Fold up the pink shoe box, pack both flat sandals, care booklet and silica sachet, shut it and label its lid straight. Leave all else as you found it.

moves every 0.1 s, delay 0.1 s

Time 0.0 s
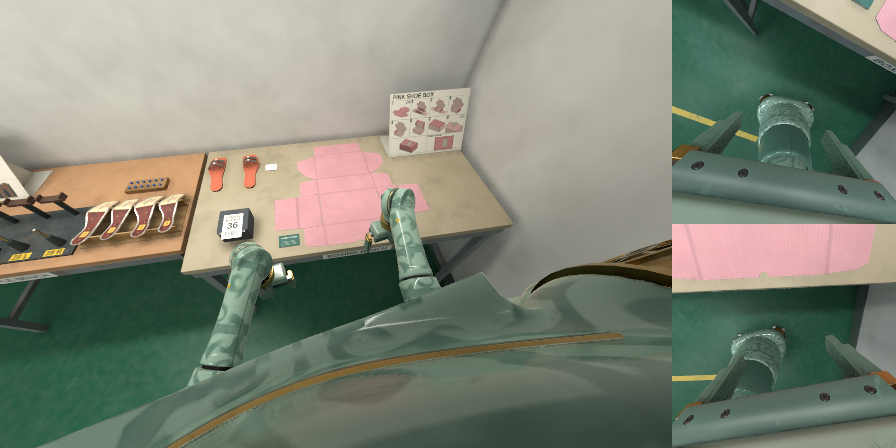C556 R535667340500600499594500534110e541614266 L448671299500600500594500535110e442614226

hold
R501500500
R504499500501498498500
R509499501501496495500
R514498501502494491500
R520497502503491487500
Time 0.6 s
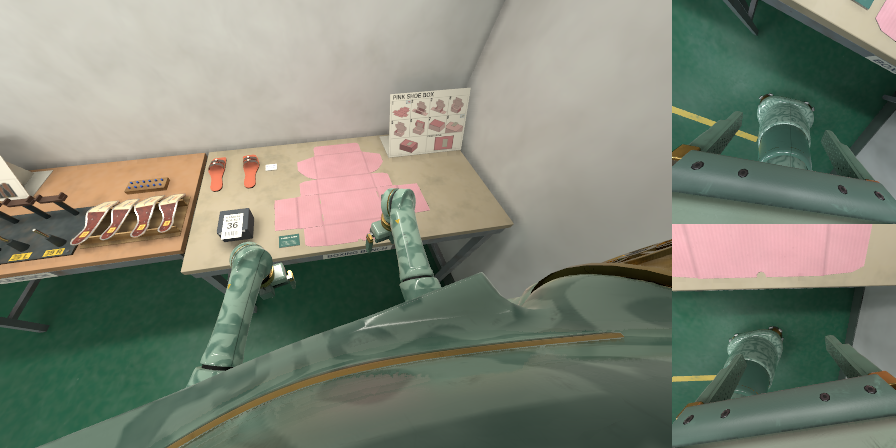C556 R537667340503600500593497537110e542614266 L448671299500600500594500535110e442614226

R525494503503488484500
R529491505503485481500e519502498
R532489506504483477500e523501497
R534485506504480473500e525501495
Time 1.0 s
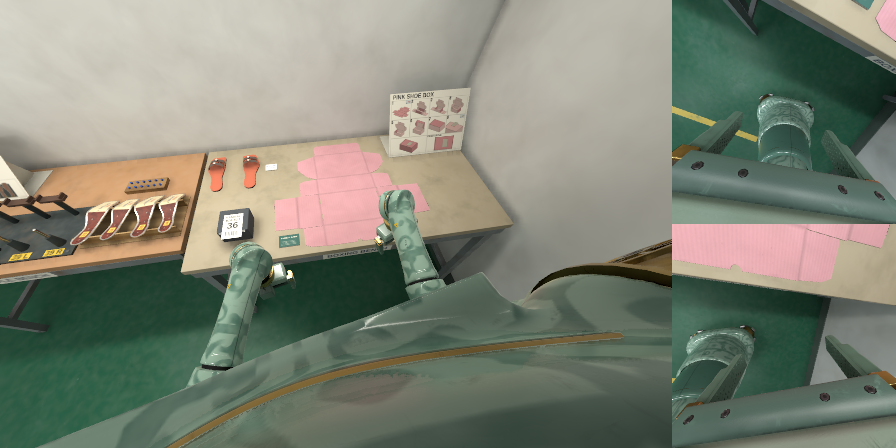C556 R546665341525597507582475551110e547615265 L448671299500600500594500535110e442614227

R533479507503477470500e526500494
R530474508503475468500e529499494
R525470508503472465500e531497493
R518466507502470461500e533496492
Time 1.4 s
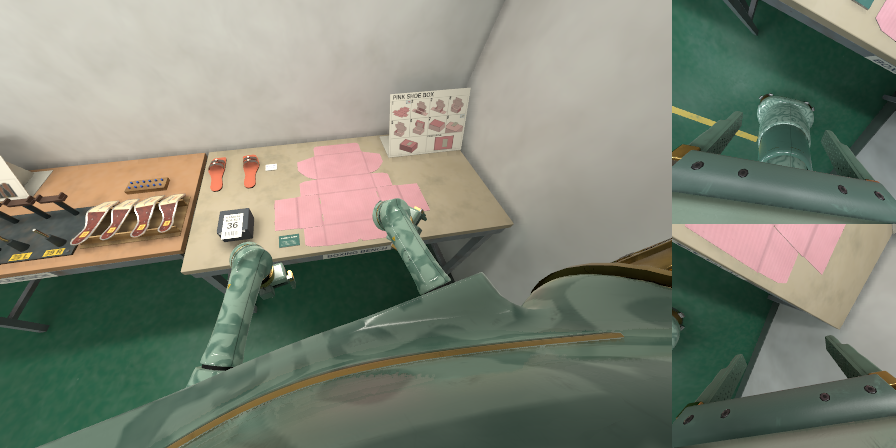C556 R559656345558577526544444570110e559615263 L448671299500600500594500535110e442614227

R509462506501467457500e534494492
R498462504499464452500e534492492
R485463502497462446500e532491494
R470467500496461439500e528491496
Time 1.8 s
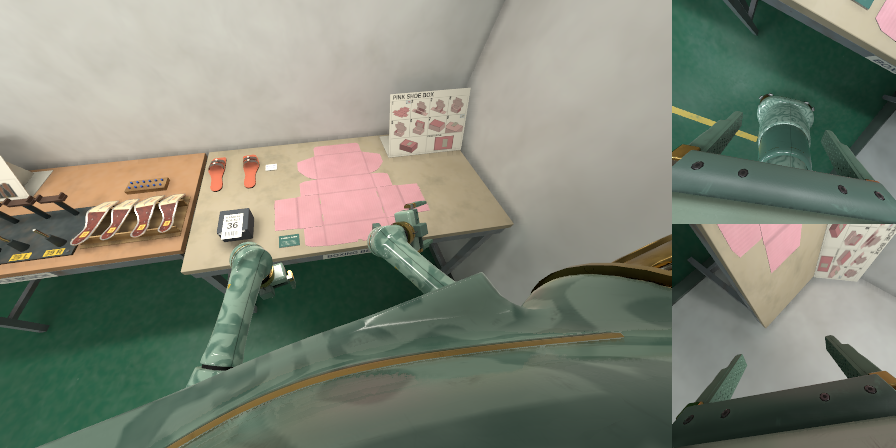C556 R563642347572534561468439573110e573612259 L448671299500600500594500535110e442614227

R452472497496461431500e523491498
R430481491499459421500e519492502
R409495482505458415500e514493507
R401512474510459419500e509495512
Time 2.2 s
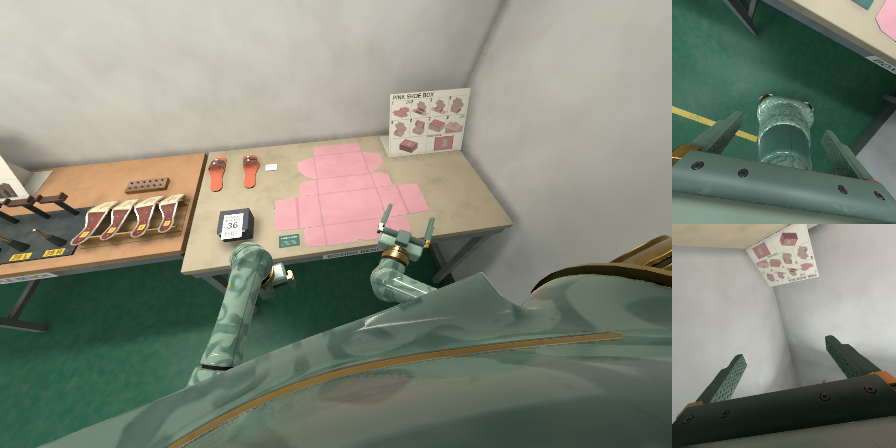C556 R544631344531482593407514533110e583609259 L448671299500600500594500535110e442614227

R406523472512461432500e505496517
R418529475510463447500e503496520
R430530480506466459500e501495523
R441529484501469468500e500494526
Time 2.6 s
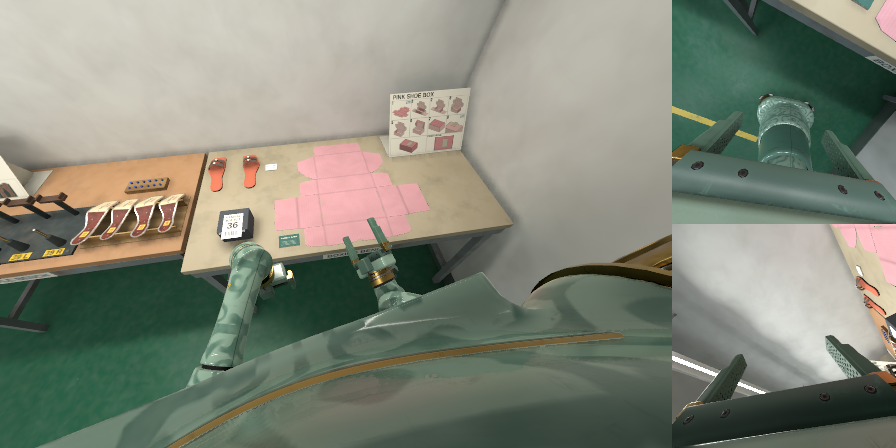C556 R506639333451475584455589500110e585607264 L448671299500600500594500535110e442614227

R450526487497472473500e499494527
R458525488495474476500e499493527
R467525487493476476500
R475526486493477476500
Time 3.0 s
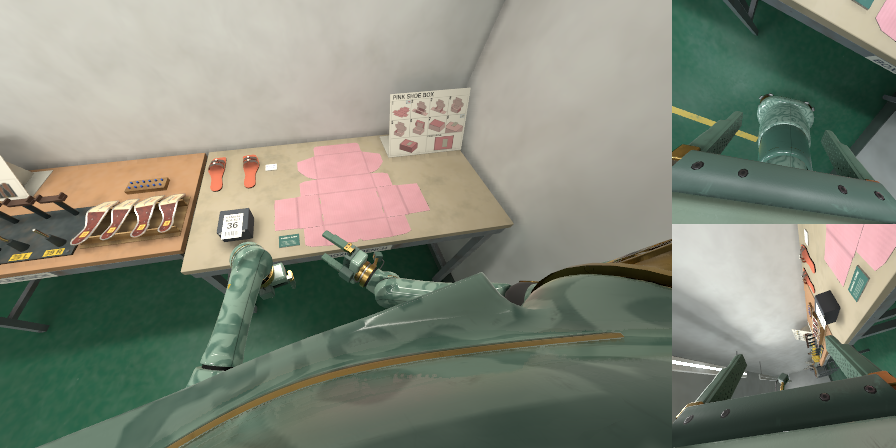C556 R484650327417504556497599490110e584605274 L448671299500600500594500535110e442614226

R484526485493478475500
R494526486494480474500
R502525487494481473500
R510523489495483473500e497488524
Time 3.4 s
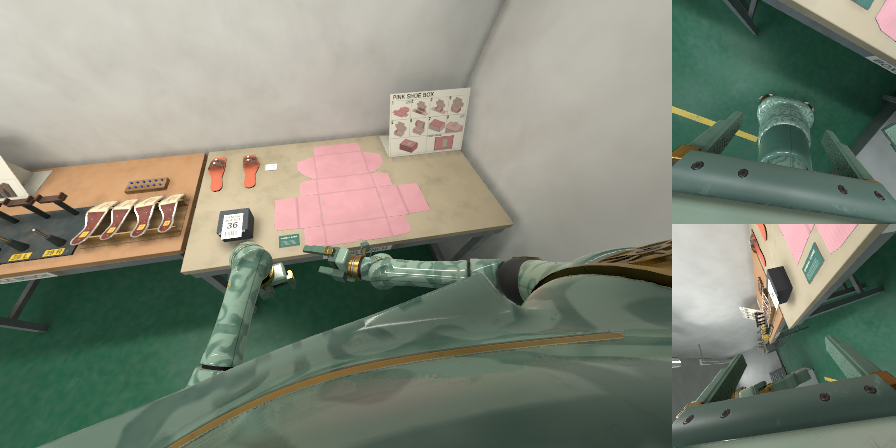C556 R478661320412539527537592487110e583601284 L448671299500600500594500535110e442614226

R518521492496484473500e498487523
R524518495498485473500e497487522
R529514498498486473500
R533510501499488473500
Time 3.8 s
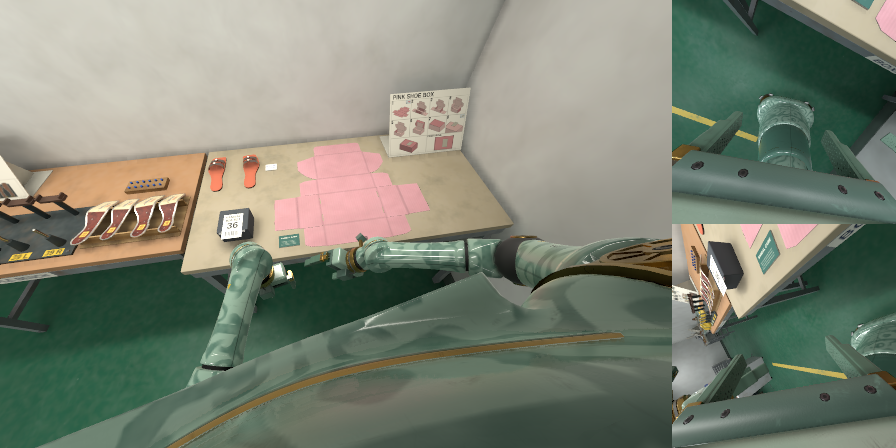C556 R485671317430571505571570496110e583597293 L448671299500600500594500535110e442614226

R535506504500489474500
R537503507501490475500
R537499510502491476500
R537496512503492477500
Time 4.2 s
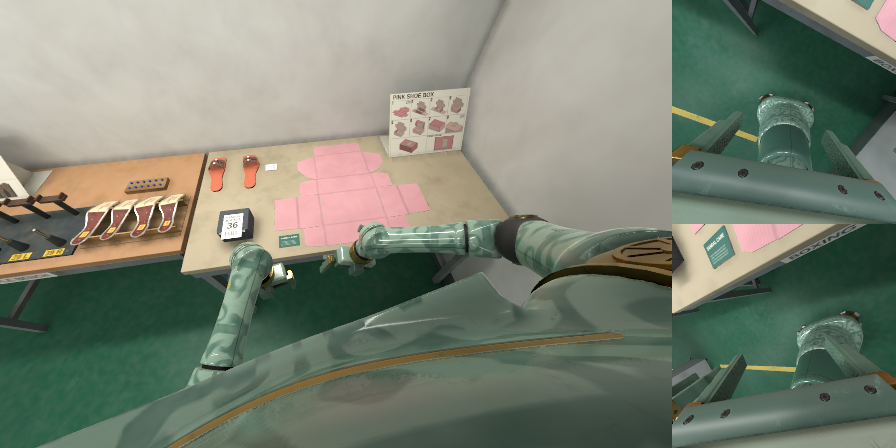C556 R500674318462592497592539510110e582591301 L448671299500600500594500535110e442614226

R535493514503493478500
R534491514503493480500
R531489515503494482500
R528488515504495483500
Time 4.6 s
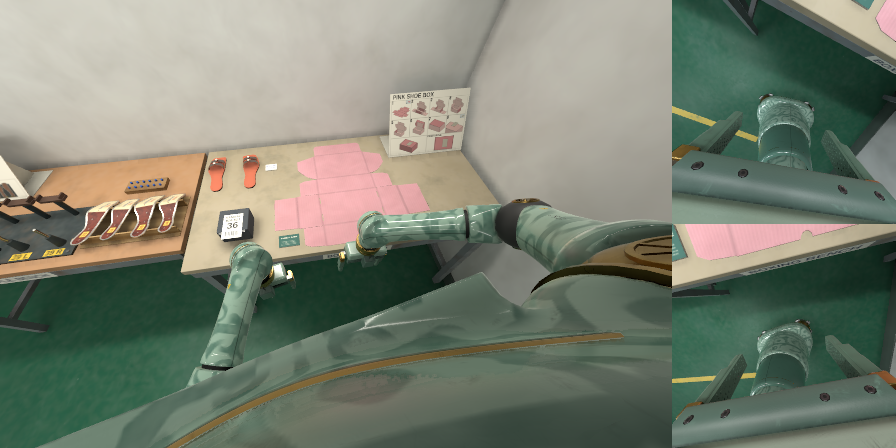C556 R515672323492600499597508523110e582586306 L448671299500600500594500535110e442614226

R525487514504496485500e499494505
R521487513503496487500
R518488511503496489500
R515490510503497491500
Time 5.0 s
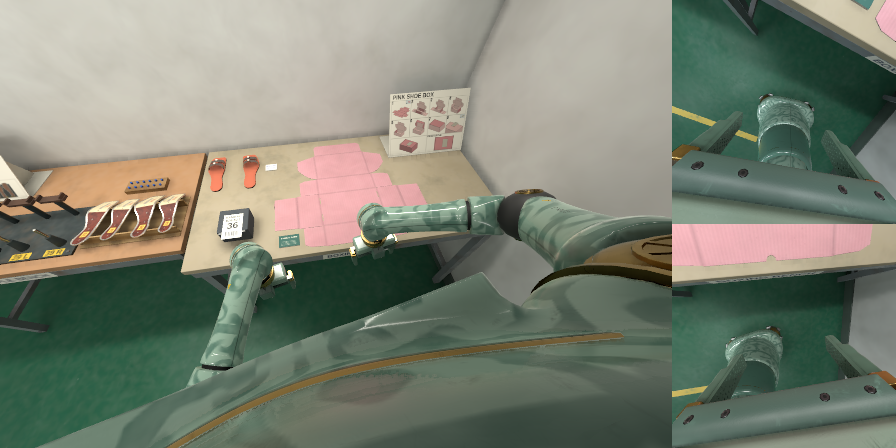C556 R526667329514599504594486529110e582583308 L448671299500600500594500535110e442614227

R512491508502498493500
R508493506501499494500
R505495504501499496500
hold
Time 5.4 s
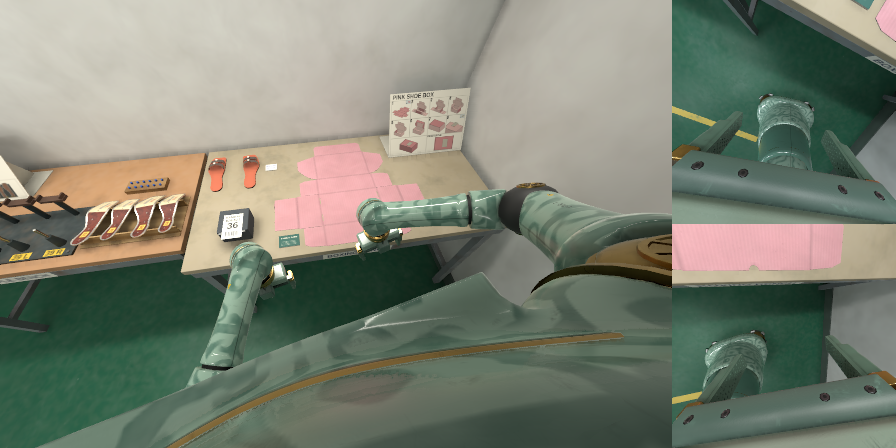C556 R531663333524597508591474532110e582581310 L448671299500600500594500535110e442614226

hold
hold
L500499500
L501496505502501500500
L503492512504502501500e489500507
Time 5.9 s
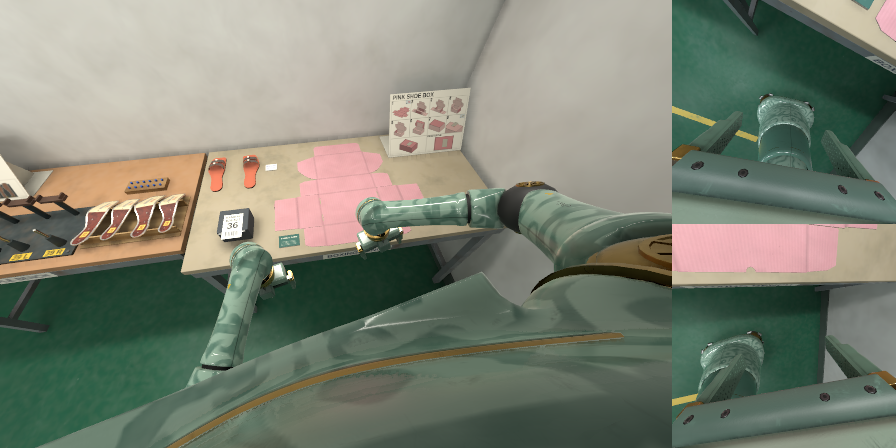C556 R532663333526596509590473533110e581581310 L448671299500600500594500535110e442614227

L504488518506504501500e479498512
L505485522507505501500e472496516
L506484523507506502500e466492520
L504486518506507503500e461489522
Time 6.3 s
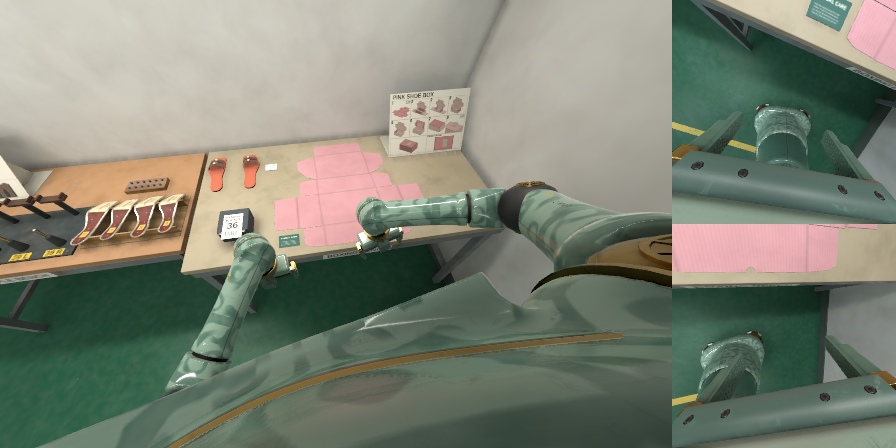C556 R532662333526596509591473533110e581581310 L450665307498600509596499529110e434613231

L500490511504507503500e456484522
L493496502502505503500e453480522
L483502493499503505500e451476520
L471507484495501506500e451472518
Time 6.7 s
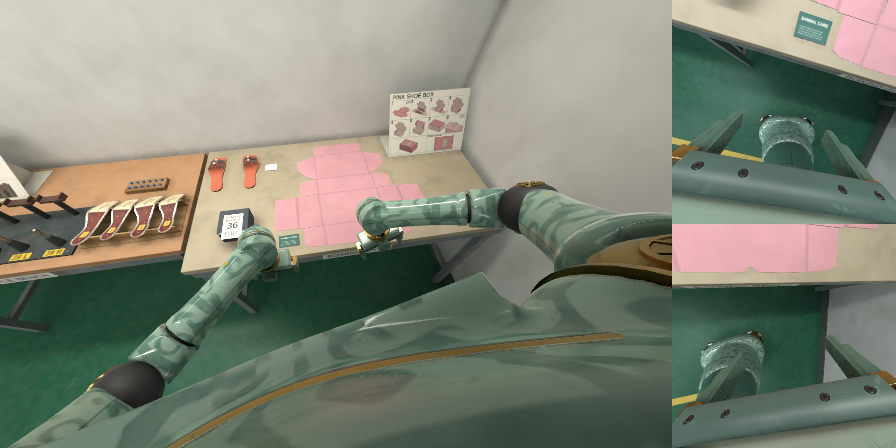C556 R532662333526596509591473533110e581581310 L448662311493599515598504521110e416607240

L461510477492498506500e454469514
L454511473491495507500e458468510
L451510471491492507500e463469507
L452508471491491507500e469472504
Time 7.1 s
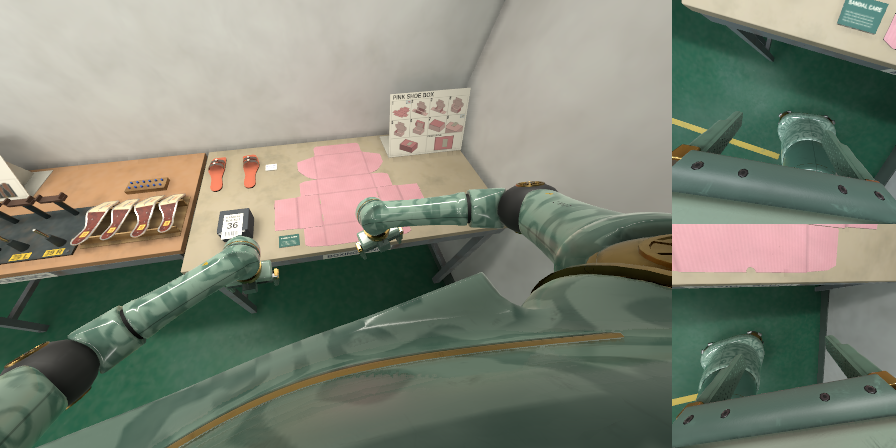C556 R532662333526596509591473533110e581581310 L432666301482598504596517524110e397595246

L458505473492491506500e475476501
L467502478494493505500e482481500
L478501486496495503500e489488500
L490500493e495494500
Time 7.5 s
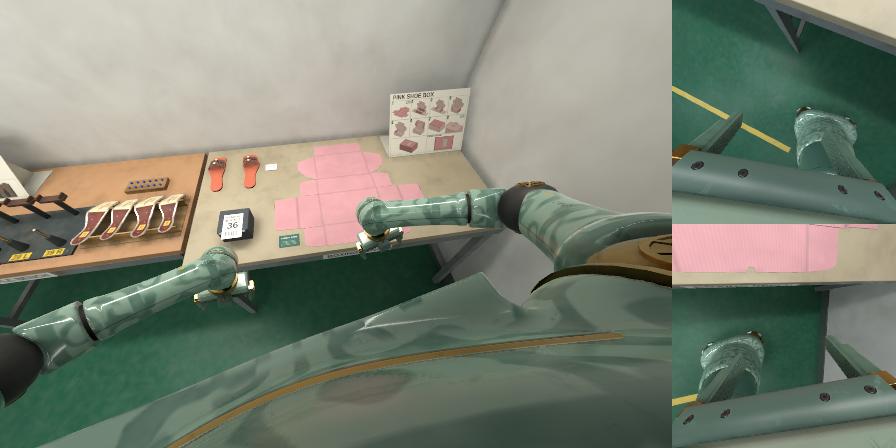C556 R532662333526596509591473533110e582581310 L415668291474596492591527532110e386585246

hold
hold
hold
B501499500
B503498499
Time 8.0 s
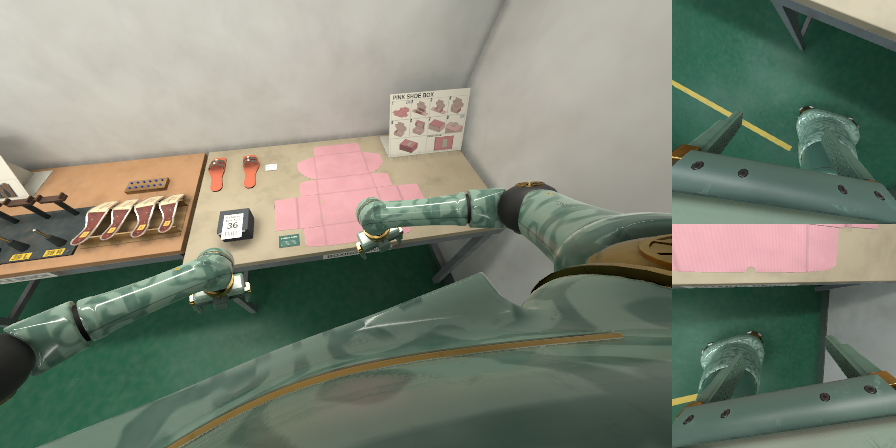C556 R532663333526596509591473533110e581581310 L414668290474596491590528533110e385583246

B506495497
B510492495
B514490494
B516488493
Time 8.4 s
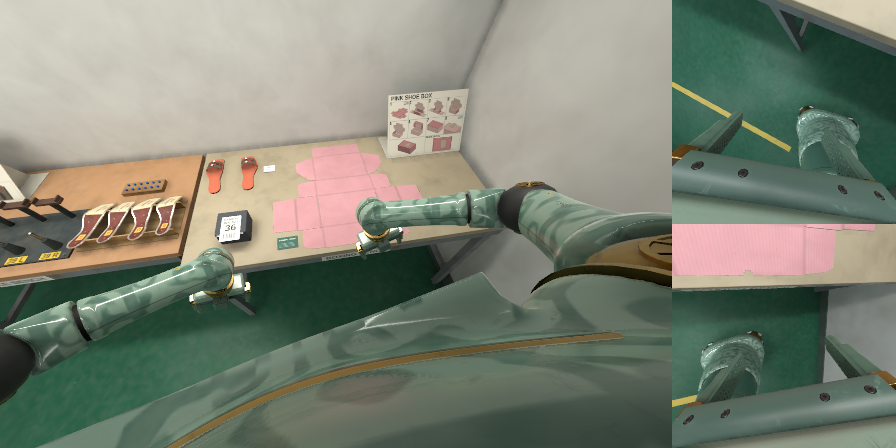C556 R532662334526596509590473533110e582581311 L414668290474596491590527533110e385583247

B519486492
B522484490
B524482489
B526480489
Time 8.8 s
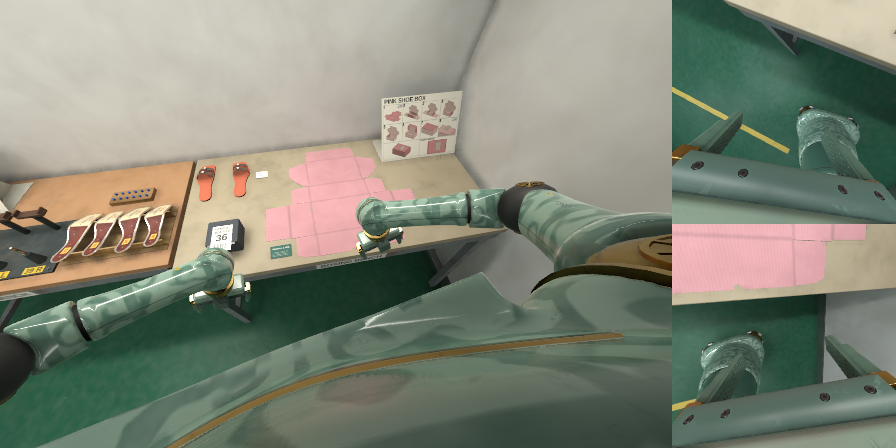C556 R532662334526596509590473533110e582581311 L414668290474596491590527533110e385583247

B528479488
B529478487
B530477487
B531476486
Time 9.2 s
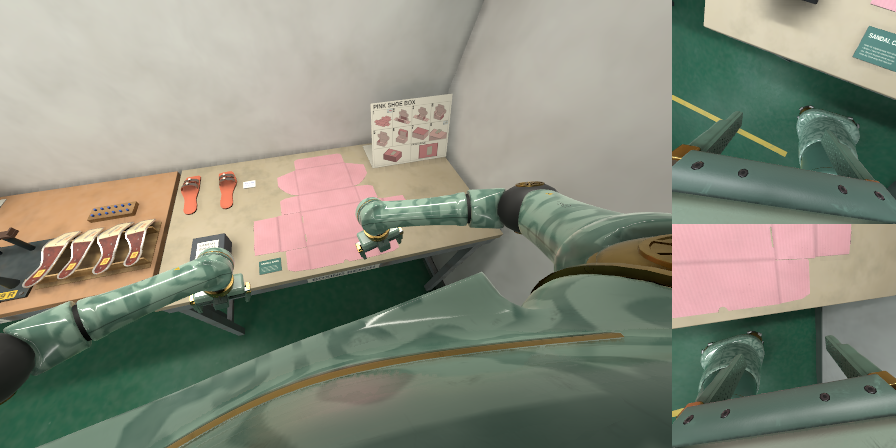C556 R532663333526596509591473533110e581581310 L414668290474596491590528533110e385583246

R501500500 B531476486
B531476486
B530477487
B530477487
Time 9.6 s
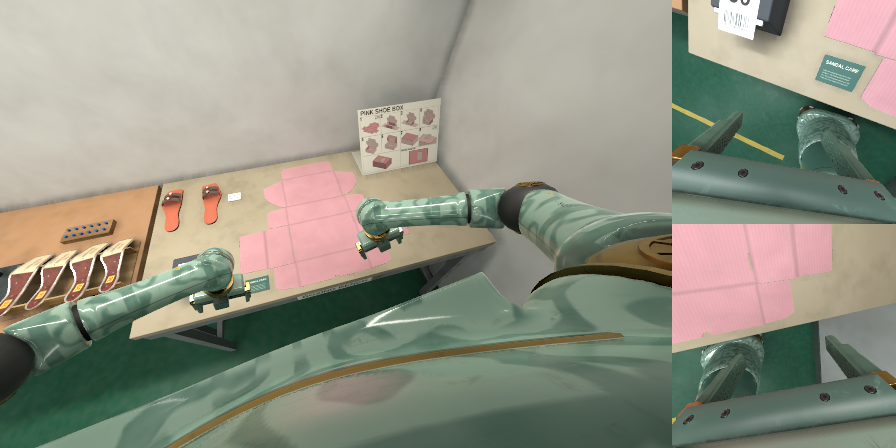C556 R532663333526596509591473533110e581581310 L414668290474596491590528533110e385583246

B529478487
B527479488
B525481489
B523483490
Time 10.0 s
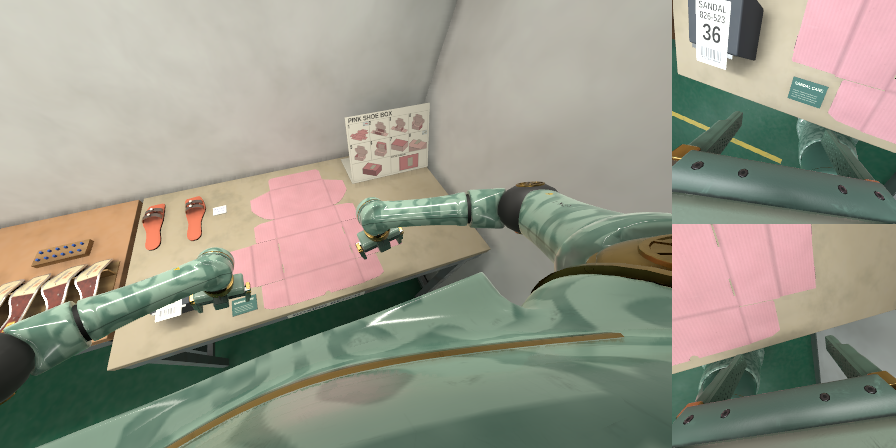C556 R532663333526596509591473533110e582581310 L414668290474596491590528533110e385583246

B521485491
B518486492
B515488493
B512491495
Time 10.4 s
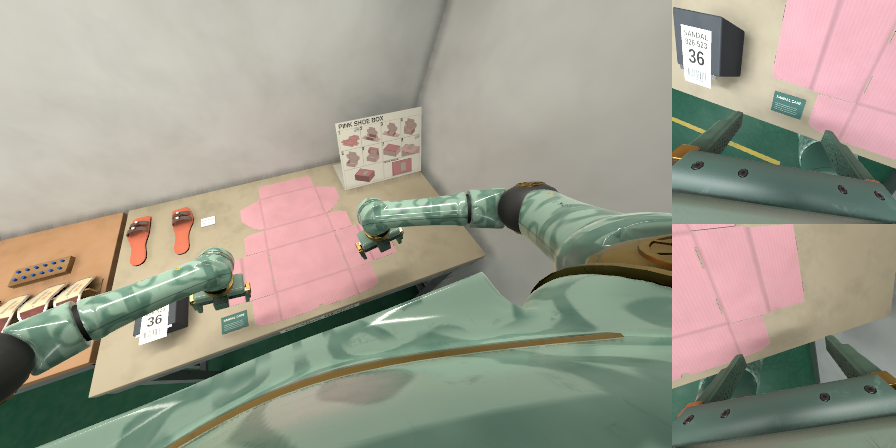C556 R532663333526596509591473533110e582581310 L414668290474596491590528533110e385583246

B509494496
B505496498
hold
hold
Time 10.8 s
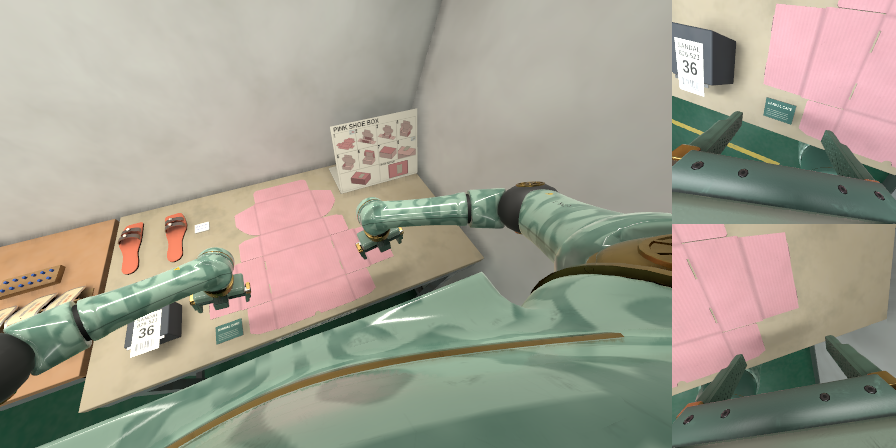C556 R532663333526596509591473533110e582581310 L414668290474596491590528533110e385583246

hold
hold
hold
R500499500e501502501 L500499500e498502500
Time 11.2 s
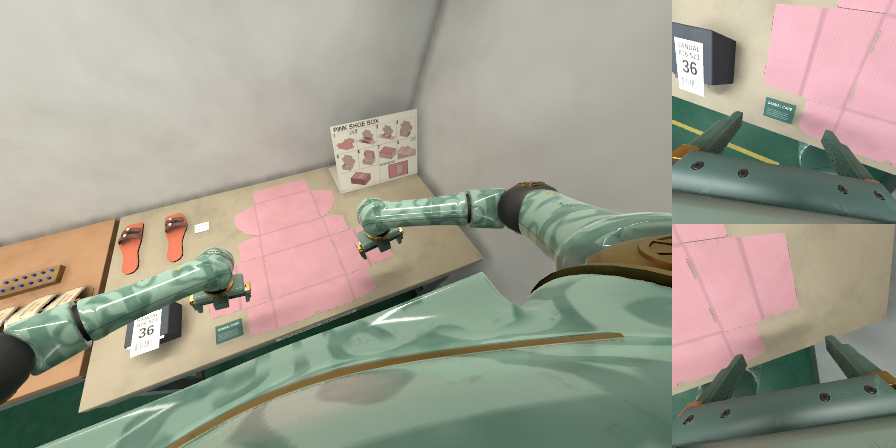C556 R532663333526596509591473533110e582581310 L414668290474596491590528533110e385583247

Re502503502 Le497503500
Re503505502 Le496504500
Re503505502 Le496505501
Re503506502 Le496506501
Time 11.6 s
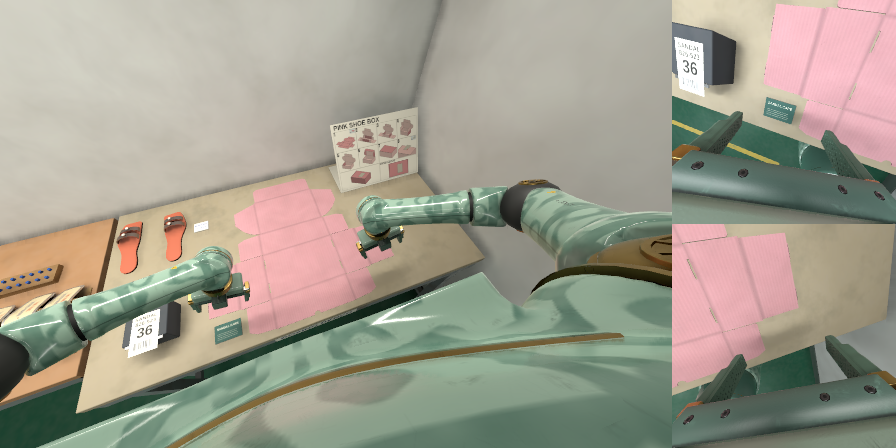C556 R532660333526596509591473533110e582580310 L414666290474596491590527533110e384582246

R500499500e503507503 Le495507501
Re504508503 L500499500e495508501
Re504509503 Le494508501
Re504509504 Le494509502
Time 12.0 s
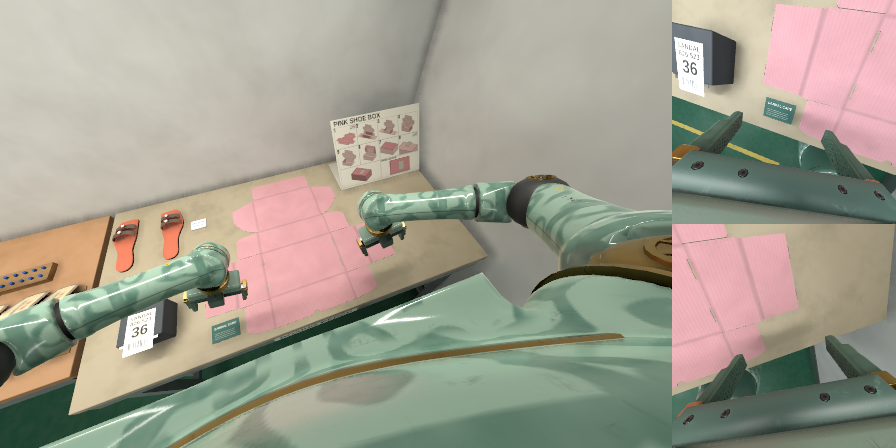C556 R532655333526596509591473533110e584578311 L414661289474596491590527533110e382580246

Re504510505 Le494510502
Re504510505 Le493510502
Re504510505 Le493510502
Re504511505 Le493510503
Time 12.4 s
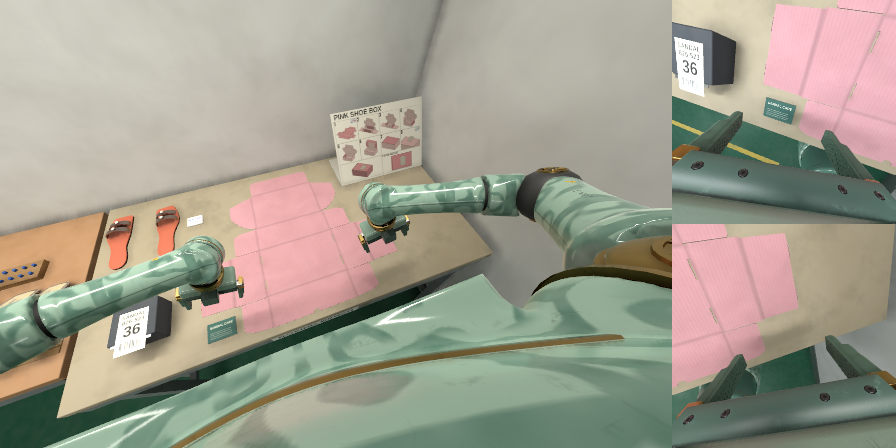C556 R532647332526596509591473533110e586574312 L414653289474596491590527533110e380576246

R500499500e503511505 Le493510503
Re503511505 Le494510503
Re503510505 L500499500e494510504
Re502510506 Le494510504
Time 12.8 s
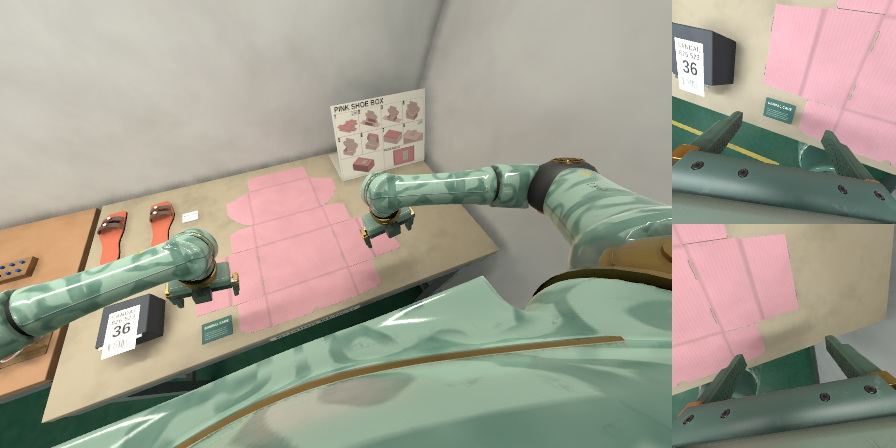C556 R533638331526596509591473533110e588570313 L415644287474596491590527533110e377572246

Re502510506 Le494509505
Re502510506 Le494509505
Re502510506 Le495509505
Re502510506 Le495509505
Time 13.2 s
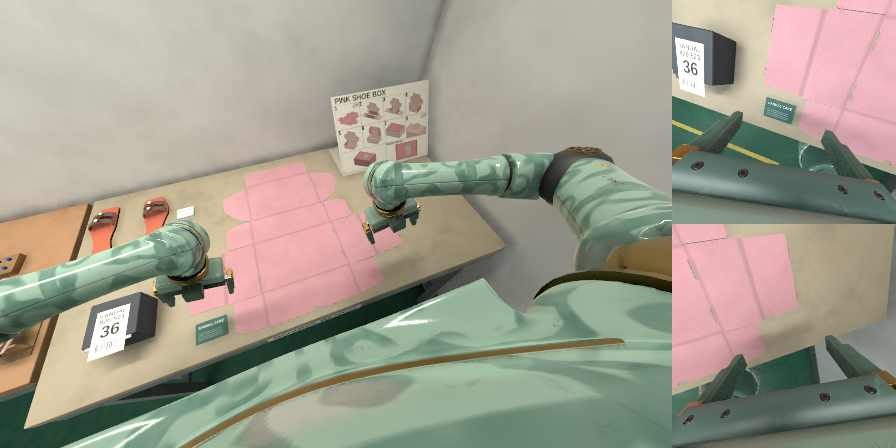C556 R533629329526596509591473533110e590565314 L415635286474596491590527533110e375567246

Re501510506 Le495508506
Re501509507 Le495508506
Re501509507 Le495508506
Re501509507 Le495507506
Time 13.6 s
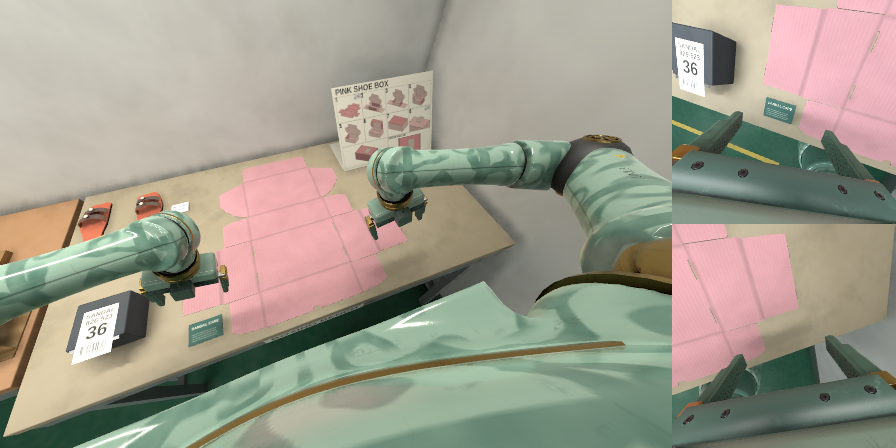C556 R534620328526596509591473533110e591560314 L416626284474596491590527533110e373561246

Re501509507 Le495507507
Re500509507 Le495507507
Re500509507 Le495507507
R500500500e500507507 L500501500e496506506
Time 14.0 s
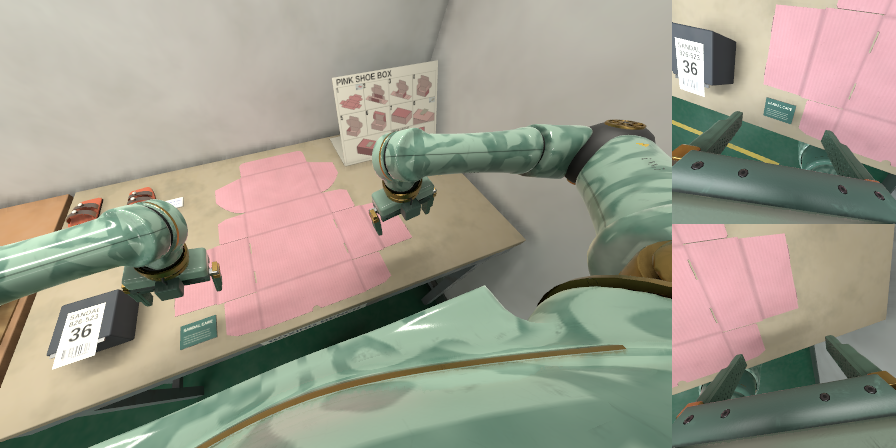C556 R535611325526596509591473533110e593555315 L417617282474596491590527533110e372555246

Re500506506 Le497505506
Re500505505 Le498504505
R500501499e500504504 Le498504504
Re500504503 Le498503503
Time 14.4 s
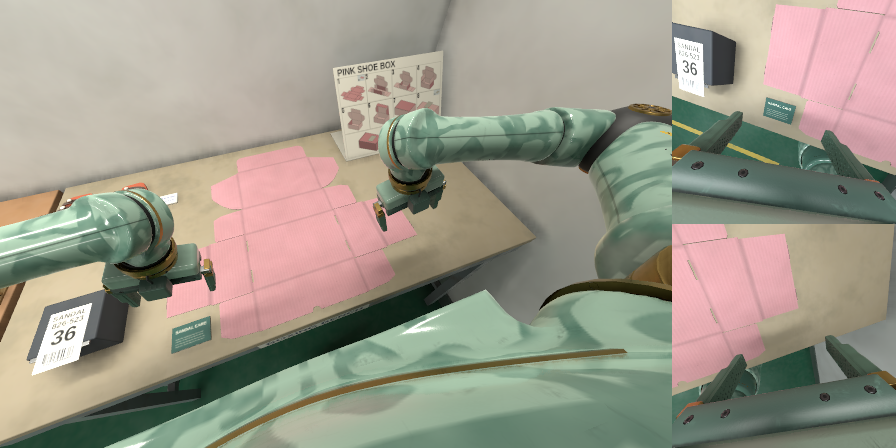C556 R536603323526596509591473533110e594550315 L418609279474596491590527533110e371549246

Re500503503 Le499502503
hold
Re500502501 L500501499e499502501
Le499502501
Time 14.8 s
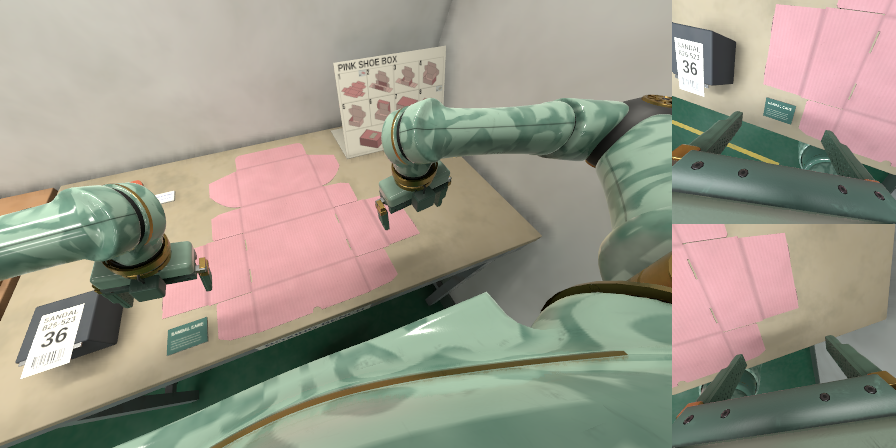C556 R536600322526596509591473533110e594547315 L418606278474596491590527533110e371547246

hold
hold
hold
R500504500500500500460 L500503500500500500460
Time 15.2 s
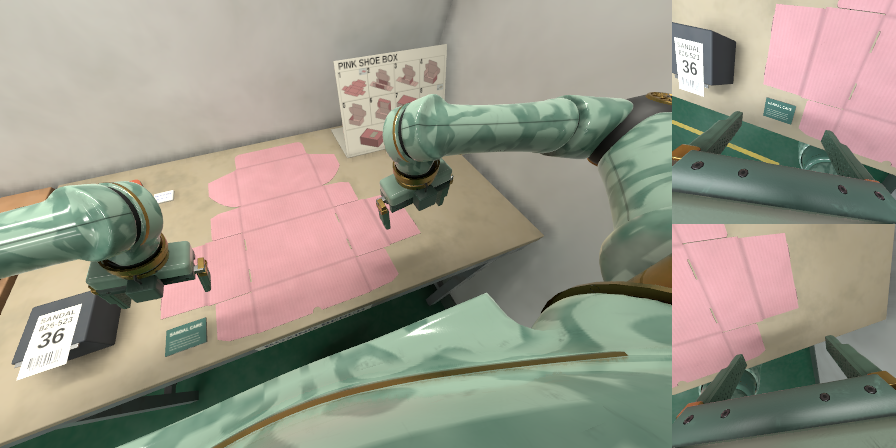C556 R536599321526596509591473533110e594547315 L418605278474596491590527533110e371546246

R499522500500500500460 L498520501500500500460
R498541500500500500460 L497538501500500500460
R497553500500499500460 L498547499500499500460
R497556500500499500460 L499547498500499500460e506535491
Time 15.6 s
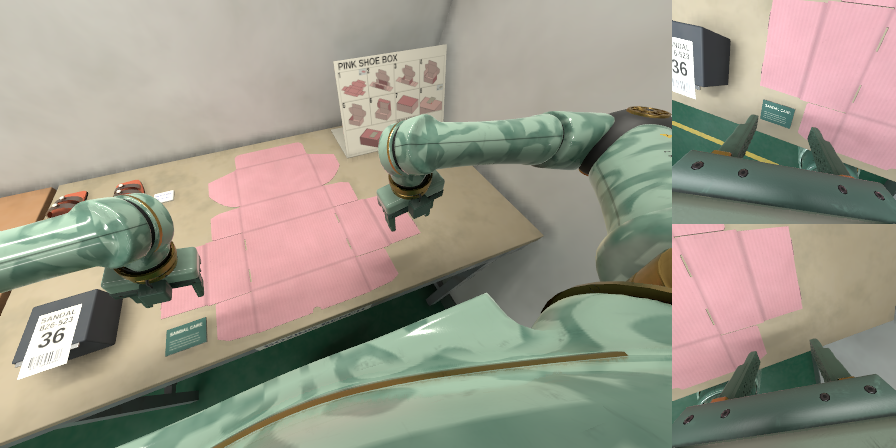C556 R536608321526596509590473533070e594553314 L418613278474596491590528533068e371552245

R497557499500500500460 L499546498500500500463e507535490
R498552499 L500543499
R499533500 L500528500
R500512500 L500510500
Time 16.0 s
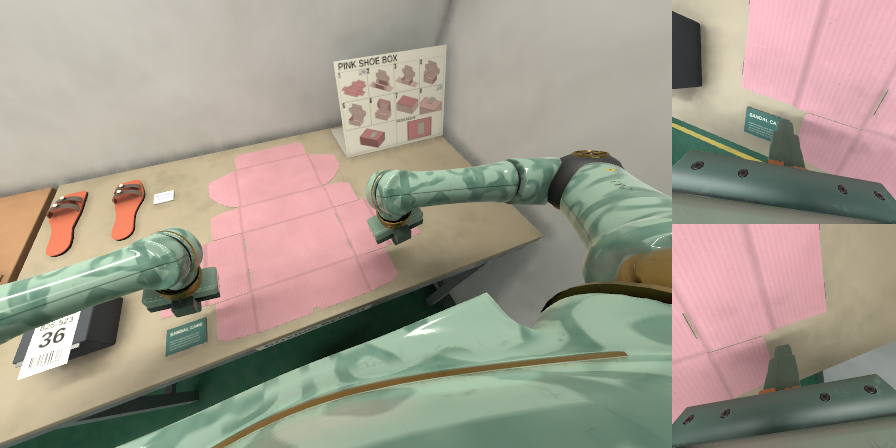C556 R535631321527596508590472533000e591567311 L417632278474596490590528534000e374566242

hold
hold
hold
hold
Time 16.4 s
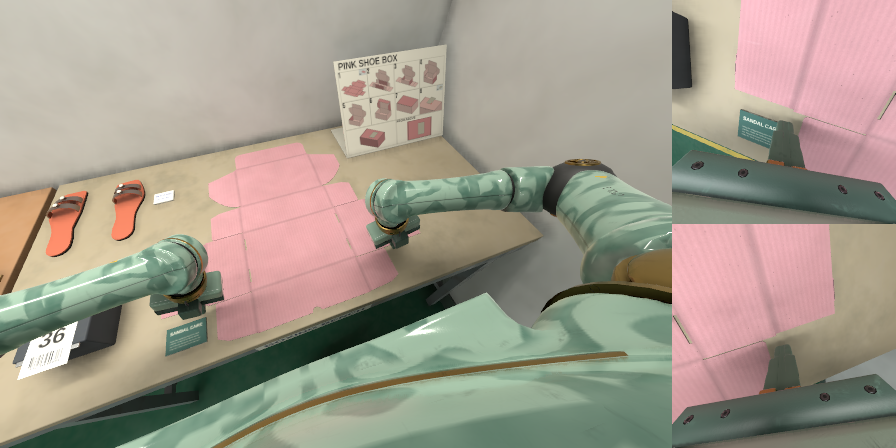C556 R535634322526596509590472533000e591569310 L417635278474596490590528534000e375568241

hold
R499512499 L501507500
R496523498 L501514501
R493519497 L503518502
R492507497 L505516502
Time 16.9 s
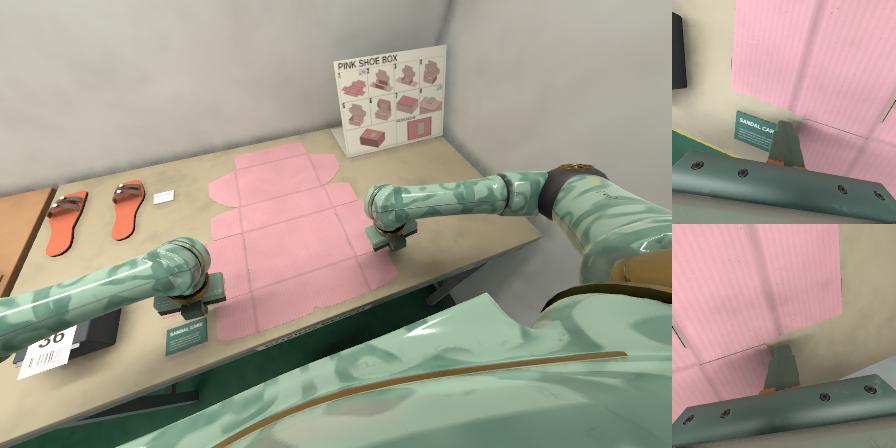C556 R534639321526596508590472533000e590572309 L417638278474596490590528534000e375569241

R494501498 L508509502
R496500499 L510502503
R497499499 L509501503
R499497500 L506500502
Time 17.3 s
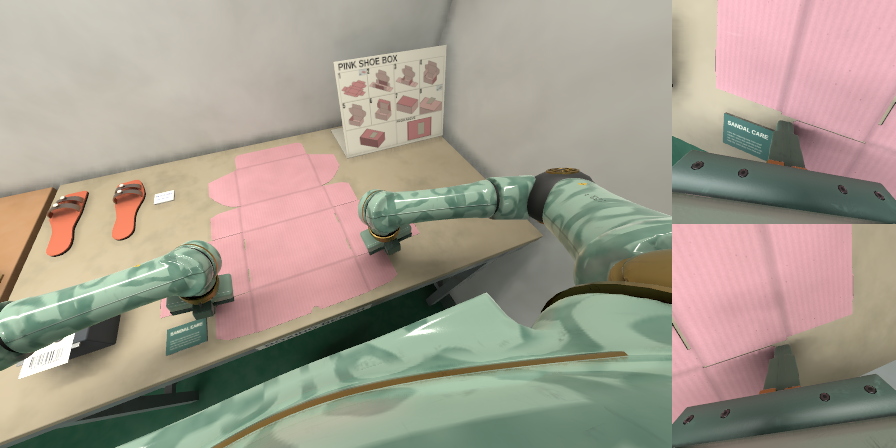C556 R532641321527596509590472533000e588573310 L420642279473596490590529534000e378572244

R498493499500500499500 L505498502
R497489498501500496500 L504496502501500499500
R495484496502499493500 L505489502499500503500
R493482496503499491500 L506482502497500507500
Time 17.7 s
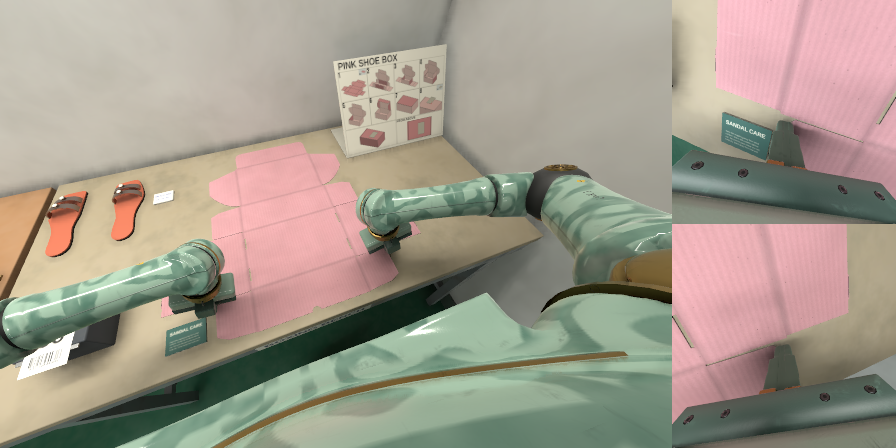C556 R532638321530595510589468532000e586572311 L420641279472596490589529534000e378572244

R491482497504500490500 L509479504496500510500
R490482497504500490500 L511479505496500512500
R491484497503499492500 L513480505496500512500
R497488499501499495500 L508483502496499511500
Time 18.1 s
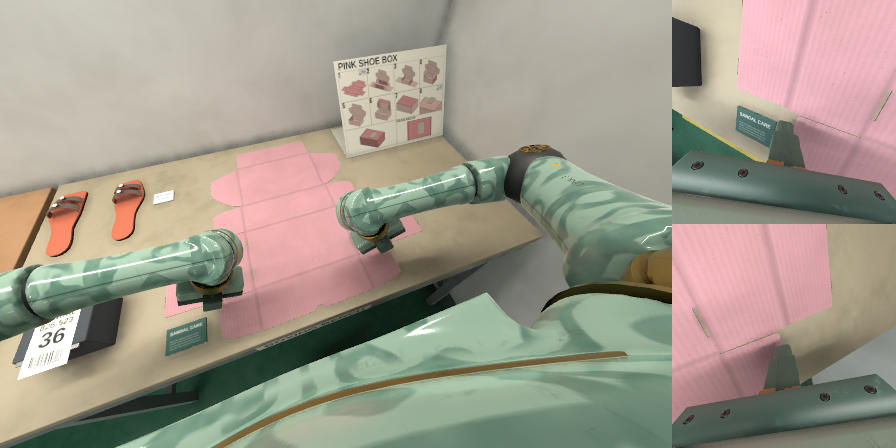C556 R529631319544589515583454530000e575567319 L423634281459590485584544531000e384565257

R508496503498500503500 L495492497500499500500e495496496
R518505507495501511500 L481502492504500489500e468514460
R518513506494501515500 L478513490506500483500
R514518504495500515500 L484520493506500483500
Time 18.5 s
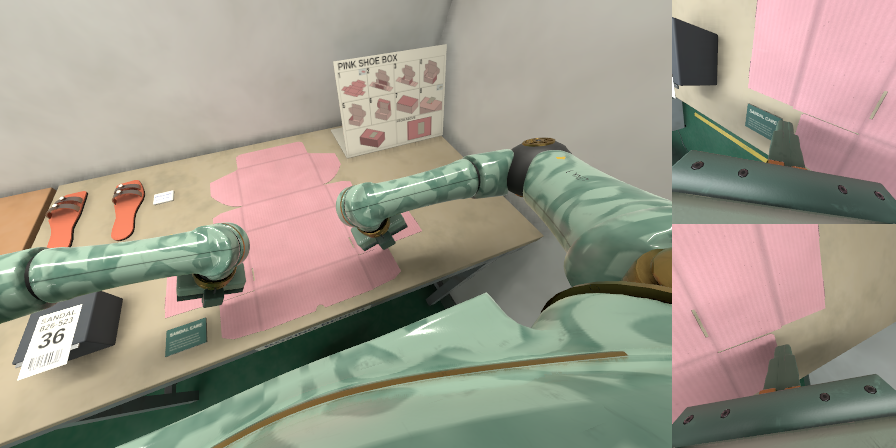C556 R531629321541590513585457531000e579566317 L421630280458589484584545531000e383563256

R508513503498499510500 L492515497504500490500
R503505502
L500500500
hold
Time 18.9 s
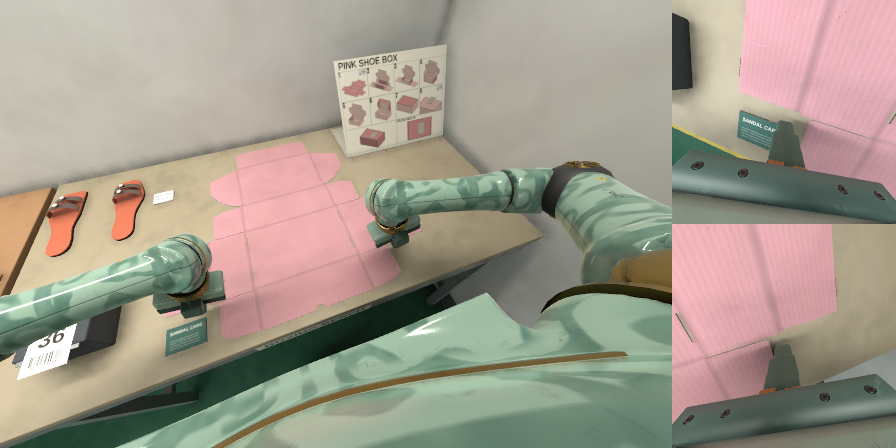C556 R535634322528596509590471533000e591569310 L417636278472595490589530534000e375569242

hold
hold
L500500500
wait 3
R501512501500500501500 L504507500
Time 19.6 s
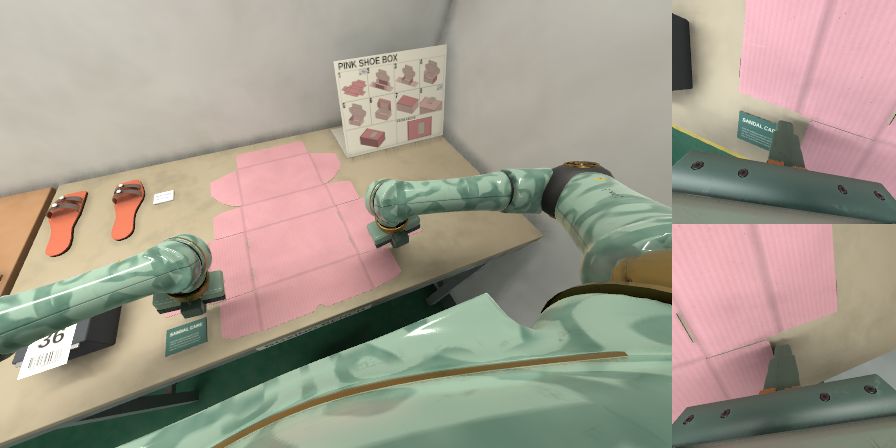C556 R535634322528596509590471533000e591570310 L417636278472595490589530534000e376569242

R501523502499500502500 L507514501501500499500
R498519500 L509516502
R494507498 L509514502501500499500
R493502496 L509508503
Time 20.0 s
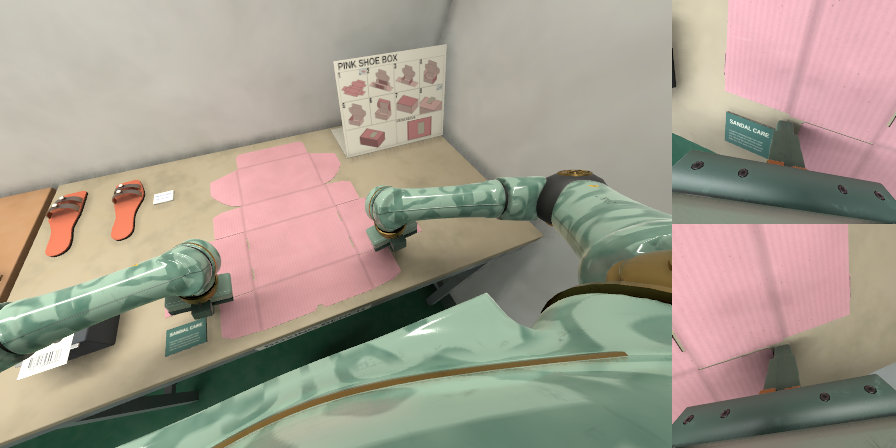C556 R535641323526596509590472533000e590573308 L420641279473596490590529534000e377572242

R493501496 L508502504500500499500
R496500498 L508502504
R498498500 L506501503
R498494499501500499500 L505499503
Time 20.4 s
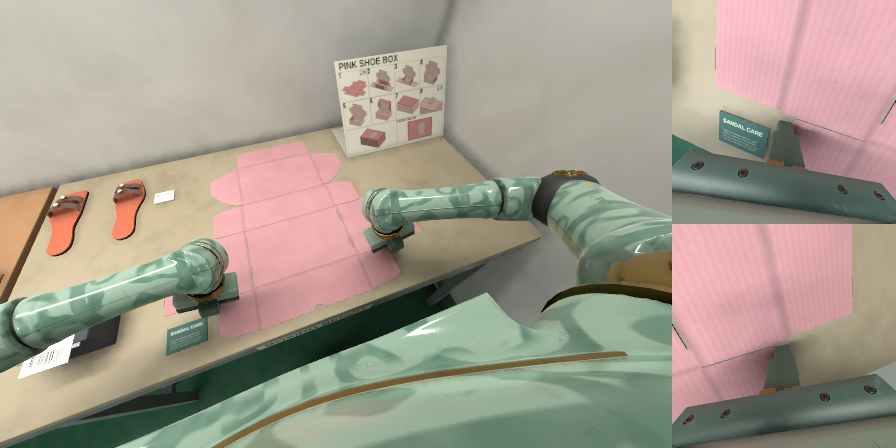C556 R534641322527596509590472533000e589573309 L422642280473596490589529534000e380574245

R497489499501500496500 L505496502501500499500
R494483498502499493500 L505488502499500503500
R492479496503499491500 L506481502497500507500
R490479495504500490500 L508478504496500510500
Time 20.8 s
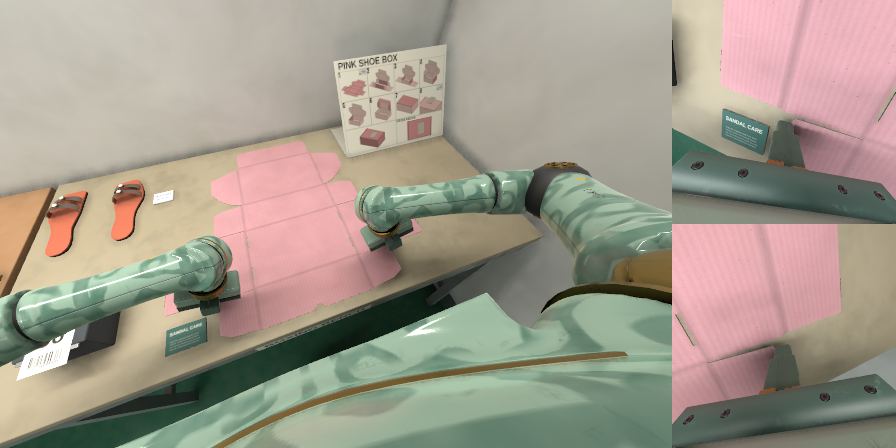C556 R533635322535593512587463532000e586572312 L423639280468594488588534533000e380572247

R489481495504500490500 L511478505496499511500
R490485497503499492500 L514479506496499512500
R497489500502500495500 L510482505497500511500
R509496502498500503500 L496490499500500500500e496486502
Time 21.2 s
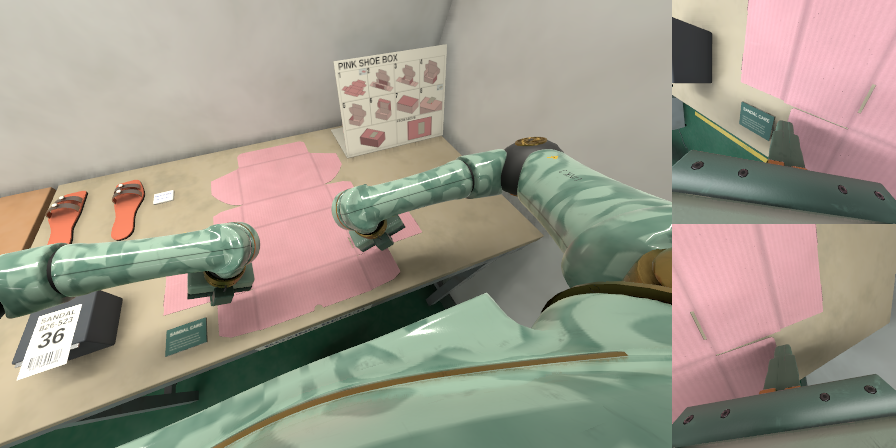C556 R530628320547587517581450530000e574566319 L427630282453586482581551531000e388563262

R518504504495500512500 L483500492504500488500
R519514505494500516500 L480513491506500483500
R514520505495500515500 L485520494506500484500
R507515504498500509500 L492515498504500490500
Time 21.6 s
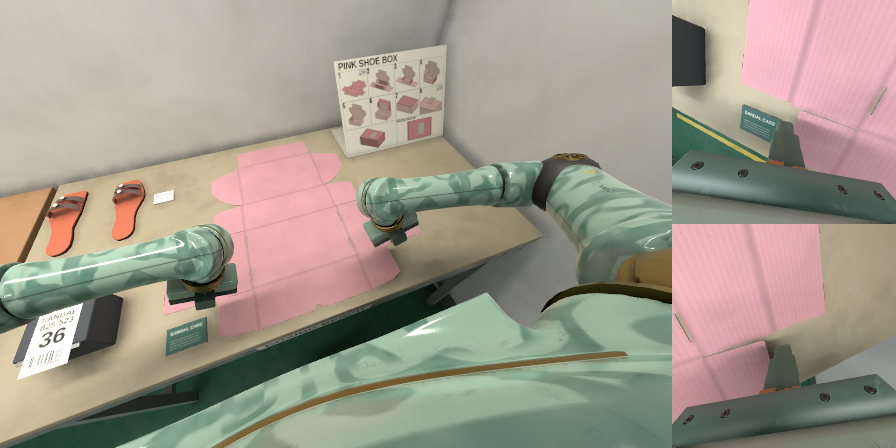C556 R536632323533594511588466533000e587568313 L421632280466593487587536533000e381563254

L497506500502500496500
R500500500500500501500
hold
L500499499
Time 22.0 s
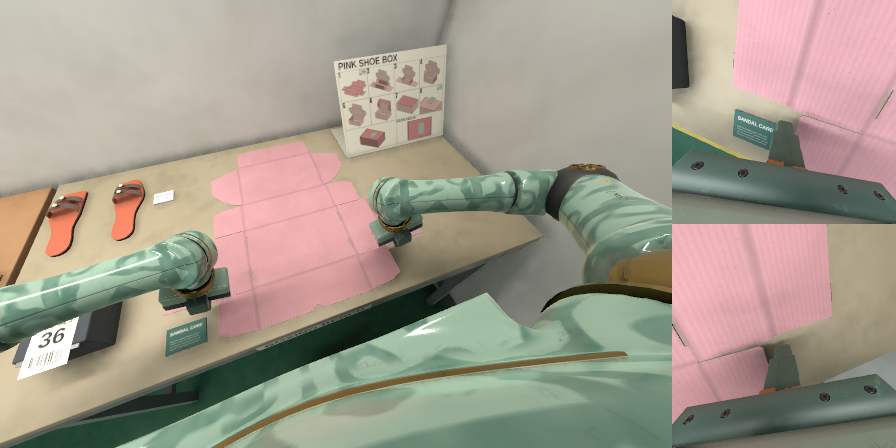C556 R537634323527596509590471533000e592570309 L420635280472596490589529534000e377567245

hold
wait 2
R498512497498501506500 L499512501502501494500
R494523494496501512500 L499523503504501488500
R493519495496501511500 L501520502504501489500
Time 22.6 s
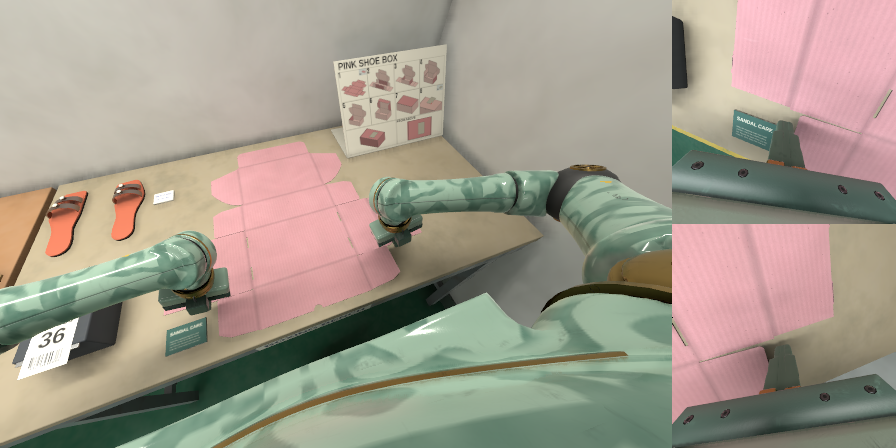C556 R537636323524597508591474533000e593571307 L419637280475596491590526534000e376569243

R493507497498500507500 L504509503504501493500
R494501498499500504500 L506503503
R493498498 L506499502
R493490499 L505489501500500499500
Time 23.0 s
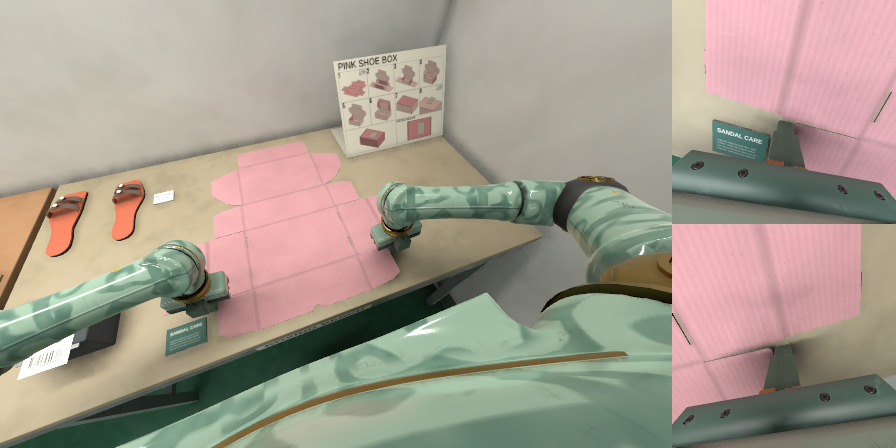C556 R534641321514599504593486533000e596572305 L421642281486599496593515534000e375572237

R491482498499500502500 L507479501500500497500
R488478495498500505500 L512474502501500496500
R484478493498500507500 L516476504502500494500
R478479491497500508500 L521479506503500492500
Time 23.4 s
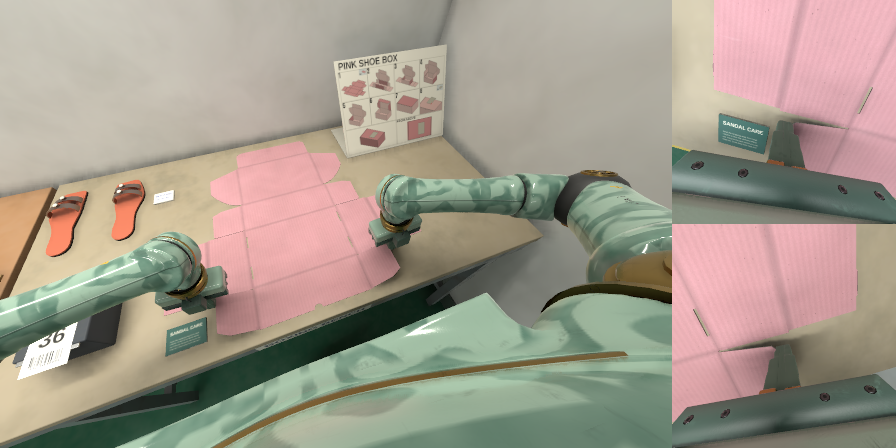C556 R532635321511599503594488533000e596570306 L422635282488599496593513534000e374569239

R472481489497500508500 L527482508503500491500
R466487486497500507500 L533488510502500492500
R464494485 L539496511501500494500
R466497487 L538500513
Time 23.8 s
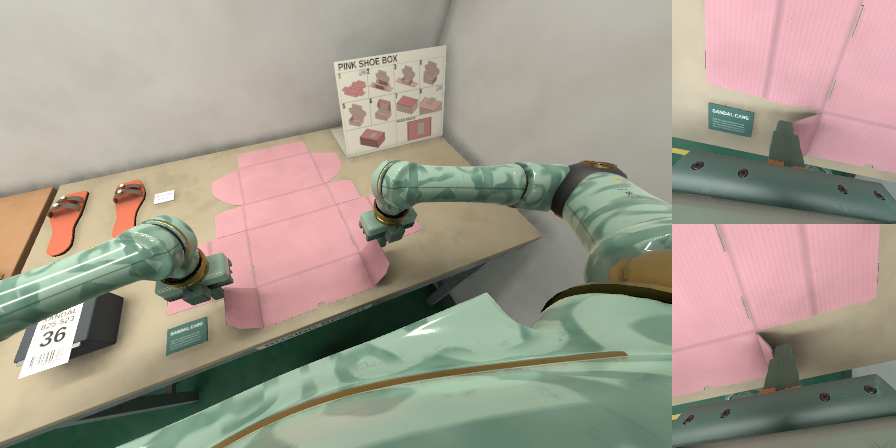C556 R522627317502600499594498534000e592569310 L432627285497600499594503534000e375567243

R466501487500500501500 L536503511e524511525
R467509487500500501500 L534511510
R471516490 L531518509
R477520491 L524522507
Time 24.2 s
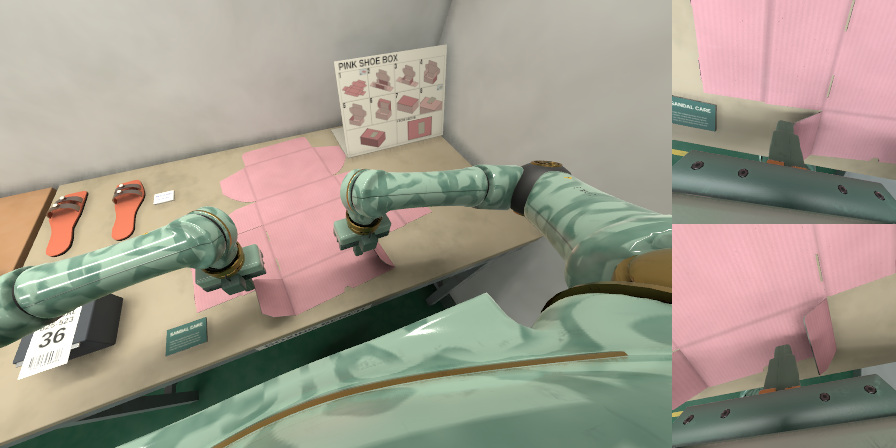C556 R507628312501600499594500534000e579573314 L447629290499600500594501535000e385571254

R483522492 L517523506
R489522494 L511522504
R494519497 L506519502
R498511499 L503511501
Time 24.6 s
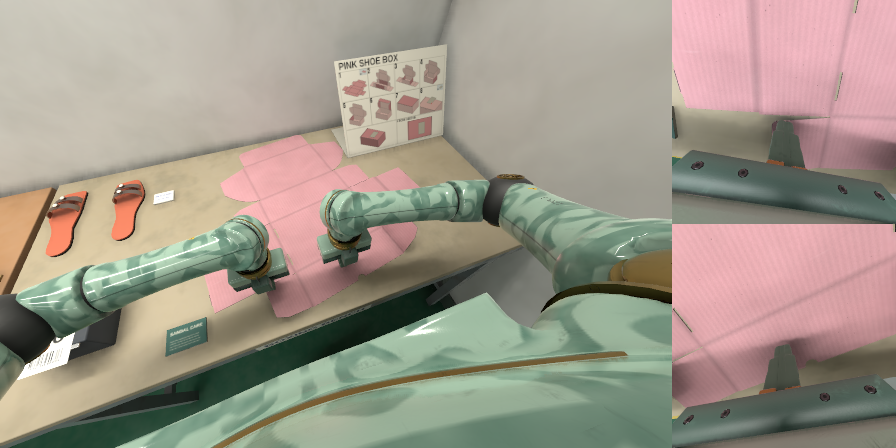C556 R499637309501600499594500534000e571580313 L455639293499600499594501535000e393578257

hold
hold
hold
hold
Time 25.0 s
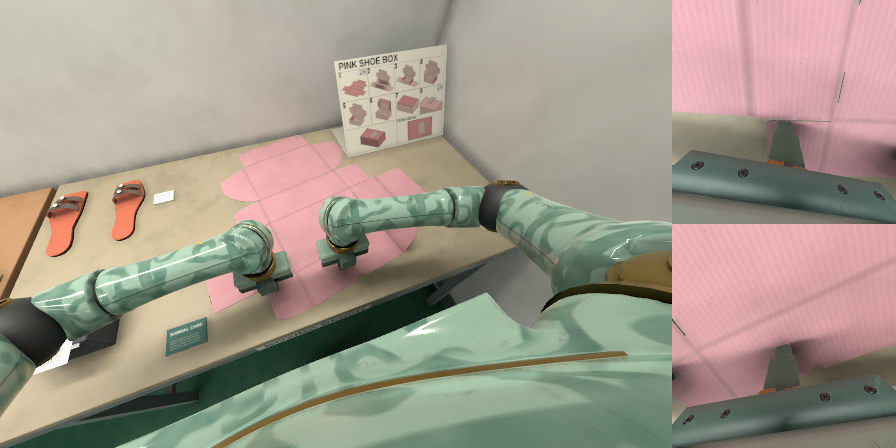C556 R499640308500600499594500534000e570582312 L456642293500600500594500535000e394579257

R500503500 L500504500
R500507500 L499508500
hold
R499503500 L498506500
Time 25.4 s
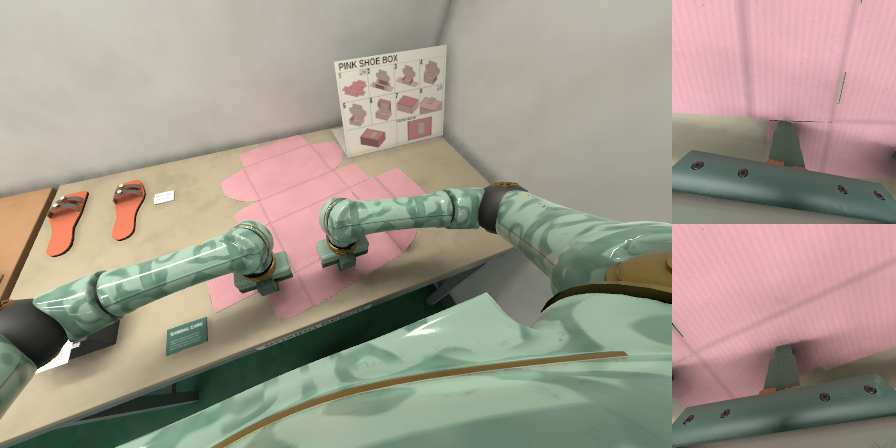C556 R499641309500600499594500534000e570583312 L456642293500600500594500534000e394580257

R492503496 L490505500
R484502493 L481505499
R479503491 L474504498
R479503491e481509498 L472504497
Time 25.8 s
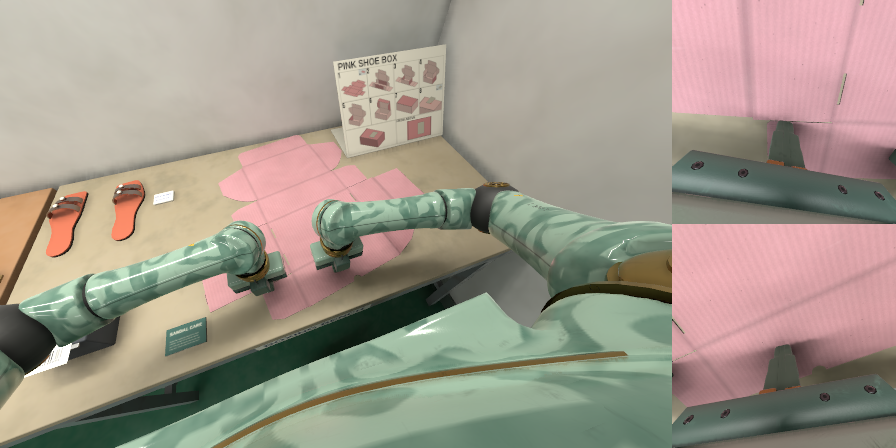C556 R494641307500600499594500534000e567583312 L451642293500600500594500534000e391579255

R480503489 L474504496
R480502488 L476505495
R500500501500500500505 L506500501500500500500
hold
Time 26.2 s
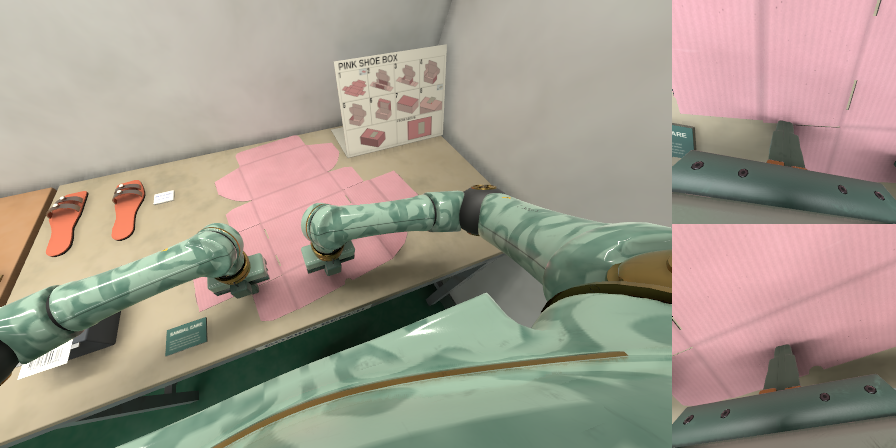C556 R491641305500600499594500534000e562585312 L443642292500600501594500535000e385578249

hold
hold
hold
R513493509500497500500 L498486496499499502500
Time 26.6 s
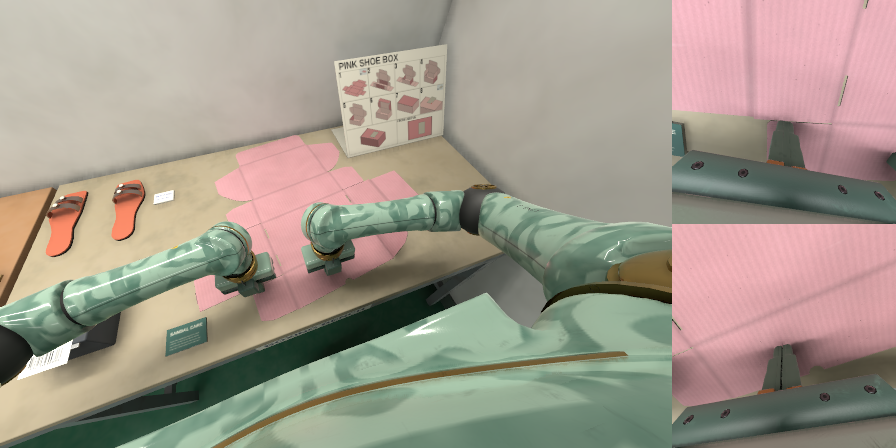C556 R491641305500600499594500534000e562584312 L447642292501600500594499534000e388578251

R528487519500495500500 L496474492498498503500
R540488526500493500500 L496477488497496507500
R544495527500492500500 L495488483495494511500
R542505525500492500500 L493493482494493513500
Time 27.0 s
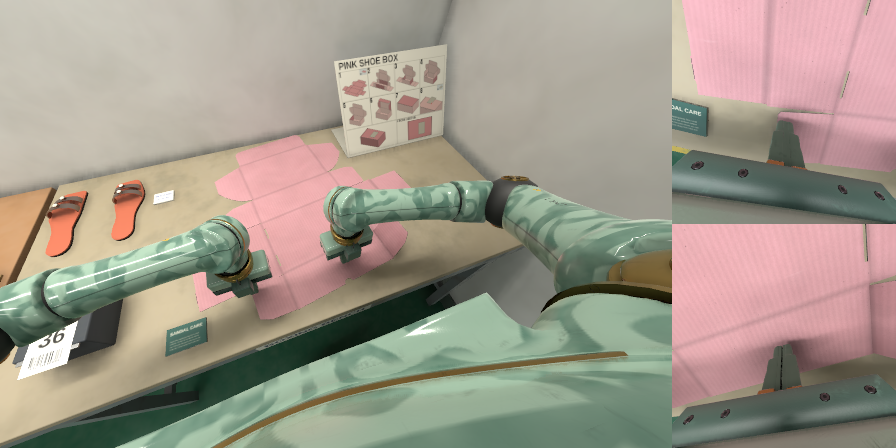C556 R503637314500600499591500541000e573580312 L445634289493600497592507538000e386573254

R534512520501493500500 L491496483494493513500
R519513512 L493503484495493511500
R506510503 L494509486496495508500
L497508491498497505500
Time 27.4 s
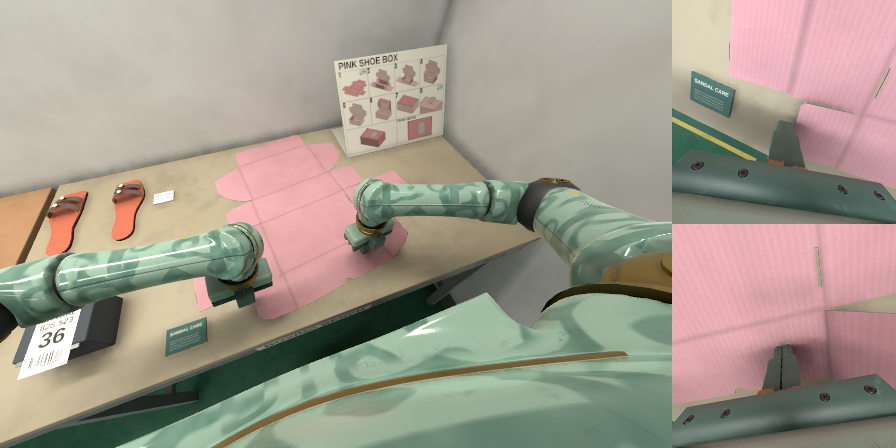C556 R514641321500600500588500548000e585577308 L442634281478597488585525546000e389568260

L499503497499499502500
hold
hold
hold
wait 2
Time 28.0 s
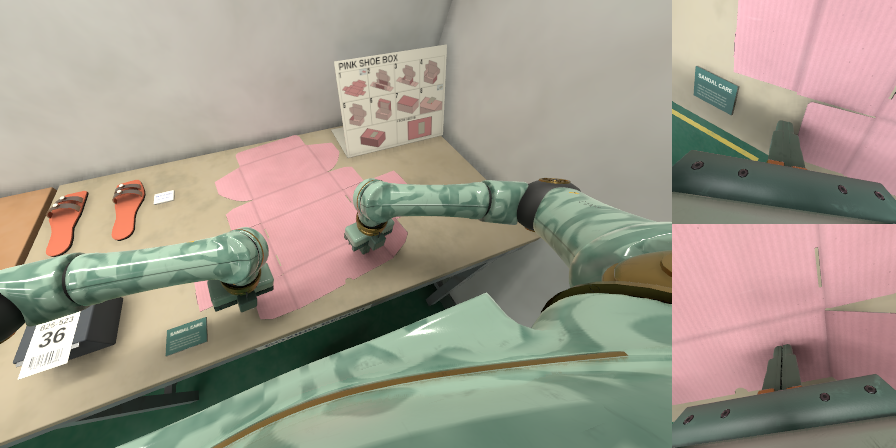C556 R515641321500600500588500548000e586577309 L442636280475596487584528547000e390568261

L502512500503500495500
L504522501505500490500
L505518501505500491500e493522477
L506507503504500494500
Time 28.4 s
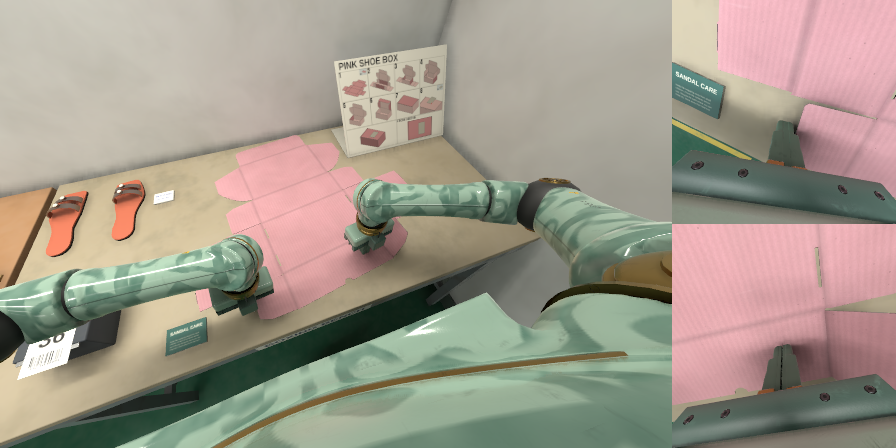C556 R515641321500600500588500548000e586577309 L443641280483598491586519548000e388573257

L506501503
L506498503
L507491503500500499500
R500505499 L509483503501500498500
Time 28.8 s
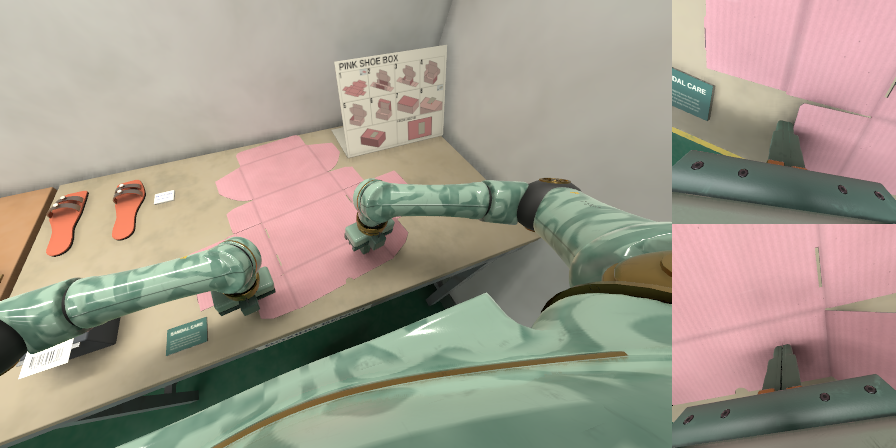C556 R515641321500600500588500548000e586577309 L445642281487599493586515549000e388576254

L512479505502500496500
L514479506503500494500
L519478508503500493500
L523479510503500493500
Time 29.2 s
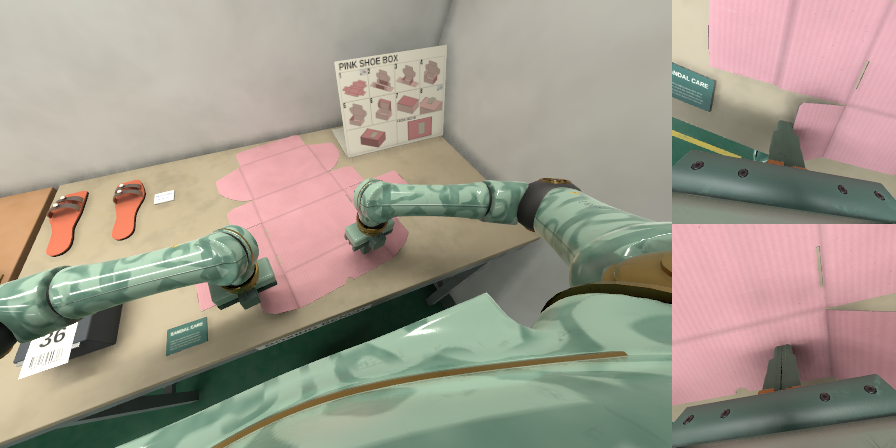C556 R515641321500600500588500548000e586577309 L449633284492600496587509549000e387572256

L529484514503500494500
L532492516
L533499518501500498500e527505520
L532504517e529509517
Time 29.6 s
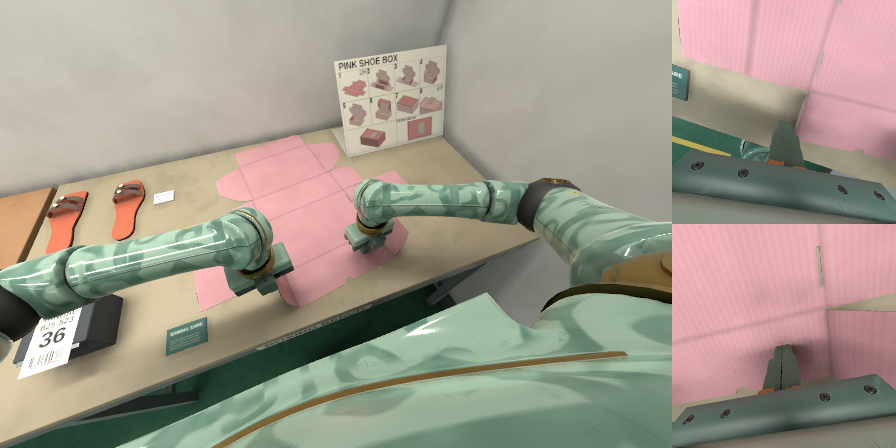C556 R515641321500600500588500548000e586577309 L460627290499600500587502549000e393570263

L529512516e529512513
L526518514e528514508
L520522511
L515522508
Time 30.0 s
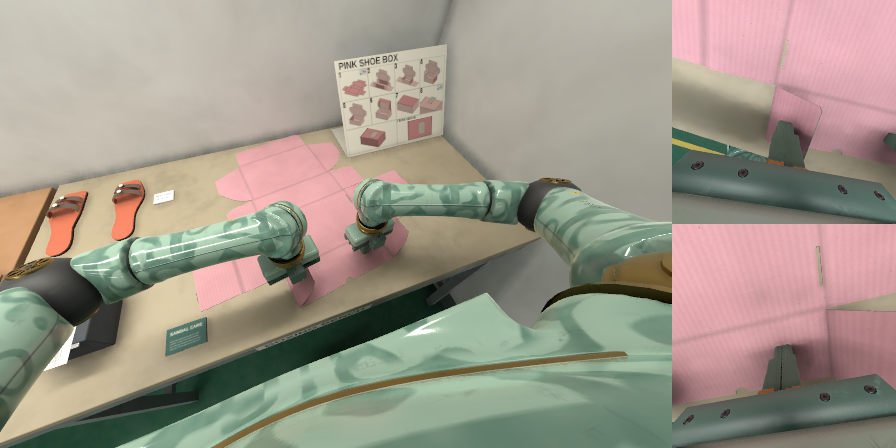C556 R515641321500600500588500548000e586577309 L472633296499600499587501549000e405574269

L510521506
L507519505
L503511503
L501505501
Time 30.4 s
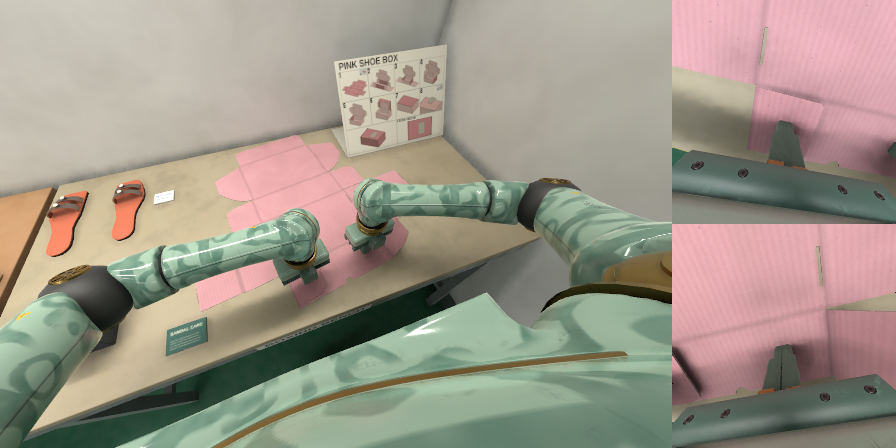C556 R515641321500600500588500548000e586577309 L476641299499600500587501549000e411580269

R500504499499500500500
hold
hold
R503484501
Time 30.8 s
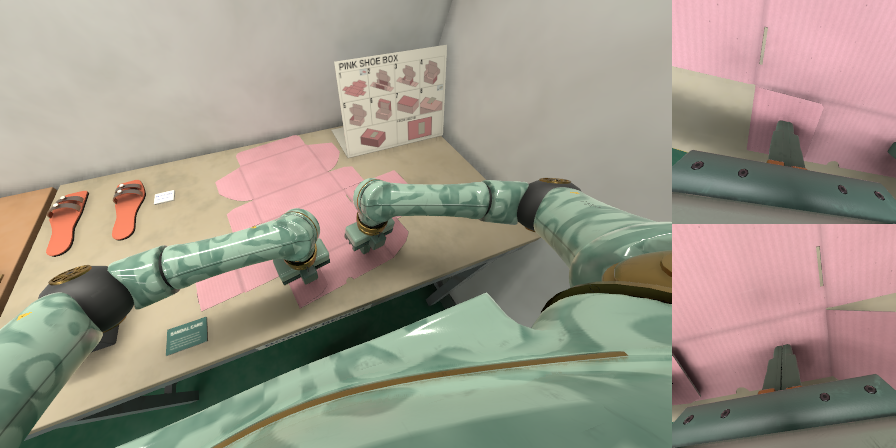C556 R515641321500600500587500548000e586577309 L476641299499600500587501549000e411580269

R506463503
R508450505
R511450504
R519460508
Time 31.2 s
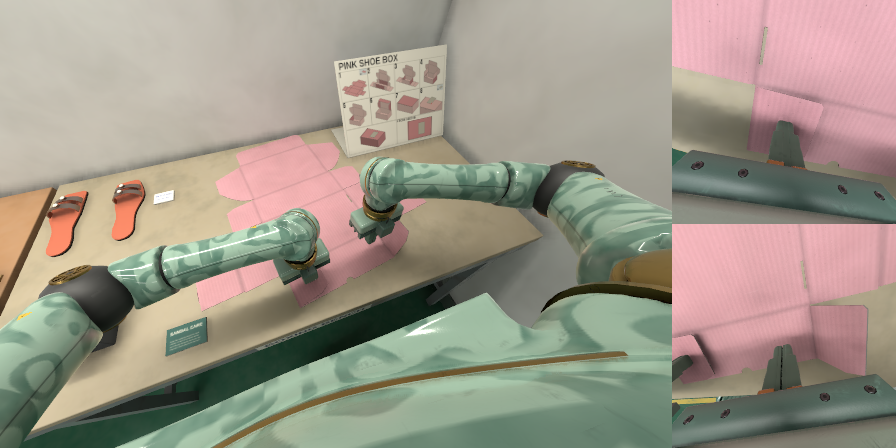C556 R518626322500600500588500548000e589570311 L476640299500600500587500549000e411580268

R527472515
R536484522
R541494525
R542503524
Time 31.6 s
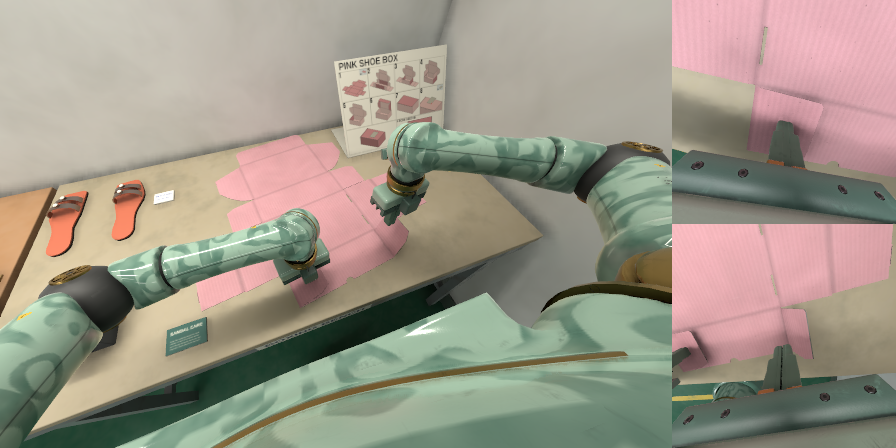C556 R530615329500600500587500548000e598560309 L476640299500600500587500549000e411580268

R538510520
R523522512
R505529502
R485520492
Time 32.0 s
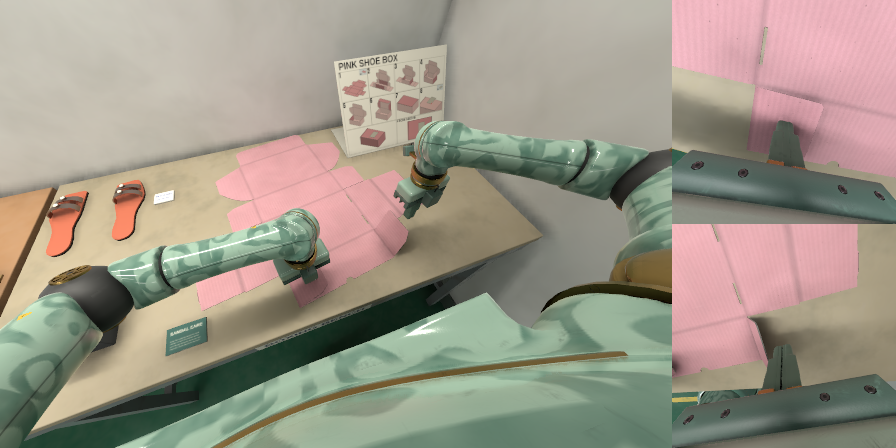C556 R543622336500600499588500548000e606558302 L476640299500600500587500549000e411580268

R471505485
R465500482e479516512
R464504481
R466511482
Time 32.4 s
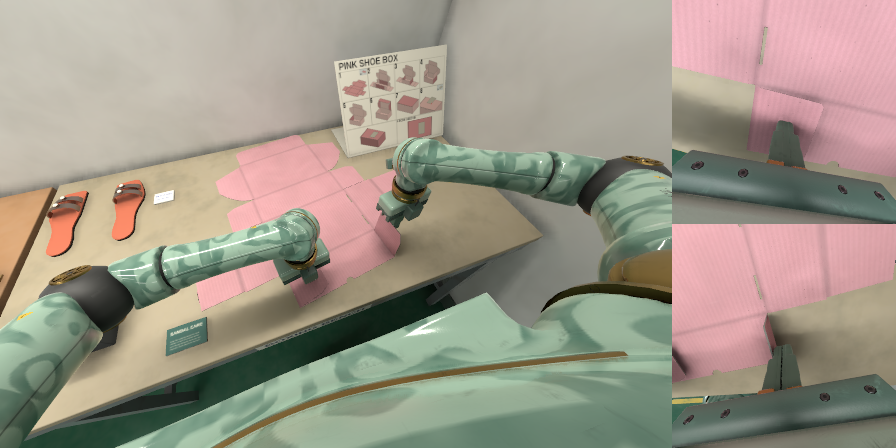C556 R531625330500600499588500548000e601564306 L476640299500600500587500549000e411580268

R469517485
R476522487
R483523489
R490522492
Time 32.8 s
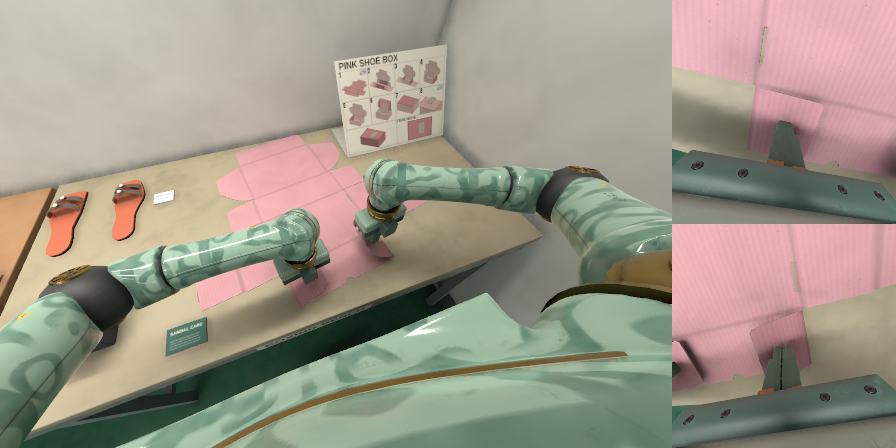C556 R519633323501600499588500548000e591571309 L476640299500600500587500549000e411580268

R494519495
R498512498
hold
hold
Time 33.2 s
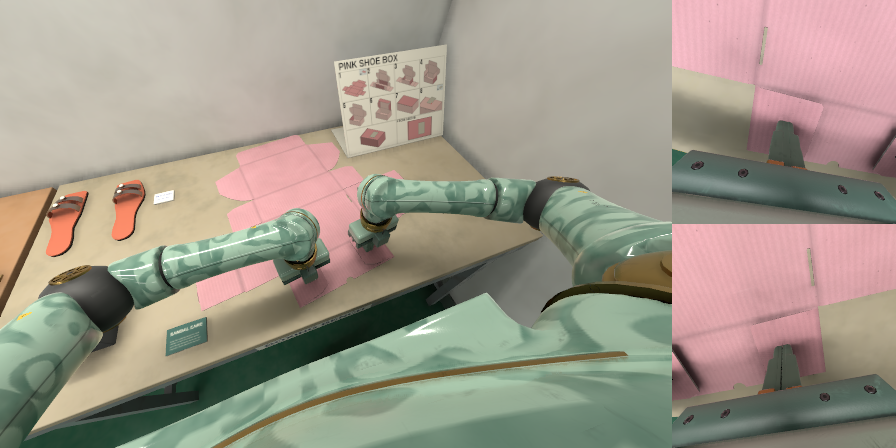C556 R517639322500600500588500548000e587576308 L476640299500600500587500549000e411580268

R507486504 L495488496
R514471508 L489473493
R521466512 L481466489
R527471516 L474470484
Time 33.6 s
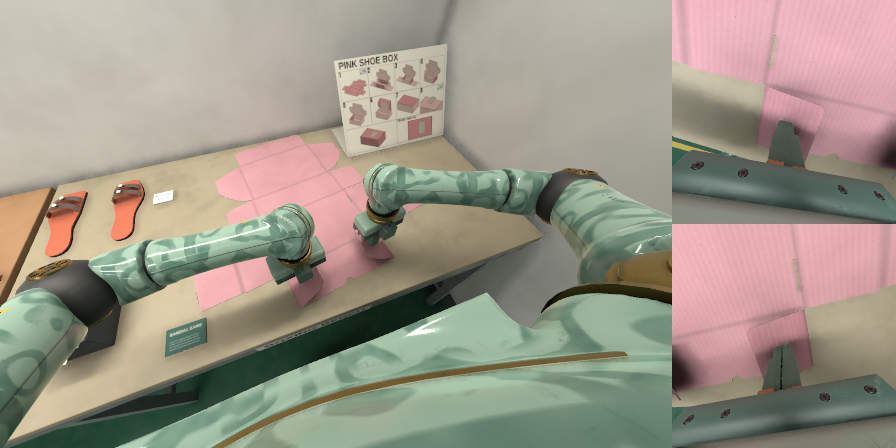C556 R521632323500600499588500548000e590572308 L473633296500600500587500549000e408576268

R531477524500500499500 L465477484499500501500e466484488
R530482532 L458483489498500502500e465486483
R520488540501500497500 L454489505497500504500e472486486
R507492548503500495500 L454494521497500505500
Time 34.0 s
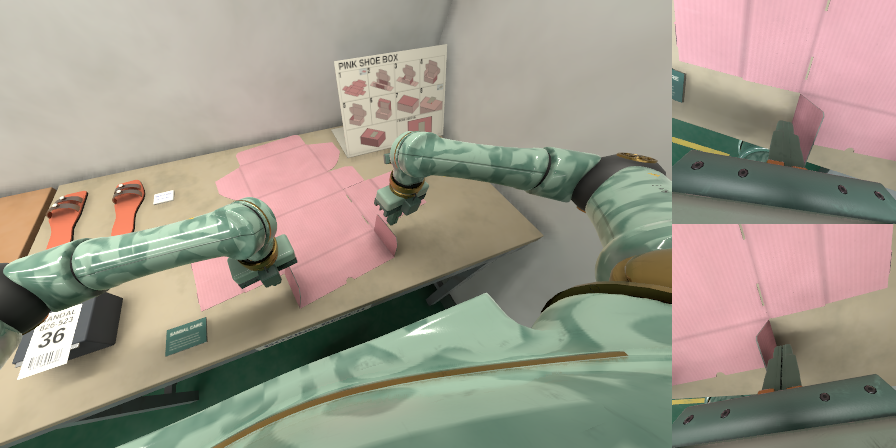C556 R533623335501600500588499548000e599563307 L458624292498600499587502549000e394569264

R498497552504499494500 L455497530497500506500
R494500554505499494500 L455499533498500507500
R491502554508499495500 L458502534500500509500
R488505554512499497500 L460506536504501511500
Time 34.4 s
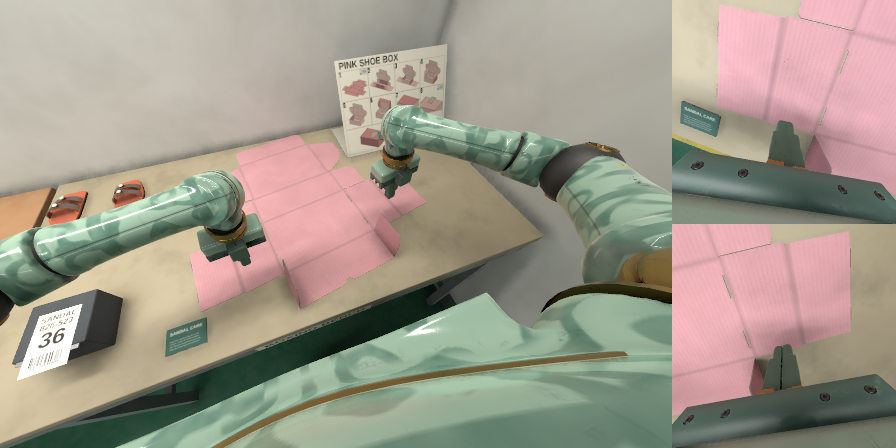C556 R532622357509599505587490549000e590563313 L439624304489599496587511549000e389564262

R486508554514498498500 L460507537506502512500e505505502
R485509555514498498500 L460507538506502512500
R484509555514498499500 L463509540506502511500
R484511553513498499500 L466512542506502511500
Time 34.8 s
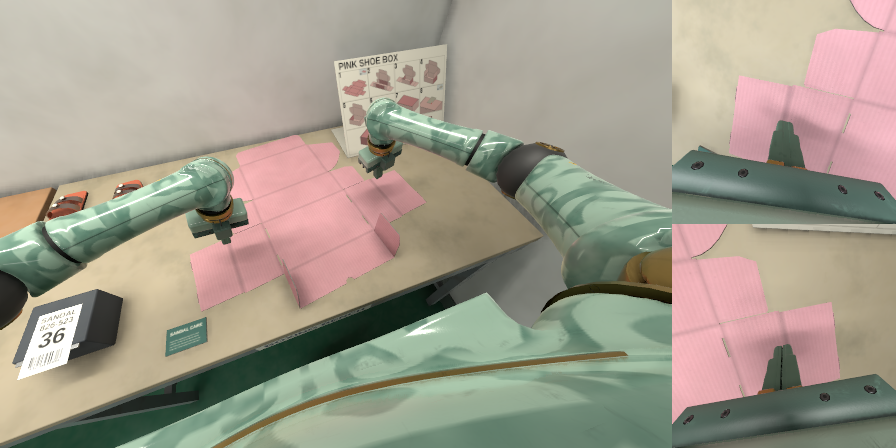C556 R526625380511597522585479548000e576567318 L422627320473596502585522548000e390565263

R483519548510498499500 L471519540505502508500
R481524540 L476524535
R487517523504500500500 L485517521502501502500
R494506508503500500500
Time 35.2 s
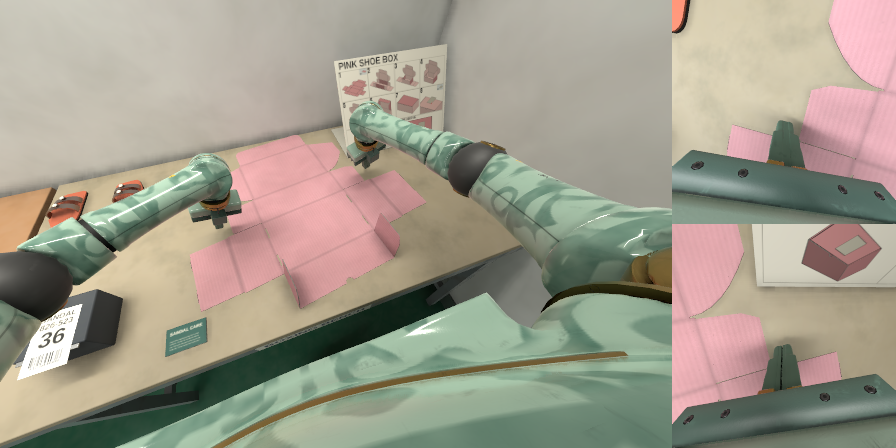C556 R519633399512594531584474547000e556569321 L410635336465594506583528547000e398568267

hold
hold
hold
hold
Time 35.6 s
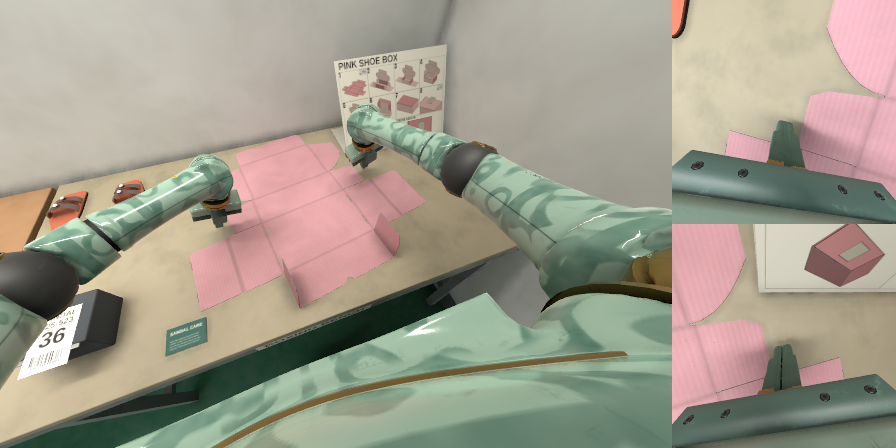C556 R519634400512593534584473547000e553569321 L410635337464593508584528547000e400569268

hold
hold
hold
R500513496 L504514502
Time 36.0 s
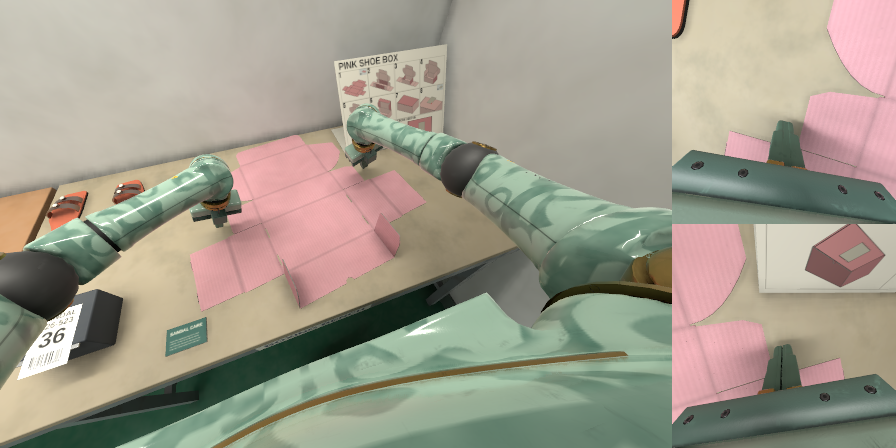C556 R519634400512593534584473547000e553569321 L410635337464593508584528547000e400569268

R499525493 L507526505
R496520492 L511520505
R493506494 L511505504
R494502496 L510503504
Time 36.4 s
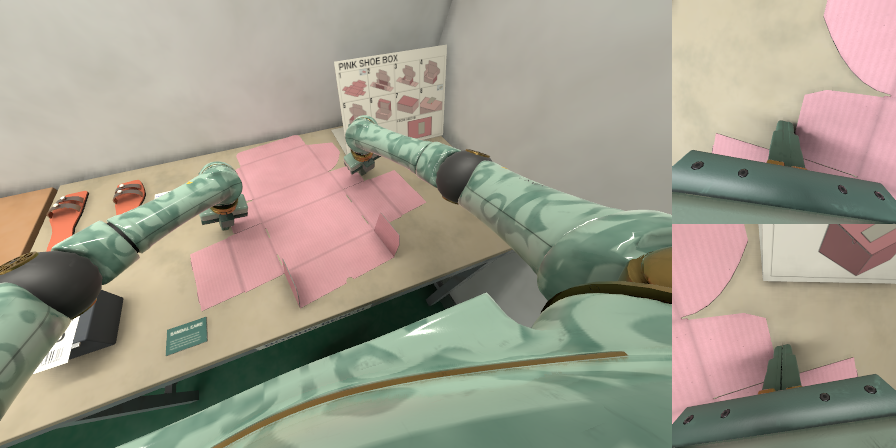C556 R518640398512593534584472546000e551572321 L411641339463593507583529547000e404572270

R497500499 L509502503
R499499499 L506500502
R499496499500500500500 L506497502
R498489499502500496500 L506490502499500503500
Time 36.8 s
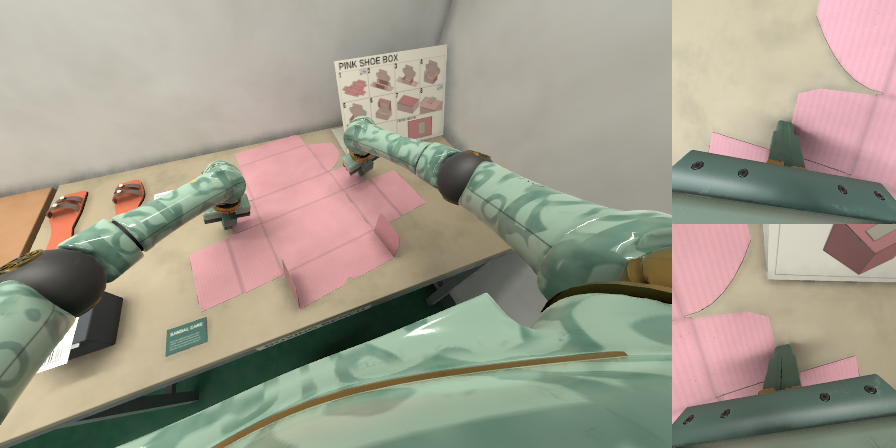C556 R517640397512593534584472546000e552572320 L413641339463593507583529547000e406571270

R495481498504500492500 L506482502496500507500
R492478496506500490500 L508478503494500510500
R490477495507499489500 L510477505494500511500
R486477493506499489500 L514477507494500511500
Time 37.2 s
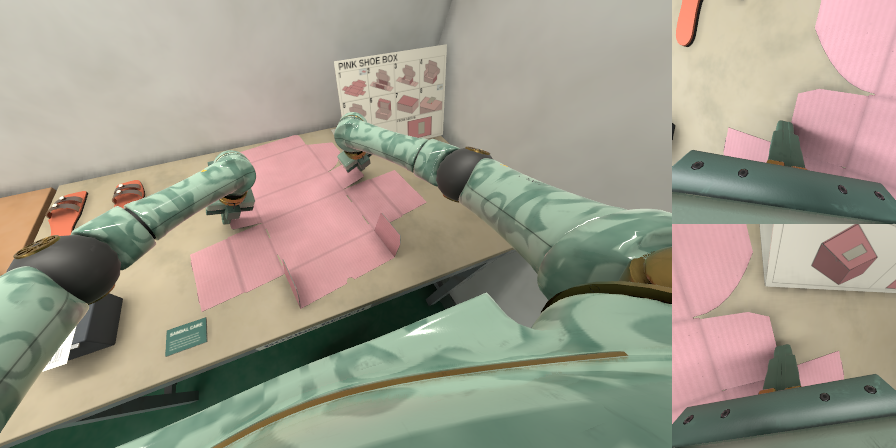C556 R516632396524588540580458544000e551571320 L414634340452588501579543545000e411569274

R486479493505500491500 L514479507495500509500
R499492500500500501500 L500492499500500499500
R515506508494500511500 L484506490506501489500
R520517510491500516500 L479517488510500484500
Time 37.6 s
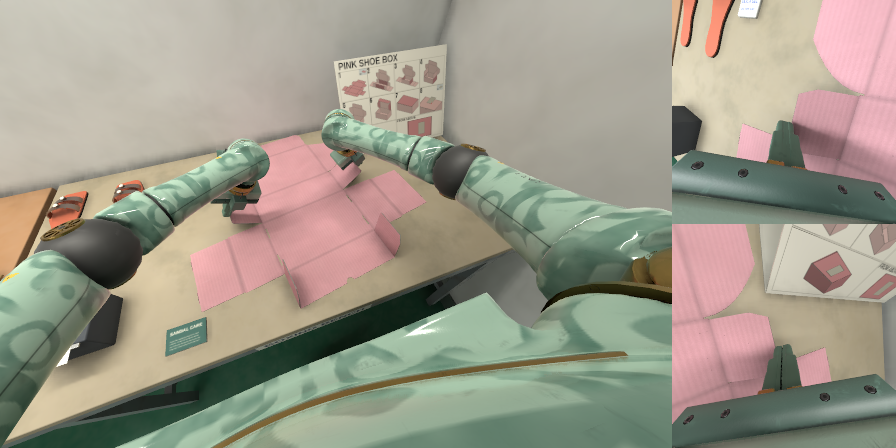C556 R514627395530585543577452542000e549570321 L415628340447585497576549543000e418566278

R514521507492500516500 L486521492510500484500e459508477
R507515504495500511500 L495514496506500490500
R503505502 L499505499502500496500
hold
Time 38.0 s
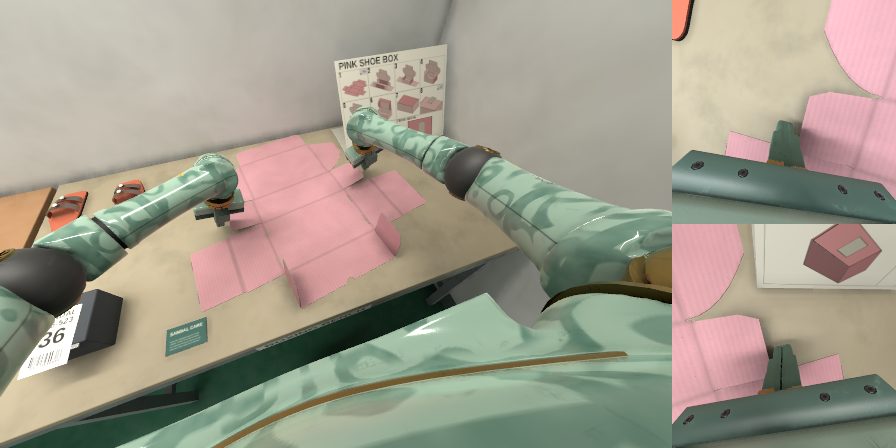C556 R520634398513593534584471546000e555571321 L411635337462592507583530547000e401569269

hold
hold
hold
hold
R498512498497499506500 L502511499503500494500
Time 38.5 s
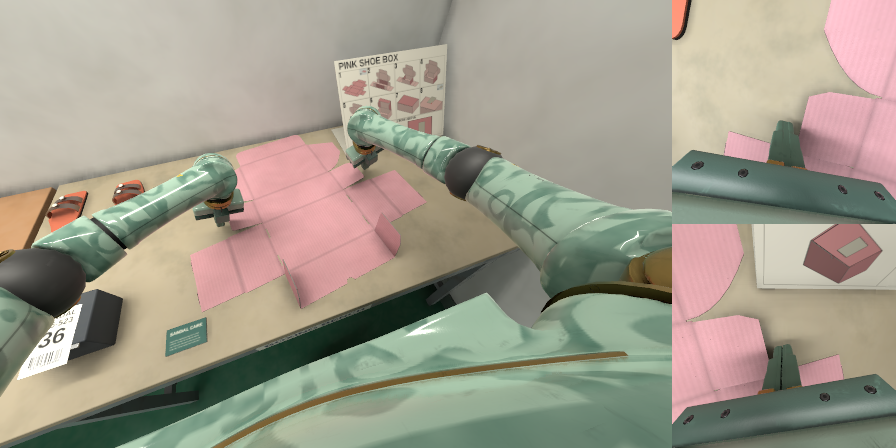C556 R520634398513593535584471546000e555571320 L411635337463593507583530547000e401569269

R495522498493499511500 L504521500506500489500
R494518497494500510500 L506518501506500490500
R493506496497500506500 L507507503504500493500
R495500495499500503500 L507500503
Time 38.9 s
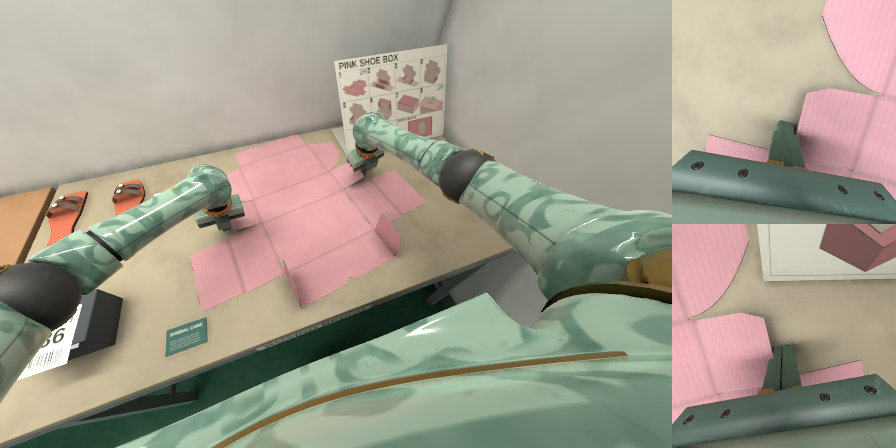C556 R518640397502596528586484548000e553572320 L412641338474596513586517549000e399572266

R496498496 L506498502
R495491497499500501500 L507491502501500499500
R493483497499500502500e506492503 L509482504501500497500
R490478495498499504500e509491504 L511478506502500496500
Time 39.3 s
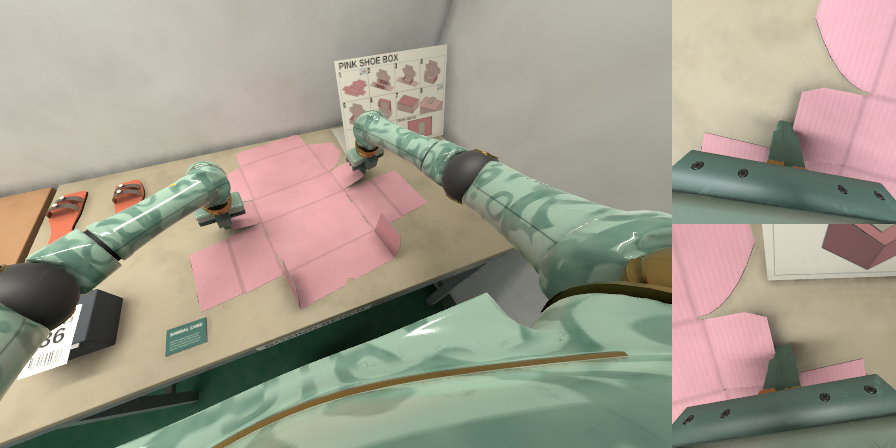C556 R517638396500596527587486548000e554572320 L414639339476596514586514549000e399572266

R487477492497499505500 L515476507503500495500
R482478489496500507500 L519478508504500494500
R478479486496500507500 L523479511504500493500
R473483483497500505500 L528484514503500494500
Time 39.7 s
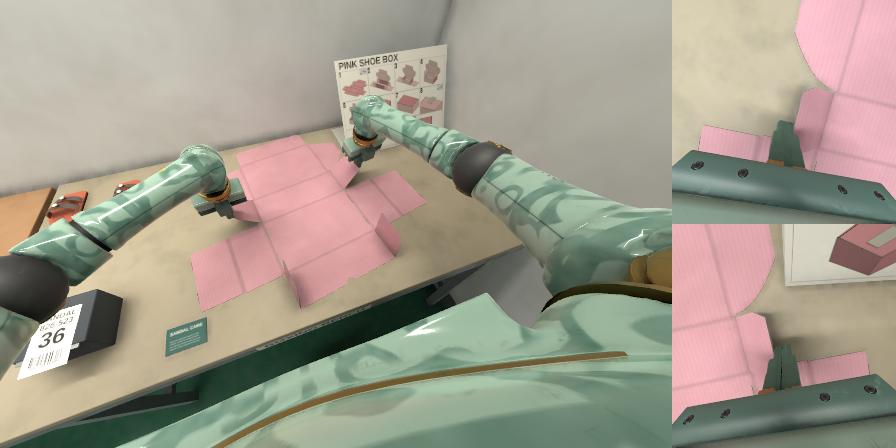C556 R511628393492597523587495549000e558569321 L420629342483597519587506550000e397569267

R469489482498500503500 L532490516
R467496481 L534497518501500499500
R469503481 L534504518
R472512482 L530512517
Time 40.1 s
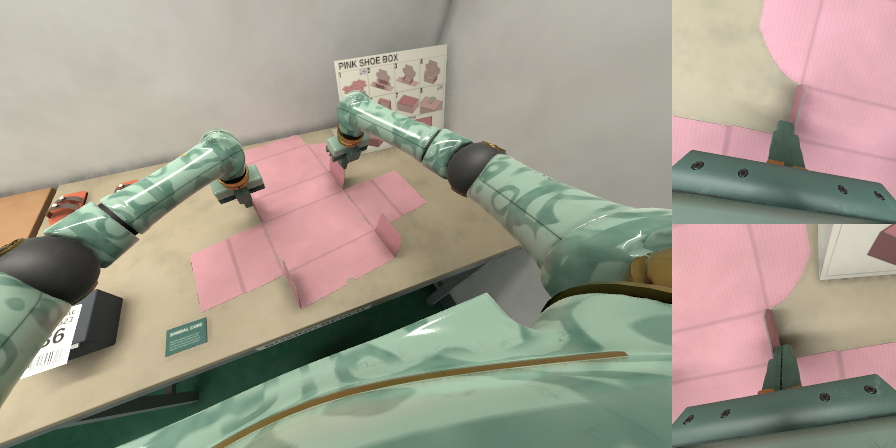C556 R498625385489597521587500549000e556569321 L433627349487597521587501550000e406567272

R473518484 L526518515
R479522488 L520521512
R485523492 L514522509
R491523495 L509521506
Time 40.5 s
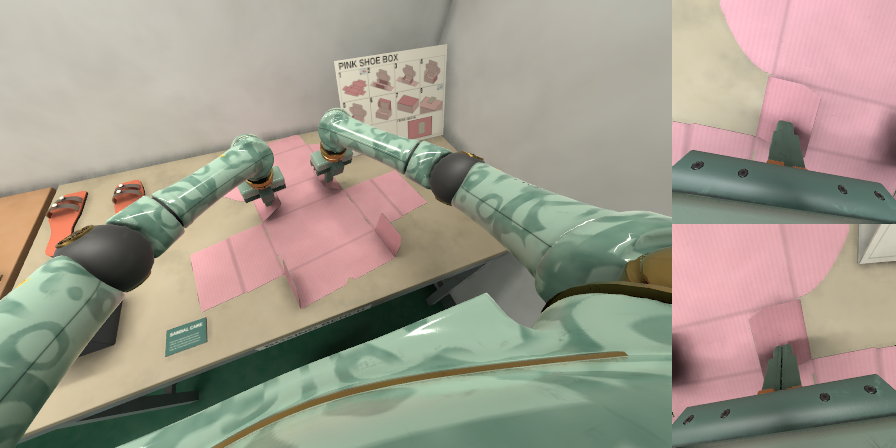C556 R488633380489597520587500549000e549573319 L443634355487597520587501550000e421568278

R495519497 L505518503
R498510498 L502511502
R499504499
hold
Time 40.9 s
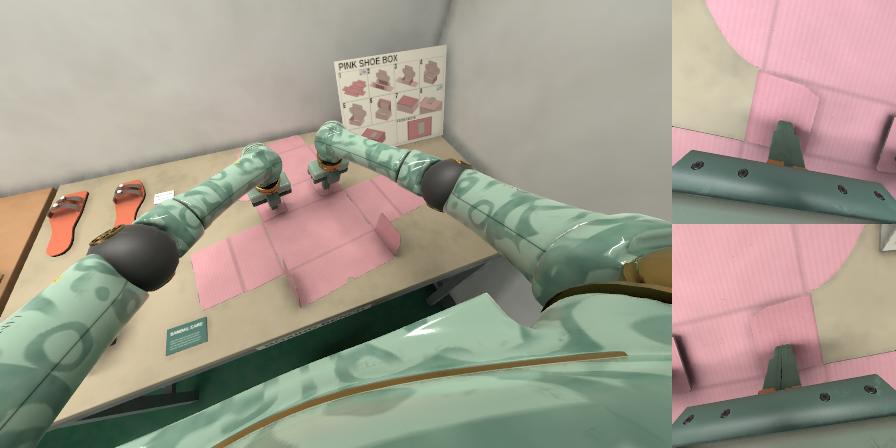C556 R486639379489597521587499549000e545575319 L445640357487597521587501550000e429570279

hold
R505488503 L494488497500500499500
R512473508 L487472493e464493496
R521465514500500501500 L477466489
R527468515 L472471485
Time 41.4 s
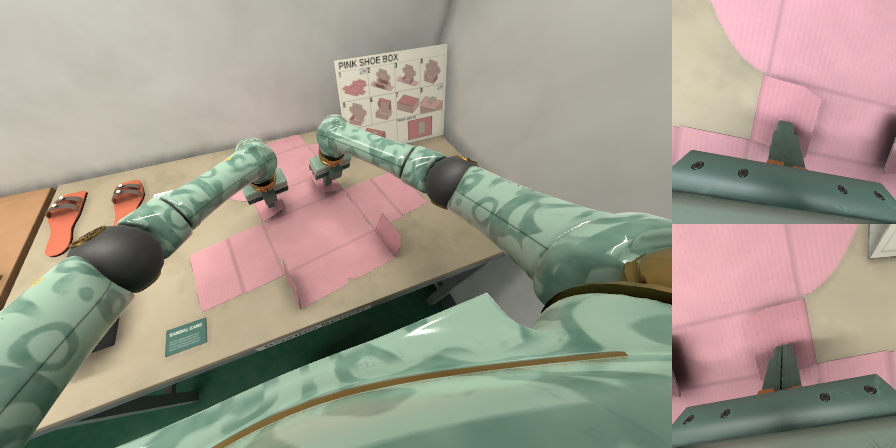C556 R488634380489597521587500549000e548573319 L443634355488597521587500550000e422568277

R532477514498499499500 L469478480498501500500
R533485509497497498506 L471485475497503499500
R529492492493494495500 L485492470493507497500
R524498475489491493506e516495501 L500497466489511496500
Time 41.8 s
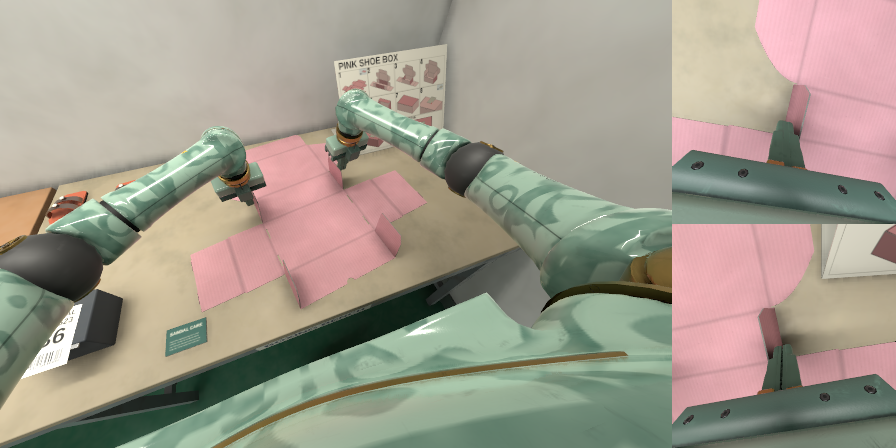C556 R501624386489598518586500551002e556569321 L431625348489597520588500548000e405567272

R517501467488490492500e511496501 L510499464488514496500
R511502467488489492505 L513500464488514496500
R502503473492485494500 L514500467489515496500
R496504479497482497505 L514501469492516496500
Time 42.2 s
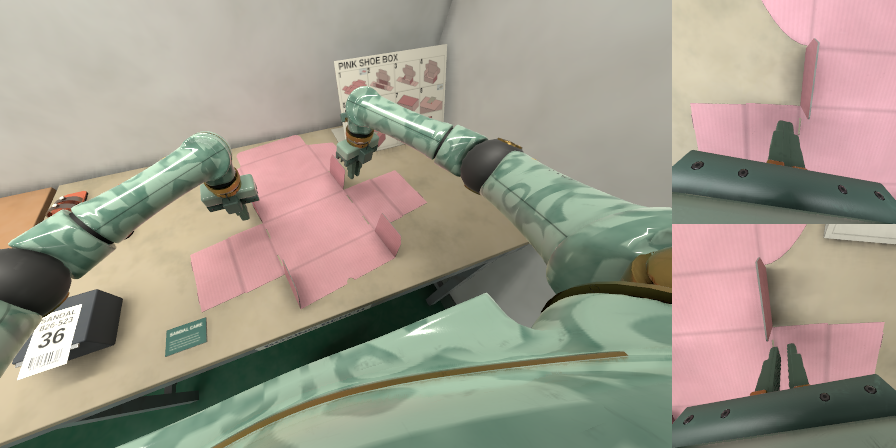C556 R508624375498600502578500562011e561568321 L434624334497600507595501531000e398567268

R493505483499481499500 L513501471495517497500
R491504485500482500506 L513501473497518497500
R489503486500482500500 L514501473498519497500
R488504486499481500505 L514502473498519497500
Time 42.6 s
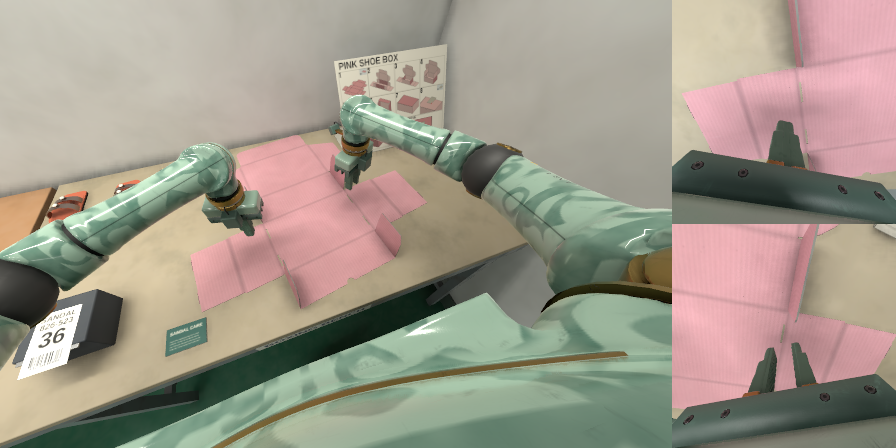C556 R506625367501600500559500581022e562570320 L440625322502600499600498507000e395569265

R487505485499481500500 L514503473498519497500
R488505485500482500506 L514503474498518497500
R489504486500482500500 L514502473498518497500
R490503486500481500505 L514501472498518497500
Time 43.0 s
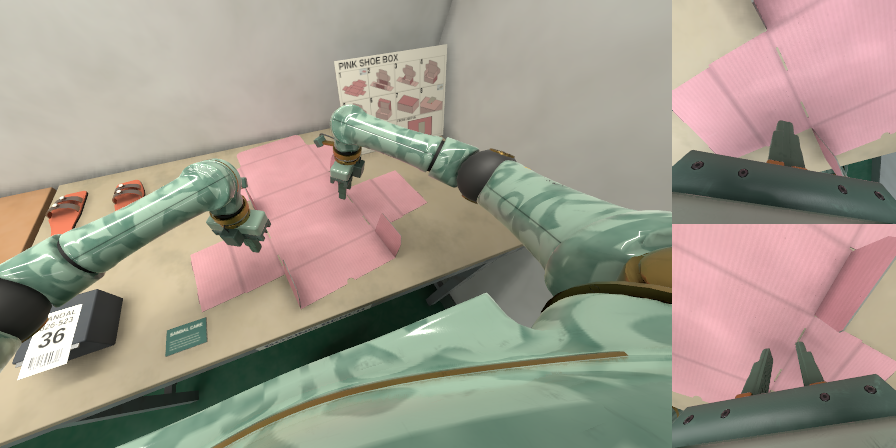C556 R500628361501600499534500594033e561572319 L446626311506600496598493480000e392571261

R490504485500481500500 L513500473498518497500
R489505484500481500505 L513500474498518497500
R489505485500481500500 L514501473498519497500
R490505486500482500506 L515503473498519497500
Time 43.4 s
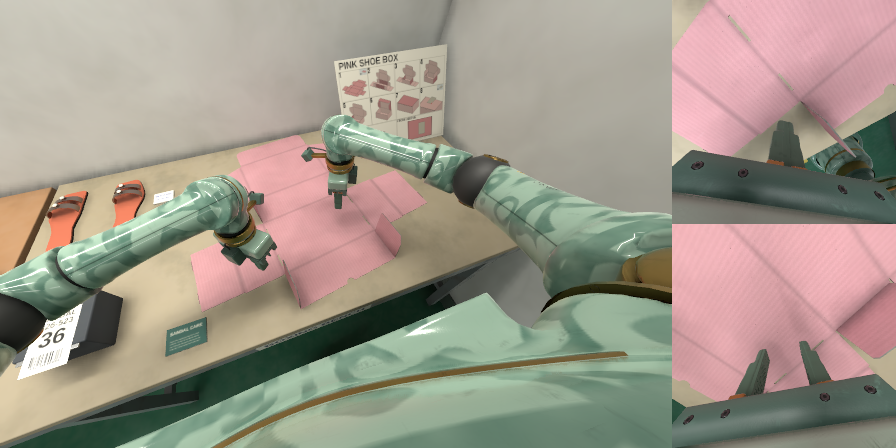C556 R495629355501600500507500600043e559574319 L452626300509599492588489455000e391573259

R489506487500482500500 L515503474498518497500
R488506487500482500505 L515503475499518497500e505510496
R489506486500482500500 L515503475499518497500e505511497
R489505486500481500506 L515502475498518497500e506509499
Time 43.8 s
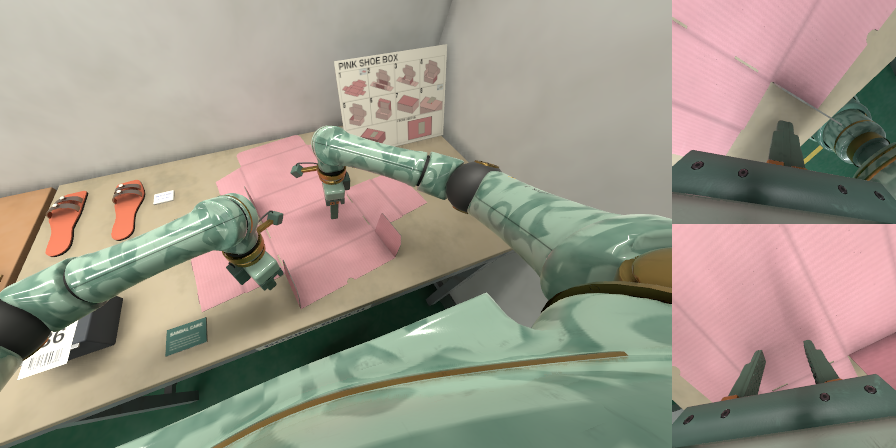C556 R490632349501600500480500598054e557576317 L459628289510599487572484432000e392576257

R489505486500481500500 L517501477498518497500
R490503488500483500500 L520501480499516498500
R494502492500489500500 L531505485499510499500
L539507490
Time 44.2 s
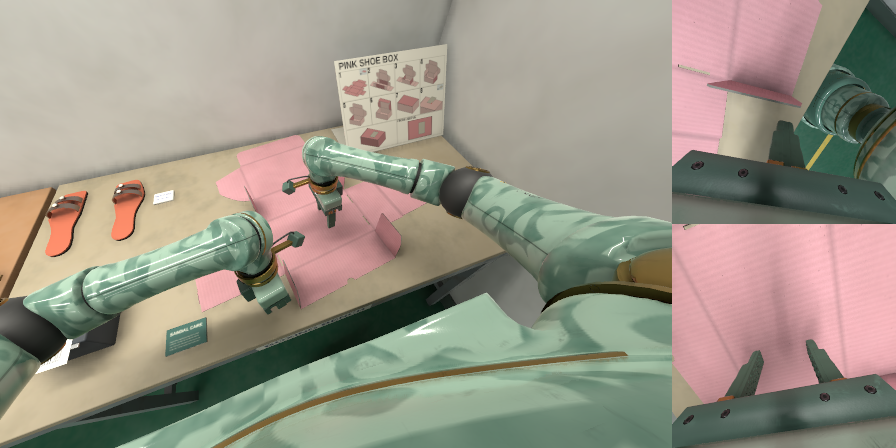C556 R486634343501600500454500589060e554578316 L467628279510598483552480417000e395580258

L528505495
hold
hold
hold
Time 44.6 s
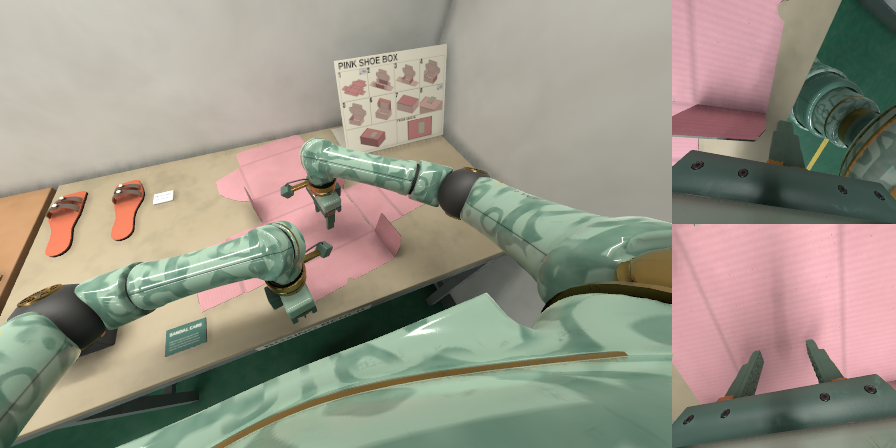C556 R485634342501600500451500587060e554579316 L477631276509598482549480415000e404582262

hold
hold
hold
hold
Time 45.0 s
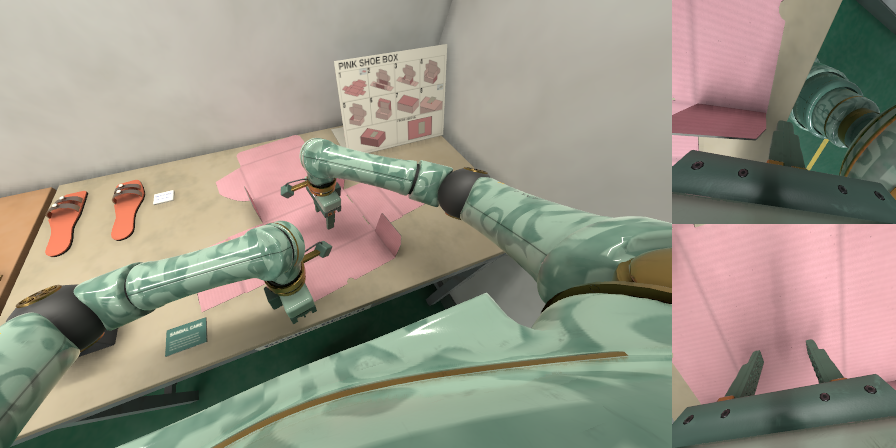C556 R485634342501600500451500587060e554579316 L477631277510598482549479415000e404582262

R499512499500500500510 L499499500
R499522499500501500500 L498498501500501500500
R499521498 L498498503
R499513499 L498498504
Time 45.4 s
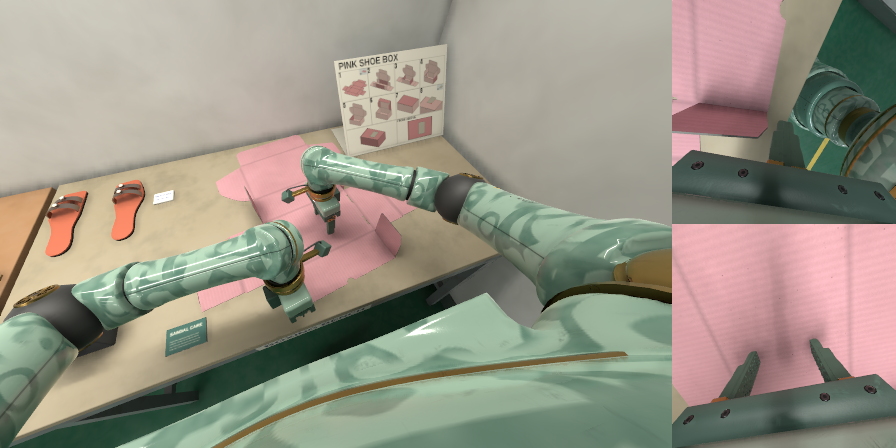C556 R485640342501600500452501588070e553581315 L477630277510598482548479415000e403582262

L497497505
L495496508e498499499
R500506499 L494490511
L494485511
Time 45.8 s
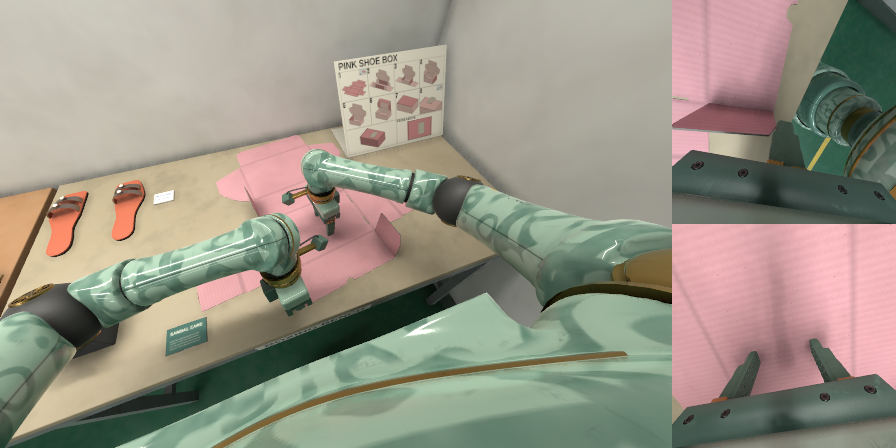C556 R484641342501600500452500588070e552582315 L475629280510598482548479415000e403581262

L492482514
L491483517
L490484518
L489486519
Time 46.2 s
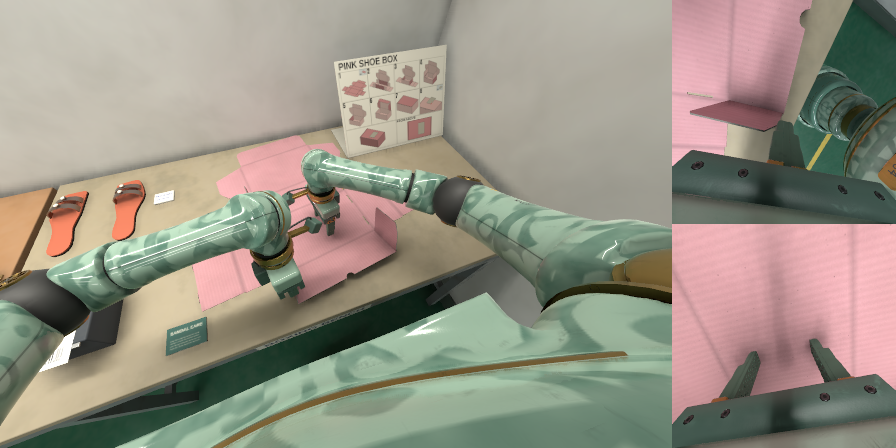C556 R484641342501600500452500588070e552582315 L472622286510598481548479415000e401576266

L489489519
L490491517
L493495511
hold
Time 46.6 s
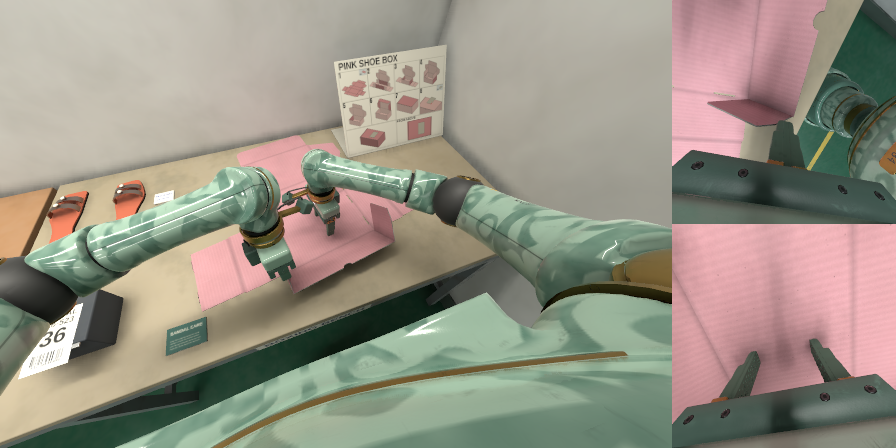C556 R484641342501600500452500588070e552582315 L468617292510598481548479415000e399570268

hold
hold
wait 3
L494498510e500501500
L489495519
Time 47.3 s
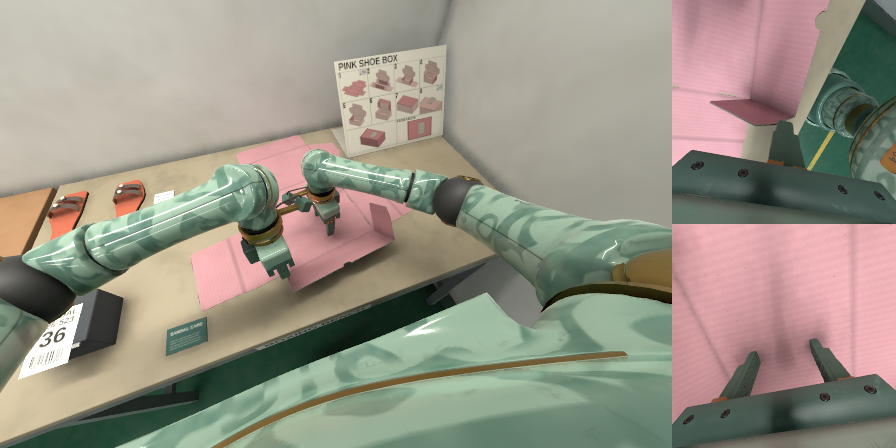C556 R484641342501600500452500588070e552582315 L468616293510598482548479415000e399570268

L487496524
R500502499500500500491 L486499525
R500482497 L486502526
R501459495500500501490 L486504525
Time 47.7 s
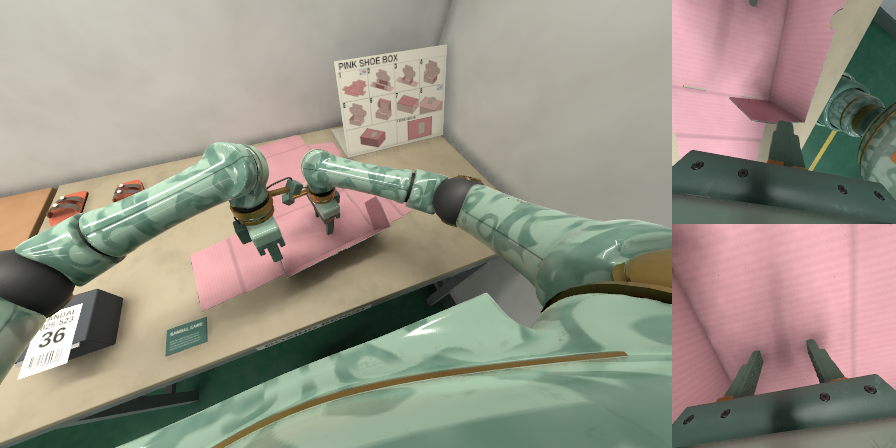C556 R485641342501600500452501588061e552582315 L462614302510598481548479415000e399568269

R503445494 L487507523
R505445491 L488509521
R511452482 L492507513
R517461473499500499500
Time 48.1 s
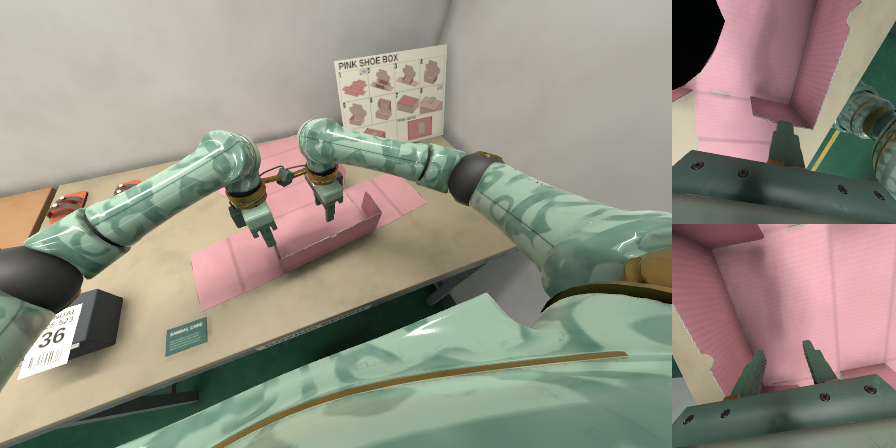C556 R486619338500600501452499588052e557573319 L457617312510598481548479415000e401568270

R523476462
R524491458499500499503
R516499471e516499497
R507500489e505502498
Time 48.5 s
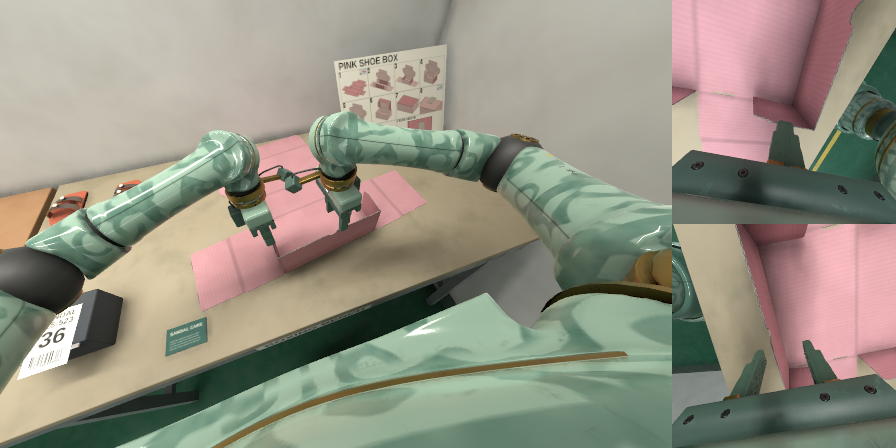C556 R495611324500600501452499588052e567566321 L457617312510598482548479415000e401568270

hold
R500500499499500500503
R500499499500500500496
hold
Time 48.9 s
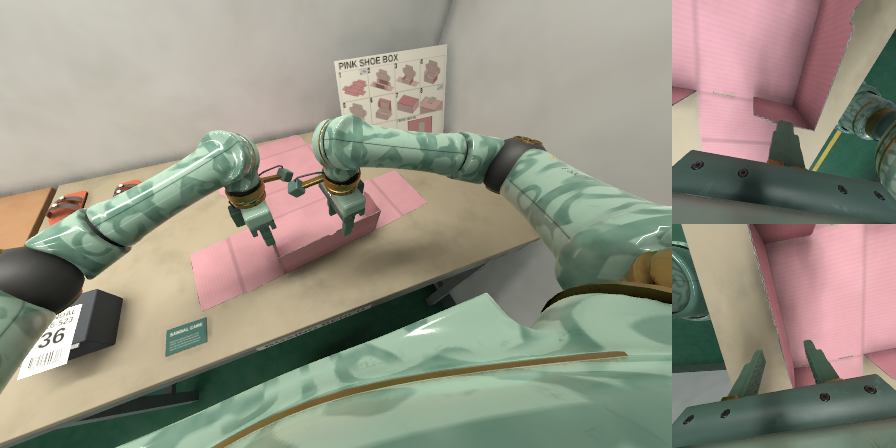C556 R496611322500600500452500588050e569566321 L457617312510598482548479415000e401568269

hold
hold
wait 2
R499516499500500500491
R499532499500500500483
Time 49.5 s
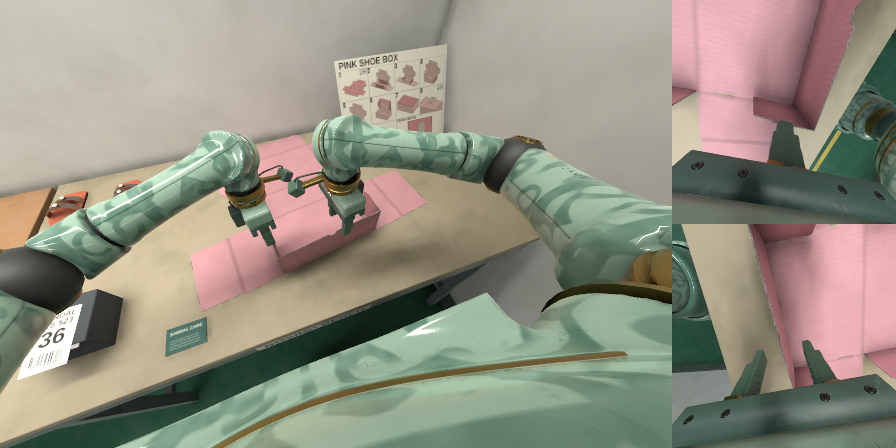C556 R496611323501600501452500588046e569566321 L457617312510598482548479415000e401568269

R500539500
R501538501500500500488
R501533501
R500527499500500500488
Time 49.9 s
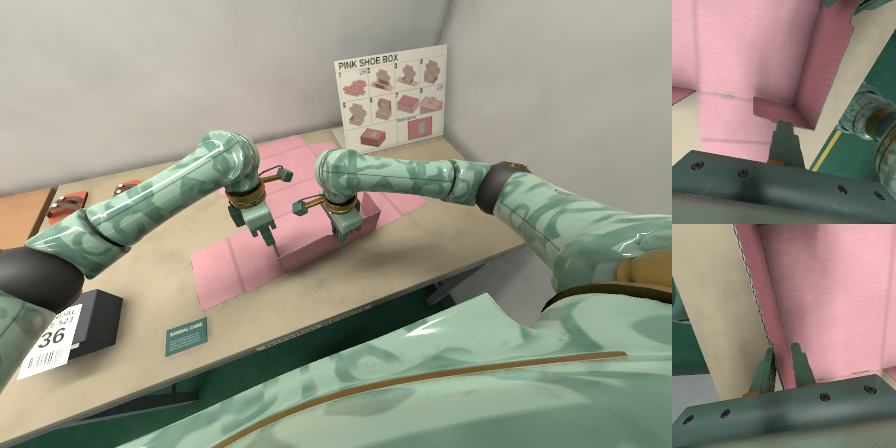C556 R496628323501600500452501588022e569575316 L457617312510598482548480415000e401568269

R500522498e500516489
R501519498 Le502505498
R501511499
hold
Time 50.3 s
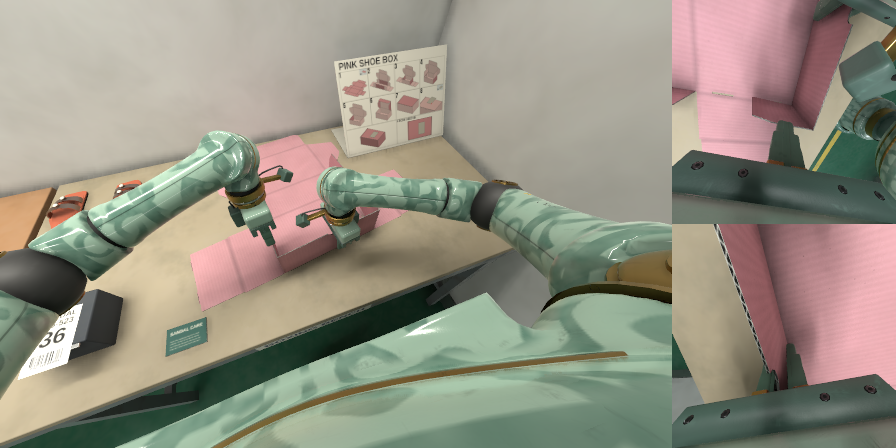C556 R496637322501600500452501588009e568582312 L457617312510598482548479415000e401569269

hold
R500500500501500500491
hold
hold
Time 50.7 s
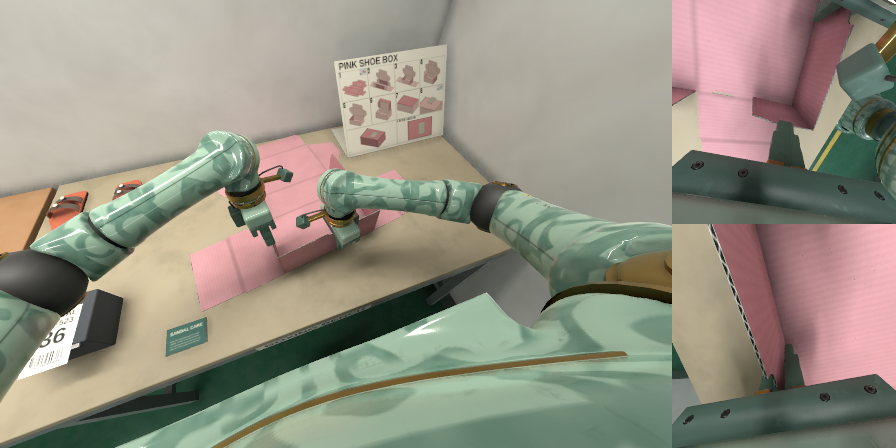C556 R496637322501600501452500588001e568583312 L457617312510598482548479415000e402569269

hold
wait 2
L490489515505500502500
L478481530509500504500
L470486539512500507500
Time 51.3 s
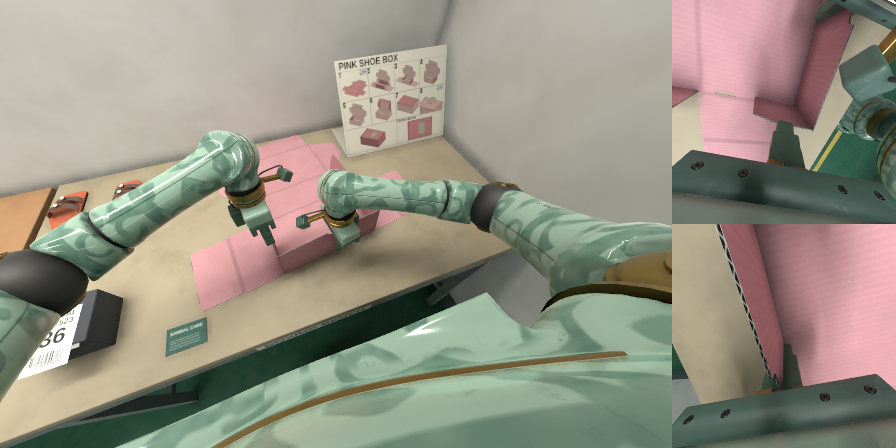C556 R496637322501600501452500588002e568583312 L455616314509598484548482414000e401568270

R500500499 L467497541514500508500
R495500498 L466502542515500508500
R490500496 L466502542515500508500
R488500495499499500500 L467501543516500509500
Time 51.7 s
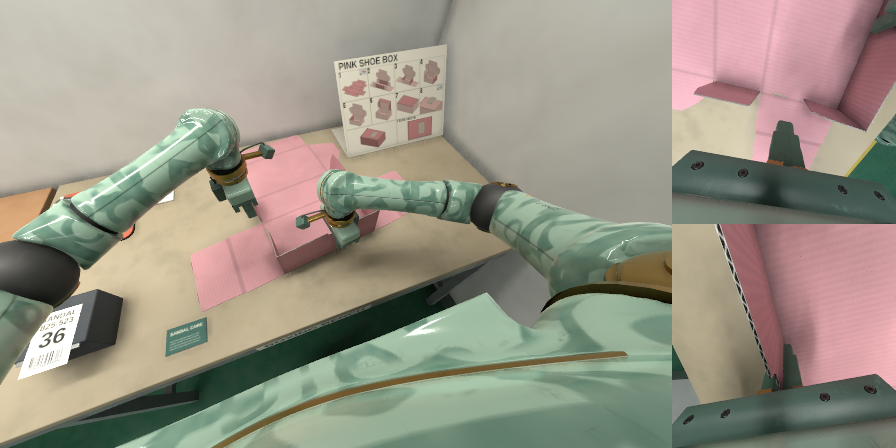C556 R495637322501600501452500588002e568583312 L442613332498600503549503413000e401566270

R488500495 L468501544516500509500
R488500495 L468502545516500508500
R489500495 L468504543516500508500
R493500496 L472511538513500507500
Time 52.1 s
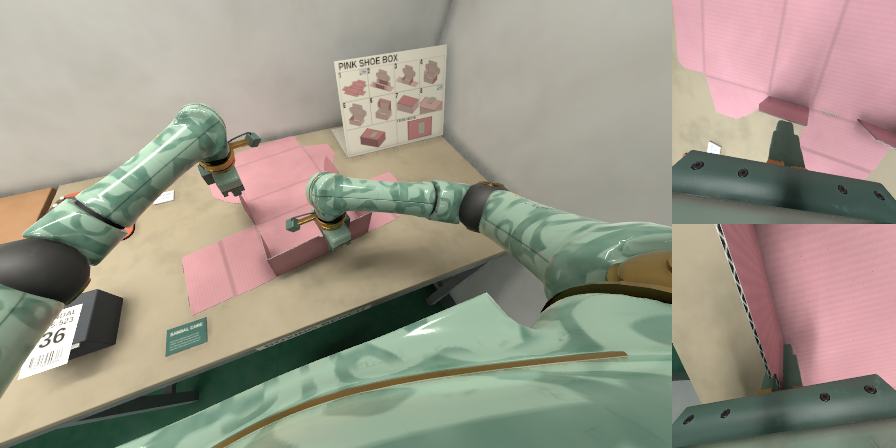C556 R490637320501600500452500587002e563583312 L427614350487596523547527416000e404567272

R497500498 L478520532510500505500
L484532525506500503500
L488538518
L494526509
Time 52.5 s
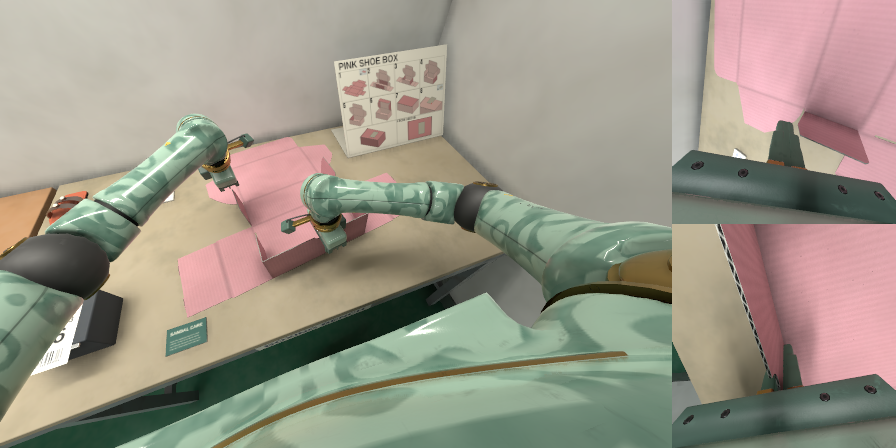C556 R488637319501600500451500587002e561584312 L417622364480591536545541421000e409567274

L498509503
hold
hold
hold
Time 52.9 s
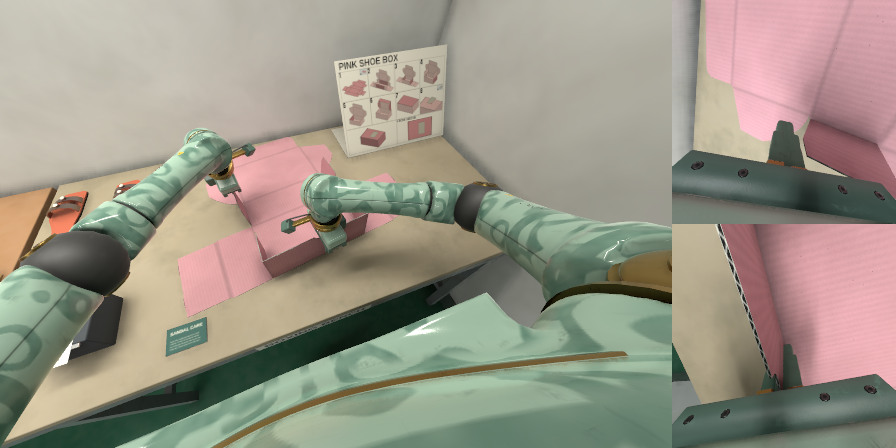C556 R488637319501600500451500587002e561584312 L416629367479591536545542421000e414568275

hold
L501500499
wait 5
L501499500
hold
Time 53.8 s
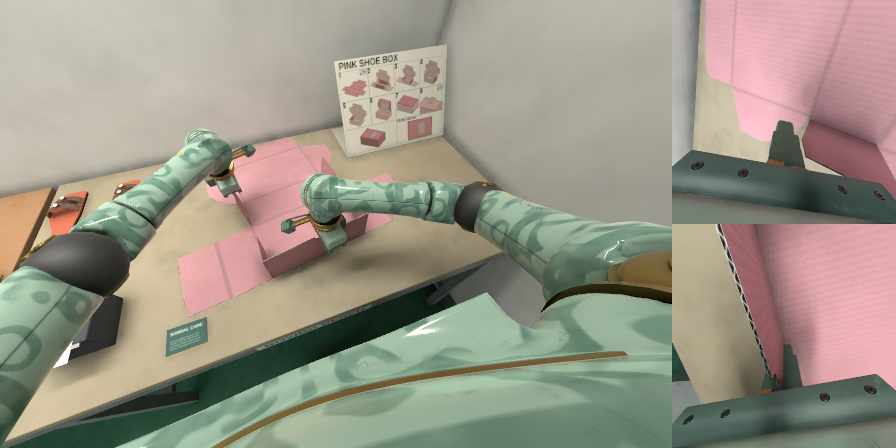C556 R488637319501600500451500587002e561584312 L416629366479591537545542421000e413569275

hold
hold
L503499495
L506499491
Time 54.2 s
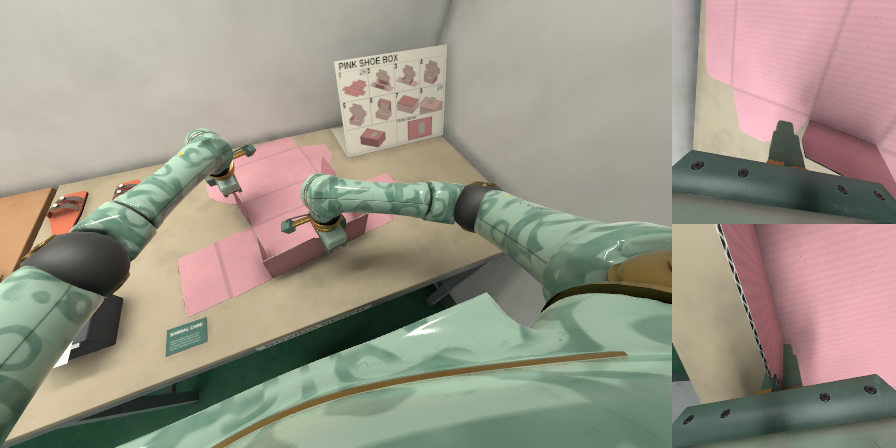C556 R488637319501600500451500587002e561584312 L416629366479591537545542421000e413569275

L506498490
L505496491
L506491491499500499500
L506485489498500499500
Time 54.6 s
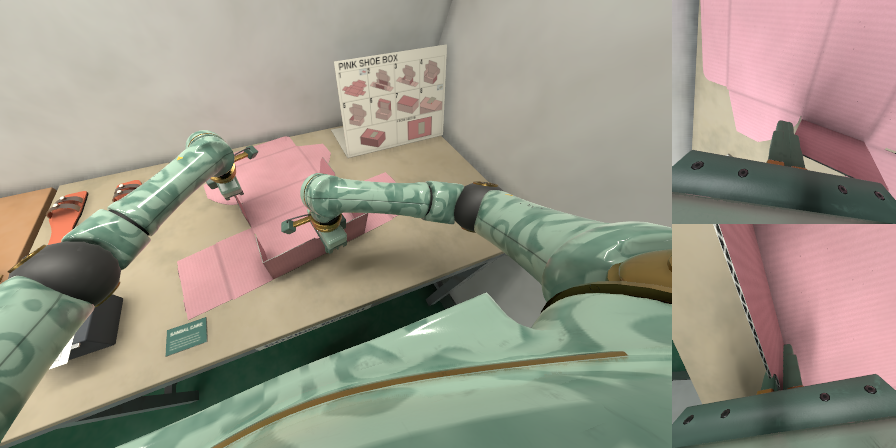C556 R488637319501600500451501587002e561583312 L418627363479591537545542421000e410571273

L507482487497500499500
L509482485497500498500
L511484483497500498500
L511486481497500499500
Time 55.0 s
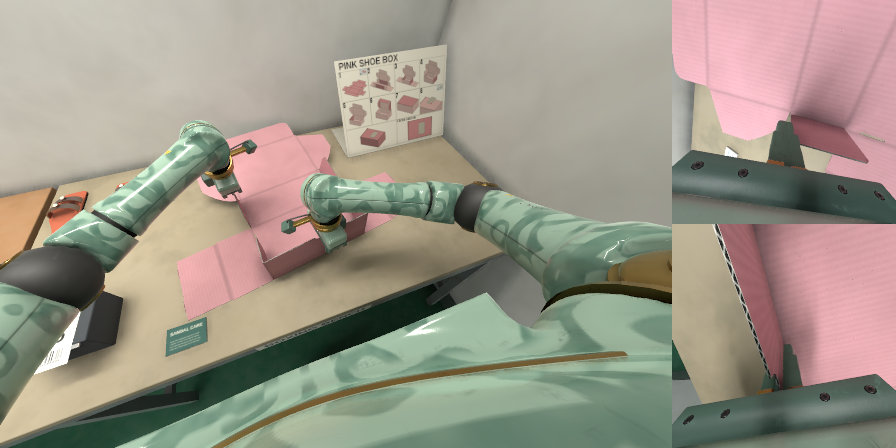C556 R488637319501600500451501587002e561583312 L422620357481592534546539420000e405570271

L512489480497500499500
L511492481497500498500
L507497487
hold
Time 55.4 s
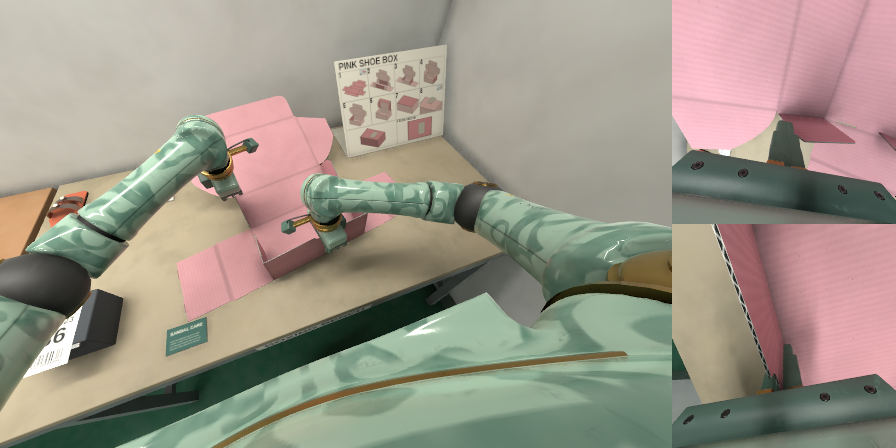C556 R488637319501600500450501587002e561583313 L426615350483593531546536419000e402571269

hold
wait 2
L501502499499500500500
hold
hold
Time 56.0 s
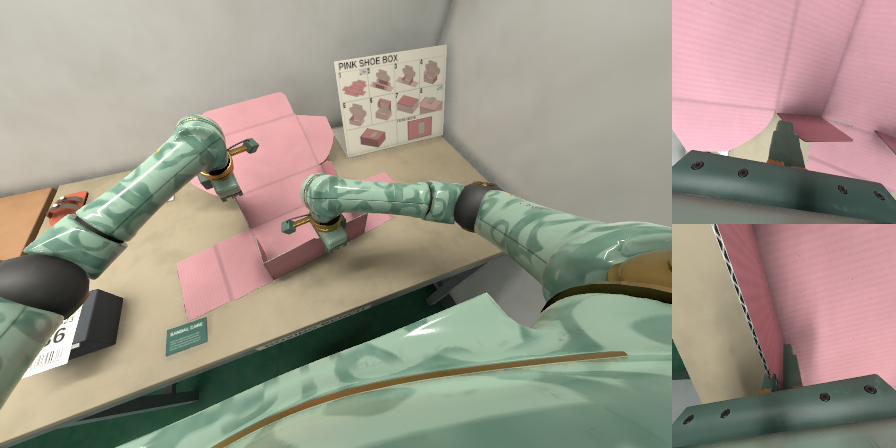C556 R488637319501600500450501587002e561583313 L426615349483594531546535419000e401571268

hold
L502499491499499500500
L504495482499498499500
L509496476498498499500
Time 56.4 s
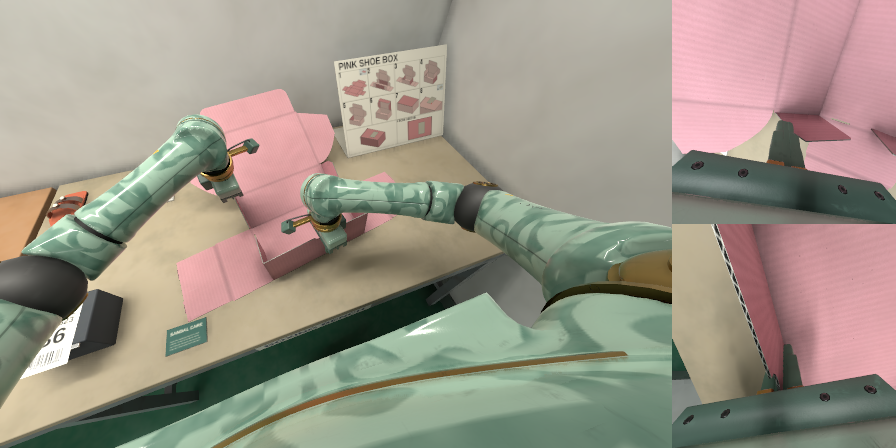C556 R488637319501600500450501587002e561583312 L427614347482594530547535419000e401571268

L514500475497499498500
L517504474496500498500
L517507473496500498500
L515511474496500498500
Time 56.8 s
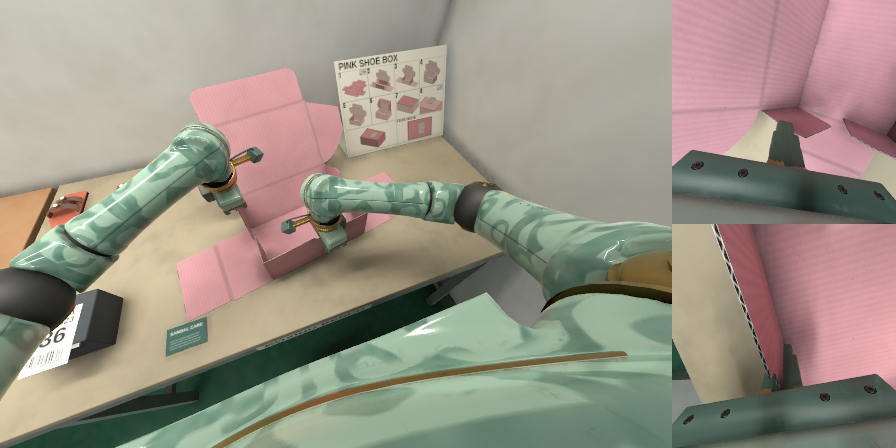C556 R488637319501600500450501587002e561584313 L433613336484595527549531418000e397572265

L512513476495500498514
L510510482492500496510
L507505488489500494508
L506500491488500493500
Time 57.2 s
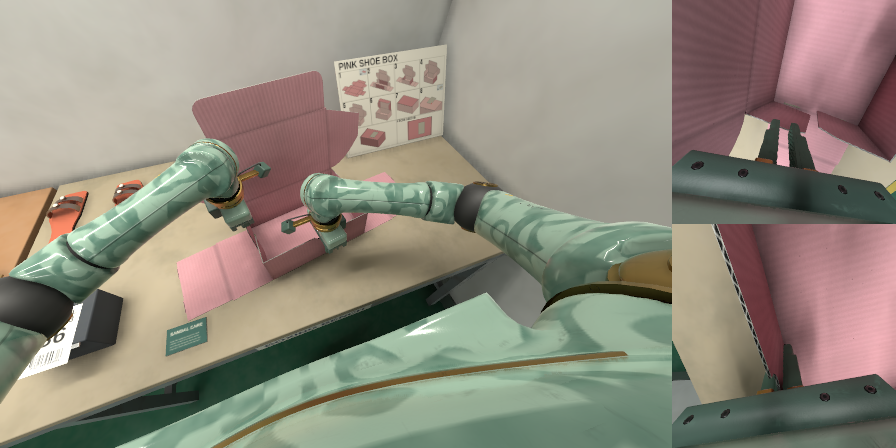C556 R488637319501600500451500587002e561584313 L438617327489598519550522416010e396574263

L506499491489500493535
L508500490491500495500
L508503488494499497527
L509502486495500497500
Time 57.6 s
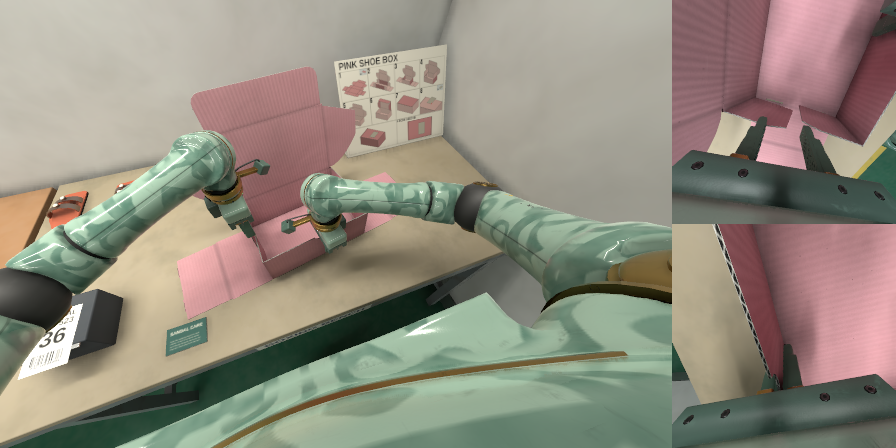C556 R488637319501600501451500587002e561584312 L441617323497600505551506414060e397572264

L507505486495500497500
L504503492
L502502497
L500503499
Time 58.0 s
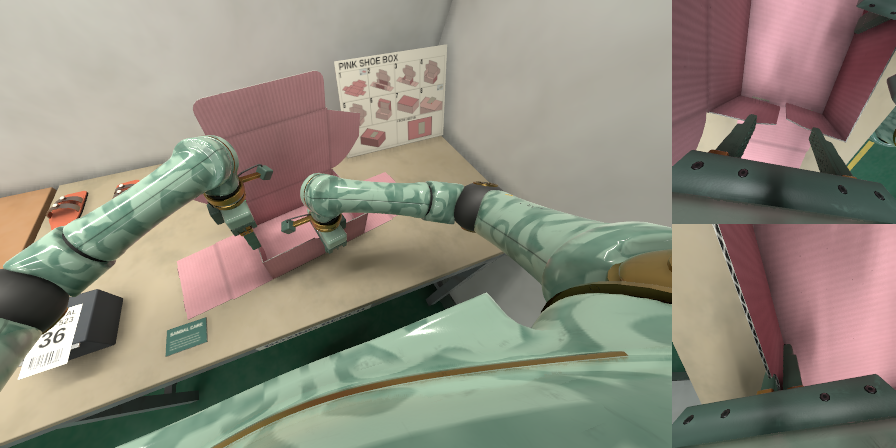C556 R488637319501600500451500587002e561583312 L443618319500600500551500414074e396572264

L500504499500500500495
L499505500
L499505500
hold
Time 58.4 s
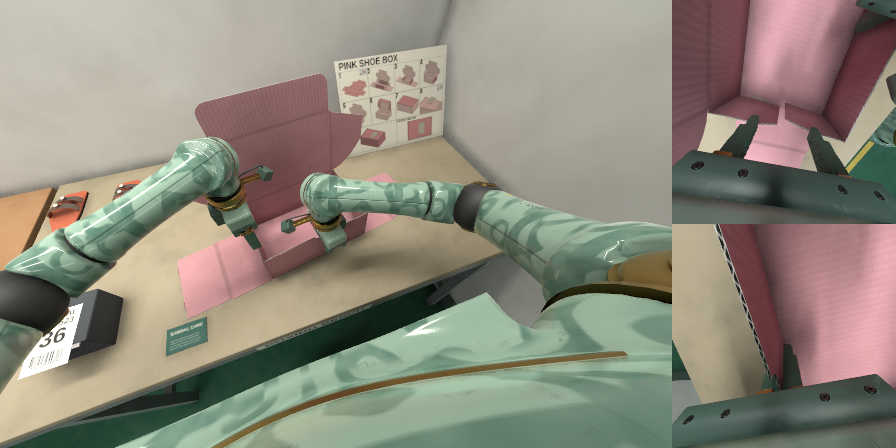C556 R488637319501600500451501587002e561583313 L444618319500600501551501414068e396572264

hold
R500500500500501501523 L499505500
hold
hold
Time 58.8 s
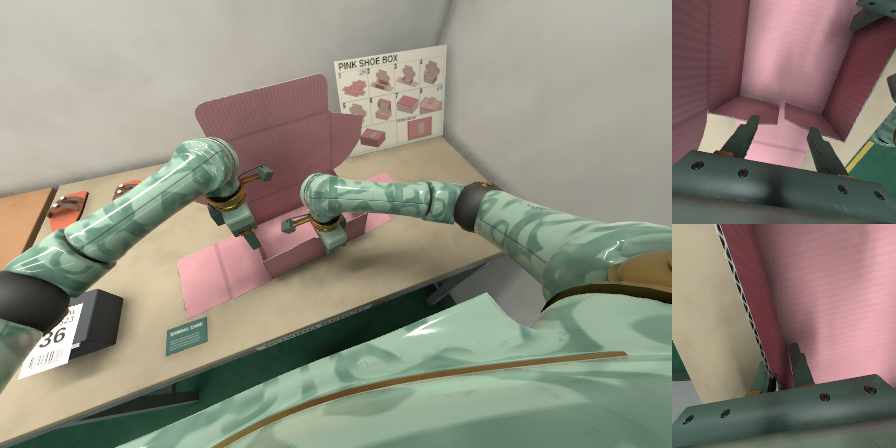C556 R488637319501600500452501587025e561584313 L443618319500600501551501414068e396572264

hold
R499489501500499500500
R499468501
R499452501500499500500
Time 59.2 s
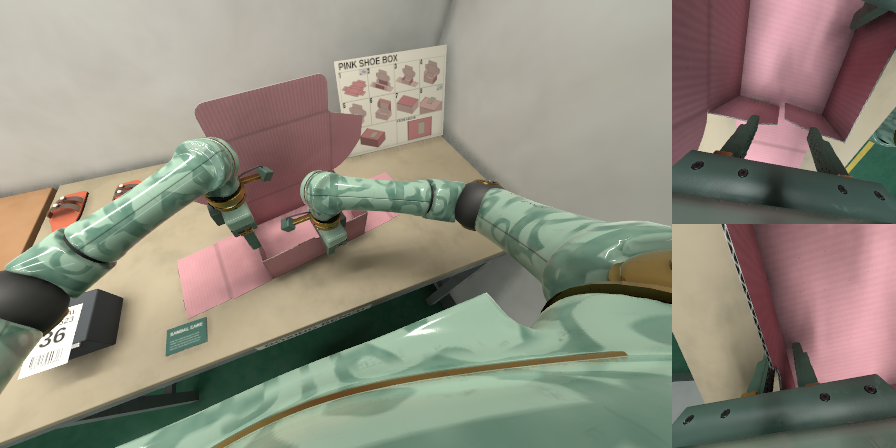C556 R488634319501600500451500587025e561583313 L443618319500600501551501414068e396572264

R500447501500498500500
R504454504500501499503
R512467509500507499500
R519481514501512500490
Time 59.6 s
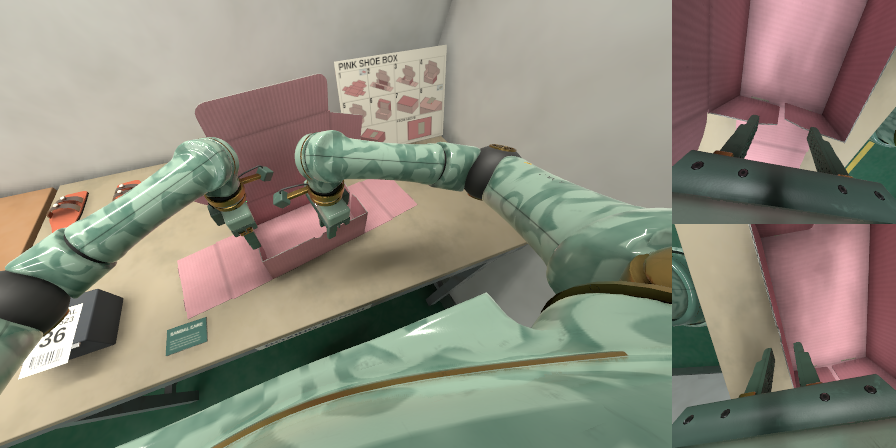C556 R489614321501600501452499588028e562570321 L444618319500600501551501414068e396572264

R524491518501516500500e523492499
R526496520501518500490e524495496
R528497521501519500500e525494495
R528498520502519500496
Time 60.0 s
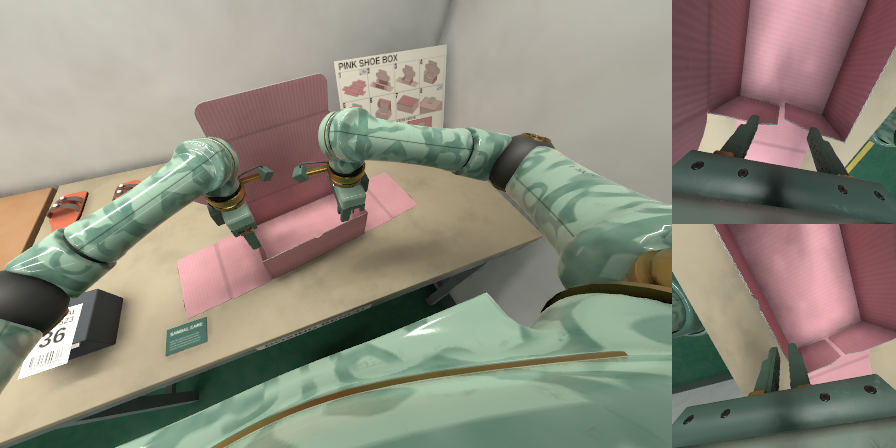C556 R499610329501600502474498597013e571565321 L443618319500600501551501414068e396572264

R527499520502518500500
R525499520502518500500
R525498521501518500500
R525498521501518500492
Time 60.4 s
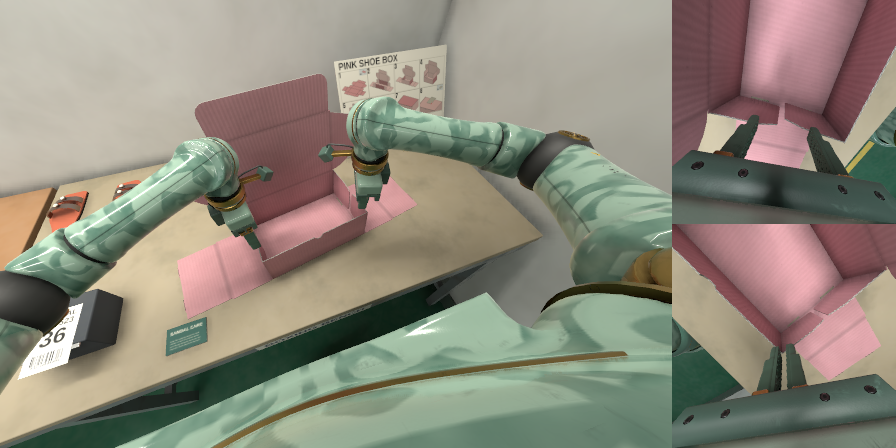C556 R511609337501600505501495600008e581562318 L443618319500600501551501414068e396572264

R525499522502519500500
R525501524503519499500
R525504527503518498500
R524507528503517497500
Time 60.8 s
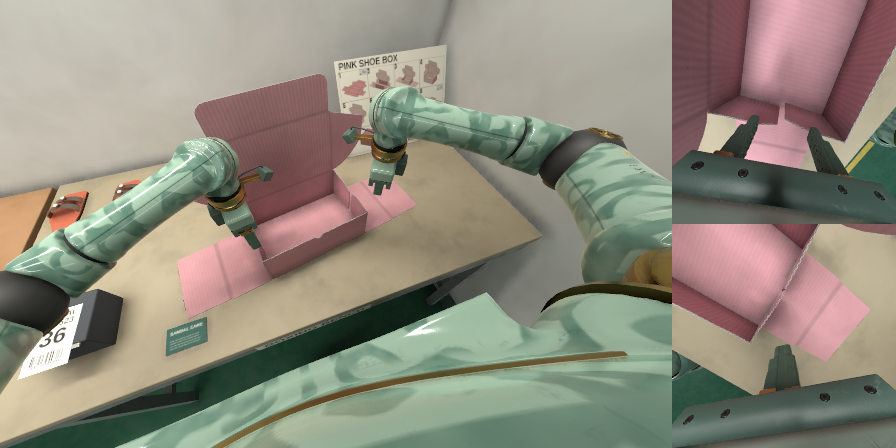C556 R522609348503600507529492596000e588559316 L443618319500600501551501414068e396572264

R524510529504518497500
R523511530505518497500
R522511531505518497500
R521510531504518497500
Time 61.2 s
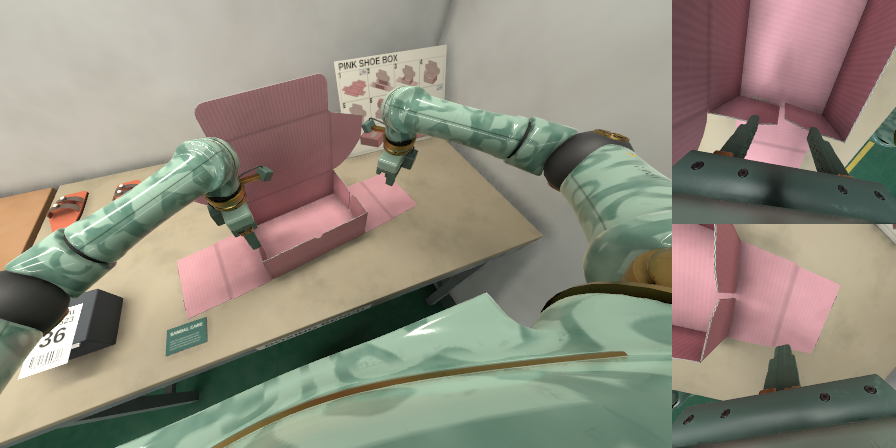C556 R532614360510599511552486584000e589559315 L443618319500600501551501414068e396572264

R521511531504517497500
R522511531505517496500
R523509529505518496500
R522511527505518497500
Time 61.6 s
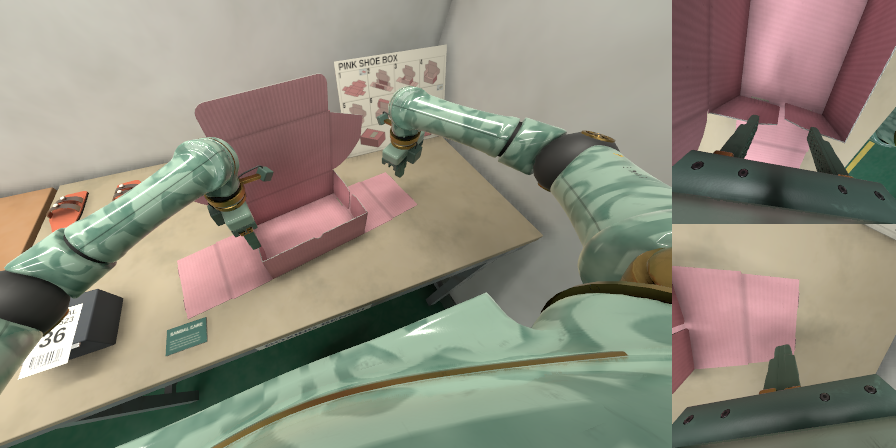C556 R542618373518598513571478567000e587561316 L443618319500600501551501414068e396572264

R522515524504516497500
R519525519503512498500
R514537514502506499500
R508535508
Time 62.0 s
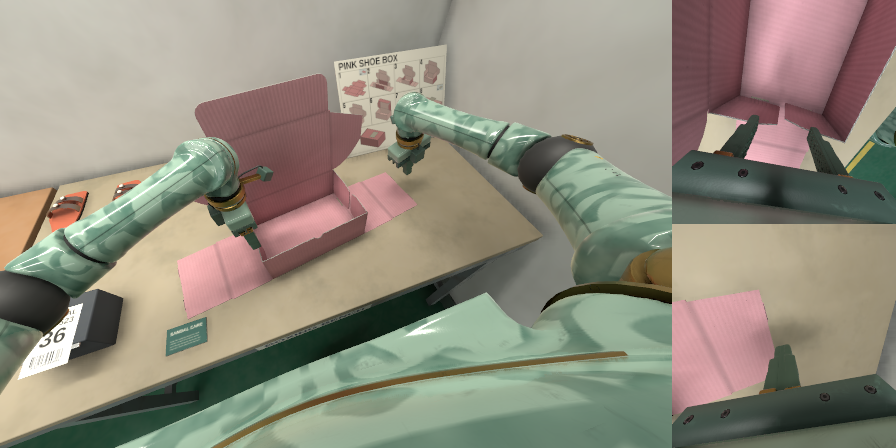C556 R551627383524596512583473549000e582563317 L443618319500600501551501414068e396572264

R503518503
R500504501
hold
hold
hold
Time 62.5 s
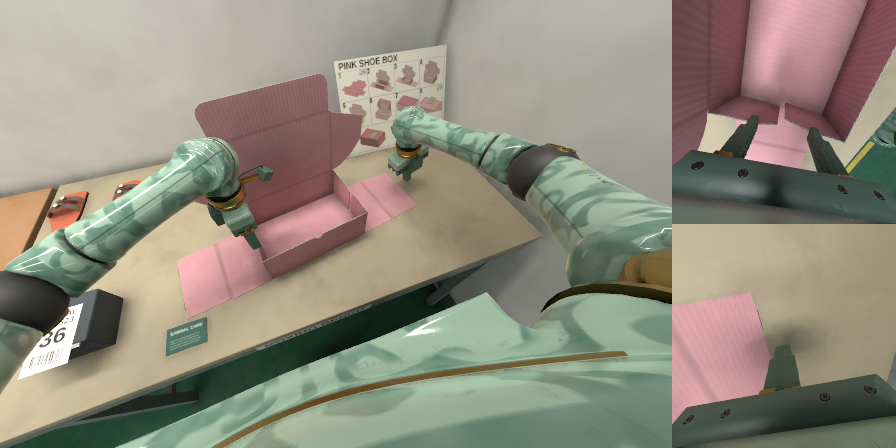C556 R553634384524596513583473549000e580567317 L443618319500600501551501414068e396572264

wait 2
R499515498
R497527496500501500500
R495521496
R493506497
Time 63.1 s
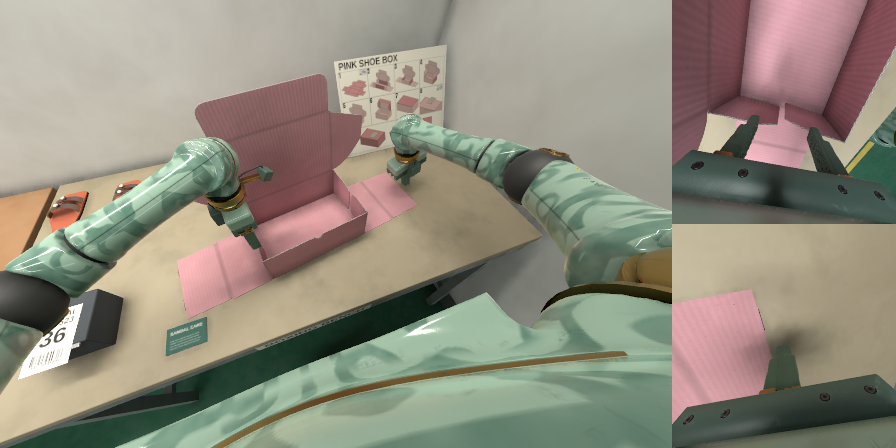C556 R553640383524596513583473548000e578569316 L443618319500600501551501414068e396572264

R494501498
R495499498
R496498499
R497495500500500500500
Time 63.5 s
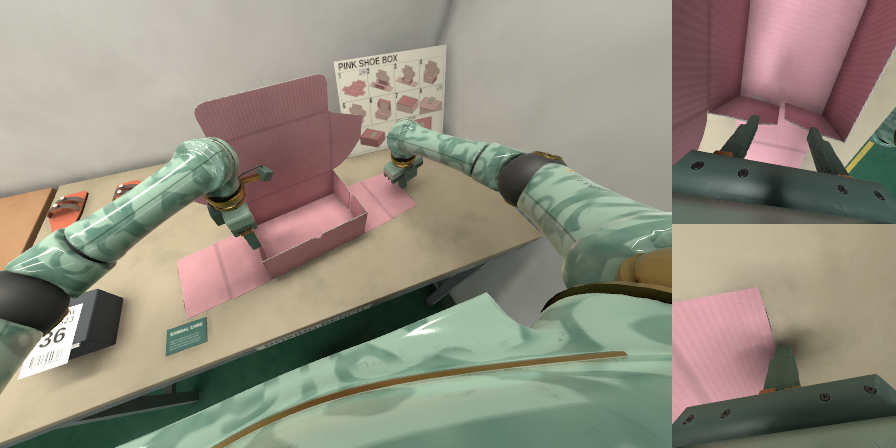C556 R551641382524596513583472548000e578570316 L443618319500600501551501414068e396572264

R495482498502500497500
R492470496504500494500
R488465495506500489500
R486467494508500486500
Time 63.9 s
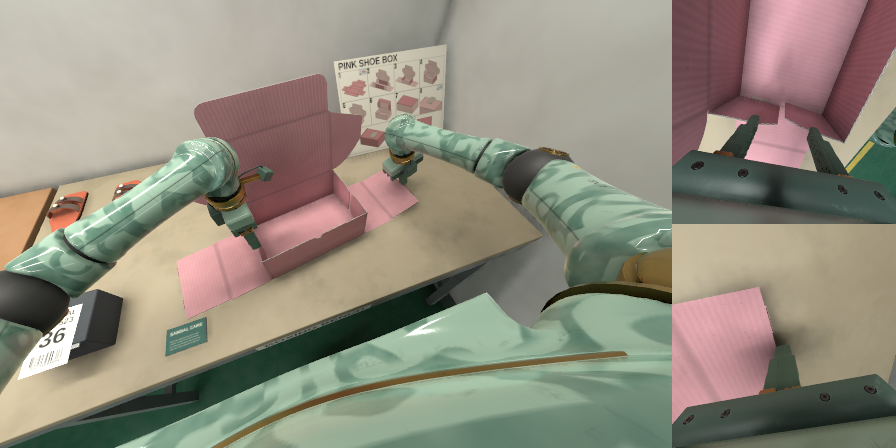C556 R550634382529594516582467547000e579568317 L443618319500600501552501414068e396572264

R484471493509500484500
R484475491509500484500
R483479491509500484500
R486485493508500486500
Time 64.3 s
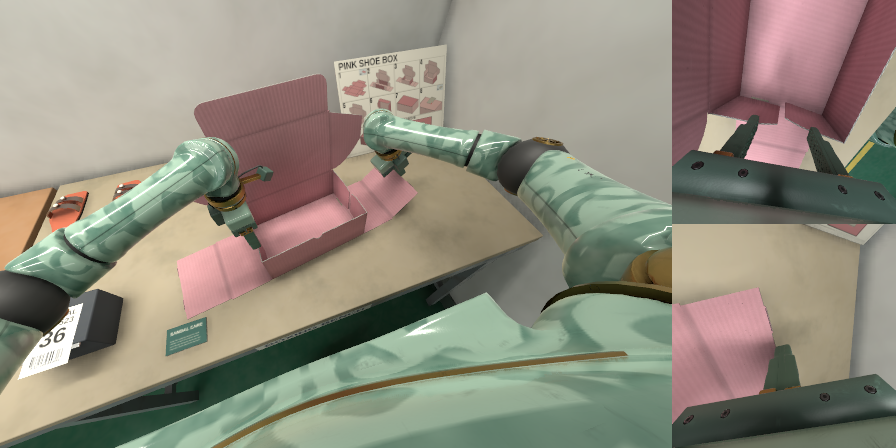C556 R544622379549583528572444541000e575565319 L443618319500600501552501414068e396572264

R501501501502499496500
R517516509495500507500
R524522512492500513500
R521521511492500515500
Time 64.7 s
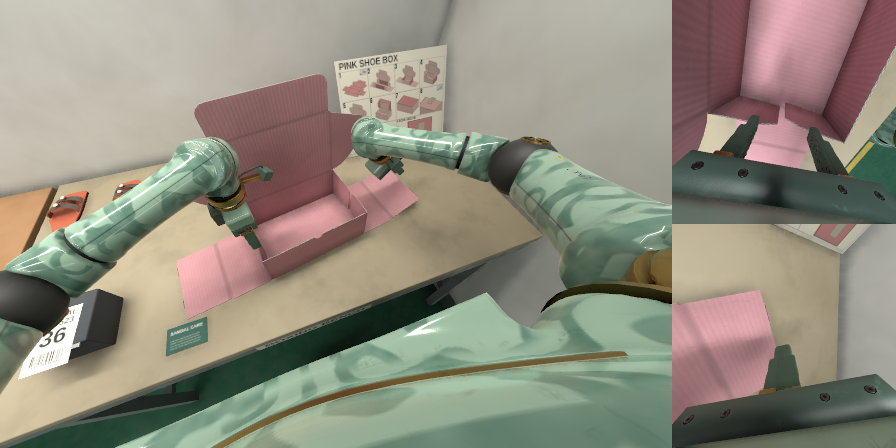C556 R545622379555578530568438539000e573566320 L443618319500600501552501414068e396572264

R514519508492500515500
R510516506492500515500
R507516504492499515500
R504519503492499515500
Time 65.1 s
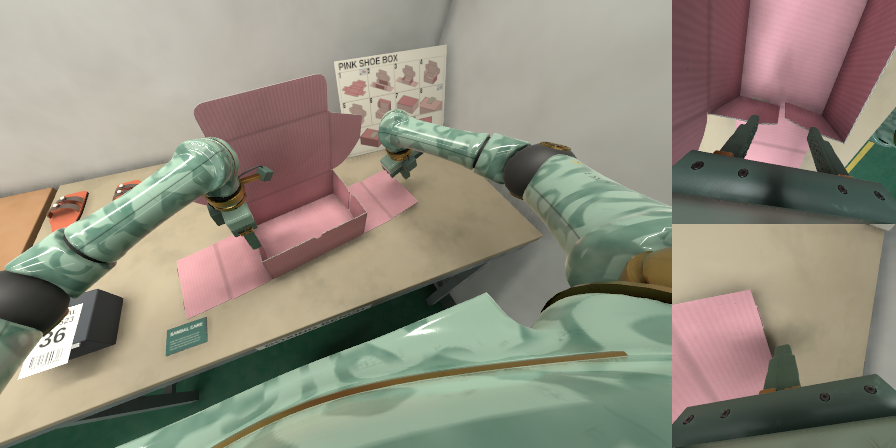C556 R552630383537591519579459545000e579567317 L443618319500600501552501414068e396572264

R503521502493500515500
R502522501493500513500
R501514501496500508500
hold
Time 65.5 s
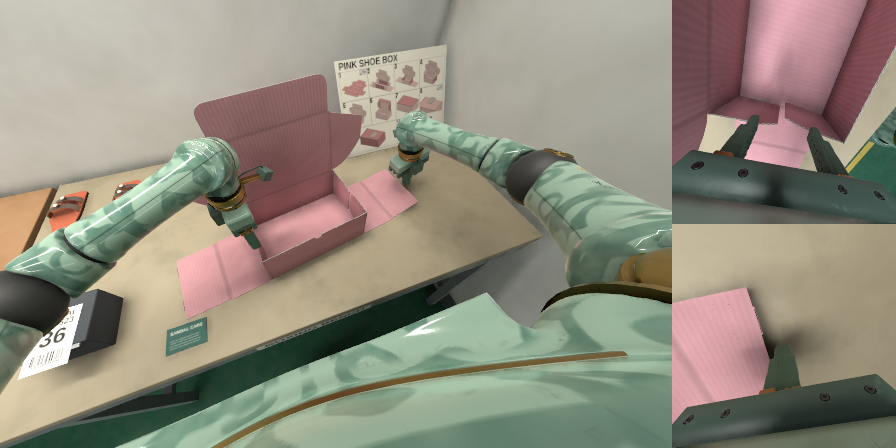C556 R553639383517598509585481549000e579569316 L443618319500600501552501414068e396572264

R499500500500500501500
hold
R500500500
hold
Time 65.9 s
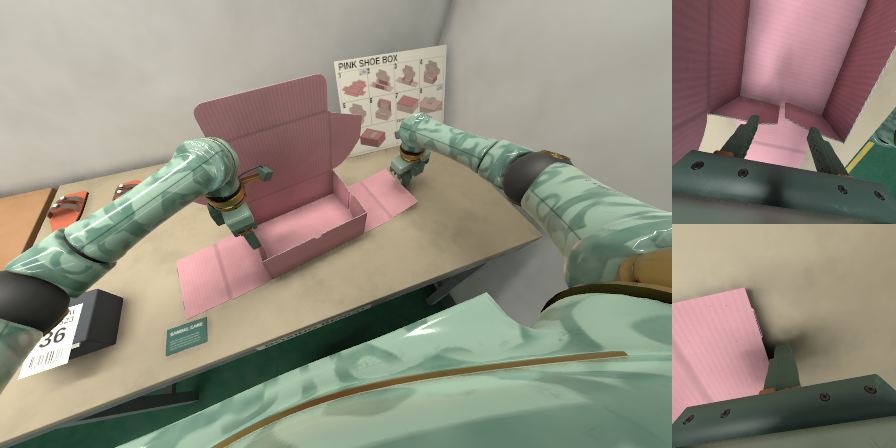C556 R553640384513599507586485549000e579569316 L443618319500600501552501414068e396572264

hold
R496501499499500501500
R493503498498500503500
R492503497498500503500
R493501497498500502500
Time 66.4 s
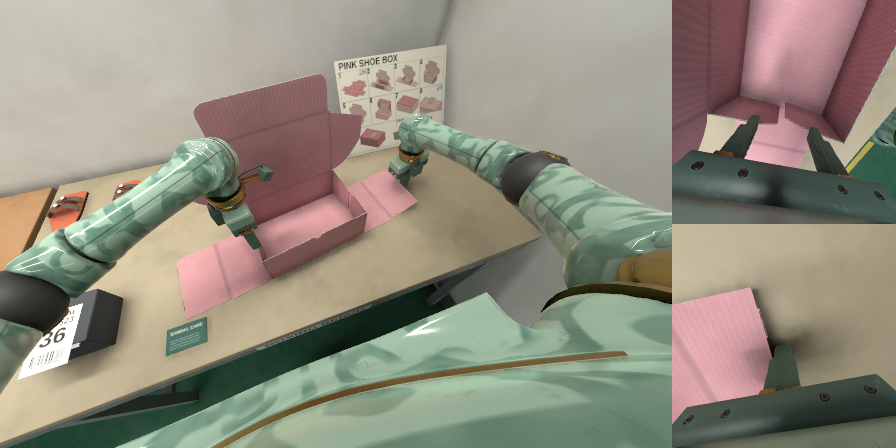C556 R552641383511599506586488549000e578570316 L443618319500600501552501414068e396572264

R495498498
R495494499
R494487499499500502500
R493480498499500503500
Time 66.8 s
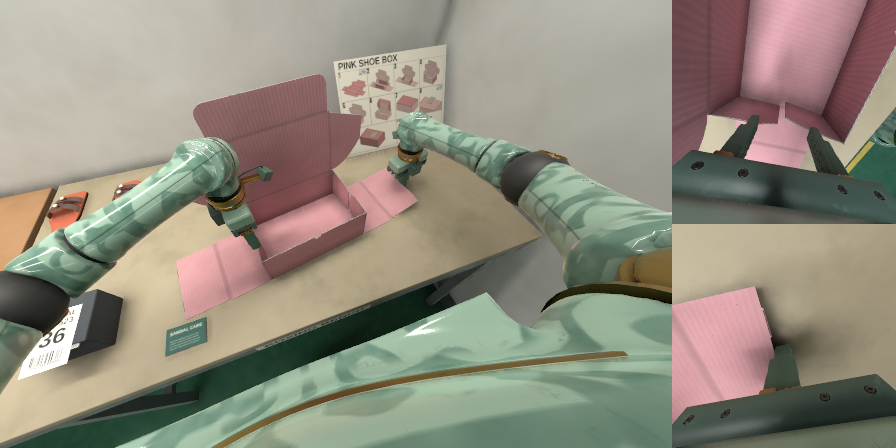C556 R550639382510599504586490550000e578570316 L443618319500600501552501414068e396572264

R491472496498500504500
R489467494498500504500
R486463492497500504500
R482461490496500505500
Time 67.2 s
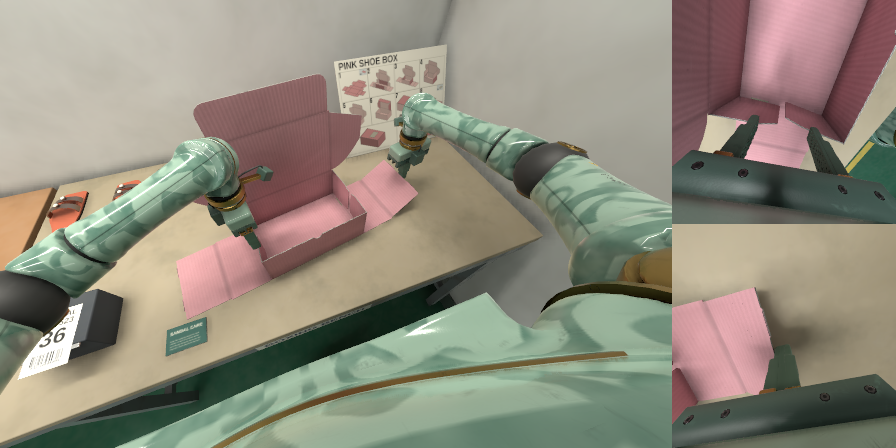C556 R546628380504600502587495550000e582566317 L443618319500600501552501414068e396572264

R478461489495500508500
R476465488494499510500
R477474488492500513500
R481486490491500515500
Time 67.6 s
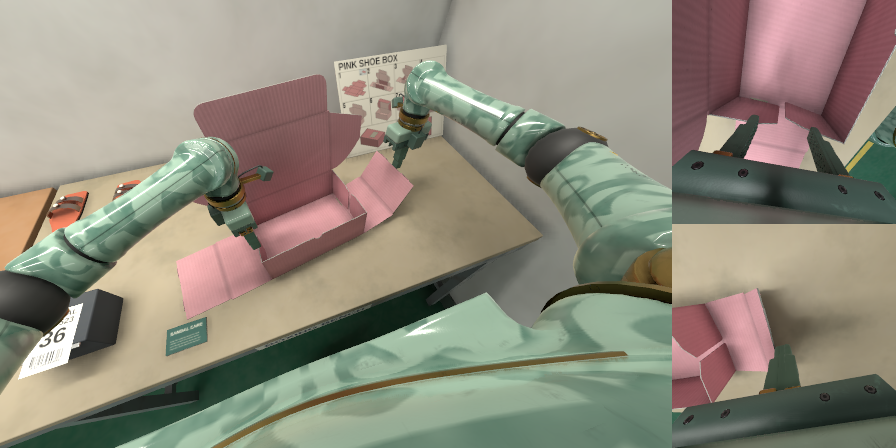C556 R537612376492600495586509550000e584560318 L443618319500600500552500414068e396572264

R489501494491500516500
R496513497491500516500
R497523498490500516500
R495530498490500516500
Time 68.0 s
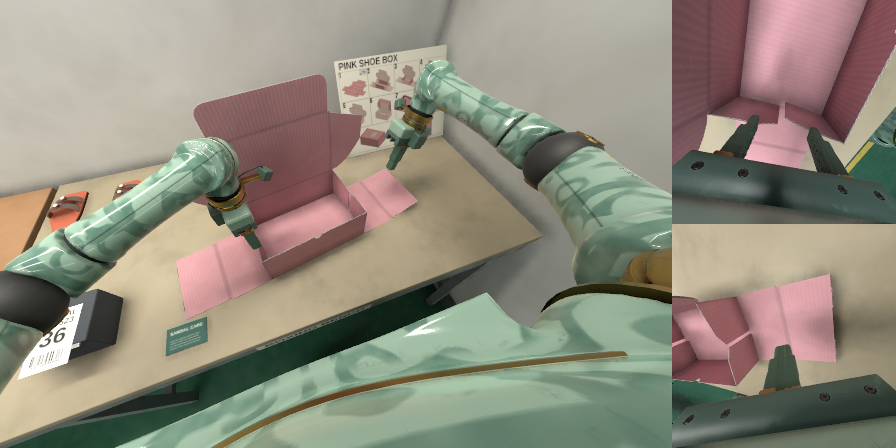C556 R534614373470594481581535547000e583562317 L443618319500600501552500414068e396572264

R495533498491500516500
R496530498492500515500
R498519498495501509500
R499507499499501503500
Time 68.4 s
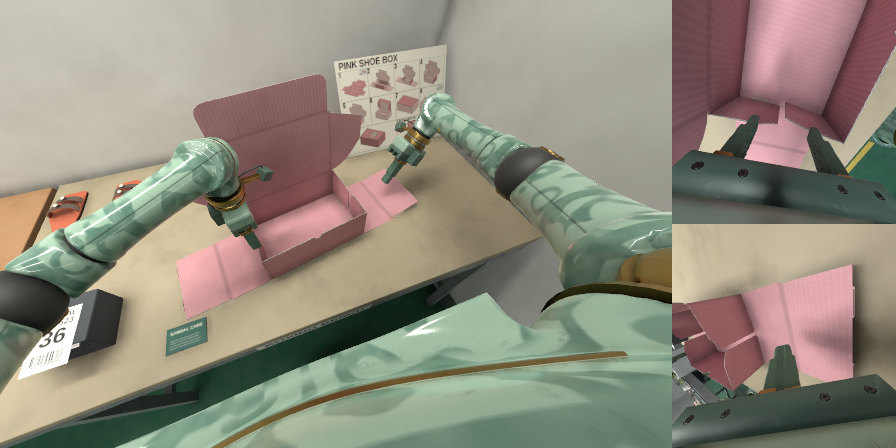C556 R532628372450581469570558540000e576569318 L443618319500600501552501414068e396572264

hold
hold
R509501506504500493500
R518502512508500486500
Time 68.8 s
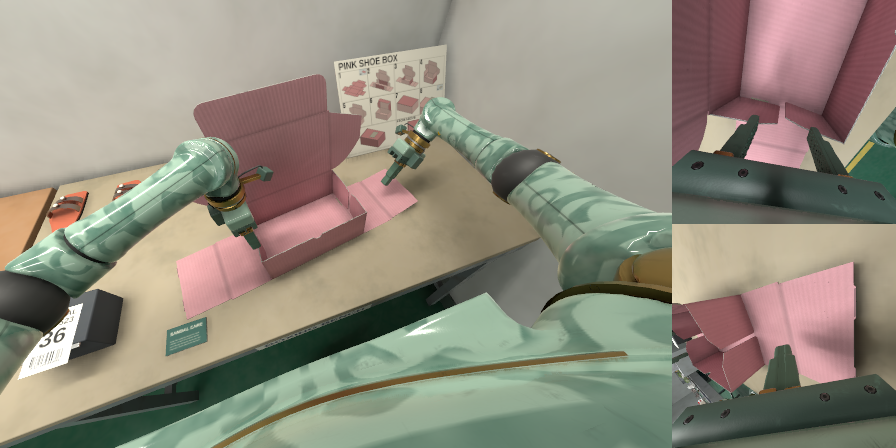C556 R532628372450581470571558540000e575570318 L443618319500600501552501414068e396572264

R522502514510500482500
R523503514510500482500
R522502514510500483500
R522503513510500483500
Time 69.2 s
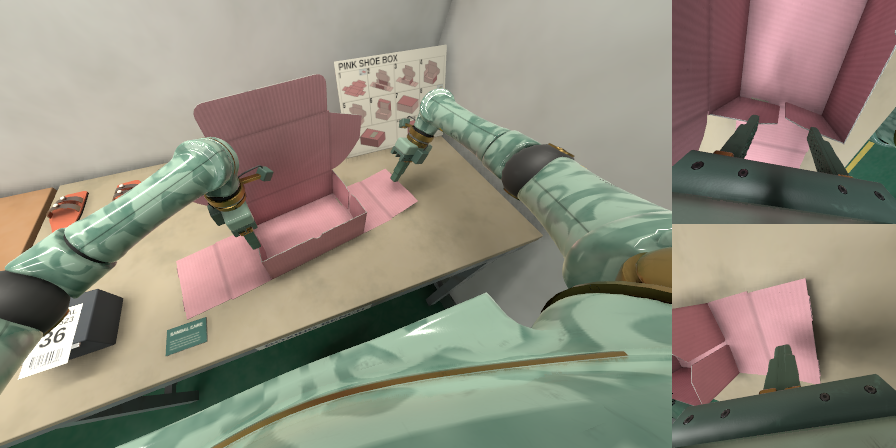C556 R542629378472594483582533547000e578567318 L443618319500600501552501414068e396572264

R521504512510500483500
R519505511510500483500
R517508509509500484500
R514512508508500485500e500500500
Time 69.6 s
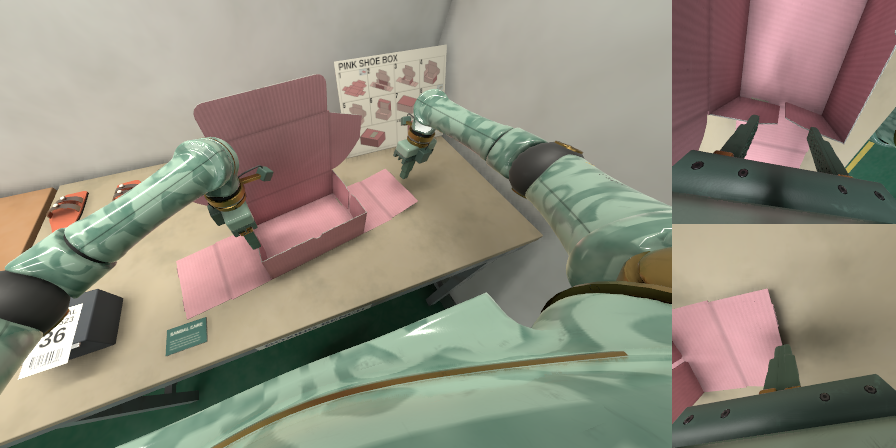C556 R550631383496600497587505550000e580566317 L443618319500600501552501414068e396572264

R507521504507500487500
R500526501506500490500
R498519499
R499507499501500498500
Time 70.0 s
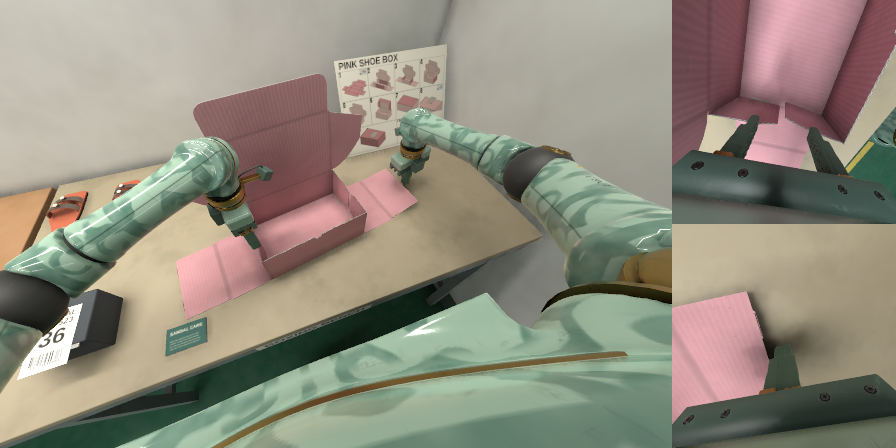C556 R552639384513599506586486549000e579568317 L443618319500600501552500414068e396572264

hold
hold
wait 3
R497502499499500502500
R495504497499500503500
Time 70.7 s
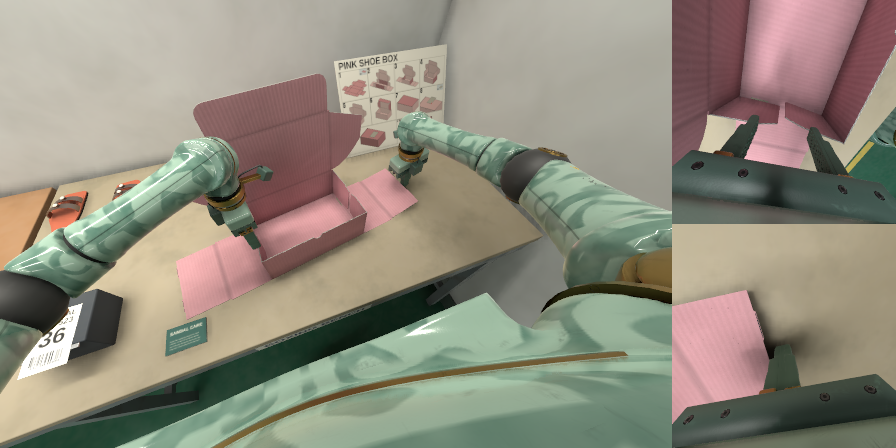C556 R553640384514599507586485549000e578569317 L443618319500600501552501414068e396572264

R494504496499500503500
R494501496498500503500
R495496497
R495489498499500502500
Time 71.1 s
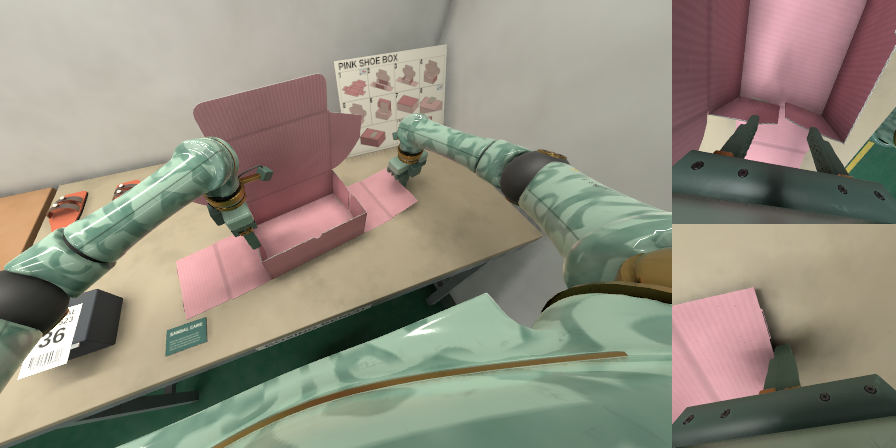C556 R551641383510599505586489549000e578569317 L443618319500600501551501414068e396572264

R492480496498500504500
R488472493497500505500
R484469490497499506500
R482469489496499507500
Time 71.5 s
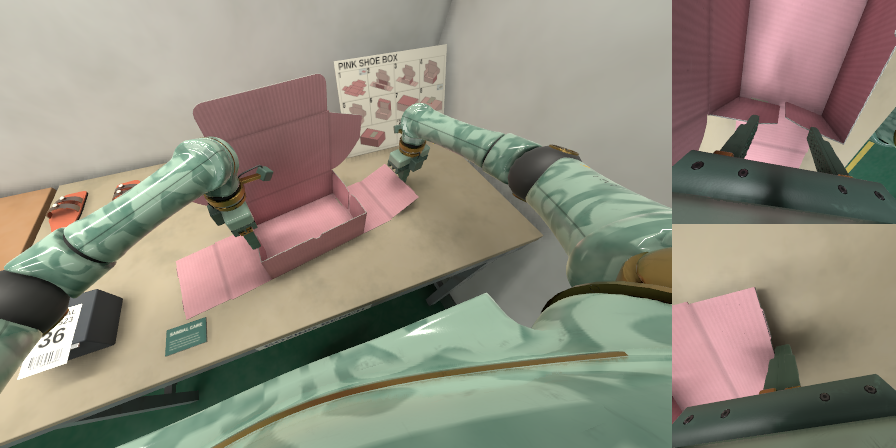C556 R548634381505600502587495549000e581566317 L443618319500600501552501414068e396572264

R481470490493500511500
R482473491492500513500
R488484494495500509500
R495494498498500503500
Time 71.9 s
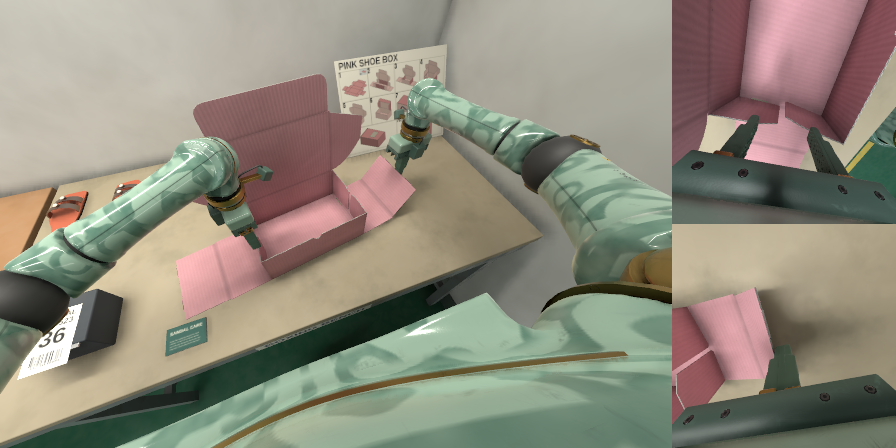C556 R541621377491599494586511550000e584562317 L443618319500600501552500414068e396572264

hold
hold
R491493494496500507500
R484486490492500514500
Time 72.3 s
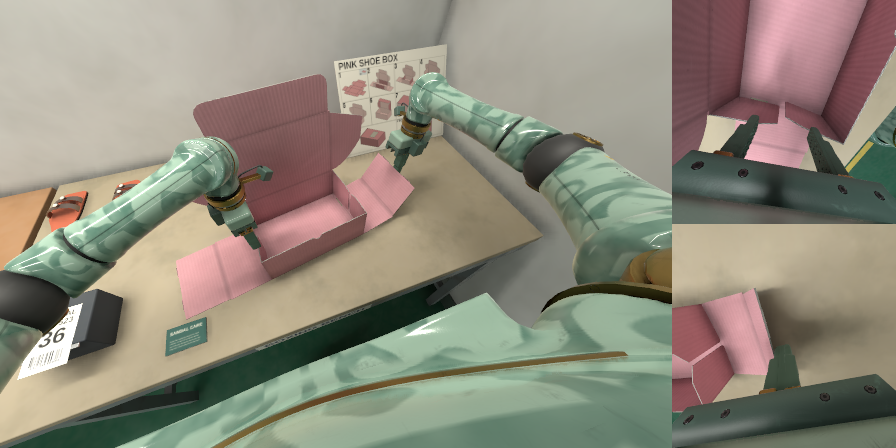C556 R540620376488599492586514549000e584562317 L443618319500600500552500414068e396572264

R486489492490500516500
R491497496491500516500
R494510497492500515500
R494520497492500514500
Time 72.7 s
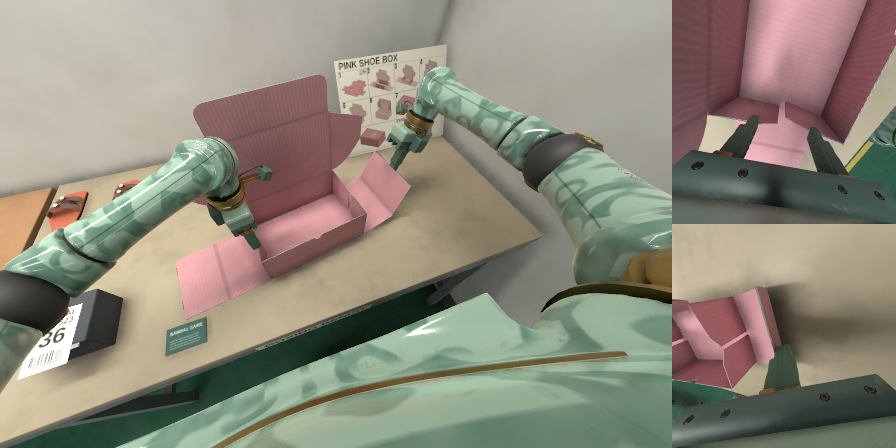C556 R535616373468593480580538546000e584562317 L444618318500600500552500414068e396572264

R493526496492500513500
R492526496494500511500
R495517497496500506500
R498506498499500502500
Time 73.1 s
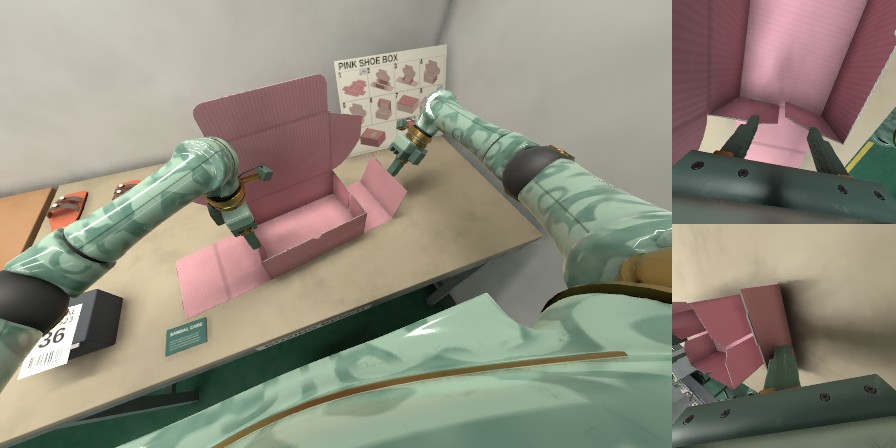C556 R532626371451582471571557541000e577568317 L443618318500600500552500414068e396572264

hold
hold
hold
hold
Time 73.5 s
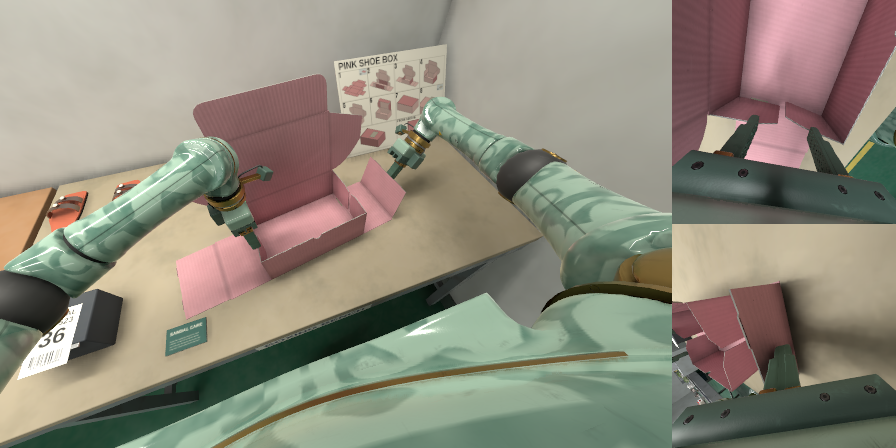C556 R532627371449581470570559540000e577569317 L443618319500600501552501414068e396572264

R500512495
R500523490
R500527487500500499500
R499523487
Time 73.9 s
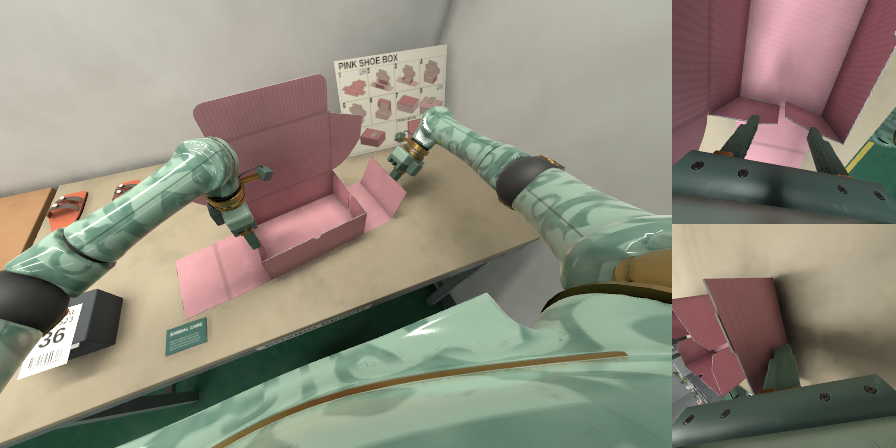C556 R532634368450581470570559540000e577572316 L443618319500600501552501414068e396572264

R499516490501500499500
R499509494
hold
hold
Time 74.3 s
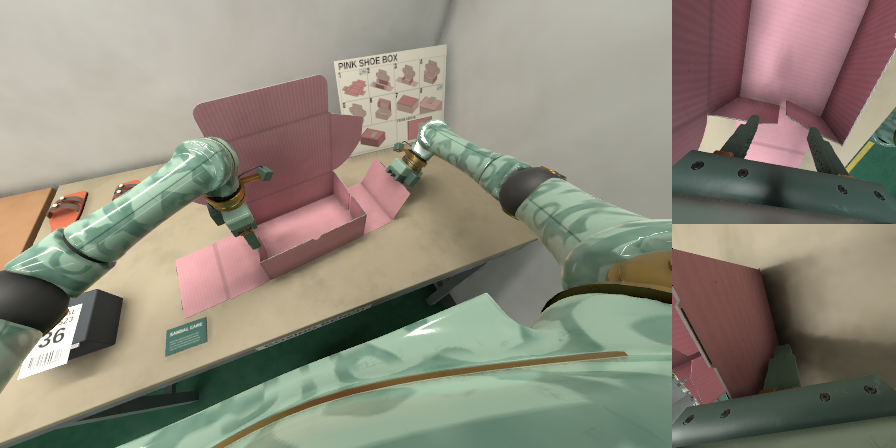C556 R532639365450582471571558541000e579575313 L443618319500600501551501414068e396572264

hold
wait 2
R501500497497501505500
R503496494495502509500
R499492493495501509500
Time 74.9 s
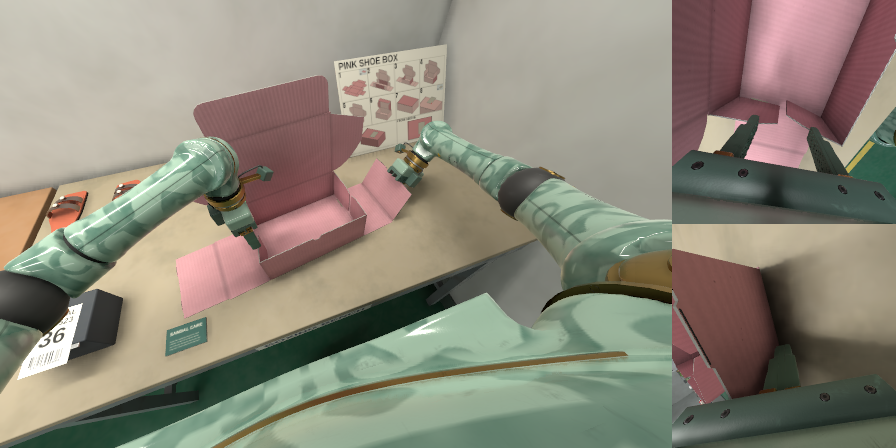C556 R533639364446578468568562538000e579575313 L444618318500600501551500414068e396572264

R492488494497500506500
R486479493497500505500
R484472492497500505500
R489480495498500504500
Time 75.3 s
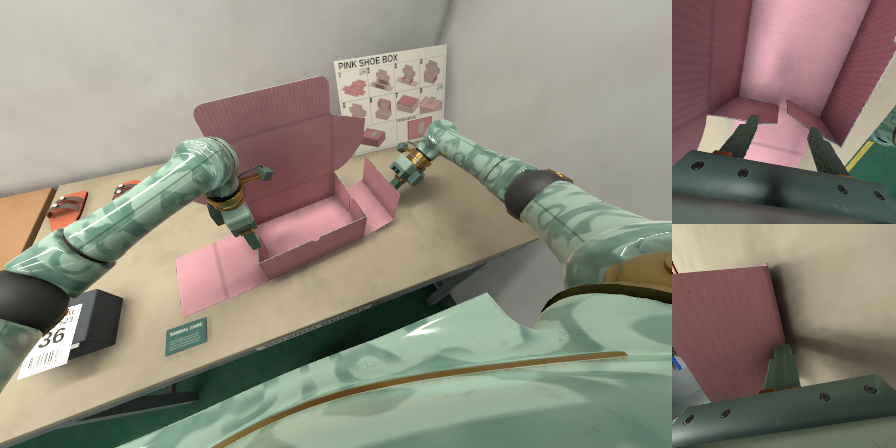C556 R530632362439571465563570534000e582575312 L444618318500600500551500414069e396572264

R495493498
hold
hold
hold
hold
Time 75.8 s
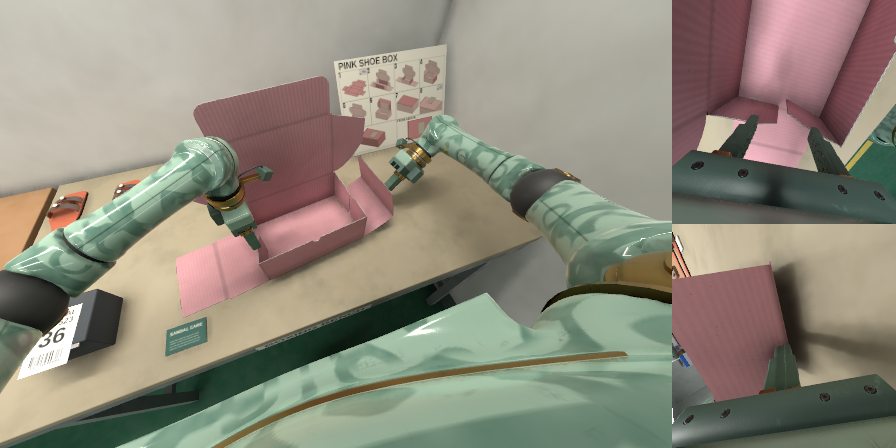C556 R528629361437569464561572533000e584574311 L444618318500600500551500414070e396572264

hold
R492491494499501501518e509496498
R485483488499502502520e515494495
R476482484e512497494
R469485483500500500503
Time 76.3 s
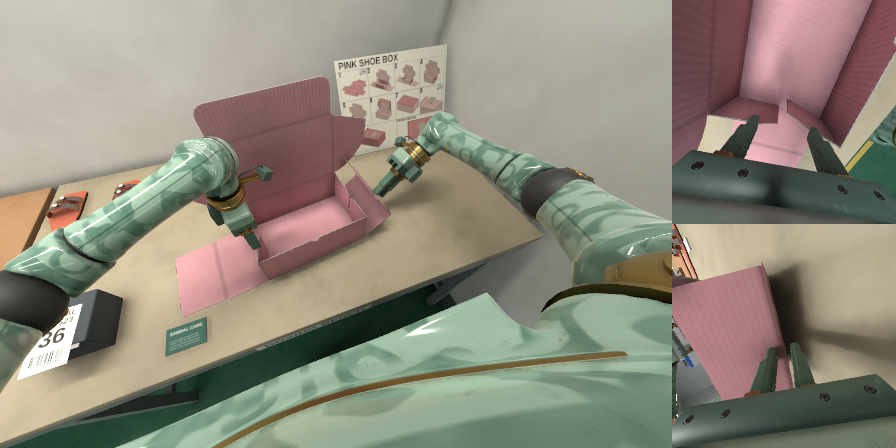C556 R524624357436568465560573532020e587573310 L443618318500600500551500414068e396572264

R469488489
R472490495499499500511
R474491498500500499500
R474491497501500498516
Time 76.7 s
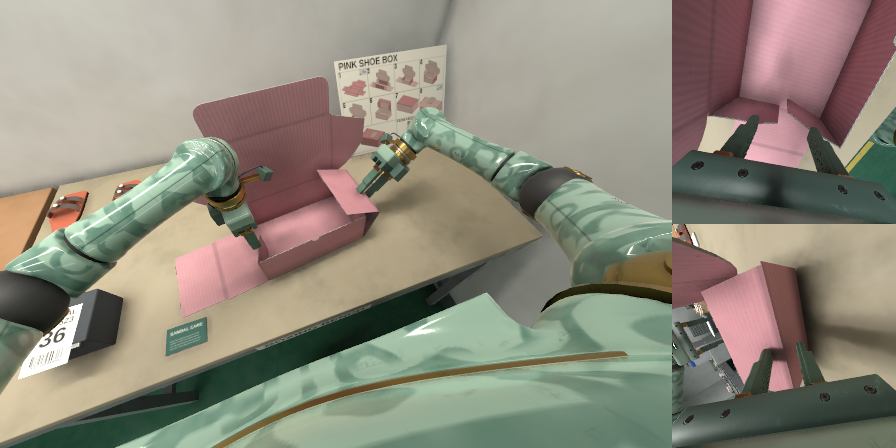C556 R512619354436568465560573532034e586573311 L443618319500600500551500414068e396572264

R474490495502500497500
R476491494502500496523
R481501494504500493500
R487512495506500489500
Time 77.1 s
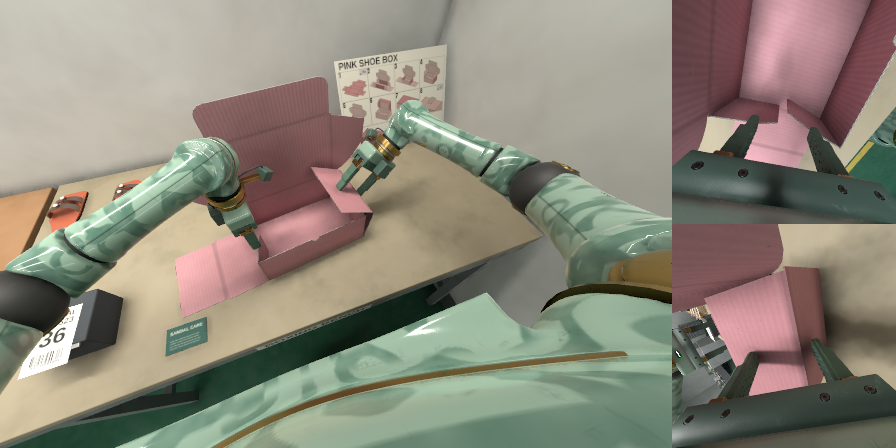C556 R502615351440573467564569534073e583572313 L443618319500600500551500414068e396572264

R492516496508500486500
R495515497509500484491
R498514499509500483500
R501513500509500483486
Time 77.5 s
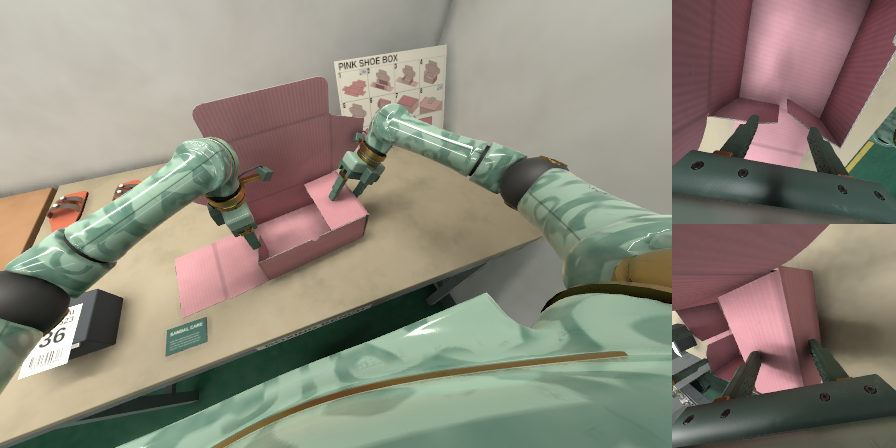C556 R499622350457587476577549541065e579571315 L443618319500600500551500414068e396572264

R502511501509500483500
R503510501509500483490
R504508502509500482489
R504508502509500482490
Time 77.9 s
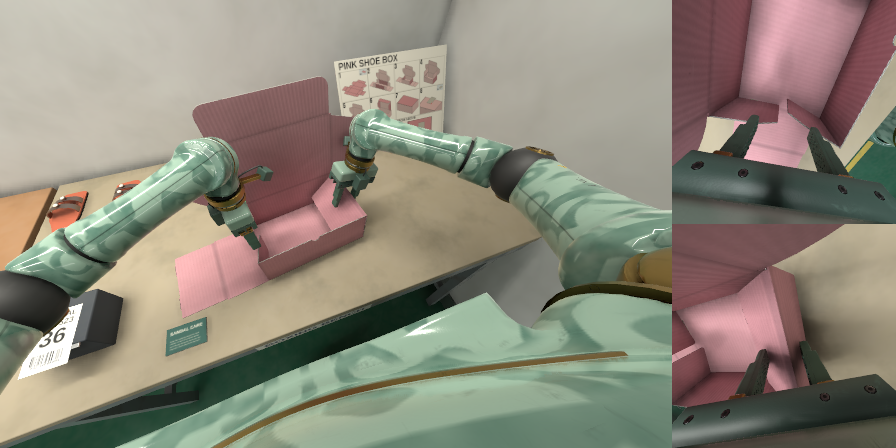C556 R500626350480597489586523545042e574569318 L443618319500600500551500414068e396572264

R504506503509500483493
R504504503509500484500
R506503503508500483500
R507503504508500484491
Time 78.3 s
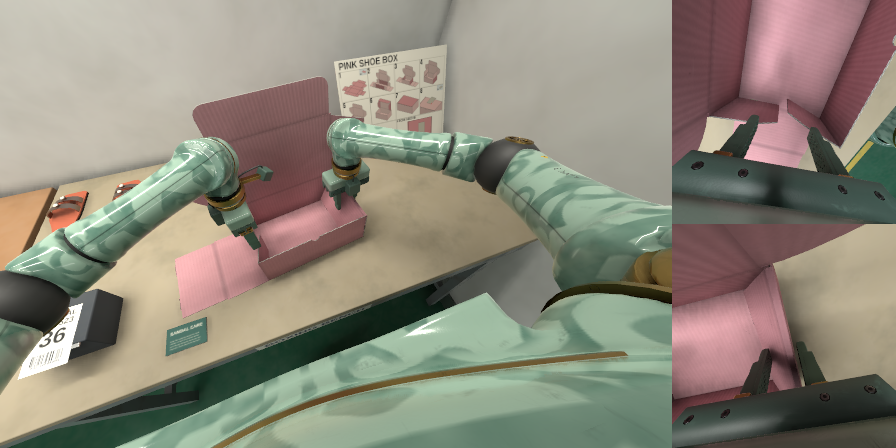C556 R502628351505600502588495546035e567567321 L444618319500600500551500414068e396572264

R506502504506500489500
R506501503503500494487
R506500503
R507500503
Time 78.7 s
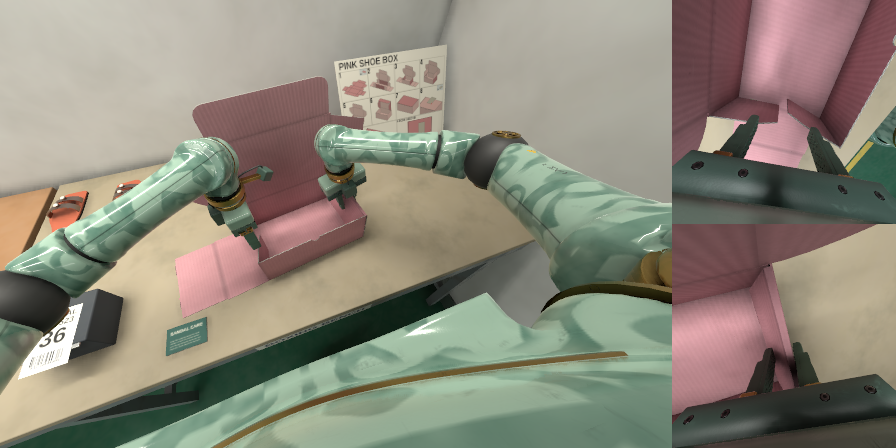C556 R503628352516598508587482546025e562565323 L444618319500600500551500414068e396572264

R507501503
R505501502501500497490
R502502502499500502500
R501503501496500506490
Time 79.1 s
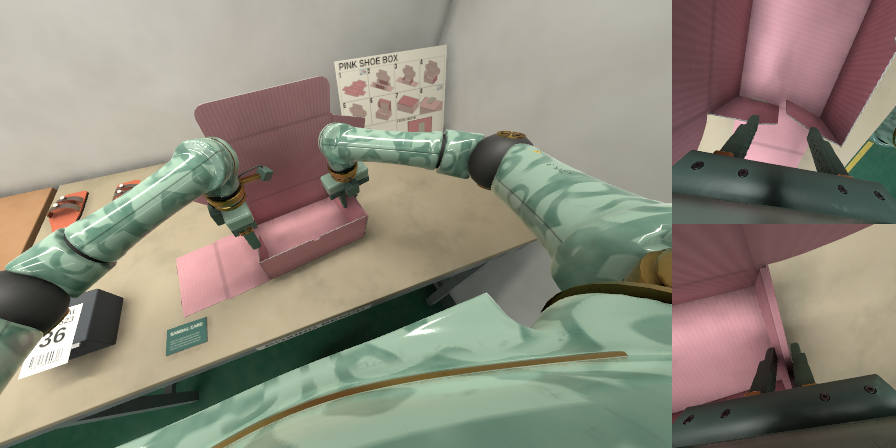C556 R504628352515599507587484546019e564565322 L444618319500600500552500414068e396572264

R500504500495500509500
R499505499495500510496
R499504500497500506500
hold
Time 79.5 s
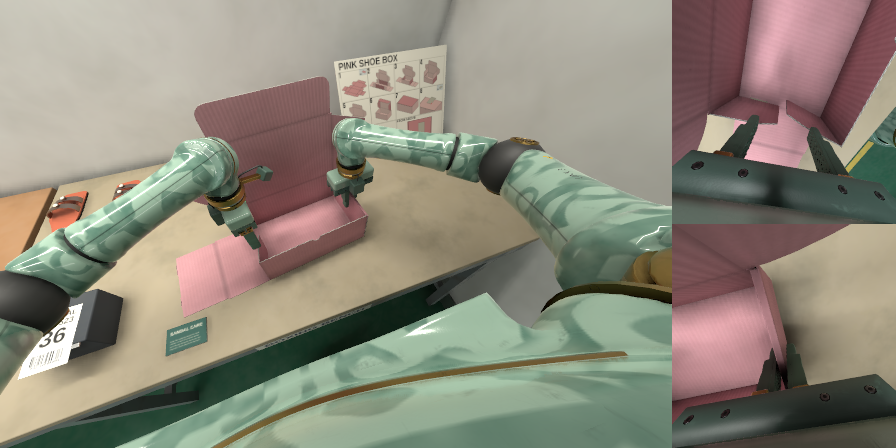C556 R504629352500600500589500546009e569567321 L443618319500600500552500414068e396572264

R500502500500500500500
hold
R500502500
R500508500
R501513501
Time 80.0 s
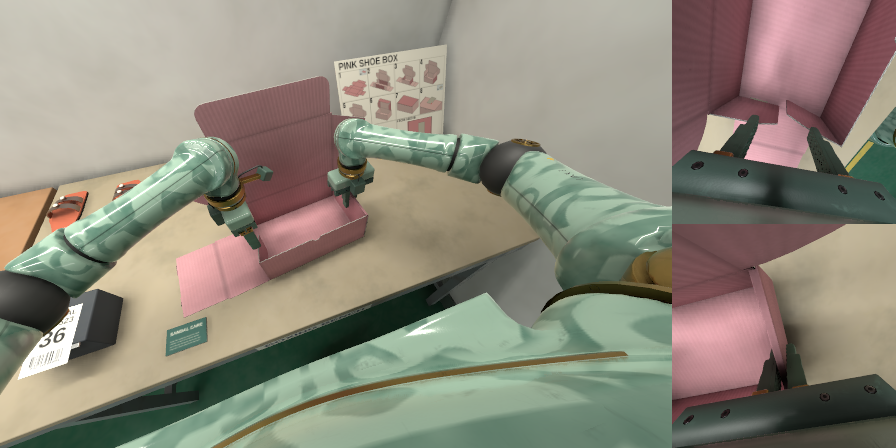C556 R504629352500600500589500546009e569567320 L443618319500600500552500414068e396572264

R501517501
R502518501499499499496
R502516500
R501516500500500500503
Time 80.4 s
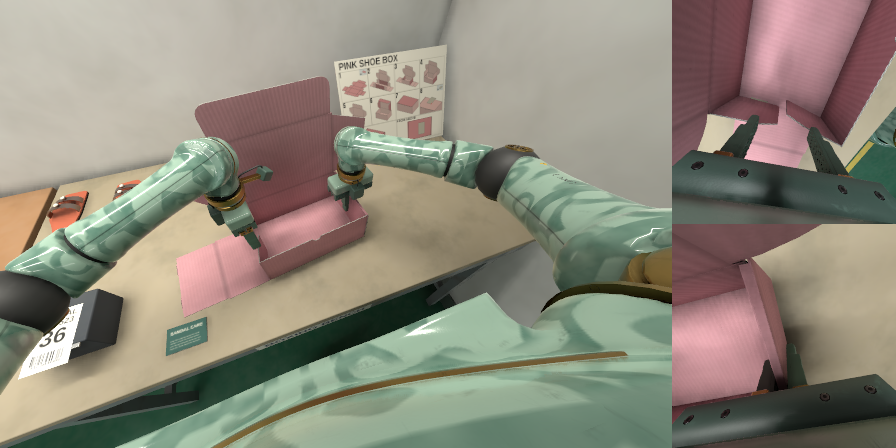C556 R504634353500600499588500547006e568569320 L443618319500600500552500414068e396572264

R501518501
R501516501
R501510501
hold
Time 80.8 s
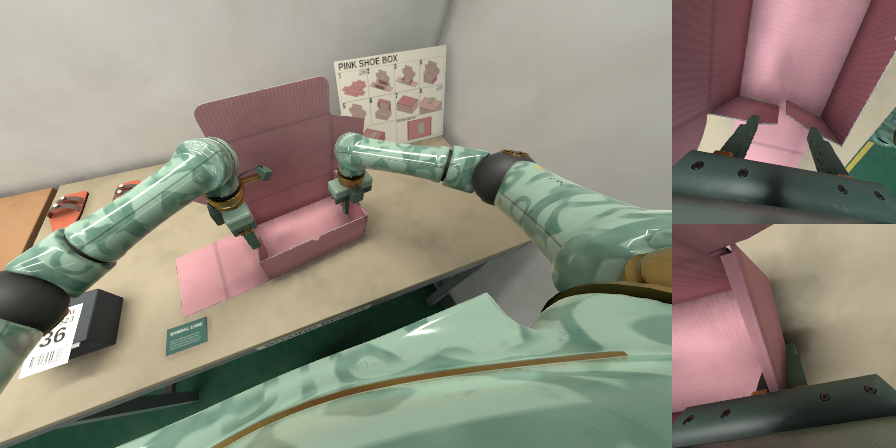C556 R504637353500600500588500547009e567571319 L443618319500600501552500414068e396572264

R500506501
R500502500499500500503
R500502500499500500503
R500502501499500500503
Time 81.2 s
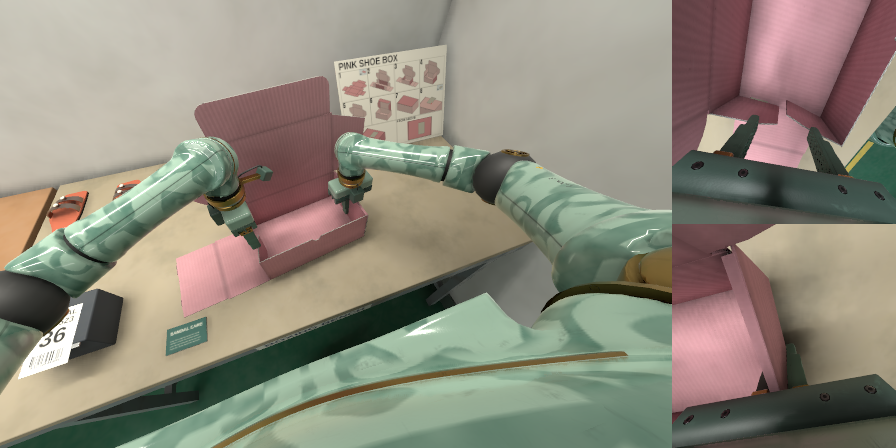C556 R504637353500600500588500547012e568571319 L443618319500600500552500414068e396572264

R500502501499500500495
hold
hold
R500502501500500500497
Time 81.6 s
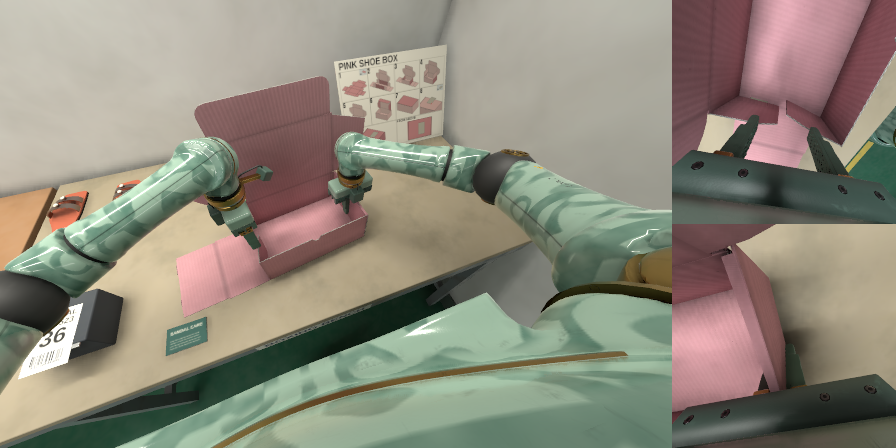C556 R504637353500600500588500547007e568571319 L443618319500600500552500414068e396572264

hold
hold
L495490498500500501489
L491478496500499501478
L488479493501492501500
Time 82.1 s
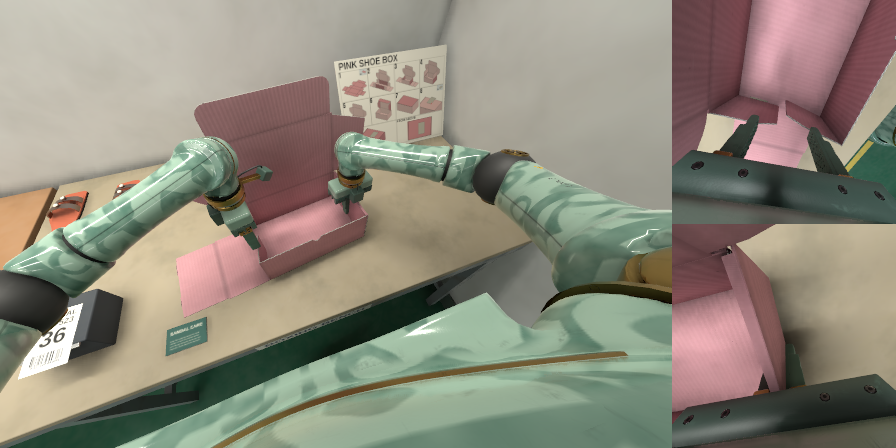C556 R504637353500600500588500547006e568571319 L443617318500600500552500414061e395571264

L489491489501485501489
L489499487501481501500
L488501487501481501489
L489500487501481501500
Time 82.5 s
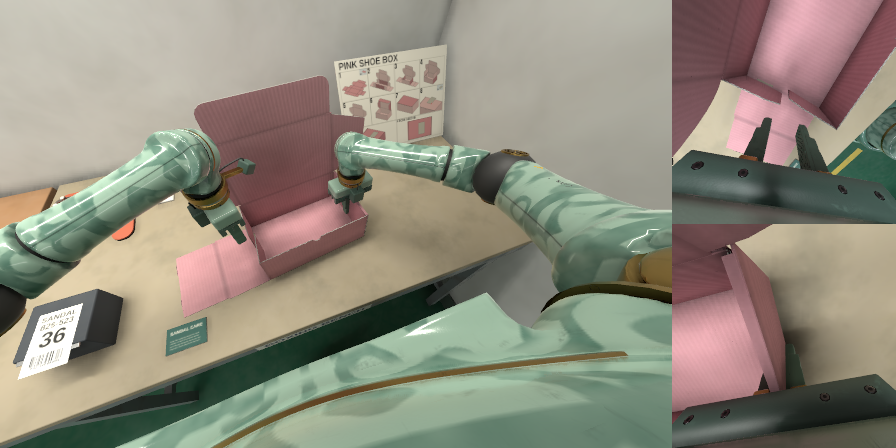C556 R504637353500600500588500547006e568571319 L438612314498600502566502425035e389566261

L490498487501481502489
L490499487500481502500
L489500488500481501493e490497490
L488501488501481501500
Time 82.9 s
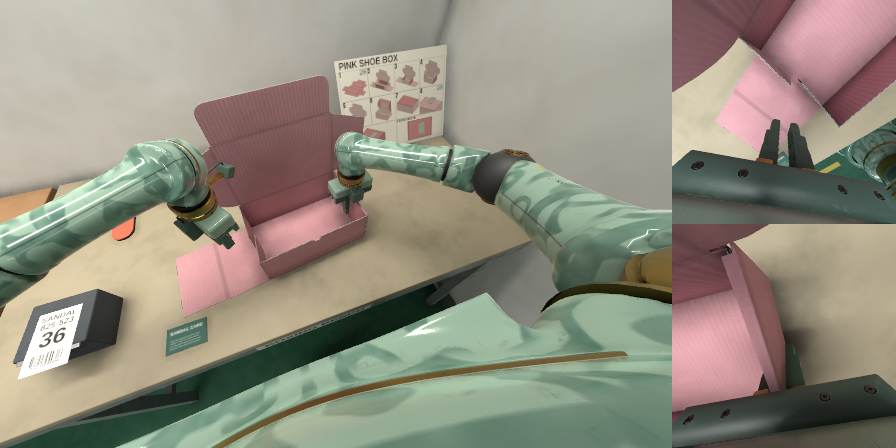C556 R504637353500600500588500547006e568571319 L433611308495600503585505447013e383563257

L488502488501482501495
L485504488500482503500
L481506487500481504500
L477506486499481505500
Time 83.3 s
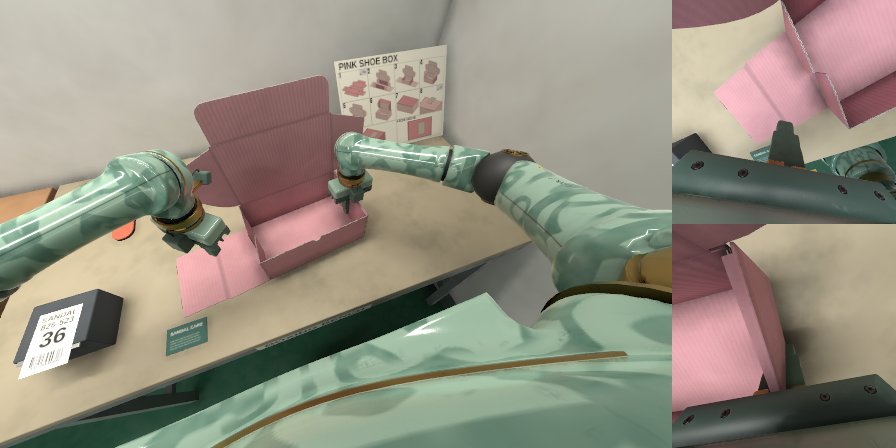C556 R504637353500600500588500547006e568571319 L427612303492600502596508472000e379562252

L474506486499482505500
L474508486499482505500
L474511486500482505500
L474510486499482505500
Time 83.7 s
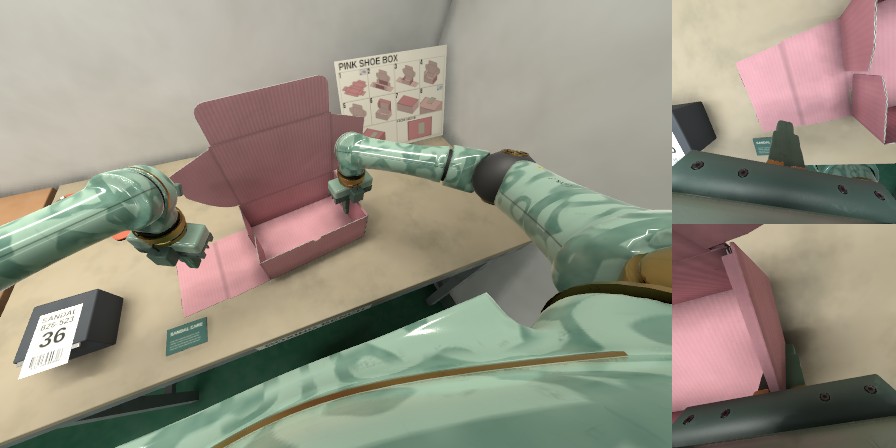C556 R504637353500600500588500547006e568571319 L417615297485599498599515499000e374559246

L474509485499482505500
L474509486499482505500e493501485
L475510487499482505500
L476513488500482505500
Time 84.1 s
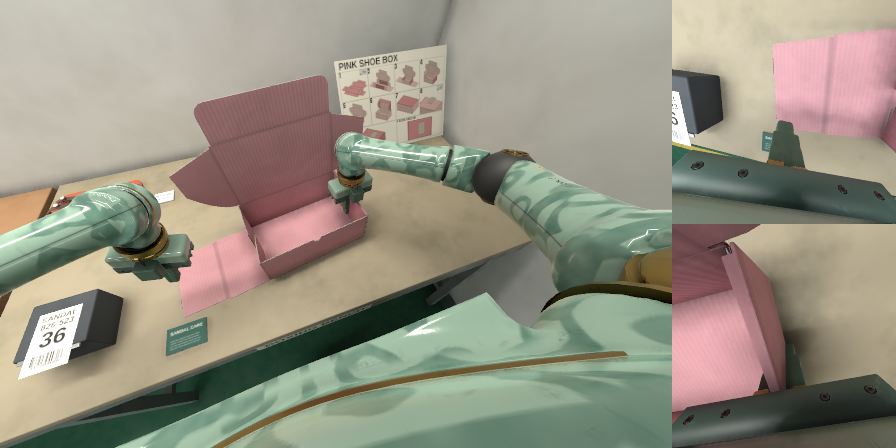C556 R504637353500600500588500547006e568571319 L405620290479598493594522525000e370559240

L479517489500484505500
L482530490500490503500
L486540492
L492529495
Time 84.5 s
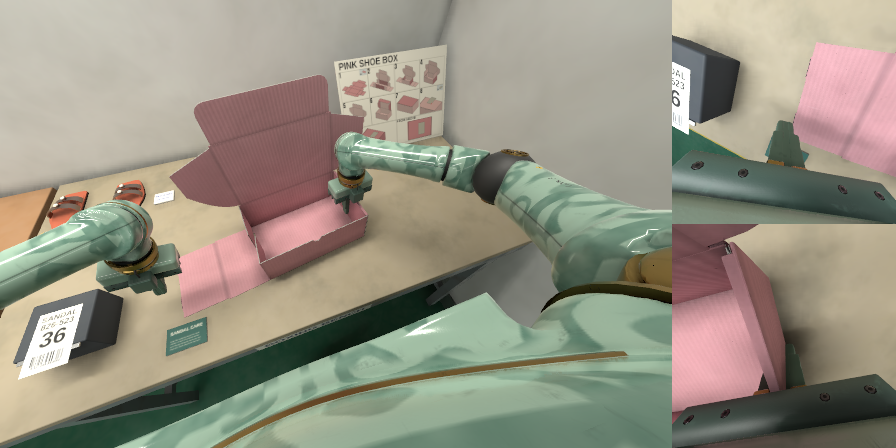C556 R504637353500600500588500547006e568571319 L396628285476596487585528545000e369561235

L498511499
hold
L500500500500500500500
L500499500
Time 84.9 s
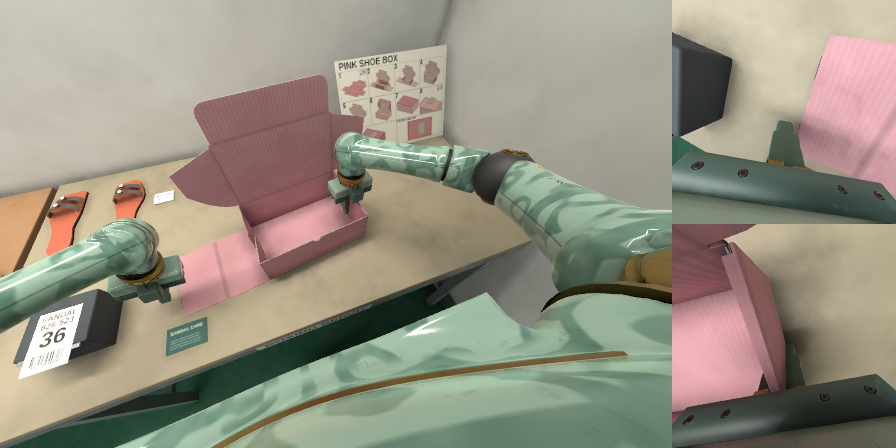C556 R504637353500600500588500547006e567571319 L394636284476596487585528546000e369565233

hold
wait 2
L502514504
L503526507
L506520507
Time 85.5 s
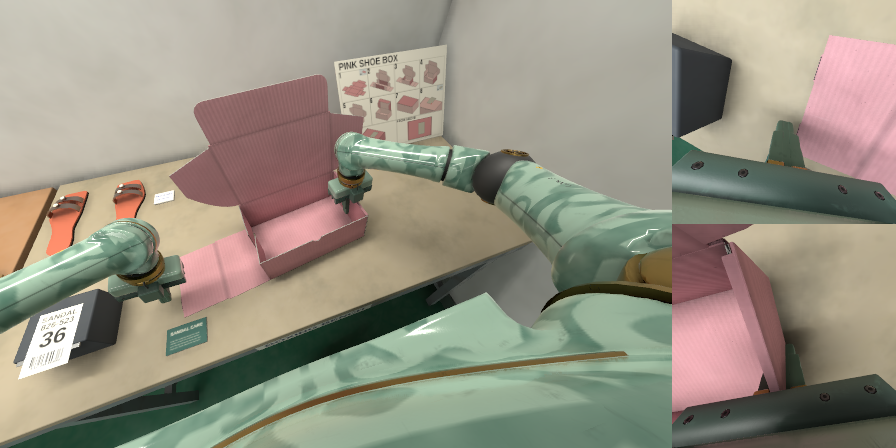C556 R504637353500600500588500547006e567571319 L394638285476596487585528546000e370566233

L508505506
L507501504
L505499503
L506498503
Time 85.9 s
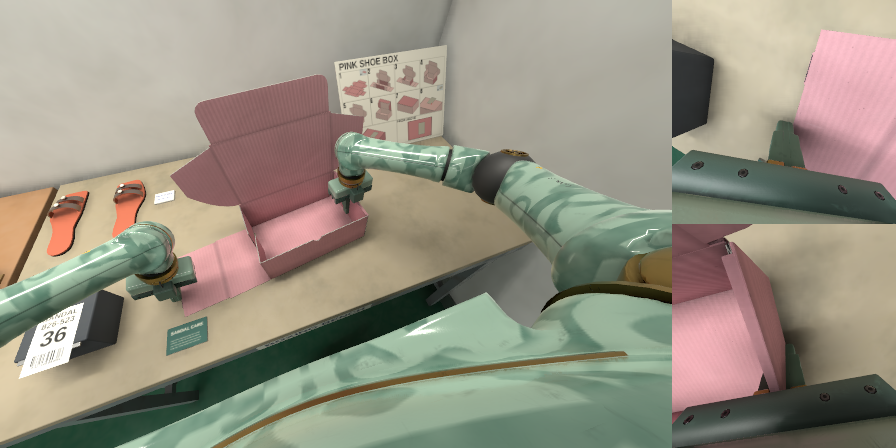C556 R504637353500600500588500547006e568571319 L396642287475596486584529546000e372569236

L506494502500500500500
L507482503499500502500
L509469504497500506500
L513464506494500510500
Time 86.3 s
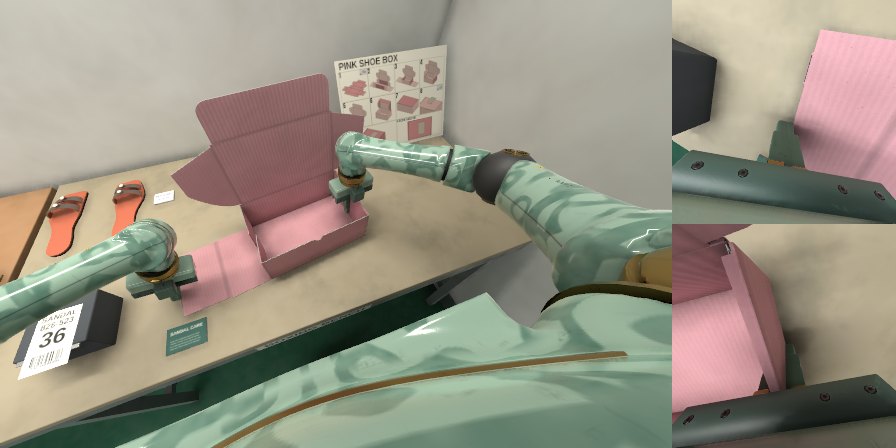C556 R505637354500600500588500547006e568571319 L397639287472595485584531545000e373567238

L516466507493500513500
L517471509492500515500
L517476509492500516500
L517480510492500516500
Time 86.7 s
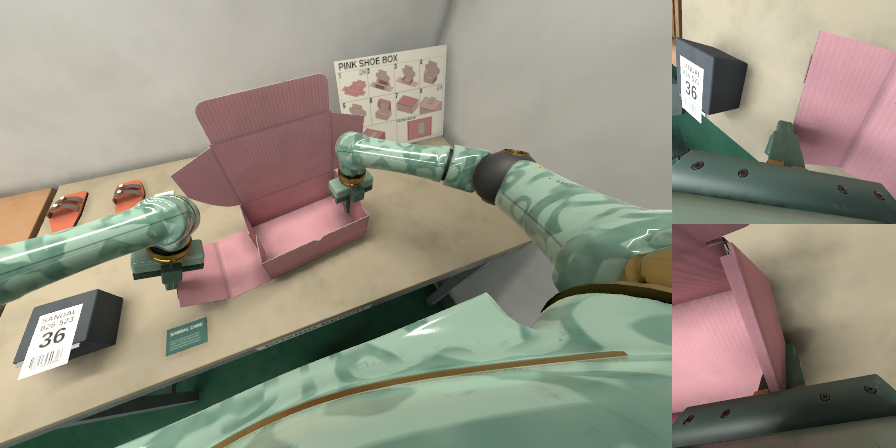C556 R505637353500600500588500547006e568571319 L402625289455586476576551540000e378558253

L513486508493500514500e533474539
L497501501498500504500
L482516492504499492500
L475523487507499486500
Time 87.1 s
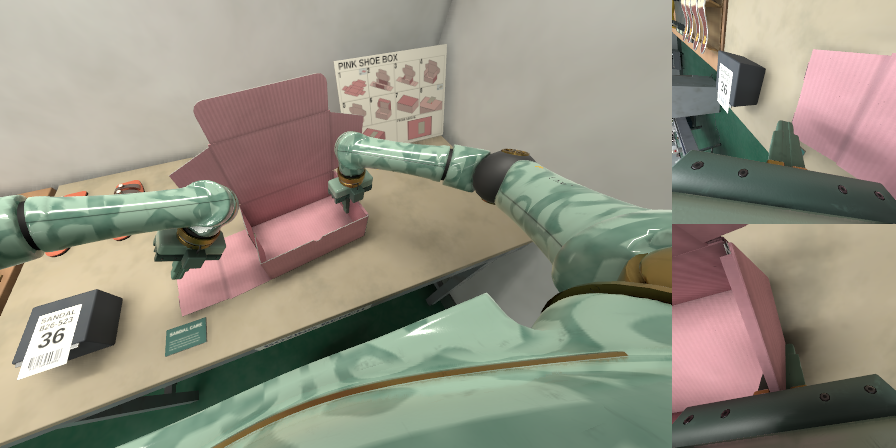C556 R504637353500600500588500547006e567571319 L405620292441574469566567535000e387549266

L478522488508500485500
L485519491509500485500
L490516494509500485500e481521457
L493517496508500486500e486519461
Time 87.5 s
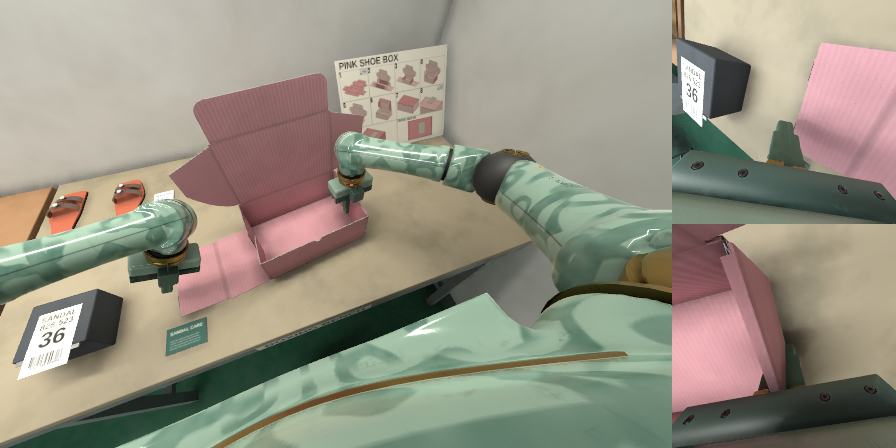C556 R504637353500600500588500547006e568571319 L397629287459588477577547542000e375559248

L495519497508500486500e490515466
L498521499508500485500
L500520500508500486500
L500513501505501492500
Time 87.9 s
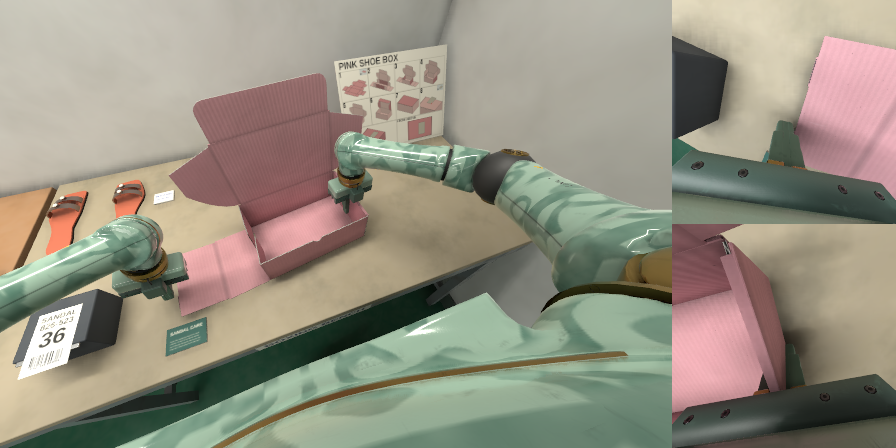C556 R504637353500600500588500547006e568571319 L395637286479597488585525547000e370566233

L501505501502501497500
hold
hold
hold
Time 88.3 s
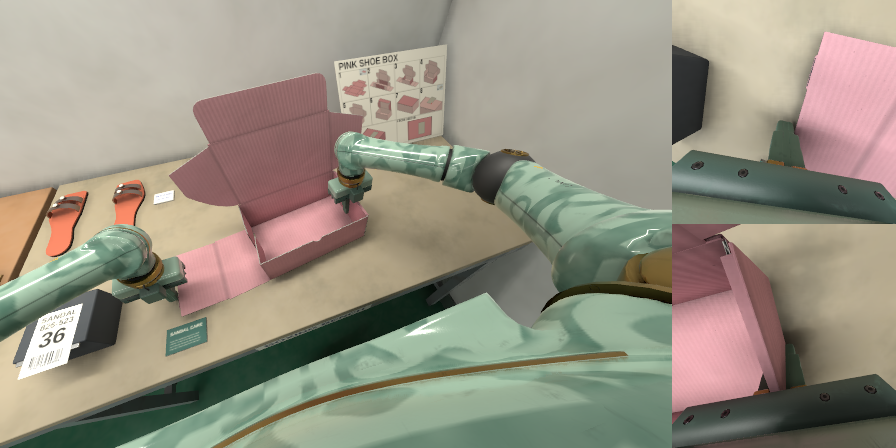C556 R504637353500600500588500547006e568571319 L395641286486599493587516547000e369567229

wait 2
L502501499501499498500
L505503498502499497500
L506503499502500497500
L506500502501500497500
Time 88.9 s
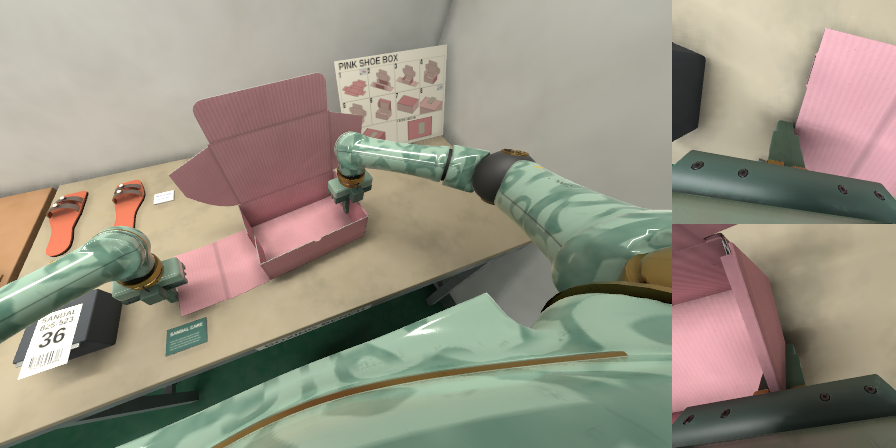C556 R504637353500600500588500547006e568571319 L396642286488599494587514548000e369567228

L505495502501500497500
L505489502501500497500
L509478504502500497500
L513469506503500496500
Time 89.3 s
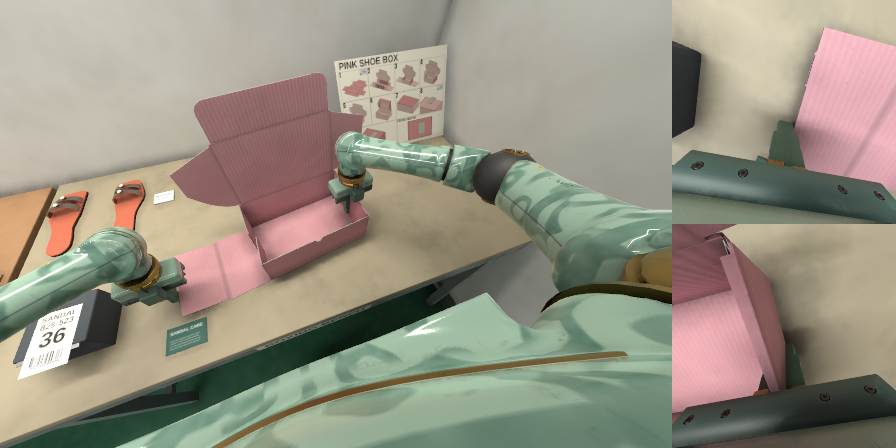C556 R505637353500600500588500547006e568571319 L397640286491600495587510548000e369567227

L518468509504500493500
L521470510504500491500
L522473512506500488500
L521477512507500486500
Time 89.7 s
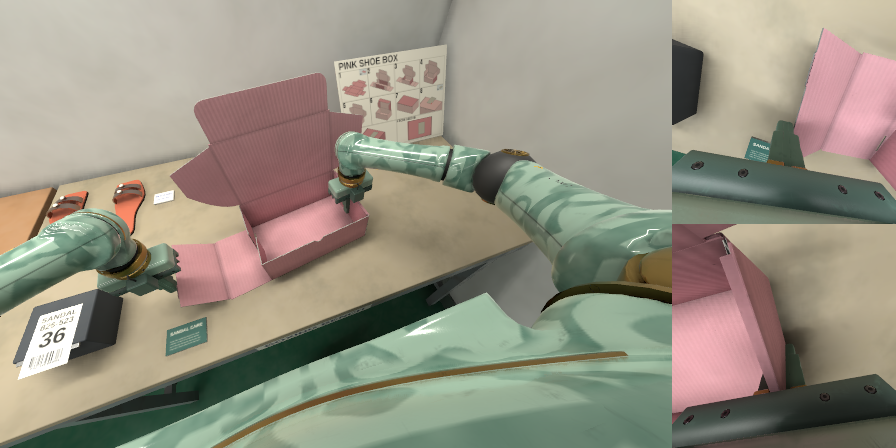C556 R505637353500600500588500547006e568571319 L403627289500600500588500548000e367562227

L520479511508500485500
L519481510509500484500
L515489508509500483500
L509499505509500483500
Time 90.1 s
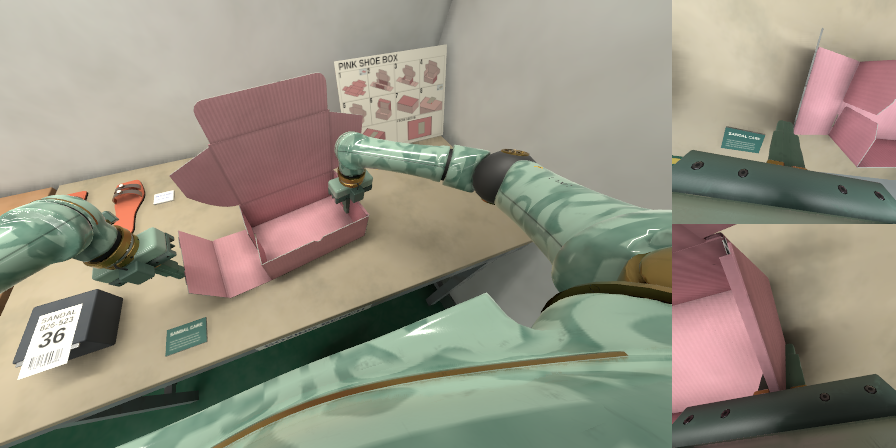C556 R504637353500600500588500547006e568571319 L412618294521597511585476547000e365560224

L506513505509500484500
L506523505509500485500
L507528504507500486500
L506527503506500489500
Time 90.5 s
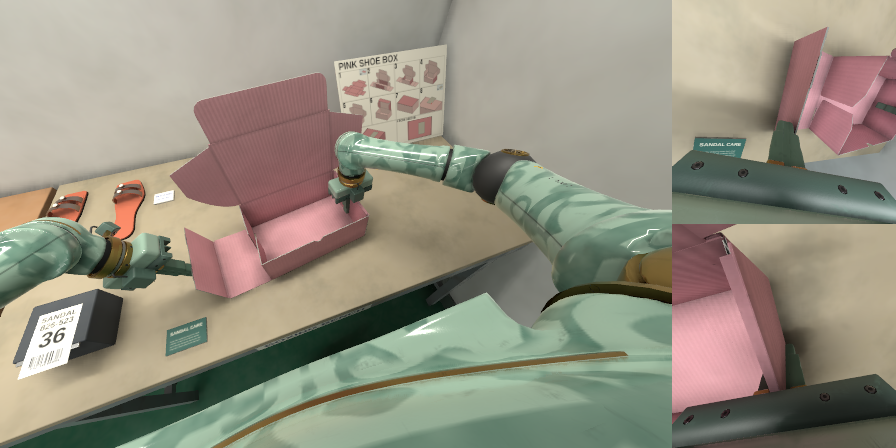C556 R504637353500600500588500547006e568571319 L415622296543587523577452542000e366564216

L504518502504499494500
hold
hold
hold
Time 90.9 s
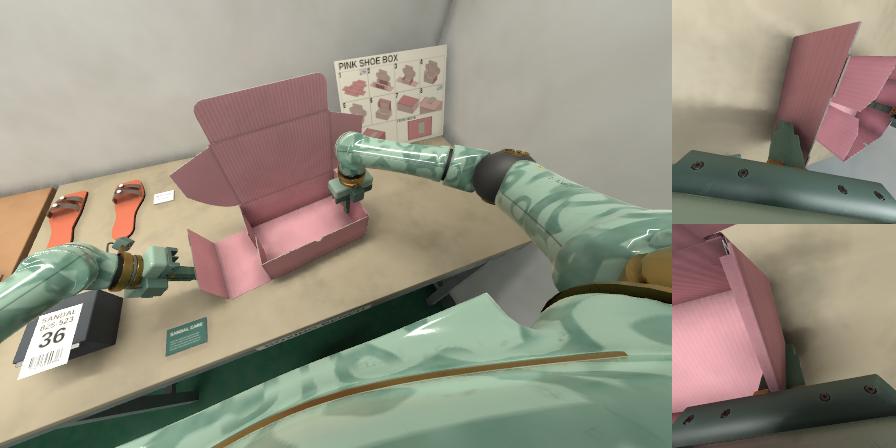C556 R504637353500600500588500547006e568571319 L417630297551581528571442539000e367569214

hold
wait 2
L506511500501500497500
L510522500502500495500
L510523501502500495500
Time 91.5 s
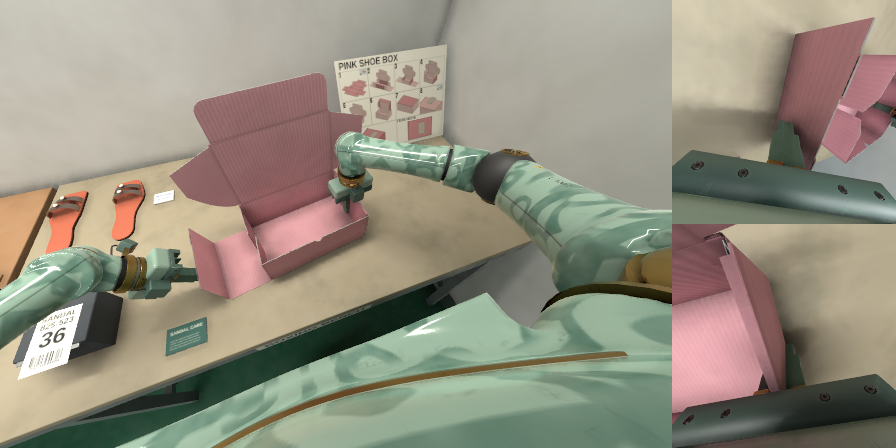C556 R504637353500600500588500547006e568571319 L418633297553580529570439539000e367569214

L507518502502500497500
L504511502
L502503502
L503490503501499497500
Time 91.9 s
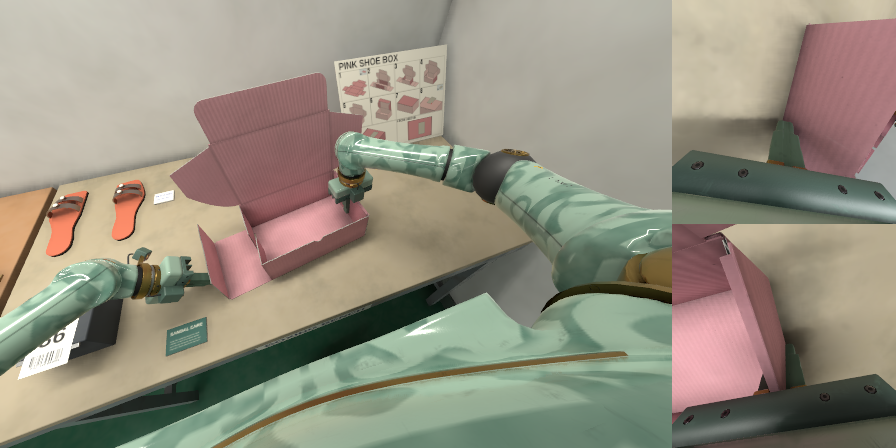C556 R504637353500600500588500547006e568571319 L420639298556577531567436537000e370574214

L506479505503499495514
L510473506504500494507
L513473507503500494505
L516476508502500495500
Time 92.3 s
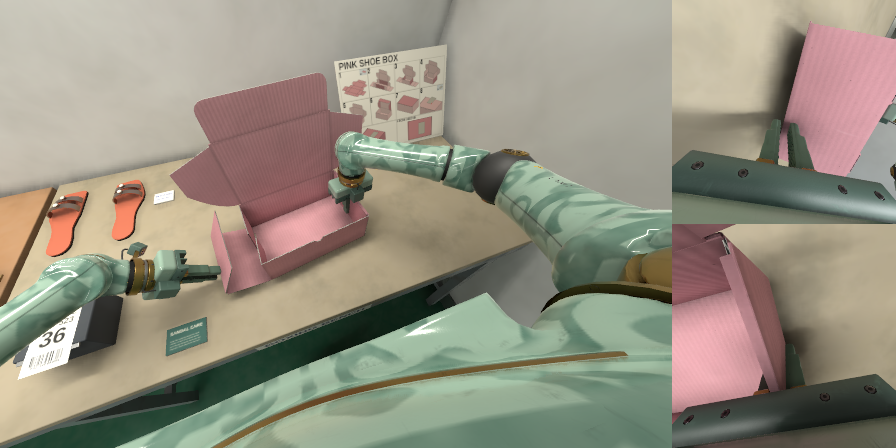C556 R504637353500600500588500547006e568571319 L423631299561572534563430535003e369573213

L518479510502500497512
L524483514
L528486516501500499503
L527489516
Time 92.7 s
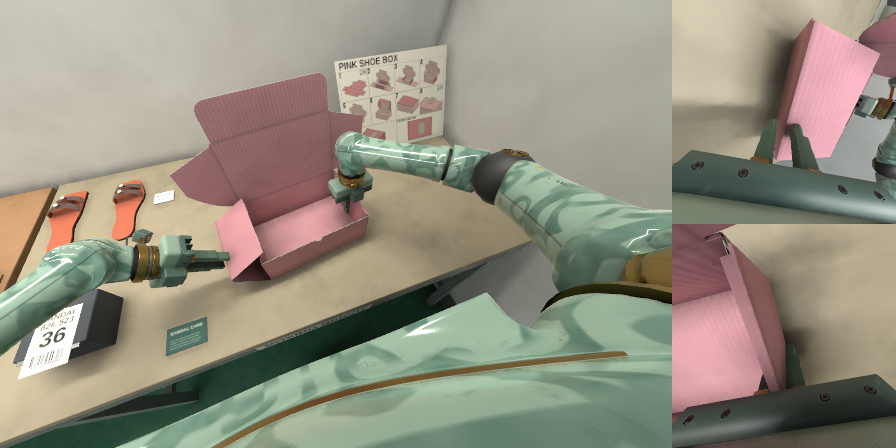C556 R505637353500600500588500547006e568571319 L432622304564568535560427534023e369573217

L523490513500500500511
L520491512499500502500
L520490513499500502516
L521490513498500503500
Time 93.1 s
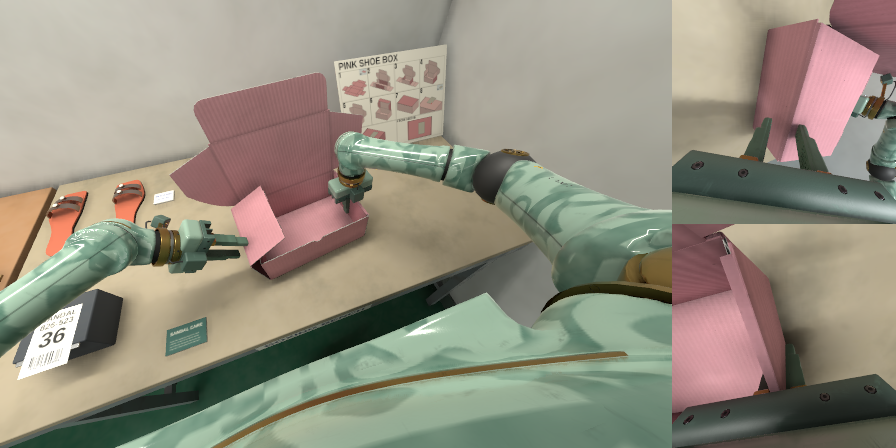C556 R504637353500600500588500547006e568571319 L441618310563569535560428534048e372575225

L520493512497500504522
L517503510496500508500
L512513506494500512500
L507516503492500515500
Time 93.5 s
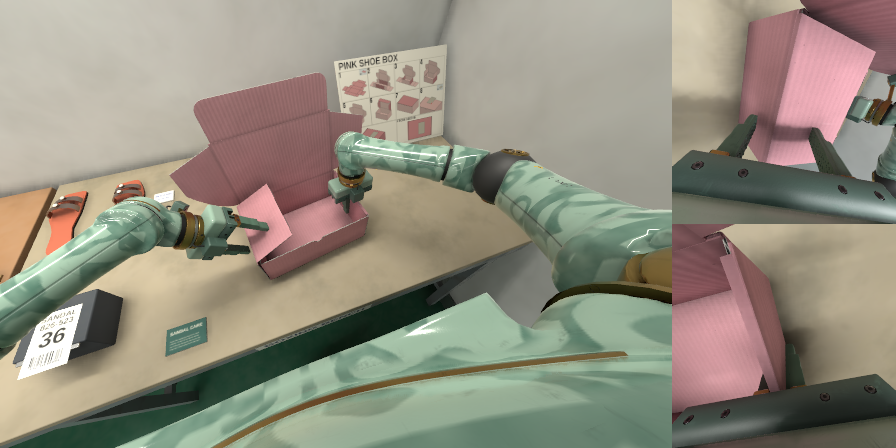C556 R504637353500600500588500547006e568571319 L449617314557576531566435537072e376575236

L503515501491500516491
L501513500491500517500
L500512499491500517485
L499511499491500517500
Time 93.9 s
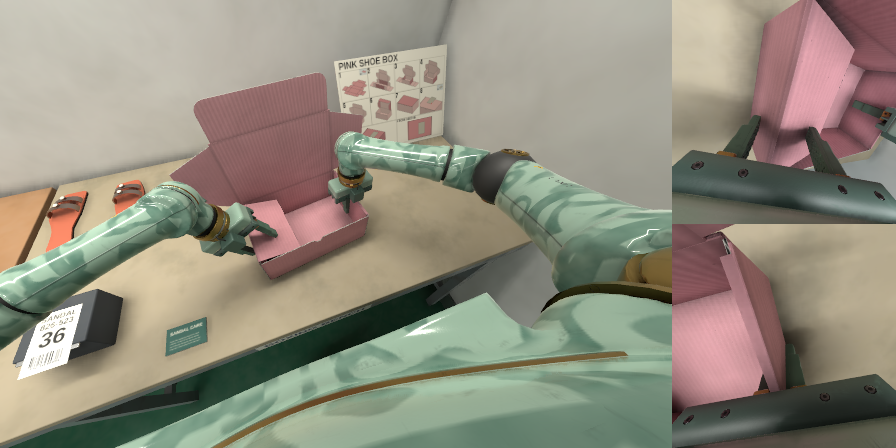C556 R504637353500600500588500547006e568571319 L450623315537591520579458544054e381572248

L498510499491500517490
L497507498491500517500
L497506497491500516490
L496506497491500517490
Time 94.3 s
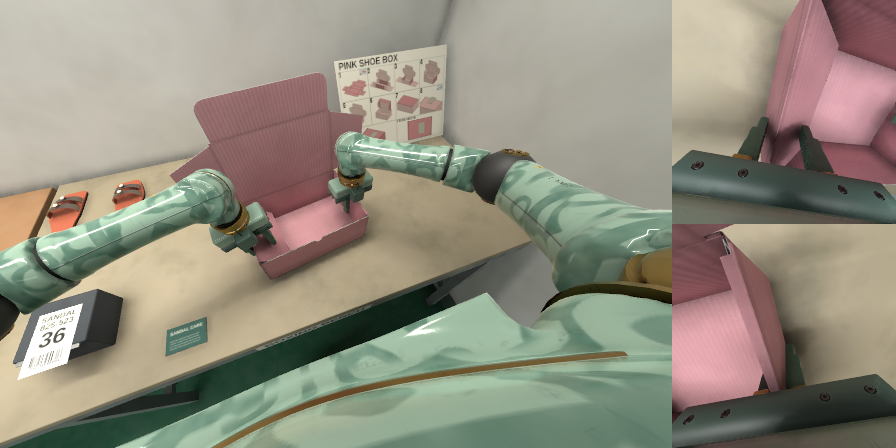C556 R505637353501600500588500547006e567571319 L449627314513599508586485548036e388567260

L496505498491500517500
L495503497491500517500
L494502496491500515492
L495501497494500510500
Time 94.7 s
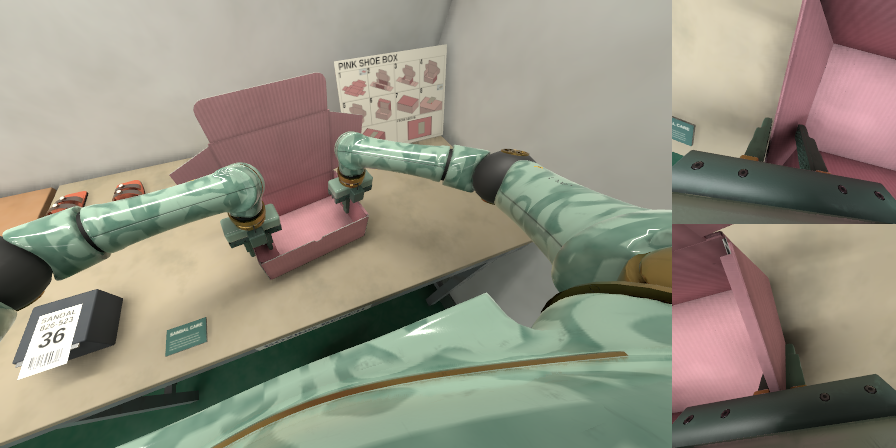C556 R504637353501600500588500547006e567571319 L446629312489599494586513549029e397562270

L496500498497500505490
L496499498498500502490
L497499498499500501492
hold
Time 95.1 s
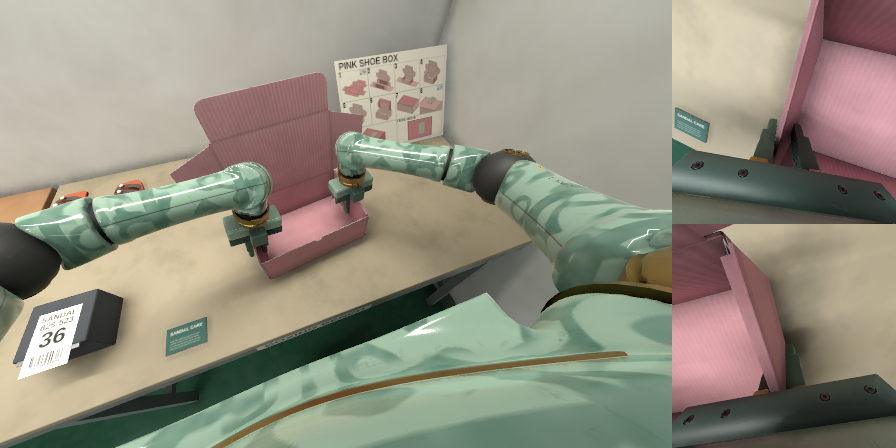C556 R505637353501600500588500547006e568571319 L445628312482598490585521548018e400560273

L500500499500500500493
L501501500502500496500
L502502501505500491493
L502502501506500489500
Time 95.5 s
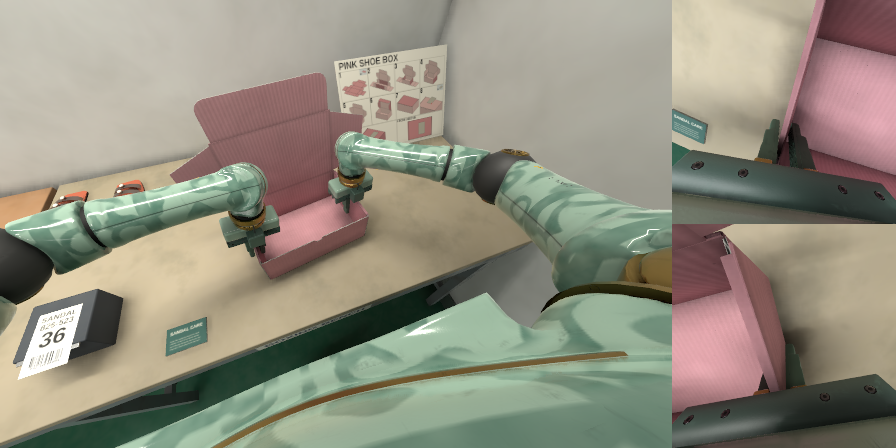C556 R505637353500600500588500547006e568571319 L445628312487599493586515548013e398560271

L502503500506500489500
L502503500
L501502499501500498500
hold
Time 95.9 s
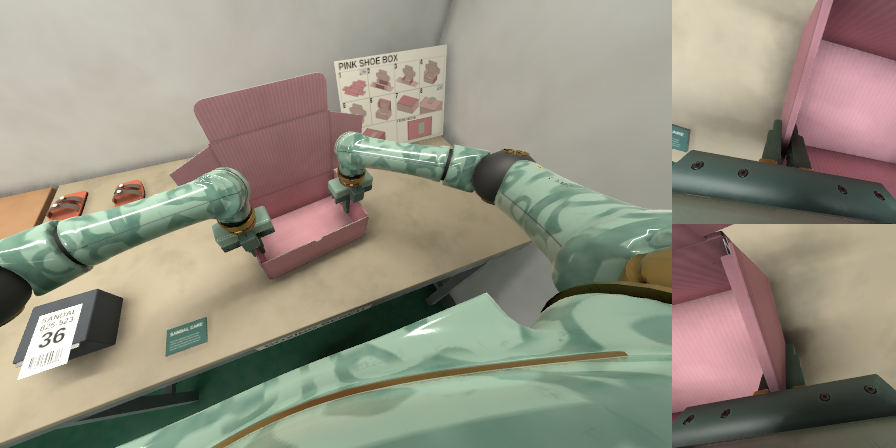C556 R504637353500600500588500547006e568571319 L446629312499600500587500549008e392564265

hold
R499502501499500500503 L500508500
R500503502 L500515500499500500505
R500503503 L500519500
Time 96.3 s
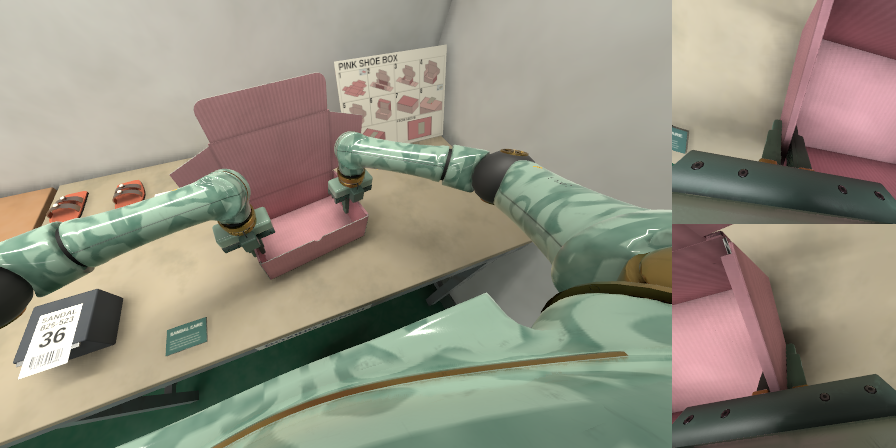C556 R504637354500600499588500547008e567571319 L445631312499600500588500548008e392564265

R500503503500499500500 L499518501
R500505501 L499515501
R500507501 L498513501500500500505
R501508500 L499511501501501500505
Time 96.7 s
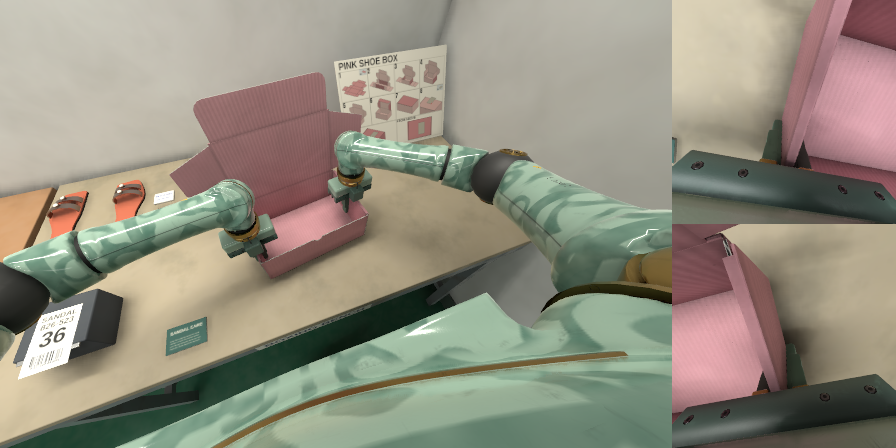C556 R504637354500600500588500548008e567571319 L445637312500600499587501548011e393568264

R501510500499500500503 L499511500500500500494
R501510500499500500503 L499511500
R501509500499500500495 L500510501500500500497
R501506500 L500505501
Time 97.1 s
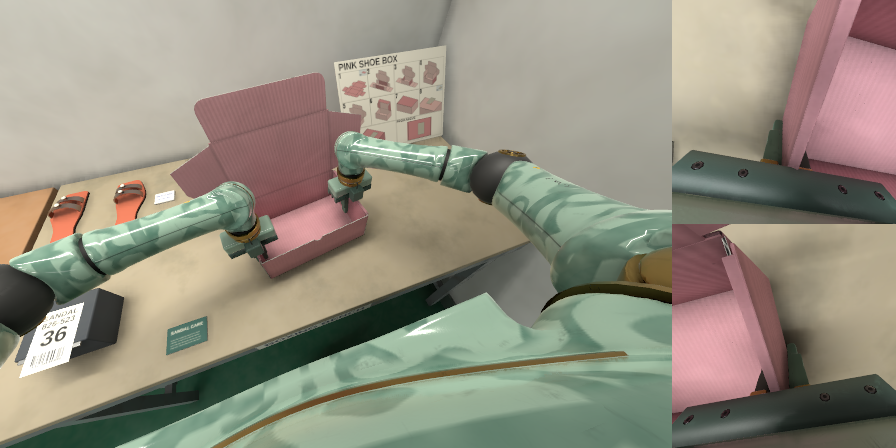C556 R504637355500600500588500548011e566571320 L445638313499600500587501548006e394569265

R501503500 L500502501
R501502500 L500501501500501500506
hold
R501502500499500500497
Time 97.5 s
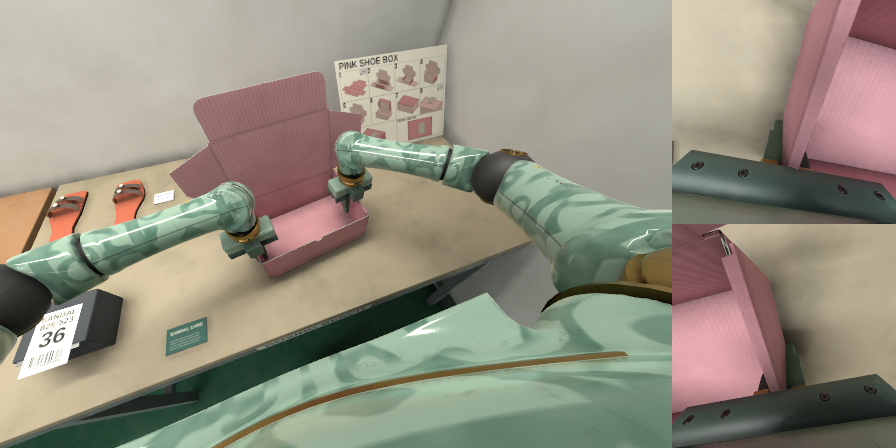C556 R504637354500600500588500547006e567571319 L445638312500600500588501548006e394569264

R501502500499500500505
L500501500500500500500
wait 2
R501502500500500500516 L500501500500500500516
hold
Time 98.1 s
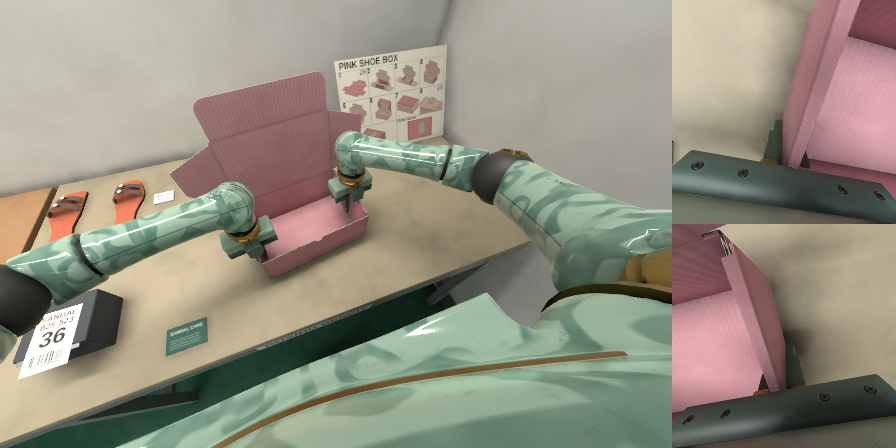C556 R504637354500600499588500547020e567571319 L445638312500600500588500548006e394569264

hold
R501502500499500500500
R500491500 L499491500
R500472501 L499472499
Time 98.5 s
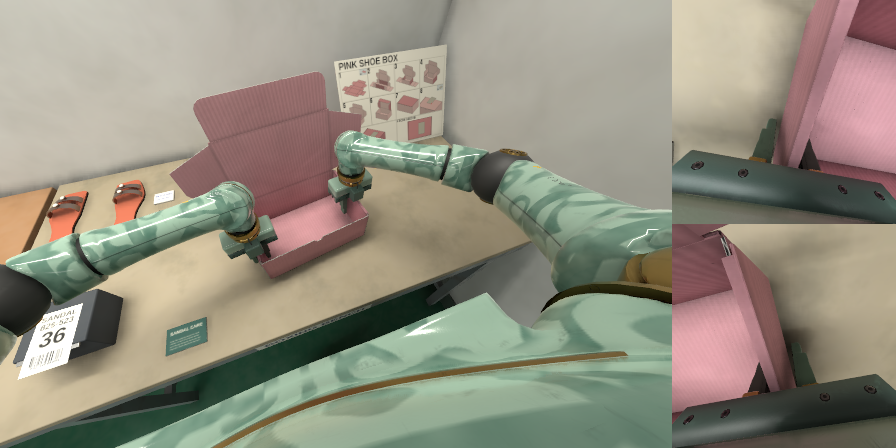C556 R504637354501600499588500547022e567571319 L445638312500600500588500548022e394569264

R499455501500500501504 L500454499
R501449501 L501448499500500500504
R504452496500499500500 L496451497500499501540
R509457489499497500497 L486458493500498501540e485474495
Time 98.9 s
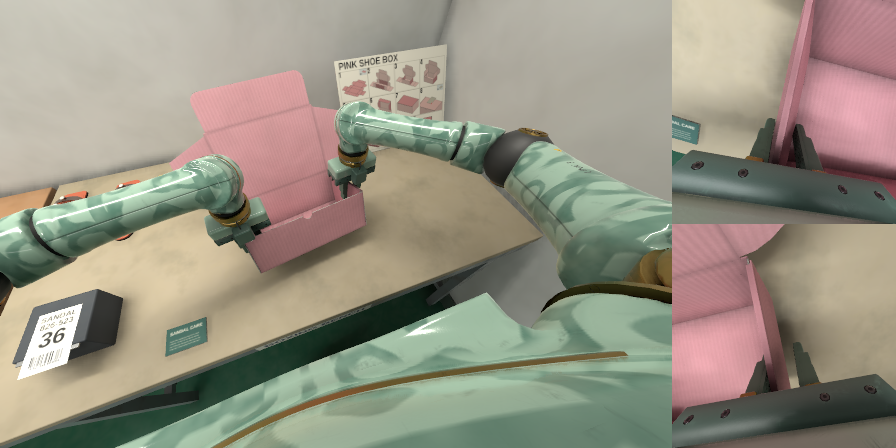C556 R505619354500600500588500548026e569563322 L445619312500600501588500548041e390559266

R515464480499494500500 L474466487501497501540e477479484
R522471472500491500500 L461474483502495502536e470482474
R526476466500488500500 L454481482502494503500e469486468
R528477463499487499500 L451485482502493503500
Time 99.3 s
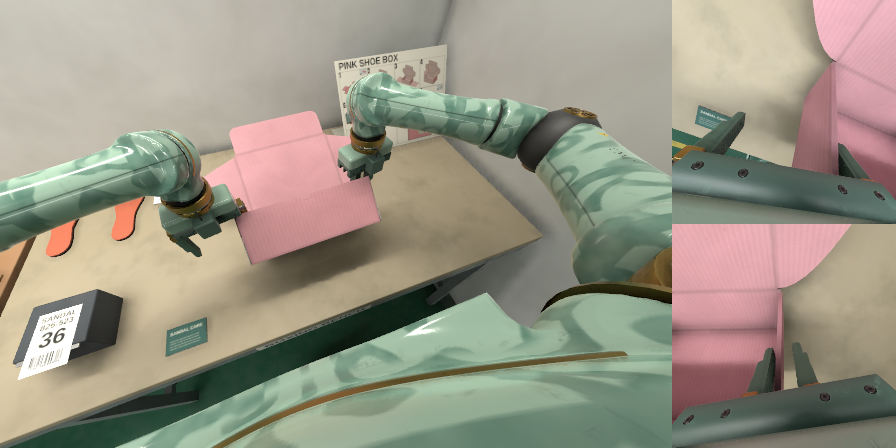C556 R511605345499600500583501556028e579555321 L434606306499600503585500553108e381549259

R536478466500487498500 L441491484502492505500
R501500499499499501506 L499500500500499500500
hold
hold
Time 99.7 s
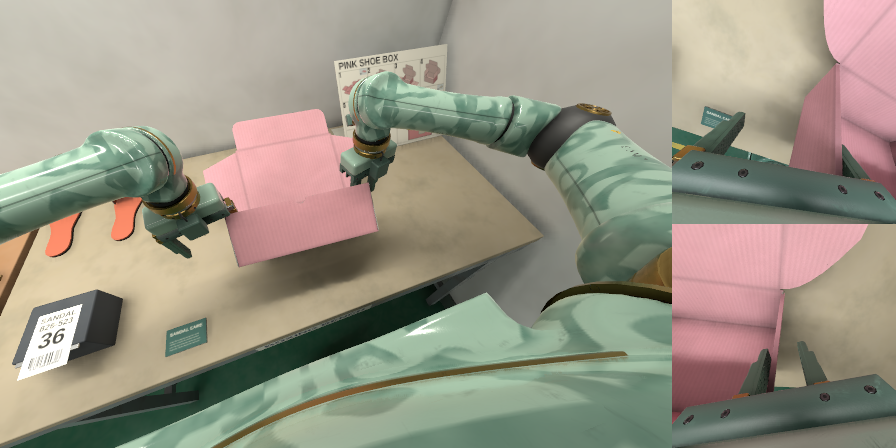C556 R511604340499600500581501559037e581553320 L432604305500600504586498552103e378548255

L498500499
hold
R500500504500500500486 L497500504
R498500514 L494500513
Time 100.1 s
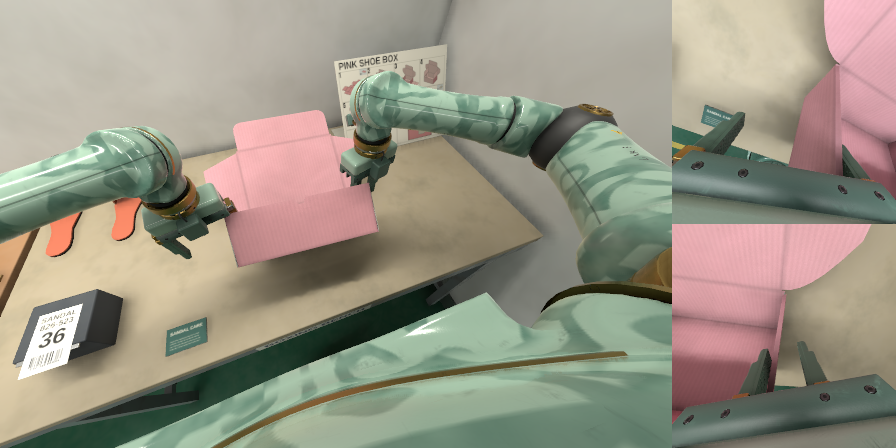C556 R511604340498600500581502559034e582553320 L432604305500600504585498552105e377548255

R498501526 L489502523
R497502532 L487503529
R496502532 L487504530
R496501531500499501507 L488505529500499500506
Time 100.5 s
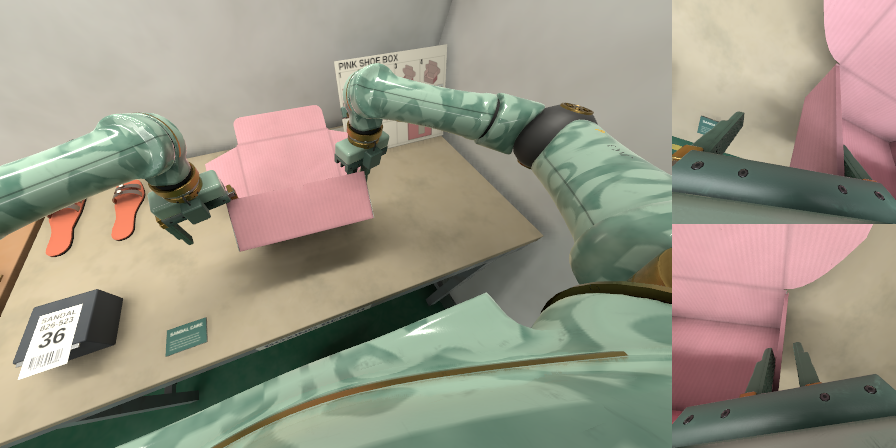C556 R507604350499600499581502559027e577554322 L430605315500600503585498552106e380549259

R496501531501499501500 L489506529
R496502533 L489506529501498501500
R496504530 L488506526
R498507521 L490507519
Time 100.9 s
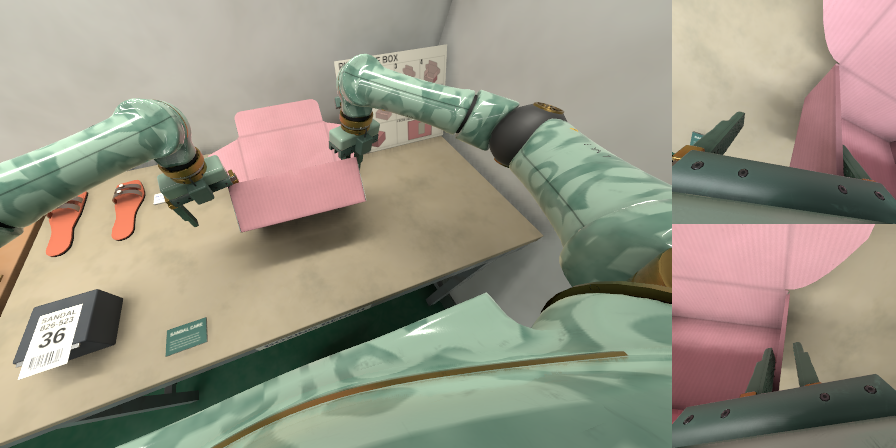C556 R504606362498600499581502559027e568555324 L427607327501600503585498552105e386551264

R501509512 L492509510
R503508503 L494508501
R505506497 L496507493
R507507489 L497508485
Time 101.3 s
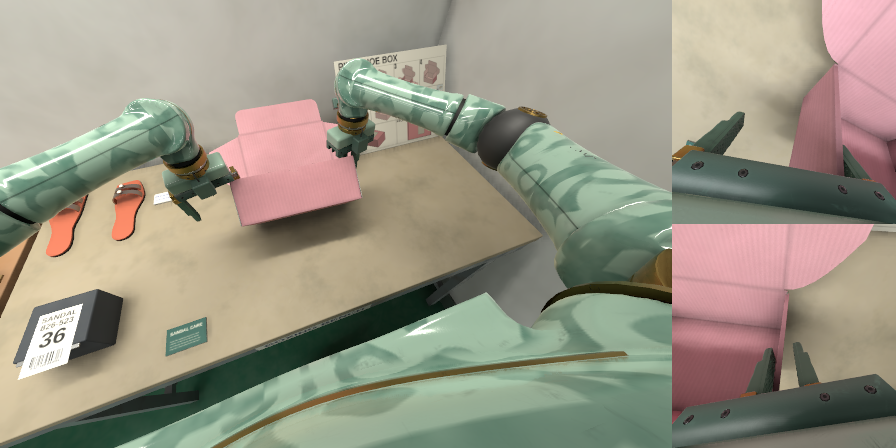C556 R503609366498600500580502559026e564557325 L425609331501600505585497552105e388552266

R508507484 L498510480
R509509482 L499512479
R508510482 L499513479
R508512482 L498514480
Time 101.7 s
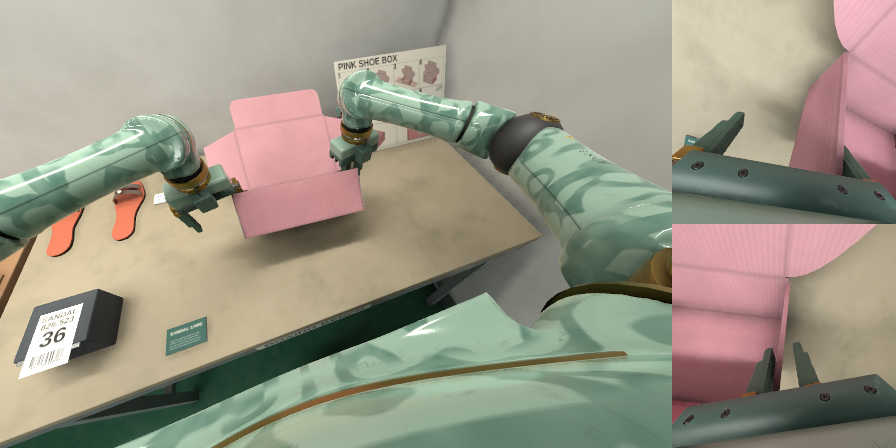C556 R505611359498600500581502559027e569558324 L428611324500600506585497552105e385553263

R508513483 L499514481
R509514483 L500514481
R509515484 L499515481
R508515485 L500516483e495511490
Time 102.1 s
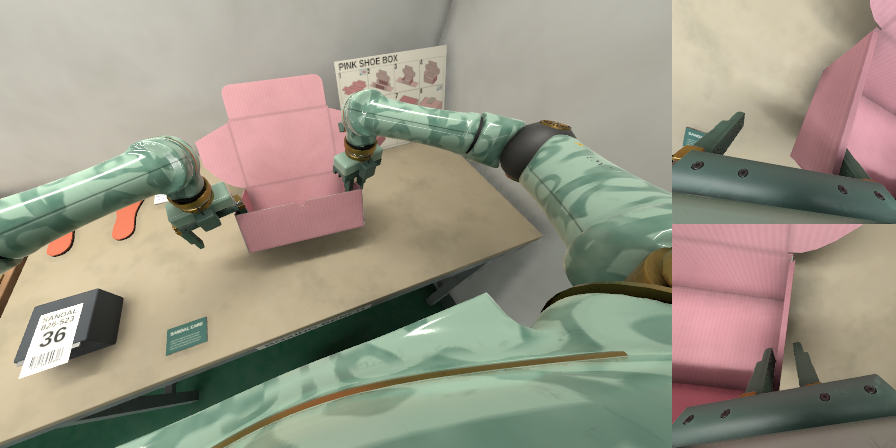C556 R507615351498600500581502559027e574560322 L430616316500600505585498552105e382555259

R508514485 L500515484
R508514486 L501514485
R509515487 L501514485
R509515488 L500514487
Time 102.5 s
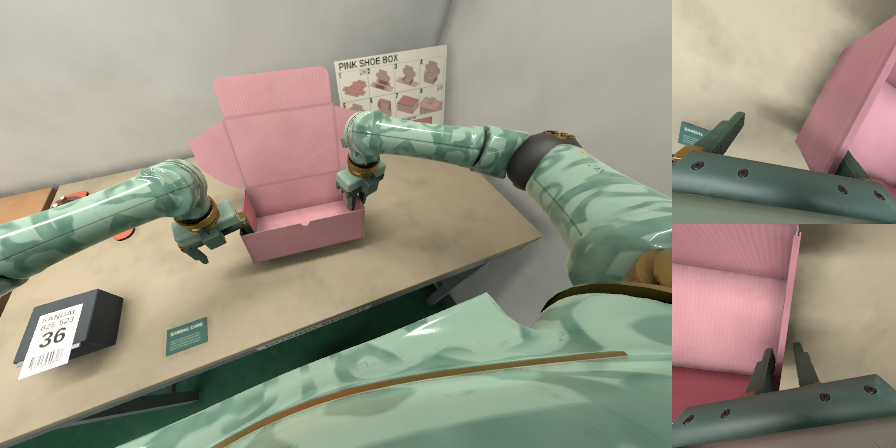C556 R509621344498600500581502559027e578563319 L431622309499600504585498552105e381559256

R508515490 L499515488
R507514493 L498514490
R507512496 L498511492
R506507499 L497506496
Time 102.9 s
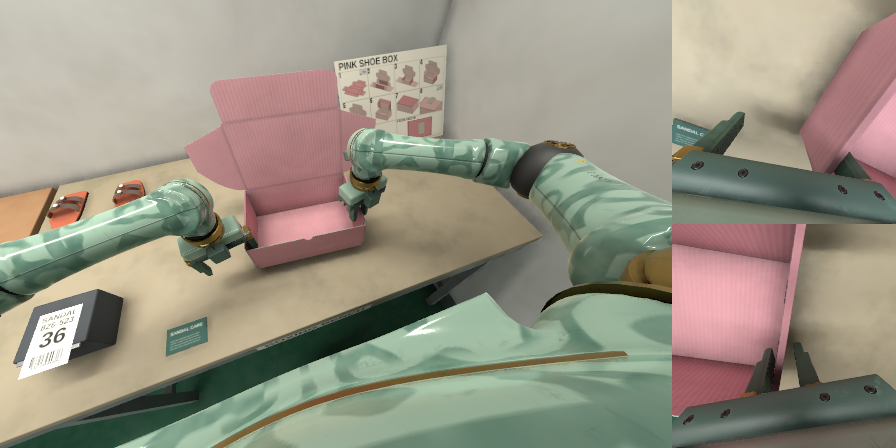C556 R510627340498600500581502559027e580566317 L432628305499600504585499552105e380563254

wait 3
L496500499
hold
hold
R502501503500502499500 L499500504500501500490
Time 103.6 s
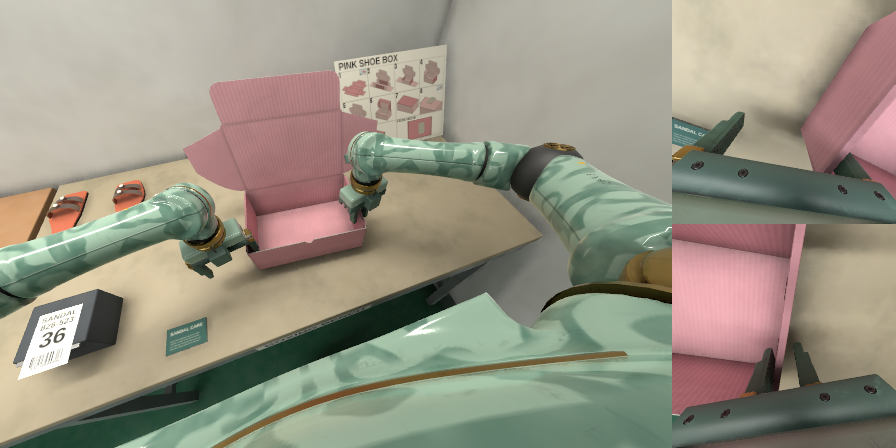C556 R510628339498600500581502559027e581566317 L433628304499600504585499552105e380563253

R499502505499506499500 L502500510499504500500
R498502508499508499500 L504500514499505500475
R497500509500510500500 L506500516499506499461
R499500510500510500500 L505501516499507500500
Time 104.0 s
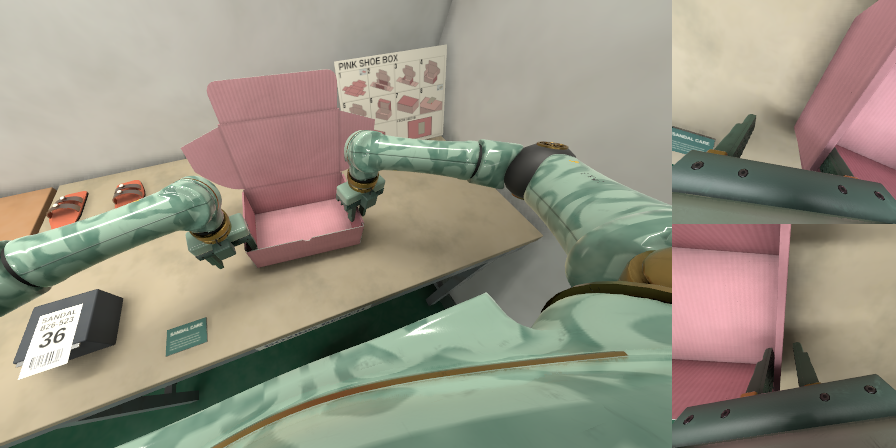C556 R509628341498600499586502552027e578566317 L435629308499600502589500546063e383563256

R500500510500510500500 L504500516499508500480
R498499508500511500500 L506499515499508500500
R499499507500511499500 L505499515499507500482
R496499506500511499500 L507499516499508500500
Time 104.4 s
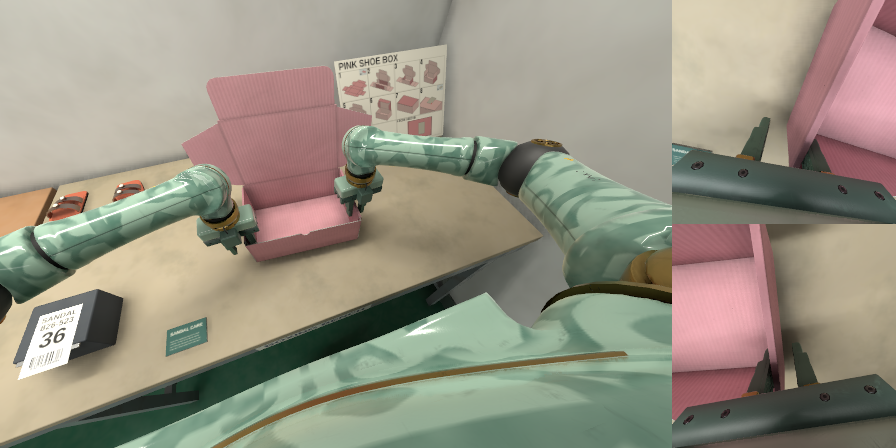C556 R508628345499600499593501537026e576566318 L437629315499600500593501536027e388564261

R497499507500510500500e494503501 L506500515500507500500
R498499505500506500500 L505500509500504500500
hold
R499499499500500500503
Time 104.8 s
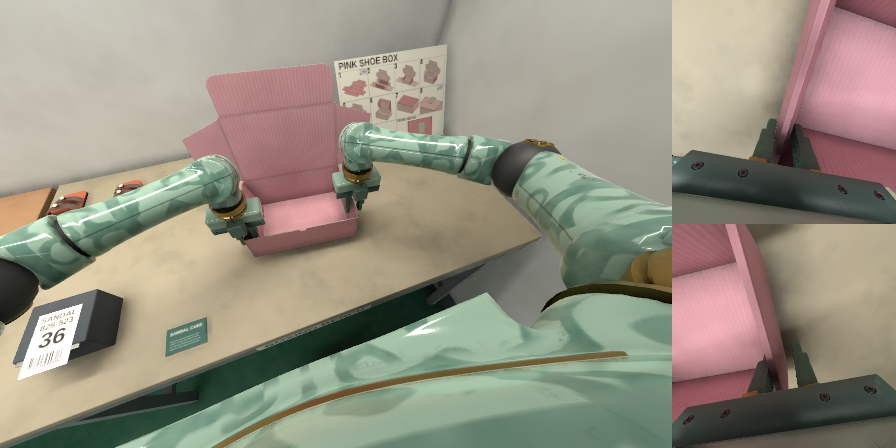C556 R507628347500600499596501527024e574566319 L439629320499600499596501528022e393564265

hold
R500500500500500500497
R500500500
hold
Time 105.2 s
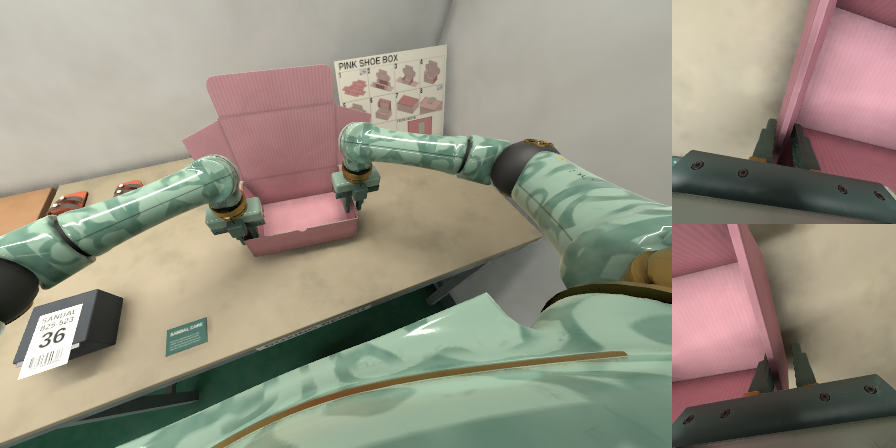C556 R507628347500600499596501527022e573566319 L439629320499600499596501528022e393564266

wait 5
R500499499
L499500499
hold
hold
L500499500
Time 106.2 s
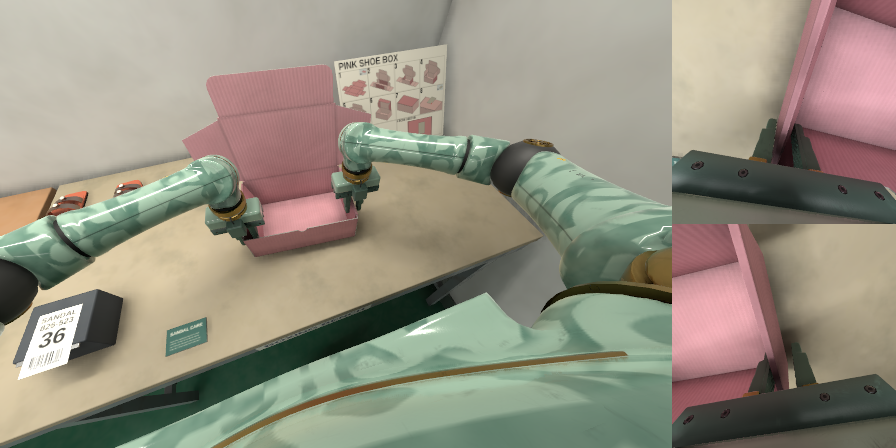C556 R507628347500600499596501527022e573566319 L439629320499600500596501528022e393564265

R500500499501500500492 L500500500500501500494
R499505499501501500500 L498501499500502500500
R497512499500502500495 L497503498500502500495
R495518499 L496503499
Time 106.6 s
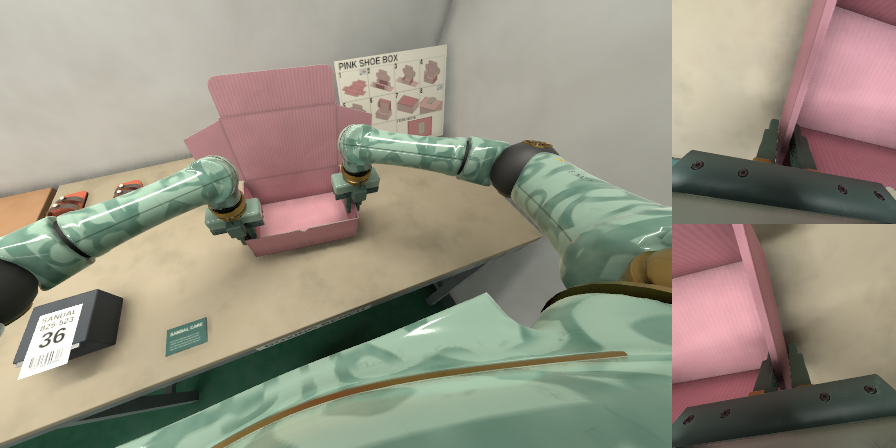C556 R506629347500600499597501526009e573567319 L438629320499600500596501527012e393564265

R496520499500501500491 L495503499
R498514498
R500514497
R500515497 L499501501
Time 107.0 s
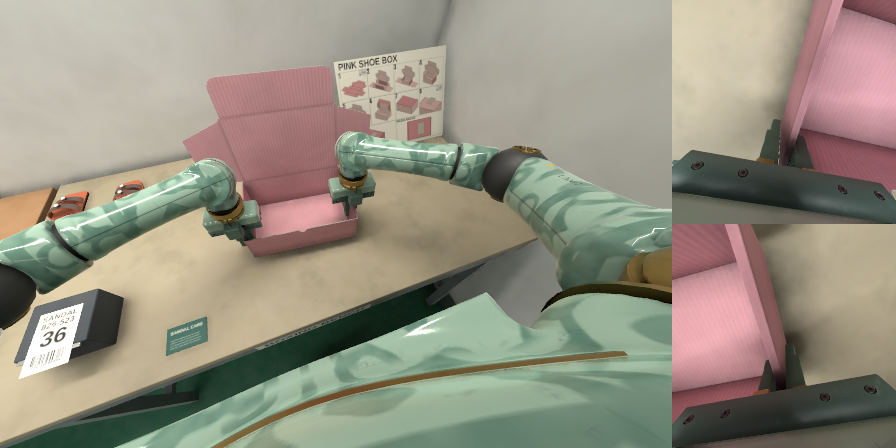C556 R505633348500600499597501524006e571569319 L437630320499600500596501526012e392565265

R500515497500499500503
R500518497
R500515500 L499501502
R500507500 L499502504
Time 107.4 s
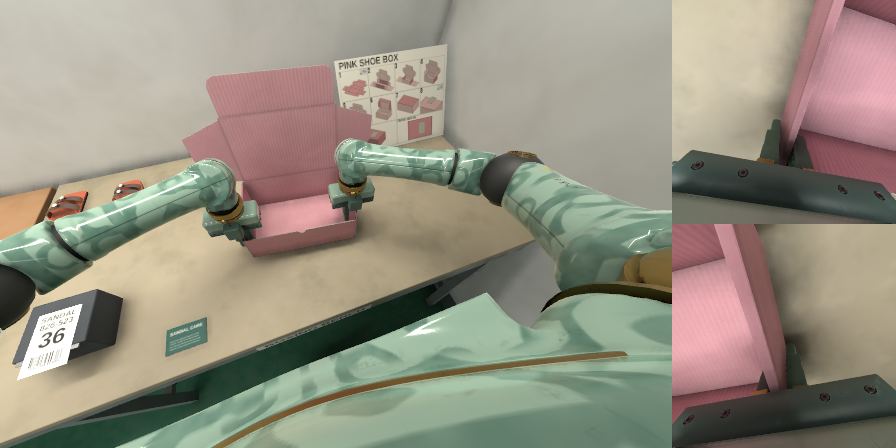C556 R505637346500600499597501525009e571571318 L437631319499600499596501526011e392565264

R501510499 L499505508
R501511499 L497509515
R502511499499500500491 L495511520500500500503
L495512523
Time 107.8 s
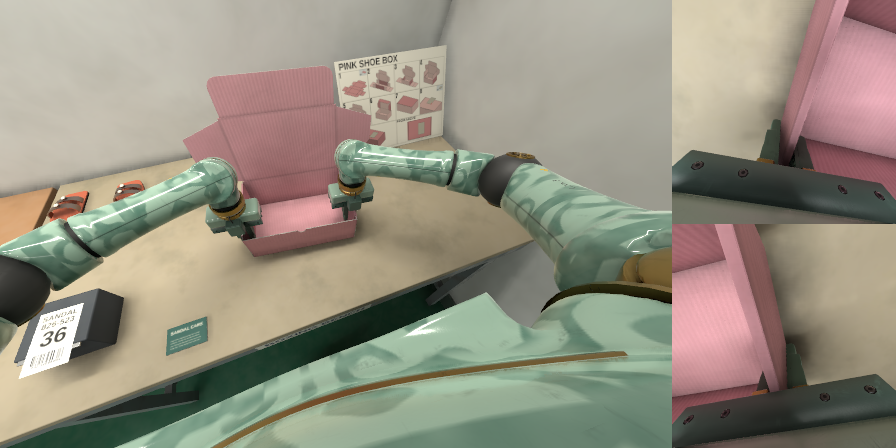C556 R504637347499600500597501525009e570572318 L436633324499600499597501526013e394566266

R502511499 L495510522500500500485
L497507514
L499504506
R501510498 L499504503
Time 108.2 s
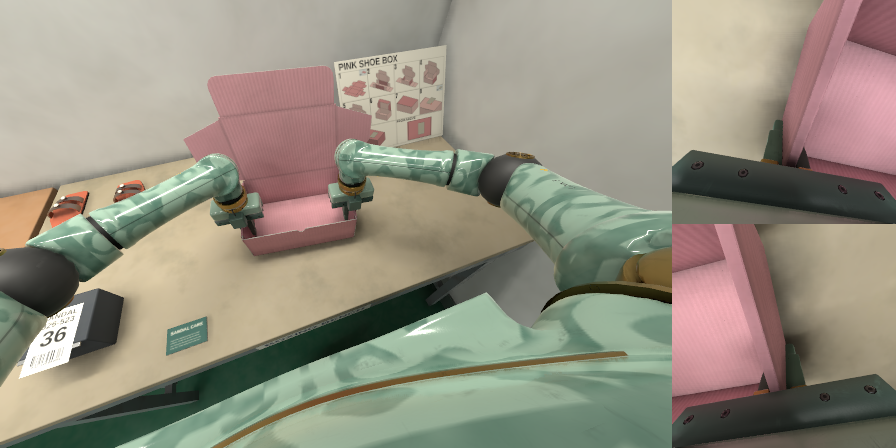C556 R504637347499600500597501524006e570572319 L434636331500600499597501525006e400568270

L499505503501499501503
R501509498 L499506502
L500507501
L500507500
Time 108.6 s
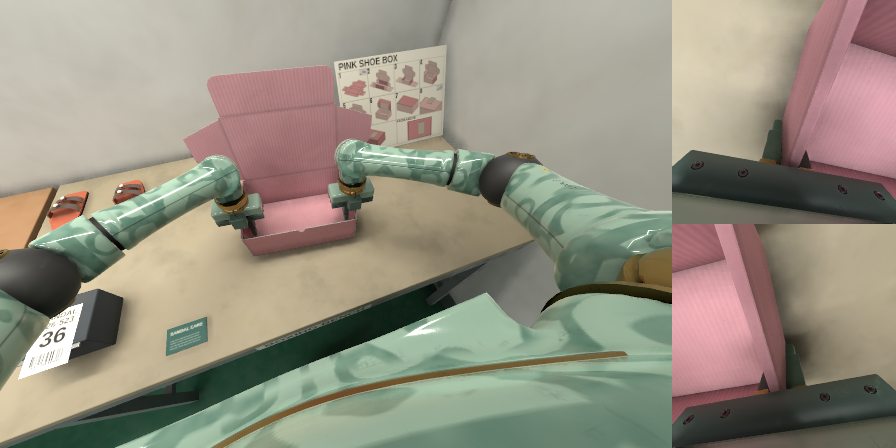C556 R504637347499600500597501524006e570572318 L434638331499600500597501526008e400568269

L499509500
L499510500
L499511499500500500492
hold
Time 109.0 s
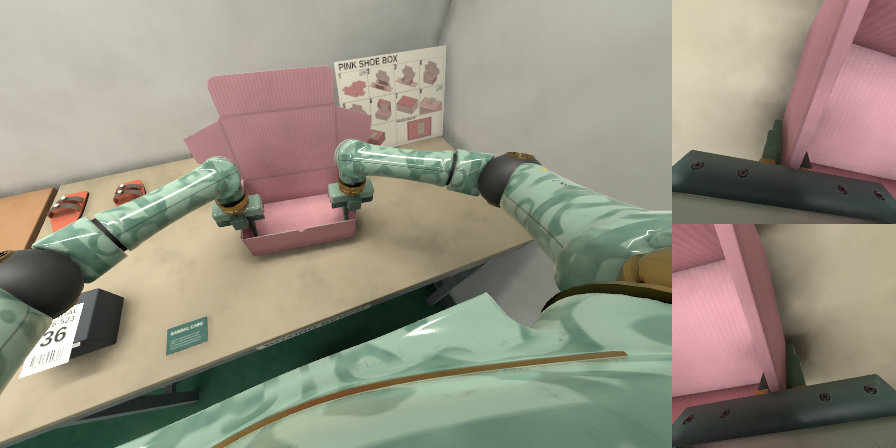C556 R504637347499600499597501524006e570572319 L434638332499600500597501526008e401569270

hold
hold
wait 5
R501505497 L499506499
R502501497 L499501498500498500500
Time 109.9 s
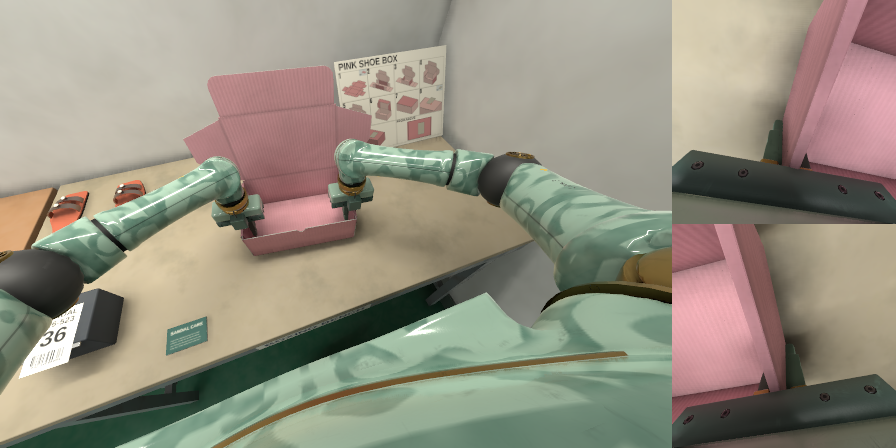C556 R504637347499600499597501524006e570572319 L434638332499600500597501525006e401569270

R504500496500496500500 L502500492500496500500
R506499496500493500500 L506500484500493500500
R507500496500490500500 L510500477500490501500
R507500498500488500500 L512501473500488501500
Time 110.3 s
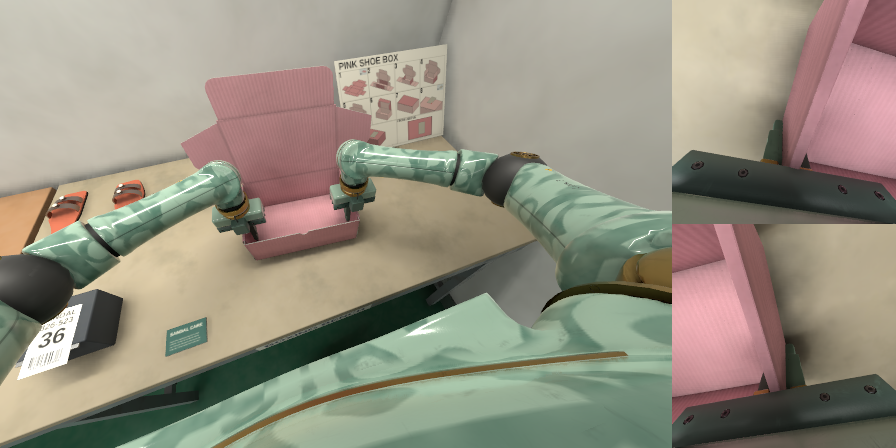C556 R506637346499600499596501529006e572571318 L437638326500600500595500530006e398569267

R507500498500487500500 L513501473500487500500
R506500498500488500500 L513501475500488500500
R505500498500491500500 L510501481500491500500
R504500498500493500500 L507502486500493501500
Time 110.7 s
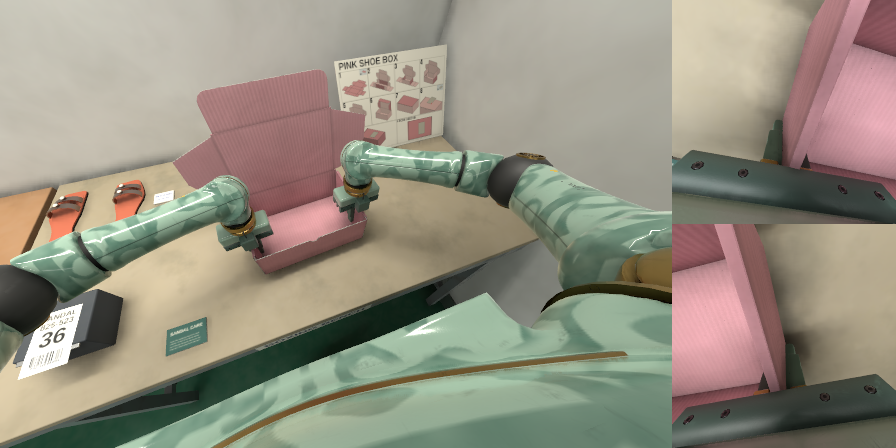C556 R508637345500600499590501543006e574571317 L442638316500600500590500545006e394570264

R502500499 L504502492
R501500499500497500520 L501502497500497500520
L499501499500498500500
R501499500
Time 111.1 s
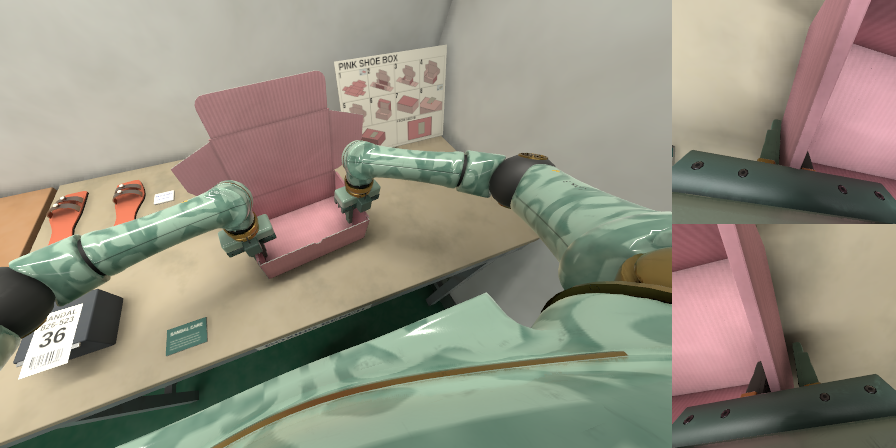C556 R508637345500600499588501547026e574571317 L444638313500600500588500548025e394570264

R501498500 L500500500
R501497500 L500499500
R500497500
L500499499
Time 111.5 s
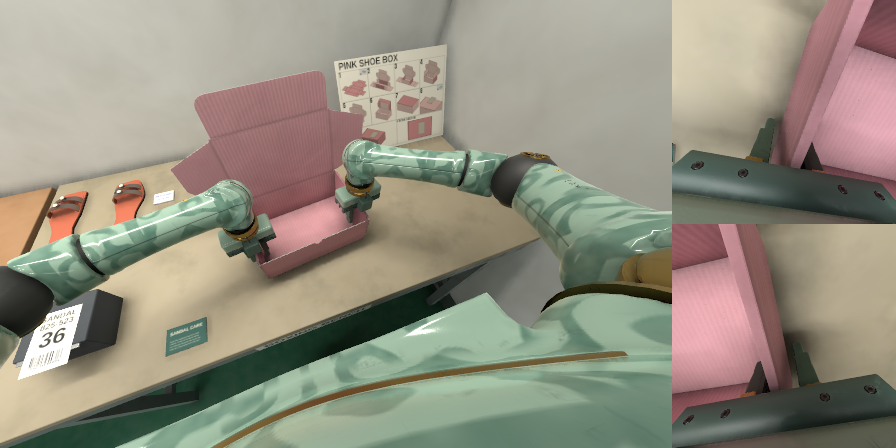C556 R509636345500600499588501548026e575571317 L444638313499600500587501549026e394570263

hold
hold
hold
R500478499 L501479500
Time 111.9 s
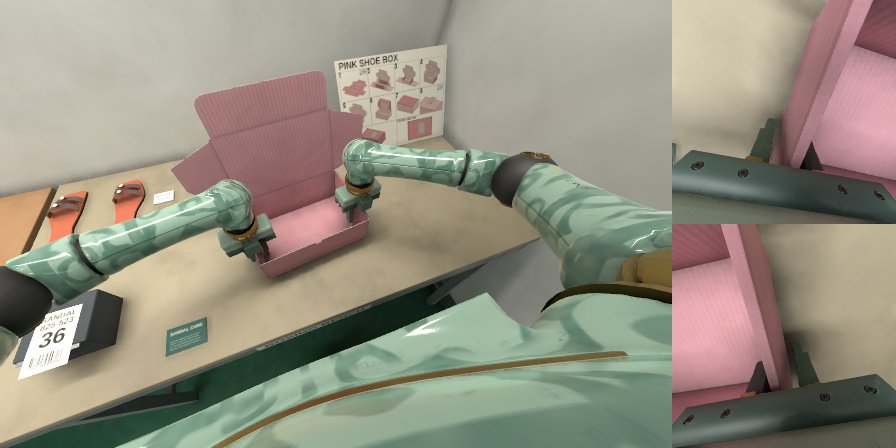C556 R509636345500600499588501548026e575571317 L444638313499600500587501549026e394569263

R500458498 L502457500
R501449499 L501447501
R501451499 L498449500499500500538
R505454495499497500500 L490454498500499501500
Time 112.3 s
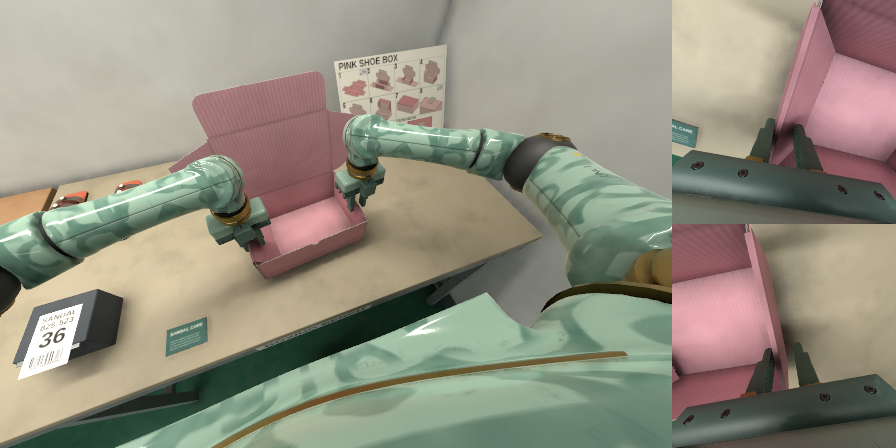C556 R509620345499600500588501548026e577564319 L444621314499600500587500549031e391561266

R511460487499493499500 L480462495500498501540
R521467476500488499500 L467472494501497501538
R528472467500485500500 L456480493502495502500e474489476
R530474464499484500500 L450486491502494503500e473493471
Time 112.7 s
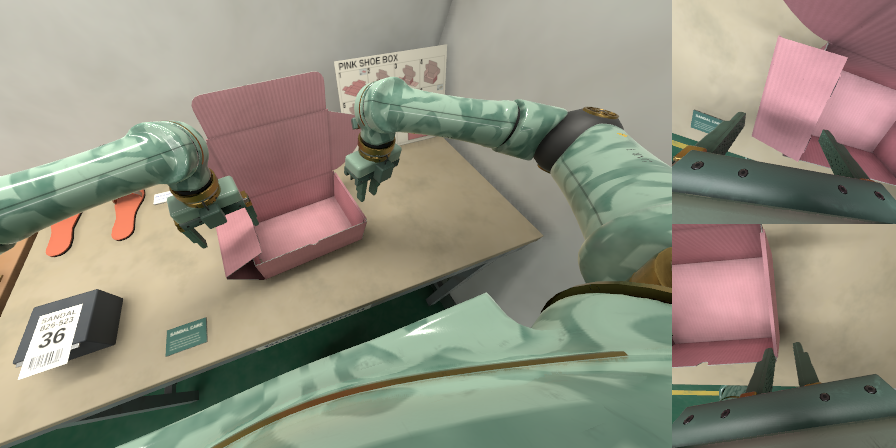C556 R515604338500600500581500559026e583554319 L434606312498600502585501552102e384550262

R529474465499484499500 L449490489502494503500e474494468
R529475464499486499500 L450495490502494502500
R527478464499489499500 L451499490502494502500
R517487475499493499500 L452504490502494503500
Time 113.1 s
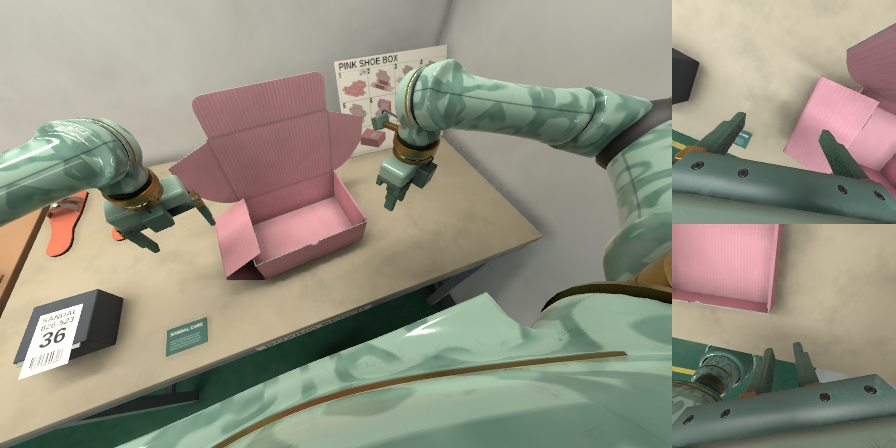C556 R527593323500600500567500574026e598547313 L412603308495600505580501560102e373548249

R507495490 L452508490503494503500
L451511491502495502500
R500500500499500500500 L454512491501497502500
L471508493
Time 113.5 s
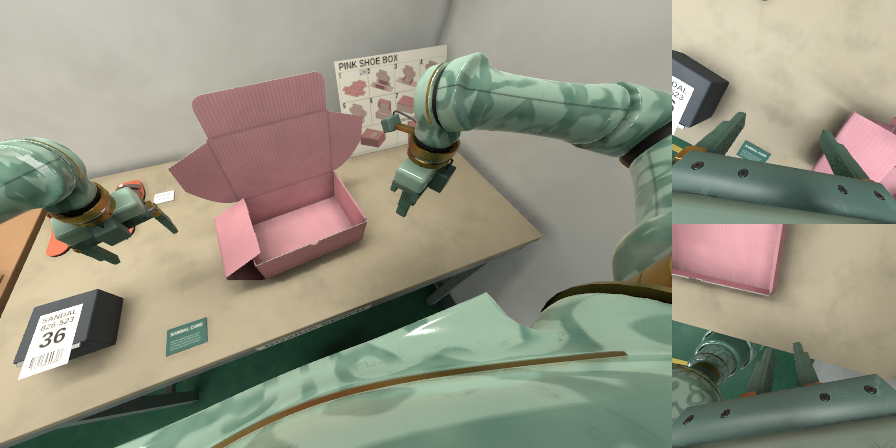C556 R530591319500600500564500577026e602544310 L392607304491599507575502566102e366548235

L490503496
hold
hold
hold
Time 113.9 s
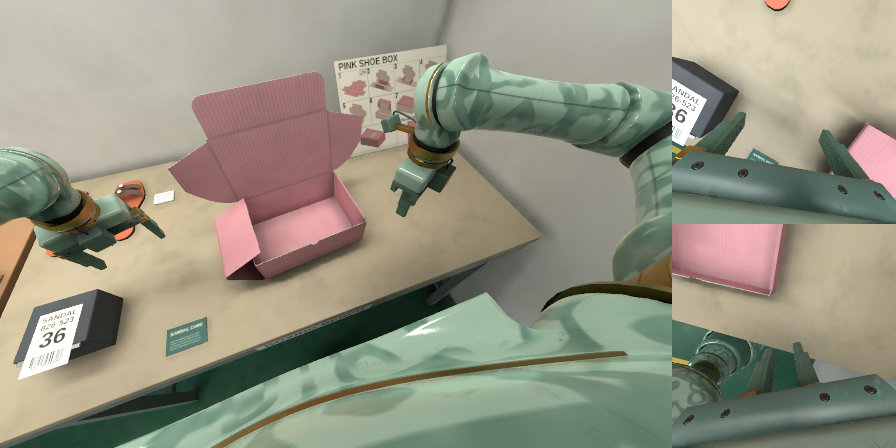C556 R530591319500600499564501577026e602545310 L387608302490599508575502566102e365549231

hold
B500502498
B499508492
B499516483
B498525474
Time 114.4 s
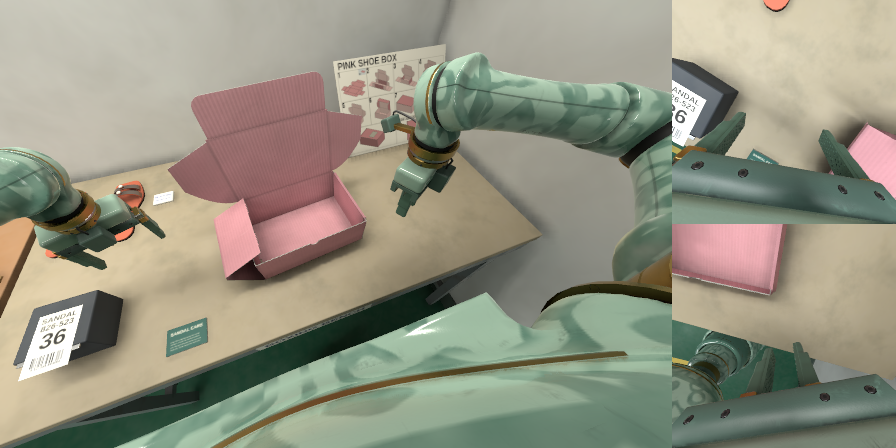C556 R530591319500600499564501577026e601544309 L386608302490599508575503566102e364549231

B498533466
B497540459
B497546453
B497550448
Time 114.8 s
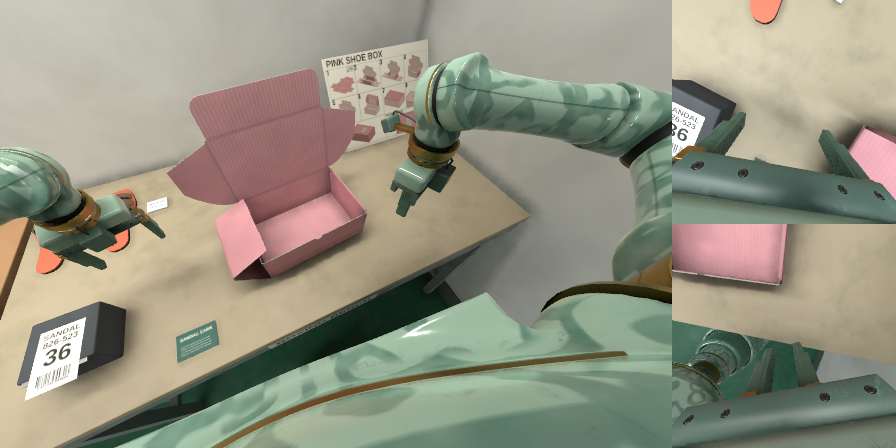C556 R530591319500600499564501577026e602545310 L387608302490599508575503566102e365549231

B498553445
B498556443
B497556443
B497554444
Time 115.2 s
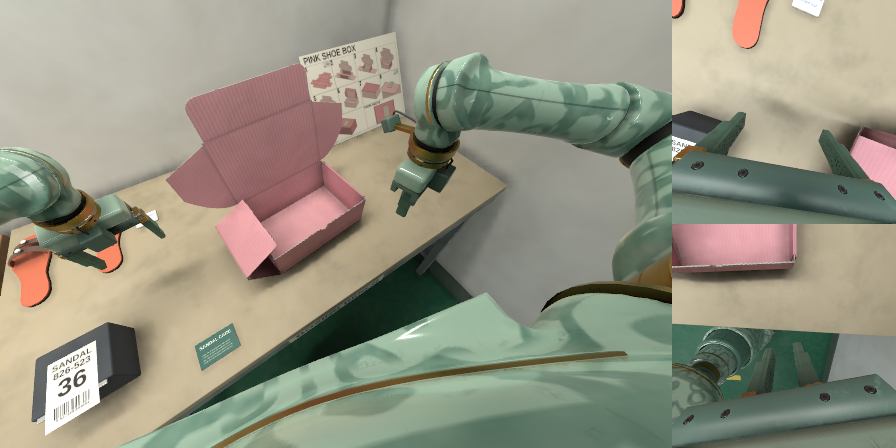C556 R530591319500600499564501577026e602545310 L387608302490599508575503566102e365549231

B497551447
B497547452
B498542457
B498535464
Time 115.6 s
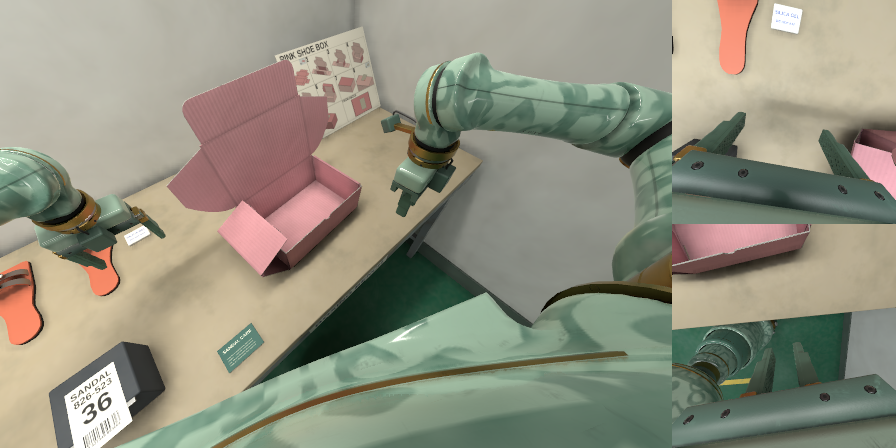C556 R530591319500600499564501577026e602545310 L387608302490599508575503566102e365549231

B498527472
B498519481
B499510490
hold
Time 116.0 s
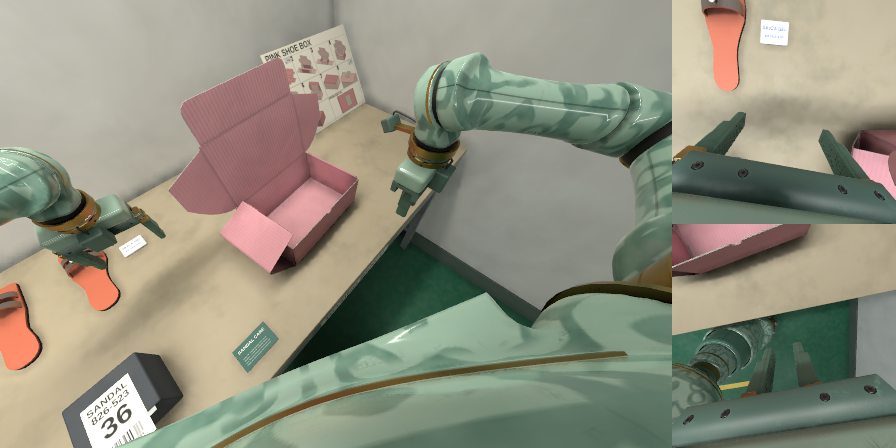C556 R530591319500600499564501577026e602545310 L387608302490599508575502566102e365549231

hold
hold
hold
hold
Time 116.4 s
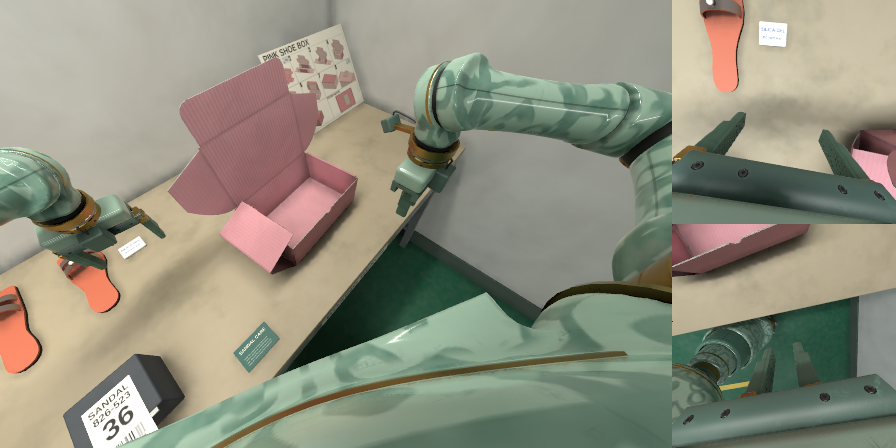C556 R530591319500600499564501577026e602545310 L387608302490599508575503566102e365549231

hold
L497501499
L481506497501497501500
L464512494503495502500
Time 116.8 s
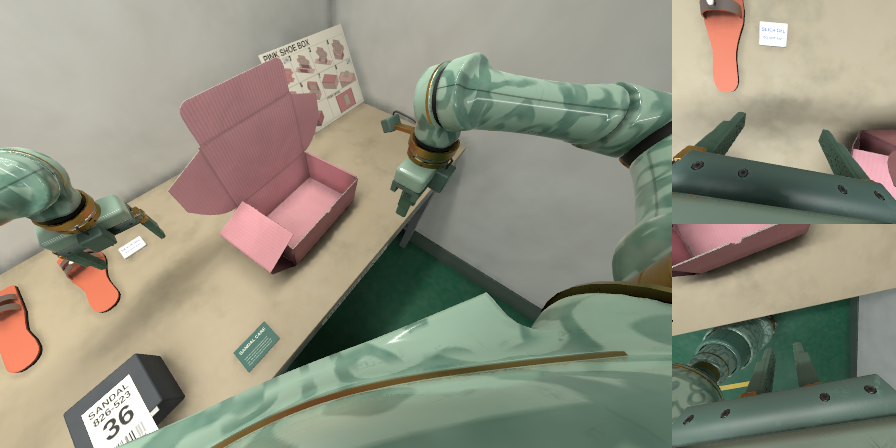C556 R530591319500600499564501577026e602545310 L386608302490599508575503566102e365549231

L456514493503494503500
L455513493503493503500
L455514493504493503500
L454515491504494503500
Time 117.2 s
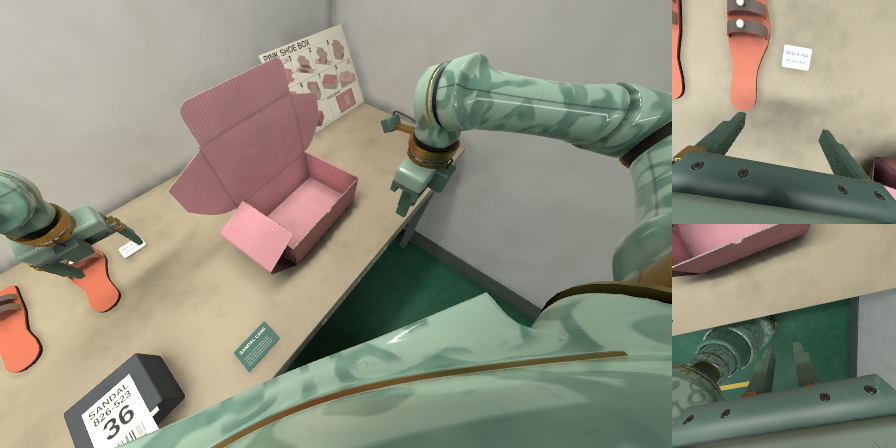C556 R530591319500600499564501577026e602545310 L369614300486598510569502572102e363551224

L453516491503494503500
L453516492503494503500
L457518494503496502500
L462521496502497501500
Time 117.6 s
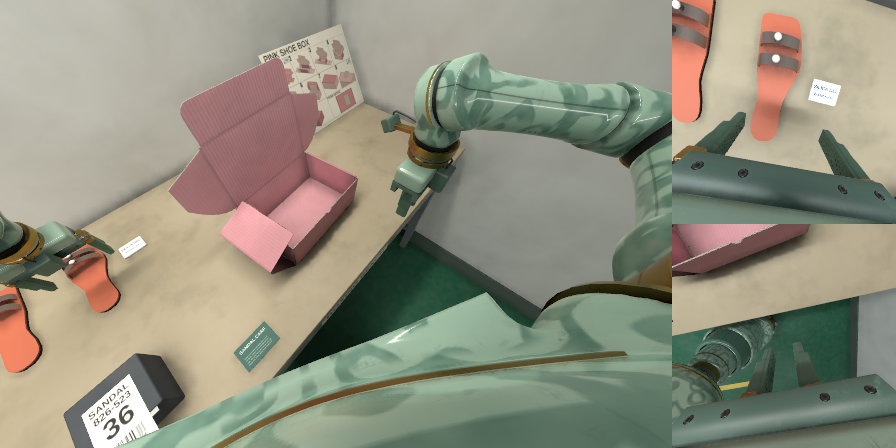C556 R530591319500600499564501577026e602545310 L350621296481597513562501578102e363552218

L472528501
L484532505
L494522505
hold
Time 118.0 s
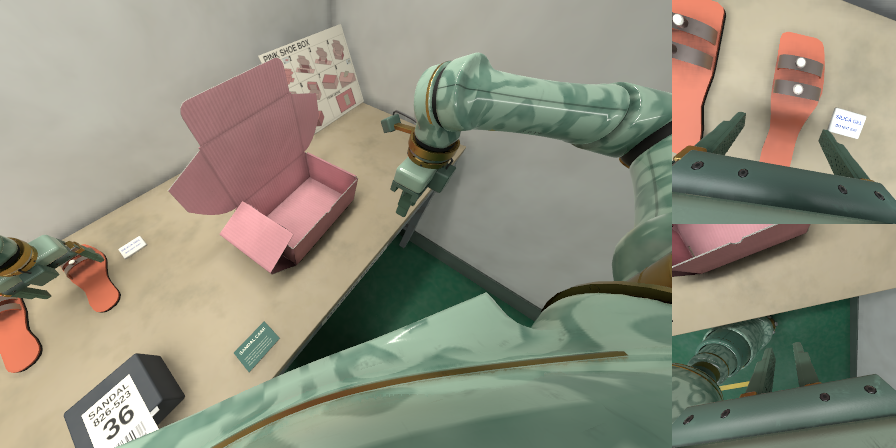C556 R530591319500600499564501577026e602545310 L337632296481597514560501580102e364557221

hold
hold
hold
L500500500
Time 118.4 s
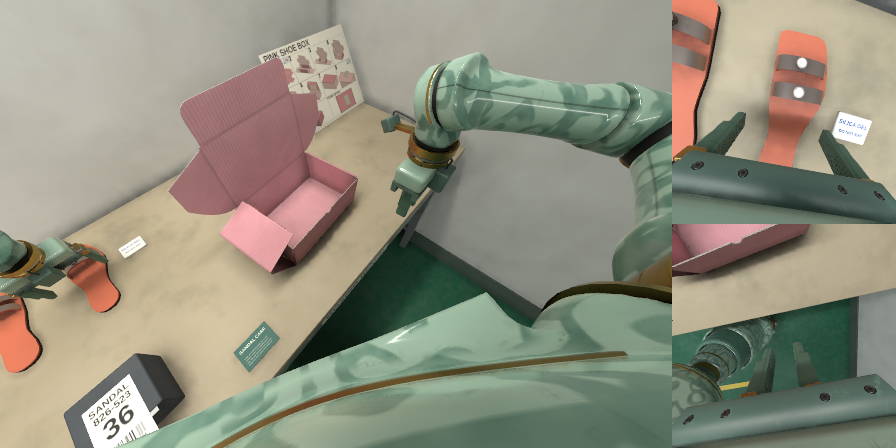C556 R530591319500600499564501577026e602545310 L337634297480597514560501580102e364558222

hold
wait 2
R484505513501499501474 L522494501503500496477
R468511526502498502500 L544487502506501492476
R461515533502498503500 L552485503508501491500
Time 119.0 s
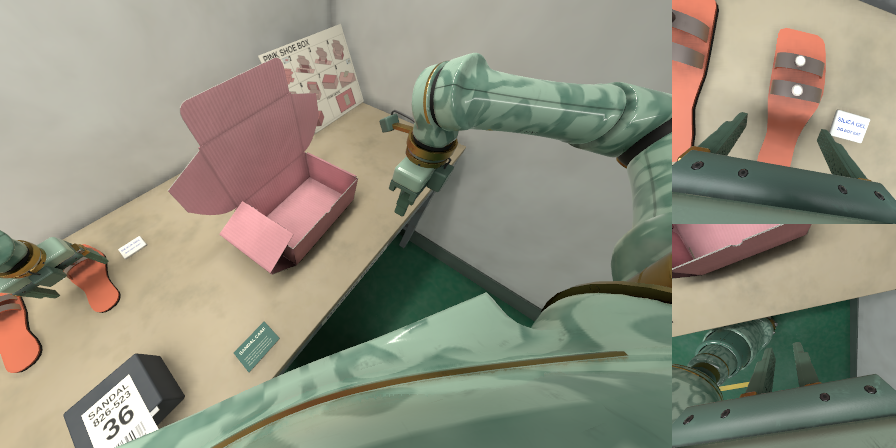C556 R527592321499600500563501577018e600545312 L340633297482597516560498580082e364558220

R461516535502498503500 L553485504508501490500e496491486
R462515535503498503500 L554485503508501489500
R462515534503498504500 L555485502508501488500
R462514534503498504500 L554487501508501487500
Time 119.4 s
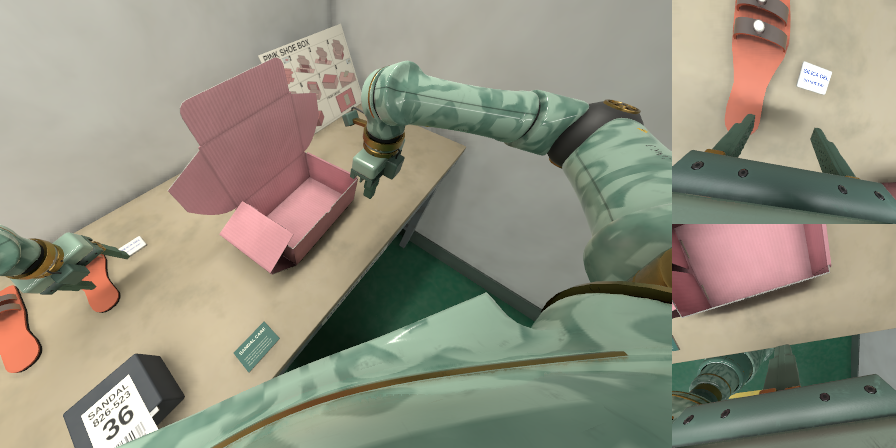C556 R511599336496600502561501579000e584552320 L362627299495596528560481578078e362554213

R462513533503497504500 L554488502509501487500
R460513533504497503500 L555489502509501488500
R459515533504498503500 L556489502509501488500
R461517531503499503500 L556489505510501487500
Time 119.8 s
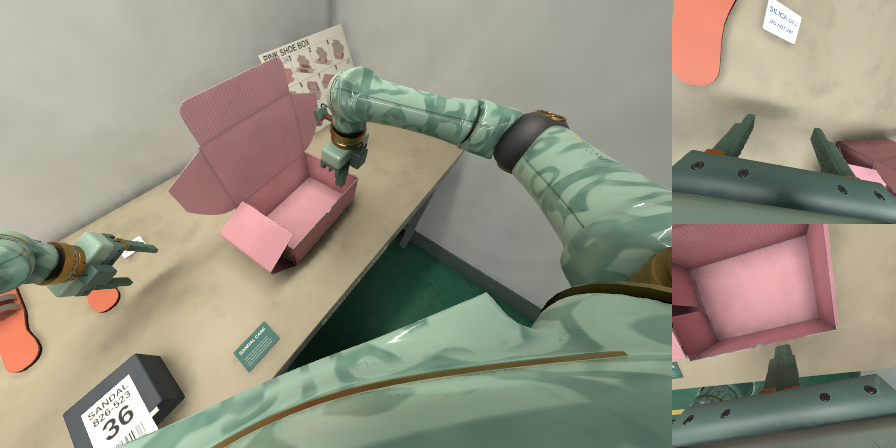C556 R495604350492600505558501582000e568558324 L385622300512591539556461573078e362554210

R466521528 L556488508510502487500
R477533518 L556489509510502487500
R489547507 L556491509510501487500
R497553502 L556492510510501487500
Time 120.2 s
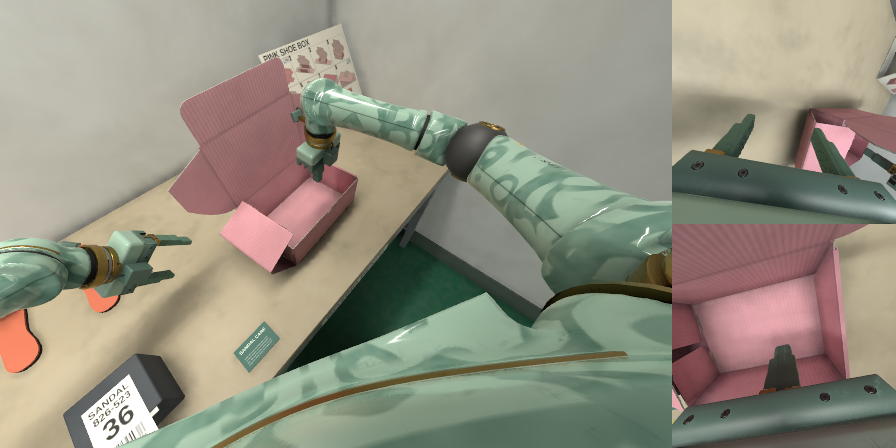C556 R481614361490599506557501582000e552563324 L409618303528581551549442565078e363557210

R500550501 L555492511509501489500e508519516
R500531500 L553494512506501493500
R501511499 L549495511
R501501500 L531496507501500499500
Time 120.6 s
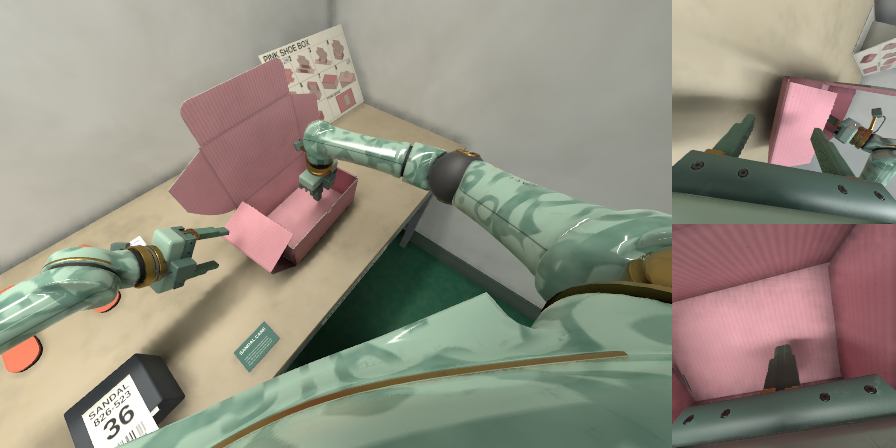C556 R480634362489599506557501582000e548572320 L432615308540570560540428557078e367566218

R501500500 L512498503
L501500500500500499500
L499500499
hold
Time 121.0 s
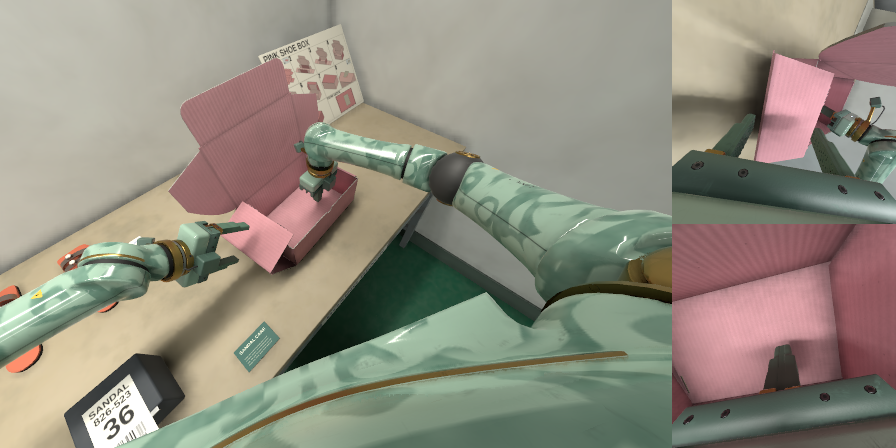C556 R480634362489599507557501582000e548573320 L440615310541569560539427557078e369571223

hold
hold
hold
R500510501 L504506504
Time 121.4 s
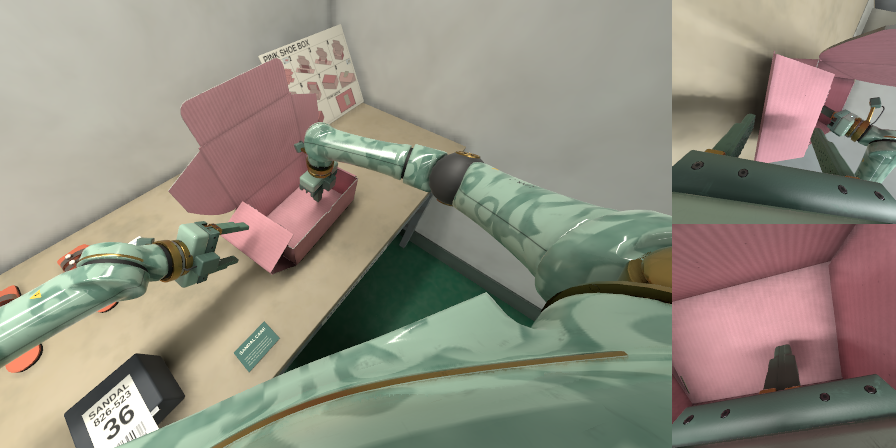C556 R480634362489599507557500582000e549573320 L440615310541569560539427557078e369571223

R500520501500499500500 L509513509
R500520501 L512516511
R500511501 L513514512499500501500
R500504499 L515505515497500503500
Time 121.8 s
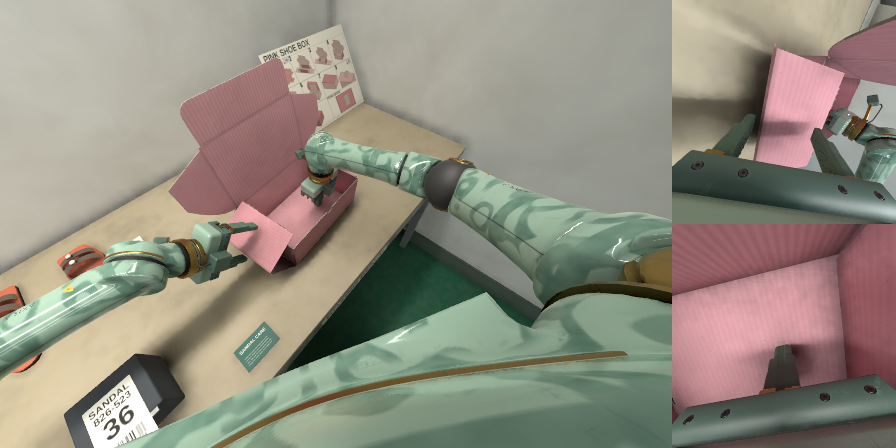C556 R480641362489599507556501583000e547575318 L444620314541569560539428557078e372574226

R500502499 L517497520493500505500
L516495523490500507500
L515498522489500508495
L512505517488500508500
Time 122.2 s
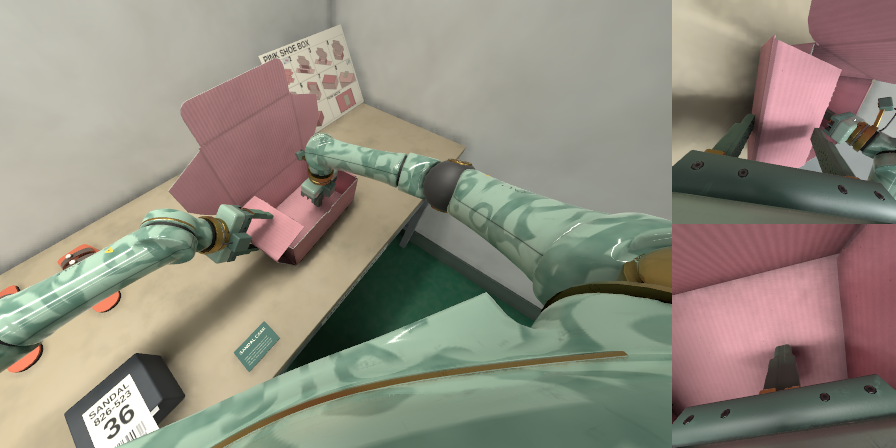C556 R480641362489599507556500583000e546575318 L450620322535578552544437564078e379576240

L509511512487499509487
L504513506486500511500
L500513501485500511489
L498511498484500511500
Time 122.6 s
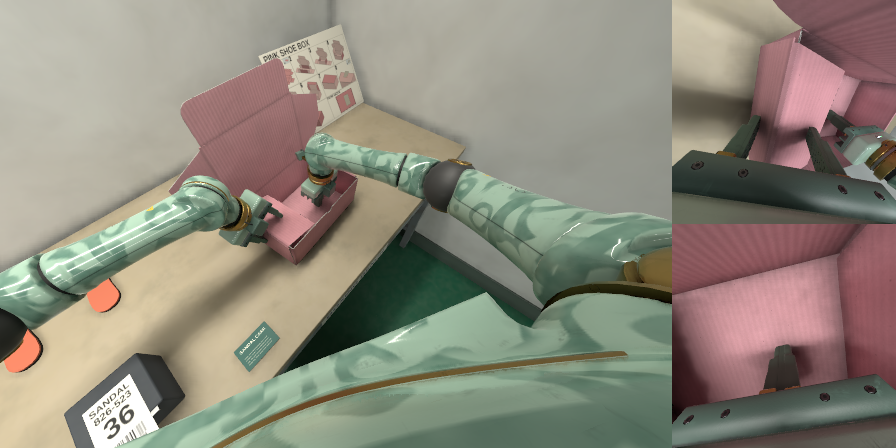C556 R480641362489599507556500583000e546575318 L453624326523591534552458575054e387573256

L498509498484500511489
L497507497485500511500
L497505496485500511490
L496504495484500511493
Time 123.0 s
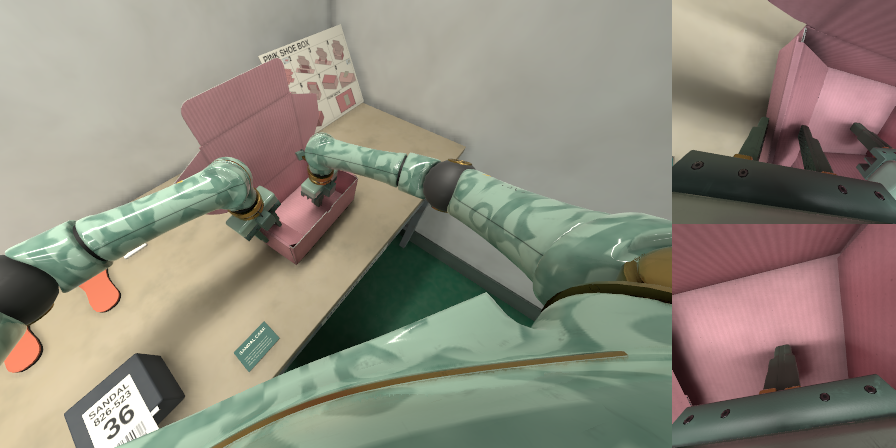C556 R480641362489599507556500583000e546575318 L451628325508599512556485582033e395567266

L497503495485499511500
L496503495485499511500
L496502494485500510491
L496501494490500507500
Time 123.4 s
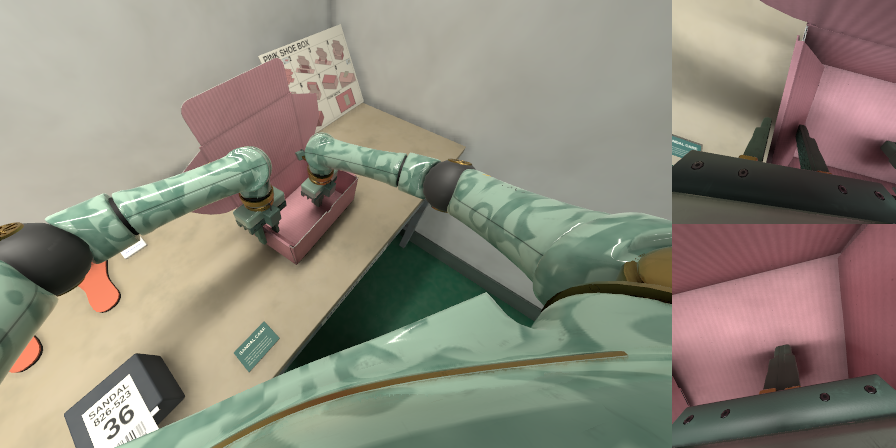C556 R480641362489599507556500583000e546575318 L450629323492599489555513582035e406563275

L496499495496500504485
L496499496
L497499497499500500497
hold
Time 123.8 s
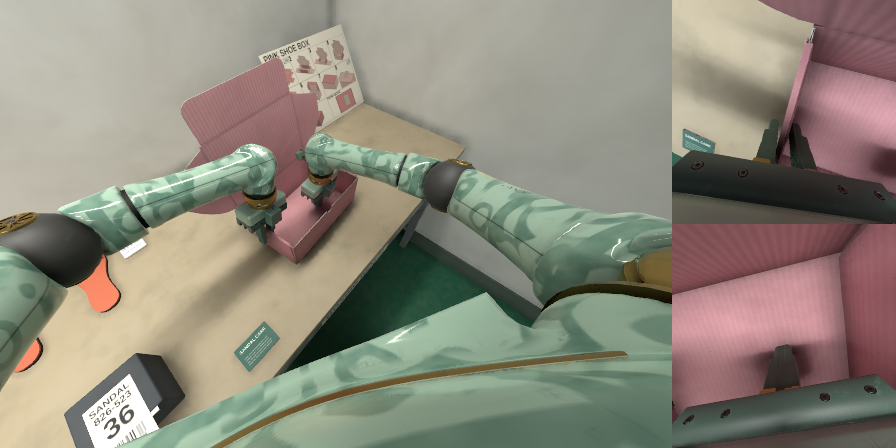C556 R480641362489599507556500583000e546575318 L449629321487598483555521581016e410561277

L499499499500500500495
L500500500504500497500
L500502500508500494494
L501502501511500493500
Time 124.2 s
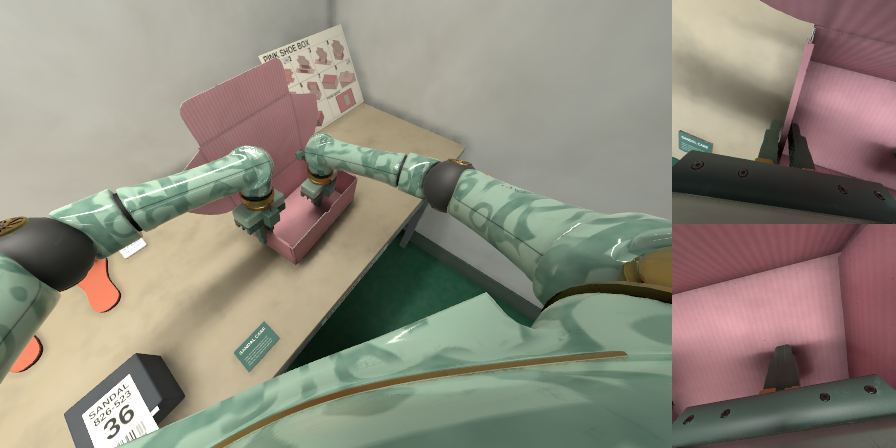C556 R479641362489599507556501583000e546575318 L448629321491599488556515582012e407561276

L501503501510500493500
L501503500506500496500
hold
hold
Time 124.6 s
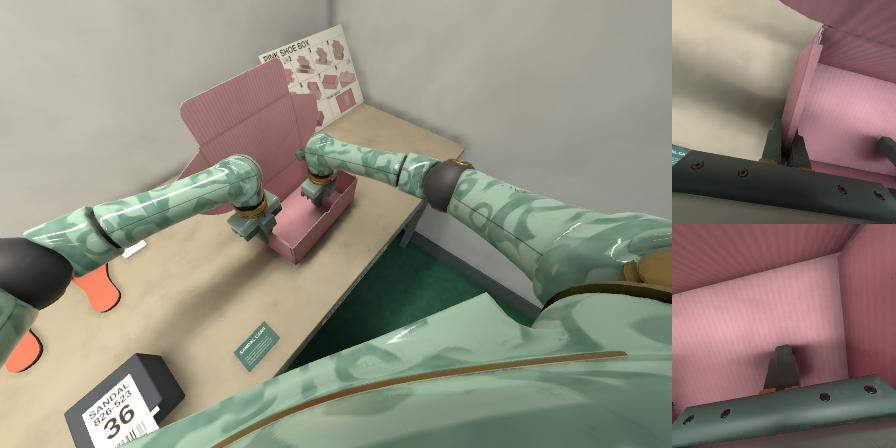C556 R480641362489599507556501583000e546575318 L449630322499600500556501583008e400565271

hold
hold
hold
L500499500
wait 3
L500505500
L499510500500500500503
L499511500500500500503
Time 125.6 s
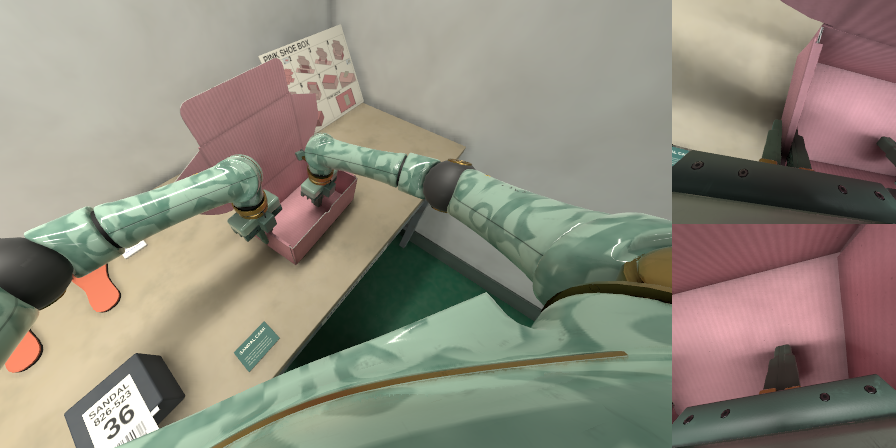C556 R479641362489599507556501583000e546575318 L449631322499600500556501583008e400565271

L500509500500500500495
L500509500
L499512498
L499515498
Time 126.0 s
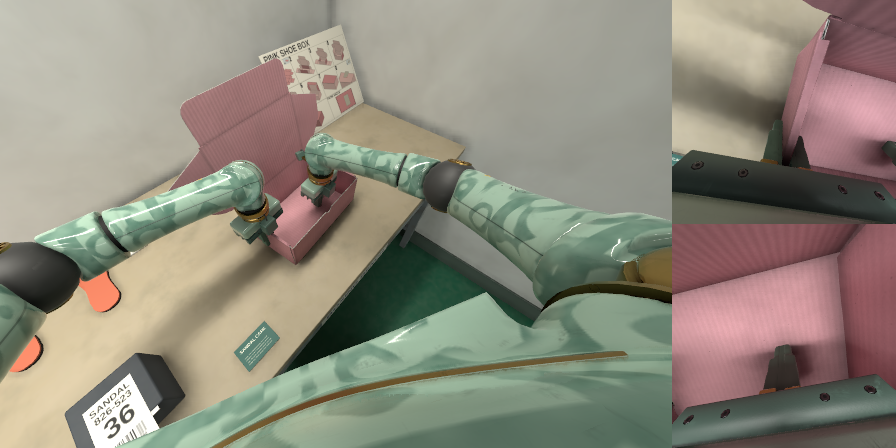C556 R479641362489599507556501583000e546576318 L449634322499600500557501582006e401567270

L499516498499499500497
L499515498
L499518498499500500503
L500520498
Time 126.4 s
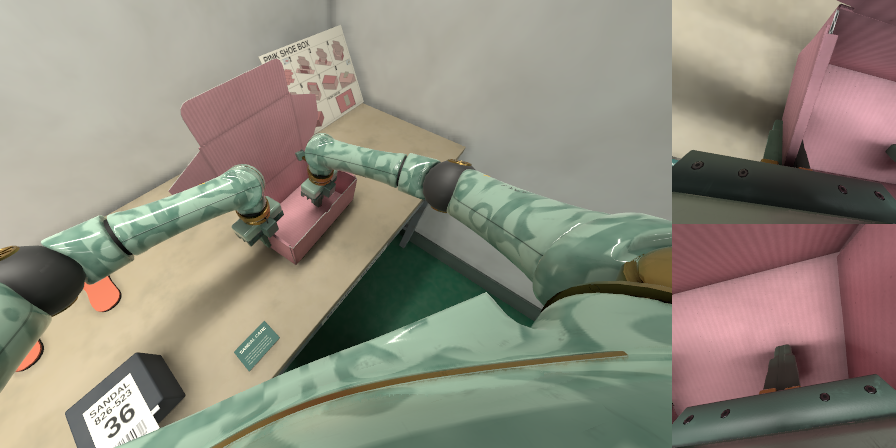C556 R479641363489599507556500583000e546576319 L449636322499600500556500583006e401568270

L501512500500499500500
hold
L500510498499499500492
hold
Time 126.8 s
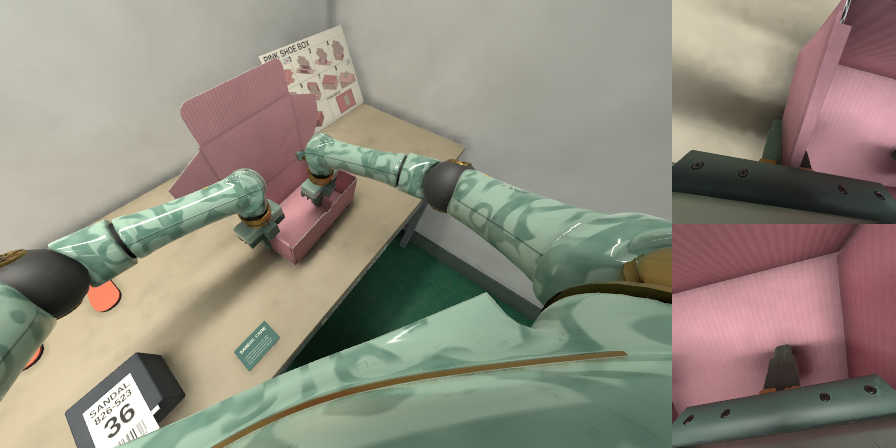C556 R479641362489599507556500583000e546576319 L449639322500600500557500582008e402570270

hold
hold
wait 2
L500510499500499501508
hold
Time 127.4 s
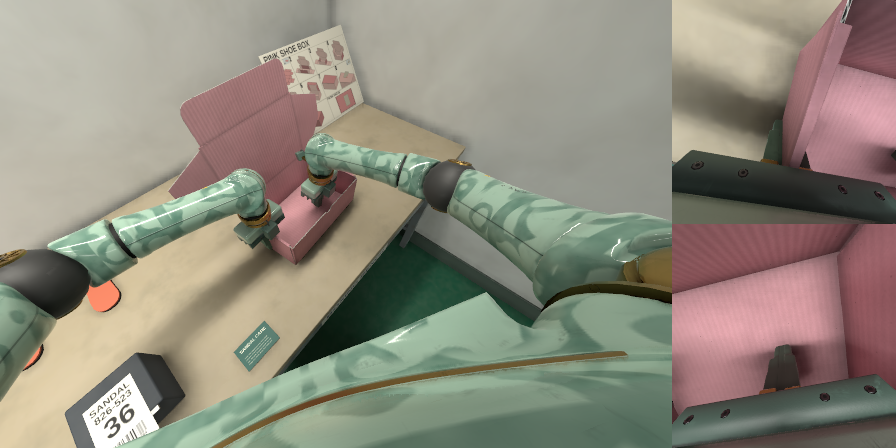C556 R479641362489599507556501583000e546576318 L449639322500600500557500582006e402570270

hold
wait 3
L499505499500499501514
L499501499500499501517
L499499499
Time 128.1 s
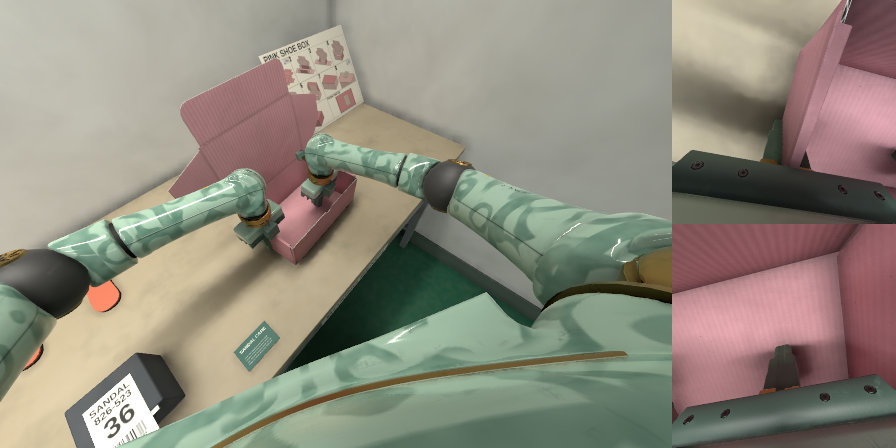C556 R479641362489599507556501583000e546576318 L449639322500600500556500583008e402570270

L500498499500500500500
L500494500
L499491500
L498494500
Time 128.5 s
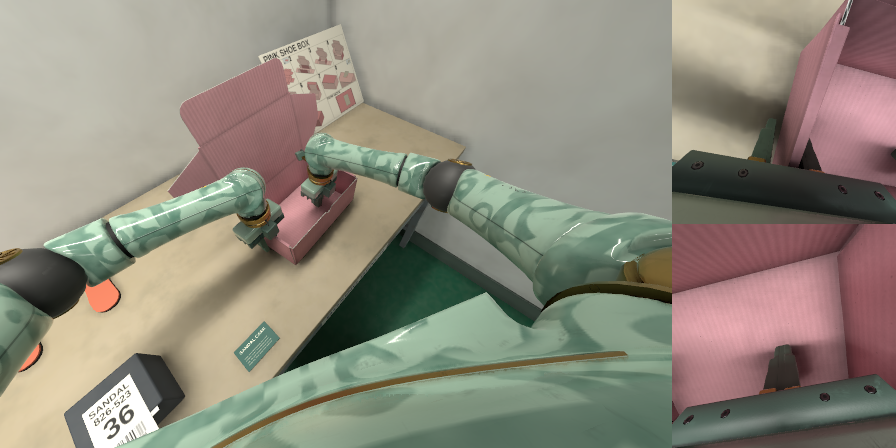C556 R480641362489599507556501583000e546575318 L449637321499600500556501583024e401569270

hold
hold
hold
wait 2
R500481501 L501477501500500500504
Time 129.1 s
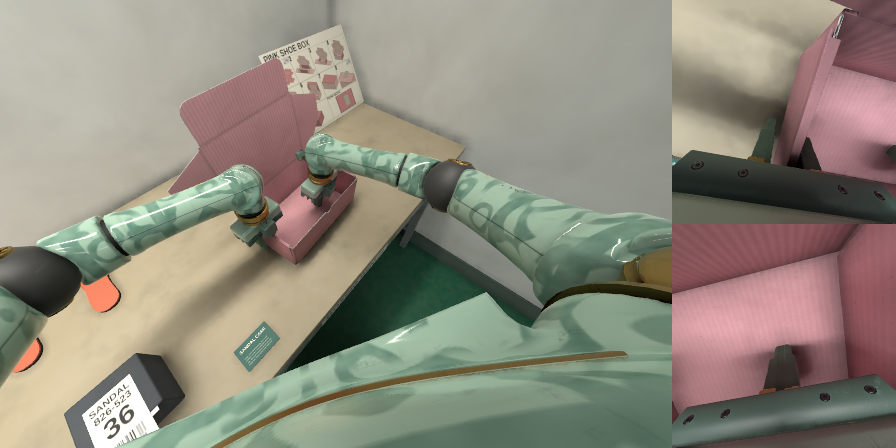C556 R480641362489599507556501583000e546575318 L448636321499600500556501583024e401568269

R500459502 L501454501
R500447501 L499444500
R500448499 L497448495499500500540
R501449498 L489460483500500501540
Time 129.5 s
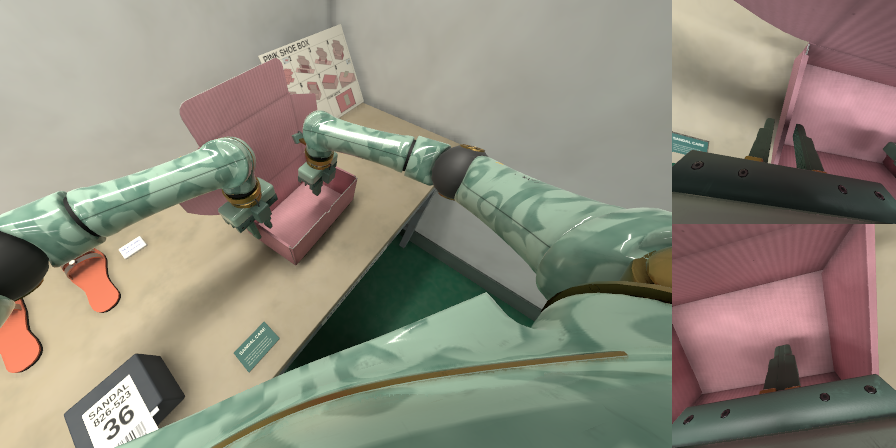C556 R480625362489599507556500583000e549570321 L448618321499600500556500583042e398559271

R505451495 L480474470501500502540
R519462485499501499500 L472485461501501503535
R532475475498502498500 L466492458501501503500
R539485469497503497500 L460496461501501503500
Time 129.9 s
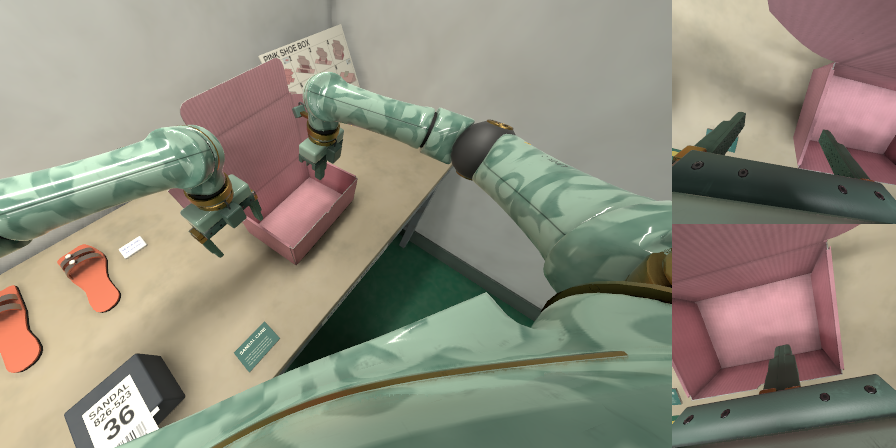C556 R485608358489599507557500582000e556561324 L439608309496600503557500582103e387550265

R539488466497503496500 L455498467501500503500
R537488464497502496500 L452501473501500504500
R536487465497502497500 L452505478501501504500e475504458
R537486466496502497500 L452507484501501504500
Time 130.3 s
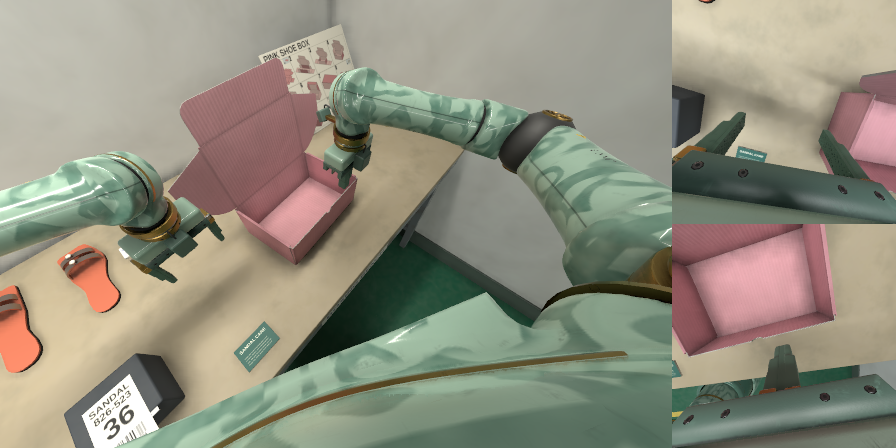C556 R501602344494600505560500580000e573557323 L421607296492600506558500582103e372547248

R539485466496502496500 L452508489502501503500
R540486466497502496500 L450508493502501503500
R541488465497502497500 L447509494502500504500
R542488465497502497500 L447511496502500504500
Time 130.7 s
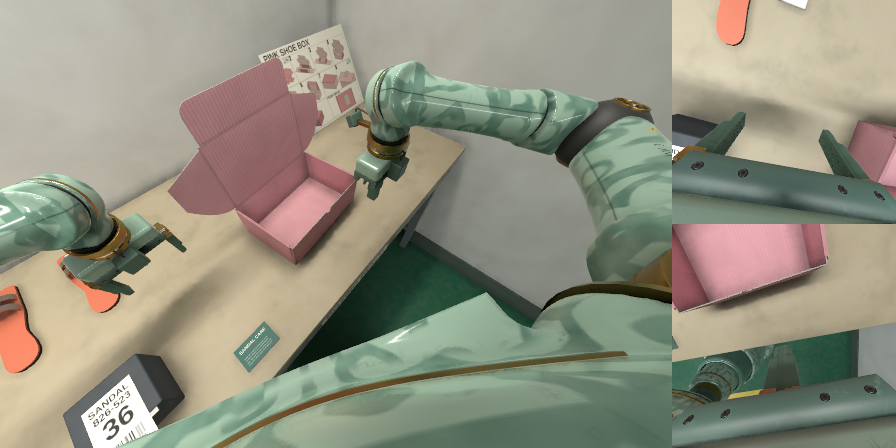C556 R517596330498600502563500578000e588550318 L400611292488599509559500581103e365549231

R539487467 L447513497502501503500
R525491478 L446512499502501503500
L444511501502500503500
L445511504502500503500
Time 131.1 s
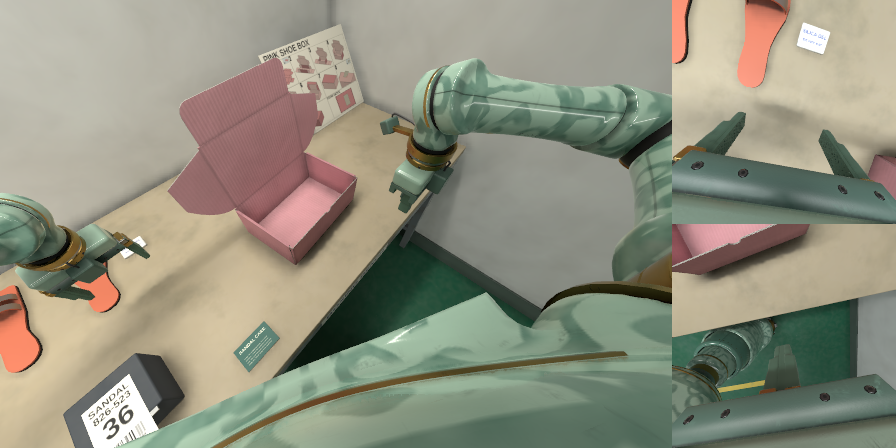C556 R530592320500600500564500577000e602545310 L376616291484598511560501580103e362550219

L446510506502500503500
L447511505502501502500
L449513505502501502500
L453516507
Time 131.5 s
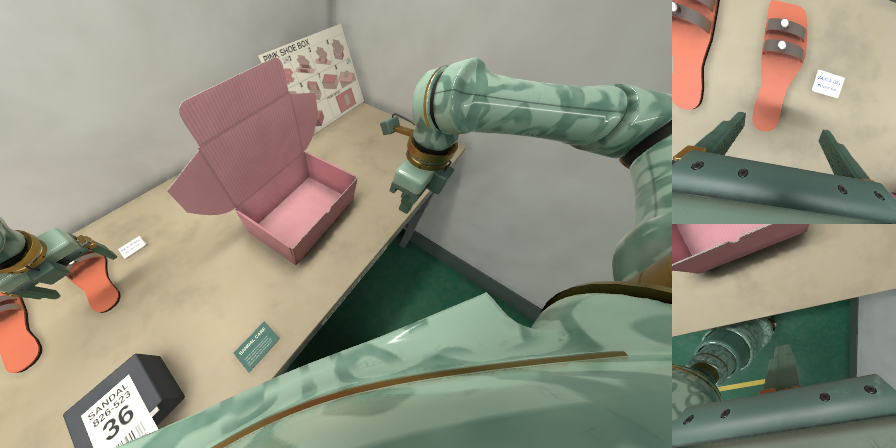C556 R530592320500600499564500577000e602545310 L353621293481597513560501580103e362550215

L460518510
L471525511
L483531511
L493523507
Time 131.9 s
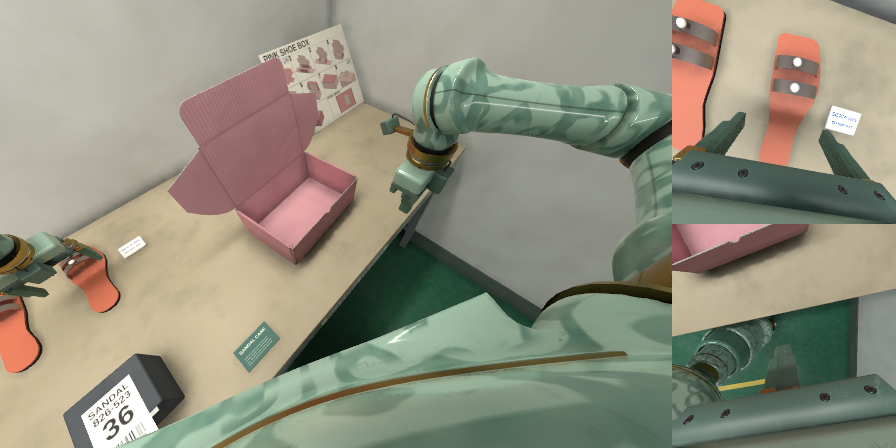C556 R530592320500600499564500577000e602545310 L338630296481597514560501580103e363555220

hold
hold
hold
hold
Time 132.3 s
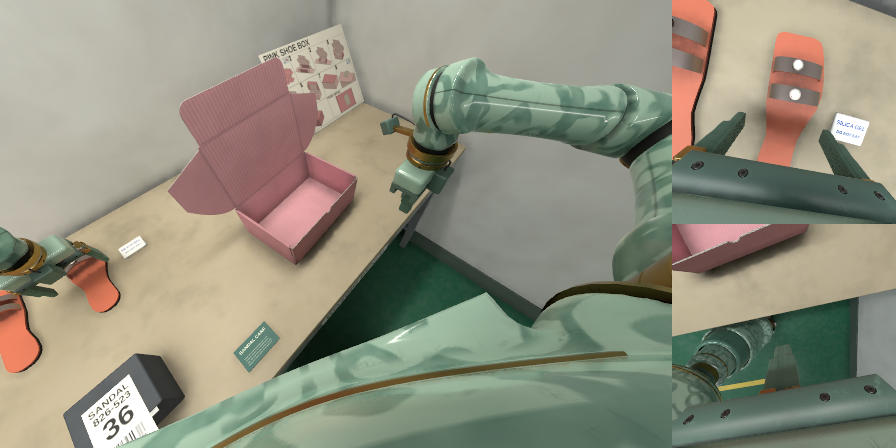C556 R530592320500600499564500577000e602545310 L337634298480597514560501580103e364558223

hold
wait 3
L499505503500500500503
L498510505
L497512504500500500495
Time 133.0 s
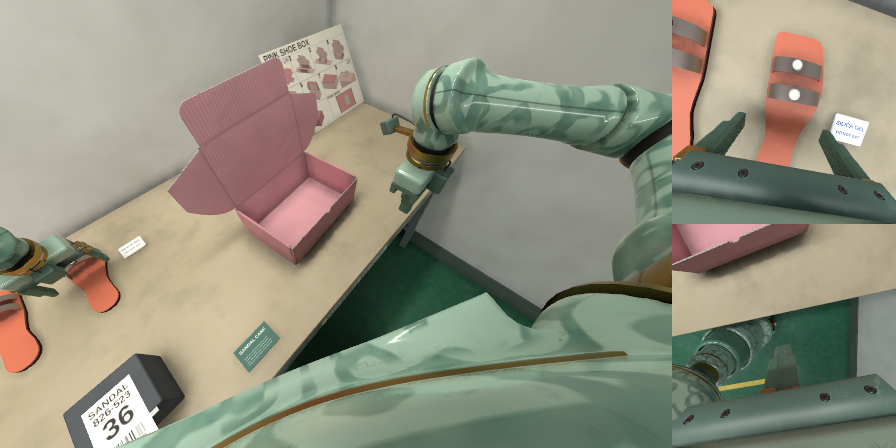C556 R530592320500600499564500577000e602545310 L336635298480597514560501580105e365558224

L497511502
L497509501
L498507501
L498505500
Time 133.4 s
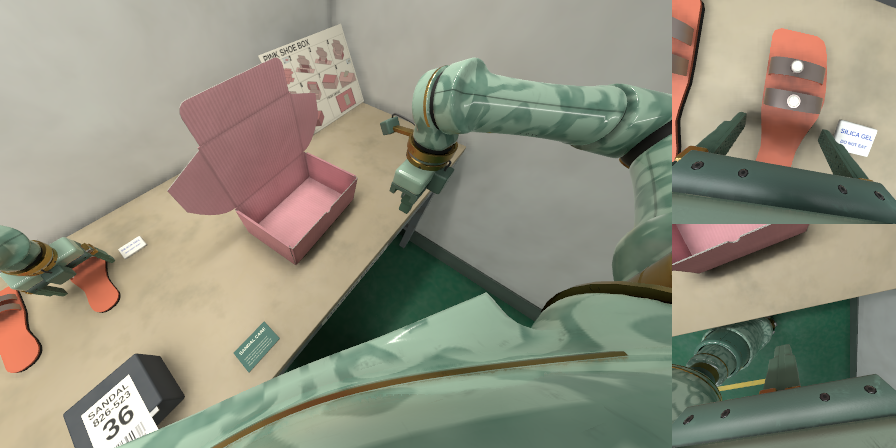C556 R530592320500600499564500577000e602545310 L335640300480597514560501580100e366561227

L498504500
L500503500
hold
hold
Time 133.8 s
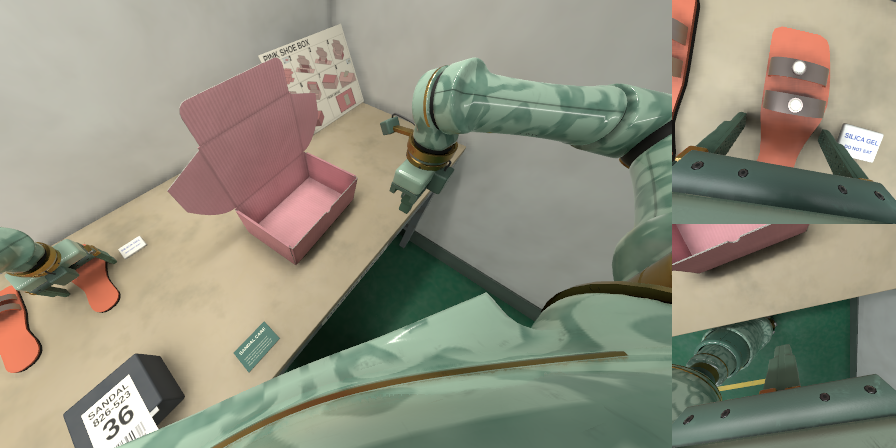C556 R530592320500600499564500577000e602545310 L335642300480597514560501580100e367562228

L500499500500500500460
L500499500500500500460
L500500500500500500460
L500500500500500500490
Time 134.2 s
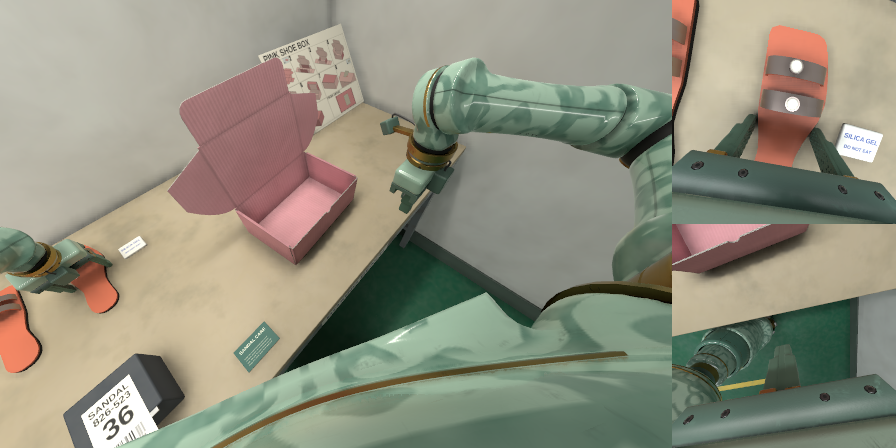C556 R530593320500600499564500577000e602545310 L335642300480597514560501580074e367562228

L500500500500500500490
L500500500500500500490
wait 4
L504485497
L508471494e491482486
L509463492
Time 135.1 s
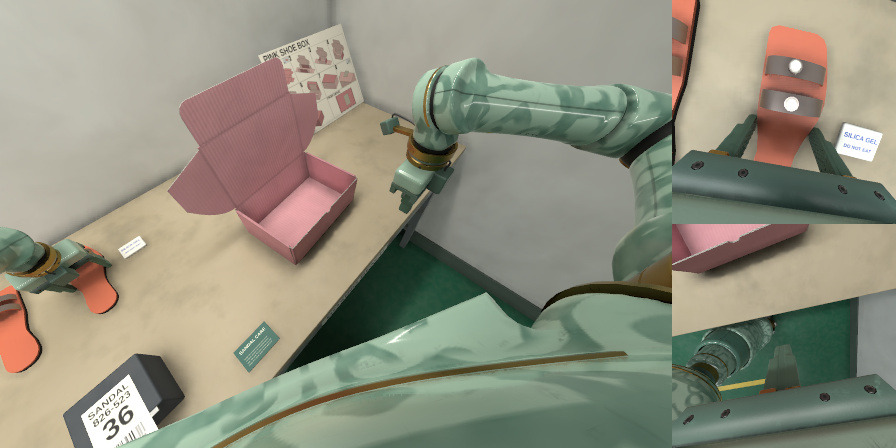C556 R530593320500600499564500577000e602545310 L335640299480597514560501580073e366561226

L509465491
L506477495
L502491498
hold
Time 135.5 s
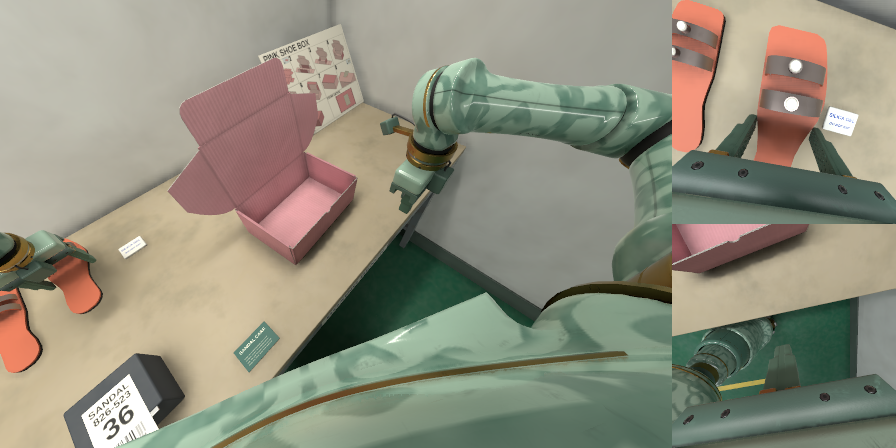C556 R530593320500600499564500577000e602545310 L339627297480597514560501580073e363554220

hold
L522491493500504501500
L543484486500508501500
L552481482500509501500
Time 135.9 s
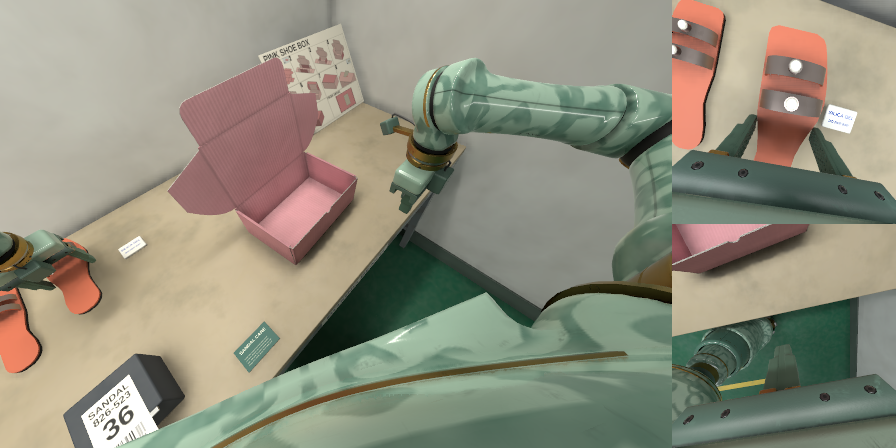C556 R530593320500600499564500577000e602545310 L342626296480597515562501579073e363553218

L552483481499509500500
L553485483499510500500
L554485485499511500500
L556484487499511500500
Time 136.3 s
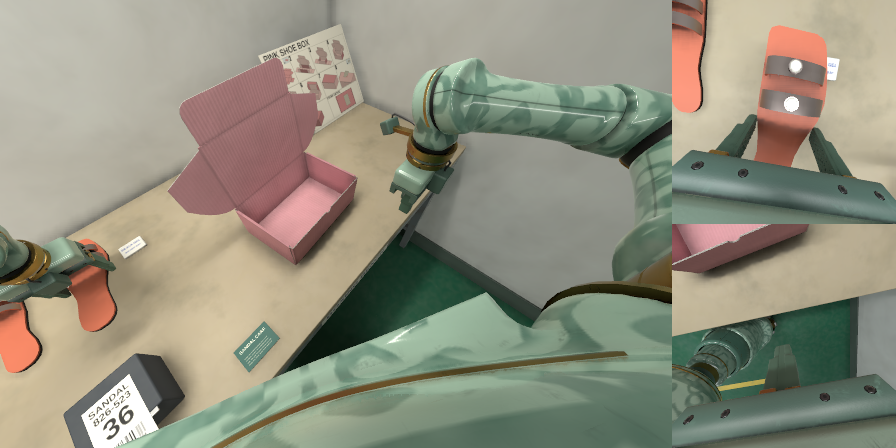C556 R530593320500600499564500577000e602545310 L364619289481597517572502569073e361549210

L557482488500511500500
L557482489500512500500
L555483490499513500500
L556486492499513500500e502500524
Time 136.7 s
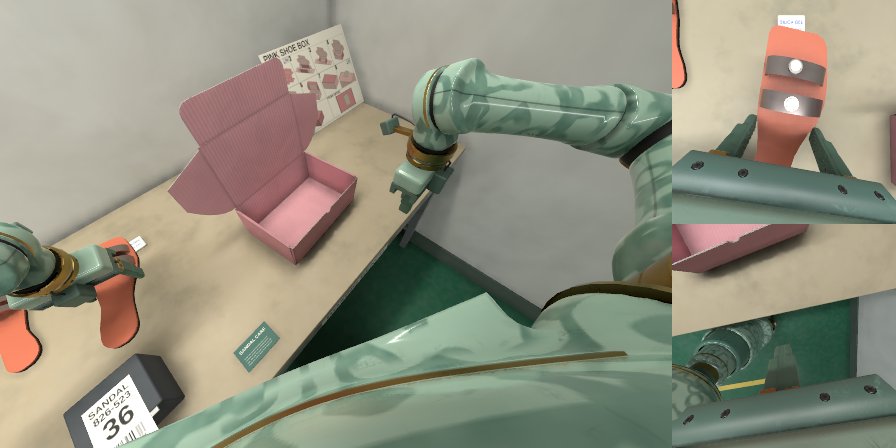C556 R530593320500600499564500577000e602545310 L387612284483596520582503557073e361549210

Re499503500 L556487495499513500500
L558488498500514501500
L558489501500516501500
L557490505500517501500
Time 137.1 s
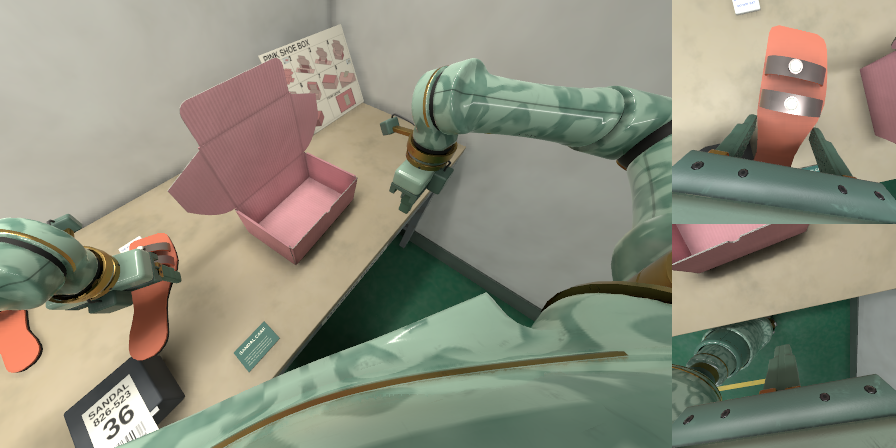C556 R530593320500600499564500577000e602545310 L411606282486596523592504539073e363550224

L556492508499517500500
L553494514499518500500
L550495519500519501500
L547498525500519501500
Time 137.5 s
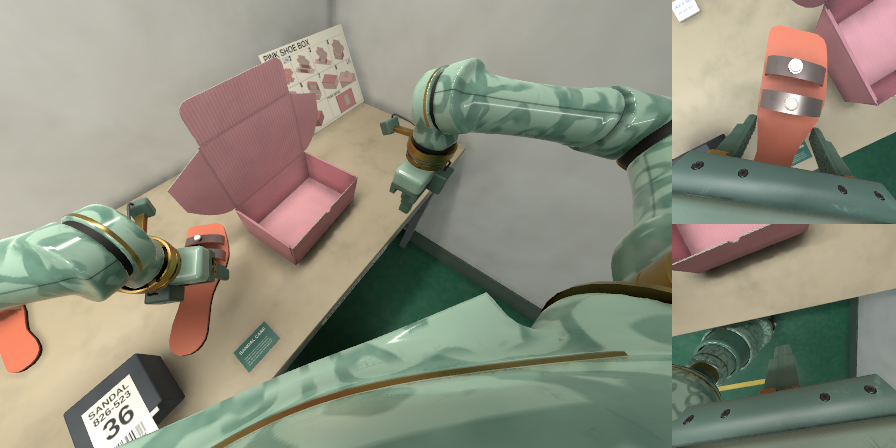C556 R530593320500600499564500577000e602545310 L434603286491597524599505515073e372551247

L544501531500519500500
L539503537500520500500
L534504541501520500500e531518523
L529503546501519500500
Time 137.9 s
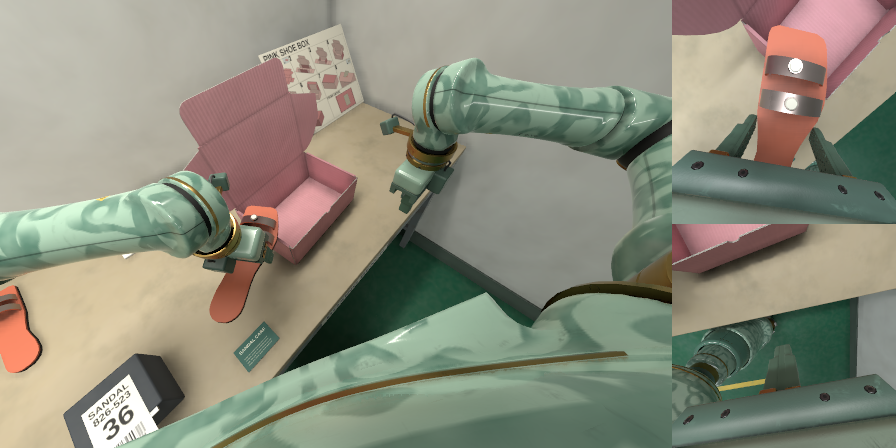C556 R530593320500600499564500577000e602545310 L453603299496597525599507486073e386553264

L524503550501518501500
L517503554501517501500
L511504556501516500500
L506505556501512500500
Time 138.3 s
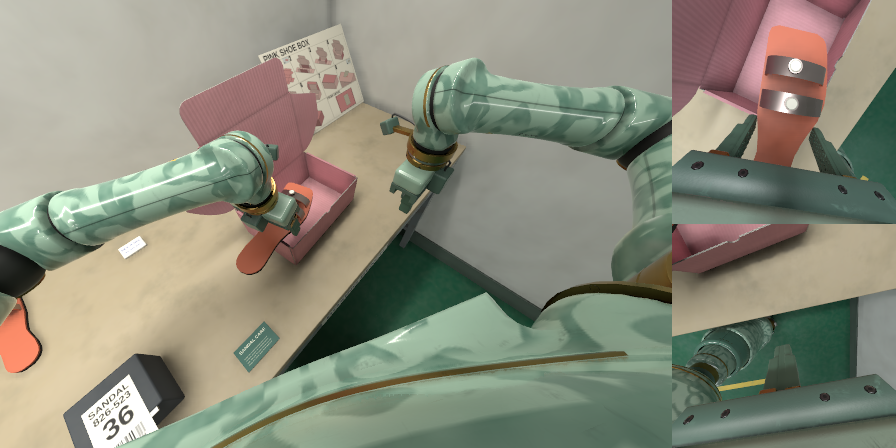C556 R530593320500600499564500577000e602545310 L464605320502597525591508460073e399559272

L502505556502508500500
L500505556
L499505553
L498503534
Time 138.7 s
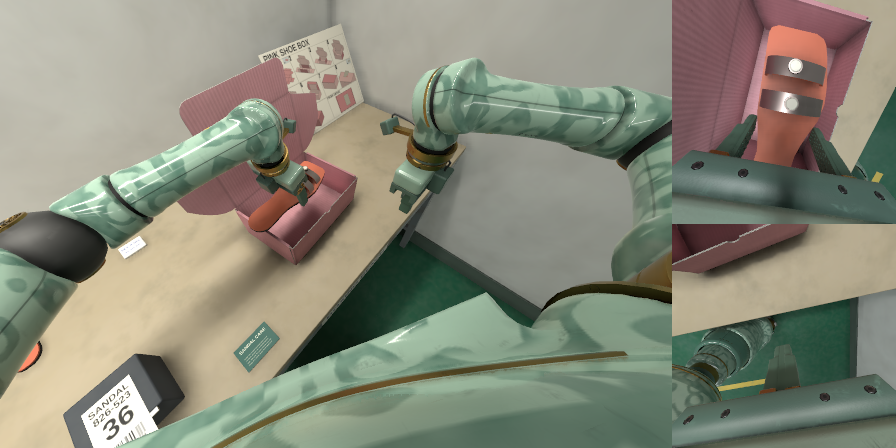C556 R530593320500600499564500577000e602545310 L466608343505597524585508448073e413561278

hold
hold
hold
hold
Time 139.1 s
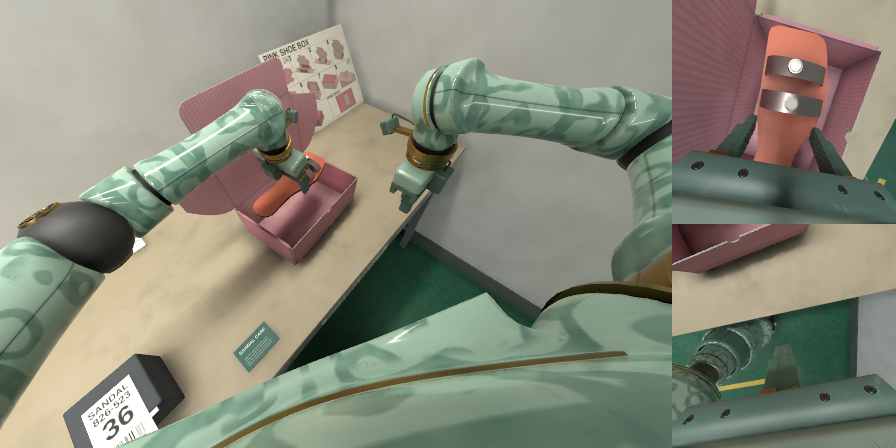C556 R530593320500600499564500577000e602545310 L466608352505597525585509449073e419560280

hold
hold
L499499500
hold
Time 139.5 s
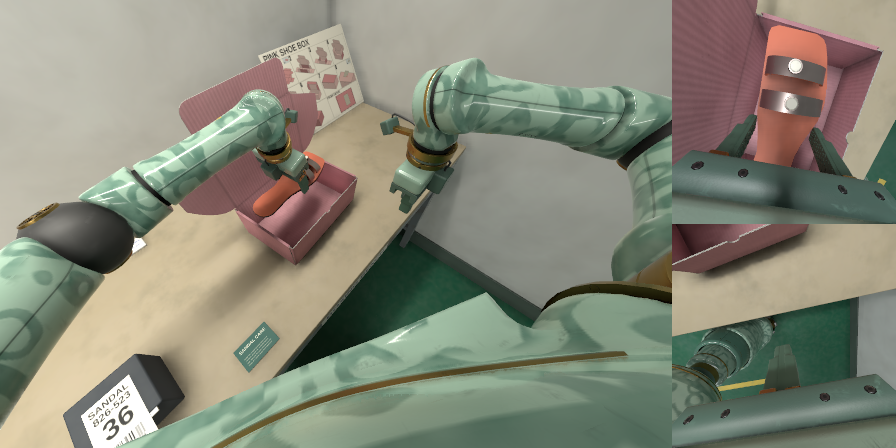C556 R530593320500600499564500577000e602545310 L466609352505597525585509449073e419560280

hold
hold
L500520499
L499541500
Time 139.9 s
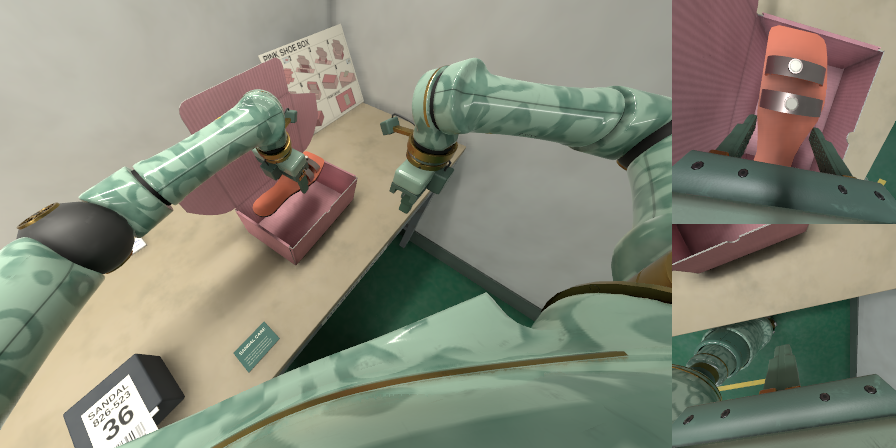C556 R530593320500600499564500577000e602545310 L466609352505597526585509449073e419560280

L496548502501500502500
L493543505503500504500
L490538507505500506500
L489534507506500508500
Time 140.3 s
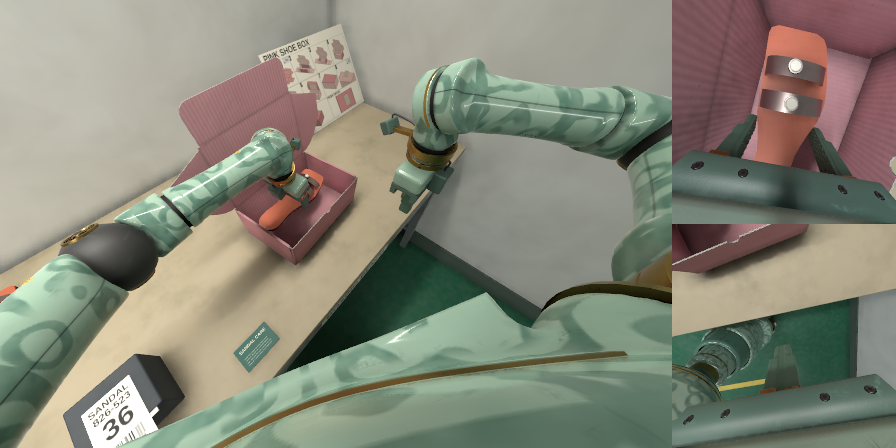C556 R530593320500600499564500577000e602545310 L463628354501596527585513449073e422568278

L492528505505500506500
L496523502502500502514
L499513500501500500512
L500505499
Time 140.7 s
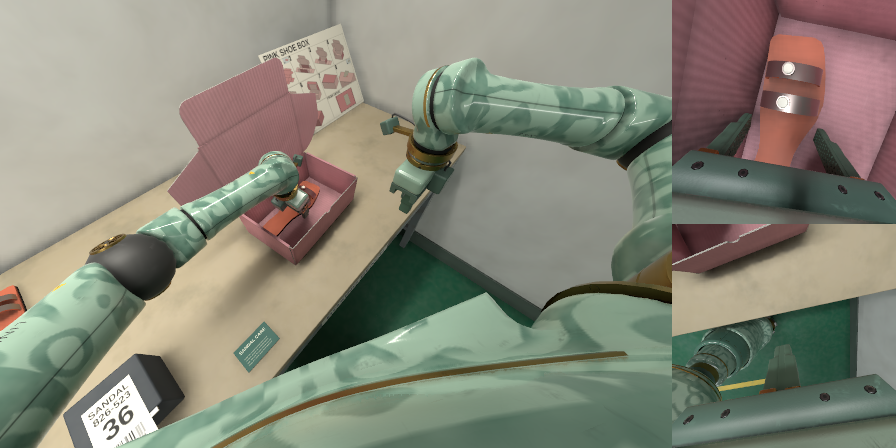C556 R530593320500600499564500577000e602545310 L461639356496595532584521450087e427573277

hold
hold
hold
L499504500500500501500
hold
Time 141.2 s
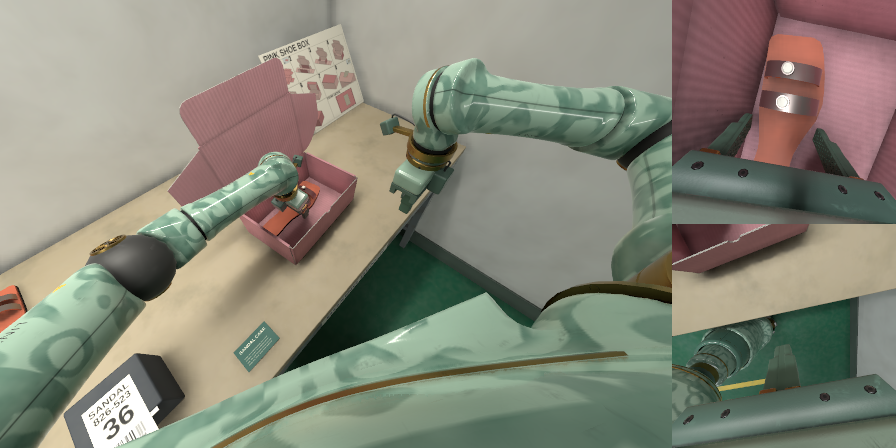C556 R530593320500600499564500577000e602545310 L461639356496595532584520450085e426573277

hold
L506481495
L512459491
L514446490
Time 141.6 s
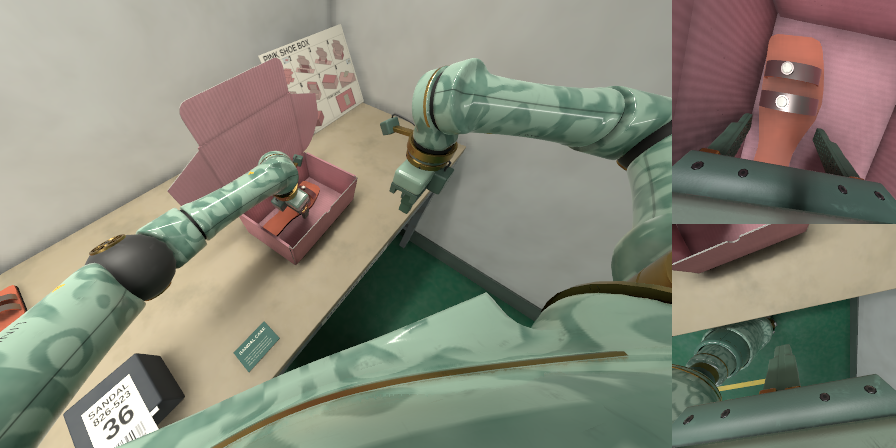C556 R530593320500600499564501577000e602545310 L462637355496595532584520449085e426572277

L511446490500499501507
L506451485500497500500e486479505
L498459476499494499517
L486472462499489499500
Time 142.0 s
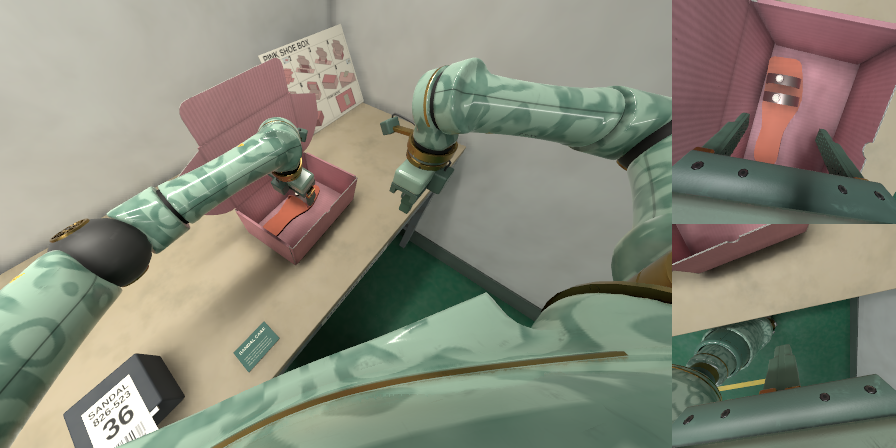C556 R530593320500600499564501577000e602545310 L467615351495594533585521451092e420565279

L477482450500486498500
L471488448500484498500
L468490451499483498500
L465493455499483498500
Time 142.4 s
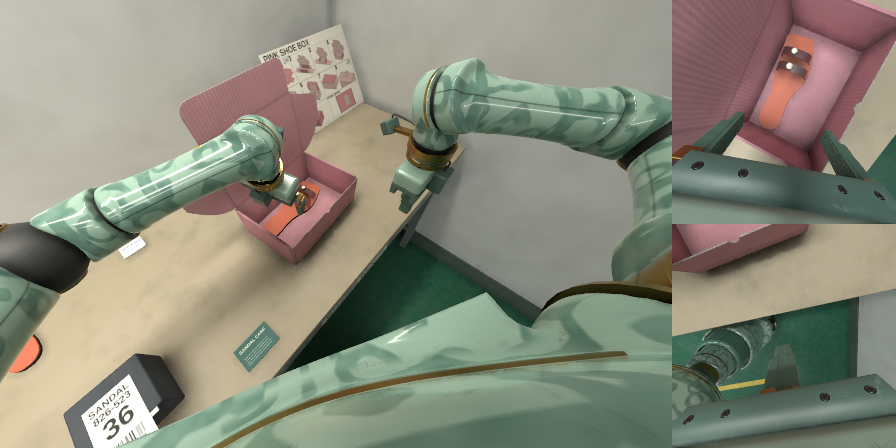C556 R530593320500600499564501577000e602545310 L458606332492594533593519468107e403562273

L460495458499483498500
L456498460499484498500
L454500462499484497500
L453502465499484497500
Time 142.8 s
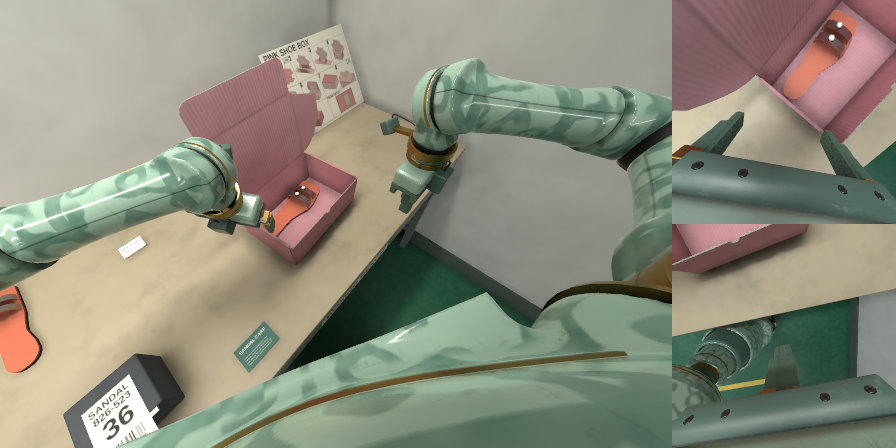C556 R530593320500600499564501577000e602545310 L442603315488594531598516491107e386557262

L451504468499484498500
L450505470499484498500e470499453
L450506471499485498500
L449506474499485498500
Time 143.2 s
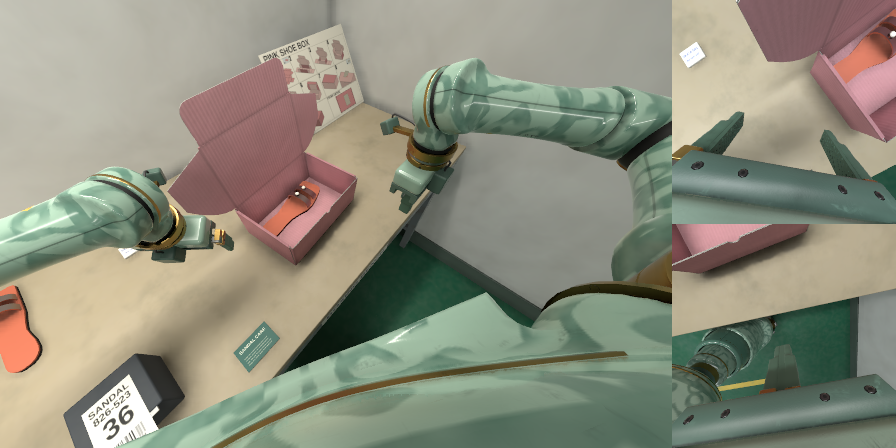C556 R530593320500600499564501577000e602545310 L422605301485595528598511514107e371556243

L447506477500485498500
L447507478500486498500
L447508478500486499500
L447509479500486499500
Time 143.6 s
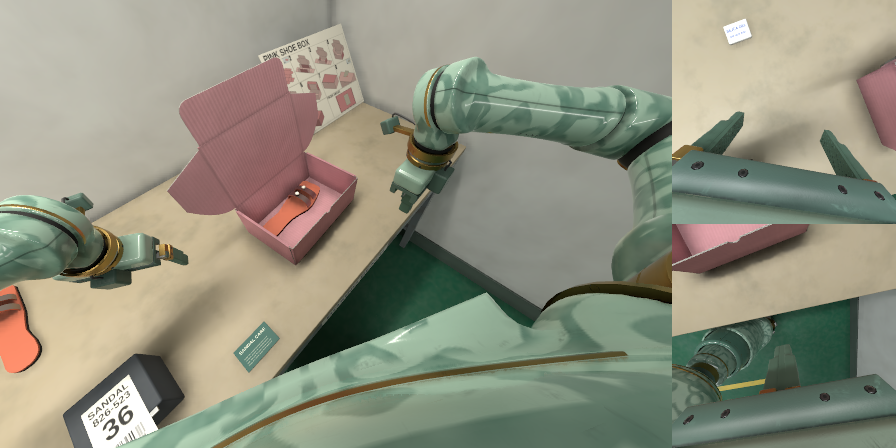C556 R530592320500600499564501577000e602545310 L400607291483596524594508534107e363553221

L446510481500486498500
L446511482500487498500
L445511482500487498500
L445509483501487499500
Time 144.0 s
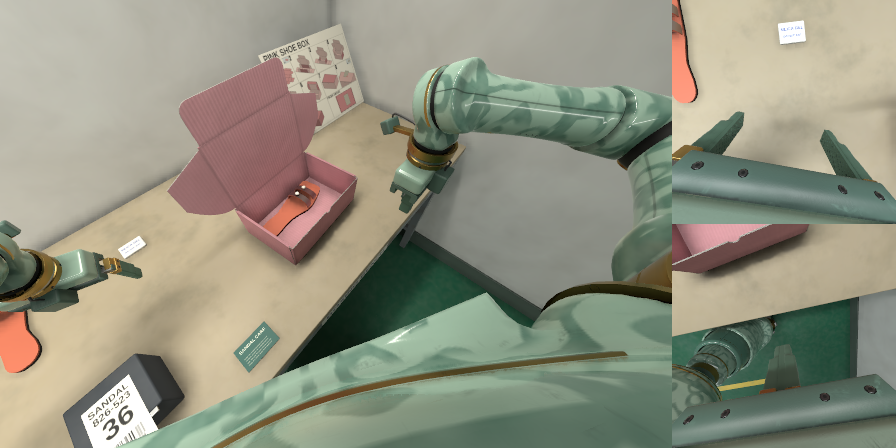C556 R530592320500600499564501577000e602545310 L377612282481596520585505552107e361548204

L446508484501486499500
L447508484500487498500
L447509483500487498500
L447510483501487499500
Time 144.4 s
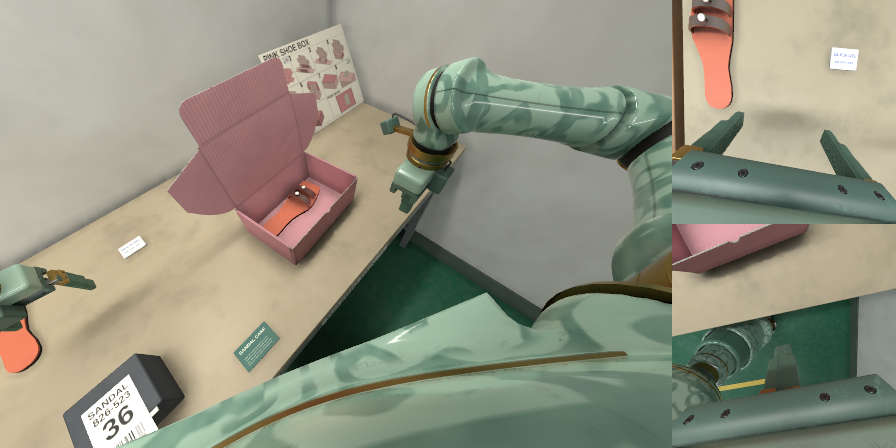C556 R530592320500600499564500577000e602545310 L354616275480597517573503568107e362545195

L446510484501488499500
L447510485500491499500
L448510486500494500500
L450513489
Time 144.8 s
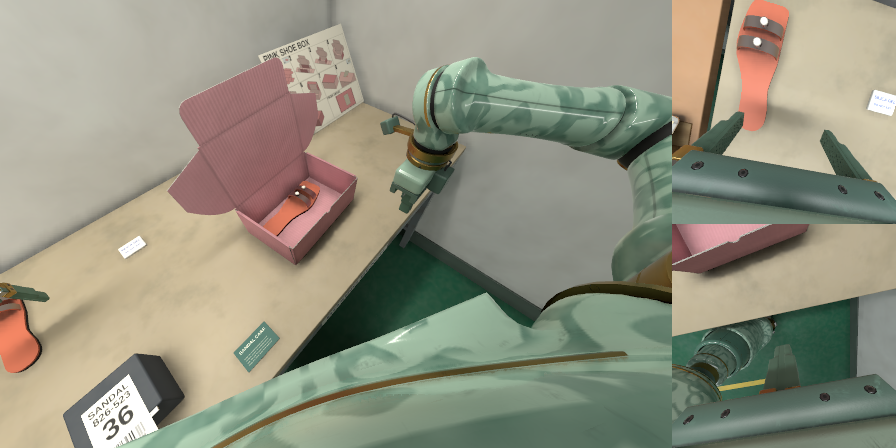C556 R530592320500600499564500577000e602545310 L331620268480597514561501579107e362544194

L454518492
L467527499
L480533505e501518525
L491523506
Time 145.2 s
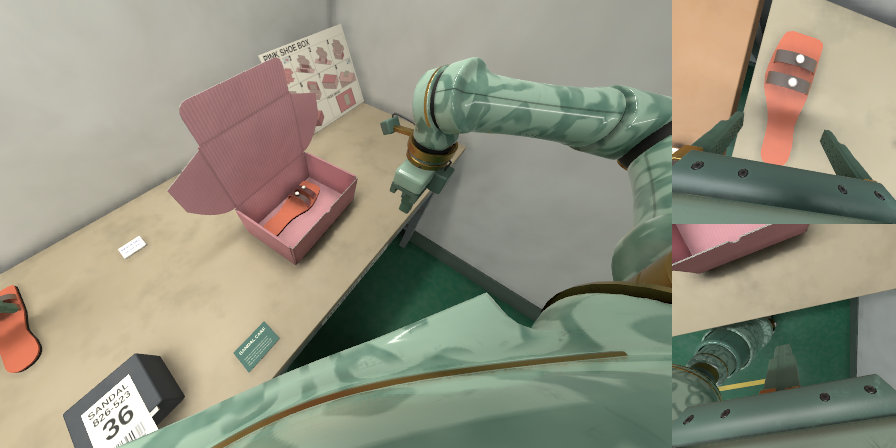C556 R530592320500600499564500577000e602545310 L312628264480597514559500581107e362550200

L498508503
R501500499
hold
hold
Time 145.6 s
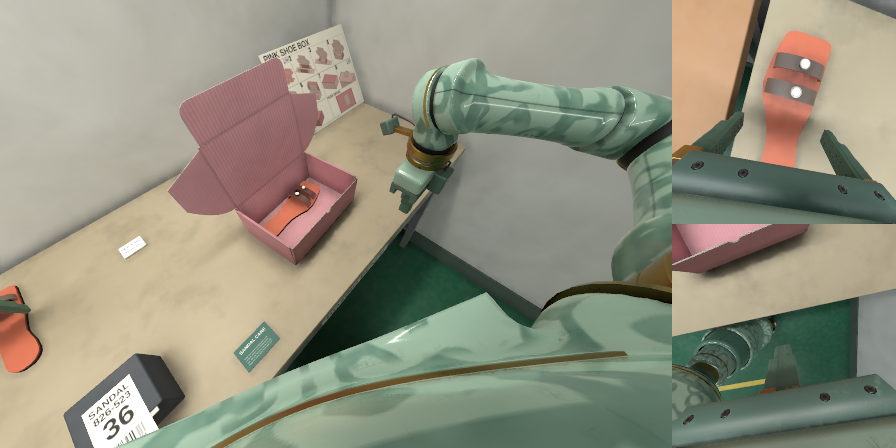C556 R530593320500600499564500577000e602545310 L309635266480597514559501581107e362553205

hold
hold
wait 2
L499505502
L498510504
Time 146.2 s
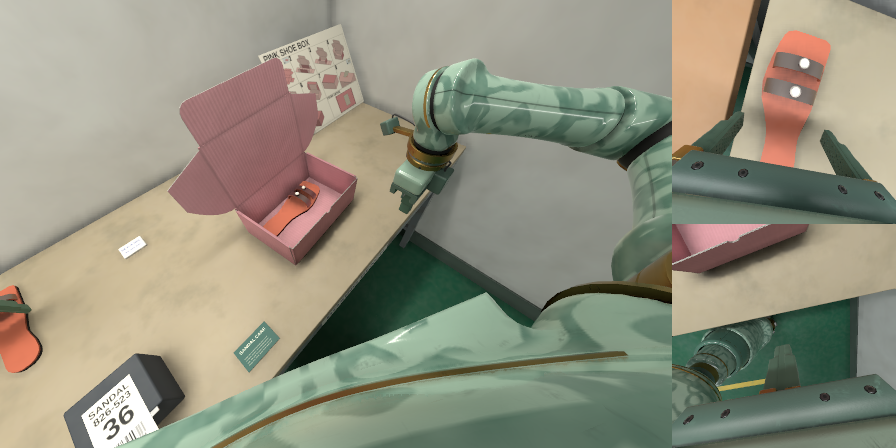C556 R530593320500600499564500577000e602545310 L309635266479597514559501581107e362553205

L497512503
L497510502
L497509501
L498508501
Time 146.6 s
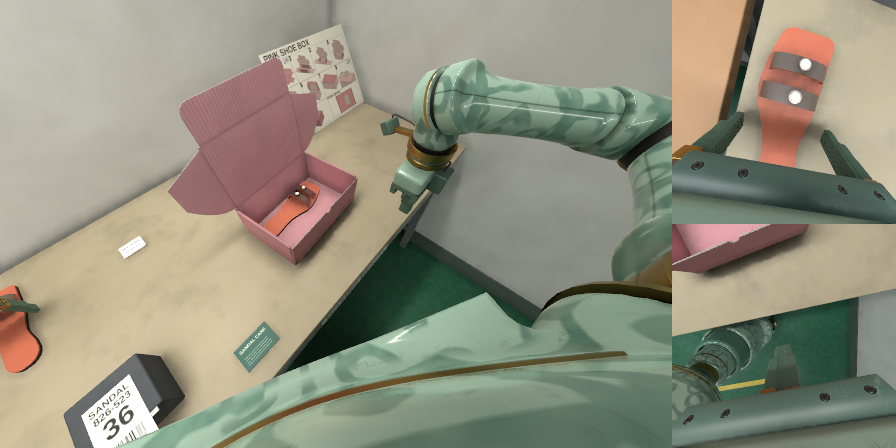C556 R530593320500600499564500577000e602545310 L308640267480597514559501581107e363556208

L499506501
L499504500
hold
hold
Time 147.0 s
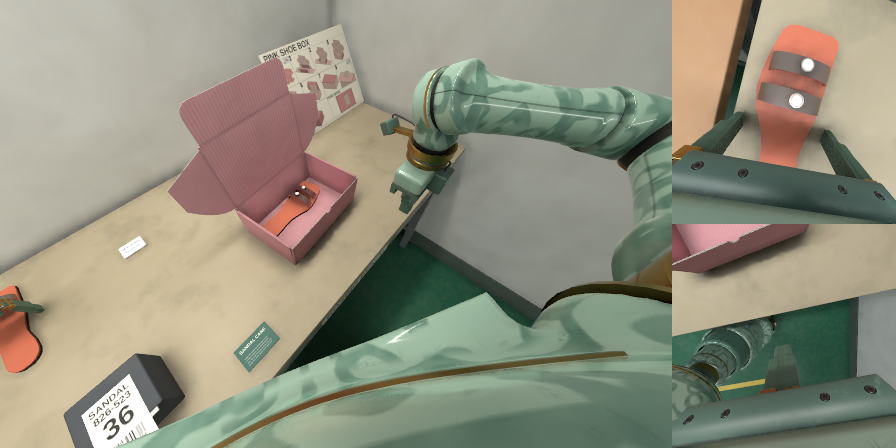C556 R530593320500600499564500577000e602545310 L307642268480597514559501581107e363558210

L500501500
L500501500500500500460
L500501500500500500460
L500501499499500500460
L500501500499500500460
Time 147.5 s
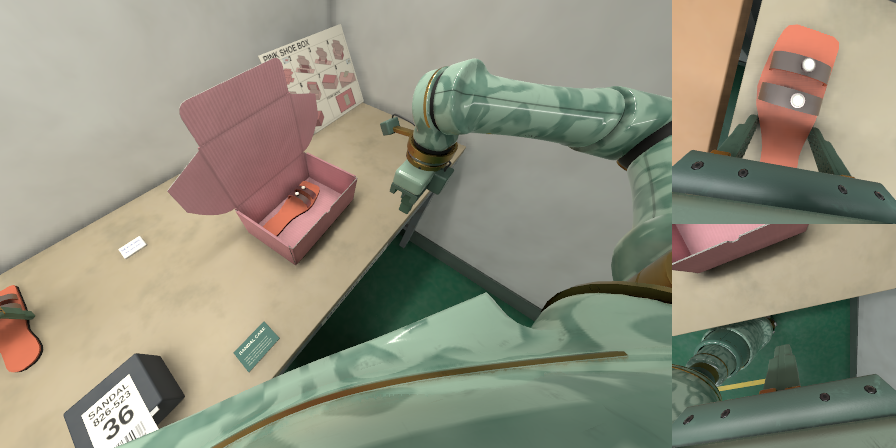C556 R530593320500600499564500577000e602545310 L307642267480597514559500581071e363558210

L500501500500500500490
L500501500500500500490
L500501500500500500490
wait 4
L506485498
L511470495
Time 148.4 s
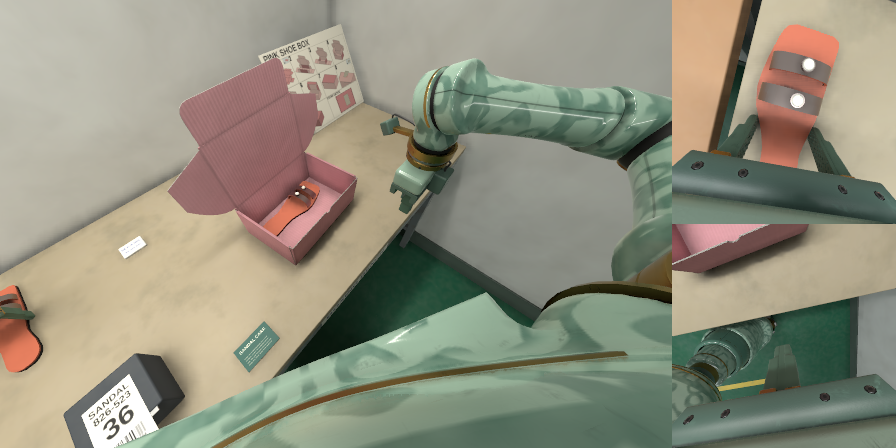C556 R530593320500600499564500577000e602545310 L308642267480597514559500581071e363558210

L512462492
L510465492
L506477495
hold
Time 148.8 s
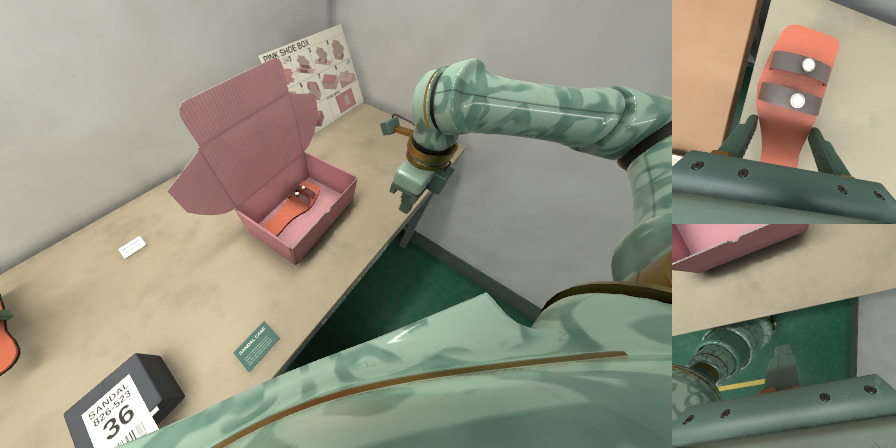C556 R530593320500600499564500577000e602545310 L312628265480597514559500581071e362550201

hold
hold
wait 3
L500498500
hold
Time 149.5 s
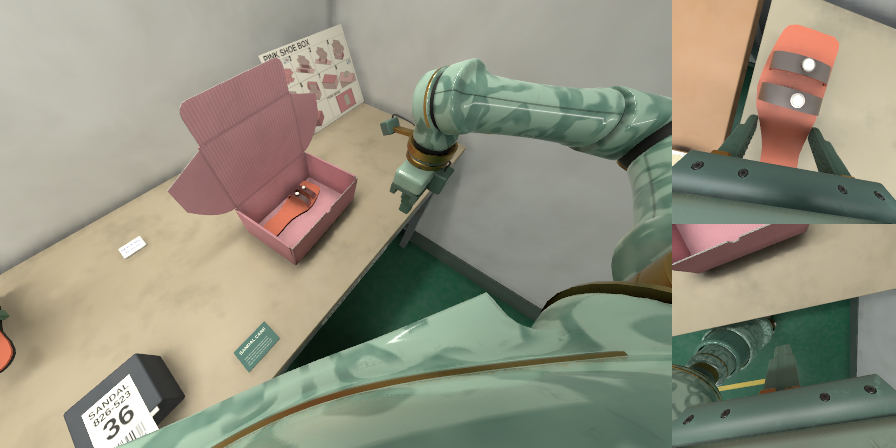C556 R530593320500600499564500577000e602545310 L313627264480597514559500581071e362549199

hold
hold
L522489502500506500500
L543479505500513499500
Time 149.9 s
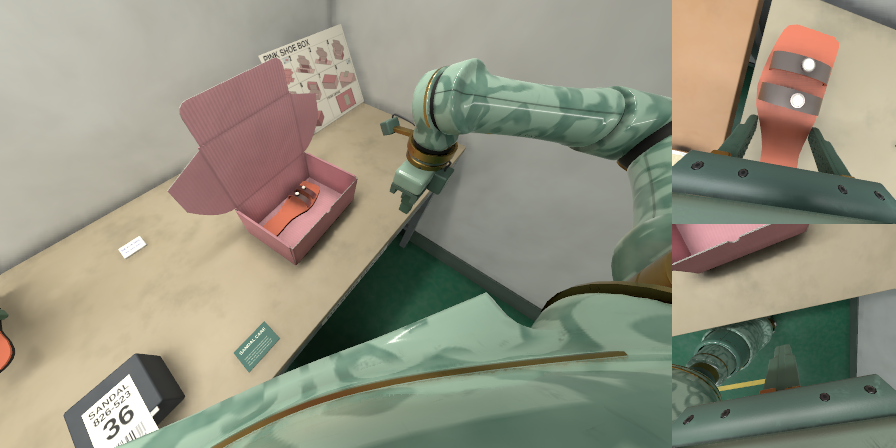C556 R530593320500600499564500577000e602545310 L313627265480597514560500580071e362549199

L552474504500516499500
L553476502500516499500
L554478502500516498500
L555479503500517498500
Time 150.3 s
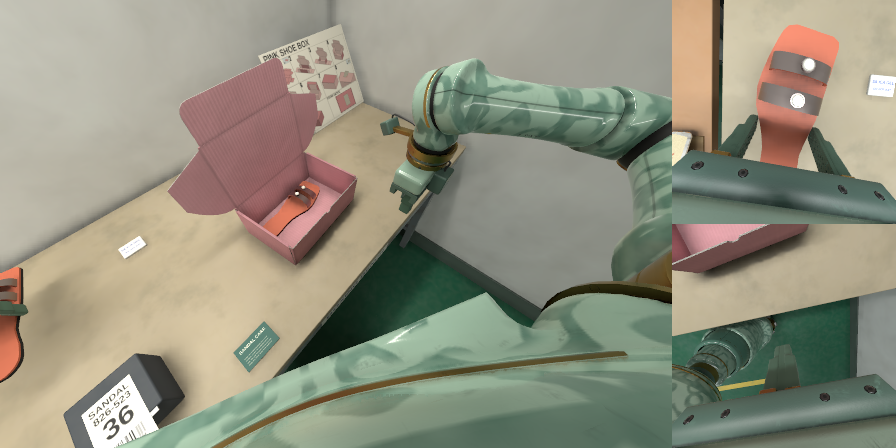C556 R530593320500600499564500577000e602545310 L335617267484597519576500565071e362542190

L557481505500517498500
L558483505500517498500
L557484505500517498500
L557485506500517499500
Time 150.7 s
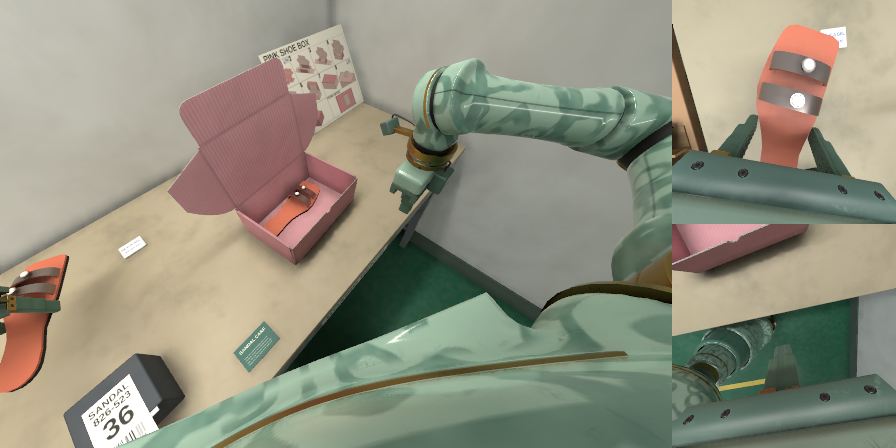C556 R530593320500600499564500577000e602545310 L359609269491597522590498544071e363538186

L557487508500517499500
L557489509500517498500
L558492511500518498500
L557495513500518498500e495514530
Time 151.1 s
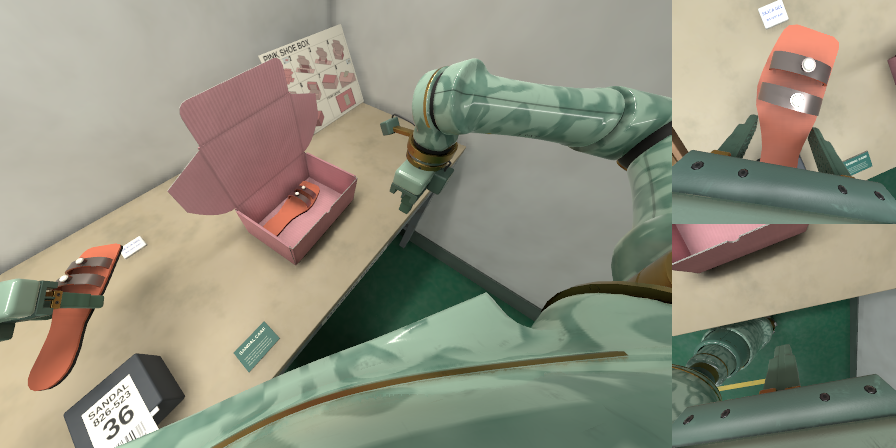C556 R530593320500600499564500577000e602545310 L382604272498597523598497521071e363540190

L557496516500517498500
L556495518500516499500
L555497520500516499500
L553499523501517499500
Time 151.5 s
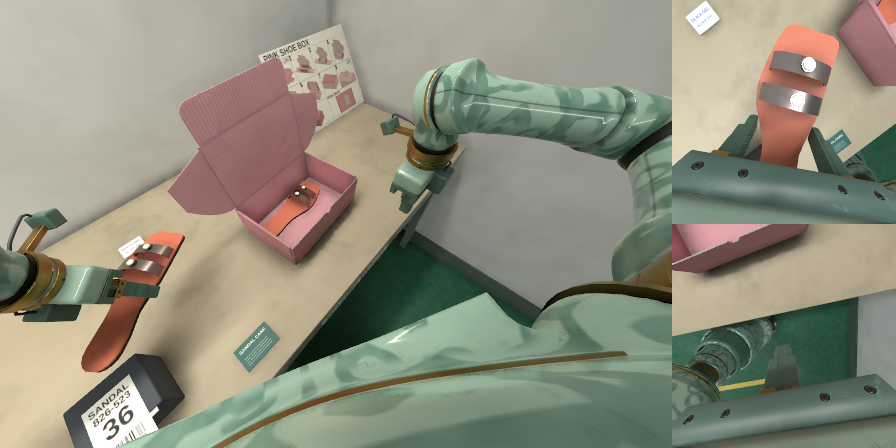C556 R530593320500600499564500577000e602545310 L407603280505597522600496496071e361547206

L551501527501517498500
L550501530500516498500
L548500532500515499500
L545500534501514499500
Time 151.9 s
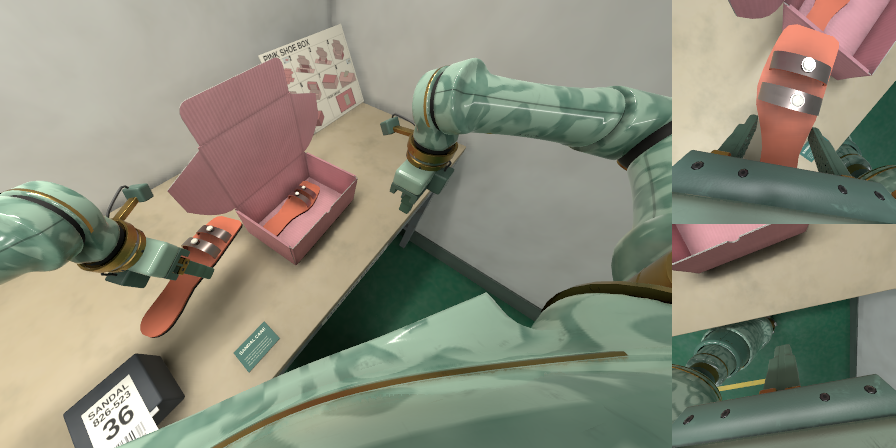C556 R530593320500600499564500577000e602545310 L428603292512597520596494472071e366556230

L543500537501514499500
L542500540501514498500
L539501543501513498500
L536502545501512499500
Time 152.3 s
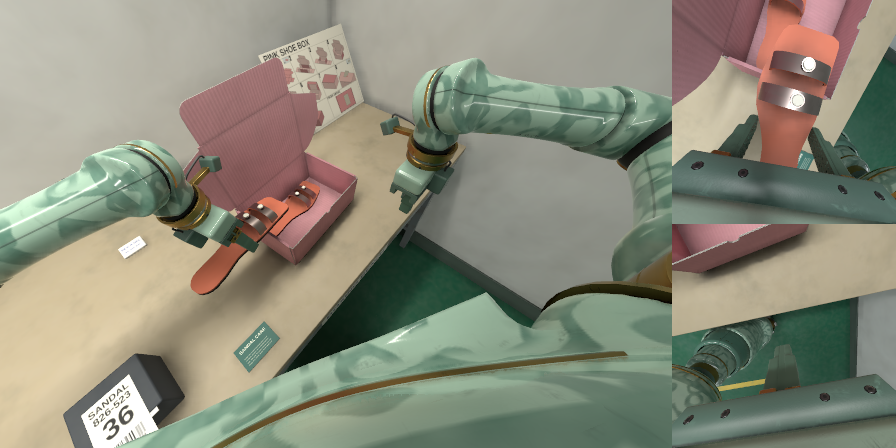C556 R530593320500600499564500577000e602545310 L447604308517597516588492453071e378559253

L533502545501510499500
L530502546502509499500e541507530
L528502548
L526504549
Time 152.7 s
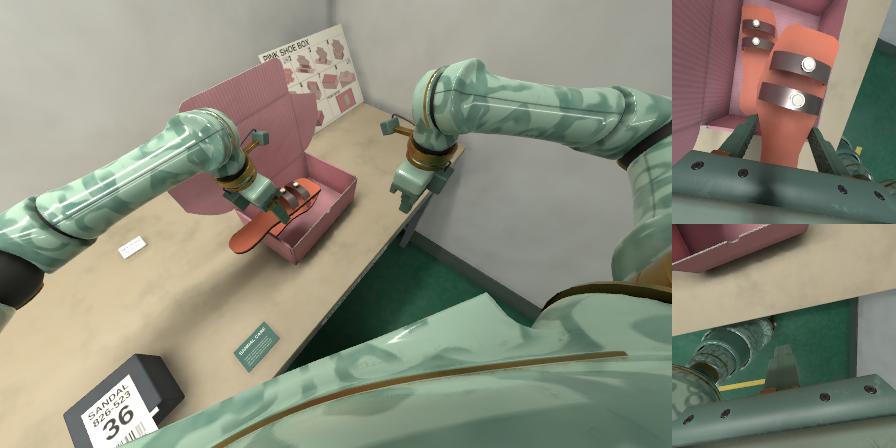C556 R530593320500600499564500577000e602545310 L461605328521597514580492440071e395562268

L525505551
L523504549
L514502531
L504500511
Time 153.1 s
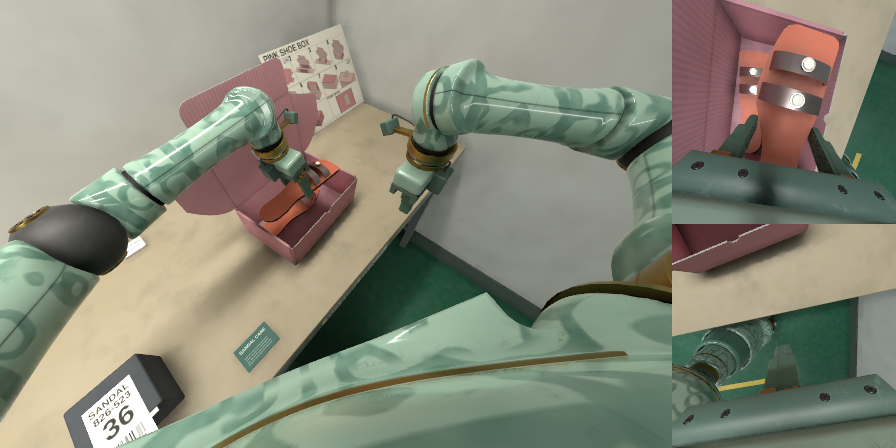C556 R530593320500600499564500577000e602545309 L471607348521597513579491440071e417560279

hold
L497500500500500500500
L499500500
hold
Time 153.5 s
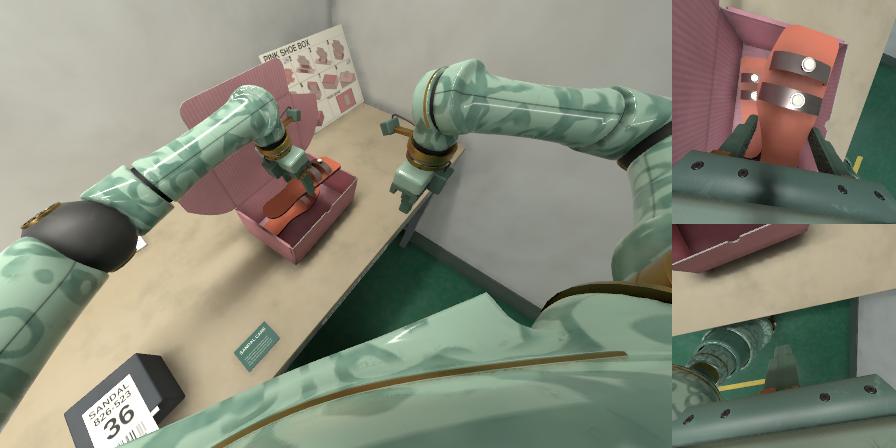C556 R530593320500600499564500577000e602545310 L472608349520597514580492440071e420560281

L500502499
L500520500
L501539500500500499500
L504546497499500497500
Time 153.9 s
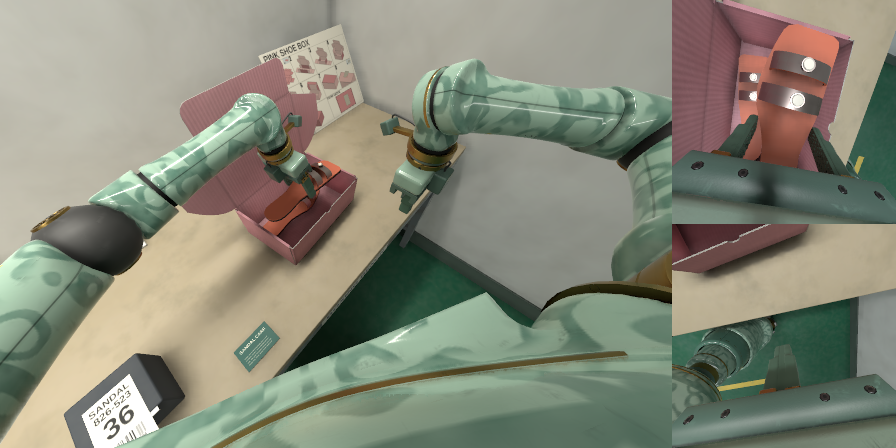C556 R530593320500600499564500577000e602545310 L472613349521597514580492440071e421561280

L506543494498500495500
L508538492496500493500
L509534491495500493500
L506528494497500495500
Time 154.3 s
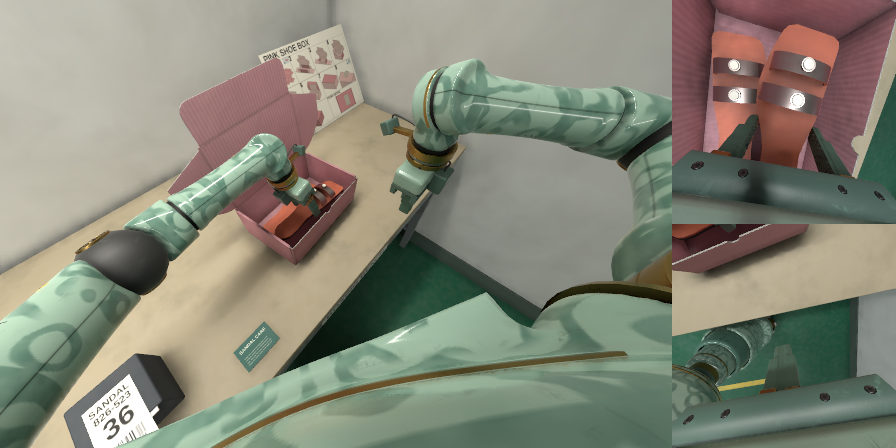C556 R530593320500600499564500577000e602545310 L474631347528596509578483440071e425571277

L500499500500500500514
hold
hold
hold
L500499499500500500503
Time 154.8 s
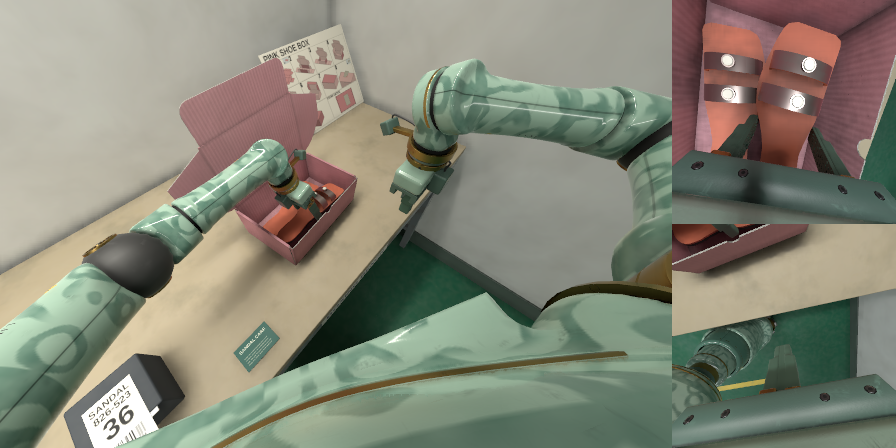C556 R530593320500600499564500577000e602545310 L475633347528595509579482441071e426572277

L500500499500500500514
L501504499503500504500
L503510499507500509500
L504512498507500508500
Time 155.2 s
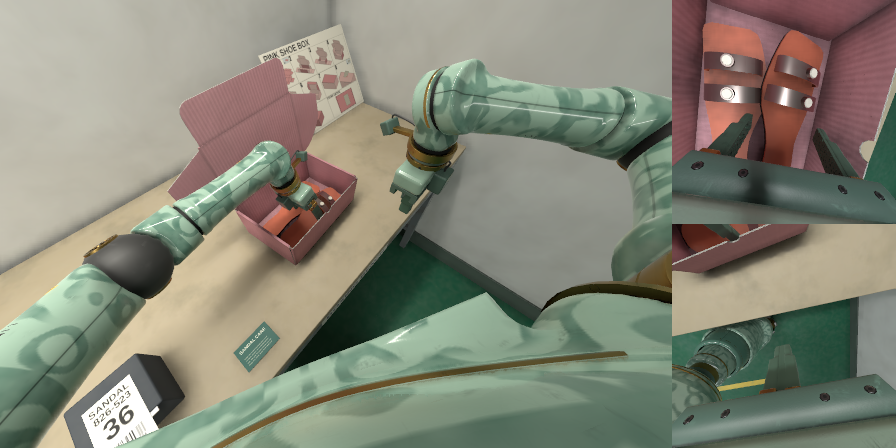C556 R530593320500600499564500577000e602545310 L475634347525596512579487440085e426573277

L502511498504500504500
L500507499502500502500
L500503500
hold
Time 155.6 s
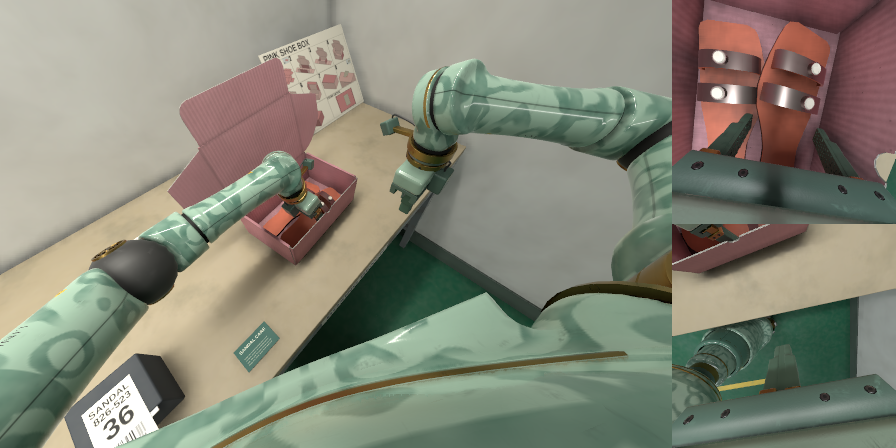C556 R530593320500600499564500577000e602545310 L476638346518597517580496440085e427575276

L500500499500500500503
hold
L500500500500500500497
L500499500
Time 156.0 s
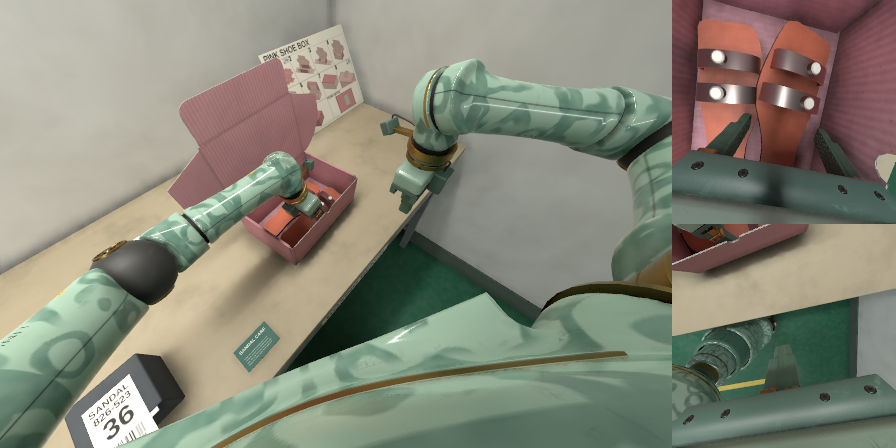C556 R530593320500600499564500577000e602545310 L476638346518597517580496440088e427575276

hold
hold
R488504491500492501540 L497477502
R476509483500484502540 L494454504
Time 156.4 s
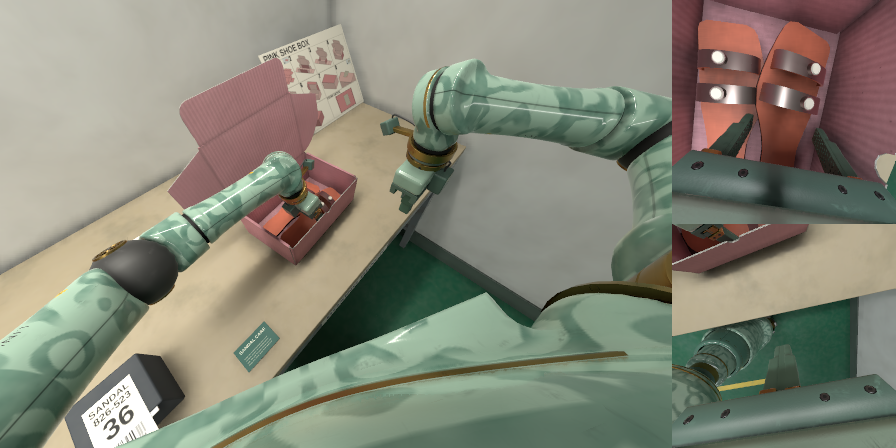C556 R530593319500600499563500578000e602545310 L476637346518597517580496440083e427575276

R470512478500481503540 L493443505
R470512477500481503540 L493446504499500500505
R471511477500480503540 L489456497499496500500
R471511478499480503520 L483468487500490500506
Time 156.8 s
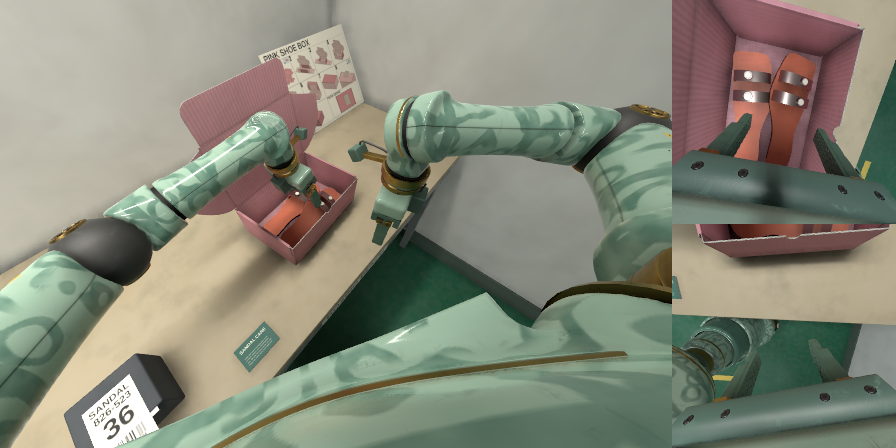C556 R517598310497600499539502592079e593551315 L473615348518597517580496440088e421566279

R470511478499481503500 L475481476500486500500
R470512477500481504500 L470490468499483501500
R471511477500481504500e468522505 L468495464499481501500
R471511478500481503500 L468497463499481501500
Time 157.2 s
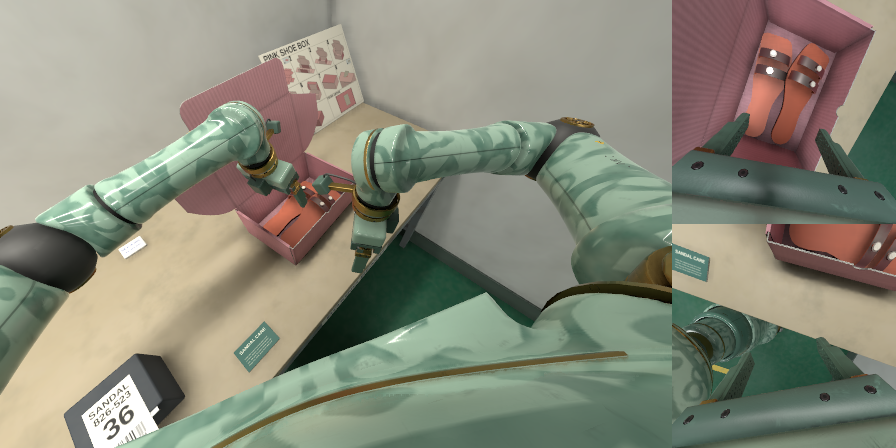C556 R504603301493600496510504599087e580558320 L462608338513597521591497459092e407563275

R471511479500481503500 L467499462498481500500
R472511479500481503500 L466502461498481500500
R472512478500481503500 L466505462499481501500
R472512478500480504500e469523494 L466507464499481501500
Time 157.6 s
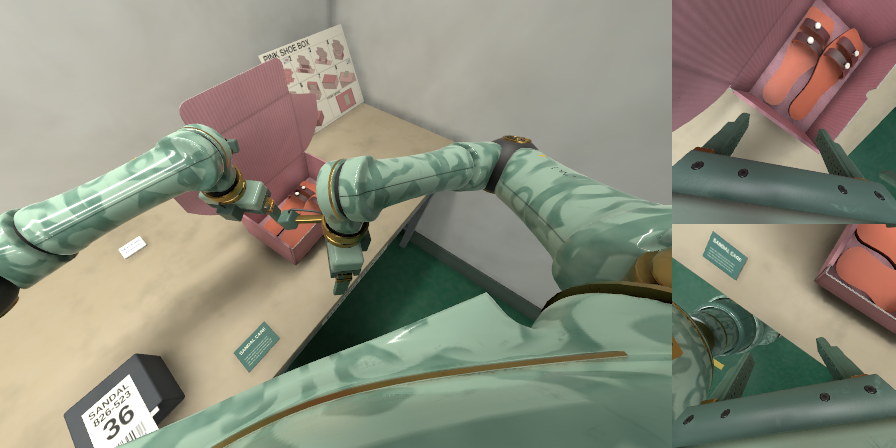C556 R492608291491599494482504598087e566566321 L448608322507597524599497486092e390562264

R472512479499480504500e471524491 L465508467499481501500
R473512480499481503500e472522490 L463507469499481501500
R472512480500481503500 L461508472498481501500
R471512480500481504500 L460509476499481500500
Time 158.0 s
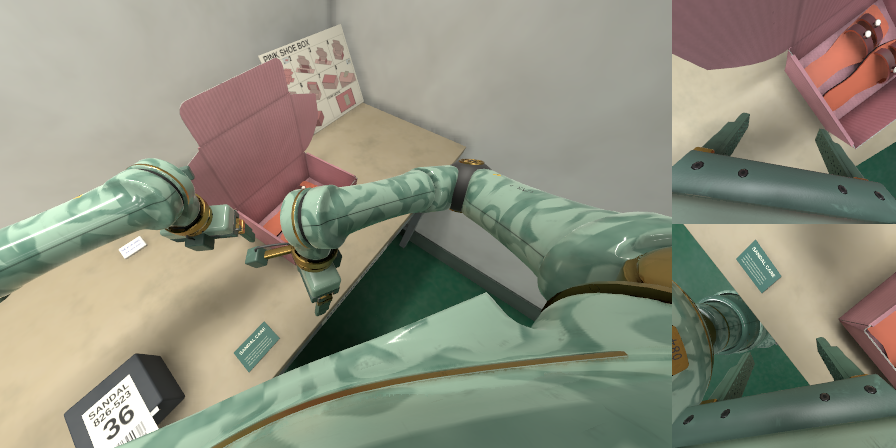C556 R480614282489599490454504589087e553576318 L433611308499597524599498514092e378561252

R471511480500481504500 L457510481499481500500
R472510480500482503500 L455511485499481501500
R470511478500483503500e470517482 L452512490499481501500
R468515477500485503500 L450513494499481501500
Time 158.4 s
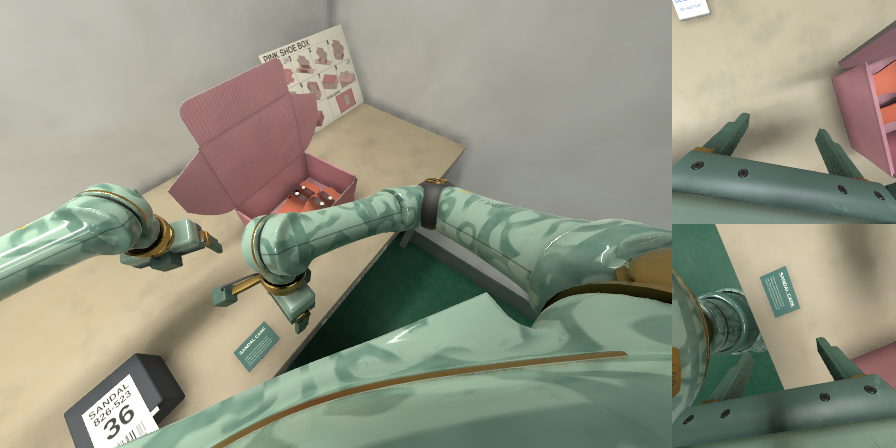C556 R467619273488598486431502573087e540582313 L414615301492597522591498541092e370560238

R468520476500490502500 L448511500500481501500
R471526477 L447509505500482501500
R479534483 L446508510500484501500
R489538490e500523475 L446508515500485501500
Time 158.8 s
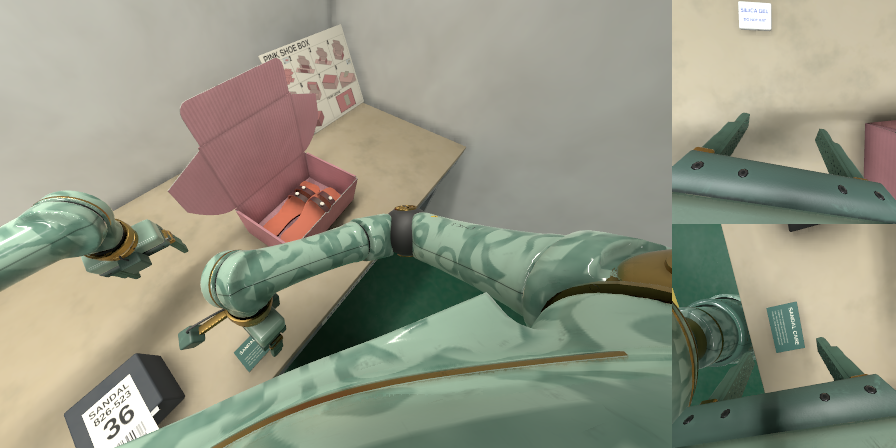C556 R454628263488598484423501563087e528589303 L392620301486597518577499564092e366558228

R497525496 L448508520500488501500
R500509499 L451508523500491501500
L452507524500495501500
R500500500 L455507524501498501500
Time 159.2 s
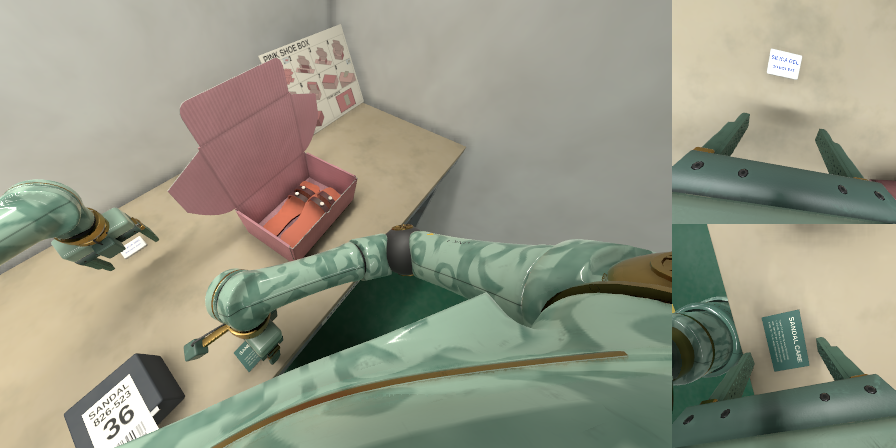C556 R452637262488598484423500564087e527595296 L370624309483597515565500576092e367559230

L462512522
L469521518
L478530515
L486534512
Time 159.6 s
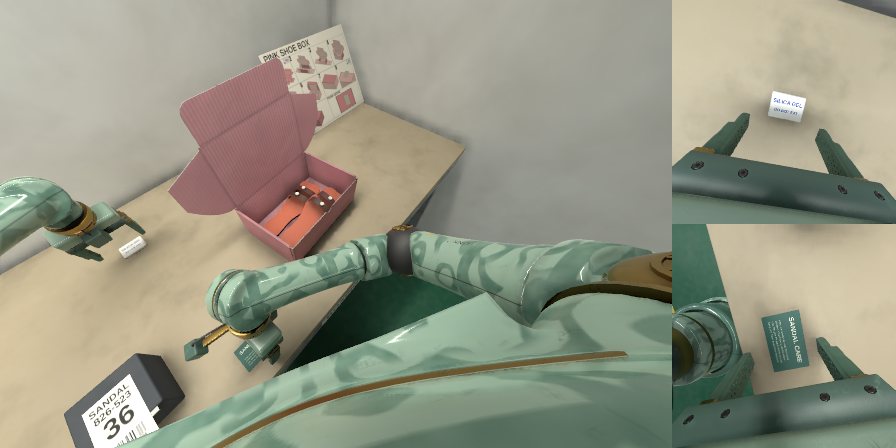C556 R452637262487598485423500564087e528596296 L354631318482597515564500576092e371562237

L493523507
L499508503
hold
hold
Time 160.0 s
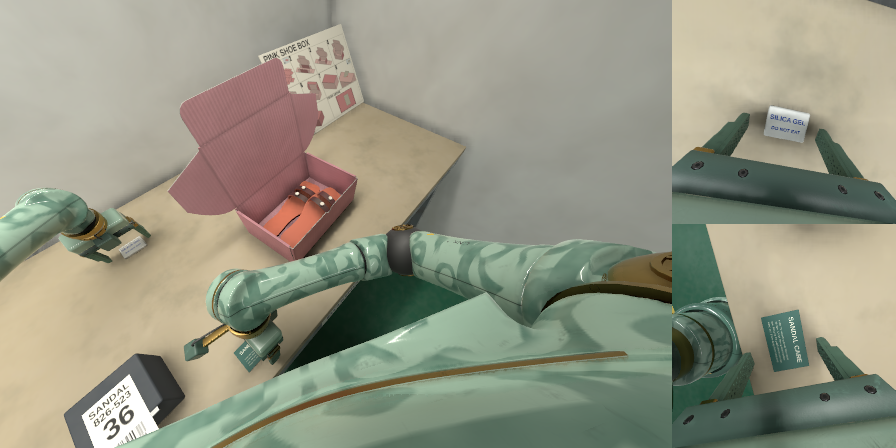C556 R452637262487598485423500564087e528596296 L351639320482597515565500576092e375566243

hold
hold
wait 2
R498504499
R495508498500501500500
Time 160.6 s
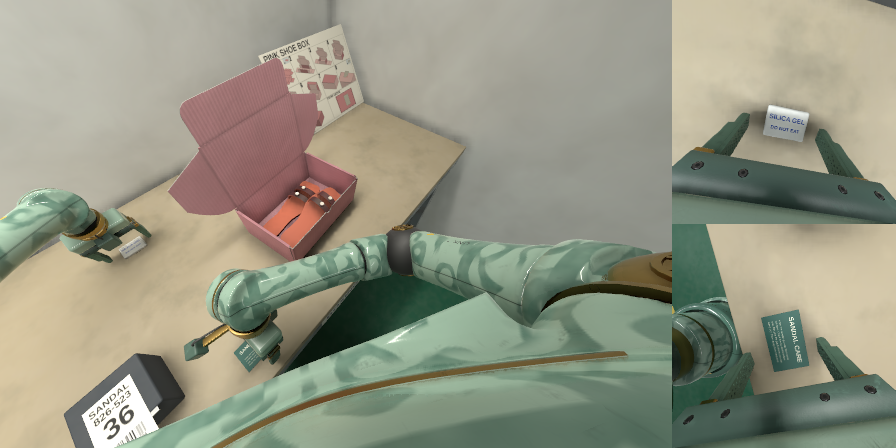C556 R452637262487598484423500564087e528596296 L351639320482597516565500576092e375567243

R495509497 L500500500
R497508497
R498506497
R499505499
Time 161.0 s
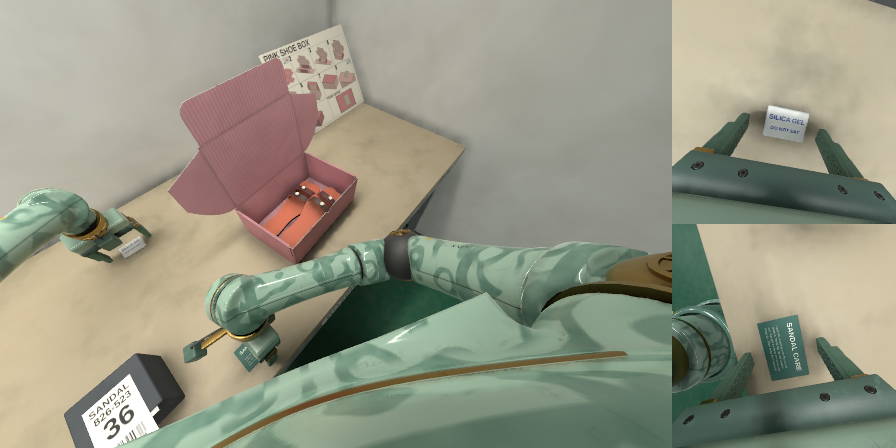C556 R451641261487598484424501565087e527597294 L351639320482597516565500576092e375567243

hold
R500502499
R500502499500500500472
hold
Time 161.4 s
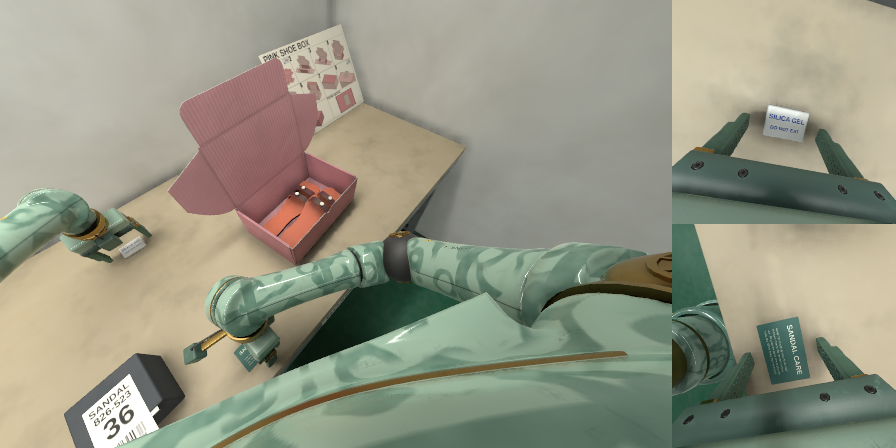C556 R450641260487598485424500565087e526597294 L351639320482597516565500576092e375567243

hold
R499502500
hold
hold
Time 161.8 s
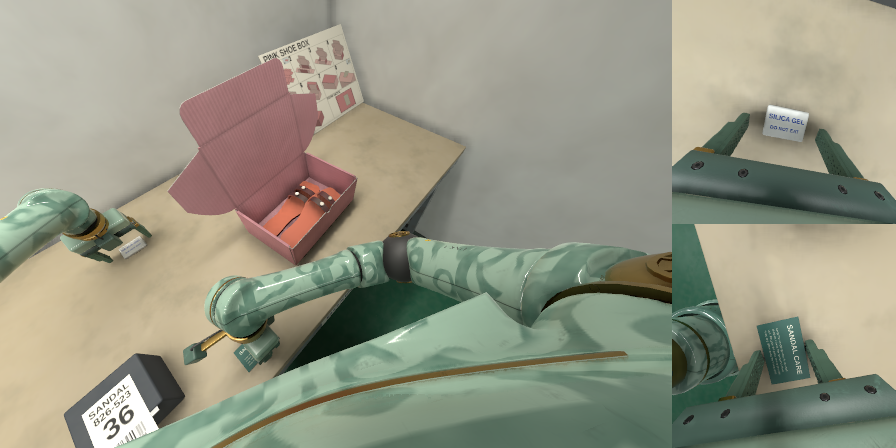C556 R450641260487598485424500565058e526597293 L351639320482597516565500576092e375567243

R500502499500500500492
hold
R500502499500500500492
hold
R501495501
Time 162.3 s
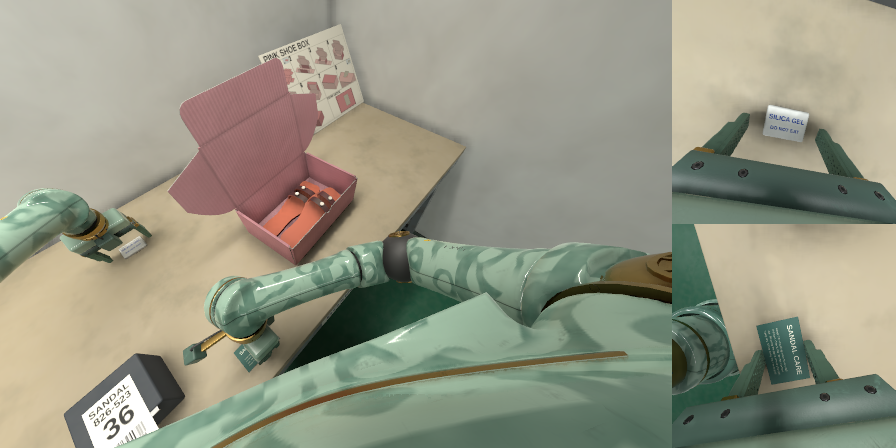C556 R450641260488598485424500565054e526597293 L351639320482597516565500576092e375567243

R504481504
R507469507
R508465508
R506472507e500487514
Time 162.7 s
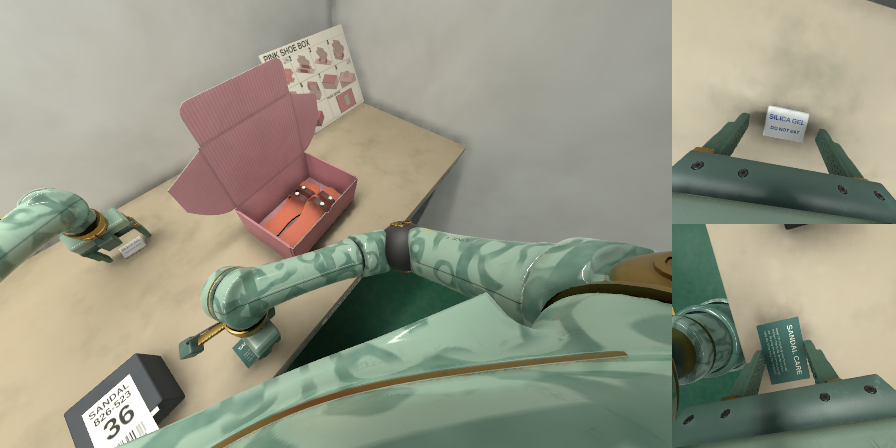C556 R452633262487598485424500565054e526594297 L351639320482597516565500576092e375567243

R503485503
hold
hold
hold
R501491511500508500500
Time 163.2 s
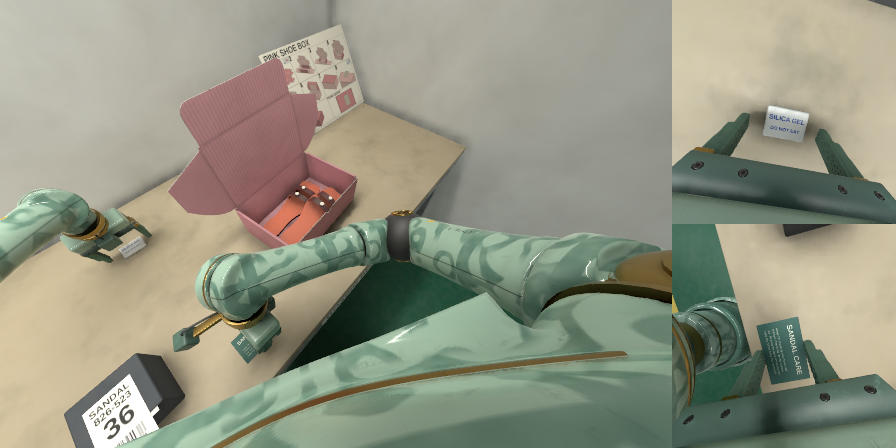C556 R453627264488598485424500565054e526591301 L351639320482597516565500576092e375567243

R501482522500516500500
R502478527500520500500
R501478526500520500500
R501479525500519500500
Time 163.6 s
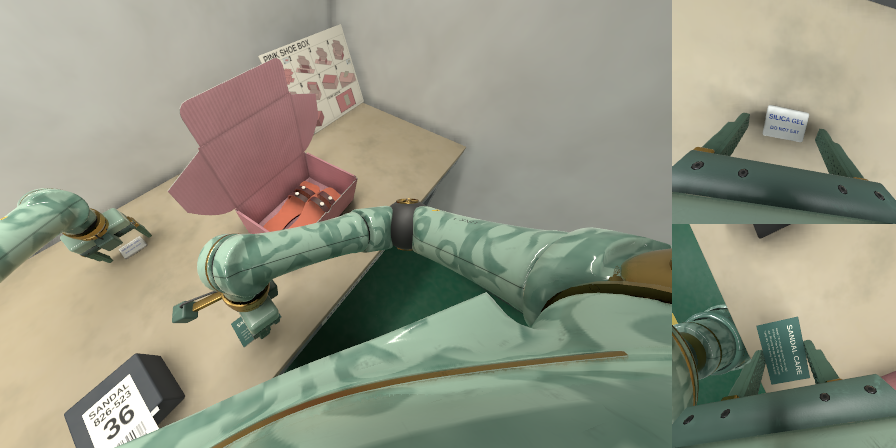C556 R454621271485598487437500578054e528586306 L351639320482597516565500576092e375567243

R501480525500519500500e505485513
R502482527500519500500e506486512
R503484527500519499500e507486513
R504485528500520499500
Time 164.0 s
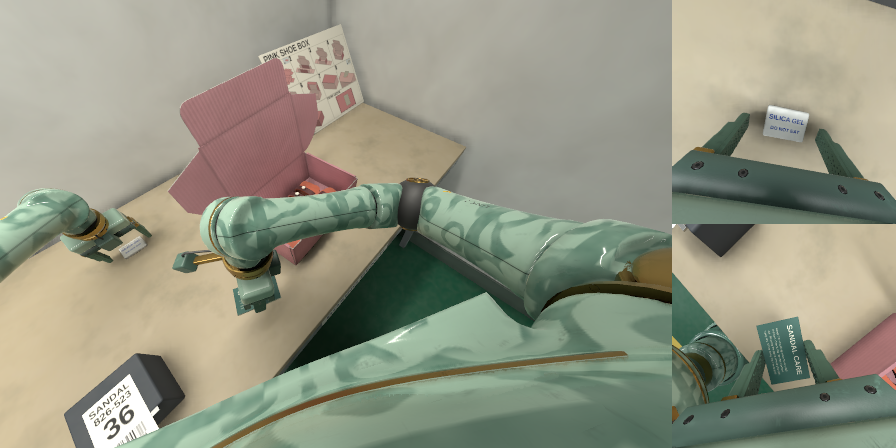C556 R454613283482598492462500593054e531580312 L351639320482597516565500576092e375567243

R504485529500520500500
R504487530500519500500
R504489531500519500500
R504491531500519500500
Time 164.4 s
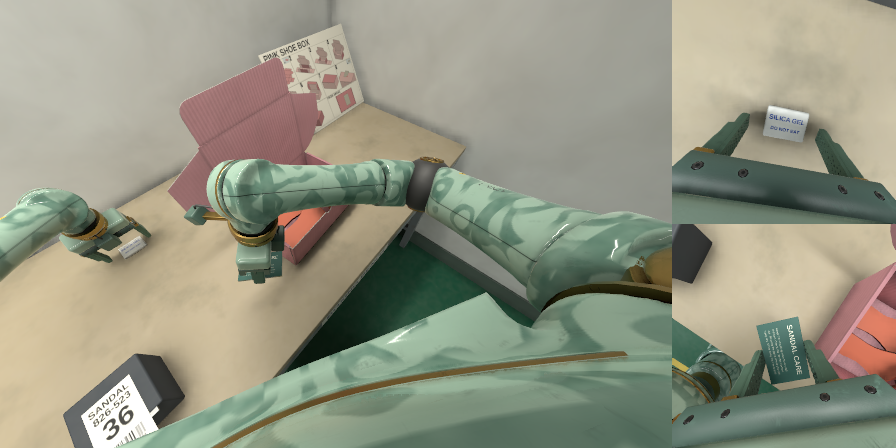C556 R456607296481598497490501600054e534573317 L351639320482597516565500576092e375566243

R505493530501519500500e508492505
R506495531501519499500
R505496532500519500500
R504498535500520500500
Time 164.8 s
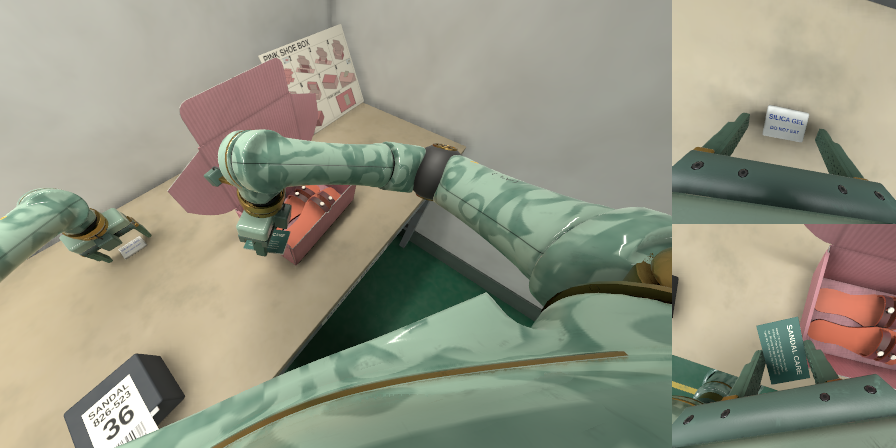C556 R458604309481598503519500598054e538569320 L351639320482597516565500576092e375567243

R503500537500520500500
R503500537501519500500
R504501539501518500500e501498501
R504504544500513500500e500502499
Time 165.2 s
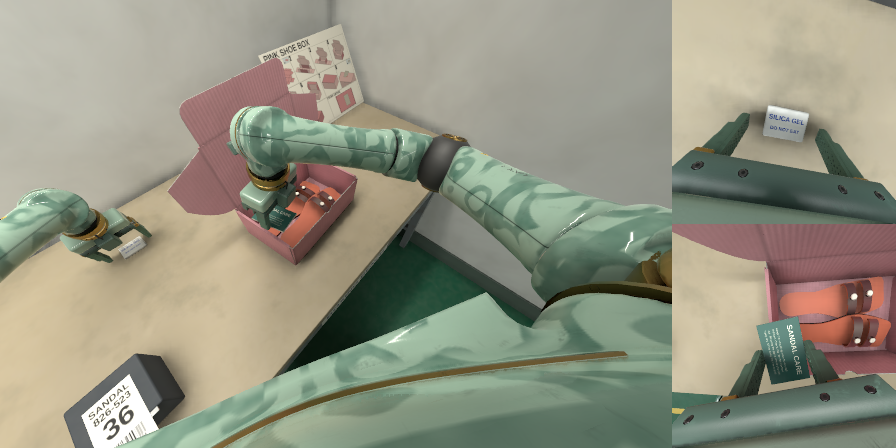C556 R459604325483598508546501589054e540565322 L351639320482597516565500576092e375567243

R503507546500506500500
R501505531
hold
R500499500
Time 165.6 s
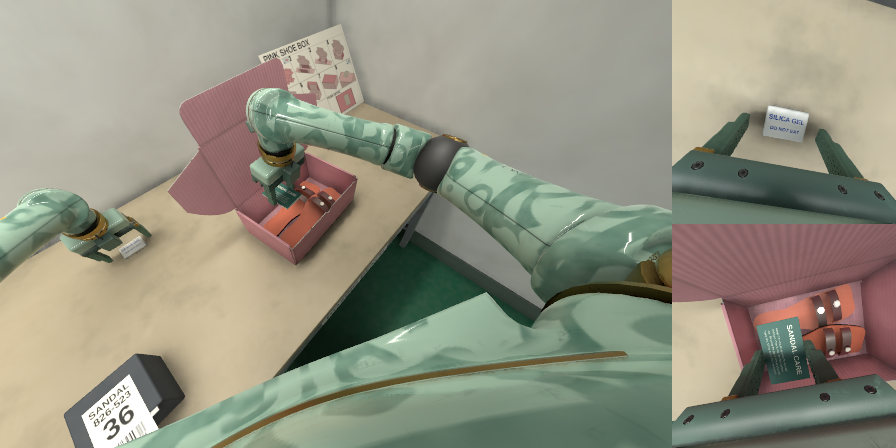C556 R461606342485598509557501582054e539566321 L351639320482597516565500576092e375567242

R501499499501500500500
hold
hold
R498522500
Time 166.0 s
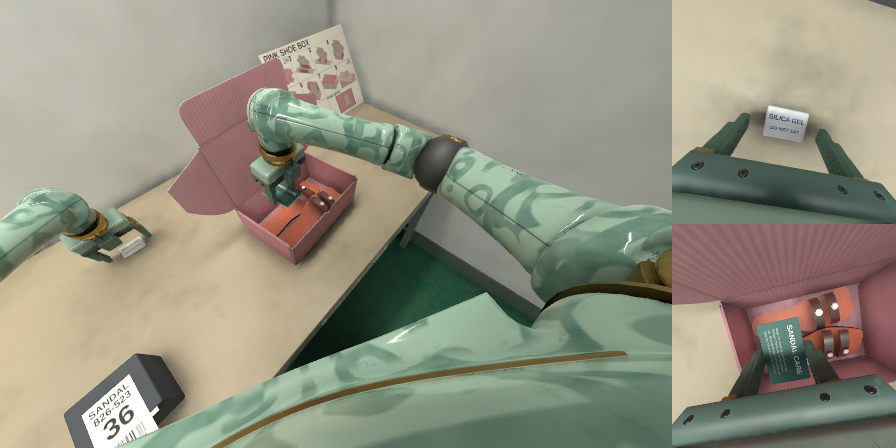C556 R461606342485598510557500582054e540566321 L351639320482597516565500576092e375567243

R497544501
R493550503
R489542506
R486536509
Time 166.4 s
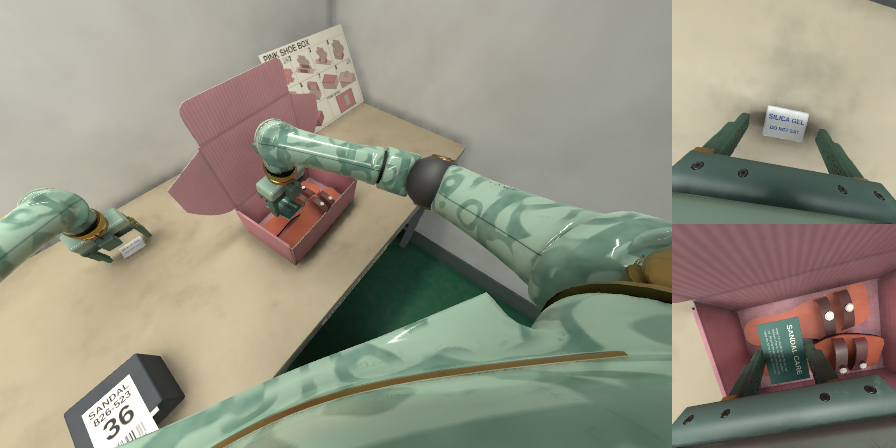C556 R458622343485598510557500582054e538573318 L351639320482597516565500576092e375567243

R486532510
R490527508
R496522504500500501514
R500513501500500500511
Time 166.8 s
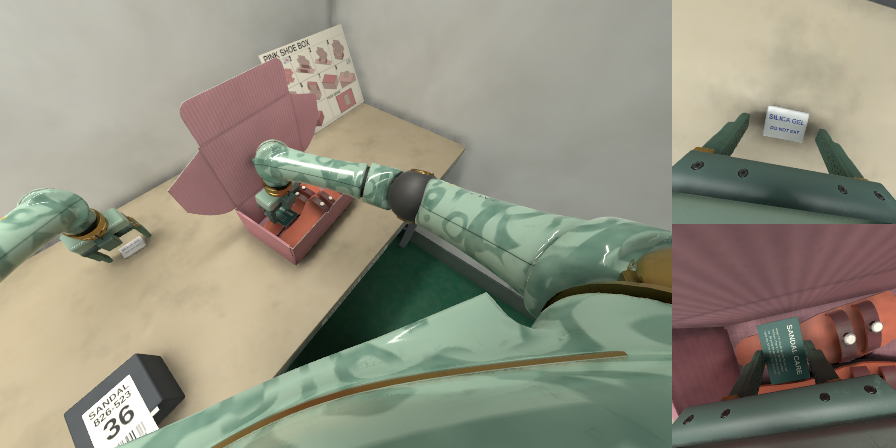C556 R454635347485598510557500582055e530577313 L351639320482597516565500576092e375567243

R500504500501500500500
hold
hold
hold
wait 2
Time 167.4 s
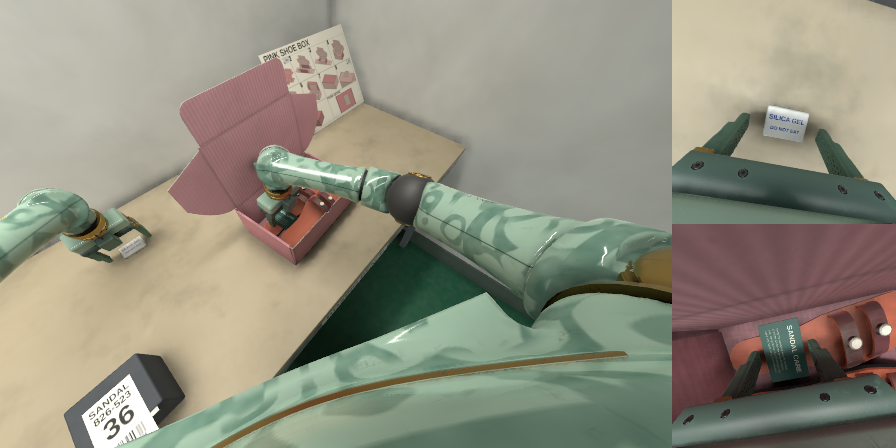C556 R453637347485598510557500582065e529578312 L351639320482597516565500576092e375567243

L501501501500499500500
L502504503
L501506503500499500500
L499506501
R500499499 L499505500
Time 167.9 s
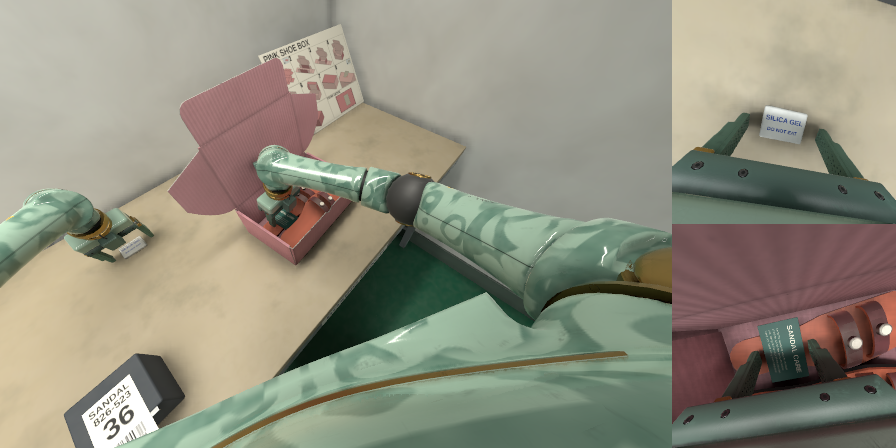C556 R453637347485598510557500582065e529578312 L351641321482597515564500577092e376567244

L499503501
hold
L499501501500500500472
R500500500
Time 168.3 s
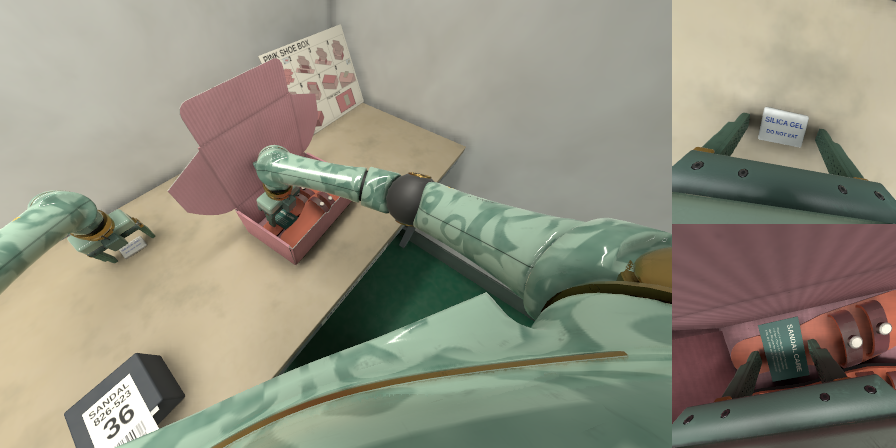C556 R453637347485598510557500582065e529578313 L351642322482597515564500577092e377568245

hold
hold
hold
hold
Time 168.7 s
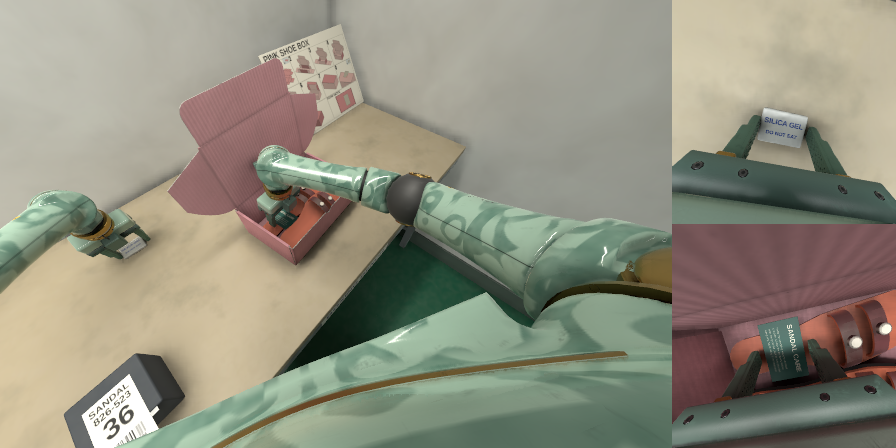C556 R453637347485598510557500582065e529578313 L351642322482597515564500577064e377568246

L500501500500500500494
hold
L500501500500500500494
hold
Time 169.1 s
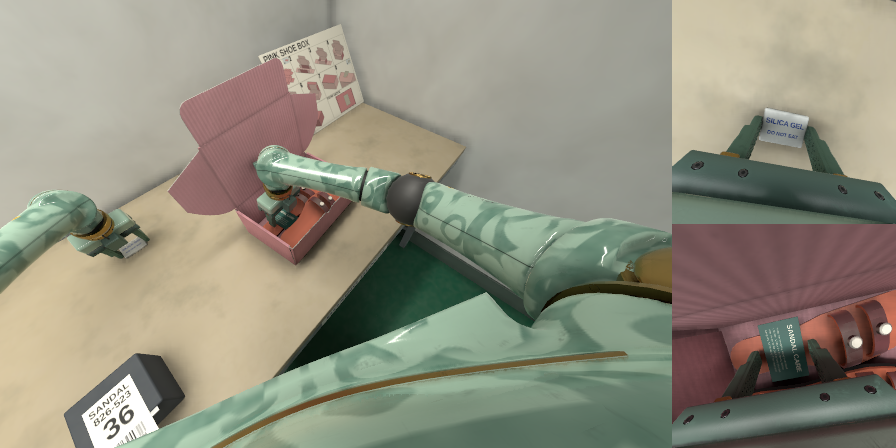C556 R453637347485598510557500582065e529578313 L351642322482597515564500577058e377568246

L503493498
L507479495500500500494
L509467493e484483484
L511464491
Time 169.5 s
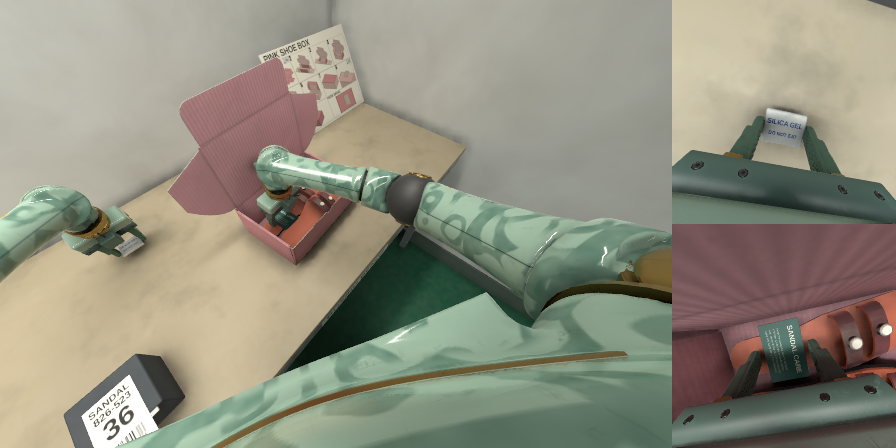C556 R454637347485598510557500582065e529578312 L353637320482597515564500577054e375566243

L508472492500500500500
L504486496500500500494
hold
hold
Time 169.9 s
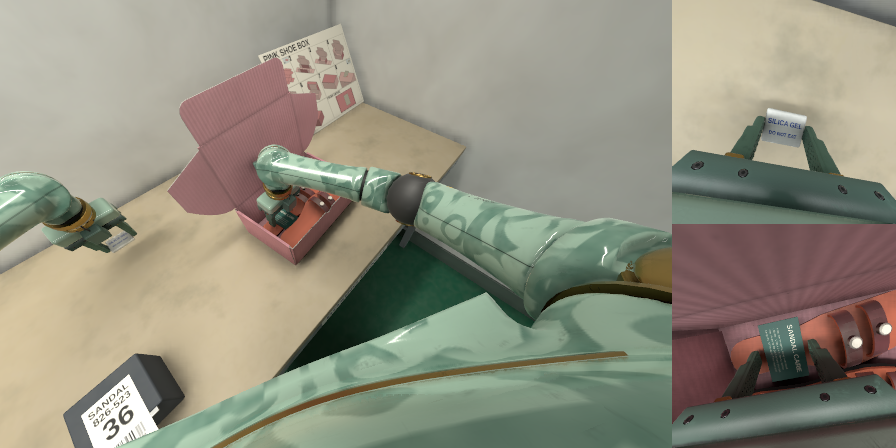C556 R454637347485598510557500582065e529578313 L356628318481597515564500577053e370561238

L500499499500500500504
R503488497 L509494493
R508468493 L525485482
R512452491 L536480474500499500500
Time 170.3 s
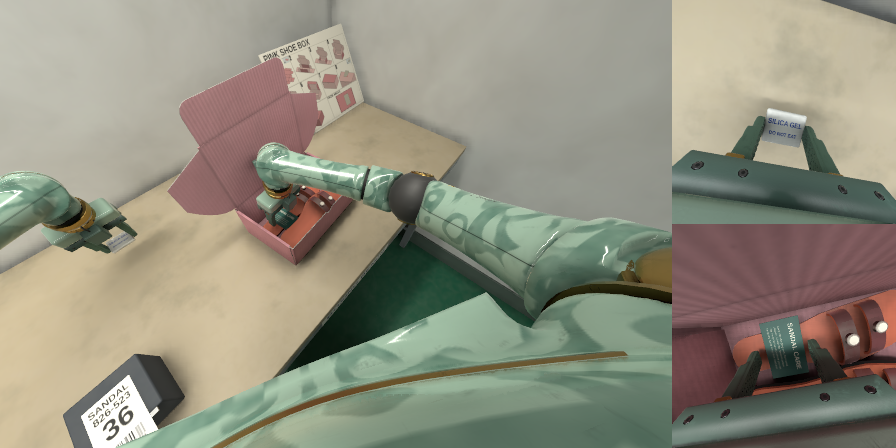C556 R454634346485598510557500582065e530578313 L358626316481597515564500577052e370560237

R513448489 L539480472499499499500
R516452489 L539482474
R521458489498501499500 L541482476499499499500
R532467488497501498500 L543481477499499499500
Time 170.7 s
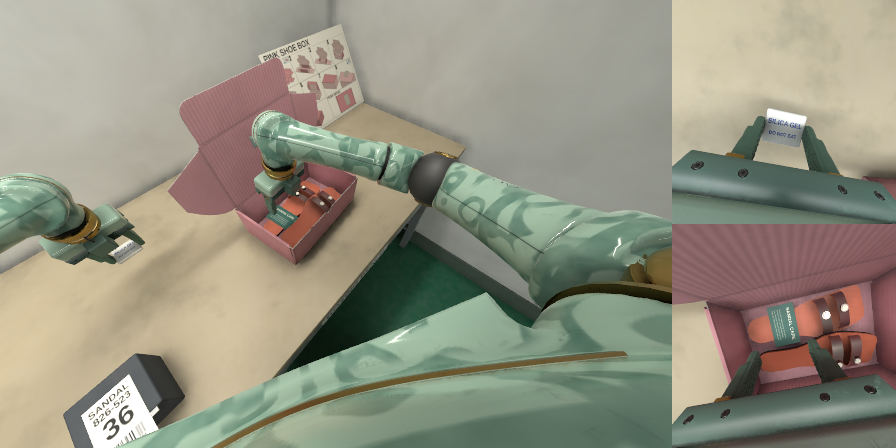C556 R460613342484598511557500582065e538572319 L375618305482597515563500578052e366557228

R544477486497501496500 L545480479499499499500
R551485483497502496500 L547480483498498499500
R553487481496503496500 L549480487
R553488480496503495500 L549481492499499499500
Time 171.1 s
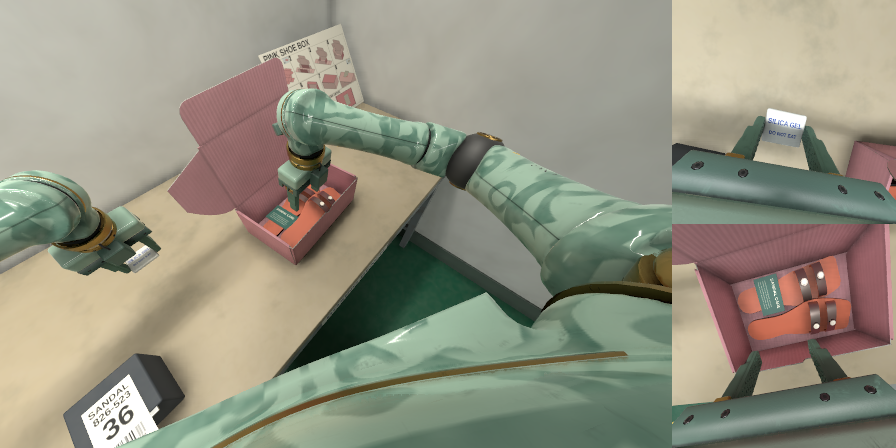C556 R479604336488599508559500581065e554566323 L394610298482597514561500579052e365554228

R552488482496502495500 L549483498499499499500
R552487483496502496500 L549485507499498499500
R552487484496502496500 L549487515
R552487483496502495500e542484488 L549490522499499499500
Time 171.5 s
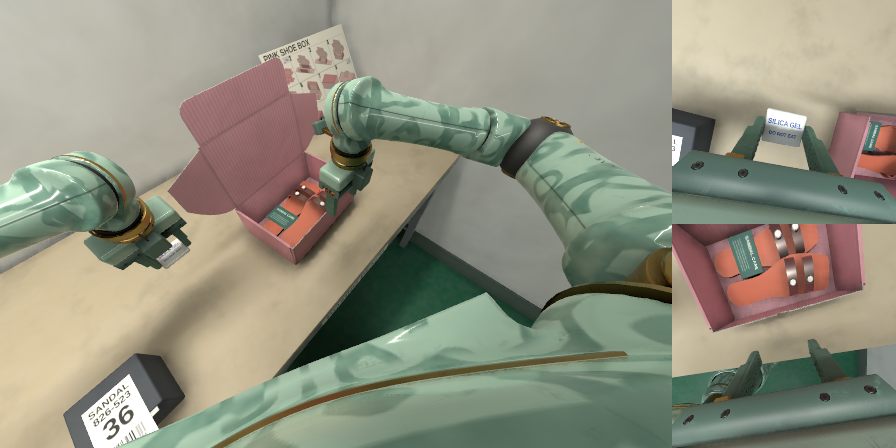C556 R500599329494600504561501579065e573559322 L414603299483598513559500580052e369550241

R552487481496503495500 L546494526500499499500
R551487482497502496500 L544497529500498499500
R551488484498501497500 L543499532
R540490488 L542501537500499499500
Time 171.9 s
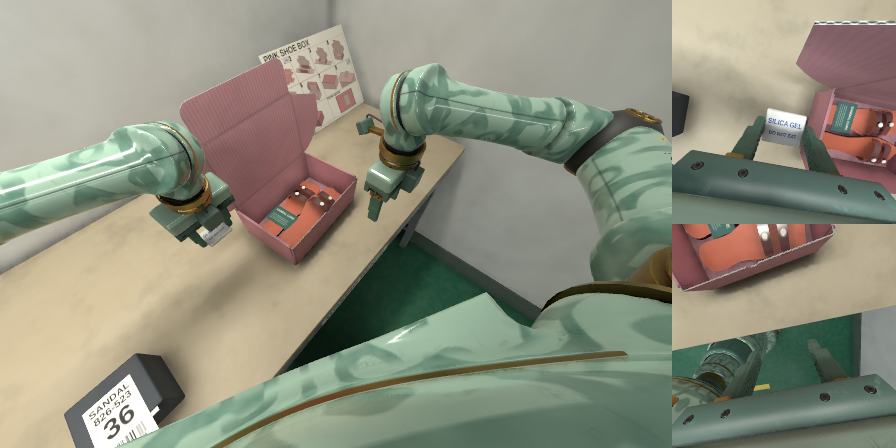C556 R522594322499600500564500577065e592552316 L433601310483598511558501582052e382548261

R520495494 L539504539e542508531
L536506541501499499500e544511527
L536508541e546510524
L535508540e549509521
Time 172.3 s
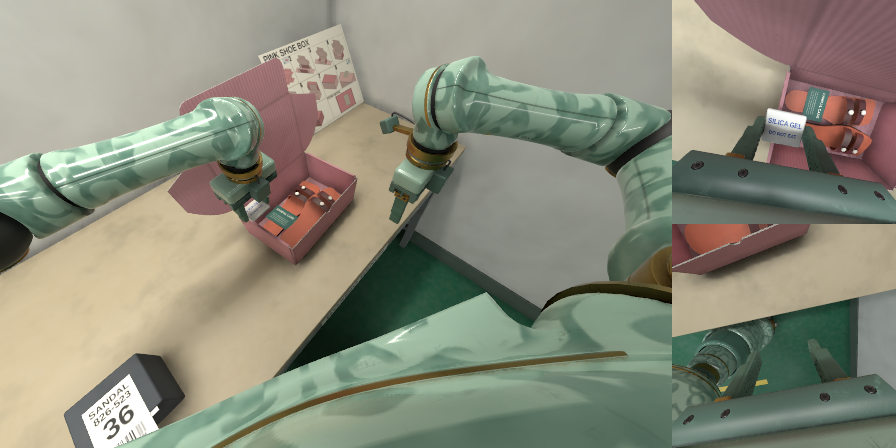C556 R529592320500600500564500577065e601549310 L450603327484598509556502583052e400549275

L533508539
L524507529
L511504514
L501501504
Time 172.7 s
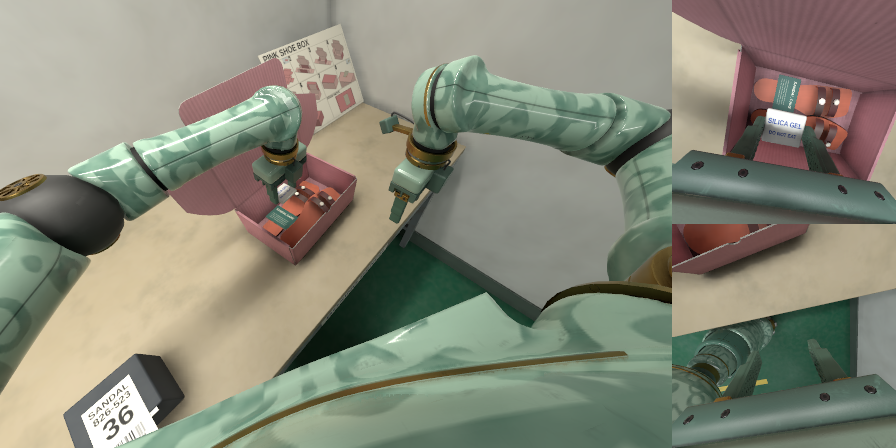C556 R529592320500600499564500577065e601548310 L462606341484598509556501583052e420552283

hold
hold
hold
L501522499
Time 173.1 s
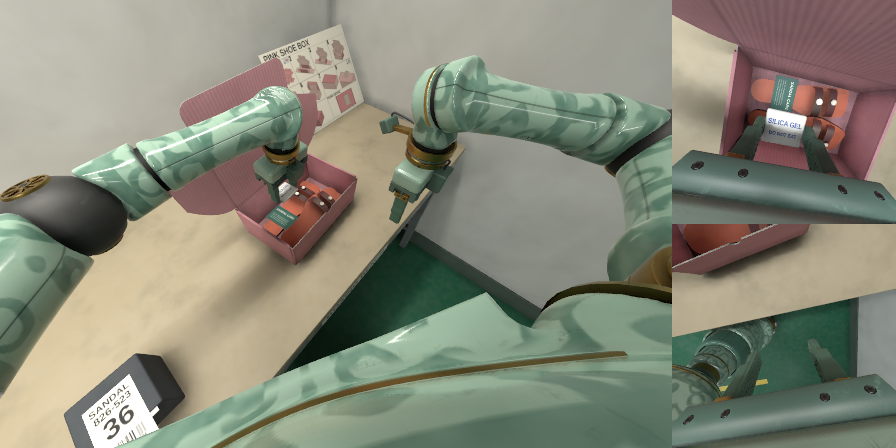C556 R529592320500600499564500577065e601549310 L462606341484598511556500583052e421552283

L500543499
L496549502
L490543506
L485536510
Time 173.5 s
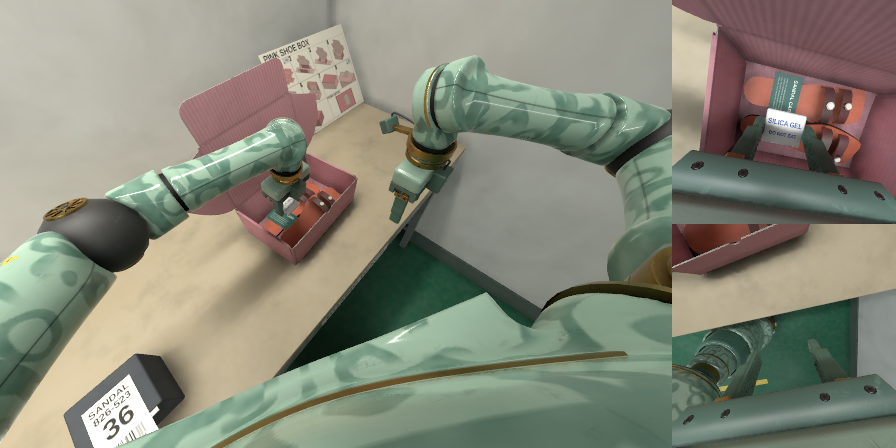C556 R529592320500600499564500577065e601549310 L461623342484598510556501583052e423560281

L484529512
L489524508
L495520503501500500518
L498512500
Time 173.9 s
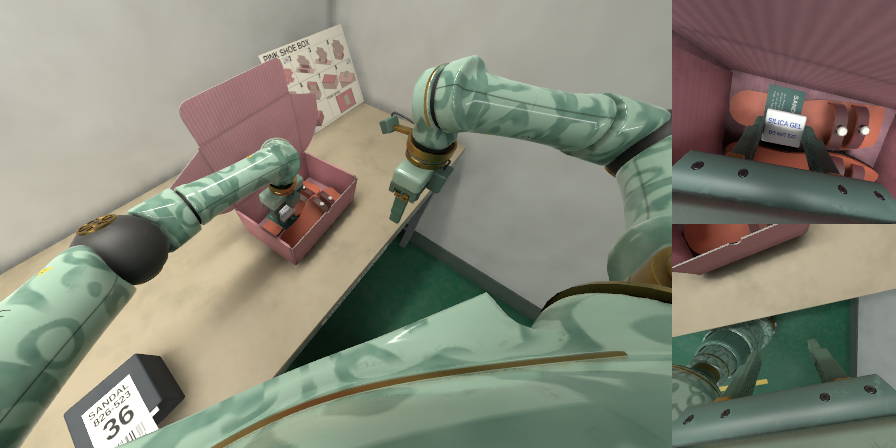C556 R529592320500600499564500577065e601549310 L456635346484598510556501583052e427566280

hold
L500500500
hold
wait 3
R499499516500495504492 L505476495
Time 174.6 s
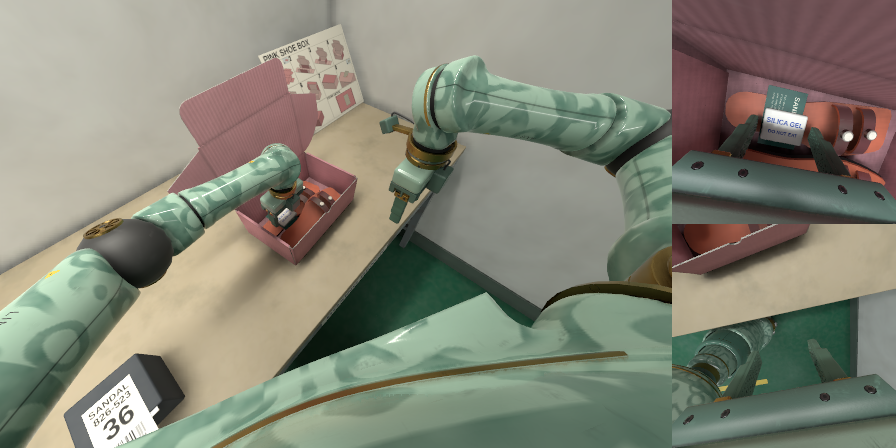C556 R529592320500600499564500577065e601549310 L455637346484598511556500583070e428567279

R497498532500489509500 L510454491
R495497541501486511492 L512443490
R493497543502485512493 L511445490499501500494
R491499545502485512500 L506453492499505500500
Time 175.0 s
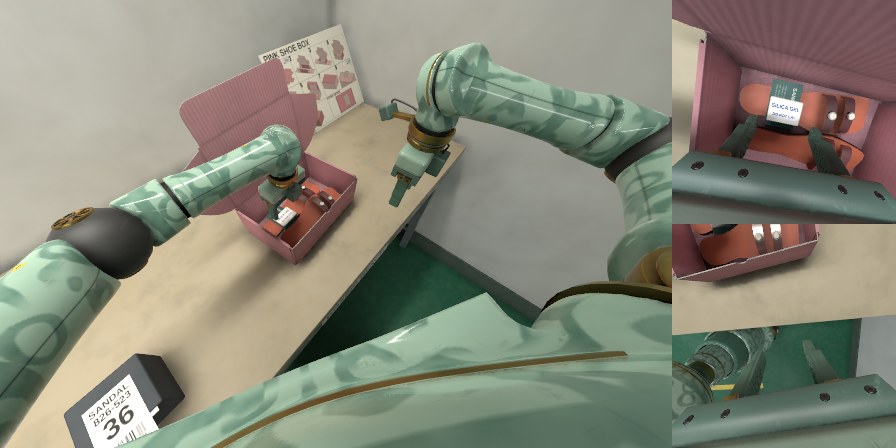C556 R528591331490599498553507585053e602551309 L459622343484598511556499583070e422562281

R489500546501486512500e486517507 L500462493499511499500
R487501547501486511500 L495471493499516499494
R485503548502487511500 L494477492499518499500
R485503549502490509500 L493481492499519499494
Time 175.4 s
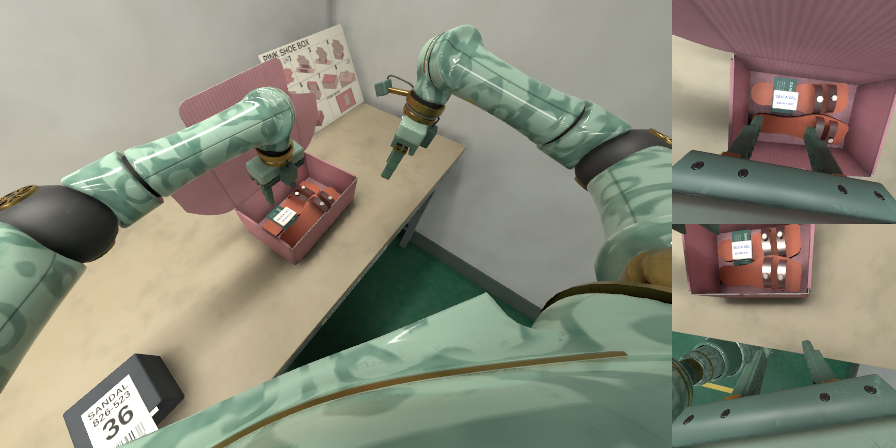C556 R523591350474596495532514594050e596557311 L460605340487598513568499574058e416554281

R487503546502493506500 L494483492500519499500
R492501530 L494485493500520499500
R497500511 L494486493499520499500
L495488493499519499500
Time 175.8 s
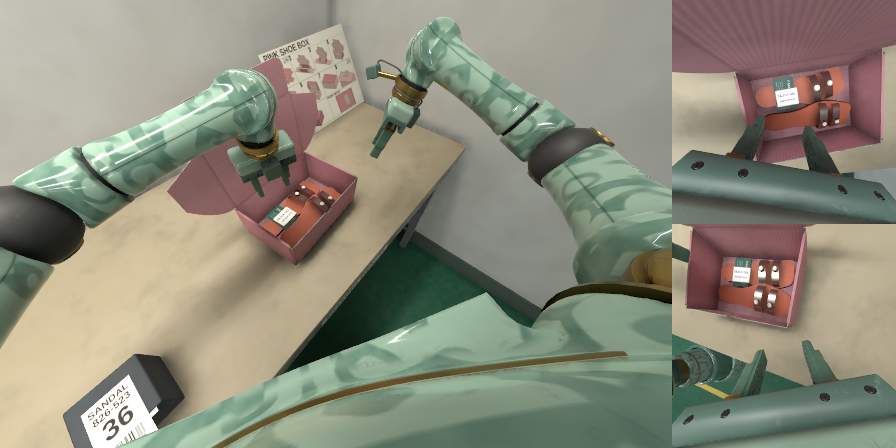C556 R518593367466594492520516597050e584560317 L457597337493598516586498551052e409552279

R500499499501500500500 L496491494500519499500
L497494495500519499503
L497496496500519499500
L497497496500519499495
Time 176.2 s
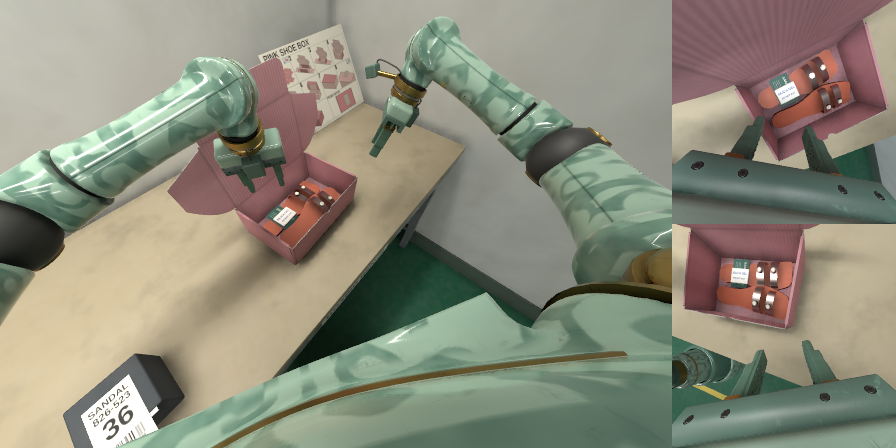C556 R518592368466594493520515597050e584560318 L456593335499599517597496525055e404553277

L497498496500519499500
L497503495500519499500
L497506495500518499500
L498505496500511499500
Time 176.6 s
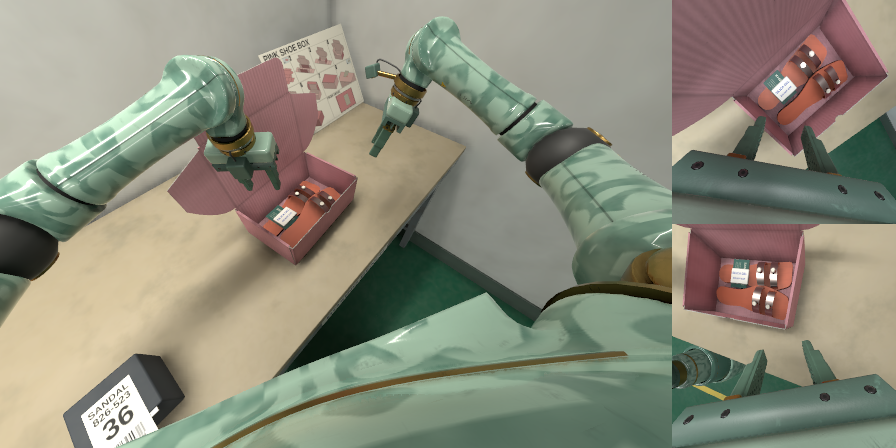C556 R518592368466594493520514597050e584560318 L455593333506598517600495496050e402556274

L500502498500504500500
hold
hold
R499499500 L500498500
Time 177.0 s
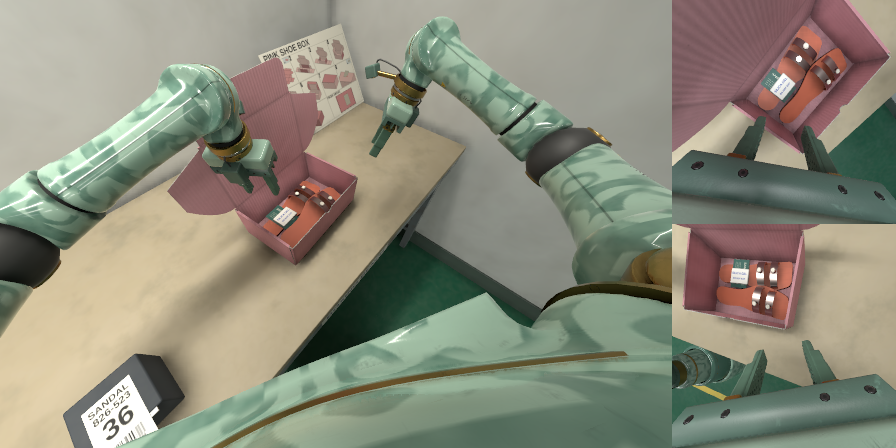C556 R518592368466594493520514597050e584560318 L454595333508598516599495486050e401558273

R498493499e499492500 L500494500e497486499
R499485499e501480499 L500486499e495468498
R500476499e501472498 L500477499e496457497
R501473498e501470498 L500472498e498456497
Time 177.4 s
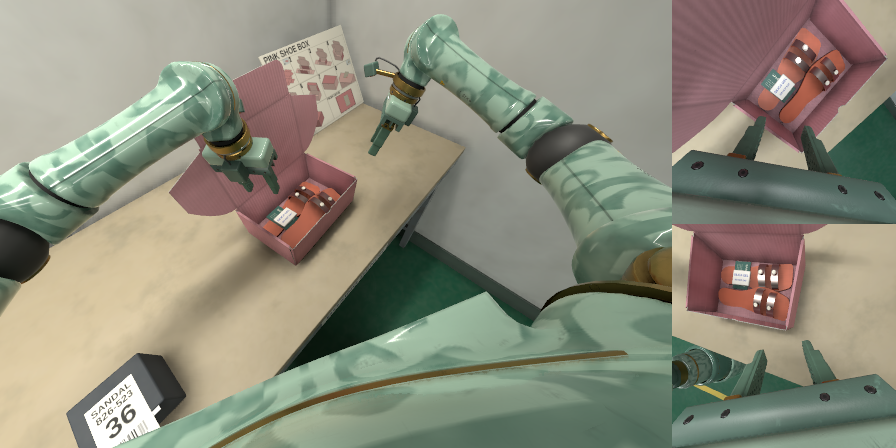C556 R517592368466594493520514597050e584558318 L454594333507598516599495486050e400553274

R500475499e500472498 L499474499e499462496
R500480500e499476497 L499480500e500470496
R499481500e498477497 L500481500e502472496
R500479500e498476497 L500479500e502470496
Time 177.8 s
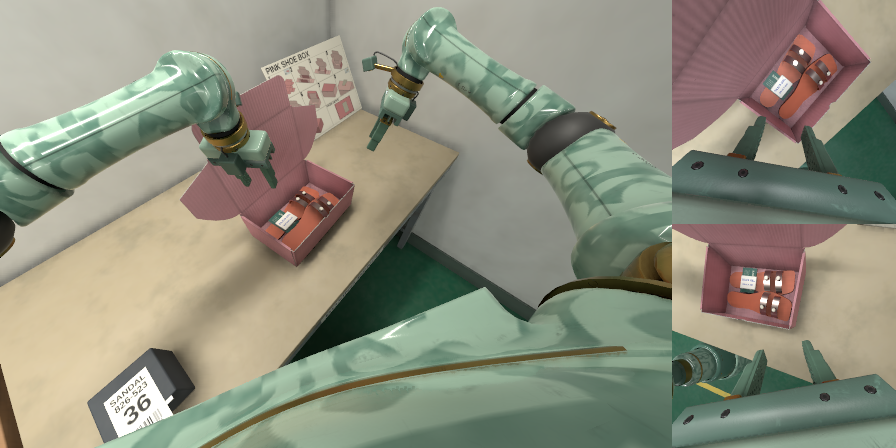C556 R516590371466594493520514597050e582555320 L453593336507598516599495486050e398546275

R500482500e498477497 L500482499e502472496
R500490500e499484498 L500490500e502480497
R500497500 Le501490499
hold
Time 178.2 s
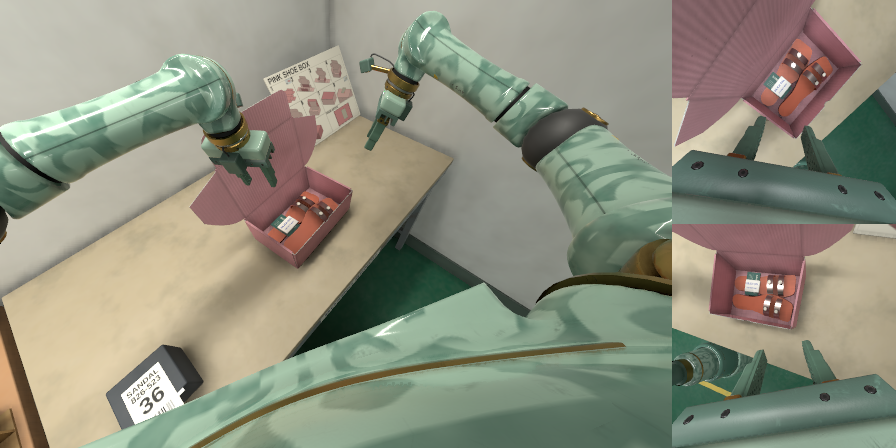C556 R515592374466594493520514597050e581555322 L452595339508598516599495486050e398544277

hold
hold
hold
L500499499 B500498502
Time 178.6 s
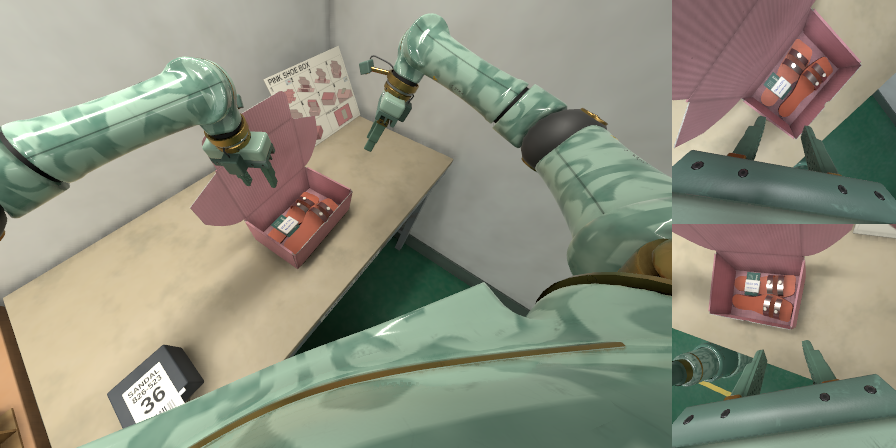C556 R515593374466594493520514597050e581555321 L452595339508598516599495486050e399543276

B501493507
B502486514
B502479521
B503471528
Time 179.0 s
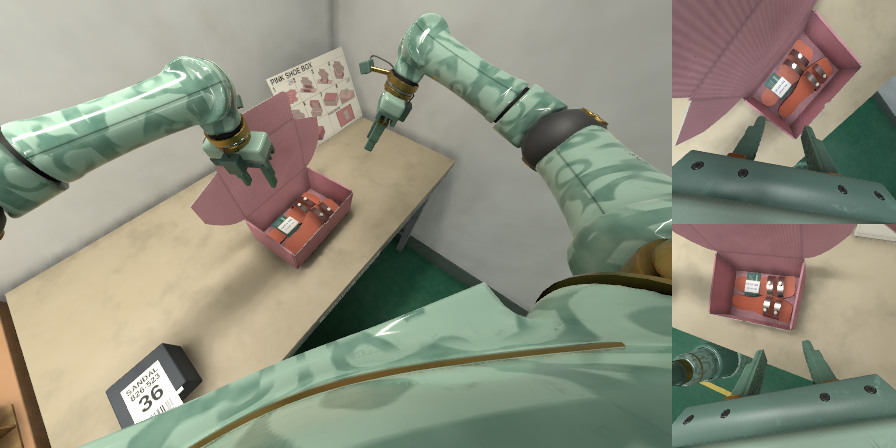C556 R515593374466594493520514597050e581555322 L452595339508598516599494486050e399543277

B504464535
B506459541
B507454546
B507449551
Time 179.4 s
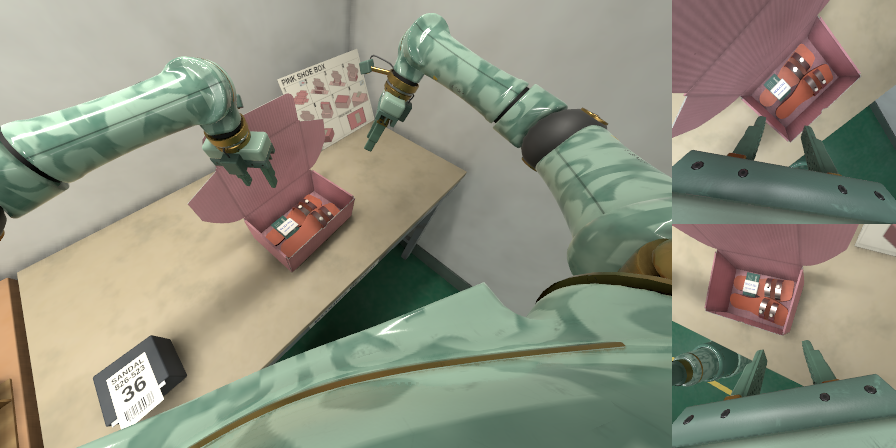C556 R515593374466594493520514597050e581555322 L452595339508598516599495486050e398543277

B508445554
B508443556
B508441558
L500500500 B509441559
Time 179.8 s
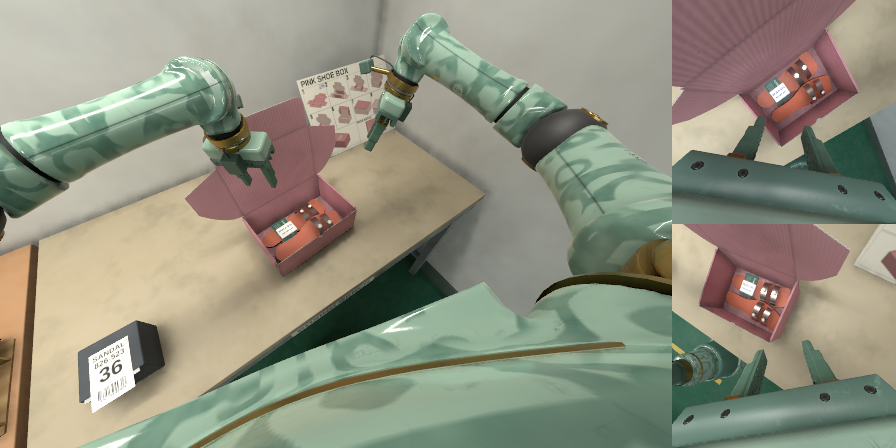C556 R515593374466594493520514597050e581555322 L452595339508598516599495486050e398543277

B509442558
B508443556
B508445554
B508449550
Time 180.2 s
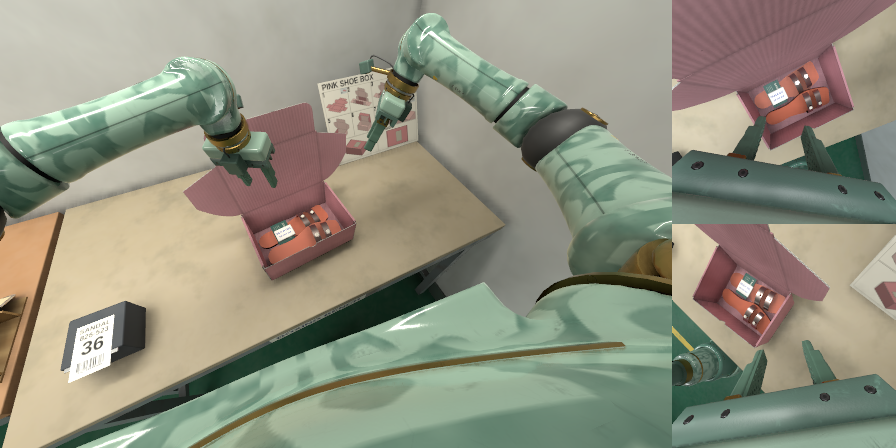C556 R515593374466594493520514597050e581555321 L452595339508598516599495486050e398543276

B507454546
B505459541
B504465534
B503472528
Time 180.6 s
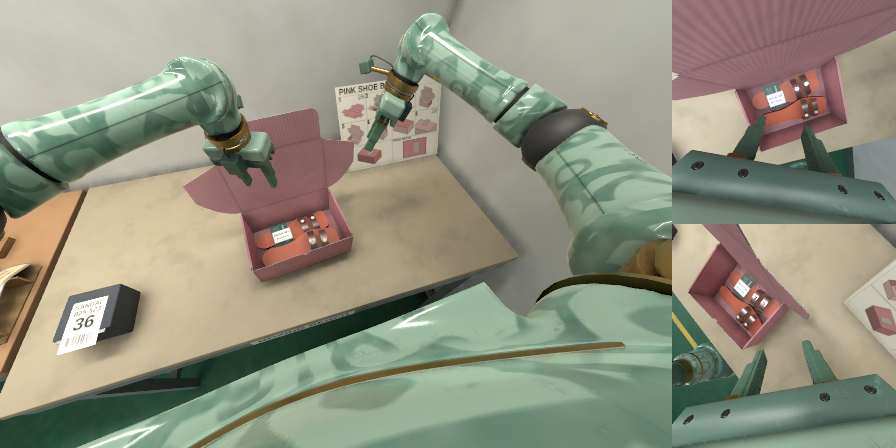C556 R515593374466594493520515597050e580555321 L452595339508598516599495486050e398543276

B503479521
B502486513
B501494506
hold
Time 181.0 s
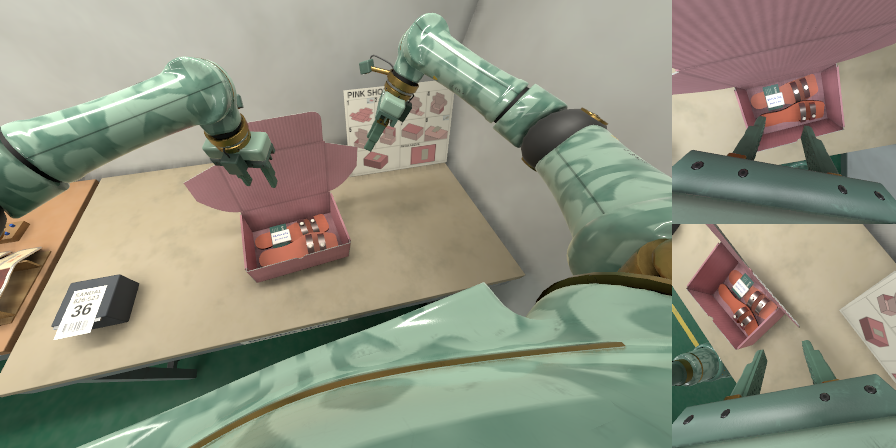C556 R515593374466594493520515597050e580555321 L452595339507598516599495486050e398543276

hold
hold
hold
R500500506500495504500 L490496498500507500500
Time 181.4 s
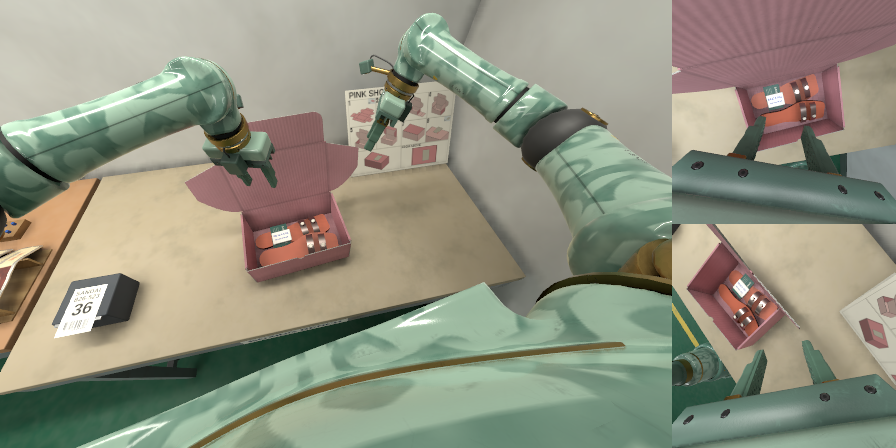C556 R515593374466594493520514597050e581555322 L452595339508598516599495486050e399543277

R499500511501489508500 L480492496500515499500
R498500512501487510500 L475491496500518499500
R498500511501487510500 L476492498500518499500
R499501510501488510500 L477493499500517499500
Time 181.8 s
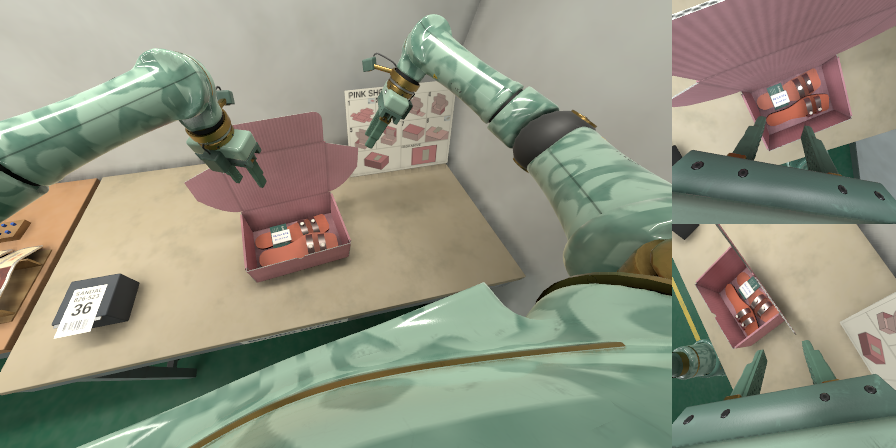C556 R515593377458590489506515599050e578556322 L445593338511598514595494470050e394544273

R499501509501488510500 L477492500500517499500
R498502506501488510500 L476493500500518499500
R498503506501487510500 L475494500500518499500
R498508506501488509500 L477495501500517499500
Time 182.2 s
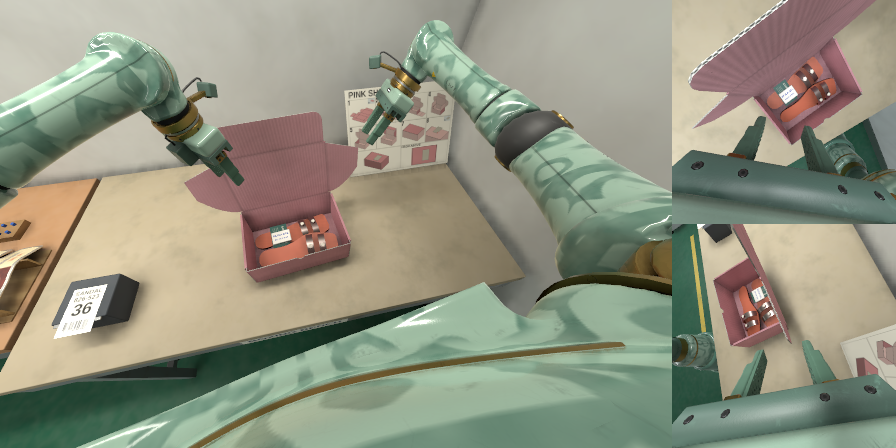C556 R514593381448583481486514598050e571557324 L435590338516598511584492446050e389545270

R497510505501490508500 L478496502500517499500
R497507502501494505500 L479497504500518499500
L479498506500518499500
R501500500 L479499508500517500500
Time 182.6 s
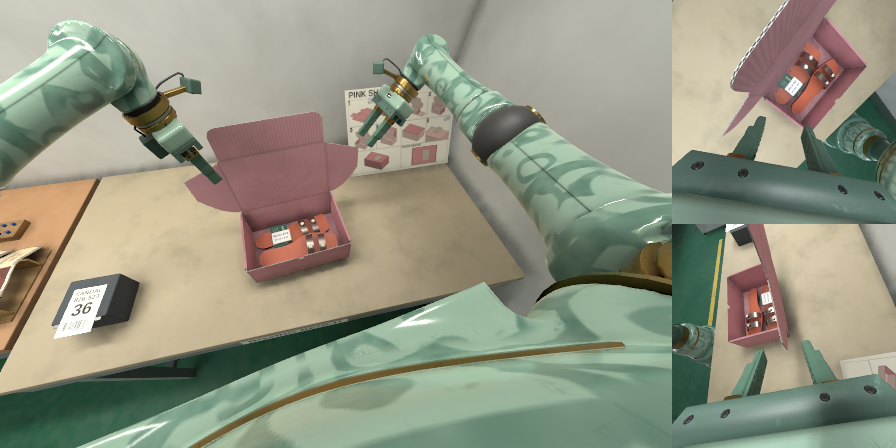C556 R513597383442577473470510595050e562556326 L426588339520598506567491426050e388545268

L478500509501517500500
L477503512501517500500
L478506514500517499500
L478512518500514499500
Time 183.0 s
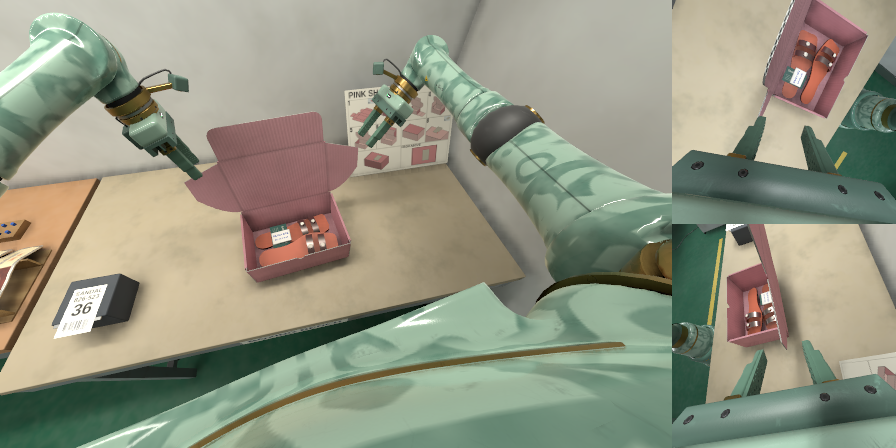C556 R513597383442577473470510595050e562556326 L416589343522597501545490411050e391546271

L480516520501510500500
L487512512
L495504504
hold
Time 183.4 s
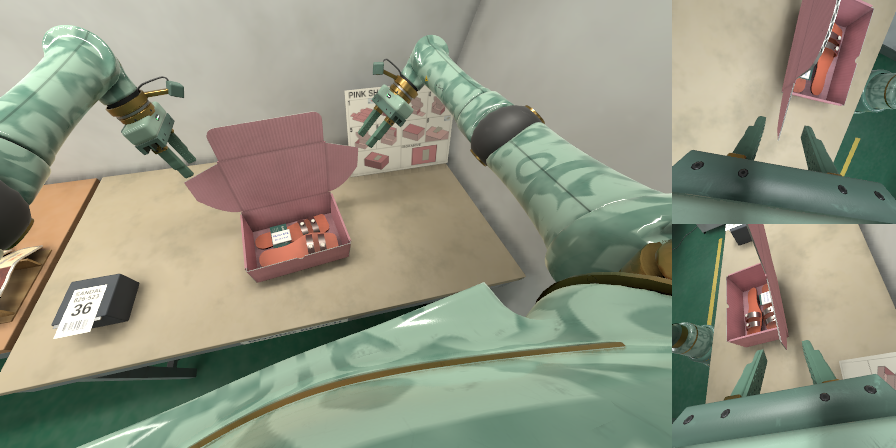C556 R513597383442577473470510595050e562556326 L409594349524597497531489405050e402545278

hold
hold
hold
hold
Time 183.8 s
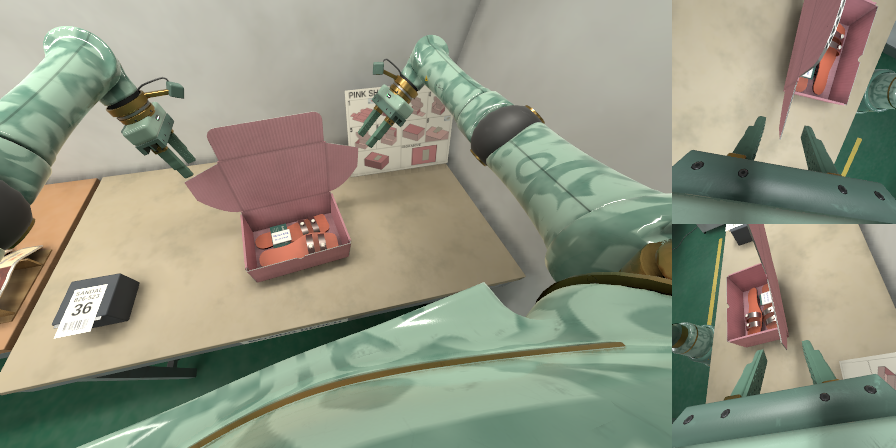C556 R513597383442577473470510595050e562556326 L408594350523597498531490405050e402545278

hold
hold
R494507497500500500493 L501508499500500500492
R489515495500500500487 L503518498500500500485
R486518493 L504523497
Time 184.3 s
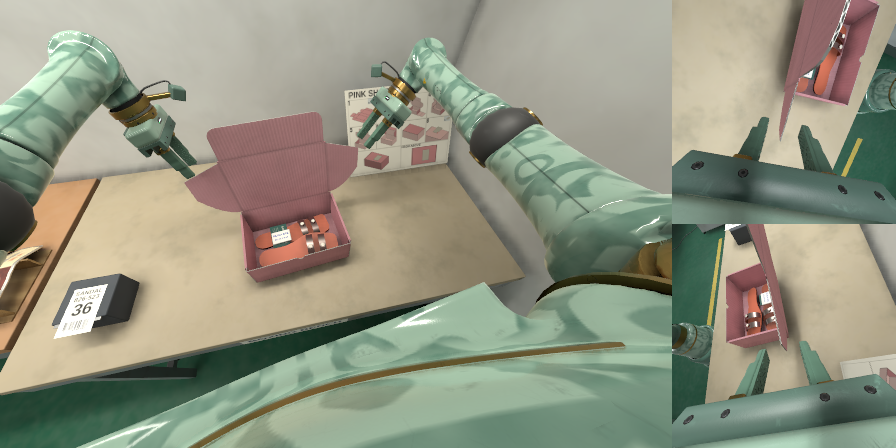C556 R511599382442577473470510595037e562557326 L409597349523597498531490406035e402546278

R485516493500501500493 L504523498501500500487
R485516492 L504521498
R487516493 L504517498
R492510496 L502509498
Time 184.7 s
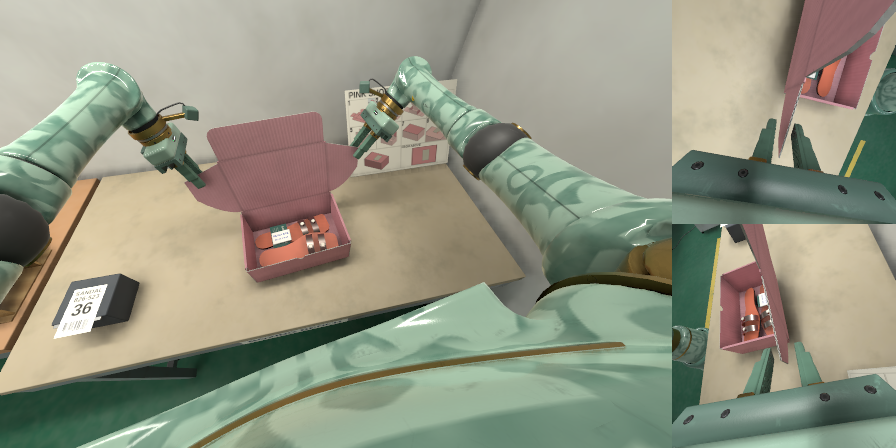C556 R505607380442577474471510595030e561563325 L410606349523597498531491405022e401551277

hold
hold
R500499499501500500470 L500499500500500500478
hold
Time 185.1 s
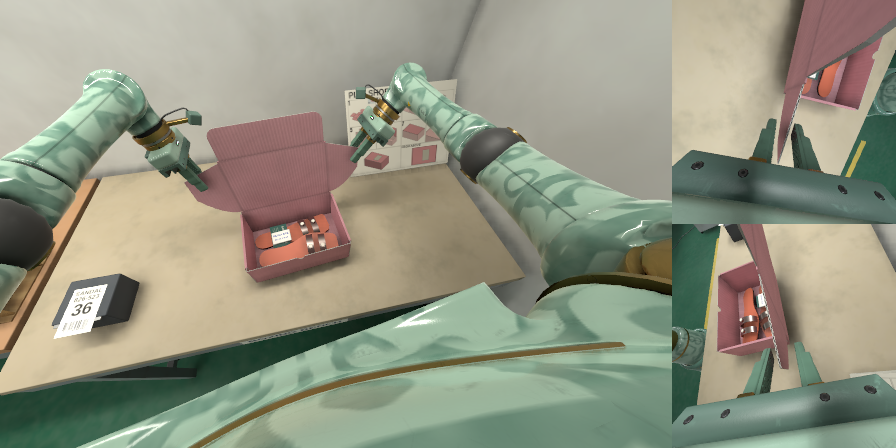C556 R504608379442577474471510595030e560564324 L411608349523597498531491405022e401553277

hold
R501500500
hold
hold
R502499495502508500500 L502499495501493501500
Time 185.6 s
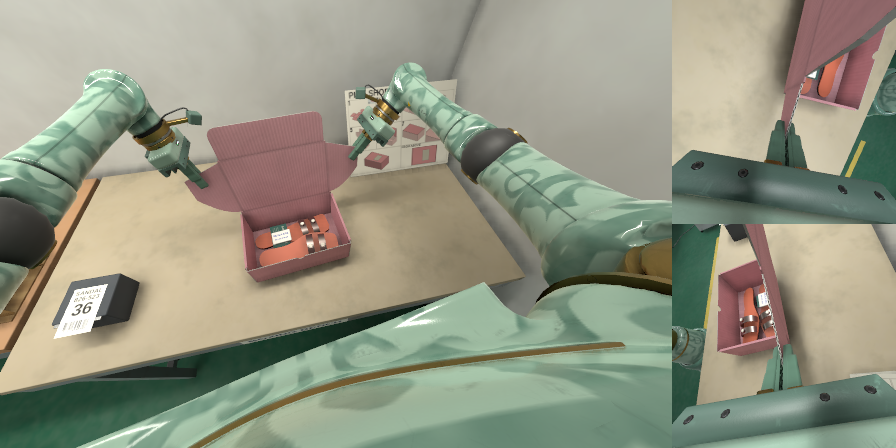C556 R504608379442577474470510595001e561564324 L411608349523597498531491405001e402553277

R504499488503516500500 L504499491502485502500
R504499483504519501500 L505498487503482502500
R503500483504518501500 L506498487503481502500
R501500484503518501500 L506499487503481501500
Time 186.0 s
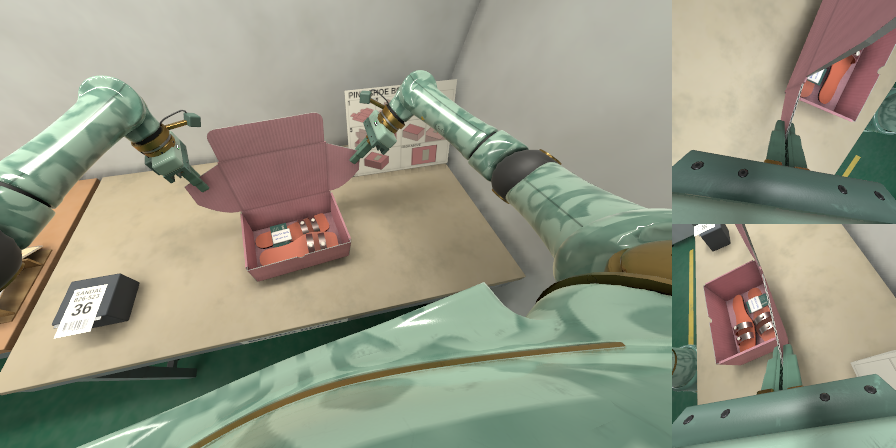C556 R505608375438578491492505600001e575570318 L412607345519598506550496413001e393556271

R500501483503518501500 L506500487503481501500
R500501483503518501500 L507500488502481500500
R500502484502518501500 L508500488502482500500
R499502485502518502500 L508500489502482500500
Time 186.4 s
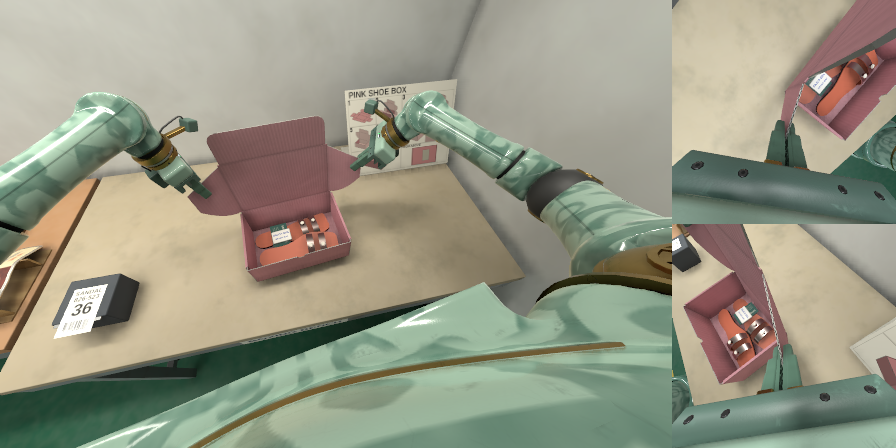C556 R506608368438577513519499598001e590573309 L415608341514598516572501431001e385558263

R499501485502517502500 L508500489502482500500
R497501484502517501500 L509501490502481500500
R496502484502518502500 L509501491503481500500
R495503484503518502500 L509501492503482499500
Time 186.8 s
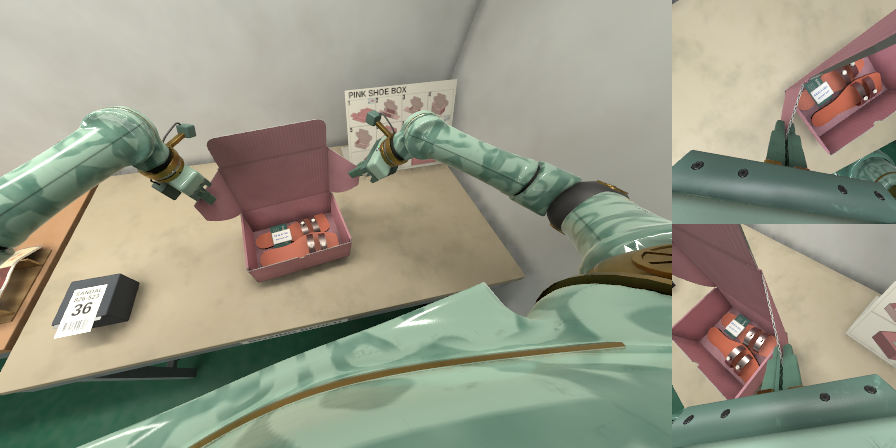C556 R505609362442575532545496589001e597574304 L418608336508597524588504453001e381558258

R494503485502517502500 L509501492503482499500
R493503486502517503500 L510501493503481499500
R493504488502517503500 L511501494503482499500
R493504488502517503500 L510501495503482498500
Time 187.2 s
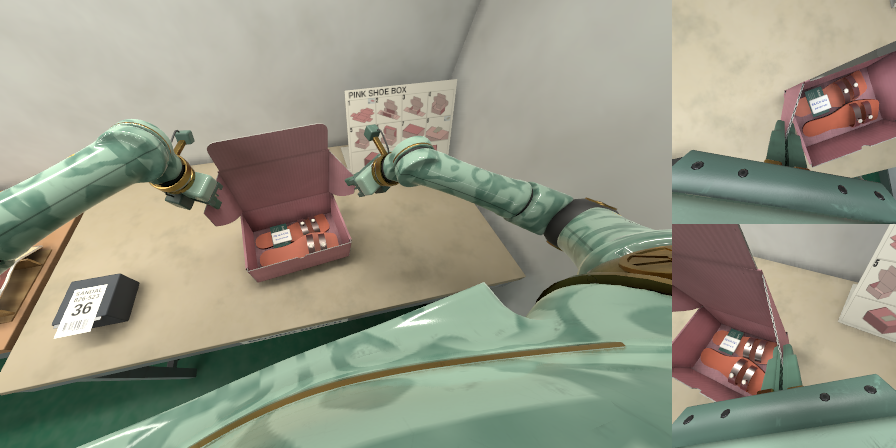C556 R503610356451571551568495573001e597580299 L422609333501595531598506479001e380559257

R492504489502517503500 L510501495503482498500
R492503489502517503500 L510501496503482498500
R492503490502517504500e478523491 L511501497504482498500
R492503492502517504500e475523490 L511501497504482498500e505498506
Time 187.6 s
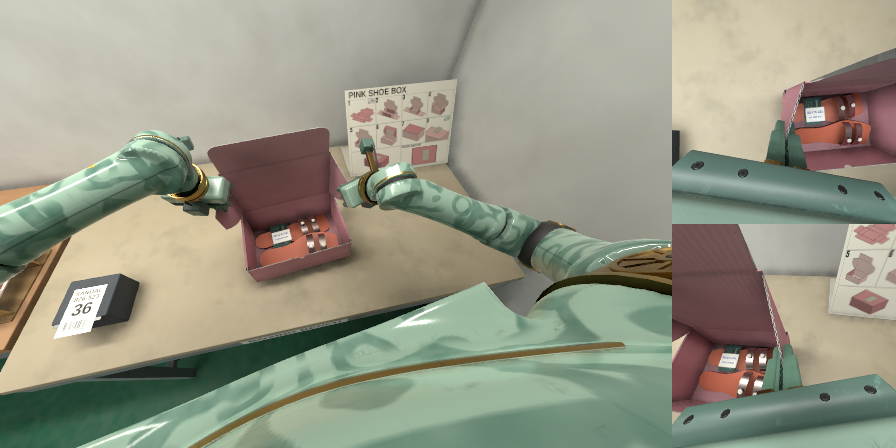C556 R500611352463567565585497552001e589590295 L426610332494593536600504506001e381559258

R491503493502517504500 L510501497504482497500
R491503493502517504500 L509501497504482497500
R492505492503516504500 L509503497505483497500
R496509490508511505500 L508506494509488499500
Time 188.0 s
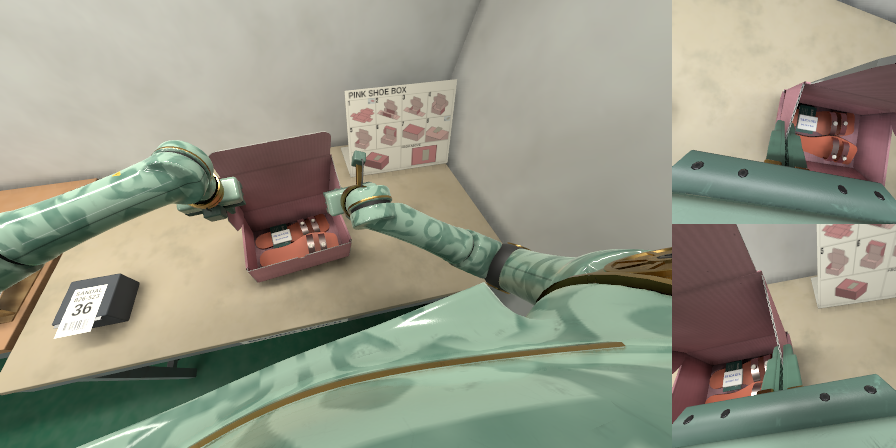C556 R497612348477562575596501529001e577601290 L430611331487591539595500533001e383559260

R500513489512506505500 L507509490513494502500
R504516488515502505500 L505512487515499504500
R505518489517499504500e522497489 L504513486516501505500
R506518490518496503500e523494493 L503515486516503507500
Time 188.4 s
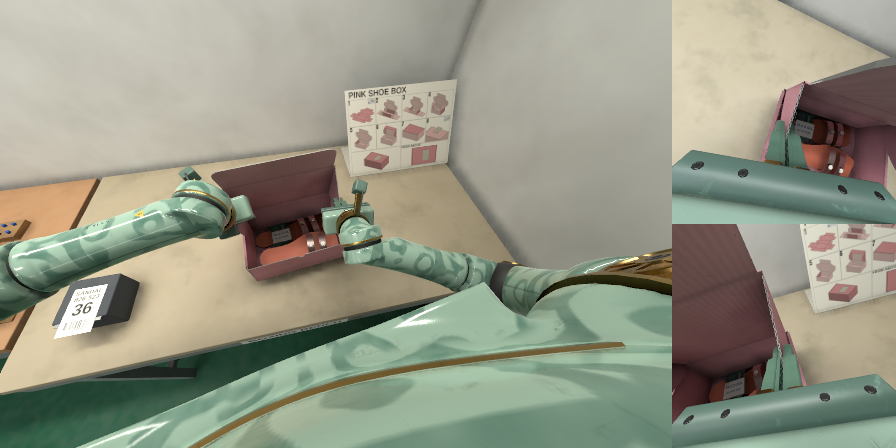C556 R497617344478545587597505522001e576605282 L432615327480581555592496539001e383565258

R507519491518495502500e520494493 L502515487516505508500
R507519493517495501500 L501516487515506508500
R506518494516495500500 L500516488514506508500
R504512496510497499500 L500510492509504505500
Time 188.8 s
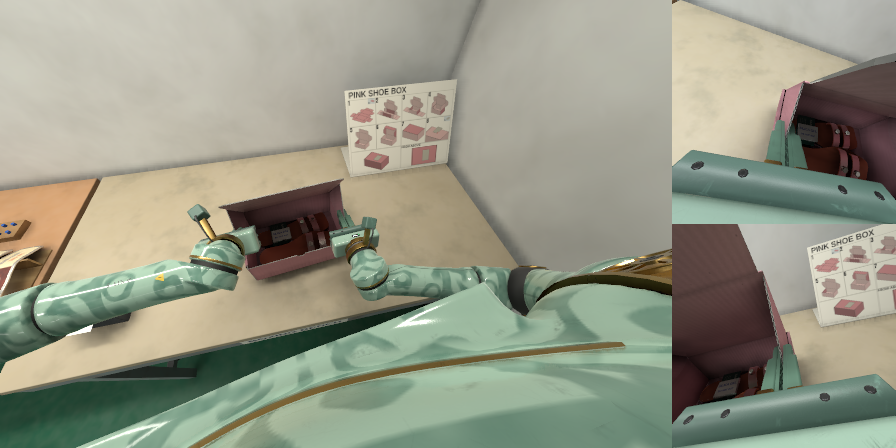C556 R499625340470520593595502530001e585603279 L433622322476563574595499532001e382573251

hold
R501502500 L501500500500500500500
hold
hold
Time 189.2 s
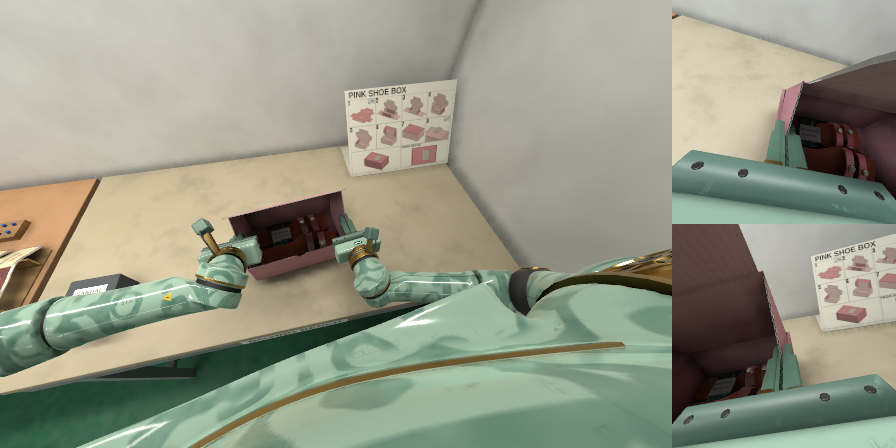C556 R500627340468514594595500532001e586603278 L433624320475559577595501530001e383576249

L501499499500501500529
hold
hold
hold
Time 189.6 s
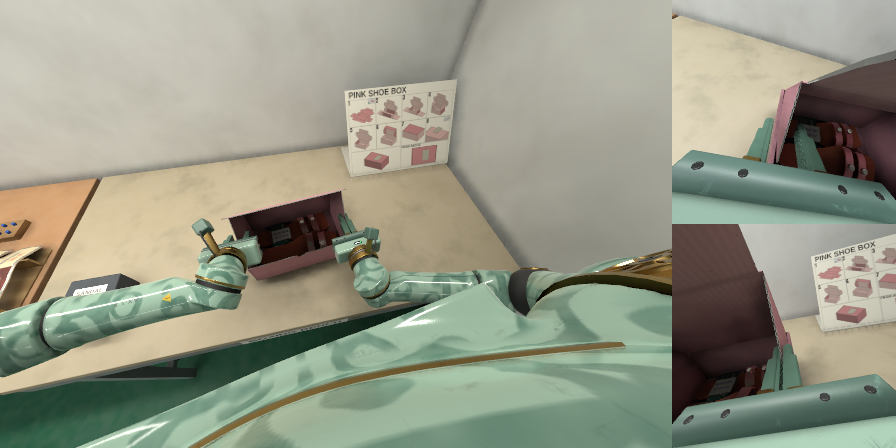C556 R500627340468514594595500532001e586603278 L433623320475558577595501530030e383576249

L500497498499500500504
L505483485496504499500e491491497
L508470472493508498500e484483493
L501470472492511501500e479475489
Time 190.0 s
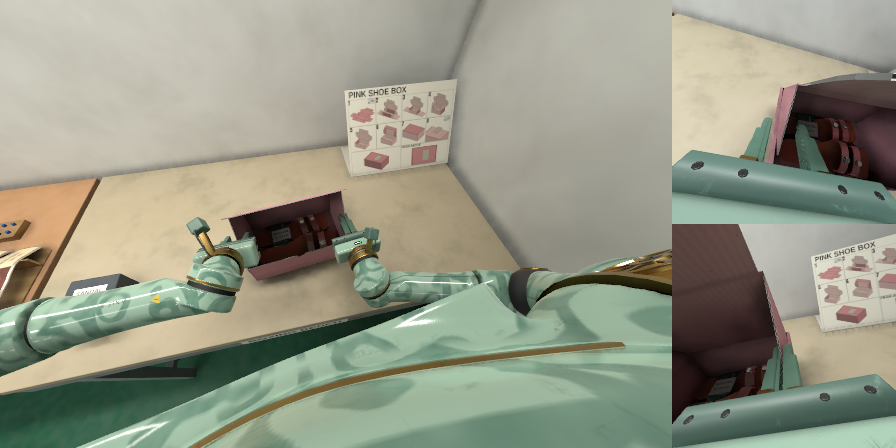C556 R500626339468514594595500532001e586603278 L435619316479562576597501526034e381575248

L491477479491513504503
L484481485490515505500
L481483488490515506500
L481482489491515506500
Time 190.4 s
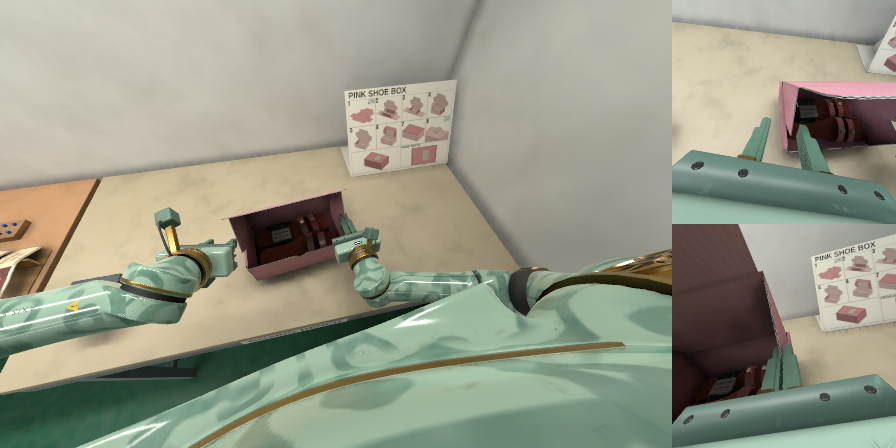C556 R500627340468514594595500532001e586603279 L431609308490571570600508506037e372563242

L481482490491516506500
L483483493491516506500
R500501500 L486484496490515506506
L491482500490515506500
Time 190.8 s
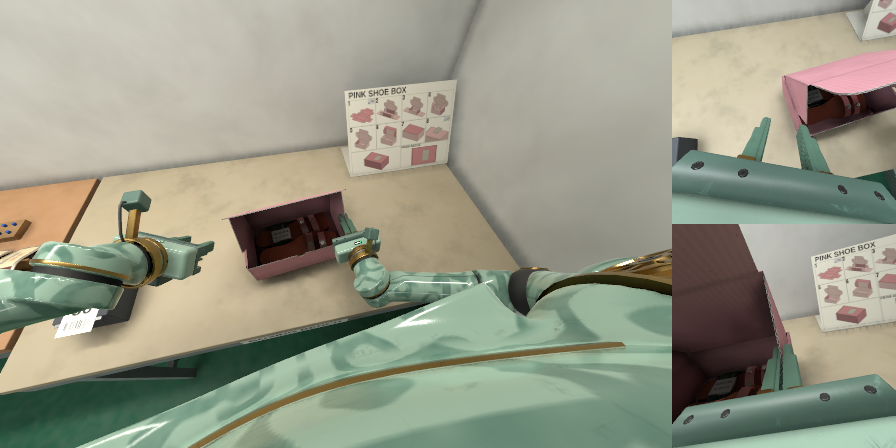C556 R500627340468514594595499532001e586603279 L424602304499579562597516481037e364550232

L496480504491515506508
L502479510491515506500
L506479515491515507504
L509479517491516507500
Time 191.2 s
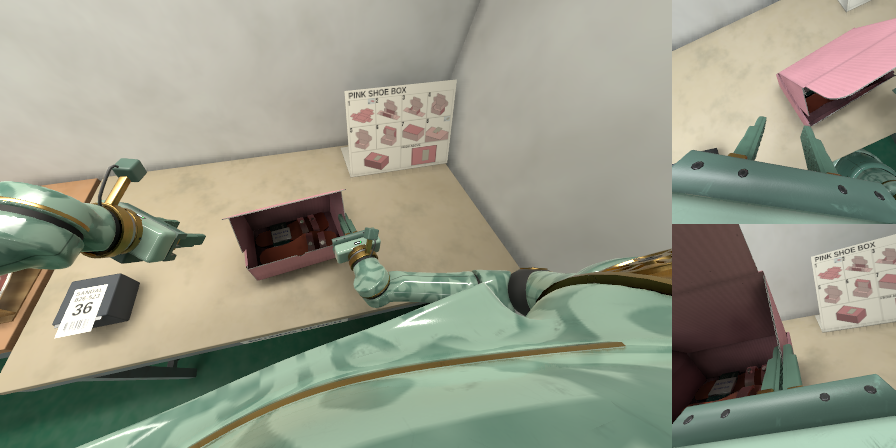C556 R500627340468514594595500532001e586603279 L423594307504586550588520458053e364541233

L511479517491516506505
L512480518491515506500
L514482519491515506506
L521486521491515506500
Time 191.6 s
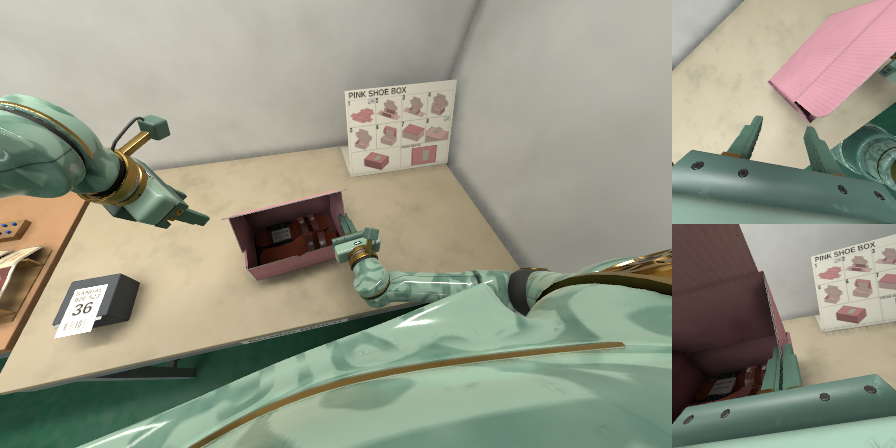C556 R500627340468514594595499532001e586603278 L428585314506593537574521436064e368533245

L528491523491514506506
L536495525492513505500
L541498527493513505506
L543499527493514505500
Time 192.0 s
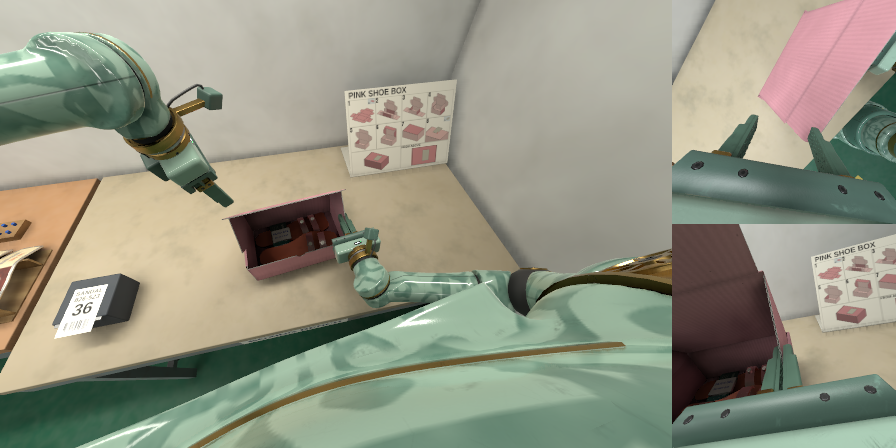C556 R500627340468514594595499532001e585603278 L441582324505597523557516420076e381527261

L543500527493514505507
L545502527493512505500
L547506526494511505507
L549512522496509504500
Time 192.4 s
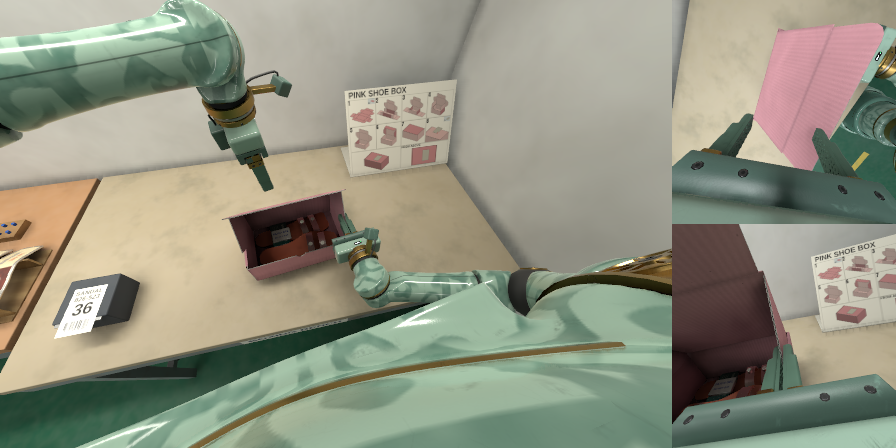C556 R500627340468514594595499532001e586603278 L460583336501599511540510409090e403526278

L546516516497507503500
L528512509
L510504503
hold
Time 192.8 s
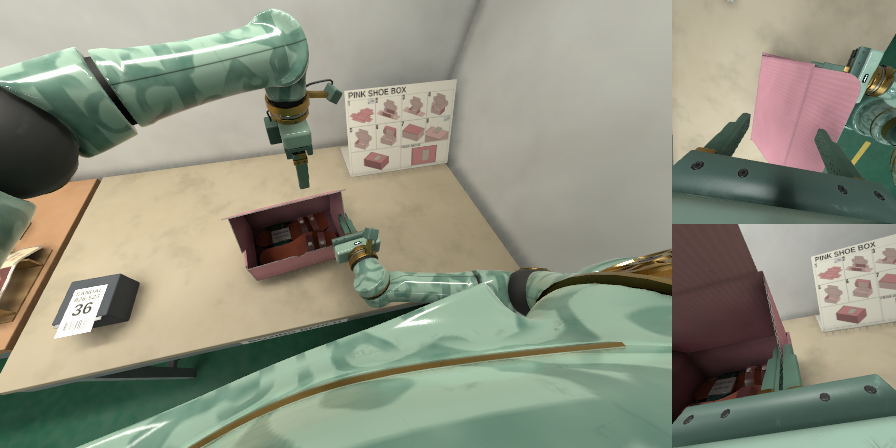C556 R499627339468514594595500532001e585603278 L475588342498600506531507405090e424530286

R500501500
hold
hold
hold
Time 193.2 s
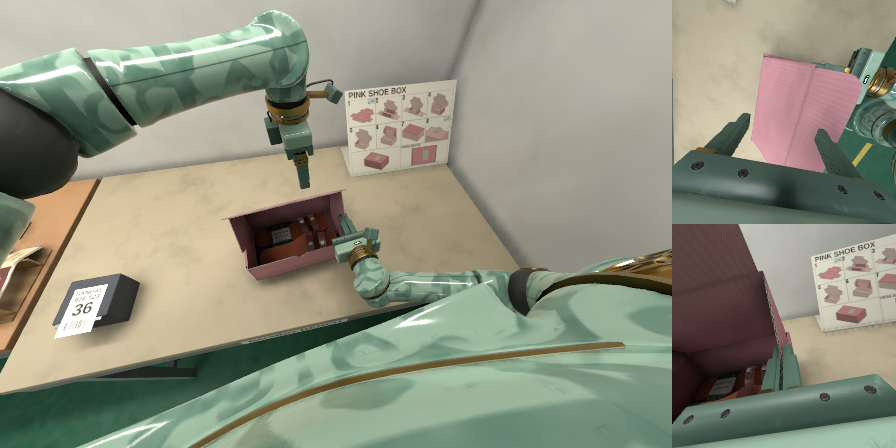C556 R500627340468514594595500532001e585603278 L475588342498600507532507405090e424530286

hold
hold
L500501501
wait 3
L502507492
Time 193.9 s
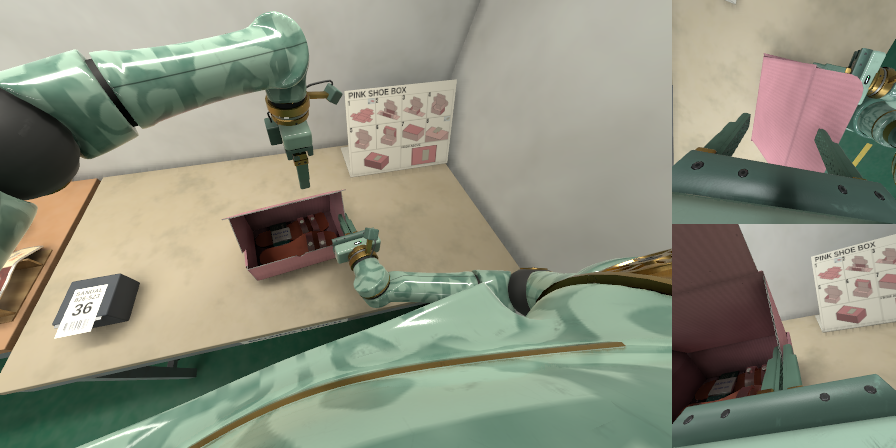C556 R500627340468514594595500532001e586603278 L475588342498600507532507405090e425531286

L504515484
L504519483
L504520486
L503523489
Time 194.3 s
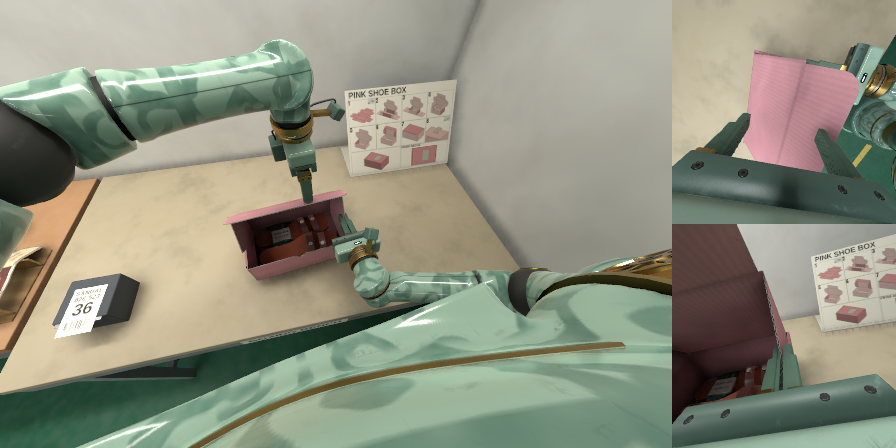C556 R500627340468514594595499532001e586603278 L476594336498600507532508405090e422533286

L503525491
L502524492
L502523493498500500506
L501523497492500498500
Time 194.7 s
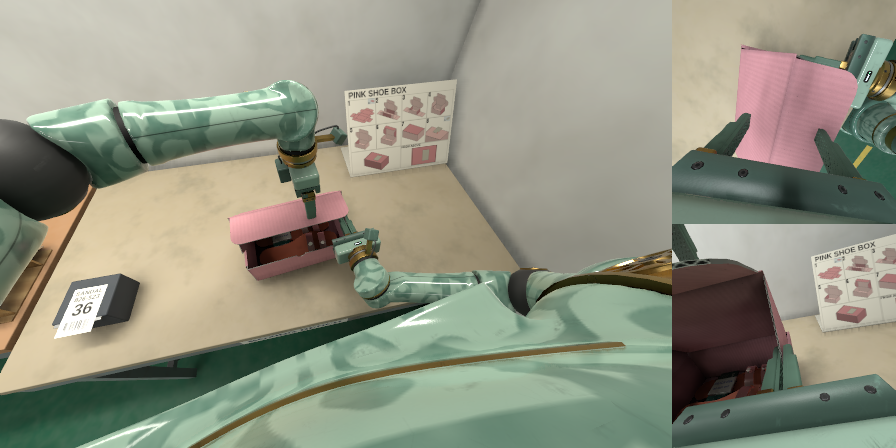C556 R500627339468514594595499532001e586603278 L477604333498600507532507405089e421538286

L500524502488500496500
L499522506490500496500
L498518508497500499485
L498513508507500502500e500502500
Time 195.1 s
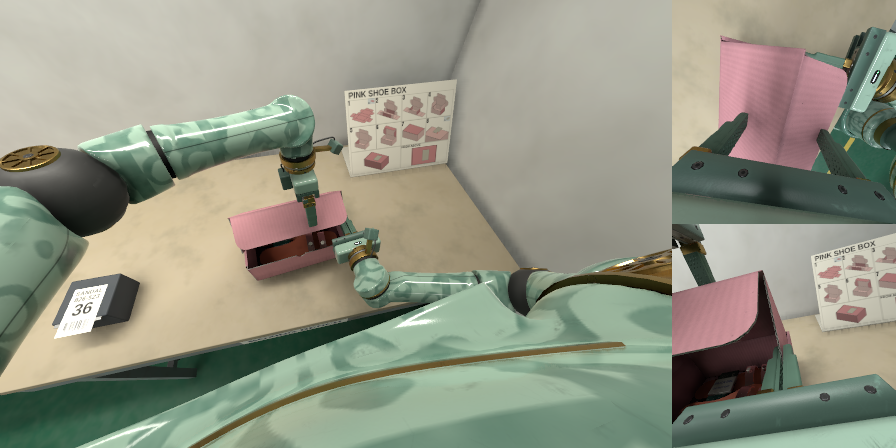C556 R500627339468514594595500532001e586603278 L477613334503600493532492405096e425546286

L498509507515500505471
R500500500500500500500 L497506508518500506500
L497506507518500505490
R500499500 L496504509518500505484
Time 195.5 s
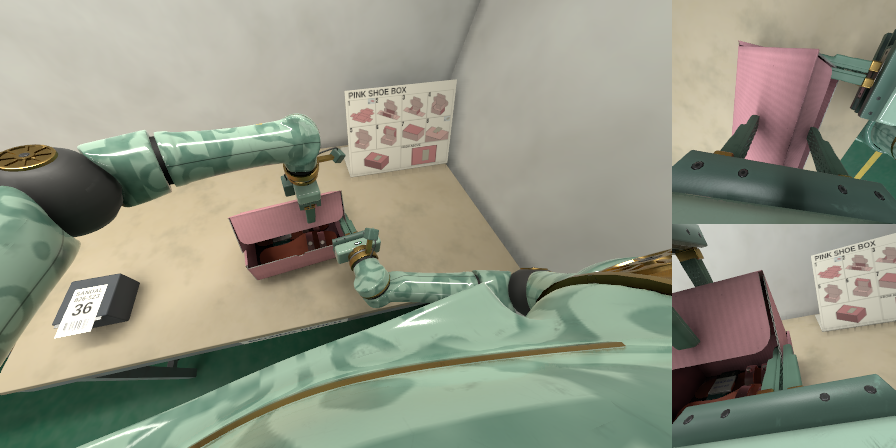C556 R500627340468514594595500532001e586603278 L476616338495599513531514406060e424545286

L497503508517500505500
L498502506510500504500
L499500503504500501500
L500500501501500500500
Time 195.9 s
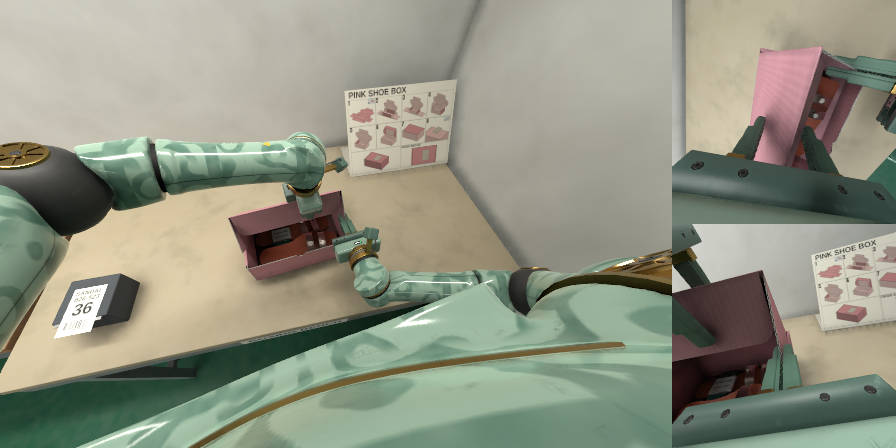C556 R500627340468515594595500532001e586603279 L475617340490594532530533411051e422544286

hold
R500500500500500500534
hold
hold
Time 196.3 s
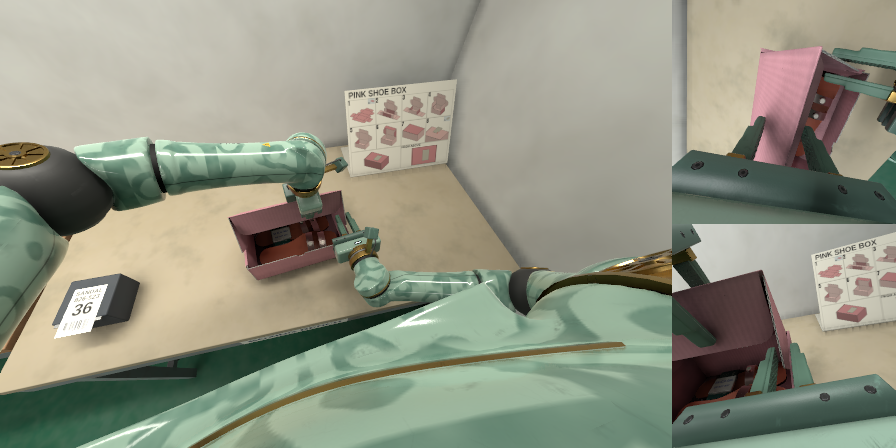C556 R500627340468515594595500532033e586603279 L475617340490594532530534411051e422544286

hold
R501499496
R506497481
R513495467
R520491468e522493486
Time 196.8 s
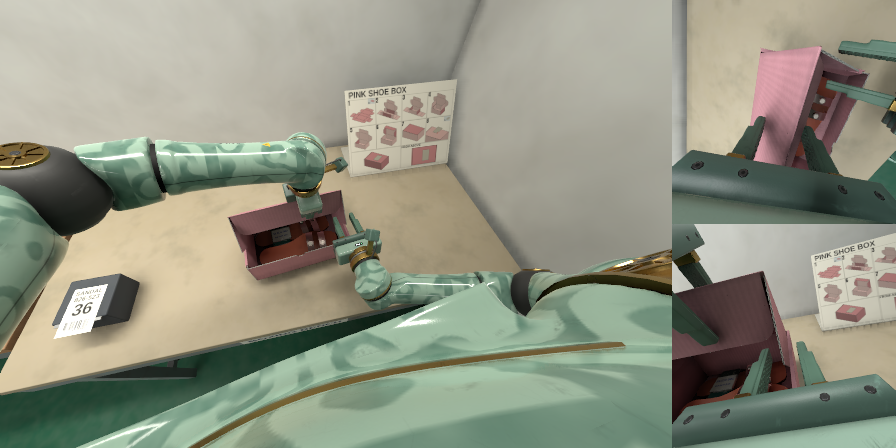C556 R501627336468515594595499532035e587603277 L475617340490594532530533411051e422544285

R527487479
R534484493
R540481504
R542480508
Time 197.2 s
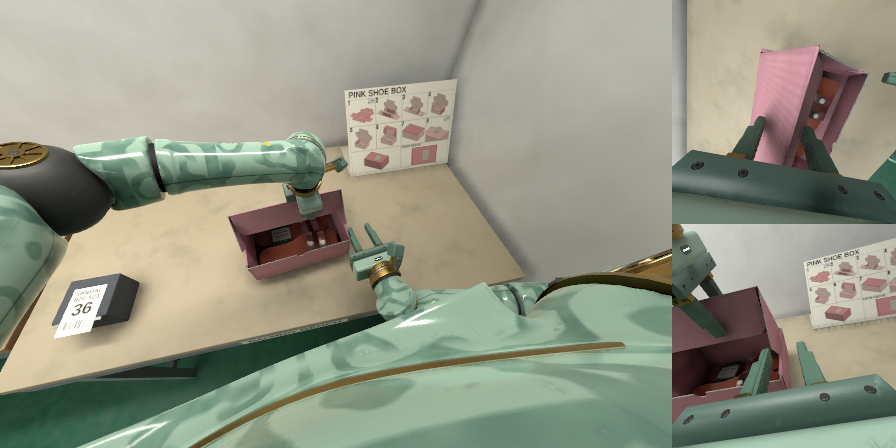C556 R512622327468515593595500532035e599597272 L475617340490594532530534411051e422544286

R539482508e532462507
R524489505
L499500500
hold
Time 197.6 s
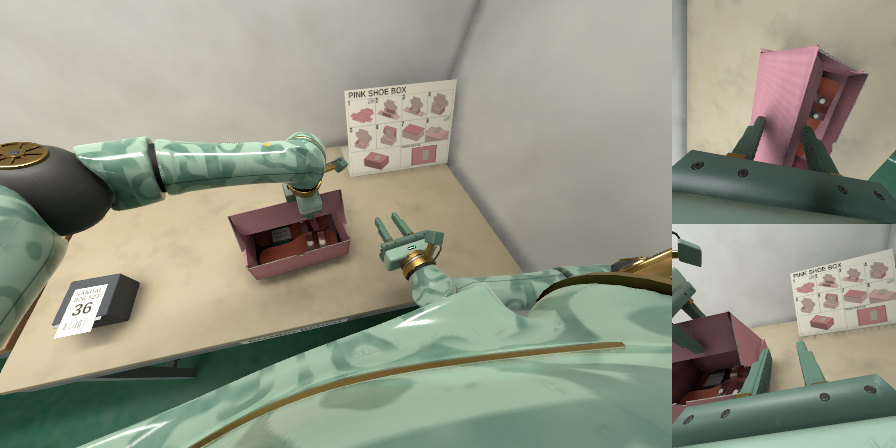C556 R527615330468515593594500533035e611583275 L475617340490594532530534411051e421544286

R500500500
hold
L500503498503500501497
L502511495510500504496
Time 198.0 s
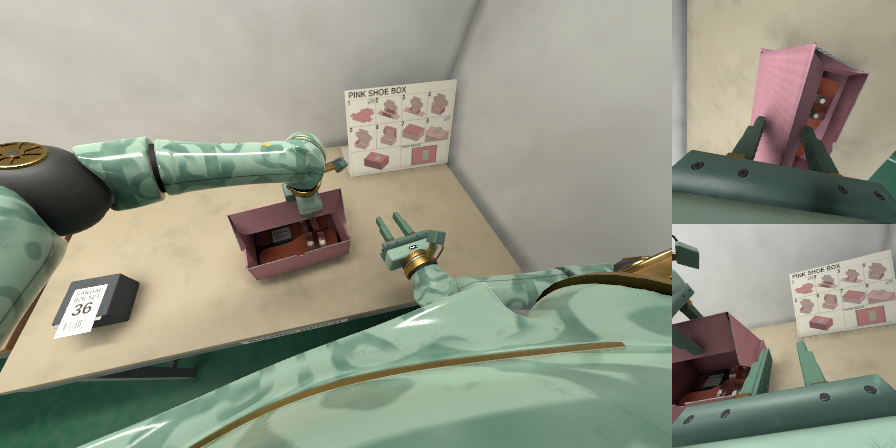C556 R527615330468515594595500532035e611583274 L475617340490594532530534411051e421544286

L503517491516500506500
L504520490518500506503
L504520490518500506500
L504521491518500506500
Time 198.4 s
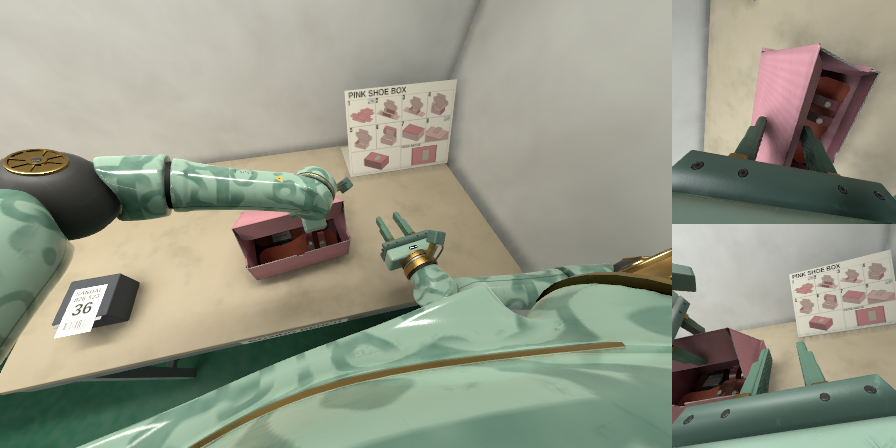C556 R527615330468515594595499532035e611583275 L476623337483585550527553419049e423547286

L503519492516500504500
L502514494510501502500
L501509495501501500500
L501503496491500497500
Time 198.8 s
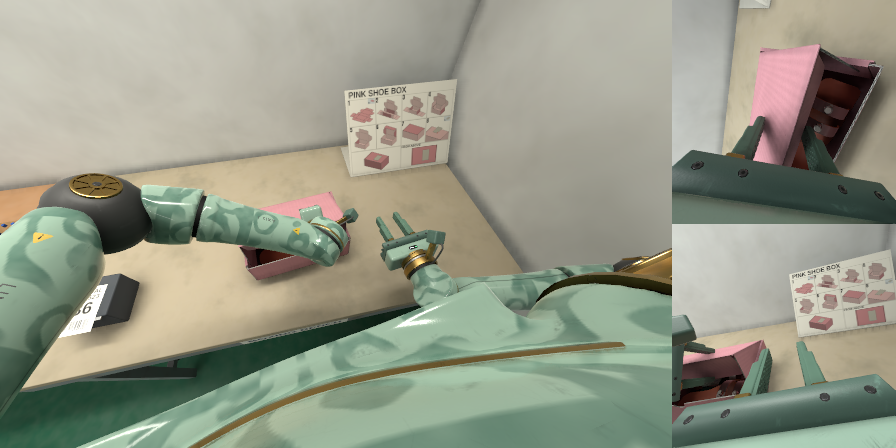C556 R527615330468515594595500532035e611583274 L477630334479571567523571433052e428554285

L501500496484500495505
L501498496481500494500
L501497496481500494506
L501497495481500494500
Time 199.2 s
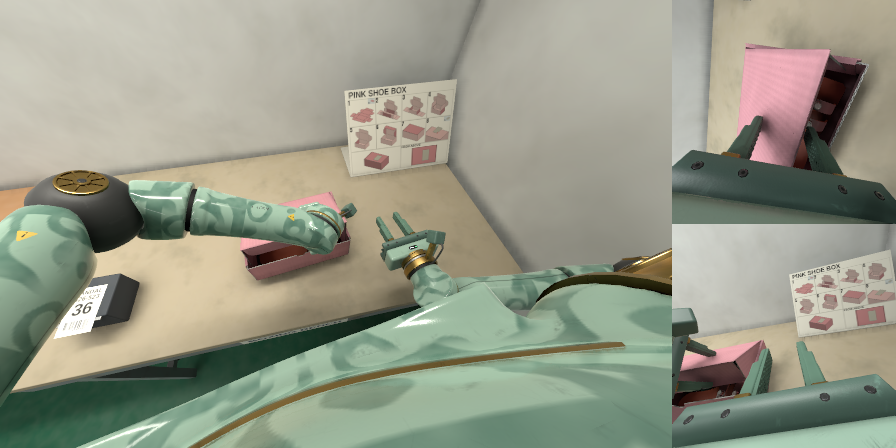C556 R527615330468515594595500532035e611583274 L478631333483583553526555421058e425552285

L502498492482500494525
L503500487483500495500
L504503485487500496516
L504508486492500497500
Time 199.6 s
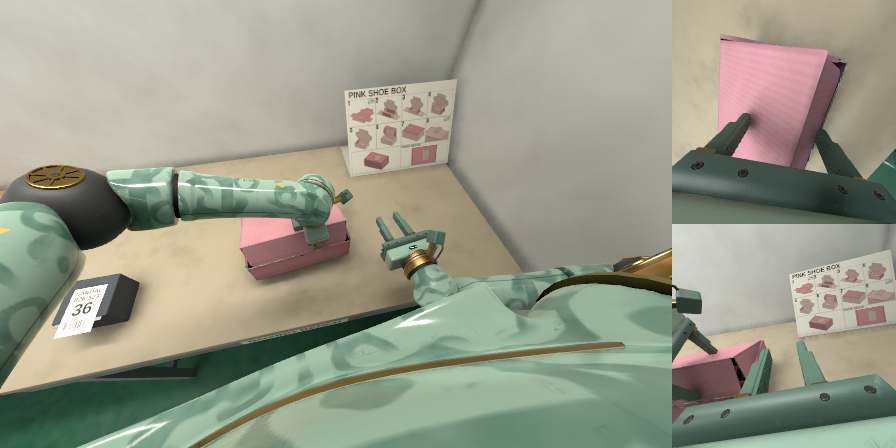C556 R527615330468515594595499532035e611583274 L479631329490595529530531410090e422551285

L504513489496500498500
L503518493
L502518496
L501514497
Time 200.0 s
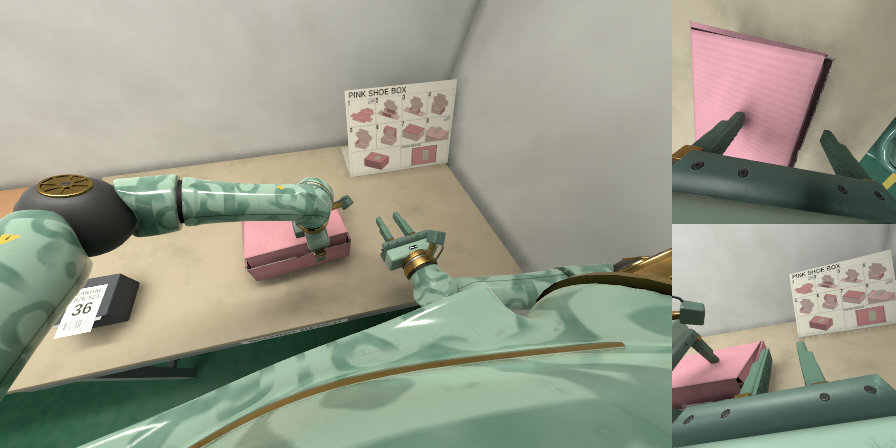C556 R527615330468515594595499532035e611583274 L480636325493597522531523408106e423554284

L501508499
hold
hold
hold
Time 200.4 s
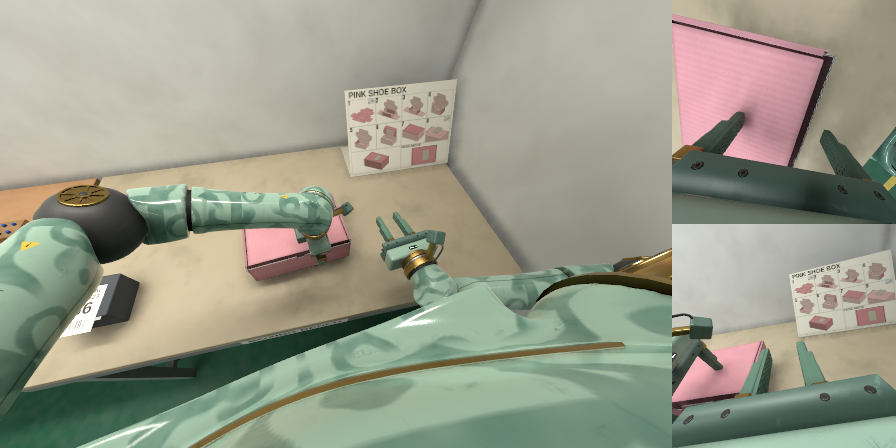C556 R527615330468515594595500532035e611583274 L481640324493597522531523408106e424557284

L500501499
L500502499
L500503499
L501503500
hold
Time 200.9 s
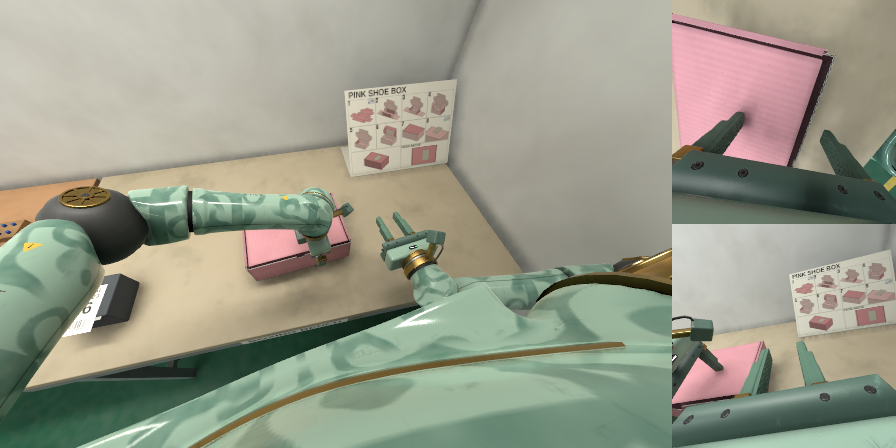C556 R527615330468515594595499532035e611583274 L481641324493597522531523408106e424557284

hold
hold
L498482500
L495464499500500500490e489472504
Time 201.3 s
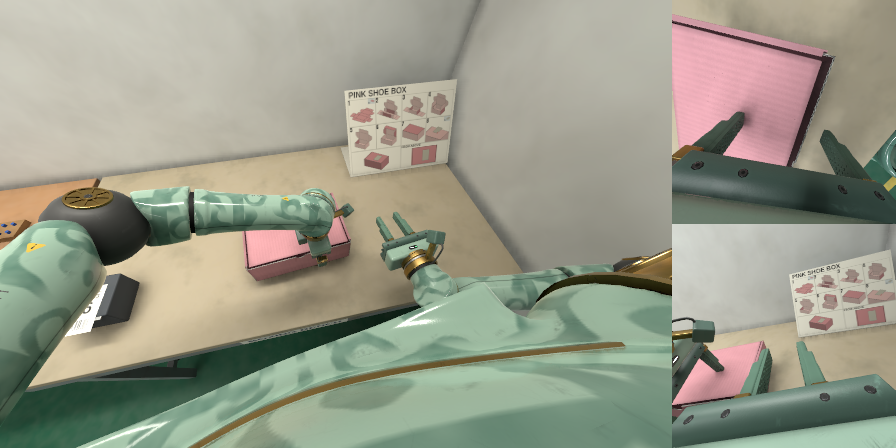C556 R527615330468515594595500532035e611583274 L481641324493597522531523408106e424558284

L483461495498500500500
L471467491497500499486
L463472488496500499500
L459475486496500499489
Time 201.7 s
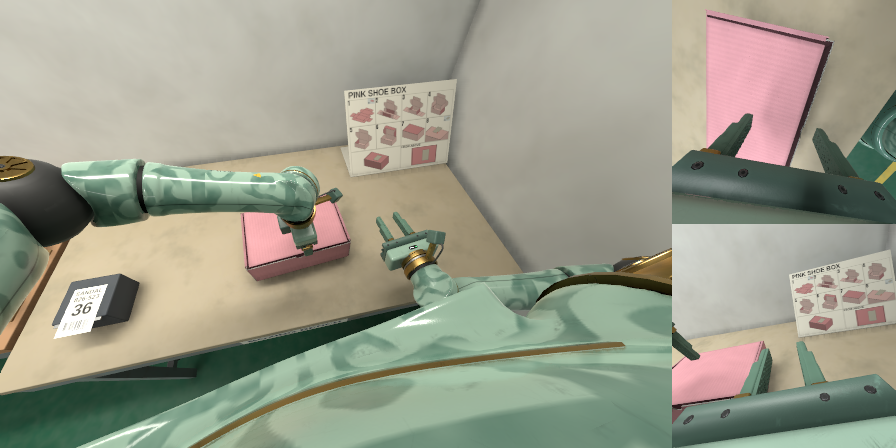C556 R527615330468515594595500532035e611583274 L472625322494598520531521407084e415547284

L459477486496500499500
L460478486496501499488
L461477486495501499500
L461477486495500499489
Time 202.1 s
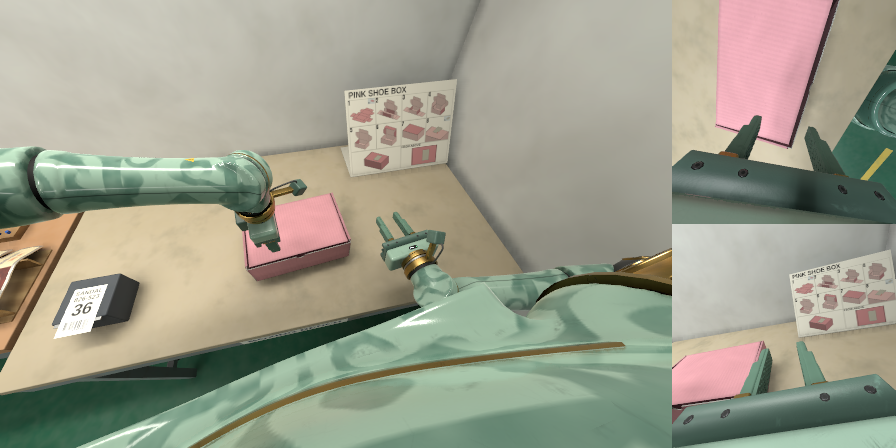C556 R527615330468515594595500532035e611583274 L456616316496599515530515406061e398539277

L461476486496500499500
L463477485496500500500
L477485489497500500500
L492495496
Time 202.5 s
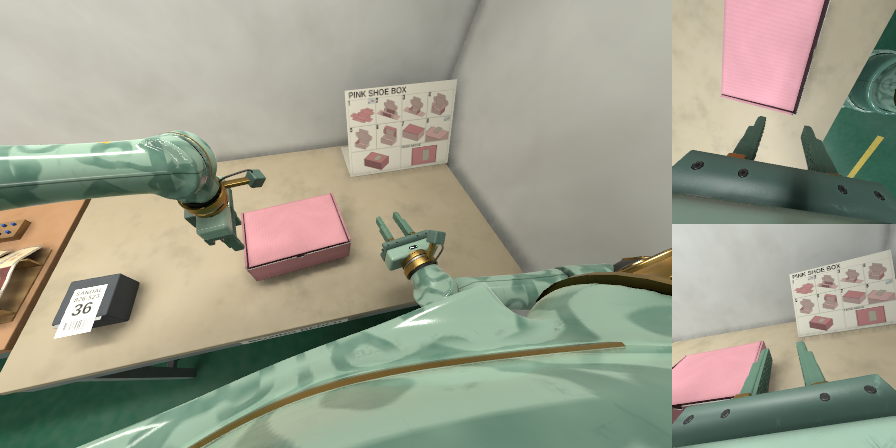C556 R527615330468515594595499532035e611583275 L440606310498599510530510405050e385532266

L499499500
hold
hold
hold
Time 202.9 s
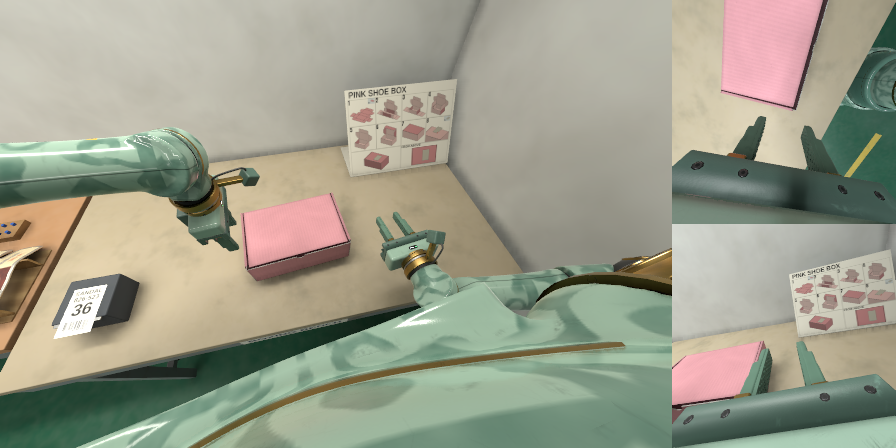C556 R527615330468515594595500532035e611583274 L440606310498600509530509405050e383531264

L500500499
L500500499
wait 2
L479505490502501501496
L458511481504501501500
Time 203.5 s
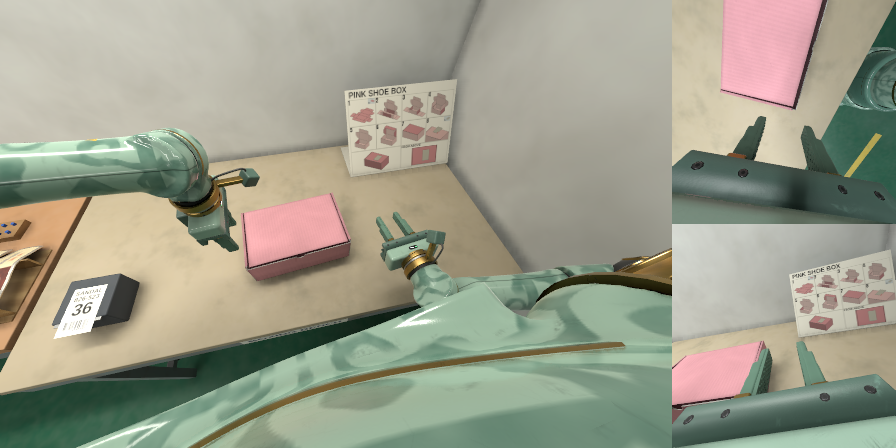C556 R527615330468515594595500532035e611583274 L439606309498600509530510405049e383531264

L448514475506502501500
L448514475506502501500
L450514476505501502500
L451515477505501502500
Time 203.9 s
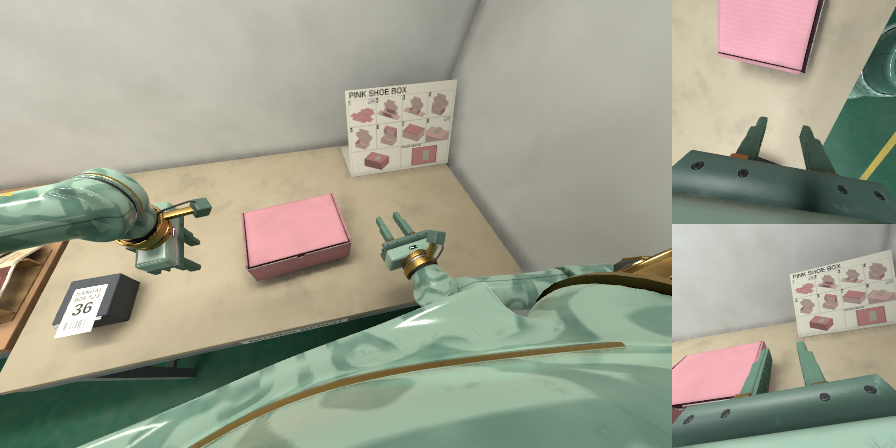C556 R527615330468515594595499532035e612583275 L417612299496598518528518406046e369536246

L449516477505502502500
L447517477505502502500
L448517479505501502500
L450516480505501502500
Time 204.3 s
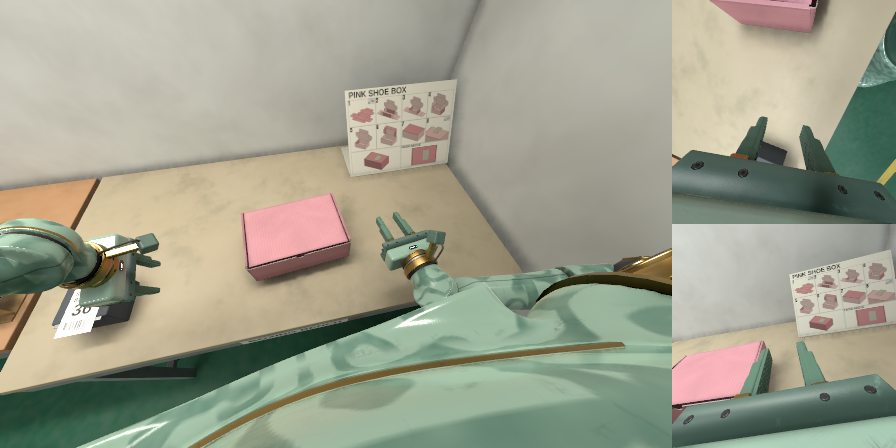C556 R527615330468515594595499532035e612583275 L396619290494597525525525406046e361541221

L451514480505501502500
L450513479506501501500
L450513478506502501500
L450513477505502502500
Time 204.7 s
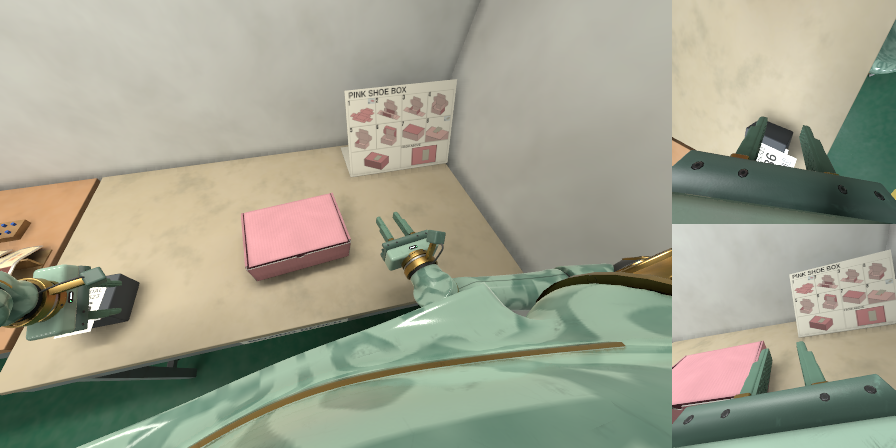C556 R527615330468515594595499532035e611583274 L374625281493594533523533408046e360543201

L450513478505501502500
L449513478505501502500
L449513477504501501500
L453512477
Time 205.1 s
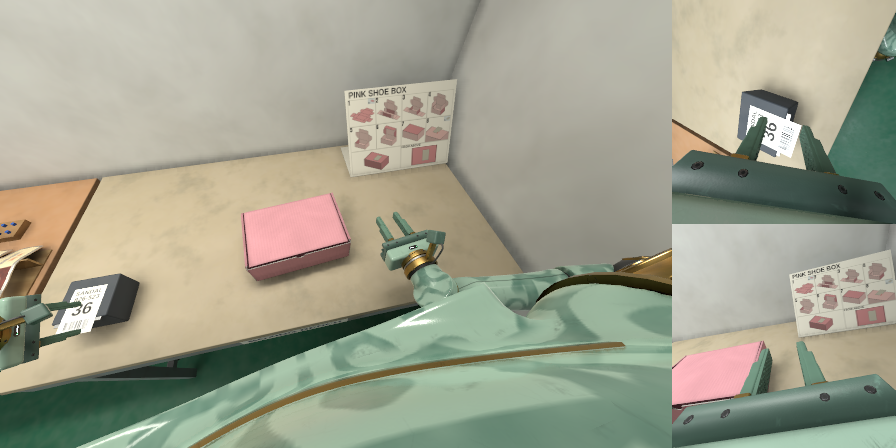C556 R527615330468515594595500532035e611583274 L353631271492592539520540411046e363542189

L471507486
L490502495
L499499500
hold
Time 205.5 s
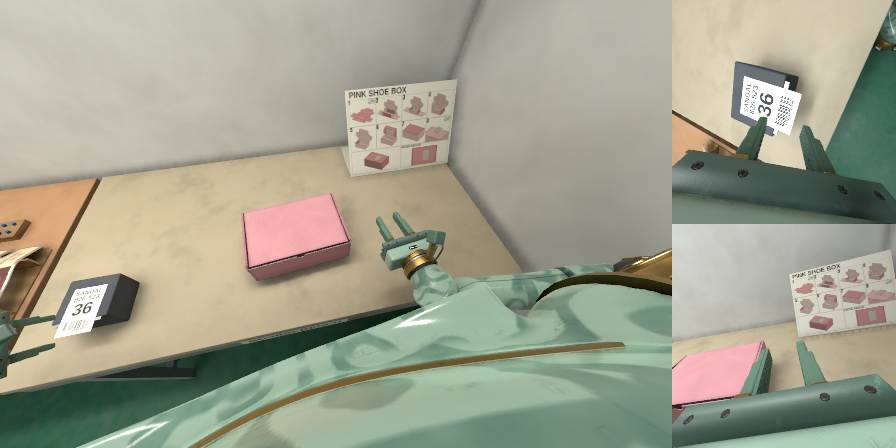C556 R527615330468515594595499532035e611583274 L342634266492591540520541411046e363541187

hold
hold
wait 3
L501500500
L502500500
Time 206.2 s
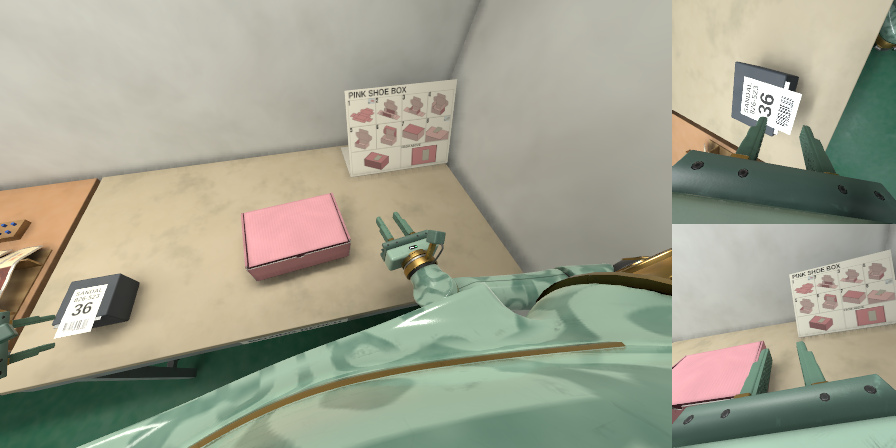C556 R527615330468515594595499532035e611583274 L342633266492591540520541411046e363541187

hold
hold
hold
L500512505
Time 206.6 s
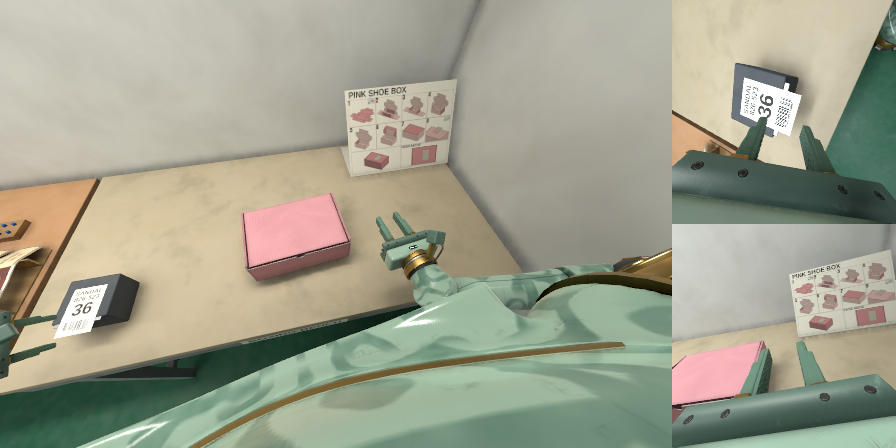C556 R527615330468515594595499532035e611583274 L343634267492591540519541411046e363541187

L501524510
L502529513
L502525513e496509525
L501513509e497503518
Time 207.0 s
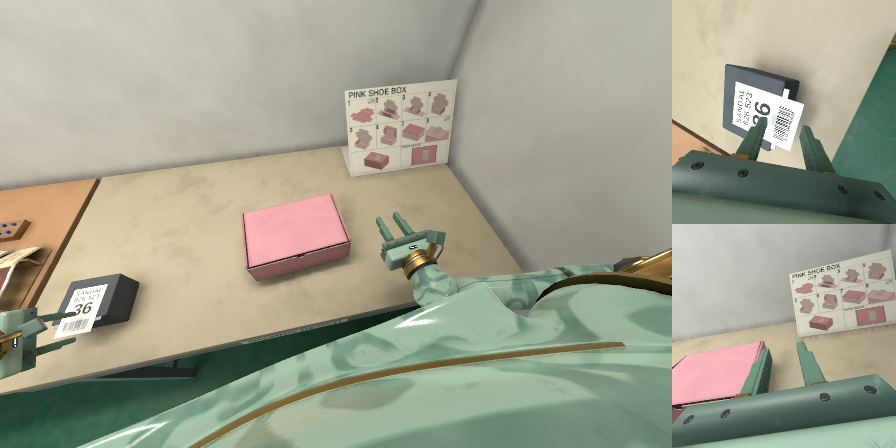C556 R527615330468515594595499532035e611583274 L343643271492591540520541411046e362544194

L499500507
L498492505
L499488504
L498485506
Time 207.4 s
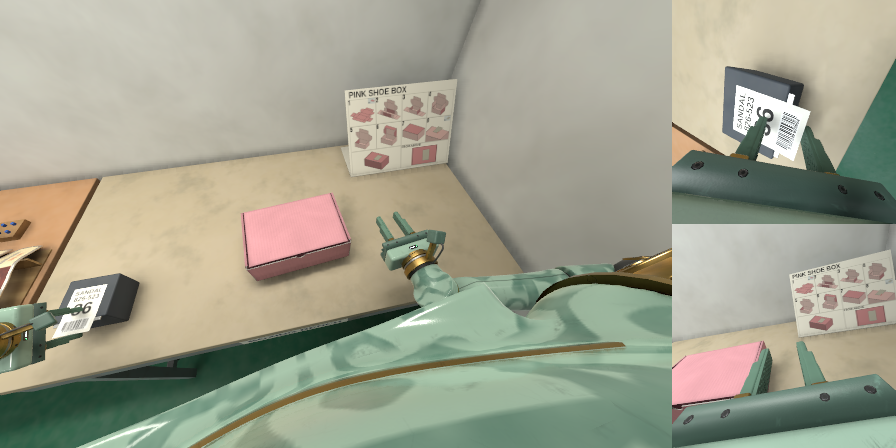C556 R527615330468515594595499532035e611583275 L343643273492591540519541411047e361545199

L498485508
L497487511
L496490511500500500484
L499494505
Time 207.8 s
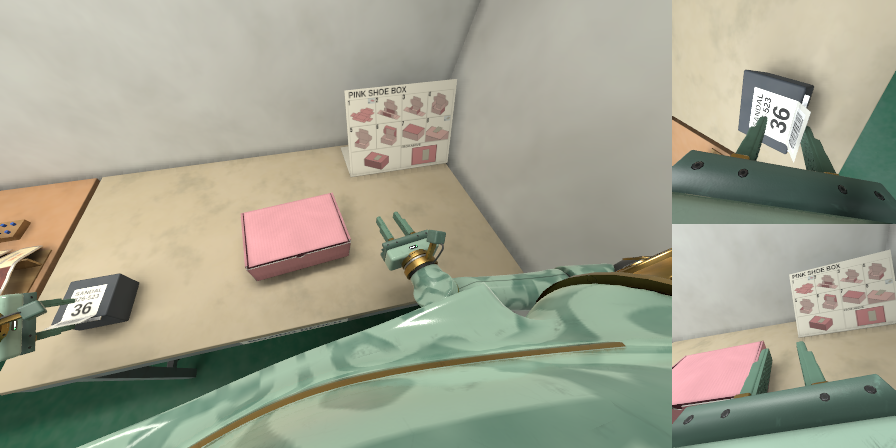C556 R527615330468515594595499532035e611583275 L342637277492591540519541411045e361544198

L502499497500500500483
L503502493
L503503491500499500492
L502504491
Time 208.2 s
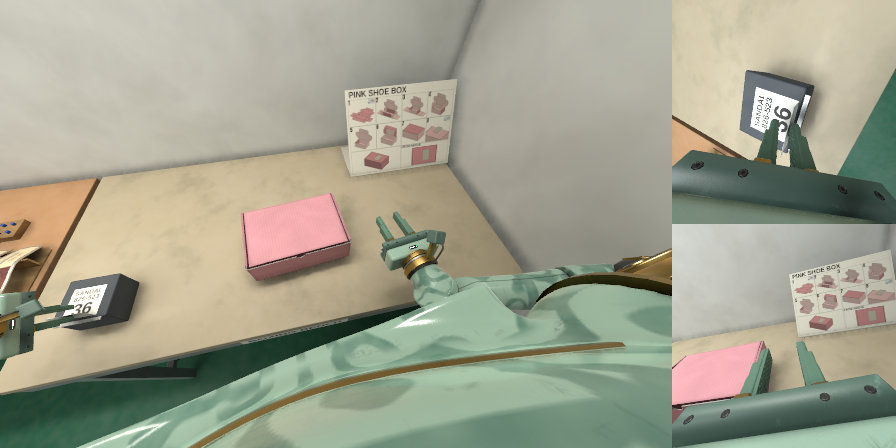C556 R527615330468515594595499532035e611583275 L343637276492591540520541411005e361543198

L502504492500500500500
L501502495
hold
L500500499
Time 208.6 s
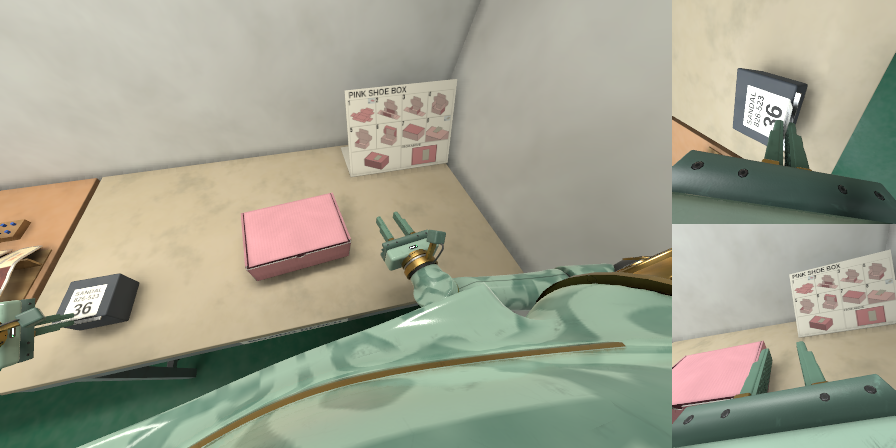C556 R527615330468515594595499532035e611583275 L343638273492591540520541411004e361543195

hold
L500499500500500500497
L500499500
hold
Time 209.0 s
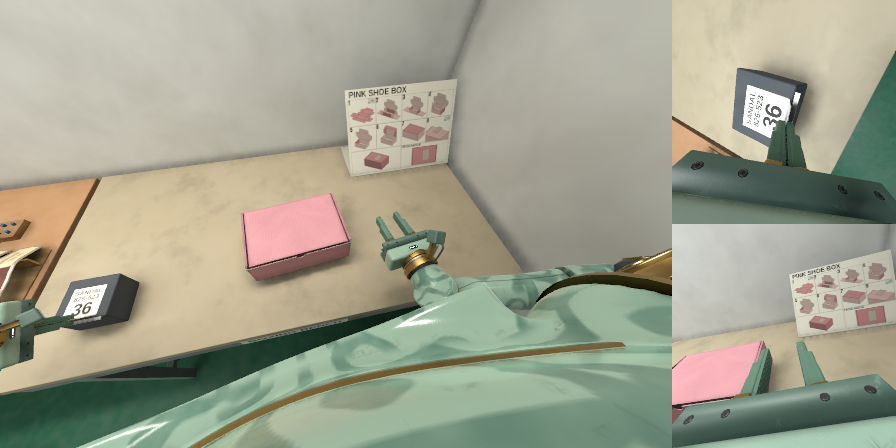C556 R527615330468515594595499532035e611583274 L343638273492591540520541411000e361543195

hold
L500492499
L500484499
L500480500
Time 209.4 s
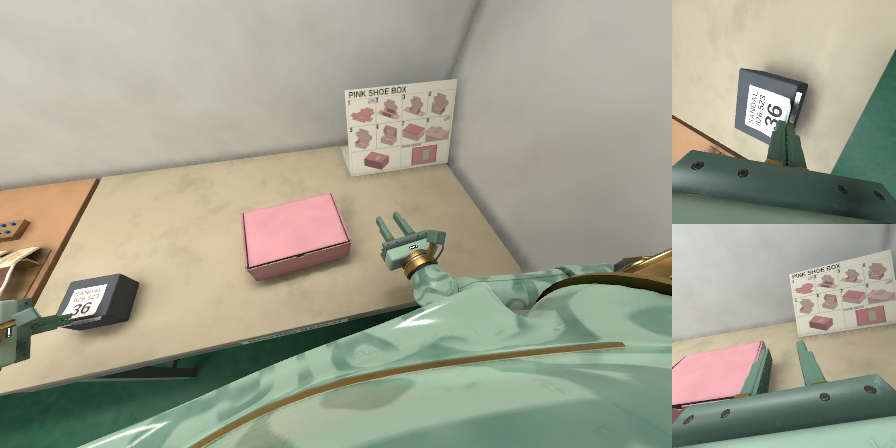C556 R527615330468515594595499532035e612582274 L343636273492591540520541411000e362543194

L501478502
L501474504
L499470505
L499468506
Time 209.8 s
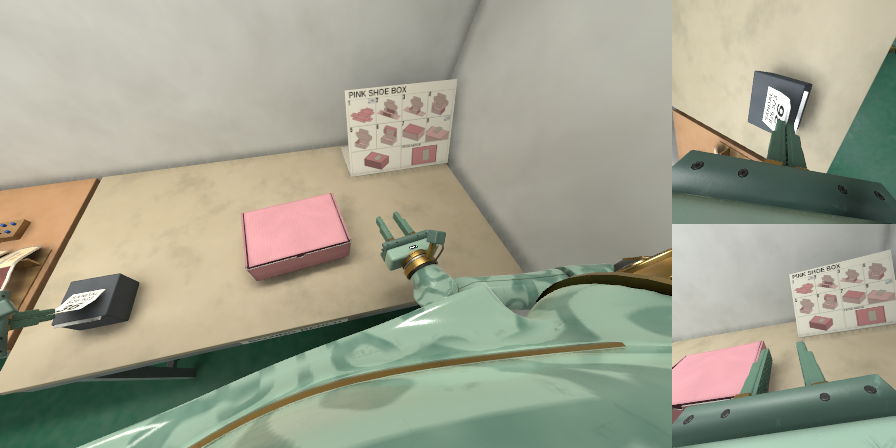C556 R527615330468515594595499532035e611583274 L343626274492591540520541411000e362541190

L499467506
L500467506
L500469504
L501480503
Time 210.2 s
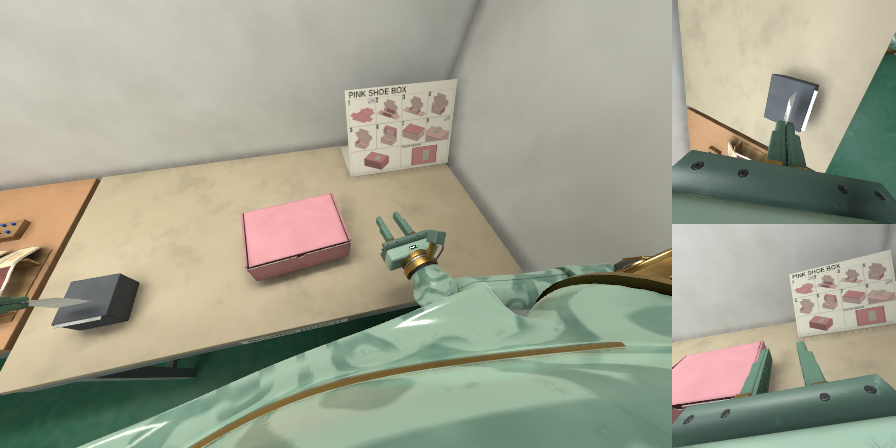C556 R527615330468515594595499532035e611583274 L343612277492591540520541411000e363540187

hold
hold
hold
L521498508504500501500
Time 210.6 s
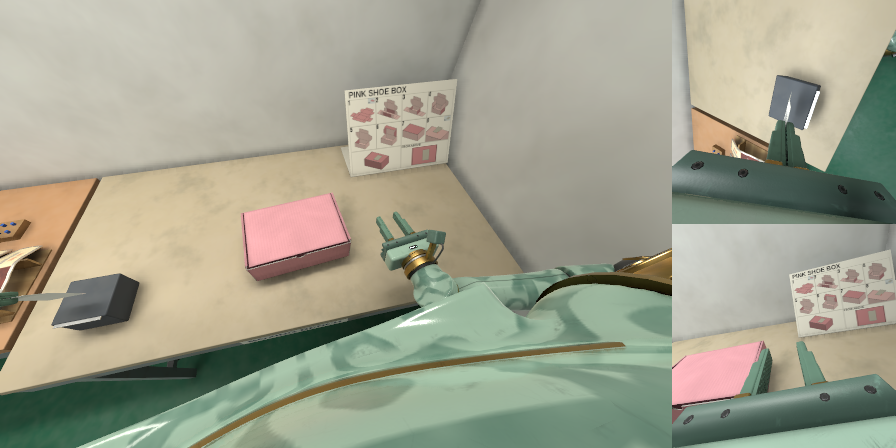C556 R527615330468515594595499532035e611583274 L343609277492591540520541411000e363539186

L543496517509499502500
L551495520511499503500
L549496519511499503500
L548497519510499502500
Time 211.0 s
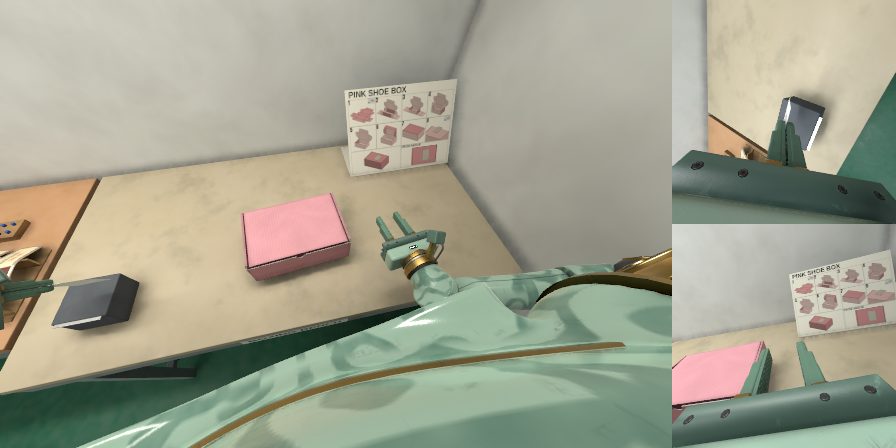C556 R527615330468515594595500532035e611583274 L359607284488585550519552417000e363540186

L549497520510499502500
L552497519510499502500
L555497519510499502500e493503533
L554497521510499502500
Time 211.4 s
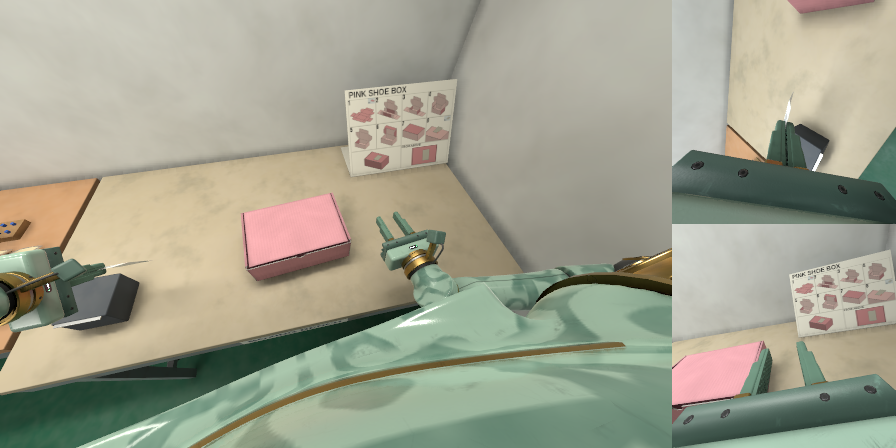C556 R527615330468515594595499532035e611583274 L381606292484577562518564425000e362541193

L552497524510499503500
L551500523510499502500
L551499520510499502500
L551501518510499502500
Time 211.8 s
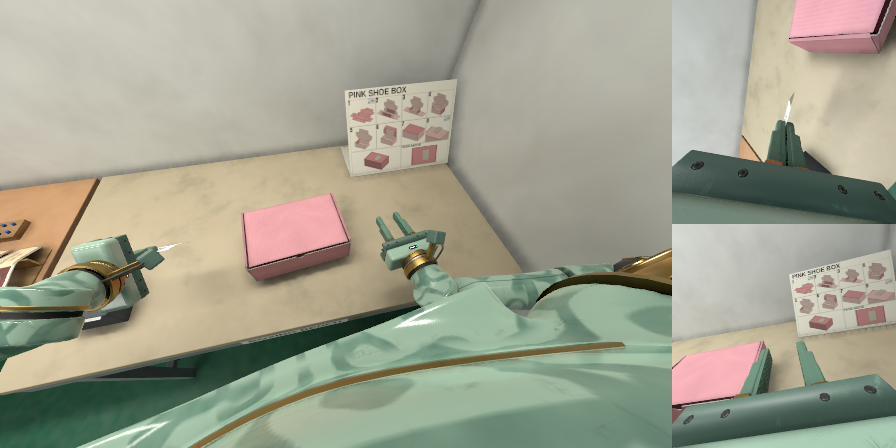C556 R527615330468515594595499532035e611583274 L403606302480566572517575436000e360545214

L551503518510499502500e521529560
L550505519510499502500e529532558
L551506518510499503500
L552505519510499503500
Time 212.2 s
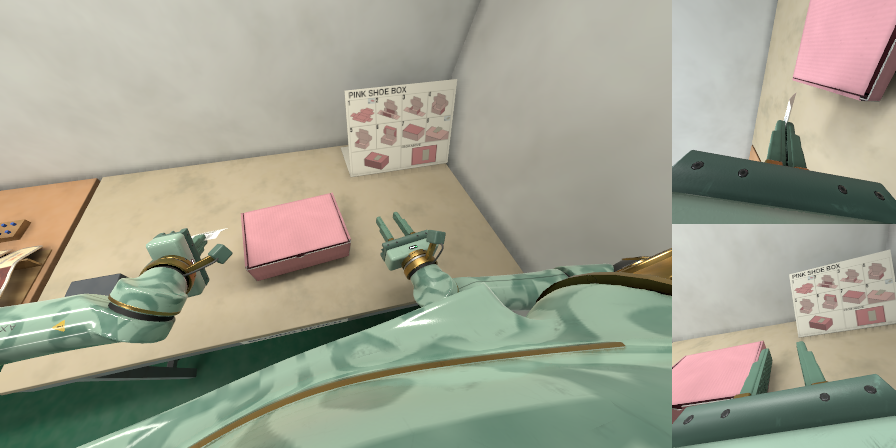C556 R527615330468515594595499532035e611583274 L425607310477555581515584447000e369557239

L552505521510499502500e546539539
L550507522509499502500e548534534
L548509522509499503500e549530528
L548511521509499503500e550526523
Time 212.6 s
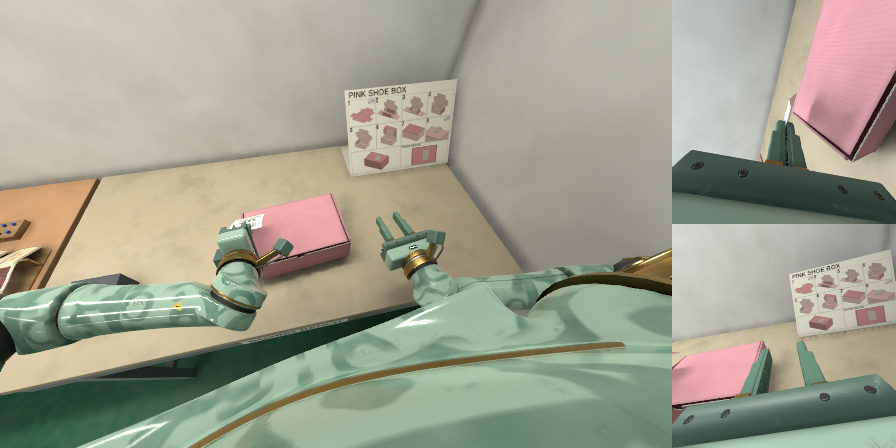C556 R527615330468515594595500532035e611583274 L446610319474542587513591460000e387574256

L549512521507499502500e551520521
L548515522504500501500e550514519
L544515521e545508516
L527510513
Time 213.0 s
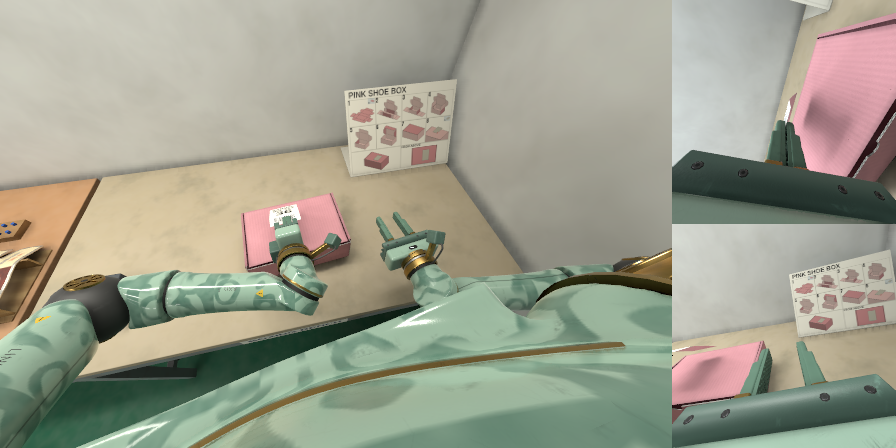C556 R527615330468515594595500532035e611583274 L467616329472534590511594468000e409584266

L509504505
R499499499
hold
hold
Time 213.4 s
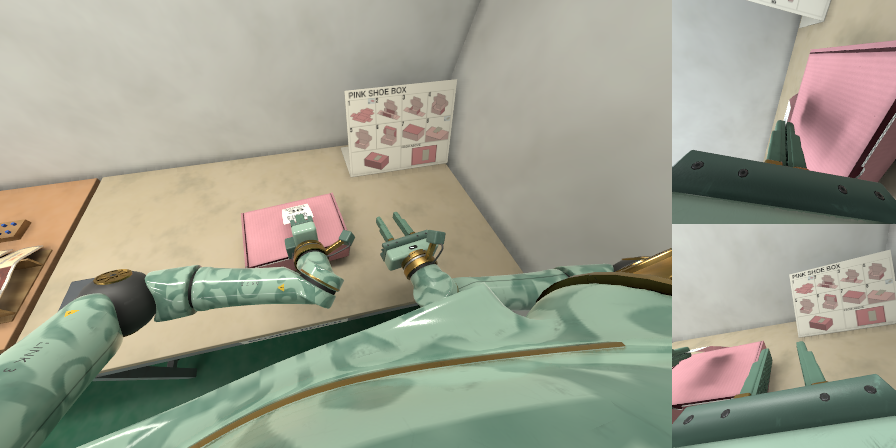C556 R527615330468515594595499532035e611583275 L472617331472534590511594468000e417585268

hold
L499500500
L498500500
hold
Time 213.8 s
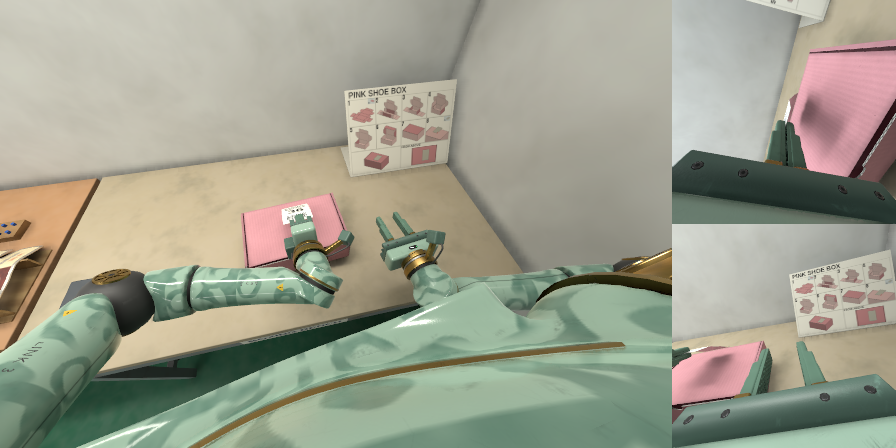C556 R527615330468515594595500532035e611583274 L471617331472534590511594468000e417584268

hold
L500500500
hold
L499505500
L499513499
L500519498498500499500
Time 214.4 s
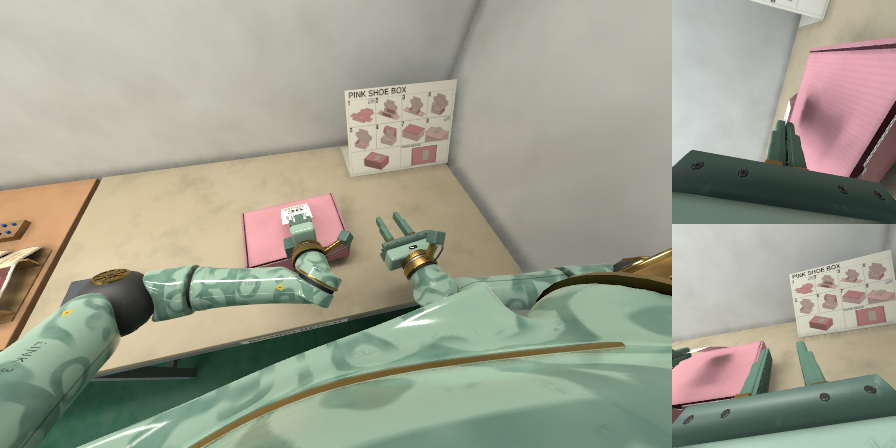C556 R527615330468515594595500532035e611583274 L471618332472534590510594468000e416584268

L501519497495500498500
L501517496492500497500
L501516497489500497500e499497502
L500516497488500497500e499495504
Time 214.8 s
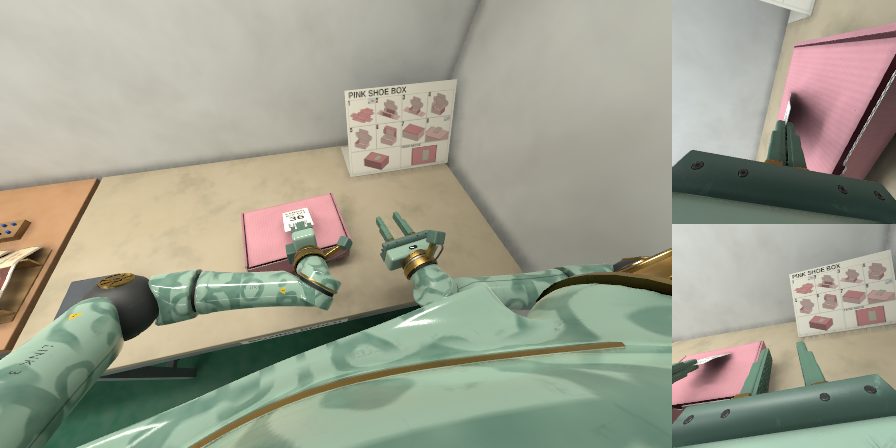C556 R527615330468515594595500532035e611583274 L471626331473540587513592462000e417586267

L501514497487500496500
L501511498489500496500
hold
L500500500499500500512
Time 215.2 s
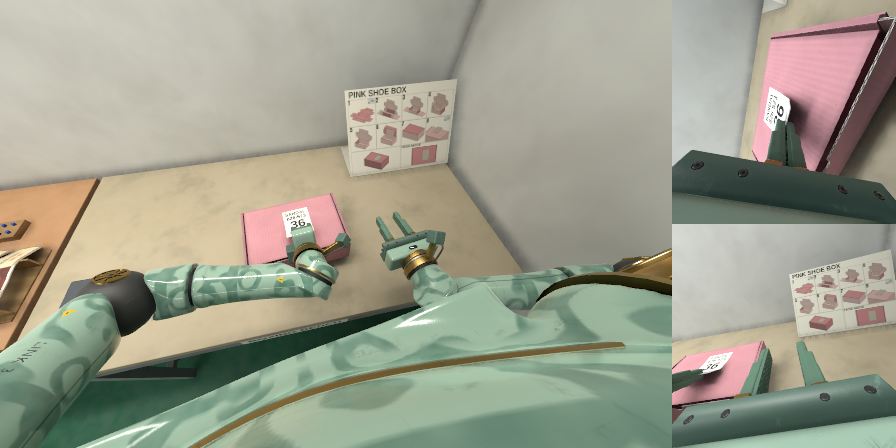C556 R527615330468515594595500532035e611583274 L472632330475556579517583447000e416584268

L499497502
L499496502
hold
hold
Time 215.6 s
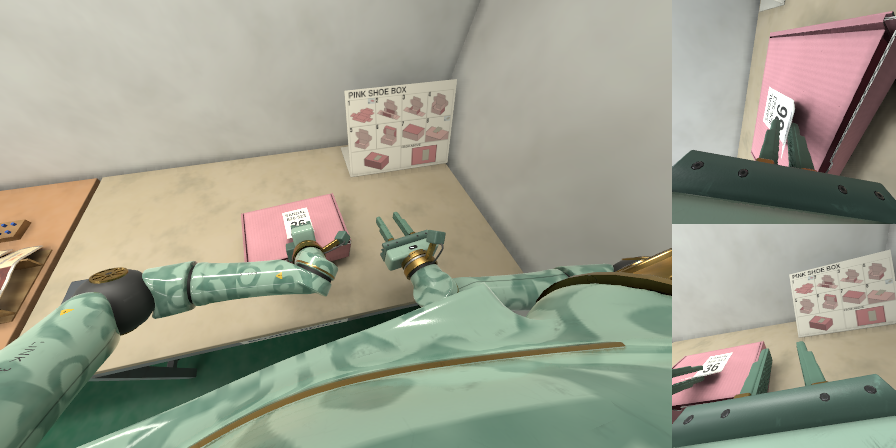C556 R527615330468515594595500532035e611583274 L471632330475557579517582446012e416584269

hold
L500495491
L501490483499500500503
L502487485495500498500
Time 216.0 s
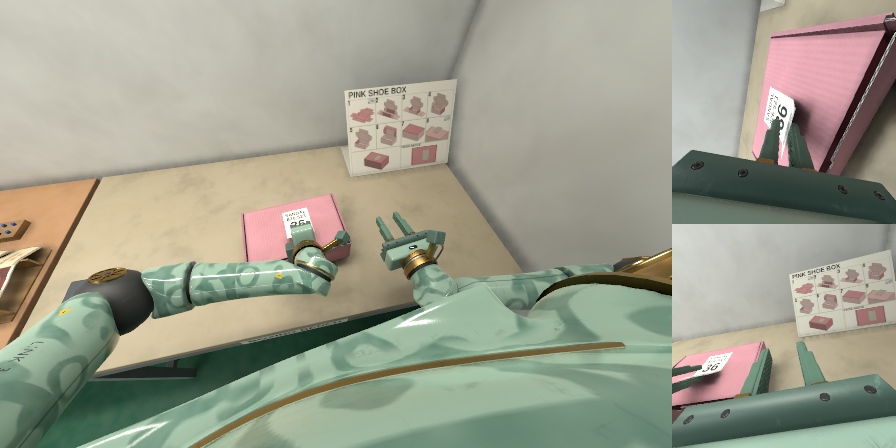C556 R527615330468515594595500532035e611583274 L471631329475557579517582446012e416584268

L501487492490500497497
L500490499486500496500e495489506
L499493502483500495497
L499497504481500494500
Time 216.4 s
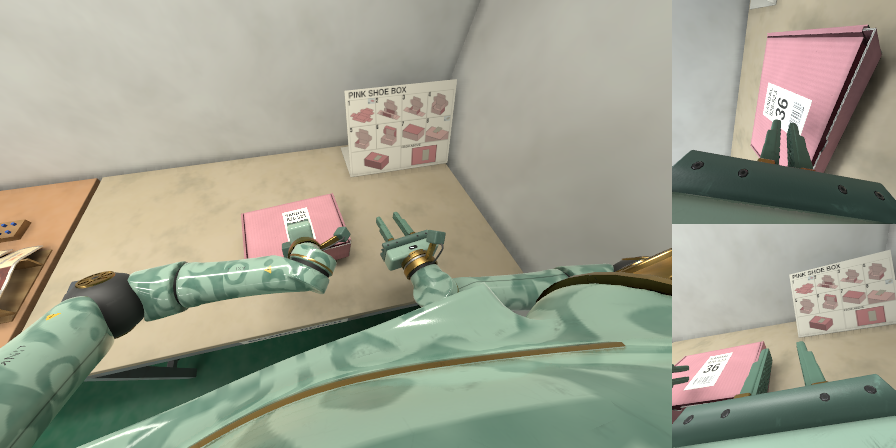C556 R527615330468515594595499532035e611583274 L472626325478567571520574436010e413583268

L499500504481500494500
L499503505481500494500
L498506505481500494497
L498507505481500494500
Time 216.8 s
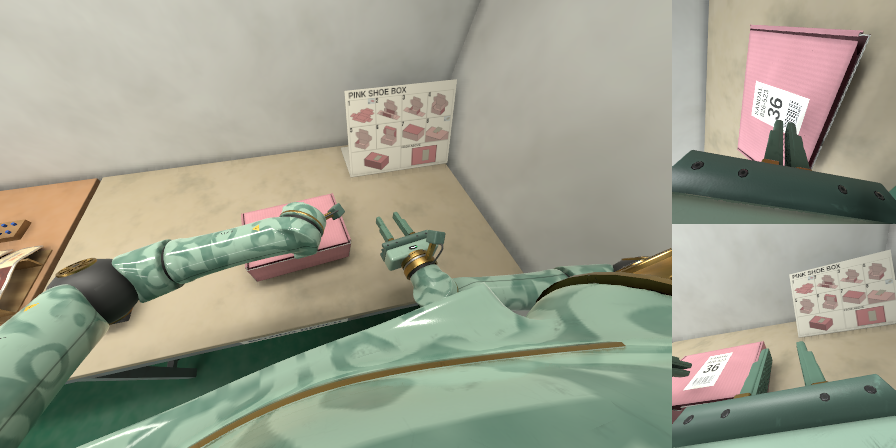C556 R527615330468515594595499532035e611583274 L471626327485586549526551418005e413579271

L499509505482500494500
L499517503485500495500
L499525502489500497500
L500523501494500498500
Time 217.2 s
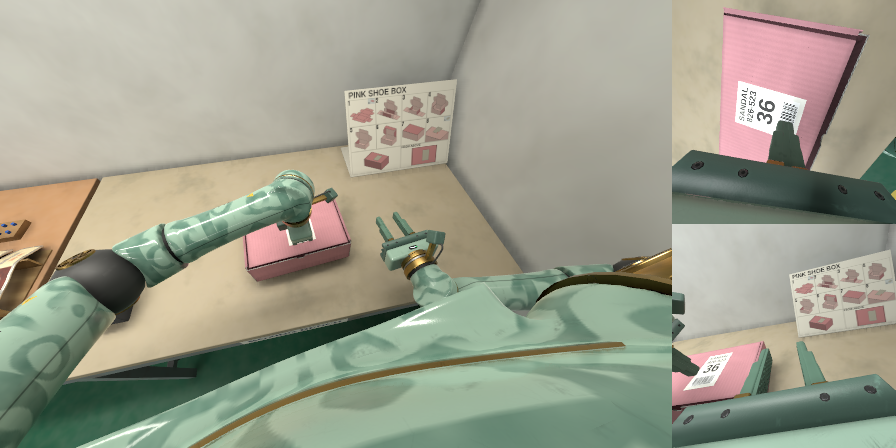C556 R527615330468515594595500532035e611583274 L471632329492596525529526408000e415577273

L501515501
L501502500
L500493502
L494492519
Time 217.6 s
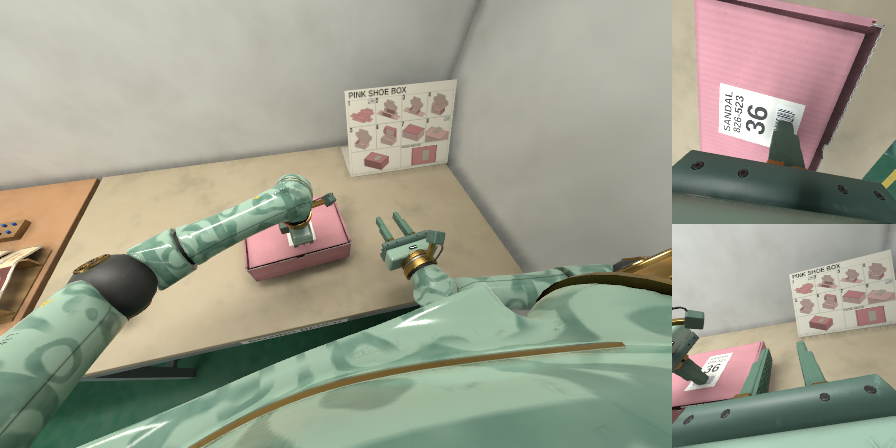C556 R527615330468515594595500532035e611583274 L471638329494598520530520407000e418579272

L490496533
L492503526
L497507510
L499501500
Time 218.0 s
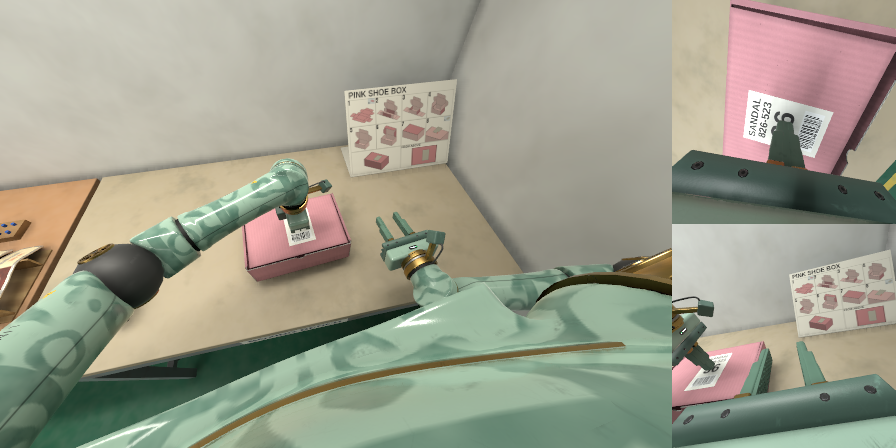C556 R527615330468515594595500532035e611583274 L468637338494598519530520407000e421576275

L499492502
L493493518
L488498532
L491504525
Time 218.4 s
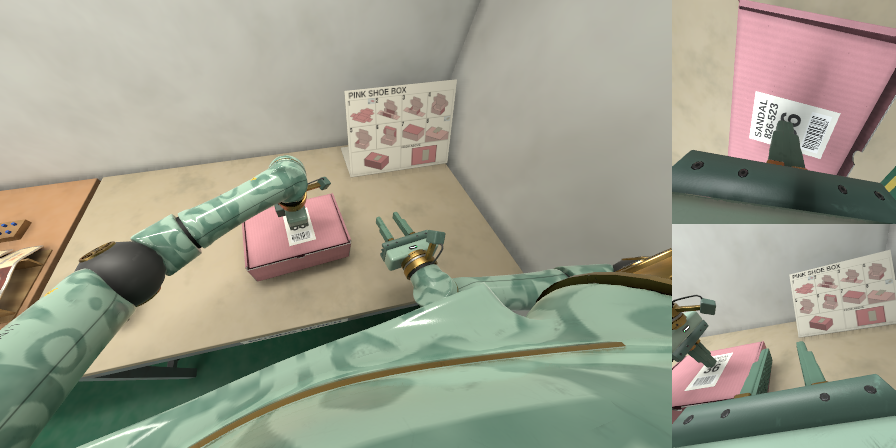C556 R527615330468515594595499532035e611583275 L467636342494598520530521407000e422575276

L497506510
L500500500
L500493498
L500494499
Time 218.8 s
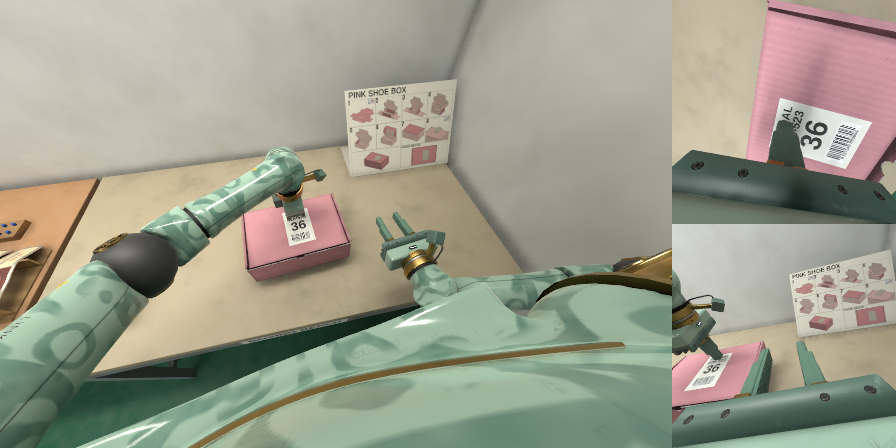C556 R527615330468515594595500532035e611583274 L464637348494598520530521407000e426574278

hold
hold
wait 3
L501499499
hold
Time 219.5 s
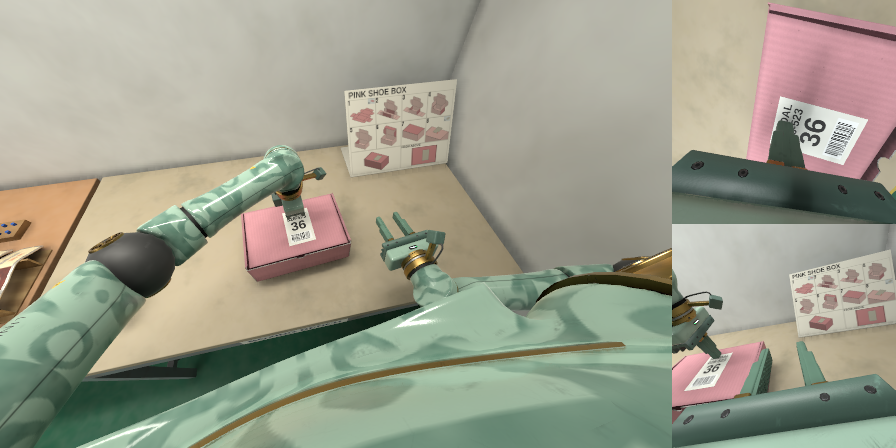C556 R527615330468515594595500532035e611583274 L464636348494598520530521407000e425573278

hold
hold
R500500500500500500540 L498480494
R500500499500500500540 L495462486500500500515
R500499499500500500540 L485461476
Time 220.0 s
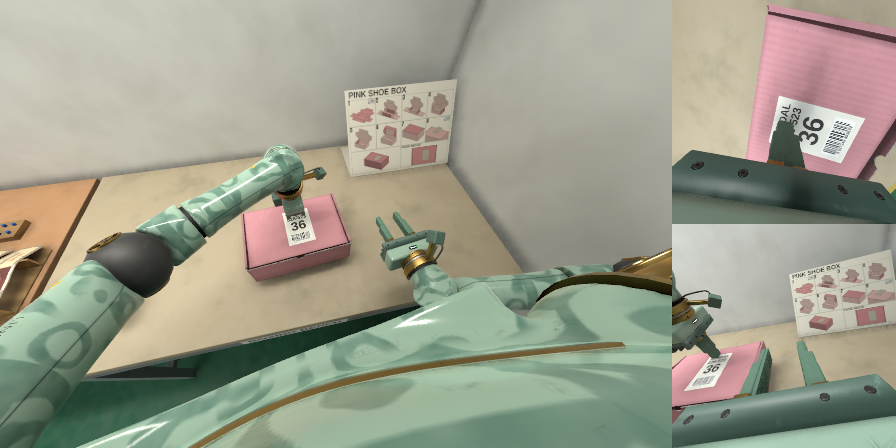C556 R527615330468515594595500532050e611583274 L465633347494598520530521407000e424573278

L474470468499500500518
L468477463
L466479460498500500515
L467479459
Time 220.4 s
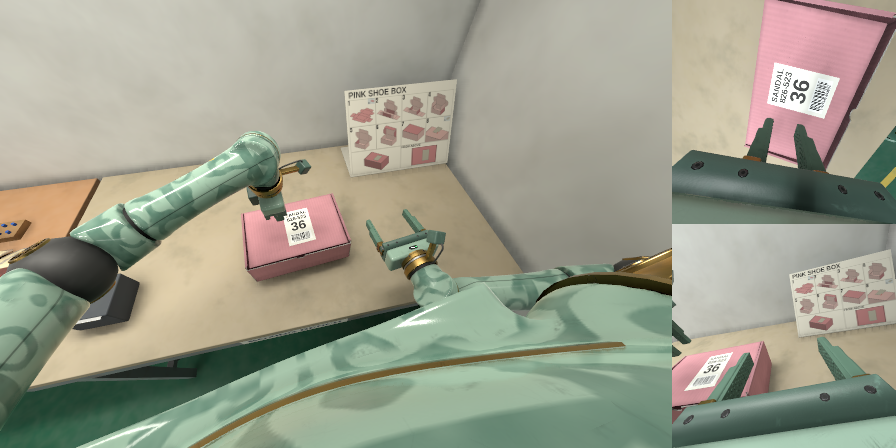C556 R527615330468515594595500532090e611583274 L456619335494598520529521407030e406570273

L469478460498500500515
L469480461
L469481461498500500515
L469480459
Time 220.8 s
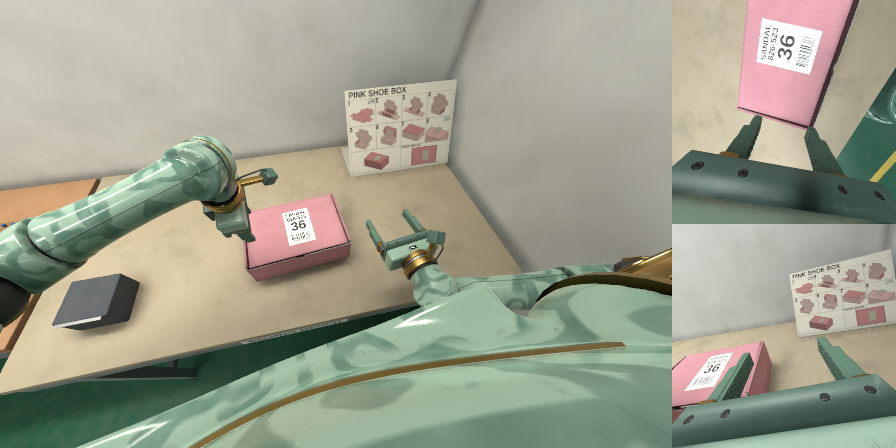C556 R527615330468515594595500532090e611583274 L442610318495598520529520407060e388565263

L468479458498499500515
L467478458
L469480461498500500500
L481488475
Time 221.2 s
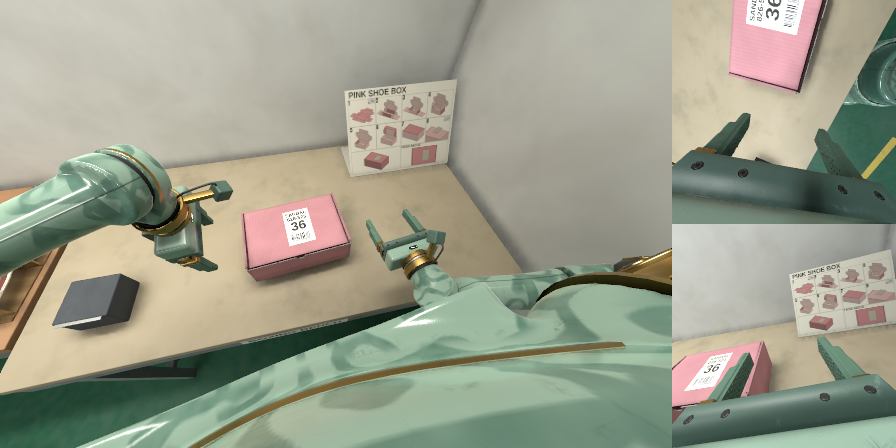C556 R527615330468515594595500532090e611583274 L429602301495598519530519407090e373557248

L493496490
L499499499
hold
hold
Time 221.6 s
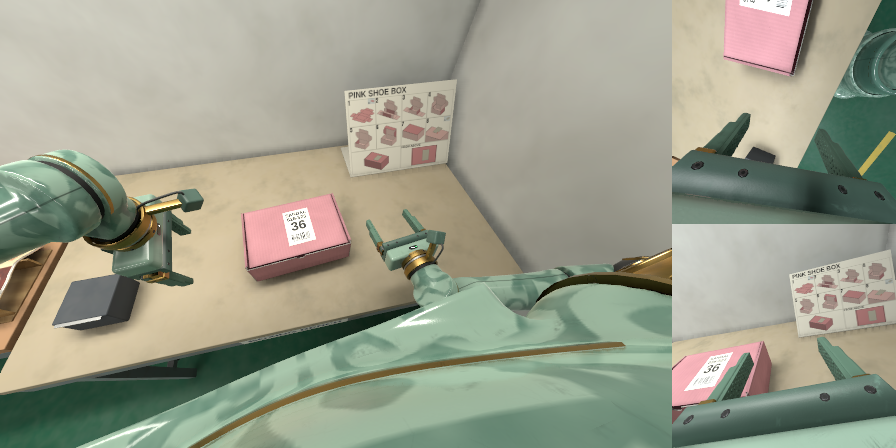C556 R527615330468515594595500532090e611583274 L424599294495598517530518406090e369554242

hold
hold
hold
hold
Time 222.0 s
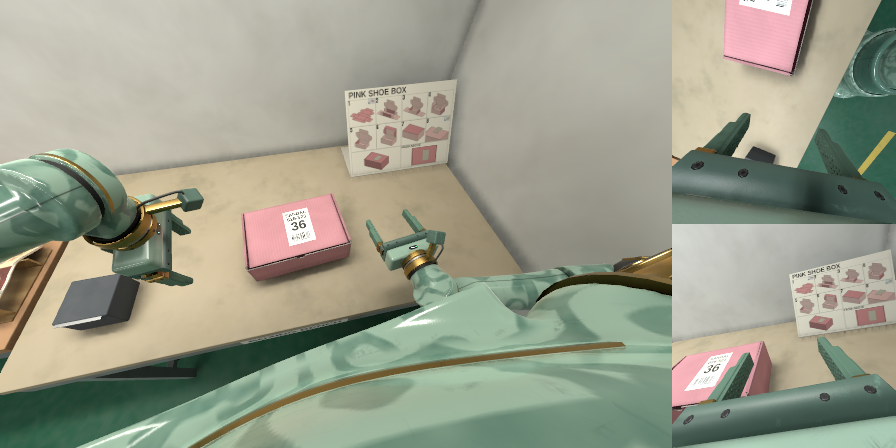C556 R527615330468515594595500532090e611583274 L424599294495598517530518406090e369554242

hold
hold
hold
hold
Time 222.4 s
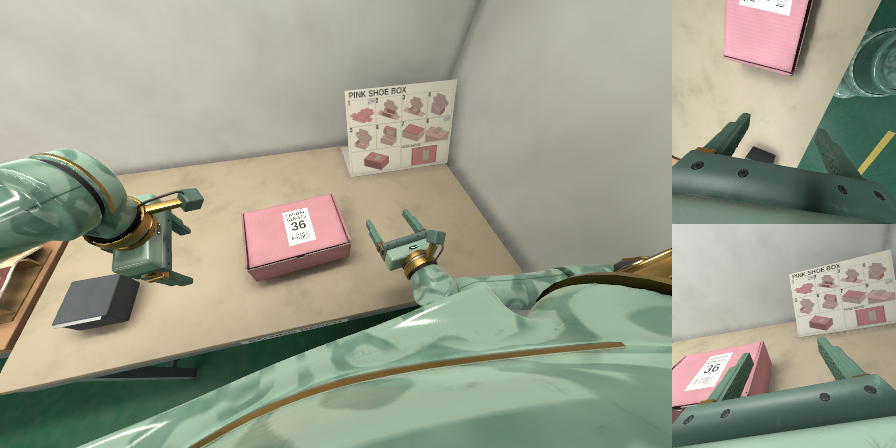C556 R527615330468515594595500532090e611583274 L424598294495598517530518406090e369554242

hold
hold
hold
hold
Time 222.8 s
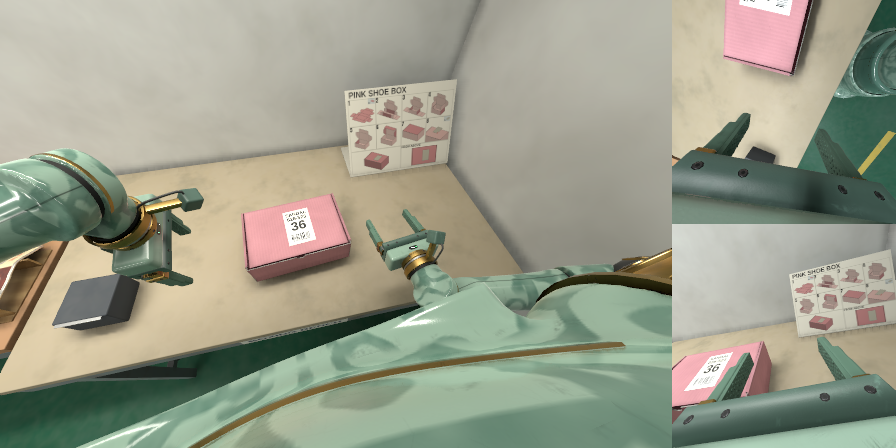C556 R527615330468515594595500532090e611583274 L424598294495598517530518406090e369554242

done
